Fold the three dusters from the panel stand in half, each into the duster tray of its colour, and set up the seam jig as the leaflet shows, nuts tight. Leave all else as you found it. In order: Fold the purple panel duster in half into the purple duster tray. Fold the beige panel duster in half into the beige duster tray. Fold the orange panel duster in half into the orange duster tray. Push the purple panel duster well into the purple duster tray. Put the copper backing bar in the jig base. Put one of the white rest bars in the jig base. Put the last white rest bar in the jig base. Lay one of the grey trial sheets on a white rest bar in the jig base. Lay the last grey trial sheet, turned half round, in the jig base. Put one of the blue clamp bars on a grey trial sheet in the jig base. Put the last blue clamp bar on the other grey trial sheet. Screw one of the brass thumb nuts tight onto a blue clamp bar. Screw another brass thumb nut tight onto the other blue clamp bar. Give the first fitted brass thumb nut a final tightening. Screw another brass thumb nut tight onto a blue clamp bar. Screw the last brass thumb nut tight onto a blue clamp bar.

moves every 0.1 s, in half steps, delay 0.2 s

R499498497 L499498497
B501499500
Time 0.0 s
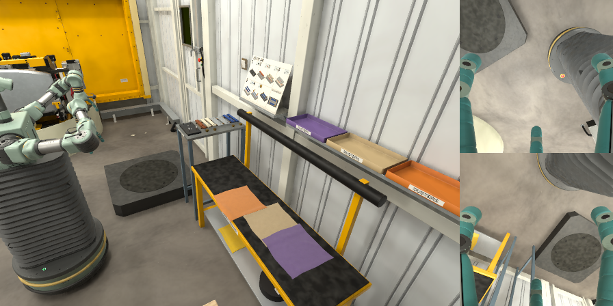C531 R299673564500600500450500587142t500418647i571541647m429541647e332636506 L260653641500600500550500413142t500582647i571459647m429459647e206618679

B502496500
B505493500
L500496496 B508489500
B510485500
B512481500
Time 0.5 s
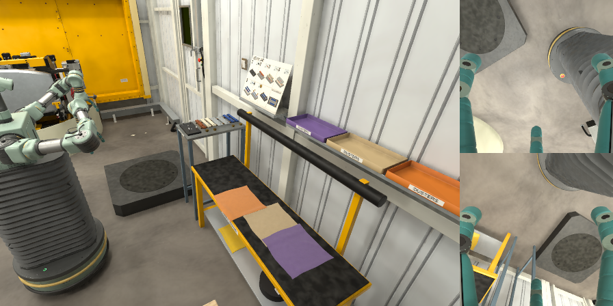C531 R301673563500600500450500587142t500418647i571541647m429541647e334636505 L261653640500600500550500413142t500582647i571459647m429459647e207619678

B515478499
B517475499
R498498499 B519472500
B522468500
B524464499
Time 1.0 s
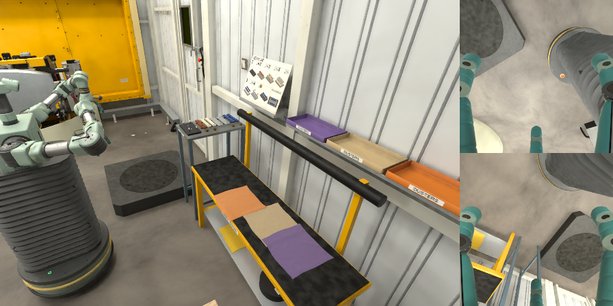C531 R313673557500600500450500587142t500418647i571541647m429541647e345636499 L274653634500600500550500413142t500582647i571459647m429459647e219618672

B526461499
B528459500
B530456500
B532453499
B534451499
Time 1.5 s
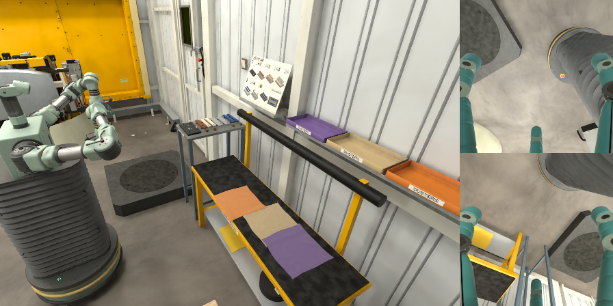C531 R335673546500600500450500587142t500418647i571541647m429541647e366636489 L296653623500600500550500413142t500582647i571459647m429459647e240618662

B535449499
B536446499
B537444499
B539442499
B540441499
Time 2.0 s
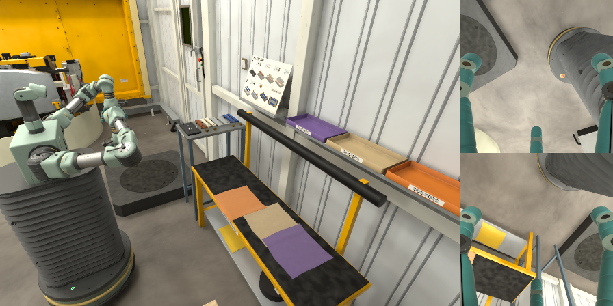C531 R364673531500600500451500587142t500418647i571541647m429541647e394636475 L325653609500600500549500413142t500582647i571459647m429459647e269618648

B541439499
B542438499
B543437500
B543437499
B543436499
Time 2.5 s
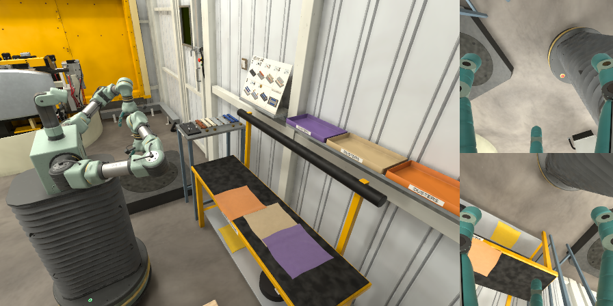C531 R399673514500600500451500587142t500418647i571541647m429541647e428636458 L360653592500600500549500413142t500582647i571459647m429459647e303618631

B544436499
B544436499
B543436499
B543436499
B543436499
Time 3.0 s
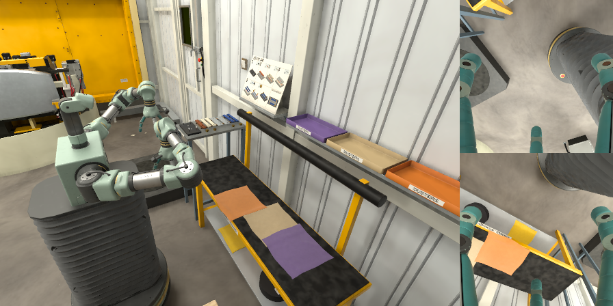C531 R436673495500600500451500587142t500418647i571541647m429541647e465636439 L398653573500600500549500413142t500582647i571459647m429459647e340618613

B543437499
B542438499
B541439499
B540441500
B539443500
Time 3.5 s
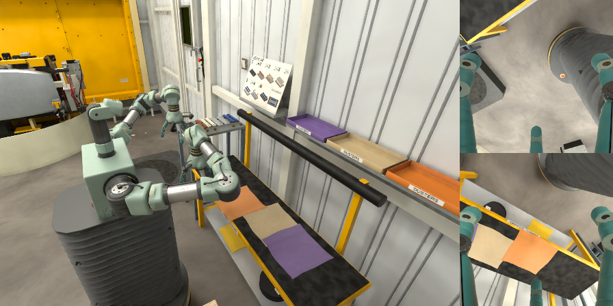C531 R472673477500600500451500587142t500418647i571541647m429541647e501636420 L434653555500600500548500413142t500582647i571459647m429459647e377618595

B538444499
B536446499
B535448499
B534450499
B532453499
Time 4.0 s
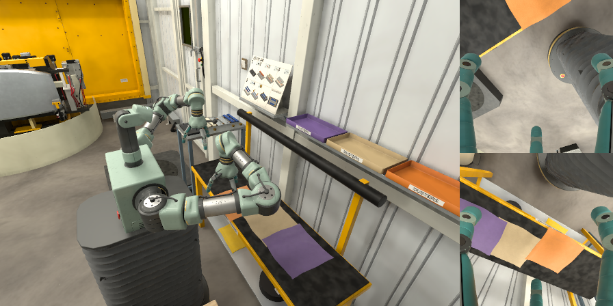C531 R504673460500600500452500588142t500418647i571541647m429541647e533636404 L466653538500600500548500412142t500582647i571459647m429459647e410618578

B530456500
B528459500
B526461500
B524464499
B522468499
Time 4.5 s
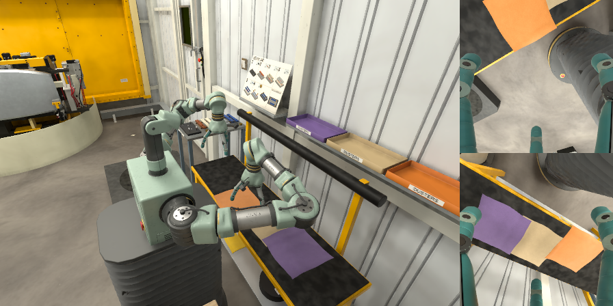C531 R530673447500600500452500588142t500418647i571541647m429541647e560636390 L492653525500600500548500412142t500582647i571459647m429459647e436618565

B520471499
B517474500
B515478500
B512482500
B510485500
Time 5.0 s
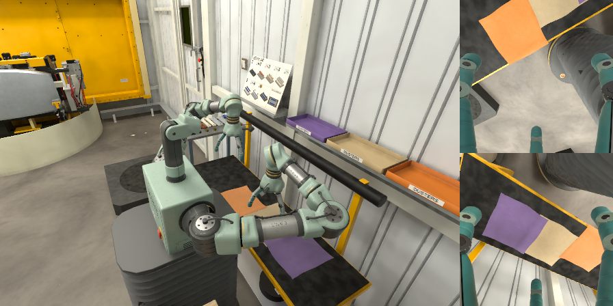C531 R547674438500600500452500588142t500418647i571541647m429541647e577636380 L509653516500600500548500412142t500582647i571459647m429459647e455618556

B508488500
B505492500
B503496500
hold
hold
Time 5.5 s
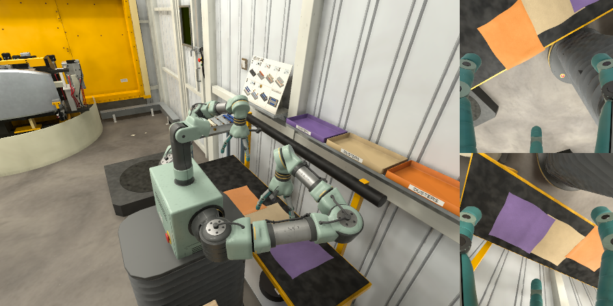C531 R554674434500600500452500588142t500418647i571541647m429541647e585636376 L516653512500600500548500412142t500582647i571459647m429459647e463618551

hold
hold
hold
R504506498500496500500t500505500i496498500m504498500 L507506493500496500500t500495500i495503500m505503500
R508514498500490500500t500512500i490494500m510494500 L514518485500490500500t500488500i489506500m511506500
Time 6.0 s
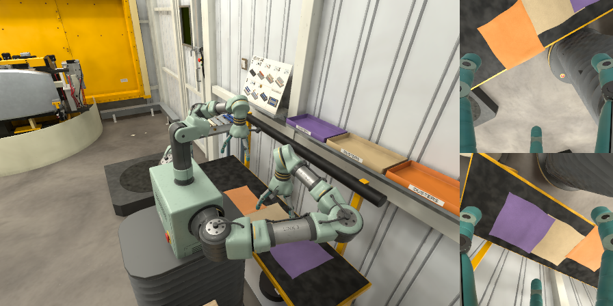C531 R554673434500600500452500588142t500418647i571541647m429541647e586636376 L516653513500600500548500412142t500582647i571459647m429459647e463618551

R517528499500480500500i490494500m510494500 L527536477500480500500t500488500i490506500m510506500
R525540497500472500500t500509499i491495499m509495499 L537552469500472500500t500490500i491505500m509505500
R533552497500466500500t500506500i491495500m509495500 L548566462500466500500t500494500i490506500m510506500
R537558498500462500500t500506500i490495500m510495500 L555576459500462500500t500495500i490506500m510506500
R539562499500458500500t500506500i490494500m510494500 L558582454501458498500t500495500i491506500m510506500
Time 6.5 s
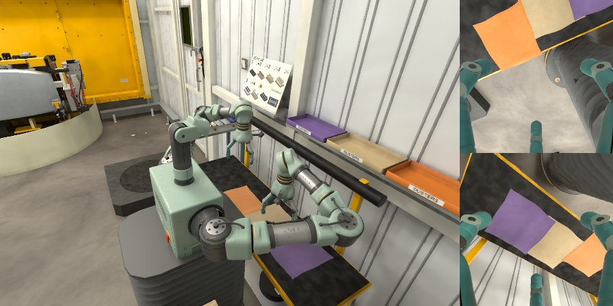C531 R557679434500600499442500581120t500432647i559534647m441534647e586638374 L521660509500600500558500419120t500568647i559466647m441466647e468622551

R539564499501456498500t500507500i490494500m510494500 L559584453501456498500t500494500i490506500m510506500
R539566499501456498500t500507500i490494500m510494500 L559584453501456498500t500493500i490506500m510506500
R539566499503458499500t500508500i490494500m510494500 L559584453500456500500t500492500i490505500m510506500
R539566499500458500500t500508500i490494500m510494500 L561584454500458500500t500491500i490506500m510506500
R542564498500458500500t500509500i490494500m510494500 L561584454498458499500t500491500i490506500m510506500e569578464
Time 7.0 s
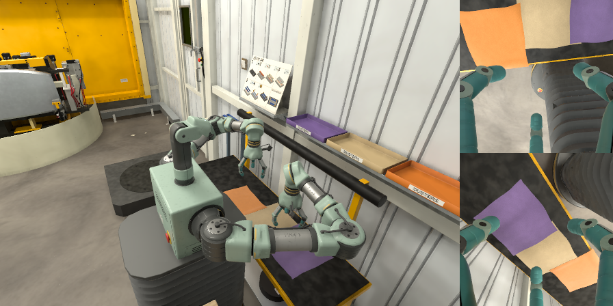C531 R565692435500600499420500560091t500442647i544525647m456525647e586643369 L534677500500600500580500440090t500559647i544475647m457475647e483634548

R542564498500456500500t500509500i489494500m511494500 L561584454499458497500t500491500i489506500m511506500
R540564500501456498500t500510500i495497500m505497500 L559584453499456497500t500490500i495503500m505503500
R539566502501456498500t500512500i495497500m505497500 L558586454501456498500t500488500i495503500m505502500
R540564500501458498500t500512500 L558586454501456498500t500488500
R540564500500458500500t500502500i495497499m505497499 L560586455501456498500t500497499i494503498m506503498
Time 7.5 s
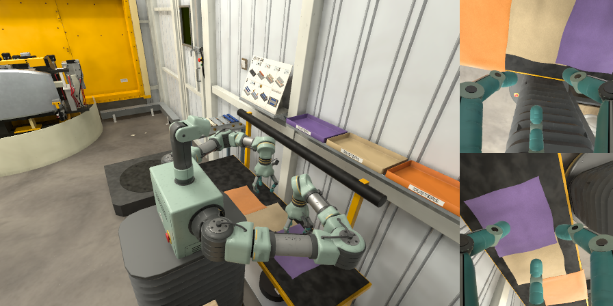C531 R574707435500600500405500532062t500456647i531518647m469518647e586649366 L547695491500600500595500468061t500544647i531482647m469482647e497649540

R539564499500458500500t500509497i485492495m515492495 L562584456501458498500t500491497i485508495m514509495
R539562499500456500500t500503499i497498499m503498499 L560584455501458498500t500496499i497502499m503502499
R539564499501456498500t500511498i491495497m509495497 L560584455501458498500t500490498i493504498m507504498e544556440
R539562502501456498500t500500501i508504502m492504502 L560584455501456498500t500501502i508495503m492495503e542546439
R541564503501456498500i507504502m493504502 L560584455499456497500i507496502m493496502e540540435
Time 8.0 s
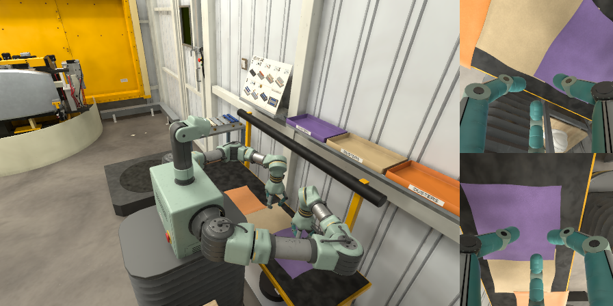C531 R583721435499600499400499501039t500467645i522513645m478513645e586655365 L560714482500600500600500499038t500532645i521488644m479488644e508663529

R541562503501458498500 L560582455499456497500e540536431
R539562502501458498500t500498501 L558582454499458497500t500501500e538536427
R535558501500460500500 L553578458501460498500e535536427
R531550501500464500500 L547568464500466500500e532528432
R525538502500472500500 L537552472499472497500e524520444
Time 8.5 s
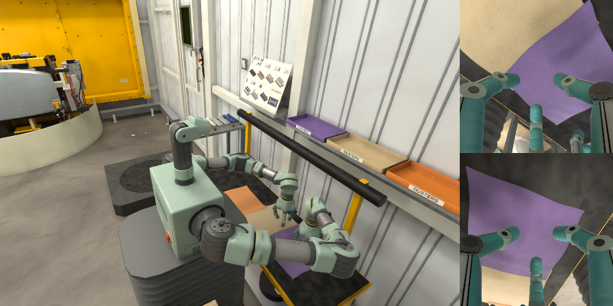C531 R592735435500600500405500470049t500467646i528516646m472516646e585660367 L573732472500600500595500530049t500533647i528484646m472484646e516671516

R516528501501480498500 L526538481499480497500e517516456
R509516501501488498500 L515520488499488497500e509512472
R502506501
hold
hold
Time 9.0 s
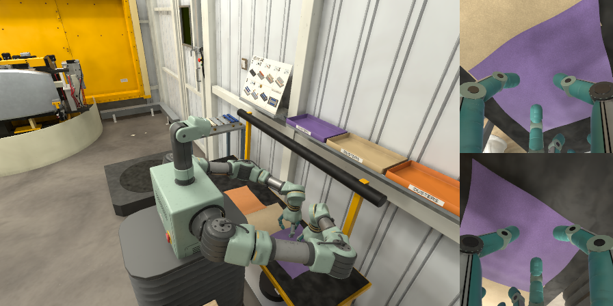C531 R597742435500600500411500454050t500467647i528516647m472516647e585664369 L581742467500600500589500546049t500533647i528484646m472484646e521676505

hold
hold
hold
R497494501 L494494501
R496492502
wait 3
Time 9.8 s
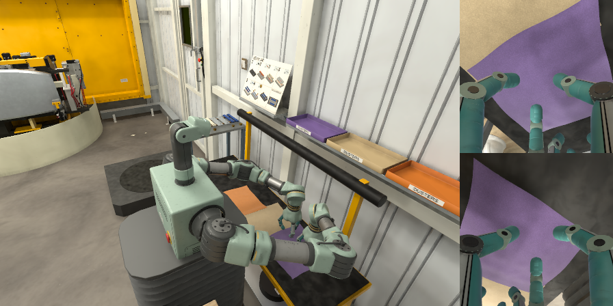C531 R597742436500600500411500454050t500467647i528516647m472516647e585664369 L580742467500600500589500546049t500533647i528484646m472484646e521676505

hold
R497504501 L497502501
R496510500 L497510501
R494522498 L496522500
R494528498 L494530498
R492538497 L491538499500498500500
R492542497 L491542499
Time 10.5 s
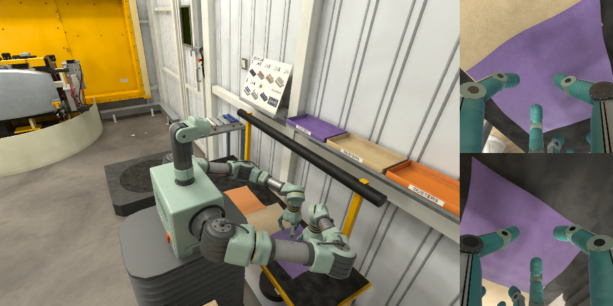C531 R597744436500600500411500454050t500467647i528516647m472516647e585665369 L580744467500600500589500546049t500533647i528484646m472484646e521677505

R492542497 L491542499
R494538498 L492538497
R496528500 L494530498
R496520500 L496522500
R496510500
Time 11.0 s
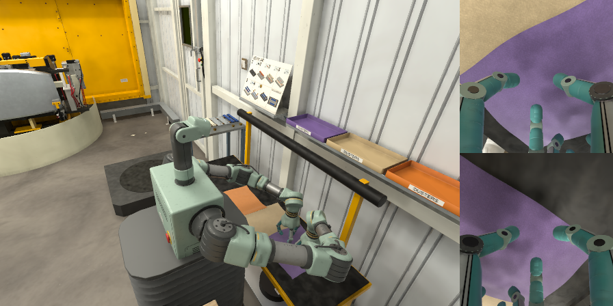C531 R596752435500600500411500454050t500467647i528516647m472516647e584670370 L579752467500600500588500547049t500533647i528484646m472484646e519682503

hold
hold
L497498501
hold
hold
R499498502 L497498501
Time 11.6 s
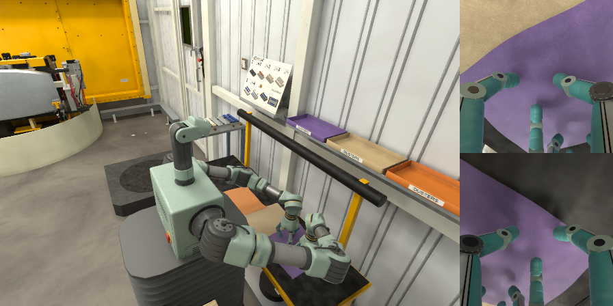C531 R595755435500600500411500454050t500467647i528516647m472516647e583672370 L579756467500600500588500547049t500533647i528484646m472484646e519684502

R499502502 L497502501
R497504501 L497504501
R497506501 L498506499
R497506501 L498506499
R497506501 L497506501
R497504501 L497504501
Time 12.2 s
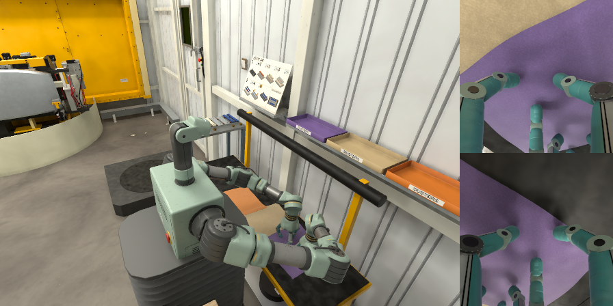C531 R595757435500600500411500454050t500467647i528516647m472516647e583673370 L579757467500600500588500547049t500533647i528484646m472484646e519684502

R497504501 L497504501
R497504501 L497504501
hold
hold
Rt500504500i497498500m503498500 Lt500496500i497502500m503502500
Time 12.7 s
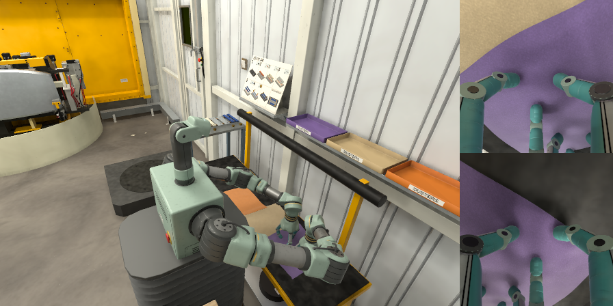C531 R595758435500600500411500454050t500467647i529516646m472516647e583674371 L579758467500600500588500547049t500533647i528484646m472484646e519685501

Rt500511500i490495500m509495500 Lt500489500i491505500m509505500
R498502499t500509497i488494496m512493496 Lt500493498i492505498m509505497
Rt500518493i475486489m523487489 Lt500484494i478512491m521512491
Rt500524488i469482481m530483481 L498502499t500477488i469518482m529517482
R499500502t500520491i477486486m523487486
R497496501t500511496i488493494m512493494 Lt500509506i510494508m489494508
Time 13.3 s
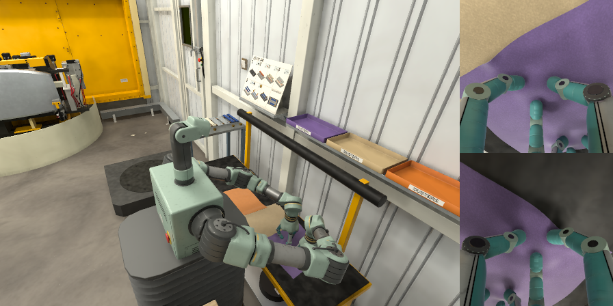C531 R595759435500600500411500454024t500479644i517510643m484509643e582674371 L579758467500600500588500547027t500522644i519489644m482490644e519685501

Rt500509497i488495495m512495495 Lt500508505i505495506m495495506
Rt500510495i486494493m513494493 Lt500497500i494502499m506502499
Rt500509495i487494492 Lt500481490i477513484m523513484
Lt500480491i477513484m524513484
Rt500489505i511508508m489509508 Lt500507505i509494506m491493506
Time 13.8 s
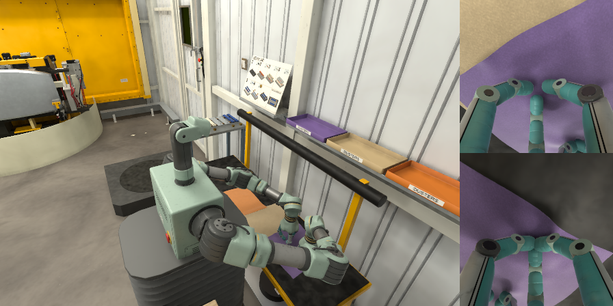C531 R595759435500600500411500454000t500491642i506501639m495501639e582674371 L579759466500600500588500547009t500515644i510494643m490495643e519686501

Rt500489504i514510508m486510508 Lt500513505i514491507m486490507
Rt500490503i513509506 Li513491505m487491505
Rt500492502 Lt500509502
Rt500493502i507504502m494503502 Lt500505501i506496501m494497501
Rt500502501i499500501m501500501 Lt500497501i499500502m502501501
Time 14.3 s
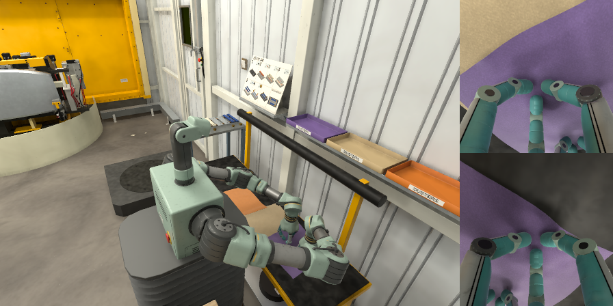C531 R595758435500600500411500454018t500482645i514508645m485508645e582674371 L579758466500600500588500547018t500518646i514492645m485492646e519686501

Rm502499501
R497504498i497499501m503498501 L497502501i498501501
Rt500505500i496498500m504497500 L497506501t500494500i496503500m505503500
Rt500505500i495498500m505497500 Lt500494500i496503500m505503500
R498506499t500505500i495498500m502500500 L497504501t500494500
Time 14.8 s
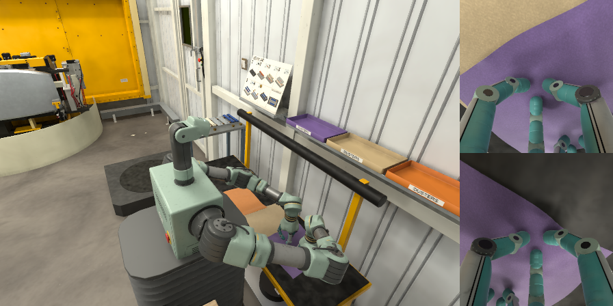C531 R595758435500600500411500454020t500482646i516509647m484509647e583674371 L579758466500600500588500547019t500517647i515491647m485491647e519685501

R500504500t500505500i495498500m501500499 L498504503t500494500i495502500m501501500
Rt500505500i498500499 Lt500494500i495502500m500500499
Rt500505500 Lt500494500i495502500
Rt500505500 Lt500494499i497502499
Rt500505500i500499500 Lt500494500i500501500
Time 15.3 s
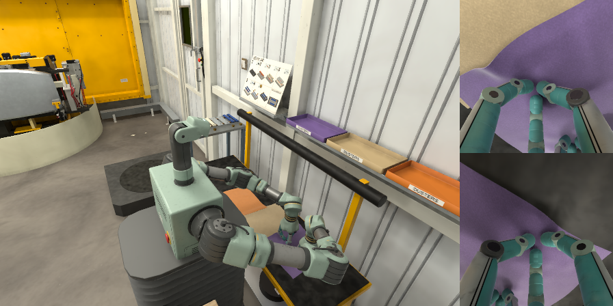C531 R595758435500600500411500454012t500490647i513508647m485508647e582674371 L579758466500600500588500547009t500508647i511493647m486492647e519685501

Rt500505500 Lt500497499i498502499m501501500
Rt500508495i490493494m511494494 Lt500491495i487509493m512507494
Rt500517489i478487486m522487486 Lt500483488i476516483m523513485
Rt500522484i472483478m529484479 Lt500478484i471519475m528516478
Ri476485481m523486482 Lm525515480
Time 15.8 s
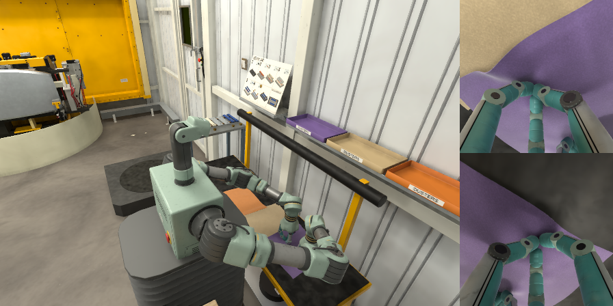C531 R596758435500600500411500454001t500497645i509505644m490506644e583674371 L579758467500600500588500547000t500501646i507494646m490494645e519685501

Li474518477
hold
Rm521487483
R496496500 L497496498
R496488500 L497490498
R496480500 L498482499
R497474501 L497476501
R497474501 L497474501
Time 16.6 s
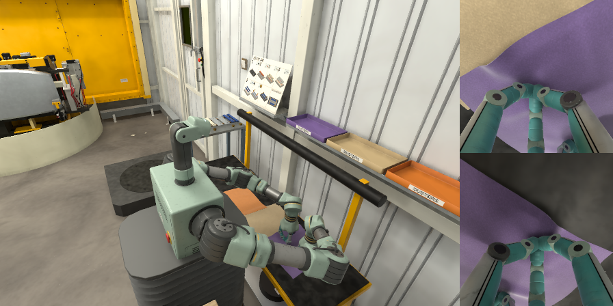C531 R595758435500600500411500454000t500497645i506505643m494505643e582674371 L579758466500600500588500547000t500501645i505494645m492495644e519685501

R497498501t500499502i503500503m496501504 L497498501
Rt500501502i502499503m497500504 Lt500480485
Rt500499501i500499502m498500503
Ri497498501m502498501
Ri496497500m504498500
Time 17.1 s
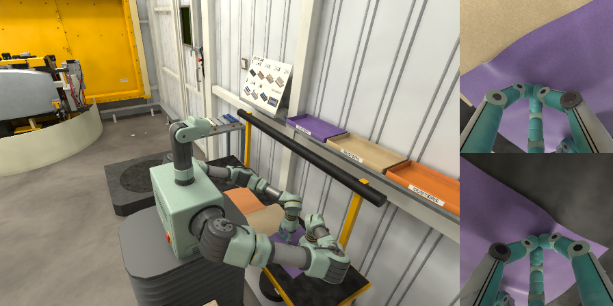C531 R595757435500600500411500454002t500495647i509506646m490506646e583673370 L579757467500600500588500547000t500501645i505494645m492495644e519684502

R497496501t500498500i499499500m502499500
R498492499500498500500t500489499i507504499m494504499 L496494502500502500500t500489491i482514484m516510487
R500486500500494500500t500478501i514509499m486508500 L498488503500506500500t500516501i507500498m493497499
R501480498500488500500t500479499i521512499m479512500 L497480505500514500500t500542503i527488502m471484503
R502474497501482498500t500478499i524514500m476514500 L497472508500520500500t500545503i534482503m465479504
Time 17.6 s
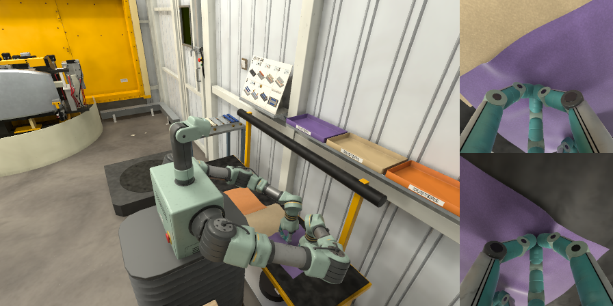C531 R595756435500600500412500453008t500488647i510506647m490506646e583673370 L579756467500600500589500546000t500502645i505494645m492495644e519684502

R506474494501474498500t500474499i525514500m475514500 L498472511498526499500t500532501i533481503m470482503
R509480494501470498500 L498476511498530499500t500515499
R510490492500466500500m490506500 L497484512500532500500t500506499
R510496492498466499500 L499490513500534500500t500503499i504498499
R510496492498466499500t500499500 L500492514500534500500
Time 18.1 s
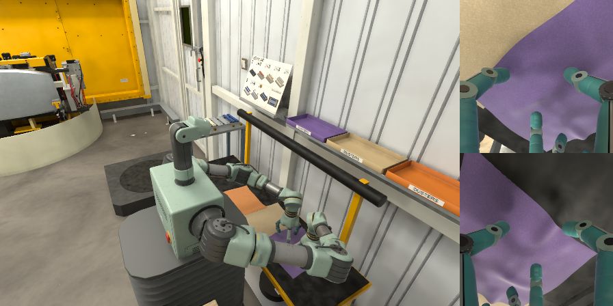C531 R596752434500600501420501440080t500452647i541524647m458524647e584669369 L579752468500600499595500531081t500549647i541476647m457475647e519681504

R509496494500466500500 L500494514500536500500
R509496494500468500500 L500494514501534498500
R510498492500470500500 L499494513501530498500
R509498494500476500500 L500496512500524500500
R506496494500482500500 L501496510500518500500
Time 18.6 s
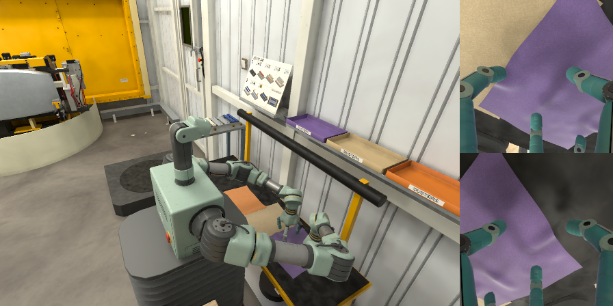C531 R599752433500600500437500422085t500449647i544525646m457525647e584667369 L579751471500600500600500506085t500551646i544475647m456475647e519678506

R502496497500488500500 L498496506500512500500
hold
hold
L497498501
hold
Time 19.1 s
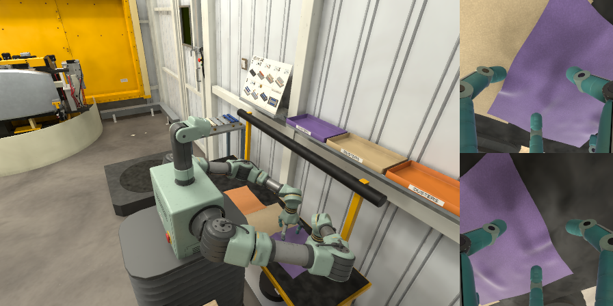C531 R600752432500600500446500416085t500449647i544525646m457525647e584667368 L580751473500600500600500496085t500551646i544475647m456475647e519677507

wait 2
Ri505503500
Ri510506500
Ri515509499
Ri515509498
Ri514508497
Ri511507497
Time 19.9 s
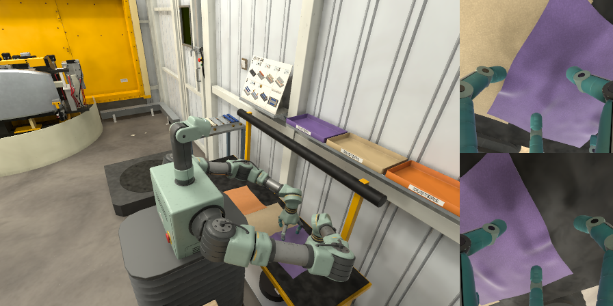C531 R600752432500600500446500416093t500449647i555531646m457525647e584666368 L580751473500600500600500496085t500551646i544475647m456475647e519677507

Ri509505498
Ri507504499
Ri505503499
Ri505503499
Ri505503499
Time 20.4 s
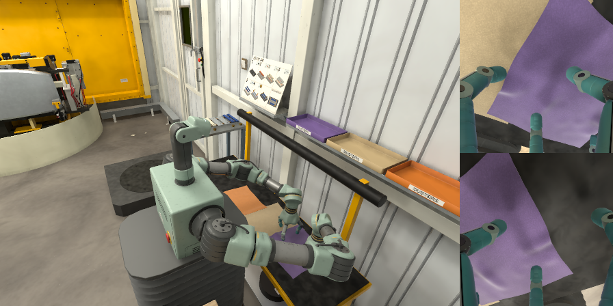C531 R600752432500600500446500416105t500450647i570541643m457525647e584667368 L580751473500600500600500496085t500551646i544475647m456475647e519677507

Ri505503499
Ri505503499
Ri505503498
R499504502i506503498
R499518502i506503497
R498530503i505503497
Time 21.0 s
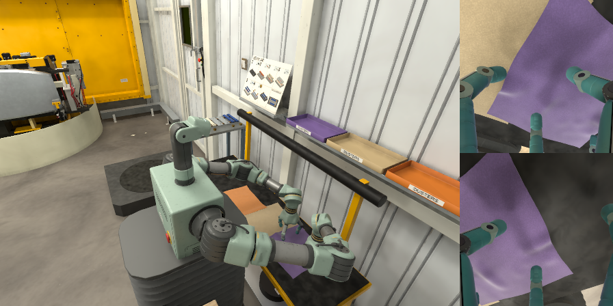C531 R600752432500600500446500416112t500450647i579546641m457525647e584667368 L580751473500600500600500496085t500551646i544475647m456475647e519677507

R499536502i503502498
R497530501
R498520499
R497512501
hold
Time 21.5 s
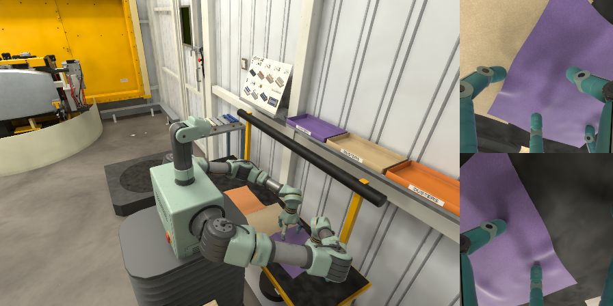C531 R601758432500600500446500416117t500450647i586549638m457525647e584670370 L580751473500600500600500496085t500551646i544475647m456475647e519677507

R497508498
hold
R497506498497500498500
hold
hold
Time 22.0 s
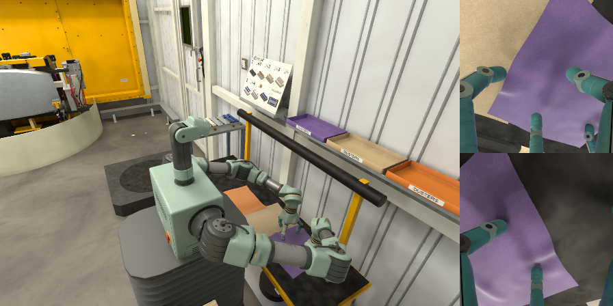C531 R601758432499600501446501416117t500450646i586550637m456526646e583671370 L580751473501600500600499496085t500551646i544475647m456475647e519677507

R497504498
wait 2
Rt500514499m510493501
Rt500513502m506496503
Rt500509504
Rt500509503m506495503
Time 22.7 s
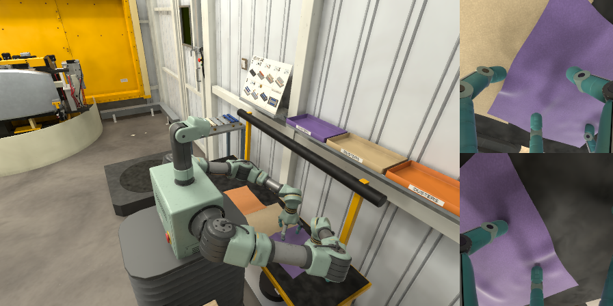C531 R601758432500600500447500415114t500455647i586550637m457526647e583670370 L579751473501600500600499496085t500551646i544475647m456475647e519677507

Rt500512502m508494502
Rt500514500m509492501
Rt500516499m510491501
Rt500518497m511491500
Rt500519497m511490500
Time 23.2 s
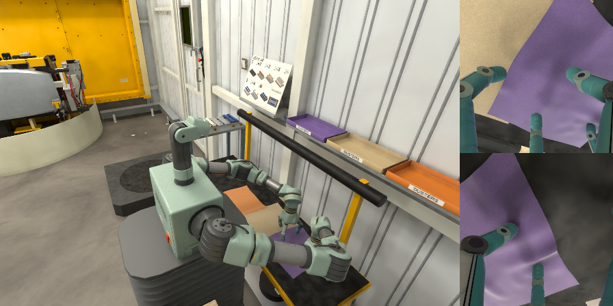C531 R601757433500600501447501415106t500464651i586550637m460527650e584670370 L579751473501600500600499496085t500551646i544475647m456475647e519677507

Rt500518496m512491499
R500512496t500516496m512492500
Rt500512496
hold
Rm512492499
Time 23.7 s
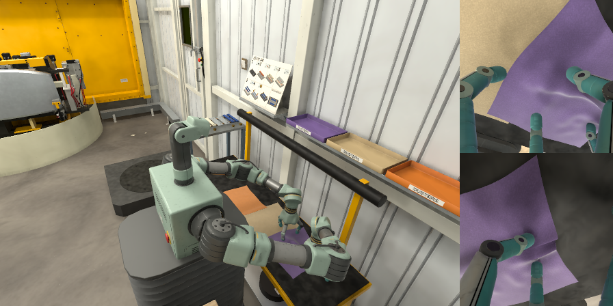C531 R600758433498600500447499415086t500491646i586550637m462523650e584670370 L579751473501600500600499496085t500551646i544475647m456475647e519677507

hold
Rm512492499
R503508495
R503504495
R503502495
R502500497
R504500498m513492499
R504500498
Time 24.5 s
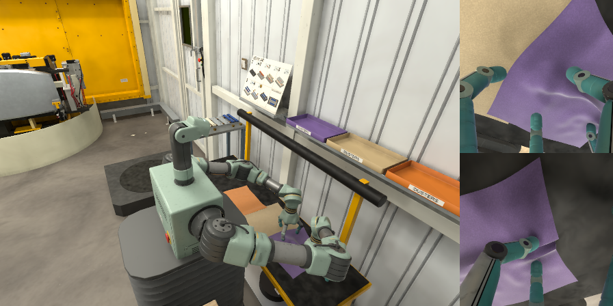C531 R600757432498600500447499415082t500495644i586550637m462522651e584670370 L579751473501600500600499496085t500551646i544475647m456475647e519677507

R504498498m513493498
Rm513493498
Rm512493498
Rm511494498
R498498499m511494498
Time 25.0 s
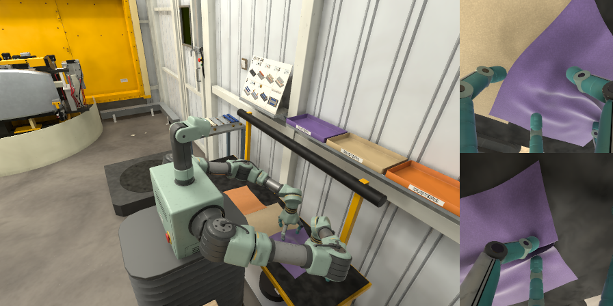C531 R600757432499600500446500416074t500495644i586550637m473516650e584670370 L580751473500600500600500496085t500551646i544475647m456475647e519677507

Rm511494498
Rm510494497
Rm510494497
Rm510494496
hold
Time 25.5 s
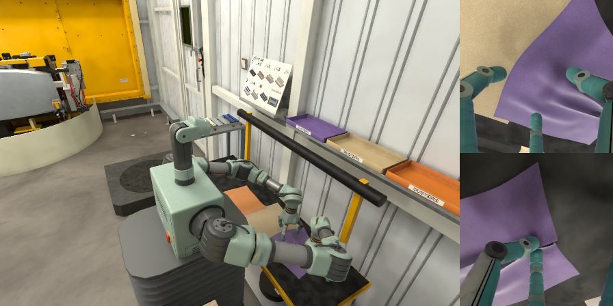C531 R601758432500600500446500416064t500495644i586550637m487508648e584670370 L580751473501600500600500496085t500551646i544475647m456475647e519677507

hold
Li511494500
Li509495500
Li515491498
Li515491497
Li514492497
Li510494498
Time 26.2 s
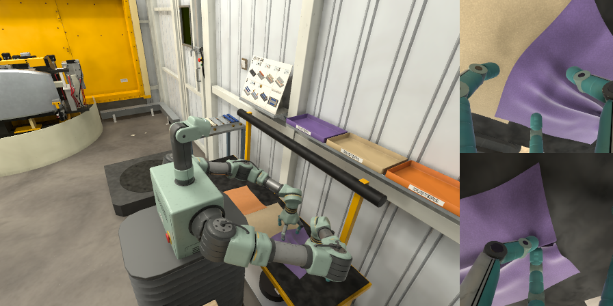C531 R601757432500600500446500416063t500494645i586550637m488507648e584670370 L580751473501600500600500496092t500551646i553469646m456475647e519677507

Li507496498
Li506496499
Li506497499
Li505497499
Li505497499
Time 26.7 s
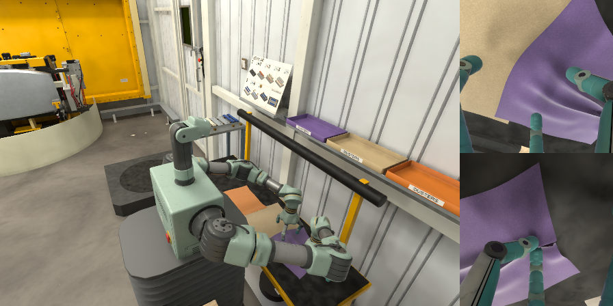C531 R601757432500600500446500416063t500494645i586550637m488507648e584670370 L580751473500600500600500496105t500550646i570460643m456475647e519677507

Li505497498
Li505497498
Li505497498
L497502498
L498512492i504498498
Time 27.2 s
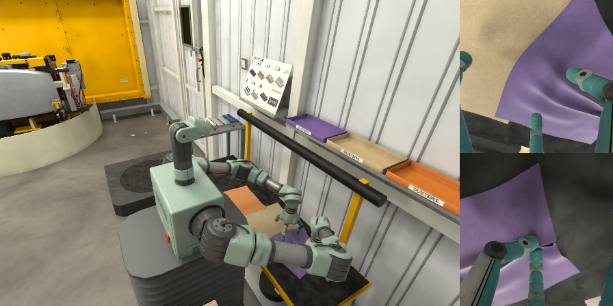C531 R601757432500600500446500416063t500494645i586550637m488507648e584670370 L580751473501600500600500496112t500550646i578455641m456475647e519677507

L498522489499498502500i504498498
L500530488i504498498
L501530491i503498498
L500526496
L498520499
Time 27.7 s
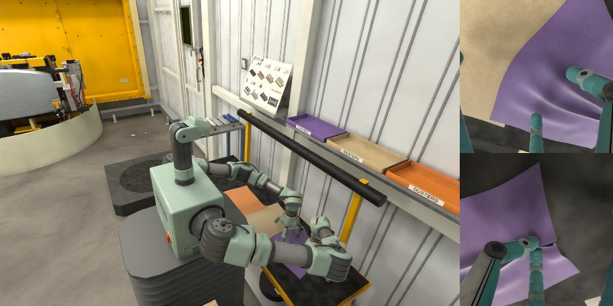C531 R601757432500600500446500416063t500494645i586550637m488507648e584670370 L580755471500600500600500496117t500551646i585451638m456475647e520679505

L497514501
L497508501
hold
hold
L497502501
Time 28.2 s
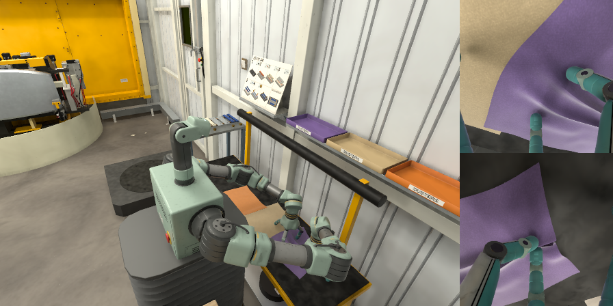C531 R600757432500600500446500416063t500494645i586550637m488506647e584670370 L580758470500600499600500496117t500550646i586451637m456474646e520681503

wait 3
L496500502
hold
hold
Lt500496500m508505500
Lt500482500m508505502
L497500501t500491504m510506501
Lt500488502m511507500
Lt500486501m512508500
L493504503502500501500t500484499m511507499
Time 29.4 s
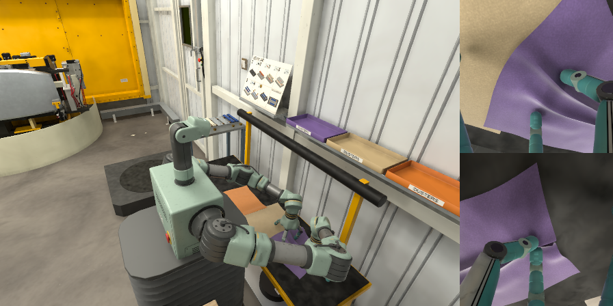C531 R601757432500600500446500416063t500494645i586550637m488506647e584670370 L580758470500600499600500496109t500541648i586451637m459475648e520681503

Lt500483498m510506499
Lt500482497m511506499
Lt500482496m510506498
L492504502t500483496m510506498
Lt500483495m510506497
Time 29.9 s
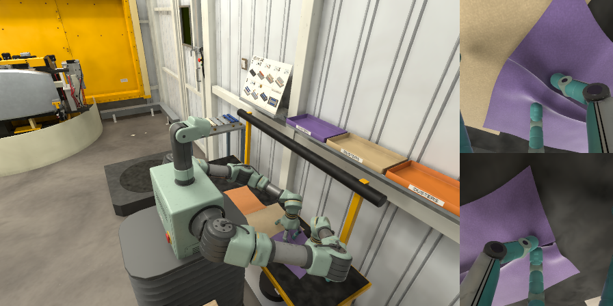C531 R601757432500600500446500416063t500494645i586550637m489506647e584670370 L581758470501600500600499496087t500528649i586451637m476486647e520681503

Lt500484495m510506497
Lt500484494m510506497
Lm510505497
Lm510506496
hold
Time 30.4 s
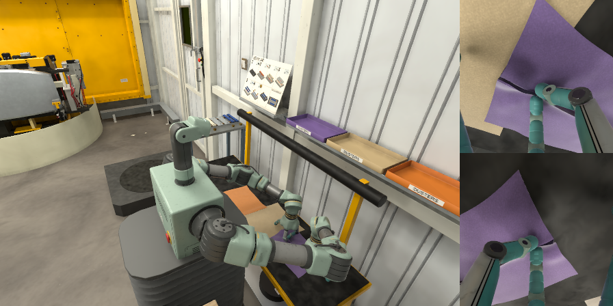C531 R601757432500600500446500416063t500494645i586550637m489506647e584670370 L580758470500600500600500496063t500506644i586451637m488493644e520681503

R498496499 L497498501m510507495
R497494501 L499494502
R497488501 L500490500m511507495
R496484502 L500482500
R496478502503500499500 L499476497500502500500
R496474502 L499470497m511508494
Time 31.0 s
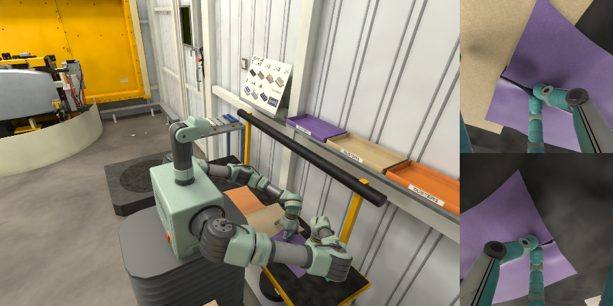C531 R600757432500600500446500416063t500494645i586550637m489506647e584669370 L580758470500600500600500496061t500504644i586451637m490493645e520681503

R496470502 L498468496
R496468502 L498466499
R496468502 L498464499
R496468502 L497464501
R496466502 L497464501
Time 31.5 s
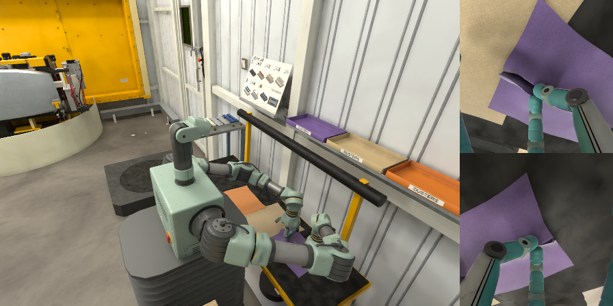C531 R600752432500600501446501416063t500494645i586550637m489506647e584667368 L580753470500600500600500495061t500504644i586451637m490493645e521678504

R497466501 L499466502
R497466501 L500466500
R497468501 L497470501
R498472499 L497474501m512508493
R498476499 L497480501
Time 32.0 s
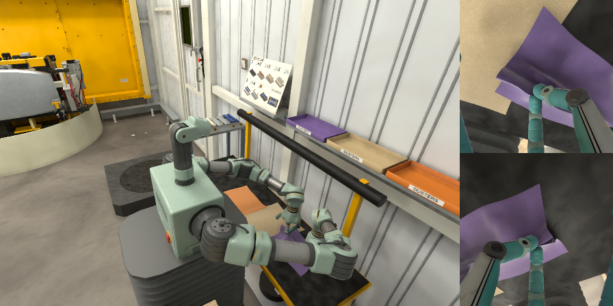C531 R600746433501600501446501416063t500494645i586550637m489506647e585663367 L581746470500600500600500495061t500504644i586451637m490493645e521674506

R497482501 L497486501
R497490501
hold
hold
hold
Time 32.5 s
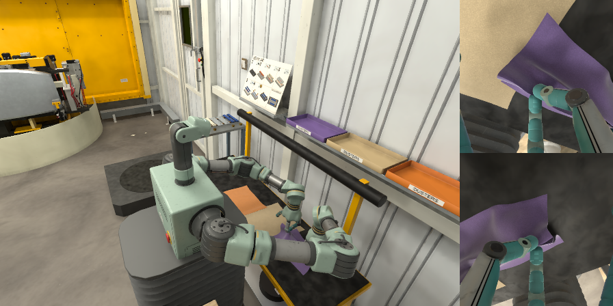C531 R600742433500600501446501416063t500494645i586550637m489506647e585660367 L581742470500600500600500495060t500504644i586451637m490493645e522671507

hold
hold
hold
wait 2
R497494501 L497494501
R497486501e500492507 L497486501e502494494
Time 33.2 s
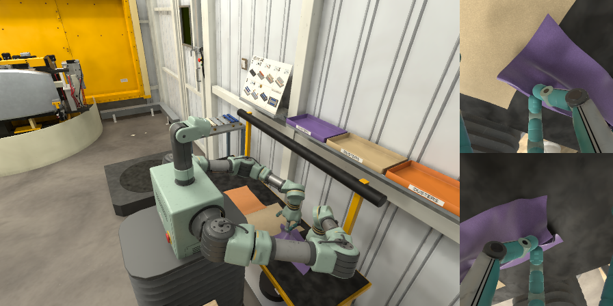C531 R600742433500600501446501416063t500494645i586550637m489506647e585660367 L581742470500600500600500495060t500504643i586451637m490493645e522671507

R497474501e500480507 L497474501e502482494
R497460501e500466507 L497462501t500494497e502468494
R497450501e500456507 L497450501e502456494
R497440501e500446507 L497440501e502446497
R497428501e501438506 L497428501e504438498
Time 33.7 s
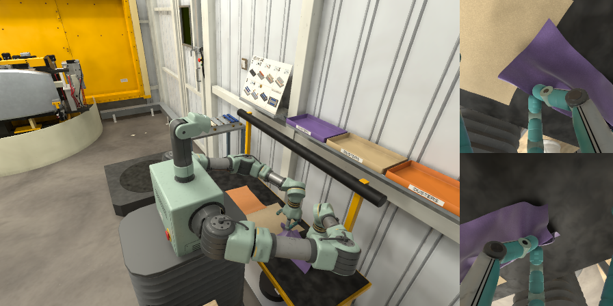C531 R600738433500600501446501416063t500494645i586550637m489506647e585657367 L581738470500600500600500495060t500503643i586451637m491492645e522668507

R497432501e501440506 L497432501e504438498
R497436501e500446507 L497438501e502444497
R498442499e500448507 L497442501e503446495
R497442501e500448507 L497442501e502448494
R497442501e500448507 L497442501e502446494
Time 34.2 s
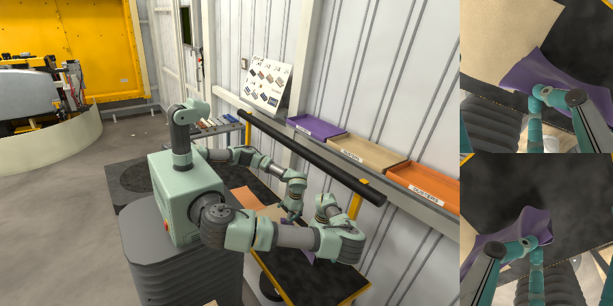C531 R600724433500600501446501416063t500494645i586550637m489506647e586645367 L581725470500600500600500495060t500503643i586451637m491492646e522656507

R497442501e500446507 L497442501e502446494
R497438501e500444507 L497438501e503442495
R497440501e500446507 L497440501e503444495
R497440501e500448507 L497440501e503446495
R497444501e500450507 L496444500e502448494
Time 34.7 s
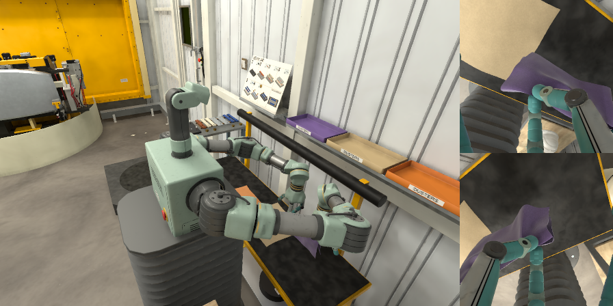C531 R600712433500600501446501416063t500494645i586550637m489506647e586633367 L581713470499600500600501495060t500503643i586451637m491492646e522644507

R497444501e500448507 L497444501e502448494
R497442501e500446507 L497442501e502446494
R497440501e500446507 L497440501e502444494
R497440501e500446507 L496440500e502444494
R497446501e499450509 L496448500e502448494
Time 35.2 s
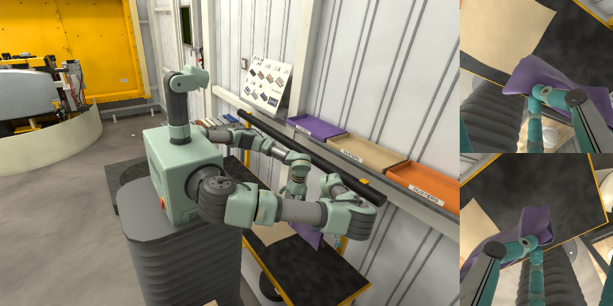C531 R600701433500600501446501416063t500494645i586550637m489506647e586621367 L581701470500600500600500495060t500503643i586451637m491492645e522632507

R496458500e499458509 L496458500e501458491
R496472500 L497472501e503472492
hold
hold
hold
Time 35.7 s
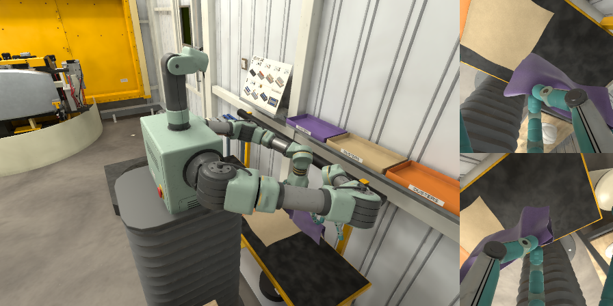C531 R600692433500600501446501416063t500494645i586550637m489506647e585610367 L581692470500600500600500495060t500503643i586451637m491492645e522622507

hold
R497494501
hold
hold
hold
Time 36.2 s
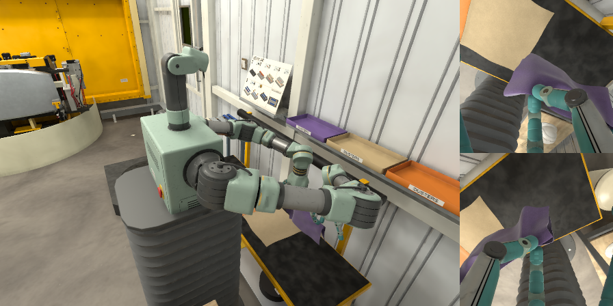C531 R600692433500600501446501416063t500494645i586550637m489506647e585610367 L581692470500600500600500495060t500503643i586451637m491492645e522622507

hold
hold
hold
hold
hold
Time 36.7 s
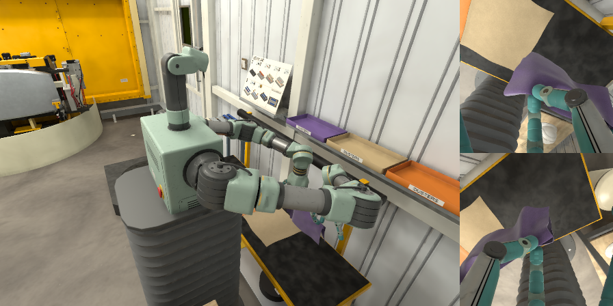C531 R600692433500600501446501416063t500494645i586550637m489506647e585610367 L581692470500600500600500495060t500503643i586451637m492492645e522622507

hold
hold
hold
hold
hold
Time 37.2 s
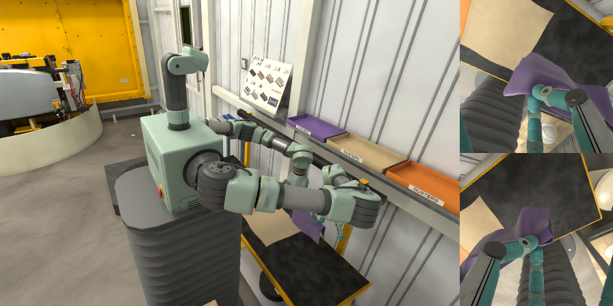C531 R600692433500600501446501416063t500494645i586550637m489506647e585610367 L581692470500600500600500495060t500503643i586451637m492492645e522622507

hold
hold
hold
hold
hold
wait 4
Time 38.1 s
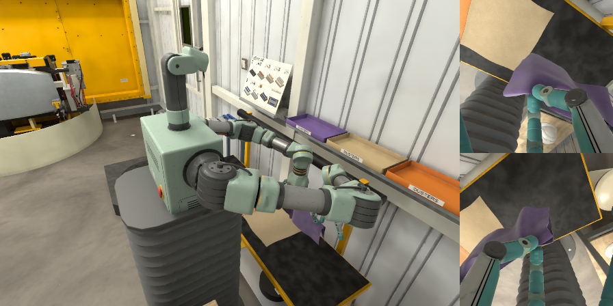C531 R600692433500600501446501416063t500494645i586550637m489506647e585610367 L581692470500600500600500495059t500503643i586451637m492491645e522622507

hold
hold
hold
hold
hold
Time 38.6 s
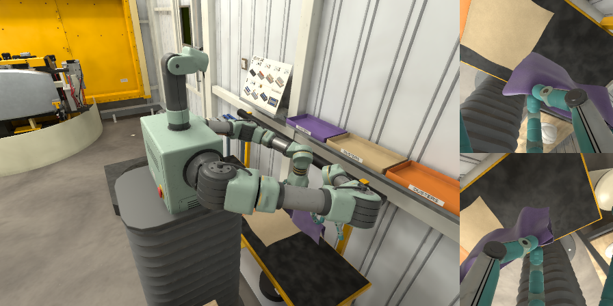C531 R600692433500600501446501416063t500494645i586550637m489506647e585610367 L581692470500600500600500495059t500503643i586451637m492491645e522622507

hold
hold
hold
hold
hold
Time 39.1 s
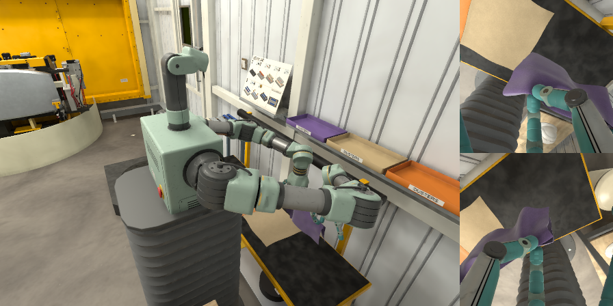C531 R600692433500600501446501416063t500494645i586550637m489506647e585610367 L581692470500600500600500495059t500503643i586451637m493491645e522622507

hold
hold
hold
hold
hold
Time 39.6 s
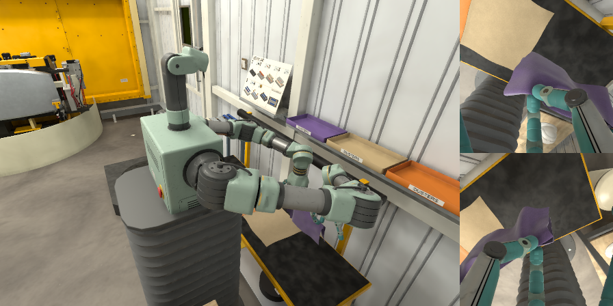C531 R600692433500600501446501416063t500494645i586550637m489506647e585610367 L581692470500600500600500495059t500503643i586451637m493491645e522622507

hold
hold
hold
hold
hold
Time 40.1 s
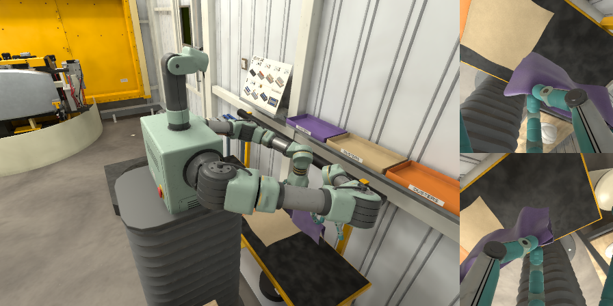C531 R600692433500600501446501416063t500494645i586550637m489506647e585610367 L581692470500600500600500495059t500503643i586451637m493491645e522622507

hold
hold
hold
hold
hold
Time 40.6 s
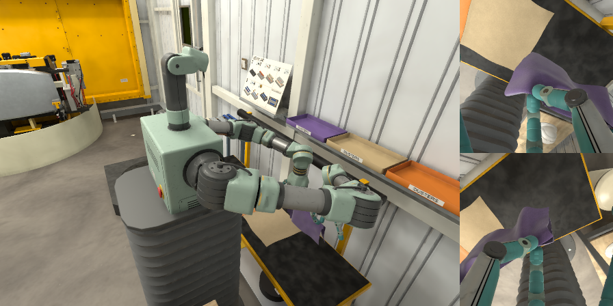C531 R600692433500600501446501416063t500494645i586550637m489506647e585610367 L581692470500600500600500495059t500503643i586451637m493491645e522622507

hold
hold
hold
hold
hold
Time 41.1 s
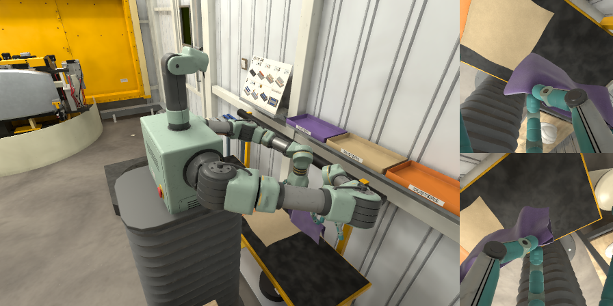C531 R600692433500600501446501416063t500494645i586550637m489506647e585610367 L581692470500600500600500495059t500503643i586451637m493491645e522622507

hold
Li490506507
Li486508509
Li485509508
Li486508507
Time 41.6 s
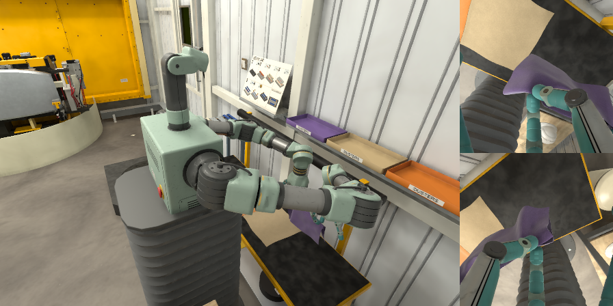C531 R600692433500600501446501416063t500494645i586550637m489506647e585610367 L581692470500600500600500495056t500503643i582453640m493491645e522622507

Li489506504
Li490506503
hold
Li494503501
Li495503500
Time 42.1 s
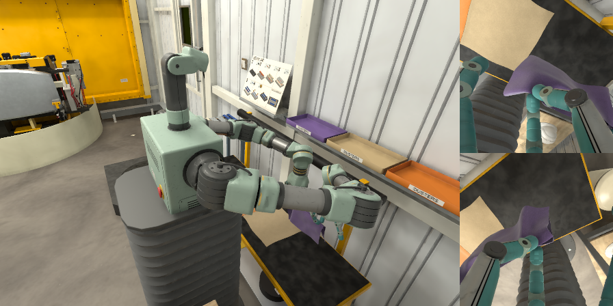C531 R600692433500600501446501416063t500494645i586550637m489506647e585610367 L581692470500600500600500495042t500503643i563464649m493491645e522622507

Li495503500
Li496503500
Li495503500
Li495503499
hold
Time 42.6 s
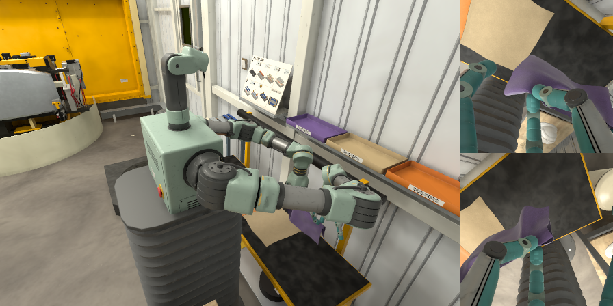C531 R600692433500600501446501416063t500494645i586550637m489506647e585610367 L581692470500600500600500495036t500503643i555468649m493491645e522622507

Li496502499
Li496502499
Li495502499
Li496502499 B501504500
B503516499
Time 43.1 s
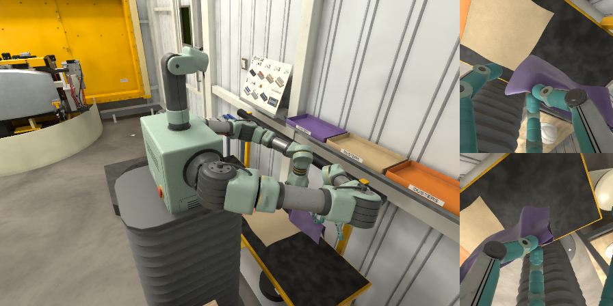C531 R600692433500600501446501416063t500494645i586550637m489506647e585610367 L581692470500600500600500495031t500503643i548472648m493491645e522622507

B505531498
B507544498
B509553498
L493498507 B510557498
B510556497
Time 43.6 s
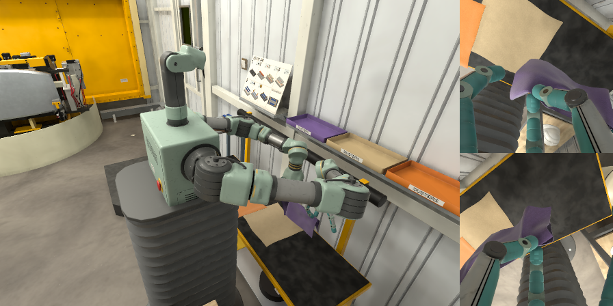C531 R596692445500600501446501416063t500494645i586550637m489506647e582610378 L577692482499600500600501495029t500503643i545473647m493491645e518622518

R501498491500500500500 B509551498
B507541498
B505526499
B502511499
hold
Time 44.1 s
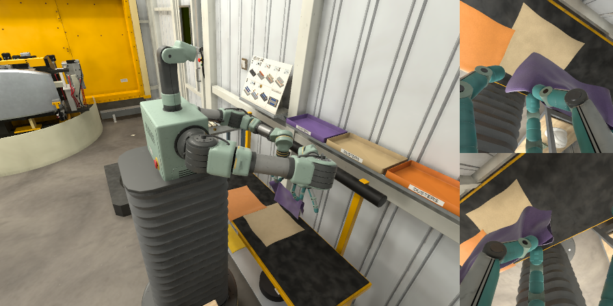C531 R587692471501600500445500416063t500494645i586550637m489506647e572610402 L568692508500600499600500494029t500503643i545473647m493491645e510622543

hold
R498498496
hold
hold
hold
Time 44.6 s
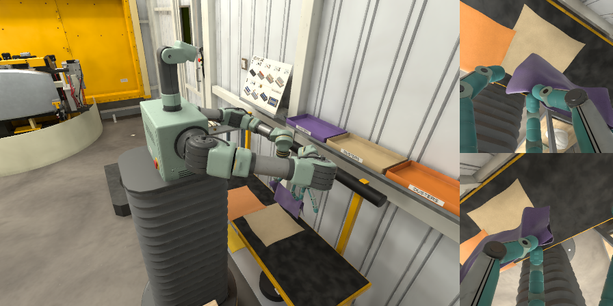C531 R587692470500600501445501416063t500494645i586550637m489506647e571610405 L568692507499600500600501494029t500503643i545473647m493491645e510622546

hold
hold
hold
hold
hold
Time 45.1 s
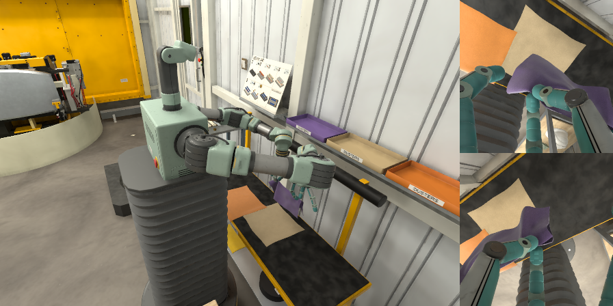C531 R587692471501600501445501416063t500494645i586550637m489506647e571610405 L568692508500600500600500494029t500503643i545473647m493491645e510622546

hold
hold
hold
hold
hold
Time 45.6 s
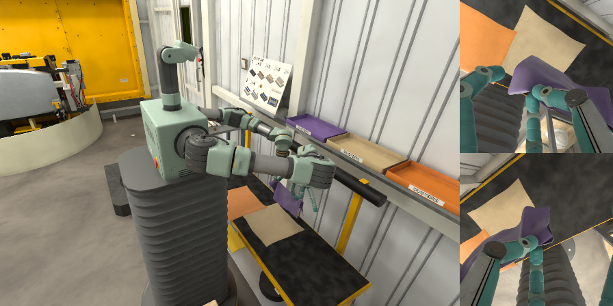C531 R587692471501600501445501416063t500494645i586550637m489506647e571610405 L568692508500600500600500494029t500503643i545473647m493491645e510622546

hold
hold
R494486506 L494486506
R492474509 L491474511
R486454517 L488454518
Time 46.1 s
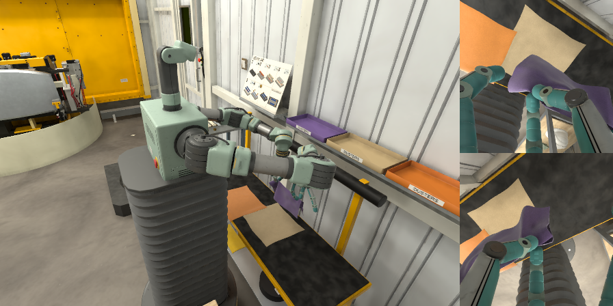C531 R587692471500600501445501416063t500494645i586550637m489506647e571610405 L568692508500600500600500494029t500503643i545473647m493491645e510622546

R485438524 L485438524501498498500
R480422530501498498500 L480422530
R480414535 L475412534499498497500
R479408536500498496500 L477404535500498496500
R479406536500498496500 L477402535
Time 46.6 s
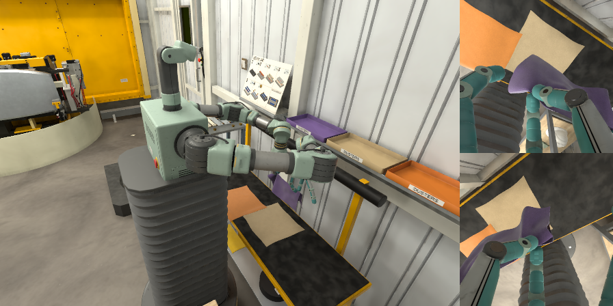C531 R585681475501600501446501416063t500494645i586550637m489506647e572605407 L566682512500600501600500495029t500503643i545473647m493491645e508616551

R479404536502498494500 L480402535503498495500
R482404536 L480402535503498495500
R483404534503500495500 L480402535503498495500
R484404535503500495500 L481402533503500495500
R484404532503500492500 L481404533504500493500
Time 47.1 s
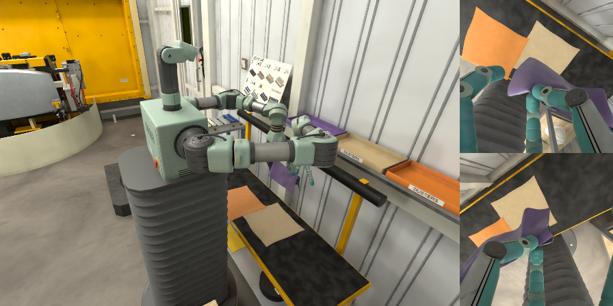C531 R581662482504600502447504415063t500494645i586550637m489506647e573594411 L562662519504600502600496496029t500503643i545473647m493491645e504603561

R484402532503498492500 L482404531504500493500e478446524
R485400533504500491500 L487400532504500491500
R492398535507500490500 L488398533505500489500
R496396536508500488500 L494394534507500485500
R500394536507500485500 L498394537509500487500
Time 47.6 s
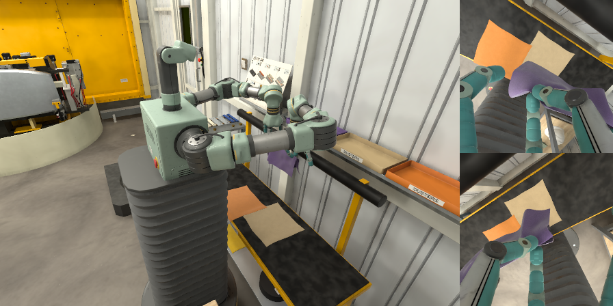C531 R579642490510599505447509416063t500494645i586550637m489506647e571581416 L559642526510599505599490496029t500503643i545473647m493491645e499590567

R502394537508500484500 L504394538510500485500
R504396538509500482500 L507396538509500482500
R508402539510500480500 L511402538510500480500
R512406536511500479500 L514406538510500480500
R517414537511500479500 L518414538510500480500
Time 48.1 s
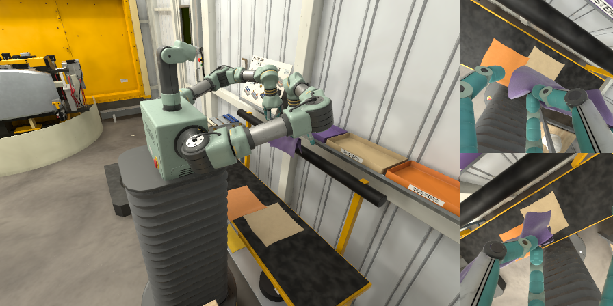C531 R580620498521597511449520416063t500494645i586550637m489506647e567568421 L560620535521597511598479495029t500503643i545473647m493491645e493575570

R522422536511500479500 L523422539510500480500
R530430538511500479500 L532430540511500479500
R539434542511500479500 L539434542511500479500
R552436548511500479500 L552438545512500477500
R562440552511500476500 L561440549512500477500
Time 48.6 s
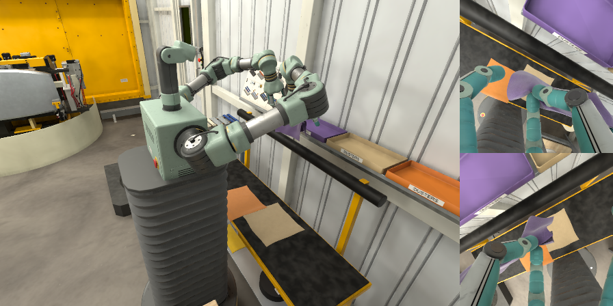C531 R585603506535592518453534419063t500494645i586550637m490506647e563559425 L566603543535592518594466493029t500503643i545473647m493491645e488566570

R571446556511500476500 L572446554512500477500
R577452557512500477500 L577452557512500477500
R581464555512500477500 L579464554512500477500e533518478
R583476552511500479500 L582476550511500479500
R583490549511500479500 L581488548511500479500
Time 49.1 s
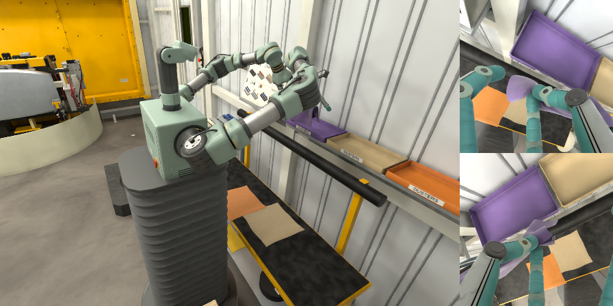C531 R600592518548584526459547422063t500494645i586550637m490506647e559556434 L580592555549584525587452489029t500503643i545473647m493491645e489562568

R582500546510500480500 L582498546510500480500
R583506544510500480500 L581506548510500480500
R580510545509500482500 L579512547509500482500
R575516542509500482500 L574516543508500484500
R567518536507500485500 L568518539507500485500
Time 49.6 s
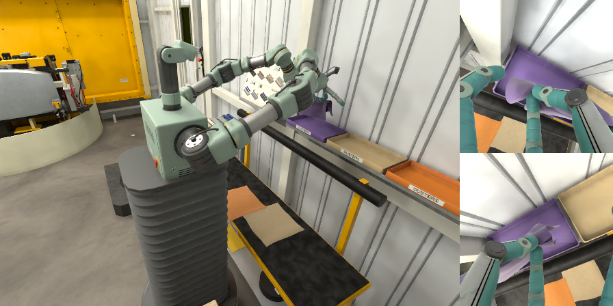C531 R618591529559574531467558426063t500493645i586550637m490506647e558561445 L599590566559574531580442486029t500503643i545473647m493491645e497568563

R554518528506500487500 L553518529506500487500
R539516521 L539514521
R520508510 L520508510
R505504503502500497500 L507502504502498497500
hold
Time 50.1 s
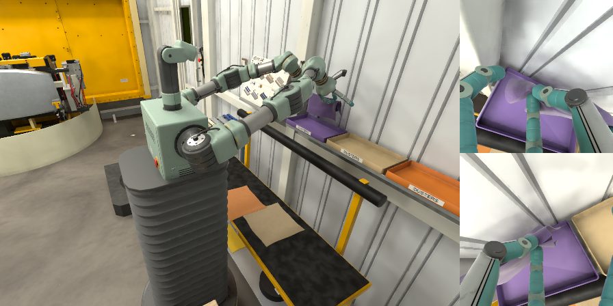C531 R632594537565568534472563428063t500493645i586550637m490506647e554569458 L612594574565568534575436483029t500503643i545473647m493491645e504574556

hold
hold
L496498495
hold
hold
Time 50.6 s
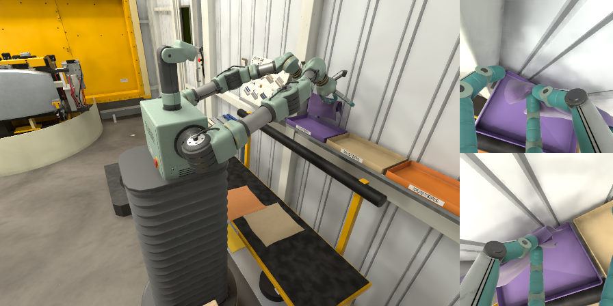C531 R632595538566567535472564428063t500493645i586550637m490506647e553571461 L613594574565567535575436483029t500503643i545473647m493491645e505574554

hold
hold
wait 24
R497500493501500498500 L499500497501502498500
R502504494502500497500 L504504498502502497500
R507512493504500493500 L510512499503500492500
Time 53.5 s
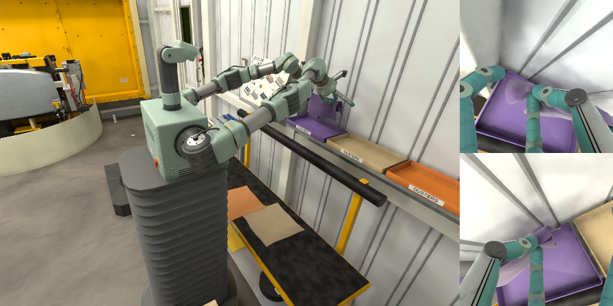C531 R633595538566567535472564428063t500493645i586550637m490506647e553571461 L613594574565567535575436483029t500503643i545473647m493491645e505574554

R512518493505500492500 L516518498505500489500
R516524494507500490500 L518524498506500487500
R517528496508500488500 L520526499508500488500
R515530495508500488500 L517528499507500490500
R512532496507500490500 L514530500505500492500
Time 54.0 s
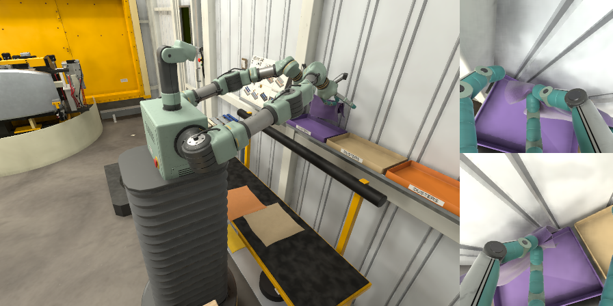C531 R635597538569563536475567430063t500493645i586550637m490506647e556573458 L616597574569563536571432481029t500503643i545473647m493491645e506578555

R508532498 L511530498503502492500
R506534499503500495500 L507534500
R503536499 L504536500502500497500e505524492
R501538498 L502540501502500497500
R499538497 L498538499
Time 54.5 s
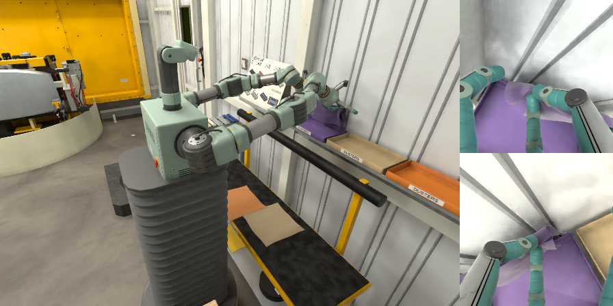C531 R639604538572557538479571433063t500493645i586550637m490506647e559579455 L620604575573557538567429479029t500503643i545473647m493491645e507584555

R498538496 L497536498
R493534496 L493534496499500502500
R488534492498500503500 L489536495498500503500
R482534488496500507500 L482534491497500508500
R476532485493500510500 L476532489495500511500
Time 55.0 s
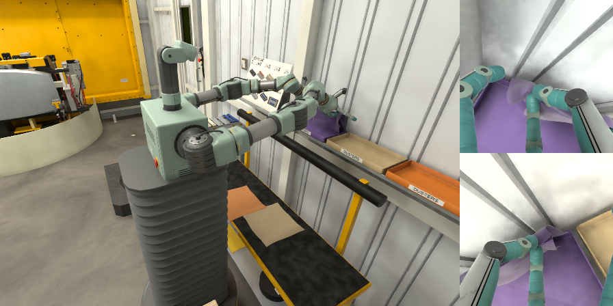C531 R640613538573556539480572433063t500493645i586550637m490506647e561583454 L621613575573556538566428478029t500503643i545473647m493491645e507588557

R472530484493500515500 L474530485493500515500
R469528485492500516500 L471528486492500516500
R469526485492500516500 L472526484492500516500
R469524485492500516500 L472524484492500516500
R470520483492500516500 L469522485492500516500
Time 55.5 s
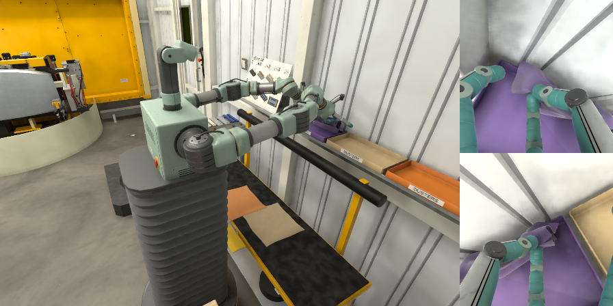C531 R636620536568563536475567430063t500493645i586550637m490506647e562585452 L617620573569563536572433481029t500503643i545473647m493491645e506590558

R469520482492500516500 L468520484492500516500
R467518481492500516500 L466518483492500516500
R465516480492500516500 L465518480492500516500
R465512480491498518500 L465514480491500518500
R465510480491498518500 L465510480491500518500
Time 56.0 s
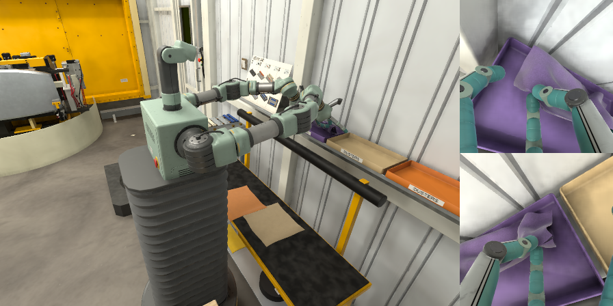C531 R630626533560573532467559427063t500493645i586550637m490506647e563584450 L611626570561573532579441485029t500503643i545473647m493491645e505589560

R467508481491500518500 L467506481491500518500
R469506482492500516500 L469504482491500518500
R474502485491500513500 L474502485491500513500
R479500489493500510500 L479500489493500510500
R487498491496500507500
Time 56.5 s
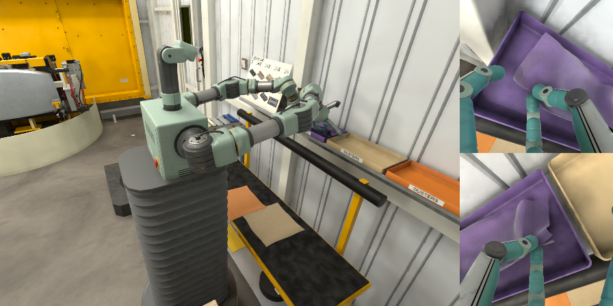C531 R623629530551582527461550423063t500494645i586550637m490506647e563583449 L605629567551582527586450488029t500503643i545473647m493491645e504587560

hold
hold
hold
hold
hold
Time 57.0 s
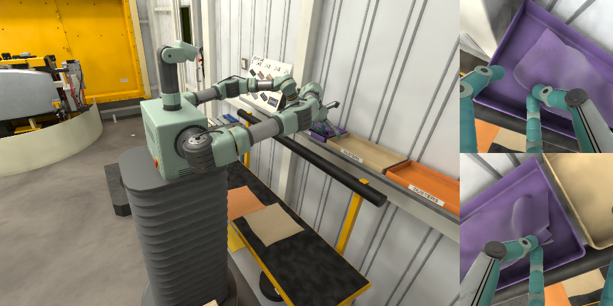C531 R621629528547585525459546421063t500494645i586550637m490506647e563582449 L602629565547585524588454490029t500503643i545473647m493491645e504586560

R496498495 L496498495
R494498494
hold
R496498495
L495496497
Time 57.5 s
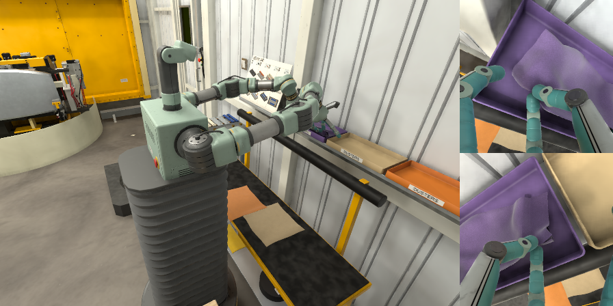C531 R621629528547585525459546421063t500494645i586550637m490506647e563582449 L602629565547585524588454490029t500503643i545473647m493491645e504586560

hold
hold
hold
hold
hold
hold
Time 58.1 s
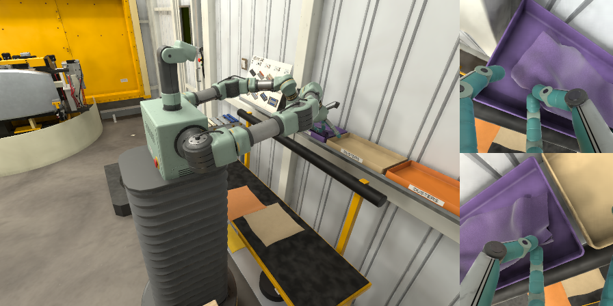C531 R621630528547585525459546421063t500494645i586550637m490506647e563582449 L602629565547585524588454490029t500503643i545473647m493491645e504586560

hold
hold
L497498498
hold
hold
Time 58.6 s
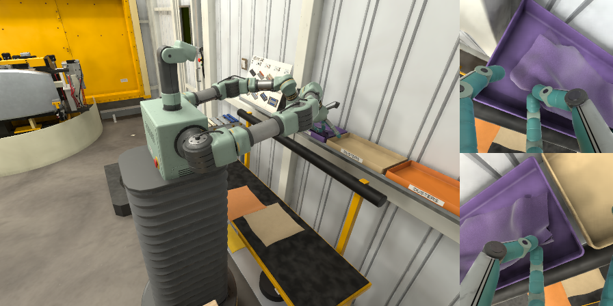C531 R621630528547585525459546421063t500494645i586550637m490506647e563582449 L602629565547585524588454490029t500503643i545473647m493491645e504586560

hold
hold
hold
hold
hold
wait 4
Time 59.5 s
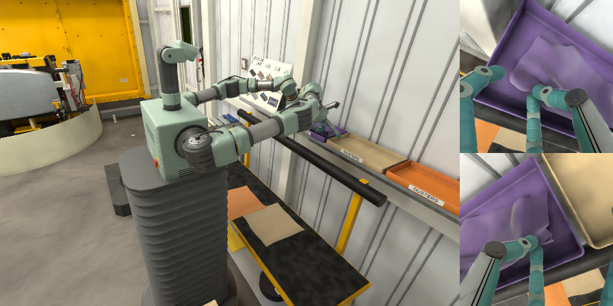C531 R621630528547585525459546421063t500494645i586550637m490506647e563582449 L602630565547585524588454490028t500503643i545473647m493491645e504586560

hold
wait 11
R496500500 L492498497
R494504501 L489502498
R493506503 L487504499
R493506503 L486504500
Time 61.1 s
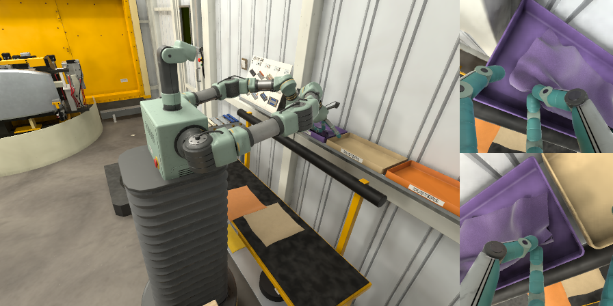C531 R621630528547585525459546421063t500494645i586550637m490506647e563582449 L602630565547585524588454490028t500503643i545473647m493491645e504586561

hold
R496500500
hold
R497498498
hold
L497498498
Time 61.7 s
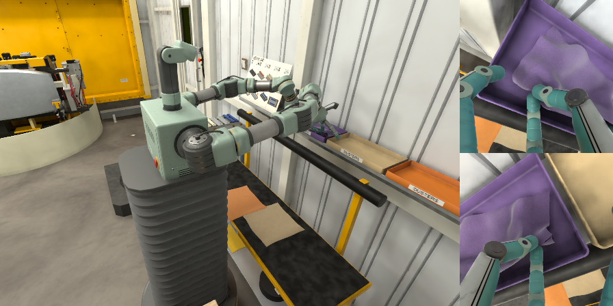C531 R621631529547585525459546421063t500494645i586550637m490506647e563582450 L600631565547585524588454490028t500503643i545473647m493491645e502587563

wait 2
Rt500490500m494503499
Rt500491499
Rt500490500
Rt500487501m496502501
Rt500485502m494504502
Rt500485502m493505503
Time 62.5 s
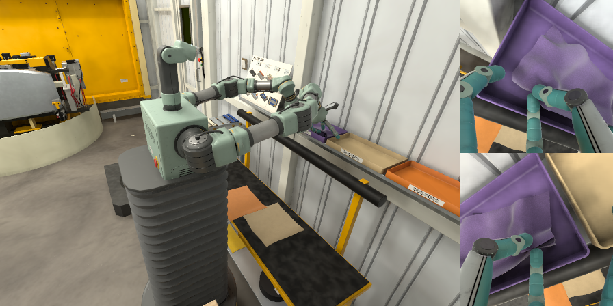C531 R621631529547585525459546421071t500485645i586550637m486508646e563583450 L600631565547585524588454490028t500503643i545473647m493491645e502587563

Rt500484501m491507503
Rt500484500m490508503
hold
hold
Rm495506501
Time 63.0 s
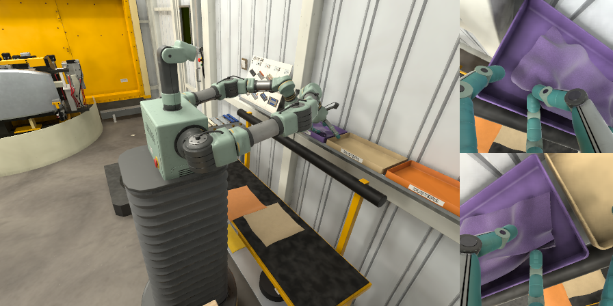C531 R621631529547585525458546421089t500461647i586550637m483510647e563582450 L600631565547585524588454490028t500503643i545473647m493491645e502587563

Rm497505501
Rm499504500
Rm500503500
Rm501502500
Rm501501501
Rm501500502 Lt500509504m494501501
Rm499500502 Lt500510500m491499502
Rm498500502 Lt500510500
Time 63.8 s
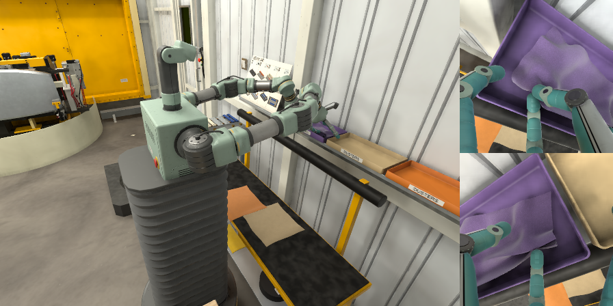C531 R621631529546585525458546421092t500455647i586550637m485510646e563582450 L600631565547585524588454490029t500503643i545473647m493491645e502587563

Rm496500500 Lt500510500
Rm495501499 Lt500514502m495498500
Rm494502499 Lt500516503m493497501
Rm495504499 Lt500516502m491496501
Rm496505499 Lt500516501m491495502
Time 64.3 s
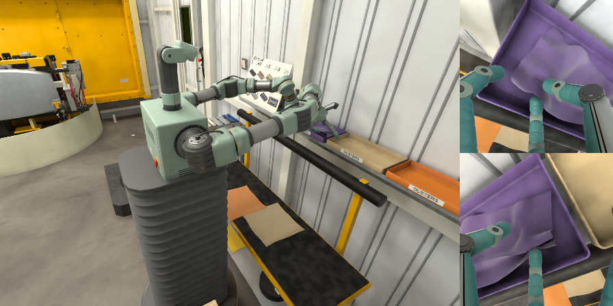C531 R621631529547585525458546421092t500455647i586550637m483508647e563583450 L600631565547585524588454490044t500521645i545473647m485492646e502587563

Rm497507501 Lt500516500m491494502
Rm498508503 Lm493493503
Rm501506503 Lm496494503
Rm505503502 Lm500495503
Rm506500501 L498502496m504497502
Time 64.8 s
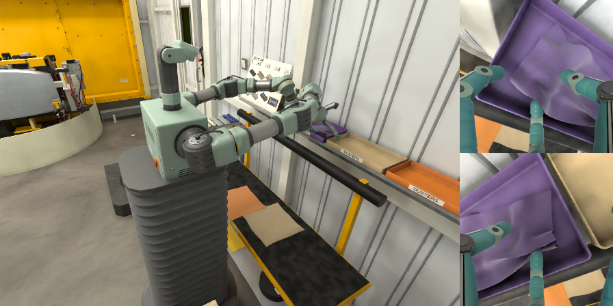C531 R621631529547585525458546421095t500455647i586550637m482512646e563582450 L600630565547585524588454490064t500544647i545473647m480489647e502587563

Rm505497501 Lm507499500
Rm501496500 Lm508500498
Rm497495499 Lm506500496
Rm496498499 Lm500499498
Rm496501499 Lm494499499
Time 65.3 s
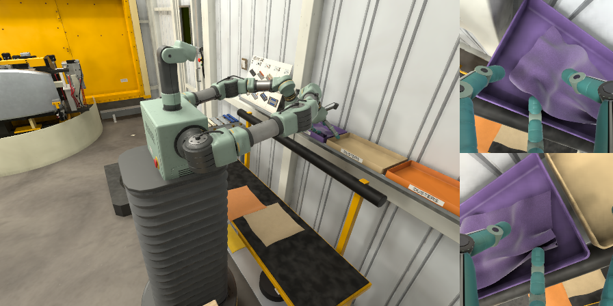C531 R621631529546585525458546421090t500455647i586550637m487509648e563583450 L600630565547585524588454490059t500545647i545473647m488490647e503587562

Rm498503500 Lm490500500
Lm488500501
Rm499503501 Lm486498503
Rm498504501 Lm488496504
Rm498505501 Lm495495504
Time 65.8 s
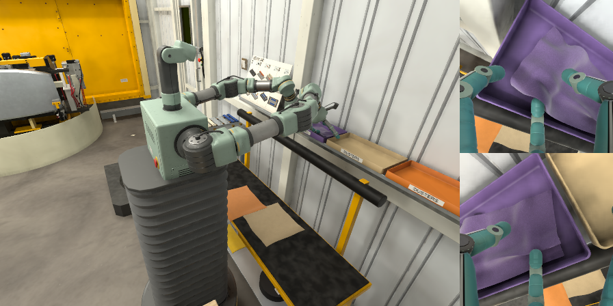C531 R621631529547585525459546421092t500455647i586550637m484508646e563583450 L600630565547585524588454490062t500545647i545473647m482493644e502587562

Rm497505501 Lm503493503
Rm497505501 Lm510492502
Lm512493501
R495494497 L494496498m513493499
R493488496m498504500 L492490497m508496497
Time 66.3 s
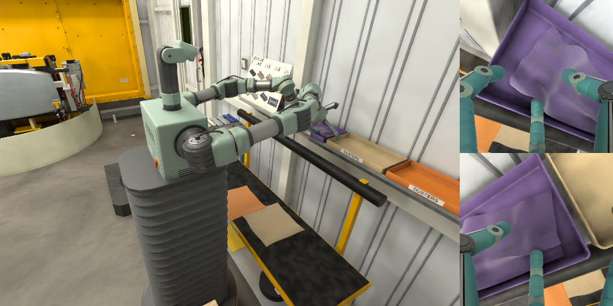C531 R621631529547585525458546421093t500455647i586550637m483510647e563583450 L600630565547585524588454490062t500545647i545473647m484490648e502587562

R490478493 L489476495m498499498
R487468491m499501500 L487466491m490503500
R485458490m501498500 L483456489m491505500
R483452489 L482452488m494504501
R483450489501500498500m502497500 L480450490
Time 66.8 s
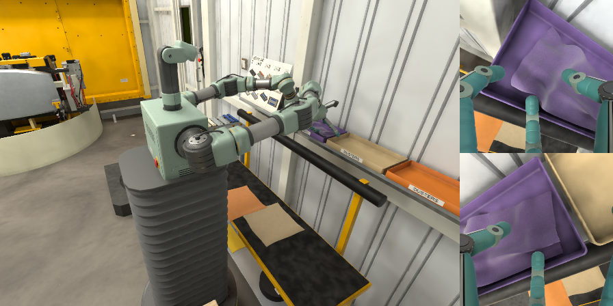C531 R620628529547585525459546421095t500455647i586550637m482513647e563581449 L599627564547585524588454490061t500545647i545473647m487488646e502585563

R483448489502500497500 L482450488501500498500
R482450488503500495500 L483450489502500497500
R482450488504500493500 L483450489504500493500
R482454488503500492500e501486487 L485454490506500494500
R482456488503500492500 L487458491506498494500
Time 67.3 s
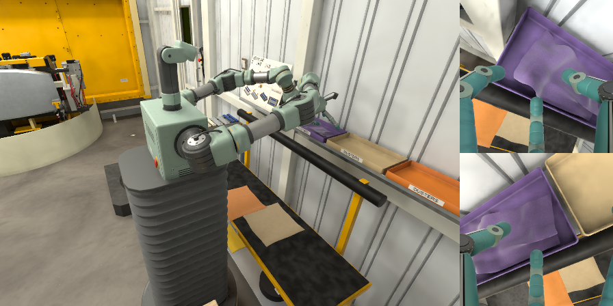C531 R617618527548584526459548422093t500455647i586550637m484510647e563574446 L596617562548584525587453489062t500545647i545473647m483491647e499579564

R485466490502500494500 L490466493503498495500
R488474492503500495500 L492474495
R492484495 L495484497502500497500
hold
L497496498
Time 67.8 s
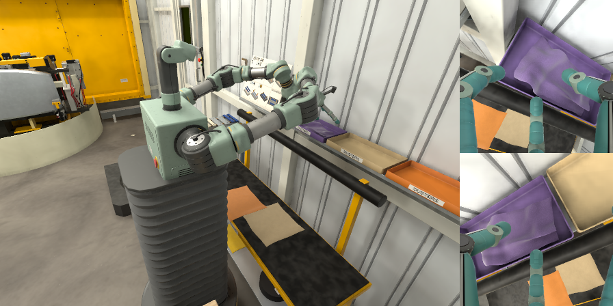C531 R614610525552581528462551423093t500455647i586550637m484510647e563570441 L594610561551581528586450489062t500545647i545473647m483491647e497574565

L497496498500500500500
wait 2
R506500499
R516506498502500497500
R527514499503500495500
R536520500504500491500
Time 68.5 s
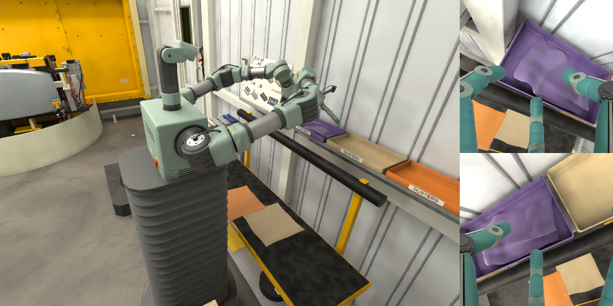C531 R614610525553580528462551423093t500455647i586550637m484510647e563570441 L594609561552581528585449488062t500545647i545473647m483491647e497574565

R545528501504500491500
R548536500505500489500
R546540503507500490500
R541544503507500490500
R533548505507500490500
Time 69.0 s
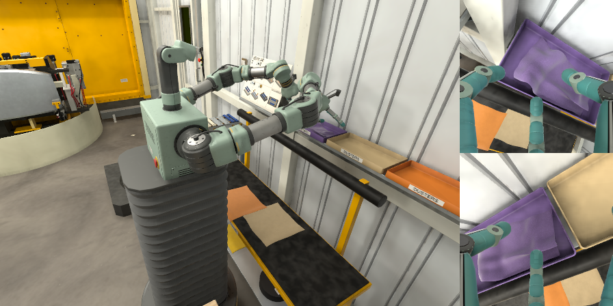C531 R622615526557577530465555424093t500455647i586550637m484510647e565575442 L594609561552581528585449488062t500545647i545473647m483491647e497574565

R527554506505500489500
R521554504504500491500
R517550504504500493500
R511540502503500495500
R504530500
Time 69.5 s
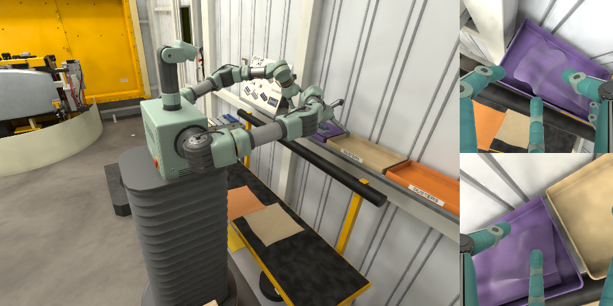C531 R630626527562572533469560427093t500455647i586550637m484510647e566584442 L594609561552581528585449488062t500545647i545473647m483491647e497574565

R500516500
hold
hold
hold
hold
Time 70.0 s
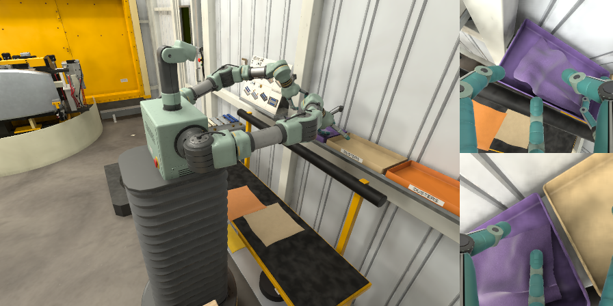C531 R632632528563570533470562427093t500455647i586550637m484510647e566589443 L594609561552581528585449488062t500545647i545473647m483491647e497574566

hold
R497498498
hold
R497500498
hold
R497500498
hold
R495500497
hold
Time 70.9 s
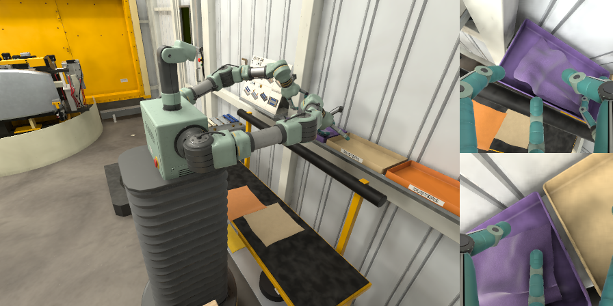C531 R632633528563570534470562427093t500455647i586550637m484510647e566589443 L594609561552581528585449488062t500545647i545473647m483491647e497574566

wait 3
R498498496
R498500496
R498502496
R497504498
hold
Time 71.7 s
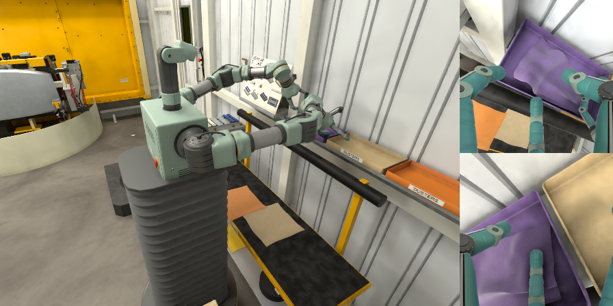C531 R632633528563570534470562427093t500455647i586550637m484510647e567590443 L594609561552581528585449488062t500545647i545473647m483491647e497574565

R497502498
R497502498
R497504498
R497504498
R497496498
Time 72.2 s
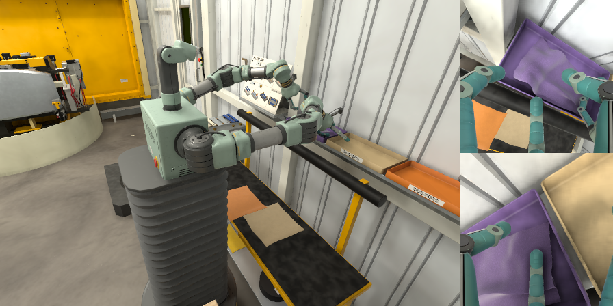C531 R632634528563570534470562427092t500455647i586550637m484509647e567590443 L594609561552581528585449488062t500545647i545473647m483491647e497574565

hold
hold
hold
hold
Rm499501500
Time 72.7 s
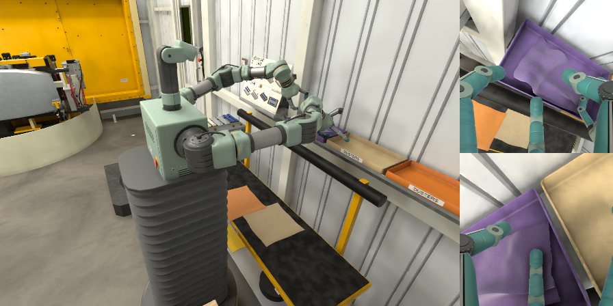C531 R632634528563570534470562427092t500455647i586550637m485509646e567590443 L594609561552581528585449488062t500545647i545473647m483491647e497574565

hold
R499498502
R500498504
R502500508
R502500508
R502500508
R502498508
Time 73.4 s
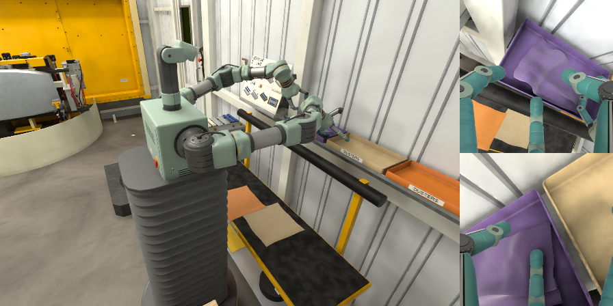C531 R633634529563570534470562427092t500455647i586550637m484509646e566591444 L594609561552581528585449488062t500545647i545473647m483491647e497574565

R503498509
R503498509
R503498509
R502498508
R502498508
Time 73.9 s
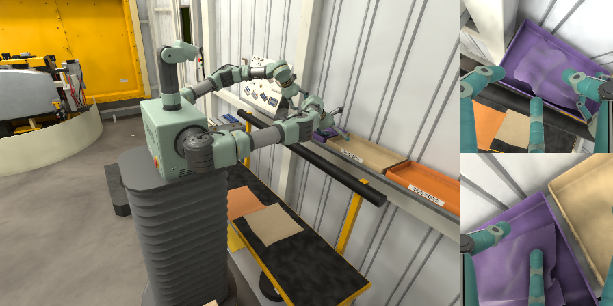C531 R634635531563570534470562427092t500455647i586550637m485509646e565591448 L594609561552581528585449488062t500545647i545473647m483491647e497574565

R503498507
hold
R499498502
hold
hold
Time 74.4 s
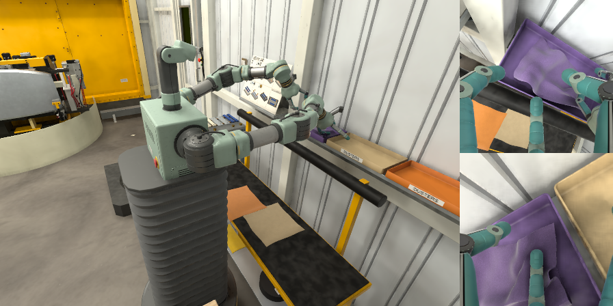C531 R635635533563570533470562427092t500455647i586550637m485509646e563592451 L594609561552581528585449488062t500545647i545473647m483491647e497574565

hold
R495490497
R493482496
R492470495
R491458492
R487450491
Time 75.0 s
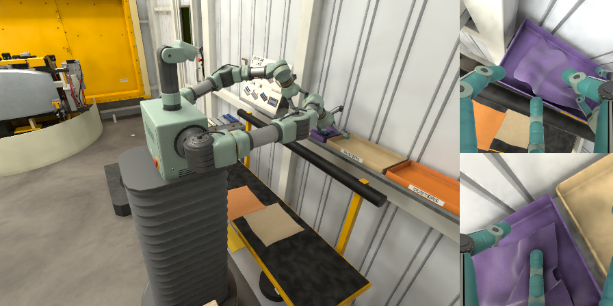C531 R635633533563570534470562427092t500455647i586550637m484510646e563591451 L594610561552581528585449488062t500545647i545473647m483491647e497574565

R483444489
R477444488499500502500
R474444485498500503500
R469446482497500505500
R465448480496500507500
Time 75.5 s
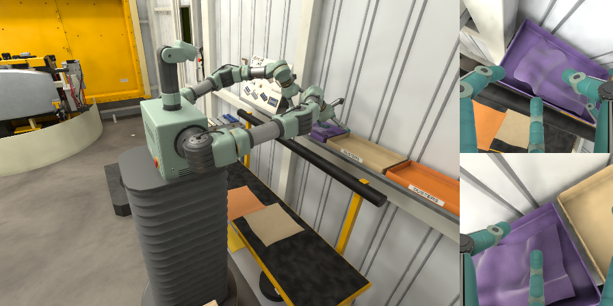C531 R632623532563570533470562427093t500455647i586550637m484510646e564585449 L594609561552581528585449488062t500545647i545473647m483491647e497574566

R459450478496500509500
R455452478495500511500
R455456478495500511500
R456462479495500508500
R463470483495500508500
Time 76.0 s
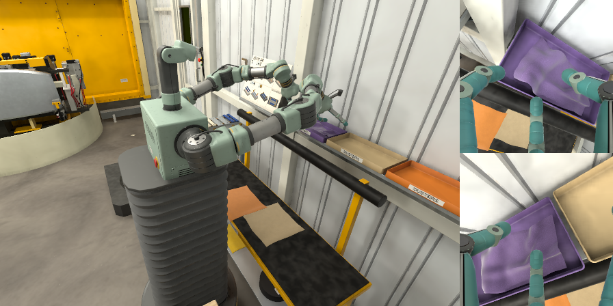C531 R625613528559574531466558426093t500455647i586550637m484510646e564576444 L594609561552581528585449488062t500545647i545473647m483491647e497574566

R471478486
R482488491
R490494493
hold
hold
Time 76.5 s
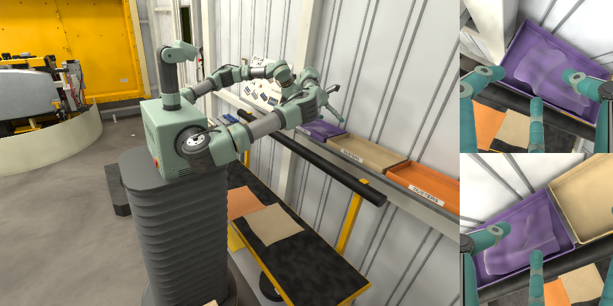C531 R619609525556578529464554424093t500455647i586550637m484510646e563571441 L594609561552581528585449488062t500545647i545473647m483491647e497574565

hold
Li511494500
Li510495500
Li515491498
Li515491496
Li514492496
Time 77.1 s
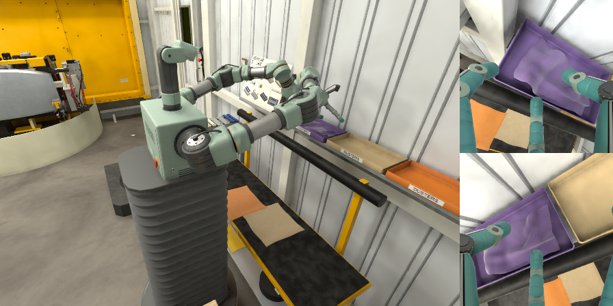C531 R619609525556578529464554424093t500455647i586550637m484510646e563571441 L594609561552581528585449488068t500545647i554469647m483491647e497574565

Li511494497
Li507496498
Li506497499
Li505497499
Li505497499
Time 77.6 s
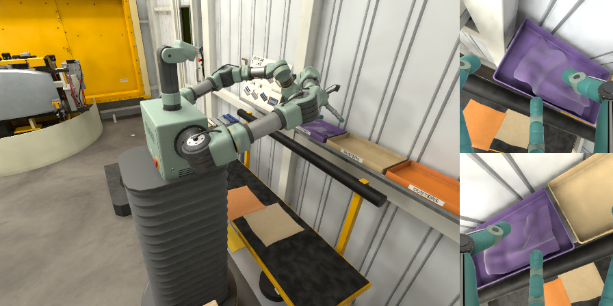C531 R619609525556578529464554424093t500455647i586550637m484510646e563571441 L594609561552581528585449488081t500545647i571459643m483491647e497574565

Li505497499
Li505497499
Li505497498
Li506497497
R491496492500500504500 L490498493499500502500i506497497
R479496481497502508500 L481498485497498505500
R461496465496504514500 L464498472492496509500
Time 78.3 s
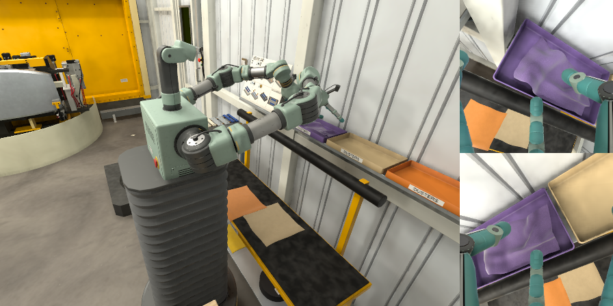C531 R619609525556578529464554424093t500455647i586550637m484510646e563571441 L594609561552581528585449488089t500545647i581453640m483491647e497574565

R441498448494504520500 L448500455489496514500
R426504433493506526500 L434504443486494517500
R415508421489506531500 L424508434483494522500
R413516417488508533500 L419516431482492524500
R417524418488508533500 L422522433482492524500
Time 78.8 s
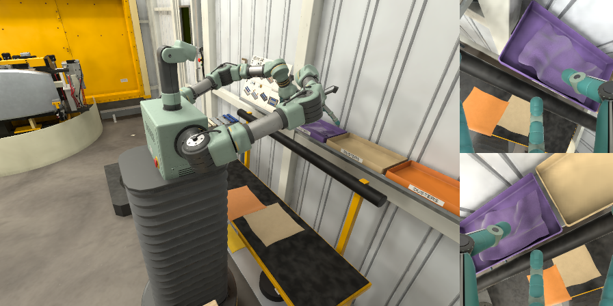C531 R611609518548584525457548423093t500455647i586550637m484510646e564567435 L587610555545586525589455493093t500545647i586451638m483491647e495571566

R421532423488508530500 L428530434484492525500
R426542426488508530500 L433540435485492524500
R430558428487508527500 L434556436485492524500
R434576429487508527500 L438574438485490524500
R439590429488510526500 L441592440485490524500
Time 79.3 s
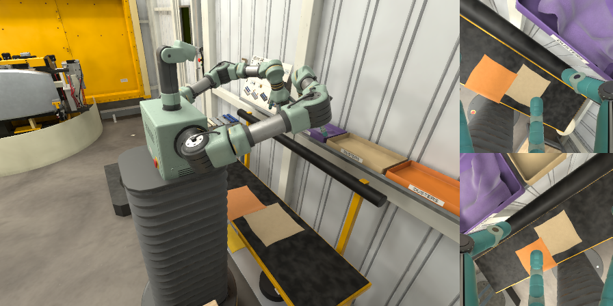C531 R593615501529594516444531423093t500455647i586550637m484510646e566566422 L571616541529594516595470503093t500545647i586451638m483491647e494570567

R443602434489510524500 L444604442486490522500
R446610439491508521500 L450612449488492518500
R452616445492508519500 L456616455489494517500e516590501
R461616453493506515500 L463618464491494513500
R470616462494506513500 L470616473492494512500
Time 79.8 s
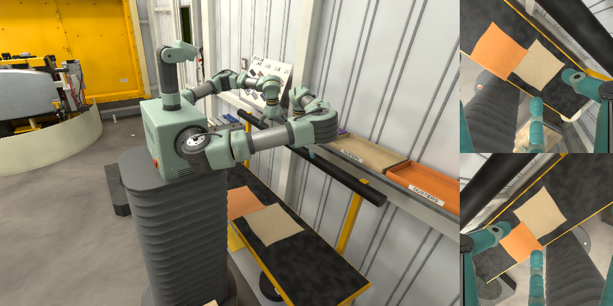C531 R581634487513599507435514425093t500455647i586550637m484510646e570576412 L559635528513599507598486512093t500545647i586451638m483491647e497581568

R477614469496504509500 L475614479495496508500
R484616473497504508500 L479614484496498507500
R485618476496504507500 L482618488496498507500
R488620478497504505500 L483620489497498505500
R489622481497504505500 L485622490497498505500
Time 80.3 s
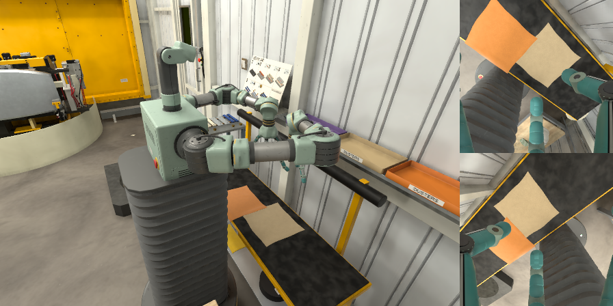C531 R575659478504600503431505428093t500455647i586550637m484510646e572591407 L553660522505600502599495516093t500545647i586451638m483491647e498599568

R490624482498504503500 L487624491498498503500
R494622484 L488620492498498503500
R496614488499502502500 L490612493
R497596493 L492596495
R498574496 L495574497
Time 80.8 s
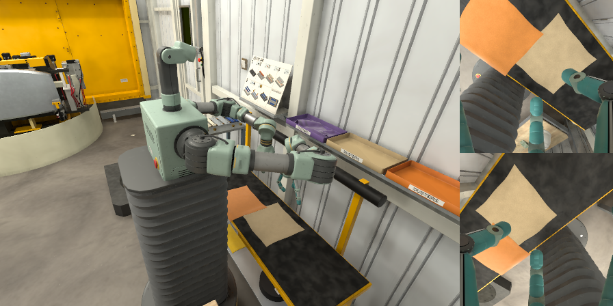C531 R573686474500600500429500430093t500455647i586550637m484510646e572608406 L550687520501600500598499518093t500545647i586451638m483491647e498617566

R497548498 L496548500
R497524498 L497524501
hold
L498500499500500500500
hold
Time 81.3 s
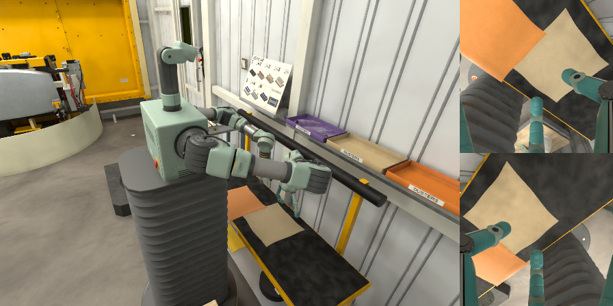C531 R573701473500600500429500430093t500455647i586550637m484510646e570617407 L550702519500600500598500518093t500545647i586451638m483491647e497626563

hold
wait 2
R498496503 L499496502
hold
hold
L499498502
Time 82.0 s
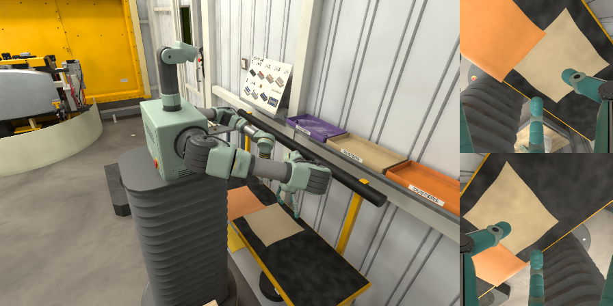C531 R573701473500600500429500430093t500455647i586550637m484510646e570618407 L550702519500600500598500518093t500545647i586451638m483491647e497627563

hold
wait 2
R497498501
R497504501 L497504501e499514494
R497518501e498524503 L497516501e499526494
R498534499e498542503 L496534500e499542494
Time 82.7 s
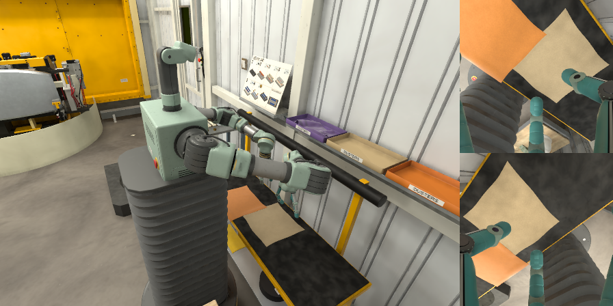C531 R573701473500600500429500430093t500455647i586550637m484510646e570617407 L550702519500600500598500518093t500545647i586451638m483491647e497626563

R498550499e498556503 L496550500e500554496
R498560499e498562503 L498560499e502560494
R497556501e500558504 L500556500e503558495
R497556501e500558504 L498556499e502558497
R497552501e501556503 L497552501e501556498
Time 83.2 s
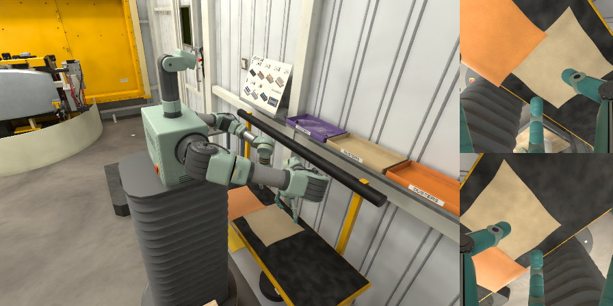C531 R573711473500600500429500430093t500455647i586550637m484510646e570625408 L550712519500600500598500518093t500545647i586451638m483491647e496635562

R497550501e501556503 L496550500e501556498
R498548499e501554503 L497548501e501554498
R498550499e501556503 L497550501e502554497
R498552499e501556503 L497552501e502556497
R497554501e500558504 L497554501e502556497
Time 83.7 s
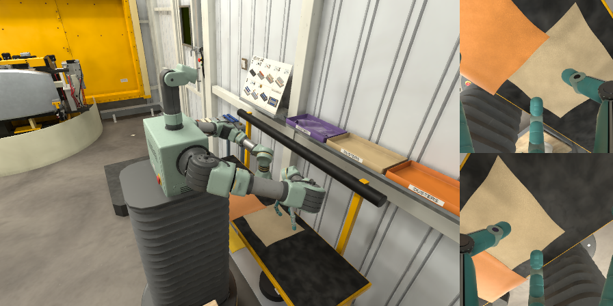C531 R573723473500600500429500430093t500455647i586550637m484510646e570637408 L550723519500600500598500518093t500545647i586451638m483491647e496647562

R497550501e500556504 L497550501e502556497
R497546501e501554503 L497548501e502552497
R497538501e502548501 L498540499e503548499
R498528499e502536501 L498528499e503538499
hold
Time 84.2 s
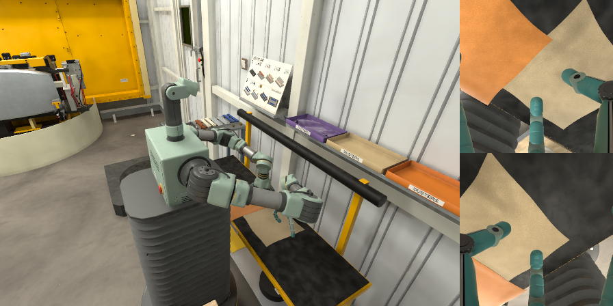C531 R573734473500600500429500430093t500455647i586550637m484510646e570649408 L550735519500600500598500518093t500545647i586451638m483491647e496658562

R498502499
hold
hold
hold
R497508501 L498506499
R497518501 L499514497
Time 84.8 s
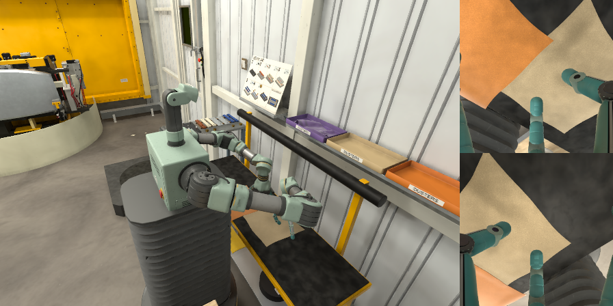C531 R573736473500600500429500430093t500455647i586550637m484510646e570653407 L550737519500600500598500518093t500545647i586451638m483491647e496662563

R497534501 L499526494
R497546501 L500534493
R497558501 L500544493
R497566501 L501552491
R497566501 L499552490
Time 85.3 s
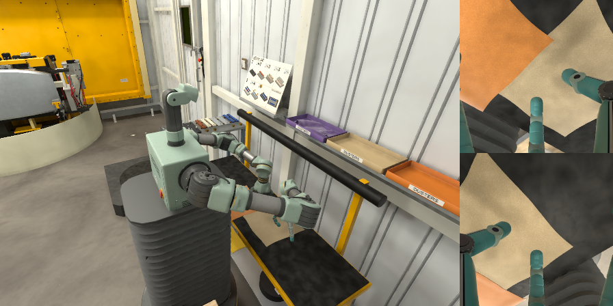C531 R573741474500600500429500430093t500455647i586550637m484510646e569656408 L550741518500600500598500518093t500545647i586451638m483491647e497665561

R497560501 L499546490
R497546501 L498536492
R497534501 L499526494
L498516496
R497508501
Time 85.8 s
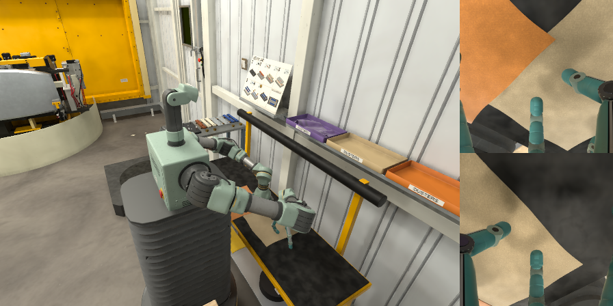C531 R573755474500600500429500430093t500455647i586550637m484510646e567664411 L551751517500600500598500518093t500545647i586451638m483491647e497671557

hold
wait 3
R498498499
R498500499
R498502499
R498504499
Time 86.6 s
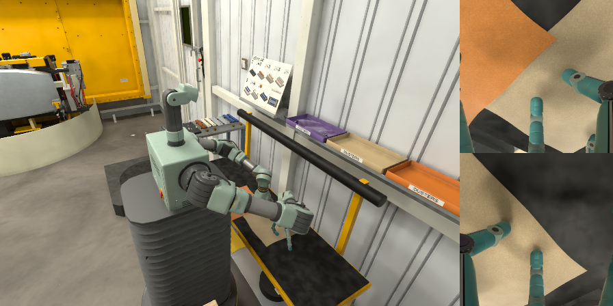C531 R573757474500600500429500430093t500455647i586550637m484510646e566666412 L551754516500600500598500518093t500545647i586451638m483491647e496672556

R497504501
R497504501
hold
R498504499
hold
hold
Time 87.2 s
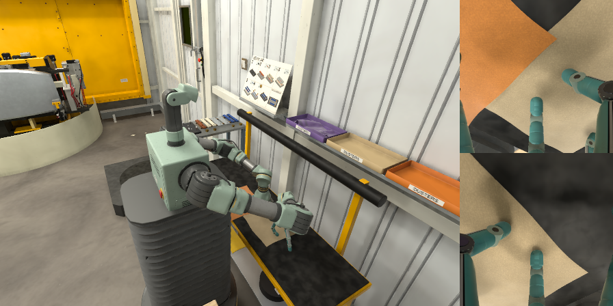C531 R573758474500600500429500430092t500455646i586550637m484510646e566667412 L550754516500600500598500518093t500545647i586451638m483491647e496672556

R498502499500500500500t500510500m506496501
Rt500508504m511493496
Rt500511502
Rt500513501m512492493
Rt500517499m510494495
Rt500517498
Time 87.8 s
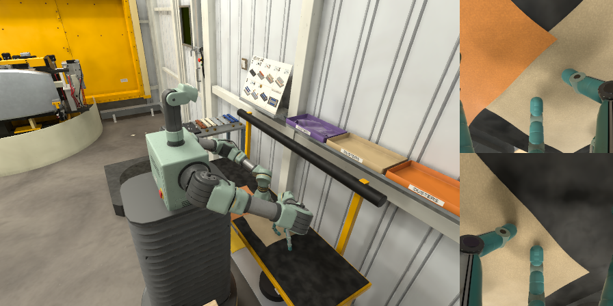C531 R573758475500600501429501430080t500463649i586550637m493504643e566667411 L550754516500600500598500518093t500545647i586451638m483491647e496672556

Rt500518497
Rt500519495
Rt500518495
Rt500517495
Rt500516494
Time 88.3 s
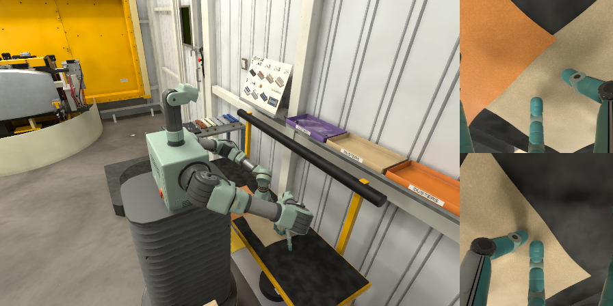C531 R573758474501600501429501430063t500482647i586550637m502499639e566667411 L550754516500600500598500518093t500545647i586451638m483491647e496672556

Rt500515494
hold
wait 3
R497498498t500509495 L500496500500504500500
R497492498 L500494500500508500500
R497486498 L501494503501512498500
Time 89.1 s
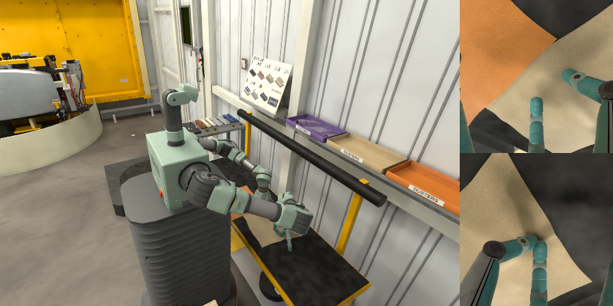C531 R573759474500600501429500430058t500493645i586550637m503504639e566667412 L551754516500600500598500518093t500545647i586451638m483491647e496672556

R498478499498498499500 L500492504501518498500
R498476496498494499500 L502492508500524500500
R497478491500490500500 L503494509500526500500
R496482483499484502500 L504496512500526500500
R499500502500502500500 L497498498500494500500
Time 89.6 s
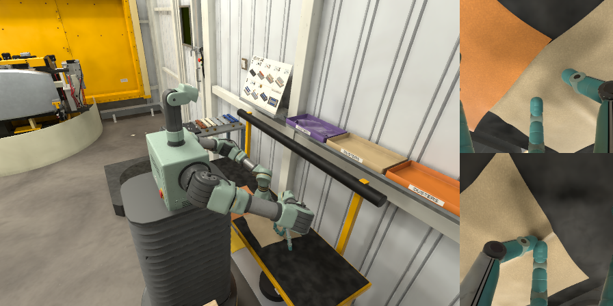C531 R573756474500600500429500429058t500494645i586550637m503504639e566665411 L551753517500600500600500508093t500545647i586451638m483491647e497671556

hold
hold
hold
hold
R497498501t500489500m485503507
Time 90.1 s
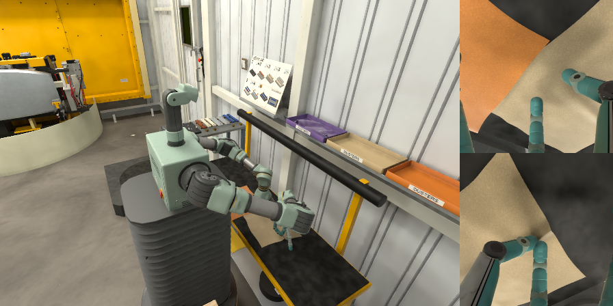C531 R573756473500600500430500428058t500494645i586550637m503504639e566665411 L551753517500600500600500506093t500545647i586451638m483491647e497671556

Rm489500503
Rt500489500m489501503
Rt500487501m491504501
Rt500486501m491505502
Rt500484502m490506503
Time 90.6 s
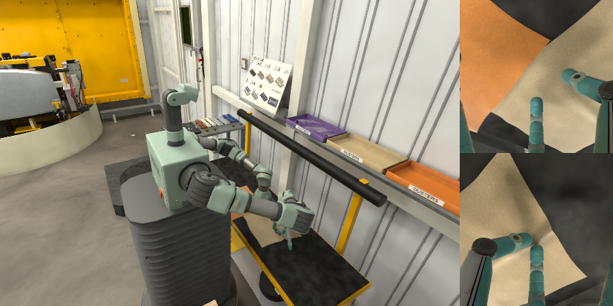C531 R573756473500600500430500429067t500484645i586550637m493504643e566665411 L551753517500600500600500507093t500545647i586451638m483491647e497671556

Rt500483501m490506503
Rt500485500m490506502
Rm490506501
Rt500495500m490506501
Rt500498500m490506501
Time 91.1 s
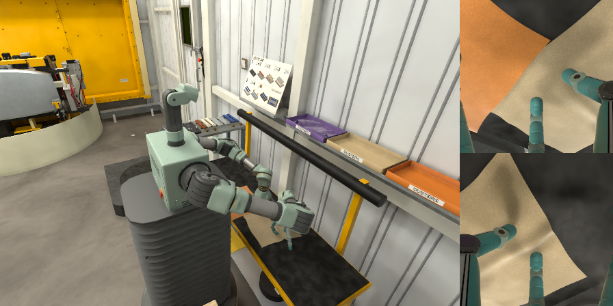C531 R573756473500600500430500429093t500460647i586550637m480512646e566665411 L551753517500600500600500507093t500545647i586451638m483491647e497671556

Rm489506500
Rm490506500
hold
Lm493495500
hold
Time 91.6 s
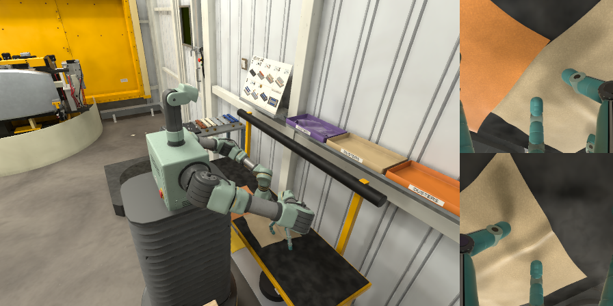C531 R573756473500600500430500429107t500455647i586550637m465520647e566665411 L551753517500600500600500507093t500545647i586451638m483491647e497671556

Lm492495500
Lm491495500
Lm490495500
Lm490494500
Lm490494500
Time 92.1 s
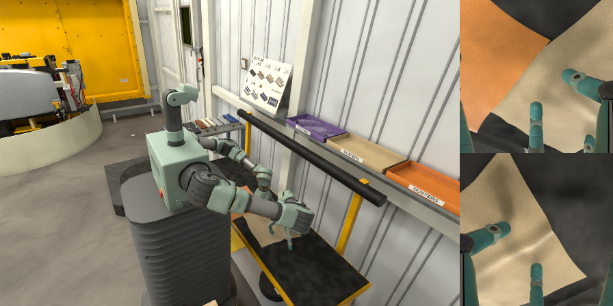C531 R573756473500600500430500429110t500455647i586550637m461523647e566665411 L551753517500600500600500507099t500545647i586451638m475485647e497671556

Lm492496500
hold
hold
Lm499499500
hold
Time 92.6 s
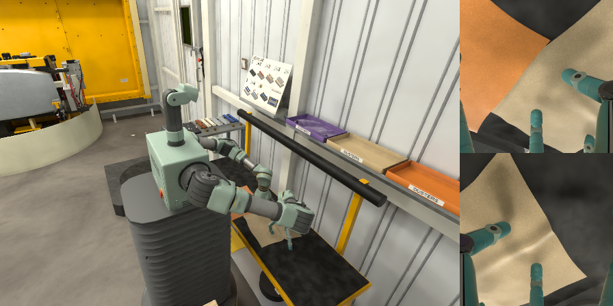C531 R573756473500600500430500429110t500455647i586550637m461523647e566665411 L551753517500600500600500507109t500545647i586451638m462478647e497671556

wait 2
R493494488500492500500 L504498500500516500500
R491490477500484500500 L510498499500532500500
R490490472501482498500 L513498499500536500500
R492494476501484498500 L510498499500530500500
R494504484500490500500 L504498500501518498500
R497510493
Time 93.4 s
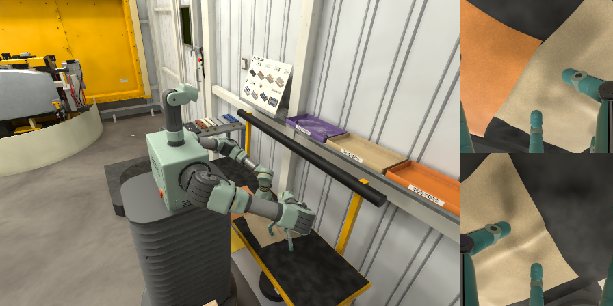C531 R572755471500600500435500424110t500455647i586550637m461523647e567664408 L553753517500600500600500494110t500545647i586451638m461478647e498670555

R497510498
hold
hold
hold
hold
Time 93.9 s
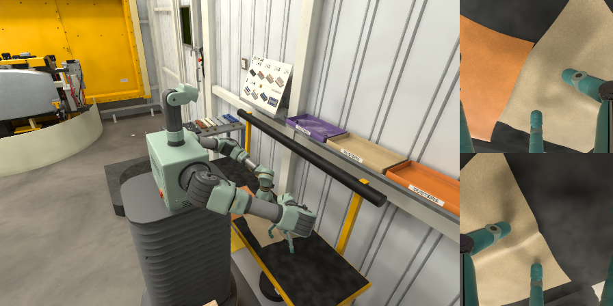C531 R571757469500600500438500421110t500455647i586550637m461523647e567664407 L553753517500600501599500486110t500545647i586451638m461478647e499669555

R497500501
hold
R497502501
R497502501
R497504501
hold
R498502499
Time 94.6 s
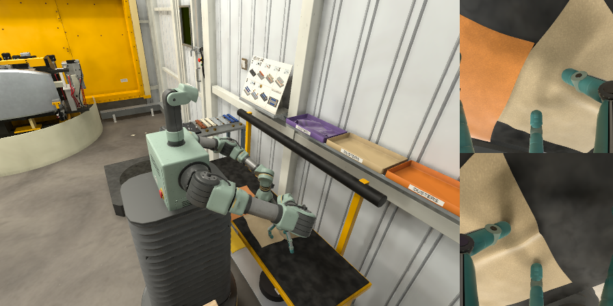C531 R571758469500600500438500421110t500455647i586550637m461523647e566665407 L553753517500600501599500486110t500545647i586451638m461478647e499669555

R498502499
hold
R498502499
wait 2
Rt500511500m509495501
Rt500508504m506496503
Rt500507504
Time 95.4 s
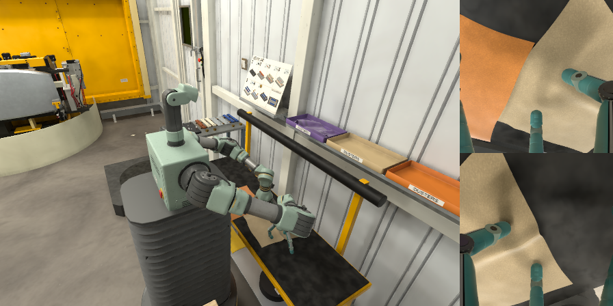C531 R571758469500600500438500421110t500455647i586550637m461523647e566665407 L553753517500600501599500486110t500545647i586451638m461478647e499669555

Rt500510502m506495502
Rt500514500m509493501
Rt500516499m510493500
Rt500517498m510492500
Rt500517497m511492499
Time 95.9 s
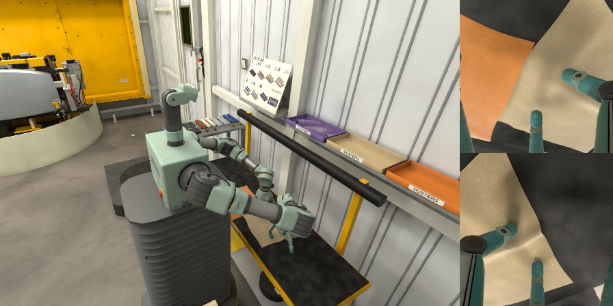C531 R571757469500600501438501421102t500465651i586550637m464523650e566665407 L553753517500600501599500486110t500545647i586451638m461478647e499669555

Rt500517496m511492499
Rt500514496m511492499
Rm511492499
Rm511492499
Rm512492499
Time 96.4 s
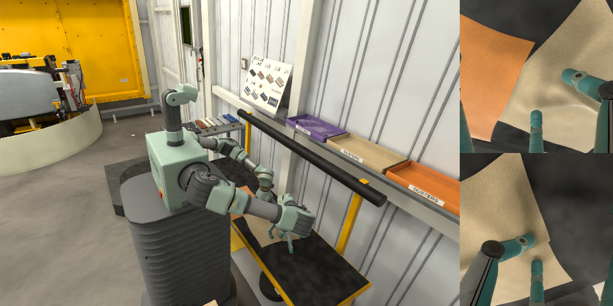C531 R571757469498600501438499421083t500492646i586550637m466521650e566665407 L553753517500600501599500486110t500545647i586451638m461478647e499669555

hold
R505506496
R505504496m512492498
R505502496m513492498
R505500496
Rm513492498
Rm512492498
Rm512492498
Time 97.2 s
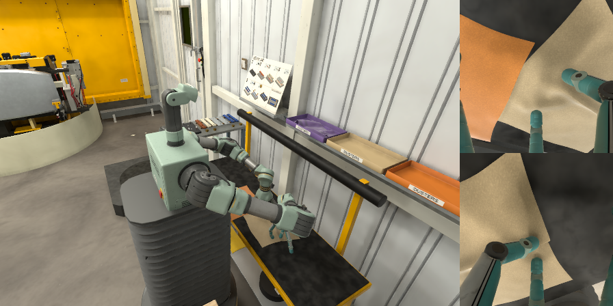C531 R571757469498600500438499421077t500495645i586550637m470518651e566665407 L553753517500600501599500486110t500545647i586451638m461478647e499669555

Rm512493497
Rm512493497
Rm512493496
Rm511494497
Rm510495497
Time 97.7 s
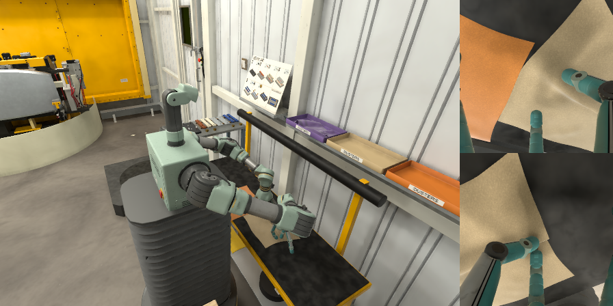C531 R571758469500600500438500421066t500495645i586550637m484509648e566665407 L553753517500600501599500486110t500545647i586451638m461478647e499669555

R497496501
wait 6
R498498499
R498500499
R497496501
R497496501
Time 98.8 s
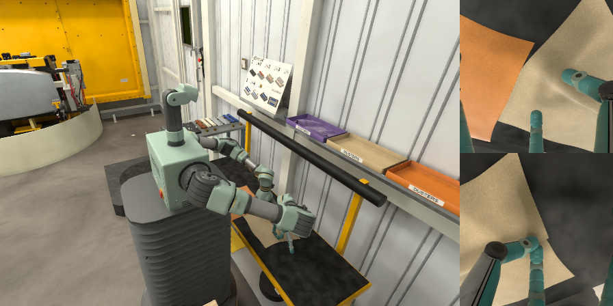C531 R571758469500600500438500421060t500495645i586550637m492505647e566665407 L553753517500600501599500486110t500545647i586451638m461478647e499669555

hold
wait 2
Rt500490500
Rt500492498
Rt500483505
Rt500479506
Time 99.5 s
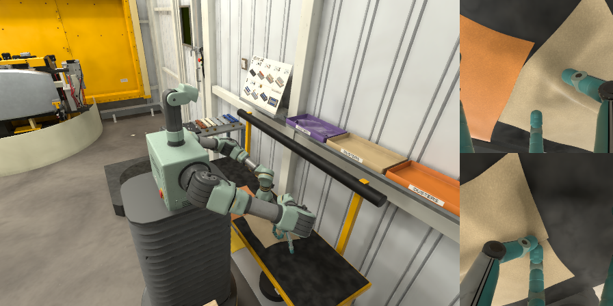C531 R571758469500600500438500421062t500490645i586550637m494504646e566665407 L553753517500600501599500486110t500545647i586451638m461478647e499669555

Rt500478505
Rt500482502m500499499
Rt500483500
Rt500482500
Rt500483499
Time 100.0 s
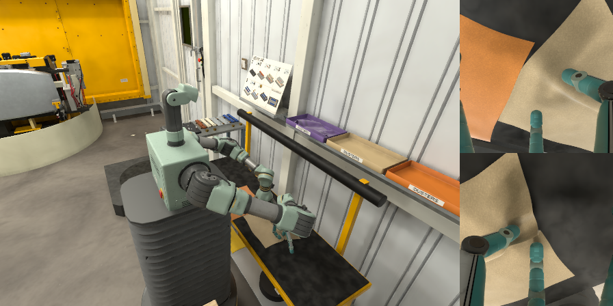C531 R571757469500600500438500421076t500465650i586550637m496502644e566665407 L553753517500600501599500486110t500545647i586451638m461478647e499669555

Rt500483498
Rt500483497
hold
hold
hold
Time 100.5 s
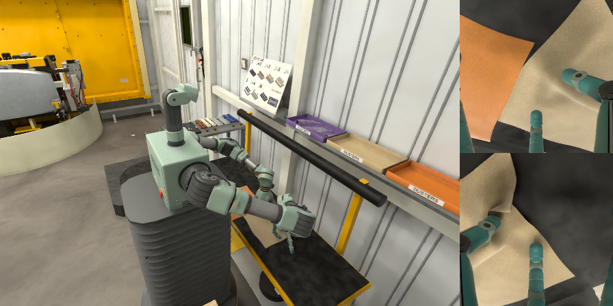C531 R571758469500600500438500421094t500439648i586550637m496502644e566665407 L553753517500600501599500486110t500545647i586451638m461478647e499669555

hold
Rm495503503
hold
hold
hold
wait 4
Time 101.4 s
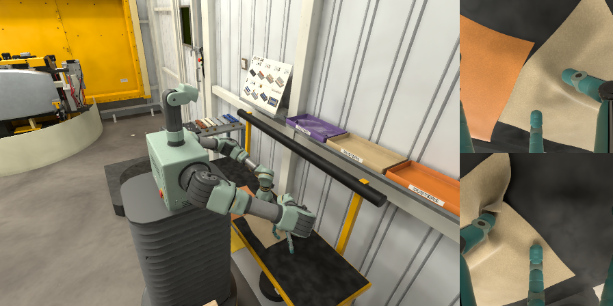C531 R571758469500600500438500421100t500435647i586550637m492505647e566665407 L553753517500600501599500486110t500545647i586451638m461478647e499669555

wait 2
R498500499
R498502499
R498504499
R497502501
R497504501
hold
R498502499
hold
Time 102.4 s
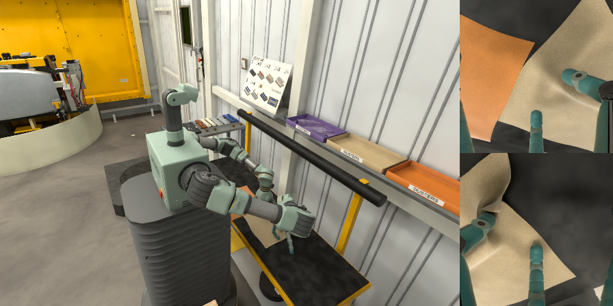C531 R571758469500600500438500421100t500435647i586550637m492505646e566665407 L553753517500600501599500486110t500545647i586451638m461478647e499669555

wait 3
Rt500525500
Rt500522502
Rt500519502
R497502498t500516501
Rt500517500
Rt500518500
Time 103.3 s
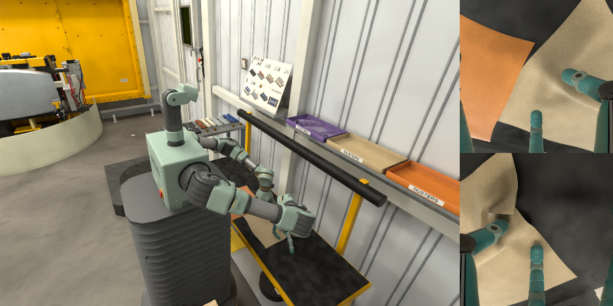C531 R572758470501600501438501421089t500452649i586550637m492505647e566665407 L553753517500600501599500486110t500545647i586451638m461478647e499669555

Rt500518499
Rt500518498
Rt500519497
Rt500518497
Rt500517496
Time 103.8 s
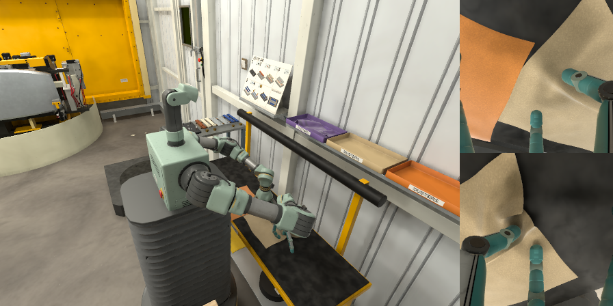C531 R572758470501600501438502421077t500470649i586550637m491505647e566665407 L553753517500600501599500486110t500545647i586451638m461478647e499669555

R494504494t500517495
Rt500517494
Rt500514495
Rt500511496
hold
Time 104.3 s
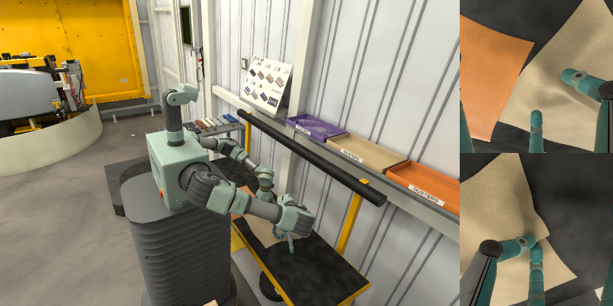C531 R572758469500600501438501421061t500494644i586550637m491504647e566665407 L553753517500600501599500486110t500545647i586451638m461478647e499669555

hold
R497494498
R497490498
R497480498
R498474499
R497498501
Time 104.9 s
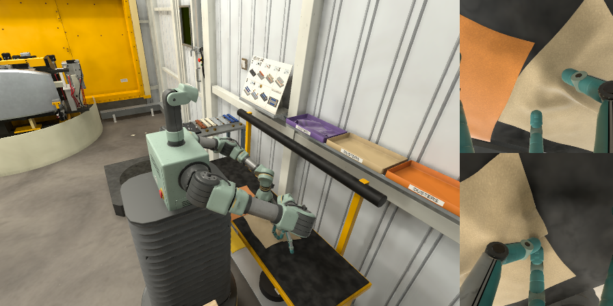C531 R571758469500600500438500421059t500498643i586550637m491507647e566665407 L553753517500600501599500486110t500545647i586451638m461478647e499669555

hold
hold
hold
hold
R498492499
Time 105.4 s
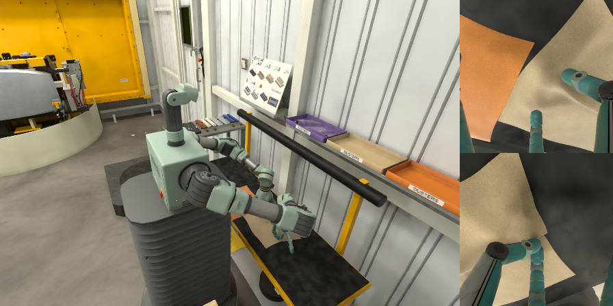C531 R571757469500600500438500421059t500498643i586550637m491507647e566665407 L553753517500600501599500486110t500545647i586451638m461478647e499669555

R498486499
R500478500
R503476502
R508478505
R516484508
R525490514
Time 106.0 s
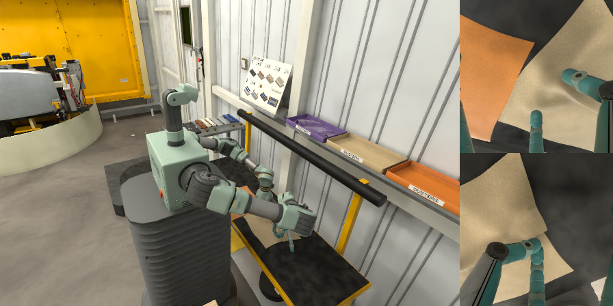C531 R572754469500600500438500421059t500498643i586550637m491507647e567663407 L553753517500600501599500486110t500545647i586451638m461478647e499669555

R532492516
R536494518
R536496518
R534500517
R532504516
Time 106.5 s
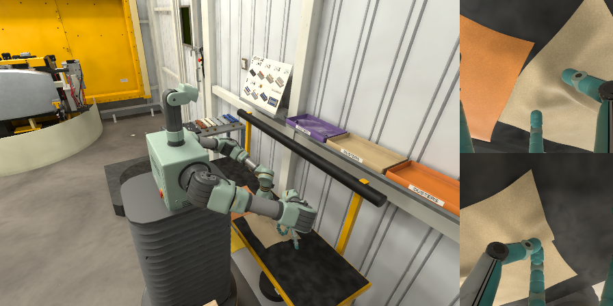C531 R578753472500600500438500421059t500498643i586550637m491507647e568662410 L553753517500600501599500486110t500545647i586451638m461478647e499669555

R529508514
R524512511
R519512508
R513508506
R506504502
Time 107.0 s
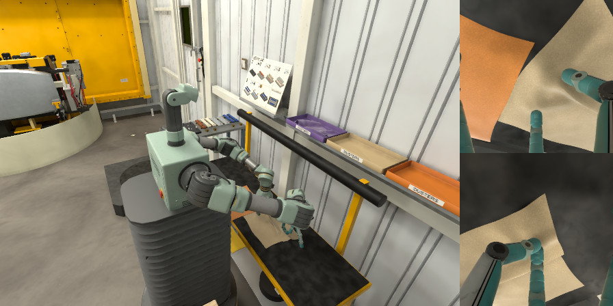C531 R585755475500600500438500421059t500498643i586550637m491507647e567663415 L553753517500600501599500486110t500545647i586451638m461478647e499669555

hold
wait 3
R497498501
R497500501
hold
R497500501
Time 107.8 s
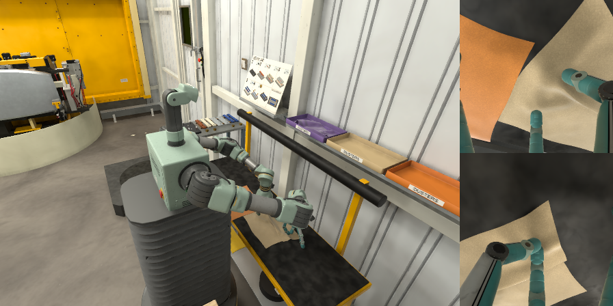C531 R586756476500600500438500421059t500498643i586550637m491507647e567664416 L553753517500600501599500486110t500545647i586451638m461478647e499669555

R498500499
R498500499
R498500499
R497500501
R497500501
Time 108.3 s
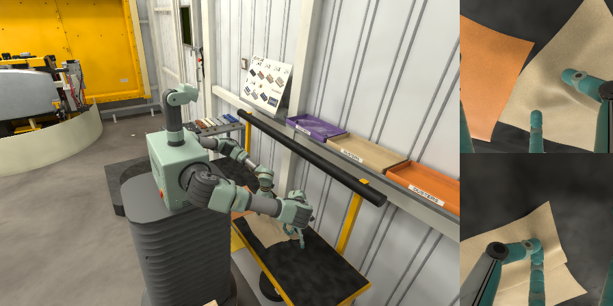C531 R586757476500600500438500421059t500498643i586550637m491507647e566665416 L553753517500600501599500486110t500545647i586451638m461478647e499669555

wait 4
R498498499
R498500499
hold
R497500501
R497500501
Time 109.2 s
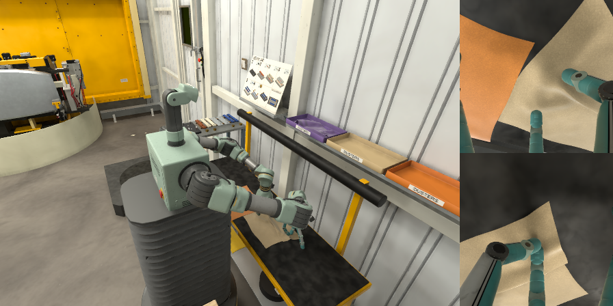C531 R586758476500600500438500421059t500498643i586550637m491507647e566665417 L553753517500600501599500486110t500545647i586451638m461478647e499669555

R501500503
R503500507
R507500512
R510500514
R512500515
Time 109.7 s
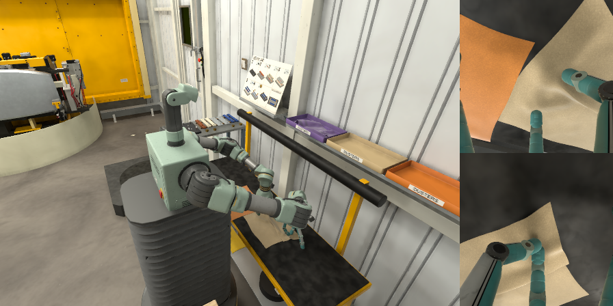C531 R586758476500600500438500421059t500499643i586550637m491509647e566665417 L553753517500600501599500486110t500545647i586451638m461478647e499669555

R512498515
R512498518
R511498516
R511498516
R509498515
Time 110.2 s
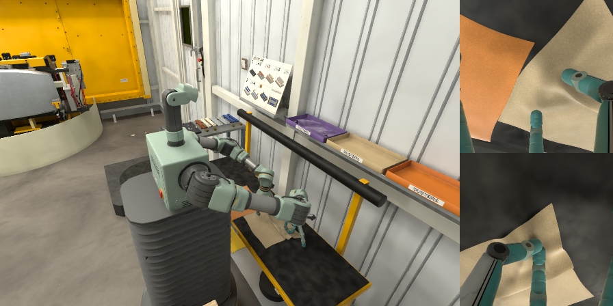C531 R589758479500600500438500421059t500500642i586550637m492509647e566666421 L553753517500600501599500486110t500545647i586451638m461478647e499669555

R511498516
R512498515
R512498515
R510498514
R510498514
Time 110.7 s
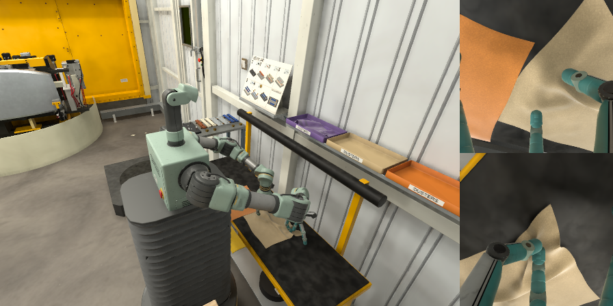C531 R591758482500600500438500421059t500500642i586550637m491509647e565666425 L553753517500600501599500486110t500545647i586451638m461478647e499669555

R510498514
R508498513
hold
hold
hold
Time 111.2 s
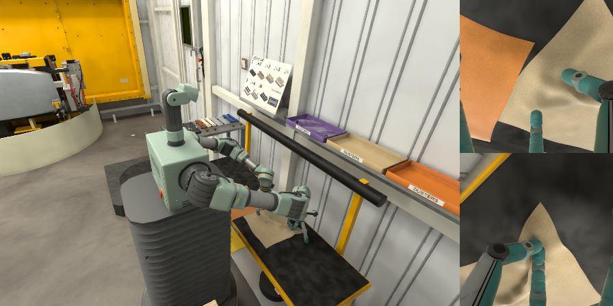C531 R594758485500600500438500421059t500500642i586550637m491509647e564666430 L553753517500600501599500486110t500545647i586451638m461478647e499669555

hold
R499498497
R502498494
R507500490
R509498487
R510500485
R498498499500500500500
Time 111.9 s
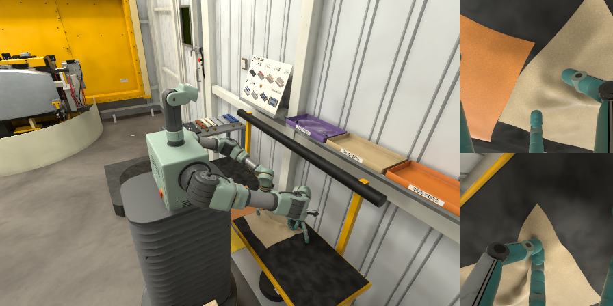C531 R594758485500600500438500421059t500500642i586550637m489508648e564666430 L553753517500600501599500486110t500545647i586451638m461478647e499669555

hold
hold
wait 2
R496496500
R497488501500498500500
R498482499501496498500
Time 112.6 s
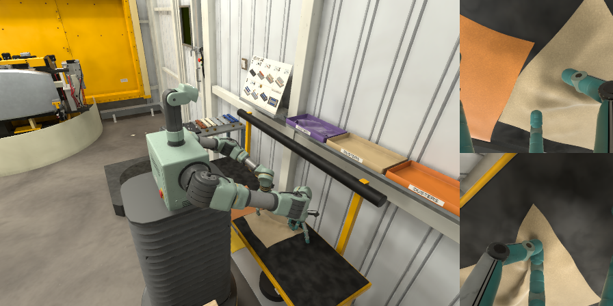C531 R595758484500600500438500421059t500500642i586550637m490507648e564666430 L553753517500600501599500486110t500545647i586451638m461478647e499669555

R498474499501494498500
R493472496
R487472487498496499500
R479476474
R469482463
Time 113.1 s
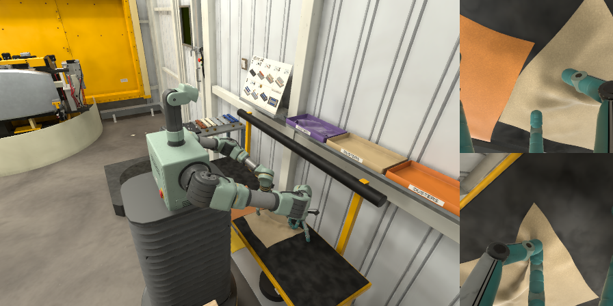C531 R594755485500600500440501420059t500500642i586550637m490506648e565664428 L553753517500600501599500486110t500545647i586451638m461478647e499669555

R459486457
R455490459
R453494462
R453498470
R452502474
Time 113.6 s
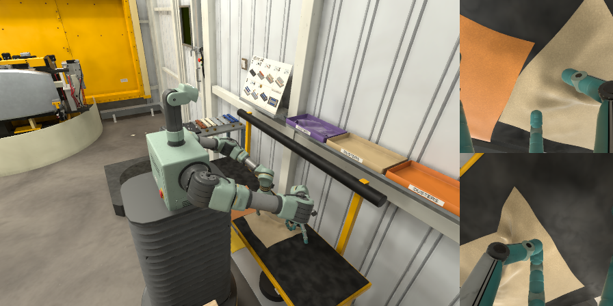C531 R588752478501600500441500419059t500500642i586550637m490506648e568661418 L553753517500600501599500486110t500545647i586451638m461478647e499669555

R456504476
R459504478
R468504484
R475504486
hold
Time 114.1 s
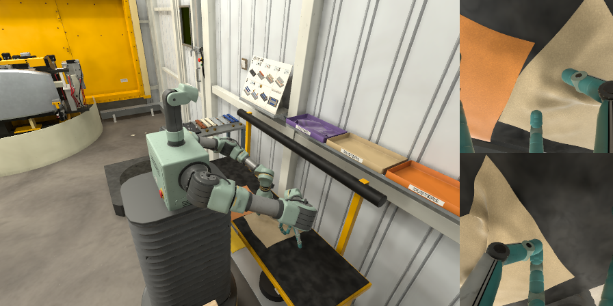C531 R580752472501600500441500419059t500500642i586550637m490506648e568661410 L553753517500600501599500486110t500545647i586451638m461478647e499669555

R491500496
hold
hold
hold
Rt500490505m493503500
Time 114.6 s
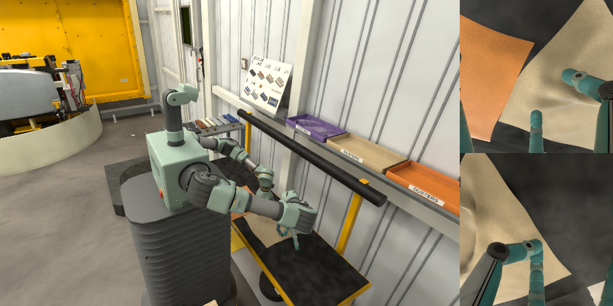C531 R576753470500600500441500419059t500500642i586550637m490506648e568662408 L553753517500600501599500486110t500545647i586451638m461478647e499669555

Rt500490501
Rt500490500m493504499
Rt500490500m494504499
Rt500486502m494504499
Rt500485503m493504499
Rt500484502m491505500
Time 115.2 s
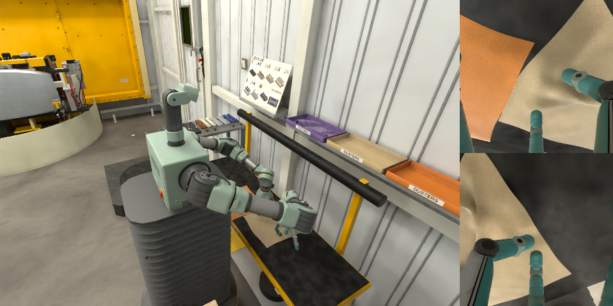C531 R576753470500600500441500419073t500487644i586550637m482511647e568662408 L553753517500600501599500486110t500545647i586451638m461478647e499669555

Rt500484501m491505500
Rt500484501m490506501
Rm491505500
hold
hold
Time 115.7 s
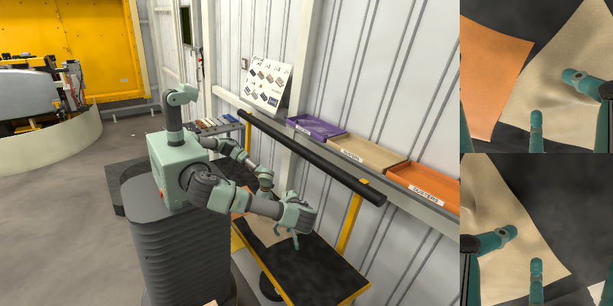C531 R576753470500600500441500419099t500462647i586550637m469518647e568662408 L553753517500600501599500486110t500545647i586451638m461478647e499669555

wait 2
R500504504
R499512509502498501500
R499520509
R498520506
R499514502500498500500
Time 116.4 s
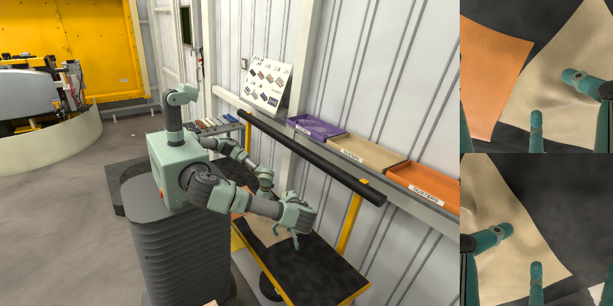C531 R577754471500600500441500419105t500458647i586550637m465520646e567662409 L553753517500600501599500486110t500545647i586451638m461478647e499669555

hold
hold
hold
hold
R497498501
R497500501
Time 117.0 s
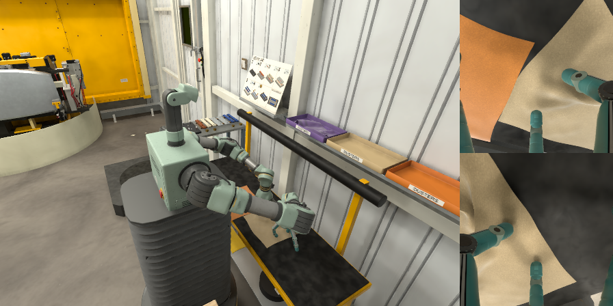C531 R577757471500600500443500418105t500458647i586550637m465520646e567664410 L553753517500600501599500486110t500545647i586451638m461478647e499669555

hold
R498500499
R498500499
R498500499
R497500501
R499500502
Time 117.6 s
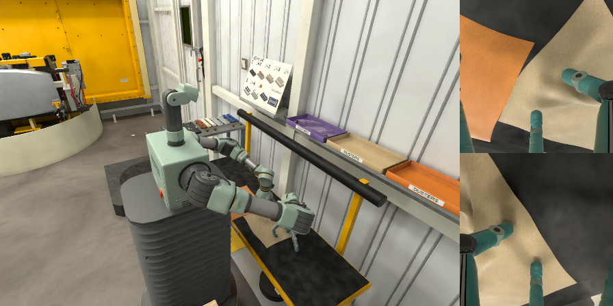C531 R577758471500600500443500418105t500458647i586550637m465520646e567665410 L553753517500600501599500486110t500545647i586451638m461478647e499669555

hold
hold
R498500499
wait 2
Rt500514500m508495501
hold
Rt500515500m508495501
Rt500510499m510494500
R501502498m510493500
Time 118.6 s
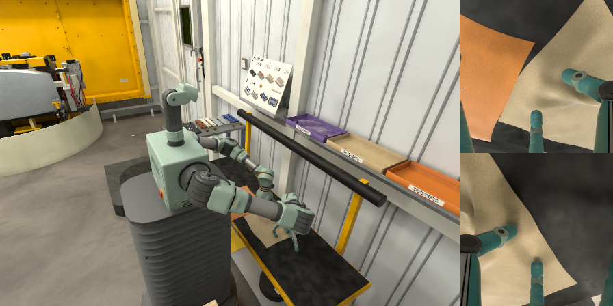C531 R577758472500600501443500418098t500467647i586550637m466520647e566665410 L553753517500600501599500486110t500545647i586451638m461478647e499669555

Rm511493499
Rm511493498
Rm512493498
hold
hold
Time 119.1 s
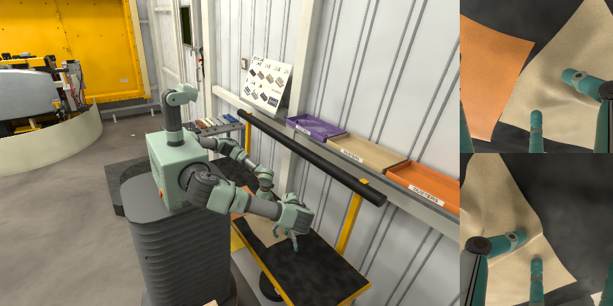C531 R576758472499600501443500418089t500477646i586550637m469518649e566665411 L553753517500600501599500486110t500545647i586451638m461478647e499669555

hold
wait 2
R504500498
R504498498
hold
hold
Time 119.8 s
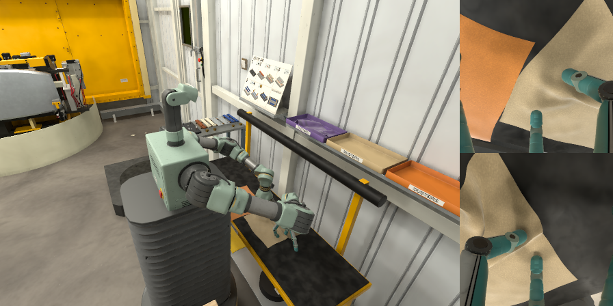C531 R576758472499600500443500418085t500477646i586550637m475515648e566665411 L553753517500600501599500486110t500545647i586451638m461478647e499669555

R498498499
hold
hold
hold
Rt500509500m508495500
Rt500511500
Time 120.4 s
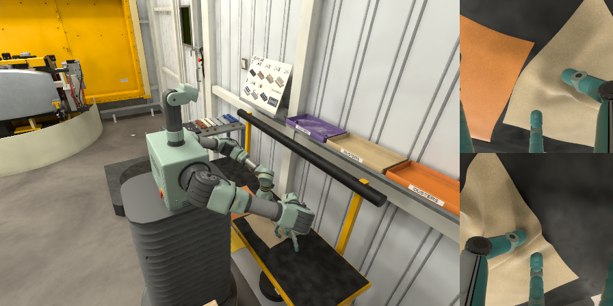C531 R577758471500600500443500418081t500477646i586550637m480512647e567665410 L553753517500600501599500486110t500545647i586451638m461478647e499669555

Rt500512500m509495499
Rt500514497m510494497
Rt500510497m511494496
Rm511493496
hold
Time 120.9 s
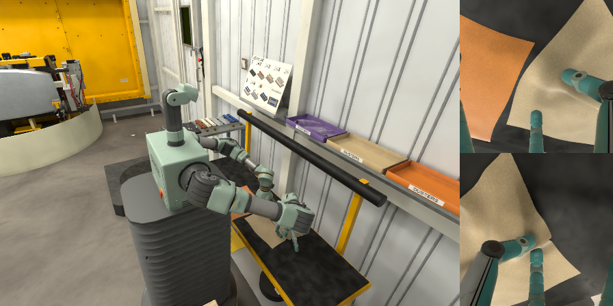C531 R577758471500600500443500418065t500493646i586550637m488507647e567665410 L553753517500600501599500486110t500545647i586451638m461478647e499669555

Rm508494496
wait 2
L498506503500498500500
L498514506498496499500
L498522506
L498522506
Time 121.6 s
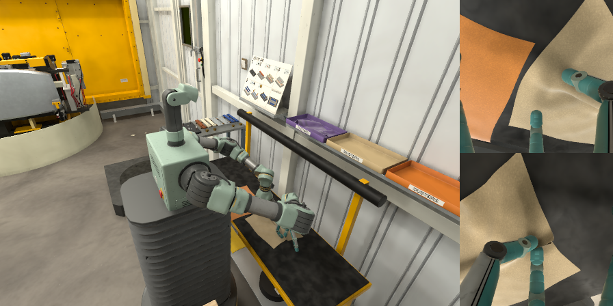C531 R577758471500600500443500418063t500493645i586550637m490507647e567665410 L553754517500600501599500486110t500545647i586451638m461478647e499669555

L496516502
hold
hold
hold
hold
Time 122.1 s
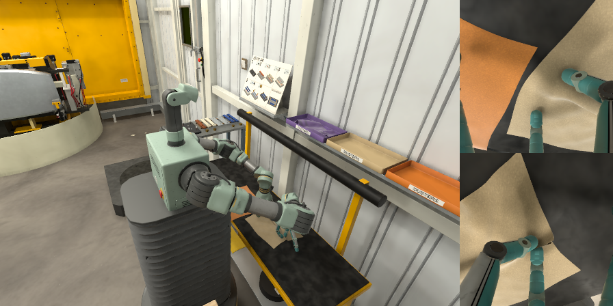C531 R577758471500600500443500418063t500493645i586550637m490507647e567665410 L553758518501600500599499488110t500545647i586451638m461478647e498672554

L500498500
L500500500
hold
L497500501
L497500501
L497502501
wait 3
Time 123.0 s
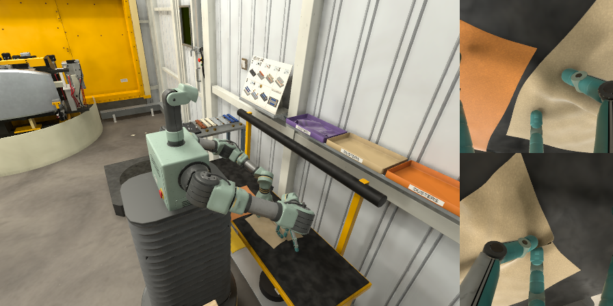C531 R577758471500600500443500418063t500493646i586550637m490507647e567665410 L554758518501600500599499488110t500545647i586451638m461477647e498672554

Lt500490500m509505501
Lt500485501
Lt500485501m509506501
Lt500488500m510506500
Lm511507499
Lm511507499
Lm512507499
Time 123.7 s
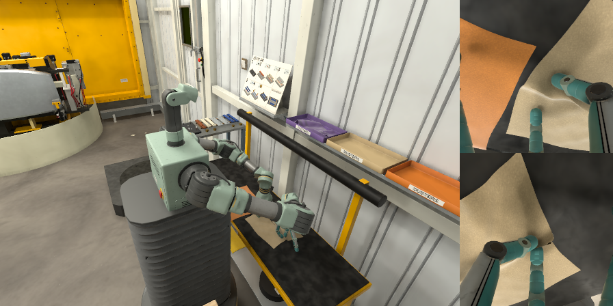C531 R577758471500600500443500418063t500493646i586550637m490507647e566665410 L553758517500600499599500487098t500529648i586451638m464479648e498672553

Lm512507499
Lm512507499
Lm512508498
hold
hold
hold
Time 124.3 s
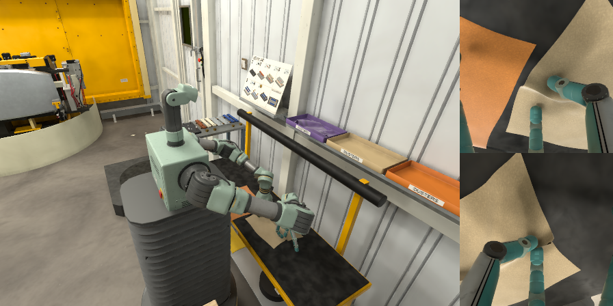C531 R577758471500600500443500418063t500493646i586550637m490507647e566665410 L553758517500600499599500487092t500525647i586451638m468481649e498672553

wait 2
R496498502 L500502504
R497498505 L500500504
R496500507
R495500508 L500498504
R493498507
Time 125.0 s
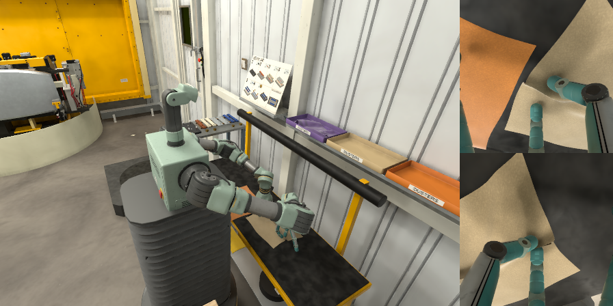C531 R577758472500600500443500418063t500493645i586550637m490507647e566665411 L553758517500600499599500487087t500525647i586451638m473485648e498672553

R493498507 L498498503
R494498506
R494498506 L497498501
R495498504
hold
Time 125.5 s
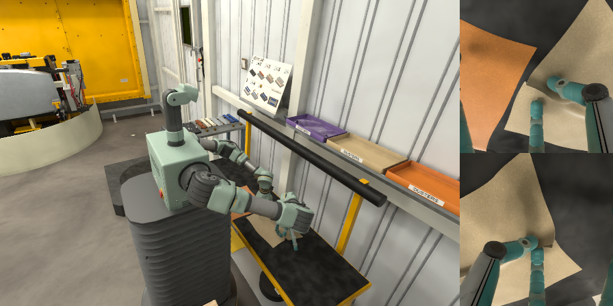C531 R576758473500600500443500418062t500493645i586550637m491507647e566665412 L553758518501600500599499488083t500525647i586451638m478488647e498672554

hold
R497498501
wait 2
Lt500490501m507503501
Lt500488500m508504501
Lt500487499m508504500
Lt500484495m510506497
Lt500488496m511506496
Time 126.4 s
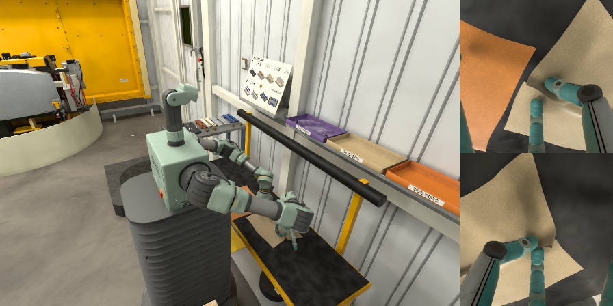C531 R576758474500600500443500418062t500493645i586550637m491507647e566665412 L554758518501600500599499487077t500519648i586451638m482490648e498672554

L499500502m511506496
Lm509505497
hold
hold
R497492501 L497492501
R497486501 L497486501
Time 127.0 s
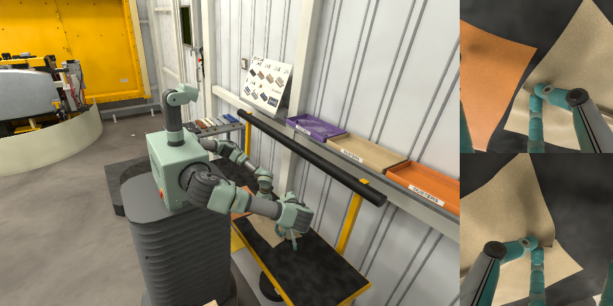C531 R576758474500600500443500418062t500494645i586550637m491507647e566665412 L553758518501600500599499488062t500506645i586451638m490494647e498672554

R497474501 L497474501
R498464499 L497466501
R498454499 L497456498m507505496
R498450499 L497450498
R499446502 L497446501
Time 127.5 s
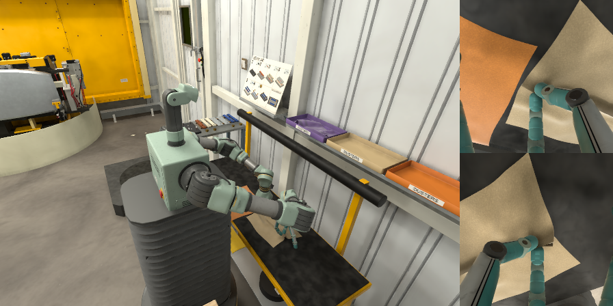C531 R575754474500600500443500418062t500493645i586550637m491507647e567663412 L553754518501600500599499487062t500506645i586451638m491494647e498670555

R498446499 L499446502500498500500
R499444502 L499446502
R498446499 L498446499499498502500
R499444502500498500500 L497444501
R497446501 L497444501499496502500
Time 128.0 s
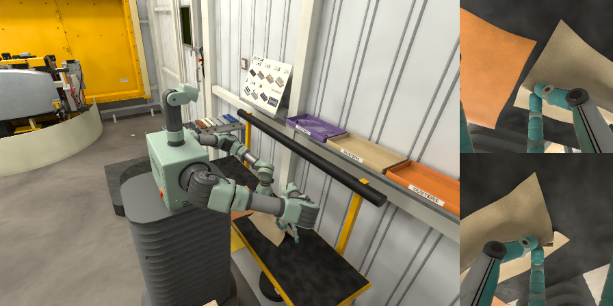C531 R576744474500600500443500418062t500493645i586550637m491507647e569657409 L553744518501600500599499488061t500506645i586451638m491494647e499664558

R499444502 L497444501
R497446501500498500500 L497444498500496500500
R498446499 L498444499502496501500
R497446501498496499500 L498446499502494501500
R497450501 L498450499
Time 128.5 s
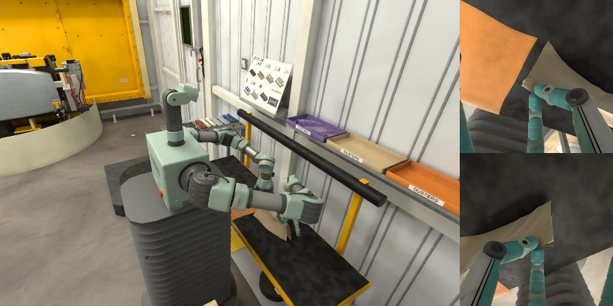C531 R576733474500600501444500417062t500493645i586550637m491507647e571650408 L553732518500600500600500491061t500506645i586451638m491493647e500657561

R497454501 L497456498500496500500
R497464501 L497464501500496500500
R497472501500498500500 L497472501
R497482501
L498490499
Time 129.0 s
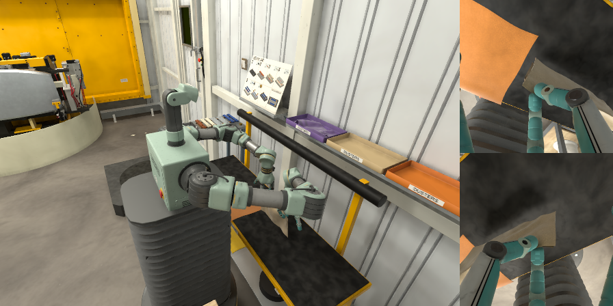C531 R576723474500600500445500417062t500493645i586550637m491507647e572644407 L553723518500600500600500494061t500506645i586451638m491493647e501651562

hold
hold
hold
hold
hold
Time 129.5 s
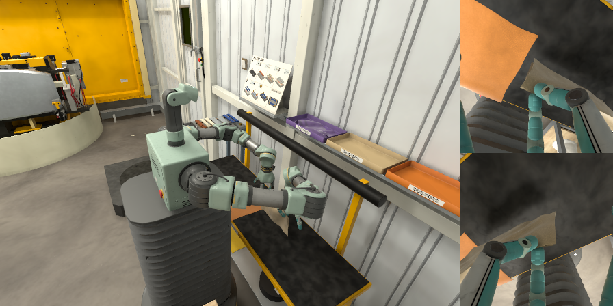C531 R576722474500600500445500416062t500493645i586550637m491507647e572642407 L553722518500600500600500494061t500506645i586451638m492493647e501650563

hold
hold
hold
hold
hold
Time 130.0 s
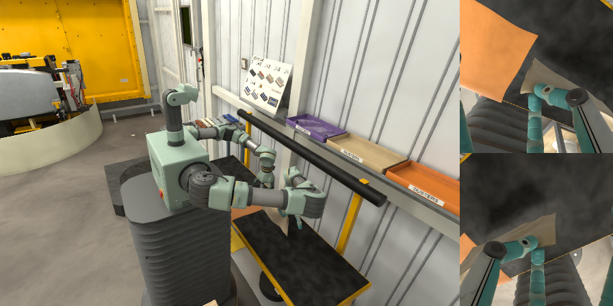C531 R576722474500600500445500416062t500493645i586550637m491507647e572642407 L553722518500600500600500494061t500506645i586451638m492493647e501650563

hold
hold
hold
hold
hold
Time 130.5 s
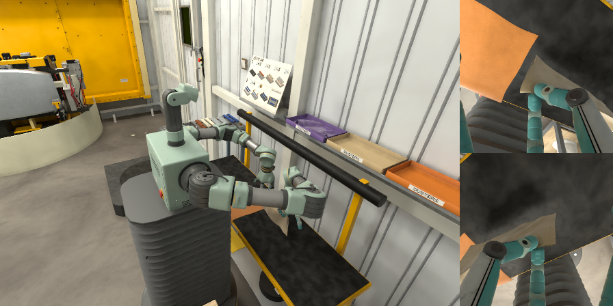C531 R576722474500600500445500416062t500493645i586550637m491507647e572642407 L553722518500600500600500494061t500506645i586451638m492493646e501650563

hold
hold
hold
hold
hold
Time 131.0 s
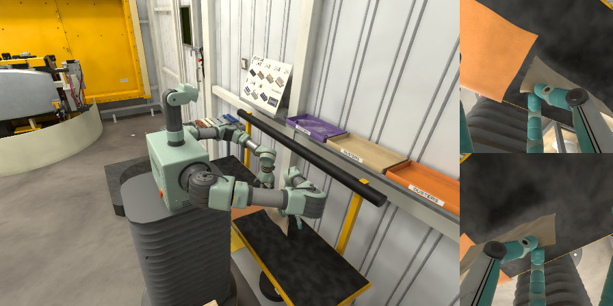C531 R576722474500600500445500416062t500493645i586550637m491507647e572643407 L553722518500600500600500494061t500506645i586451638m493493646e501650563

hold
hold
hold
hold
hold
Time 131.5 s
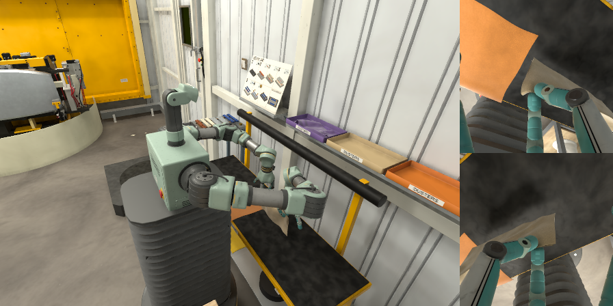C531 R576722474500600500445500416062t500493645i586550637m491507647e572643407 L553722518500600500600500494061t500506645i586451638m493493646e501650563

hold
hold
hold
hold
hold
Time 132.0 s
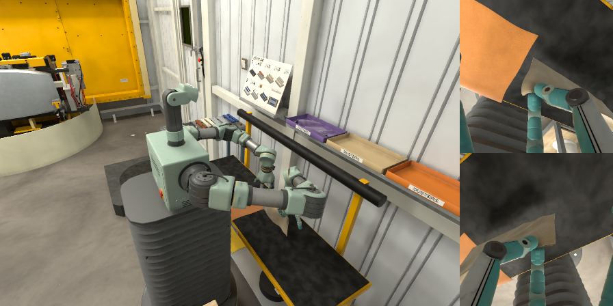C531 R576722474500600500445500416062t500493645i586550637m491507647e572643407 L553722518500600500600500494061t500506645i586451638m493493646e501650563

hold
hold
hold
hold
hold
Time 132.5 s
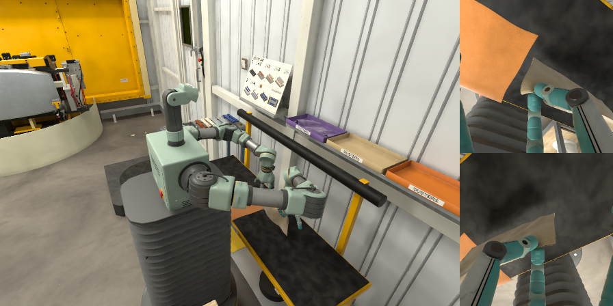C531 R576722474500600500445500416062t500493645i586550637m491507647e572642407 L553722518500600500600500494061t500506645i586451638m493493646e501650563

hold
hold
hold
hold
hold
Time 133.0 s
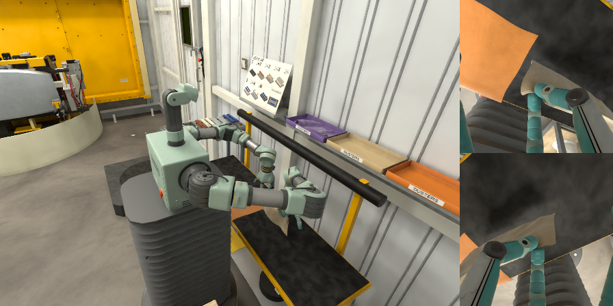C531 R576722474500600500445500416062t500493645i586550637m491507647e572643407 L553722518500600500600500494061t500506645i586451638m493493646e501650563

hold
hold
hold
hold
hold
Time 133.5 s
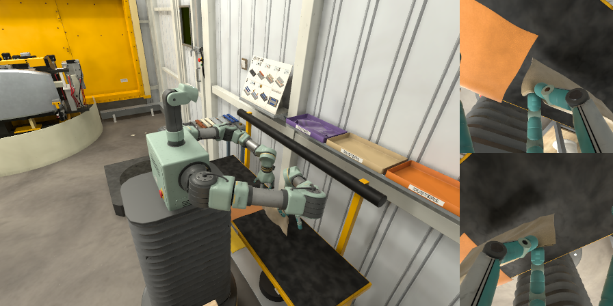C531 R576722474500600500445500416062t500493645i586550637m491507647e572643407 L553722518500600500600500494061t500506645i586451638m493493646e501650563

hold
hold
hold
hold
hold
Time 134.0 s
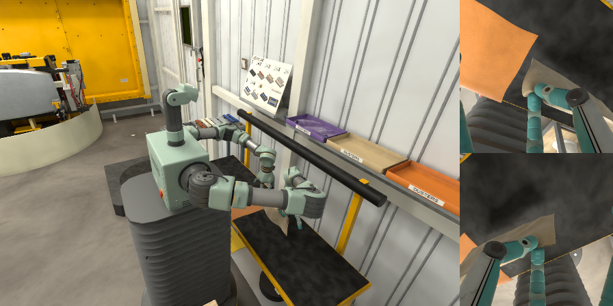C531 R576722474500600500445500416062t500493645i586550637m491507647e572643407 L553722518500600500600500494061t500506645i586451638m493493646e501650563

R497494501 L497494501
R497484501e501488503 L497486501e499494497
R497470501e501474503 L497470501e499478497
R498452499e501456503 L497454501e499460497
R498440499e501446503 L497440501e501446498
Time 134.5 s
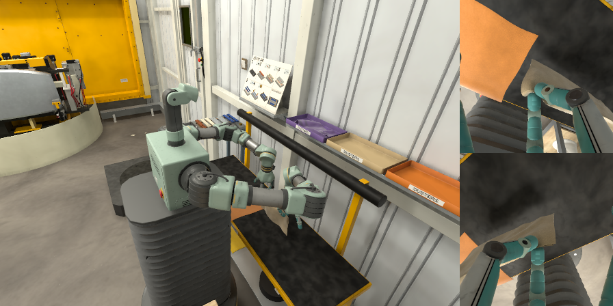C531 R576721474500600500445500416062t500493645i586550637m491507647e572642407 L553721518500600500600500494061t500506645i586451638m493493646e501649563

R498432499e501440503 L497432501e503440499
R497434501e501444503 L497434501e503442499
R497444501e501450503 L497442501e501450498
R497448501e500452504 L498448499e502452497
R497448501e500452504 L498448499e502452497
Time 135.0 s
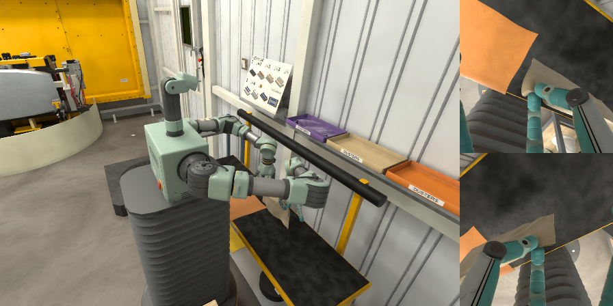C531 R576709474500600500445500416062t500493645i586550637m491507647e572631407 L553709518500600500600500494061t500506645i586451638m493493646e501638563

R497448501e500452504 L498450499e502452497
R497448501e500454504 L497448501e501454498
R497450501e500454504 L497450501e501454498
R498452499e500456504 L497452501e501456498
R498452499e500456504 L497452501e502456497
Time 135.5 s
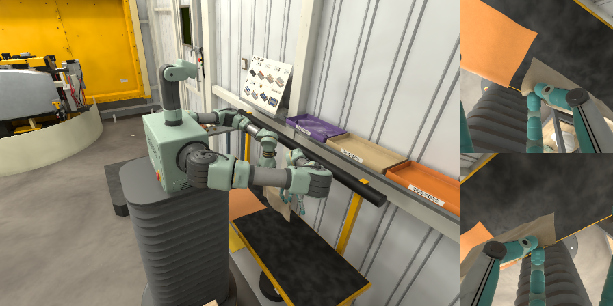C531 R576698474500600500445500416062t500493645i586550637m491507647e572620407 L553698518500600500600500494061t500506645i586451638m493493646e501628563

R498450499e500456504 L497452501e502456497
R496452500e500456504 L497452501e500456496
R496462500e498462506 L497462501e500462496
Re498476506
R497490501
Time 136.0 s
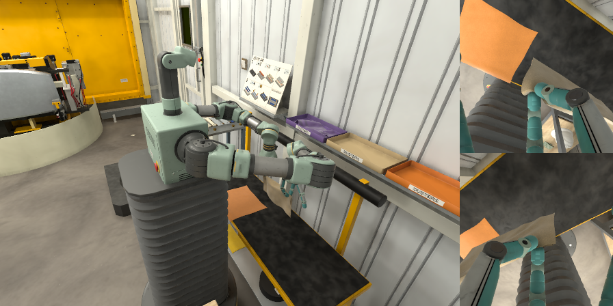C531 R576689474500600500445500416062t500493645i586550637m491507647e572610406 L553689518500600500600500494061t500506645i586451638m493493646e501618563

hold
hold
L497494498
hold
hold
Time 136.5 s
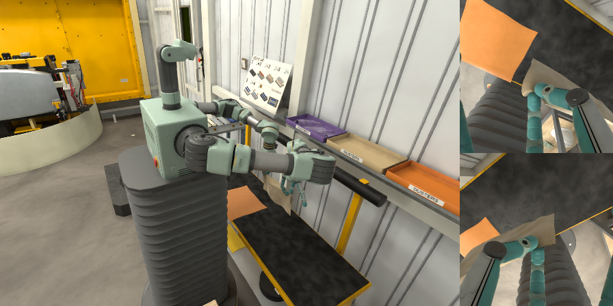C531 R576687474500600500445500416062t500493645i586550637m491507647e572607407 L553687518500600500600500494061t500506645i586451638m493493646e501615563

L497496501
hold
hold
B500495499
B501484498
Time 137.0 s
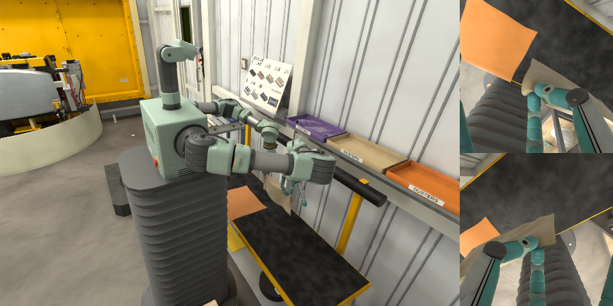C531 R576687474500600500445500416062t500493645i586550637m491507647e572607407 L553687518500600500600500494061t500506645i586451638m493493646e501615563

B501472497
B501460496
B502451494
B502445493
B502443493
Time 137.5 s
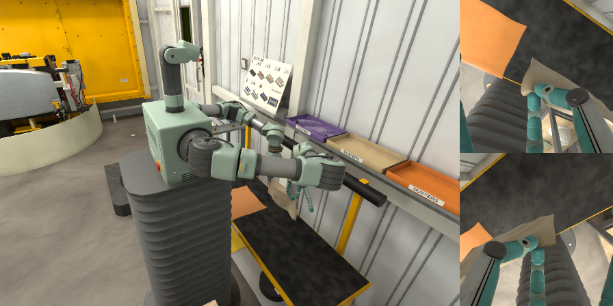C531 R582687462501600499445500417062t500493645i586550637m491507647e577607396 L560687506500600500600500493061t500506645i586451638m493493646e507615553

B502444493
B502448494
B502456494
B501467496
B501479497
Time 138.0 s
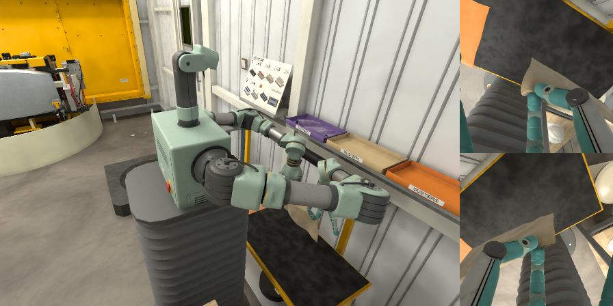C531 R597687432500600500443500418062t500493645i586550637m491507647e590607368 L576687477500600500600500491061t500506645i586451638m494493646e523615526

hold
hold
hold
hold
hold
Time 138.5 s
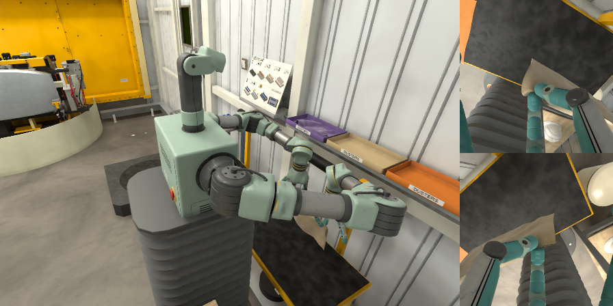C531 R600687426500600500442500419062t500493645i586550637m491507647e594607359 L580687471500600500600500490061t500506645i586451638m494493646e529615518

hold
hold
hold
hold
hold
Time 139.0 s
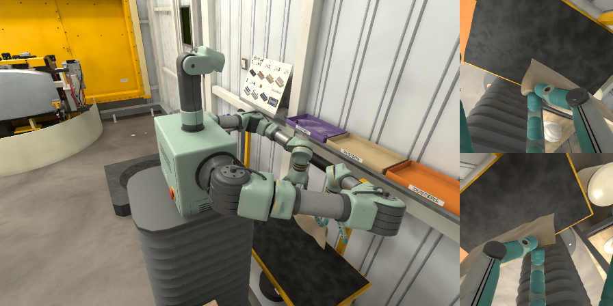C531 R600687425500600500442500419062t500493645i586550637m491507647e594607358 L580687470500600500600500490061t500506645i586451638m494493646e529615517

hold
hold
hold
hold
hold
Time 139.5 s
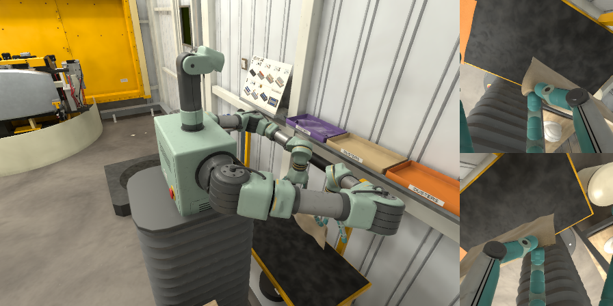C531 R600687426500600500442500419062t500493645i586550637m491507647e594607359 L580687470500600500600500490061t500506645i586451638m494493646e529615517

R497484501 L497486501
R498470499 L497470501
R498448499501498498500 L497450501501498498500
R499432497 L497432501
R499414497501496498500 L496416500500496496500
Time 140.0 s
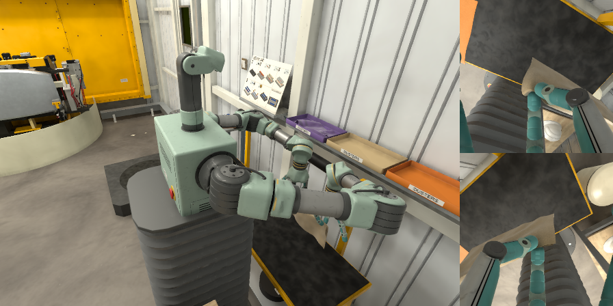C531 R600684426500600500442500419062t500493645i586550637m491507647e594606358 L580684470500600500600500490061t500506645i586451638m494493646e529614517

R501402498500496496500 L496404500500496496500
R502396501502496494500 L496398500502496494500
R502396501502496494500 L496396500502496494500
R503396502503498495500 L496398500503496495500
R503398502504498493500 L497400501504498493500
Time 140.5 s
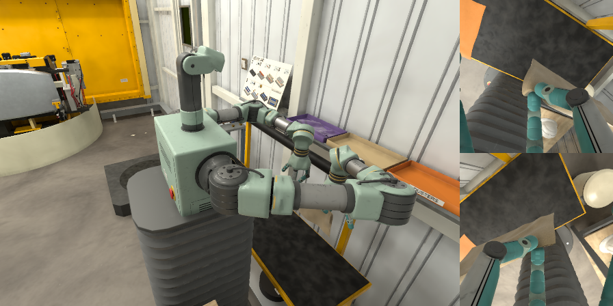C531 R601666425503600501444503417062t500493645i586550637m491507647e594595356 L580667470503600501600497493061t500506645i586451638m494493646e529603520

R504400505504498493500 L497400501504498493500
R506400506504498491500 L499398502504498491500
R508400510504498491500 L502398508504498491500
R514398516505498489500 L507398514506498487500
R519396522506498487500 L515398521507498485500
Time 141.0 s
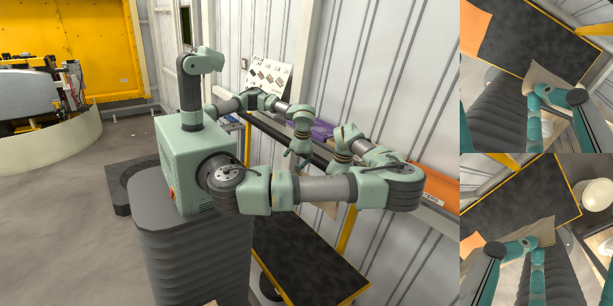C531 R603646426508600504446508416062t500493645i586550637m491507647e593583354 L580646470509600504599492495061t500506645i586451638m494493646e528589521

R525396528508498484500 L521398526508498484500
R530400531509498482500 L528400530508498484500
R534402532510500480500 L534402532509500482500e488446492
R539406535510500480500 L539406535510500480500e489452491
R542412534510500480500 L541412536511500479500
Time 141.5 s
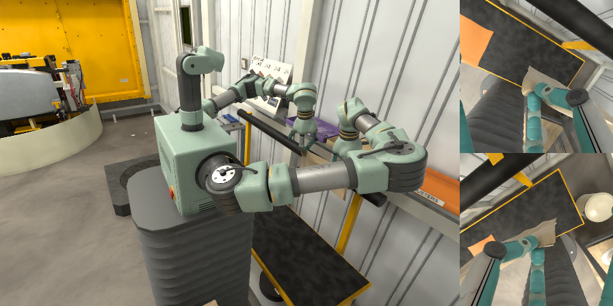C531 R609625431519598510448518416062t500493645i586550637m491507647e590571355 L585625475519598509598481495061t500506645i586451638m494493646e525574521

R544420535510498478500 L542420534511498479500
R548426533510500478500 L545426534511498479500
R554432535510500478500 L552430534511500479500
R560434536511500479500 L558434535511500479500
R567438541511500479500 L568438539511500479500
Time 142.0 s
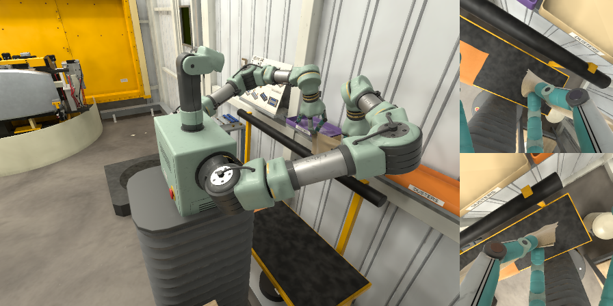C531 R619607439533593517452532418062t500493645i586550637m491507647e588563359 L595608483533593517594468494061t500506645i586451638m494493646e523564519

R573440542512500477500 L573442542511500479500
R578448546512500477500 L578448546512500477500
R579456547512500477500 L579456547512500477500
R581470548511500476500 L579468547512500477500
R579480547511500476500 L579482547512500477500
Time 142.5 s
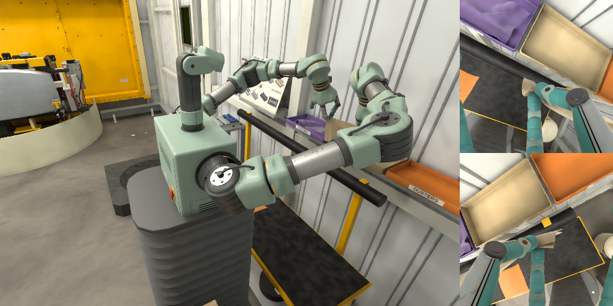C531 R634595448546585525458545421062t500493646i586550637m491507647e587559366 L611596492546585524589455491061t500506645i586451638m494493646e524559514

R579490547512500477500 L579494547511500479500
R579498547511500479500 L581500548511500479500
R582506546511500479500 L581504548510500478500
R582512546510500480500 L581510548510500478500
R574516543509500482500 L575514546510500480500
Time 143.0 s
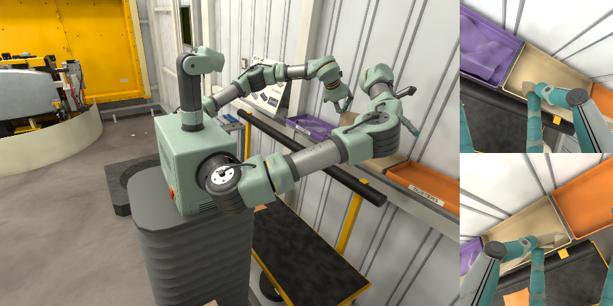C531 R652592458558575531466557425062t500493646i586550637m491507647e588563377 L629593502558575531581443486061t500506645i586451638m494493646e529563509

R567518541508500484500 L567516541508500484500
R551518531507500485500 L550516533506500487500
R538516522505500489500 L535514523505500489500
R520508510 L518508512
hold
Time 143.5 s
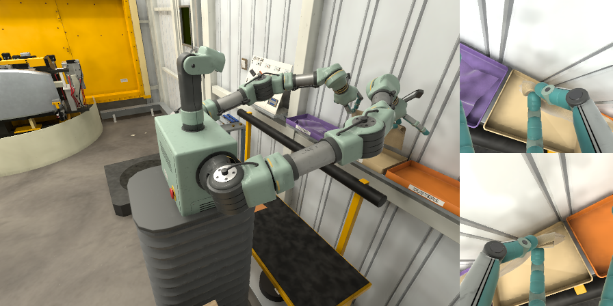C531 R668596467566566535473565429062t500493646i586550637m491507647e588571389 L644596511566566535574435483061t500506645i586451638m494493646e536571503

L497498501
R494498498501500498500
hold
hold
hold
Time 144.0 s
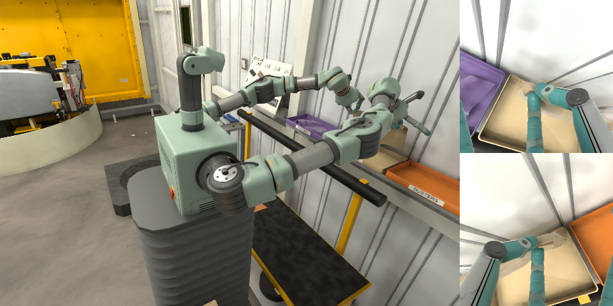C531 R670597468568564536474566430062t500493646i586550637m491507647e588573392 L646597512568564536572433482061t500506645i586451638m494493646e537573501

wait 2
R493498496 L491498496
hold
R493496496
hold
R494496498
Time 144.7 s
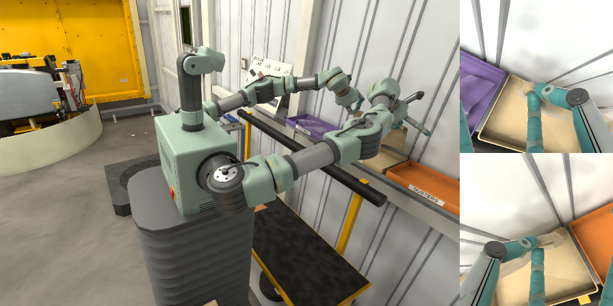C531 R670597468568564536474566430062t500493646i586550637m491507647e588573391 L646597512568564536572433482061t500506645i586451638m494493646e537573502

hold
hold
hold
hold
hold
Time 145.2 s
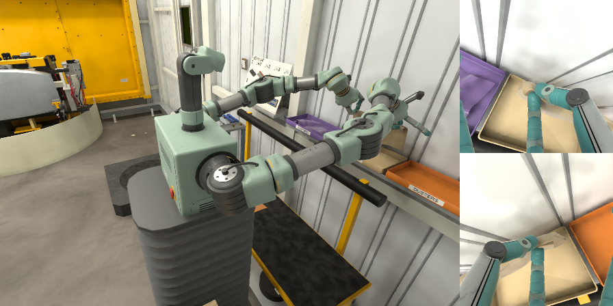C531 R670597468568564536474566430062t500493646i586550637m491507647e588573391 L646597512568564536572433482061t500506645i586451638m494493646e537573502

hold
hold
hold
hold
hold
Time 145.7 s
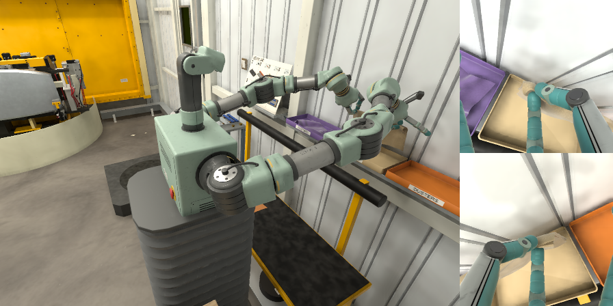C531 R670597468568564536474566430062t500493646i586550637m491507647e588573391 L646597512568564536572433482061t500506645i586451638m494493646e537573502

hold
hold
hold
hold
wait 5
R497500501501500498500 L496500502501500498500
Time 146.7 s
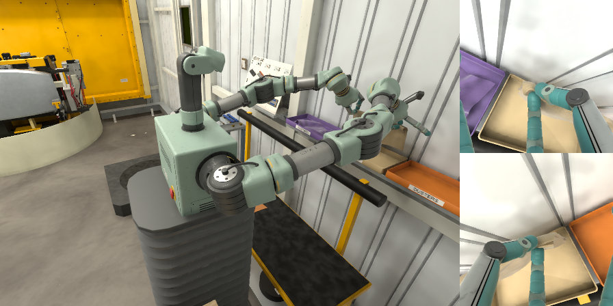C531 R670597468568564536474566430062t500493646i586550637m491507647e588573391 L646597512568564536572433482061t500506645i586451638m494493646e537573502

R500504504502500497500 L500504504502500497500
R503512509504500493500 L505510510504500493500
R506518516505500492500 L507514514505500492500
R510522518505500489500 L510520518507500490500
R510524518505500489500 L511524516505500489500
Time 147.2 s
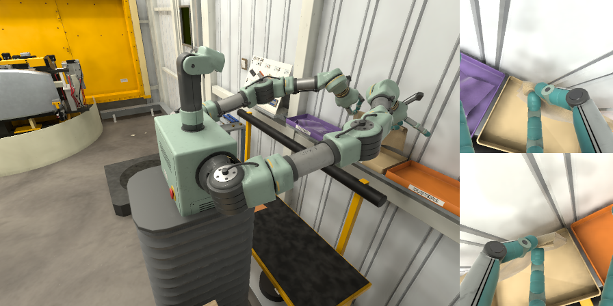C531 R671598469569562537476568431062t500493646i586550637m491507647e589574391 L647598513569562537571432481061t500506645i586451638m494493646e537574502

R507528514504502491500 L510528514504500491500
R505530510505500492500 L506530509503500492500
R501532506 L503532507503500495500
R501536503503500495500 L500534504503500495500
R500536500 L499534502
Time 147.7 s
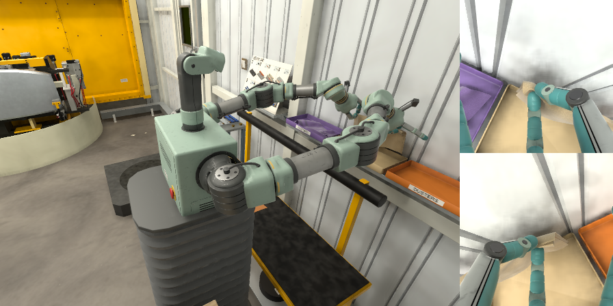C531 R674604473573556539480572433062t500493646i586550637m491507647e589580393 L650604517573557539567428479061t500506645i586451638m494493646e537579504

R499538502 L497538501
R497536501 L497538501
R496536500 L496536502
R492534497499500502500 L491536499499500502500
R489532495498500503500 L488532497498500503500
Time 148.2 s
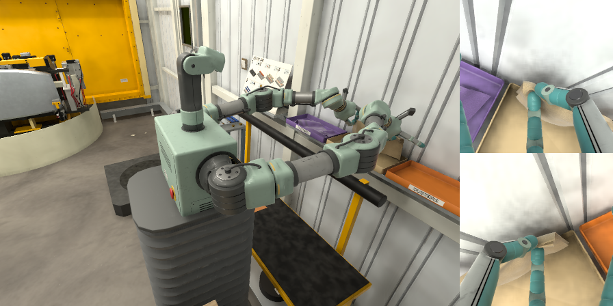C531 R675613474574555539481573434062t500493646i586550637m491507647e590585392 L651612517574555539565428478061t500506645i586451638m494493646e537584506

R481530492496500507500 L481530492496500507500
R476530489494500513500 L476530489492500512500
R471528486493500515500 L473528487493500515500
R469526485492500516500 L470526483492500516500
R469522485492500516500 L469524485492500516500
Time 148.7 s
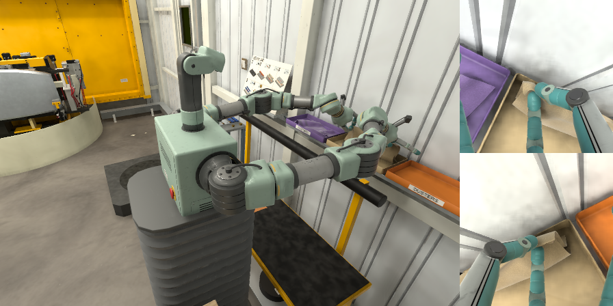C531 R672620472571559538478570432062t500493646i586550637m491507647e591588391 L649620516571559538569430480061t500506645i586451638m494493646e537588508

R469520485492500516500 L469520485492500516500
R468518484492500516500 L469520485492500516500
R468518484492500516500 L468518484492500516500
R466514483492500516500 L465516484492500516500
R466512483491500518500 L463512483491500518500
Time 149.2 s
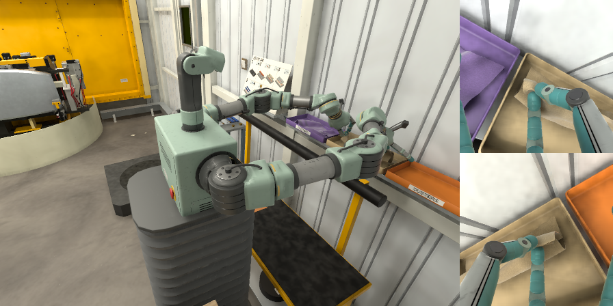C531 R667626469564569534470563428062t500493646i586550637m491507647e591587389 L643625513564569534576437484061t500506645i586451638m494493646e536587509

R464508482491500518500 L464510482491500518500
R465508484491500518500 L464506482491500518500
R466506483491500518500 L467504481491500518500
R470504483490500515500 L470502483492500516500
R475500486492500512500 L475500486491500513500
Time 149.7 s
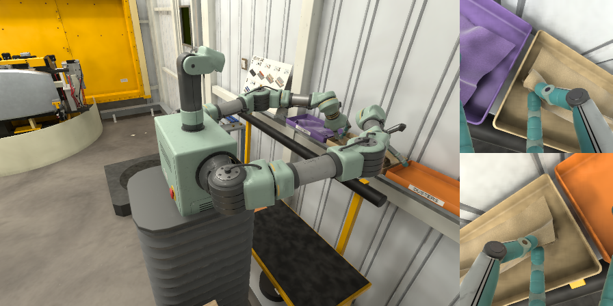C531 R660629466555578529463554424062t500493646i586550637m491507647e592585387 L636629510555579529584447488061t500506645i586451638m494493646e535586510

R480498490495500508500 L480500490493500510500
L485498493
R491498496498500503500
hold
hold
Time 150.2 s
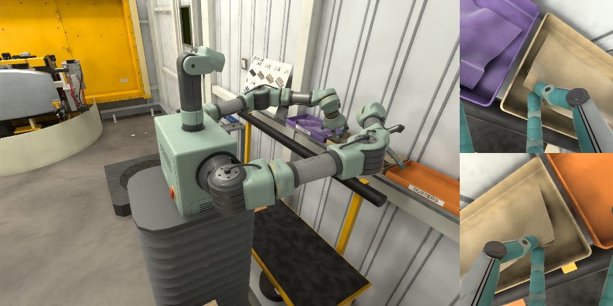C531 R656630464549583526459548422062t500493646i586550637m491507647e591583387 L633630507548584525588453490061t500507645i586451638m494493646e535584510

hold
hold
hold
L497496501
hold
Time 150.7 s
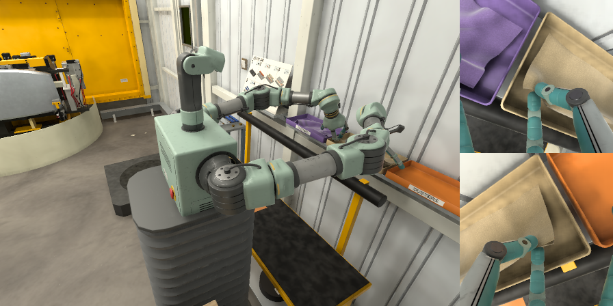C531 R656630464548584525459547422062t500493646i586550637m491507647e591583387 L632629507548584525588453490061t500507646i586451638m494493646e535584510

hold
hold
hold
hold
hold
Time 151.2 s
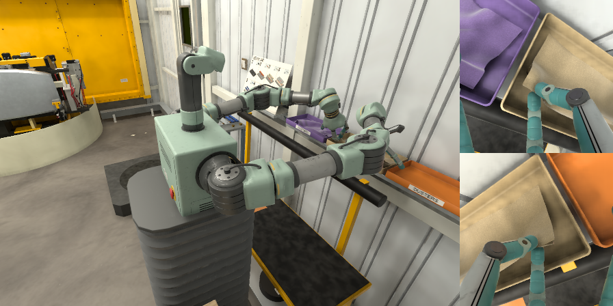C531 R656630464548584525459547422062t500493646i586550637m491507647e591583387 L633629507548584525588453490061t500507646i586451638m494493646e535584510

hold
hold
hold
hold
hold
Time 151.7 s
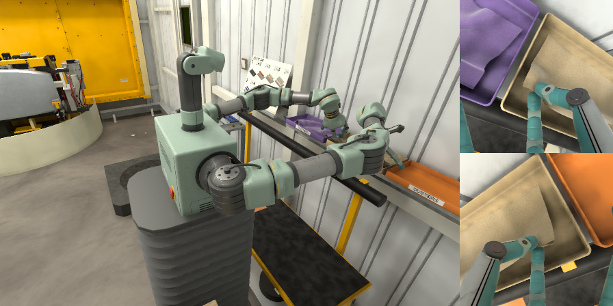C531 R656630464548584525459547422062t500493646i586550637m491507647e591583387 L633629507548584525588453490061t500507646i586451638m494493646e535584510

hold
hold
hold
hold
hold
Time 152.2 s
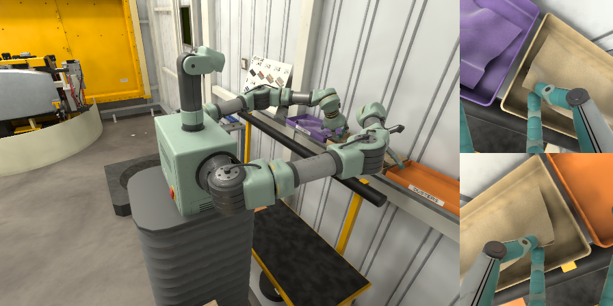C531 R656630464548584525459547422062t500493646i586550637m491507647e591583387 L633629507548584525588453490061t500507646i586451638m494493646e535584510

hold
hold
Rt500491501m497500500
Rt500492498
Rt500491499
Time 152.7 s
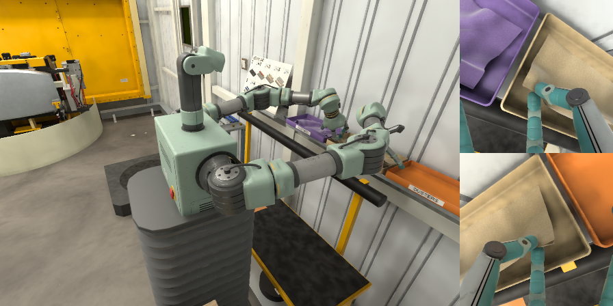C531 R656630464548584525459547422063t500493646i586550637m491507647e591583387 L633629507548584525588453490061t500507646i586451638m494493646e535584510

Rt500489500
Rt500485502
Rt500484502
Rt500484501
Rt500487500
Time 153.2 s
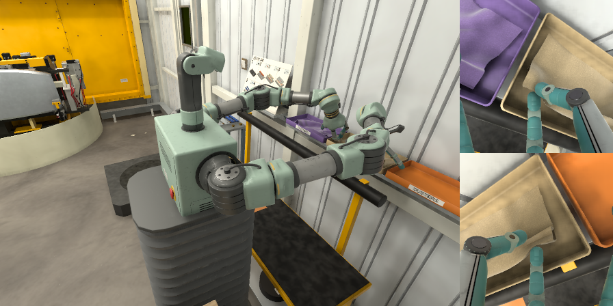C531 R656630464548584525459547422076t500475646i586550637m488507647e591583387 L633629507548584525588453490061t500507646i586451638m494493646e535584510

Rt500491500
hold
hold
hold
hold
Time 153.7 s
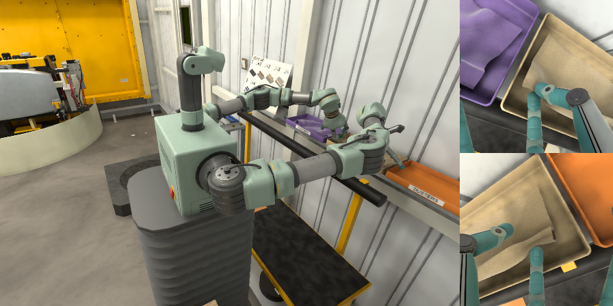C531 R656630464548584525459547422087t500459647i586550637m488507647e591583387 L633629507548584525588453490061t500507646i586451638m494493646e535584510

hold
hold
Lt500510500m494500501
Lt500508498
Lt500509499
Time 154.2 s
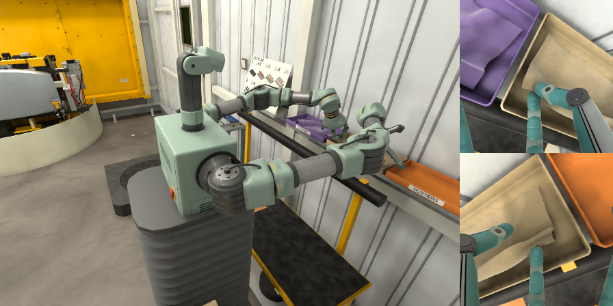C531 R656630464548584525459547422087t500459647i586550637m488507647e591583387 L633629507548584525588453490061t500507646i586451638m494493646e535584510

Lt500513501
Lt500515502
Lt500516502
Lt500516501
Lt500513500
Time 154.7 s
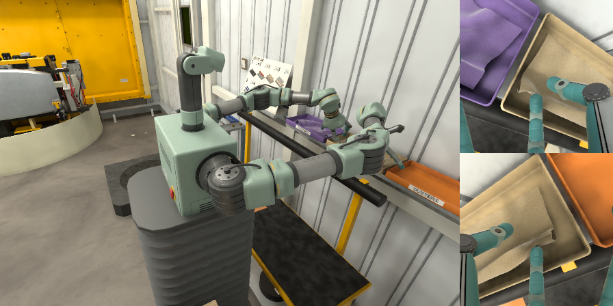C531 R656630464548584525459547422087t500459647i586550637m488507647e591583387 L633629507548584525588453490077t500526646i586451638m488493647e535584510

Lt500508500
hold
hold
R495490497 L492492497
R491484496 L489486495
R485476493 L485476493
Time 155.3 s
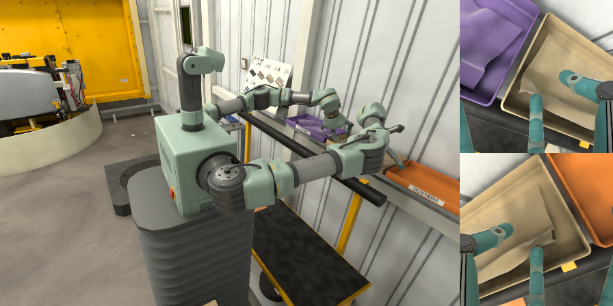C531 R656630464548584525459547422087t500459647i586550637m488507647e591583387 L633629507548584525588453490087t500541647i586451638m488493647e535584510

R482470491 L482470491
R479460489 L479462491
R479454489 L478458490
R479450489501500498500 L479452491501500498500
R483450489 L480450490
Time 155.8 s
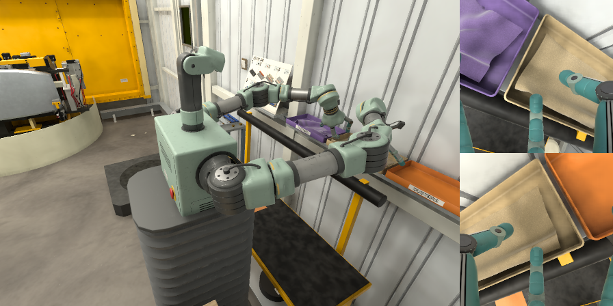C531 R653625462548584525459547422087t500459647i586550637m488507647e591580385 L630624506548584525588453490087t500541647i586451638m488493647e534581511

R483448489502498497500 L482448491502500497500
R484450492503498495500 L484448492503500495500
R485452493503498495500 L485452493503500495500
R489456495503500495500 L489456495503500495500
R491464496 L491464496503500495500
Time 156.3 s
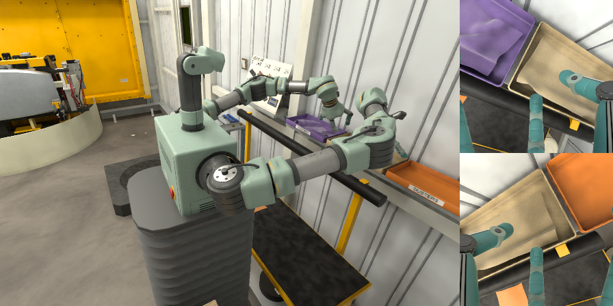C531 R650615460550582527461549422087t500459647i586550637m488507647e591574381 L627614504550583527587451489087t500541647i586451638m488493647e532574512

R492474497502500497500 L492472497
R494484498
hold
hold
L498496499
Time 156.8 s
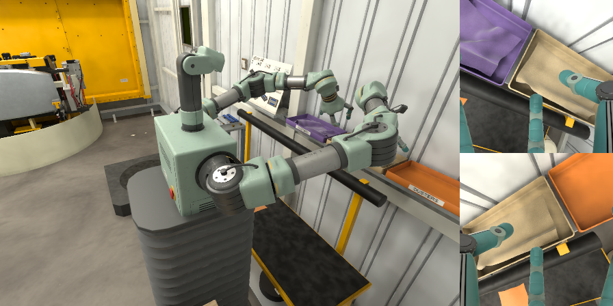C531 R649609460552581528462551423087t500459647i586550637m488507647e590571379 L626608503552581528585449489087t500541647i586451638m488493647e530570513

hold
hold
hold
R482496495498500503500 L481498497498502503500
R466498490496500507500 L462498492496502507500
R443500485491500513500 L437500488494502513500
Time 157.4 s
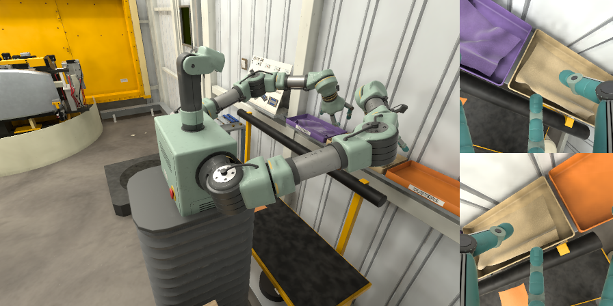C531 R649609460552581528462551423087t500459647i586550637m488507647e590570379 L626608503552581528585449489087t500541647i586451638m488493647e530570512

R424504482490502520500 L415502483491502518500
R406508480488502523500 L398510481488502523500
R393514481486502525500 L386518481485502526500
R390520481485502526500 L383526482485502526500
R393526485485502526500 L387530487485502526500
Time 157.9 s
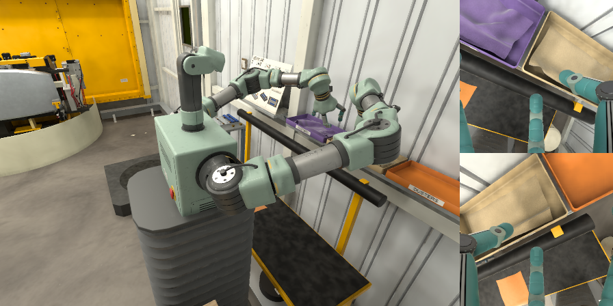C531 R638610457544587523457543421087t500459647i586550637m488507647e589567376 L614609501545586523590457490087t500541647i586451638m488493647e525567519

R397534490486502525500 L393538493488502526500
R399544494488502523500 L397544497489502524500
R400556497489502521500 L397558500489500524500
R400568497490502522500 L400568504489500521500
R400578500490502522500 L401580510489500521500
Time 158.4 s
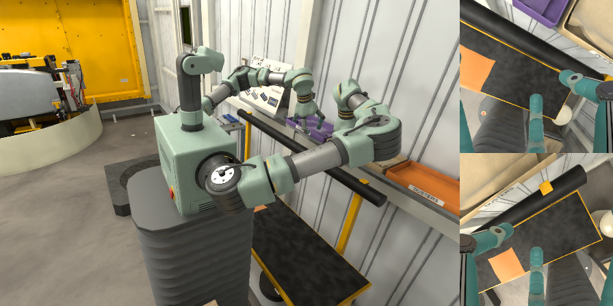C531 R616616454528595514449527418087t500459647i586550637m488507647e589565376 L590617498529595514596472492087t500541647i586451638m488493647e515568529

R402588501491500521500 L404588512490502520500
R407596504491500518500 L409596515492502519500
R413602506492500516500 L416600515494502517500
R420604506493502515500e510580535 L425602516493500515500
R427604505494502513500 L434602514494500513500
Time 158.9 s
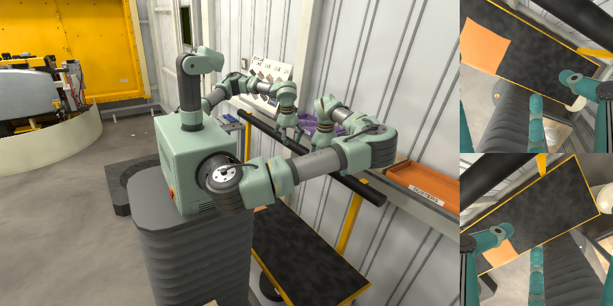C531 R595633454514599507446514417087t500459647i586550637m488507647e591573379 L570634500515599507599486492087t500541647i586451638m488493647e506577539

R435602508496502509500 L441602514495502511500
R441600507497500508500 L446602513496502509500
R445602507497500508500 L449602512
R448606507 L452606512497502505500
R452610505498502506500 L455610511497502505500
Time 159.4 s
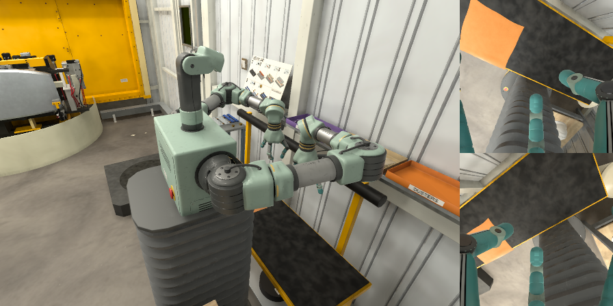C531 R580656455506600502444505417087t500459647i586550637m488507647e592589386 L556656503506600502600495492087t500541647i586451638m488493647e498591546

R455612507498502506500 L459614512497502505500
R460616507 L462616511500500504500
R462618507498502503500 L467616510500500504500
R467614507 L472610510
R475602505 L479600510499502502500
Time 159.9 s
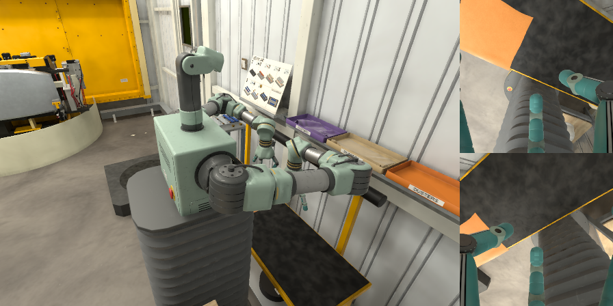C531 R570679457501600500443501418087t500459647i586550637m488507647e591606392 L547680506502600500600498491087t500541647i586451638m488493647e492605548

R481580504 L486580507
R487558501 L490558505
R493534500 L494534501
hold
hold
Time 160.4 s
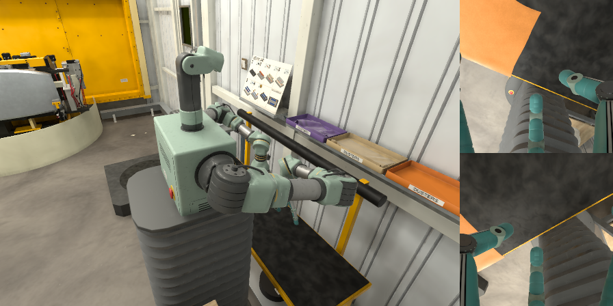C531 R565700459500600499443500418087t500459647i586550637m488507647e587620396 L543700508500600499600500490087t500541647i586451638m488493647e490616547

hold
hold
hold
L499496497
R501496498 L500496496
R504496498 L503496495
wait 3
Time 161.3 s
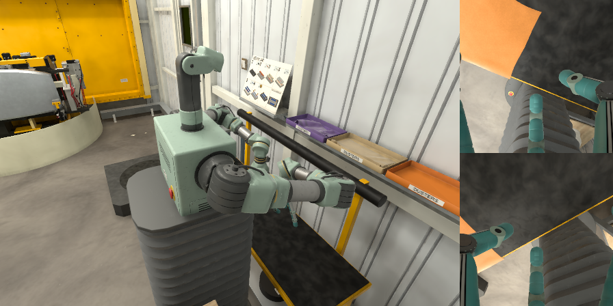C531 R565702459501600500443500418087t500459647i586550637m488507647e586622396 L543702508500600500600500490087t500541647i586451638m488493647e490618547

hold
B500502500
B499509501
B498520502
B498531503
B497541504
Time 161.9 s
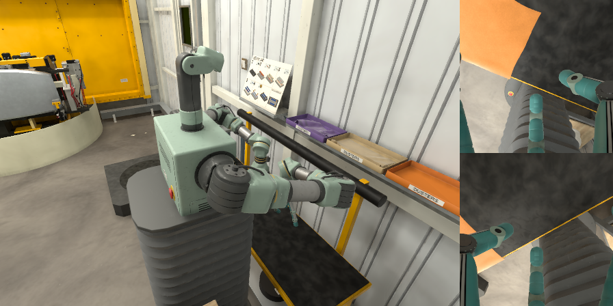C531 R565702460500600500443500418087t500459647i586550637m488507647e585622397 L543702509500600500600500490087t500541647i586451638m488493647e489618548

L492500509 B496549505
B496555506
B496558506
B496559506
B495558506
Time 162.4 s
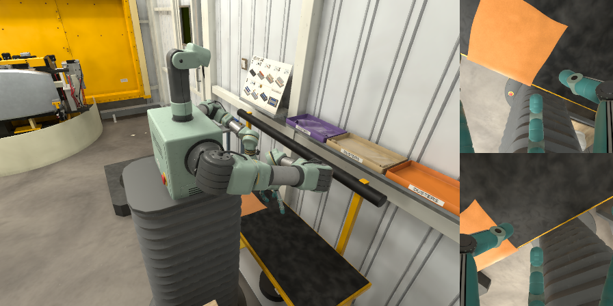C531 R552702481501600500444500417087t500459647i586550637m488507647e574622418 L529702530500600500600500492087t500541647i586451638m488493647e475618568

B496555506
B496550505
B497543505
B497533504
B498522502
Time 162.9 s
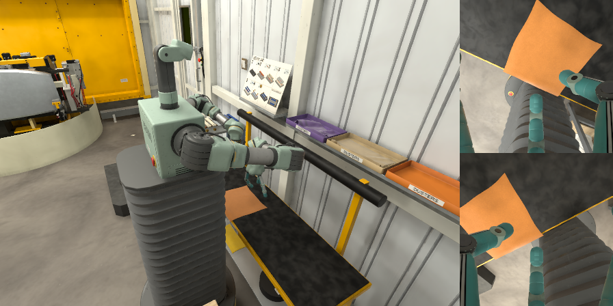C531 R536702509501600499446500416087t500459647i586550637m488507647e560622446 L512702557500600499600500494087t500541647i586451638m488493647e458618594

B499511501
hold
L502496494
hold
hold
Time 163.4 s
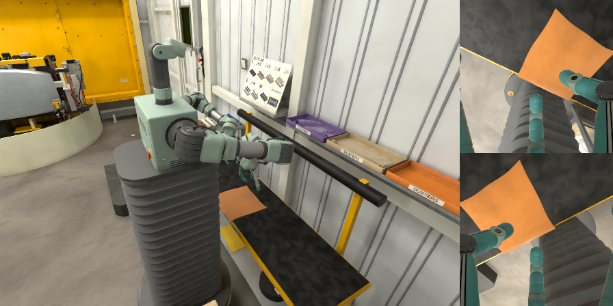C531 R530702518501600500447500415087t500459647i586550637m488507647e554622455 L506702566500600500600500495087t500541647i586451638m488493647e451618602

R493498503500500500500
hold
hold
hold
hold
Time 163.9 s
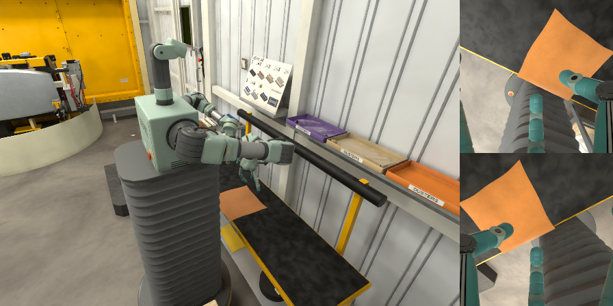C531 R530702518500600500447500415087t500459647i586550637m488507647e554622456 L506702566500600500600500495087t500541647i586451638m488493647e451618602

R499502497 L499502497
R498512499e498516503 L498512499e503516499
R498528499e498532503 L498528499e503532499
R497546498e499550502 L498546499e503550499
R499558497e499560502 L499558497e504560498
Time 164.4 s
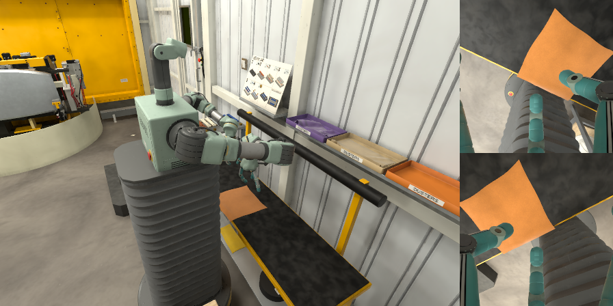C531 R530703518500600500446500416087t500459647i586550637m488507647e554622456 L506703566500600500600500495087t500541647i586451638m488493647e451618602

R499564497e497564501 L499562497e504564498
R499558497e497562501 L499558497e504560498
R499554497e499556502 L499552497e504556498
R498550499e499554502 L499550497e503554499
R499550497e499554502 L498550496e503554499
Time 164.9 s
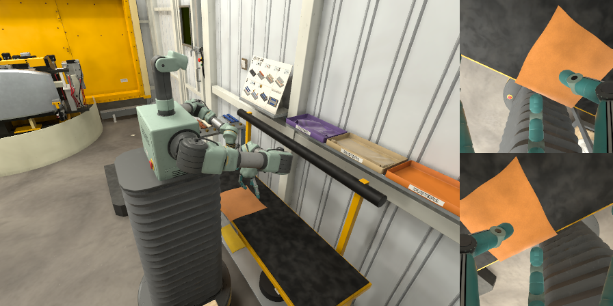C531 R530715518500600500446500416087t500459647i586550637m488507647e554634456 L506715566500600500600500495087t500541647i586451638m488493647e451630602

R499548497e499554502 L499548497e503554499
R499548497e500554500 L499548497e503554499
R498552496e499556502 L499552497e503556499
R499552497e499556502 L498552499e503556499
R499550497e499554502 L498550499e503554499
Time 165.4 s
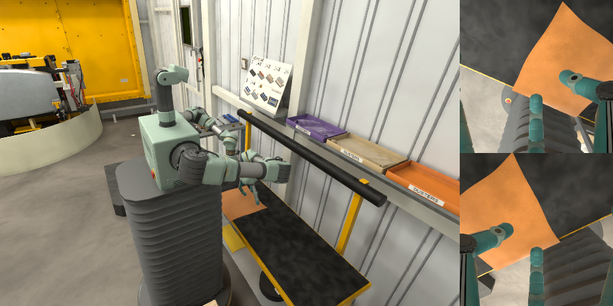C531 R530726518500600500446500416087t500459647i586550637m488507647e554645456 L506726566500600500600500495087t500541647i586451638m488493647e451641602

R498542499e502550501 L498542499e502550501
R498530499e502540501 L499530497e502540501
hold
L499502497
hold
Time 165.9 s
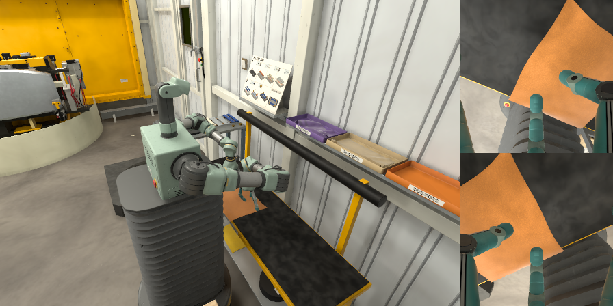C531 R530737518500600500446500416087t500459647i586550637m488507647e554656456 L506737566500600500600500495087t500541647i586451638m488493647e451652602

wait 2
R499500497
Rm498501500
Rm493503499
hold
Rm493504499
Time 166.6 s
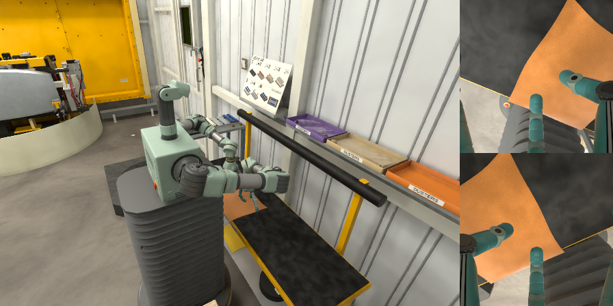C531 R530737518500600500446500416087t500459647i586550637m488507647e554657456 L506737566500600500600500495087t500541647i586451638m488493647e451653602

Rm491505501
Rm490506501
Rm490506501
Rm490506500
Rm490506500
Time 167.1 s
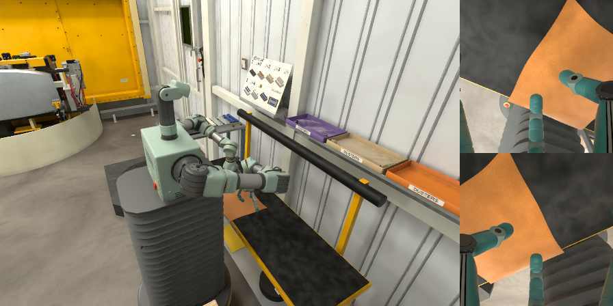C531 R530737518500600500446500416096t500459647i586550637m477513646e554657456 L506737566500600500600500495087t500541647i586451638m488493647e451653602

Rm493504500
hold
hold
hold
hold
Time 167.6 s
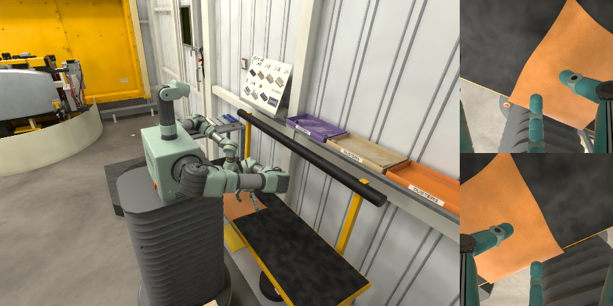C531 R530737518500600500446500416105t500459647i586550637m464520647e554657455 L506737566500600500600500495087t500541647i586451638m488493647e451653602

hold
R498498499
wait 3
Lm493496499
hold
hold
Lm491495500
Lm490495501
Lm490494501
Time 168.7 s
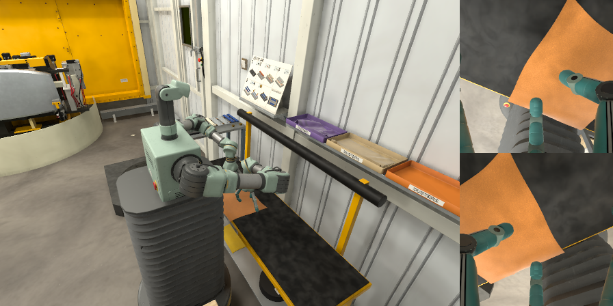C531 R530737518500600500446500416105t500459647i586550637m464520647e554657456 L506737566500600500600500495091t500541647i586451638m482490646e451653602

Lm490494501
Lm490494500
hold
hold
hold
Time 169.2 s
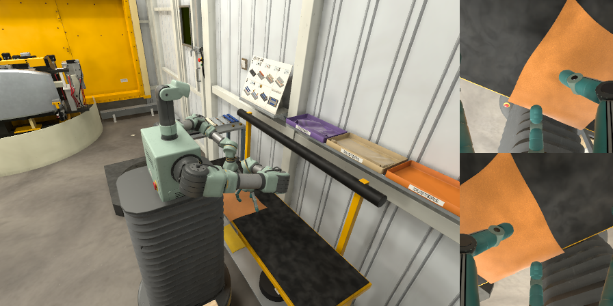C531 R530737518500600500446500416105t500459647i586550637m464520646e554657456 L506737566500600500600500495102t500541647i586451638m469482647e451653602

hold
R499506497 L499504497
R499516497 L499512497
R500532496 L500524496
R500544496 L502534494
R502558497 L502544494
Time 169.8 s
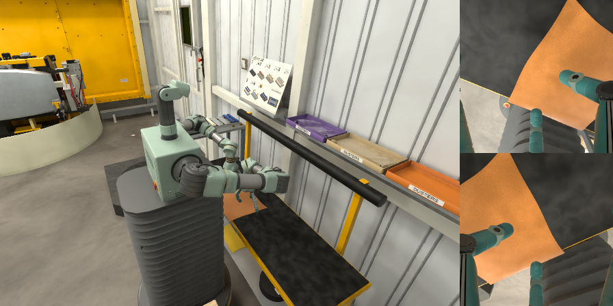C531 R530738518500600500446500416105t500459647i586550637m464520646e554658456 L506738566500600500600500495105t500541647i586451638m464479646e451653602

R503564495 L503550492
R503564495502502501500 L502550494
R503558495 L502546494
R502546494 L502536494
R500534496 L500524496
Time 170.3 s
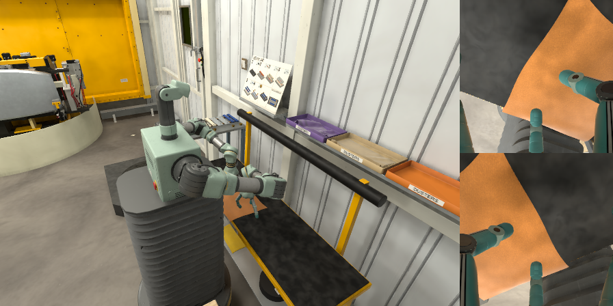C531 R531750518500600500446500416105t500459647i586550637m464520647e551666455 L506748565500600500600500495105t500541647i586451638m464479646e452659600

R500518496 L500512496
L499504497
hold
hold
hold
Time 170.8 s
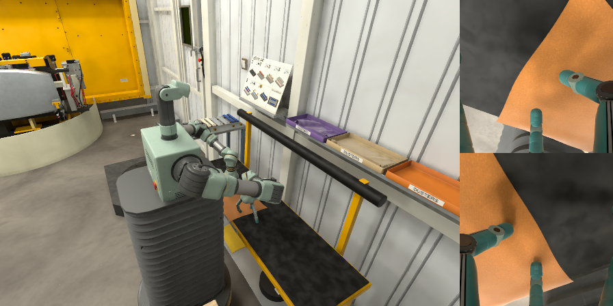C531 R531758517500600500446500416105t500459647i586550637m464520647e549670455 L507753565500600500600500495105t500541647i586451638m464479646e453663598

hold
hold
L498498499
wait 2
R498498499
L498496499
R498500499
hold
R499502497
hold
R499502497
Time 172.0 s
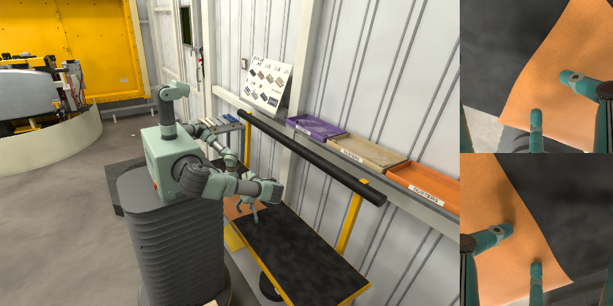C531 R531758517500600500446500416105t500459647i586550637m464520647e549671455 L506753565500600500600500495105t500541647i586451638m464479646e453663598

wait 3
Rt500513501m508495501
hold
R499502497t500514500m509495501
Rt500512499m510494500
Rm510494499
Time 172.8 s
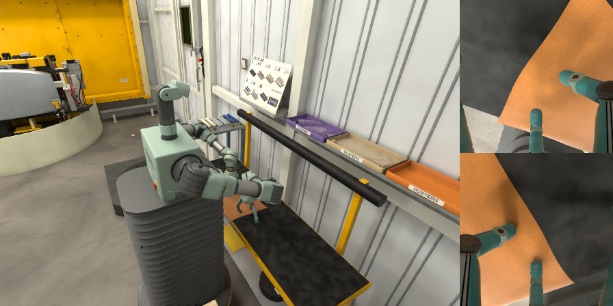C531 R531758518500600501446501416099t500465648i586550637m468519647e549671455 L506753565500600500600500495105t500541647i586451638m464479646e453663598

Rm510494499
hold
hold
hold
R505502496
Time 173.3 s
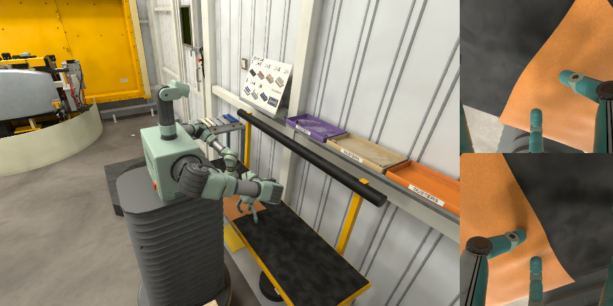C531 R530758518498600501446500416087t500477647i586550637m472516648e549671455 L506753565500600500600500495105t500541647i586451638m464479646e453663598

hold
R505500496
hold
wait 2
R500498496
hold
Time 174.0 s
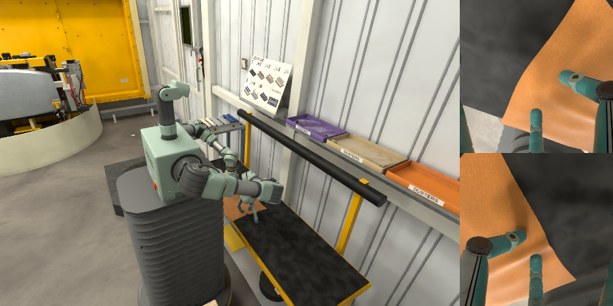C531 R531758517499600500446500416083t500477647i586550637m477513648e549671455 L506753565500600500600500495105t500541647i586451638m464479646e453663598

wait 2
Rt500510500m508496500
Rt500512499m509496499
Rt500513499m509495499
Rt500513496m510494497
Rm510494497
Rt500506498m510494496
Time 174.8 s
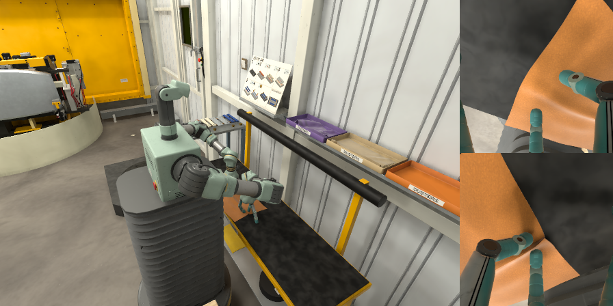C531 R531758517500600500446500416070t500488646i586550637m485508647e549671455 L506753565500600500600500495105t500541647i586451638m464479646e453663598

hold
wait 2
R498494499
R498492499
hold
R501494498
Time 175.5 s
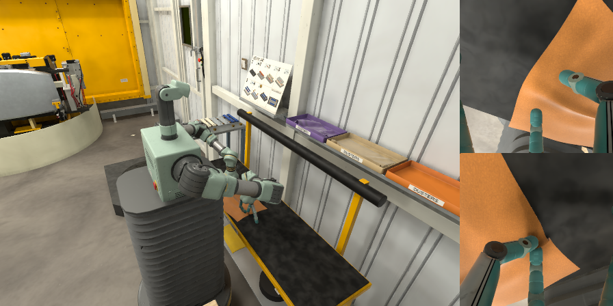C531 R531758517500600500446500416062t500494645i586550637m490506646e549671455 L506753565500600500600500495105t500541647i586451638m464479646e453663598

hold
R499496497
hold
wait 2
Rt500492499m500501500
Rt500492498
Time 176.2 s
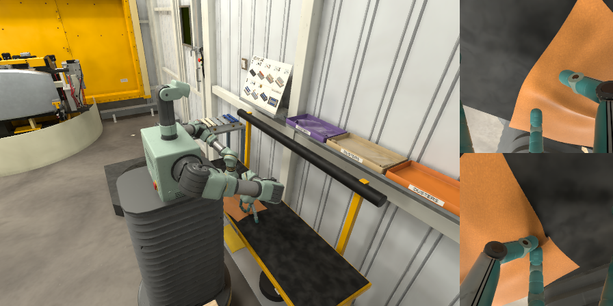C531 R531757517500600500446500416062t500494645i586550637m490506646e549670455 L506753565500600500600500495105t500541647i586451638m464479646e453663598

Rt500491499
Rt500487501m500500501
Rt500485502
Rt500484502m500499500
Rt500485502
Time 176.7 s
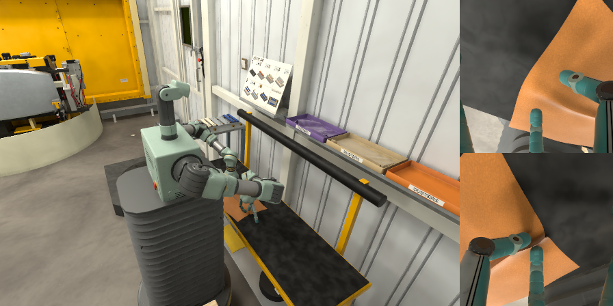C531 R531757517500600500446500416071t500480645i586550637m490506647e549670455 L506753565500600500600500495105t500541647i586451638m464479646e453663598

Rt500490501
hold
hold
hold
hold
R499502497
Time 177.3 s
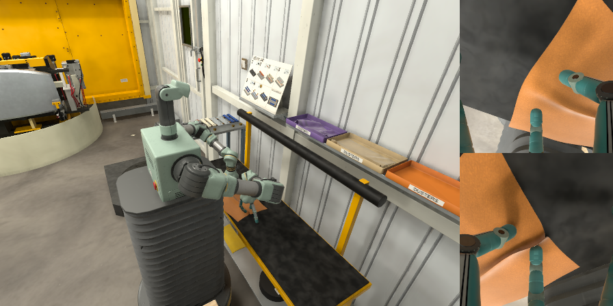C531 R531757517500600500446500416083t500463647i586550637m490505647e549670455 L506753565500600500600500495105t500541647i586451638m464479646e453663598

R499506497
hold
R500504500
R500502500
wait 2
R499500497
hold
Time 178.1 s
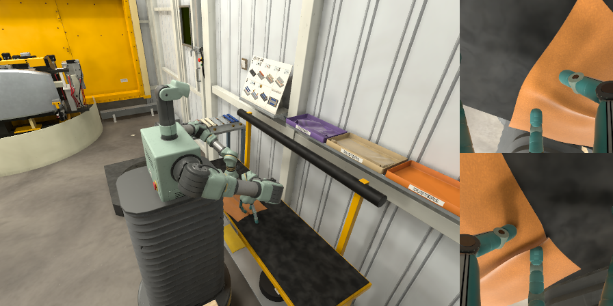C531 R531758517500600500446500416082t500463647i586550637m490506646e549671455 L506753565500600500600500495105t500541647i586451638m464479646e453663598

hold
hold
R501500498497500501500
R501500498493500503500
hold
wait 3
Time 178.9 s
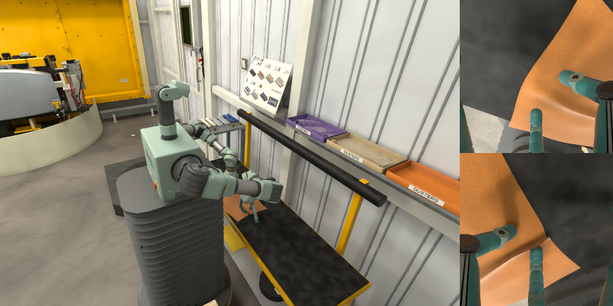C531 R531758517499600498446498416082t500464646i586550637m490506646e548670456 L506753565500600500600500495105t500541647i586451638m464479646e453663598

Rt500510502
Rt500509503
Rt500510502
R495504492t500514499
Rt500517498
Rt500517497
Rt500517496
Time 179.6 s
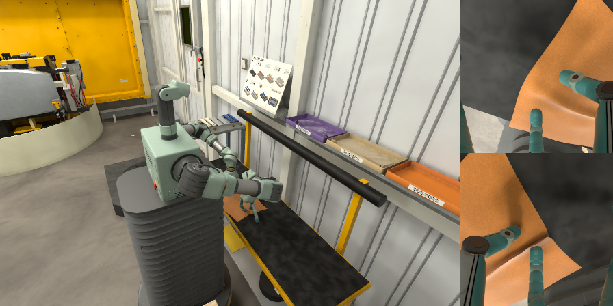C531 R531757518499600499446499416078t500470650i586550637m490506647e548670457 L506753565500600500600500495105t500541647i586451638m464479646e453663598

Rt500517495
Rt500515495
hold
Rt500507497
Rm500498500
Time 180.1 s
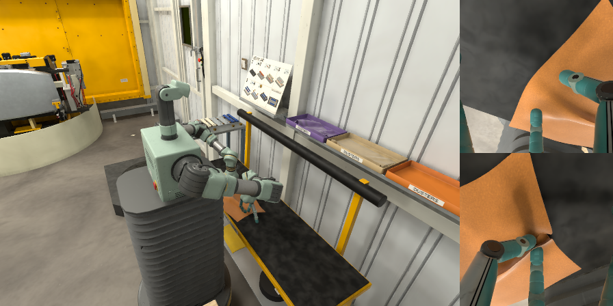C531 R531758518499600498446498416064t500492645i586550637m490507647e548670457 L506753565500600500600500495105t500541647i586451638m464479646e453663598

hold
hold
Rm508493496
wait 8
R500498496
R500494496
R500486496
R499480497501500498500
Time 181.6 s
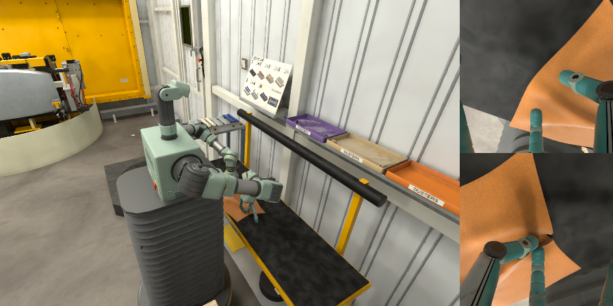C531 R531758518498600498446497416063t500494645i586550637m490508647e548670457 L506753565500600500600500495105t500541647i586451638m464479646e453663598

R499472497503500499500
R498468496504500498500
R499468497
R499470497
R499476497
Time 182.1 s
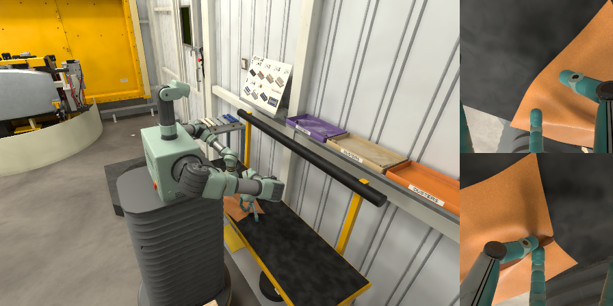C531 R531754517499600499446498416062t500494645i586550637m491508647e550668456 L506753565500600500600500495105t500541647i586451638m464479646e453663598

R498482496
R499488497
hold
hold
hold
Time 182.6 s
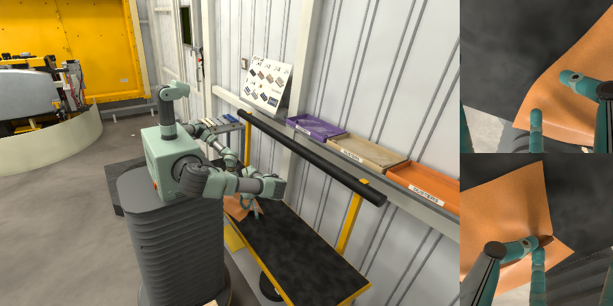C531 R531750517500600499446499416062t500494645i586550637m491508647e551665455 L506753565500600500600500495105t500541647i586451638m464479646e453663598

R498498499 L509500489502502501500
L516502482502504504500
R498498499503500499500 L519504479502506504500
L516506482
L509512489
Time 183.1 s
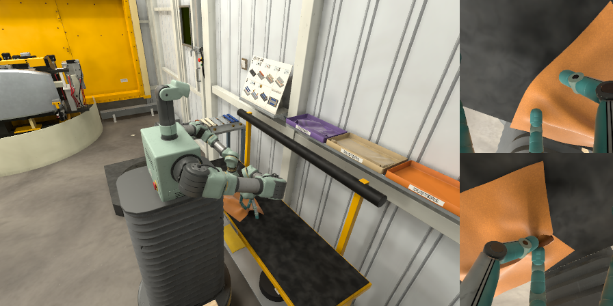C531 R531750517500600499446499416062t500494645i586550637m491508647e551665455 L508754563499600500600501493105t500541647i586451638m464479646e455663598

L502518494
L499514497
L498508499
hold
hold
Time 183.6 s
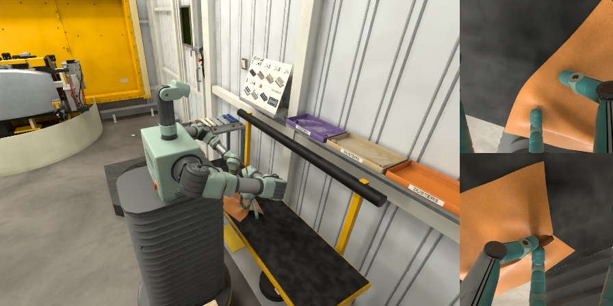C531 R531750517500600500446500416062t500494645i586550637m491508647e551665455 L510757562498600501600502492105t500541647i586451638m464479646e458665595

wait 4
L499498497
hold
L499500497
hold
L498500499
L498500499
L498502499
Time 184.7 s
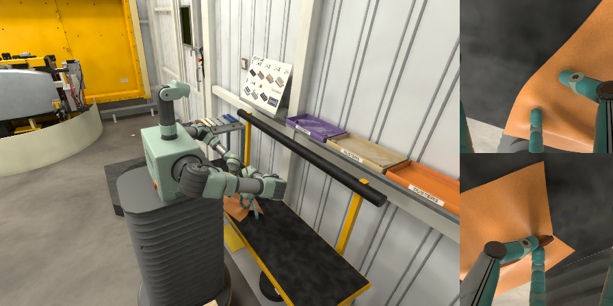C531 R531750517500600500446500416062t500494645i586550637m491508647e551665455 L510758562498600501600502492105t500541647i586451638m464479646e458666595

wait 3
Lt500490500m509506500
Lt500487501m508505501
Lt500487501m508505501
Lt500486499m509505500
Lm509505500
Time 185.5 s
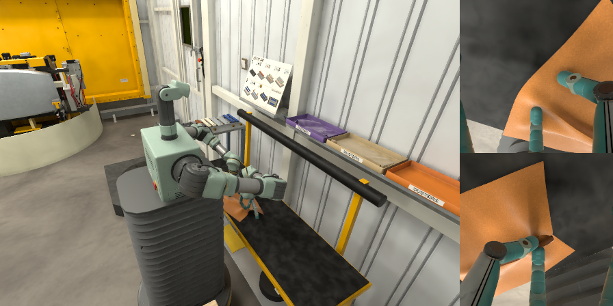C531 R531750517500600500446500416062t500494645i586550637m491508647e551665455 L510758562499600501600501492098t500537647i586451638m470483647e458666595

Lm507504499
hold
hold
hold
R496500502
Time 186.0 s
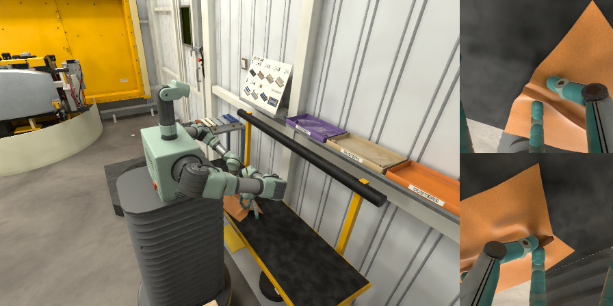C531 R531750517500600500446500416062t500494645i586550637m491508647e551665455 L510758562499600500600501492083t500524647i586451638m477488647e458666595

R493500507
R491502511
R492502512
R495502508
hold
hold
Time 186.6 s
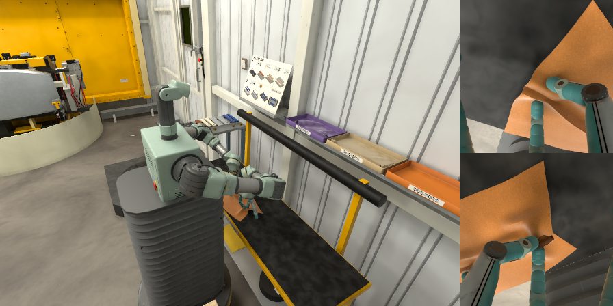C531 R530750519500600500446500416062t500494645i586550637m491508647e550666457 L510758562499600500600501492083t500523646i586451638m478488647e458666595

hold
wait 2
Lt500492500m508503500
Lt500489500
Lt500488500m509504500
L499502502t500486497m510505498
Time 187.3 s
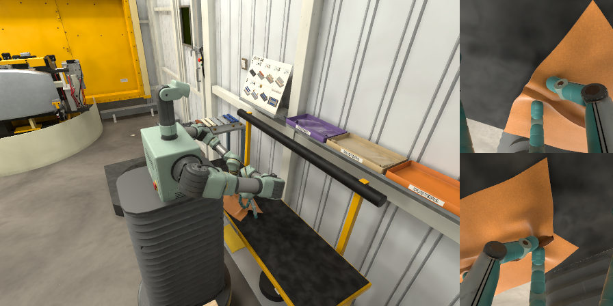C531 R530751520500600500446500416062t500494645i586550637m491508647e550666457 L510758562499600500600501492082t500523647i586451638m478489647e458666595

Lt500489497m511505498
Lm511505497
Lm511506497
Lm511506496
Lm511506495
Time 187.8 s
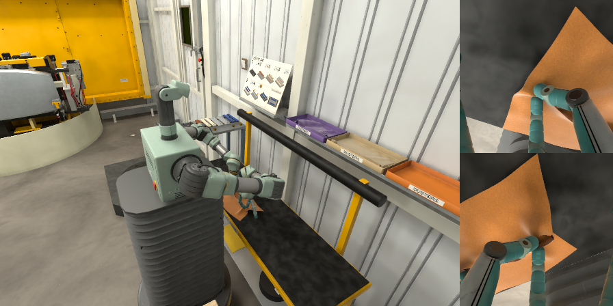C531 R530751520500600500446500416062t500494645i586550637m491508647e550666457 L509758561498600500600502492065t500504644i586451638m485492648e458666595

Lm511506495
hold
hold
L500498500
hold
L499498502
hold
L500496500
L500496500t500498499
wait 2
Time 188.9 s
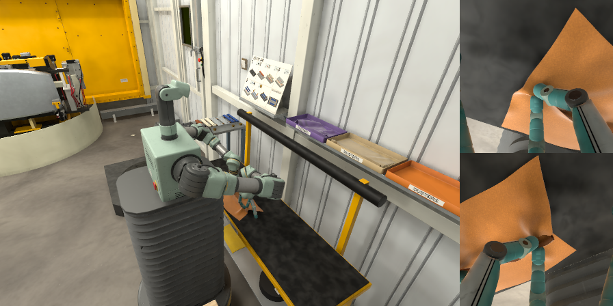C531 R530751520500600500446500416062t500494645i586550637m491508647e550666457 L510758562498600500600502492062t500504644i586451638m488493647e458666595

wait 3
L499490497
L499484497
L499478497
L499476497
L498476499
L498476499
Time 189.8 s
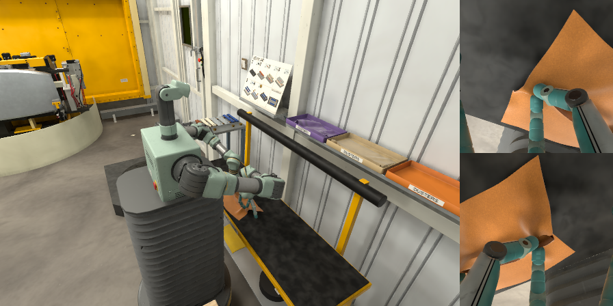C531 R530751520500600500446500416062t500494645i586550637m491508647e550666457 L510756562498600501600502492062t500504644i586451638m488493647e458665595

L498476499
L499478497
L499484497
L499490497
hold
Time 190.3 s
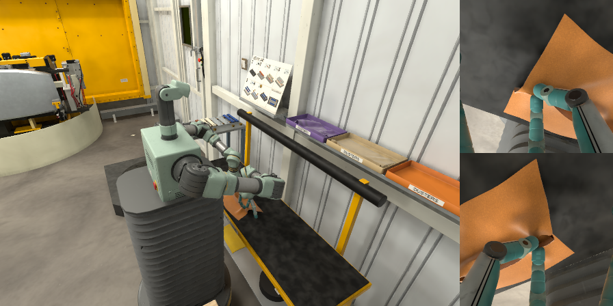C531 R530751520500600500446500416062t500494645i586550637m491508647e550666457 L510752562499600501600502492062t500504644i586451638m488493647e458662597

hold
hold
R499492497 L498490499
R501484498 L497484498
R501472498 L495472497
R503462499500502500500 L496462495499500497500
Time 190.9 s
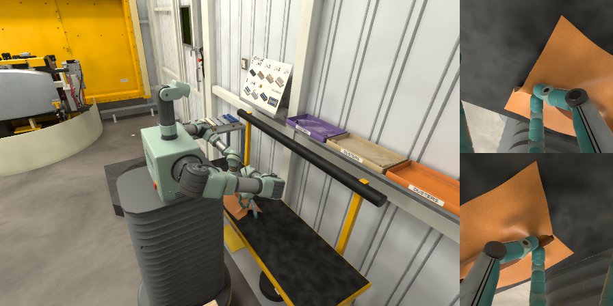C531 R530750520500600500446500416062t500494645i586550637m491508647e550666457 L510750562498600501600502492062t500504644i586451638m488493647e458661597

R503454499 L496454495
R503448499 L494448494
R503444499 L495444497
R503442499 L495442497
R501442498498502499500 L498442496
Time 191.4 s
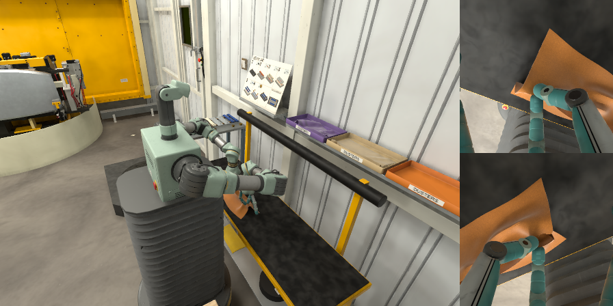C531 R530742520500600500445500416062t500494645i586550637m491508647e552661457 L509742561500600500600500492062t500504644i586451638m488493647e456657599

R499442497 L498442496
R499442497 L499442497
R499444497 L499440497
R499442497 L499440497
R499444497 L500442496
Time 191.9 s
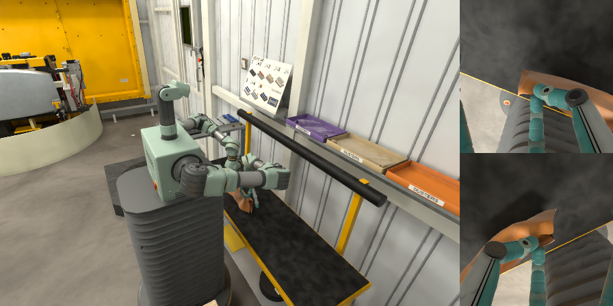C531 R531731520500600500444500417062t500494645i586550637m491508647e555654457 L509731561500600500600500492062t500504644i586451638m488493647e455651601

R499446497 L499446497
R499452497 L498452496
R499460497 L498462496
R499470497 L499472497
L499482497
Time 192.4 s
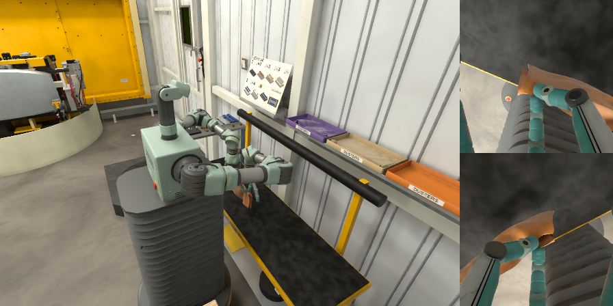C531 R531720520500600499444500417062t500494645i586550637m491509647e556646457 L509720561500600500600500492062t500504644i586451638m488493647e455644603

R498490496
hold
hold
hold
R499498497
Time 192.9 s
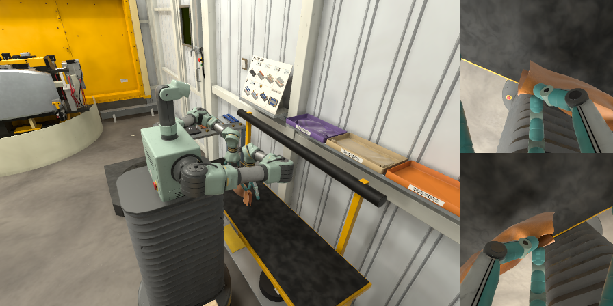C531 R531717520500600499444500417062t500494645i586550637m491509647e557644457 L509717561500600500600500492062t500504644i586451638m488493647e455642603

hold
hold
hold
hold
hold
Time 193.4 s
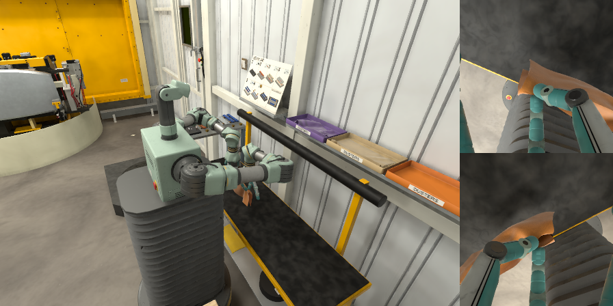C531 R531717520500600499444500417062t500494645i586550637m491509647e557644457 L509717561500600500600500492062t500504644i586451638m488493647e455642603

hold
hold
hold
hold
hold
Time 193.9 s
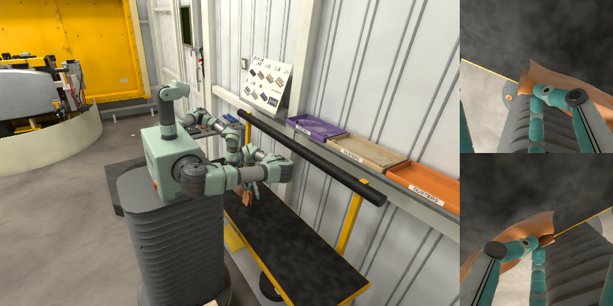C531 R531717520500600499444500417062t500494645i586550637m491509647e557644456 L509717561500600500600500492062t500504644i586451638m488493647e455642603

hold
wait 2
R499494497 L499494497
R499486497e500492500 L499484497e503486499
R499470497e500476500 L499470497e503472499
R499452497e500460500 L499452497e500456500
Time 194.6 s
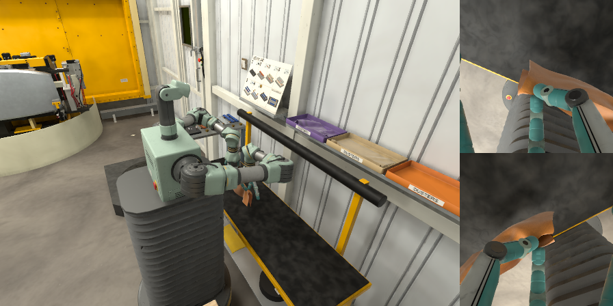C531 R531717520500600499444500417062t500494645i586550637m491509647e557644456 L509717561500600500600500492062t500504644i586451638m488493647e455642603

R499438497e500446500 L498440496e500446500
R498432499e500440500 L497432498e500440500
R498434499e500440500 L499434497e500440500
R498436499e500442500 L499436497e503440499
R499442497e500444500 L499442497e503444499
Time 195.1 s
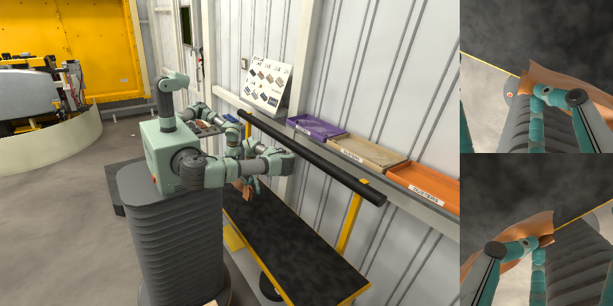C531 R531706520500600499444500417062t500494645i586550637m491509647e557635456 L508706561500600500600500492062t500504644i586451638m488493647e455633603

R499442497e500446500 L499442497e503446499
R498446496e500448500 L499446497e501448498
R498442496e500446500 L499442497e501446498
R499442497e500444500 L499440497e501444498
R499446497e500448500 L499446497e501446498
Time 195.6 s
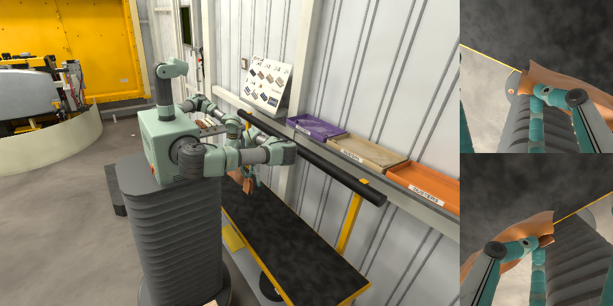C531 R531694520500600499444500417062t500494645i586550637m491509647e557623456 L509694561500600500600500492062t500504644i586451638m488493647e455621603

R499460497e497460501 L499460497e503456499
Re498478499 L499478497
hold
R499496497
hold
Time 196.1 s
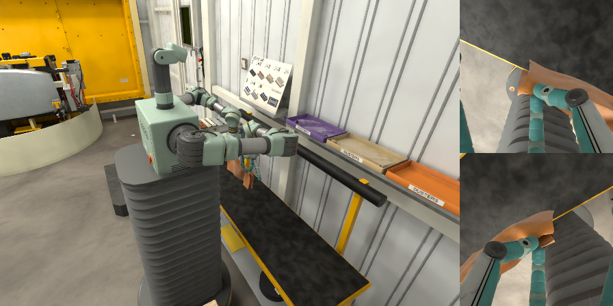C531 R531686520500600499444500417062t500494645i586550637m491509647e557613456 L509686561500600500600500492062t500504644i586451638m488493647e455610603

hold
L497494498
hold
hold
hold
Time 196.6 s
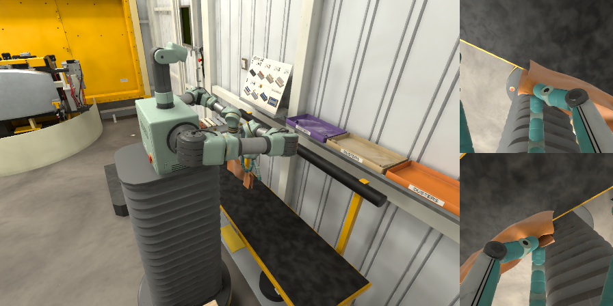C531 R531686520500600499444500417062t500494645i586550637m491509647e557612456 L509686561500600500600500492062t500504644i586451638m488493647e455610603

L499496497
B500498499
B502491495
B505479489
R503498492 B507466483
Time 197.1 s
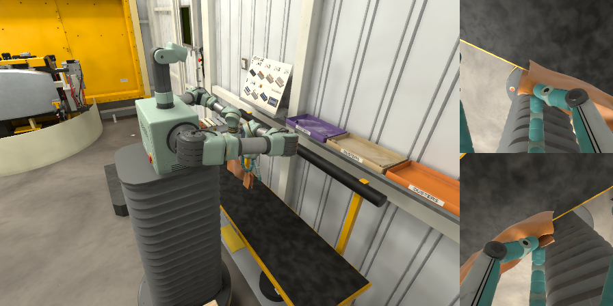C531 R531686519500600499444499417062t500494645i586550637m491509647e557612456 L509686561500600500600500492062t500504644i586451638m488493647e455610603

B509455477
B511446472
R500496493502502501500 B512440469
B512436467
B512435466
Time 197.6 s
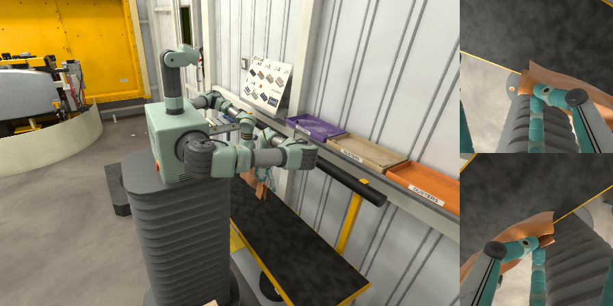C531 R550686494500600499438500422062t500494645i586550637m491509647e568612432 L531686537500600500599501484062t500504644i586451638m488493647e478610586

B512437467
B511442469
B510449473
B508458478
B506468483
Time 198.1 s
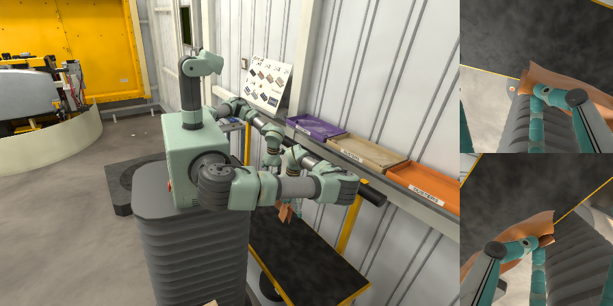C531 R572686454500600500428500430062t500494645i586550637m491509647e583613391 L558686499499600501596501472062t500504644i586451638m488494647e511610554

B504481489
hold
hold
hold
L498498499498500499500
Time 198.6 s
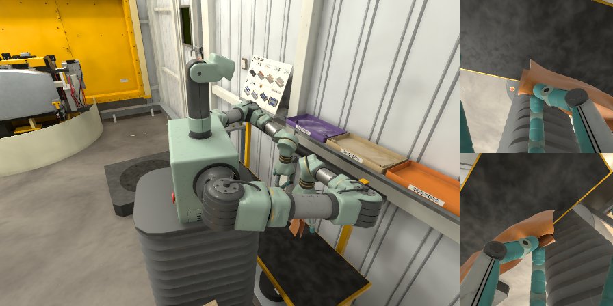C531 R579686439500600500425500433062t500494645i586550637m491509647e588613372 L567686484500600501595501468062t500504644i586451638m488494647e525610539

hold
hold
hold
hold
hold
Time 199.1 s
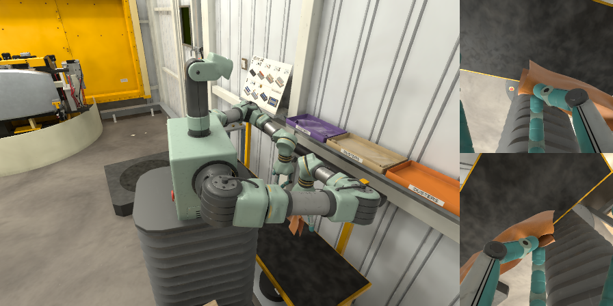C531 R579686440500600500425500433062t500494645i586550637m491509647e588613372 L567686485500600500595500468062t500504644i586451638m488494647e525610539

hold
hold
hold
hold
hold
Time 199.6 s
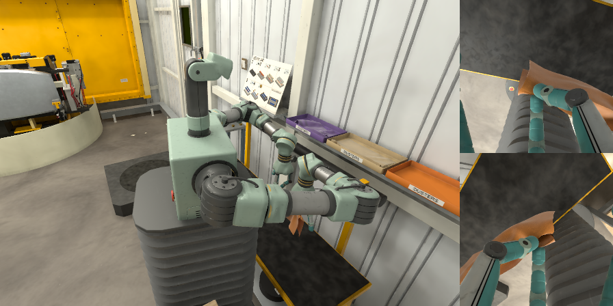C531 R578686440500600500425500433062t500494645i586550637m491509647e588613372 L567686485500600500595500468062t500504644i586451638m488494647e524610539

hold
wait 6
Li493504504
Li490506506
Li485508508
Li485508507
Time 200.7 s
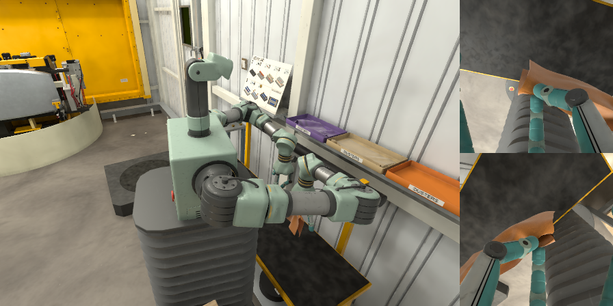C531 R578686440500600500425500433062t500494645i586550637m491509647e588613372 L567686485500600500595500468061t500504644i585451638m488494647e524610539

Li486508506
Li489506504
Li491505502
Li493504501
Li494503500
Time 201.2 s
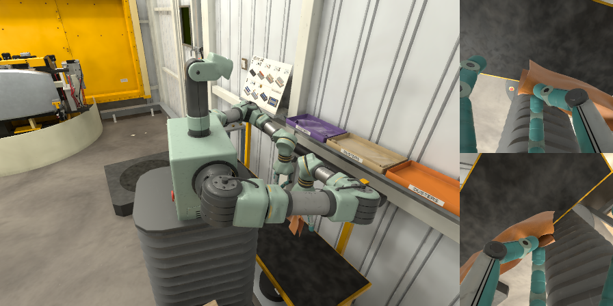C531 R578686440500600500425500433062t500494645i586550637m491509647e588613372 L567686485500600500595500468046t500504644i565463648m488494647e524610539

Li495503500
Li495503500
Li495503499
Li495503499
Li495503499
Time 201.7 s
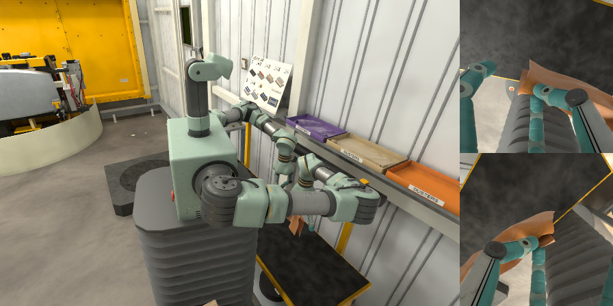C531 R578686440500600500425500433062t500494645i586550637m491509647e588613372 L567686485500600500595500468039t500504644i555468649m488494647e524610539

Li495503499
Li495503499
L499498494i495503498
hold
hold
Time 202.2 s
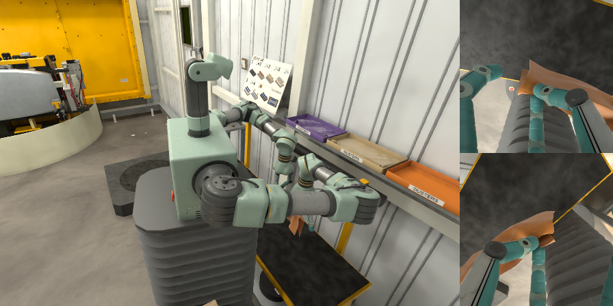C531 R578686440500600500425500433062t500494645i586550637m491509647e588613372 L567686485500600500595500468033t500504644i547473648m488494647e524610539

hold
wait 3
R504486491 L501484491
R509472482 L505472484
R517452473501498498500 L512452474501500498500
R524438463 L517438466
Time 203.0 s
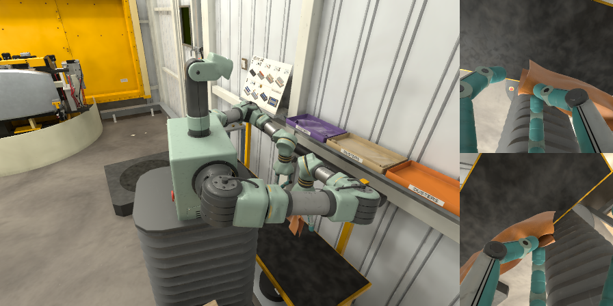C531 R578685440500600500425500433062t500494645i586550637m491509647e588612372 L567686485500600500595500468030t500504644i544475646m488494647e525610539

R533424457500496496500 L524424456502500497500
R541414451500496496500 L528414449503500495500
R546408451500496493500 L530410446502500494500
R549406451503498492500 L530408446503500492500
R549408453501498491500 L532408447501500491500
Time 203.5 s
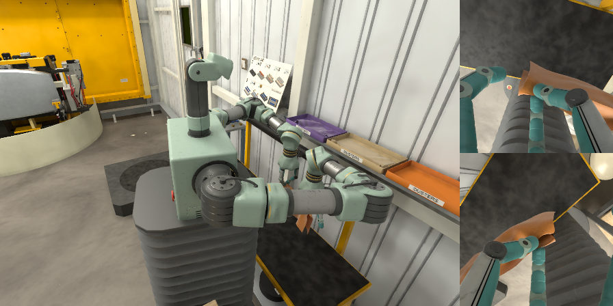C531 R584673433502600500427501432062t500494645i586550637m491509647e590603364 L571673478502600501595498468030t500504644i544475646m488494647e531603535

R553410455501498491500 L532410447501500491500
R554412457502496489500 L534412448502498489500
R555414455502496489500 L535416449502500489500
R557416456503498488500 L535416449502500489500
R559418457503498488500 L535418449501500487500
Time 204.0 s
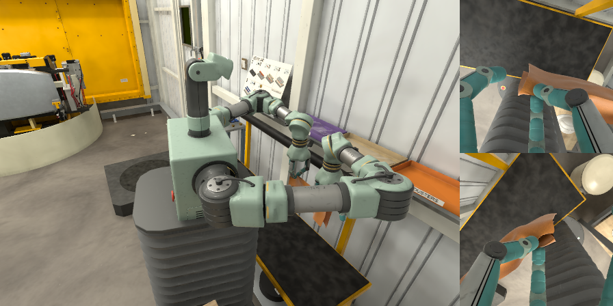C531 R596654424508600502428507430062t500494645i586550637m491509647e589588353 L579655467508600502595493469030t500504644i544475646m488494647e539592527

R559418460503500488500 L535420449501500487500
R559420460503500488500 L537422450501500487500
R563420462504500486500 L545422453503500485500
R567418462505500484500 L551420454504502483500
R571416465505500482500 L559418460503504481500
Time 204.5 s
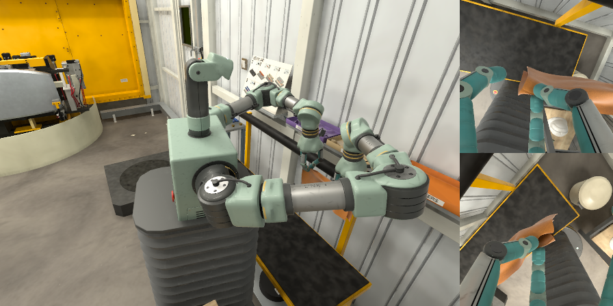C531 R609637415516599504430515430062t500494645i586550637m491509647e586578343 L587638457517599503594485469030t500504644i544475646m488494647e545581517

R574414467504500479500 L566414464503504481500
R577414469505500477500 L573414469502504478500
R582414472506502476500 L581414471504506476500
R586418474507502474500 L587416476503508473500
R588420478506502473500 L591420478504508472500
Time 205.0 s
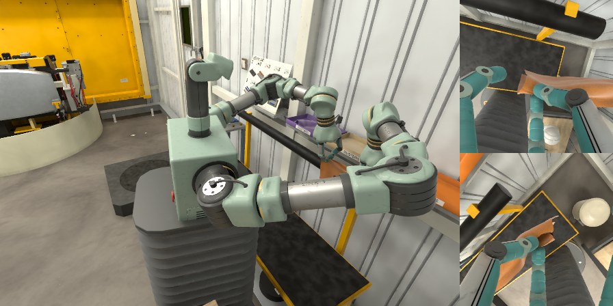C531 R625620408529595508433526430062t500494645i586550637m491509647e582569338 L601621448529596505591474466030t500504644i544475646m488494647e548570506

R588426478506500473500 L595424483505508470500
R590430479505500470500 L595430485505508470500
R589438481506502468500 L597436489503508469500
R591446485506502468500 L597446489502508468500
R591456488507502467500 L598456492503506466500
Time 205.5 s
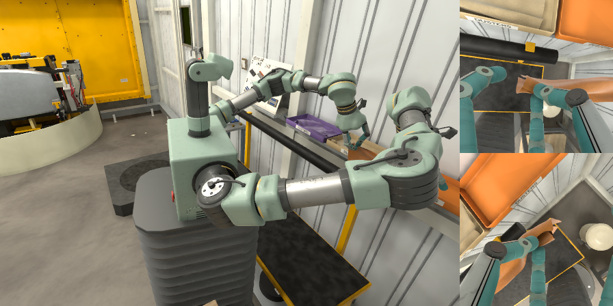C531 R645604403546588512439541433062t500494645i586550637m491509647e580565337 L621605444547588506582459460030t500505644i544475646m488494647e550563495

R594466492507500467500 L597466494503506466500
R594478492507500467500 L597476498504506464500
R593486496507500467500 L595486497504508464500
R594496499508500465500 L596496503502506463500
R597500505509500463500 L597502505502506461500
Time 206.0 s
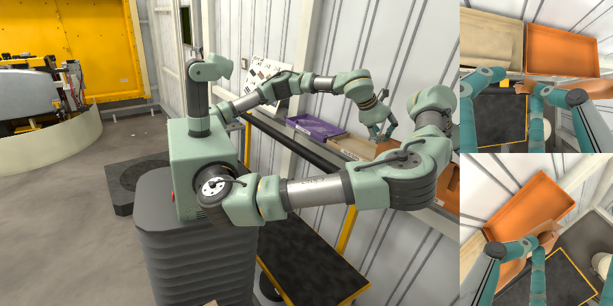C531 R666595400565574516450558436062t500494645i586550637m491509647e582568339 L643595442566575505569442455030t500505645i544475646m488494647e554565487

R600506508510500459500 L601506510501506458500
R602510511511502457500 L602510511499508457500
R596514514510500459500 L597514515498508458500
R587516516508500462500 L587518516499506461500
R568514513506500468500 L568518516499504468500
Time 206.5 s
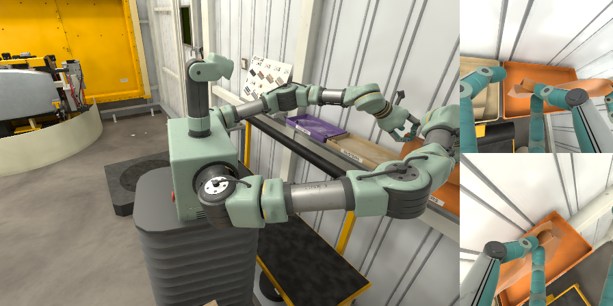C531 R688595401582554520467573440062t500494645i586550637m491508647e586578344 L665595443584554503548427451030t500505645i544475646m488494647e559576482

R548512510505500477500 L547514512501504477500
R524506506504500486500 L524508506501502484500
hold
hold
hold
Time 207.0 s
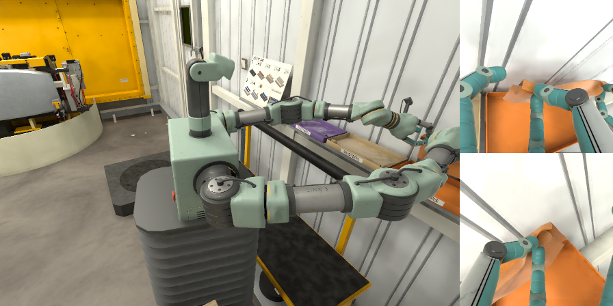C531 R703598403591536523482581444062t500494645i586550637m491508647e589588353 L681598445593536500531419450030t500505645i544475646m488494647e562587476

hold
hold
hold
L493496503
R491496503 L490496505e500496496
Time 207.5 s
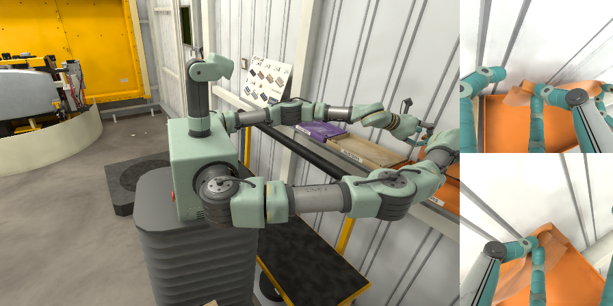C531 R704598403591534523483581444062t500494645i586550637m492508647e589588354 L681598445594534500529419450030t500505645i544475646m488494647e562588476

R488494504
hold
hold
L493496503
R494498501
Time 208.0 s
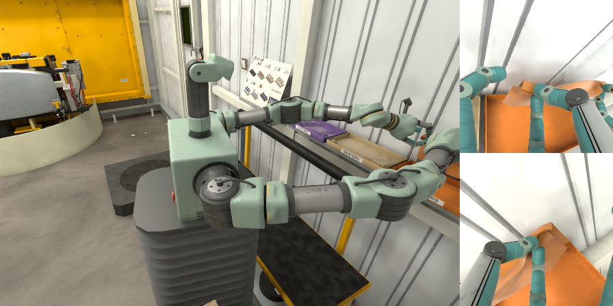C531 R703598404591534523483581444062t500494645i586550637m492508647e589589353 L681598445594534500529419450030t500505645i544475646m488494647e562586477

hold
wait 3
R489500502 L490500501
R487502501 L486504500
R483508501 L483508501
R481514500 L480512501497500501500
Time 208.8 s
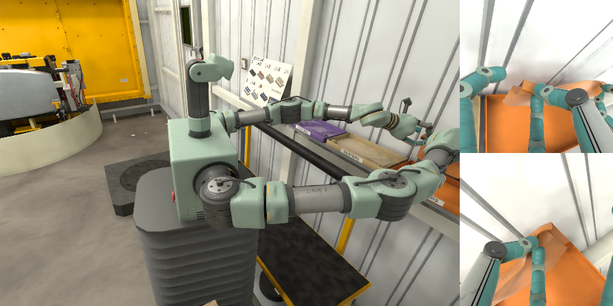C531 R703598404591534523483581444062t500494645i586550637m492508647e589589353 L681598445594534500529419450030t500505645i544475646m488494647e562586477

R479518503 L477516502
R480522501 L477520502
R482522502 L480524501
R484526502 L483524504
R489526502 L489526502
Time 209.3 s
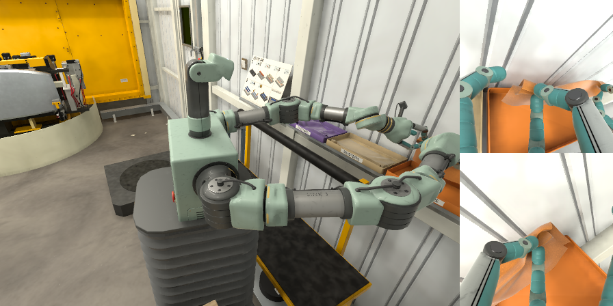C531 R700602404591534523483581444062t500494645i586550637m491508647e589590349 L678602445594534500529418450030t500505645i544475646m488494647e561588482

R492528502499500497500 L492528502
R495528504 L495530504501502498500
R497530505499502497500 L497532505
R498528506501502498500 L498528506499502497500
R499522509502502497500 L500524507499502497500
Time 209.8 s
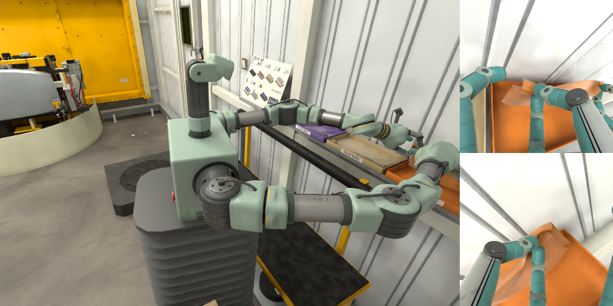C531 R699609404591533523484582444062t500494645i586550637m491508647e589594347 L677608445594534499529418450030t500505645i544475646m488494647e561591484

R505516508500502496500 L505516508500504496500
R508512510500502496500 L508512510500504496500
R514506511500502496500 L513506513499502494500
R516504513500500496500 L515506514499502494500
R513502513500500496500 L515502514
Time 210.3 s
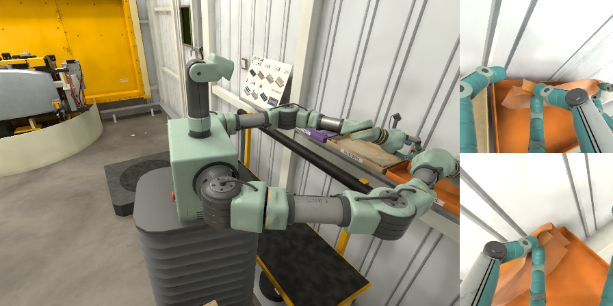C531 R701613405593531521485582445062t500494645i586550637m491508647e590598349 L678613447595532497526418449030t500505645i544475646m488494647e561596485

R511500509 L511500512
hold
hold
hold
hold
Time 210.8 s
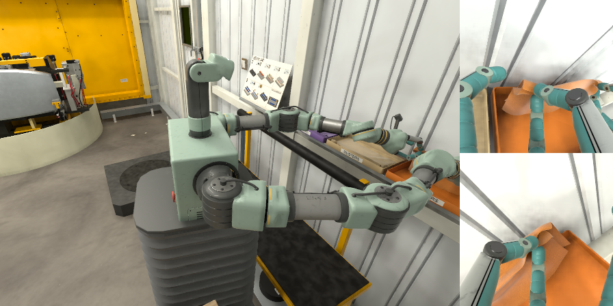C531 R705614407593529521486583446062t500494645i586550637m491508647e590600355 L682614449595530497524417450030t500505645i544475646m488494647e562598483

hold
hold
hold
hold
hold
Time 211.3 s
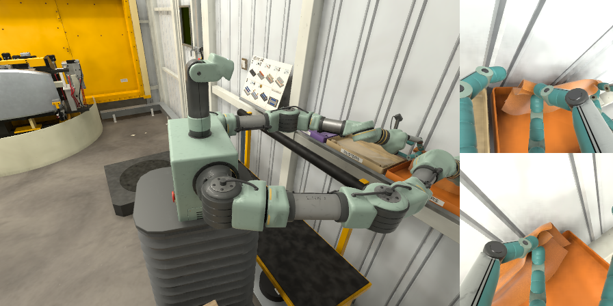C531 R705614407593529521487583446062t500494645i586550637m491508647e590600355 L682614449595530497524417450030t500505645i544475646m488494647e562598483

R498494503499500497500 L498496503500500496500
R504494505500500496500 L503494507
R511494509502500494500 L511494509500502493500
R513494509502500494500 L512494510500502493500
R506500506501502498500 L507500507500500496500
R496506502499502502500 L498508503501500503500
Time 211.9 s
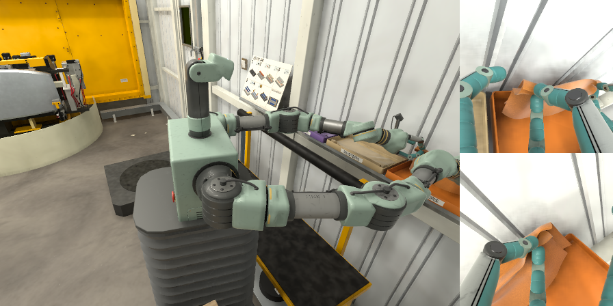C531 R707613408594527522488583446062t500494645i586550637m491508647e590600357 L684613450596527496522417449030t500505645i544475646m488494647e562599482

R486516496497500508500 L488518497501500510500
R481524492496500514500 L480524494500500514500
R478526490496500517500 L478526490501500517500
R477524492496500517500 L477524492501500517500
R473522490496500517500 L475522491501500517500
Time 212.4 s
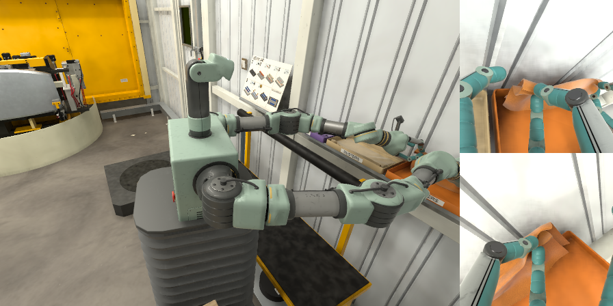C531 R707617408593531521485582445062t500494645i586550637m491508647e590601360 L684617449595531496525418449030t500505645i544475646m488494647e562599480

R472520489495500518500 L473520490501500517500
R470516488495500518500 L472516489500500519500
R470514488497500519500 L470514488501500520500
R470512488497500519500 L468512487501500520500
R469510489496500521500 L468512487501500520500
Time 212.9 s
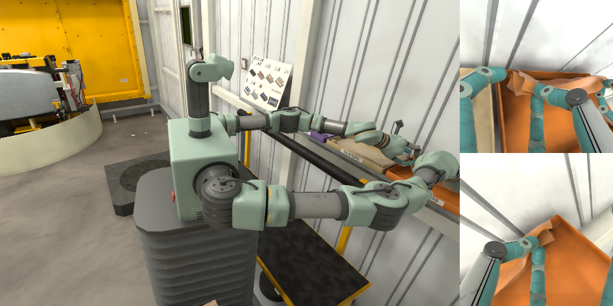C531 R702622405588543520474578443062t500494645i586550637m491508647e590599356 L680622447590543496536422449030t500505645i544475646m488494647e562598480

R470508488494500520500 L468510487500500522500
R468506487494500520500 L470508488500500522500
R468506487496500521500 L470506488502500523500
R468504487495500523500 L470504488502500523500
R472502489496500521500 L471502486500500522500
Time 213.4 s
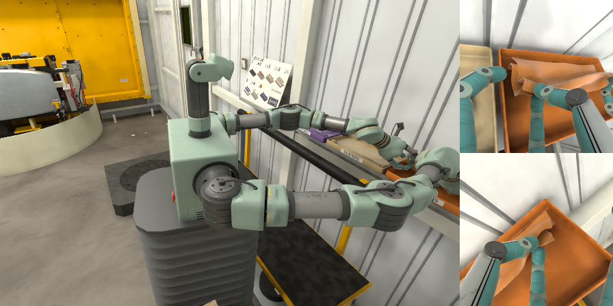C531 R697625402581556518463571440062t500494645i586550637m491508647e590596353 L674625444583556497547428448030t500505645i544475646m488494647e562594479

R473502490495500518500 L473500487500500519500
R477500495497500515500 L478500490500500514500
R481498497497500512500 L482500495500500512500
R487496499 L487498499500500507500
hold
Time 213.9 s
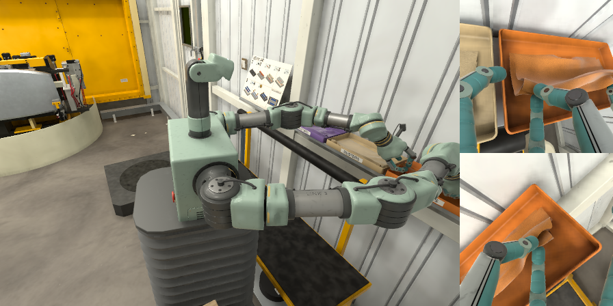C531 R692627400572567516454564439062t500494645i586550637m491508647e590593352 L670627441574567497556436448030t500505645i544475646m488494647e563591475

L492496502
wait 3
Rt500491499m497498500
hold
Rt500490500
Rt500486502
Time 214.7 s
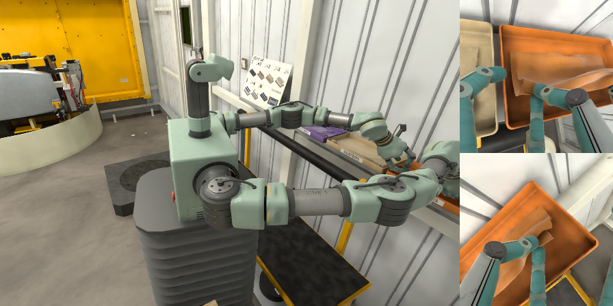C531 R692627399571569516452563438063t500493645i586550637m491508647e590592353 L669627441572569497558437448030t500505645i544475646m488494647e563590474

Rt500485502
Rt500484502
Rt500484501
Rt500487501
hold
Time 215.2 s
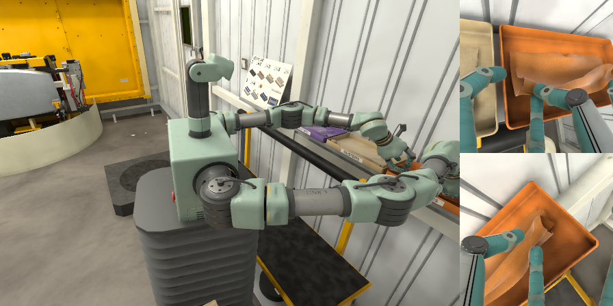C531 R692627399571569516452563438078t500472646i586550637m489507647e589592353 L669627441572569497558437448030t500505645i544475646m488494647e563590474

Rt500496500
hold
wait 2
Lt500509499m500499499
hold
Lt500510500
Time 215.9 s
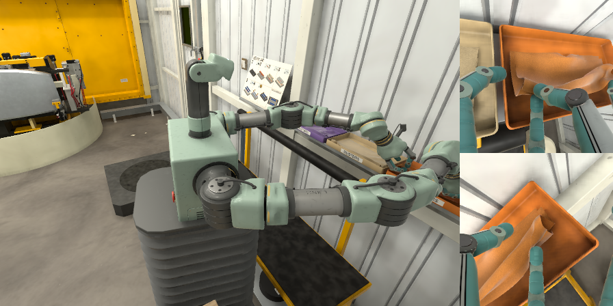C531 R692627399571569516452563438087t500459647i586550637m489507647e589592353 L669627441572569497558437448030t500505644i544475646m488494647e563590474

Lt500514502
Lt500516502
Lt500516502
Lt500516501
Lt500514501
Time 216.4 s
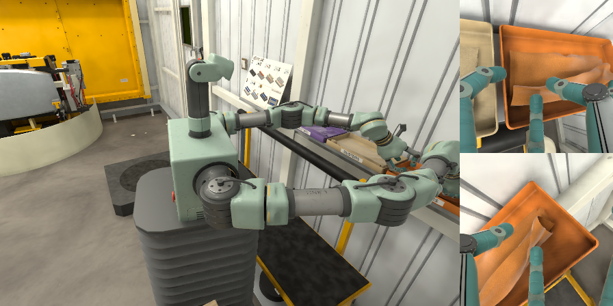C531 R692627399571569516452563438087t500459647i586550637m489507647e589592353 L669627441572569497558437448044t500525646i544475646m488493646e563590474

hold
hold
Lt500501500
hold
hold
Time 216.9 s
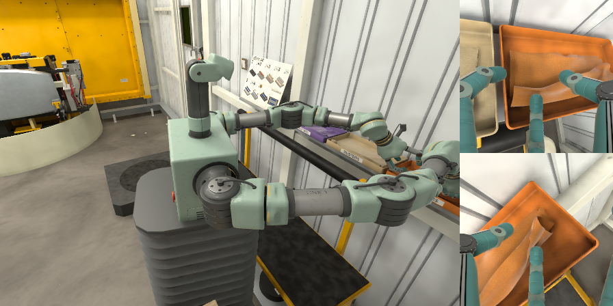C531 R692627399571569516452563438087t500459647i586550637m489507647e589592353 L669627441572569497558437448055t500541647i544475646m488493646e563590474

hold
hold
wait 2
R494488501498498499500 L490488501
R493476500496496495500 L487478499
R493460500495492492500 L479462499
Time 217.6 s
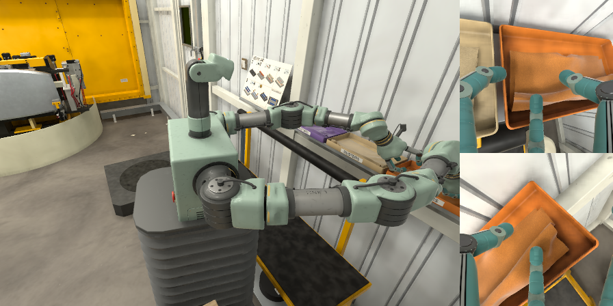C531 R692627399571569516452563438087t500459647i586550637m489507647e589592353 L669627441572569497558437448055t500541647i544475646m488493646e563590474

R491450499492490490500 L472452496
R493444500490488486500 L464444496
R493444500489488484500 L459440497501500503500
R496450502490488482500 L451442502501498506500
R499452502489488481500 L445444507500496507500
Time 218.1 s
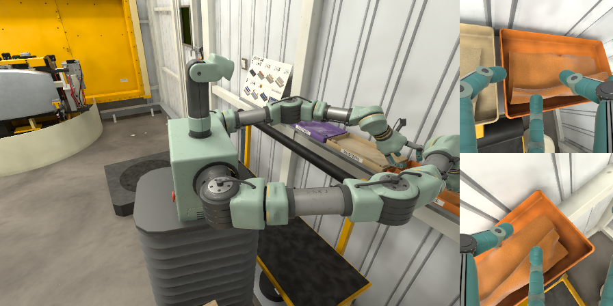C531 R692620399573566517459562433087t500459647i586550637m489507647e589588350 L666620440572569497558437448055t500541647i544475646m488493646e562585477

R502458504490488479500 L437448512501496510500
R504462505491490477500 L433452519500496512500
R506472506491492477500 L433458523500496514500
R507478507492494478500 L438466526499494516500
R505486508495494482500 L447476523500496514500
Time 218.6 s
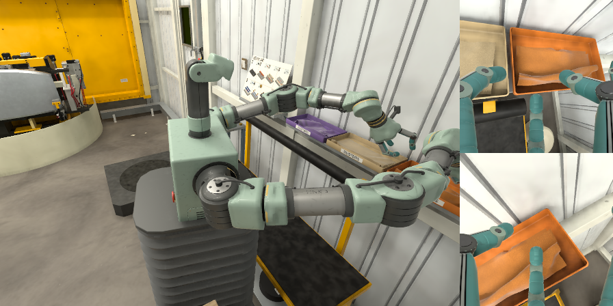C531 R693610399580556519474562426087t500459647i586550637m489507647e588586347 L655609441569573499562441449055t500541647i544475646m488493646e558575484

R504492505496496488500 L459482519500496512500
L474490511
L486494507
R496496502
R496496502501500498500
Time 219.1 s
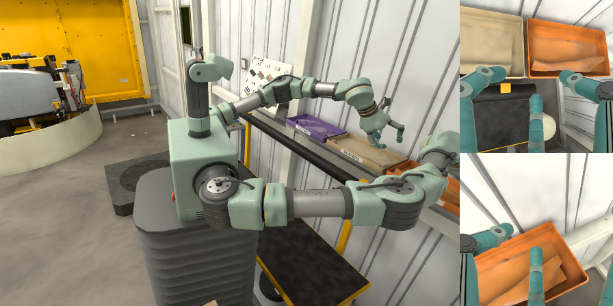C531 R695608400586548520484561422087t500459647i586550637m489507647e588587346 L645604445562578501568446451055t500541647i544475646m488493646e554568490

hold
R494496501
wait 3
L497498501
hold
hold
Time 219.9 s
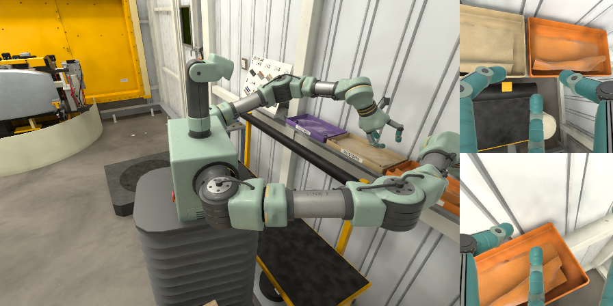C531 R695607401586547520484562423087t500459647i586550637m489507647e588588345 L645604445562579501569446451055t500541647i544475646m488493646e554568490

hold
Rt500510500i495497503m494504499
Rt500513501i487492508
Rt500513501i485491509m486508505
Rt500513500i485491508m485508505
Rt500511499i484491506m485509504
Ri484491505m484509502
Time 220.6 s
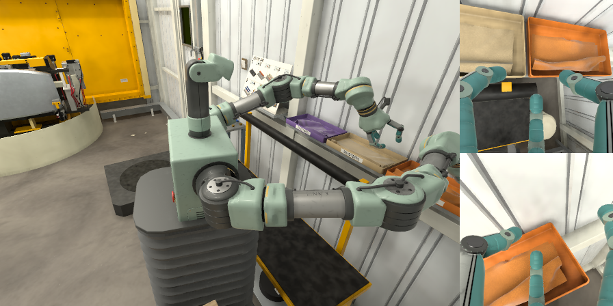C531 R695607401586547520484562423076t500472648i574542645m479512649e588588345 L645605445562579501569447451055t500541647i544475646m488493646e554568490

Ri484491504m484509501 L496496502
Ri484491503m484509501
Ri486492502m484509499
Ri489494500m484509498
Ri493496499m484509497
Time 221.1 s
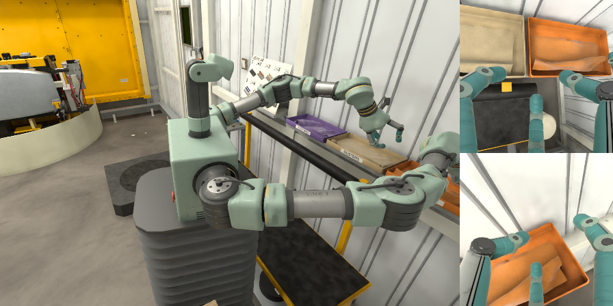C531 R695607401586547520484562423070t500481647i551529652m456525652e588588345 L645604445562579501569447451055t500541647i544475646m488493646e554568490

Ri494497499m484509496
Ri495497499m488507497
Ri495497498m491506497
R496496502498500499500i495497498m493504498 L491498503
R501496503498498496500i496497498 L480498509500498504500
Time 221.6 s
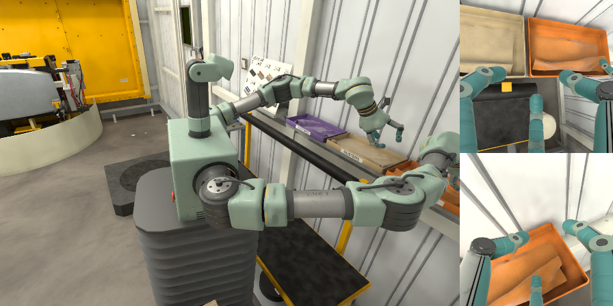C531 R695607401586547520484562423078t500481647i539523651m434538648e588588345 L645604445562579501569447451055t500541647i544475646m488493646e554568490

R506498506495498492500i495497498 L462496518501496510500
R510498507492496490500i495497498 L445496526500496514500
R515498510490496486500 L428496534500494519500
R520498510489494484500i498499499 L415496540499492523500
R523500512489494484500 L405496543498492525500
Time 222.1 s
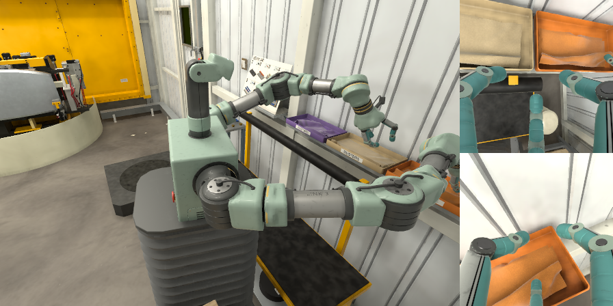C531 R697608401588544520488560421076t500481647i532518648m429541647e588588346 L639604448557582502573450452055t500541647i544475646m488493646e553566492

R522500510489494484500 L401494546498492525500
R519498508489494484500 L401496546498492525500
R513498509491494485500 L403496547498490525500
R510498507493496488500 L404498545498490525500
R508500505495498490500 L406498546498490525500
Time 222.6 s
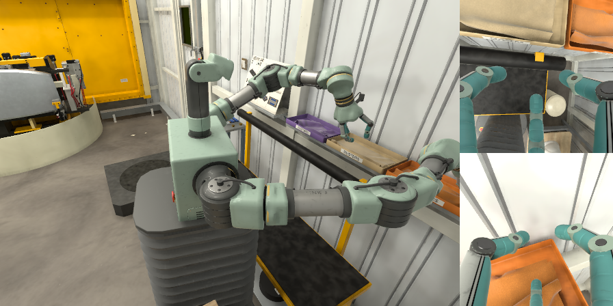C531 R702608403591535521498554416075t500481647i531518647m429541647e589591351 L619604457542590504583463457055t500541647i544475646m488493646e545561503

R504500505495498492500 L407502545498492525500
R501500506495498492500 L409506546498492522500
R501502503495498492500 L411516545498492522500
R501506503 L411524545498490522500
R499508502496498495500 L413532546496490521500
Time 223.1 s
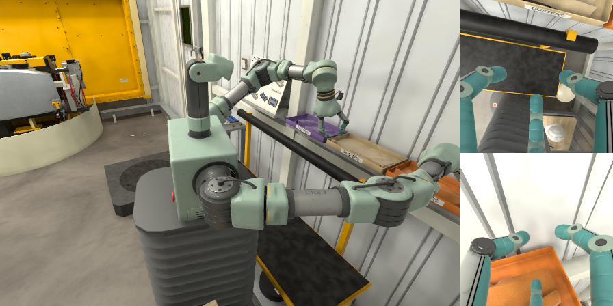C531 R705608404593530521503551414075t500481647i531518647m429541647e590594354 L600605466527596504590477464055t500541647i544475646m488493646e537558514

R499510502498500496500 L413538546496492521500
R497510501498500496500 L415546547496492521500
R497512501498500496500 L415552547496492521500
R497512501 L418554545495490518500
R496512500499500497500 L426552540496492517500
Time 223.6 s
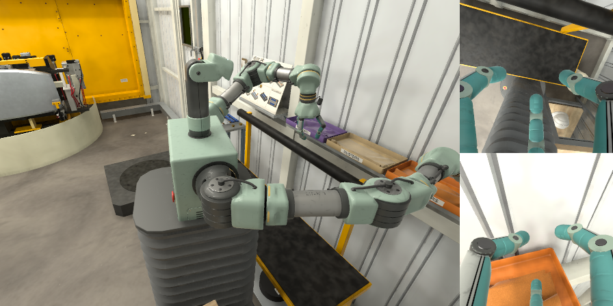C531 R706610405594527521506549413075t500481647i531518647m429541647e590596355 L581613476512599503595490470055t500541647i544475646m488493646e529561525

R494510501 L438544534497494512500
R494508501 L453534524498496511500
L469522515
L483510508500498504500
L492502502
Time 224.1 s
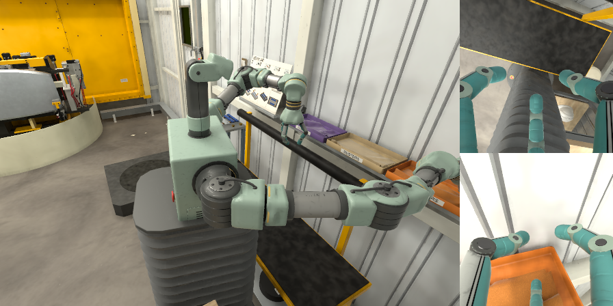C531 R706613405594526521506548413075t500481647i531518647m429541647e590598355 L568623484502600500597498475055t500541647i544475646m488493646e521568536

hold
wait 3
R493498496 L499498497
hold
R494498494
hold
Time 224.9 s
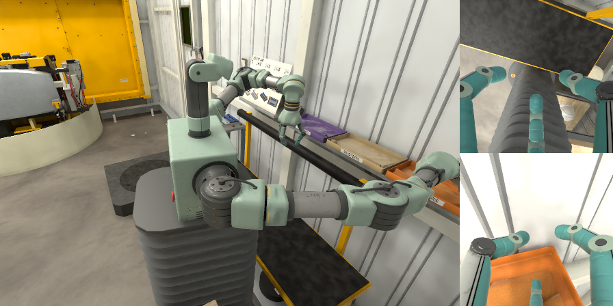C531 R706613405594526521506548413075t500481647i531518647m429541647e590598355 L567625484500600500597500476055t500541647i544475646m488493646e520569537

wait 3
R494498498
R494502498
R494504498
R494506498
R494506498
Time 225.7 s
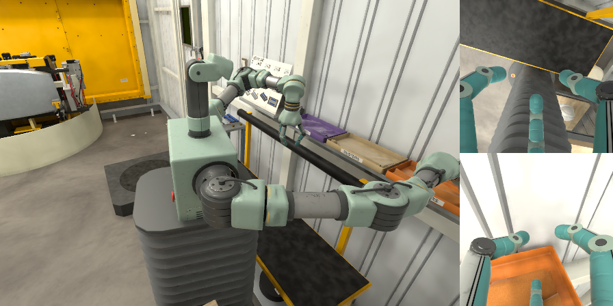C531 R706613405594526521506548413075t500481647i531518647m429541647e590599355 L567625484500600500597500476055t500541647i544475646m488493646e520570537

R496508500
R497508498
R497508498
R494508498
R494508498
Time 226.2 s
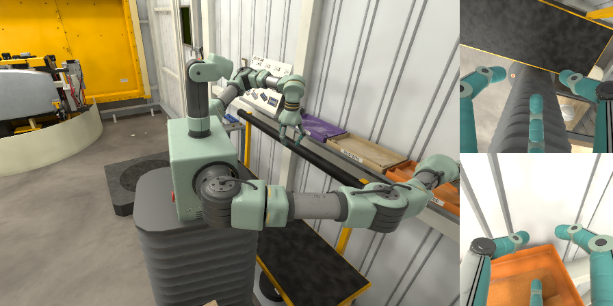C531 R706615405594526521506548413075t500481647i531518647m429541647e590600355 L567625484500600500597500476055t500541647i544475646m488493646e520570537

R494508498
R494506498
R494506498
R493506500
R494508498
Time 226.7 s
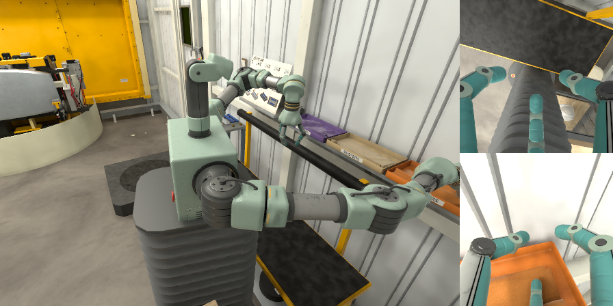C531 R707617405594526521506548413075t500481647i531518647m429541647e590601355 L567625484500600500597500476055t500541647i544475646m488493646e520570537

R494508498
R494496498
R497494498
Rm498501499
hold
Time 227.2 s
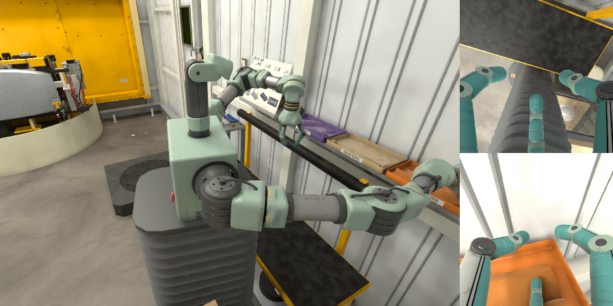C531 R706619405594526521506548413074t500481647i531518647m431540648e590602355 L567624484500600500597500476055t500541647i544475646m488493646e520570537

hold
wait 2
R496498500
R499498502
R501500503
R502500504
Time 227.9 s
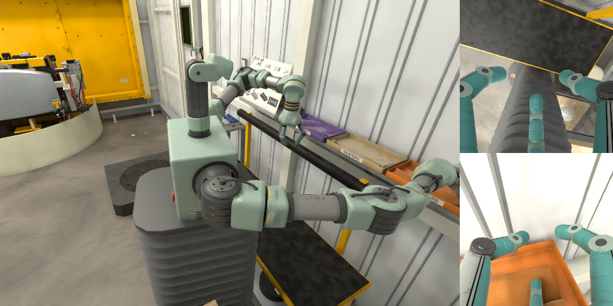C531 R707618405594526521506548413075t500481647i531518647m429541647e590602355 L567625484500600500597500476055t500541647i544475646m488493646e520570537

R503500502
R503500502
R503498502
R503498502
R503498502
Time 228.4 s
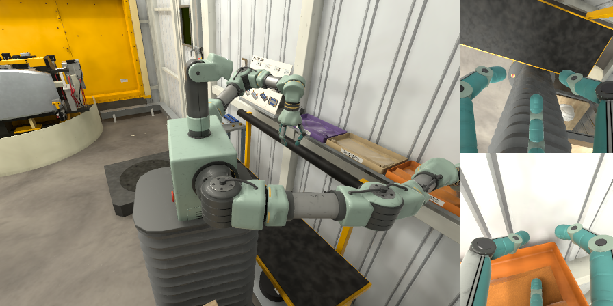C531 R708619405594526521506548413074t500481647i531518647m430540647e590602358 L567625484500600500597500476055t500541647i544475646m488493646e520570537

R502498501
R501498503
R501498503
R501498503
R501498503
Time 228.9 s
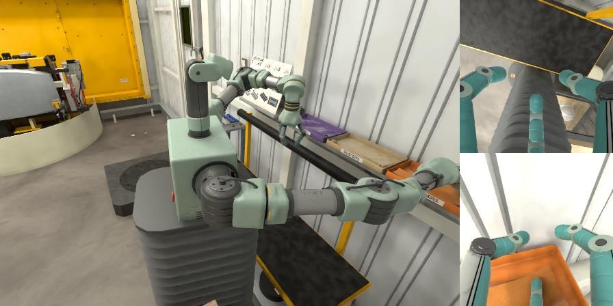C531 R710619406594526521506548413074t500481647i531518647m430541647e590602363 L567625484500600500597500476055t500541647i544475646m488493646e520570537

R499498502
hold
R494498498
hold
hold
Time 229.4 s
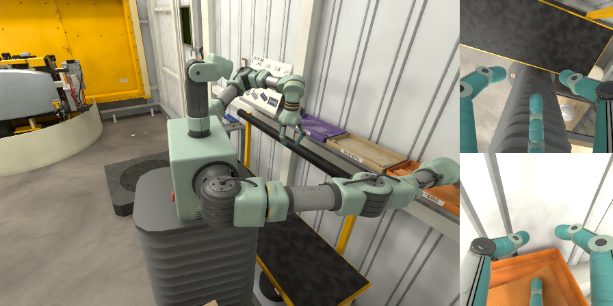C531 R712619407594526521506548413074t500481647i531518647m430541647e590601369 L567625484500600500597500476055t500541647i544475646m488493646e520570537

hold
R489486495
R487472494
R481454492
R473440490502500504500
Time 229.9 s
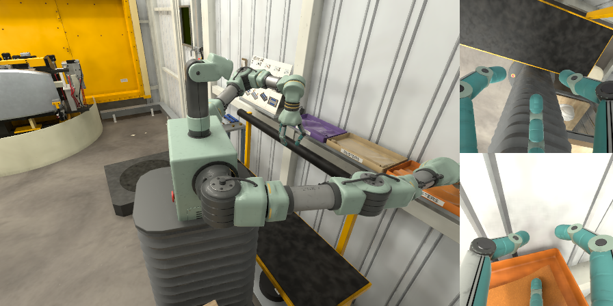C531 R712618407594527521506548413074t500481647i531518647m430540647e590601369 L567625484500600500597500476055t500541647i544475646m488493646e520570537

R461430487507502512500
R450424482512506522500
R440430482516508530500
R438442486517508533500
R437456490516508534500
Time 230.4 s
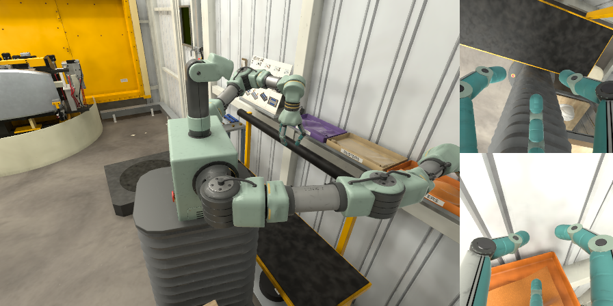C531 R707607405593531521502551414075t500481647i531518647m429541647e590593359 L567625484500600500597500476055t500541647i544475646m488493646e520570537

R441466492514508533500
R439472494513508532500
R438476496511508531500
R442480498509508530500
R449484498507508526500
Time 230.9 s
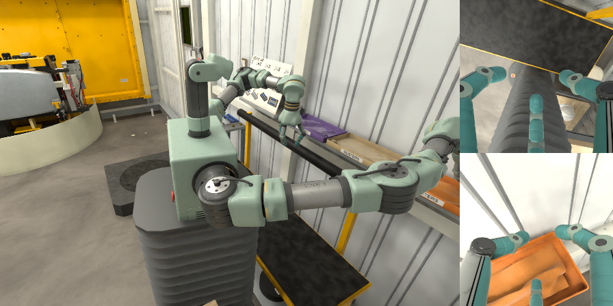C531 R695598403585549520484559421075t500481647i531518647m429541647e588582351 L567625484500600500597500476055t500541647i544475646m488493646e520570537

R458488499506506520500
R468492501505504515500
R479496499
R488498500501502506500
R494498498
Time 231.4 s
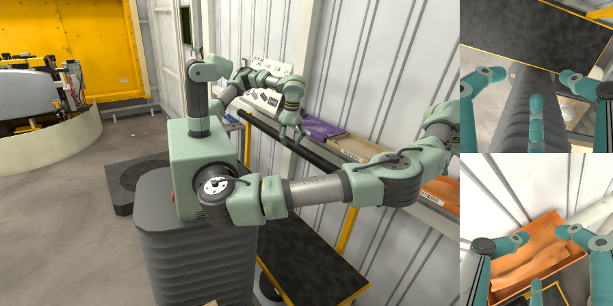C531 R685596403576562519470559425075t500481647i531518647m429541647e586575349 L567625484500600500597500476055t500541647i544475646m488493646e520570537

hold
hold
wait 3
R498498499
hold
R498498499
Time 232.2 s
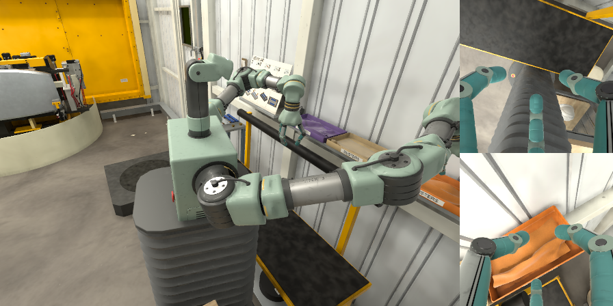C531 R684596403575564518468559426075t500481647i531518647m429541647e586575350 L567625484500600500597500476055t500541647i544475646m488493646e520570537

hold
hold
R482496495t500486501i506504500m520488503
R468494491499498497500t500471501i514508500m526485500
R445492486t500464500i520512500m516491499
R425492483498498496500t500464499i523513500m497502498
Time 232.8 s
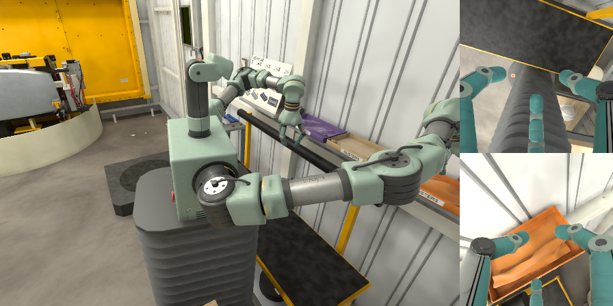C531 R684596403575564518468559426075t500479647i532518647m433539648e586575349 L567625484500600500597500476055t500541647i544475646m488493646e520570537

R407492478498498496500t500468499i524514499m483510499
R392490475497496493500t500476500i522513499m480511499
R387490472497496493500t500485499m486508499
R384492473497496493500t500493499
R384492473498496496500t500496499
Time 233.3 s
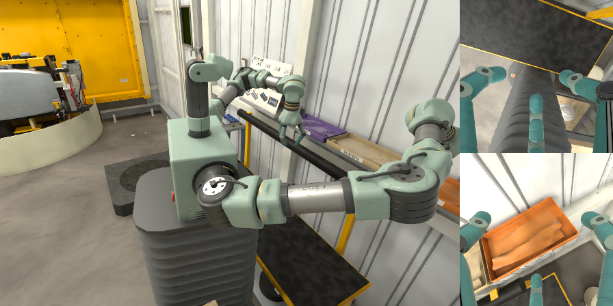C531 R670595400577562519471559424132t500426647i564537647m436537647e582572334 L567625484500600500597500476055t500541647i544475646m488493646e520570537

R386492474498496496500t500498500
R394492476498496496500t500499500
R404492479498498496500
R423492483497498498500
R444494487
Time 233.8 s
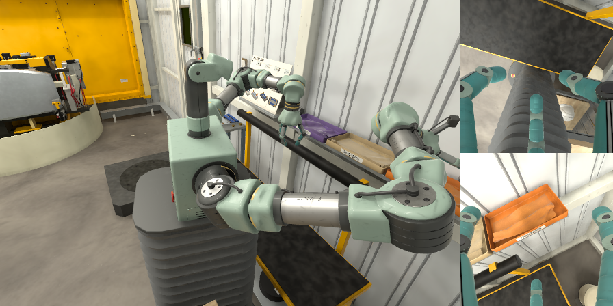C531 R646593394579558520476559423142t500418647i571541647m429541646e574570317 L567625484500600500597500476055t500541647i544475646m488493646e520570537

R467494493
hold
R493496500500500500500
hold
hold
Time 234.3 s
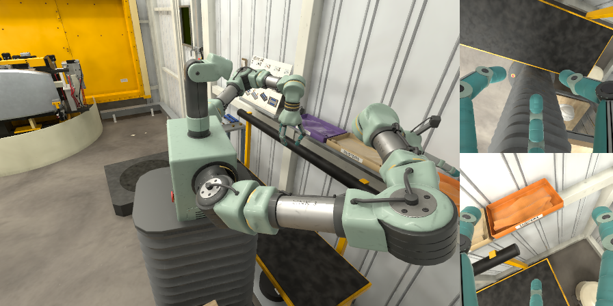C531 R635592391579557520478558422142t500418647i571541647m429541646e570568312 L567625484500600500597500476055t500541647i544475646m488493646e520570537

hold
hold
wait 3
R497498501 B500503503
B499510510
B497521521
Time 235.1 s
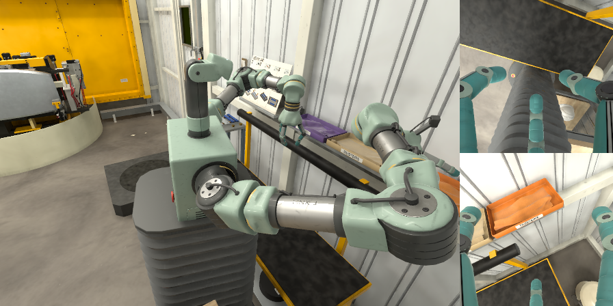C531 R635592392579557520478558422142t500418647i571541647m429541646e570568312 L567625484500600500597500476055t500541647i544475646m488493646e520570537

B495533533
B493543543
B491551551
B490557558
B489561562
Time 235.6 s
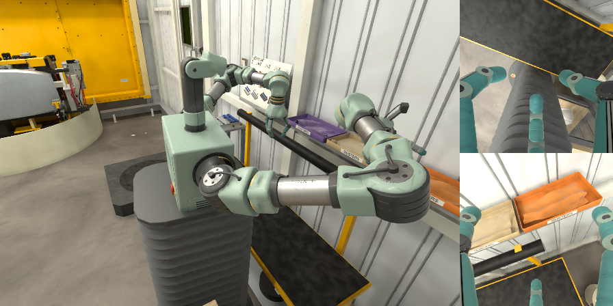C531 R630593423577557529487558420142t500418647i571541647m429541646e574567334 L552625508500600501599500486055t500541647i544475646m488493646e502570553

B489563563
B489562562
B489559560
B490554555
B492547548
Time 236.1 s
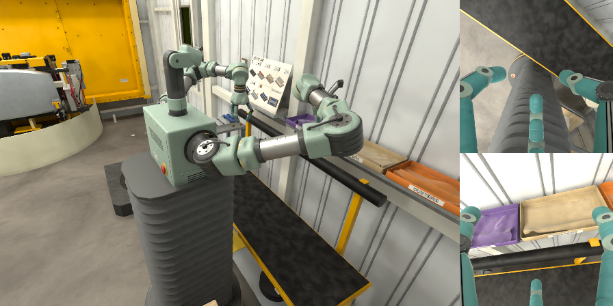C531 R607592487568557545505558419142t500418647i571541647m429541646e573568385 L513625552500600500600500509055t500541647i544475646m488493646e456569583

B494538539
B496528528
B498516516
hold
hold
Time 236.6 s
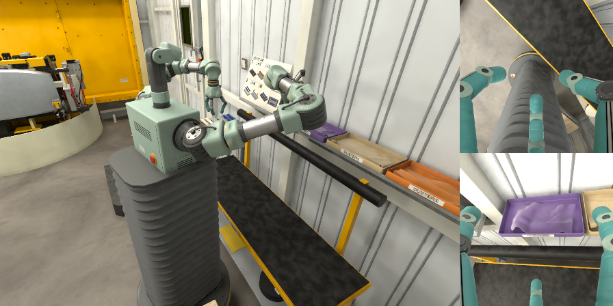C531 R585592525561557554517558420142t500418647i571541647m429541646e566568422 L481625575501600500597499523055t500541647i544475646m488493646e419569599

R504500493
hold
hold
hold
hold
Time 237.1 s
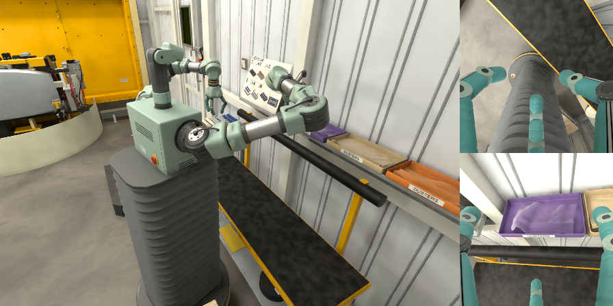C531 R586593524561557555517558421142t500418647i571541647m429541646e565568425 L483624574500600501597500524055t500541647i544475646m488493646e416570599

hold
hold
hold
B503506508
B508518525
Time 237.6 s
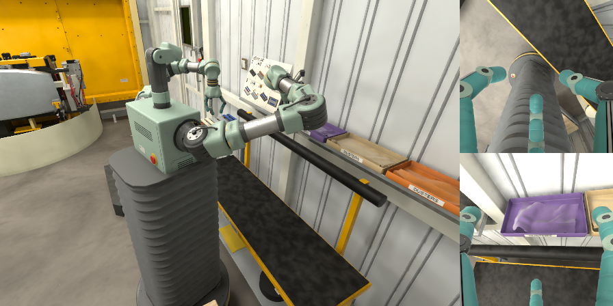C531 R585592525561557555517558420142t500418647i571541647m429541646e565568425 L482625575500600500597500524055t500541647i544475646m488493646e416570599

B513532543
B516540554
B516541555
B514535547
B510523531
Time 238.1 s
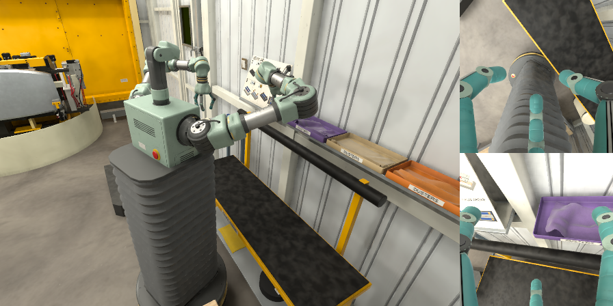C531 R572593558553557562527558423142t500418647i571541647m429541646e564568452 L462625594500600500593500536055t500541647i544475646m488493646e396570608

hold
hold
hold
hold
hold
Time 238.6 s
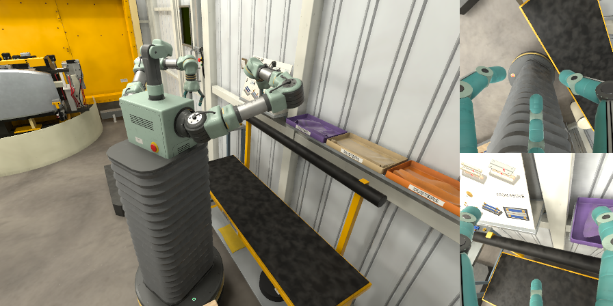C531 R562592574549557566532559426142t500418647i571541647m429541646e562569471 L450624602500600501590500543055t500541647i544475646m488493646e381569614

hold
hold
hold
hold
hold
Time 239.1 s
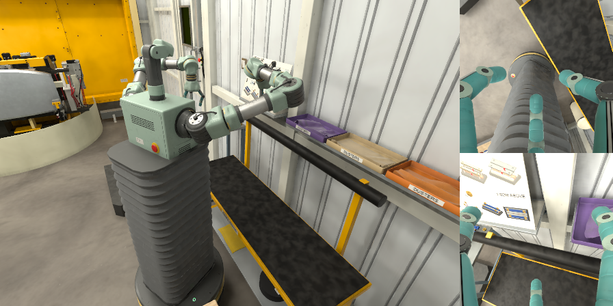C531 R561593577549558566533558425142t500418647i571541647m429541646e562568474 L449625604500600500590500543055t500541647i544475646m488493646e380570614

hold
hold
hold
R503496499498502503500t500505500i495497500m505497500
R512496496496504507500
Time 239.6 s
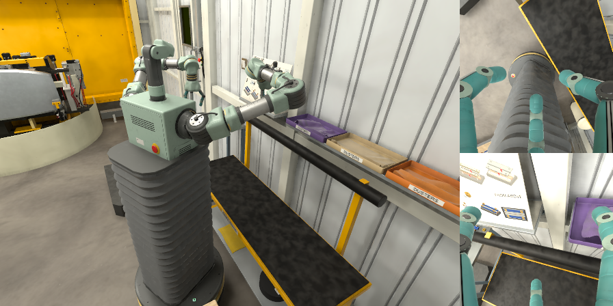C531 R562592575549557566533558426142t500418647i571541647m429541646e562568473 L450624603500600501590500543055t500541647i544475646m488493646e381570614

R525496490491508511500t500505500
R536498488487510516500t500504500i497498500m504498500
R545502489483512520500i496498500m504498500
R553506492482514524500t500503500i496498500m504498500
R555510493479516525500t500503500i497498500m504498500
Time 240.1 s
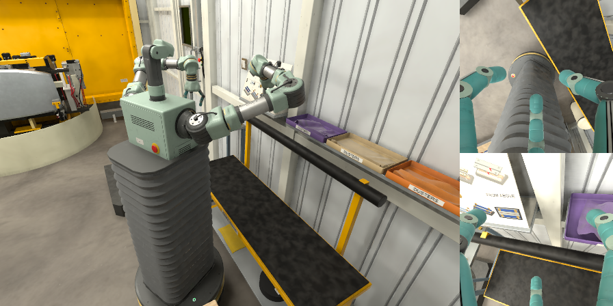C531 R566593574547564560525556421134t500425647i565538647m435537647e561568473 L450625603500600500590500543055t500541647i544475646m488493646e381570614

R554514494481518526500t500503500i497498500m504498500
R551518495481518526500t500503500i497498500m504498500
R548520495482518524500t500503500i497498500m504498500
R548522495482518524500t500503500i497498500m504498500
R546526499482518524500t500503500i496498500m504498500
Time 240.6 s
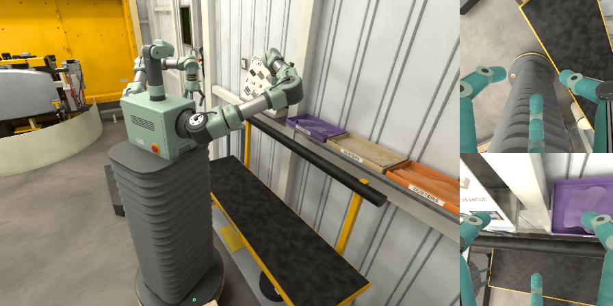C531 R578596573540580545506547412122t500430647i560535647m441534647e560566477 L450625603500600500590500543055t500541647i544475646m488493646e381570614

R546530499481520526500t500503500i496498500m504497500
R545538501481522526500t500503500i496498500m504497500
R547546502481524526500t500503500i496498500m504497500
R546554503483526527500t500503500i496498500m504498500
R541562503484524525500t500504500i496498500m504498500
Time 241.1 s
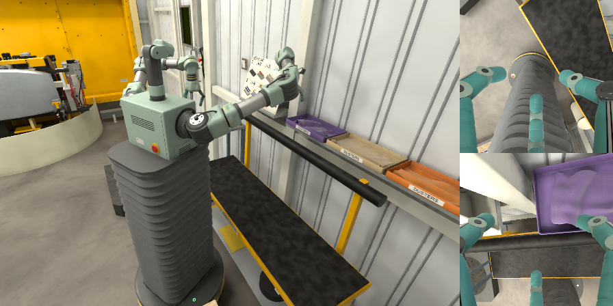C531 R588604572529592528485533407110t500435647i554532647m447530647e558566487 L450625603500600501590500543055t500541647i544475646m488493646e380570614

R534566503486520522500t500504500i496497500m504498500
R522566502487512516500t500504500i496497500m504498500
R515562503491506511500t500504500i496497500m504498500
R507550500494502506500t500504500i496498500m504497500
R501536498496500502500t500504500i496498500m504497500
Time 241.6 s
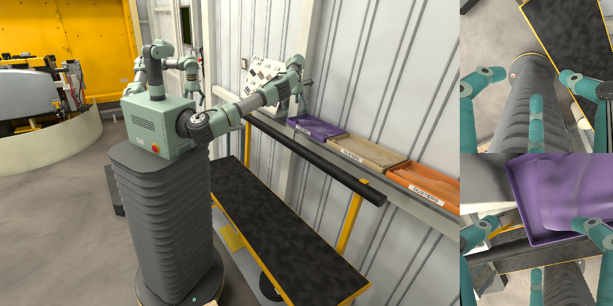C531 R595617573516598514467518407098t500440647i549528647m453527647e555571502 L450625603500600500590500543055t500541647i544475646m488493646e380570614

R498520496499500502500t500504500i496498500m504497500
R498508496t500504500i496498500m504498500
Rt500504500i496498500m504498500
Rt500504500i496497500m504498500
Rt500504500i496497500m504498500
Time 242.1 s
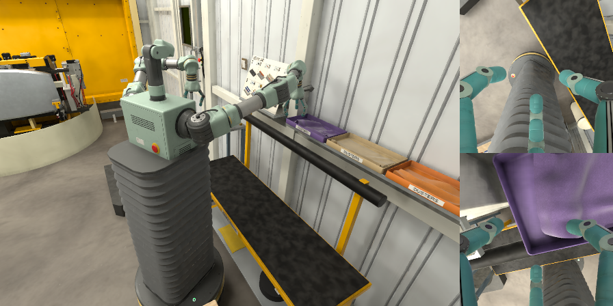C531 R596624574513598511467515407086t500446647i543525647m458524647e554576505 L450625603500600500590500543055t500541647i544475646m488493646e380570614

Rt500504500i496497500m504498500
Rt500505500i496498500m504498500
Rt500505500i495498500m504498500
R496498495t500505500i495498500m504497500
Rt500505500i495497500m504497500
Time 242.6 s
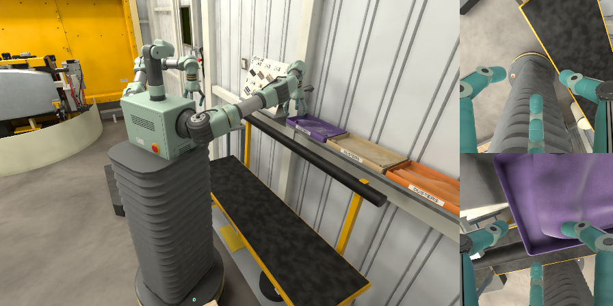C531 R596624574513598511467515407073t500453647i538522647m464521647e554576505 L450625603500600500590500543055t500541647i544475646m488493646e380570614

Rt500505500i496497500m505497500
Rt500505500i495497500m505498500
Rt500506500i495497500m505498500
Rt500506500i495497500m505498500
Rt500506500i495497500m504497500
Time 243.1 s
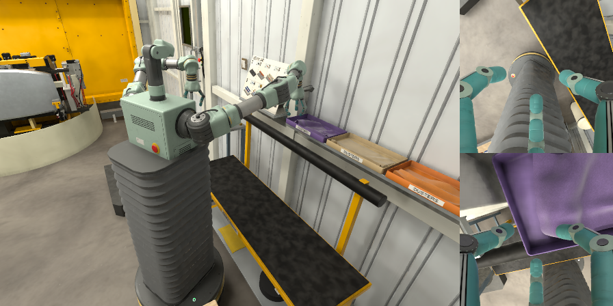C531 R596624573513598511467515407058t500460647i531518647m470517647e555576505 L450625603500600500590500543055t500541647i544475646m488493646e380570614

Rt500506500i495497500m504497500
Rt500506500i495497500m504497500
Rt500506500i495497500m505497500
Rt500506500i495497500m505497500
Rt500506500i495497500m505497500
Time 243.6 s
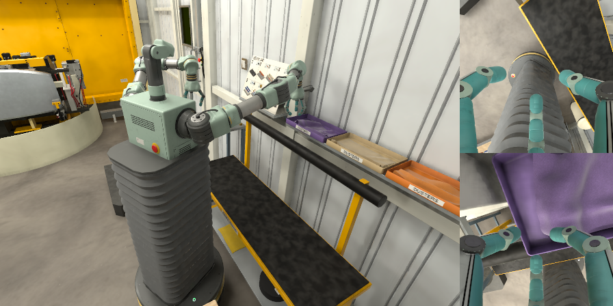C531 R596624573513598511467515407041t500470647i524514647m476514647e555576505 L450625603500600500590500543055t500541647i544475646m488493646e380570614

Rt500506500i495497500m505497500
Rt500506500i495497500m505497500
Rt500506500i495497500m505497500
Rt500506500i495497500m505497500
Rt500506500i495497500m505497500
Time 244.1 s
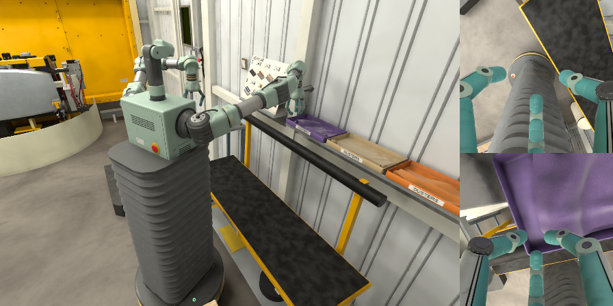C531 R596624573513598511467515407024t500479647i517510647m483510647e555576505 L450625603500600500590500543055t500541647i544475646m488493646e380570614

Rt500506500i495497500m505497500
Rt500506500i495497500m505497500
Rt500506500i495497500m505497500
Rt500506499i494497499m505497499
Rt500506499i494497499m506497499
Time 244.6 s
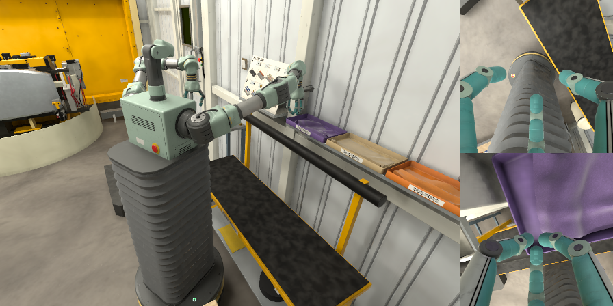C531 R596624573513598511467515407007t500488647i510506647m490506647e555576505 L450625603500600500590500543055t500541647i544475646m488493646e380570614

R496502495t500502499i497498498m503499498
R496506495t500509496i489493493m511494493
R497510493t500517490i478487484m522488484
R497512493t500524484i470483475m530483475
R497512493i471483475m529483475
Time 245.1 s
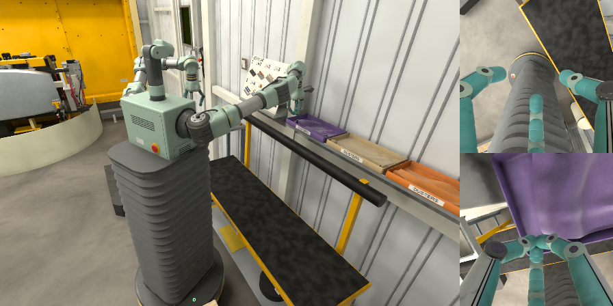C531 R596625573513598511467515407000t500493646i506503646m494504646e555576504 L450625603500600500590500543055t500541647i544475646m488493646e380570614

R497512493
R497512493500498500500
R498512492
R499512490
R501510491
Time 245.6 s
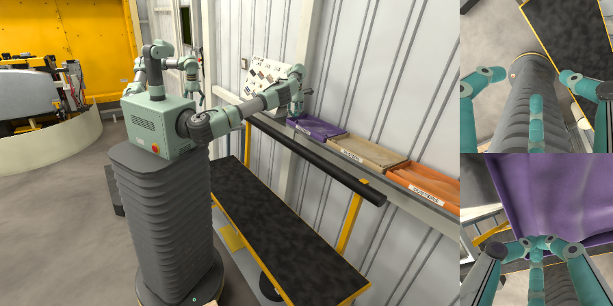C531 R596628572513598511467515407000t500494646i505503646m495503646e556578503 L450625603500600500590500543055t500541647i544475646m488493646e380570614

R501510491
R501510491
R502510489
R502508489
R500508488
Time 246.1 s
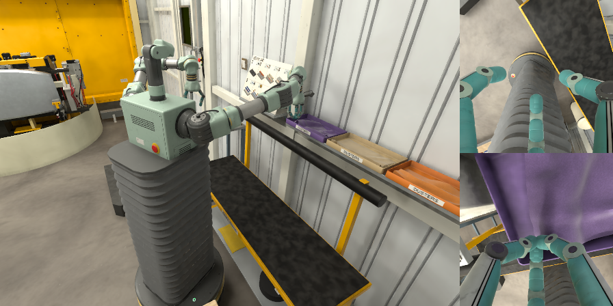C531 R597631571513598511467515407000t500494646i505503646m495503646e557579501 L450625603500600500590500543055t500541647i544475646m488493646e380570614

R500508488
R501510487
R502510489
R502510489
R501510491
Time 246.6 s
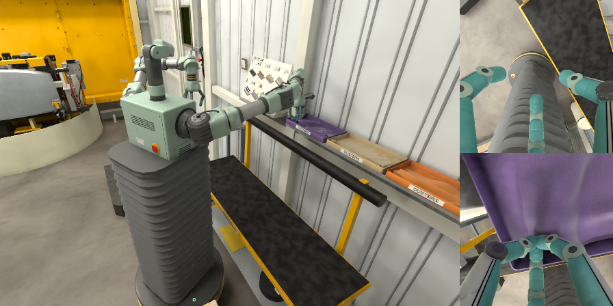C531 R598633569513598511467515407000t500494646i505503646m495503646e559581499 L450625603500600500590500543055t500541647i544475646m488493646e380570614

R499510490
R498512492
R500512493
R497496498m528484476
hold
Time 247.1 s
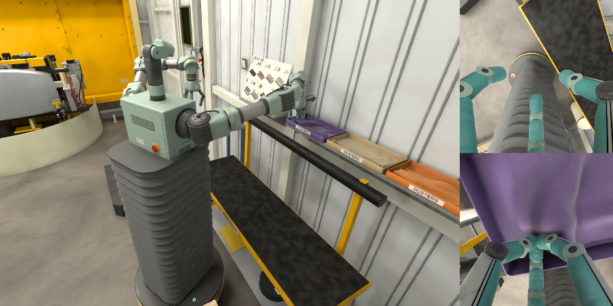C531 R599636568513598512467515407000t500494646i505503646m495503646e560582497 L450625603500600500590500543055t500541647i544475646m488493646e380570614

hold
hold
hold
hold
hold
hold
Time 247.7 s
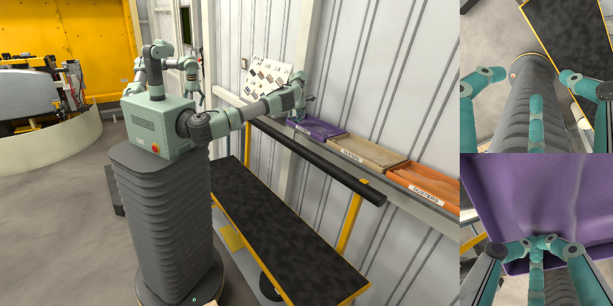C531 R599635568513598511467515407000t500494646i505503646m495503646e559582498 L450625603500600500590500543055t500541647i544475646m488493646e380570614

hold
R497500498
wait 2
R498500496
hold
R497500498
R496500500
R493500503
R492500505
R491498506
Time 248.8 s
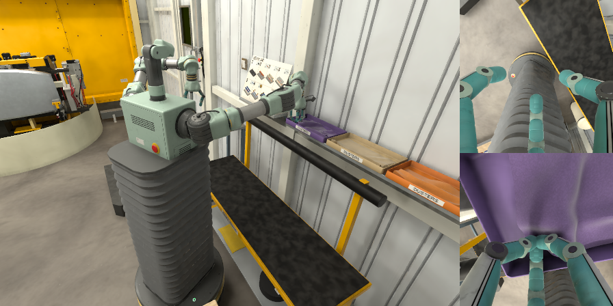C531 R599636568513598511467515407000t500494646i505503646m495503646e560582498 L450625603500600500590500543055t500541647i544475646m488493646e380570614

R490498505
R488498507
R490498505
R491498506
R491498506
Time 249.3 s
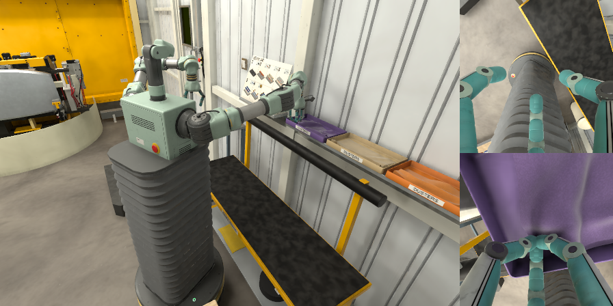C531 R598636570513598511467515407000t500494646i505503646m495503646e559582499 L450625603500600500590500543055t500541647i544475646m488493646e380570614

R491498506
R491498506
R491498506
R490498505
R491498503
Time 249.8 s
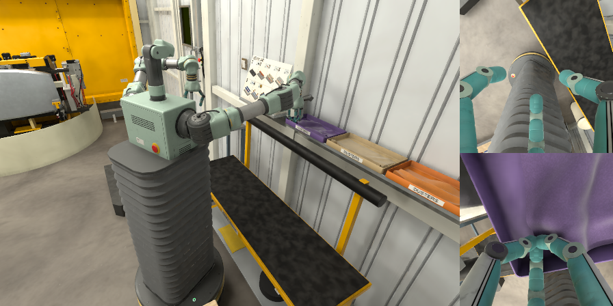C531 R597636571513598511467515407000t500494646i505503646m495503646e558582500 L450625603500600500590500543055t500541647i544475646m488493646e380570614

hold
hold
hold
R497494498
R497490501
R497484501500502500500
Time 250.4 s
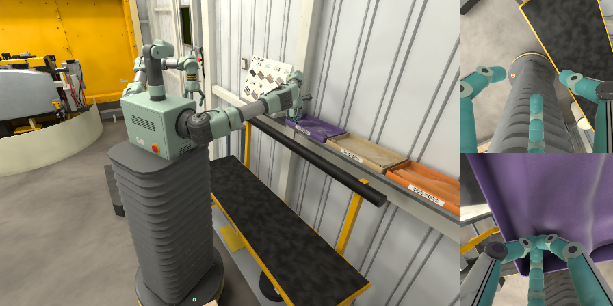C531 R596636573513598511467515407000t500494646i505503646m495503646e558582501 L450625603500600500590500543055t500541647i544475646m488493646e380570614

R500480500
R503478499499502502500
R503476499496502502500
R506474499495504504500
R507472497497506505500
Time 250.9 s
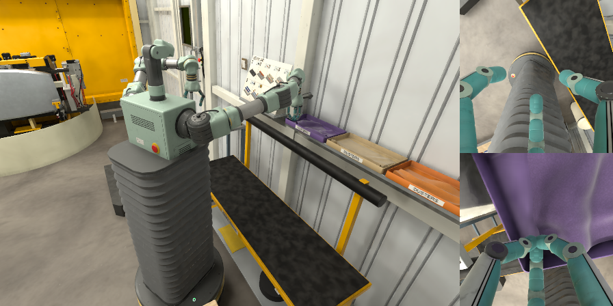C531 R596633573513599511466514407000t500494646i505503646m495503646e557581503 L450625603500600500590500543055t500541647i544475646m488493646e380570614

R509474497497508505500
R509478494497508505500
R506482494498508503500
R503488492499506502500
R497492493499504502500
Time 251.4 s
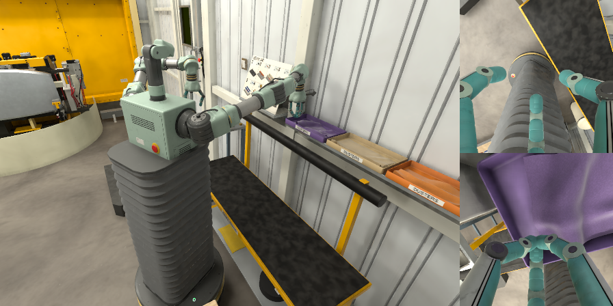C531 R599629573509599507462510408000t500494646i505503646m495503646e552579511 L450625603500600500590500543055t500541647i544475646m488493646e380570614

hold
R494498494
hold
hold
hold
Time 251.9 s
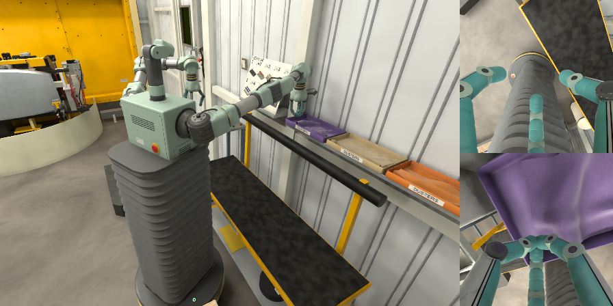C531 R599627573508599506459509409000t500494646i505503646m495503646e549579515 L450625603500600500590500543055t500541647i544475646m488493646e380570614

hold
hold
R493500493
hold
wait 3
R494500491
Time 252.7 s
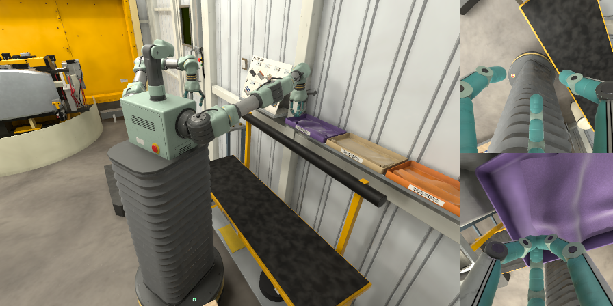C531 R599628573508599506460509409000t500494646i505503646m495503646e550579514 L450625603500600500590500543055t500541647i544475646m488493646e380570614

R496502488
R498506484
R502510482502500501500
R503514481
R503518481
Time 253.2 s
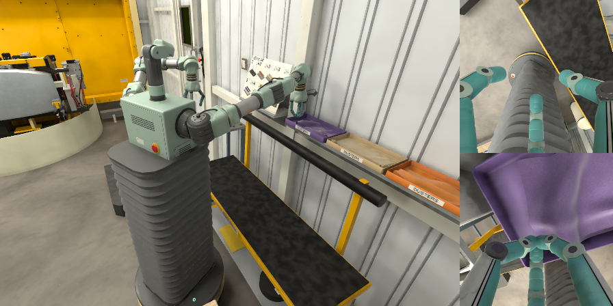C531 R599629572508599506460509409000t500494646i505503646m495503646e551579513 L450625603500600500590500543055t500541647i544475646m488493646e380570614

R502520482
R501522484
R500520486
R499520487
R497516491
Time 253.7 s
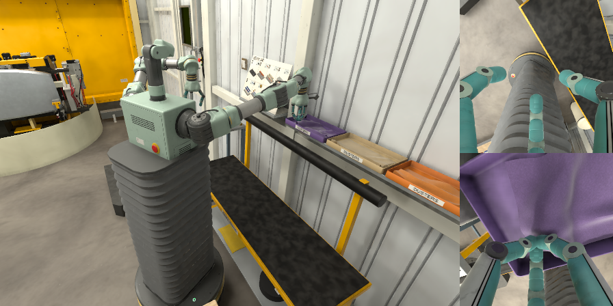C531 R601633569508599507459510409000t500494646i505503646m495503646e554581508 L450625603500600500590500543055t500541647i544475646m488493646e380570614

R497512493
hold
hold
hold
hold
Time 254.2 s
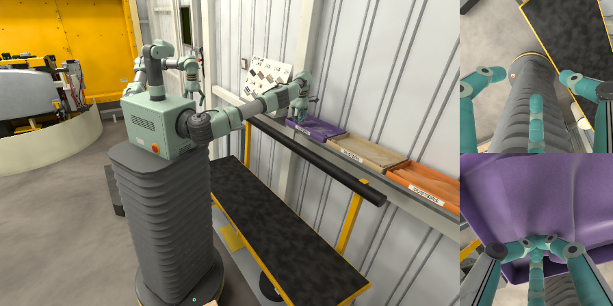C531 R601636568508599507459510409000t500494646i505503646m495503646e556583506 L450625603500600500590500543055t500541647i544475646m488493646e380570614

hold
hold
R497496498
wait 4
R495498497
hold
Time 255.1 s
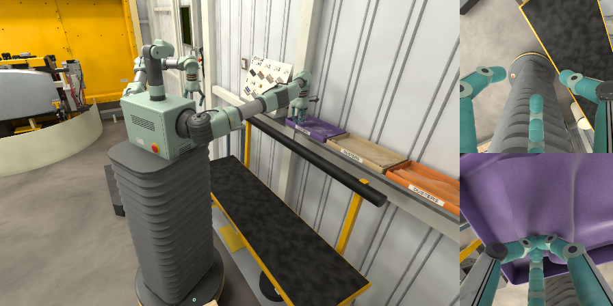C531 R602636568508599507459510409000t500494646i505503646m495503646e555583506 L450625603500600500590500543055t500541647i544475646m488493646e380570614

R495500497
hold
hold
R496500495
hold
R496502495
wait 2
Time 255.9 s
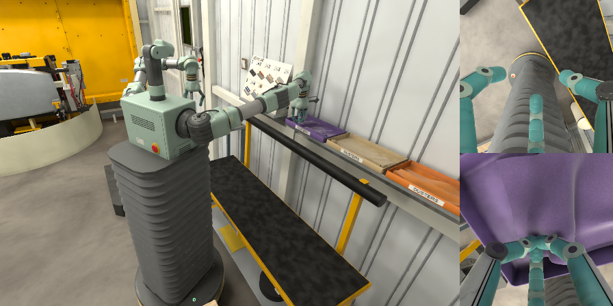C531 R602636568508599507459510409000t500494646i505503646m495503646e556583506 L450625603500600500590500543055t500541647i544475646m488493646e380570614

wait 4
R495500497
hold
R495502497
hold
R494502498
R492502502
R491500503
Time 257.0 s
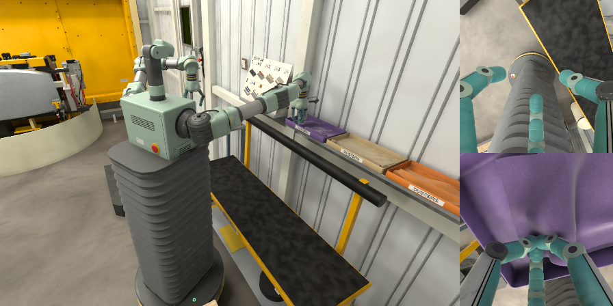C531 R601637568508599507459510409000t500494646i505503646m495503646e556583506 L450625603500600500590500543055t500541647i544475646m488493646e380570614

R491500506
R491500506
R490500508
R488500507
R488500507
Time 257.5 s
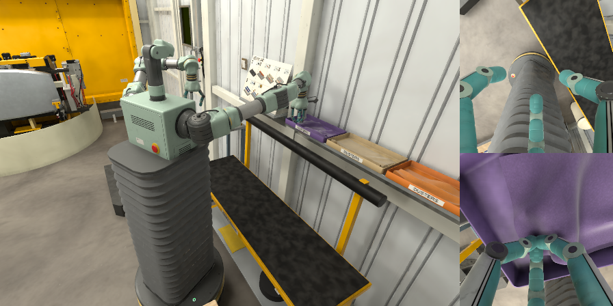C531 R601637570508599507459510409000t500494646i505503646m495503646e555583507 L450625603500600500590500543055t500541647i544475646m488493646e380570614

R490500505
R490500505
R490500505
R490500505
R488500507
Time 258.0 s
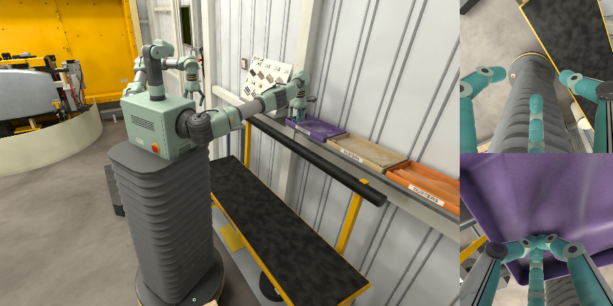C531 R600637571508599507459510409000t500494646i505503646m495503646e554584509 L450625603500600500590500543055t500541647i544475646m488493646e380570614

R488500507
R488500507
R490498505
hold
hold
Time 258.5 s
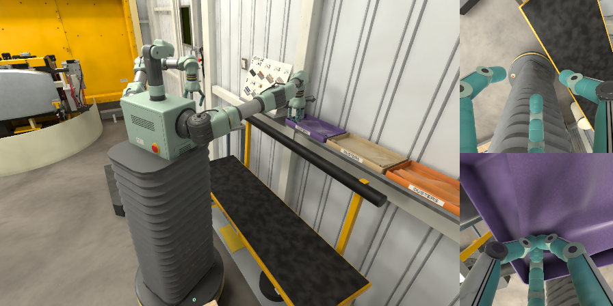C531 R598637573508599507459510409000t500494646i505503646m495503646e553584511 L450625603500600500590500543055t500541647i544475646m488493646e380570614

hold
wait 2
R496488495t500519488i475486480m524486481
R496476495t500517490i478488484m521488484
R497456493t500515491i480489486m519489486
R497440491t500514492i482490487m518490487
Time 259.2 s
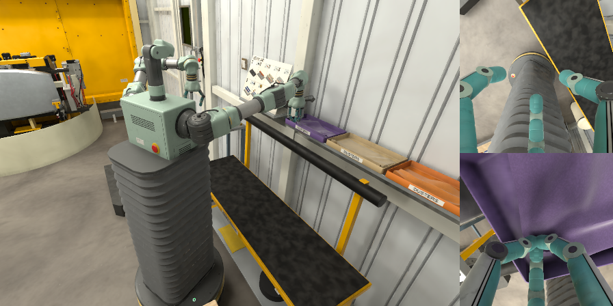C531 R598637574508599507459509409000t500494646i505503646m495503646e553584511 L450625603500600500590500543055t500541647i544475646m488493646e380570614

R494424487502498497500t500513493i483490488m517490489
R489414484504496491500t500512493i484491489m516491489
R483414475507494485500m515491489
R476416470510494480500t500512494i485492490m515492490
R471422464514492475500
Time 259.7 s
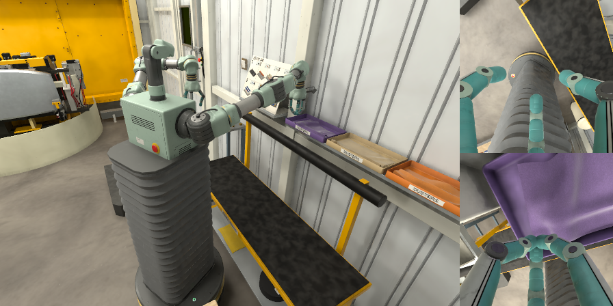C531 R598623573510599508461512409000t500493646i506503646m495503646e551577511 L450625603500600500590500543055t500541647i544475646m488493646e380570614

R465426466513490473500t500511494m514492491
R464434467514490471500
R464442472512490470500
R465448473511490472500i486492491
R464452474510488470500
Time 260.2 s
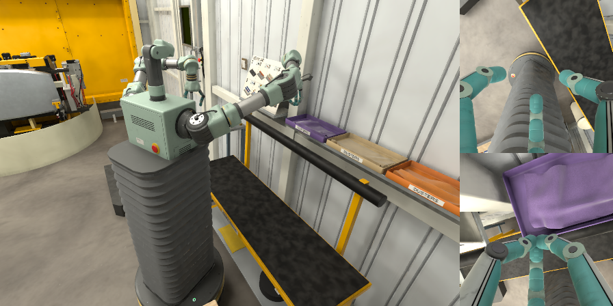C531 R593608566528594519470527408000t500493647i506503646m494503646e557567490 L450624603500600500590500543055t500541647i544475646m488493646e380570614

R464458472509488468500
R459464471509488468500
R461470472509490468500
R464476474508490469500
R470484480505492474500
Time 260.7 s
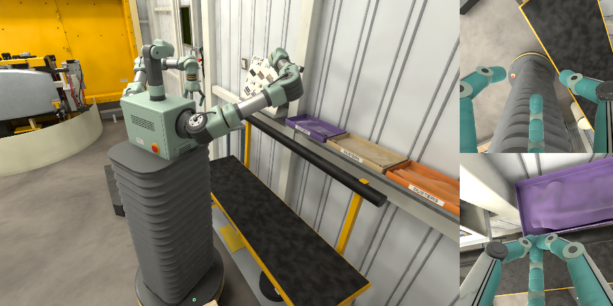C531 R586599561547584528486539409000t500493647i506503647m494503646e559563476 L450625603500600500590500543055t500541647i544475646m488493646e380570614

R475490486503494481500
R484496492500496488500
hold
hold
hold
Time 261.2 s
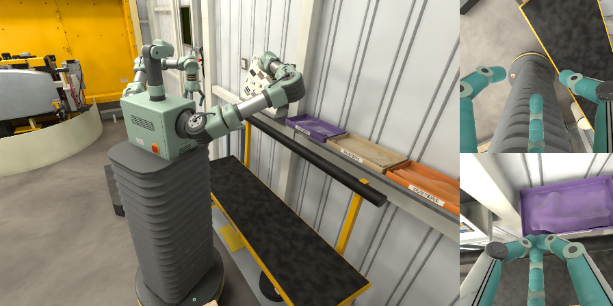C531 R581596558558575533497543410000t500493647i506503647m494503646e559561470 L450625603500600500590500543055t500541647i544475646m488493646e381570614

R498496496
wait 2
R500496500
R500496500
hold
R498498499501500498500
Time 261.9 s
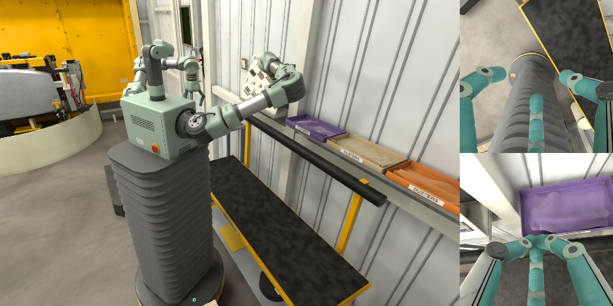C531 R581596558558574533497543410000t500493647i506503647m494503646e559561469 L450625603500600500590500543055t500541647i544475646m488493646e381570614

hold
R498498496
hold
B503505506
B509516518
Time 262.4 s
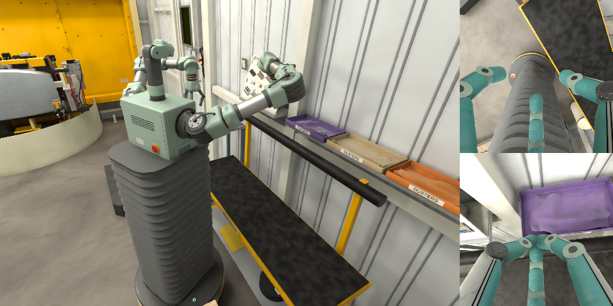C531 R581596558558574534497543410000t500493647i506503647m494503646e559561469 L450625603500600500590500543055t500541647i544475646m488493646e381570614

B516529534
R486496517 B522541547
B525549555
B526551557
B525547554
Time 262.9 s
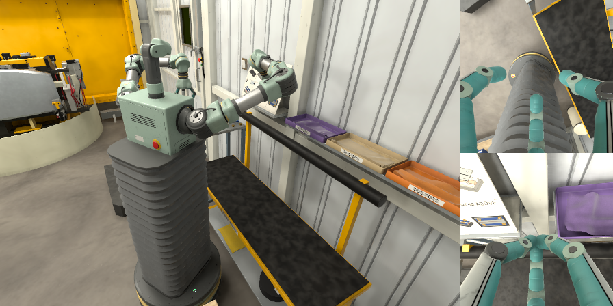C531 R567596588554574540507544410000t500493647i506503647m494503646e555561494 L432624618500600501585500552055t500541647i544475646m488493646e364570620

B521539545
B514526531
B506512515
B506507511
B515513520
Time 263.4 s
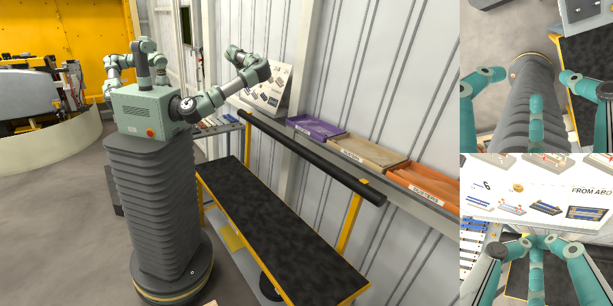C531 R536595630548574548521543412000t500493647i506503647m494503646e541561535 L397625639501600500576500565055t500541647i544475646m488493646e330569629

B526524535
B535533548
B541539556
B542540557
B538537552
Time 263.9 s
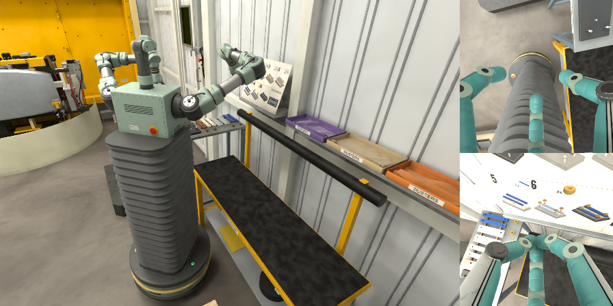C531 R519596657541574553531544416000t500493647i506503647m494503646e532561563 L380624650499600501568500573055t500541647i544475646m488493646e314570634

B531530543
B521520530
B509509515
B506503508
B513505514
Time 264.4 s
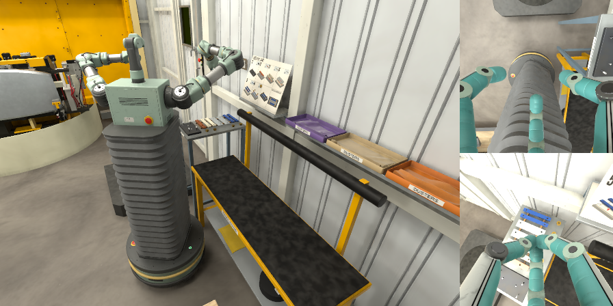C531 R484596695533574559544543421000t500493647i506503647m494503646e513561604 L348625666500600500555500583055t500541647i544475646m488493646e285569638

B524510526
B534515536
B541518543
B545521547
B545521547
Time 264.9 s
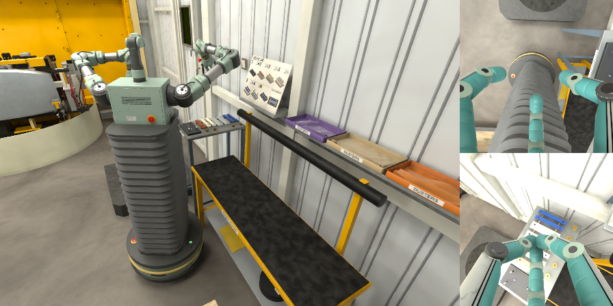C531 R470596712527574562550544425000t500493647i506503647m494503646e504561625 L338624672499600501548500588055t500541647i544475646m488493646e276570640

B541519544
B535516539
B528512531
B519508521
hold
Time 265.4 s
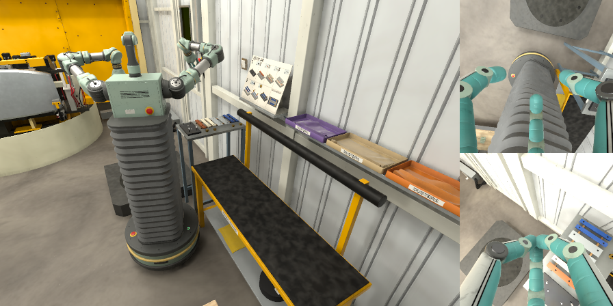C531 R434596746518574565562543434000t500493647i506503647m494503646e483561664 L309625685500600500534500594055t500541647i544475646m488493646e254569643

hold
hold
hold
hold
hold
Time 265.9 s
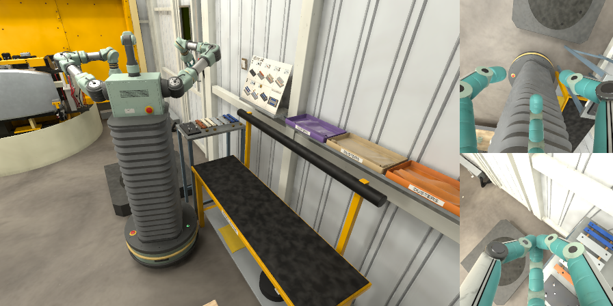C531 R429595750516574566563544436000t500493647i506503647m494503646e478561673 L306624685500600501531500595055t500541647i544475646m488493646e249569643

hold
hold
hold
hold
hold
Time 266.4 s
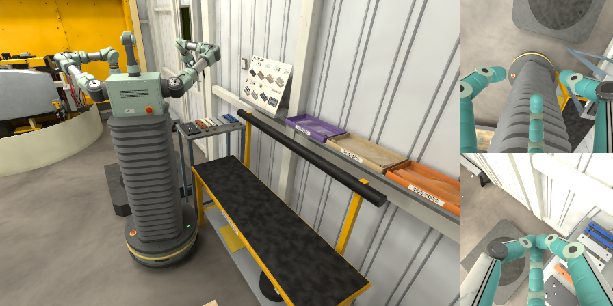C531 R428596751516574565563543436000t500493647i506503647m494503646e477561673 L305625687500600500531500595055t500541647i544475646m488493646e250570643

hold
hold
R497498498497496498500t500510495i487492492m513492492
R496498495494490494500t500491503i503502501m496502501 L499498497
R495498492491482492500t500458507i538522507m461522507
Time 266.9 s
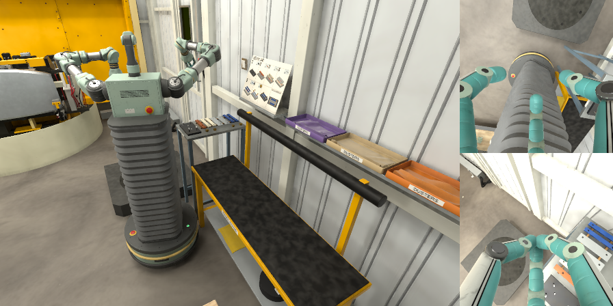C531 R428596750516574565563543436000t500493647i506503647m494503646e477561673 L305625686500600500531500595055t500541647i544475646m488493646e250570643

R495500490487476487500t500438504i561536501m440535502
R492506487483468486500t500443499i555532499m444533499
R490512486480464483500t500462493i537521493m464521493
R488518485479462484500t500479493i516509494
R488522482479462484500t500489496i507504497
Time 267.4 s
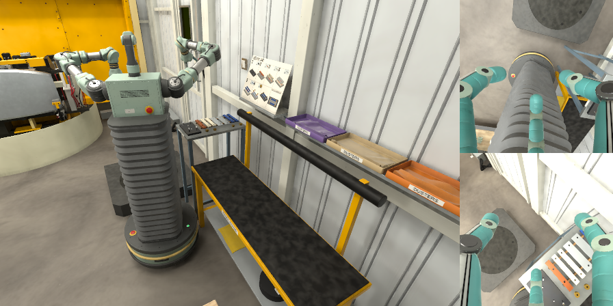C531 R427597749512578561576532444123t500432651i560535651m439535651e477561673 L305624686500600500531500595055t500541647i544475646m488493646e250570643

R489528481479462484500
R490532479479462484500
R490536479479464484500t500501501
R488540478478464486500
R489544476480466487500
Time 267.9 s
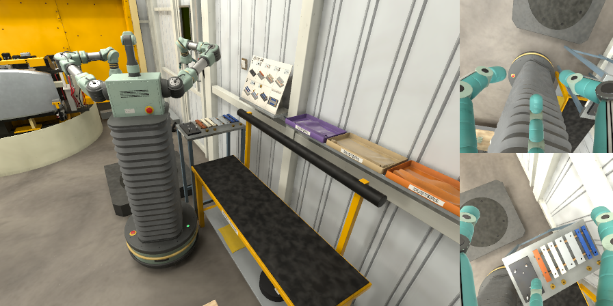C531 R424603745506586551592515463142t500416646i571541647m430540647e477561673 L305625686500600500531500595055t500541647i544475646m488493646e250570643

R489548476480466487500t500501500
R490550475480466487500
R491554473479466489500
R490554472479466489500
R490558472480468490500
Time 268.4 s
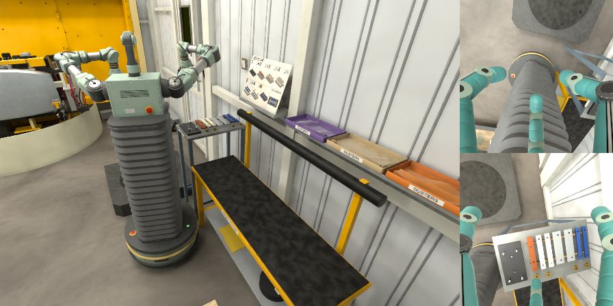C531 R422613741504592538599501487142t500418647i571541647m430540647e476563675 L305625686500600500531500595055t500541647i544475646m488493646e250570643

R490560472480468490500
R490562472480468490500
R491562470480468490500
R490564467480470490500
R492572464480470494500
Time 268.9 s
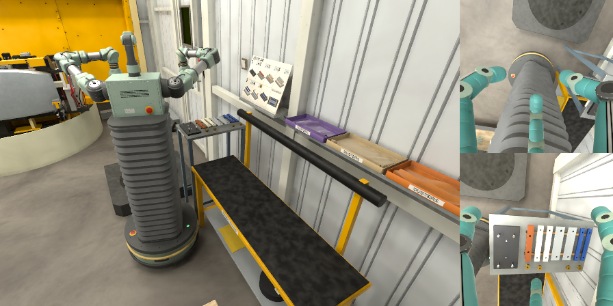C531 R420627735504597525599493511142t500418647i571541647m430540647e475567678 L305625686500600500531500595055t500541647i544475646m488493646e250570643

R493580460479472496500
R495592456478472500500
R497598453480472501500
R499600454481474504500
R501592458482478505500
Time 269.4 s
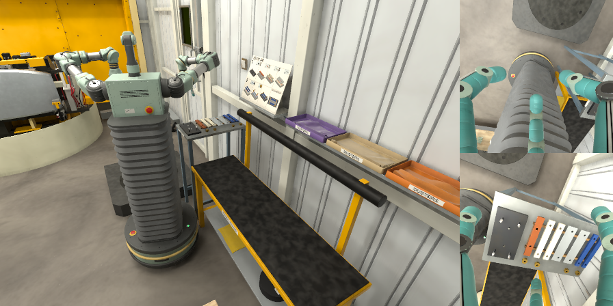C531 R418644727504599511594493533142t500418647i571541647m430540647e474573681 L305625686500600500531500595055t500541647i544475646m488493646e250570643

R501574465485482505500
R501556472489488502500
R499532483494492501500
hold
R499502494
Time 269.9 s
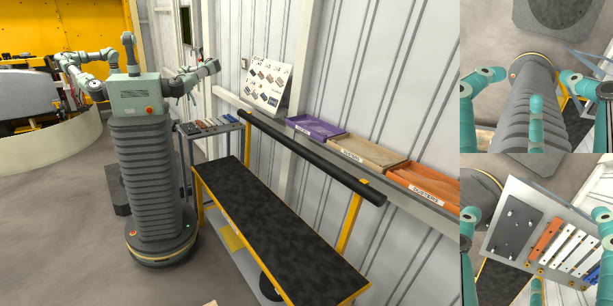C531 R418661720501600500589499547142t500418647i571541647m430540647e476583683 L305625686500600500531500595055t500541647i544475646m488493646e250570643

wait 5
R498498499
hold
hold
hold
R505504496
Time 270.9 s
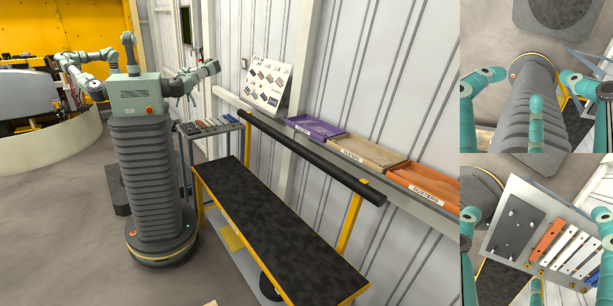C531 R418662719500600500588500547142t500418647i571541647m430540647e476585683 L305625686500600500531500595055t500541647i544475646m488493646e250570643

R510512492
R518526488
R523536484
R532544480
R536550478
R536550478499500502500
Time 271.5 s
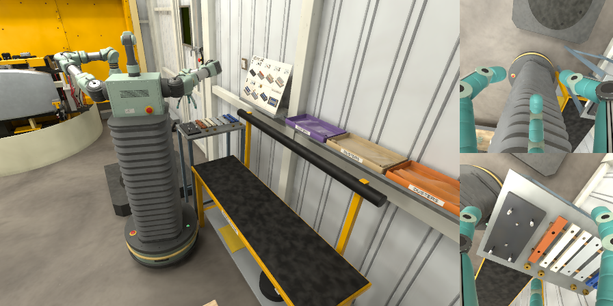C531 R420666718500600500588500547142t500418647i571541647m430540647e478587682 L305625686500600500531500595055t500541647i544475646m488493646e250570643

R532546480
R524536482
R518526488
hold
R505504496
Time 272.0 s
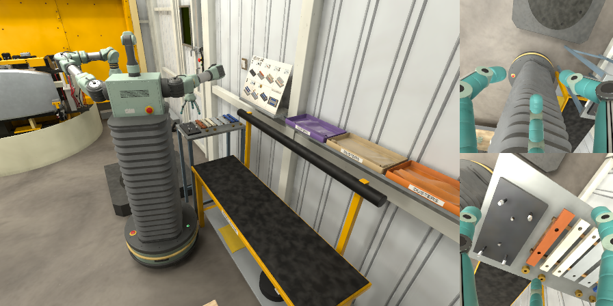C531 R427676714500600499588501547142t500418647i571541647m430540647e484593679 L305624686500600500531500595055t500541647i544475646m488493646e250570643

hold
hold
R505500496t500508500i493496500m507496500
R510502495t500512500i490494500m510495500
R520506494t500511499i491495499m509495499
R526510493501502498500t500509499i491495499m508495499
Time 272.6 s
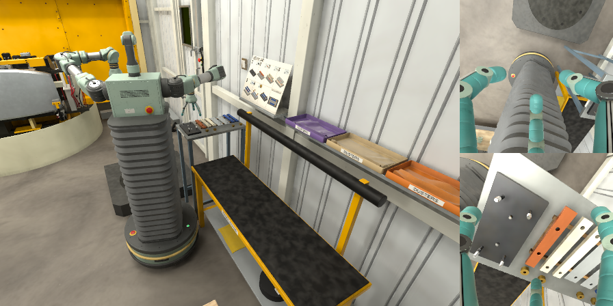C531 R429678713500600499588501547142t500420647i569540647m431540647e485594678 L305625686500600500531500595055t500541647i544475646m488493646e250570643

R533516493t500506500i491495500m509495500
R536520492t500505500i490494500m510494500
R538524493t500505500i489494500m510494500
R536524492t500507500i490494500m510494500
R532526495t500508500i490494500m510494500
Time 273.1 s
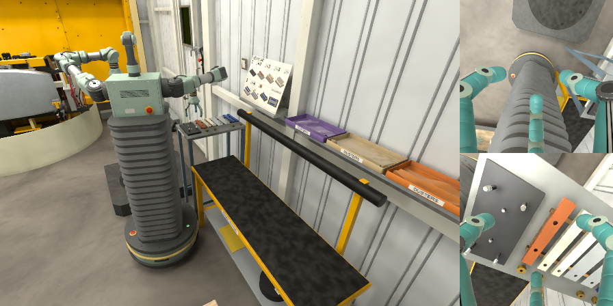C531 R434681712500600500588500547110t500435647i554531647m447531647e488595675 L305624686500600500531500595055t500541647i544475646m488493646e250570643

R529528495502500501500t500508500i489494500m510494500e507510493
R527532496t500508500i490494500m510494500
R524534496t500509500i490494500m510494500
R519534496t500509500i496498500m505498500
R517532496t500511500i495498500m505497500
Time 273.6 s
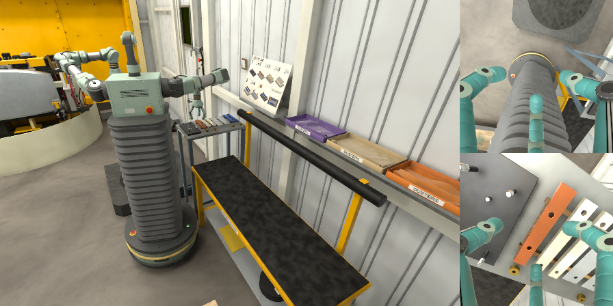C531 R441688712500600500589500547079t500446647i538522647m461522647e491598672 L306624686500600500531500595055t500541647i544475646m488493646e250569643

R511524498t500512500i497498500m504498500
R508518498t500501500m503498500
Rt500504499i492495498m508495498
Rt500502500i499500500m501499500
Rt500507499i495497498m505497498
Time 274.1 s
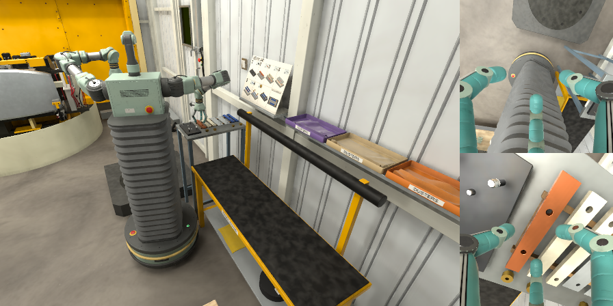C531 R445695712500600500589500547058t500461647i531518647m469518647e492601671 L306625686500600500531500595055t500541647i544475646m488493646e249569643

Rt500502501i503502501m497502501
Rt500502500
hold
R499498497
R499500497
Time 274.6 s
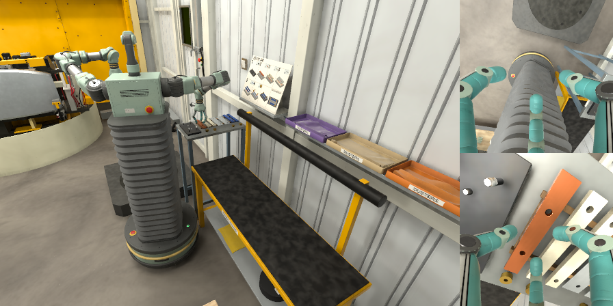C531 R445695712500600500589500547053t500464647i529517646m471517647e492601671 L305624686500600500531500595055t500541647i544475646m488493646e249569643

R500502500
R500502500
R500504500
R500506500
R500508500
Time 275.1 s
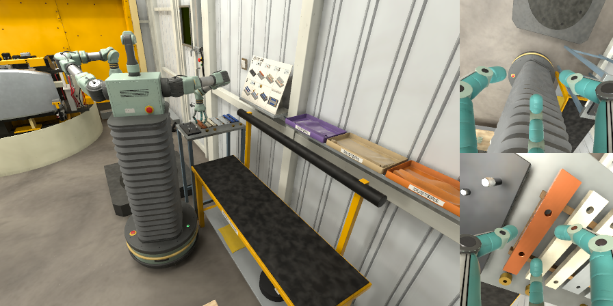C531 R445696712500600500589500546054t500465646i530518647m470517647e492601671 L305624686500600500531500595055t500541647i544475646m488493646e249569643

R500508500
R499508497
R499508497
R499508497
R499508497
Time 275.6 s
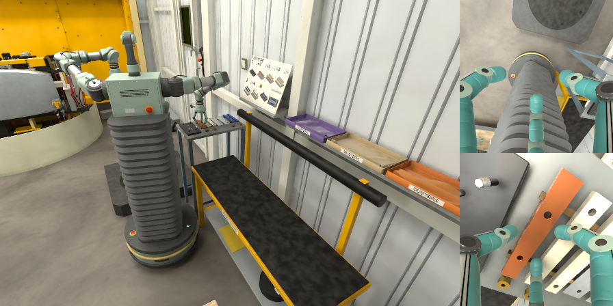C531 R445698712500600500588500547054t500465646i530518647m470517647e491603672 L305625686500600500531500595055t500541647i544475646m488493646e250569643

R499506497
R499504497
hold
hold
hold
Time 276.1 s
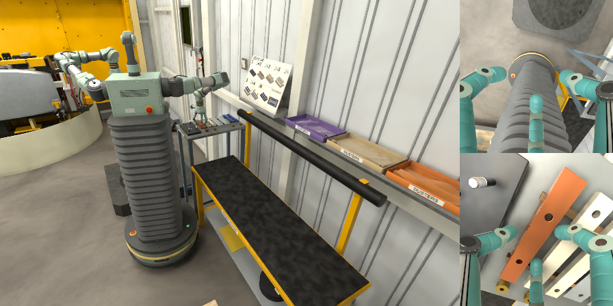C531 R445700712500600500588500547054t500465646i530518647m470517647e491604672 L305625686500600500531500595055t500541647i544475646m488493646e250569643

Rt500504500i496498500m504497500
R499496497i495497500m505497500
Rt500504500m505497500
Rt500504500i495497500m505497500
R498496499t500504501i495497500m505497500
Rt500504500m505497499
Rt500505500i500500499m506496499
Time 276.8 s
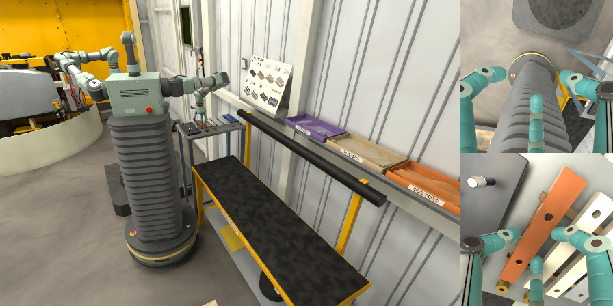C531 R445700712500600500589500547044t500469646i526515647m474515647e491604672 L306624686500600500531500595055t500541647i544475646m488493646e249569643

Rt500501499m506496499
hold
Ri501500500m505495499
Rm503497499
Rt500505499i496497499m505495497
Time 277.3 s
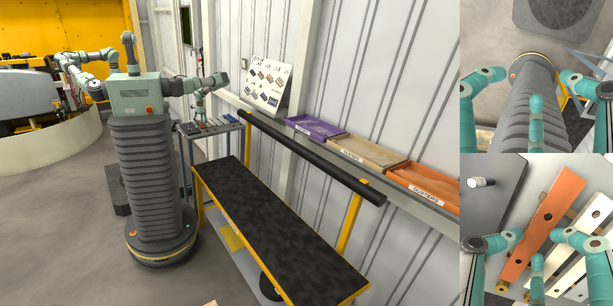C531 R445700712500600500588500547038t500472646i524515646m480513647e491604672 L306624686500600500531500595055t500541647i544475646m488493646e249569643

Rt500509497i490494496m510493494
Rt500512496i487492495m513490493
R499494497i490493496
R499492497t500511496i493494497m509491495
R499490497t500512496m506491496
R499486497
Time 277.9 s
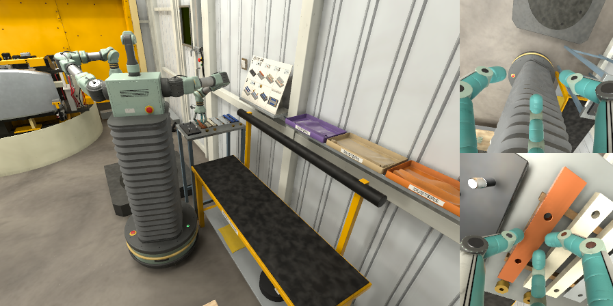C531 R445700712500600500588500547026t500473646i515512643m488511644e491604672 L306624686500600500531500595055t500541647i544475646m488493646e250569643

R499480497
R499478497
R499482497t500504499i496497499m504497499
R499498497t500503500
Rm503499500
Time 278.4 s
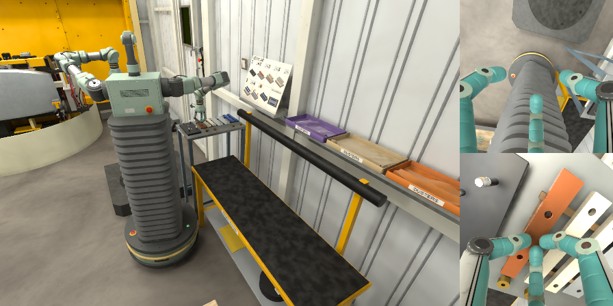C531 R445697712500600500589500547008t500485642i511507641m494503640e491602672 L305625686500600500531500595055t500541647i544475646m488493646e249569643

Rt500503500i497498499m504499499
Ri496498499m504499499
Rt500503500m504498499
Rt500494504i507505505m492505506
Rt500498504i503503505m496503506
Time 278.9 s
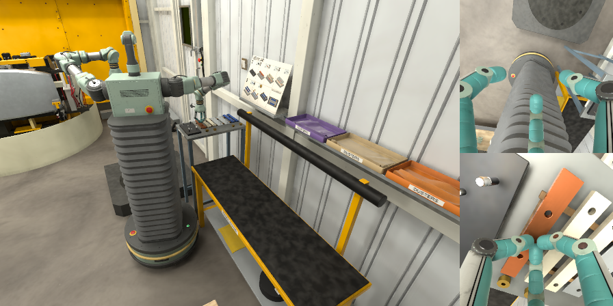C531 R445697712500600500589500547001t500488643i509504642m496501641e491602672 L305625686500600500531500595055t500541647i544475646m488493646e249569643

Rt500499503i502502504
Rt500503501i498499502m502499502
Rt500505500i496497500m505498500
Rt500506500i495497500
Rt500505500i495497500
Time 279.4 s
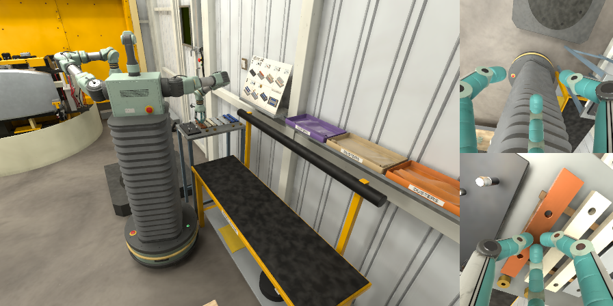C531 R445697712500600500589500547007t500487647i512507647m493504647e491602672 L305624686500600500531500595055t500541647i544475646m488493646e250569643

R499494497t500493500i506503500m490506500
R499490497t500487499i514508499m483509499
R499488497t500477499i521512499m477513499
R498486499t500480500i517510500m481510500
R498488499t500487500
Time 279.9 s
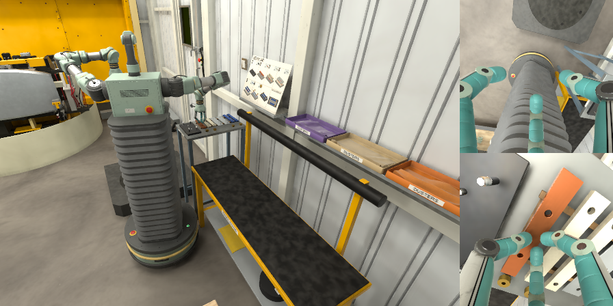C531 R446697712500600500589500547020t500482647i516509647m485509647e492602671 L305625686500600500531500595055t500541647i544475646m488493646e250569643

hold
R499494497
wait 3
R499498497
R499500497
R499502497
R498504496
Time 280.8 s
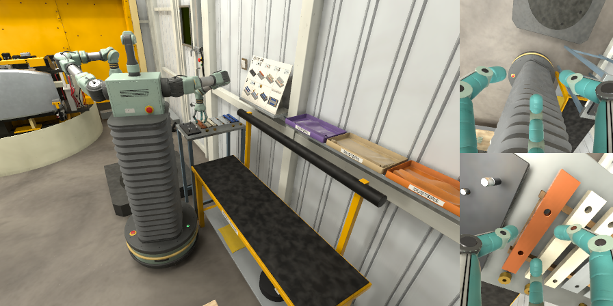C531 R445695712500600500589500547054t500465647i530517647m470517647e492601671 L305624686500600500531500595055t500541647i544475646m488493646e250569643

R498504496
R498506496
R498508496
R499510497
R499510497
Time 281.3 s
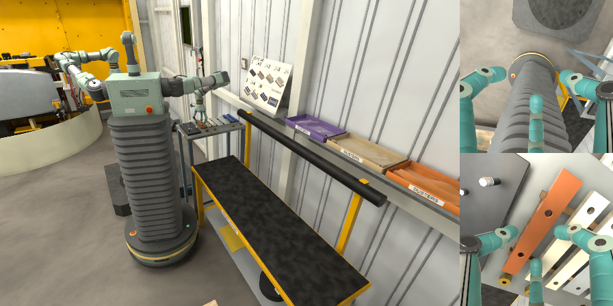C531 R445697712500600500589500547054t500465647i530517647m470517647e492602671 L305624686500600500531500595055t500541647i544475646m488493646e250569643

R499510497
R499510497
R499510497
R499508497
R499508497
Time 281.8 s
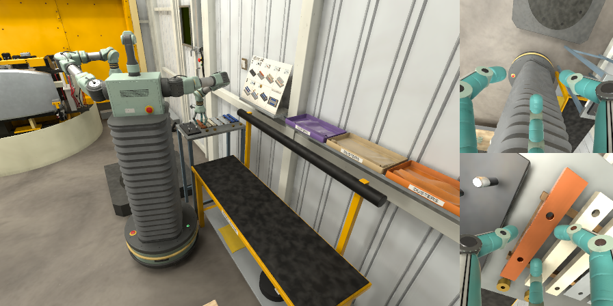C531 R445699712500600500588500547054t500465647i530517647m470517647e491604672 L305624686500600500531500595055t500541647i544475646m488493646e250569643

R499506497
R499504497
R499502497
hold
hold
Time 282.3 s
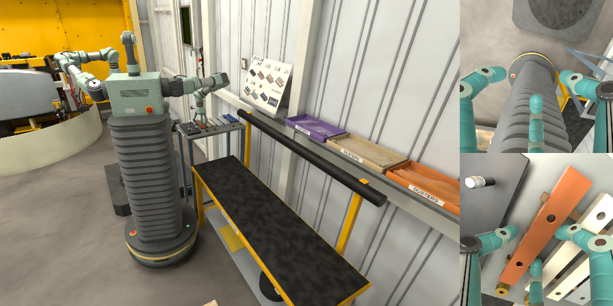C531 R445701712500600500589500547054t500465647i530517647m470517647e491605672 L305625686500600500531500595055t500541647i544475646m488493646e249569643

hold
Rt500503500i497498500m504498500
Rt500505500i495497500m505498500
Rt500505500m505498500
Rt500505500i495497500m505497500
Rt500505500i495497500m505497500
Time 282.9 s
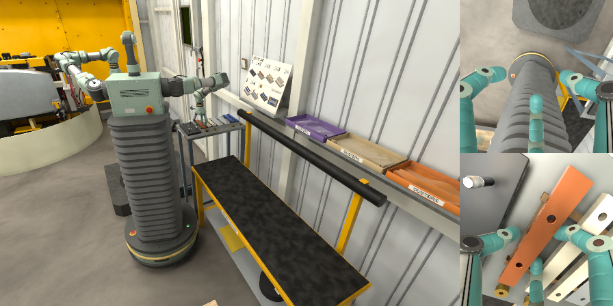C531 R445702712500600500589500547047t500469647i528516647m473516647e491605672 L305625686500600500531500595055t500541647i544475646m488493646e250569643

Rt500505500i495497499m500499499
Rt500505500i494496499
Rt500499500
Ri495496500
Ri495495499
Ri495495499m499500500
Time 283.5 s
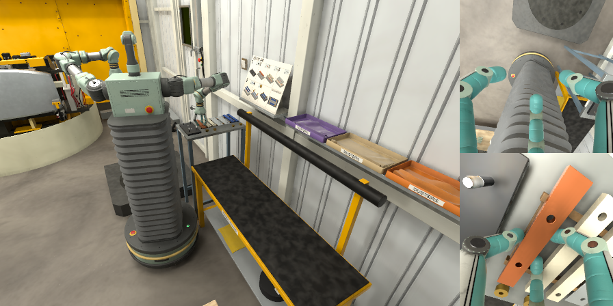C531 R445702712500600500589500547040t500473647i522515647m475515646e491605672 L305625686500600500531500595055t500541647i544475646m488493646e249569643

Rt500501500i498497499
Rt500507498i493494497m506497499
Rt500512496i488491494m512493496
Rt500515494i483488490m516491493
Ri486488491m512492494
Rt500516494i490487493m507492496
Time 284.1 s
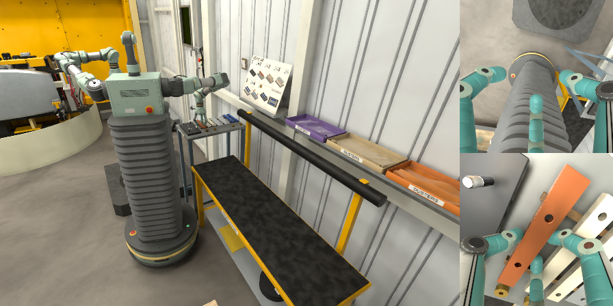C531 R445702712500600500589500546033t500473647i517513647m478514646e491605672 L306625686500600500531500595055t500541647i544475646m488493646e249569643

Rt500515494i494487495m503492498
Rm502491499
Ri495486495
hold
Ri495485495m502490497
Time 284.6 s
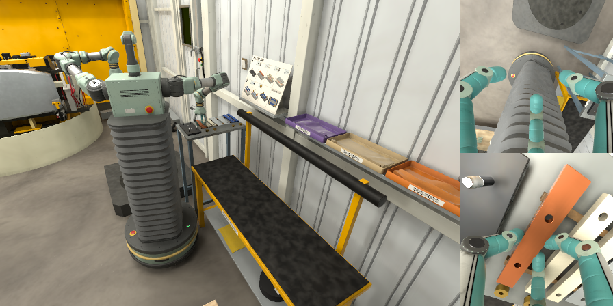C531 R445702712500600500588500547026t500474646i511512644m484512644e491605672 L306624686500600500531500595055t500541647i544475646m488493646e249569643

hold
Ri496485495m501490497
hold
R497496498t500516494i497485496m500490498
hold
Ri498485496
hold
Rt500517493m499490498
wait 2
R498492496
R498488496
R499480497
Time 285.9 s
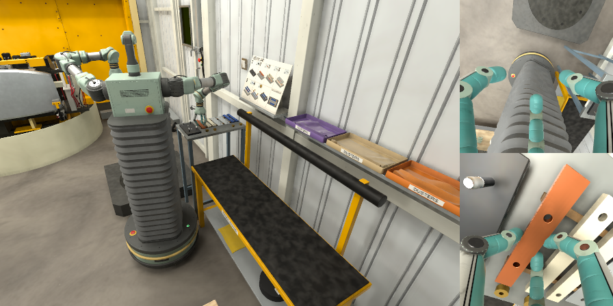C531 R445702712500600500588500547026t500472647i512511645m483511644e491605672 L306624686500600500531500595055t500541647i544475646m488493646e249569643

R499474497
R499468497
R498466496
R497462498
R495462497
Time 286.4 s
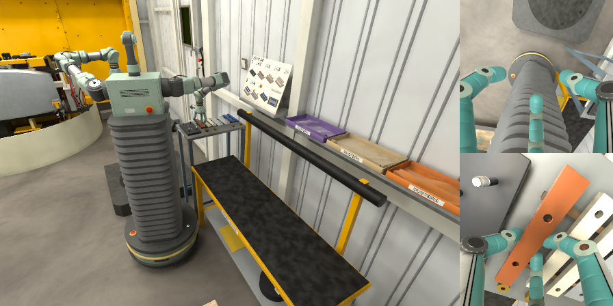C531 R445699712500600500588500547026t500472647i512510645m483510644e491603672 L306625686500600500531500595055t500541647i544475646m488493646e249569643

R492462495
R491464492
R490468489
R490472489
R492478490
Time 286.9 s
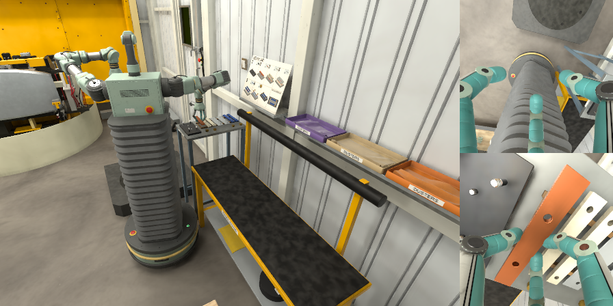C531 R444692711500600500588500547026t500472647i511510645m483510644e492600671 L306624686500600500531500595055t500541647i544475646m488493646e249569643

R493480493
hold
hold
R498494496
hold
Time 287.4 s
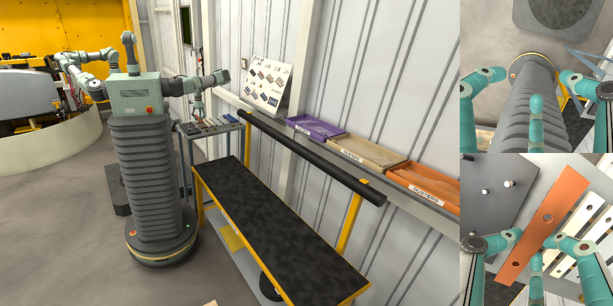C531 R443689710500600500589500547026t500472647i511510645m483510644e493599670 L306624686500600500531500595055t500541647i544475646m488493646e249569643

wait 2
R494494494
R492492490
R484492485498498499500
R480492480
R473492475500496500500
R472492473
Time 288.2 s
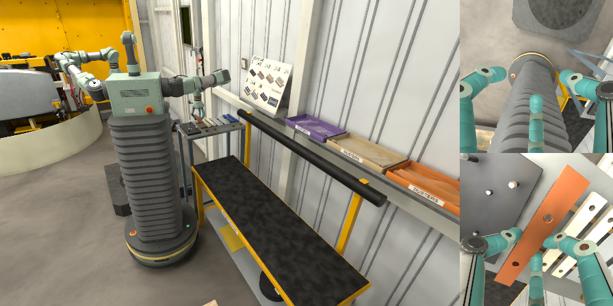C531 R442688709500600500588500547026t500472647i511510645m483510644e493599670 L306625686500600500531500595055t500541647i544475646m488493646e249569643

R470492469499496502500
R470492469
R467494469
R469494470500498500500
R467498469
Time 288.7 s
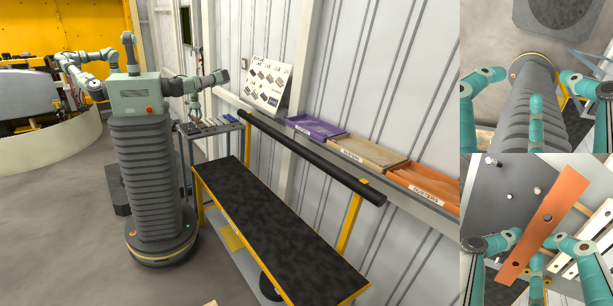C531 R436688704500600500587500549026t500472647i512510645m483510644e492599671 L306624686500600500531500595055t500541647i544475646m488493646e249569643

R467500469
R467506469
R472510473t500519492i499486496e480506520
R479518477
R486522484
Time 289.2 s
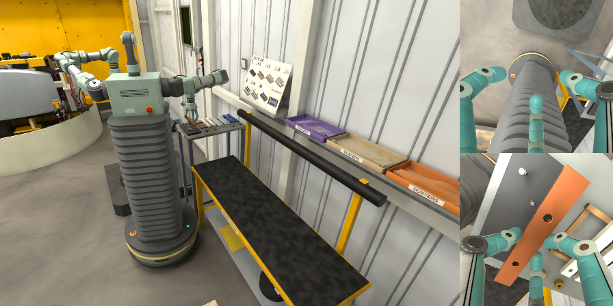C531 R430689698500600500587500549026t500472647i512510645m483510644e489600674 L305625686500600500531500595055t500541647i544475646m488493646e249569643

R492526490
R497526493
R498524496
R499518497
hold
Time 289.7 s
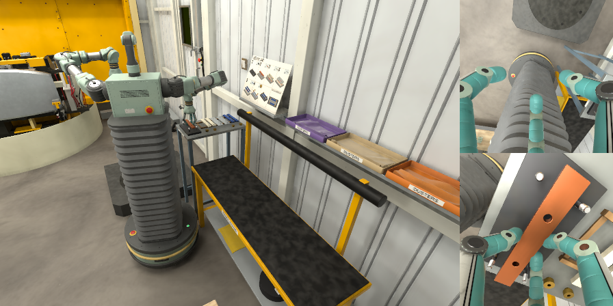C531 R427694695500600499587500549026t500472647i512510645m483510644e487603676 L305625686500600500531500595055t500541647i544475646m488493646e250570643

R499500497
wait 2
R499496497
R501498498
R501500498
R501500498
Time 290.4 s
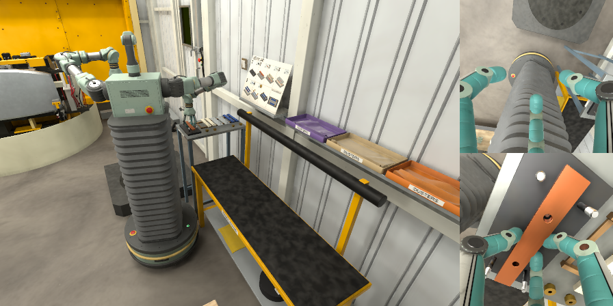C531 R427698695500600499587500550026t500472647i512510645m483510644e486605677 L305625686500600500531500595055t500541647i544475646m488493646e250570643

R499500497
R499500497
R499500497
R499502497
hold
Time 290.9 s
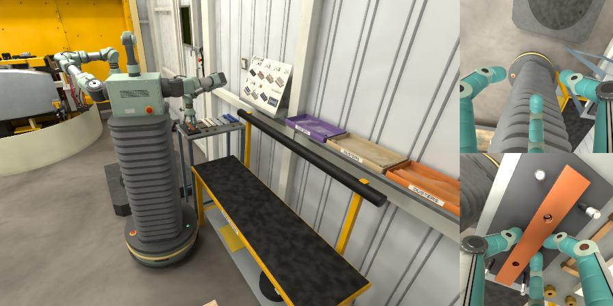C531 R427699695500600499587500550026t500472647i512510645m483510644e486605677 L305625686500600500531500595055t500541647i544475646m488493646e250570643

R499500497
R498500499
R498502499
R499494497
hold
hold
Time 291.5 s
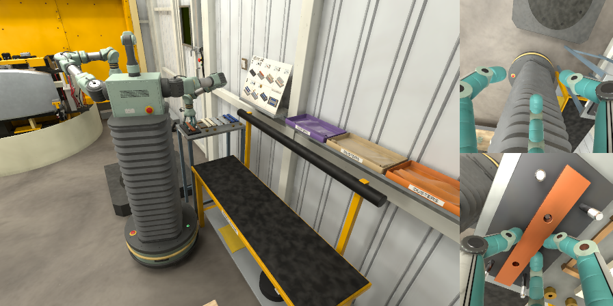C531 R427699695500600499587501550026t500472647i512510645m483510644e486606677 L305624686500600500531500595055t500541647i544475646m488493646e250570643

hold
hold
hold
R498498499t500511496i499492498m501496499
Rt500502500i500499500m500499500
Rt500499500i501501500m499501500
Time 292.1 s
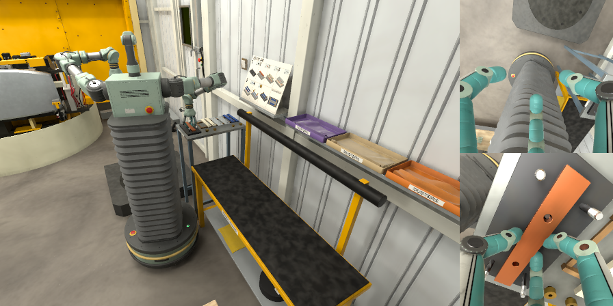C531 R427699695500600499587500550026t500472647i512510645m483510644e486606677 L305625686500600500531500595055t500541647i544475646m488493646e250570643

Rt500497500i502501500m497500500
Rt500496500i504500500m496501500
R499498497t500494500i509503500m493503501
Rt500492500i517506501m489505502
Rt500492500i519506501m492504502
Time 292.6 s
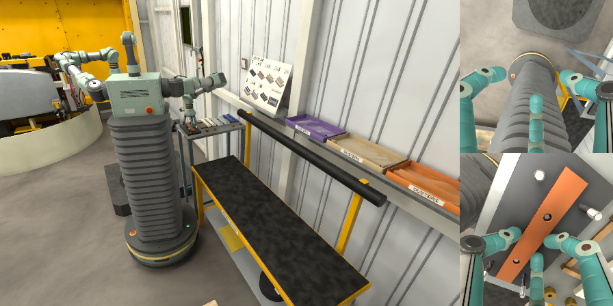C531 R427699695500600499587501550032t500469647i513513645m481512644e486606677 L305624686500600500531500595055t500541647i544475646m488493646e250570643

Rt500496500i511503501
Rt500502499i503500500
Rt500505500m499501500
hold
hold
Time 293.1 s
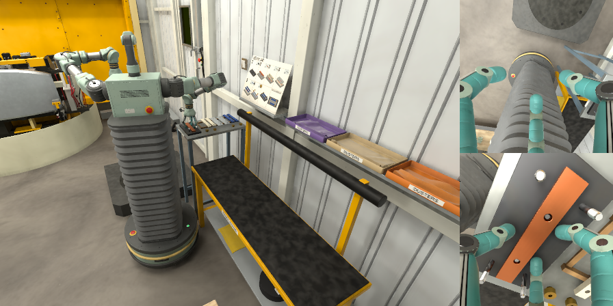C531 R427699695500600499587500550055t500461647i531518647m472516646e486606677 L305625686500600500531500595055t500541647i544475646m488493646e250570643

hold
R499496497i498499500
R499494497
R499492497
R501486498
R501484498i501500500
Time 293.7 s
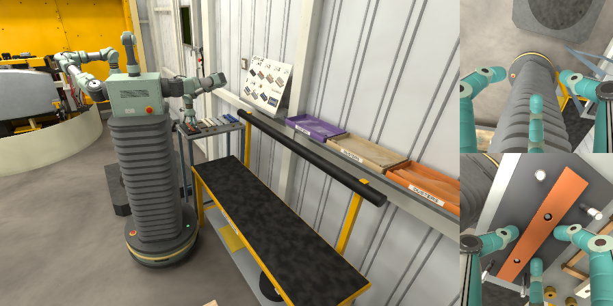C531 R427699695500600499587500550052t500466647i529517646m471517646e486606677 L305625686500600500531500595055t500541647i544475646m488493646e250570643

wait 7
R501498498
hold
hold
hold
R498490499t500502500i498499500m502499500
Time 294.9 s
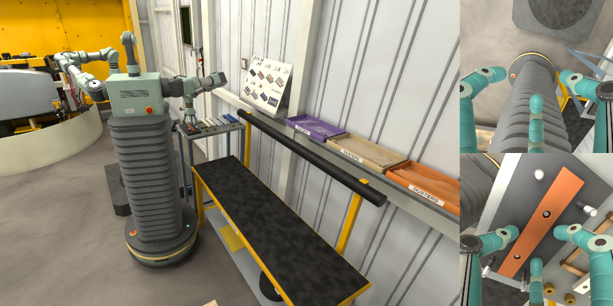C531 R427697695500600499587500550052t500466647i530517646m471517646e486605676 L305625686500600500531500595055t500541647i544475646m488493646e250570643

R500480500t500506498i494497498m506496498
R503468502t500503499i497499499m502498499
R508464505t500499500i500501500m499500500
R518466512m497502501
R527470520500502500500t500498501i502501501
R541478529500504500500m499501501
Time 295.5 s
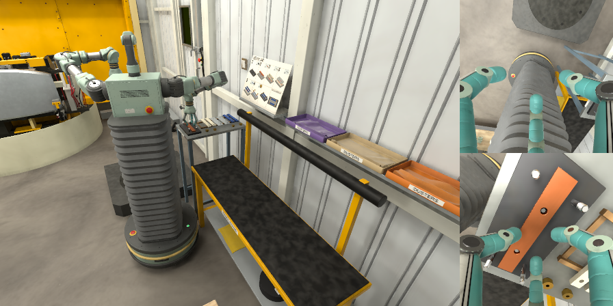C531 R428694696500600499587500549045t500469646i526515645m474515645e488602675 L305625686500600500531500595055t500541647i544475646m488493646e250570643

R548482536501504498500
R555488540501504498500
R557490541501504498500
R554494542
R554498542
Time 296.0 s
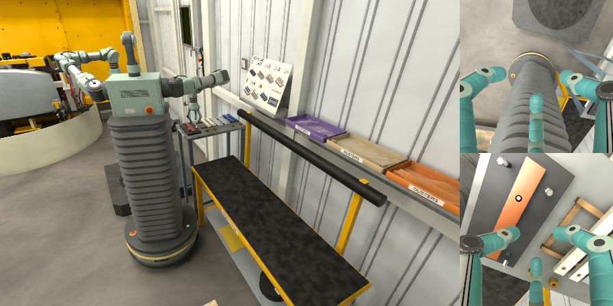C531 R436689702500600500588500548049t500467647i528516646m472516647e492599671 L305624686500600500531500595055t500541647i544475646m488493646e250570643

R554502542
R554504542
R549508539
R543514533
R534520522
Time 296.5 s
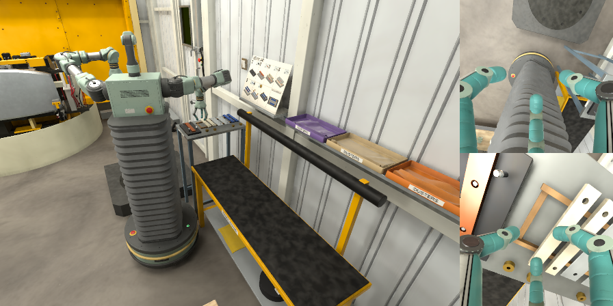C531 R448689712500600500588500547049t500467647i528516646m472516647e494599668 L305625686500600500531500595055t500541647i544475646m488493646e250570643

R526526515
R516526508
R508524505
R503514502
hold
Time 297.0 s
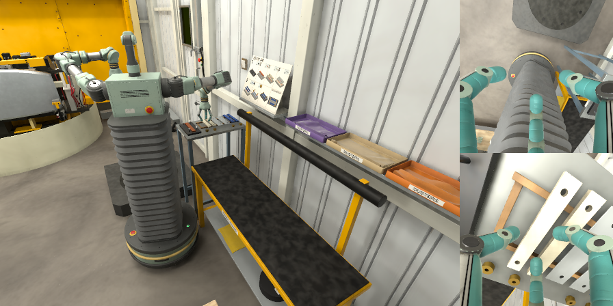C531 R455694717500600500588500547049t500467647i528516646m472516647e494601669 L306624686500600500531500595055t500541647i544475646m488493646e250570643

hold
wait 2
R499498497
R499500497
R499502497
R499504497
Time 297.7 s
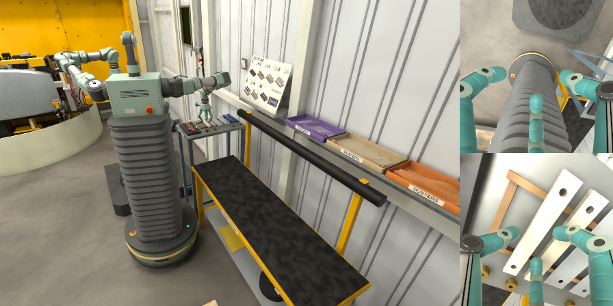C531 R455697717500600500588500547049t500467647i528516646m472516647e494603669 L306624686500600500531500595055t500541647i544475646m488493646e250570643

R499506497
R498508499
R498508499
R498508499
R498508496
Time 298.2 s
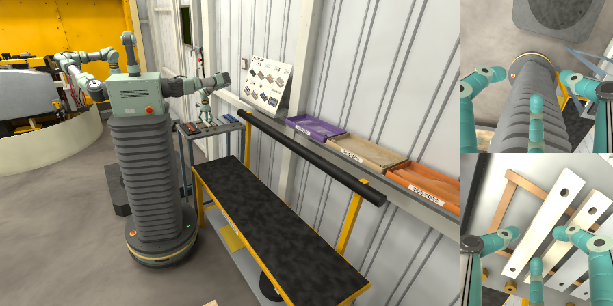C531 R456698717500600500588500547049t500467647i528516646m472516647e493603669 L306624686500600500531500595055t500541647i544475646m488493646e250570643

R498508496
R499508497
R499506497
R499504497
R499502497
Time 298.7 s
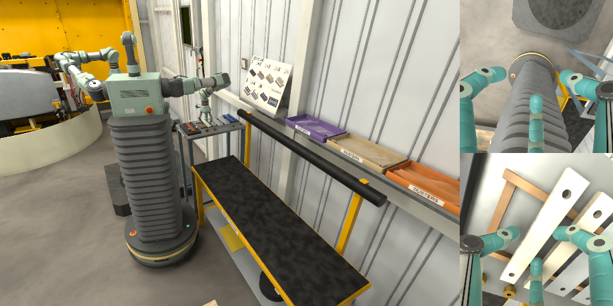C531 R455701717500600500588500547049t500467647i528516646m472516647e493605670 L306624686500600500531500595055t500541647i544475646m488493646e250570643

hold
hold
R499498497
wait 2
Rt500505500i496498500m505497500
hold
Rt500505500i496498500
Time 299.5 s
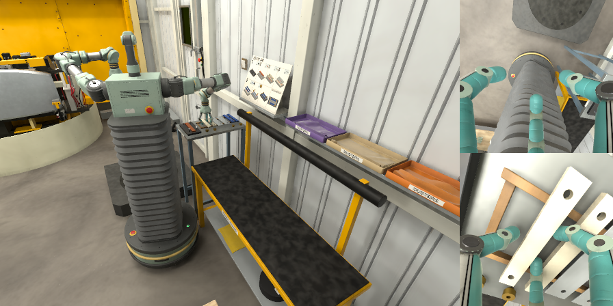C531 R456702717500600500588500547049t500467647i528516646m472516647e493605670 L305624686500600500531500595055t500541647i544475646m488493646e250570643

Rt500505500i496498500m505497500
Rt500505500i496498500m505497500
Rt500501500i496498500m505497500
Ri496497500m500500499
Ri496497500m499500499
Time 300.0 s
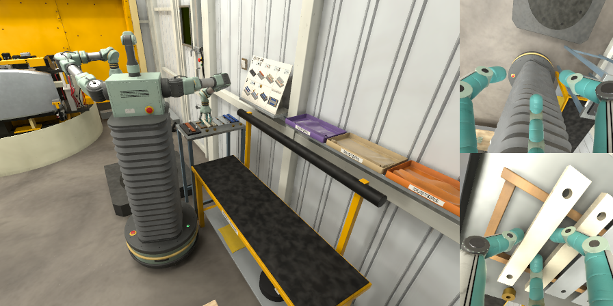C531 R456702717500600500588500547037t500474647i523514647m478513647e493605670 L306624686500600500531500595055t500541647i544475646m488493646e250570643

Ri496497500
Ri495496500
Ri495496499
Ri494496499
Ri494495499
Rt500502499i498497499
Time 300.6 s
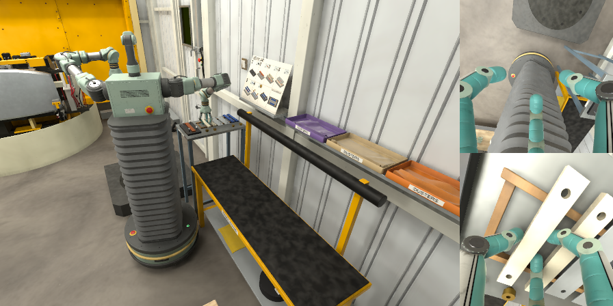C531 R456702717500600500588500547034t500473647i518512648m478513646e493605670 L306624686500600500531500595055t500541647i544475646m488493646e250570643

Rt500508498i493494496m507496498
Rt500513495i488491492m513492494
Rt500516494i484488490m516491492
Rm511492495
Rt500516493i490487493m505493497
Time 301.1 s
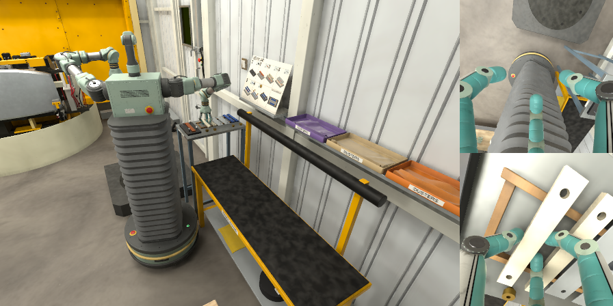C531 R456702717500600500588500547028t500474647i514511647m482511645e493605670 L306625686500600500531500595055t500541647i544475646m488493646e250570643

R499488497i496488496m500494500
R498480499i499488497
R498468499
R497458498t500515494i500487497m500494499e504476498
R489448491501500503500e505472496
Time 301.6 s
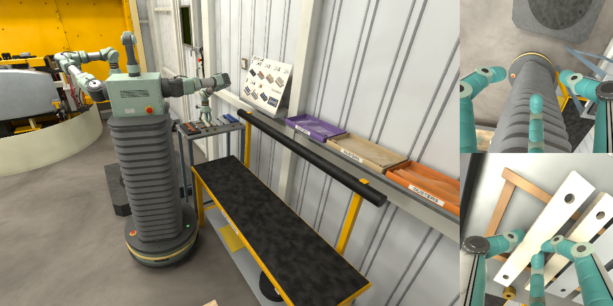C531 R456701717500600500588500547017t500475646i506509643m489508643e493605670 L306625686500600500531500595055t500541647i544475646m488493646e250570643

R480444483499498502500
R470448476i500487497m498494499
R465458470500496500500
R460472467500496500500i501486497
R455480466
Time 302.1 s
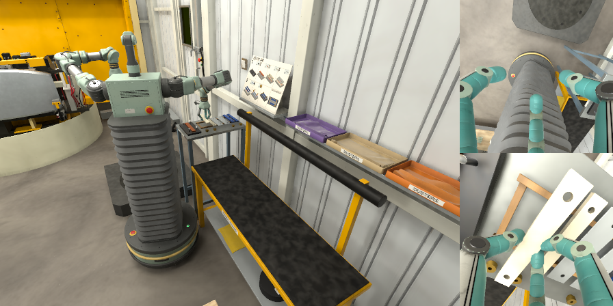C531 R453691716499600500588501547017t500475646i507508644m489508643e495599668 L306624686500600500531500595055t500541647i544475646m488493646e250570643

R453486462500496500500i501487497m497494500
R450490460
R449492457
R447494456m496493500
R446494458
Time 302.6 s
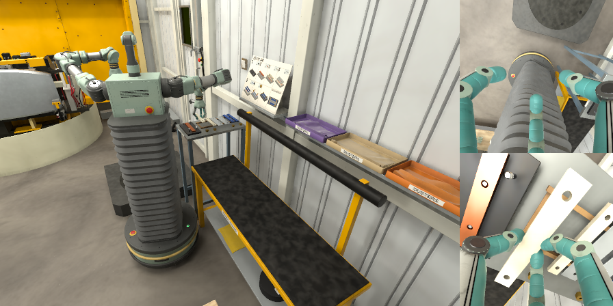C531 R444687709499600500587500550017t500474647i508507644m489507643e494598668 L306625686500600500531500595055t500541647i544475646m488493646e250570643

R446496458499498502500
R445496460
R447498461
R447500461500500500500
R448502462
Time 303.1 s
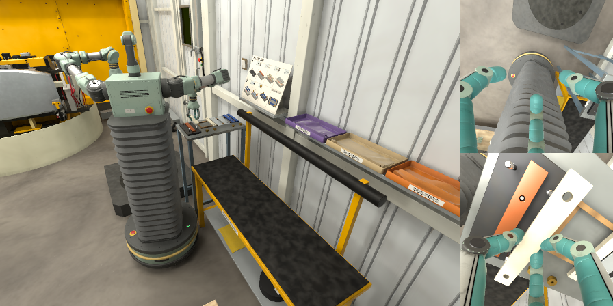C531 R433687700499600500586501550017t500474647i507507644m488507643e491598672 L305625686500600500531500595055t500541647i544475646m488493646e250570643

R453504465t500517493i502488498
R459506471
R469510478
R478510483
R488508490
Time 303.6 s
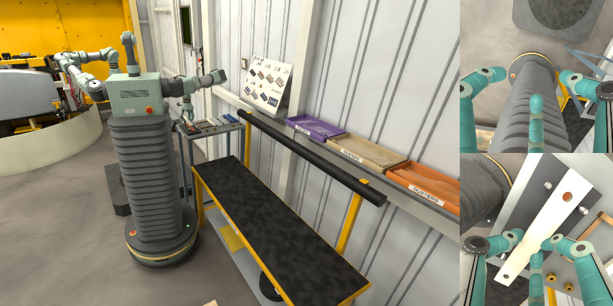C531 R423688693499600500586501550018t500474647i508507644m488507643e486600677 L305625686500600500531500595055t500541647i544475646m488493646e250570643

hold
hold
hold
hold
hold
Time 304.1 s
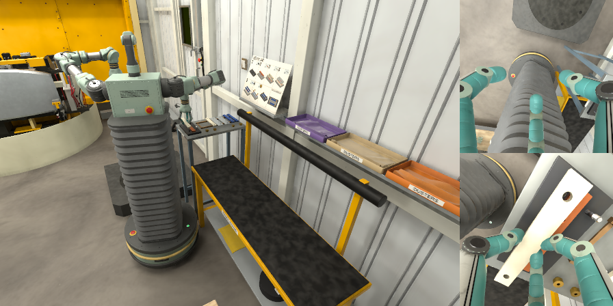C531 R420690691499600500586501550018t500474647i508507644m488507643e483602679 L305625686500600500531500595055t500541647i544475646m488493646e250570643

R499500497500498500500
R499502497500496500500
R499504497
R499504497
R501504498
R501504498
R501504498
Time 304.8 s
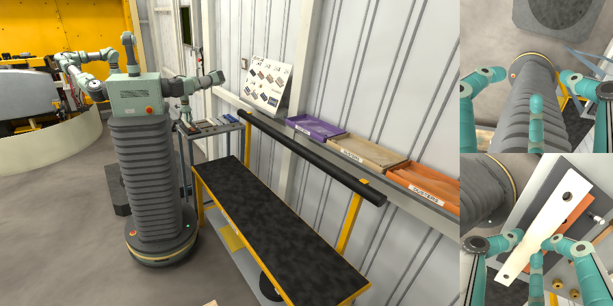C531 R420691691499600500585501552018t500474647i508507644m488507643e483602679 L305625686500600500531500595055t500541647i544475646m488493646e250570643

R499504497
R499504497
R499506497
R499508497
R499510497
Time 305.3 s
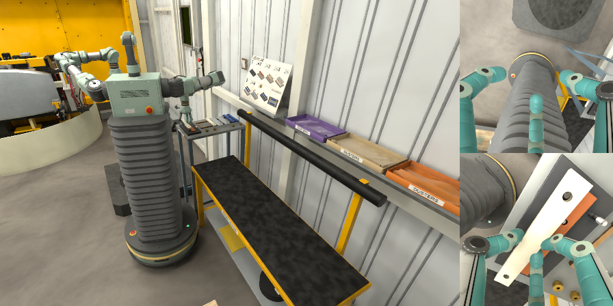C531 R420692691499600500585501552018t500474647i508507644m488507643e483603679 L305625686500600500531500595055t500541647i544475646m488493646e250570643

R499510497
R499510497
R499510497
R499510497
R499510497
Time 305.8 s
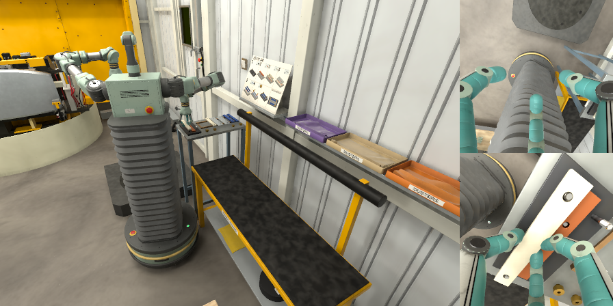C531 R420695691499600500585501552018t500474647i508508644m488507643e483605680 L305625686500600500531500595055t500541647i544475646m488493646e250570643

R499510497
R499510497
R499508497
hold
R499496497
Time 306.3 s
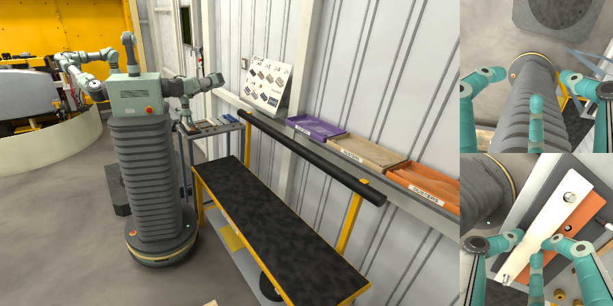C531 R420698691499600500585501552018t500474647i508508644m488507643e482606680 L305625686500600500531500595055t500541647i544475646m488493646e250570643

hold
hold
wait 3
R499496497t500513494i499495498m499497499
R499494497t500504499i500497500m499498500
R499492497t500499500i501500500m499500500
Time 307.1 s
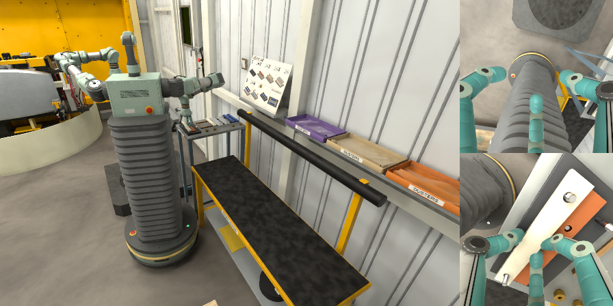C531 R420698691499600500585501552018t500474647i508508644m487507643e482607680 L305625686500600500531500595055t500541647i544475646m488493646e250570643

R499490497t500497500i503500500m498500500
Rt500497500i504501500m497501500
Rt500496500i505501500m496502500
R499494497t500492500i518507502m487507502
R499490497t500496500i522508502m484508503
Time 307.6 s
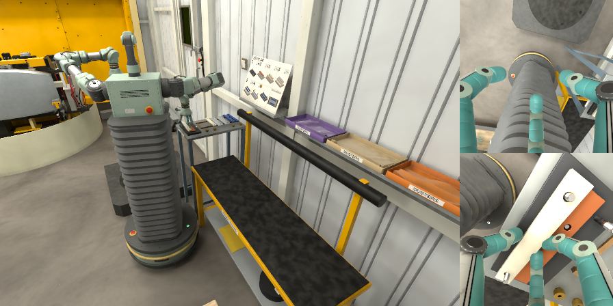C531 R420697691499600500585501552024t500471647i510510644m486509643e482606680 L305624686500600500531500595055t500541647i544475646m488493646e250570643

R499486497t500499499i522508501m485507502
R499482497t500502500i509503501m494503502
R499480497i500500501m500500501
R499478497i496498500
hold
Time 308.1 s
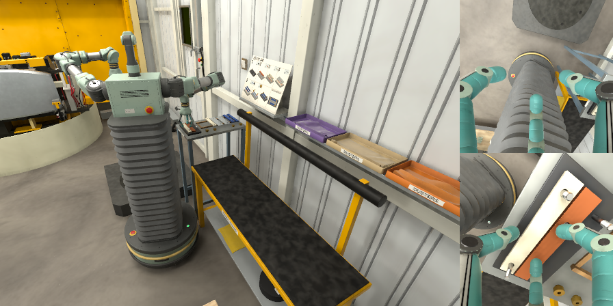C531 R420694691499600500585501552054t500467647i532518646m470517647e483605680 L305625686500600500531500595055t500541647i544475646m488493646e250570643

Ri498499500
hold
R501496498
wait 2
R506492502
R515486507501502498500
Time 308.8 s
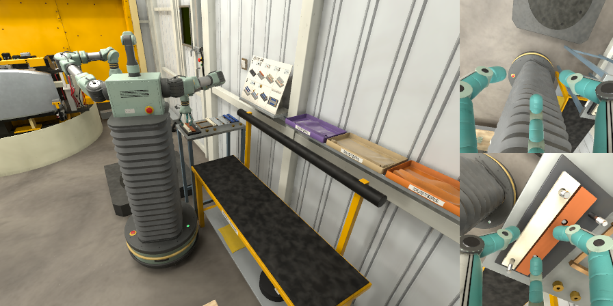C531 R420692691499600500585501552049t500468647i528516647m472516647e483604679 L305625686500600500531500595055t500541647i544475646m488493646e250570643

R527478517
R539474525501504498500
R551476535
R559482541501504498500
R566490545
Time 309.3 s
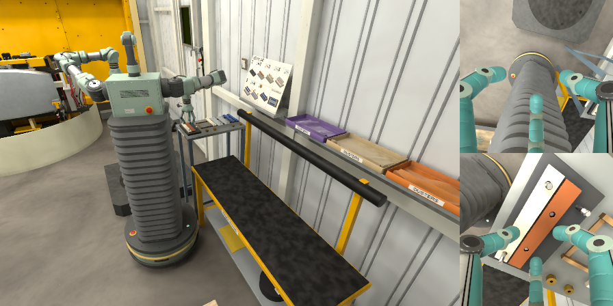C531 R425689694500600500586500551049t500468647i528516647m472516647e486601677 L305625686500600500531500595055t500541647i544475646m488493646e250570643

R569494545500504500500
R571494546
R571494546
R572496547501502498500
R574500548501502498500
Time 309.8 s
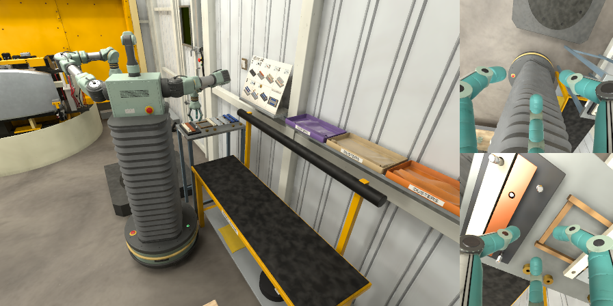C531 R439687704500600500587500549049t500468647i528516647m472516647e493599670 L305625686500600500531500595055t500541647i544475646m488493646e250570643

R573504550
R573508550500502500500
R569510547
R567512543
R555518536
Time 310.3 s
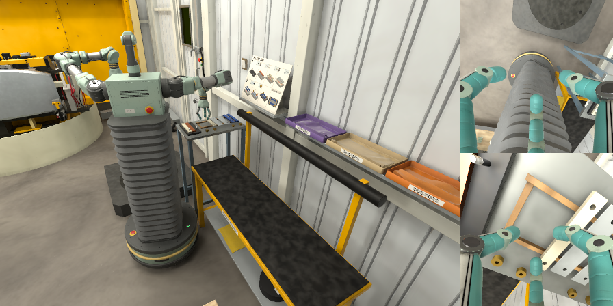C531 R454689715500600500588500548049t500468647i528516647m472516647e496599667 L306624686500600500531500595055t500541647i544475646m488493646e250570643

R545524527
R530526517
R521524509
R511516505
hold
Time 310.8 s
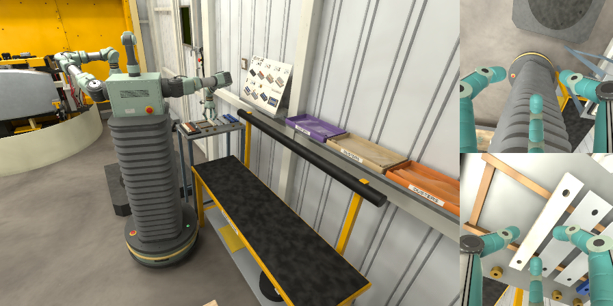C531 R464694722500600500588500547049t500468647i528516647m472516647e496602667 L306624686500600500531500595055t500541647i544475646m488493646e250570643

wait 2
R497496498
hold
R497496498
R497494498
hold
R497496498
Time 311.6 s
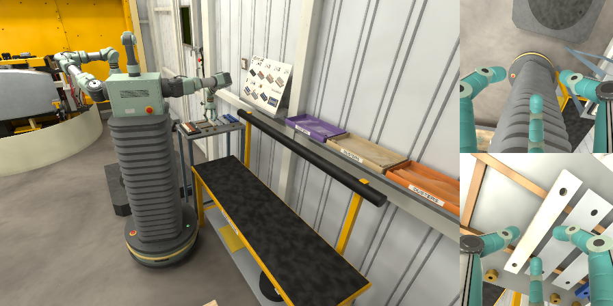C531 R465695723500600500588500547049t500468647i528516647m472516647e495603667 L306624686500600500531500595055t500541647i544475646m488493646e250570643

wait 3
R499498497
R501502498
R500504500500502500500
R500506500
R500506500e491500511
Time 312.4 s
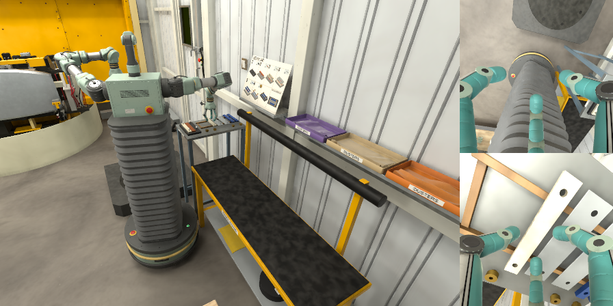C531 R465696723500600500588500547049t500468647i528516647m472516647e495603667 L306624686500600500531500595055t500541647i544475646m488493646e250570643

R501508498
R501508498
R501510498
R499510497
R499508497
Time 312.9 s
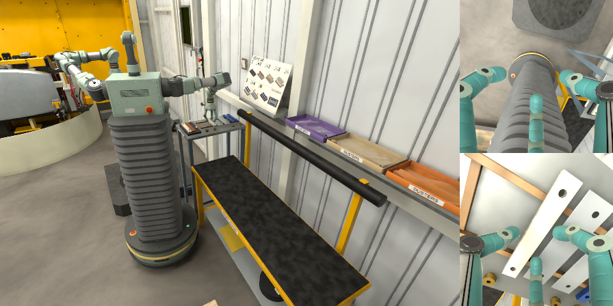C531 R465698723500600500589500547049t500468647i528516647m472516647e494603668 L306624686500600500531500595055t500541647i544475646m488493646e249569643

R499508497
R499508497
R498508499
R498506499
R499504497
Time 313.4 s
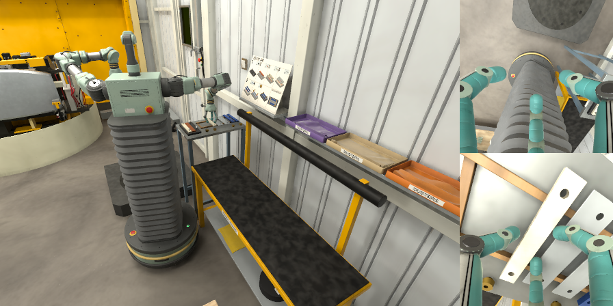C531 R466700723500600500589500546049t500468647i528516647m472516647e494605669 L306625686500600500531500595055t500541647i544475646m488493646e249569643

R499502497
hold
hold
Rm500501500
hold
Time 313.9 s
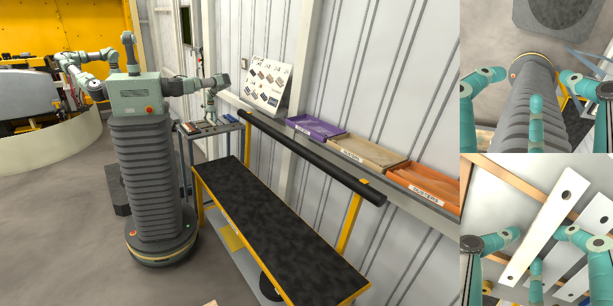C531 R466702723500600500589500547049t500468647i528516647m472516647e493605669 L305624686500600500531500595055t500541647i544475646m488493646e249569643

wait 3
R501498498m500501499
hold
hold
R499496497
Rm500500501
hold
hold
Rt500506500i495498500m504498500
Rm505497500
Rt500506500i495497500
Rt500506500i496497500m504497500
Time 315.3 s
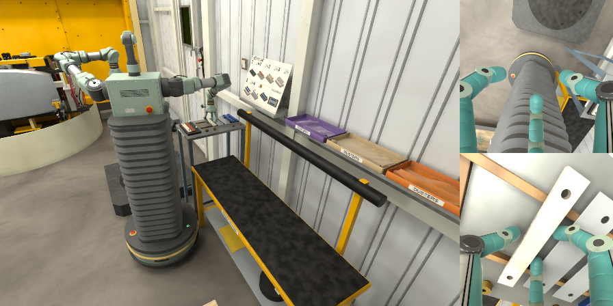C531 R466702723500600500589500547047t500469647i527516647m473516647e493605669 L306624686500600500531500595055t500541647i544475646m488493646e249569643

Rt500503500i496497500m505497500
Rt500500499i499499500
Rt500500499m505497499
R499498497m506496499
Rt500506498i495497498m504497498
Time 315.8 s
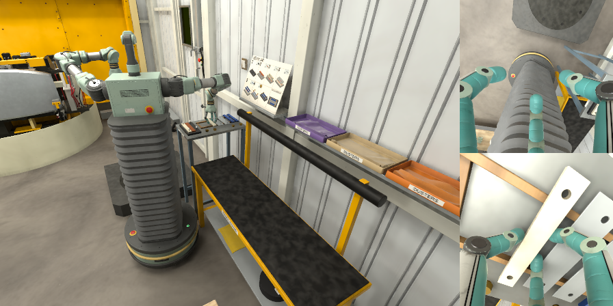C531 R466702723500600500589500547036t500474647i522513647m478513647e493605669 L306624686500600500531500595055t500541647i544475646m488493646e249569643

Rt500510497i491494496m506495497
Rt500512496i488493495m509493495
Ri491493496
Rt500511496i495493497m506493496
Rt500510497i497493498m504493497
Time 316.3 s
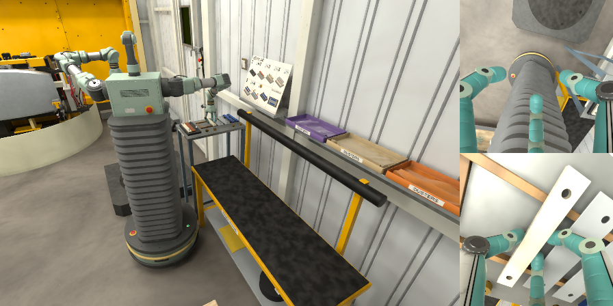C531 R466702723500600500589500547029t500475647i517512645m483512646e493605669 L306624686500600500531500595055t500541647i544475646m488493646e249569643

hold
hold
R499488497i498492498m503492497
R499480497
R499470497i493494497m507494497
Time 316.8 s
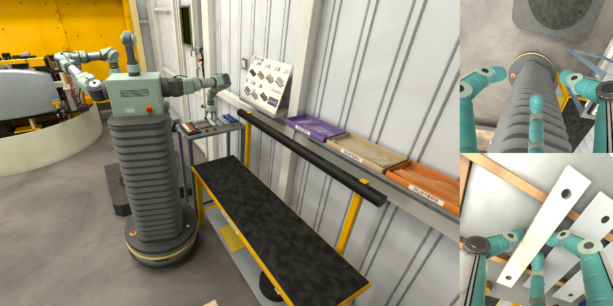C531 R466702723500600500589500546027t500474647i516511645m484511645e493605669 L306624686500600500531500595055t500541647i544475646m488493646e249569643

R497460498
R489452491500498500500
R479446484
R469452475500496500500
R462458471
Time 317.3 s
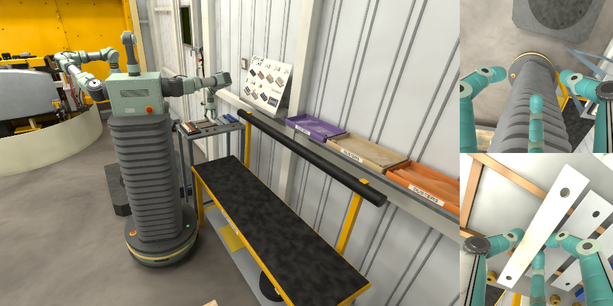C531 R465695723500600500588500547025t500474647i514511645m486511645e495603668 L306624686500600500531500595055t500541647i544475646m488493646e249569643

R460468467
R458476466
R455482463
R451484461
R448488459
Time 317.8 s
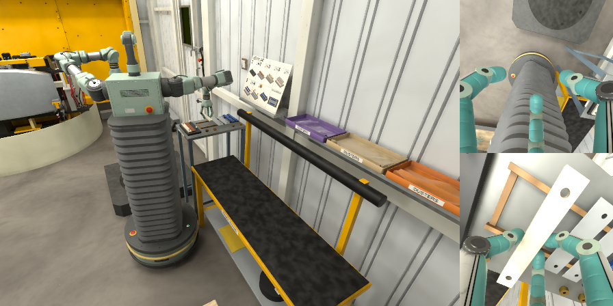C531 R458688717500600500588500548025t500474647i514511645m486511645e497599666 L306624686500600500531500595055t500541647i544475646m488493646e249569643

R448490459
R448492459
R448494459t500511496i496494497m504493497
R446496458e485494516
R447498456
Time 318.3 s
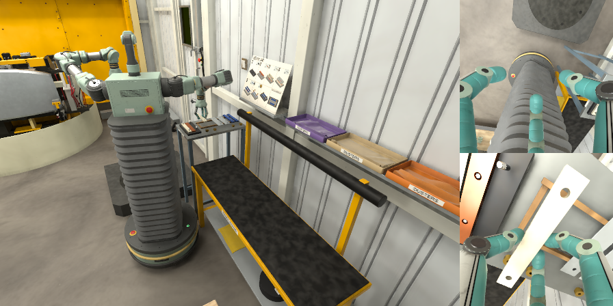C531 R447687709500600500588500548025t500474647i514511645m487511645e496599666 L306624686500600500531500595055t500541647i544475646m488493646e249569643

R449500457
R450500460
R458504466
R467510474
R480516483
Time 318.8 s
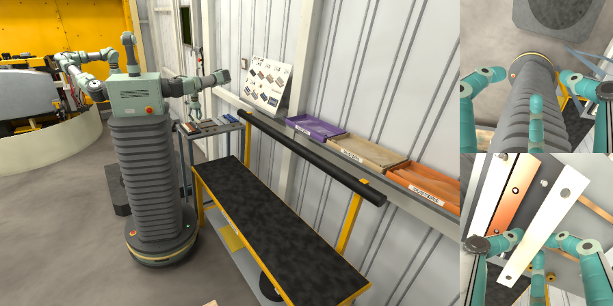C531 R437687700500600500588500548025t500474647i514511645m486511645e493599669 L305624686500600500531500595055t500541647i544475646m488493646e250570643

R488518490
R494512494
hold
hold
hold
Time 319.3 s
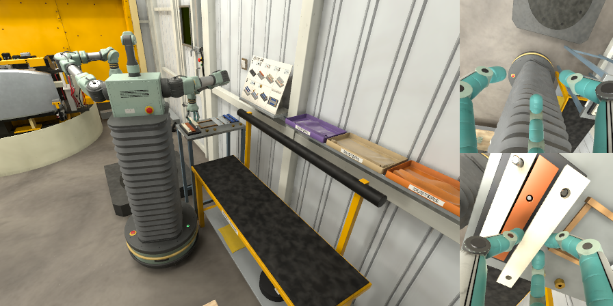C531 R433690698500600500588500548025t500474647i514511645m486511645e491601672 L305625686500600500531500595055t500541647i544475646m488493646e250570643

hold
R501498498
R502500501500502500500
hold
R501502498
R499504497
R499506497
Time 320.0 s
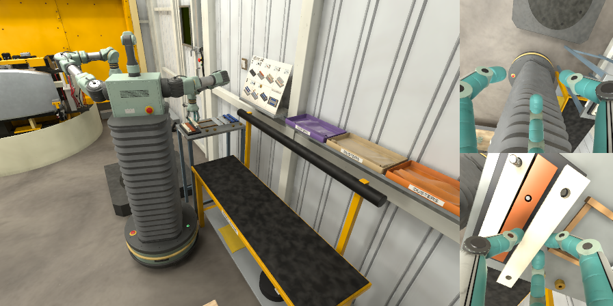C531 R433691698500600500588500548025t500474647i514511645m486511645e491601672 L305625686500600500531500595055t500541647i544475646m488493646e250570643

R499506497
R501504498
R501504498
R499504497
R499506497
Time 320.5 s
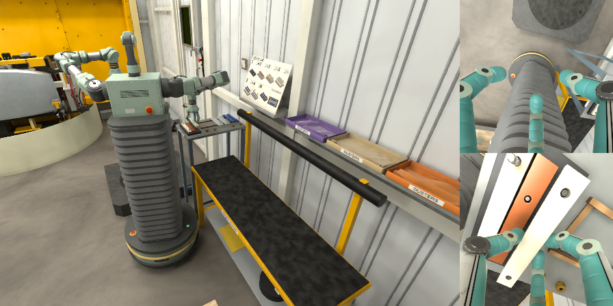C531 R433692698500600500588500547025t500474647i514511645m486511645e491602672 L305625686500600500531500595055t500541647i544475646m488493646e250570643

R498508499
R498510499
R498510499
R499510497
R499510497
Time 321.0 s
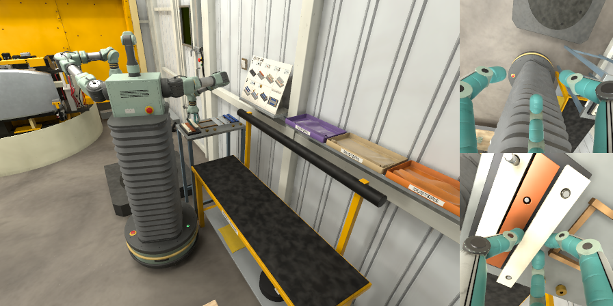C531 R433695698500600500588500548025t500474647i514511645m486511645e491603673 L305625686500600500531500595055t500541647i544475646m488493646e250570643

R499510497
R499510497
hold
R499496497
R501496498
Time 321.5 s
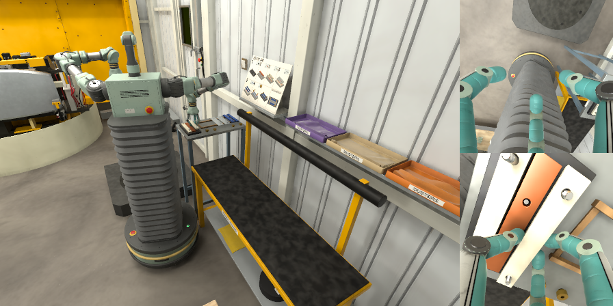C531 R433697698500600500588500548025t500475647i514512644m487511645e490604673 L305624686500600500531500595055t500541647i544475646m488493646e250570643

hold
hold
hold
hold
R499496497t500506498i498496499m503496498
R499494497t500501500i500499500m501499500
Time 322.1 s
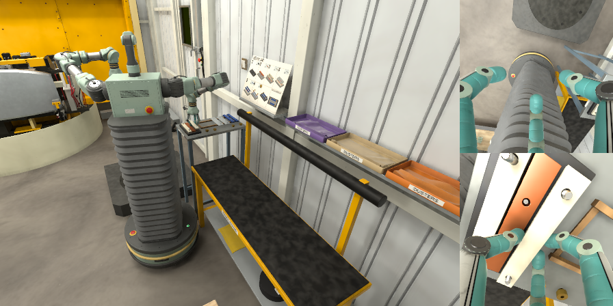C531 R433697698500600500588500548025t500474647i514512644m487511645e490604673 L305625686500600500531500595055t500541647i544475646m488493646e250570643

R499492497t500499500i501501500m499501500
R499490497t500498500i502501500m497501500
Rt500497499i503502500m496502500
Rt500494499i508503500m491504500
R499494497t500487499i516507501m484507501
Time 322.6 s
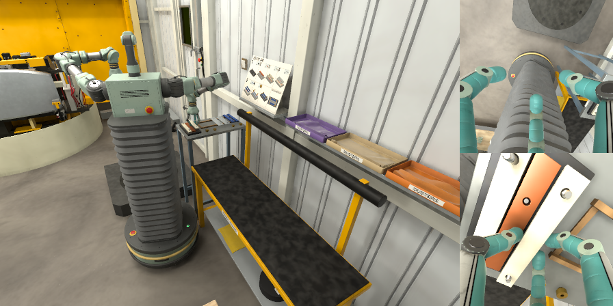C531 R433696698500600500588500548029t500472648i515513645m485513645e490604673 L305625686500600500531500595055t500541647i544475646m488493646e250570643

R499492497t500485500i520509502m480509502
R499486497t500490500i516507501m484507501
R499482497i510504501
R499478497
R498478499m498500500
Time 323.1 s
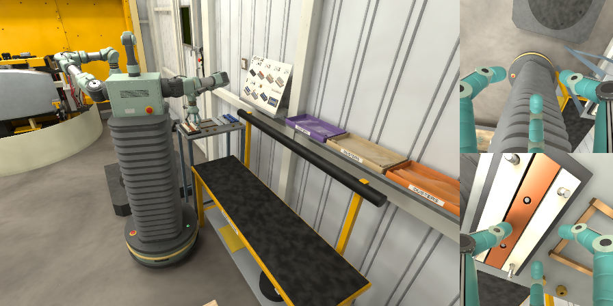C531 R433695698500600500588500547068t500456647i535522646m465522647e491603672 L305625686500600500531500595055t500541647i544475646m488493646e250570643

R498482499
Ri501500500
hold
hold
R507494504
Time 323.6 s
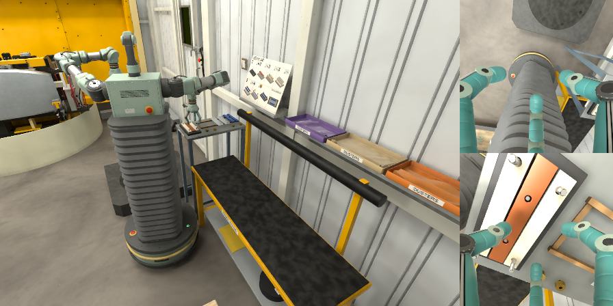C531 R433692698500600500588500548072t500456647i538522647m462522647e491602672 L305625686500600500531500595055t500541647i544475646m488493646e250570643

R515488510
R529484518
R540482526
R554486535
R560492539
R567496543
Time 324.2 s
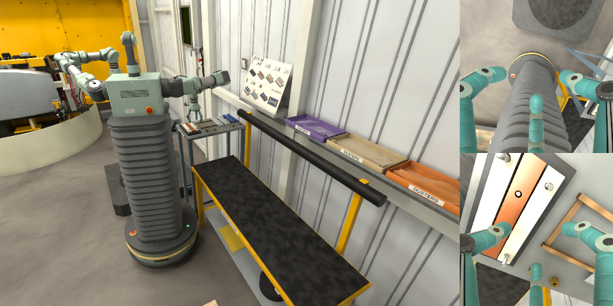C531 R437690701500600500588500548072t500456647i538522647m462522647e493600670 L305625686500600500531500595055t500541647i544475646m488493646e250570643

R569498545
R569498545
R568498546
R568500546
R568502549
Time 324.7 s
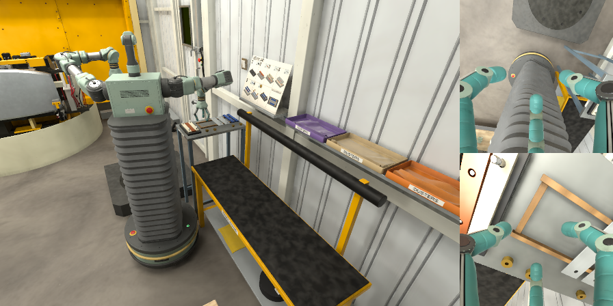C531 R451689710500600500588500548072t500456647i538522647m462522647e497600666 L306624686500600500531500595055t500541647i544475646m488493646e250570643

R570504550
R572506551
R569510547
R564516541
R553522532
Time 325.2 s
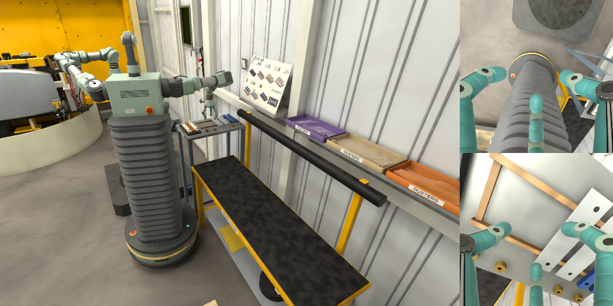C531 R466690721500600499588501547072t500456647i538522647m462522647e497601665 L306624686500600500531500595055t500541647i544475646m488493646e250570643

R542526523
R529528514
R518526509
R508518503
hold
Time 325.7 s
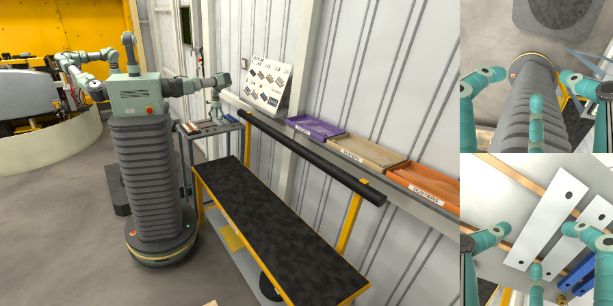C531 R477696728500600499588500547072t500456647i538522647m462522647e495604668 L306624686500600500531500595055t500541647i544475646m488493646e250570643

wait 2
R499496497
hold
R500498500502502501500
R499502502
R499504502
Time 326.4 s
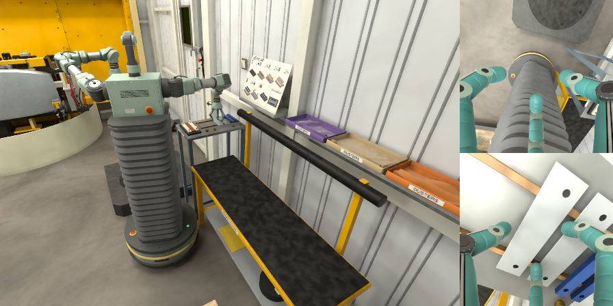C531 R478698729500600500588500548072t500456647i538522647m462522647e494605669 L306624686500600500531500595055t500541647i544475646m488493646e250570643

R499506502501502498500
R498508499
R498510499
R498510499500500500500
R498508499
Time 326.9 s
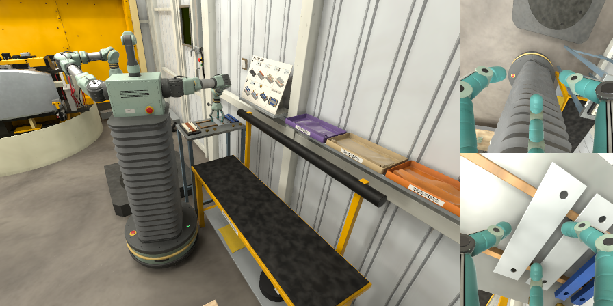C531 R478700730500600501589500546072t500456647i538522647m462522647e493606669 L306624686500600500531500595055t500541647i544475646m488493646e250570643

R498508499
R499506497
R499504497
hold
hold
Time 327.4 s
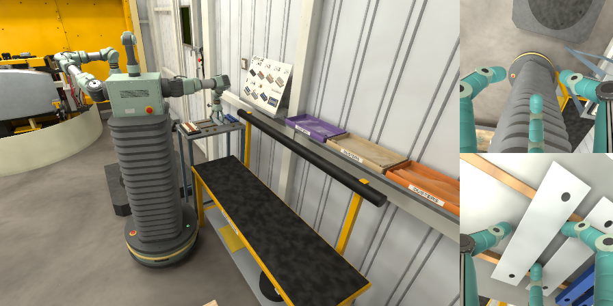C531 R478702730500600500589500546072t500456647i538522647m462522647e493608670 L306624686500600500531500595055t500541647i544475646m488493646e250570643

Rm500501500
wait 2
Rt500505500i496498500m504498500
hold
Rt500505500i495498500m504498500
Rt500505500i495497500m504497500
Rt500501500m504497500
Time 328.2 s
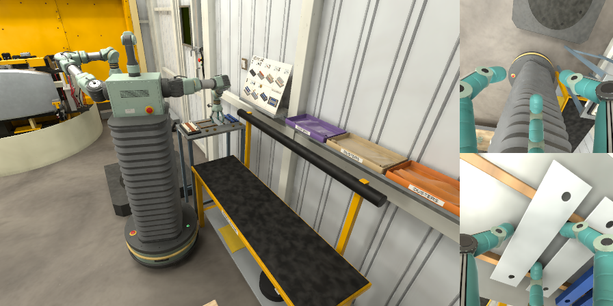C531 R478703730500600500589500546066t500460647i536521647m464521647e493608670 L306624686500600500531500595055t500541647i544475646m488493646e250570643

Ri496497500m504497500
Ri495497500m504497500
Ri495497500m505497500
Ri495496500
Ri495496500m505497500
Ri495496499m505496499
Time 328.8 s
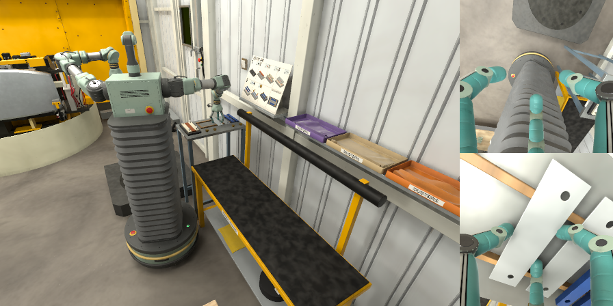C531 R478703730500600500589500546059t500459647i530519647m469519647e493608670 L306624686500600500531500595055t500541647i544475646m488493646e250570643

Ri494496499m505496499
Rt500501499i494495499m505496499
hold
Ri495496500m504496500
Rt500501500i495496500m504497500
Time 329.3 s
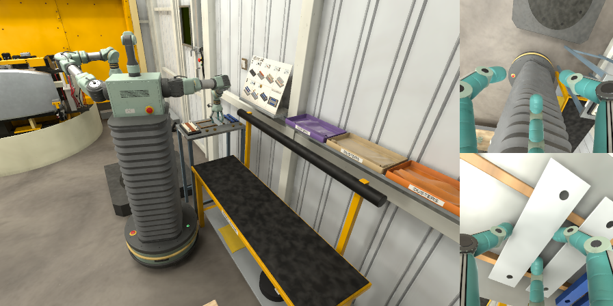C531 R478703730500600500589500546052t500458647i525516647m474516647e493608670 L306624686500600500531500595055t500541647i544475646m488493646e250570643

Rt500501500i495496499m504497500
Rt500501500i494495499m505496500
Rt500501500i494495499m505496500
Rm505496499
Ri495496499m506496499
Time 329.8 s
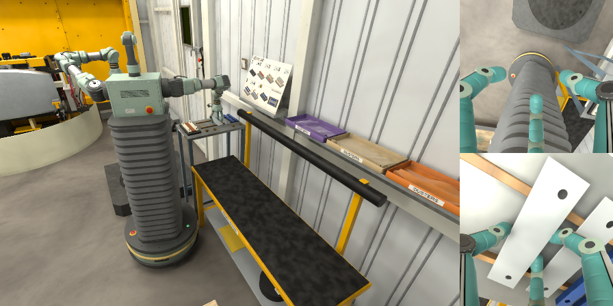C531 R478703730500600500589500546046t500456647i520513647m478513647e493608670 L306624686500600500531500595055t500541647i544475646m488493646e250570643

R497494498i495496499m505496499
Ri495496500m505497500
Ri496496500m504497500
R498496496i495496500m504497500
Ri495496499m505496499
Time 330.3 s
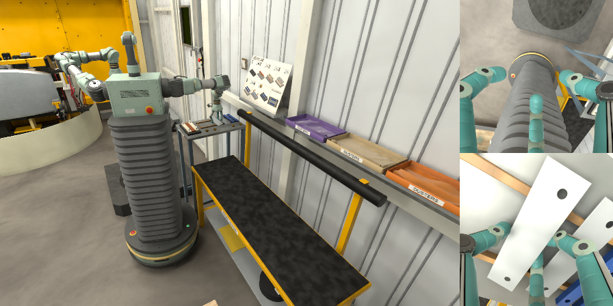C531 R478703730500600500589500546036t500456647i513509647m485509647e493608670 L306624686500600500531500595055t500541647i544475646m488493646e250570643

Rt500501499i494496499m505496499
Rt500514499i509504500m490505500
Rt500507500i531517498m471516499
Rt500502499i535519496m463520496
Rt500496499i537519493m466518494
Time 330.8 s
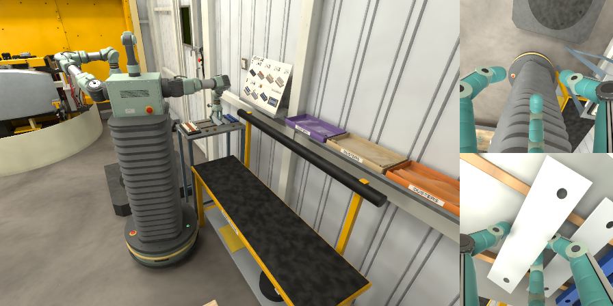C531 R478703730500600500589500546029t500457647i509506647m489507647e493608670 L306624686500600500531500595055t500541647i544475646m488493646e250570643

Rt500495499i526514493m477513494
Rt500496500i507504499m493504499
Ri505500503m496500503
Ri504498504m496498504
Ri504497504m497497504
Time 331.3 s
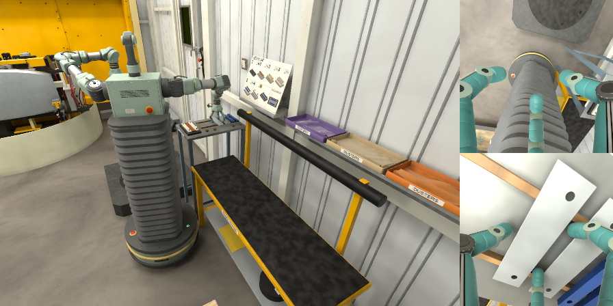C531 R478703730500600500589500546080t500457646i542527641m458528642e493608670 L306624686500600500531500595055t500541647i544475646m488493646e250570643

Ri503497503m498497503
Ri503496503m498496502
Ri502497502m498496501
Ri502497501m499496501
R498496496i501497500
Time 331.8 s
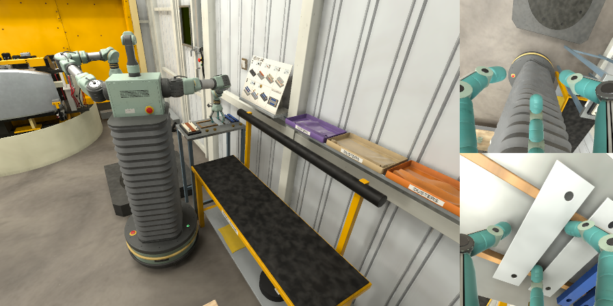C531 R478702730500600501589500546078t500456646i541524647m458524647e493608670 L306624686500600500531500595055t500541647i544475646m488493646e250570643

R498494496m500497500
Rm500498500
Ri500499500m501499499
hold
Ri499500499m502500499
Ri498501499m502501499
Ri498501499
Ri498501500m501501500
hold
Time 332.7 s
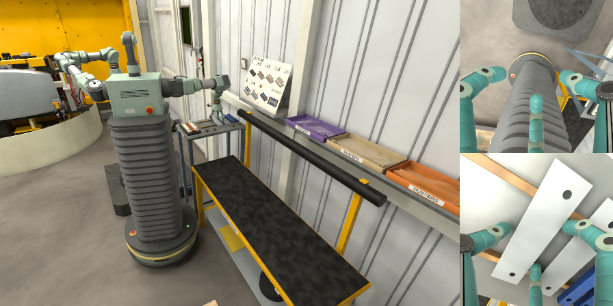C531 R478702730500600500589500546073t500456646i539522647m461522646e493608670 L306624686500600500531500595055t500541647i544475646m488493646e250570643

R498498499
hold
hold
R498496496
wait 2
Rt500506500
Rt500505501
hold
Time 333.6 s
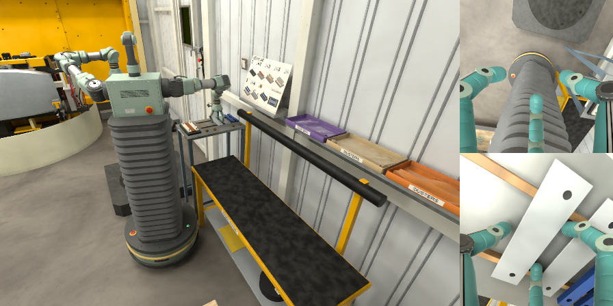C531 R478702730500600500589500546073t500456646i538522647m462522646e493608670 L306624686500600500531500595055t500541647i544475646m488493646e250570643

Rt500505501
Rt500506500
Rt500507500
Rt500507499
Rt500507499i500499500
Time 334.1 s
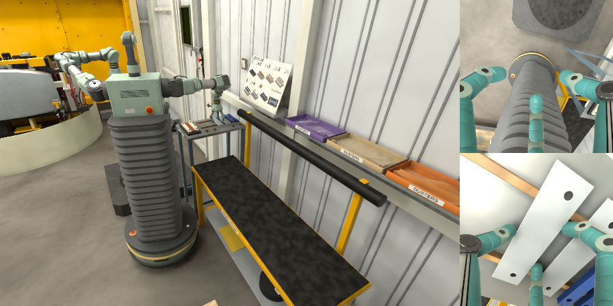C531 R478702730500600500589500546068t500463648i538523647m462523646e493608670 L306624686500600500531500595055t500541647i544475646m488493646e250570643

Ri500498500m500498500
Rt500505499
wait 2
R499490497e493492510
R499482497
R499468497
R498458496
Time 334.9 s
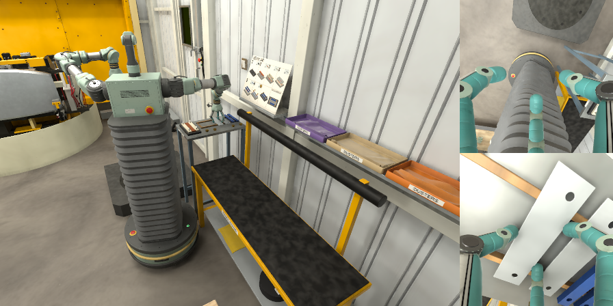C531 R478702730500600500589500546068t500465648i539524647m462524647e493607670 L306625686500600500531500595055t500541647i544475646m488493646e250570643

R489450491500498500500
R478446483
R469452475
R462460471498498499500
R457472467
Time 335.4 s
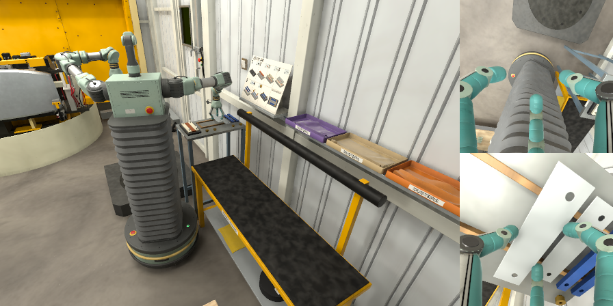C531 R476694729500600501588500547068t500465648i539524647m462524647e495603668 L306624686500600500531500595055t500541647i544475646m488493646e250570643

R454480468
R452486467
R451488466
R449488465
R447488464
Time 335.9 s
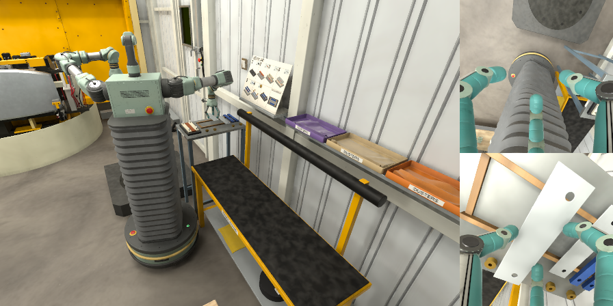C531 R468689722500600500588500548068t500465648i539524647m462524647e497600665 L306624686500600500531500595055t500541647i544475646m488493646e250570643

R447490464
R446492462499500502500
R447494461
R447494461
R448496459
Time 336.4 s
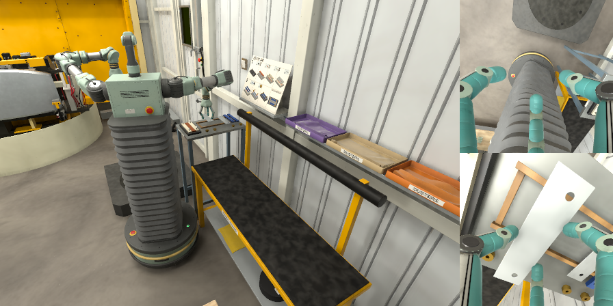C531 R457688715500600500588500548068t500465648i539524647m462524647e497599665 L306624686500600500531500595055t500541647i544475646m488493646e250570643

R447496461
R448498459
R446498458
R446498458
R446496458
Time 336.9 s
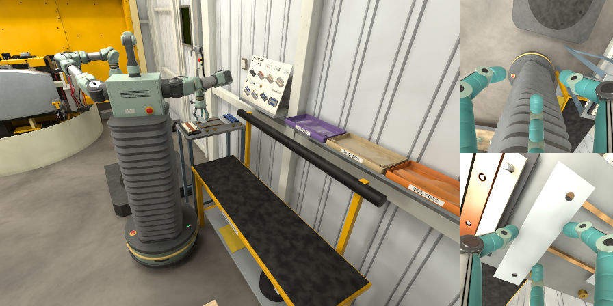C531 R446688707500600500588500548068t500465648i539524647m462524647e496599666 L306624686500600500531500595055t500541647i544475646m488493646e250570643

R448496462
R452498464
R462502471
R470506476
R479510484e485504516
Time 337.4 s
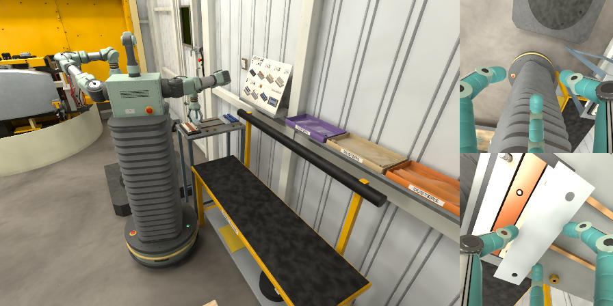C531 R435688699500600500588500548068t500465648i539524647m462524647e493600670 L305625686500600500531500595055t500541647i544475646m488493646e250570643

R486514489e485504516
R493512493
hold
hold
hold
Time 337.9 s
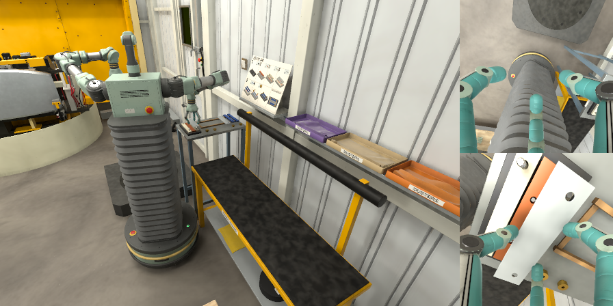C531 R432691697500600499588501548068t500465648i539524647m462524647e491601673 L305625686500600500531500595055t500541647i544475646m488493646e250570643

hold
hold
R499496497
hold
R501498498
hold
hold
R499496497
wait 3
R497496498
R496498500
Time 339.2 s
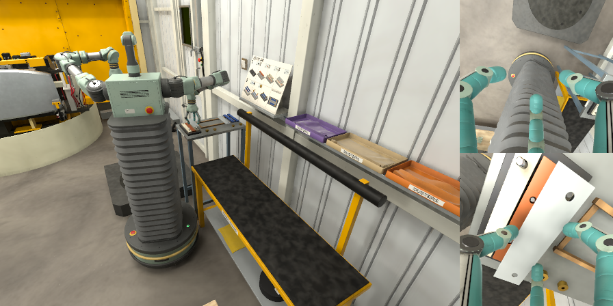C531 R432691697500600499588501548068t500465648i539524647m462524647e491601672 L305625686500600500531500595055t500541647i544475646m488493646e250570643

R496500500
R498502499
R499504497
R499504497
R499504497
R499504497
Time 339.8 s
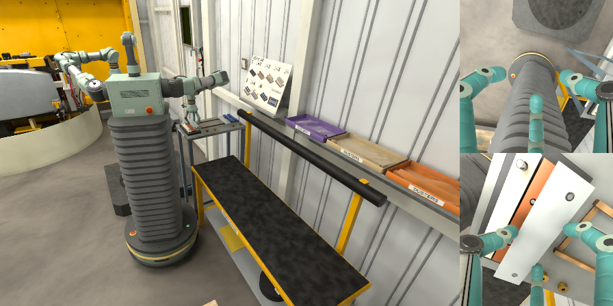C531 R432692697500600499588501548068t500465648i539524647m462524647e490602673 L305625686500600500531500595055t500541647i544475646m488493646e250570643

R498508499
R498510499
R498512499
R499510497
R499510497
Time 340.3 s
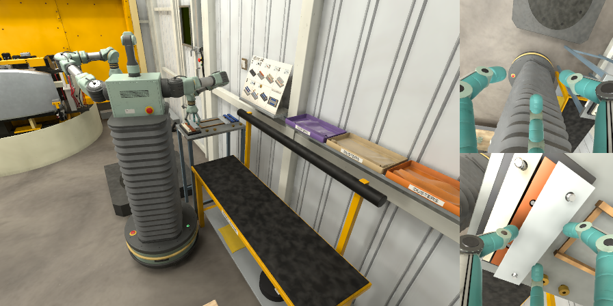C531 R431694697500600499588501548068t500465648i539524647m462524647e490603673 L305624686500600500531500595055t500541647i544475646m488493646e250570643

R499508497
hold
hold
R499496497
hold
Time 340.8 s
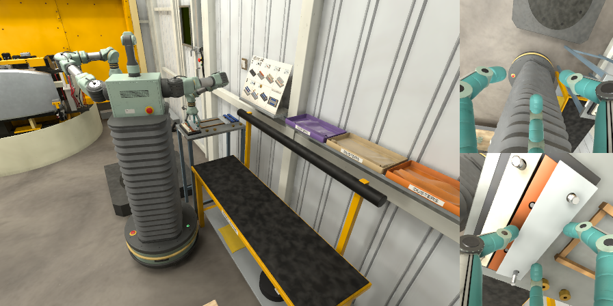C531 R431696697500600499588501548067t500466648i539524647m461523647e489604674 L305624686500600500531500595055t500541647i544475646m488493646e250570643

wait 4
Rt500493500
hold
Rt500493500
Rt500493500
hold
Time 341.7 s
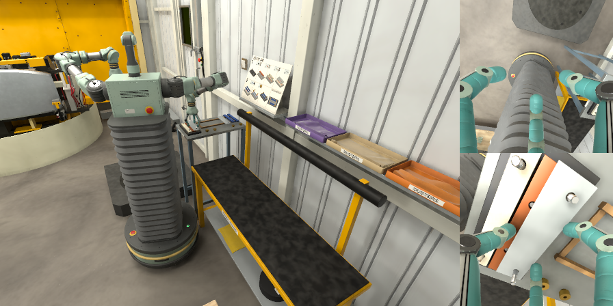C531 R432696697500600499588501548071t500460648i539524647m461522647e489604674 L306625686500600500531500595055t500541647i544475646m488493646e250570643

hold
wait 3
R504496500
R509494504
R511482505
R511470505
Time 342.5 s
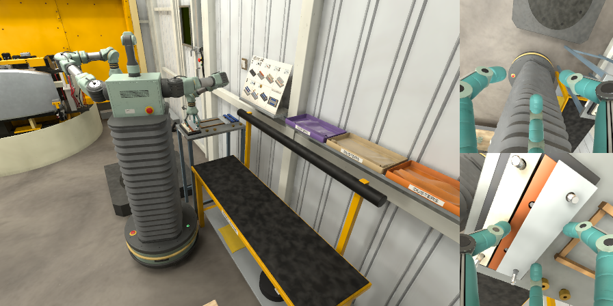C531 R432696697500600499588501548074t500455648i539524647m461522647e489604674 L306625686500600500531500595055t500541647i544475646m488493646e250570643

R499498497
Rt500500499
hold
hold
hold
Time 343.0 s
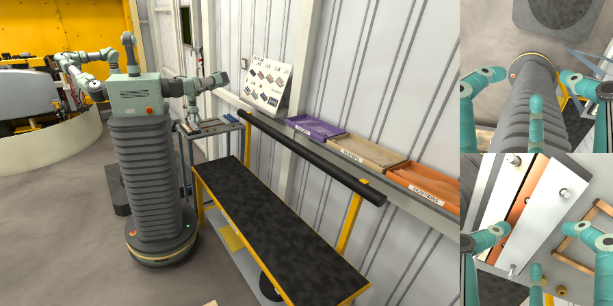C531 R433695698499600499588501548073t500455647i539522647m462522647e490603673 L305624686500600500531500595055t500541647i544475646m488493646e250570643

hold
R501498498
R503498499
R506498499
R506498499
R506498499
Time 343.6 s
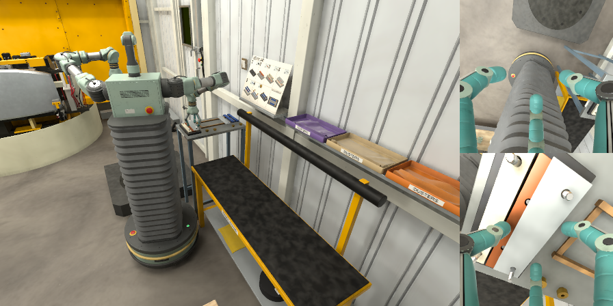C531 R433696698500600499588501548073t500455647i539522647m462522647e490604673 L305624686500600500531500595055t500541647i544475646m488493646e250570643

R504498500
hold
R503498499
R503498499
R504498498
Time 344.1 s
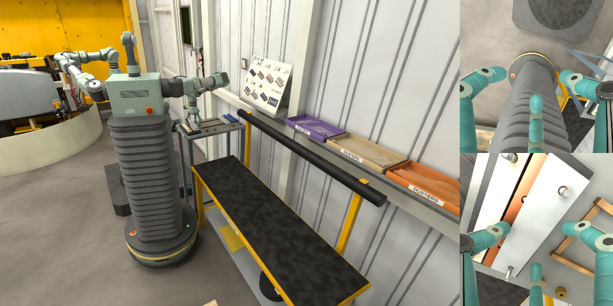C531 R434696698500600499588501548073t500455647i539522647m462522647e491604672 L305624686500600500531500595055t500541647i544475646m488493646e250570643

Rt500501500
hold
hold
R501488498
R501480498
R502466501
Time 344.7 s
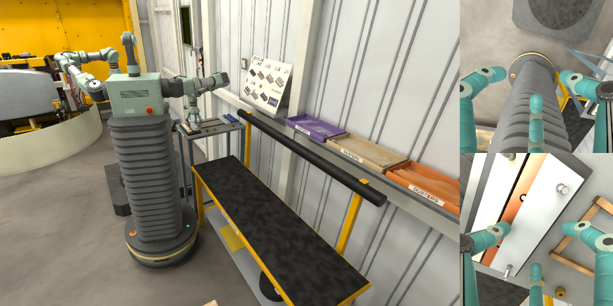C531 R435696698500600499588501548073t500455647i539522647m462522647e491604672 L305625686500600500531500595055t500541647i544475646m488493646e250570643

R503458502
R505458503500502500500
R507466504500504500500
R510472507500510500500
R512478510500516500500
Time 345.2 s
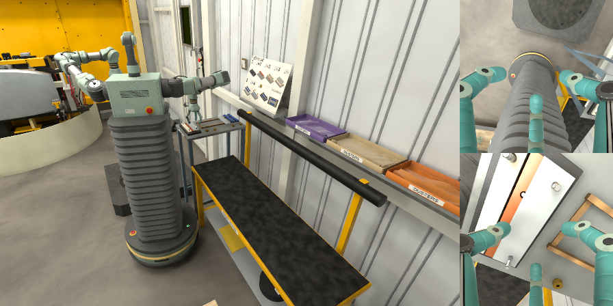C531 R435690699500600499588501547073t500455647i539522647m462522647e493601670 L305625686500600500531500595055t500541647i544475646m488493646e250570643

R514480511500526500500
R516482513500532500500
R520484513501540498500
R522484514501544498500
R522486514501546498500
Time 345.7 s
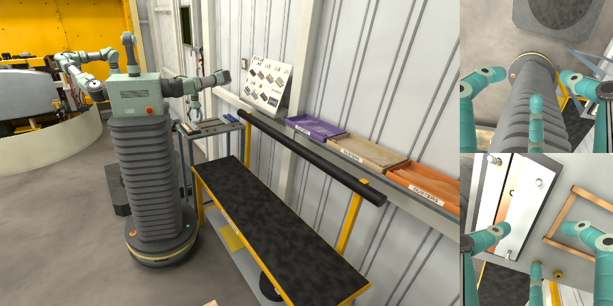C531 R438686701499600499593501535073t500455647i539522647m462522647e494599668 L305625686500600500531500595055t500541647i544475646m488493646e250570643

R521488516500548500500
R521490516500550500500
R521492516500550500500
R522494514501548498500
R522494514501546498500
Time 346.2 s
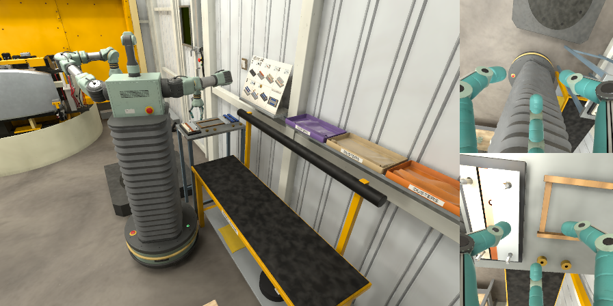C531 R442683705500600500600500502073t500455647i539522647m462522647e496599666 L305624686500600500531500595055t500541647i544475646m488493646e250570643

R522494514500542500500
R521496511500540500500
R521496511500538500500e503496499
R520496510500538500500
R520494513500538500500
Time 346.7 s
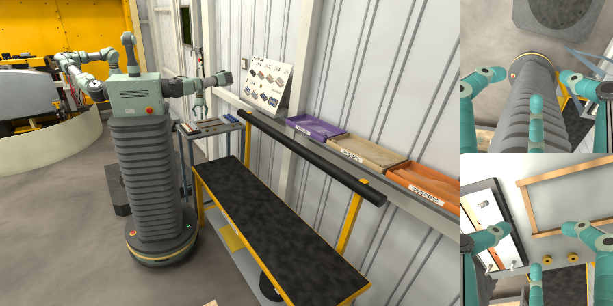C531 R447683708500600500595500470073t500455647i539522647m462522647e498600664 L305624686500600500531500595055t500541647i544475646m488493646e250570643

R521496511500538500500
R521498511501538498500
R521498511501538498500
R521496511501538498500
R521496511500538500500
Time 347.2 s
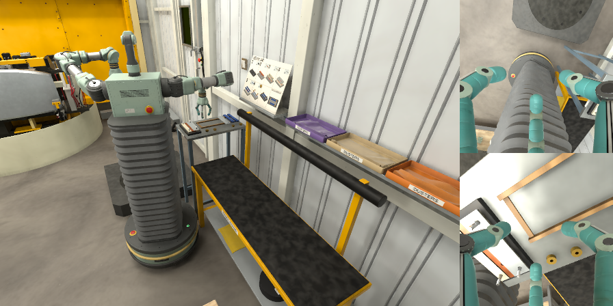C531 R452682711500600500583500445073t500455647i539522647m462522647e498600663 L306625686500600500531500595055t500541647i544475646m488493646e250569643

R520496513500538500500
R520496513500538500500
R520496513500538500500
R521496511500538500500
R521496511500538500500
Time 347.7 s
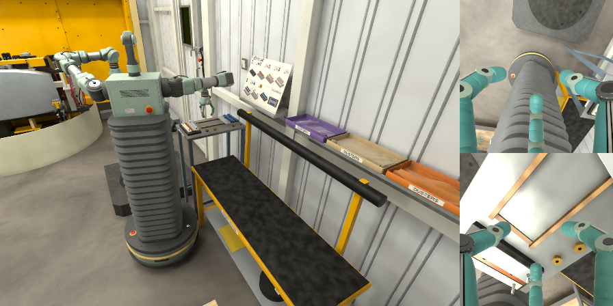C531 R456682714500600500565500424073t500455647i539522647m462522647e499601663 L306624686500600500531500595055t500541647i544475646m488493646e250569643

R521496511501538498500
R521496511501538498500
R521496511501538498500
R521496511502538501500
R520498513502538501500
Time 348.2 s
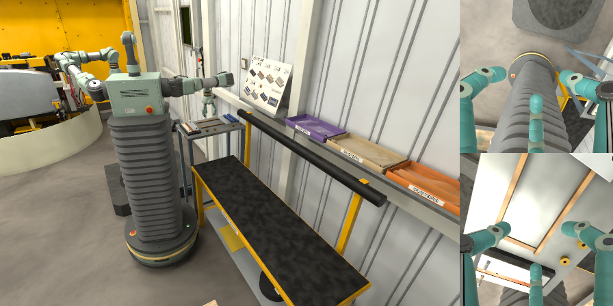C531 R461682717500600500541500409073t500455647i539522647m462522647e499602662 L306624686500600500531500595055t500541647i544475646m488493646e250569643

R520498513500538500500
R520500513500538500500
R518500512500538500500
R518500512501538498500
R520500513501538498500
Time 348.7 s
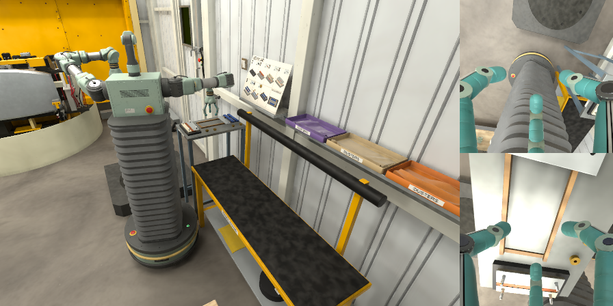C531 R466682721500600500514500401073t500455647i539522647m462522647e499602662 L306624686500600500531500595055t500541647i544475646m488493646e250569643

R520500513500538500500
R520500513500538500500
R518502512500538500500
R518502512501538498500
R520502513501538498500
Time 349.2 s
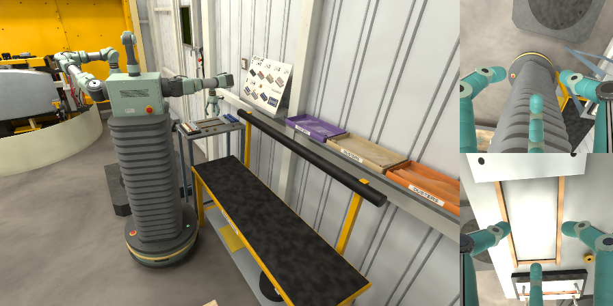C531 R470683724500600500486500401073t500455647i539522647m462522647e499603662 L306624686500600500531500595055t500541647i544475646m488493646e250569643

R520502513500538500500e491500513
R521504511500538500500
R521504511500538500500
R521504511501538498500
R521504511500538500500
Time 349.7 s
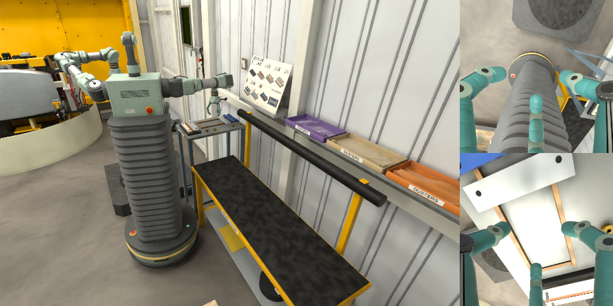C531 R475685727500600500459500409073t500455647i539522647m462522647e498604664 L306625686500600500531500595055t500541647i544475646m488493646e250570643

R521506511500540500500
R525508514500542500500
R526510515501546498500
R528516516501548498500
R526518515501546498500
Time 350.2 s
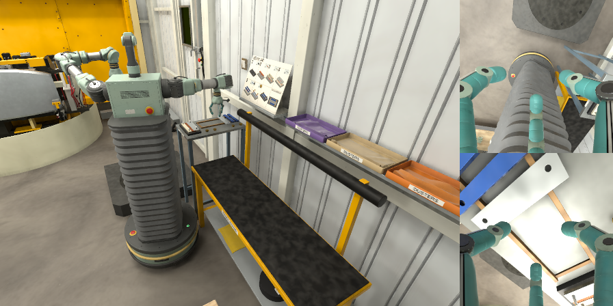C531 R480686730500600500435499424073t500455647i539522647m462522647e497605665 L306624686500600500531500595055t500541647i544475646m488493646e250570643

R525522514502540501500
R523524512502534501500
R518528509500522500500
R511530505501512498500
R504526500
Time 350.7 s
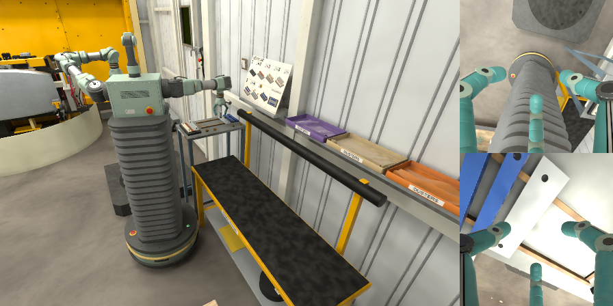C531 R485691734500600500415500448073t500455647i539522647m462522647e495609667 L306624686500600500531500595055t500541647i544475646m488493646e250570643

R503522499
R500512500
R499504497500500500500
R497498498
hold
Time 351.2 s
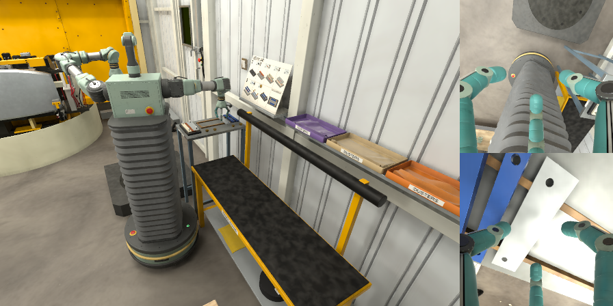C531 R487697735500600500412500453073t500455647i539522647m462522647e493612669 L306624686500600500531500595055t500541647i544475646m488493646e250570643

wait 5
R498498496
R499502497
R499506497
R501510498
R499510497500502500500
R500510496
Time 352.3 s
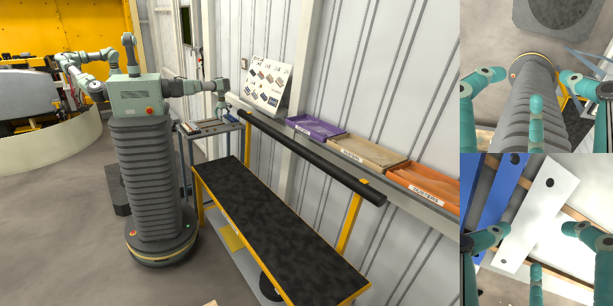C531 R487698735500600500412500453073t500455647i539522647m462522647e493612669 L306624686500600500531500595055t500541647i544475646m488493646e250570643

hold
hold
R497498498
R493498496
R490498493
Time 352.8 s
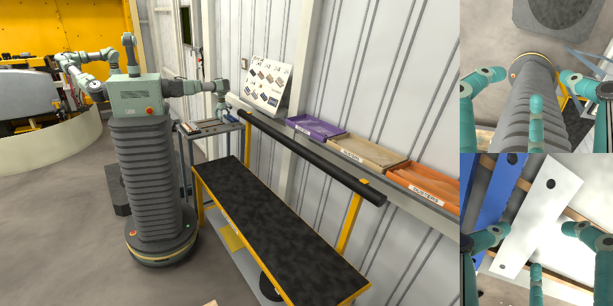C531 R487700735500600500411500454073t500455647i539522647m462522647e492614669 L306624686500600500531500595055t500541647i544475646m488493646e250570643

R489496491
R493498493
R498500496
hold
R498502499
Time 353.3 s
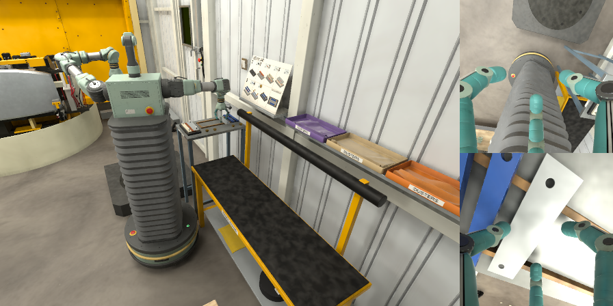C531 R486701734500600500411500454073t500455647i539522647m462522647e493614669 L306624686500600500531500595055t500541647i544475646m488493646e250570643

R498504499
R499506497
hold
R499500497t500501500
hold
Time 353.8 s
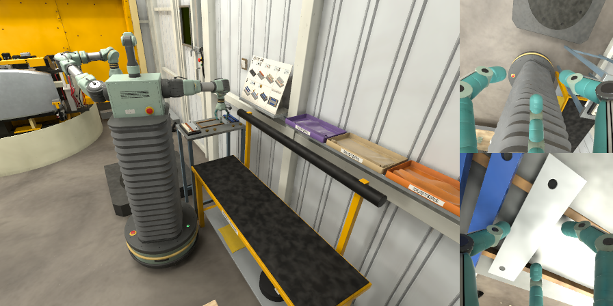C531 R486702734500600500411500454073t500455647i539522647m462522647e492614669 L306624686500600500531500595055t500541647i544475646m488493646e250570643

hold
Rt500505501
Rt500504501
Rt500504501
Rt500505501
Rt500506500
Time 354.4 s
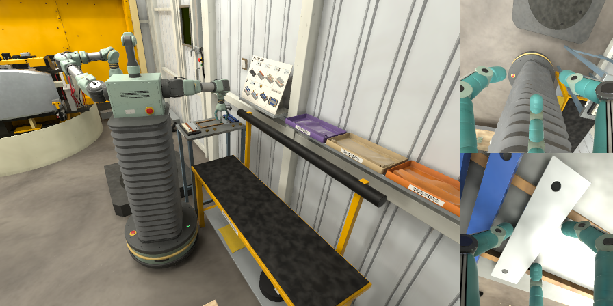C531 R486702734500600500411500454071t500458647i539522647m462522647e492614669 L306624686500600500531500595055t500541647i544475646m488493646e250570643

hold
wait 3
R498494496
R498492496
R498488496
R498484496
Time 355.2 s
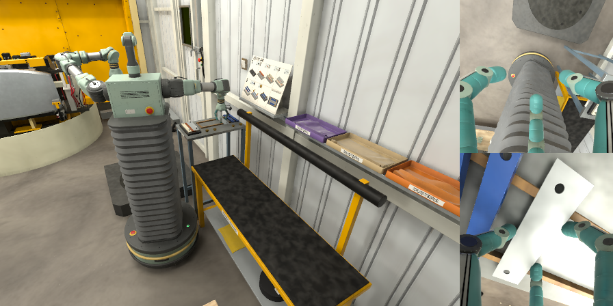C531 R486702734500600500411500453068t500462648i538522647m462522647e492614669 L306624686500600500531500595055t500541647i544475646m488493646e250570643

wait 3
Rt500501500
hold
hold
Rt500502500
hold
Rt500497499i496498500m504498500
Rt500489498i500501500m500501500
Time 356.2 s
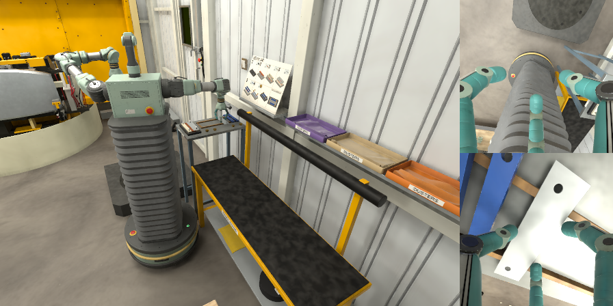C531 R486700734500600500411500454067t500464648i539522647m461522647e493614669 L306624686500600500531500595055t500541647i544475646m488493646e250570643

Rt500488499
R496498495t500493500i502501500
R496500495t500499500
R498504496
R499504497
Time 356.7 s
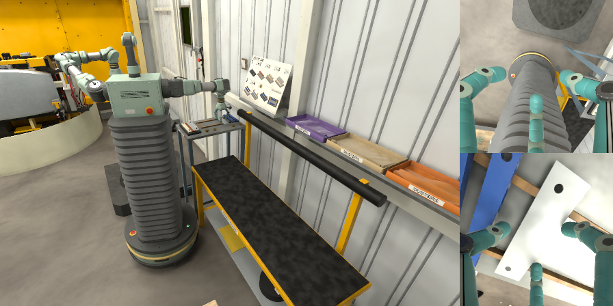C531 R486701734500600500411500454073t500454647i538522647m462522647e493614669 L306624686500600500531500595055t500541647i544475646m488493646e250570643

R498504499
R498504499
hold
hold
hold
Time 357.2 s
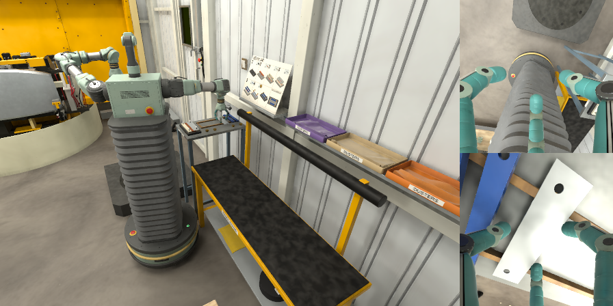C531 R486702734500600500411500454073t500455646i539522647m462522647e492614669 L306624686500600500531500595055t500541647i544475646m488493646e250570643

Rt500504500
Rt500508501
hold
Rt500508501
Rt500509500
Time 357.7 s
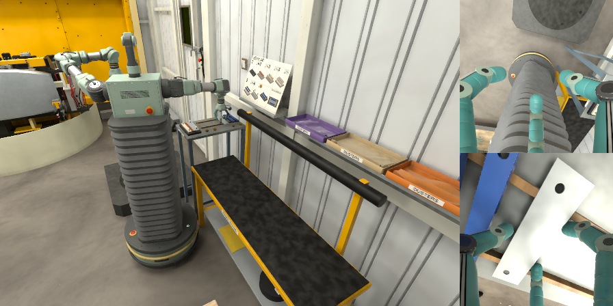C531 R486702734500600500411500454070t500460647i539522647m462523647e492615669 L306624686500600500531500595055t500541647i544475646m488493646e250570643

Rt500509500
R498496496t500510500m500499500
Rt500511499
Ri499498500
Rt500508498i499497499m500496500
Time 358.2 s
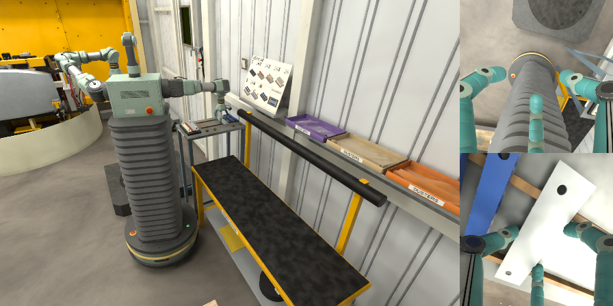C531 R486702734500600500411500454068t500467649i539525647m462525647e492615669 L306624686500600500531500595055t500541647i544475646m488493646e250570643

Ri499495500
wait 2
R498490496
R498482496
R496470495
R493460496
R487452491500492500500
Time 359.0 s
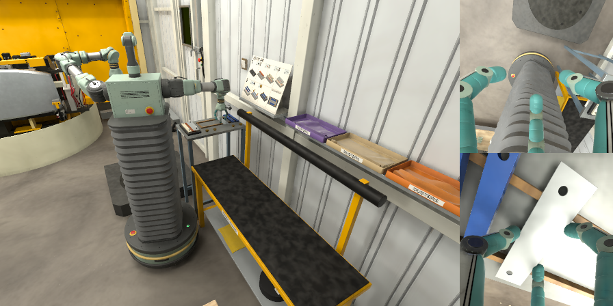C531 R486701734500600500411500454068t500468649i539526647m461526647e493614669 L306625686500600500531500595055t500541647i544475646m488493646e250570643

R480448487500482500500
R471450482500470500500
R465452477500460500500
R463460476500456500500
R465466477500454500500
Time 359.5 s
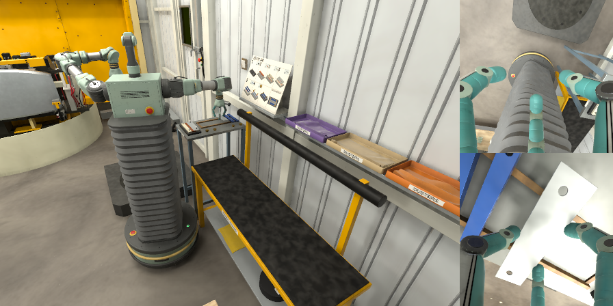C531 R483692732500600500417500444068t500468649i539526647m461526647e495610666 L306624686500600500531500595055t500541647i544475646m488493646e250570643

R466474478500456500500
R470478480500458500500
R471482482500458500500
R474484481500458500500
R473484483500458500500
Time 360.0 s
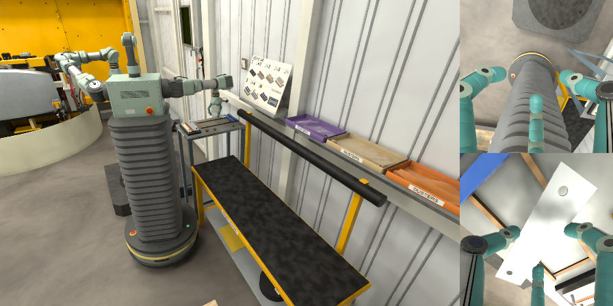C531 R476687728500600500439500421068t500468649i539526647m461526647e498606664 L306624686500600500531500595055t500541647i544475646m488493646e250570643

R474484481500460500500
R476484482500458500500
R476484482500458500500
R478486483500458500500
R476488482500458500500
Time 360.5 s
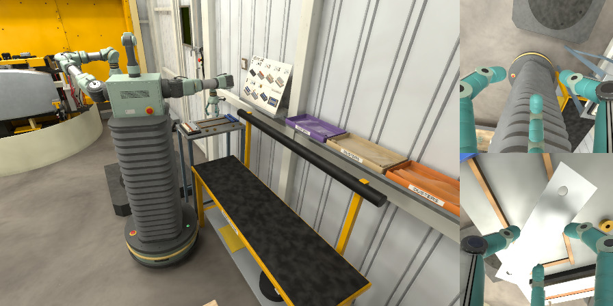C531 R471684724500600500466500406068t500468649i539526647m461526647e499605662 L306624686500600500531500595055t500541647i544475646m488493646e250570643

R479490481500458500500
R477490480500458500500
R476490482500458500500
R476490482500458500500
R476492482500458500500
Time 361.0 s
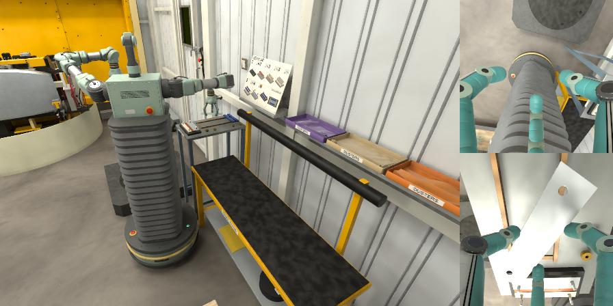C531 R467683721500600500496500400068t500468649i539526647m461526647e500604662 L306624686500600500531500595055t500541647i544475646m488493646e250570643

R476494482500458500500
R474496481500458500500e496492507
R473496483500458500500
R473496483500458500500
R473496483500458500500
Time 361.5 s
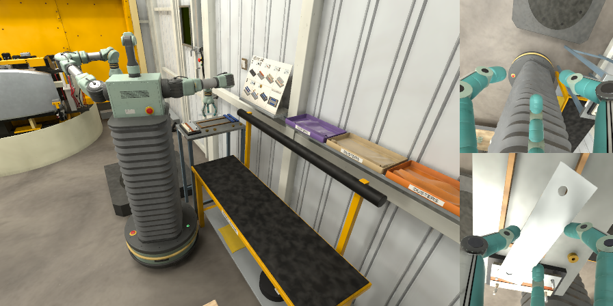C531 R462682718500600500527500404068t500468649i539526647m461526647e500603661 L306624686500600500531500595055t500541647i544475646m488493646e250570643

R474496481500458500500
R474496481500458500500
R476496482500458500500
R476496482500458500500
R474496481500458500500
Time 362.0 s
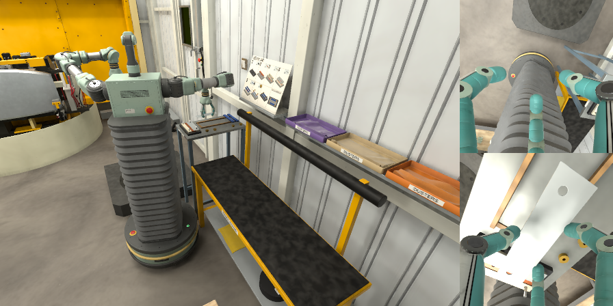C531 R456682714500600500555500417068t500468649i539526647m461526647e499602662 L306625686500600500531500595055t500541647i544475646m488493646e250570643

R473496480500458500500
R473496480500458500500
R473496480500460500500
R471496482500460500500
R471496482500458500500
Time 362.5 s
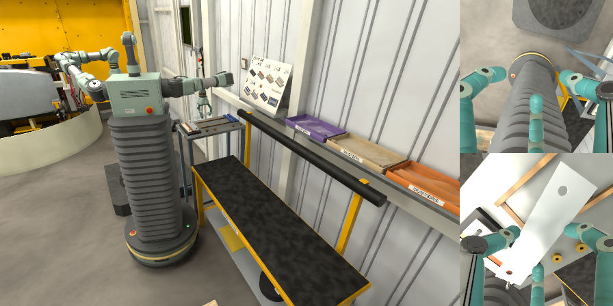C531 R451682711500600500578500437068t500468649i539526647m461526647e499601663 L306624686500600500531500595055t500541647i544475646m488493646e250570643

R470496480500458500500
R471496479500458500500
R469496478500458500500e489490514 Le503502502
R468496477500458500500
R465496477500456500500
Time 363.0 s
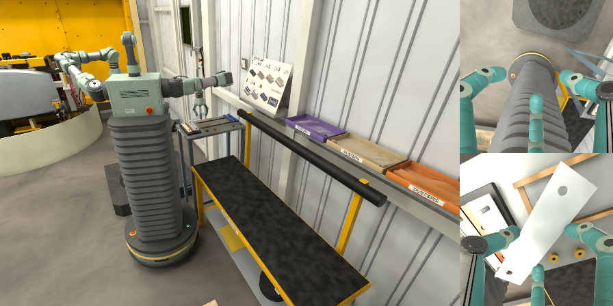C531 R445682707500600500593500464068t500468649i539526647m461526647e497601665 L306625686500600500531500595055t500541647i544475646m488493646e250570643

R463496476500456500500
R463498476500454500500
R462500473499454502500
R462502473499452502500
R461502472500454500500
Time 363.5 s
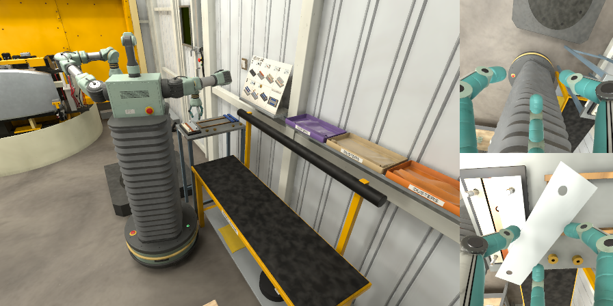C531 R438682703500600500600500495068t500468649i539526647m461526647e495599668 L305624686500600500531500595055t500541647i544475646m488493646e250570643

R461502472500456500500
R461502472500458500500
R459504471500462500500
R459506471500466500500
R458512473502470501500
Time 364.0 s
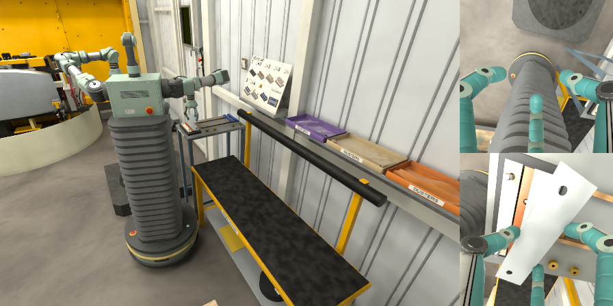C531 R430683697500600500596500528068t500468649i539526647m461526647e491599672 L305625686500600500531500595055t500541647i544475646m488493646e250570643

R458516473500474500500
R464520474500482500500
R471524479500488500500
R481524485
R488518490
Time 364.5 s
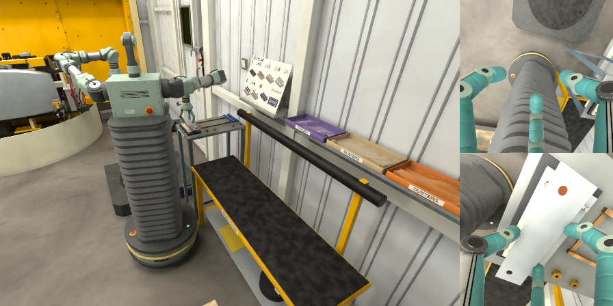C531 R422687692500600500589500546068t500468649i539526647m461526647e486601677 L305625686500600500531500595055t500541647i544475646m488493646e250570643

R494510494
hold
hold
hold
hold
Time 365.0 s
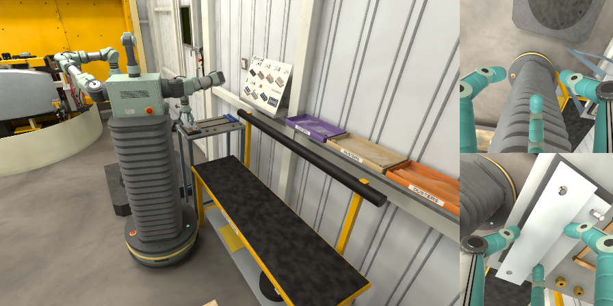C531 R420691691500600500588500547068t500468649i539526647m461526647e483604679 L305625686500600500531500595055t500541647i544475646m488493646e250570643

hold
R501498498
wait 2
R501498498
R504498498
R506498499
hold
R501500498
R501502498
R499504497
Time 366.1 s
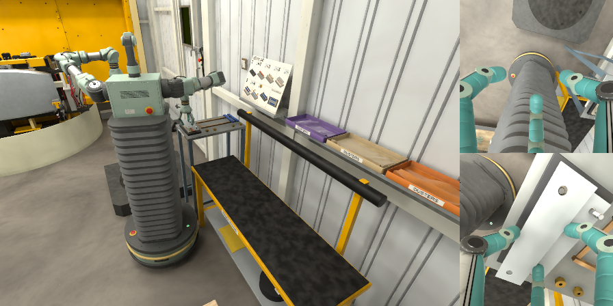C531 R421691691500600500588500547068t500468649i539526647m461526647e484604679 L305625686500600500531500595055t500541647i544475646m488493646e250570643

hold
R499504497
R499504497
R499506497e494500506
R499506497e494500506
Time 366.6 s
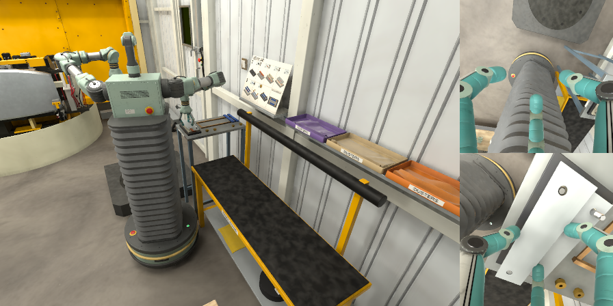C531 R421692691500600500588500547068t500468649i539526647m461526647e484604679 L305625686500600500531500595055t500541647i544475646m488493646e250570643

R501508498e495502504
R501510498
R501510498
R499512497
R499508497
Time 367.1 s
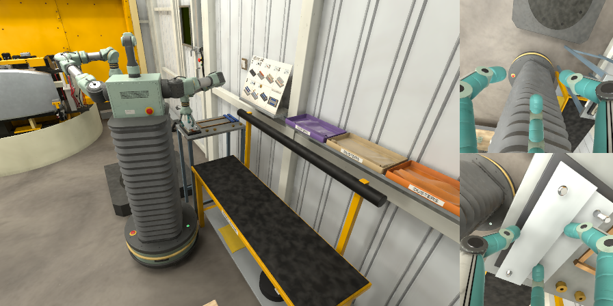C531 R421694691500600500588500547068t500468649i539526647m461526647e483605679 L305624686500600500531500595055t500541647i544475646m488493646e250570643

hold
hold
hold
R498498499
R497498498
hold
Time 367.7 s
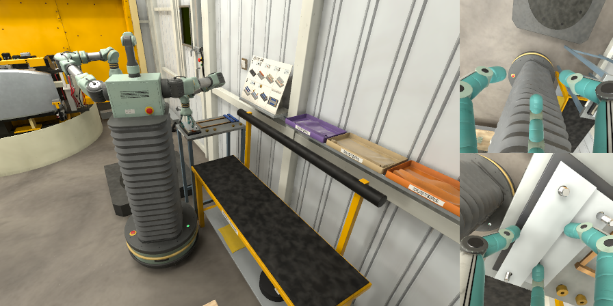C531 R421696691500600500588500547068t500468649i539526647m461526647e483606679 L305625686500600500531500595055t500541647i544475646m488493646e250570643

hold
hold
Rt500505499i499496500m500496500
R501496498t500502500i500499500m500499500
Rt500499500i501500500m499500500
Rt500498500i502501500m498501500
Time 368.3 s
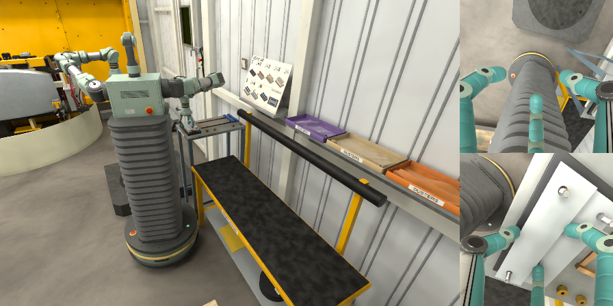C531 R421696691500600500588500547068t500468649i539526647m461526647e483606680 L305625686500600500531500595055t500541647i544475646m488493646e250570643

R501496498t500497499i504502500m497502500
Rt500493499i506503500m494503500
R501494498t500480498i513505500m487506500
R501488498t500481498m488505500
R501480498t500487498i507502499m493502499
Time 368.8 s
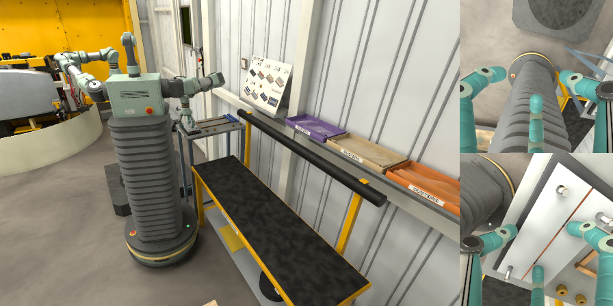C531 R421696691500600500588500547078t500462648i543528647m457528647e483606680 L305625686500600500531500595055t500541647i544475646m488493646e250570643

R501476498t500496499i500499499m499498499
R501480498i497497500m503497500
Ri495496500m505496500
R501494498
hold
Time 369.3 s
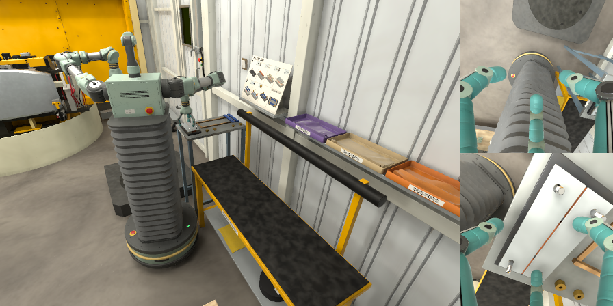C531 R421693691500600500588500547098t500446647i550529647m449530646e484604679 L305625686500600500531500595055t500541647i544475646m488493646e250570643

hold
hold
R501486498t500505500i493496500m507496500
R503472499t500509500i490494500m511494500
R509458504i490494500m511494500
R519452508t500511500i490494500m510494500
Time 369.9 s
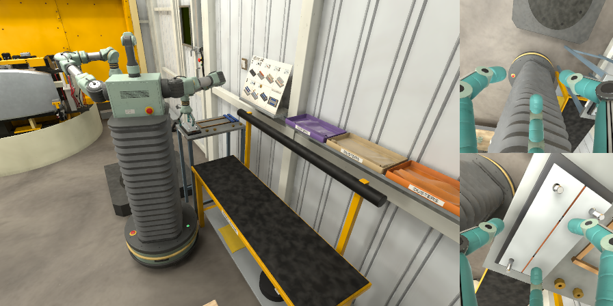C531 R421692691500600500588500547087t500448647i544525647m456526646e484604679 L305625686500600500531500595055t500541647i544475646m488493646e250570643

R537454519t500511500i496498500m504497500
R555460533t500505500i495497500m504498500
R575466546t500505500m503498500
R587472554t500503499i493496499m506497499
R593476555t500502500i499499500m502499500
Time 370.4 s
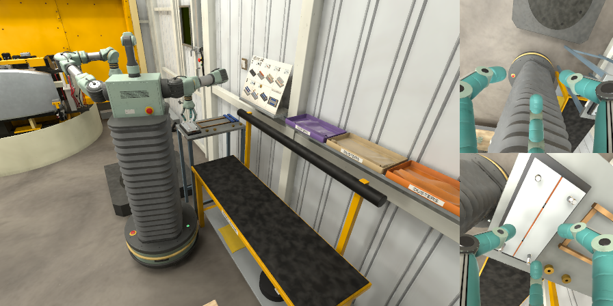C531 R428683696500600500588500547061t500462647i533519647m466519647e489598674 L305625686500600500531500595055t500541647i544475646m488493646e250570643

R591480554t500505499i494496498m506497499
R588484552t500500501i502501500m499501500
R583488552
R582490550i503502501m497501501
R581488552t500499500
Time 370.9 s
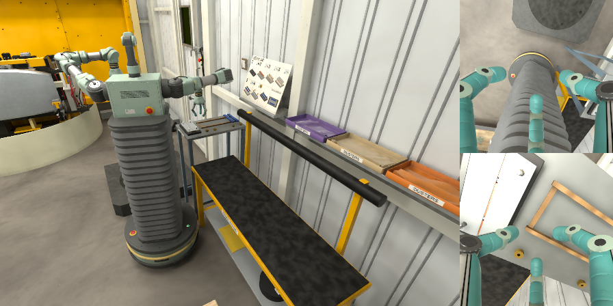C531 R447679708499600500588501547052t500466646i529516646m471517646e497596665 L306624686500600500531500595055t500541647i544475646m488493646e250570643

R582488550e501494498
R582488550e498494503
R583490549e496494507
R583490549
R583490549
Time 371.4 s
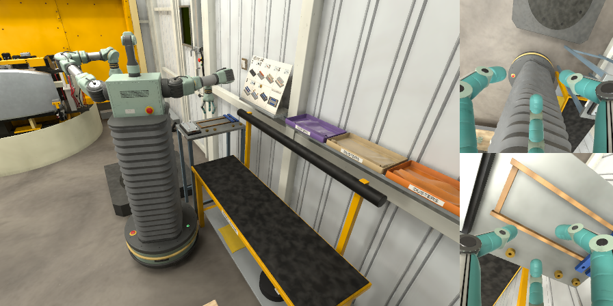C531 R464677719499600500588501547056t500464647i531518647m468518647e499595662 L306624686500600500531500595055t500541647i544475646m488493646e250569643

R583490549
R581492548
R583492549
R583492549
R583492549
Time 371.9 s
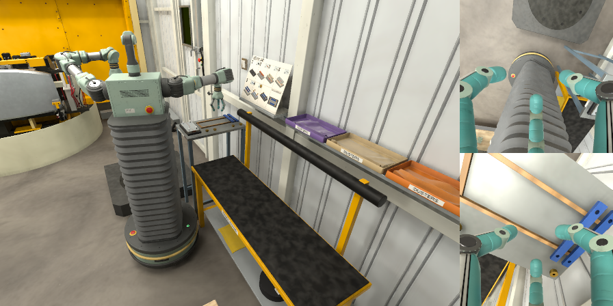C531 R482676730499600500588501547056t500464647i531518647m468518647e498595664 L306625686500600500531500595055t500541647i544475646m488493646e250569643

R576494544
R568496539
R553496529
R539496521
R521494511
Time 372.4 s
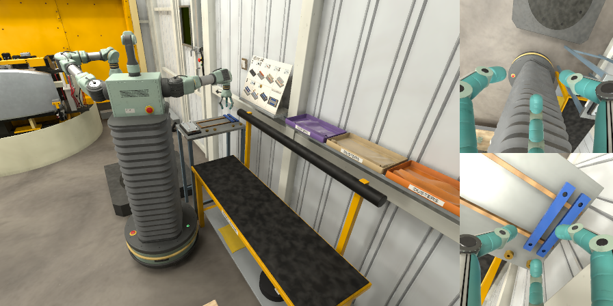C531 R498676740499600500588501547056t500464647i531518647m468518647e492597671 L306624686500600500531500595055t500541647i544475646m488493646e250569643

hold
hold
hold
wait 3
R496496495
hold
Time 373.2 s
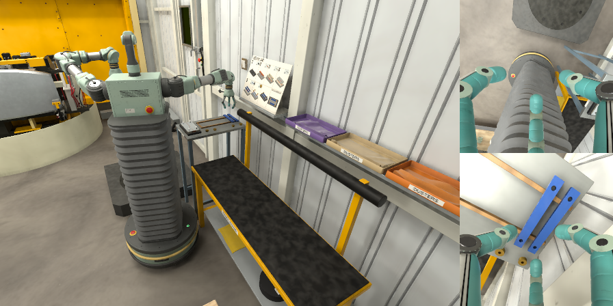C531 R502676743500600500588500547056t500464647i531518647m468518647e488599675 L306624686500600500531500595055t500541647i544475646m488493646e249569643

hold
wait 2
R498504496e493512507 L498508496e502510504
R498520496e493528507 L498524496e502526504
R499542494e492546509 L498544496e502546504
R498558496e492562509 L498558499e501560506
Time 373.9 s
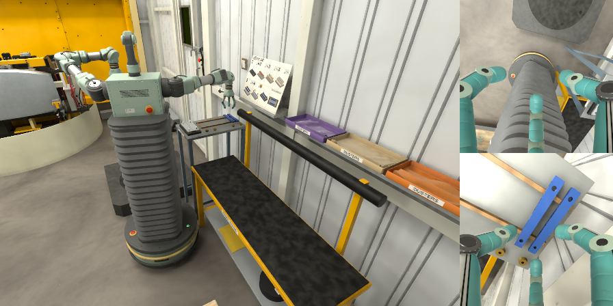C531 R502676743500600500588500547056t500464647i531518647m468518647e488599675 L306625686500600500531500595055t500541647i544475646m488493646e250569643

R498560496e492564509 L498562499e501562506
R497552498e492560509 L499554497e502556504
R498550496e493558507 L498552496e502554504
R498546496e493554507 L498548496e502552504
R498540496e493552507 L498544496e502548504
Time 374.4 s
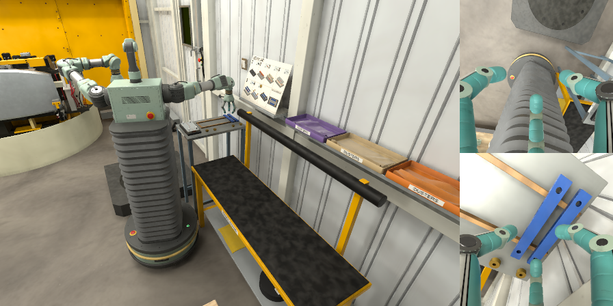C531 R502687743500600500588500547056t500464647i531518647m468518647e488610675 L306636686500600500531500595055t500541647i544475646m488493646e249580644

R498528496e494542506 L499530497e504540500
hold
hold
R498494496500502500500
hold
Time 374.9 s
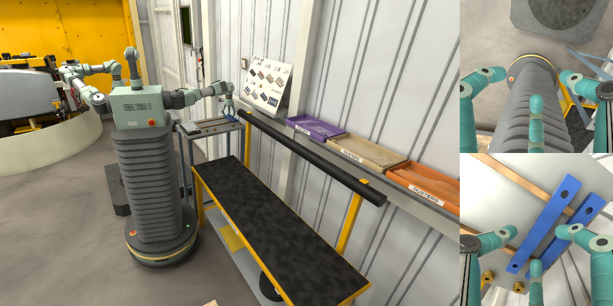C531 R502696743500600500588500547056t500464647i531518647m468518647e488619675 L306645686500600500531500595055t500541647i544475646m488493646e249589643

hold
hold
R498500496
R498502496
R498506496
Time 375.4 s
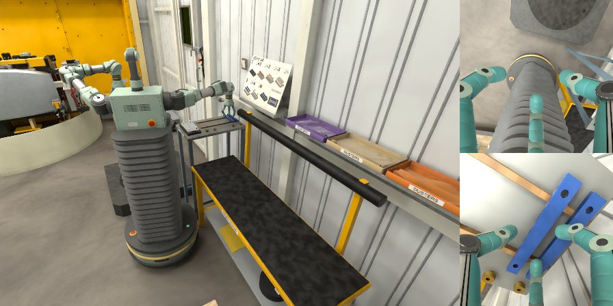C531 R502696743500600500589500547056t500464647i531518647m468518647e488619675 L306645686500600500531500595055t500541647i544475646m488493646e250589643

R497508498
R497508498500502500500
R497510498
R498510496
R498510496
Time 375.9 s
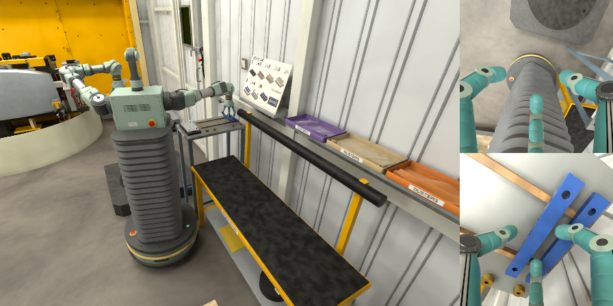C531 R502698743500600500589500546056t500464647i531518647m468518647e488620675 L306645686500600500531500595055t500541647i544475646m488493646e250589643

R498510496
R498510496
R498510496
hold
hold
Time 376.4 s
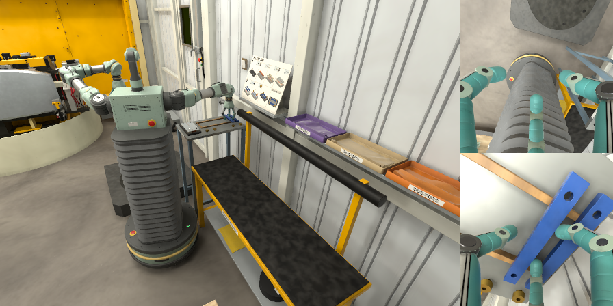C531 R502701743500600500589500546056t500464647i531518647m468518647e487622676 L306645686500600500531500595055t500541647i544475646m488493646e250589643

hold
Rt500508500
Rt500506502
Rt500506502
Rt500506502
Rt500508501
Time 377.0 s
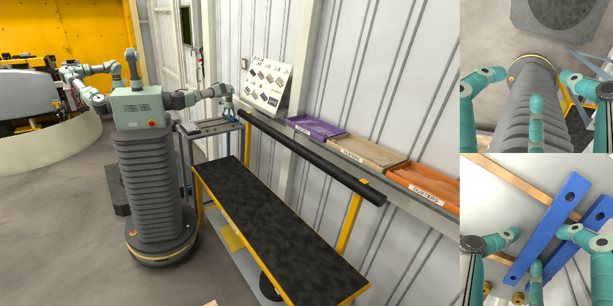C531 R502701743500600500589500546052t500470648i531518647m468518647e487623676 L306645686500600500531500595055t500541647i544475646m488493646e250589643

Rt500509500
Rt500511499
Rt500512498
Rt500512497
Rt500514495
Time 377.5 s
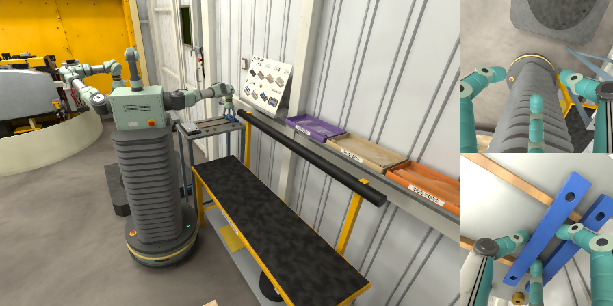C531 R502701743500600500589500546044t500482649i531518647m468518647e487623676 L306645686500600500531500595055t500541647i544475646m488493646e250589643

Ri500498500
Rm501497500
Rt500509496i500495499m501495499
hold
R498492496
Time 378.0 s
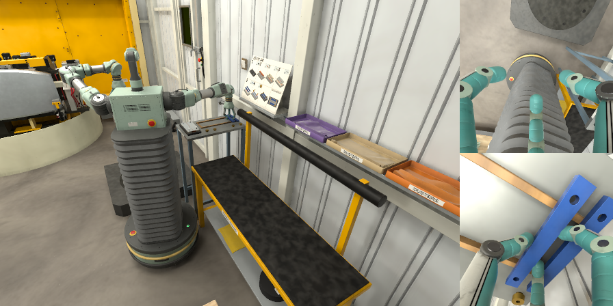C531 R502701743500600500589500546043t500487648i531521647m468521647e487623676 L306645686500600500531500595055t500541647i544475646m488493646e250589643

R497484498
R493474496
R488464492
R481456485
R473452480
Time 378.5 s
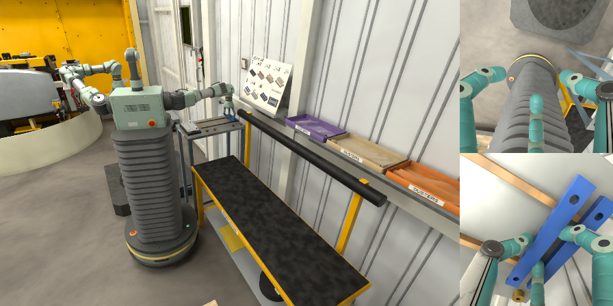C531 R502699743500600500589500546043t500487648i531521646m469521647e487622676 L306645686500600500531500595055t500541647i544475646m488493646e250589643

R464452472501498498500 L498498496
R454456468
R446462465
R445470464
R445476464
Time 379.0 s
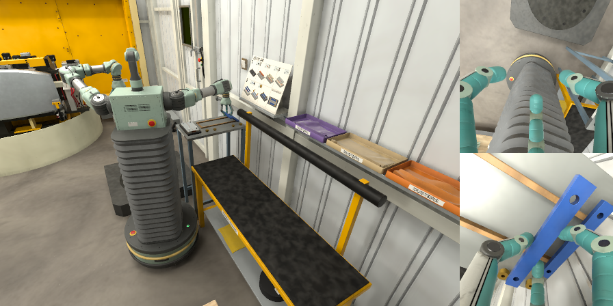C531 R495691738500600500589499546043t500487648i531521646m469521647e493615670 L306645686500600500531500595055t500541647i544475646m488493646e250589643

R446480465
R448482466
R446484465499498502500
R446484465
R446484462
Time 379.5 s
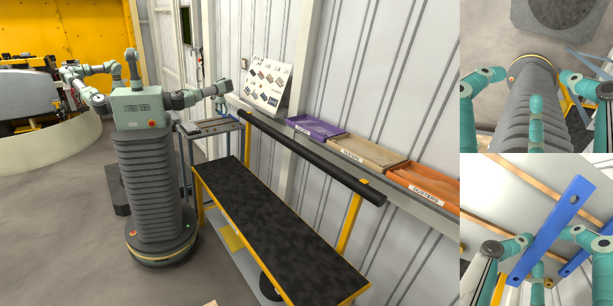C531 R484687731501600500588499547043t500487648i531521646m469521647e498612664 L306645686500600500531500595055t500541647i544475646m488493646e250589643

R444486461
R442488460
R443490463
R443488463
R443490463500498500500
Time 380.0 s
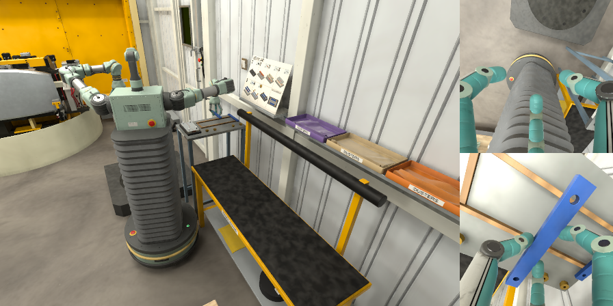C531 R473685724500600500588500547043t500487648i531521646m469521647e500611660 L306645686500600500531500595055t500541647i544475646m488493646e250589643

R443490463
R442492460
R442492460
R444494461
R445496464
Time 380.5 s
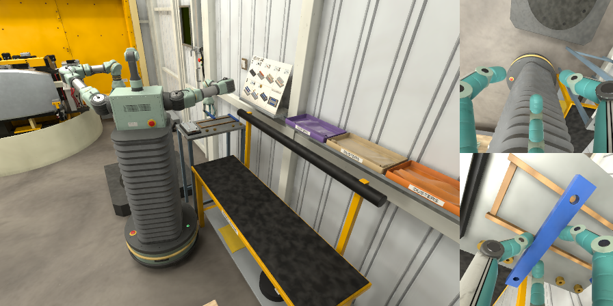C531 R461684716500600500588500548043t500487648i531521646m469521647e501611659 L306645686500600500531500595055t500541647i544475646m488493646e250589643

R445496464
R445498464
R444500461
R444502461e484492521
R444504461
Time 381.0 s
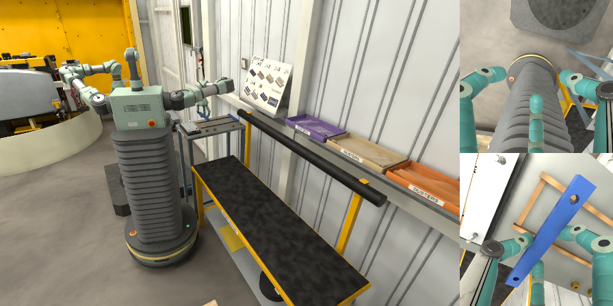C531 R450683709500600500588500548043t500487648i531521646m469521647e500611660 L306645686500600500531500595055t500541647i544475646m488493646e250589643

R444504461
R446504462
R447506464
R451512466
R459518468
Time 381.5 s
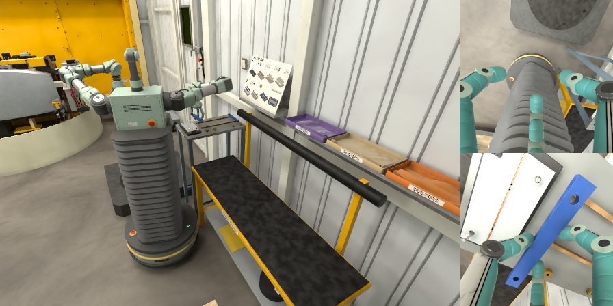C531 R438685702500600500588500548043t500487648i531521646m469521647e497610664 L305645686500600500531500595055t500541647i544475646m488493646e250590643

R466522475
R478520483
R488516490
hold
hold
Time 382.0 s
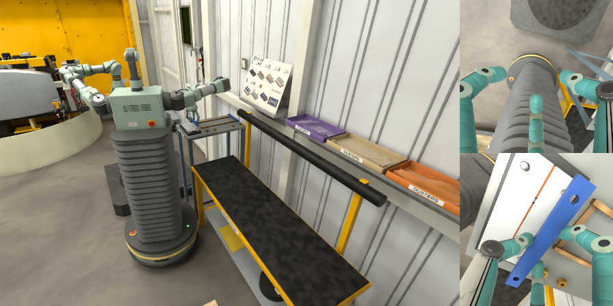C531 R431689697500600500588500548043t500487648i531521646m469521647e493612669 L305645686500600500531500595055t500541647i544475646m488493646e250590643

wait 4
R500498500
R502498501
hold
hold
hold
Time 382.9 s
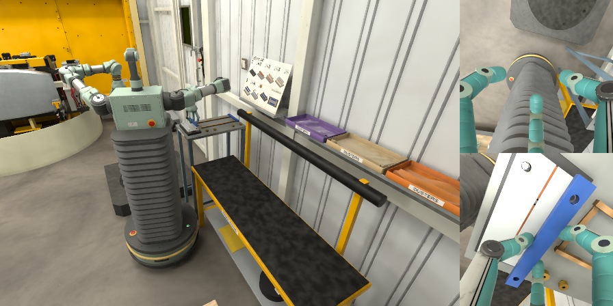C531 R431690696500600500588500548043t500487648i531521646m469521647e493612669 L305645686500600500531500595055t500541647i544475646m488493646e250590643

hold
R498496496
R498498496
R498500496
R499502497
R499504497
R499504497
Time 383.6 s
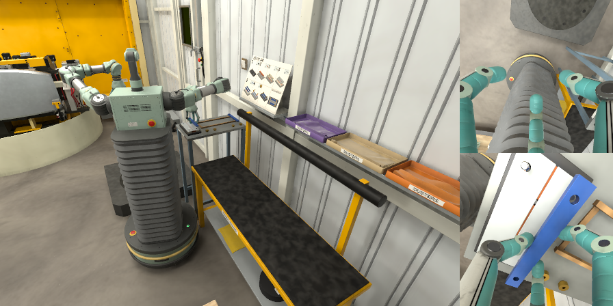C531 R431691696500600500588500548043t500487648i531521646m469521647e493612669 L305645686500600500531500595055t500541647i544475646m488493646e250590643

R499504497
R498504499
R498506499
R498508499
R499510497
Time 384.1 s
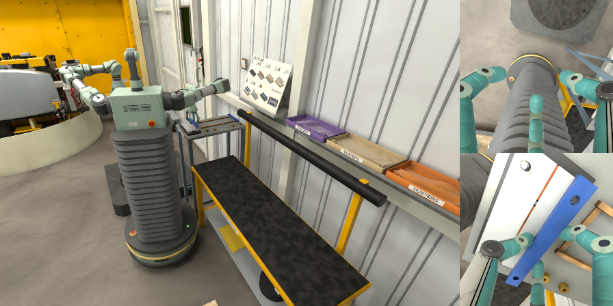C531 R431692696500600500588500548043t500487648i531521646m468521647e493613670 L305645686500600500531500595055t500541647i544475646m488493646e250590643

R499510497
R499510497
R499510497
hold
R499502497
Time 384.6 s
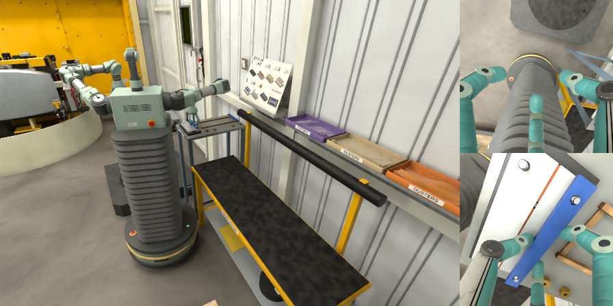C531 R431695696500600500588500548043t500487648i531521646m468521647e493614670 L305645686500600500531500595055t500541647i544475646m488493646e250590643

hold
hold
R501498498t500504498i500497500m500497500
R503498499t500499500i499500500m500499500
R504498500t500498500i501501500m499501500
R504498500t500498500i503501500m497501500
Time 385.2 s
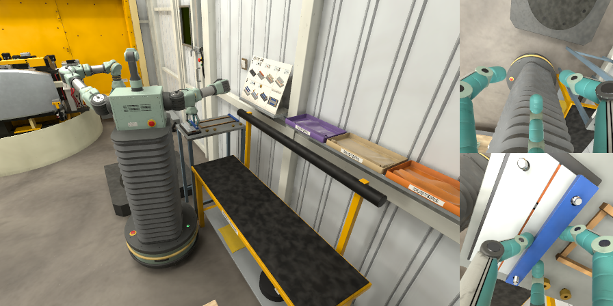C531 R431696697500600500588500548043t500487648i531521646m468521647e493615670 L305645686500600500531500595055t500541647i544475646m488493646e250590643

Rt500497500i505502500m496502500
Rt500489499i508503500m493503500
R501492498t500477497i514506500m487506499
R501486498t500474498i510504501m490504500
R501478498t500484499i505501500m495501500
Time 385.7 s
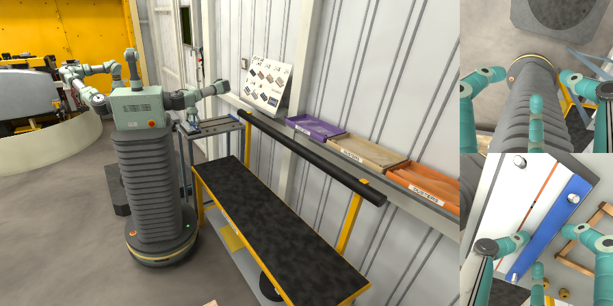C531 R432696697500600500588500548057t500479648i537524646m463524647e493615670 L305645686500600500531500595055t500541647i544475646m488493646e250590643

R501474498i499498500m501498500
R501478498i496497500m504497500
Ri495496500m506496500
Rt500501500i494496500m506496500
Ri494496500m506497500
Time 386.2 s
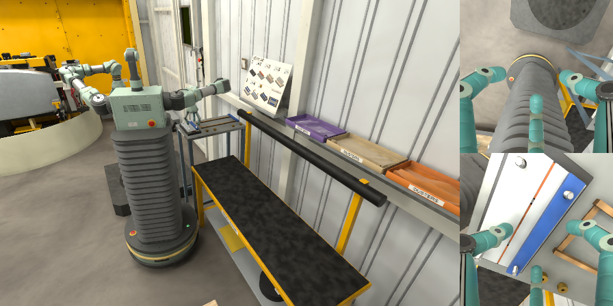C531 R432692697500600500588500548077t500458646i542525647m458525647e493613669 L305645686500600500531500595055t500541647i544475646m488493646e250590643

Rm504498500
hold
R501492498
R504480500t500506499i493496498m507496498
R511470505t500503500i497498500m503498500
R521468511t500506499i492495498m508495498
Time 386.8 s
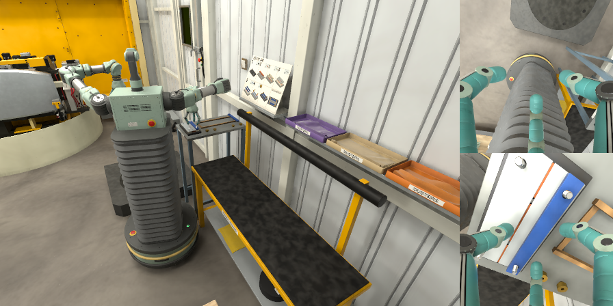C531 R432692697500600500588500548067t500459646i536521647m464521647e494613669 L305645686500600500531500595055t500541647i544475646m488493646e250590643

R537470519501500498500t500499501i501500501m499500501
R553476532
R570480543502502497500i503502501
R579486551502502497500
R584488554503502495500
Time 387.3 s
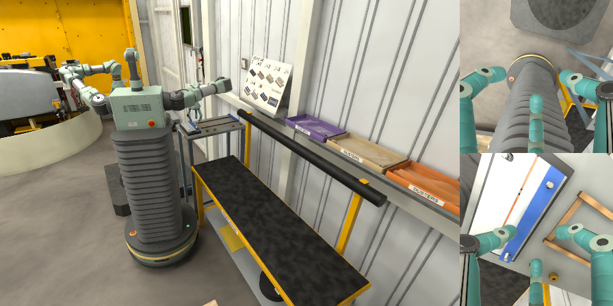C531 R437686701500600500588499548057t500463647i532518646m469518646e496611665 L305645686500600500531500595055t500541647i544475646m488493646e250590643

R585492553
R583496552502502494500e505494492
R580498549
R578500548503500495500
R578502546503500495500
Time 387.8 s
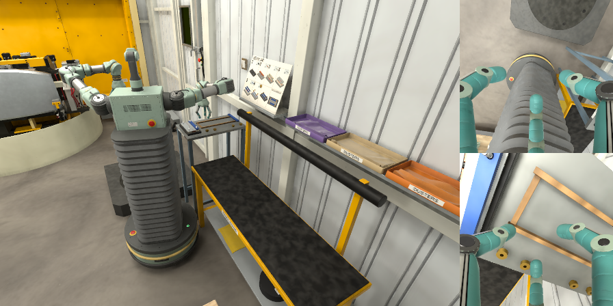C531 R455685712503600501588497547060t500462647i533519647m467519647e500611660 L306645686500600500531500595055t500541647i544475646m488493646e250590643

R579504547503500495500
R578506548504502493500
R578508548
R577510547504500493500
R575512546504500493500
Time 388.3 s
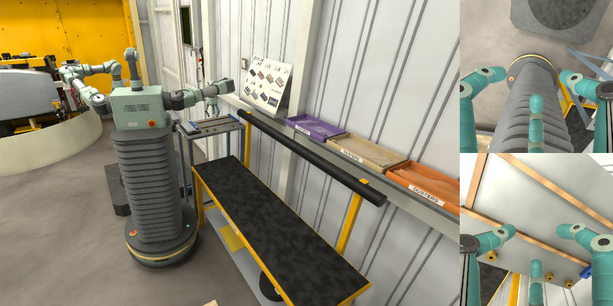C531 R472686723506600503588494546060t500462647i533519647m467519647e500611660 L306645686500600500531500595055t500541647i544475646m488493646e250589643

R576516544
R576518544504500493500
R578520546504500493500
R572520544504502493500
R567520541
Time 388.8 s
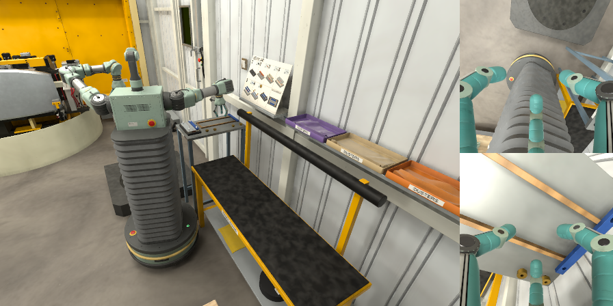C531 R488690733509599505588489546060t500462647i533519647m467519647e498613663 L306645686500600500531500595055t500541647i544475646m488493646e250589643

R555518533503500495500
R544514524503500495500
R529508514
R513502506
hold
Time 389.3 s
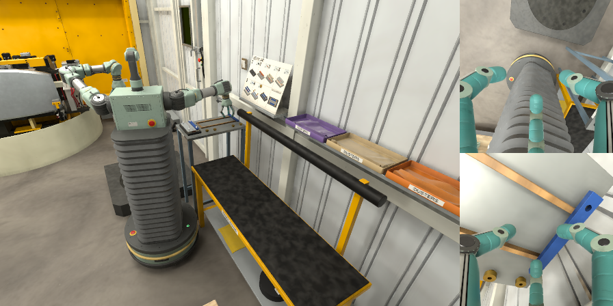C531 R502694742513599507588485545060t500462647i533519647m467519647e493617669 L306645686500600500531500595055t500541647i544475646m488493646e250589643

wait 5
R498496496
hold
hold
R501496498
R504498500
R508498503
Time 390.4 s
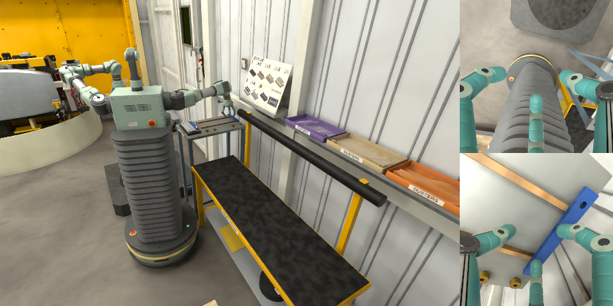C531 R504695743514599507588484545060t500462647i533519647m467519647e493617670 L306645686500600500531500595055t500541647i544475646m488493646e250589643

R509498504
R511498505
R511498505
R511498505
R509498504
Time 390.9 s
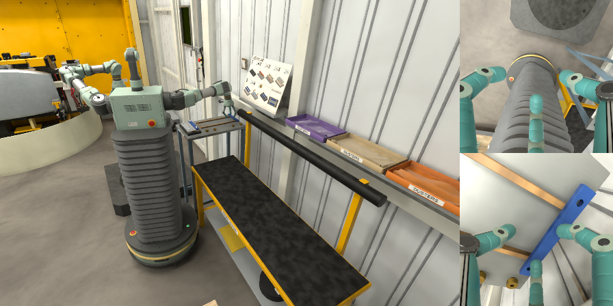C531 R506696744514599507588484545060t500462647i533519647m467519647e492618671 L306645686500600500531500595055t500541647i544475646m488493646e250589643

R509498504
R509498504
R512498503
R512498503
R512498503
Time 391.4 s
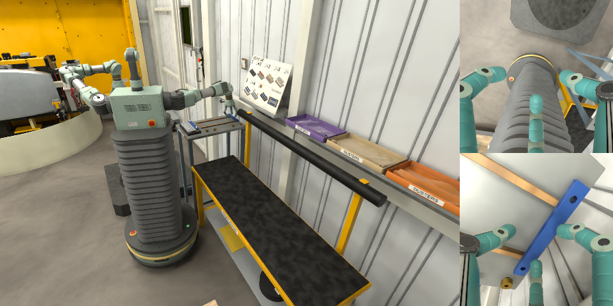C531 R508696746514599507588484545060t500462647i533519647m467519647e490619673 L306645686500600500531500595055t500541647i544475646m488493646e250589643

R509498504
R508498503
hold
hold
hold
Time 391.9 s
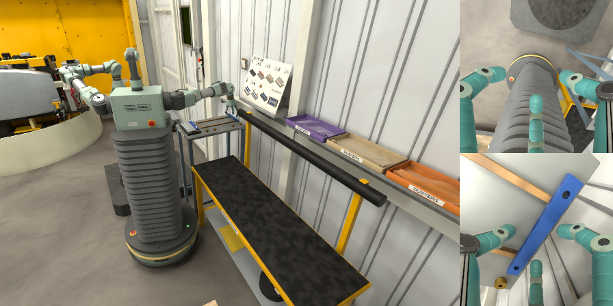C531 R511697747514599507588485545060t500462647i533519647m467519647e488621675 L306645686500600500531500595055t500541647i544475646m488493646e250589643

hold
R499498497
R501502498
R500506500
R498508499
R499510497
R498508496
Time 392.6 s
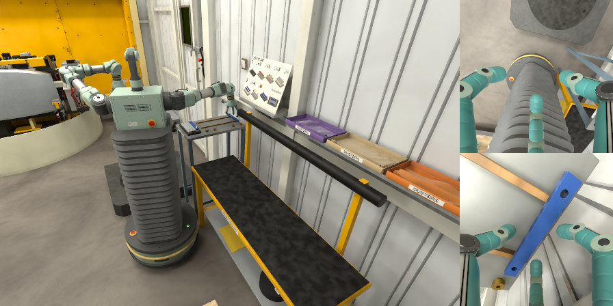C531 R512697748514599507588484545060t500462647i533519647m467519647e487622676 L306645686500600500531500595055t500541647i544475646m488493646e250589643

R498508496
R498508496
R494508494499500502500
R491504492498500503500
R487500491497500505500
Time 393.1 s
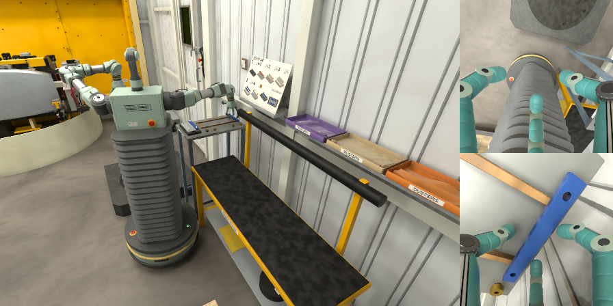C531 R512700748514599507588484545060t500462647i533519647m467519647e486623677 L306645686500600500531500595055t500541647i544475646m488493646e250589643

R485498490496500507500
R485496490497500508500
R489496491
R493496493
R496496495499500502500
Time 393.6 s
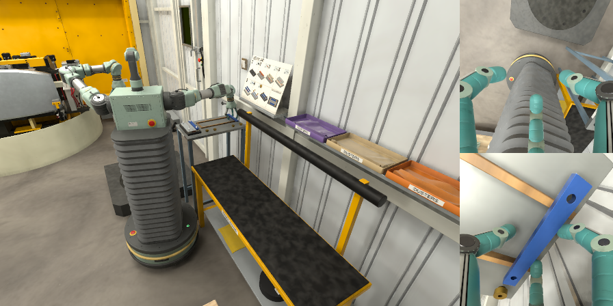C531 R510701747510599505588489545060t500462647i533519647m467519647e485624677 L306645686500600500531500595055t500541647i544475646m488493646e250589643

hold
hold
hold
hold
hold
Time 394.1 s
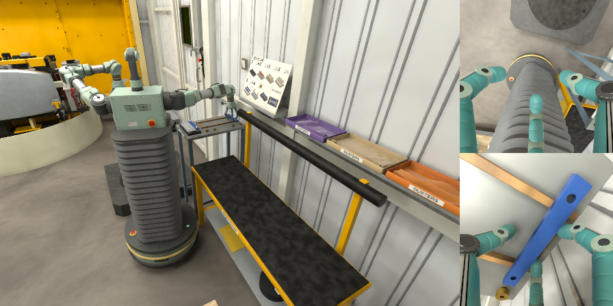C531 R509701746508600504589491545060t500462647i533519647m467519647e485624677 L306645686500600500531500595055t500541647i544475646m488493646e250589643

hold
R497496493
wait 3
Rt500508500
Rt500506503
Rt500507502
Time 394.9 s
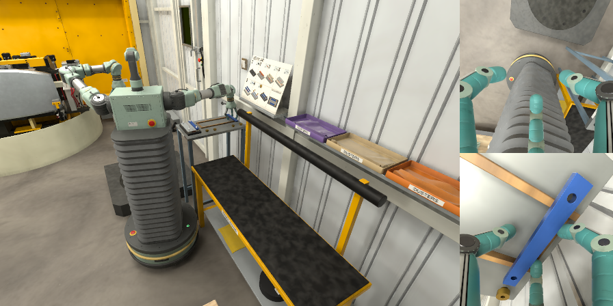C531 R509701746508600504589491545060t500462647i533519647m467519647e486624677 L306645686500600500531500595055t500541647i544475646m488493646e250589643

Rt500507502
Rt500510500
Rt500511499
Rt500512498
Rt500512497
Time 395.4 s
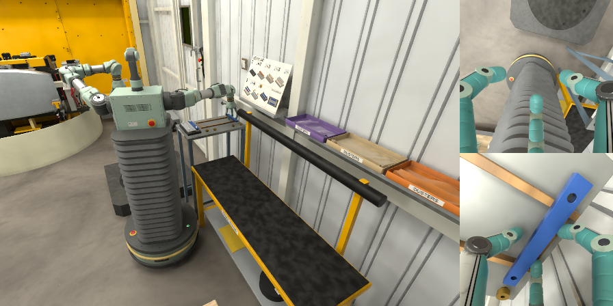C531 R509701746508600504589491545052t500473649i533519647m467519647e486624677 L306645686500600500531500595055t500541647i544475646m488493646e250589643

Rt500512497
Rt500512496
Rt500512496
Rt500512496
Rt500512496
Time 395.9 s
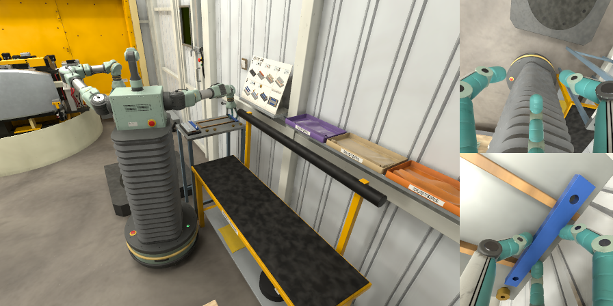C531 R509701746508600504589491545045t500487648i533521647m467521647e486624677 L306645686500600500531500595055t500541647i544475646m488493646e250589643

Rt500514494
R496490495t500516492
R494484494
R489474491
R483464489
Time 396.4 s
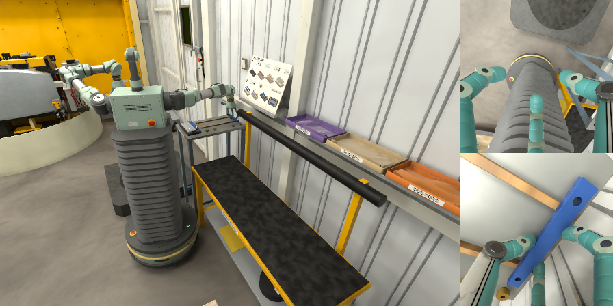C531 R509701746508600504589491545045t500491647i533525647m467524647e486624677 L306645686500600500531500595055t500541647i544475646m488493646e250589643

R475460484
R464458479
R455460471
R445462467
R443466463e522468474
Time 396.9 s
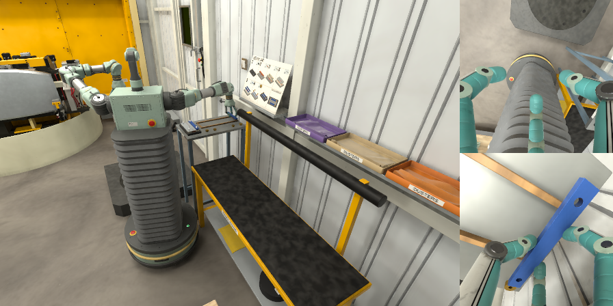C531 R506695744508600505589490545045t500492647i533526647m467525647e490619673 L306645686500600500531500595055t500541647i544475646m488493646e249589643

R441470462
R441476462
R441480462
R443482463
R443484463
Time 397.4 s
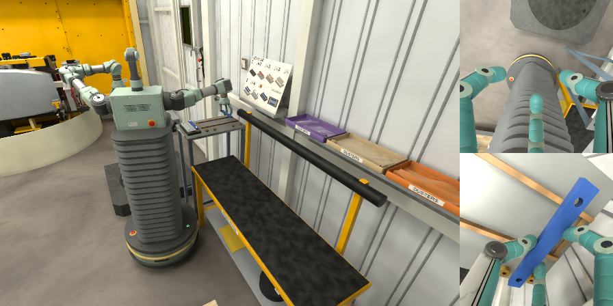C531 R494689737509600505589490545045t500492647i533526647m467525647e496613666 L306645686500600500531500595055t500541647i544475646m488493646e250589643

R441484462500498500500
R441484462
R441484462
R441486462
R441486462
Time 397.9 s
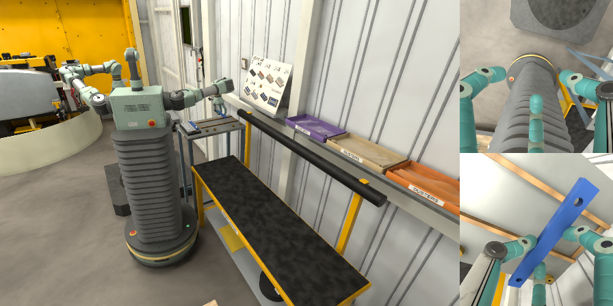C531 R482687730509600505588490546045t500492647i533526647m467525647e499611661 L306645686500600500531500595055t500541647i544475646m488493646e250589643

R441488462500498500500
R438488463
R440488464
R438490463
R440490461
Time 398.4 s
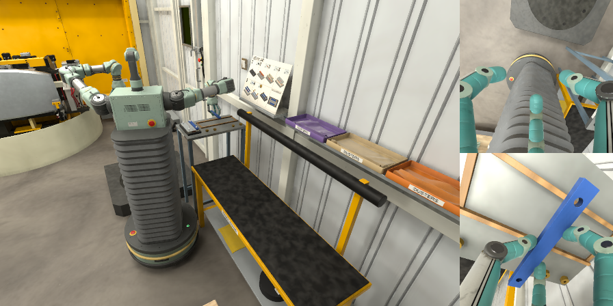C531 R470685722509599505588490547045t500492647i533526647m467525647e500610660 L306645686500600500531500595055t500541647i544475646m488493646e250589643

R440492461500498500500
R441494462
R440494464
R440496464
R440496461
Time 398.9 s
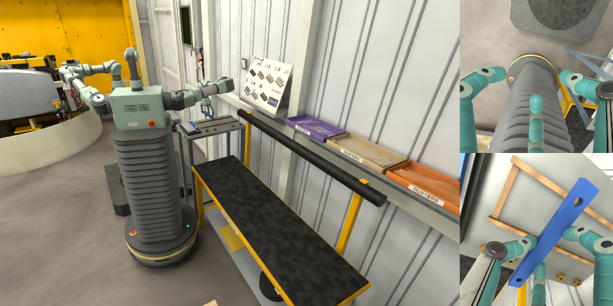C531 R458684715509599505587490547045t500492647i533526647m467526647e500610661 L306645686500600500531500595055t500541647i544475646m488493646e250589643

R441496459
R441496459499500502500
R440496461e477490528
R441498462
R441498462
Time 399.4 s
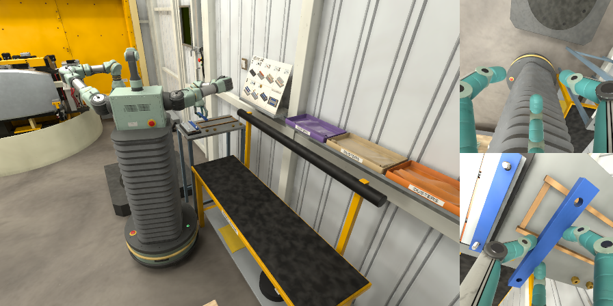C531 R446683707509599505587490548045t500492647i533526647m467526647e497609664 L306645686500600500531500595055t500541647i544475646m488493646e250589643

R441500462
R441500462
R441502462
R441502462
R443504463
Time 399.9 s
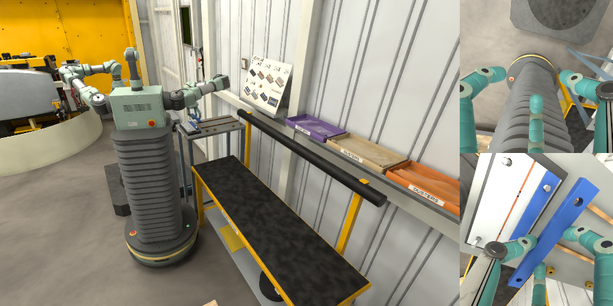C531 R433684699508600505587490548045t500492647i533526647m467526647e492608670 L305645686500600500531500595055t500541647i544475646m488493646e250589643

R444506461
R449510465
R456518469
R466522475
R478522483
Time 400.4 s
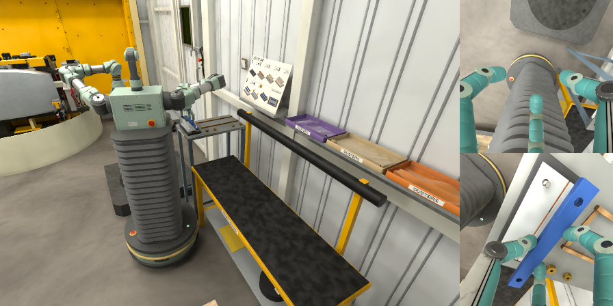C531 R421685692508600505587490548045t500493647i533526647m467526647e484608678 L305645686500600500531500595055t500541647i544475646m488493646e250589643

R488516490
hold
R498502496
hold
hold
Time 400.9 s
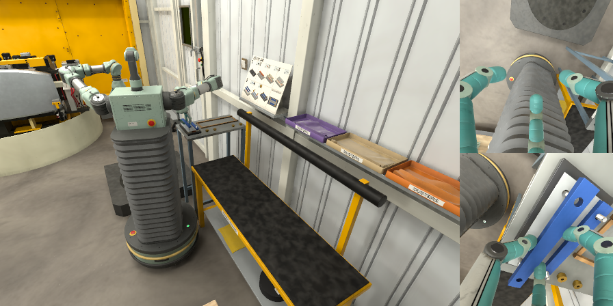C531 R417690689508600505587491548045t500493647i533526647m467526647e479611682 L305645686500600500531500595055t500541647i544475646m488493646e250589643

hold
hold
R501498498
R503498499
R504498500
R503498499
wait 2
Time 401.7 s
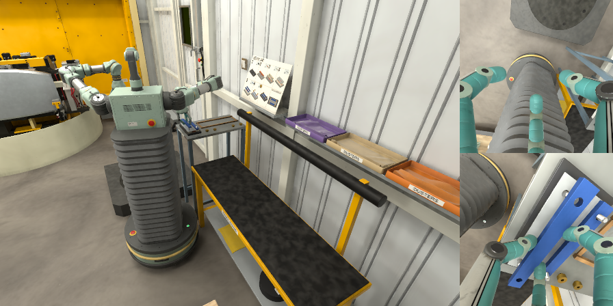C531 R417690689508600505587491548045t500493647i533526647m467526647e479612682 L305645686500600500531500595055t500541647i544475646m488493646e250589643

hold
R498498496
R495500497
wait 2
R499500497
R499502497
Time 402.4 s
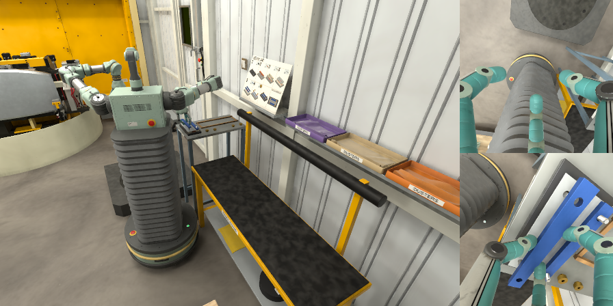C531 R416691689508600505587491548045t500493647i533526647m467526647e479612682 L305645686500600500531500595055t500541647i544475646m488493646e250589643

R499504497
R499506497
R501506498
R501504498
R501506498
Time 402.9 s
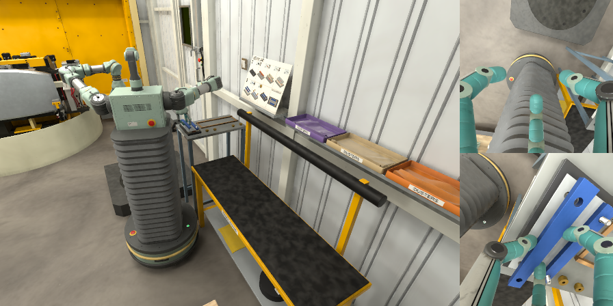C531 R416692689508600505587491548045t500493647i533526647m467526647e479612683 L305645686500600500531500595055t500541647i544475646m488493646e250589643

R499508497
R499510497
R499510497
R498510499
R499510497
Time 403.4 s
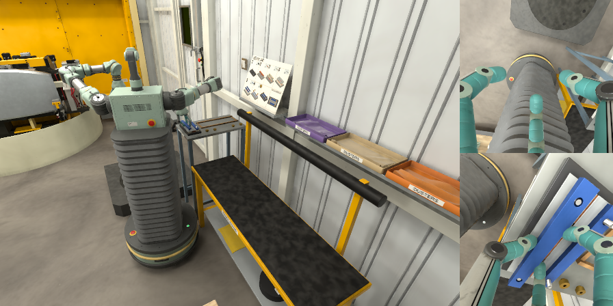C531 R416694689508600505587491548045t500493647i533526647m467526647e478614683 L305645686500600500531500595055t500541647i544475646m488493646e250589643

hold
R501502498
hold
hold
hold
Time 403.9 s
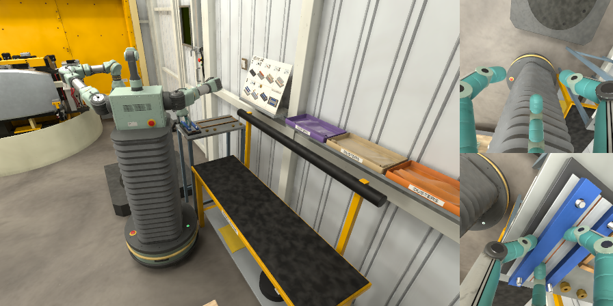C531 R416696689508600505587491548045t500493646i533526647m467526647e478615683 L305645686500600500531500595055t500541647i544475646m488493646e250589643

R501496498t500504498i499496500m501496500
R503496499t500501499i500498500m500498500
Rt500499500i501500500m499500500
R504496500t500499500i502501500m498501500
R503496499t500498499i504502500m496502500
Rt500497499i505502500m495503500
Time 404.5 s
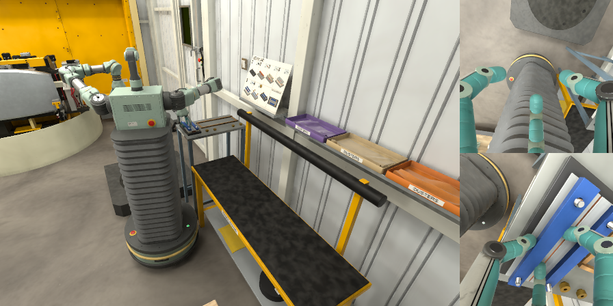C531 R417696689508600505587491548047t500491647i533526647m467526647e479615683 L305645686500600500531500595055t500541647i544475646m488493646e250589643

R501492498t500479499i511503500m489503500
R501484498t500465499i518505500m483505500
R503472499t500463500i522508500m478507499
R503466499t500475499i515505499m485505499
R501472498t500488500i506501499m494502499
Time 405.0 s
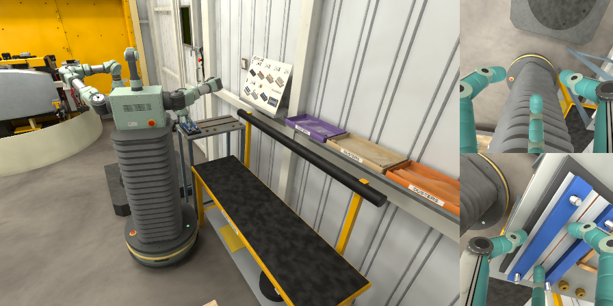C531 R417695689508600505587491548074t500471647i544530647m456529648e479615683 L305645686500600500531500595055t500541647i544475646m488493646e250589643

Ri499498499m502498499
Ri496497500m505497500
R501496498i495497500m505496500
Ri494496500m505496500
Ri494496500m506496500
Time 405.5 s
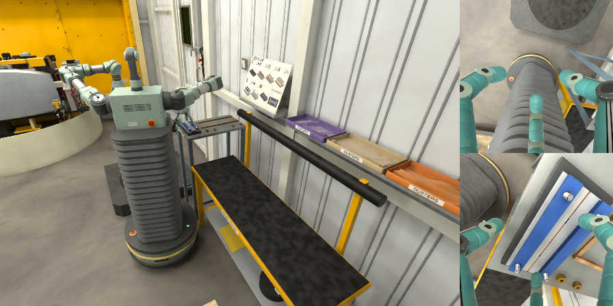C531 R417691689508600505587491548106t500446647i556533646m445532646e480612682 L305645686500600500531500595055t500541647i544475646m488493646e250589643

Ri494496500m506497500
Rm504498500
hold
hold
R499492497i499500500e493488503 L499492497
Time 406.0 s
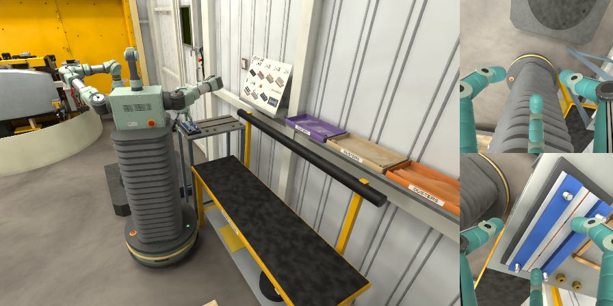C531 R417691690508600505587491548093t500446647i548527646m453527647e480612682 L305645686500600500531500595055t500541647i544475646m488493646e250589643

R499478497e493474503 L499478497e502482504
R499458497e495456504 L499458497e502462504
R499440497e496444502 L501440498e502446504
R499430497e497436501 L501430498e503438502
R501432498e497440501 L501432498e503440502
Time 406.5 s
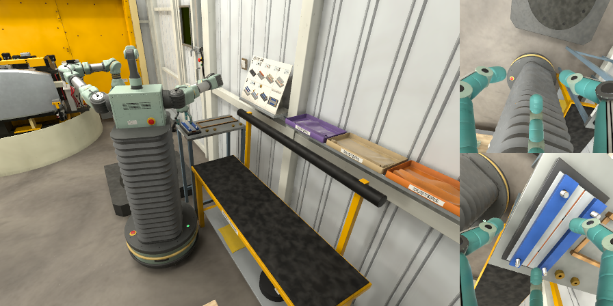C531 R417686690508600505587491548093t500446647i547527646m453527646e480608682 L305641686500600500531500595055t500541647i544475646m488493646e250587643

R501436498e497444501 L499436497e503442502
R501444498e496448502 L499446497e502448504
R498458499e494456506 L499458497e500456504
hold
hold
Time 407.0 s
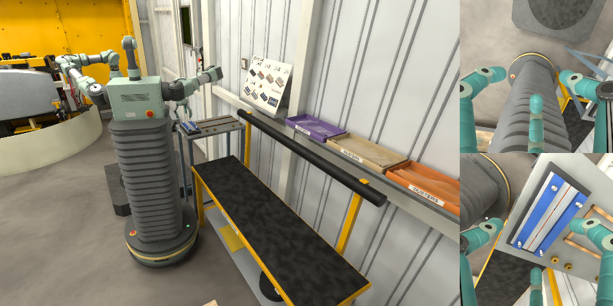C531 R418673690508600505587491548093t500446647i547527646m453527646e480595681 L305627686500600500531500595055t500541647i544475646m488493646e250574643

hold
hold
hold
R502496497
hold
Rt500498501i502501501m498501501
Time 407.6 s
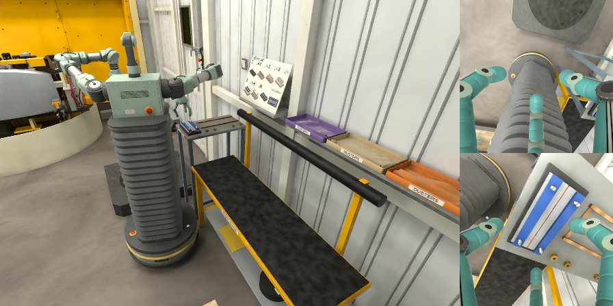C531 R417672690508600505587491548093t500446647i547527646m453527646e479592682 L305626686500600500531500595055t500541647i544475646m488493646e249571643

Rt500490502i509505502m492505502
Rt500483502i517510502m483510502
Rt500479500i520511499m480512499
Rt500484499i515509498m484509498
Rt500490498
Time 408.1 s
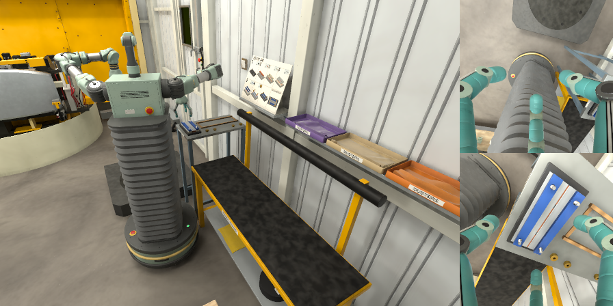C531 R418672690508600505587491548112t500436649i556532649m445532648e480592682 L305626686500600500531500595055t500541647i544475646m488493646e250571643

Rt500494498
hold
Rt500501500i499499500m502499500
R507498497t500515500i491495500m509495500
R515498495499500502500t500513500i490494500m510494500
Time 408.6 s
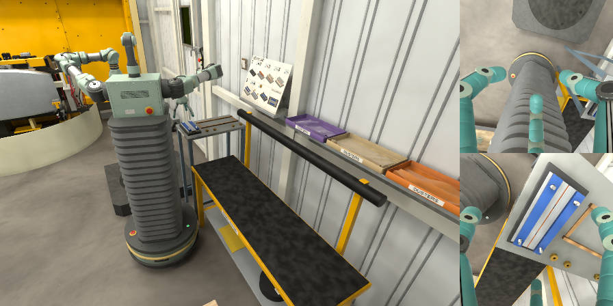C531 R418672690508600505587491548142t500418646i571541647m429541647e480592682 L305626686500600500531500595055t500541647i544475646m488493646e250571643

R529502492498500503500t500510500i491494500m510494500
R543504489497500505500t500506500i491495500m509495500
R558510488497502505500t500505500i491494500m510494500 L502498497
R568514487496502507500t500505500i491495500m510494500
R573518487496500507500t500505500i491495500m510495500
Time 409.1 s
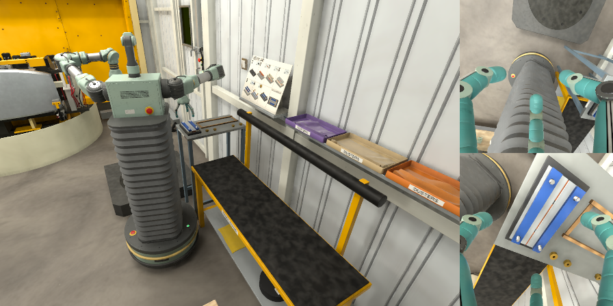C531 R421672689507600504588492548119t500432647i559534647m442534647e484593678 L305626686500600500531500595055t500541647i544475646m488493646e250571643

R573522487496500507500t500507500i490495500m510494500
R570524488497500505500t500508500i490495500m510494500
R567526489t500508500i490494500m510494500
R567528489501500503500t500508500i490494500m510494500
R565530487t500508500i490494500m510494500
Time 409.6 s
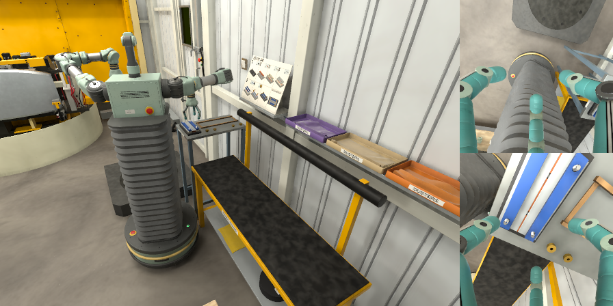C531 R436677687502600500588498547090t500442647i544526647m457525647e498597664 L306626686500600500531500595055t500541647i544475646m488493646e250571643

R565534487t500508500i489494500m511494500
R567538489500500500500t500511500i489494500m511494500
R564544489t500512500i495497500m505497500
R559548490t500512500i495497500m504497500
R546550492t500513500
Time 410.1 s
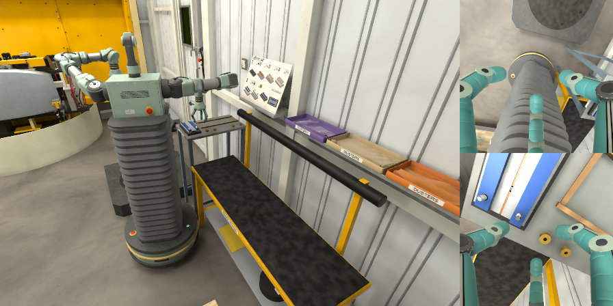C531 R450684685500600500588500547059t500455647i530517647m471517647e506601650 L306626686500600500531500595055t500541647i544475646m488493646e250571643

R532548492t500503499i493496498m507496498
R518542495t500501500i499499500m501500500
R508534498t500503500
R504522498
R501510498
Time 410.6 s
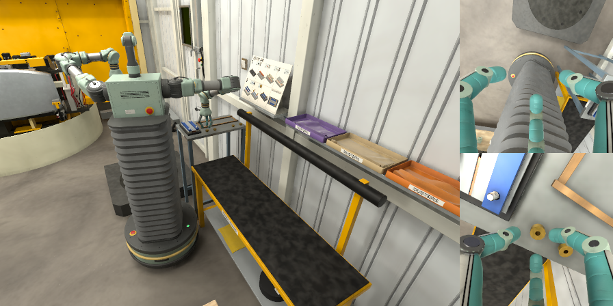C531 R459694684500600500588500547040t500468647i523513646m478513646e509604645 L306626686500600500531500595055t500541647i544475646m488493646e250571643

hold
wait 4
R497496498
hold
hold
R498496499
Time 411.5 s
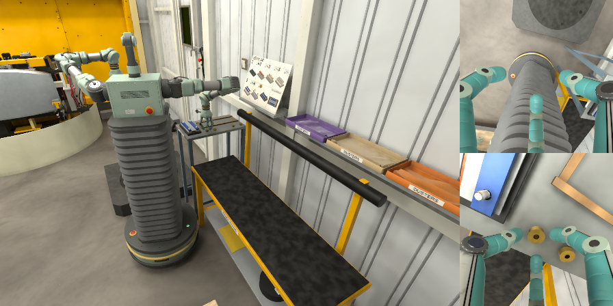C531 R460698684500600500588500547040t500472647i524514647m476514647e509605645 L306626686500600500531500595055t500541647i544475646m488493646e250571643

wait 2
R498498499
R498502499
R497506498
R497508498
R497510498
R498510499
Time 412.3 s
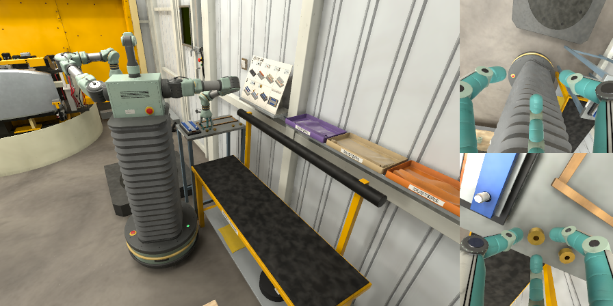C531 R460698684500600500588500547040t500472647i524514647m476514647e508605646 L306626686500600500531500595055t500541647i544475646m488493646e250571643

R498512499
R499512497
R499510497
R499506497
hold
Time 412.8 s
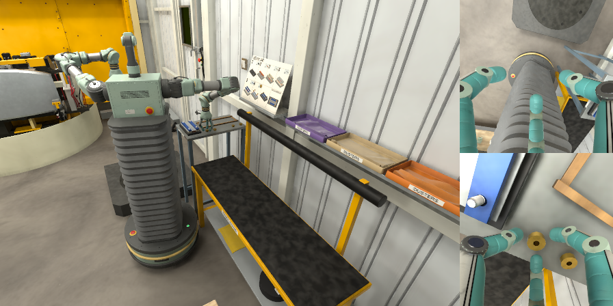C531 R459701684500600500588500547040t500472647i524514647m476514647e508606647 L306626686500600500531500595055t500541647i544475646m488493646e250571643

hold
hold
Rt500505500i496497500m504498500
Ri495497500m505497500
Rt500506500i495497500
Rt500506500i495497500m505497500
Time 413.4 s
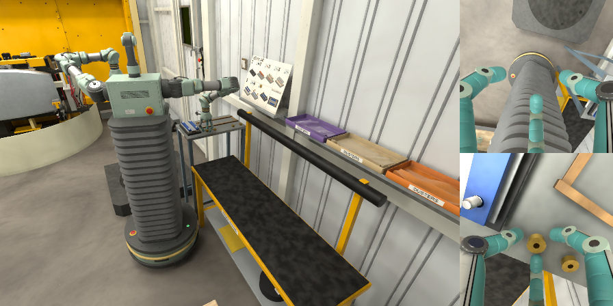C531 R459702684500600500588500547039t500473647i524514647m476514647e507606648 L306626686500600500531500595055t500541647i544475646m488493646e250571643

Rt500505500i495497500m505497500
Rt500506500i495497500m505497500
Rt500501500i494497500m501499500
Rt500502499i497499498m503498498
Rt500505497i493496496m508495496
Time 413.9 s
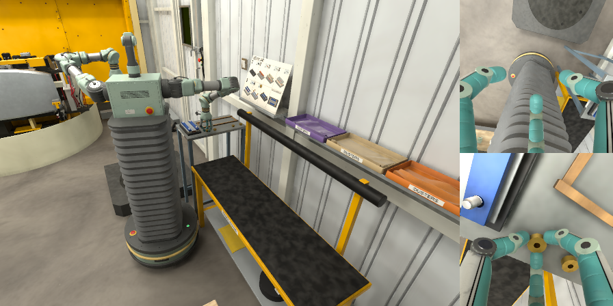C531 R459702684500600500588500547023t500481647i517509647m483510647e507606648 L306626686500600500531500595055t500541647i544475646m488493646e250571643

Rt500508496i492495495m511494495
Rt500507497m510495496
Ri492496496
hold
hold
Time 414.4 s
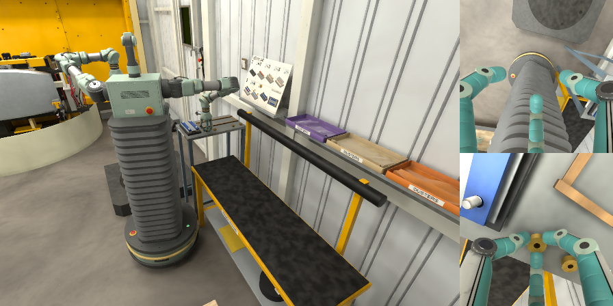C531 R460702684500600500588500547020t500482646i516508647m484510647e507606648 L306626686500600500531500595055t500541647i544475646m488493646e250571643

R498490499
R498484499
R498472499
R498462499
R497452498
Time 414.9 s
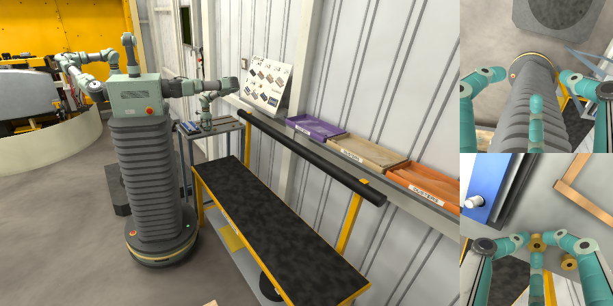C531 R459701684500600500588500547020t500482646i516508647m484510647e507606648 L306626686500600500531500595055t500541647i544475646m488493646e250571643

R492444497
R484442495
R477442495
R470448495m508494495
R466454494
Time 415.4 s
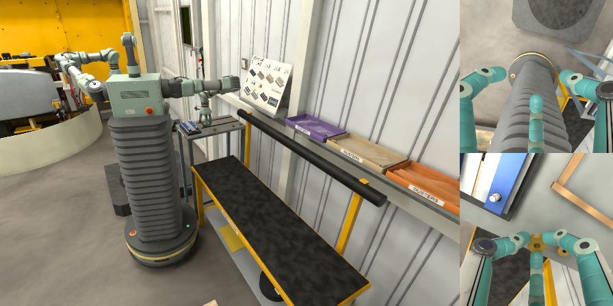C531 R458691684500600500588500547020t500482646i516508647m484510647e509604644 L306626686500600500531500595055t500541647i544475646m488493646e250571643

R458462494
R452470493
R446476491
R444480490
R447488490499500502500
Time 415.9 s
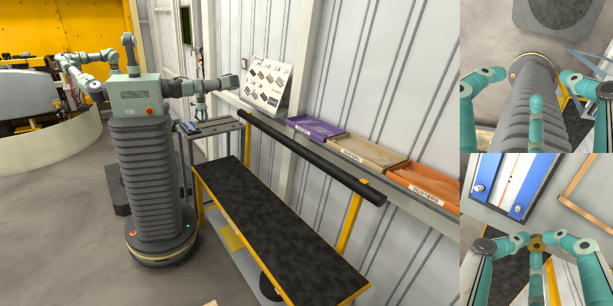C531 R450683683500600500588500547020t500482646i516509647m484509646e508602648 L306626686500600500531500595055t500541647i544475646m488493646e250571643

R455498492
R465506492
R476510494
R486506496
hold
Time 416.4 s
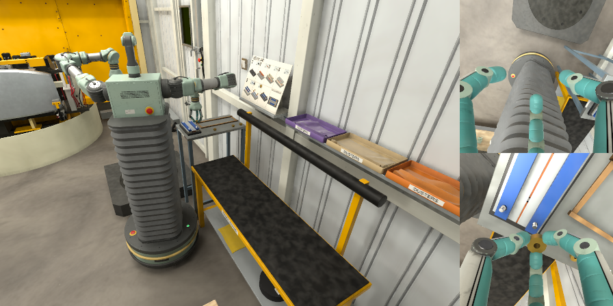C531 R441682682500600500588500547020t500482646i516509647m484509646e503602656 L305626686500600500531500595055t500541647i544475646m488493646e250571643

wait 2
R499500497
R499506497
R499510497
R501512498
R500512500m508495496
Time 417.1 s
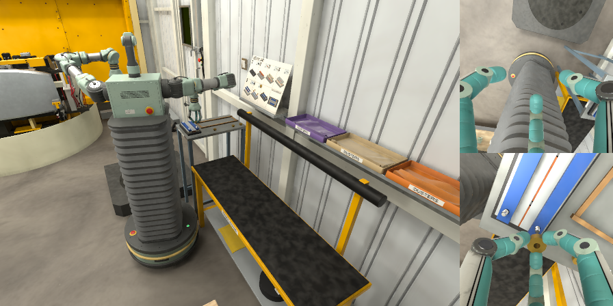C531 R439684681500600500588500547020t500482646i516509647m484509646e502602658 L306626686500600500531500595055t500541647i544475646m488493646e250571643

R501512498
R499512497
R499512497
R499510497
R499510497
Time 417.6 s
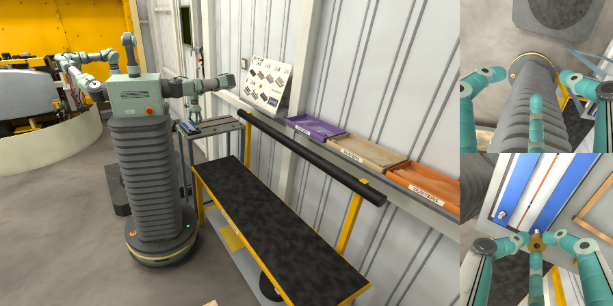C531 R440687682500600500588500547020t500482646i516509647m483509646e502604658 L306626686500600500531500595055t500541647i544475646m488493646e250571643

hold
hold
hold
R499498497
hold
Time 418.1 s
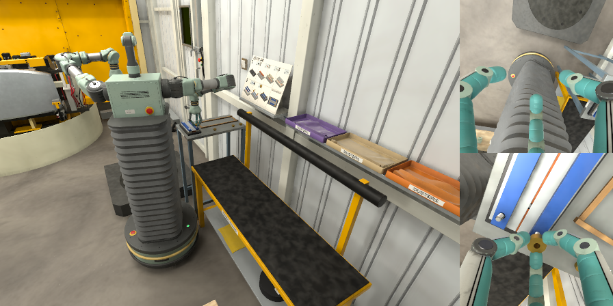C531 R440689682500600500588500547020t500482646i516509647m483509646e501604659 L306626686500600500531500595055t500541647i544475646m488493646e250571643

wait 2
Rm508496497
hold
R501498498
R500500500
hold
R499500497
R499500497
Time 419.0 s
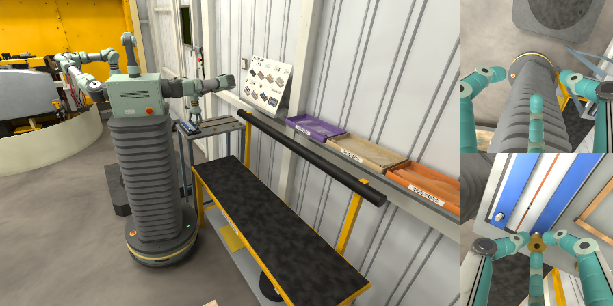C531 R440689682500600500588500547020t500483646i515509647m483510647e501605659 L306626686500600500531500595055t500541647i544475646m488493646e250571643

R499500497
R499502497
hold
hold
R501500498
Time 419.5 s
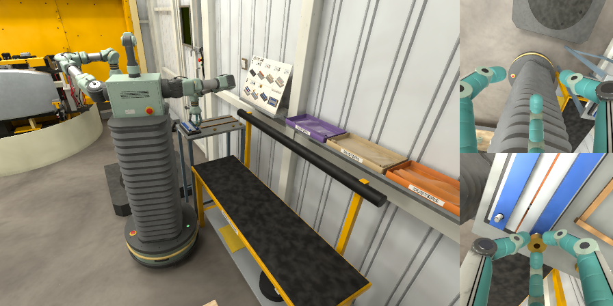C531 R440690682500600500588500547020t500483646i515509646m483510647e501605659 L305626686500600500531500595055t500541647i544475646m488493646e250571643

hold
R501502498
R499502497
R499502497
hold
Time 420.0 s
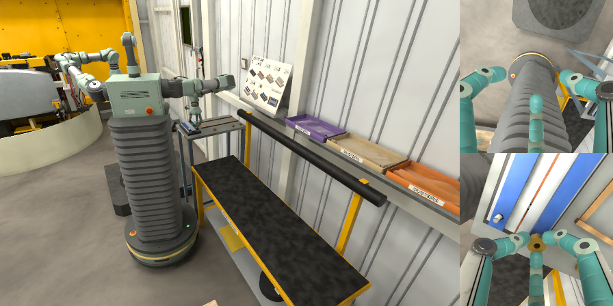C531 R440690682500600500588501547020t500482646i516508646m483510647e501605659 L305626686500600500531500595055t500541647i544475646m488493646e250571643

R499500497
hold
hold
hold
hold
hold
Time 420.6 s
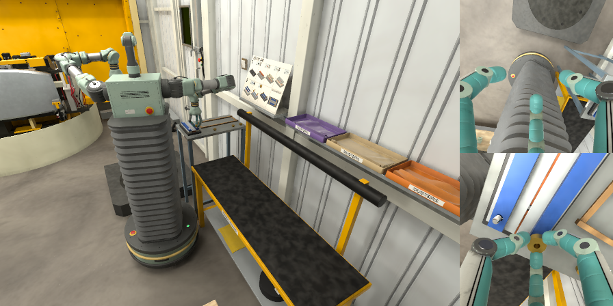C531 R440691682500600500588500547020t500482646i516508646m483510647e501605659 L305626686500600500531500595055t500541647i544475646m488493646e250571643

hold
R501498498
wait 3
R501500498
hold
R499500497
R500500496t500508497i490497496m509494496
R500500496t500509496i489496495m510493495
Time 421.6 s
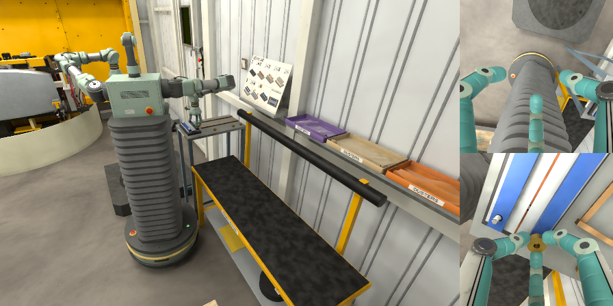C531 R440691682500600500588501547020t500482647i516508646m484509647e501605659 L305626686500600500531500595055t500541647i544475646m488493646e250571643

R501500498t500507497i492497496m508495496
R499496497t500508496i490496495m509495495
Rt500509496i489496495m510494495
hold
R501496498
hold
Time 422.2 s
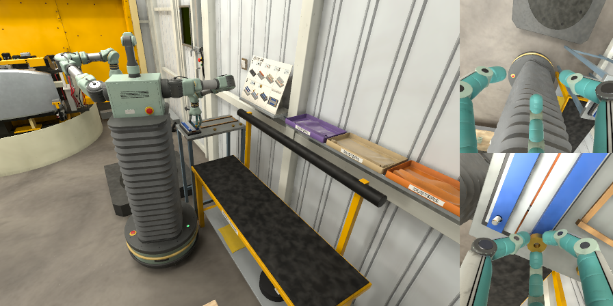C531 R440692682500600500588500547020t500482646i516509646m484509646e501606659 L305626686500600500531500595055t500541647i544475646m488493646e250571643

hold
Ri489494494m511494494
Ri489494495m511494495
Rt500508497i490495495m510495495
hold
hold
Rt500508497i490495496m509495496
hold
hold
hold
hold
Rt500507497i491496496
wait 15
R500496496501504498500
R500496496501516498500
R500498496500528500500
R501498498500538500500
R501496498500540500500
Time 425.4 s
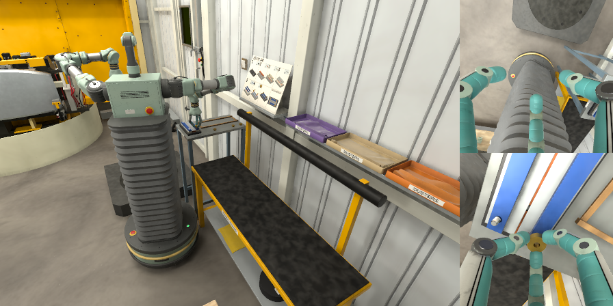C531 R440692682500600500590500543020t500482647i516508647m484509647e501606659 L305626686500600500531500595055t500541647i544475646m488493646e250571643

R501496498500540500500
R499498497500540500500
R499498497500542500500
R499496497500542500500i489498495m507494496
R499496497500540500500t500505498i492500497m505495498
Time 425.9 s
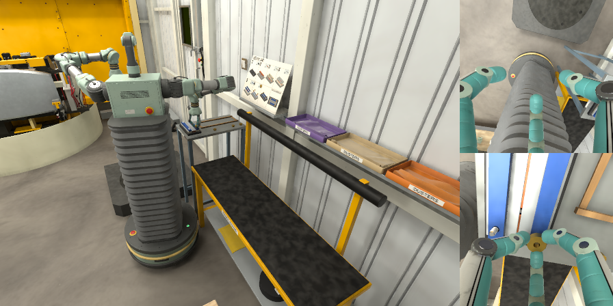C531 R440692682500600500599500516020t500482647i517507647m485509646e501607659 L305626686500600500531500595055t500541647i544475646m488493646e250571643

R499496497500540500500m505495497
R500498496501540498500t500506497i491498496m506494496
R502498497501540498500t500507497i490497496m508494496
R501496498500540500500m508494496
R501496498500540500500
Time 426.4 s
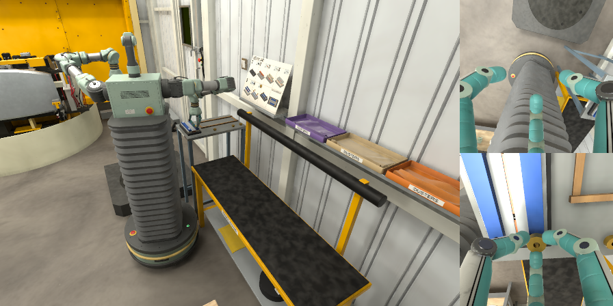C531 R440692682500600500599500487020t500482647i516508647m484509646e502608658 L305626686500600500531500595055t500541647i544475646m488493646e250571643

R499496497500540500500
R499496497500540500500
R499496497500540500500
R499496497500534500500
R499496497500522500500
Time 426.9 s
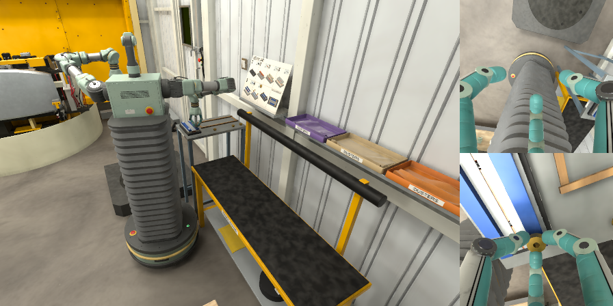C531 R440692682500600500591500459020t500482647i516508647m484508647e502609658 L306626686500600500531500595055t500541647i544475646m488493646e250571643

hold
hold
hold
R500496496500502500500
R500498496500526500500
R500498496500556500500
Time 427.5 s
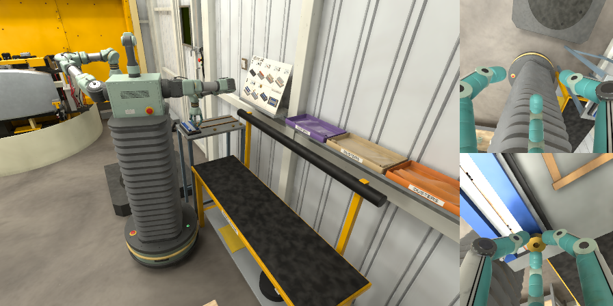C531 R440692682500600500585500447020t500482647i516508647m484508647e502610657 L306626686500600500531500595055t500541647i544475646m488493646e250571643

R499496497500582500500
R500496496501594498500
R500496496501596498500
R500498496500596500500
R500498496500598500500
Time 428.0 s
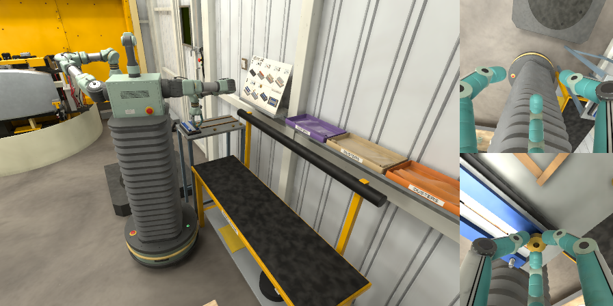C531 R440692682500600500559500419020t500482647i516508647m484508647e502611656 L306626686500600500531500595055t500541647i544475646m488493646e250571643

R499496497500598500500
R499496497500598500500
R499496497500596500500
R500496496500598500500
R500498496500598500500
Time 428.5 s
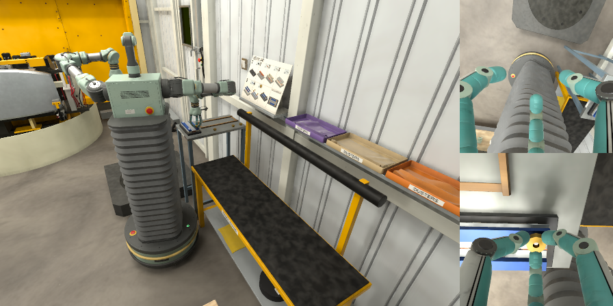C531 R440692682500600500492500400020t500482647i515508647m484508647e503614655 L306626686500600500531500595055t500541647i544475646m488493646e250571643

R499498497500598500500
R499496497500596500500
R499496497500596500500t500505498i494499498m507496497
R499498497500596500500
R499498497500598500500i494499497
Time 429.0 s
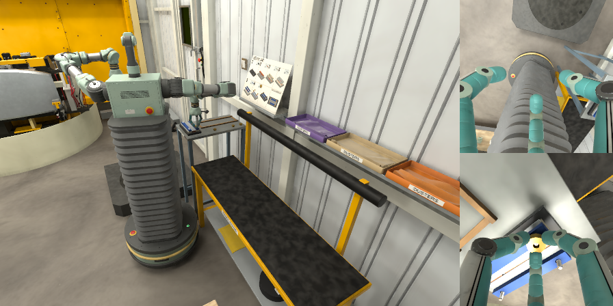C531 R440692681500600500429500429020t500482647i515508647m483508647e503616654 L305626686500600500531500595055t500541647i544475646m488493646e250571643

R498498496500598500500m507495496
R498496496500598500500
R498496496500596500500
R499496497500594500500
R499496497500572500500t500506498i493498497m508494496
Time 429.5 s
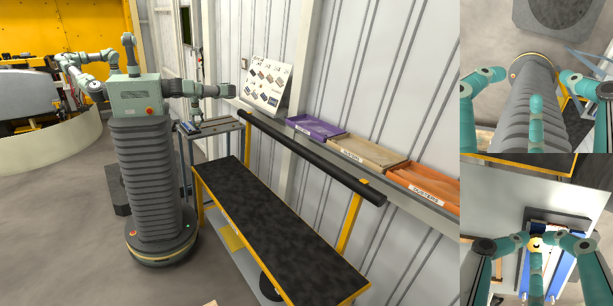C531 R440692681500600500400500492021t500482647i515508646m483509647e503619653 L306626686500600500531500595055t500541647i544475646m488493646e250571643

Ri492497497m509494496
Rt500505498i494498497m508495496
Ri493497497m508494496
Rt500506497i492497496m509493495
Ri491496496m510493495
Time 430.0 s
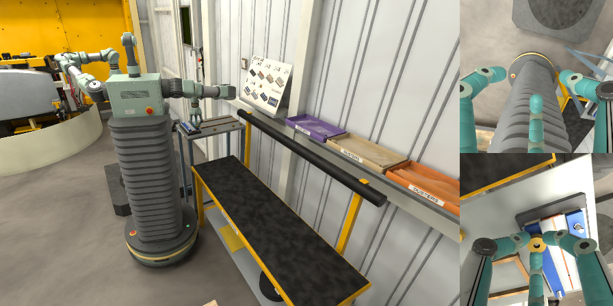C531 R440692681500600500407500537021t500482647i515509647m483509647e503620652 L306626686500600500531500595055t500541647i544475646m488493646e250571643

Rt500504498i494498497m506496497
Rt500501500i499500500m501499500
Rt500499500i501501500m499501500
Rt500497500i502501500m498501500
R499498497t500497500i503502500m497501500
Rt500497500
Rm499501500
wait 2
Rm501500500
hold
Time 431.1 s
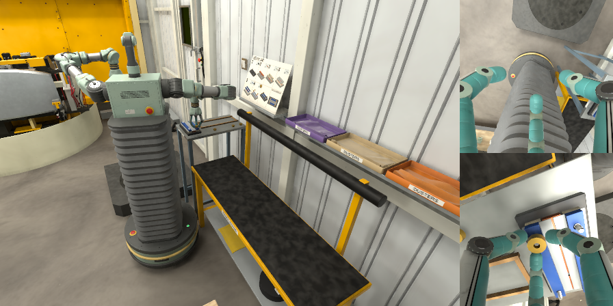C531 R440692681500600500407500537028t500478647i519511647m481511647e503620652 L306626686500600500531500595055t500541647i544475646m488493646e250571643

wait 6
R498498499500490500500
R498498499500468500500
R498498499500444500500
R498496499500428500500
R498496499500422500500
R498496499500420500500
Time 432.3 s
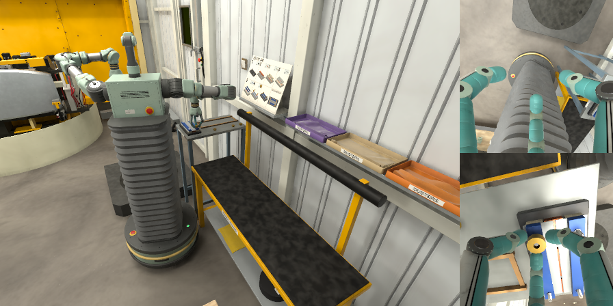C531 R440692681500600500402500517028t500478647i519511647m481511647e503620652 L306626686500600500531500595055t500541647i544475646m488493646e250571643

R498498499500420500500
R498498499500420500500
R499498497500420500500
R499496497500420500500
R499496497500420500500
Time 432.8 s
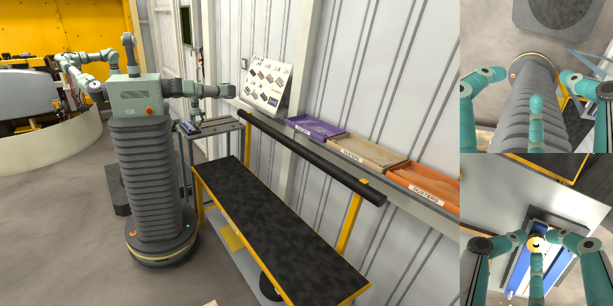C531 R440692681500600499408500461028t500478647i519511647m481511647e503619653 L306626686500600500531500595055t500541647i544475646m488493646e250571643

R499498497500420500500
R499498497502420501500
R499498497500420500500
R498496499500420500500
R498496499500420500500
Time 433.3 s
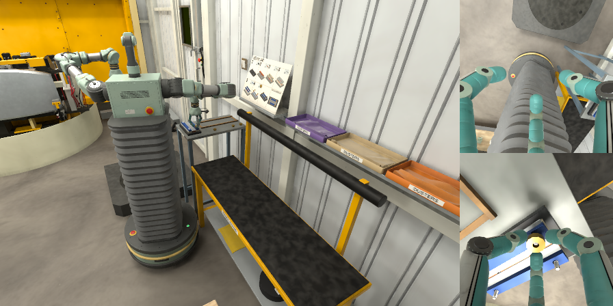C531 R440692681500600500445500416028t500478647i519511647m481511647e503617654 L306626686500600500531500595055t500541647i544475646m488493646e250571643

R499498497500422500500
R499498497500422500500
R499498497500420500500
R499496497500420500500
R499496497500420500500
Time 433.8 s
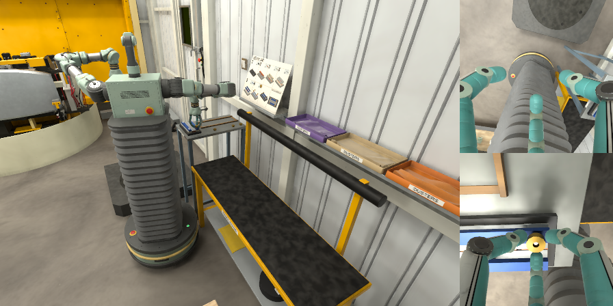C531 R440692681500600499500499400028t500478647i519511647m481511647e503616655 L306626686500600500531500595055t500541647i544475646m488493646e250571643

R499496497502420501500
R499498497500420500500
R500498500500420500500
R498498499500420500500
R498498499500420500500
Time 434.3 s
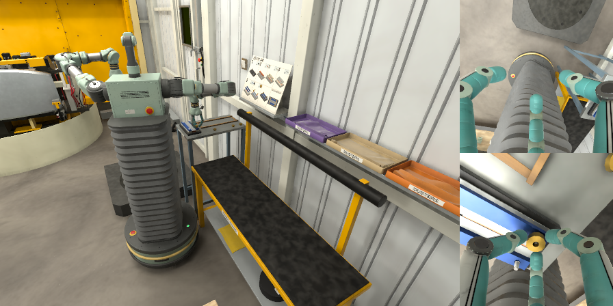C531 R440692681500600500555500417028t500478647i519511647m481511647e503615655 L306626686500600500531500595055t500541647i544475646m488493646e250571643

R498498499500420500500
R499498497500430500500
R499496497500454500500
hold
hold
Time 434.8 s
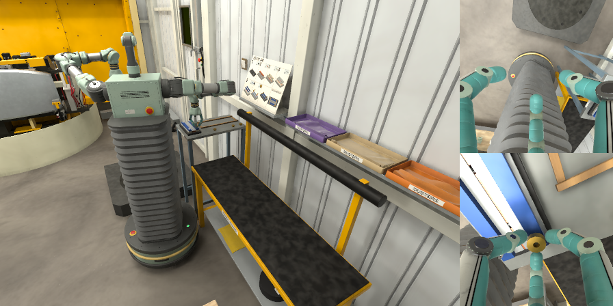C531 R440692682500600500591499458028t500478647i519511647m481511647e502614656 L306626686500600500531500595055t500541647i544475646m488493646e250571643

R499498497
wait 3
Rt500506500i495497500m505497500
hold
Rt500506500i495497500m505497500
Rt500502499i498499499m502499499
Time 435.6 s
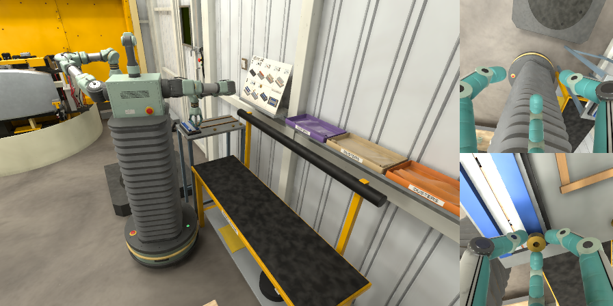C531 R440692682500600500593499463024t500480647i518510647m483510647e502613656 L306626686500600500531500595055t500541647i544475646m488493646e250571643

Rt500505498i494497497m506496497
Rt500508496i490494495m510494495
Ri490494495
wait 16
R499498497500512500500
R499498497500544500500
R499498497500574500500
R501498498502594501500
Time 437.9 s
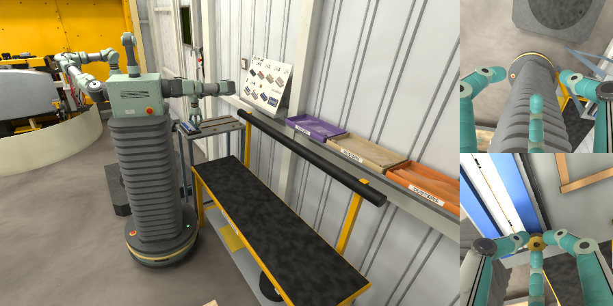C531 R440692682500600500592499460020t500482647i516509647m485509647e502614656 L305626686500600500531500595055t500541647i544475646m488493646e250571643

R501498498503600499500
R501496498501602498500
R499496497500602500500i490497495m508493495
R499498497500604500500
R501498498500604500500
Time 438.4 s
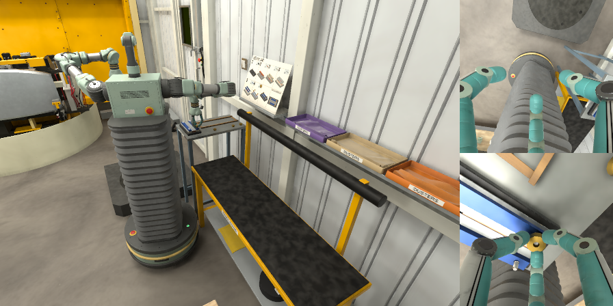C531 R440692682500600500547500412020t500481647i516508647m485509647e503616655 L305626686500600500531500595055t500541647i544475646m488493646e250571643

R499498497500604500500
R499496497500602500500
R499496497500602500500
R499496497500602500500
R499498497500602500500
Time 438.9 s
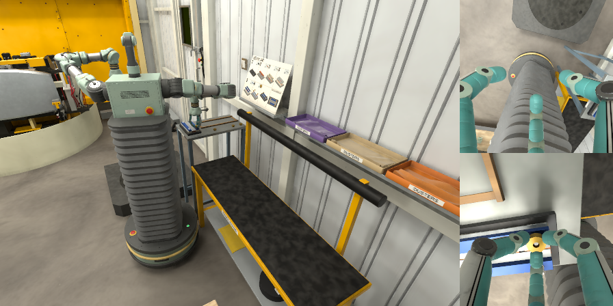C531 R440692682500600500474500403020t500482647i516508646m485509647e503618653 L306626686500600500531500595055t500541647i544475646m488493646e250571643

R499498497500604500500
R499496497500604500500
R499496497500604500500
R499496497500602500500
R499498497500602500500i491497497
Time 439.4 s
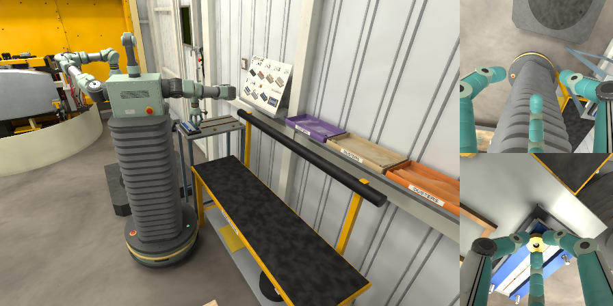C531 R440692681500600500415500447020t500482647i516508646m484509647e503621652 L306626686500600500531500595055t500541647i544475646m488493646e250571643

R499496497500602500500
R499496497500602500500
R499498497500590500500
R499498497500560500500
hold
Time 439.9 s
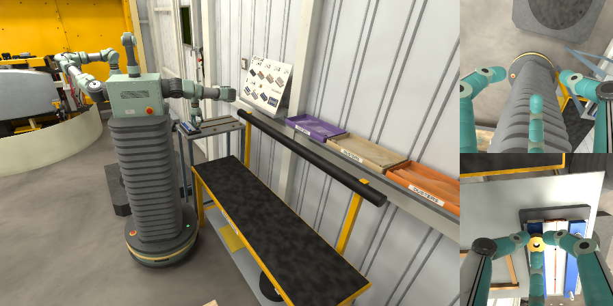C531 R440692681499600500402499518020t500482647i516509647m484509647e503624651 L306626686500600500531500595055t500541647i544475646m488493646e250571643

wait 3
Rt500504498i494498497m505496497
Rt500501500i499500500m501499500
Rt500499500i501501500m499501500
Rt500497500i502501500m498501500
Rt500496500i503502500m497501500
hold
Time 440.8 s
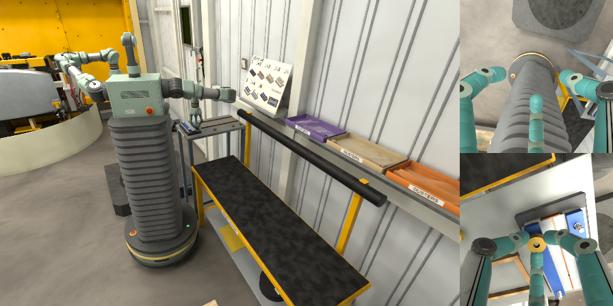C531 R440692681499600500407499537023t500481647i517509647m483511647e503625650 L306626686500600500531500595055t500541647i544475646m488493646e250571643

Rt500499500m498501500
hold
Rm500500499
Ri500500499
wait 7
R499498497500490500500
R498498499500466500500
R498498499500444500500
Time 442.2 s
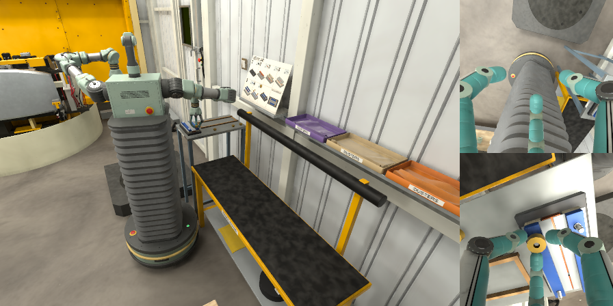C531 R440692681499600500407499537028t500478647i519511646m481511646e503625650 L306626686500600500531500595055t500541647i544475646m488493646e250571643

R498496499500428500500
R499496497500422500500
R499496497500420500500
R499498497500420500500
R499498497500420500500
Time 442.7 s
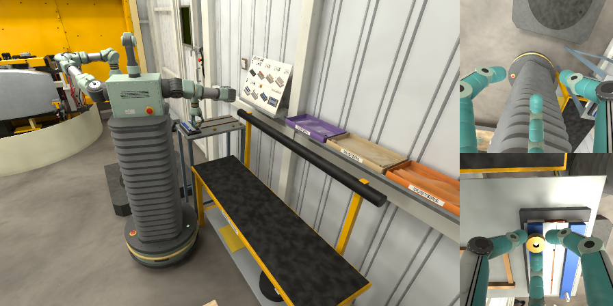C531 R440692682499600500400499500028t500478647i519511646m481511646e503624651 L306626686500600500531500595055t500541647i544475646m488493646e250571643

R499498497500420500500
R501498498500420500500
R501498498500420500500
R498496499500422500500
R498496499500422500500
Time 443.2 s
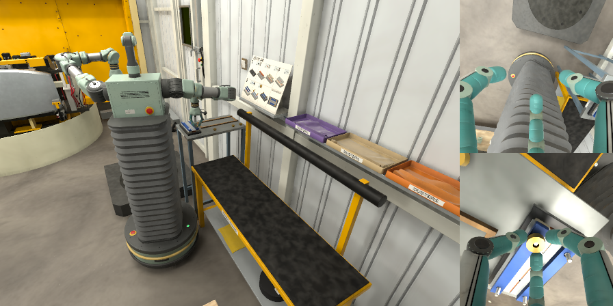C531 R440692681500600499417499445028t500478647i519511646m481511646e503622652 L306626686500600500531500595055t500541647i544475646m488493646e250571643

R498496499502420501500
R499498497502420501500
R499498497500420500500
R499498497500420500500
R498498499500420500500
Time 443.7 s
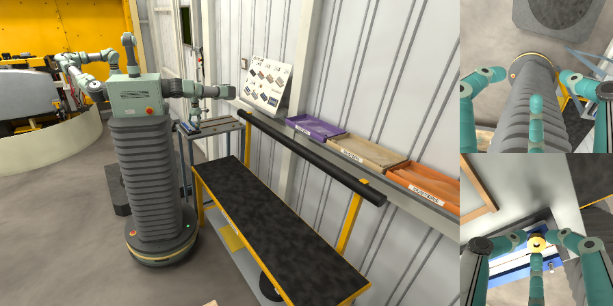C531 R440692682500600499461499408028t500478647i519511646m481511646e503620652 L306626686500600500531500595055t500541647i544475646m488493646e250571643

R499498497500420500500
R499496497500420500500
R498496496500420500500
R499496497500420500500
R499498497500422500500
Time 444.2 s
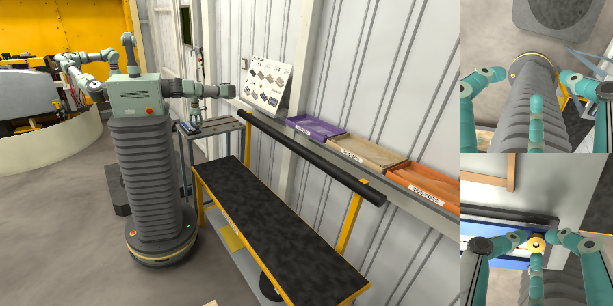C531 R440692681500600499518499402028t500478647i519511646m481511646e503619653 L306626686500600500531500595055t500541647i544475646m488493646e250571643

R499498497500422500500
R499498497500422500500
R499498497500420500500
R498496499502420501500
R498496499502430501500
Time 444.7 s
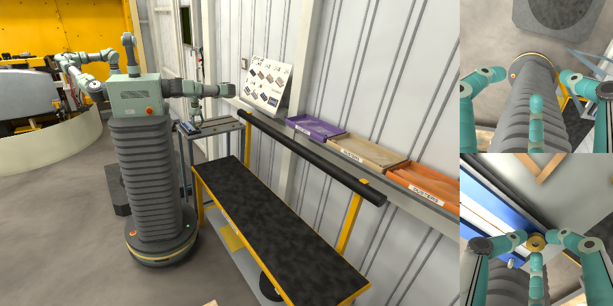C531 R440692681501600499568499427028t500478647i519511646m481511646e502618654 L306626686500600500531500595055t500541647i544475646m488493646e250571643

R498498499500454500500
R499498497
hold
R499498497500498500500
hold
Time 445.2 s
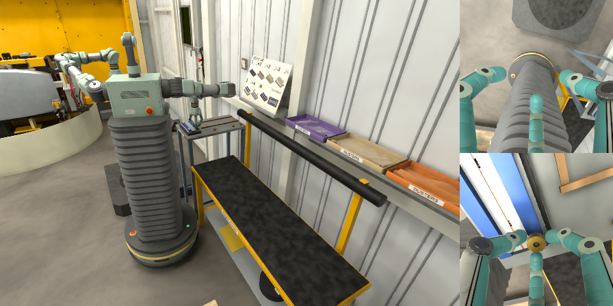C531 R440692682501600500593499463028t500478647i519511646m481511646e502617655 L306626686500600500531500595055t500541647i544475646m488493646e250571643

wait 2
Rt500506499i496498500m504498500
hold
Rt500506500m504498500
Rt500499500i501500500m504497500
Rt500502499i498499499m501499499
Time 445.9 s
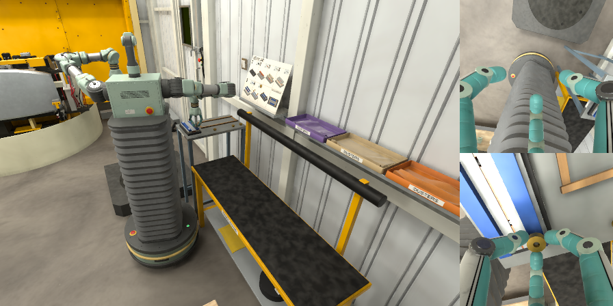C531 R440692682501600500593499463024t500481647i517510647m483510646e502617655 L306626686500600500531500595055t500541647i544475646m488493646e250571643

Rt500505497i494496497m505497497
Rt500507497i493496497m505497497
Rt500506498
hold
R499496497
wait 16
R499496497500512500500
R499496497500544500500
R499496497500574500500
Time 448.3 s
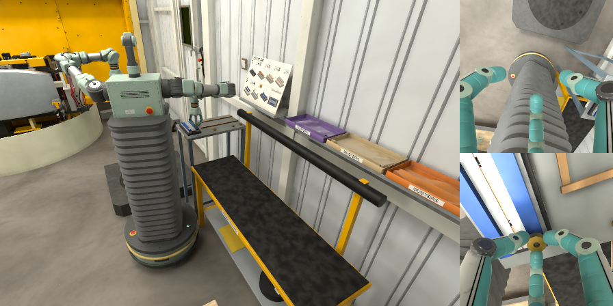C531 R440692682501600499593499463021t500481647i517509646m485509646e502617655 L306626686500600500531500595055t500541647i544475646m488493646e250571643

R501498498501594498500
R501498498501600498500
R499496497501602498500
R499496497500602500500i493498497m505496497
R499498497500604500500i494499498m505496498
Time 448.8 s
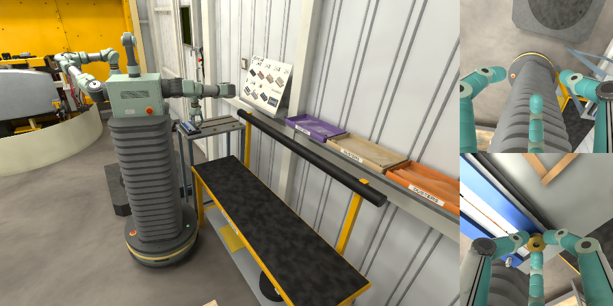C531 R440692682501600499565499424021t500481647i517509646m485509646e502618654 L305626686500600500531500595055t500541647i544475646m488493646e250571643

R498498499500604500500
R499496497500604500500
R499496497500602500500
R499498497500602500500
R499498497500602500500
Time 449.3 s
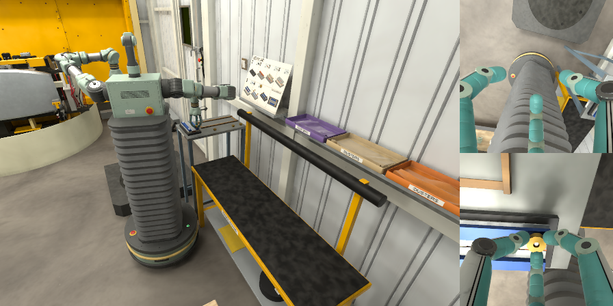C531 R440692682500600499496499400021t500481647i516509646m485509646e503621653 L306626686500600500531500595055t500541647i544475646m488493646e250571643

R499498497501602498500
R499498497501602498500
R499496497500604500500
R499496497500604500500
R499498497500604500500
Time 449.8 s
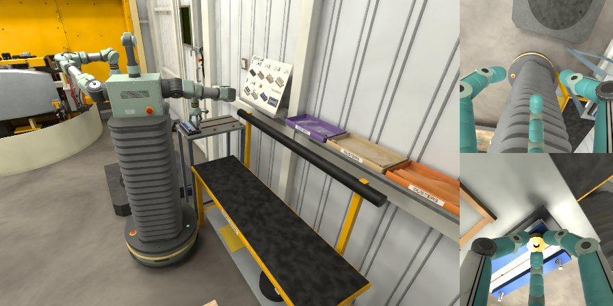C531 R440692682500600499430500429021t500482647i516509646m484510646e503624651 L306626686500600500531500595055t500541647i544475646m488493646e250571643

R499498497500602500500
R499498497500602500500
R499498497500602500500
R499498497500590500500
R499496497500560500500i494498498m505495497
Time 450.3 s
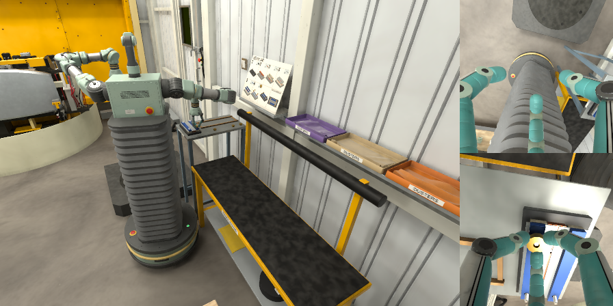C531 R440692681499600500400499496021t500482647i516509646m484510647e503627649 L306626686500600500531500595055t500541647i544475646m488493646e250571643

hold
hold
hold
hold
Rt500503499i496499498m503497498
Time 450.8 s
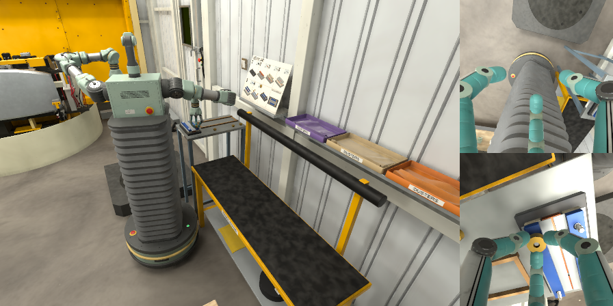C531 R440692681499600500407499536021t500482647i516509647m484509646e503629648 L306626686500600500531500595055t500541647i544475646m488493646e250571643

Rt500501500i499500500m501499500
Rt500499500i501501500m499501500
Rt500497500i502501500m498501500
Ri503501500m497501500
Ri502501500m498501500
Rt500498500
hold
Rt500499500
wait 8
R499498497500490500500
R499498497500466500500
R499498497500444500500
R498498499500428500500
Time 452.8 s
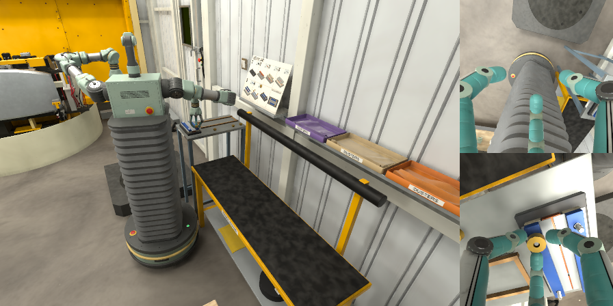C531 R440692681499600500406499535029t500477647i519511647m481511647e503629648 L306626686500600500531500595055t500541647i544475646m488493646e250571643

R498498499500422500500
R498496499500420500500
R499498497500420500500
R501496498500420500500
R501498498500420500500
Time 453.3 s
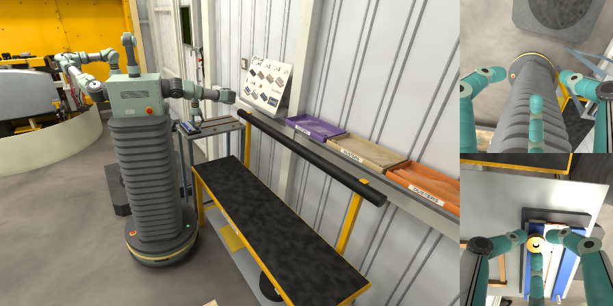C531 R440692681499600499401499488029t500477647i519511647m481511647e503627650 L306626686500600500531500595055t500541647i544475646m488493646e250571643

R501498498500420500500
R498498499500422500500
R498498499500422500500
R498496499502420501500
R499496497502420501500
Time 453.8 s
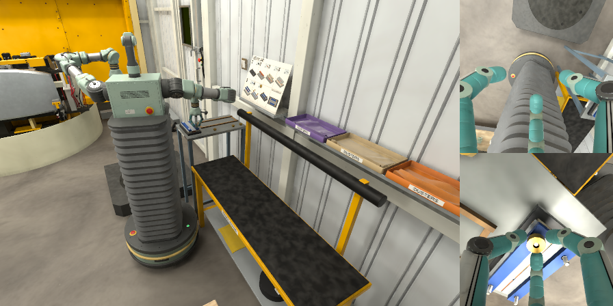C531 R440692681500600499424499435029t500477647i519511647m481511647e503625651 L306626686500600500531500595055t500541647i544475646m488493646e250571643

R500496496500420500500
R498498496500420500500
R498498496500420500500
R498498499500420500500
R499498497500420500500
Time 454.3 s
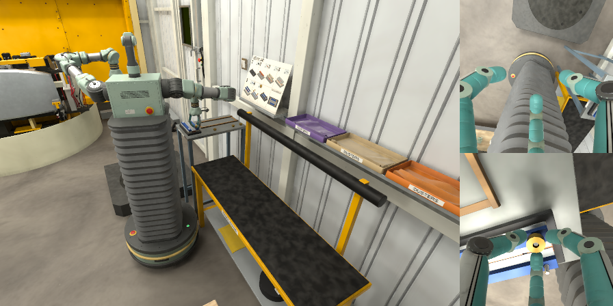C531 R440692681500600499472499404029t500477647i519511647m481511647e503623652 L306626686500600500531500595055t500541647i544475646m488493646e250571643

R499496497500420500500
R499496497500422500500
R499496497500422500500
R499498497500420500500
R499498497500420500500
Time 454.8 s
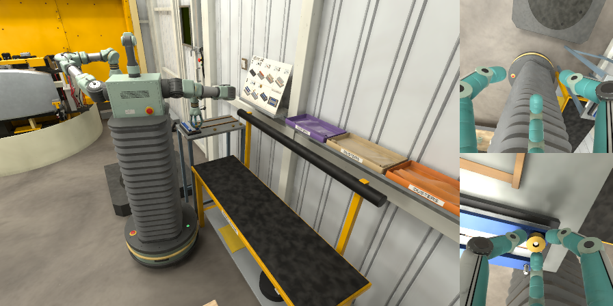C531 R440692681501600499529499404029t500477647i519511647m481511647e502621653 L306626686500600500531500595055t500541647i544475646m488493646e250571643

R498498499502420501500
R498498499500420500500
R498498499500420500500
R499498497500430500500
R499496497500454500500
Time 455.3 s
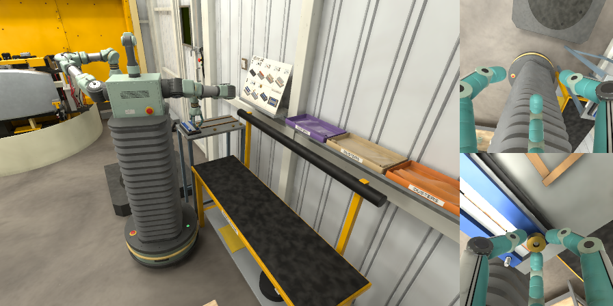C531 R440692682501600500577499436029t500477647i519511647m481511647e502619654 L306626686500600500531500595055t500541647i544475646m488493646e250571643

hold
hold
hold
hold
hold
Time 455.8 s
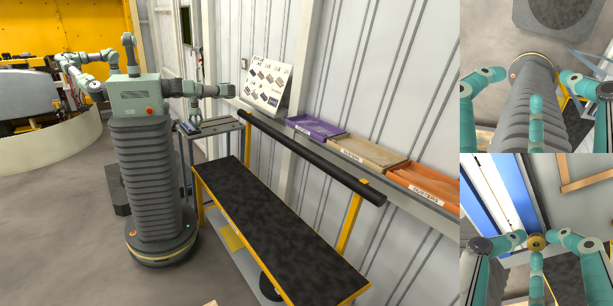C531 R440692681501600500593499464029t500477647i519511647m481511647e502619654 L306626686500600500531500595055t500541647i544475646m488493646e250571643

hold
Rt500506500i495497500m505497500
hold
Rt500506500i495497500m505497500
Rt500501499i499500499m505497499
Rt500505497i495497497m504497497
Rt500509496i490494495m508495495
Rt500507497i492495496m506496496
Ri493496497m506496497
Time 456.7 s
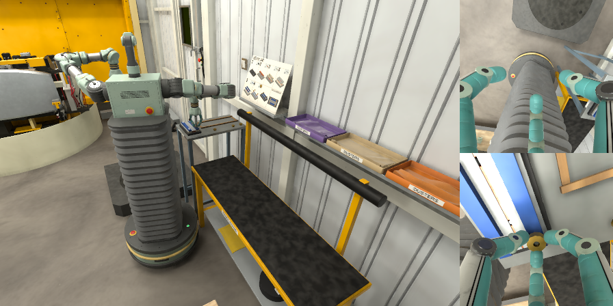C531 R440692681501600500593499463022t500481647i517510647m485509647e502619654 L306626686500600500531500595055t500541647i544475646m488493646e250571643

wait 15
R499498497500512500500
R499498497500542500500
R498498499500574500500
R498498499500594500500
R498496499501600498500
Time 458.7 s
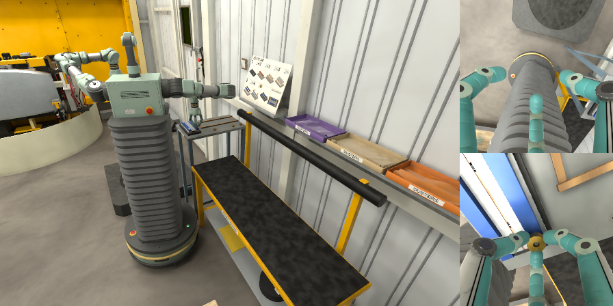C531 R440692682501600499588499452021t500481647i517509647m485509646e502619654 L306626686500600500531500595055t500541647i544475646m488493646e250571643

R499498497501602498500
R499498497501602498500
R501498498502604501500
R501498498502604501500
R501496498500604500500
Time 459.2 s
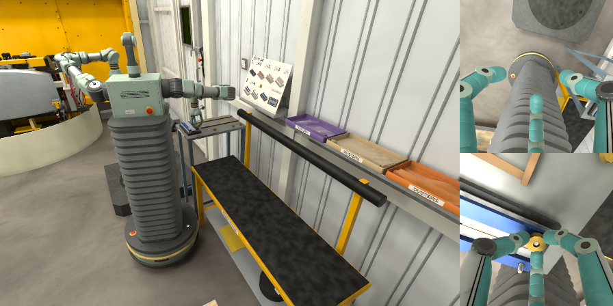C531 R440692682501600499534499406021t500482647i517509647m485509646e502622653 L306626686500600500531500595055t500541647i544475646m488493646e250571643

R499496497500602500500
R499498497500602500500
R499498497500602500500
R501498498500602500500
R501498498500604500500i492497497m506495497
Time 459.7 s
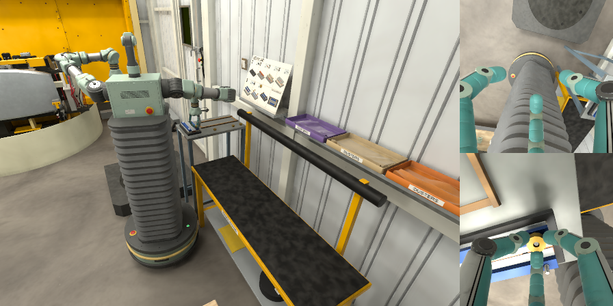C531 R440692682500600499460499408021t500482647i517509647m485509647e502624651 L306626686500600500531500595055t500541647i544475646m488493646e250571643

R499498497500604500500
R499498497500604500500
R499498497500602500500
R499498497500602500500
R499496497500602500500
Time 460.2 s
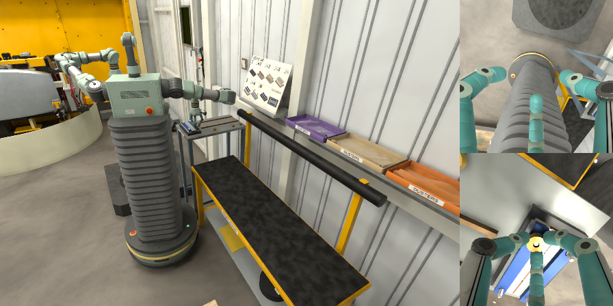C531 R440692682499600499408499460021t500482647i516509647m485509647e503627649 L305626686500600500531500595055t500541647i544475646m488493646e250571643

R499496497500602500500
R501498498500590500500
R501498498500560500500
hold
hold
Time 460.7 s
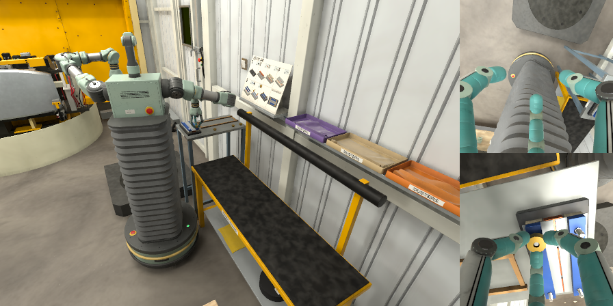C531 R440692682499600500404499529021t500482647i516510647m485509647e502631647 L306626686500600500531500595055t500541647i544475646m488493646e250571643

hold
hold
Rt500503499i495498498m504497498
Rt500501500i499500500m501499500
Rt500499500i501501500m499501500
Rt500497500i502501500m498501500
Rt500497500i503501500m497501500
hold
Ri501501500m498501500
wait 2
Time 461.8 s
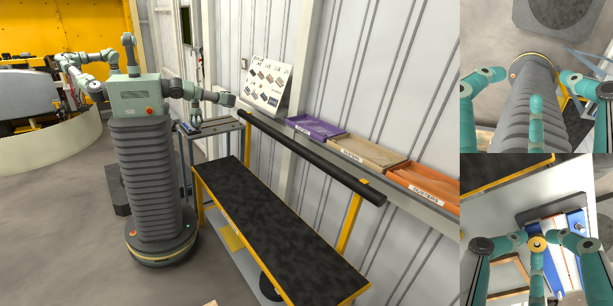C531 R440693682499600500407499536028t500478647i520511647m482511647e502632647 L306626686500600500531500595055t500541647i544475646m488493646e250571643

hold
hold
hold
Ri500499500
Rm500499500
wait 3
R499498497500490500500
R499498497500468500500
R499498497500444500500
R499496497500428500500
R499498497500422500500
R498496499500420500500
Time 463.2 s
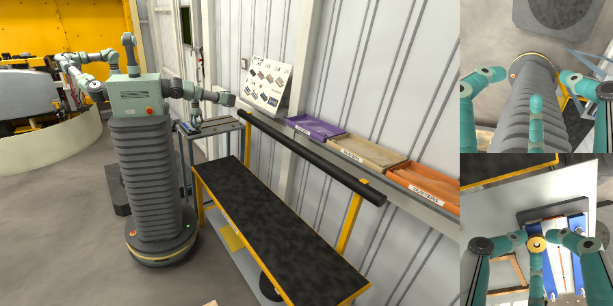C531 R440693682499600500402499522028t500478647i520511647m481511647e502631647 L306626686500600500531500595055t500541647i544475646m488493646e250571643

R498498499500420500500
R499498497500420500500
R499498497500420500500
R499496497500420500500
R499496497500420500500
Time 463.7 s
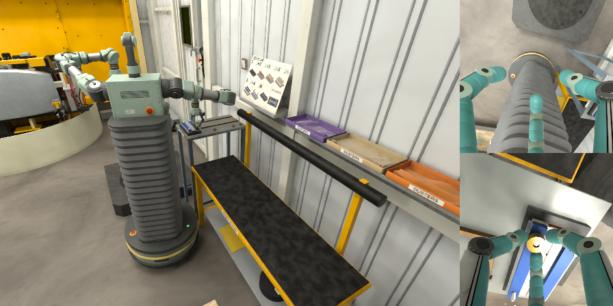C531 R440693682499600499406499465028t500478647i520511647m481511647e502628649 L306626686500600500531500595055t500541647i544475646m488493646e250571643

R499498497500420500500
R499498497500420500500
R498498499500422500500
R499498497500422500500
R499496497500420500500
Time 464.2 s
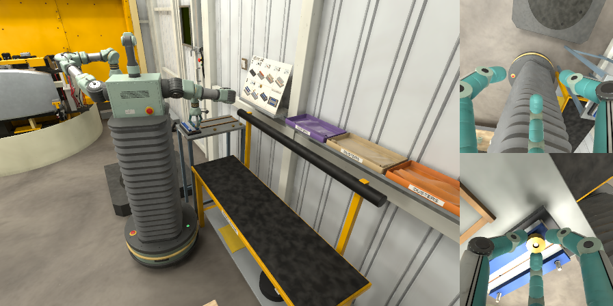C531 R440693681500600498441498419028t500478647i520511647m481511647e502626650 L306626686500600500531500595055t500541647i544475646m488493646e250571643

R499496497500420500500
R498496499502420501500
R498498499500420500500
R498498499500420500500
R499498497500420500500
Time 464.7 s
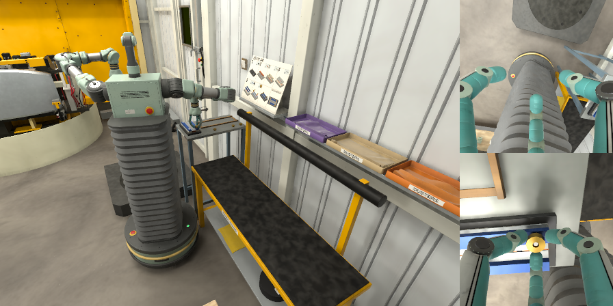C531 R440693681501600498495498400028t500478647i520511647m481511647e502624652 L306626686500600500531500595055t500541647i544475646m488493646e250571643

R499496497500422500500
R499496497500422500500
R499498497500420500500
R499498497500420500500
R499498497500420500500
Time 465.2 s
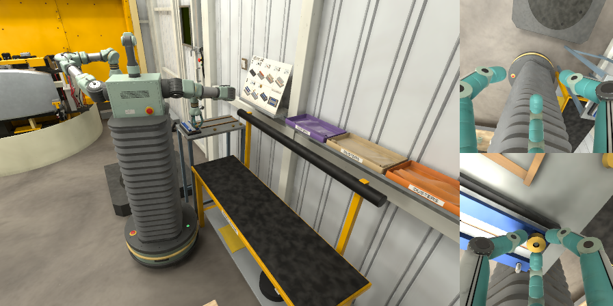C531 R440692682502600499550498414028t500478647i520511647m481511647e502622653 L306626686500600500531500595055t500541647i544475646m488493646e250571643

R499496497500420500500
R499496497500430500500
R499498497500454500500
hold
hold
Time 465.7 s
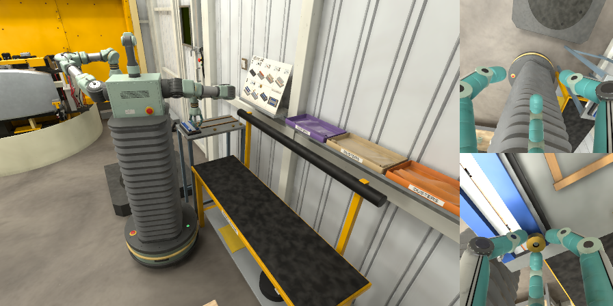C531 R440692682502600500589498455028t500478647i520511647m481511647e502620654 L306626686500600500531500595055t500541647i544475646m488493646e250571643

hold
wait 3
Rt500506500i494497500m505497500
hold
Rt500506499i494497499m505497499
Rt500503499i497498499m502499499
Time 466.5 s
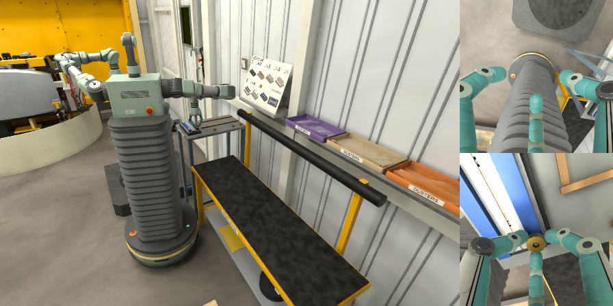C531 R440693682502600500593498464024t500480647i518510647m483510647e502620654 L306626686500600500531500595055t500541647i544475646m488493646e250571643

Rt500506497i493496496m506497497
R499498497t500509496i489494494m510494495
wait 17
R499496497500512500500
R499496497500542500500
R499496497500574500500
R498496499500594500500
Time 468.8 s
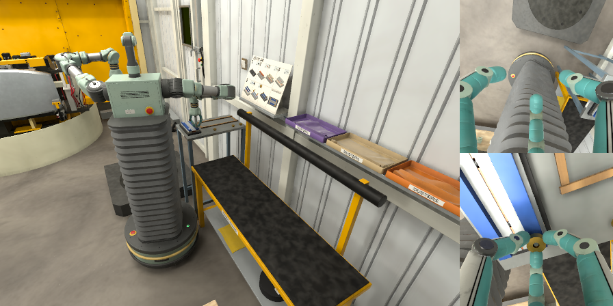C531 R440693682502600500592498460020t500482647i516509647m485509647e502620654 L306626686500600500531500595055t500541647i544475646m488493646e250571643

R498496499500600500500
R498496499500602500500
R499496497501602498500
R499496497501604498500
R499496497501604498500t500506498i492497497m506495497
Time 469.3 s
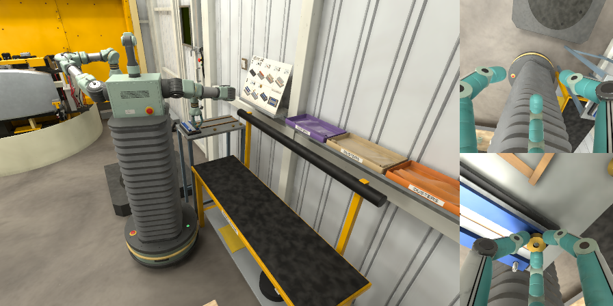C531 R440693682501600498547498412020t500482647i516509647m485509647e502622653 L306626686500600500531500595055t500541647i544475646m488493646e250571643

R499496497502604501500t500506497
R499496497502602501500
R499498497500602500500
R499498497500602500500
R498496499500602500500
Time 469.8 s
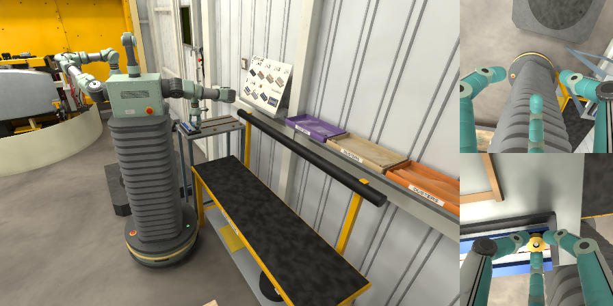C531 R440693682500600499475499403021t500482647i516509647m485509647e502625651 L306626686500600500531500595055t500541647i544475646m488493646e250571643

R498496499500604500500
R498496499500604500500
R499498497500604500500
R499498497501602498500
R499496497500602500500
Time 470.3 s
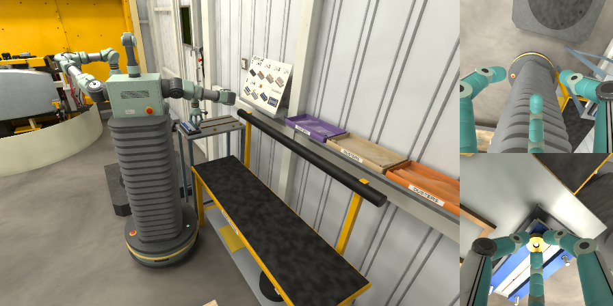C531 R440693682499600499415498447021t500482647i516509647m485509647e502629649 L306626686500600500531500595055t500541647i544475646m488493646e250571643

R498496499500602500500
R498496499500602500500
R499498497500590500500
R499498497500560500500
hold
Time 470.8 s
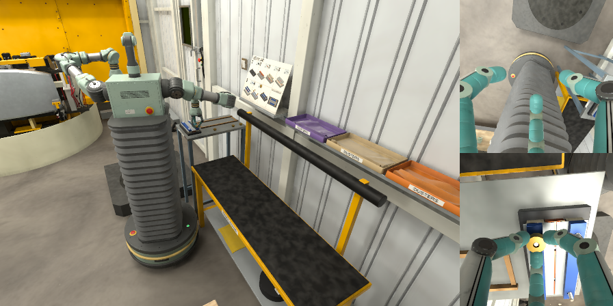C531 R440693682498600499402499518021t500482647i516509647m485509647e502633647 L306626686500600500531500595055t500541647i544475646m488493646e250571643

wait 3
Rt500504499i495498498m504497498
Rt500501500i499500500m501499500
Rt500499500i501501500m499501500
Rt500497500i502501500m498501500
Rt500496500i503502500m497502500
hold
Rt500499500i502501500m498501500
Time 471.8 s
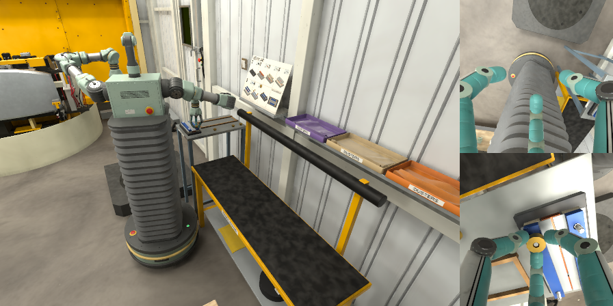C531 R440693682498600500407498536024t500480647i518510648m483510647e502634646 L306626686500600500531500595055t500541647i544475646m488493646e250571643

Rt500500499i501501499
Ri500500499
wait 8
R499498497500490500500
R499498497500466500500
R499498497500442500500
R500496500500428500500
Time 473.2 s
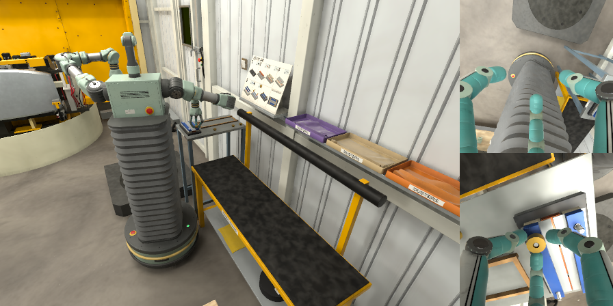C531 R440693681498600500406498535029t500477646i520511647m481511647e502634646 L306626686500600500531500595055t500541647i544475646m488493646e250571643

R500496500500422500500
R500496500500422500500
R499498497500420500500
R499498497500420500500
R499498497500420500500
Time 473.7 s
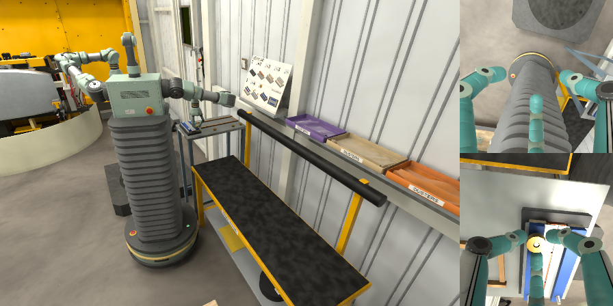C531 R440693682499600499401498487029t500477646i520511647m481511647e502631648 L306626686500600500531500595055t500541647i544475646m488493646e250571643

R499498497500422500500
R499498497500422500500
R499496497500420500500
R499496497500420500500
R499496497502420501500
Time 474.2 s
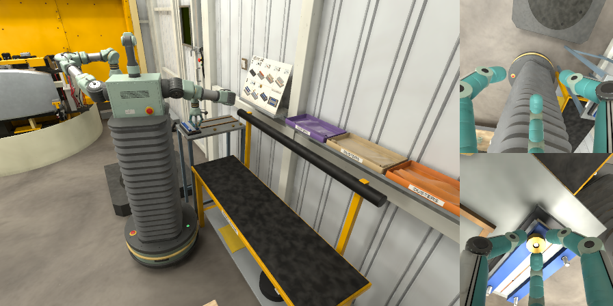C531 R440693681500600498424498435029t500477646i520511647m481511647e502629649 L306626686500600500531500595055t500541647i544475646m488493646e250571643

R498498499502420501500
R499498497500420500500
R498498499500420500500
R498498499500420500500
R498498499500420500500
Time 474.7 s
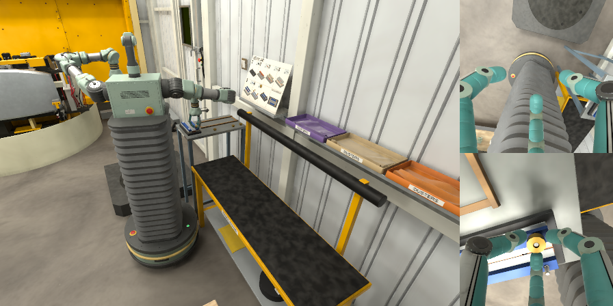C531 R440693681500600498473498404029t500477646i520511647m481511647e502626651 L306626686500600500531500595055t500541647i544475646m488493646e250571643

R499496497500422500500
R499496497500422500500
R499496497500422500500
R499498497500420500500
R499498497500420500500
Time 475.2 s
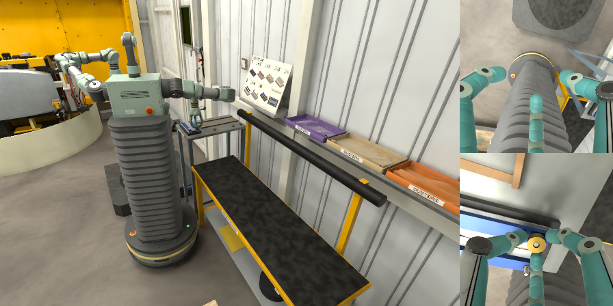C531 R440693682501600499529498404029t500477646i520511647m481511647e502624652 L306626686500600500531500595055t500541647i544475646m488493646e250571643

R499498497500420500500
R499496497500420500500
R499496497500420500500
R499498497500430500500
R498498499500454500500
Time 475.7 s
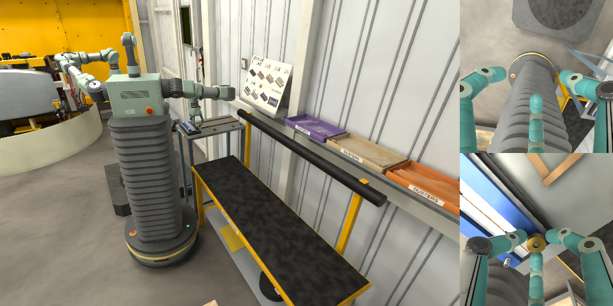C531 R440693682502600499577498436029t500477646i520511647m481511647e502622653 L306626686500600500531500595055t500541647i544475646m488493646e250571643

hold
hold
hold
hold
hold
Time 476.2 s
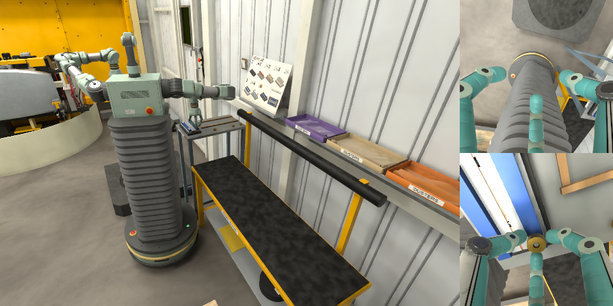C531 R440693682502600500593498464029t500477646i520511647m481511647e502621654 L306626686500600500531500595055t500541647i544475646m488493646e250571643

hold
Rt500505500i495498500m505497499
hold
Rt500505500i495497500m505497500
Ri499499500m500499500
Rt500503499i495497498m504497498
Rt500506497i491495495m509495495
hold
Rt500506497
hold
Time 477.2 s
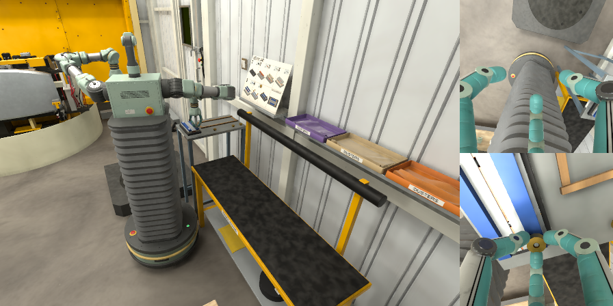C531 R440693682502600500593498464021t500482646i516509647m484509646e502621654 L306626686500600500531500595055t500541647i544475646m488493646e250571643

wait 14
R499496497500512500500
R499496497500542500500
R501496498500574500500
R501496498500594500500
R499498497501600498500
R499498497501602498500
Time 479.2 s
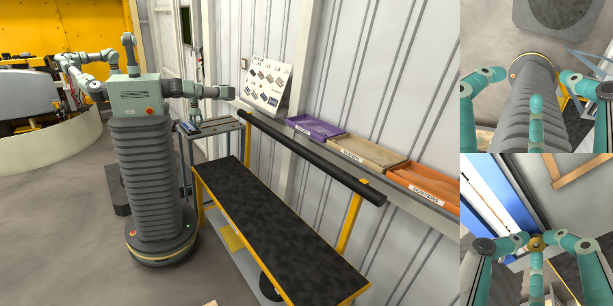C531 R440693682502600499581498441021t500482646i516509647m485510646e502622653 L306626686500600500531500595055t500541647i544475646m488493646e250571643

R499496497501602498500
R501496498500604500500
R501496498500604500500
R499496497500604500500
R499498497501602498500i491497496m507494496
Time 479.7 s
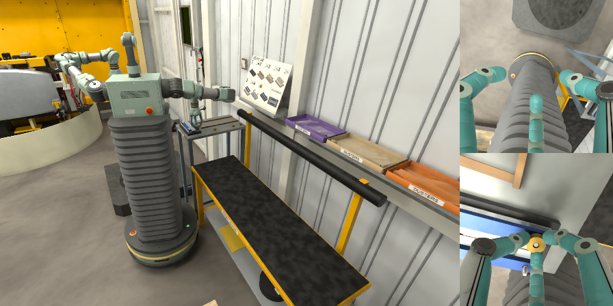C531 R440693682501600498519498402021t500482646i516509647m485510646e502625652 L306626686500600500531500595055t500541647i544475646m488493646e250571643

R499498497501602498500
R499496497500602500500
R499496497502602501500
R499496497500602500500
R499496497500604500500
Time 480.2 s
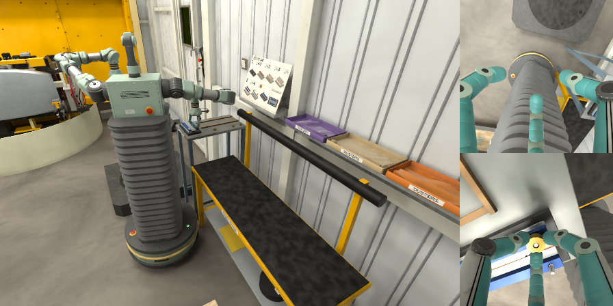C531 R440693681500600498448498415021t500482646i516509646m484509646e502628650 L306626686500600500531500595055t500541647i544475646m488493646e250571643

R499496497500604500500
R499498497500604500500
R499496497501602498500
R499496497500602500500
R498496499500602500500
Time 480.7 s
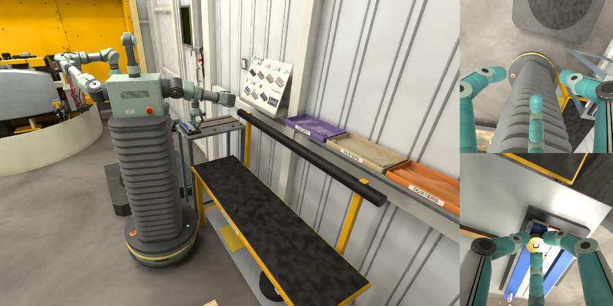C531 R440693681498600499404498474021t500482646i516509646m484509646e502631647 L306626686500600500531500595055t500541647i544475646m488493646e250571643

R498498499500590500500
R499498497500560500500
R499496497
hold
hold
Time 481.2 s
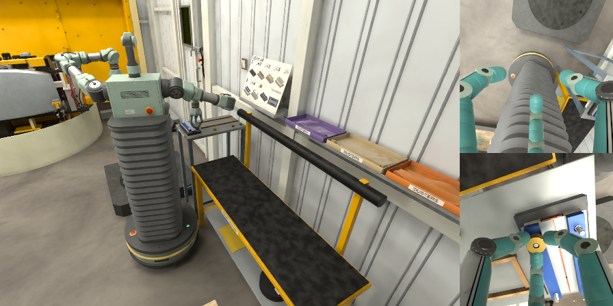C531 R440693681498600500406498534021t500482646i516509646m484509646e501636645 L306626686500600500531500595055t500541647i544475646m488493646e250571643

hold
Rt500504499i495498498m504496498e494516498
Rt500501500i499500500m501499500
Rt500499500i501501500m499501500
Rt500497500i502501500m498501500
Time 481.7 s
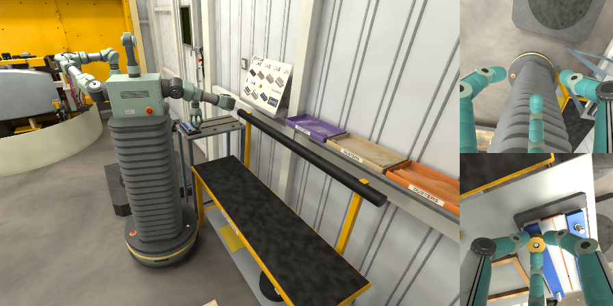C531 R440693681498600500407498536021t500482647i516509647m484509646e501636645 L306626686500600500531500595055t500541647i544475646m488493646e250571643

hold
hold
Ri501501500
Rm499501500
hold
hold
Rt500499500m499500500
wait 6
R499498497501460498500
R498498499503418499500
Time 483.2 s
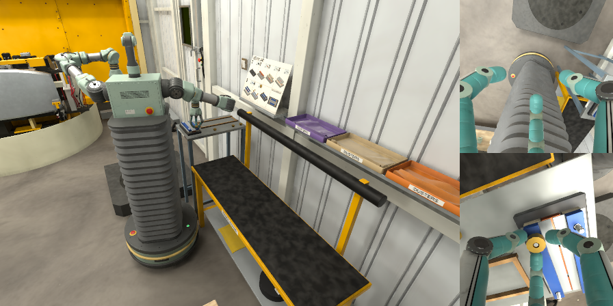C531 R440693681498600500407498536028t500478647i519511647m481511647e501638644 L306626686500600500531500595055t500541647i544475646m488493646e250571643

R498498499503386499500
R499498497502376501500
R499498497502372501500
R499496497502372501500
R499496497503372499500
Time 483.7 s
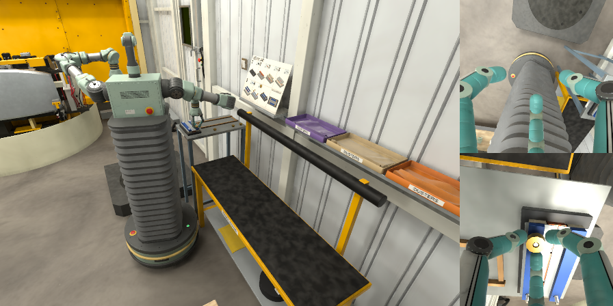C531 R440693682498600500402498482028t500478647i519511647m481511647e502634646 L306626686500600500531500595055t500541647i544475646m488493646e250571643

R499496497503372499500
R499496497503372499500
R499498497502372501500
R499498497502372501500
R501498498503372502500
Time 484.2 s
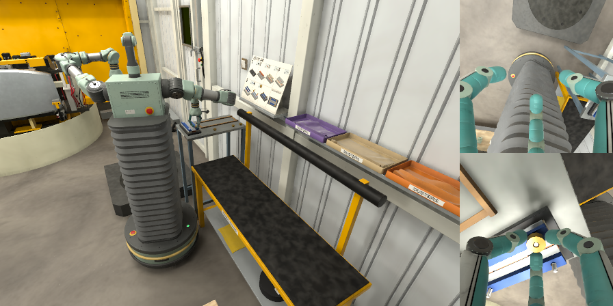C531 R440693681499600500456499410028t500478647i519511647m481511647e503628649 L306626686500600500531500595055t500541647i544475646m488493646e250571643

R501496498504372500500
R498496499503372499500
R498498499503372499500
R498498499502372501500
R499498497502372501500
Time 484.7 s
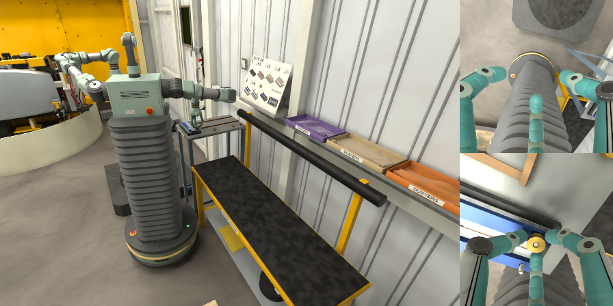C531 R440693681498600500545501411028t500478647i519511647m481511647e503624650 L306626686500600500531500595055t500541647i544475646m488493646e250571643

R499498497502380501500
R499498497503414499500
hold
R499496497500482500500
R498496499500496500500
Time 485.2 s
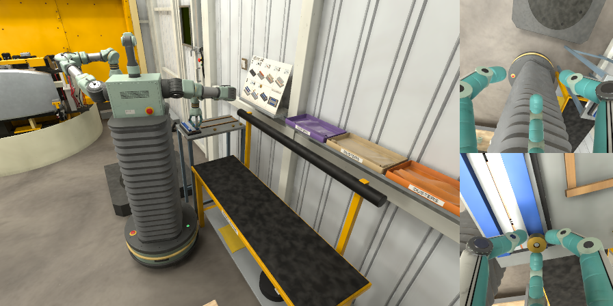C531 R440693682498600500597502477028t500478647i519511647m481511647e503622651 L306626686500600500531500595055t500541647i544475646m488493646e250571643

hold
hold
R499498497
Rt500505500i496498500m504498500
R499500497i495497500
Rt500505500m504497500
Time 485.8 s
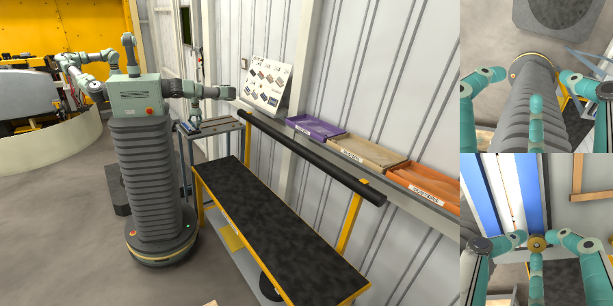C531 R440693682498600500599502484028t500478647i519511647m481511647e503622651 L306626686500600500531500595055t500541647i544475646m488493646e250571643

Rt500500499i500500499m505497500
R499500497t500506497i493496496m507496497
Rt500515493i481489489m518490490
Rt500519491i476486486m521488486
hold
Ri478488487
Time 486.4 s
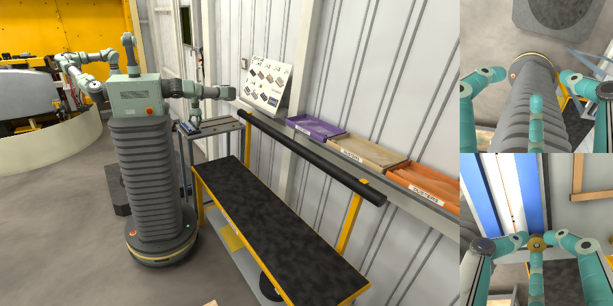C531 R440693682498600500599502484019t500482646i516509646m485509647e503622651 L306626686500600500531500595055t500541647i544475646m488493646e250571643

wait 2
R499498497500514500500
R499498497500530500500
R499498497500542500500
R499498497500548500500
R499498497500548500500
R501498498500548500500i477491487m519486487
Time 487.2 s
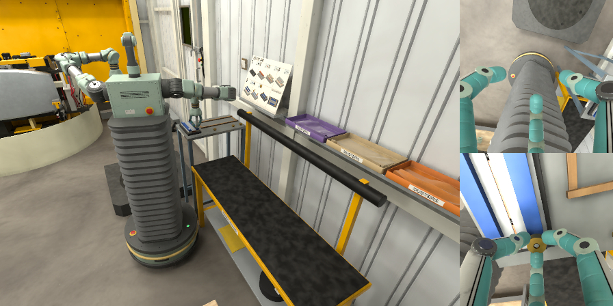C531 R440693682498600500596502471019t500483646i516507646m486509646e503622651 L306626686500600500531500595055t500541647i544475646m488493646e250571643

R501498498498548499500
R499498497498548499500
R499498497498548499500
R499496497500548500500t500518491i475491486m521485485
R499496497500548500500t500520489i472490483m523484482
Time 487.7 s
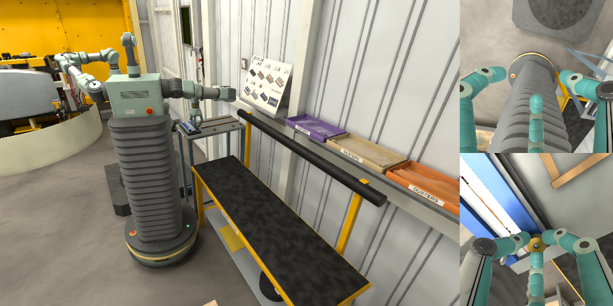C531 R440693682498600500580501440019t500483646i516507646m486509646e503623651 L305626686500600500531500595055t500541647i544475646m488493646e250571643

R499498497500548500500t500522488i470488481m526482480
R499498497500548500500t500523486i468488479m527481478
R499496497500548500500t500523487
R499496497500548500500
R499496497497548501500
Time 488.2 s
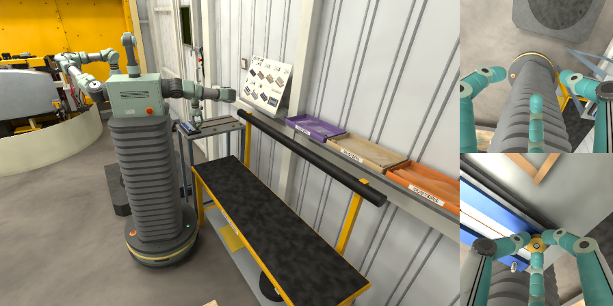C531 R440693682498600500555501416018t500483646i516507646m486509646e503625650 L306626686500600500531500595055t500541647i544475646m488493646e250571643

R499496497497548501500
R499496497500548500500i467490479m526479478
R499496497500548500500
R499496497500546500500i466492479m525478478
R499496497500538500500
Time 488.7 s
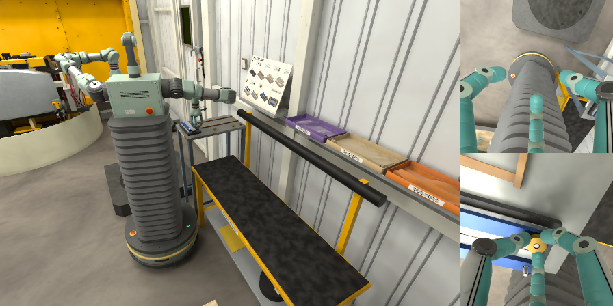C531 R440693682498600500523500403018t500484646i517505646m487511646e503626649 L306626686500600500531500595055t500541647i544475646m488493646e250571643

R499496497500528500500
R499496497500522500500t501522487i466494479m525477478
R499496497500518500500
R499496497500518500500t501522487m524476478
R499496497500518500500
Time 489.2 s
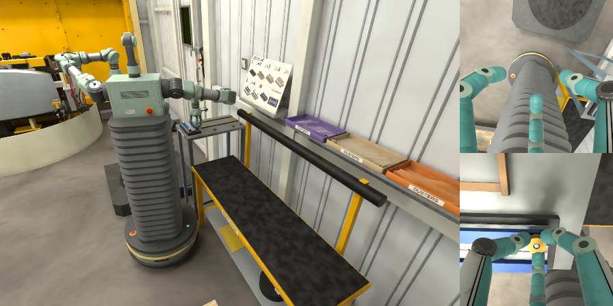C531 R440693682498600500498500400018t500484646i516505646m487511646e503627649 L306626686500600500531500595055t500541647i544475646m488493646e250571643

R499496497500518500500t501522488i465495479m524475478
R499496497500518500500
R498496496500516500500t501522488i465496479
R498496496500516500500
R498496496500518500500t501522487i465497479m524474477
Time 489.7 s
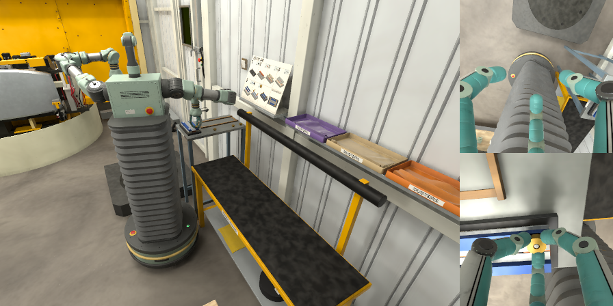C531 R440693682498600500486500401018t500484646i516505646m486511646e503628648 L306626686500600500531500595055t500541647i544475646m488493646e250571643

R498496496500518500500
R498496496500518500500
R499496497500496500500t501522488i464498479m523473477
hold
hold
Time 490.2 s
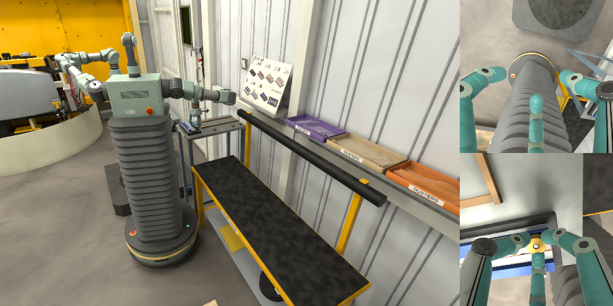C531 R440693682498600500475500403018t500483646i516506646m486511646e503628648 L306626686500600500531500595055t500541647i544475646m488493646e250571643

Rt501523487i478484484m523474477
Rt501524486i496480492m524478478
R498498492500500500500t500521488i502486499m522502490
R497496491
Ri498489496
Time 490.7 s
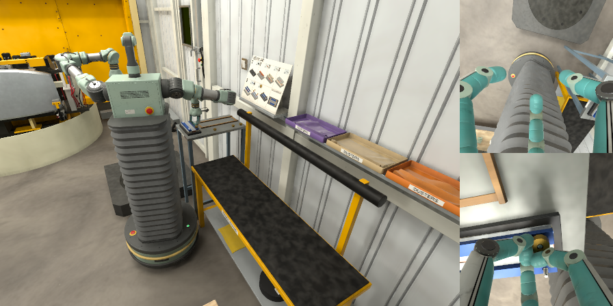C531 R440694683498600501479500402010t500488644i488505632m491489638e503628648 L305626687500600500531500595055t500541647i544475646m488493646e250571643

Rt500522487i493486493m525499486
R498496489t500523487i492486492m526499485
R499498487t500521488i493489494m523498487
R499498483t500506496i506497502m510505495
R500500481496500500500t500488500i524508509m492516503
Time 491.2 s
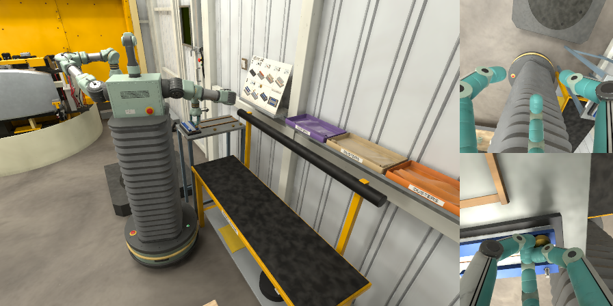C531 R440693683498600502479502402006t500490645i491504636m492490641e503628648 L306626686500600500531500595055t500541647i544475646m488493646e250571643

R500500481t500482501i529511510m482522505
Rt500481501i531512510m482521506
Rt500488501i532514509m483521506
Rt500496500i532513508m493512502
Ri533514509m499505501
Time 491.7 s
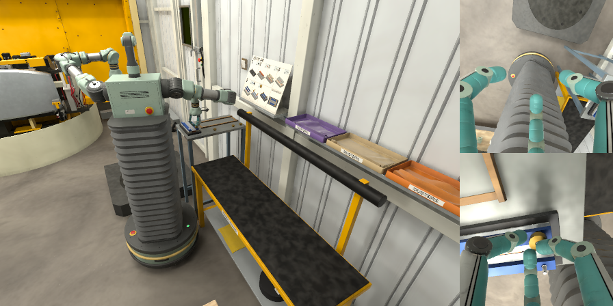C531 R440692682498600501479501402020t500475646i505506639m480505645e503627648 L305626686500600500531500595055t500541647i544475646m488493646e250571643

Ri533514509m502501500
Ri532514509
R504502498i511505503m501499500
R501490498i489496499
R499480497i483493498
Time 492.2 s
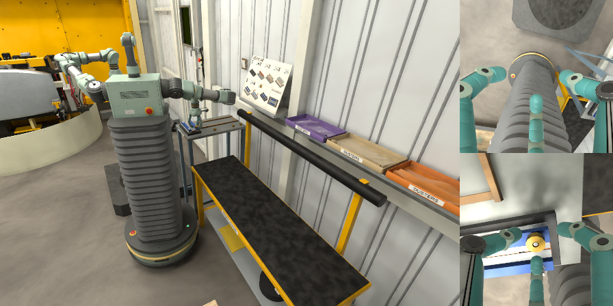C531 R440693681499600500479500402053t500470647i540520649m475515647e503628648 L305626686500600500531500595055t500541647i544475646m488493646e250571643

R498468499
R498466499i493497499
hold
R499488497
hold
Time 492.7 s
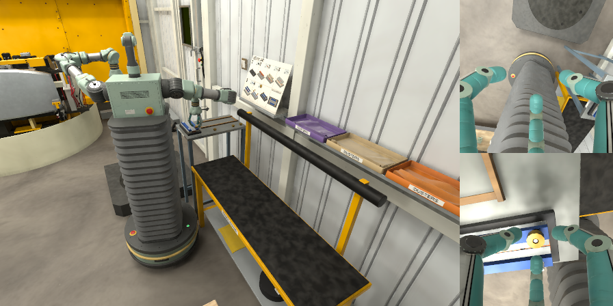C531 R440690681498600500479500402044t500470647i527515647m475515647e503626648 L305626686500600500531500595055t500541647i544475646m488493646e250571643

hold
hold
R501494498500496500500t500502500i496498499m503498499
R503492499501488498500t500505498i492496497m507496497
R507486500501478498500t500502499i497498499m502498499
R511484502499470497500t500500501i502501501m498501501
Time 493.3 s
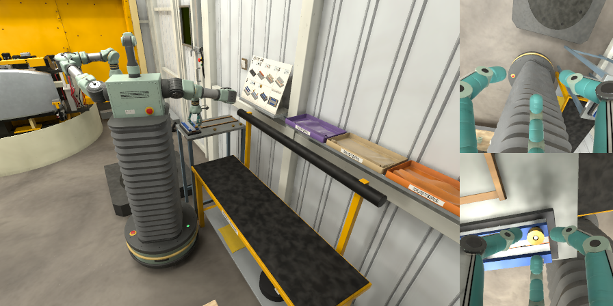C531 R440688681498600500480500402040t500471646i524514647m476514646e503626649 L306626686500600500531500595055t500541647i544475646m488493646e250571643

R515484503499462497500
R518486502499458497500t500499501i503502501
R521490501501454498500
R522494502500454500500
R524496504500452500500
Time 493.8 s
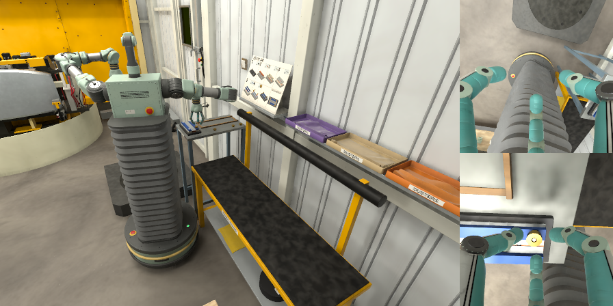C531 R443686682500600500504500400040t500472647i524514647m476514647e504623648 L306626686500600500531500595055t500541647i544475646m488493646e250571643

R524498504500452500500
R524498504500452500500
R524498504500452500500
R527498503500452500500
R527498503500452500500
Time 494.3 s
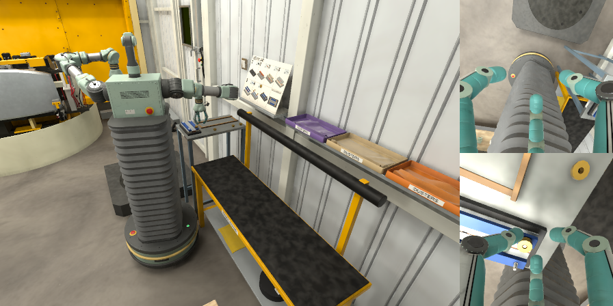C531 R448685683500600500538500408040t500472647i524514647m476514647e507618646 L306626686500600500531500595055t500541647i544475646m488493646e250571643

R527498503500452500500
R526498505502452501500
R526498505502452501500
R526496505500452500500
R527496503501452498500
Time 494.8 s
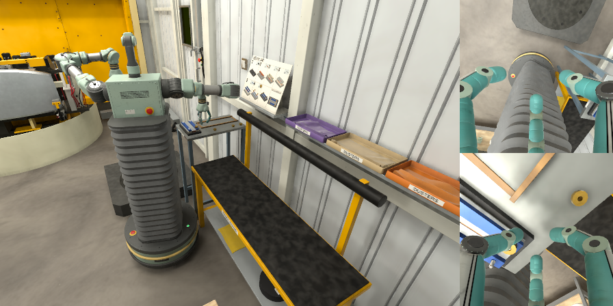C531 R454686685500600500568500426040t500472647i524514647m476514647e509615643 L306626686500600500531500595055t500541647i544475646m488493646e250571643

R527498503501452498500
R528500504500452500500
R528502504500452500500
R530504505500452500500
R530504505500452500500
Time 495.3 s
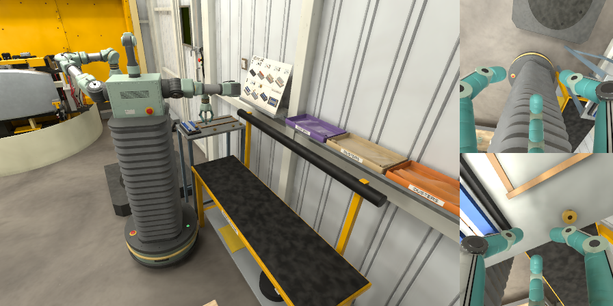C531 R460686686500600500589500454040t500472647i524514647m476514647e510611640 L306626686500600500531500595055t500541647i544475646m488493646e250571643

R530506505500452500500
R528510504500452500500
R527512503500452500500
R527512506501452498500
R526512505501452498500
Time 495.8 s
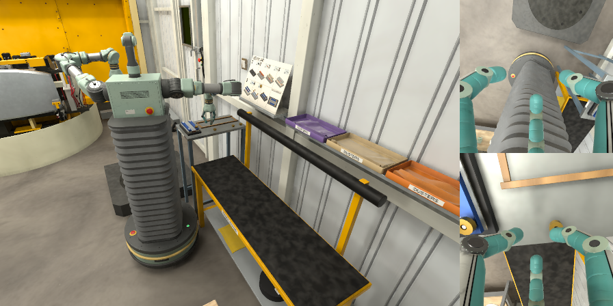C531 R466688688500600500599500488040t500472647i524514647m476514647e511609637 L306626686500600500531500595055t500541647i544475646m488493646e250571643

R524514504502452501500
R521518501500452500500
R521520501500454500500
R516524501500456500500
R512526500500462500500
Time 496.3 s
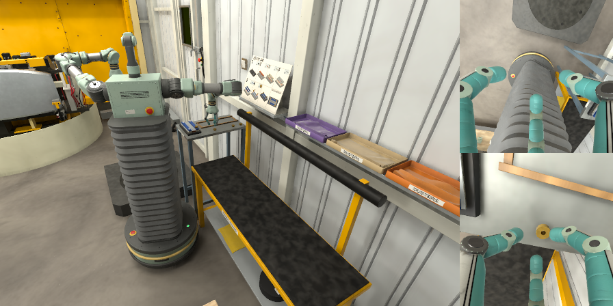C531 R472692689500600500597500523040t500472647i524514647m476514647e512608636 L306626686500600500531500595055t500541647i544475646m488493646e250571643

R507524500500468500500
R506518499500478500500
R504510498501486498500
R499502497
hold
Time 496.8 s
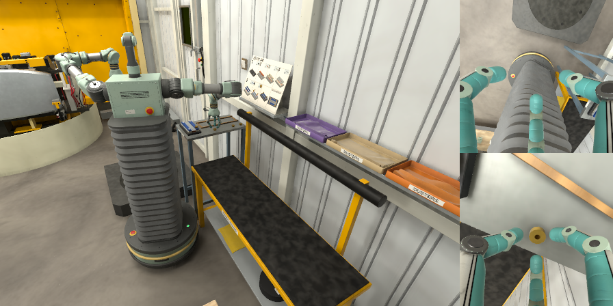C531 R474697690500600500589500546040t500472647i524514647m476514647e512610636 L306626686500600500531500595055t500541647i544475646m488493646e250571643

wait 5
R498496499
hold
hold
R498500499
R499504497
R499510497
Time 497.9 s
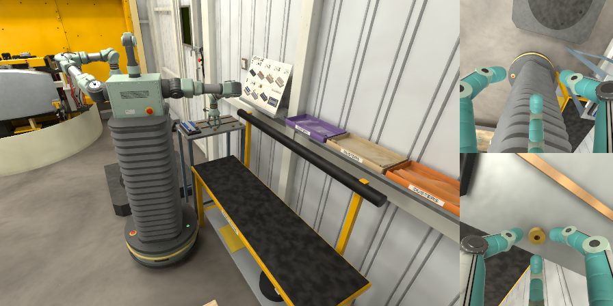C531 R474697690500600500588500547040t500472647i524514647m476514647e511610636 L306626686500600500531500595055t500541647i544475646m488493646e250571643

R499512497
R499512497
R499510497
R499510497
R498508496
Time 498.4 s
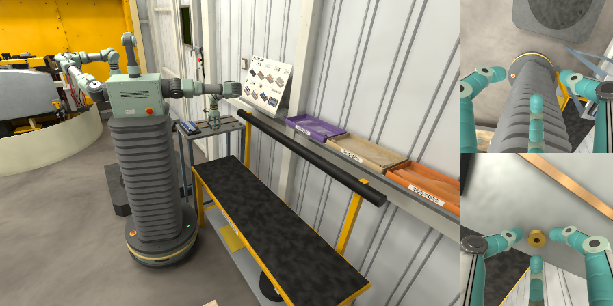C531 R474699690500600500588500547040t500472647i524514647m476514647e511611637 L306626686500600500531500595055t500541647i544475646m488493646e250571643

R498508496
R499508497
R498506499
hold
R498500499
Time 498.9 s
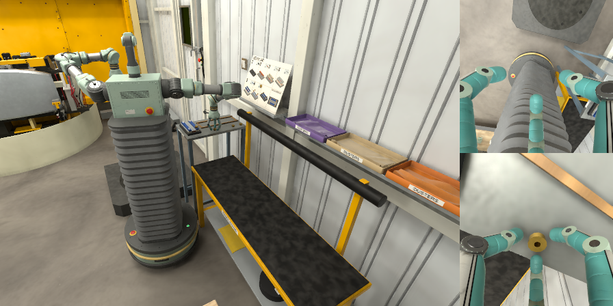C531 R474702689500600500588500547040t500472647i524514647m476514647e511612637 L306626686500600500531500595055t500541647i544475646m488493646e250571643

hold
hold
hold
Rt500505500i496498500m504498500
Ri495497500m504497500
Rt500505500m504497500
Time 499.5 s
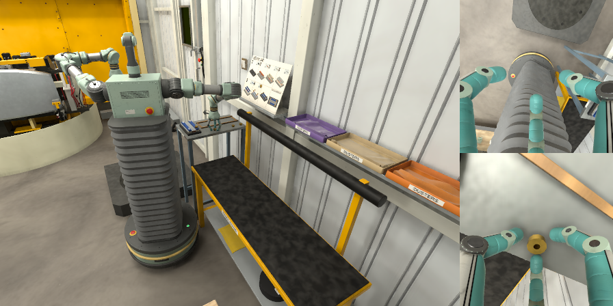C531 R474703690500600500588500547040t500472647i524514647m476514647e511613638 L306626686500600500531500595055t500541647i544475646m488493646e250571643

Rt500505500i495497500m504497500
Rt500505500i495497500m505498500
Rt500505500i495497500m505498500
Rt500505500i495497500m505498500
Rt500501499i498499499m501499499
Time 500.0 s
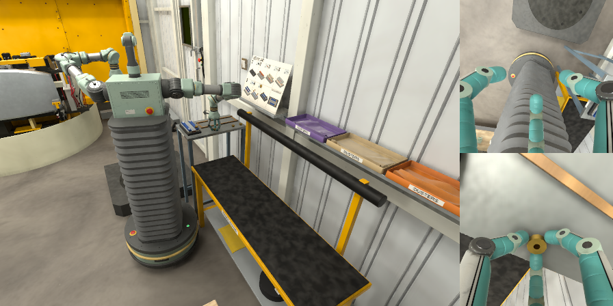C531 R474703690500600500588500547024t500481647i517510647m482510647e511613638 L306626686500600500531500595055t500541647i544475646m488493646e250571643

Rt500504498i494497497m505497497
Rt500507497i490494495m510494495
Rt500509496i488493494m512493494
hold
hold
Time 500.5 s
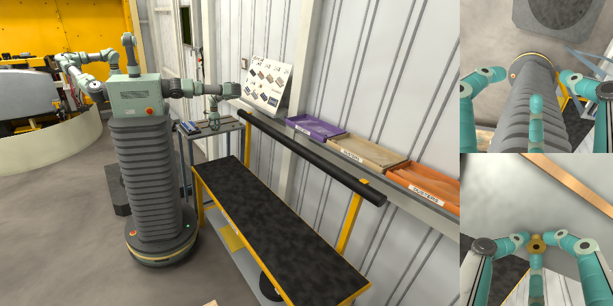C531 R474703690500600500588500547021t500483647i516509647m483509646e511613638 L306626686500600500531500595055t500541647i544475646m488493646e250571643

hold
R498492496 L498494496
R499478497e499482502 L498480496e501482503
R499458497e498462503 L498460496e501464503
R498440499e498444503 L498442499e502446504
R497434498e498440503 L499436497e502440504
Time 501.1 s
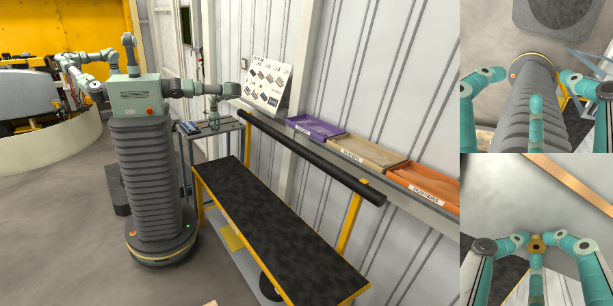C531 R474702689500600500588500547020t500483646i515509647m483509646e511612637 L306625686500600500531500595055t500541647i544475646m488493646e250570643

R498438496e498444503 L498440496e502442504
R499448497e498452503 L498450496e501450503
R499468497e498468503 L497468498e501466503
hold
hold
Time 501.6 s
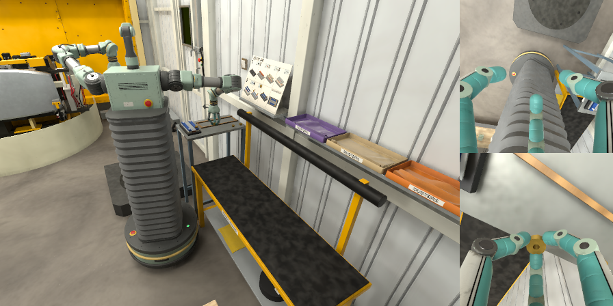C531 R474690690500600500588500547020t500483646i515509647m483509646e511600637 L306613686500600500531500595055t500541647i544475646m488493646e250558643

R498496499 L499498497
hold
hold
hold
R492492495
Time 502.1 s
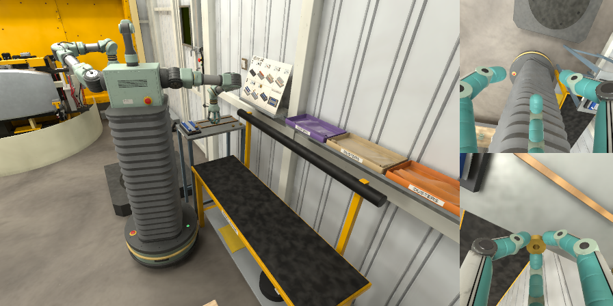C531 R474688690500600500588500547020t500483646i515509647m483509646e511598638 L306612686500600500531500595055t500541647i544475646m488493646e250556643

R482488491
R470484488502500501500
R458480484
R444476483
R435474479
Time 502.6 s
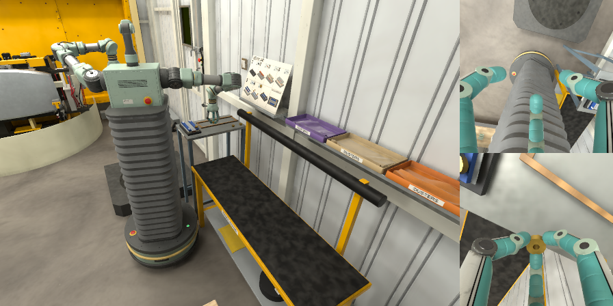C531 R471687689500600500588500547020t500483646i515509647m483509646e511598638 L306611686500600500531500595055t500541647i544475646m488493646e250556643

R430476479499500502500
R430480476
R430484476
R430488476
R428490475
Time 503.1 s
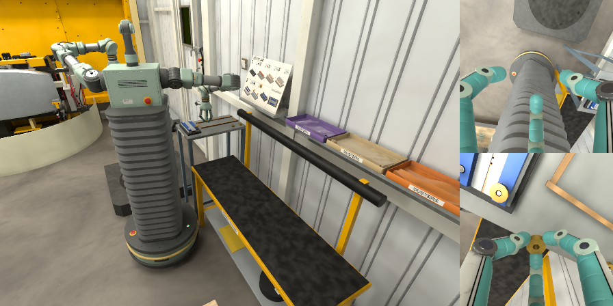C531 R458683685499600500588501547020t500483646i515509647m483509646e509600640 L306611686500600500531500595055t500541647i544475646m488493646e250556643

R428492475
R428492475i489493494m511495495
R428492475
R428492475
R430494476
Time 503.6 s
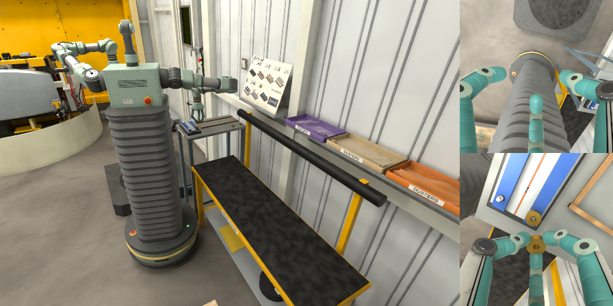C531 R443682680499600500588501547020t500483646i515509647m483510646e505607647 L306611686500600500531500595055t500541647i544475646m488493646e250556643

R435500479
R441504481
R453506484
R465504487
R479502491
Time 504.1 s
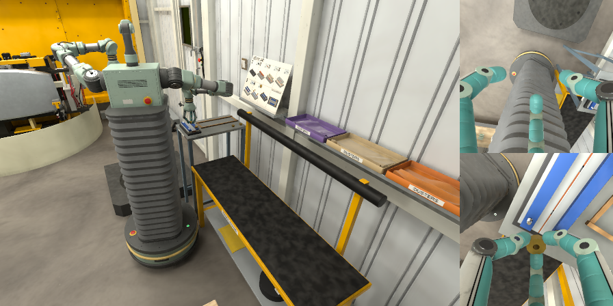C531 R430682675499600500588501547020t500483646i515509647m484510646e498615655 L306611686500600500531500595055t500541647i544475646m488493646e250556643

hold
hold
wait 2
R499500497
R500504500
R500508500
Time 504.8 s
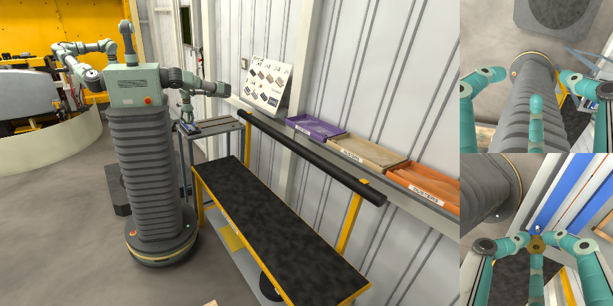C531 R426683674499600500588501547020t500483646i515509647m484510646e495618658 L306611686500600500531500595055t500541647i544475646m488493646e250556643

R500512500
R501512498
R503512499
R503512499
R500512500
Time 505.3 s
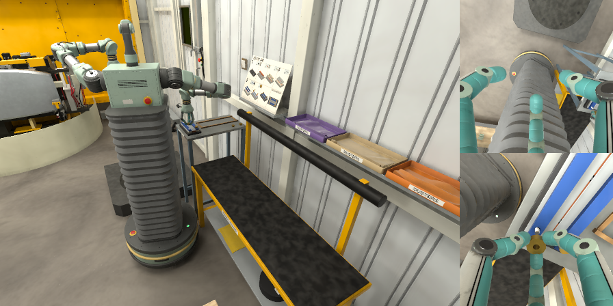C531 R426685675499600500588501547020t500483646i515509647m484510646e495619658 L305611686500600500531500595055t500541647i544475646m488493646e250556643

R500512500
R498512499
R501512498
Ri489494494m510493495
hold
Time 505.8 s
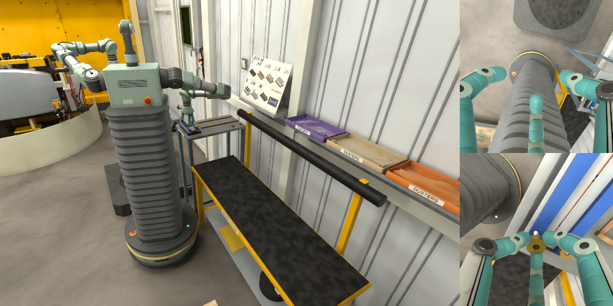C531 R427688675499600500588501547020t500483646i515509647m484510646e494621657 L306611686500600500531500595055t500541647i544475646m488493646e250556643

R499498497
hold
hold
hold
R498498496
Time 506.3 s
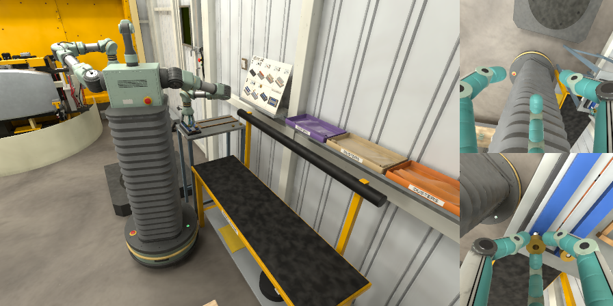C531 R427689675499600500588501547020t500483646i515509646m483509646e494621657 L306611686500600500531500595055t500541647i544475646m488493646e250556643

R497500498
R498502496i490493495m512495495
R499502497
R501502498
R501502498
R499502497
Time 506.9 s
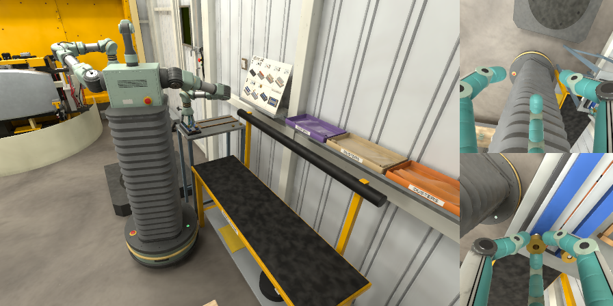C531 R426690675499600500588501547020t500483646i515509647m484510646e494622657 L306611686500600500531500595055t500541647i544475646m488493646e250556643

R499502497
hold
R498502499
R498502499
R498502499
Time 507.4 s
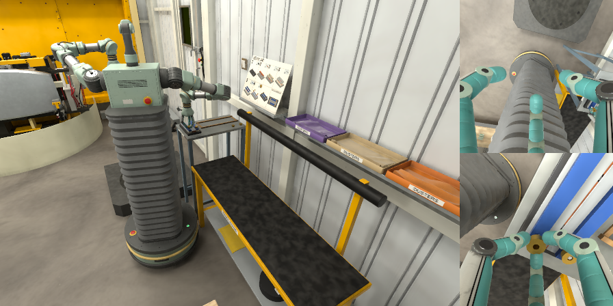C531 R426691675499600500588501547020t500483646i515509647m484510646e494622657 L306611686500600500531500595055t500541647i544475646m488493646e250556643

R499502497
R499502497
R499504497i489494494m510493495
R498504499
R498504499
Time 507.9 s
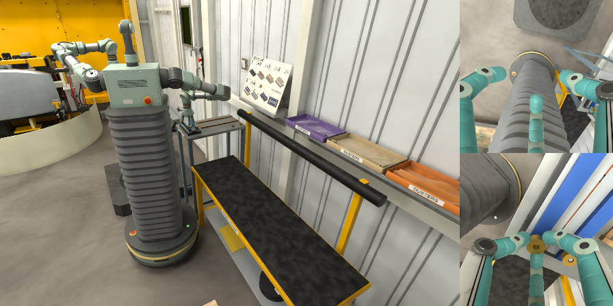C531 R426692675499600500588501547020t500483646i515509647m484510646e494622657 L306611686500600500531500595055t500541647i544475646m488493646e250556643

hold
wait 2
R499498497
R500498496500508500500
R500498496500546500500
R500498496500592500500i491493495m512494494
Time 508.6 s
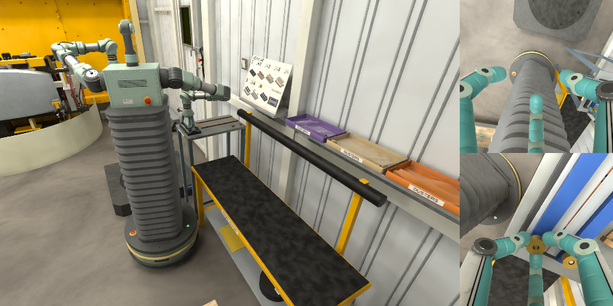C531 R426693675499600500588501547020t500483646i515509646m483509647e494623657 L306611686500600500531500595055t500541647i544475646m488493646e250556643

R498498496500626500500
R498498496500638500500
R498498496500642500500
R499498497500644500500i488494494m509492495
R499498497500644500500e492532483
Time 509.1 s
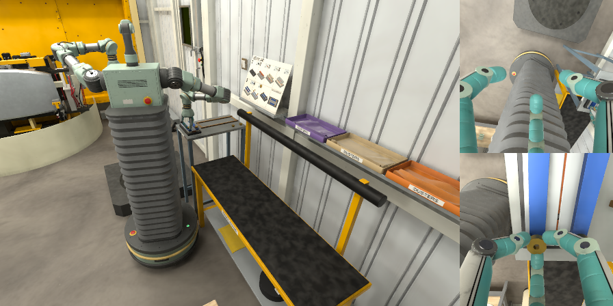C531 R427693675499600500599501488020t500483646i516508646m485511646e494627654 L306611686500600500531500595055t500541647i544475646m488493646e250556643

R498496496500644500500e494520491
R498496496500644500500e496510500
R497496498499644502500e496504502
R498498499499644502500i488495494m508491495e496502502
R498496499499644502500e496502502
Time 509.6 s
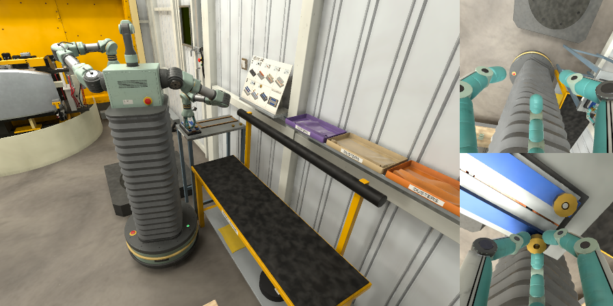C531 R427693675499600501540501408020t500483646i517508646m485510646e493632650 L306611686500600500531500595055t500541647i544475646m488493646e250556643

R497496498500644500500e495500504
R497496498498644499500e497500505
R497496498500644500500e497500505
R498498499499644502500t500509496i488496495m508492496e498502503
R498496499500642500500e498502503
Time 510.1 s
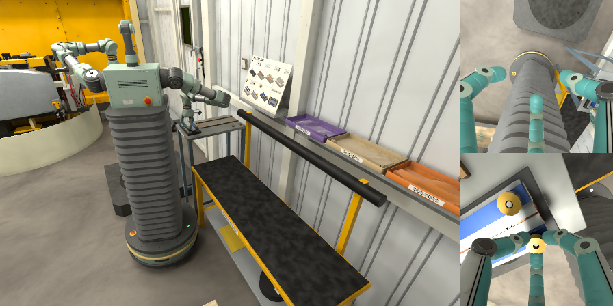C531 R427693674500600501441500420020t500482646i516508646m484509646e493632650 L306611686500600500531500595055t500541647i544475646m488493646e250556643

R498496499499636502500e498500503
R498496499500598500500e498500503
hold
hold
hold
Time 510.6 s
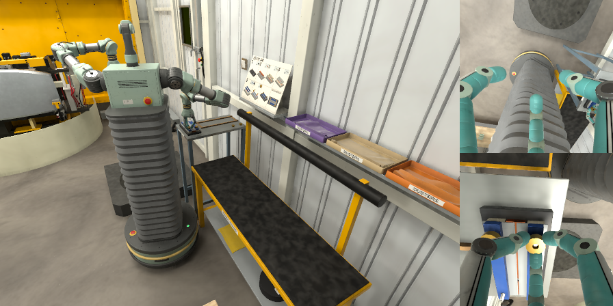C531 R427693674500600500400500504020t500482646i515509646m484509646e493632650 L306611686500600500531500595055t500541647i544475646m488493646e250556643

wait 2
Rt500505498i495497498m505496498
R498498499t500499500i499500500m501500500
Rt500498500i501501500m499501500
Rt500497500i502502500m497501500
Rt500497500i503502500m496502500
hold
R501498498i502501500m498501500
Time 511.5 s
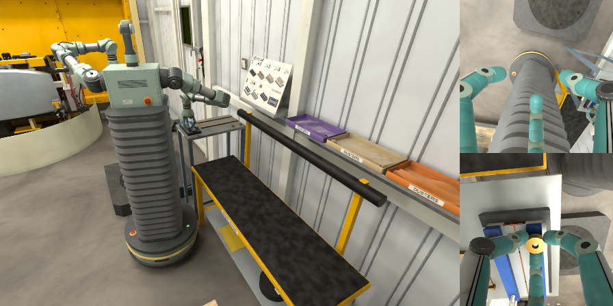C531 R426693674500600500401500512024t500479647i517510647m482509647e493632650 L305611686500600500531500595055t500541647i544475646m488493646e250556643

Rm500501500
R501498498500476500500i501501500
R499498497500432500500t500499500
R499498497500390500500
R499498497500368500500
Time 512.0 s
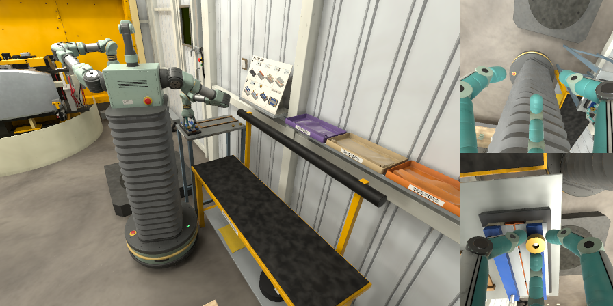C531 R427693675500600500400500509030t500477647i519511647m480511647e493632650 L306611686500600500531500595055t500541647i544475646m488493646e250556643

R498498499500360500500
R499498497502358501500
R499498497502356501500
R499496497503356499500
R499496497501356498500
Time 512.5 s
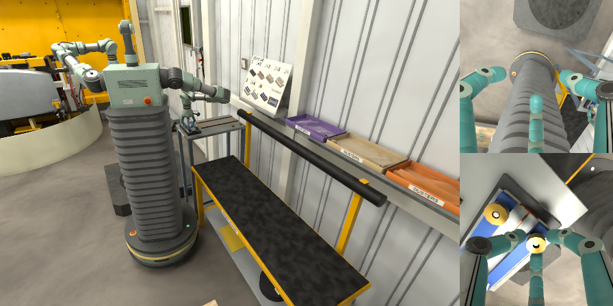C531 R426693675500600500430500428031t500476647i520512647m480512647e494626655 L305611686500600500531500595055t500541647i544475646m488493646e250556643

R499496497501358498500
R501498498500358500500
R501498498500358500500e497466527
R501498498500358500500e495466526
R499498497501356498500e493468526
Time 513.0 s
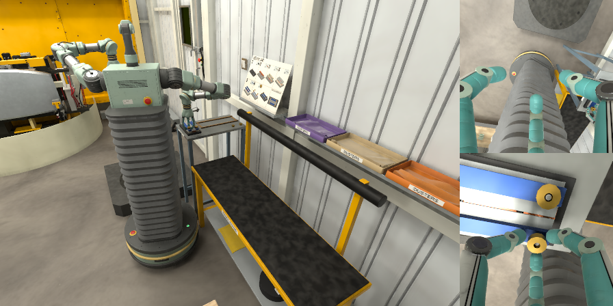C531 R426693674500600500527501404031t500476647i520512647m480512647e494620659 L306611686500600500531500595055t500541647i544475646m488493646e250556643

R499498497500356500500e492470523
R499498497500356500500
R499498497500358500500
R498496499502358501500
R498496499502358501500
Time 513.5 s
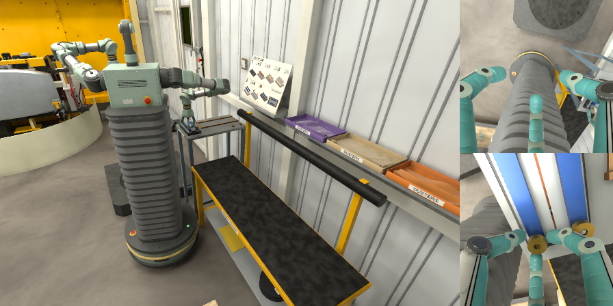C531 R427693675500600500597500474031t500476647i520512647m480512647e493613664 L306611686500600500531500595055t500541647i544475646m488493646e250556643

R498496499500356500500
R499498497501356498500
R501498498501356498500e486466529
R501498498500358500500e484462528
R501496498500358500500e484462528
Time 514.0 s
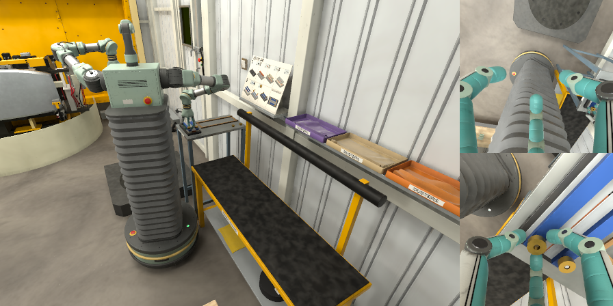C531 R426693675499600500571500570031t500476647i520512647m480512647e491607668 L306611686500600500531500595055t500541647i544475646m488493646e250556643

R499496497500382500500e484468525
R499498497500426500500
hold
hold
hold
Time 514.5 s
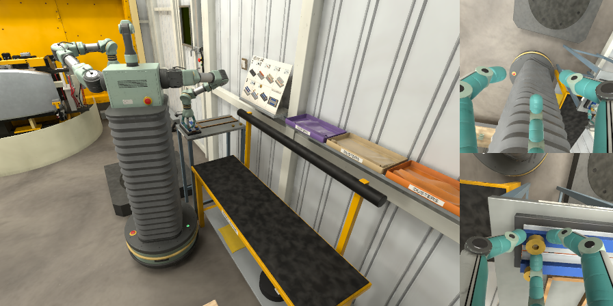C531 R426693675499600500488500599031t500476647i520512647m480512647e488600673 L305612686500600500531500595055t500541647i544475646m488493646e250556643

hold
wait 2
Rt500506500i495497500m505497500
hold
Rt500506500i495497500m505497500
Rt500501500i495497500
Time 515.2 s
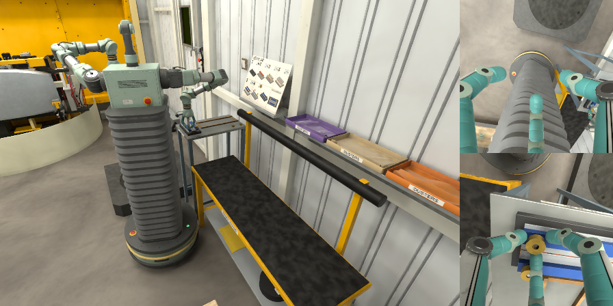C531 R426693675499600500485500599026t500479647i518511647m482510647e488600674 L305611686500600500531500595055t500541647i544475646m488493646e250556643

R499498497502524501500t500503499i498498499m503498499
R499498497500568500500t500506497i494496496m507496496
R499498497500610500500t500510496i490495494m511494494
R499498497500634500500t500510496i488495494m513492493
R499496497500640500500t500509496m512491493
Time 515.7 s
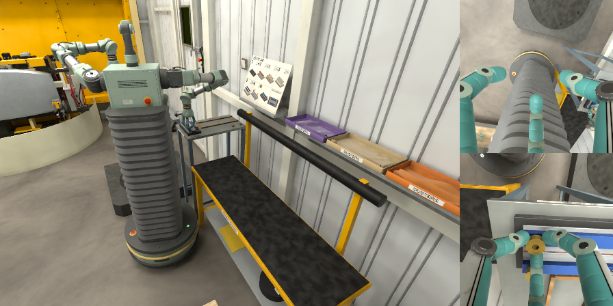C531 R426693675499600500506500600021t500482647i516508647m484510647e489601673 L305611686500600500531500595055t500541647i544475646m488493646e250556643

R499496497500642500500
R499496497500642500500m511490494
R499496497500644500500i488496494
R499496497500644500500
R499496497500644500500e505524482
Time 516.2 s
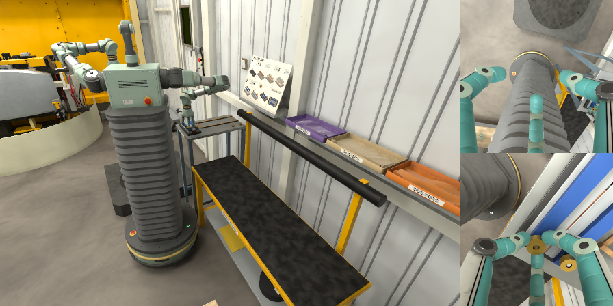C531 R427693675500600500588500548020t500483646i515508646m484510647e492608668 L306611686500600500531500595055t500541647i544475646m488493646e250556643

R499496497500642500500e504522483
R498496496500642500500e504524483
R498496496500642500500e504528483
R498496496500644500500i487497494m511490493e504530483
R498496496500644500500e502528482
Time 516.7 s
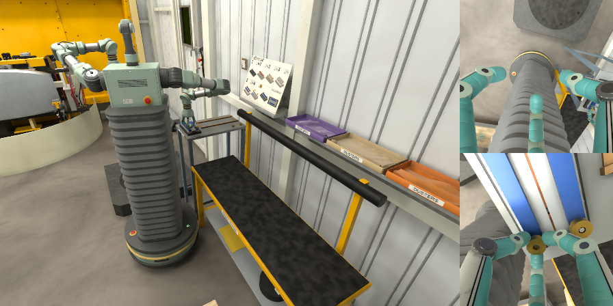C531 R427693675500600500586500448020t500483646i515508646m484510647e493614663 L306611686500600500531500595055t500541647i544475646m488493646e250556643

R496496495500644500500e500528481
R495494497500642500500e500528481
R495496497500642500500e498530482
R495496497502642501500e498532482
R495496497502644501500
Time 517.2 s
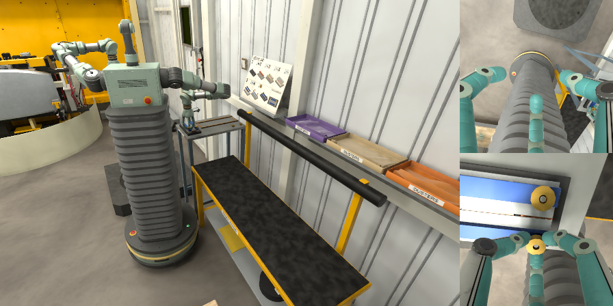C531 R427693675500600500499500400020t500483647i515508646m484510647e494620659 L306611686500600500531500595055t500541647i544475646m488493646e250556643

R496496500502644501500
R496496500499644502500
R496496500499642502500
R496496500500642500500
R497496501500618500500
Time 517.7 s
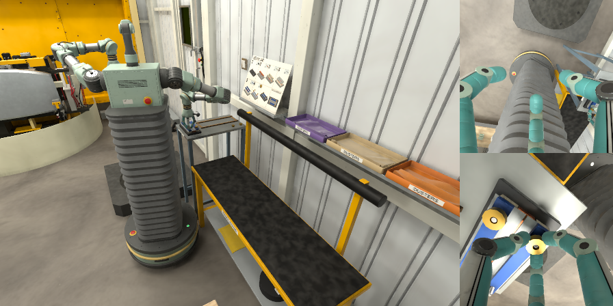C531 R427693674500600500413500451020t500482647i515508646m484509647e494627654 L306611686500600500531500595055t500541647i544475646m488493646e250556643

R497496501500574500500
Ri487498495m511490494
hold
hold
hold
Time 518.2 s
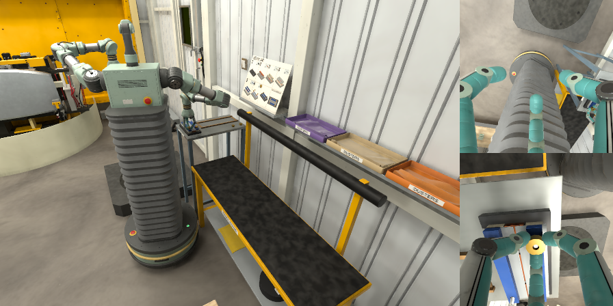C531 R427693674500600500401500512020t500482647i514509646m484509647e493632650 L306611686500600500531500595055t500541647i544475646m488493646e250556643

Rt500504498i494499497m506495497
Rt500500499i500499500m501500500
Rt500499500i501501500m499501500
Rt500498500i502502500m498501500
Rt500497500i503503500m496502500
Rt500497500
Rt500497500
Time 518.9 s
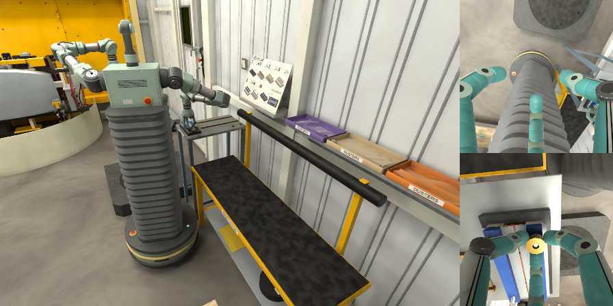C531 R427693674500600500401500512025t500479647i517510647m482510647e493632650 L306611686500600500531500595055t500541647i544475646m488493646e250556643

Rt500499500i502501500
hold
hold
R499498497500476500500m501500500
R499498497503432499500m501500499
R499498497503390499500
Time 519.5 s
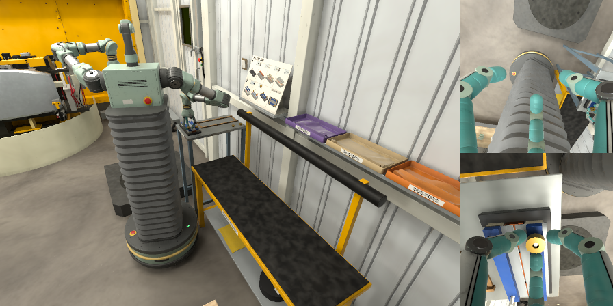C531 R426693675500600500401500511031t500477647i520512647m479512647e493632650 L306611686500600500531500595055t500541647i544475646m488493646e250556643

R499498497503366499500
R500498500500360500500
R500498500500358500500
R500496500500358500500
R499496497500356500500
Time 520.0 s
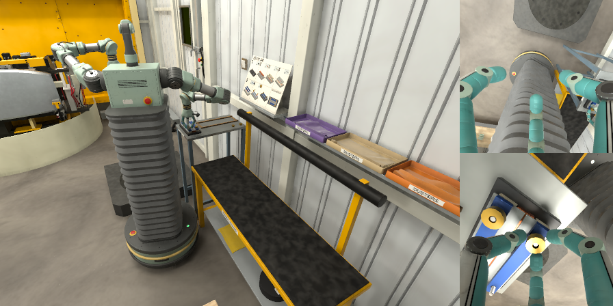C531 R426693675499600501423500436031t500477647i520512647m480511646e494627653 L305611686500600500531500595055t500541647i544475646m488493646e250556643

R499496497501356498500
R500498496501358498500e498466529
R499498497500358500500
R499498497500358500500
R498498499500356500500
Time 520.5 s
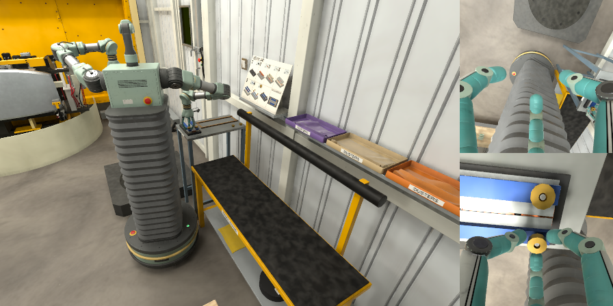C531 R427693675500600500517501401031t500477647i520512647m480512646e494621659 L306611686500600500531500595055t500541647i544475646m488493646e250556643

R499498497502356501500
R501498498502356501500
R501496498500358500500
R501496498501358498500
R499496497501358498500
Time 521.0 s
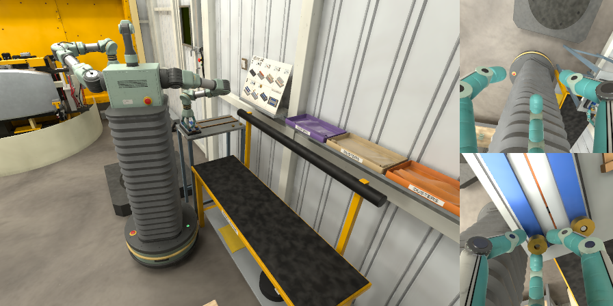C531 R427693675499600500594501465031t500477647i520512647m480512646e493614663 L306611686500600500531500595055t500541647i544475646m488493646e250556643

R499498497500356500500e490466527
R499498497500356500500e487464527
R499498497500358500500
R499498497502358501500
R499498497500358500500
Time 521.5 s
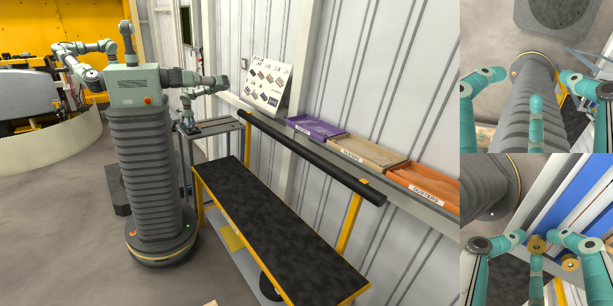C531 R427693675500600500578500563031t500477647i520512647m480512646e492608668 L306611686500600500531500595055t500541647i544475646m488493646e250556643

R499498497501356498500
R499496497501382498500
R498496499500426500500
R499496497500468500500
R501498498
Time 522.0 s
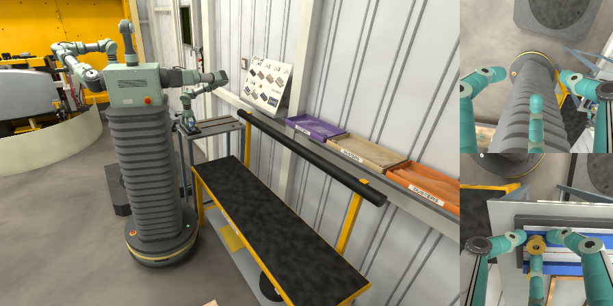C531 R426693674500600500492500600031t500477647i520512647m480512646e489602673 L305611686500600500531500595055t500541647i544475646m488493646e250556643

hold
hold
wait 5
Rt500505500i495497500m504498500
hold
Rt500505500i495497500m504498500
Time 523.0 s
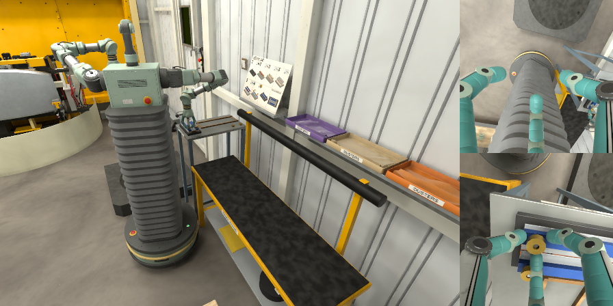C531 R427693675500600500485500599030t500477647i520512647m480511646e488601673 L305611686500600500531500595055t500541647i544475646m488493646e250556643

Rt500501500i495497500m500499500
R499498497500524500500t500502499i498498499m501499499
R499498497500568500500t500505498i494496497m506497498
R501498498500610500500t500508497i492495495m509495496
R501498498500634500500e512528482
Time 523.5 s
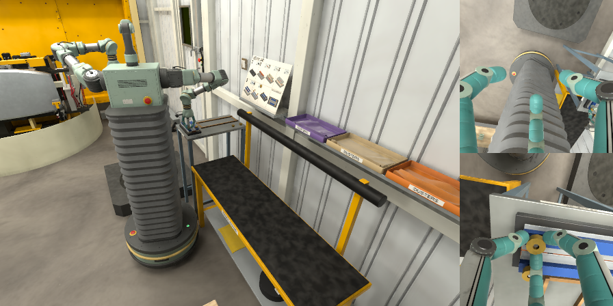C531 R426693674500600500491500600023t500481647i515509647m482510647e489601673 L305611686500600500531500595055t500541647i544475646m488493646e250556643

R501498498500640500500i491498496m507494496
R501498498500642500500t500507497i489498496m507493496
R499496497500644500500t500508497i488498495m508492496
R499498497500644500500t500509496i487497494m509492495
R499498497500644500500
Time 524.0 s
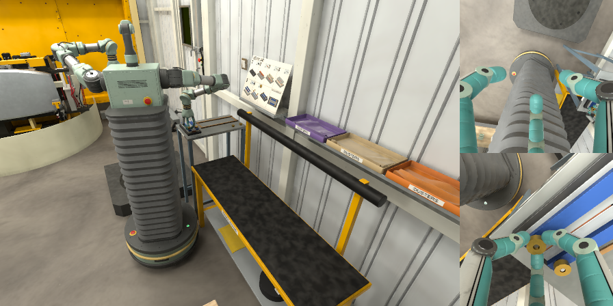C531 R426693675500600500576500565020t500482647i515508647m484510646e491607669 L305611686500600500531500595055t500541647i544475646m488493646e250556643

R500498496500642500500m510491494
R500496496500642500500
R500496496500642500500e505524482
R500496496500644500500e505524482
R499496494500644500500e502524482
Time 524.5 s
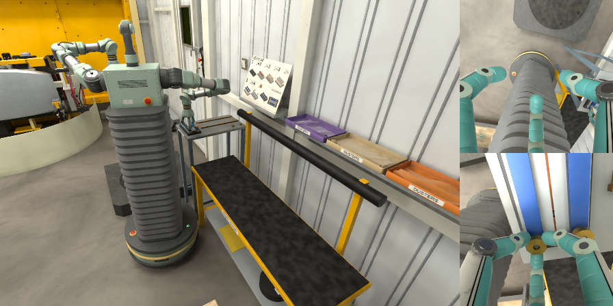C531 R427693675500600500594500467020t500483646i515508647m484510646e493613664 L306611686500600500531500595055t500541647i544475646m488493646e250556643

R499498494500644500500e502528482
R498496496500642500500
R498496496500642500500i487498494m509491495
R498496496500642500500
R497496498500644500500
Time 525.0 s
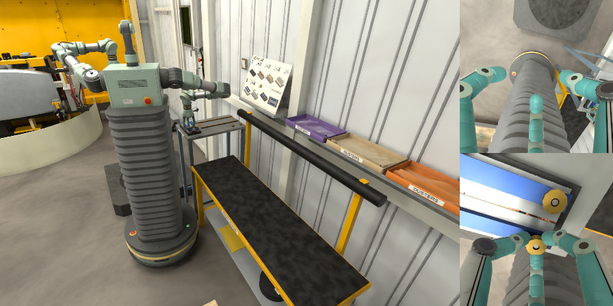C531 R427693675500600500519500402020t500482646i515508646m484510646e494619660 L306611686500600500531500595055t500541647i544475646m488493646e250556643

R495496497502644501500
R495496497502644501500
R496496500502642501500
R496496500499642502500
R496496500499642502500e491532480
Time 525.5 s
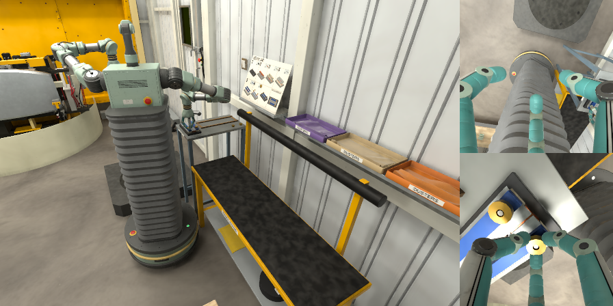C531 R427693674500600500425500434020t500483646i514509646m483509646e494626654 L306611686500600500531500595055t500541647i544475646m488493646e250556643

R497496501500618500500
R497496501500574500500
hold
hold
Ri488498495m511492494
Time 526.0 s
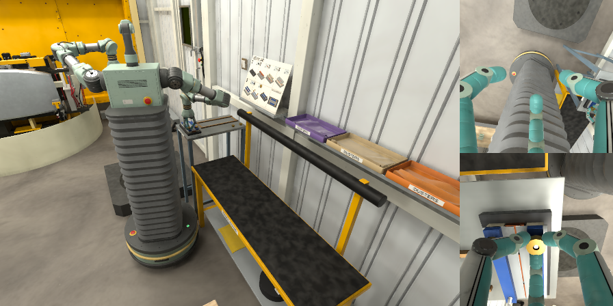C531 R427693674500600500401500510020t500483646i514509646m483509646e493632650 L306611686500600500531500595055t500541647i544475646m488493646e250556643

hold
Rt500506497i491498496m508494496
Rt500502499i497499499m503498499
R497498501t500499500i501500500m499500500
Rt500498500i502501500m498501500
Rt500497500i502502500m497501500
Rt500497500i502503500m496502500
Rm498501500
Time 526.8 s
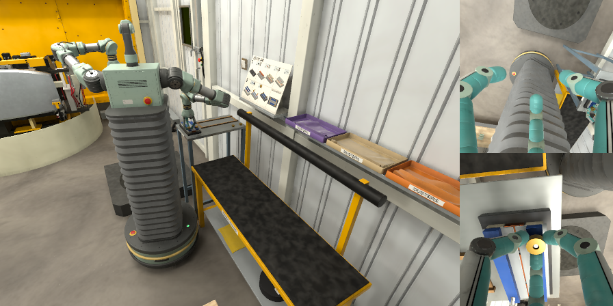C531 R427693674500600500401500512024t500480647i517509647m482510647e493632650 L306611686500600500531500595055t500541647i544475646m488493646e250556643

Ri502502500
R499498497500492500500t500499500i502501500
R499498497500454500500
R501498498503410499500
R501498498503376499500i501500500
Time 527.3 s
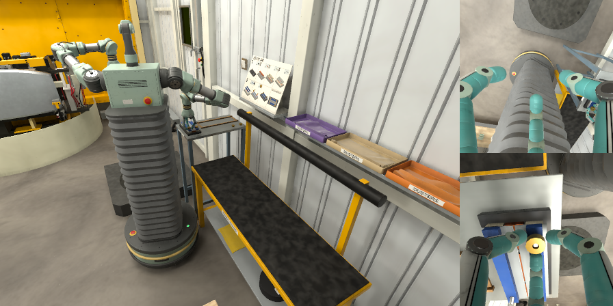C531 R426693674499600500400499509030t500477647i519512647m479512647e493632650 L305611686500600500531500595055t500541647i544475646m488493646e250556643

R501498498503362499500
R499496497500358500500
R499496497500358500500
R499496497500358500500
R499498497501358498500
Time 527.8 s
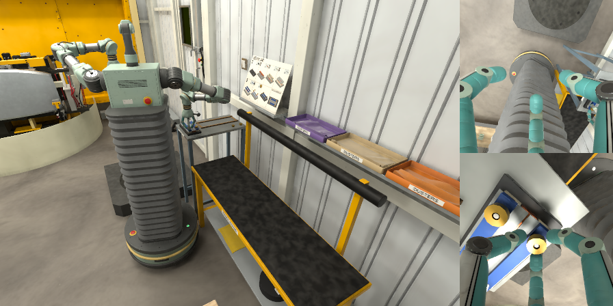C531 R427693675499600501431500428031t500477647i520512647m479512647e494626654 L306611686500600500531500595055t500541647i544475646m488493646e250556643

R499498497501358498500
R499498497501356498500
R499496497500356500500
R501496498500356500500e497466527
R501496498500358500500e495466526
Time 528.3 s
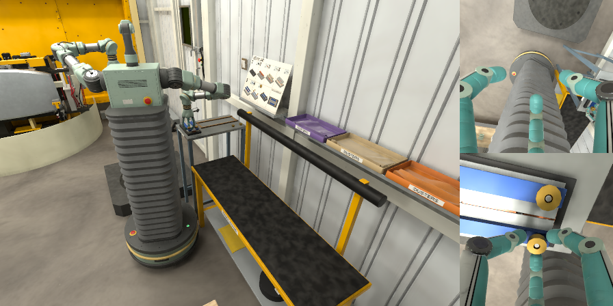C531 R427694674500600500527501404031t500477647i520512647m479512647e494620659 L306611686500600500531500595055t500541647i544475646m488493646e250556643

R501498498500358500500e495468526
R499498497500358500500e492470523
R498498499502356501500
R498498499502356501500
R499498497500356500500
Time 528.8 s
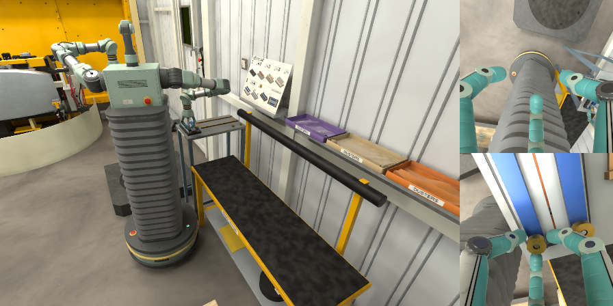C531 R427694674500600500597500474031t500477647i520512647m479512647e493613664 L306611686500600500531500595055t500541647i544475646m488493646e250556643

R499498497501358498500
R499496497501358498500
R499496497500358500500
R499498497500356500500e486464529
R501498498500356500500
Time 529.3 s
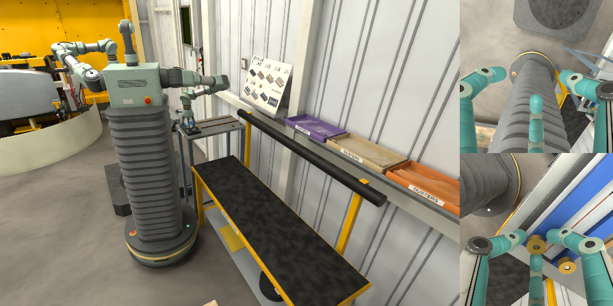C531 R427693675500600500571500570031t500477647i520512647m479512647e491608668 L306611686500600500531500595055t500541647i544475646m488493646e250556643

R501498498501364498500
R501496498500404500500
R498496499500448500500
hold
R499498497
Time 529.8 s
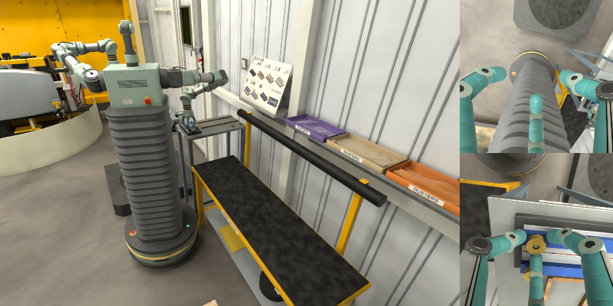C531 R427693675500600500488500599031t500477647i520512647m479512647e489601673 L305611686500600500531500595055t500541647i544475646m488493646e250556643

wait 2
Rt500506500i495497500m505498500
hold
Rt500506500i495497500m505498500
Rt500501500i495497500m505497500
Rt500503499i497498499m503498499
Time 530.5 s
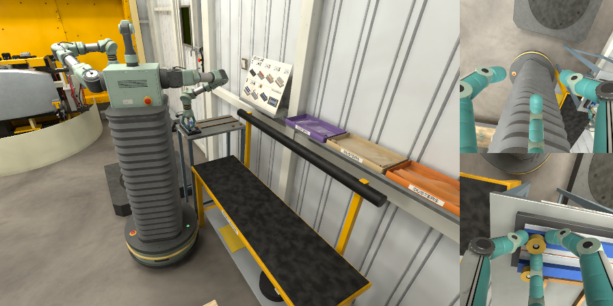C531 R427693675500600500484500599024t500481647i517510647m482510647e488600673 L306611686500600500531500595055t500541647i544475646m488493646e250556643

Rt500506497i493496496m507496496
Rt500510496i489494494m510494494
Rt500511495i489493493m511493493
R499498497500524500500m511493494
R499496497500568500500
R499496497500610500500t500509496
R498496499500634500500
R498496499500642500500
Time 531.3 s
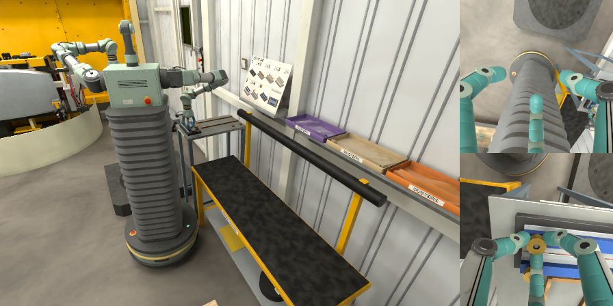C531 R427694675500600500497500600020t500482647i515509646m484510646e489601673 L306611686500600500531500595055t500541647i544475646m488493646e250556643

R497496498500642500500
R499496497500642500500
R498496499500644500500e506526483
R498496499500644500500e505524484
R498496499500644500500
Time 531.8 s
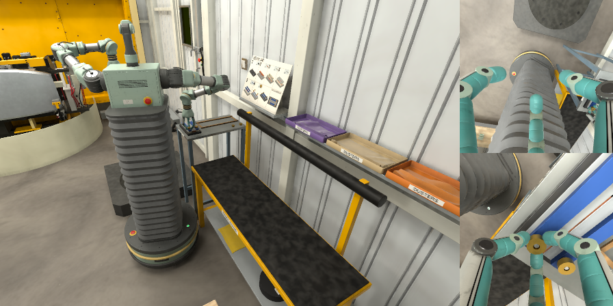C531 R427694675499600500582501557020t500482647i516509646m484510646e492609667 L306611686500600500531500595055t500541647i544475646m488493646e250556643

R498496499500642500500
R499496497500642500500
R499496497500644500500
R499496497500644500500
R499496497500644500500
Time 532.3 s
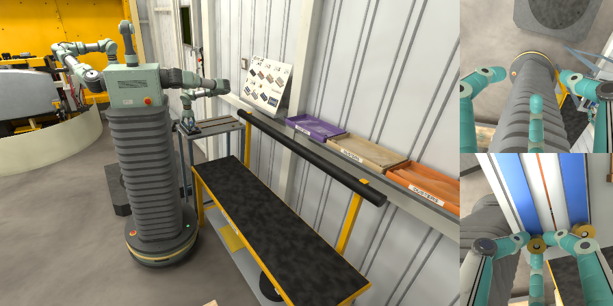C531 R427694675499600500591501458020t500482647i516509646m484510646e493614663 L306611686500600500531500595055t500541647i544475646m488493646e250556643

R499496497500644500500
R499496497500644500500
R499496497498642499500
R499496497498642499500i488494495m509492495e495526485
R499496497498642499500e495526485
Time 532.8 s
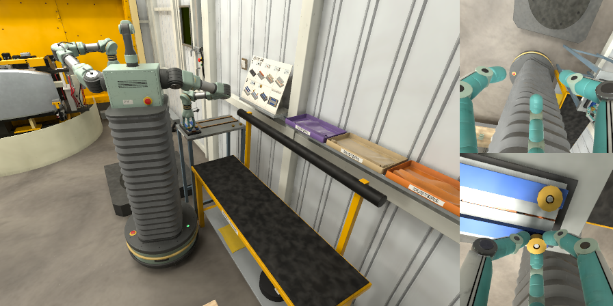C531 R427694675499600501509501400020t500482647i516509646m485510646e494621658 L306611686500600500531500595055t500541647i544475646m488493646e250556643

R499496497500644500500e495528482
R499496497500644500500
R499496497500644500500
R499496497500644500500
R499496497500618500500
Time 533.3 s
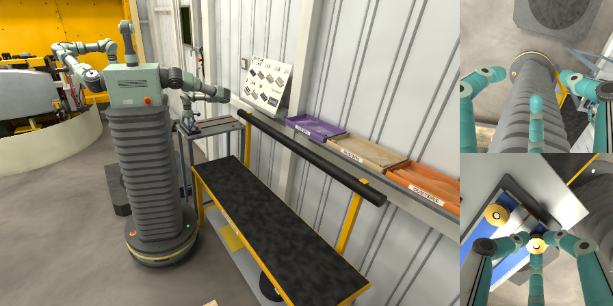C531 R427694674500600500419500442020t500482647i515509647m484509646e494627654 L306611686500600500531500595055t500541647i544475646m488493646e250556643

R499496497500574500500
hold
Rm511494495
hold
hold
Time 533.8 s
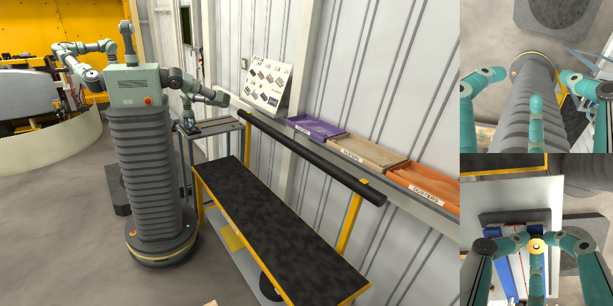C531 R427694674500600500401500511020t500482647i515509647m484509646e493632650 L306611686500600500531500595055t500541647i544475646m488493646e250556643

hold
hold
R499494497
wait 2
Rt500505498i495496497m506497497
Rt500500499i499500500m501500500
Rt500498500i501501500m499501500
R499496497t500497500i502501500m498501500
Rt500497500i503502499m497502499
Rt500497500i503502500m497502500
Ri503502500m498501500
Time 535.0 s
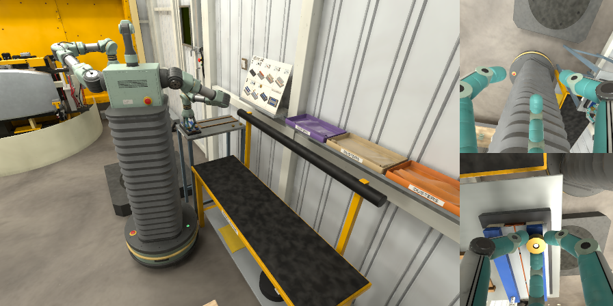C531 R427693674500600500401500512025t500479647i517510647m482511647e493632650 L306611686500600500531500595055t500541647i544475646m488493646e250556643

Ri502501500
R498498499500476500500t500499500 L499498497
R498498499500432500500
R498498499500390500500
R499498497502366501500
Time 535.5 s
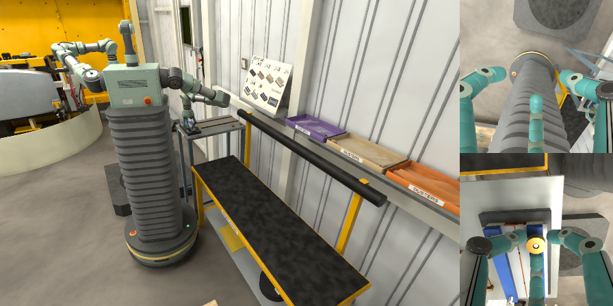C531 R427693674500600500400500505031t500477647i520512647m480512647e493632650 L306611686500600500531500595055t500541647i544475646m488493646e250556643

R499498497502360501500
R499498497502358501500
R501496498501358498500
R501496498501356498500
R499496497501356498500
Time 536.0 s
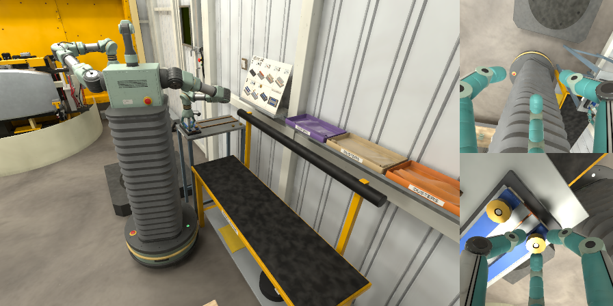C531 R427694674499600500438500421031t500476647i520512647m480512647e494626654 L305611686500600500531500595055t500541647i544475646m488493646e250556643

R499498497500358500500e497466527
R499498497500358500500e497466527
R499498497500358500500
R499498497500356500500
R499498497500356500500
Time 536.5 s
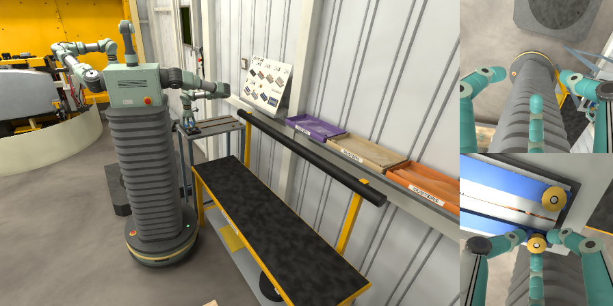C531 R427693674500600500536500407031t500476647i520512647m480512647e494619660 L305611686500600500531500595055t500541647i544475646m488493646e250556643

R501496498502358501500
R501496498502358501500
R499496497500358500500
R499498497501356498500e489468528
R498498499501356498500
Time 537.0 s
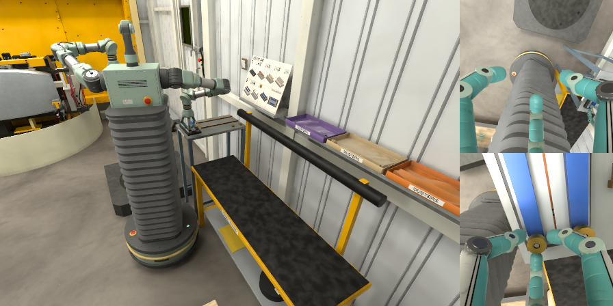C531 R427693674499600500599501484031t500476647i520512647m480512647e493613664 L305611686500600500531500595055t500541647i544475646m488493646e250556643

R500498500500356500500
R498498499500358500500
R499498497500358500500
R499496497500382500500
R499496497500426500500
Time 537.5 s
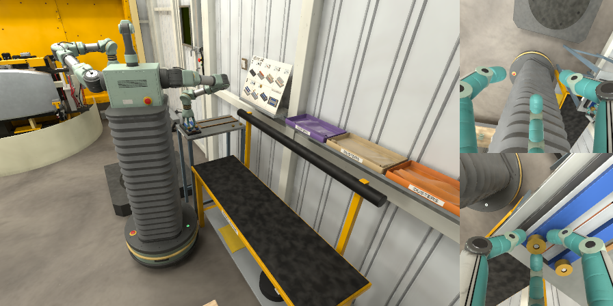C531 R427693675499600500564500577031t500476647i520512647m480512647e491607669 L305611686500600500531500595055t500541647i544475646m488493646e250556643

hold
hold
hold
hold
hold
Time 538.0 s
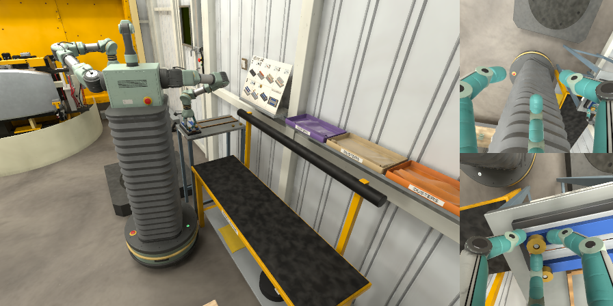C531 R426693675499600500526500597031t500476647i520512647m480512647e490604671 L305611686500600500531500595055t500541647i544475646m488493646e250556643

hold
R501498498
R501500498
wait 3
Rt500505500i497497500m504498500
Rt500506500i496497500m505497500
Rt500506500i496497500
Rt500501500i495497500m505497500
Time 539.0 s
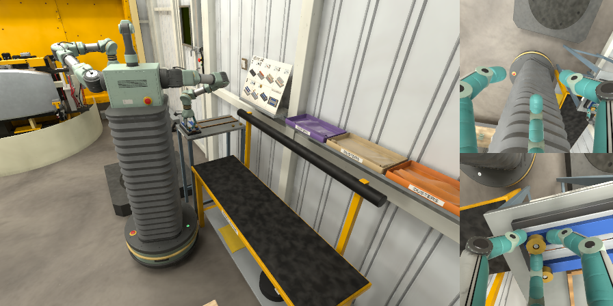C531 R427694675499600500526500597028t500479647i519511647m481511647e490604671 L305611686500600500531500595055t500541647i544475646m488493646e250556643

Ri495497500m501499500
Rt500507497i494497497m507496496
R499498497500502500500t500517492i483491490m518490489
R499498497500514500500t500521490i479488486m523487485
R499496497500530500500t500519490i479488486m522487486
R498496499502542501500t500518491
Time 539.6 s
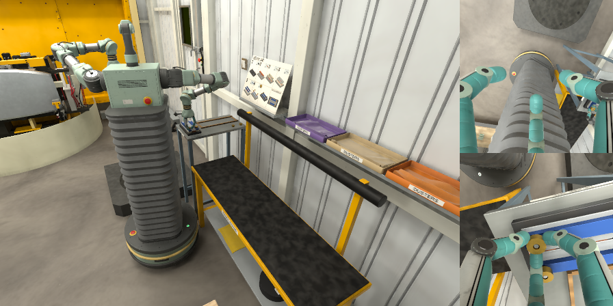C531 R427694674499600500527500596020t500482647i515509647m484509646e490604671 L305611686500600500531500595055t500541647i544475646m488493646e250556643

R498496499500546500500
R499496497500548500500m521488487
R501496498500548500500
R501496498500548500500
R498496499500548500500
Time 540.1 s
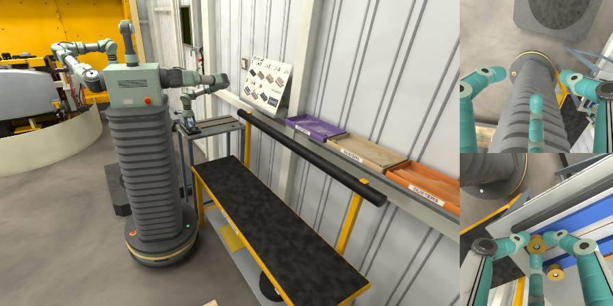C531 R427694674499600500554501584019t500483646i515509646m485508646e491606669 L306611686500600500531500595055t500541647i544475646m488493646e250556643

R498496499501548498500
R498496499501548498500
R500496500500548500500e501504498
R500496500500548500500
R501496498500548500500
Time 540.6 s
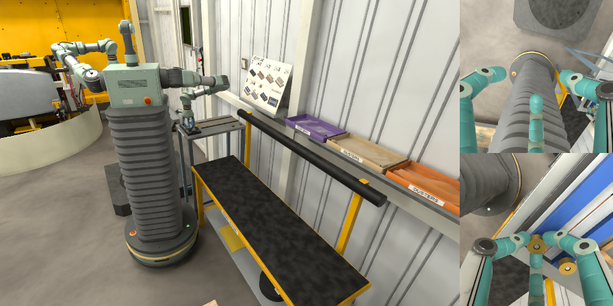C531 R427694674500600500580500561019t500483646i515509646m485508646e491608668 L306611686500600500531500595055t500541647i544475646m488493646e250556643

R501496498500548500500t500520490i477486484m524487485
R501496498502548501500t500522488i474484481m527486482
R501496498500548500500t500521489i476485483m525487484
R501496498500548500500t500519490i478487485m522488486
R501496498500548500500t500521489i475486483m525486484
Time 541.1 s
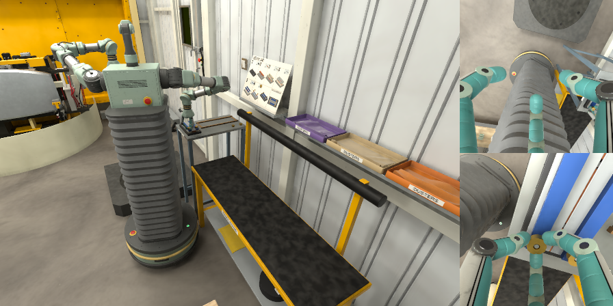C531 R427694675499600500596501529018t500483646i515508646m485508646e492610666 L305611686500600500531500595055t500541647i544475646m488493646e250556643

R501496498500548500500t500523487i472485480m527484481
R501496498500548500500t500524486i471484478m528483480
R501496498500548500500i470485478
R501494498500546500500t500522488i473488482m524483483
R499494497501546498500t500517491i477493487m518484487
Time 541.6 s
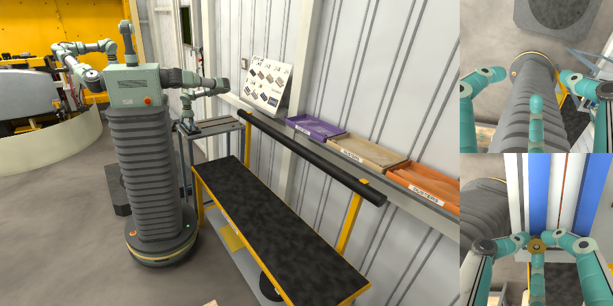C531 R427694675499600500600501495018t500483646i516506646m486511646e493612665 L305611686500600500531500595055t500541647i544475646m488493646e250556643

R499494497501548498500t500519490i474493485m520481485
R499494497500548500500t500521488i471492482m523479482
R499496497500548500500t500517491i476496487m517482487
R499496497500548500500t500518491i475495486m518481486
R499494497500548500500t500520489i472494483m521479483
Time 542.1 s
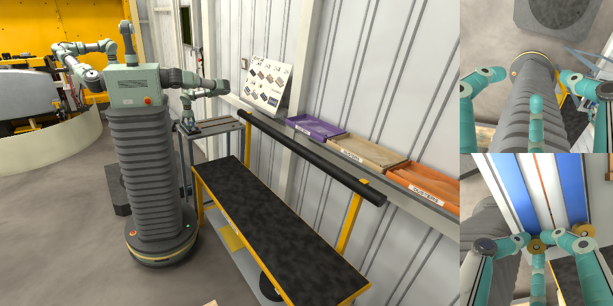C531 R427694675499600500592501461018t500483646i516505646m487511646e493614663 L305611686500600500531500595055t500541647i544475646m488493646e250556643

R499494497500548500500t500522487i470492480m524478480
R499494497500548500500t500523487i468491479m525477479
R499494497500548500500i468492479
R498494496500548500500m525476479
R498494496500548500500
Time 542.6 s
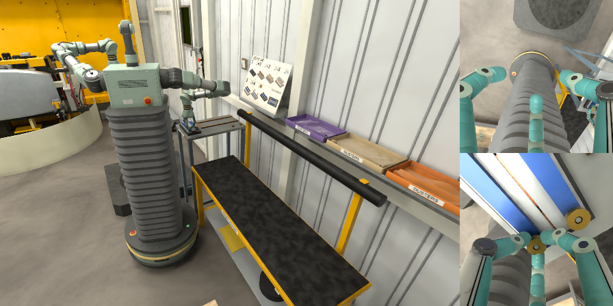C531 R427694675499600500573501432018t500484646i515505646m486511646e494616662 L306611686500600500531500595055t500541647i544475646m488493646e250556643

R498494496500546500500e497504501
R498494496500538500500i467494479m524475479
R498494496500528500500
R498494496500520500500
R498494496500516500500
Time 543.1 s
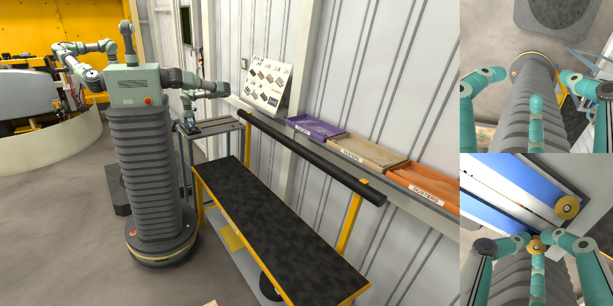C531 R427694675499600500549501413018t500484646i515505646m486511646e494618660 L306611686500600500531500595055t500541647i544475646m488493646e250556643

R498494496500516500500i467495479m524474478
R499496497500498500500
Ri467496479m523473478
hold
hold
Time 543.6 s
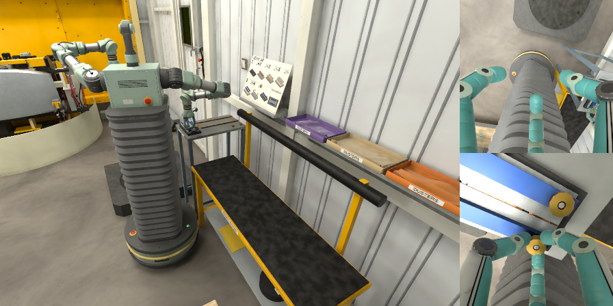C531 R427694675499600500542501409018t500484646i515506645m486511646e494618660 L306611686500600500531500595055t500541647i544475646m488493646e250556643

hold
R498496496500506500500
R498496496500514500500t501523487i467497480m524473478
R498496496500518500500
R498496496500520500500
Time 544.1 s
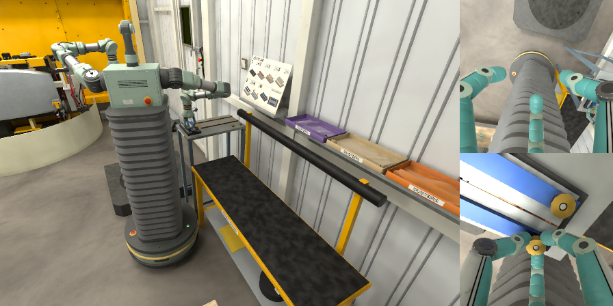C531 R427694675499600500543501410018t500484646i515506645m485510646e494618660 L306611686500600500531500595055t500541647i544475646m488493646e250556643

R498496496500520500500
R498496496500520500500
R498496496501520498500
R497496498501520498500t501523487i467498480m523472477
R497496498500520500500
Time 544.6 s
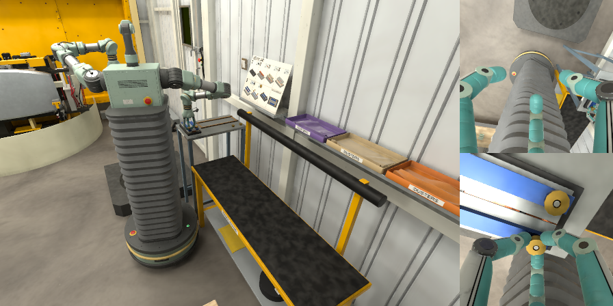C531 R427694675499600500531501405018t500484646i515506645m485510646e494619659 L306611686500600500531500595055t500541647i544475646m488493646e250556643

R497496498500520500500
R498496496500520500500
R498496496500518500500
R498496496500516500500
R498496496500512500500t501522488i466499480m524472477
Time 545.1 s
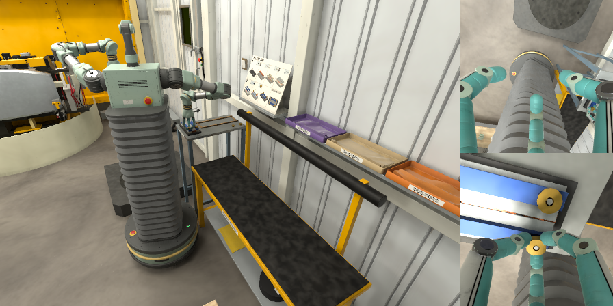C531 R427694675499600500518500402018t500484646i514507645m484510646e494620659 L306611686500600500531500595055t500541647i544475646m488493646e250556643

R497496498500510500500
R497496498500508500500
R497496498500508500500
R497496498500508500500
R497496498500510500500t501522488i466500480
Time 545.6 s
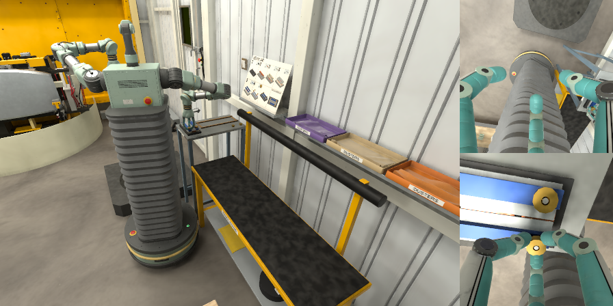C531 R427694675499600500512500401018t500484646i514507645m484510646e494620658 L306611686500600500531500595055t500541647i544475646m488493646e250556643

hold
R497496498501508498500
R497496498501508498500
R497496498500510500500
hold
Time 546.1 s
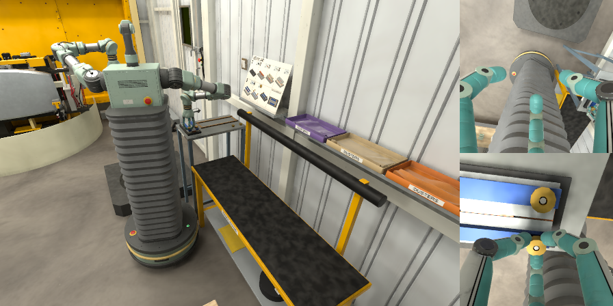C531 R427694675499600500508500400018t500484646i514507645m484510646e494620658 L306611686500600500531500595055t500541647i544475646m488493646e250556643

R497496498500508500500
R497496498500508500500
R499498497500500500500
hold
hold
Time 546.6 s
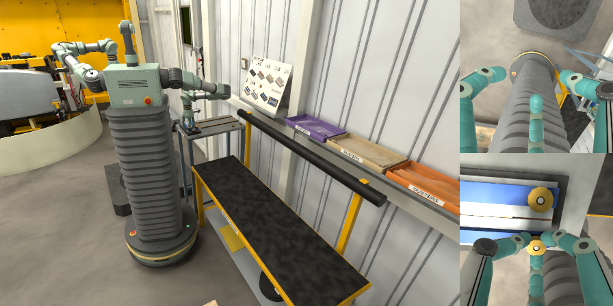C531 R427694675499600500503500400018t500484646i514507645m484510646e494620658 L306611686500600500531500595055t500541647i544475646m488493646e250556643

Rt501521488i467500481m524471476
hold
R497496498
R497496498500508500500
R497496498500514500500
R497496498500520500500
R498496499500522500500
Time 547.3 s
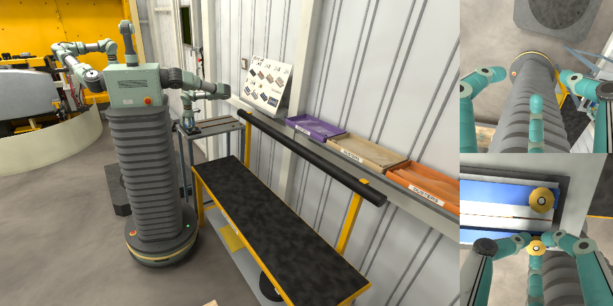C531 R427694675499600500505500400018t500484646i514507645m483509646e494620658 L306611686500600500531500595055t500541647i544475646m488493646e250556643

R498496499500522500500
R498496499501520498500m526473476
R497496498501520498500
R497496498500522500500
R498496499500522500500
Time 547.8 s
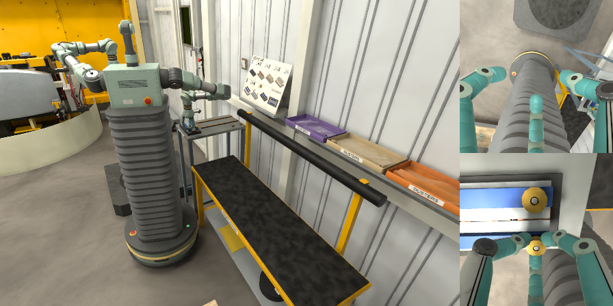C531 R427694675499600500493499400018t500484646i514507645m483509646e494621657 L306611686500600500531500595055t500541647i544475646m488493646e250556643

R498496499500520500500
R498496499500516500500
R497496498500514500500
hold
R498496499500510500500
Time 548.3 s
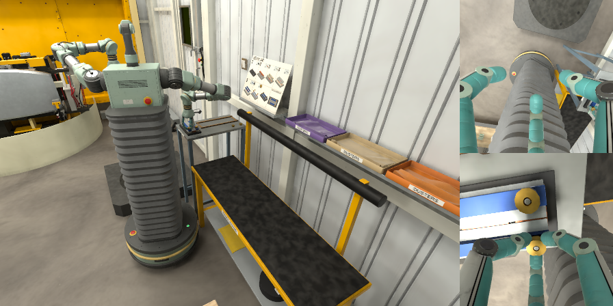C531 R427694675499600500481499402018t500484646i514507645m483509647e494622657 L306611686500600500531500595055t500541647i544475646m488493646e250556643

R498496499500510500500
R498496499500510500500
R497496498503510499500t500520489i468500482m526472475
R497496498503510499500
hold
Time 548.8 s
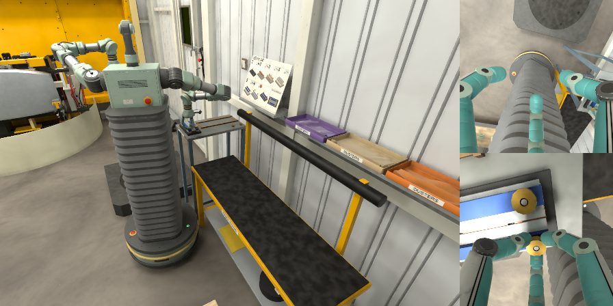C531 R427694675499600499476499403018t500484646i514507645m484510647e494622657 L306611686500600500531500595055t500541647i544475646m488493646e250556643

R498496499500510500500
hold
R498498499500510500500
R498496499500514500500
R496496500500518500500
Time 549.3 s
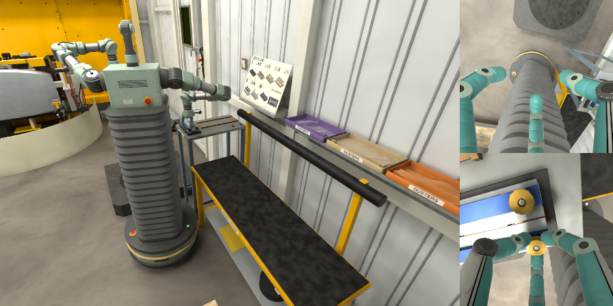C531 R427694675499600500472500404018t500484646i515507646m484511646e494622656 L306611686500600500531500595055t500541647i544475646m488493646e250556643

R497496498500520500500i468501482m525470475
R497498498500522500500
R500498500500522500500t500523488i476491485
R504498500501522498500t500526485i494477491m523474477
R505498489498520499500t500520488i501483498m521501490
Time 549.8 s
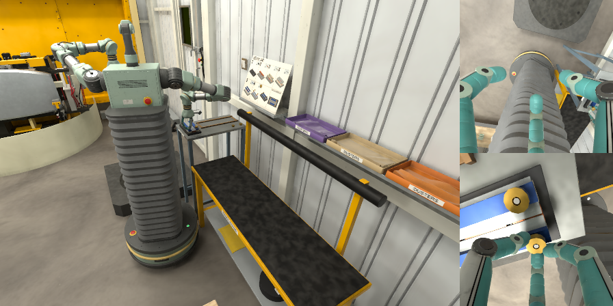C531 R426694674499600500463499407018t500483646i495517638m487509645e494623656 L305611686500600500531500595055t500541647i544475646m488493646e250556643

R501496487498518499500t500520488m522502490
R501496487497518501500i499488497m523501488
R501498487497518501500t500522487i496486495m525499486
R501500487498518499500t500523487i494485494m526499485
R501500484497518498500t500524487
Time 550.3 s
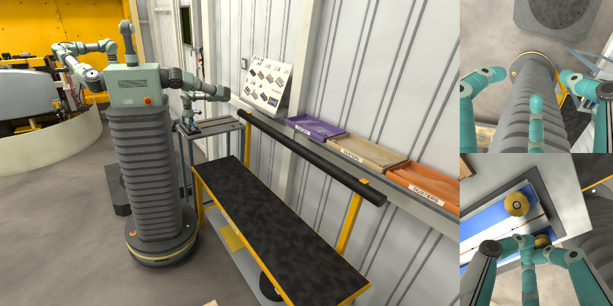C531 R427694676499600501450500414006t500490645i490505634m492491640e494624656 L306611686500600500531500595055t500541647i544475646m488493646e250556643

R501500484497518498500t500524486i493485493m527498484
R501502484496518500500t500524485i493485492m527498483
Rm528498482
Ri493486491
hold
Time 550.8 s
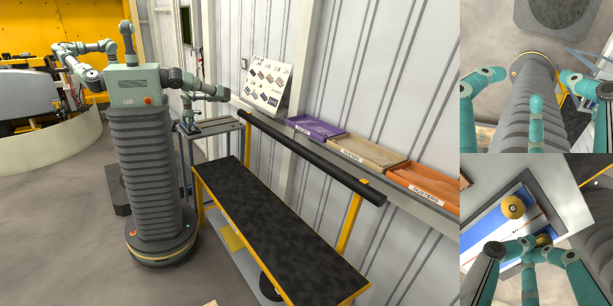C531 R427693677499600502439501421005t500493646i489504636m492490642e494625655 L305611686500600500531500595055t500541647i544475646m488493646e250556643

Rt500522485
hold
Ri491490490m526496482
R499498480t500517489i496493495m522498486
R497494479t500499496i511503504m506507497
R499488480t500483500i525511509m488517504
R499482480i531515510m481521505
R501478487t500481501i531514510
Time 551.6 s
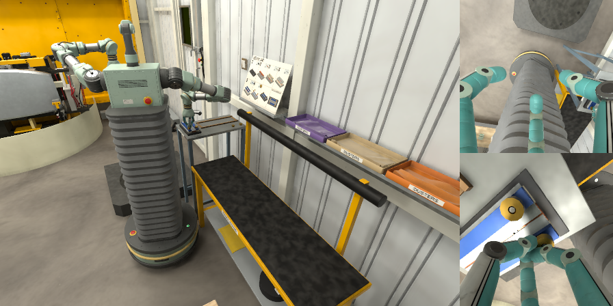C531 R427693677499600502437500423006t500493645i490503636m492488641e494625655 L306611686500600500531500595055t500541647i544475646m488493646e249556643

R502476494t500490501i528511507m490516503
R500480500t500496501i520503504m498509501
Ri505498501m501505501
Ri497496499m501501500
R499496497i494497499
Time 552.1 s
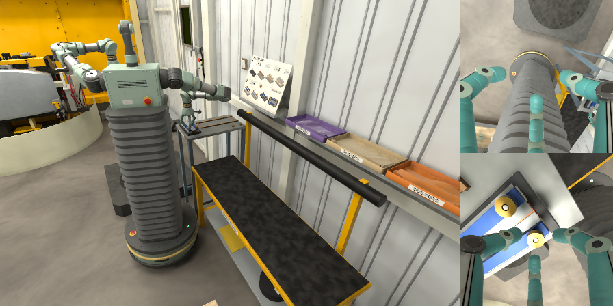C531 R427689674499600500437499423045t500471646i528518647m475513646e495623655 L305611686500600500531500595055t500541647i544475646m488493646e250556643

hold
hold
hold
R501496498500496500500
R504496500500490500500
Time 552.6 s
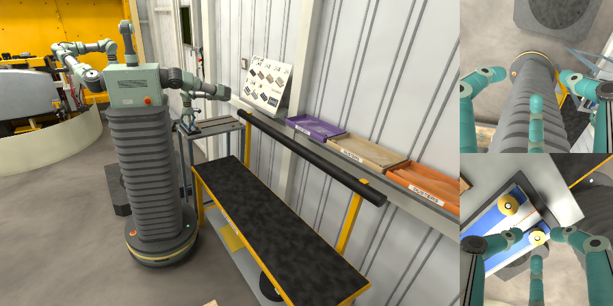C531 R427689675499600500437499423040t500472647i525514647m476514646e495623655 L305611686500600500531500595055t500541647i544475646m488493646e250556643

R508496503501480498500
R512494503501472498500
R516494505501466498500
R517494506500462500500
R519494508500458500500
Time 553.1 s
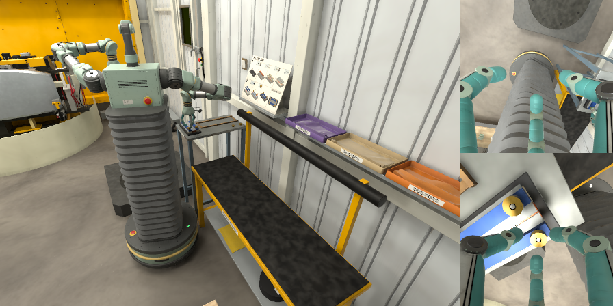C531 R428688675500600500444500417040t500472647i525514646m476514646e495622656 L305611686500600500531500595055t500541647i544475646m488493646e250556643

R521494509500456500500
R521496509501456498500
R519498508501456498500
R521498509500458500500
R522498510500458500500
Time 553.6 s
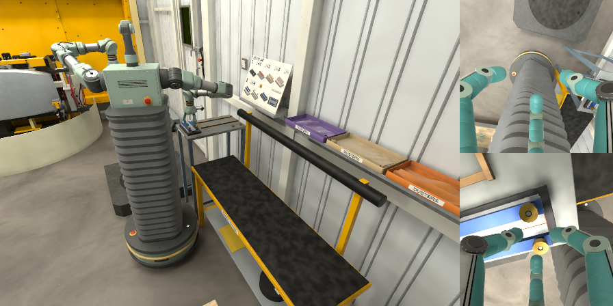C531 R432688677500600500471500404040t500472647i525514646m476514646e498617655 L306611686500600500531500595055t500541647i544475646m488493646e250556643

R522500510500458500500
R522502510500456500500
R521502509502456501500
R519502508500456500500
R513504506500456500500
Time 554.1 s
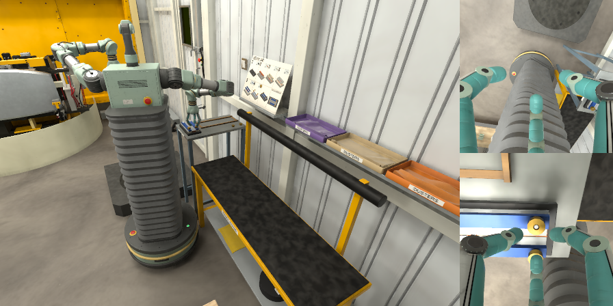C531 R437688680500600500502500400040t500472647i525514646m476514646e500614653 L306611686500600500531500595055t500541647i544475646m488493646e250556643

R509506504500458500500
R504510500500460500500
R503514499501466498500
R498514499501472498500
R498512499502480501500
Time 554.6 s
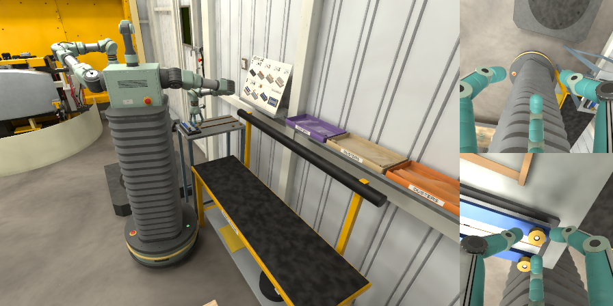C531 R440690681500600500533500406040t500472647i525514646m476514646e501612653 L306611686500600500531500595055t500541647i544475646m488493646e250556643

R499506497502488501500
R499502497500494500500
hold
hold
R499498497
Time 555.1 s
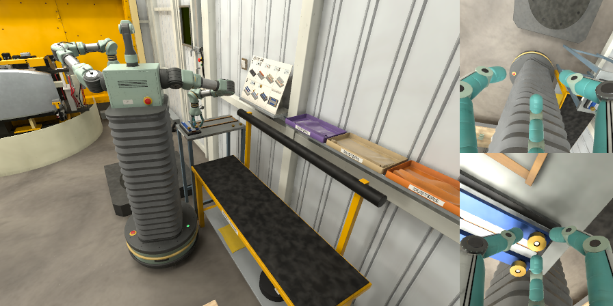C531 R440692682500600500547500412040t500472647i524514646m476514646e501612653 L306611686500600500531500595055t500541647i544475646m488493646e250556643

hold
R499500497t500505500i496498500m504497500
R501502498
R501504498t500505500i496498500
Rt500505500i496498500m504498500
Rt500505500i496498500m504498500
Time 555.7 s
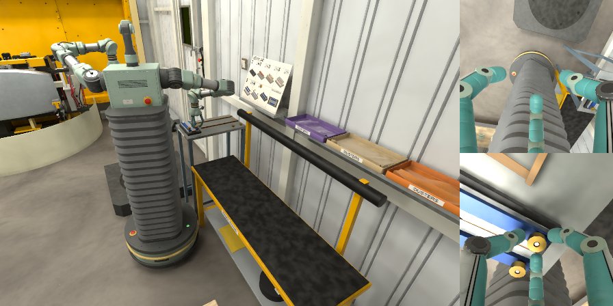C531 R440693682500600500547500412033t500476647i522512647m479512647e501613653 L306611686500600500531500595055t500541647i544475646m488493646e250556643

Rt500505500i496498500m504498500
Rt500505500i496498500m504498500
Rt500501500i496498500m502499500
Rt500501500i499500500
Rt500510495i489493494m512493494
R501498498500502500500t500518491i479488487m521487487
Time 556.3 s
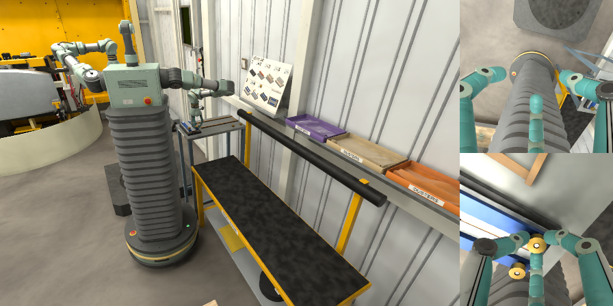C531 R440693682500600500547500412023t500481647i517510647m483510647e501613653 L305611686500600500531500595055t500541647i544475646m488493646e250556643

R501498498500512500500t500519490i479487486m522487486
R501496498500524500500
R501496498500532500500i480488488
R501496498500536500500t500519490i479488487m521486486e498500503
R501496498500536500500t500521489i475487484m523484484
R501496498500536500500t500523487i472487481m525482482
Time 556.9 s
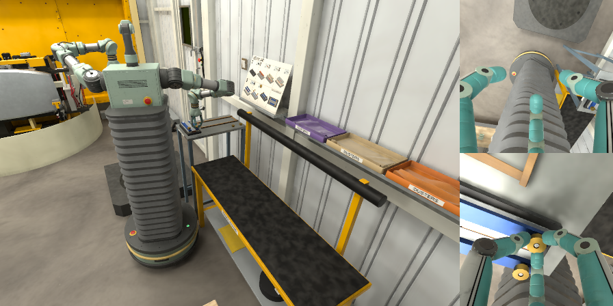C531 R440693682500600500535500406019t500483646i516508646m485510646e501613653 L305611686500600500531500595055t500541647i544475646m488493646e250556643

R501496498500536500500t500524486i470487480m525482481
R503496499501538498500i469488479
R504496498501538498500m523481481
R504496498501538498500
R504496498500530500500i467490479m521479482
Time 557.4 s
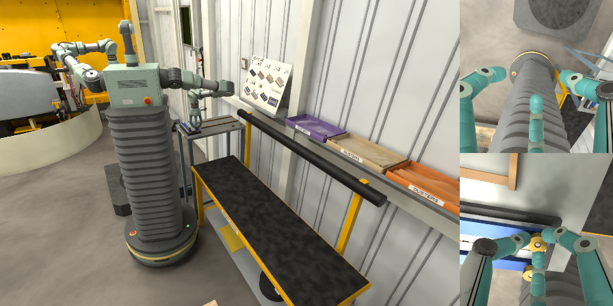C531 R440693682500600500511500401018t500484646i518505646m488511645e500614653 L305611686500600500531500595055t500541647i544475646m488493646e250556643

R502496497500522500500
R502496497500516500500i467493480m521476481
R499496497500514500500t501521489i471496484m520477483
R498496496500514500500t501523486i469495481m522475480
R498496496500514500500i469496481m522474479
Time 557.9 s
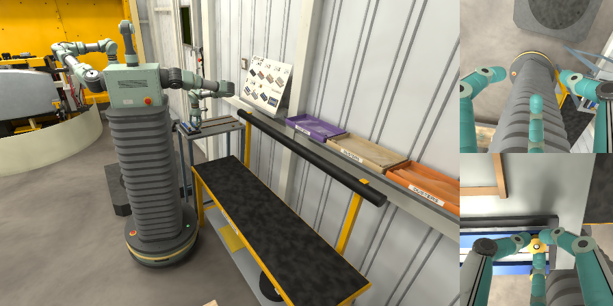C531 R440693682500600500492500400017t500484646i516503645m487512646e501614652 L306611686500600500531500595055t500541647i544475646m488493646e250556643

R498496496500520500500i468497481m522473479
R498496496500526500500t501523487m521473480
R498496496500526500500
R498496496500522500500t501523487i467499481m520471479
R498496496500516500500
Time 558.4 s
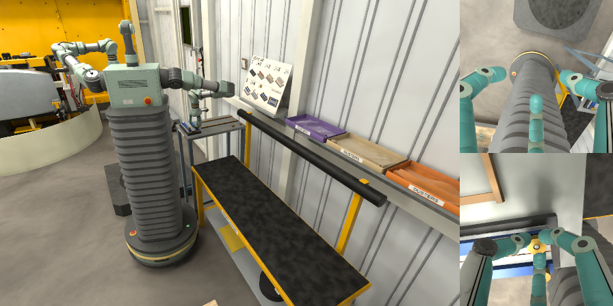C531 R440694682500600500479500402017t500484646i516503645m487513646e501615651 L306611686500600500531500595055t500541647i544475646m488493646e250556643

R498496496500514500500t501523487i467502482m519469479
R498496496501514498500
R497496498501514498500t501523487i467503482m518467479
R499496497500500500500t501523487i467504482m518466478
Rt501523487i467505482
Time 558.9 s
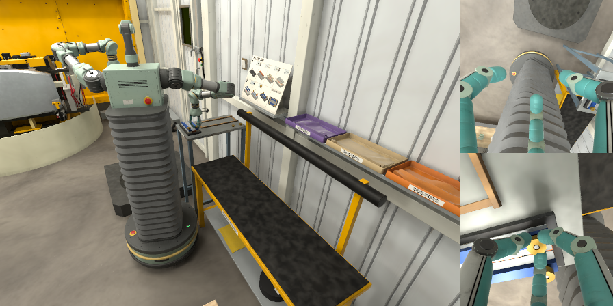C531 R441694682500600500469500405017t500484646i515502645m487514646e501615651 L306611686500600500531500595055t500541647i544475646m488493646e250556643

Rt501523486i467506482m518465477
Rt501523486i467506482
Rt501523486
Rt501521489i470503484m520469479
R497496498t501510496i485502495m510485493
Rt500499500i501500500m501500500
Rt500498500i501501500m499501500
Rt500497500i502502500m497501500
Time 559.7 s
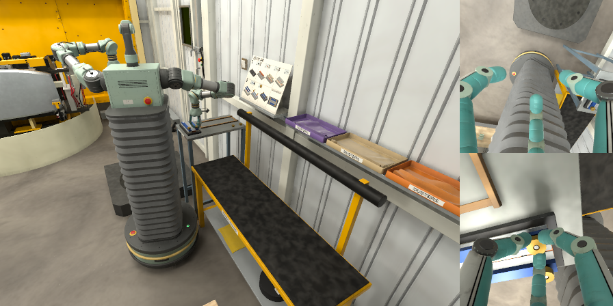C531 R441694682500600500471500404018t500484646i515502645m486513646e501615651 L306611686500600500531500595055t500541647i544475646m488493646e250556643

R499498497t500497500i502503500m496501500
Rt500491500i507508500m491502500
Rt500492500i508510500m492500500
Ri505509501m494499500
hold
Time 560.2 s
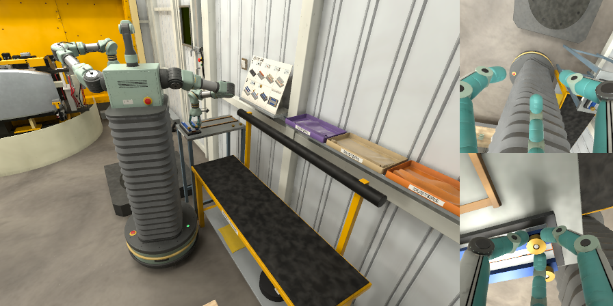C531 R440693682500600500470500405028t500478646i520505645m482516646e501615651 L306611686500600500531500595055t500541647i544475646m488493646e250556643

Ri500502501
R499492497m499499500
R499486497
R499476497
R499470497
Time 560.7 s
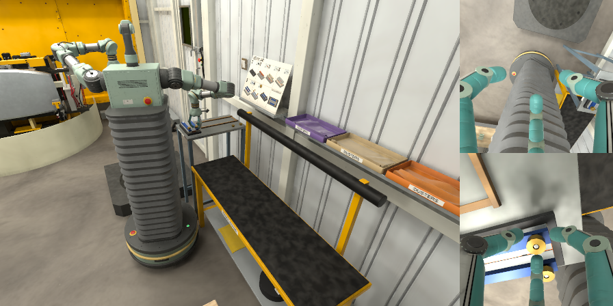C531 R440693682500600500470500405040t500473646i525514647m476514646e501615651 L306611686500600500531500595055t500541647i544475646m488493646e250556643

R499472497
hold
hold
hold
hold
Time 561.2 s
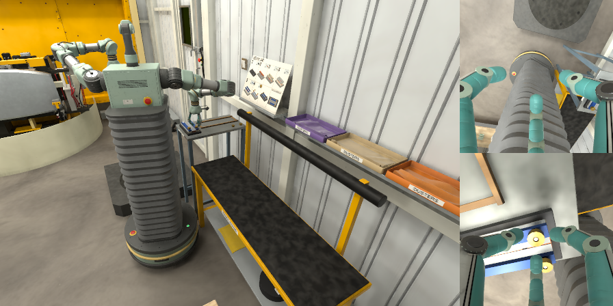C531 R440689681500600500470500405040t500473646i525514647m476514646e502613651 L306611686500600500531500595055t500541647i544475646m488493646e250556643

R500494500500494500500
R502490501500488500500
R508486503500478500500
R511482505500472500500
R519484508501464498500
R522484510501458498500
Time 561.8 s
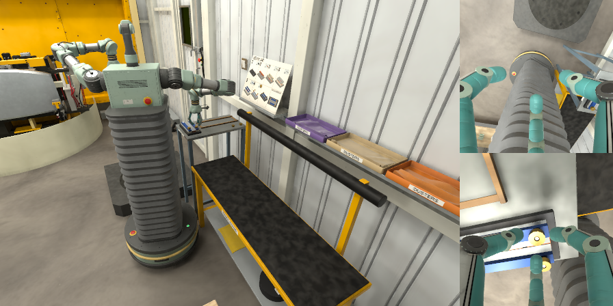C531 R441687682500600500478500403040t500473646i525514647m476514646e502612651 L306611686500600500531500595055t500541647i544475646m488493646e250556643

R526488512500454500500
R527490513500452500500
R531492515500452500500
R532494516500452500500
R535494516500454500500
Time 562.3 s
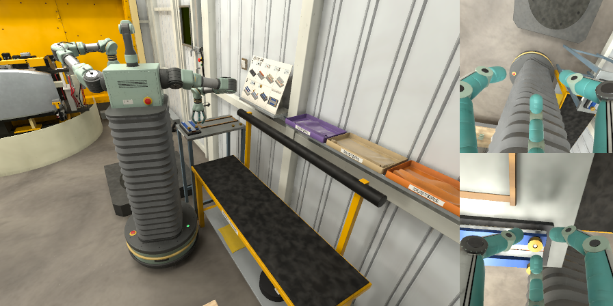C531 R446685685500600500509500400040t500473646i525514647m476514646e504608649 L306611686500600500531500595055t500541647i544475646m488493646e250556643

R535494516500454500500
R538494515500454500500
R538496515500452500500
R540496516501452498500
R539494518501452498500
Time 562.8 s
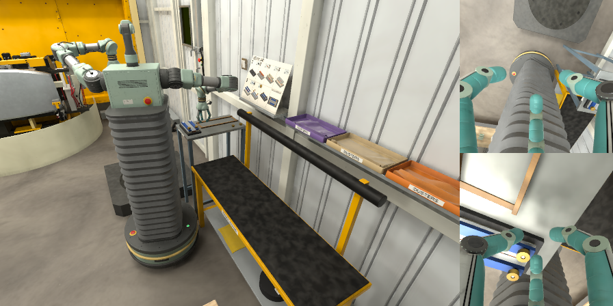C531 R454685689500600500542500409040t500473646i525514647m476514646e506604647 L306611686500600500531500595055t500541647i544475646m488493646e250556643

R540494519500454500500
R540496519500454500500
R541498517500454500500
R539498518500452500500
R539498518500452500500
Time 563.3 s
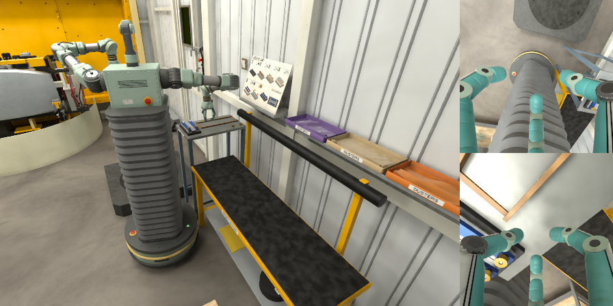C531 R462684693500600500570500429040t500473646i525514647m476514646e508601645 L306611686500600500531500595055t500541647i544475646m488493646e250556643

R537498519500452500500
R540500519501452498500
R539502521499454497500
R539504521499454497500
R539506521498454496500
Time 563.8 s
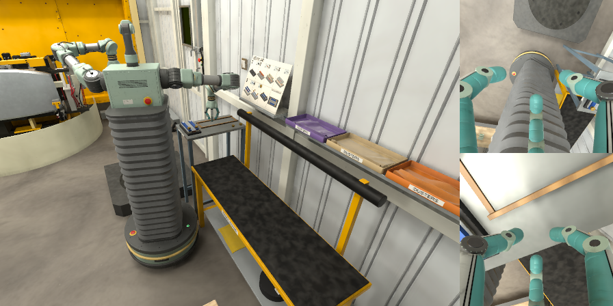C531 R471685698500600500590500457040t500473646i525514647m476514646e508600644 L306611686500600500531500595055t500541647i544475646m488493646e250556643

R539506521498452496500
R539506521498452496500
R536506518498456496500
R532506516499462497500
R526504512499470497500
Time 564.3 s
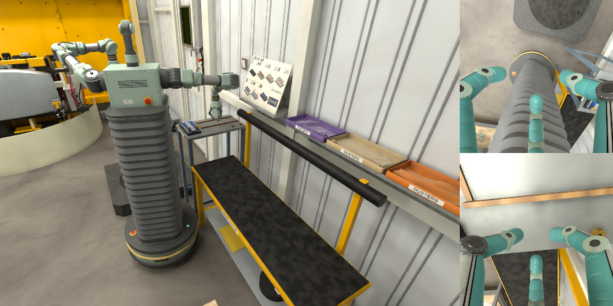C531 R480687702503600498599497490040t500473646i525514647m476514646e508600645 L306611686500600500531500595055t500541647i544475646m488493646e250556643

R521502509499478497500
R509500504499486497500
hold
hold
hold
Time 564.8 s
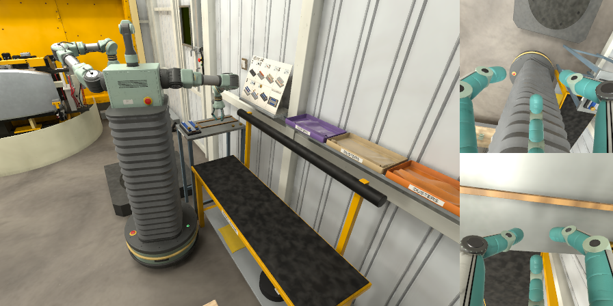C531 R484688705505600498600495509040t500473646i525514647m476514646e507601646 L306611686500600500531500595055t500541647i544475646m488493646e250556643

R499496497
R502496494 B501500501
R508496488500502500500 B502500504
R513498480500504500500 B503501506
R517498473 B504501509
R523496465500506500500 B505501511
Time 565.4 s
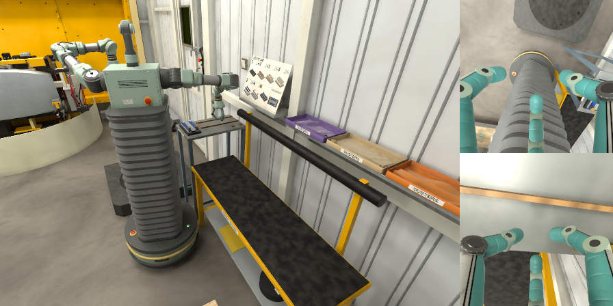C531 R484688706505600498599495509040t500473646i525514647m476514646e507600647 L305611686500600500531500595055t500541647i544475646m488493646e249556643

R527496458500506500500 B506501514
R536496452500508500500 B507502515
R539498447500508500500 B508502517
R544498440500510500500 B509502519
R547496435500510500500 B510502521
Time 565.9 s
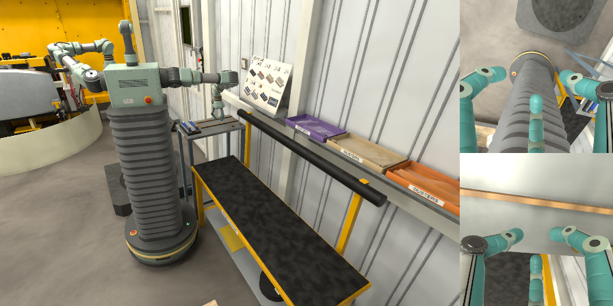C531 R484688706505600498599495510040t500473646i525514647m476514646e506597649 L299611686500600500526500597055t500541647i544475646m488493646e246556640

R550496430500510500500 B510502522
R551496428500512500500 B510503523
R553496425500512500500 B511503524
R554496423500512500500 B511503524
R554496423500512500500e515462450 B511502524
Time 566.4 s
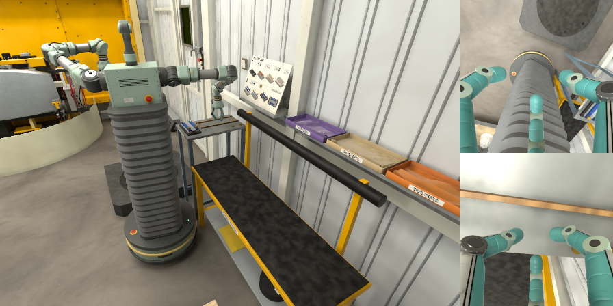C531 R483688707505600498599495510040t500473646i525514647m476514646e504589654 L290611684500600500518500598055t500541647i544475646m488493646e240556635

R557498423500512500500 B511502524
R556496424500512500500 B511502524
R554498428500512500500 B511503523
R550496430500512500500 B510503521
R548496433500510500500 B509502520
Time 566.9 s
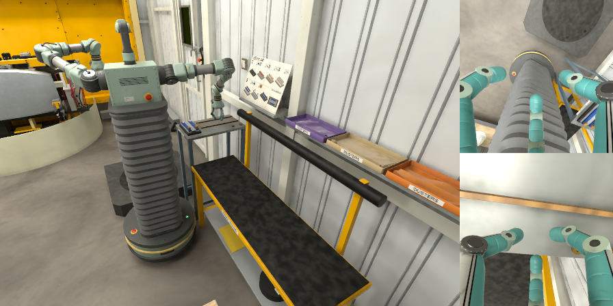C531 R483688707505600498599495510040t500473646i525514647m476514646e500580660 L279611682500600500510500600055t500541647i544475646m488493646e234556629

R546496437500510500500 B509502519
R542498442500508500500 B508502518
R538498448500508500500 B507502515
R532496454500506500500 B506501513
R528496461500506500500 B505501511
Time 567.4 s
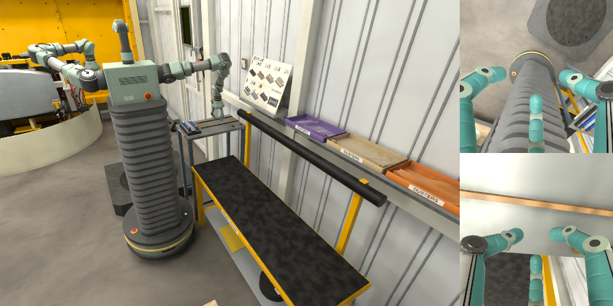C531 R483688707505600498599495510040t500473646i525514647m476514646e494573666 L271611680500600500503500600055t500541647i544475646m488493646e230556623

R521496471e503494481 B504501509
R515498476500504500500 B503501506
hold
R504496491
hold
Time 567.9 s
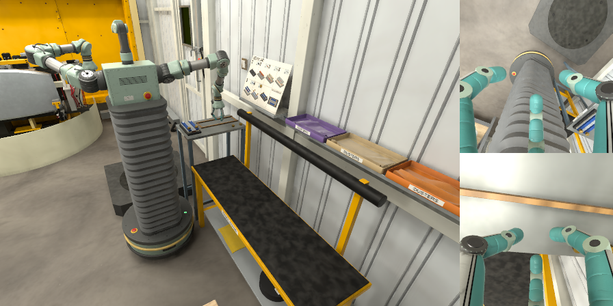C531 R484688706505600498599495509040t500473646i525514647m476514646e491571669 L267612678500600500499500600055t500541647i544475646m488493646e228557620

hold
hold
hold
R504498498t500501500i498499500m502499500
R514500497498498499500t500503499i495498498m505497498
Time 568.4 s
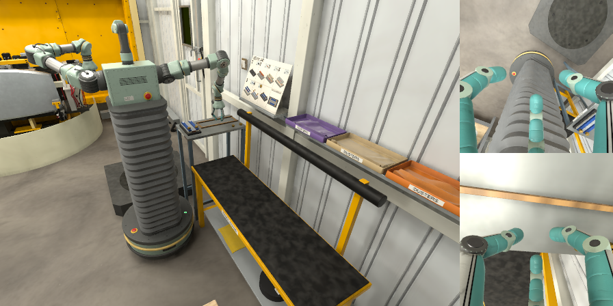C531 R484688705505600498599495509040t500473646i525514647m476514646e491570668 L267611678500600500499500600055t500541647i544475646m488493646e228557620

R525502497499496497500t500501500i498500500m501499500
R534502498499494497500t500504499i494497498m505497498
R543506499499492497500t500498501i501501501m498501501
R547508502498492496500t500503499i495497499m504498499
R549512501498492496500t500499501i503501501m498502501
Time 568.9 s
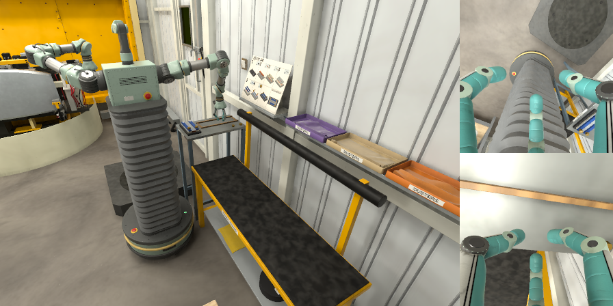C531 R488689705506600498599494511032t500475646i520512645m480512645e491571668 L267611678500600500499500600055t500541647i544475646m488493646e228557620

R549512501i502501501m498501501
R551514502499496497500t500498501
R550514504499496497500
R551516502
R548516503
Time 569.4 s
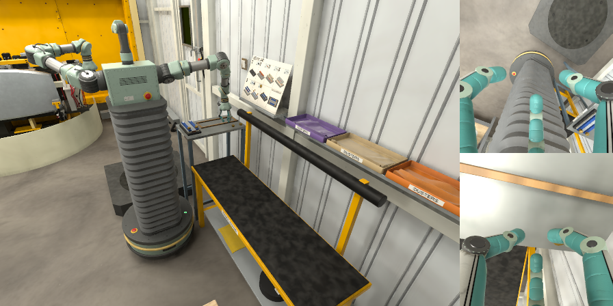C531 R499692706508600496598492516035t500474647i522512647m478513646e490573670 L267611678500600500499500600055t500541647i544475646m488493646e228557620

R546518503
R538516503
R531514503
R522510502
hold
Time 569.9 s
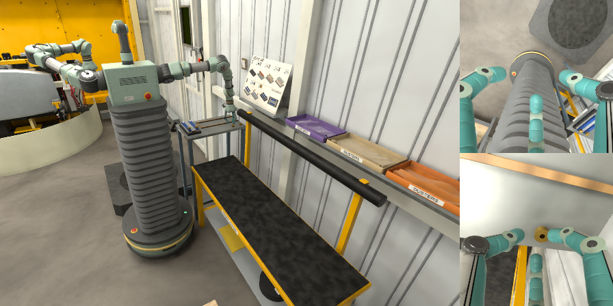C531 R509696708509600496598492517035t500474647i522513647m478513646e490578673 L267611678500600500499500600055t500541647i544475646m488493646e228557620

hold
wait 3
R499498497
R499502497
R500506496
R499510497
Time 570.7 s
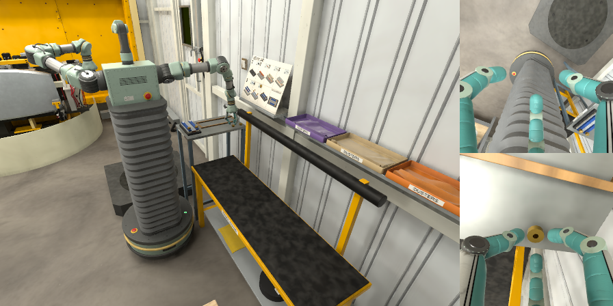C531 R511697708509600496598492517035t500474647i522513647m478513646e490580674 L267611678500600500499500600055t500541647i544475646m488493646e228557620

R499510497
R499510497
R500510496
R499510497
R499508497
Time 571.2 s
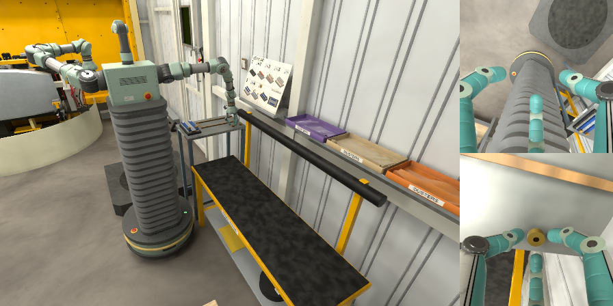C531 R511700708509600496598492517035t500474647i522513647m478513646e490581675 L267611678500600500499500600055t500541647i544475646m488493646e228557620

R498508499
R499508497
hold
hold
hold
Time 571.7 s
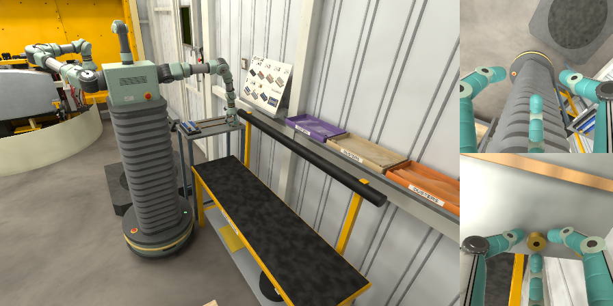C531 R511702708509600496598492517035t500474647i522513647m478513646e489583677 L267611678500600500499500600055t500541647i544475646m488493646e228557620

hold
Rt500505500i495498500m504498500
hold
Rt500505500i495497500m504498500
Rt500505500i495497500m504498500
Rt500505500i496497500m504498500
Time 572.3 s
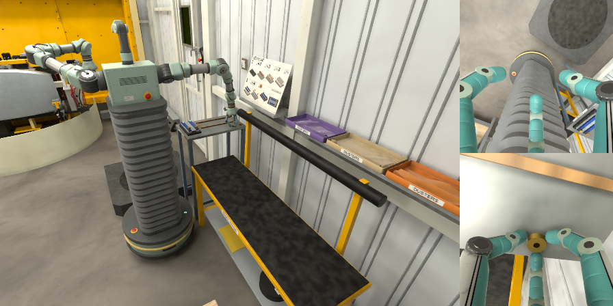C531 R511703708509600496598492517028t500478647i518511647m481511646e489583677 L267611678500600500499500600055t500541647i544475646m488493646e228557620

Rt500503500i498498500m504498500
Rt500501499m501500500
Rt500504498i494496497m504497498
Rt500508496i490494494m508495495
Rt500510496i487492493m511493494
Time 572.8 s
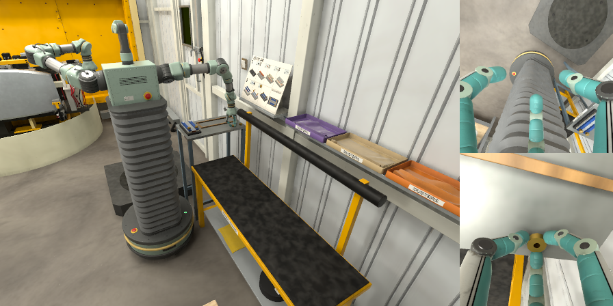C531 R511702708509600496598492517023t500481647i516510648m483510647e489583677 L267611678500600500499500600055t500541647i544475646m488493646e228557620

Rm511495495
hold
hold
hold
R498486499
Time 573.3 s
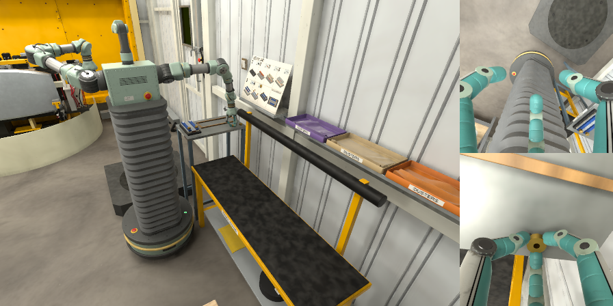C531 R511703708509600496598492517020t500482646i515509647m484509646e489583677 L267611678500600500499500600055t500541647i544475646m488493646e228557620

R496476500
R490460501
R482452502e507472474
R466444504
R448442507
R432444506
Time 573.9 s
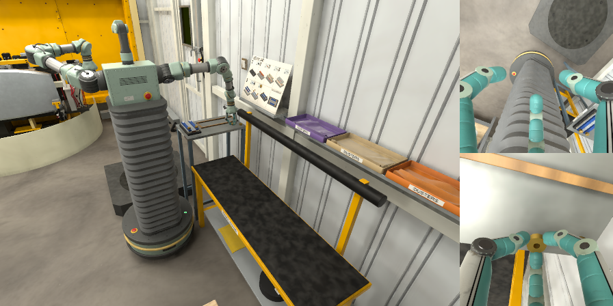C531 R510698708509600496598492517020t500482646i515509647m484509646e490580674 L267611678500600500499500600055t500541647i544475646m488493646e228557620

R420452506
R417462503
R417470503
R418478502
R417482503e500500504
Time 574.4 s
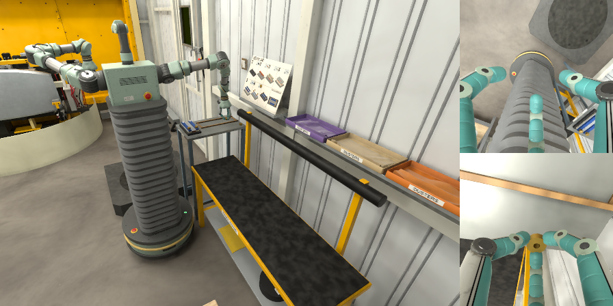C531 R496688710509600496598491517020t500482646i515509647m484509646e490572670 L267611678500600500499500600055t500541647i544475646m488493646e228557620

R416484501
R415484502
R413486501
R412488500
R412488500
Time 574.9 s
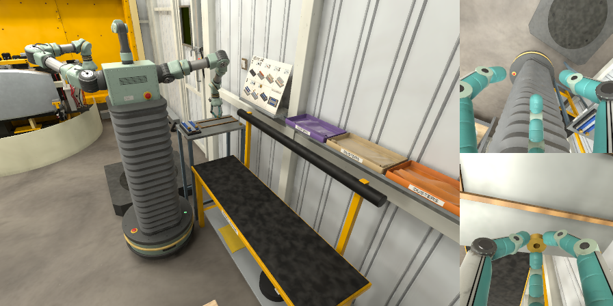C531 R479684711509600496598492517020t500482646i515509647m484509646e490570671 L267611678499600500499500600055t500541647i544475646m488493646e228556620

R413488498i489492494m510496495
R413490498
R410492499
R409492501
R409492501
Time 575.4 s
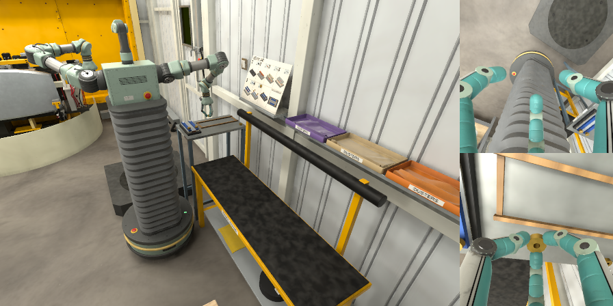C531 R461682711509600496598492517020t500482646i515509647m484509646e489574676 L267611678500600500499500600055t500541647i544475646m488493646e228556620

R412494500
R412494500
R412496500
R413498501
R421502501
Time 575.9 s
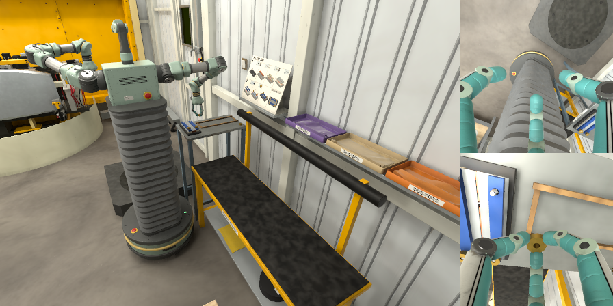C531 R442681711509600496598492517020t500482646i515509647m485509646e486582684 L267611678500600500499500600055t500541647i544475646m488493646e228556620

R429506499
R444506497
R458504499
R475502498
hold
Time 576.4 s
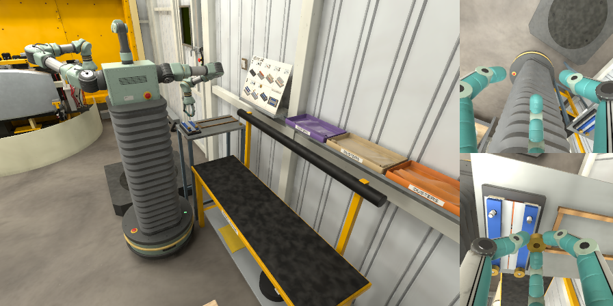C531 R426682712509600496598492517020t500482646i515509647m485509646e480592694 L267611678500600500499500600055t500541647i544475646m488493646e228556620

hold
hold
hold
R501502498
R501506498
R504510498
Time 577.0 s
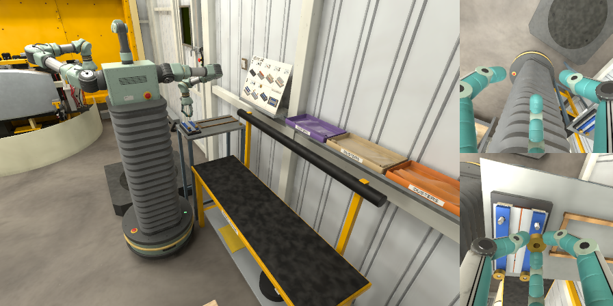C531 R423683712509600496598492517020t500482646i515509647m485509646e479595696 L267611678500600500499500600055t500541647i544475646m488493646e228556620

R504512498
R504512498
R503512499
R501512498
R499512497
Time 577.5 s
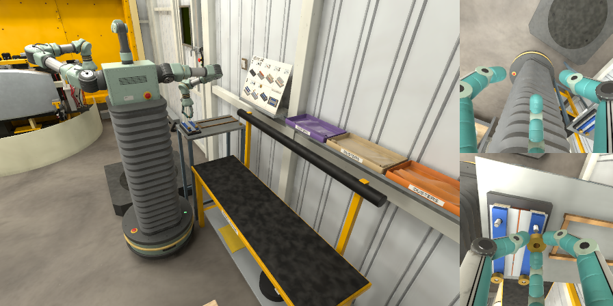C531 R424686712509600496598492517020t500482646i515509647m485509646e479596696 L267611678500600500499500600055t500541647i544475646m488493646e228556620

R499512497
R501510498
R501506498
hold
hold
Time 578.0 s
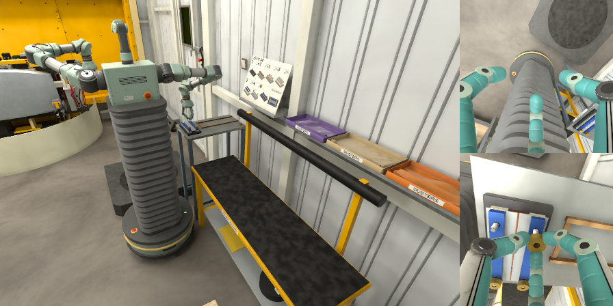C531 R424689712509600496598492517020t500482646i515509647m485509646e478597696 L267611678500600500499500600055t500541647i544475646m488493646e228556620

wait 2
R499498497m509497496
R497498498
R497500498
hold
R499502497
R499502497
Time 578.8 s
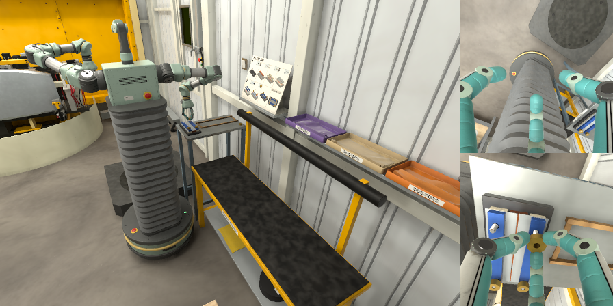C531 R423689712509600496598492517020t500482646i515509647m485509646e478598697 L267611678500600500499500600055t500541647i544475646m488493646e228556620

R499504497
hold
R499502497
R499502497
R499502497
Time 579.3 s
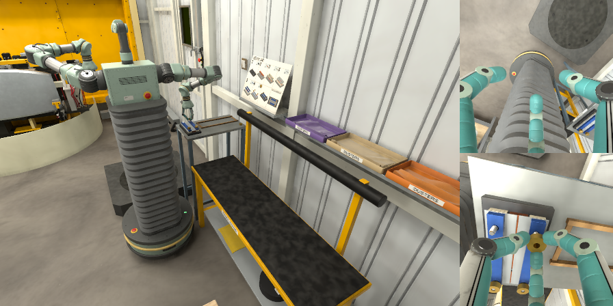C531 R423690712509600496598492517020t500482646i516509647m485509646e478598697 L267611678500600500499500600055t500541647i544475646m488493646e228556620

R501502498
R501502498
R501502498
R499502497
R499502497
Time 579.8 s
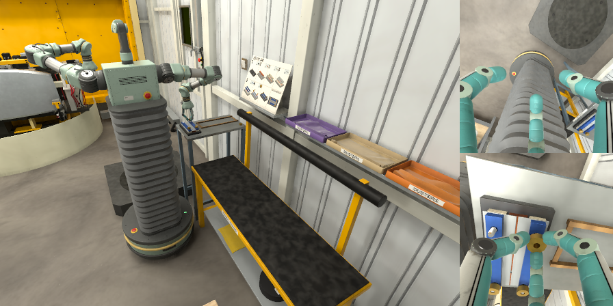C531 R423691712509600496598492517020t500482646i516509647m485509646e477599697 L267611678500600500499500600055t500541647i544475646m488493646e228556620

hold
hold
hold
R501498498502496504500t501507497i491494496m506497498
R501498498503494507500t500502499i497498499m502499499
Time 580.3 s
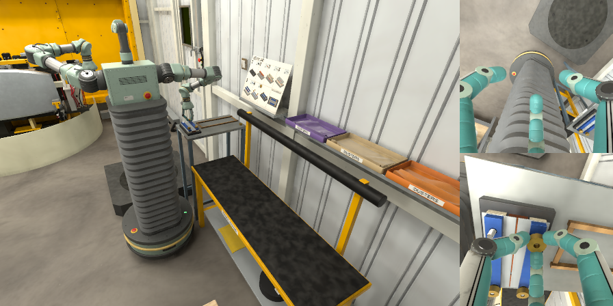C531 R423692712509600496598492517020t500482646i516509647m485509646e477599697 L267611678500600500499500600055t500541647i544475646m488493646e228556620

R502496497504488512500t500499500i501500500m499500500
R502496497506482516500t500498500i502501500m499501500
R502498497505472515500t500497500i503501500m498502500
R501498498502458508500t500496500i503502500m497503500
R499498497501426503500t500497500
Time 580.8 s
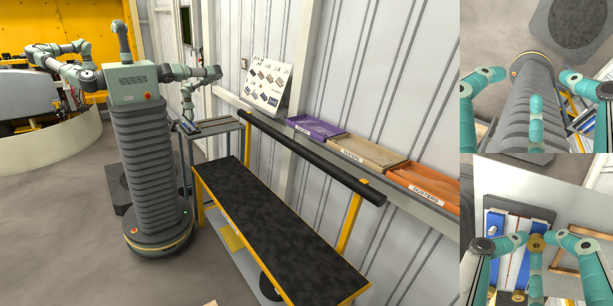C531 R424692712502600499597498524024t500480647i517510647m483510646e479597695 L267611678500600500499500600055t500541647i544475646m488493646e228556620

R499496497500394500500i503501500m499501500
R499496497500370500500m499500500
R499496497500360500500
R498498499502358501500
R498498499502356501500
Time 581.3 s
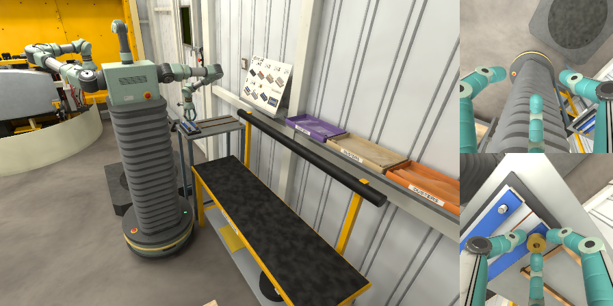C531 R424692712500600500562500578031t500477647i521512647m480512646e480595694 L267611678500600500499500600055t500541647i544475646m488493646e228556620

R499498497500356500500
R499498497500364500500
R499496497500404500500
R499496497500448500500
hold
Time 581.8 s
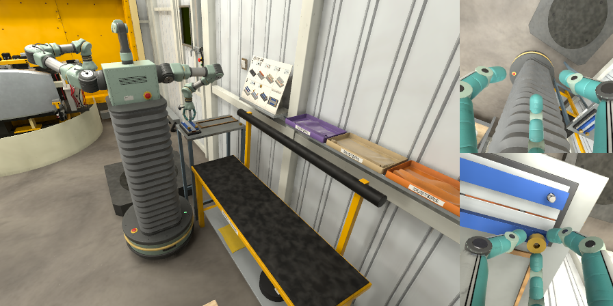C531 R423692712500600500466500594031t500477647i521512647m480512646e480595694 L267611678500600500499500600055t500541647i544475646m488493646e228556620

R499498497
hold
hold
Rt500505500i494497500m504498501
R498496496500508500500
R499496494500546500500t500505500m504498500
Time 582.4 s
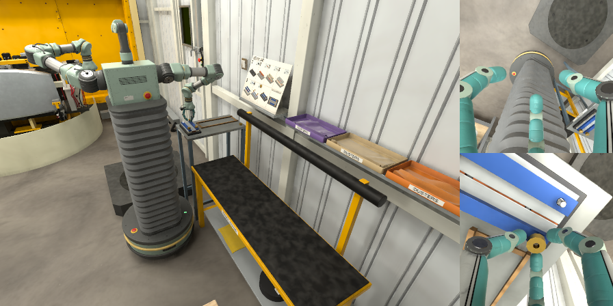C531 R423692712500600500453500588031t500477647i521512647m480512646e480595694 L267611678500600500499500600055t500541647i544475646m488493646e228556620

R499496494500590500500t500505500i494497500m505497500
R499498497500624500500t500502499i497499498m503498498
R499498497500638500500t500505497i493496496m507494496
R499498497500642500500t500507496i489494494m511491494
R499498497500644500500t500509496i488494494m512491494
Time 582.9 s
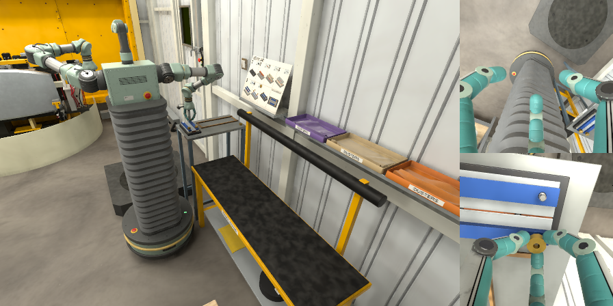C531 R423692712500600500502500600022t500482647i516509647m483511647e480595694 L267611678500600500499500600055t500541647i544475646m488493646e228556620

R500496496500644500500m511491494
R499496494500644500500
R498496496500644500500m510491494
R498496496500644500500i488494494
R498496496500644500500
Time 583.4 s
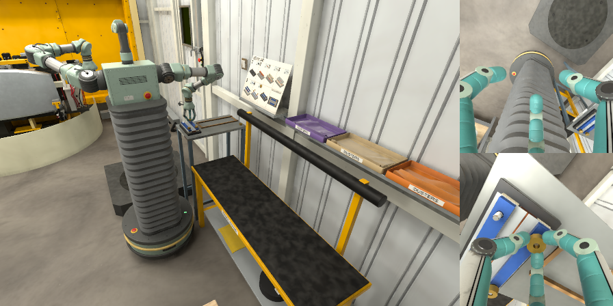C531 R423692712499600500587500549020t500482646i516508647m485510647e480595694 L267611678500600500499500600055t500541647i544475646m488493646e228556620

R499496494500644500500
R500496496500644500500
R499496497500642500500
R498496496500642500500
R498496496500644500500
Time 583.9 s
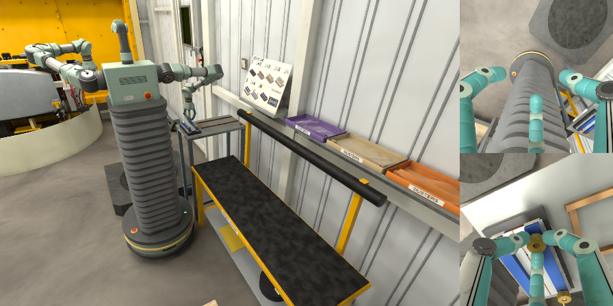C531 R424692712500600500586501449020t500482646i516508647m485510647e480595694 L267611678500600500499500600055t500541647i544475646m488493646e228556620

R498496496500644500500i488495494m509490494
R499496497500644500500
R499496497500644500500
R499496497500644500500
R499496497500644500500
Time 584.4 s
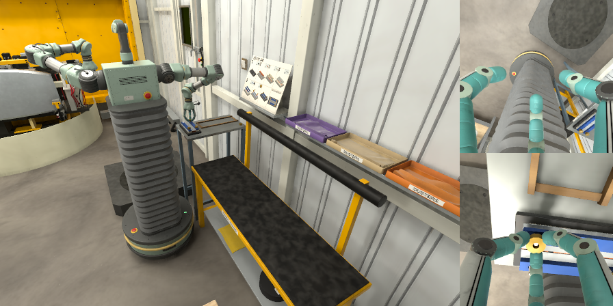C531 R424693712500600500500500400020t500482646i515508646m484509647e480596694 L267611678500600500499500600055t500541647i544475646m488493646e228556620

R498494499500644500500
R499494497500644500500
R499494497500636500500
R499496497500596500500
R499496497500552500500
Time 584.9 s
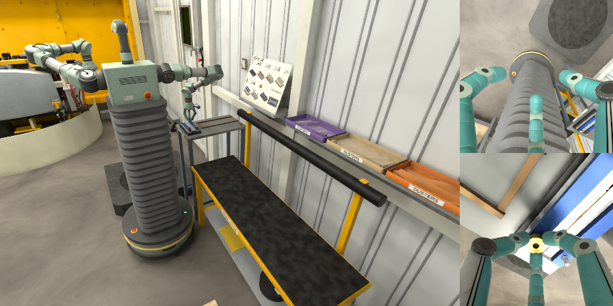C531 R423693712500600500414500449020t500482646i515509646m484509647e480596694 L267611678500600500499500600055t500541647i544475646m488493646e228556620

Rt500507497i491495496m509493496
Rt500506497i493496497m507494496
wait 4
R499494497
hold
hold
Rt500503499i496498498m504497498
Rt500501500i499500500m501500500
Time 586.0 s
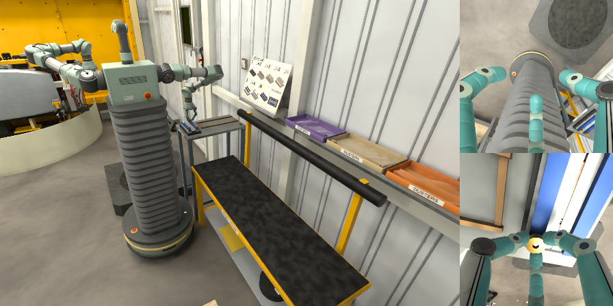C531 R423692712500600500402500479021t500481647i515509647m483509647e480596694 L267611678500600500499500600055t500541647i544475646m488493646e228556620

Rt500498500i501501500m499501500
Rt500497500i502501500m498501500
Rt500496499i503502499m497501499
hold
R499498497t500499500i503502500m498501500
hold
R499498497500476500500
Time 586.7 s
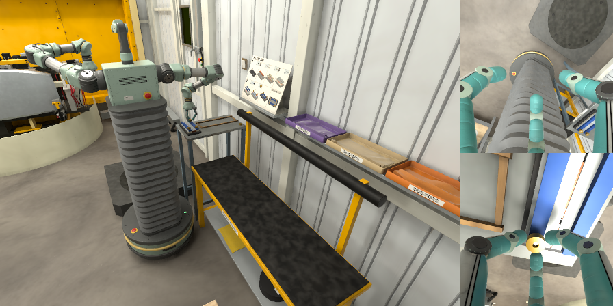C531 R423692712500600500402500479029t500477646i518511646m480511646e480596693 L267611678500600500499500600055t500541647i544475646m488493646e228556620

R499498497500432500500i501500500
R499498497500390500500t500499500
R499498497502368501500
R499498497502360501500
R500498496500358500500
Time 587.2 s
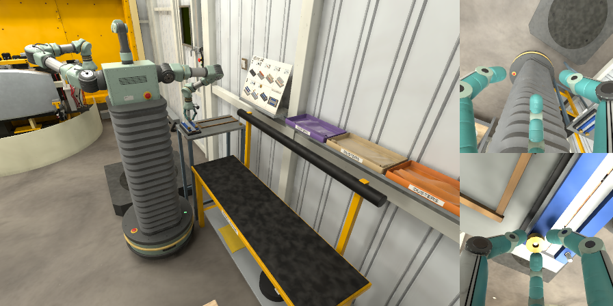C531 R423692712500600500418500443031t500477646i520512647m480511647e480596694 L267611678500600500499500600055t500541647i544475646m488493646e228556620

R500496496500356500500
R499496497500356500500
R499496497502356501500
R499498497503356499500
R499498497503356499500
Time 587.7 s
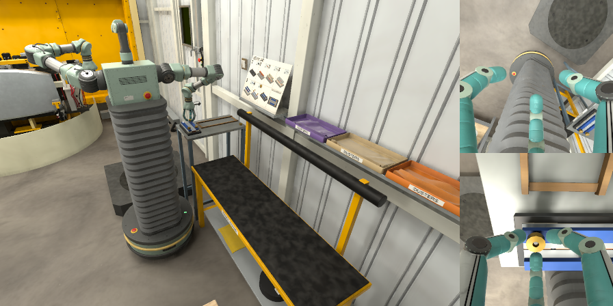C531 R423692712499600500507500400031t500476646i520512647m480511647e480596693 L267611678500600500499500600055t500541647i544475646m488493646e228556620

R499498497501356498500
R499496497500356500500
R499496497500358500500
R501496498500358500500
R501498498500358500500
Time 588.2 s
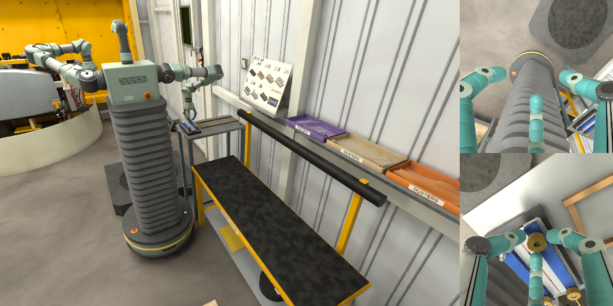C531 R423692712500600500590500456031t500476646i520512647m480511647e480596694 L267611678500600500499500600055t500541647i544475646m488493646e228556620

R499498497500356500500
R499498497500356500500
R499498497502356501500
R499498497502356501500
R499496497500356500500
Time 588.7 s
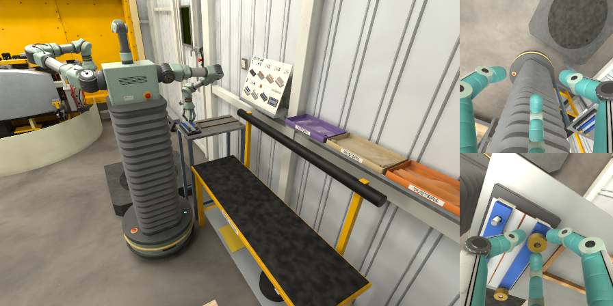C531 R423692712500600500583500555031t500476646i520512647m480511647e480596694 L267611678500600500499500600055t500541647i544475646m488493646e228556620

R499496497500356500500
R499496497500358500500
R499498497500358500500
R501498498502382501500
R499498497502426501500
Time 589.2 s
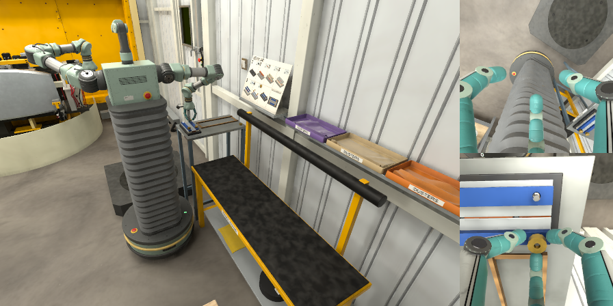C531 R423692712500600500495500600031t500476646i520512647m480511647e480596694 L267611678500600500499500600055t500541647i544475646m488493646e228556620

R499496497501466498500
R499496497
hold
R498498499500500500500
hold
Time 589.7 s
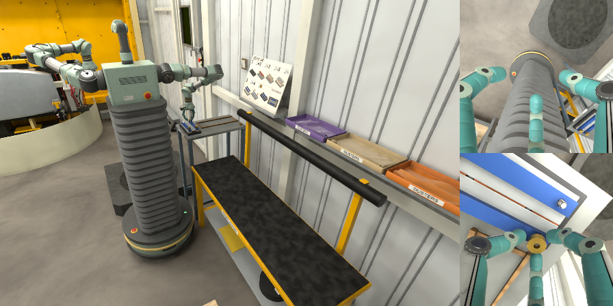C531 R423692712500600500453500588031t500476646i520512647m480511647e480596694 L267611678500600500499500600055t500541647i544475646m488493646e228556620

Rt500504500i497498500m504498500
Rt500505500i496498500m505498500
Ri496498500m505498500
Rt500505500i496498500m505497500
Rt500505500i496498500m500500499
Rt500501500i499499500m503498499
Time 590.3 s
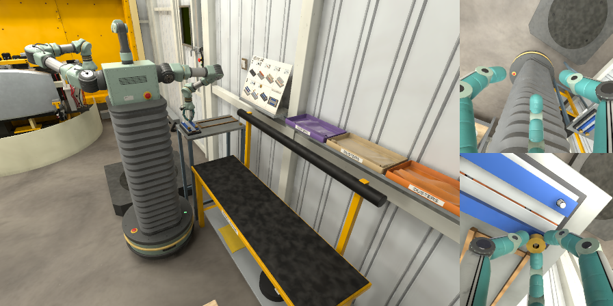C531 R423692712500600500453500588023t500481647i517510647m483510647e480596694 L267611678500600500499500600055t500541647i544475646m488493646e228556620

Rt500503498i494497497m507496496
Rt500505496i492495495m511494495
R499498497500508500500t500506497m510494496
R500496496500546500500i493496496m509495496
R500496496500590500500i493497497
R500496496500624500500
R499496497500638500500i492497497m508494496
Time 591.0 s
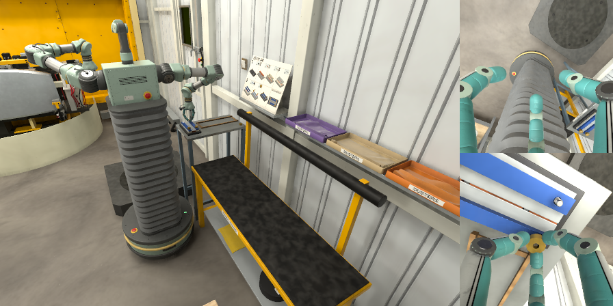C531 R423692712500600500466500594020t500482646i516508646m484510647e480596694 L267611678500600500499500600055t500541647i544475646m488493646e228556620

R499496497500642500500i490497496m509493496
R499496497500644500500t500507497i489496495m510492495
R499496497500644500500i488495494m510491494
R500496496500644500500
R500496496500644500500
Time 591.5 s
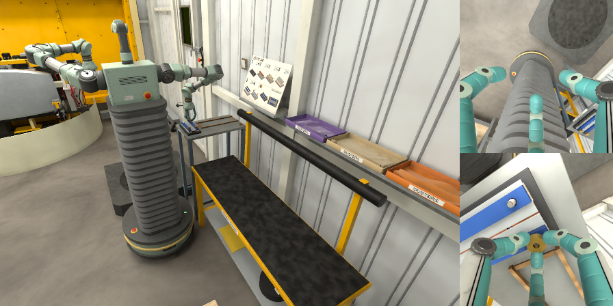C531 R423692713500600500560500580020t500482646i516509646m485510647e480596694 L267611678500600500499500600055t500541647i544475646m488493646e228556620

R499496494500644500500
R499496494500644500500
R499496494500644500500
R499496494500644500500
R499496494500644500500
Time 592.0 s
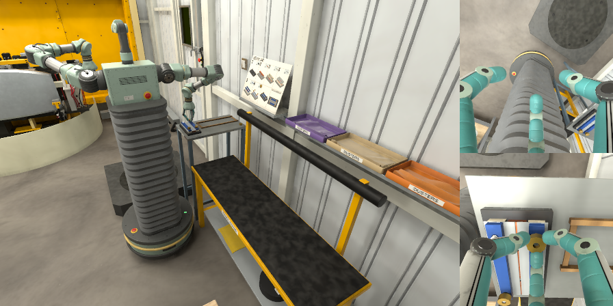C531 R424692713500600500599500489020t500482646i516508646m485509647e480596693 L267611678500600500499500600055t500541647i544475646m488493646e228556620

R499496494500644500500
R498496496500642500500i487497495
R498496496500642500500
R498496496500644500500
R498496496500644500500
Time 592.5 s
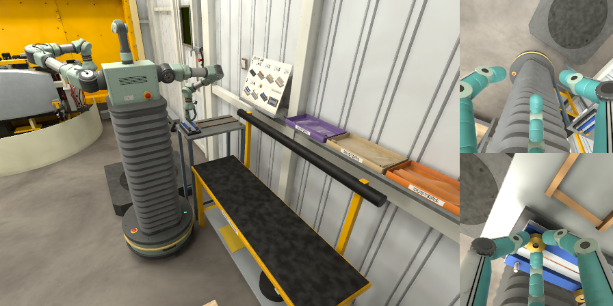C531 R424693712500600500541500409020t500482646i516508646m485509646e480596693 L267611678500600500499500600055t500541647i544475646m488493646e228556620

R498496496500644500500
R498494496500644500500
R498494496500644500500
R498494496500644500500
R499494497500636500500e497498505
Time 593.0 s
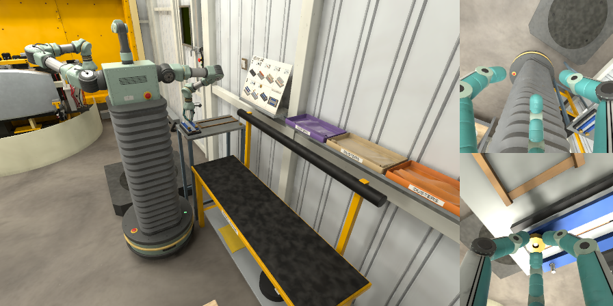C531 R424692712500600500442500419020t500482646i515509646m484509647e480597693 L267611678500600500499500600055t500541647i544475646m488493646e228556620

R499494497500596500500
R498494499500552500500t500509496i490496495
Rt500507497i491497496m509494496
Rt500506497i493498496m508495496
hold
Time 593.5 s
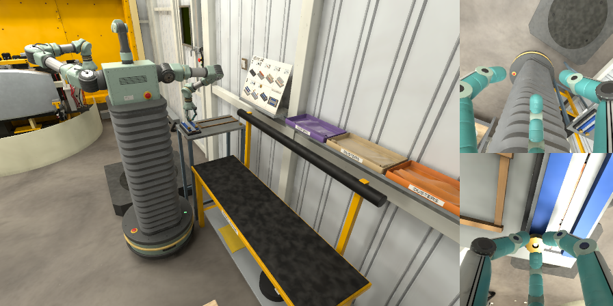C531 R423692712500600500402500478020t500482646i515509646m484508647e480596693 L267611678500600500499500600055t500541647i544475646m488493646e228556620

R499494497502500501500m508495496
Ri493497497
R499494497
hold
Rt500503499i496499498m504497498
R499496497t500501500i500500499m500500501
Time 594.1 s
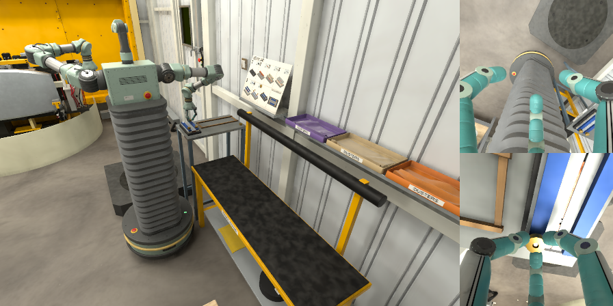C531 R423692712500600500402500479022t500481647i516509646m483509647e480596693 L267611678500600500499500600055t500541647i544475646m488493646e228556620

Rt500498500i501501500m499501500
Rt500497500i502501500m498501500
Rt500497499i503502500m497501499
hold
Rt500499500m498502500
hold
R499498497500476500500t500499501
R499498497500432500500
R499498497500390500500i501500500
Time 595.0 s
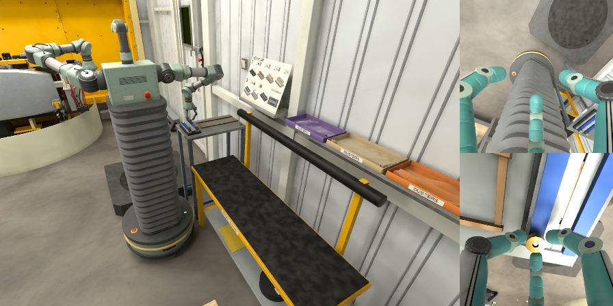C531 R423692712500600500402500479029t500477646i519511646m480511647e480596693 L267611678500600500499500600055t500541647i544475646m488493646e228556620

R499498497500366500500
R499498497500360500500
R499498497500358500500
R499498497503356499500
R499498497503356499500
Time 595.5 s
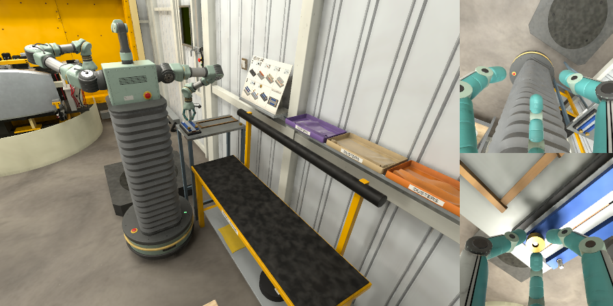C531 R423692712500600500439500421031t500477647i520511646m480512647e480596693 L267611678500600500499500600055t500541647i544475646m488493646e228556620

R500496496502356501500
R502496497500356500500
R501496498500356500500
R498498499500356500500
R498498499500358500500
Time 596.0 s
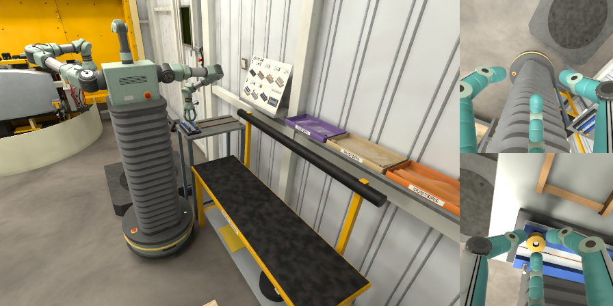C531 R424692712499600500538500407031t500477647i520511646m480512647e480596693 L267611678500600500499500600055t500541647i544475646m488493646e228556620

R499498497502358501500
R499496497502358501500
R499496497503356499500
R499496497501356498500
R499498497501356498500
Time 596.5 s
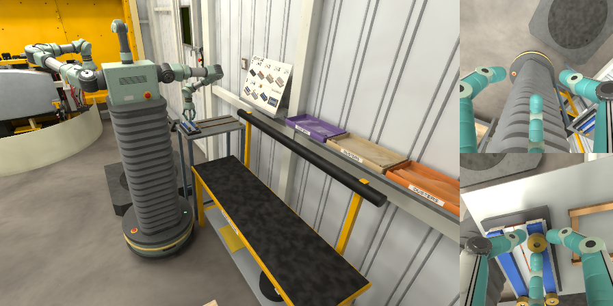C531 R423693712499600500599501485031t500477647i520511646m480512647e480596693 L267611678500600500499500600055t500541647i544475646m488493646e228556620

R499498497500356500500
R499498497500356500500
R499498497500356500500
R499498497500358500500
R499498497500358500500
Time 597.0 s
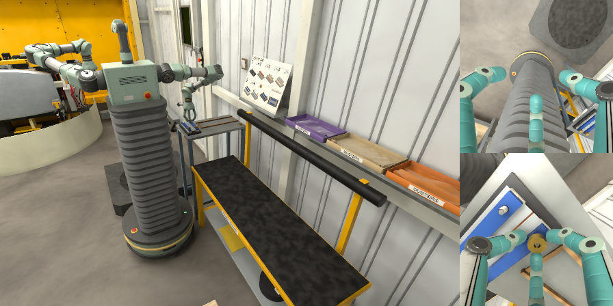C531 R423693712500600500562500578031t500477647i520511646m480512647e480596694 L267611678500600500499500600055t500541647i544475646m488493646e228556620

R499496497500358500500
R499496497500382500500
R501496498500424500500
hold
hold
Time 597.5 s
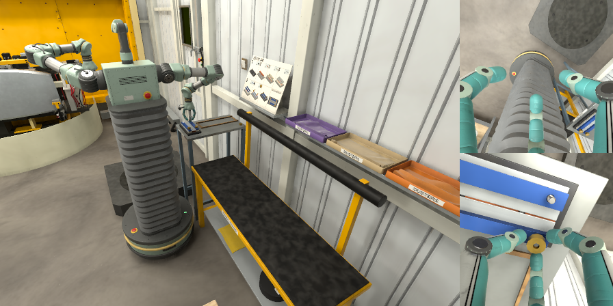C531 R423692712500600500467500594031t500477647i520511646m480512647e480596694 L267611678500600500499500600055t500541647i544475646m488493646e228556620

R499498497
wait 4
R499498497
hold
hold
R499498497t500506500i496498501m505497500
hold
Rt500506500i496498500m505497500
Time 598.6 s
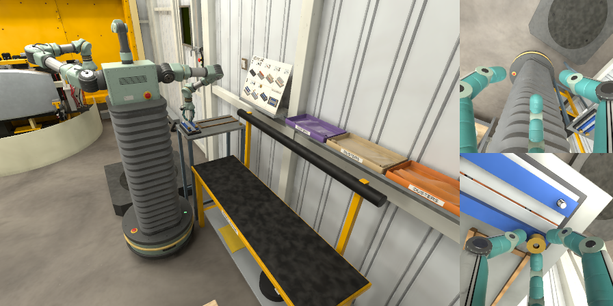C531 R423693712500600500453500588031t500477647i520511646m480512647e480596694 L267611678500600500499500600055t500541647i544475646m488493646e228556620

Rt500501499i494497499m501499499
R499498497500524500500t500500499i494497499
R499498497500570500500t500502499i499499499m503498498
R499498497500610500500t500507498i496498497m508495497
R499498497500634500500t500509497i493497496m511493496
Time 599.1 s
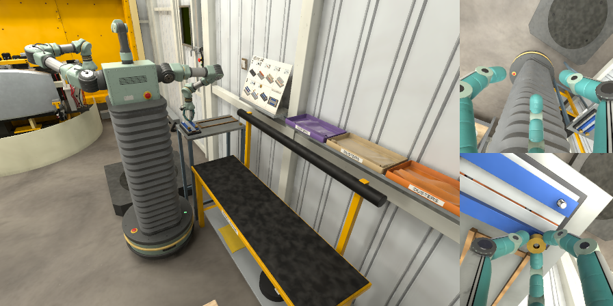C531 R423693712500600500456500590023t500480647i516509647m482510647e480596694 L267611678500600500499500600055t500541647i544475646m488493646e228556620

R499496497500640500500i491498496
R499496497500644500500i490497496m510492495
R499496497500644500500t500508497i488497495m511491494
R499496497500644500500i487497494m511490493
R500496496500644500500t500508496
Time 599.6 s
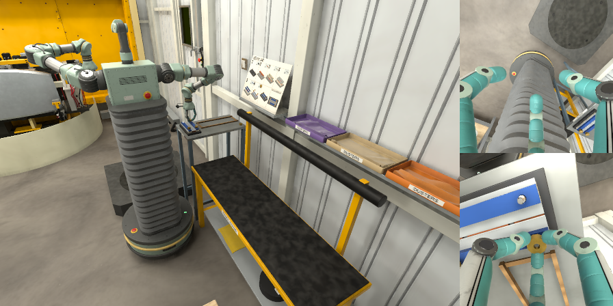C531 R423693712499600500542501591020t500483646i516507646m485511647e480596694 L267611678500600500499500600055t500541647i544475646m488493646e228556620

R500496496500644500500
R500496496500644500500m511490494
R500496496500644500500
R502496494500642500500
R500496493498642499500i486498495
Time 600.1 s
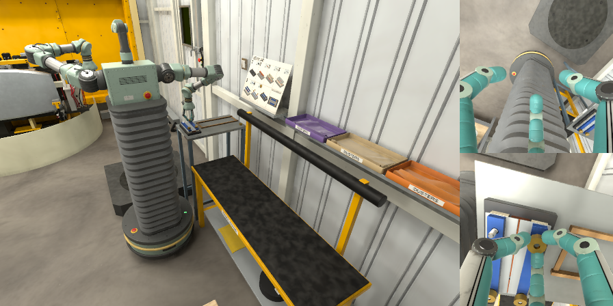C531 R423693713499600500600501509019t500483646i516507646m485510647e480596693 L267611678500600500499500600055t500541647i544475646m488493646e228556620

R499496494498644499500
R499496494498644499500
R499496494500644500500
R497496493500644500500
R497496493500644500500
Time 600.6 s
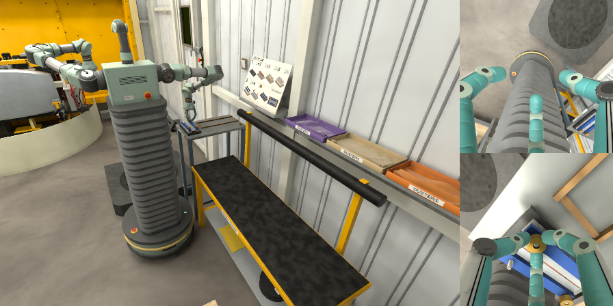C531 R424693713500600500559500419019t500483646i515507647m484510647e480597693 L267611678500600500499500600055t500541647i544475646m488493646e228556620

R496496495500644500500i487499494e497502505
R496496495500644500500e497500505
R496496495500642500500
R496496495500642500500
R495496497500644500500
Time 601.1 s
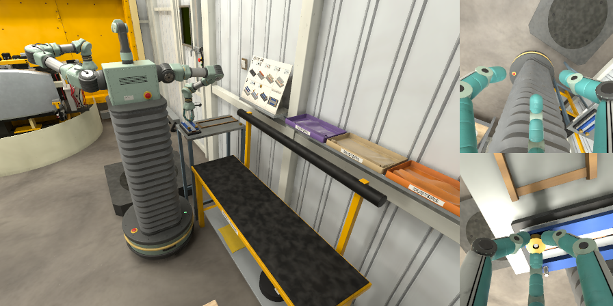C531 R424693712500600500460500409019t500482646i515507646m484509647e480596693 L267611678500600500499500600055t500541647i544475646m488493646e227556620

R497496498502620501500
R497496498502574501500
hold
R498496499500510500500
hold
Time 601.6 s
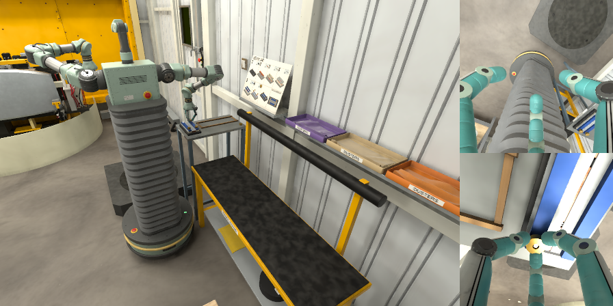C531 R424693712500600500403500476019t500482646i514508646m483509647e480596693 L267611678500600500499500600055t500541647i544475646m488493646e227556620

hold
Rt500507497i491499496m509493495
Rt500502499i497500499m503498499
Rt500499500i501500500m499500500
Rt500498500i502501500m498501500
Rt500497500i502502500m497502500
R499498497t500496500i503503500m496502500
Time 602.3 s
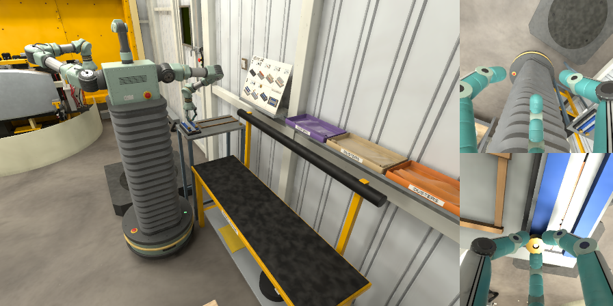C531 R424693712500600500402500480022t500481647i516508647m482510647e480596693 L267611678500600500499500600055t500541647i544475646m488493646e227556620

hold
hold
R500498496500492500500m500501500
R499498497500454500500i501501500m501500499
R499498497500410500500
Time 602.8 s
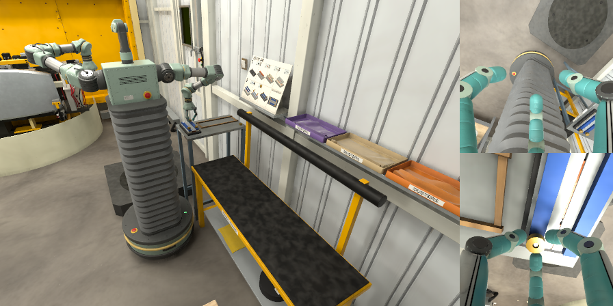C531 R423693712500600500402500480031t500477647i519511647m478512647e480596693 L267611678500600500499500600055t500541647i544475646m488493646e227556620

R499496497500376500500
R499496497500362500500
R499496497500358500500
R499498497500356500500
R499498497500356500500
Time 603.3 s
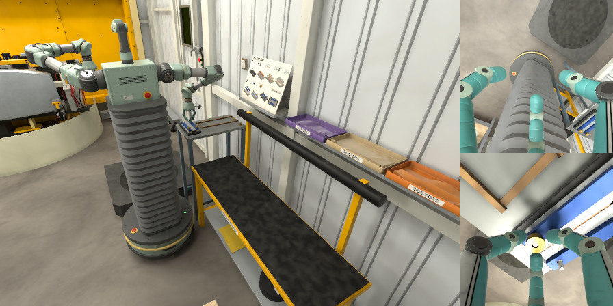C531 R423693712500600500439500421031t500477647i520512647m480511646e480596693 L267611678500600500499500600055t500541647i544475646m488493646e227556620

R499498497502356501500
R499496497502356501500
R499496497502356501500
R499496497500356500500
R499498497500358500500
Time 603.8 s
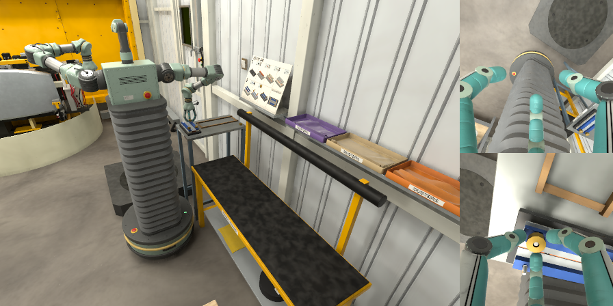C531 R423693712500600500538500407031t500477647i520512647m480511646e480596693 L267611678500600500499500600055t500541647i544475646m488493646e227556620

R499498497500358500500
R499498497502356501500
R499496497502356501500
R501496498502356501500
R499496497501356498500
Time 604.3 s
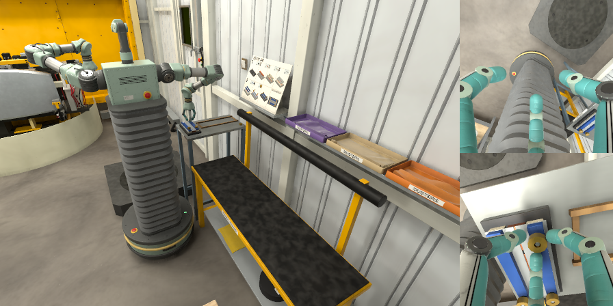C531 R423693712499600500599501486031t500477647i520512647m480511646e480596694 L267611678500600500499500600055t500541647i544475646m488493646e227556620

R499498497501356498500
R499498497500356500500
R499498497500358500500
R499498497500358500500
R499498497502358501500
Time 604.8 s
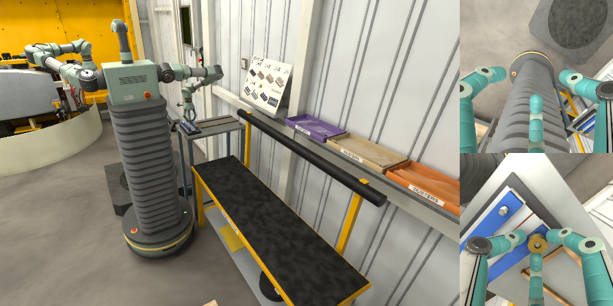C531 R423693712500600500562500578031t500477647i520512647m480511646e480596694 L267611678500600500499500600055t500541647i544475646m488493646e227556620

R499498497500356500500
R501496498500364500500
R501496498500402500500
hold
hold
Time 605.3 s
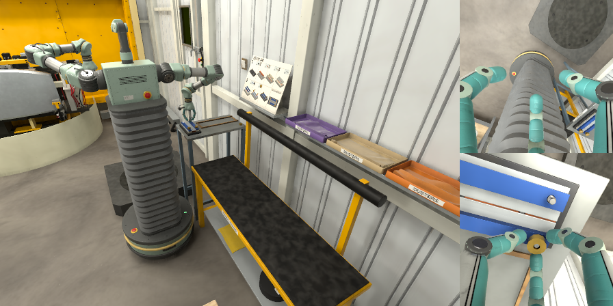C531 R423693712500600500467500594031t500477647i520512647m480511646e480596694 L267611678500600500499500600055t500541647i544475646m488493646e227556620

R499498497
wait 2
Rt500505500i496498500m504498500
hold
Rt500505500i496498500m504498500
Rt500505500i496497500m501500500
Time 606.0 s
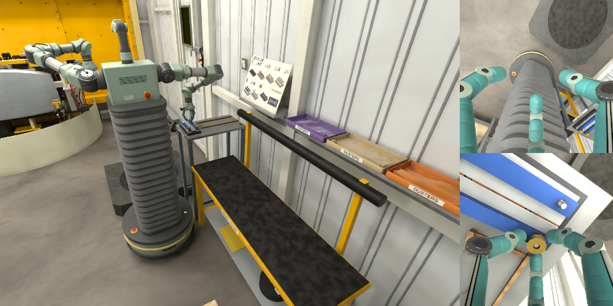C531 R423693712500600500454500589030t500477647i520511647m480511646e480596694 L267611678500600500499500600055t500541647i544475646m488493646e227556620

Rt500501500i496497500
Rt500502499i498499499m502499499
Rt500505498i495497497m507496497
Rt500508497i492496496m510494496
R499498497500524500500t500507497
R499496497500568500500
R499496497500608500500i492496496
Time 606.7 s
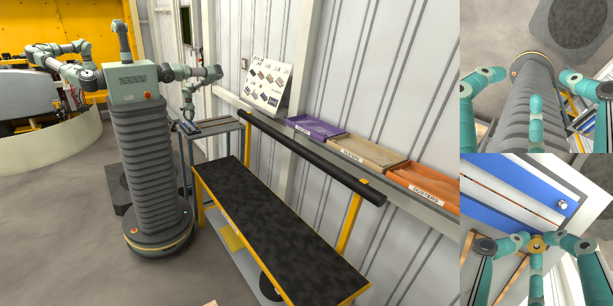C531 R423693712500600500454500589021t500483647i515509647m483510647e480596694 L267611678500600500499500600055t500541647i544475646m488493646e227556620

R499496497500632500500
R499496497500640500500t500507497i491495496m508494496
R499496497500644500500t500508496i490495494m509493495
R499496497500644500500t500509496i488494494m510493495
R499496497500644500500
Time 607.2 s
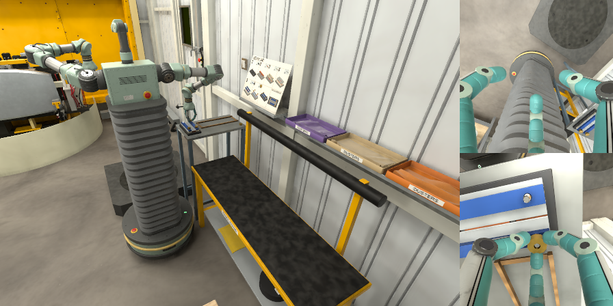C531 R423693712499600500532501595020t500483647i516509647m484510647e480596694 L267611678500600500499500600055t500541647i544475646m488493646e227556620

R499496497500644500500i488495494
R500496496500644500500
R500496496500644500500
R500496496498644499500
R500496496498644499500
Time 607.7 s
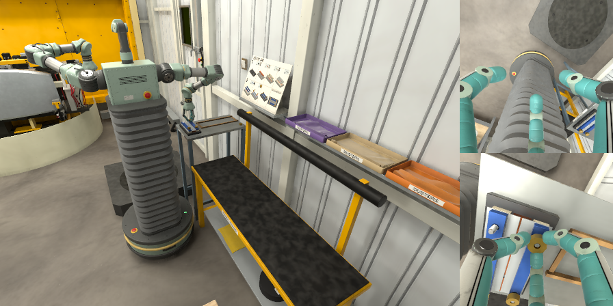C531 R423693712499600500598501520020t500483647i516509646m484510646e480596693 L267611678500600500499500600055t500541647i544475646m488493646e227556620

R500496496498644499500
R502496494500644500500
R500496493500644500500
R500496493500644500500
R499496494498644499500
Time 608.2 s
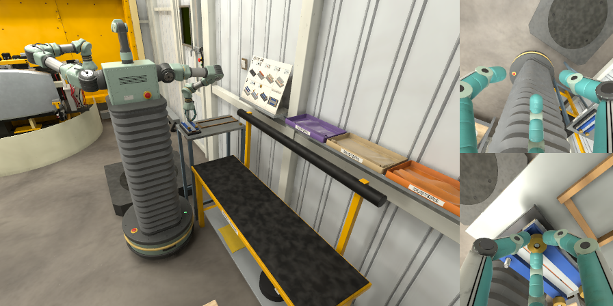C531 R423693713499600500567501425020t500483647i516509646m484509646e480597693 L267611678500600500499500600055t500541647i544475646m488493646e227556620

R499496494498644499500
R499496494500644500500
R499496494500644500500
R499496494500642500500
R499496494499642502500
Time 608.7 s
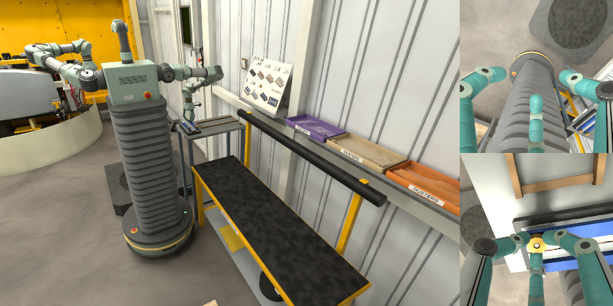C531 R424693713500600500469500405020t500483647i516508646m484509646e480597693 L267611678500600500499500600055t500541647i544475646m488493646e227556620

R497496493499644502500
R497496493500620500500
R496496495500574500500
R496496495500532500500
hold
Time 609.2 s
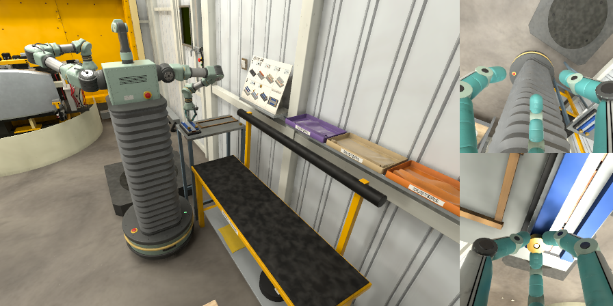C531 R424693712500600500404500472020t500483647i516509646m484509646e481597693 L267611678500600500499500600055t500541647i544475646m488493646e227556620

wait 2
Rt500507497i491497496m507495496
Rt500502499i497499499m502498499
Rt500499500i501500500m499500500
R498498496t500498500i502501500m498501500
Rt500497500i503502500m498502500
Rt500497500i503502500m497503500
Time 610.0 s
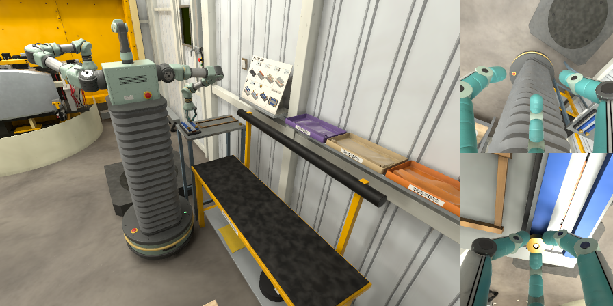C531 R423693712500600500402500480022t500481647i516509646m483509647e480597693 L267611678500600500499500600055t500541647i544475646m488493646e227556620

Rm498502500
Rt500498500
R499496497500494500500t500499499i501501500
R499496497500456500500
R499496497500410500500
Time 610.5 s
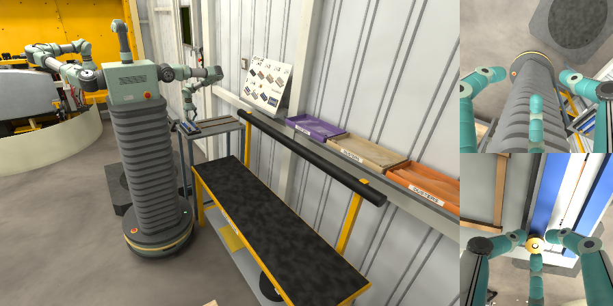C531 R423693712500600500402500479030t500477647i519511646m480511647e480598693 L267611678500600500499500600055t500541647i544475646m488493646e227556620

R501496498500376500500
R501498498500362500500
R499498497500358500500
R499498497502358501500
R499498497502356501500
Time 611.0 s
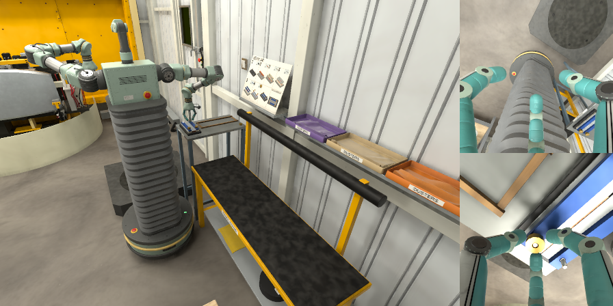C531 R423693712500600500431500427031t500476646i520511646m480511647e480597693 L267611678500600500499500600055t500541647i544475646m488493646e227556620

R499496497502356501500
R499496497501356498500
R499496497501358498500
R500498496501358498500
R499498497500358500500
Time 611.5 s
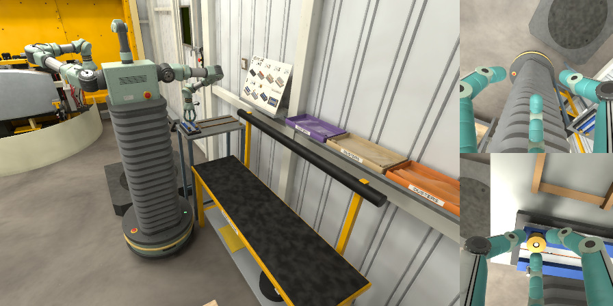C531 R423693712499600500528500404031t500476646i520511646m480511647e480597693 L267611678500600500499500600055t500541647i544475646m488493646e227556620

R499496497500358500500
R499496497500358500500
R499496497500356500500
R499498497502364501500
R499498497502402501500
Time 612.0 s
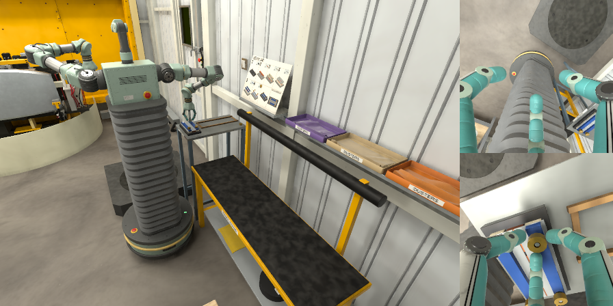C531 R423693712500600500597500474031t500476646i520511646m480511647e480597693 L267611678500600500499500600055t500541647i544475646m488493646e227556620

hold
R499496497500482500500
hold
hold
hold
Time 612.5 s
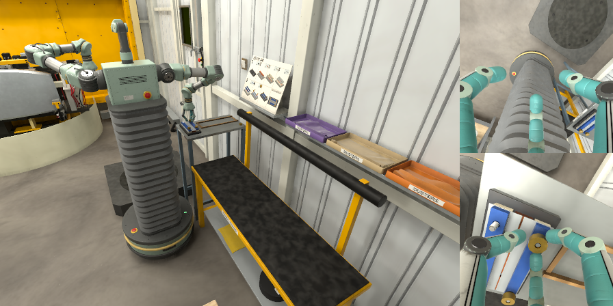C531 R423693712499600500593500537031t500476646i520511646m480511647e480597693 L267611678500600500499500600055t500541647i544475646m488493646e227556620

R501498498t500504500i496498500m505498500
R502500501
Rt500504500i496498500
Rt500504500i496498500m501500500
Rt500504500i496498500
Rt500501500i499499499m502499499
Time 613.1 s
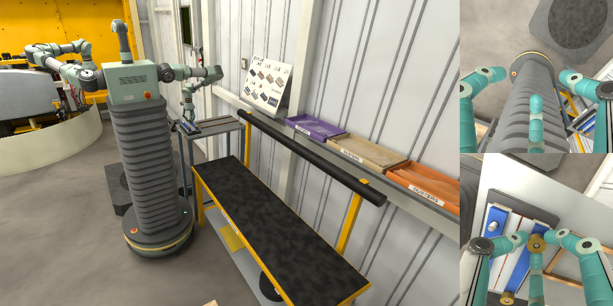C531 R423693713500600500593500537024t500480646i517510647m483510647e480597693 L267611678500600500499500600055t500541647i544475646m488493646e227556620

Rt500508496i488493493m514492493
Rt500517490i477487485m525486484
Rt500523486i471483479m531482478
Rt500522487m529483479
R499496497500506500500i473484480
R499496497500516500500m527482480
R499496497500528500500
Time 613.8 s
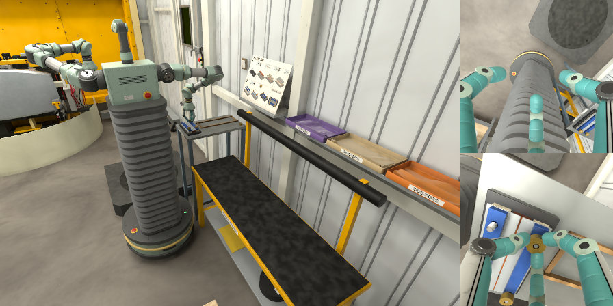C531 R424694713500600500593500537018t500483646i514508646m486510646e480597693 L267611678500600500499500600055t500541647i544475646m488493646e227556620

R499496497500534500500
R499496497500536500500
R499494497500536500500
R499496497500536500500
R499496497500536500500
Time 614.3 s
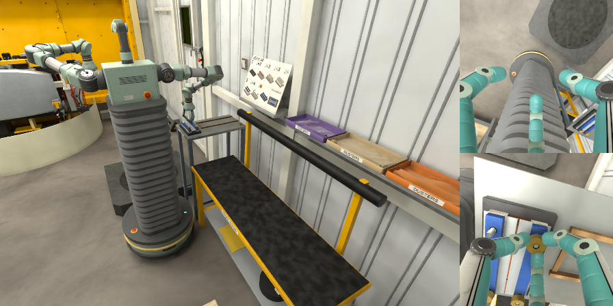C531 R424694713499600500598501520018t500483646i514508646m486510646e480597693 L267611678500600500499500600055t500541647i544475646m488493646e227556620

R498496499500536500500
R498496499500536500500m526480480
R498496499500536500500
R498496499501536498500
R498496499501536498500
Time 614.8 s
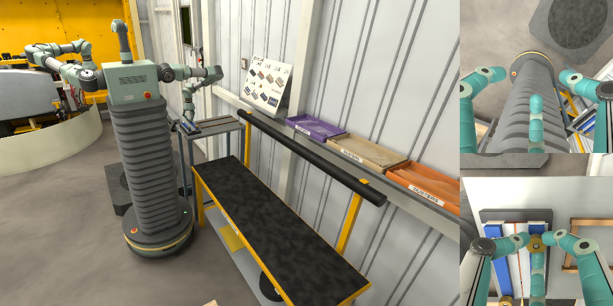C531 R424694713499600500600501494018t500483646i515508646m486510646e480597693 L267611678500600500499500600055t500541647i544475646m488493646e227556620

R498496499500536500500
R498496499502536501500i471486480m525479480
R500496500502536501500
R500496500502536501500
R500496500500538500500i469488480m524480481
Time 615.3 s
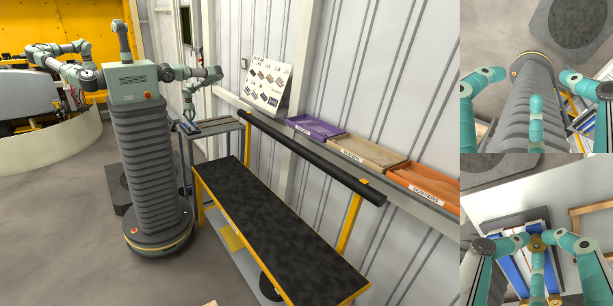C531 R423694712500600500595500469019t500483645i516506646m487510646e480597693 L267611678500600500499500600055t500541647i544475646m488493646e227556620

R500496500500538500500
R500496500500538500500
R500496500500532500500
R502496501500526500500i468489479m524482482
R502496501501518498500
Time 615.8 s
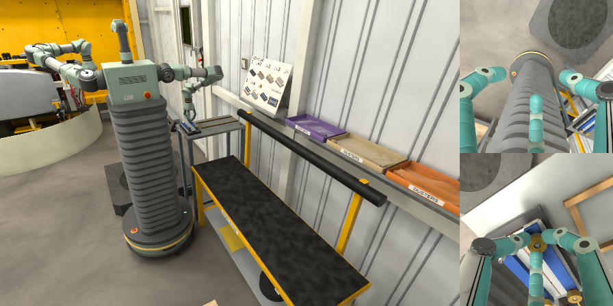C531 R423694712499600500584500445018t500483645i517506646m486508645e480597693 L267611678500600500499500600055t500541647i544475646m488493646e227556620

R502496501501516498500
R502496501500514500500i467490479
R503496499500514500500
R503496499500512500500
R503496499502514501500t501521488i466491478m523481482
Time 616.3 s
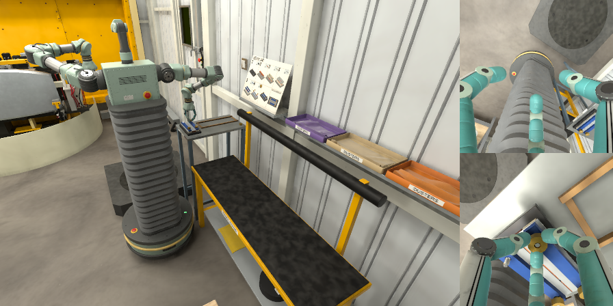C531 R423694712500600500575500434018t500483645i518506646m487508645e480598693 L267611678500600500499500600055t500541647i544475646m488493646e227556620

R503496499502514501500
R503496499500514500500t501521488i465492478m522480482
R503496499500512500500
R501496498500512500500
R499496497500516500500t501521488i467494479m524478480
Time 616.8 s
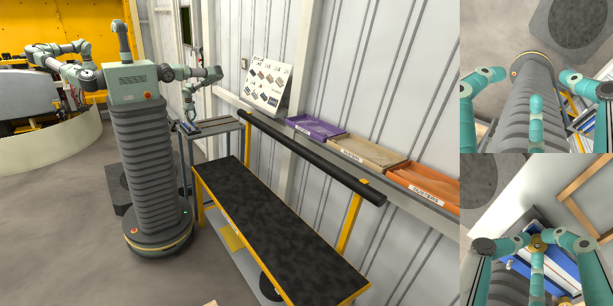C531 R423694712499600500569501428018t500483645i517505646m487510646e480597693 L267611678500600500499500600055t500541647i544475646m488493646e227556620

R498496496501524498500
R498496496501532498500t501521488i467496479m524477480
R498496496500536500500
R500496496500534500500
R500496496500526500500t501520489i465498479m522474480
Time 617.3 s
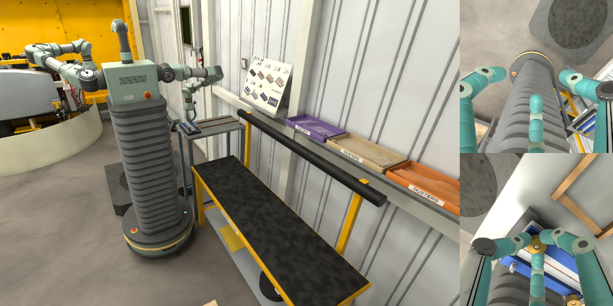C531 R424694713500600500558500419017t500484645i516504645m486511646e480598693 L267611678500600500499500600055t500541647i544475646m488493646e227556620

R499496494500518500500
R499496494500514500500t501519489i465500479m521471480
R499496494500514500500
R499496494500514500500t501519489i464502479m521471479
R499496494501514498500t501519489m521470479
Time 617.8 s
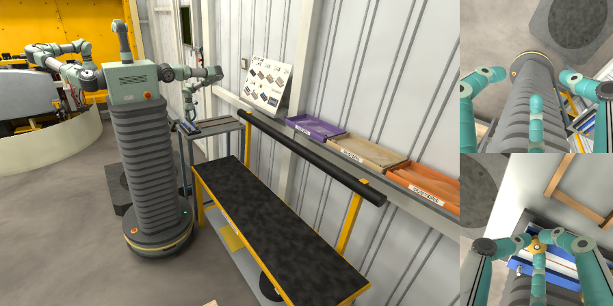C531 R424694713500600500544500410017t500485645i516503645m487512646e480597693 L267611678500600500499500600055t500541647i544475646m488493646e227556620

R499496494501514498500t501519489i464503479
R499496494500514500500t501519489m520469479
R498496496500514500500t501519489
R498496496500514500500t502519489i464503479m520469478
R498496496500514500500t502519489m520468478
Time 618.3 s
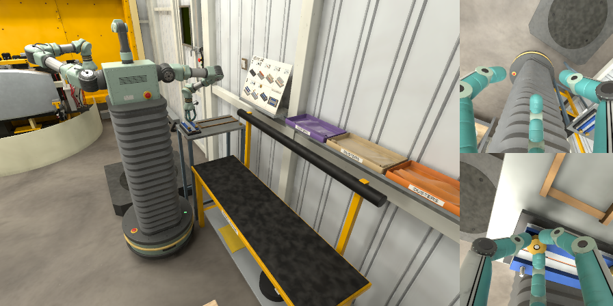C531 R424694713500600500536500407017t500484645i515503645m486512646e480597693 L267611678500600500499500600055t500541647i544475646m488493646e227556620

R498496496500514500500t502519489
R499496497500498500500t502519489
Rt502519489m520467478
Rt502520489i465503480
Rt502520489
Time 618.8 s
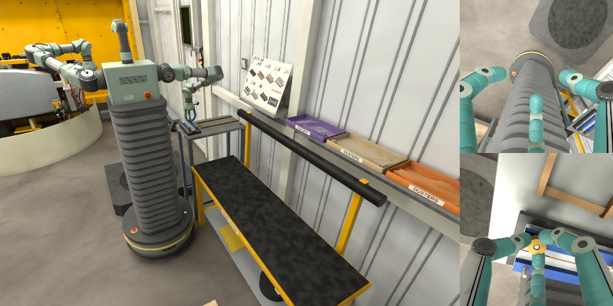C531 R424694713500600499529500404017t500484645i515504645m486512646e480597693 L267611678500600500499500600055t500541647i544475646m488493646e227556620

Rt502520489m521468477
Rt501516491i471502484m519473482
Rt500506497i490498496m509491495
Rt500499500i501500500m500501500
Rt500498500i502501500m499501500
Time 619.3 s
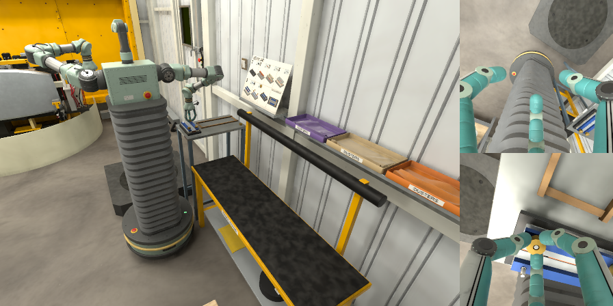C531 R424693713500600499532500405018t500484645i515505645m484510647e480597693 L267611678500600500499500600055t500541647i544475646m488493646e227556620

Rt500497500i502503500m497501500
R499498497t500496500i502503500m496501500
Rt500494500i505507500m494502499
Rt500495501i505507501m496501500
Rt500496501i503506501
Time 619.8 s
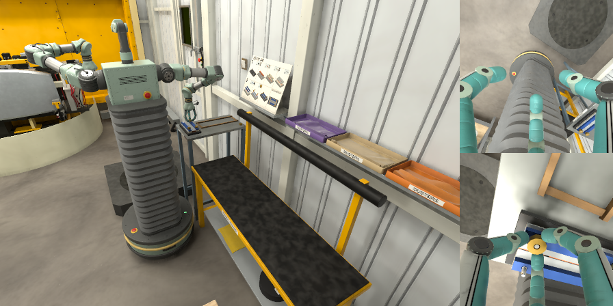C531 R424693713500600500532500405026t500479645i519506646m481513647e480597693 L267611678500600500499500600055t500541647i544475646m488493646e227556620

hold
hold
R499492497
R499484497
R499474497
R501468498
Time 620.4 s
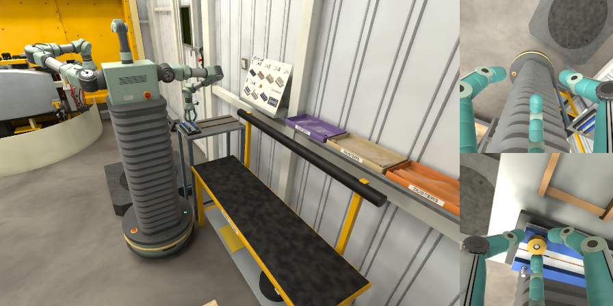C531 R424693713500600500531500405036t500475646i522513647m478514647e480597693 L267611678500600500499500600055t500541647i544475646m488493646e227556620

R501474498
hold
hold
hold
R506490499500496500500
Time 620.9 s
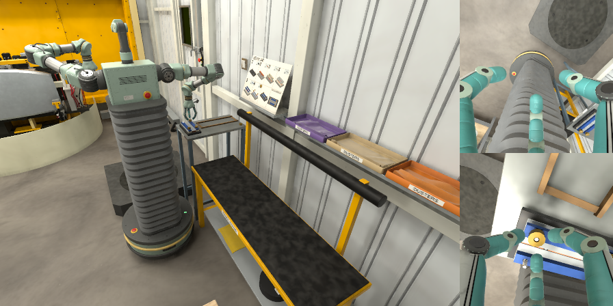C531 R424689713500600500531500405036t500475646i522513647m478514647e481594693 L267611678500600500499500600055t500541647i544475646m488493646e227556620

R513482501503490499500
R526478505503480499500
R536482507501472498500
R553488506500464500500
R566492505498458499500
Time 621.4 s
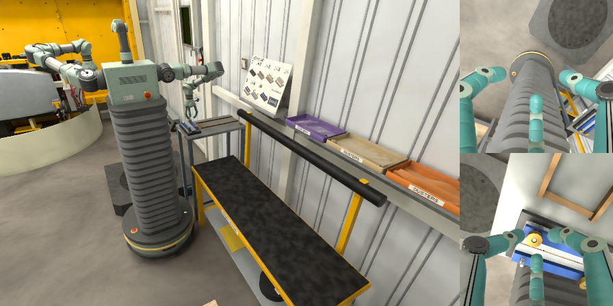C531 R426687714500600500538500408036t500475646i522513647m478514647e481590692 L267611678500600500499500600055t500541647i544475646m488493646e227556620

R578494501498454499500
R583496497498454499500
R588496493497454498500
R591496492497454498500
R594496492498454496500
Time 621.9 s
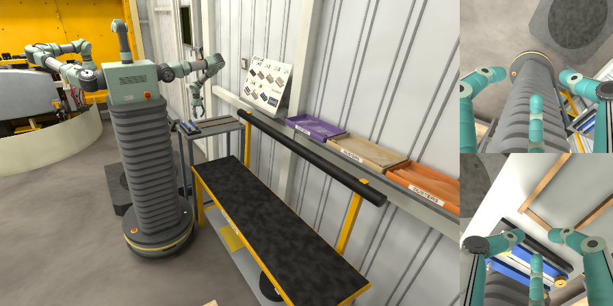C531 R441686715501600499565499424036t500475646i522513647m478514647e483577690 L267611678500600500499500600055t500541647i544475646m488493646e227556620

R595496493498454496500
R596496491498456496500
R595498493497458498500
R594498494497460498500
R593500496497460498500
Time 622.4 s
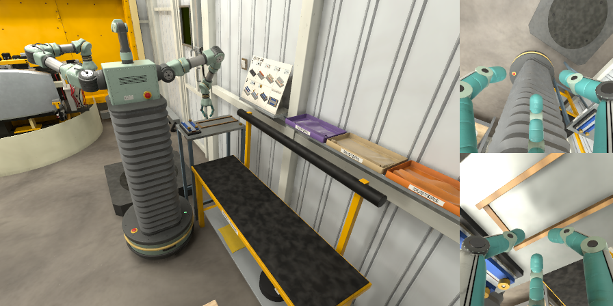C531 R461686714503600498586496449036t500475646i522513647m478514647e481566688 L267611678500600500499500600055t500541647i544475646m488493646e227556620

R594502499497460498500
R594508499497462498500
R597512498497462498500
R597518498497464498500
R598520496495464497500
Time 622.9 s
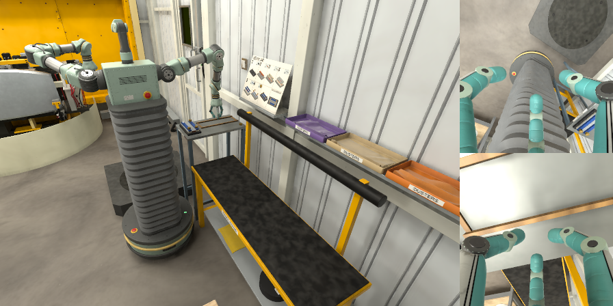C531 R481687714505600496597494475036t500475646i522513647m478514647e481563688 L267611678500600500499500600055t500541647i544475646m488493646e227556620

R595520497494466498500
R589518498494468498500
R579518499496472500500
R563514498498478499500
R547512497498484499500
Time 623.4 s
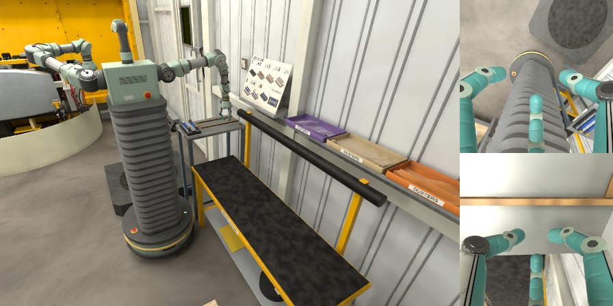C531 R501692714508600494600492499036t500475646i522513647m478514647e484570686 L267611678500600500499500600055t500541647i544475646m488493646e227556620

R527504499
hold
hold
hold
hold
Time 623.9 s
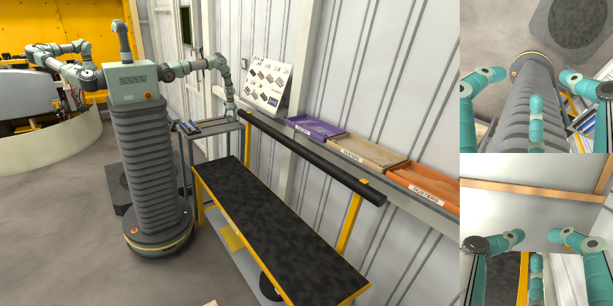C531 R509694714508599493599492508036t500475646i522513647m478514647e485576685 L267611678500600500499500600055t500541647i544475646m488493646e227556620

hold
R502498497
R505498496
R509498497
R513498499501498498500
R514498500
R514498500
R513498499
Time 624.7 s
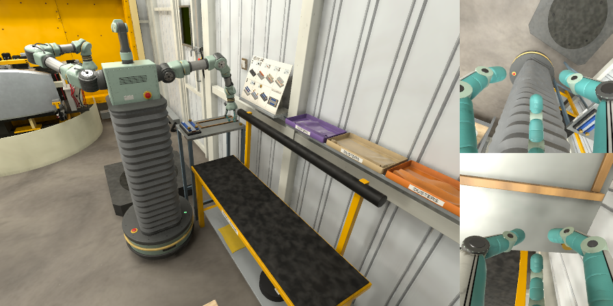C531 R510694714509599493599492508036t500475646i522513647m478514647e485576685 L267611678500600500499500600055t500541647i544475646m488493646e227556620

R513498499
R513498499
R516498498
R516498498
R513500499
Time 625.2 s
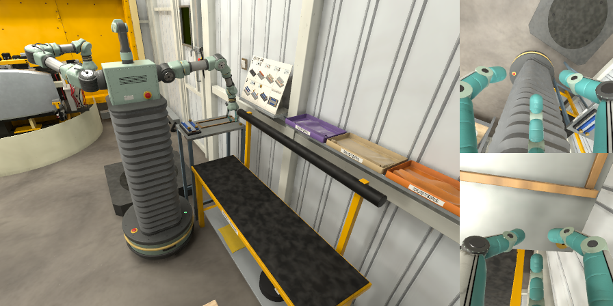C531 R513694714509599494599491509036t500475646i522513647m478514647e485577685 L267611678500600500499500600055t500541647i544475646m488493646e227556620

R513500499
R514500497
R516498498
R514498500500500500500
R513500499
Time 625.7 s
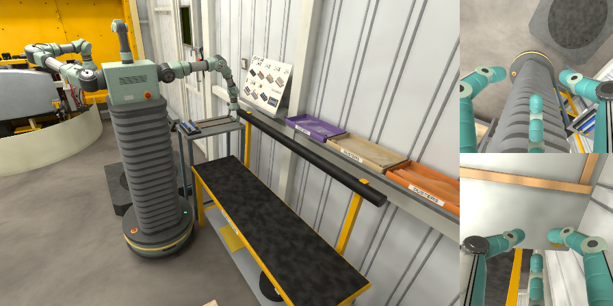C531 R516695715509599494599491509036t500475646i522513647m478514647e485579685 L267611678500600500499500600055t500541647i544475646m488493646e227556620

R513500499
R513500499
R514500500
R514500500
R514500497
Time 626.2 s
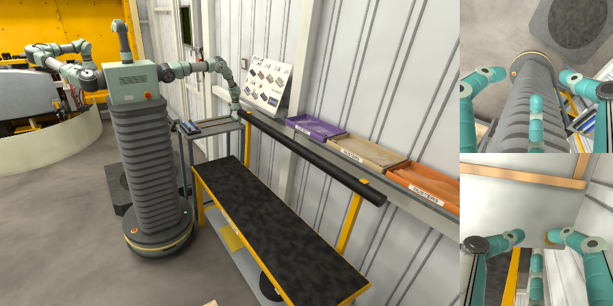C531 R519695715509599493599492509036t500475646i522513647m478514647e485581686 L267611678500600500499500600055t500541647i544475646m488493646e227556620

R514502497
R514502497
R513502499
R513500499
R513500499
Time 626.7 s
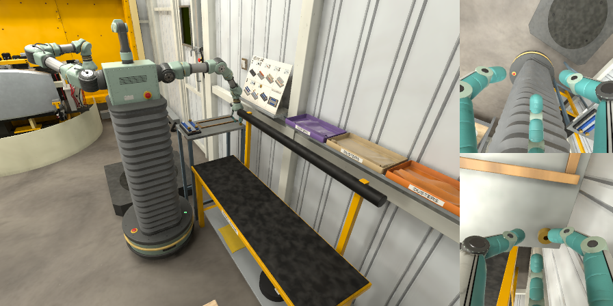C531 R522696715509599493599492509036t500475646i522513647m478514647e485584686 L267611678500600500499500600055t500541647i544475646m488493646e227556620

R514500500
R513502499
R513502499
hold
hold
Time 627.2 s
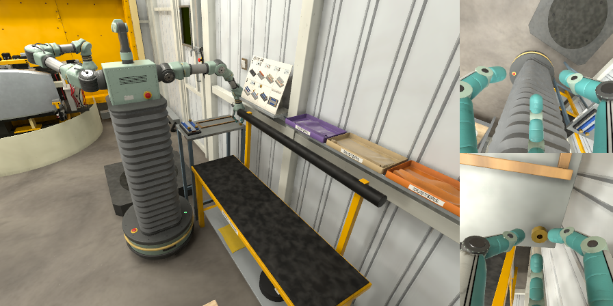C531 R525697716509599493599491509036t500475646i522513647m478514647e485587687 L267611678500600500499500600055t500541647i544475646m488493646e227556620

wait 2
R498498496
R499502497
R499508497
R499512497
R499512497
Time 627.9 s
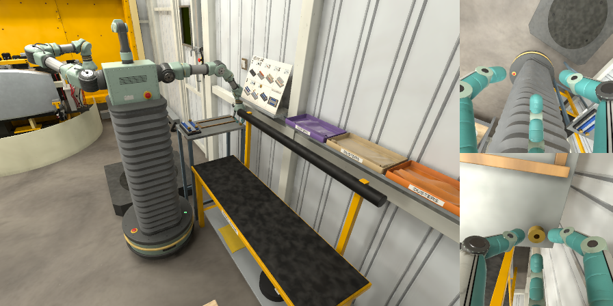C531 R526698716509599493599491509036t500475646i522513647m478514647e485588687 L267611678500600500499500600055t500541647i544475646m488493646e227556620

R500510496
R500508496
R499506497
R499506497
R499508497
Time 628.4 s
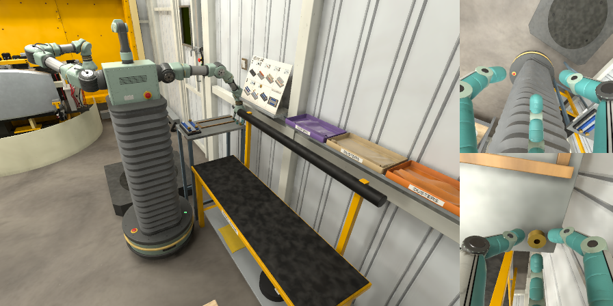C531 R526701716509599493599491509036t500475646i522513647m478514647e484591688 L267611678500600500499500600055t500541647i544475646m488493646e227556620

R499506497
hold
hold
R499498497
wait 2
Rt500503500i497498500m503498500
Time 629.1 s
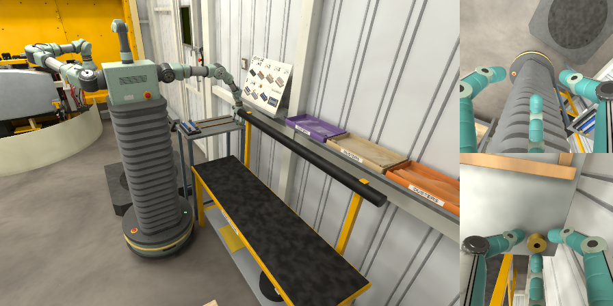C531 R526703716509599493599491509036t500475646i522513647m478514647e484593688 L267611678500600500499500600055t500541647i544475646m488493646e227556620

Rt500504500i496498500m504497500
Rt500504500i496498500m505497500
Rt500504500i496497500m505497500
Rt500504500i496497500m505497500
Rt500504500i496497500m505497500
Rt500504500i499500499m501499499
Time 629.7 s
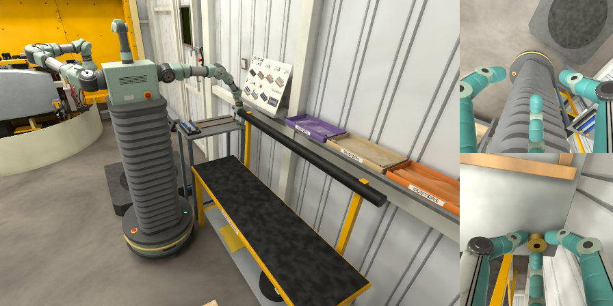C531 R526703716509599493599491509025t500480646i518510647m483510647e484593688 L267611678500600500499500600055t500541647i544475646m488493646e227556620

Rt500502499i496498498m504497498
Rt500505497i491496495m509495495
Rt500508496i487493494m513492493
Rm512493494
Ri489494495
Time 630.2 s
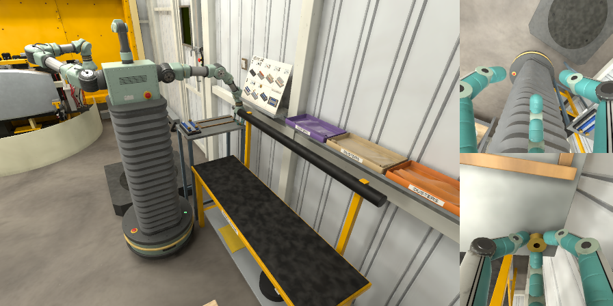C531 R526703716509599493599491509021t500482646i516509646m484509647e484593688 L267611678500600500499500600055t500541647i544475646m488493646e227556620

Rm511495495
hold
hold
R497486498
R491476499
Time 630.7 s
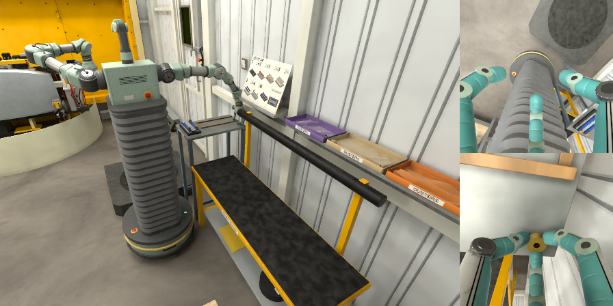C531 R526703716509599493599491509020t500482646i516509646m485509646e484593688 L267611678500600500499500600055t500541647i544475646m488493646e227556620

R481462500
R469456499
R452450500
R437450502
R423454505
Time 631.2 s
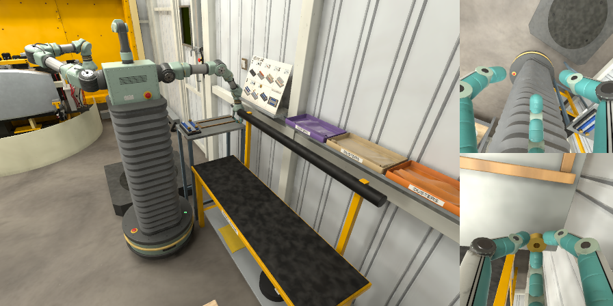C531 R523697716509599493599491509020t500482646i516509646m485509646e485587687 L267611678500600500499500600055t500541647i544475646m488493646e227556620

R415458507
R410464503
R409470501e495456497
R410476496
R412480496
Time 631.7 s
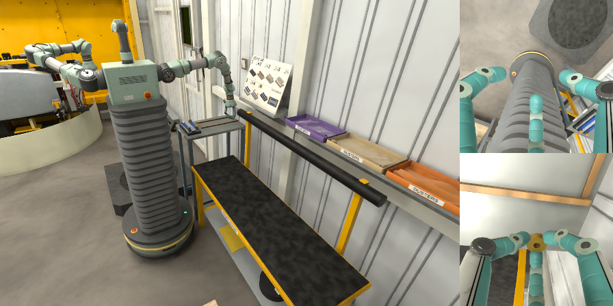C531 R507689717510599493599491509020t500482646i516509646m485509646e485573685 L267611678500600500499500600055t500541647i544475646m488493646e227556620

R414484492
R413486491
R411486490
R409486489
R411486487
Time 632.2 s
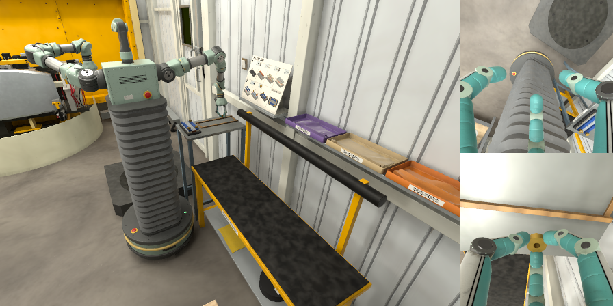C531 R488686716509599494599491509020t500482646i516509646m485509646e483566685 L267611678499600500499500600055t500541647i544475646m488493646e227556620

R411488487
R411488487
R412490486
R410490485
R410490485i489493495m511496495
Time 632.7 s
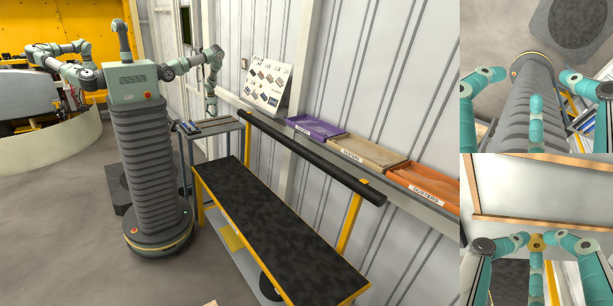C531 R470684714509599493599491509020t500482646i516509646m485509646e481564687 L267611678500600500499500600055t500541647i544475646m488493646e227556620

R408490483
R409490482
R408492481
R409494482
R409494482
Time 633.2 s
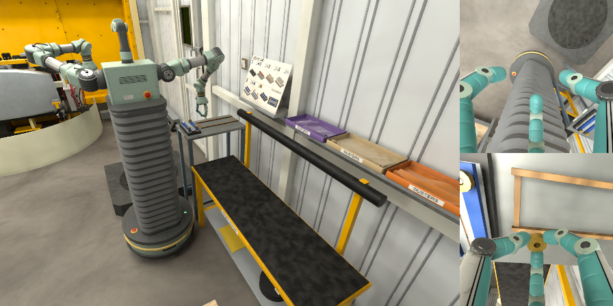C531 R451682711509599493599491509020t500482646i517508647m486509646e481568689 L267611678500600500499500600055t500541647i544475646m488493646e227556620

R411494483
R411494483
R411496483
R411498483
R413502484
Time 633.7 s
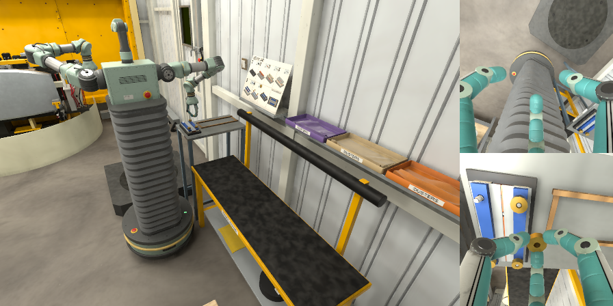C531 R432682708509599493599491509020t500482646i517508647m486509646e482582692 L267611678500600500499500600055t500541647i544475646m488493646e227556620

R420504484i487494494m509494496
R429506485
R442506486
R455504488
R474500493
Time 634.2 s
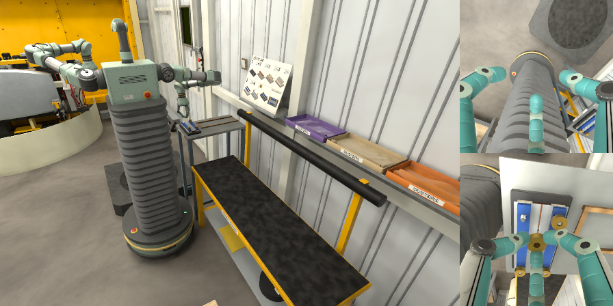C531 R415683705509599493599491509020t500482646i516509647m485509647e477606694 L267611678500600500499500600055t500541647i544475646m488493646e227556620

hold
hold
R499498497
hold
hold
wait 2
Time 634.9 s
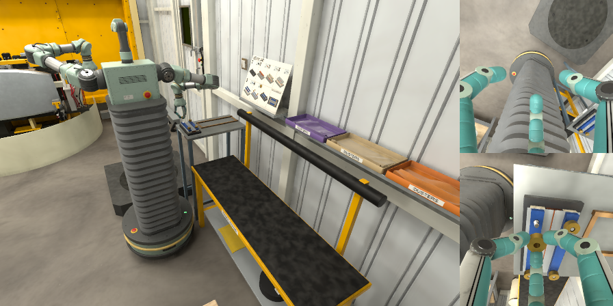C531 R410683704509599493599491509020t500482646i516509647m485509647e473614696 L267611678500600500499500600055t500541647i544475646m488493646e227556620

R501502498m511495495
R501508498
R500512500
R500512500
R499512502
R500512500
R500512500
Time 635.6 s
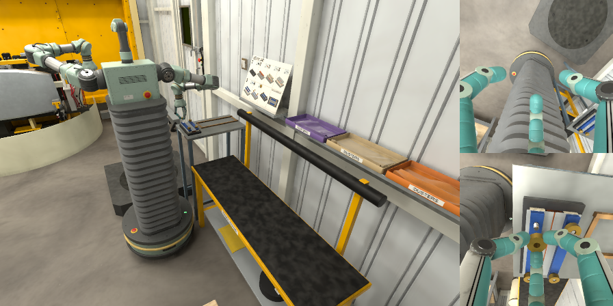C531 R410685705509599493599491509020t500482646i516509647m485509647e473615696 L267611678500600500499500600055t500541647i544475646m488493646e227556620

R499510497
R499510497
R499510497
hold
hold
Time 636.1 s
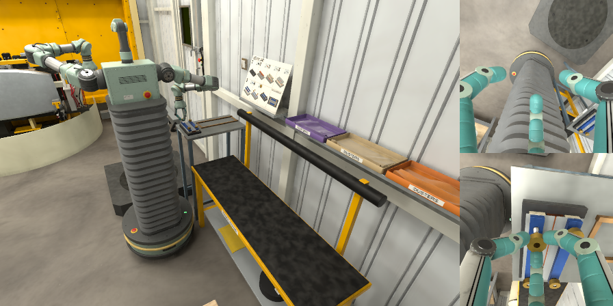C531 R410688705509599493599491509020t500482646i516509647m485509647e473617696 L267611678500600500499500600055t500541647i544475646m488493646e227556620

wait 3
R501498498
R501500498
R501502498
hold
R499502497
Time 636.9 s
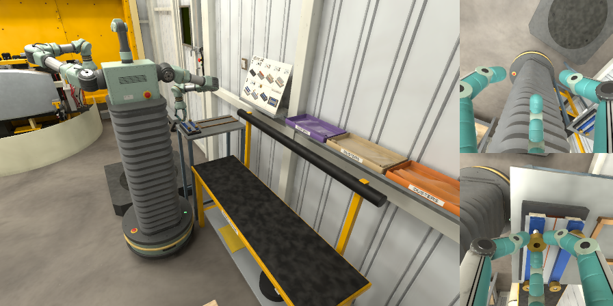C531 R410690705509599493599491509020t500482646i516509647m485509647e473617695 L267611678500600500499500600055t500541647i544475646m488493646e227556620

R499504497
hold
R501504498
R502502497
R502502497
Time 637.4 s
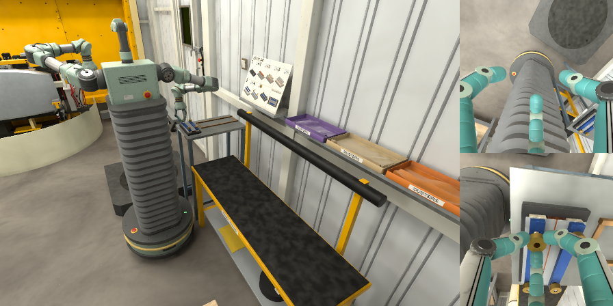C531 R410691705509599493599491509020t500482646i516509647m485509647e472618695 L267611678500600500499500600055t500541647i544475646m488493646e227556620

R500502496
hold
R499502497
R501502498
R501502498t501506497i491496495m507497497
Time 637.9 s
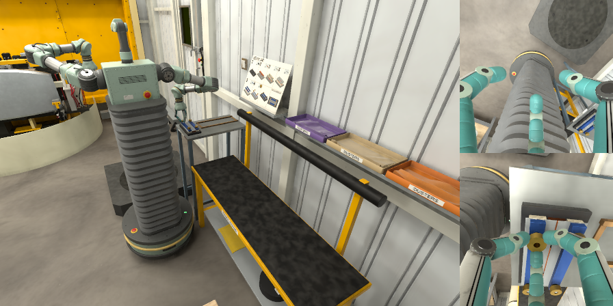C531 R410692705509599493599491509020t500482646i516509647m485509647e472618695 L267611678500600500499500600055t500541647i544475646m488493646e227556620

Rt501505498i491496496m506498498
R500500496i490496495m506498497
R500496496t501507497i489495495m508497496
Rm508496496
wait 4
R502496497502498504500t500503499i494497498m504498499
R502496497505494508500t500499500i499500500m501500500
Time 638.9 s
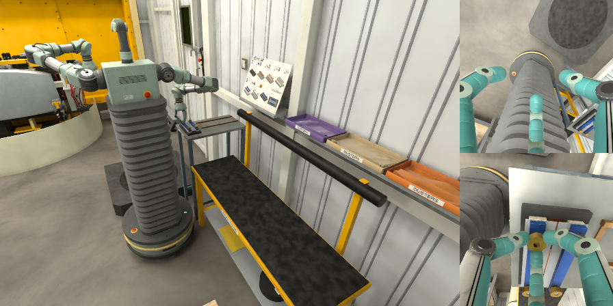C531 R410692705509599494599491509020t500482646i517509646m485509647e472619695 L267611678500600500499500600055t500541647i544475646m488493646e227556620

R502496497508488513500t500498500i501501500m499501500
R502496497511482516500t500498500i502502500m498502500
R501496498508472513500t500497500i503502500m497502500
R499496497505458508500m497502500
R498498499502426504500i502501500m496502500
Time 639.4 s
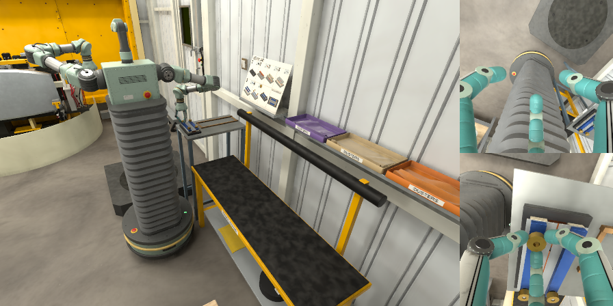C531 R411692705502600498599498516025t500479646i519510647m484510647e475615693 L267611678500600500499500600055t500541647i544475646m488493646e227556620

R498498499501394503500t500499500
R499498497500370500500t500499500
R501496498500360500500i500501500
R501496498500358500500
R501498498500358500500
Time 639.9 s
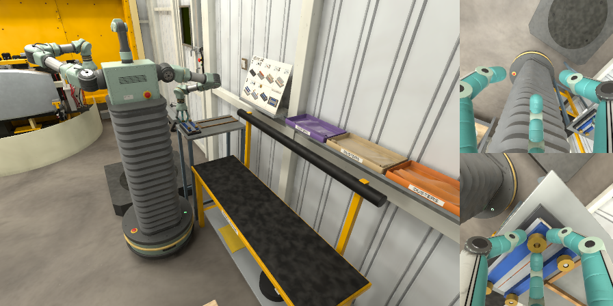C531 R410692705500600500569500573031t500477646i521511647m479512647e476611694 L267611678500600500499500600055t500541647i544475646m488493646e227556620

R499498497500358500500
R499498497500364500500
R499496497500402500500
hold
R499498497500482500500
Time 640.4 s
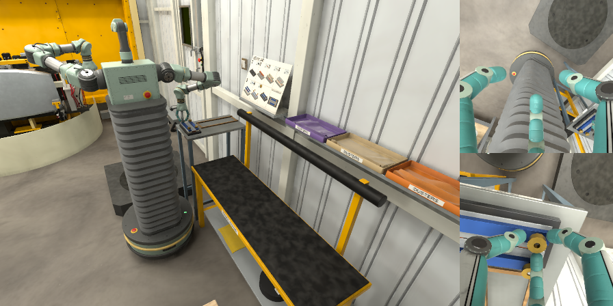C531 R410692705500600500475500597032t500476646i520512647m479512647e476608696 L267611678500600500499500600055t500541647i544475646m488493646e227556620

R499498497
hold
hold
Rt500505500i495497499m505497499
R499498497
Rt500505500i495497500m505497500
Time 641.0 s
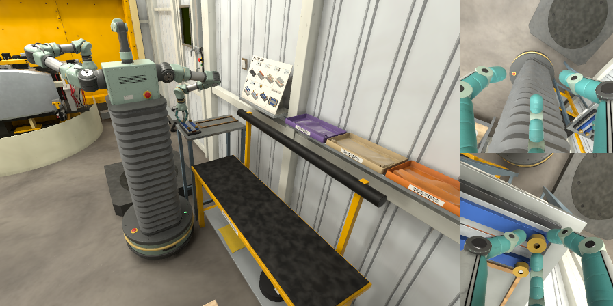C531 R410692705500600500461500592032t500476646i520512647m479512647e475608696 L267611678500600500499500600055t500541647i544475646m488493646e227556620

Rt500505500i496498500m504497500
Rt500505500i501500500m499500500
Rt500502499i497498498m504497498
Rt500505497i492495496m509495495
Rt500507496i488493494m513492494
R499498497500524500500m512493494
R499498497500568500500
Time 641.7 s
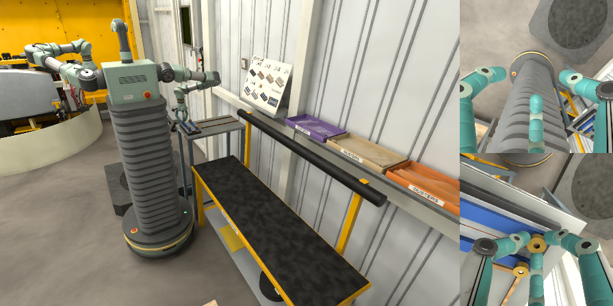C531 R410692705500600500461500592021t500482647i516510646m483510647e475608696 L267611678500600500499500600055t500541647i544475646m488493646e227556620

R499498497500610500500i489495495
R499498497500634500500
R500498496500642500500
R500498496500644500500
R500498496500644500500
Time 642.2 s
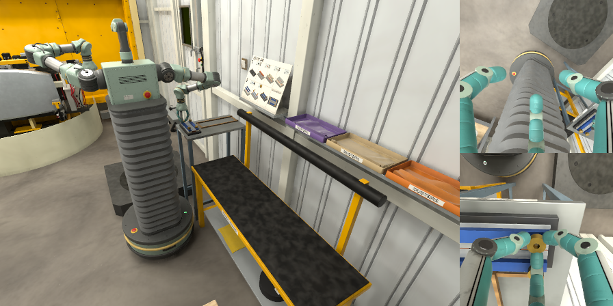C531 R410692705500600500511500599020t500483646i516509646m484510646e476609696 L267611678500600500499500600055t500541647i544475646m488493646e227556620

R500496496500642500500
R500496496500642500500e503524485
R500496496500644500500
R499498494500644500500i488496495m509492495
R499496494500644500500
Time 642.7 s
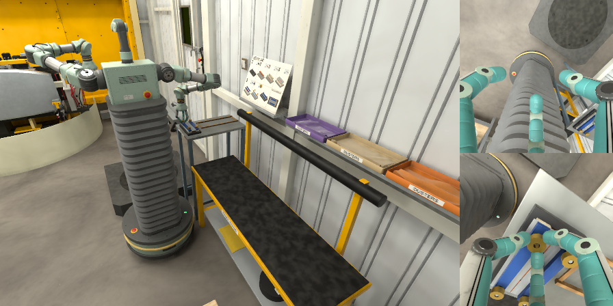C531 R410692705500600500591500542020t500483646i516509646m485510646e476612693 L267611678500600500499500600055t500541647i544475646m488493646e227556620

R499496494500644500500
R499496494500644500500
R499498494500644500500
R499498494500642500500e495548468
R498496496498642499500e493556462
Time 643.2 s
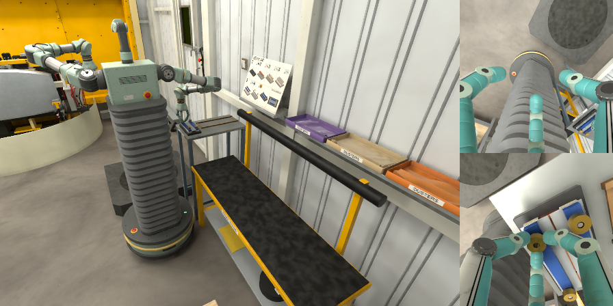C531 R410692705500600500582500442020t500483646i516509646m485510646e477617689 L267611678500600500499500600055t500541647i544475646m488493646e227556620

R500496496498644499500e492548468
R499496497500644500500e493530481
R499496497500644500500e496514495
R498496496500642500500e497506501
R499496497500644500500e496504502
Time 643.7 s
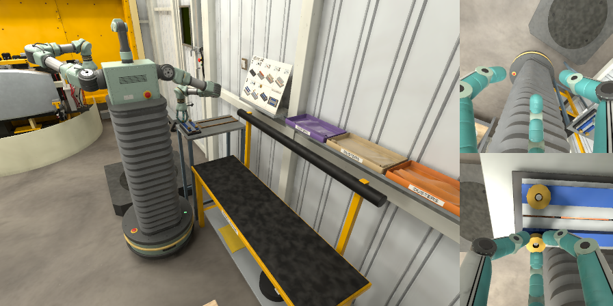C531 R410692705500600500492500400020t500482646i516509646m484509646e477625683 L267611678500600500499500600055t500541647i544475646m488493646e227556620

R499496497500644500500e496502502
R499496497500644500500t500509496i488497495e496502502
R499496497500618500500e497506501
R499496497500574500500e497506501
Re496504502
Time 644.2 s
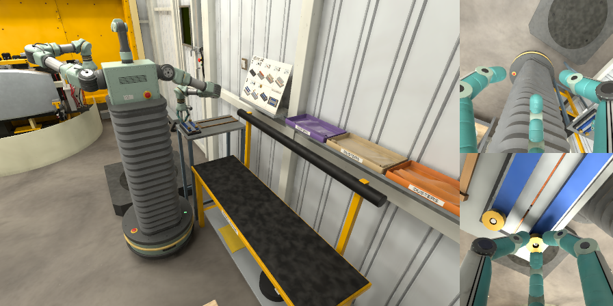C531 R410692705500600500410500457020t500482646i515509646m484509646e477626682 L267611678500600500499500600055t500541647i544475646m488493646e227556620

hold
Ri490495495
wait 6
Rt500504498i495498498m505497498
R501496498500494500500t500499500i499500500m501500500
R501498498500454500500t500498500i501501500m499501500
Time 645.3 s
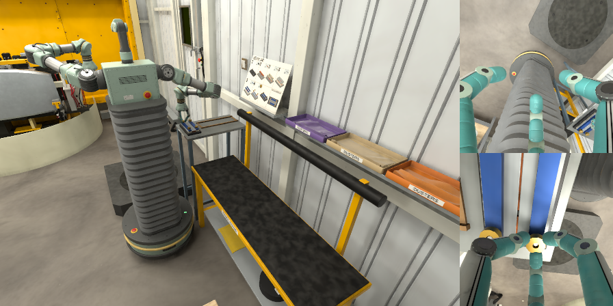C531 R410692705500600500401500488020t500482646i515509646m484509646e477626682 L267611678500600500499500600055t500541647i544475646m488493646e227556620

R501498498500410500500t500497500i502501500m498501500
R501498498501376498500t500497500i503502500m497502500
R501496498500362500500
R499496497500358500500m498501500
R499496497500358500500t500499500i502501500m499501500
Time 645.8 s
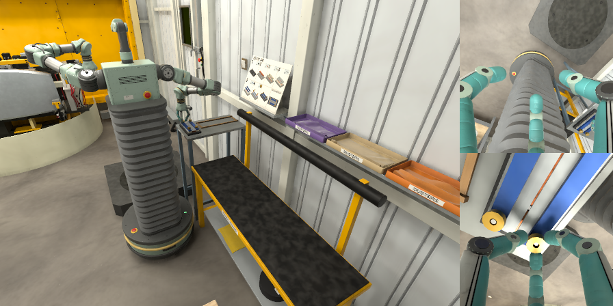C531 R410692705500600500419500441027t500478647i518511647m481510647e477622686 L267611678500600500499500600055t500541647i544475646m488493646e227556620

R499498497500358500500
R500498496500358500500
R499498497499356502500
R499498497499356502500
R501496498500356500500
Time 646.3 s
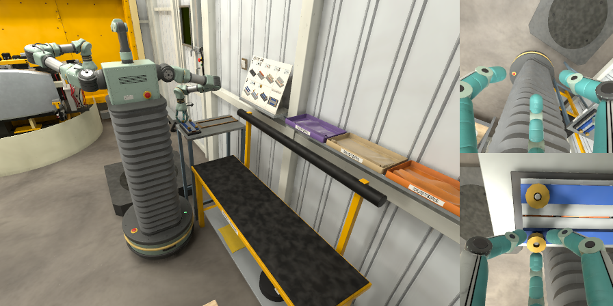C531 R410692705500600500509500400031t500477647i520512647m480511647e476615692 L267611678500600500499500600055t500541647i544475646m488493646e227556620

R499496497502358501500
R499496497500358500500
R499498497500358500500
R499498497500356500500
R501498498500356500500
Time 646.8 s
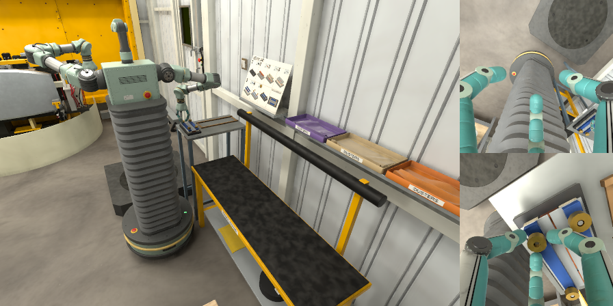C531 R410692705500600500591500458031t500477647i520512647m480512647e476611695 L267611678500600500499500600055t500541647i544475646m488493646e227556620

R499498497500356500500
R499498497500358500500
R499498497500358500500
R501496498500356500500
R501496498500356500500
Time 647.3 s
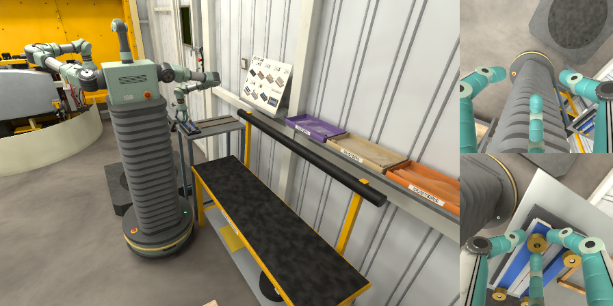C531 R410692705500600500582500557031t500477647i520512647m480512647e475609696 L267611678500600500499500600055t500541647i544475646m488493646e227556620

R501496498500356500500
R500498496500358500500
R499498497500364500500
R499498497500402500500
hold
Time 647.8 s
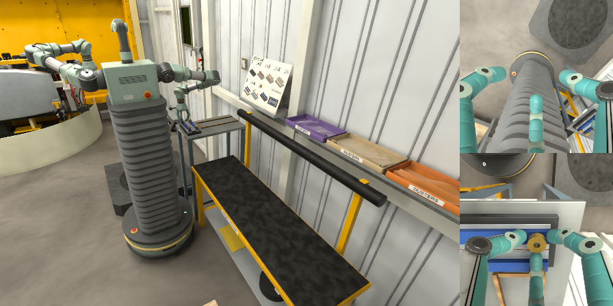C531 R410692705500600500493500600031t500477647i520512647m480512647e475607698 L267611678500600500499500600055t500541647i544475646m488493646e227556620

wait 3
R499498497500500500500
hold
Rt500505500i495497500m505497500
hold
Rt500505500i495497500m505497500
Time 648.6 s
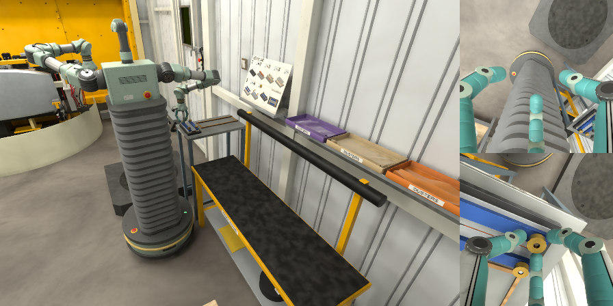C531 R410692705500600500461500592031t500477647i520512647m480512647e475606698 L267611678500600500499500600055t500541647i544475646m488493646e227556620

Rt500505500i495497500m501500500
Rt500502499i498498499m503499499
Rt500504498i494496497m508496497
Rt500506497i492495495m511494495
Rm510494495
R499496497500524500500
R499496497500568500500
R499496497500610500500m508495496
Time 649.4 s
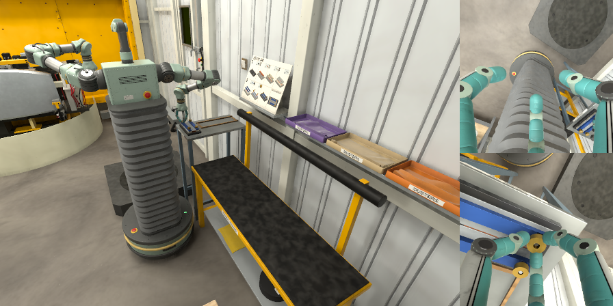C531 R410692705500600500461500592021t500482647i515509647m484509647e475606698 L267611678500600500499500600055t500541647i544475646m488493646e227556620

R499496497500634500500t500506497i491497496
R499496497500642500500
R499496497500642500500t500507497i489497495m509493495
R499496497500644500500t500508496i488496494m510492494
R500496496500644500500m511491494
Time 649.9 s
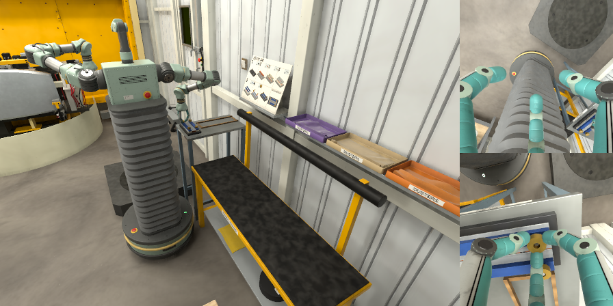C531 R410692705500600500531500595020t500482646i516508647m484510647e475607697 L267611678500600500499500600055t500541647i544475646m488493646e227556620

R500496496501644498500
R500496496501642498500i488496494
R500496496500642500500i487496494
R500496496500644500500
R500496496500644500500
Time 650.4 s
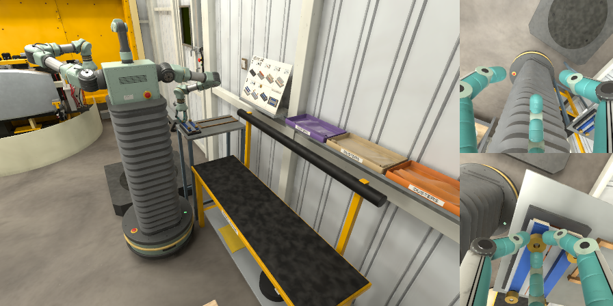C531 R410692705500600500598500522020t500482646i516508646m485509647e475609696 L267611678500600500499500600055t500541647i544475646m488493646e227556620

R500496496500644500500
R500494496500644500500
R500494496500644500500
R498496496500644500500
R498496496500644500500
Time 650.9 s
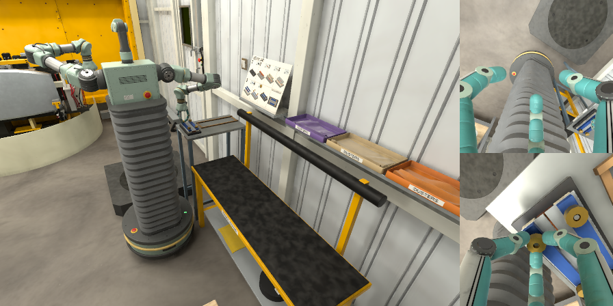C531 R410692705500600500568500427020t500482646i516508646m484509647e476612694 L267611678500600500499500600055t500541647i544475646m488493646e227556620

R498496496501642498500
R498496496500642500500
R498496496500642500500
R498496496500644500500
R498494496500644500500t500509496i488497495m510492494
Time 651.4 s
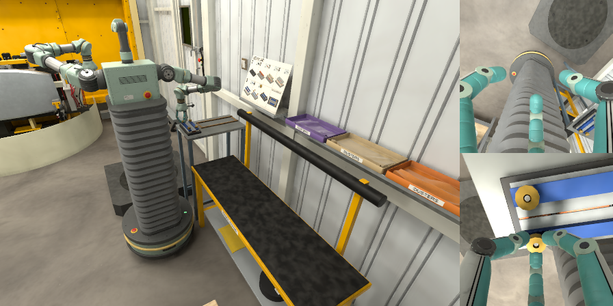C531 R410693705500600500472500404020t500482646i515508646m484509647e477616690 L267611678500600500499500600055t500541647i544475646m488493646e227556620

R499494497500644500500
R499494497500618500500
R499494497500574500500
Rt500508497i490498496m510493495
R499496497501510498500t500506498i492499497m508494496
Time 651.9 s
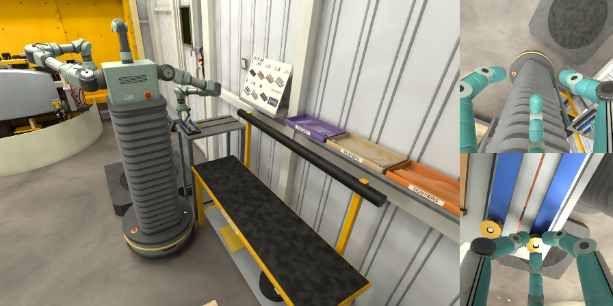C531 R410693705500600500404500474020t500482646i515508646m484508647e477624684 L267611678500600500499500600055t500541647i544475646m488493646e227556620

hold
hold
hold
Rt500505498i494499497m506495497
R498498499500492500500t500502499i498500499m502498499
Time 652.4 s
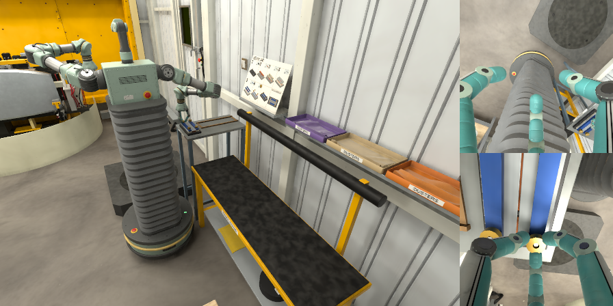C531 R410692705500600500401500488020t500482647i515509647m483508647e476626683 L267611678500600500499500600055t500541647i544475646m488493646e227556620

R498498499500454500500t500499500i501500500m499500500
R499496497500410500500t500498500i502501500m498501500
R499496497500376500500t500497500i503502500m497502500
R499498497500362500500t500497500i503502500m497503500
R501498498500358500500i503502500
R502498497499358502500
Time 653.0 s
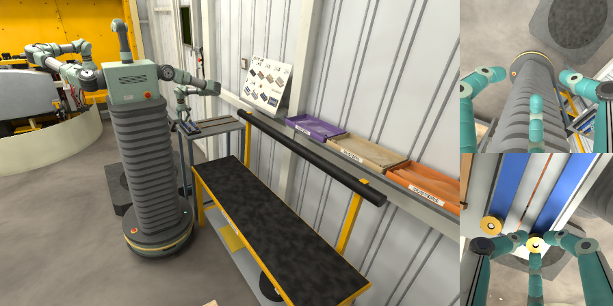C531 R410692705500600500414500450025t500479647i517510647m481509647e477622686 L267611678500600500499500600055t500541647i544475646m488493646e227556620

R502496497500358500500i502501500
R502496497500358500500m501501500
R499498497500356500500m501501499
R498498499500356500500
R498498499500356500500
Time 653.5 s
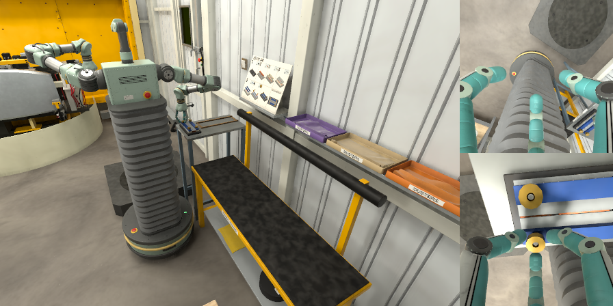C531 R410692705500600500499500400031t500477647i520512647m479511647e477614692 L267611678500600500499500600055t500541647i544475646m488493646e227556620

R499496497500358500500
R501496498500358500500
R501496498500358500500
R501498498500356500500
R499498497500356500500
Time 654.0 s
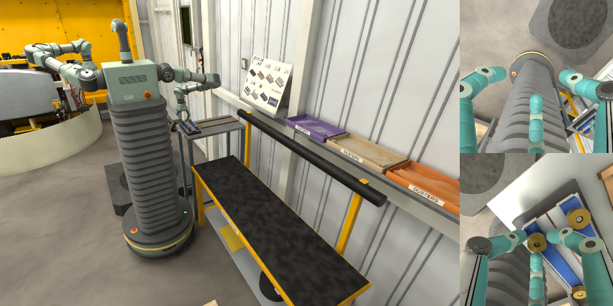C531 R410692705500600500586500449031t500477647i520512647m480512646e476611695 L267611678500600500499500600055t500541647i544475646m488493646e227556620

R499498497500356500500
R499498497500358500500
R499498497500358500500
R499498497500356500500
R501496498500356500500
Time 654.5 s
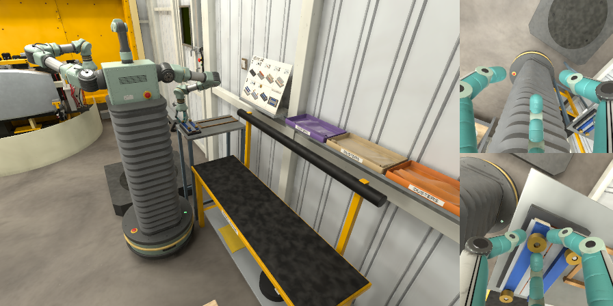C531 R410693705500600500588500548031t500477647i520512647m480512646e475609697 L267611678500600500499500600055t500541647i544475646m488493646e227556620

R501496498500356500500
R501498498500358500500
R499498497500364500500
R499498497500402500500
hold
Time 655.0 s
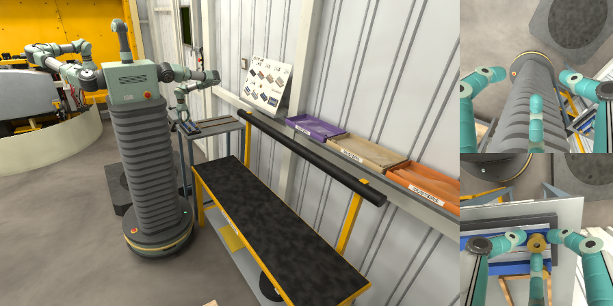C531 R410692705500600500503500600031t500477647i521512647m480512646e475607698 L267611678500600500499500600055t500541647i544475646m488493646e227556620

hold
hold
hold
hold
hold
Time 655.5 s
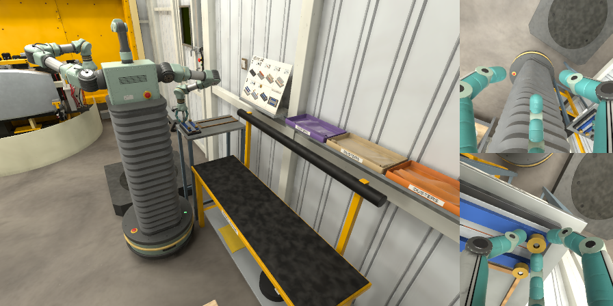C531 R410693705500600500461500592031t500477647i520512647m480512646e475606698 L267611678500600500499500600055t500541647i544475646m488493646e227556620

hold
R499498497
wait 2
Rt500506500i496497500m504498500
hold
Rt500506500i495497500m504498500
Rt500504500i495497500m500499500
R499498497t500501499i495497500m499500500
Rt500504498i497498498m504497498
Rt500507497i493496496m509495496
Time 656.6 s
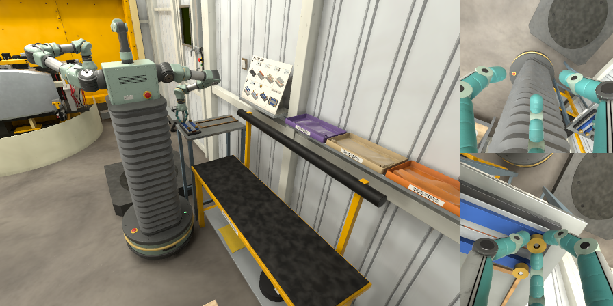C531 R410693705500600500461500592023t500482648i516509648m482511647e475606698 L267611678500600500499500600055t500541647i544475646m488493646e227556620

Rt500508497m510494496
R501498498500524500500i493496496m508495496
R499498497500568500500
R499498497500610500500i492496496
R499496497500634500500m507495497
R499496497500640500500
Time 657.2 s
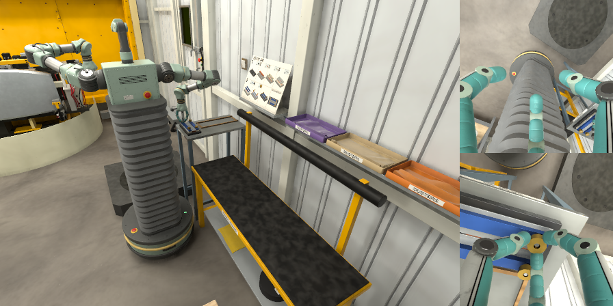C531 R410693705500600500482500598021t500483647i516509646m484510646e475606698 L267611678500600500499500600055t500541647i544475646m488493646e227556620

R499496497500642500500t500508496i490495495m509494496
R499498497500644500500t500509496i489494494m510493495
R501496498500644500500i488494494
R501496498501644498500
R501496498501644498500
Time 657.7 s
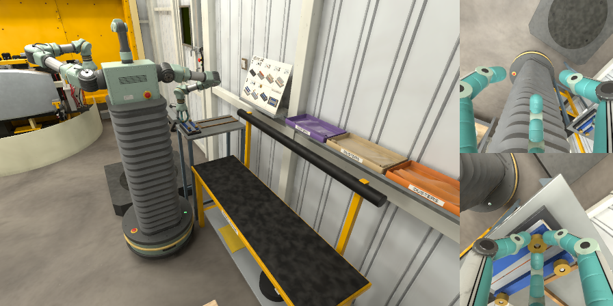C531 R410693705500600500574501567020t500483647i516509646m484511646e475608697 L267611678500600500499500600055t500541647i544475646m488493646e227556620

R500496496500644500500
R500496496500644500500
R500496496500644500500
R500496496500644500500
R500496496500642500500
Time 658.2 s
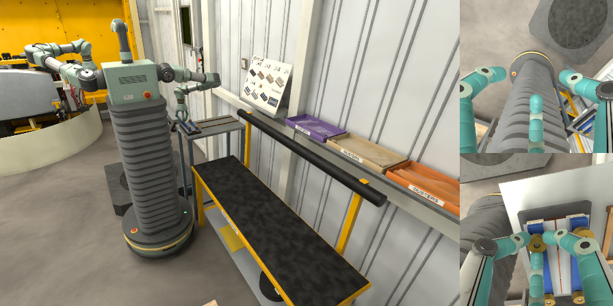C531 R410693705500600500595500470020t500483647i516508646m484510646e476610695 L267611678500600500499500600055t500541647i544475646m488493646e227556620

R500496496500642500500
R500496496500644500500
R500496496500644500500
R499496494500644500500
R499496494498642499500
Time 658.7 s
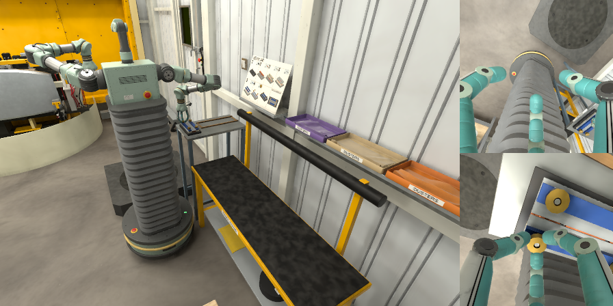C531 R410693706500600500523500403020t500483647i516508646m484510646e476613692 L267611678500600500499500600055t500541647i544475646m488493646e227556620

R499496494498644499500
R499496494500644500500
R499496494500644500500
R499496494500642500500i487496494
R498496496500618500500
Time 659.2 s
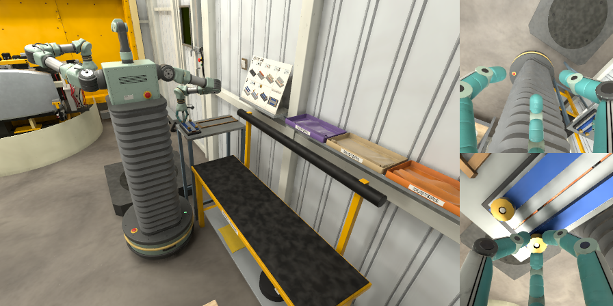C531 R410693705500600500427500431020t500483647i516508646m484510646e477619688 L267611678500600500499500600055t500541647i544475646m488493646e227556620

R498496496500574500500
hold
R498496496500510500500
hold
hold
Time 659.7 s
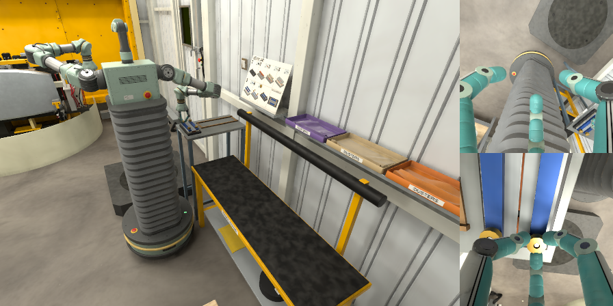C531 R410693705500600500401500488020t500483647i515509646m483509646e477626683 L267611678500600500499500600055t500541647i544475646m488493646e227556620

Rt500507497i491496496m507496497
R498498496500492500500t500503499i497499499m503498499
R498498496500452500500t500499500i501500500m499500500
R498498496500408500500t500498500i502501500m498501500
R499498497500374500500t500497500i503502500m498502500
R501498498500362500500t500497500i504502500m497503500
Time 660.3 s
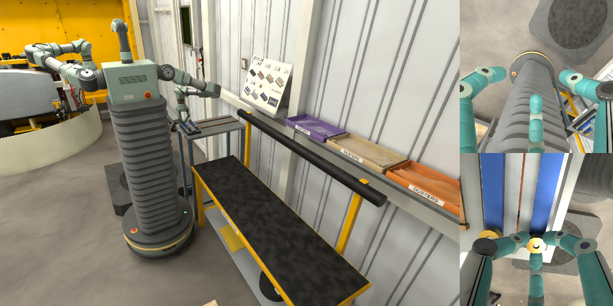C531 R410693705500600500402500482022t500482647i516509647m482509647e476626683 L267611678500600500499500600055t500541647i544475646m488493646e227556620

R501496498502358501500m499501500
R499496497499358502500t500498499
R499496497500356500500
R501498498500356500500
R501498498500356500500
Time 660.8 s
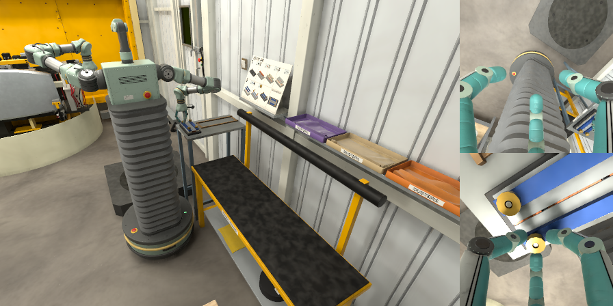C531 R410693705500600500459500409030t500478647i520511647m480511646e477617690 L267611678500600500499500600055t500541647i544475646m488493646e227556620

R501498498500358500500
R499496497500358500500
R499496497500358500500
R499496497499356502500
R499496497500356500500
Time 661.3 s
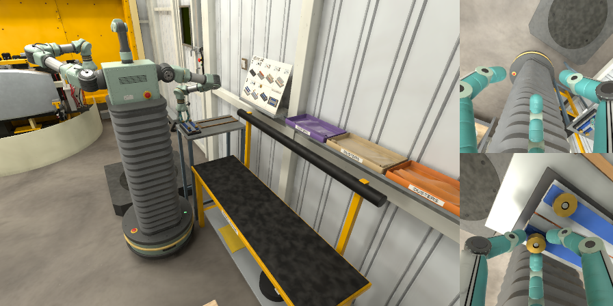C531 R410693705500600500558500418031t500476646i520512647m480511646e476612694 L267611678500600500499500600055t500541647i544475646m488493646e227556620

R501498498500356500500
R499498497500358500500
R501498498500358500500
R499498497500358500500
R499498497500356500500
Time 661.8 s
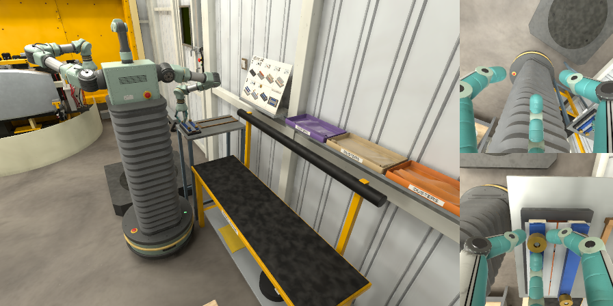C531 R410693705500600500600500509031t500476646i520512647m480511646e475610696 L267611678500600500499500600055t500541647i544475646m488493646e227556620

R499498497500356500500
R501496498500356500500
R501496498500358500500
R499498497500358500500
R499498497500364500500
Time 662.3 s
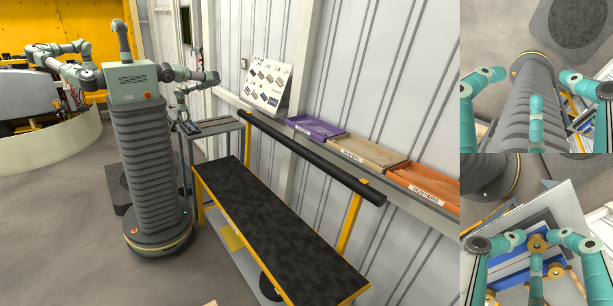C531 R410693705500600500543500590031t500476646i520512647m480511646e475608697 L267611678500600500499500600055t500541647i544475646m488493646e227556620

R499498497500402500500
hold
R499498497500482500500
hold
hold
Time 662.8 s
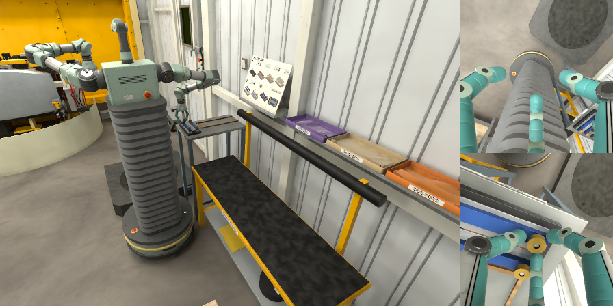C531 R410693705500600500463500593031t500476646i520512647m480511646e475606698 L267611678500600500499500600055t500541647i544475646m488493646e227556620

hold
R499498497500500500500t500505500i496498500m504498500
hold
Ri496497500m504498500
Rt500505500i496497500m501500500
Rt500505500i499500500
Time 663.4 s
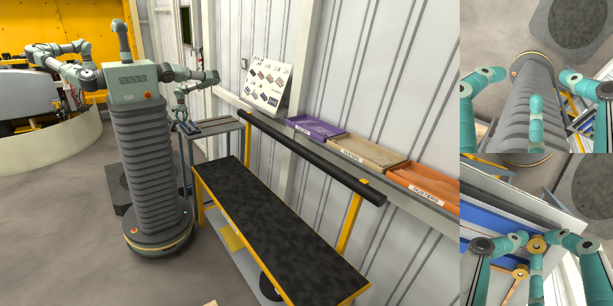C531 R410693705500600500461500592024t500481646i517510647m482510647e475606698 L267611678500600500499500600055t500541647i544475646m488493646e227556620

Rt500501500i498499499m502499499
Rt500503498i494496497m507496497
Rt500506496i489493494m512493494
Rt500508496i488493494m513492494
R501496498m512493494
R501496498500524500500
R499496497500568500500m511494495
R499496497500610500500
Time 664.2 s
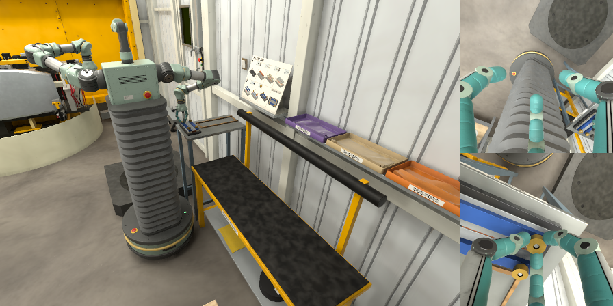C531 R410693705500600500461500592020t500483646i516509646m484509646e474606698 L267611678500600500499500600055t500541647i544475646m488493646e227556620

R499496497500634500500
R499496497500642500500
R499496497500644500500
R500496496500644500500m510492495
R500496496500644500500
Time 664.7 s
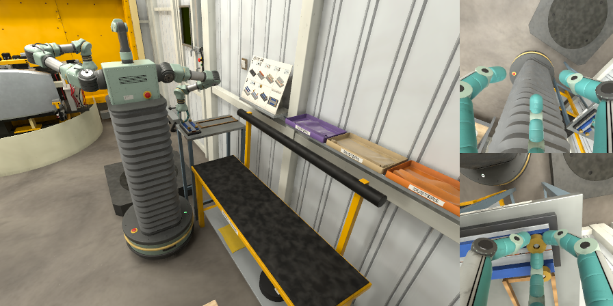C531 R410693705500600500531500595020t500483646i516508646m484510646e475607697 L267611678500600500499500600055t500541647i544475646m488493646e227556620

R500496496500642500500
R500496496500642500500i488496494
R500496496500644500500
R500496496500644500500
R499496494500644500500
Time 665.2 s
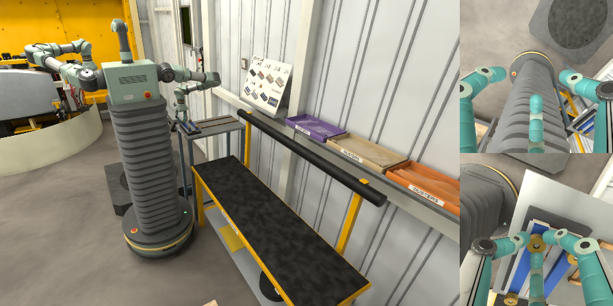C531 R410693705500600500598500522020t500483646i516508647m484510646e476609696 L267611678500600500499500600055t500541647i544475646m488493646e227556620

R499496494500644500500
R499496494498644499500
R498496496500644500500
R498496496500642500500
R498496496500642500500
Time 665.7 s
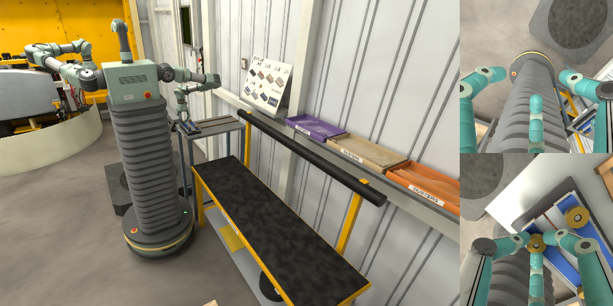C531 R410693705500600500568500427020t500482646i516509646m485509646e476612694 L267611678500600500499500600055t500541647i544475646m488493646e227556620

R498494496500644500500
R498494496500644500500m508492495
R498496496500644500500e499526483
R498496496500642500500
R499496497500644500500
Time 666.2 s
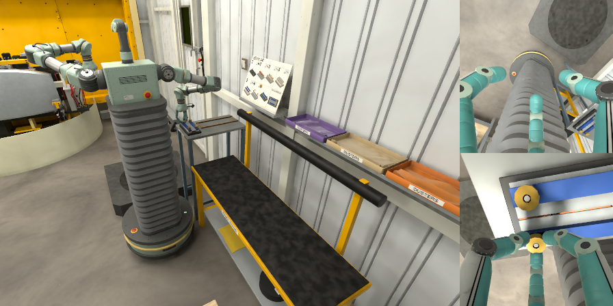C531 R410693705500600500471500404020t500482646i516509646m484509646e477616690 L267611678500600500499500600055t500541647i544475646m488493646e227556620

R499496497500644500500
R499496497500620500500
R499496497500574500500
Ri491496497m508494496
Rt500506497i493497498m507495497
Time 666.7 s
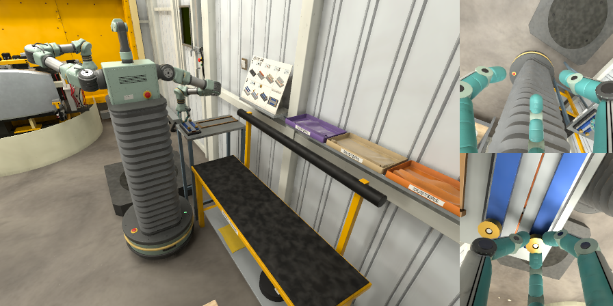C531 R410693705500600500403500474020t500482646i515509646m484508646e477623685 L267611678500600500499500600055t500541647i544475646m488493646e227556620

Rt500507497i493497497
Ri491496496m508494496
Rt500506497i493497496m507495496
Rt500502499i498499499m502498499
R499498497500494500500t500499500i501500500m499500500
R499498497500456500500t500498500i502501500m498501500
R499498497500410500500t500497500i503502500m497502500
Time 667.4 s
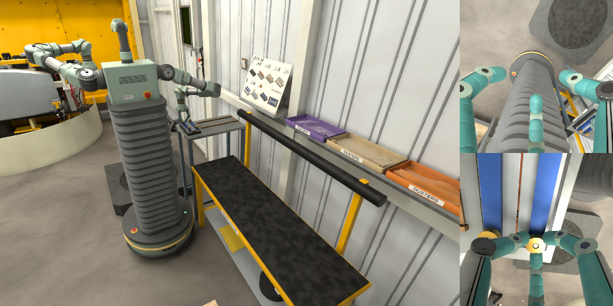C531 R410693705500600500401500487022t500481646i516509646m483509647e477625684 L267611678500600500499500600055t500541647i544475646m488493646e227556620

R501498498500376500500t500497500i503502500m497502500
R501498498500362500500t500497500
R501496498500360500500
R499496497500358500500i501501500
R499496497500358500500
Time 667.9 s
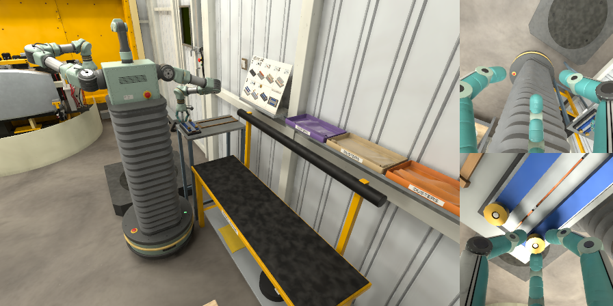C531 R410693705500600500433500426030t500477647i519511647m480511647e477619688 L267611678500600500499500600055t500541647i544475646m488493646e227556620

R499496497500358500500
R501498498502358501500
R501498498500358500500
R502498497500358500500
R499496497500366500500
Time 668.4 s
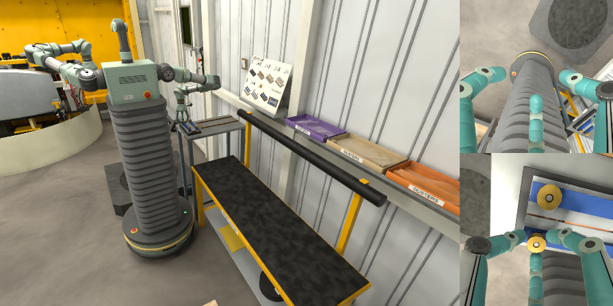C531 R410693705500600500529500404031t500476647i520512647m479511647e476614693 L267611678500600500499500600055t500541647i544475646m488493646e227556620

R499496497499404502500
R499496497500448500500
hold
hold
hold
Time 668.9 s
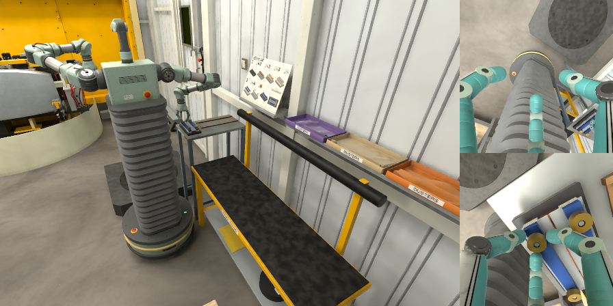C531 R410693705500600500585500448031t500476647i520512647m479511647e476611695 L267611678500600500499500600055t500541647i544475646m488493646e227556620

hold
R500498500t500505500i496497500m505498500
hold
Rt500505500i496498500m505497500
Rt500505500m505497500
R501498498t500501499m501499499
Rt500509495i487493493m512493493
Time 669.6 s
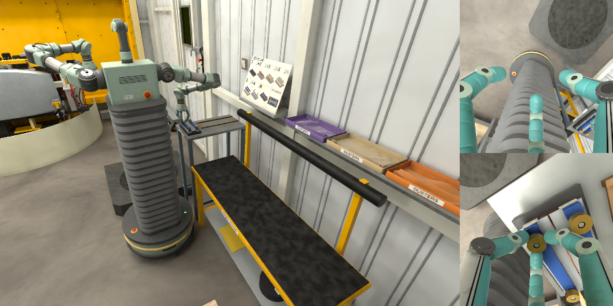C531 R410693705500600500586500448023t500481647i518510647m483510647e476611695 L267611678500600500499500600055t500541647i544475646m488493646e227556620

Rt500516491i478487487m521488486
Rt500517491i478487486m522487486
Rt500516492i479488487
hold
R499496497500506500500
R499496497500518500500
R499498497500528500500
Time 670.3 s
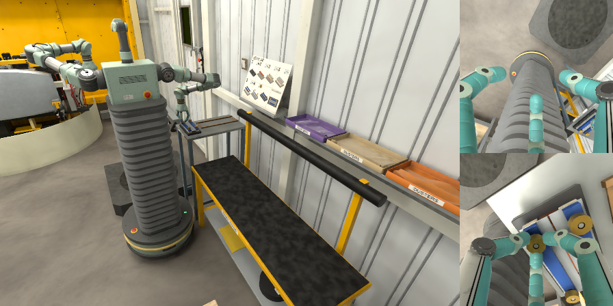C531 R410693705500600500586500448019t500483646i515509646m485509646e476611695 L267611678500600500499500600055t500541647i544475646m488493646e227556620

R499498497500534500500
R498496499500534500500
R498496499502536501500t500517491i478488486m521486486
R500496500502536501500t500520490i475487484m523484484
R500496500502536501500t500522488i472486481m525482481
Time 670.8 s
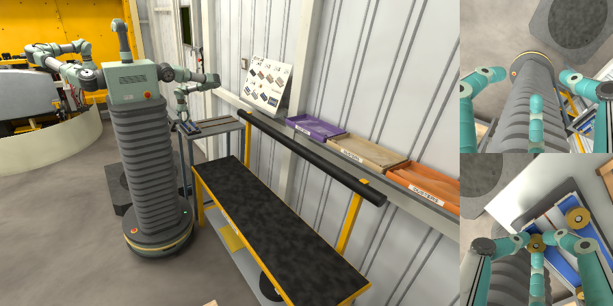C531 R410693705500600500575500434019t500483646i516508646m486510646e476611694 L267611678500600500499500600055t500541647i544475646m488493646e227556620

R500496500500536500500i470485480m525480480
R500498500500536500500
R500496500500536500500
R500496500500536500500
R501496498500536500500
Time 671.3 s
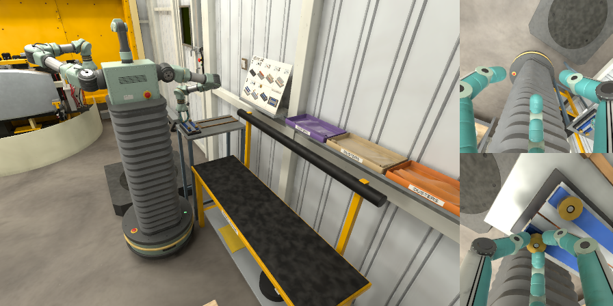C531 R410694705500600500556500417018t500483646i516508646m487510646e476612694 L267611678500600500499500600055t500541647i544475646m488493646e227556620

R500498500500538500500t500522487i470487479m524478480
R500496500501538498500
R503496499501538498500
R503496499500536500500i469488479m522477480
R503496499500536500500
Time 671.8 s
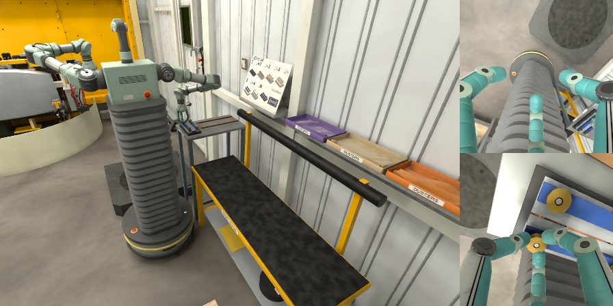C531 R410694705500600500532500405018t500483645i517507646m488511646e476613693 L267611678500600500499500600055t500541647i544475646m488493646e227556620

R501496498500534500500m522475480
R501496498500526500500
R501496498500520500500i468490480m521474480
R501496498500516500500
R501496498500514500500
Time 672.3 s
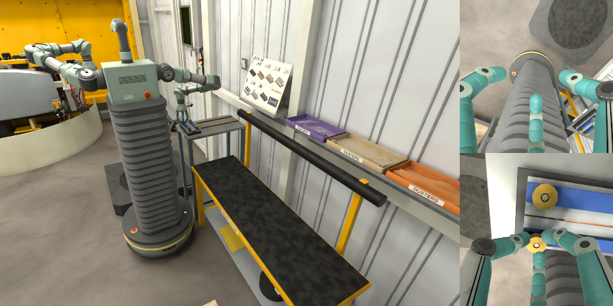C531 R410694705500600500509500400018t500483646i517506646m489511646e476614692 L267611678500600500499500600055t500541647i544475646m488493646e227556620

R501496498500514500500t501522488m520473480
R503496499500514500500
R503496499501514498500t501522487i467491479m519472479
R503496499501514498500
R501496498500514500500
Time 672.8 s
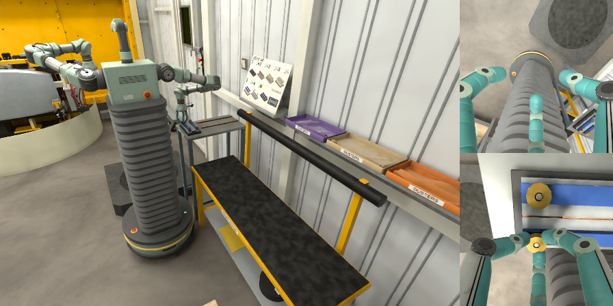C531 R410694705500600500500500400018t500483646i517507646m489511646e476614692 L267611678500600500499500600055t500541647i544475646m488493646e227556620

R501496498500514500500
R503496499500514500500t501523487i469490480m519471479
R503496499500514500500
R503496499500514500500
R501498498500498500500t501523487i469491480m518470479
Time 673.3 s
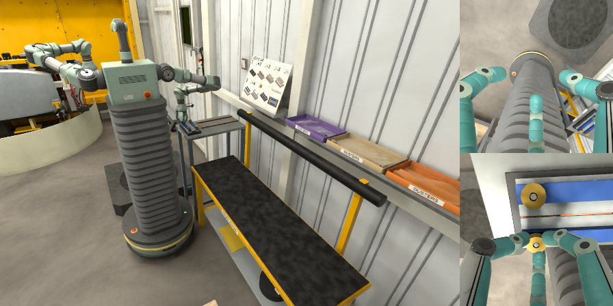C531 R410694705500600500491500400018t500483646i515508646m488511646e476615692 L267611678500600500499500600055t500541647i544475646m488493646e227556620

hold
hold
hold
hold
R501498498500506500500t501523487i470490481m518469479
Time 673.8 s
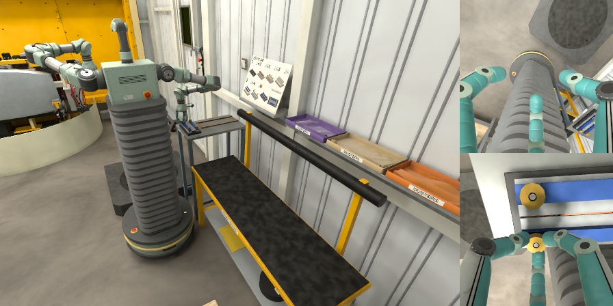C531 R410694705500600500491500400018t500482646i515509646m488510646e476615692 L267611678500600500499500600055t500541647i544475646m488493646e227556620

R501498498500510500500t501523487i471490481
R501498498500514500500t501523487
R501496498500514500500t501523487
R501496498500512500500t501524487i471490482m517469479
R501498498500510500500t501524487
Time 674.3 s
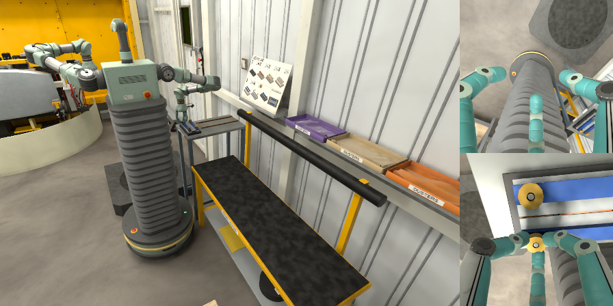C531 R410694705500600500487500401018t500482646i514509646m488510646e476615692 L267611678500600500499500600055t500541647i544475646m488493646e227556620

R501498498500498500500t501524487
Rt501524487
Rt501524487
R501498498500502500500t501524486
Rt501524486i472489482
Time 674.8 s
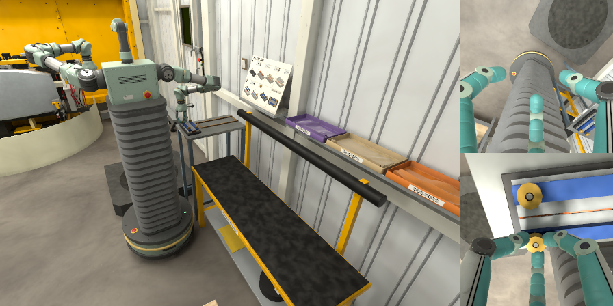C531 R410694705500600500487500401018t500482646i514509646m487509646e476615691 L267611678500600500499500600055t500541647i544475646m488493646e227556620

Rt501519491i479491488m516477485
Rt500507497i492497496m506493496
Rt500499500i500501500m499500500
Rt500498500i501501500m498500500
Rt500497500i502502500m496500500
Rt500496500i503502500m496500500
Rt500494500i505503500m492501500
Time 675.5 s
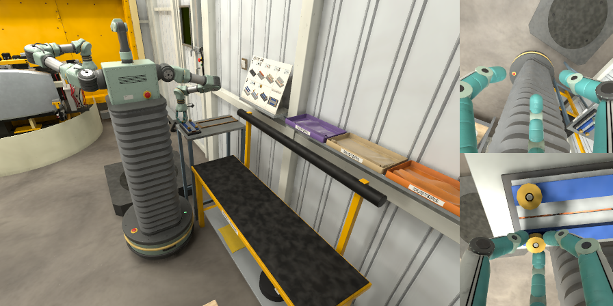C531 R410693705500600500486500401023t500479646i516510646m486512646e476615691 L267611678500600500499500600055t500541647i544475646m488493646e227556620

Rt500496500i505502500m492502500
Rm495501500
hold
R499496497
R499490497
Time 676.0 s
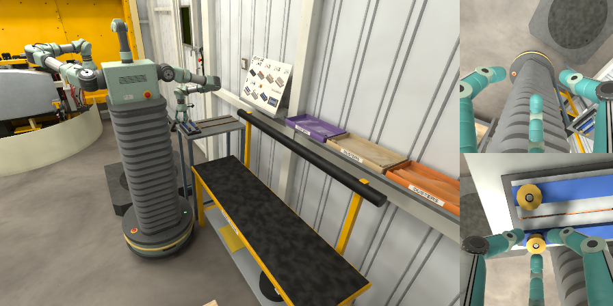C531 R410694705500600500486500401035t500474646i522513646m478513646e476615691 L267611678500600500499500600055t500541647i544475646m488493646e227556620

R501482498
R501472498
R501466498
R499472497
R499482497
hold
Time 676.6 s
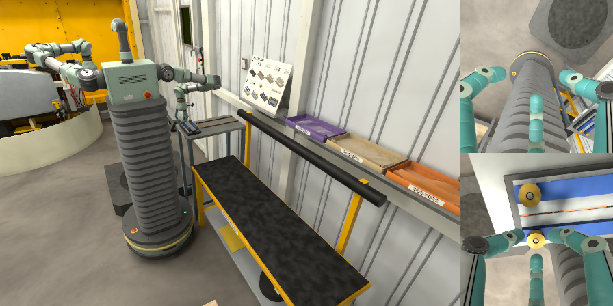C531 R410690705500600500486500401036t500474646i522513646m478513646e477613692 L267611678500600500499500600055t500541647i544475646m488493646e227556620

hold
hold
R501486498t500495500i505503500m496502500 Li492505500m486492501
R503472499t500487500i512507500m488507500 Lt500508500i499501500m469482500
R505452503t500479500i519511500m482511500 Lt500517500i507496500m464479500
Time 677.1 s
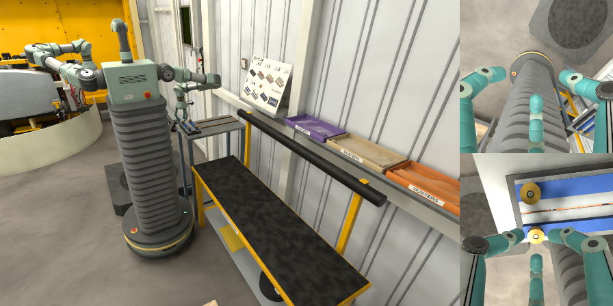C531 R410688705500600500486500401036t500474646i522513646m478513646e477612692 L267611678500600500499500600055t500541647i544475646m488493646e227556620

R510438507t500475500i522513500m477513500 Lt500524500i517490500m466480499
R517430511t500473500i524514500m476514500 Lt500524500i522487500m471484499
R528428516t500476500i524514500m475514500 Lt500523500i522487500m478487500
R537428524t500473500i525514500m475514500 Lt500514500i516491500m483491499
R547432530i518510500 Lt500507500m491495499
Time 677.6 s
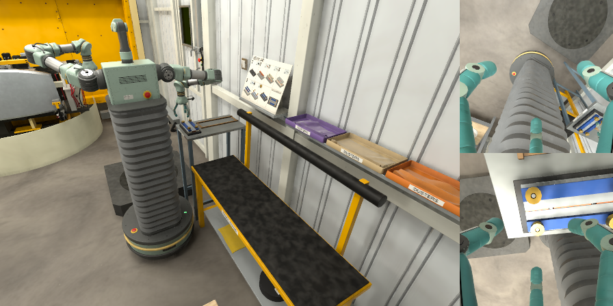C531 R412678707500600500486500401100t500441647i550529647m450529647e479603693 L267611678500600500499500600120t500568647i559466647m441466647e227556620

R559436538500498500500 Lt500506499
R567442543t500496500 Lt500504499
R572450547t500499500 Lt500502500
R569460545
R559470538
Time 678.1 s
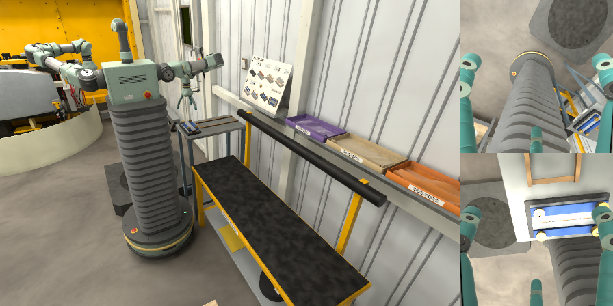C531 R423665715500600499487500401142t500418647i571541647m429541647e481576692 L267611678500600500499500600142t500583646i571459647m429459646e227556620

R545480527502498501500
R528488516
hold
hold
hold
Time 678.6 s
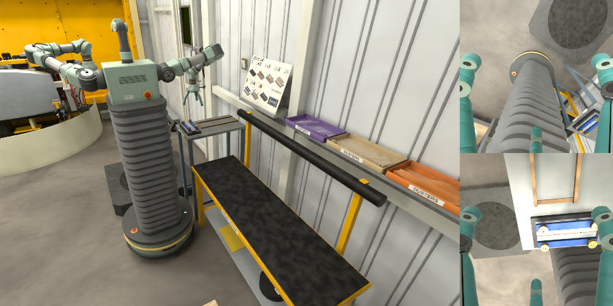C531 R433660722499600500487500401142t500418647i571541647m429541647e481562687 L267611678500600500499500600142t500582647i571459647m429459646e227556620

hold
hold
hold
L497498493
hold
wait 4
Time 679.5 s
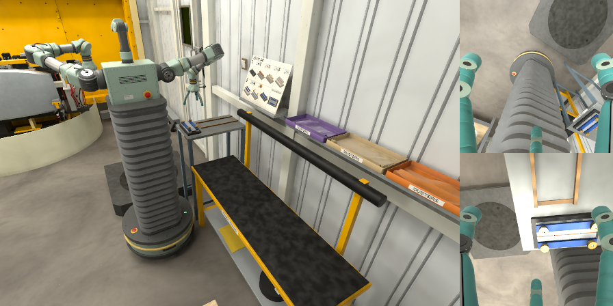C531 R434660722500600500488500401142t500418647i571541647m429541647e481561687 L267611678500600500499500600142t500582647i571459647m429459646e227556620

hold
hold
hold
hold
hold
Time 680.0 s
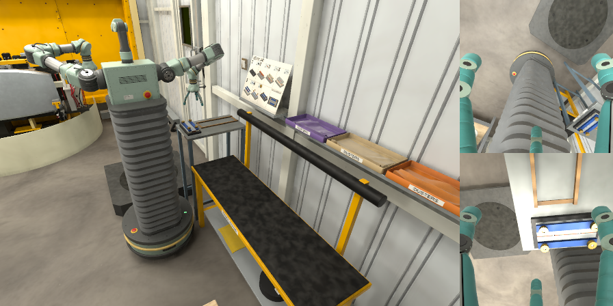C531 R434660722500600500488500401142t500418647i571541647m429541647e481561687 L267611678500600500499500600142t500582647i571459647m429459646e227556620

hold
hold
hold
hold
hold
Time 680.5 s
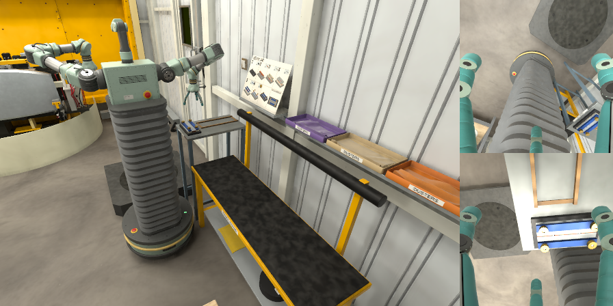C531 R434660722500600500488500401142t500418647i571541647m429541647e481561687 L267611678500600500499500600142t500582647i571459647m429459646e227556619

done
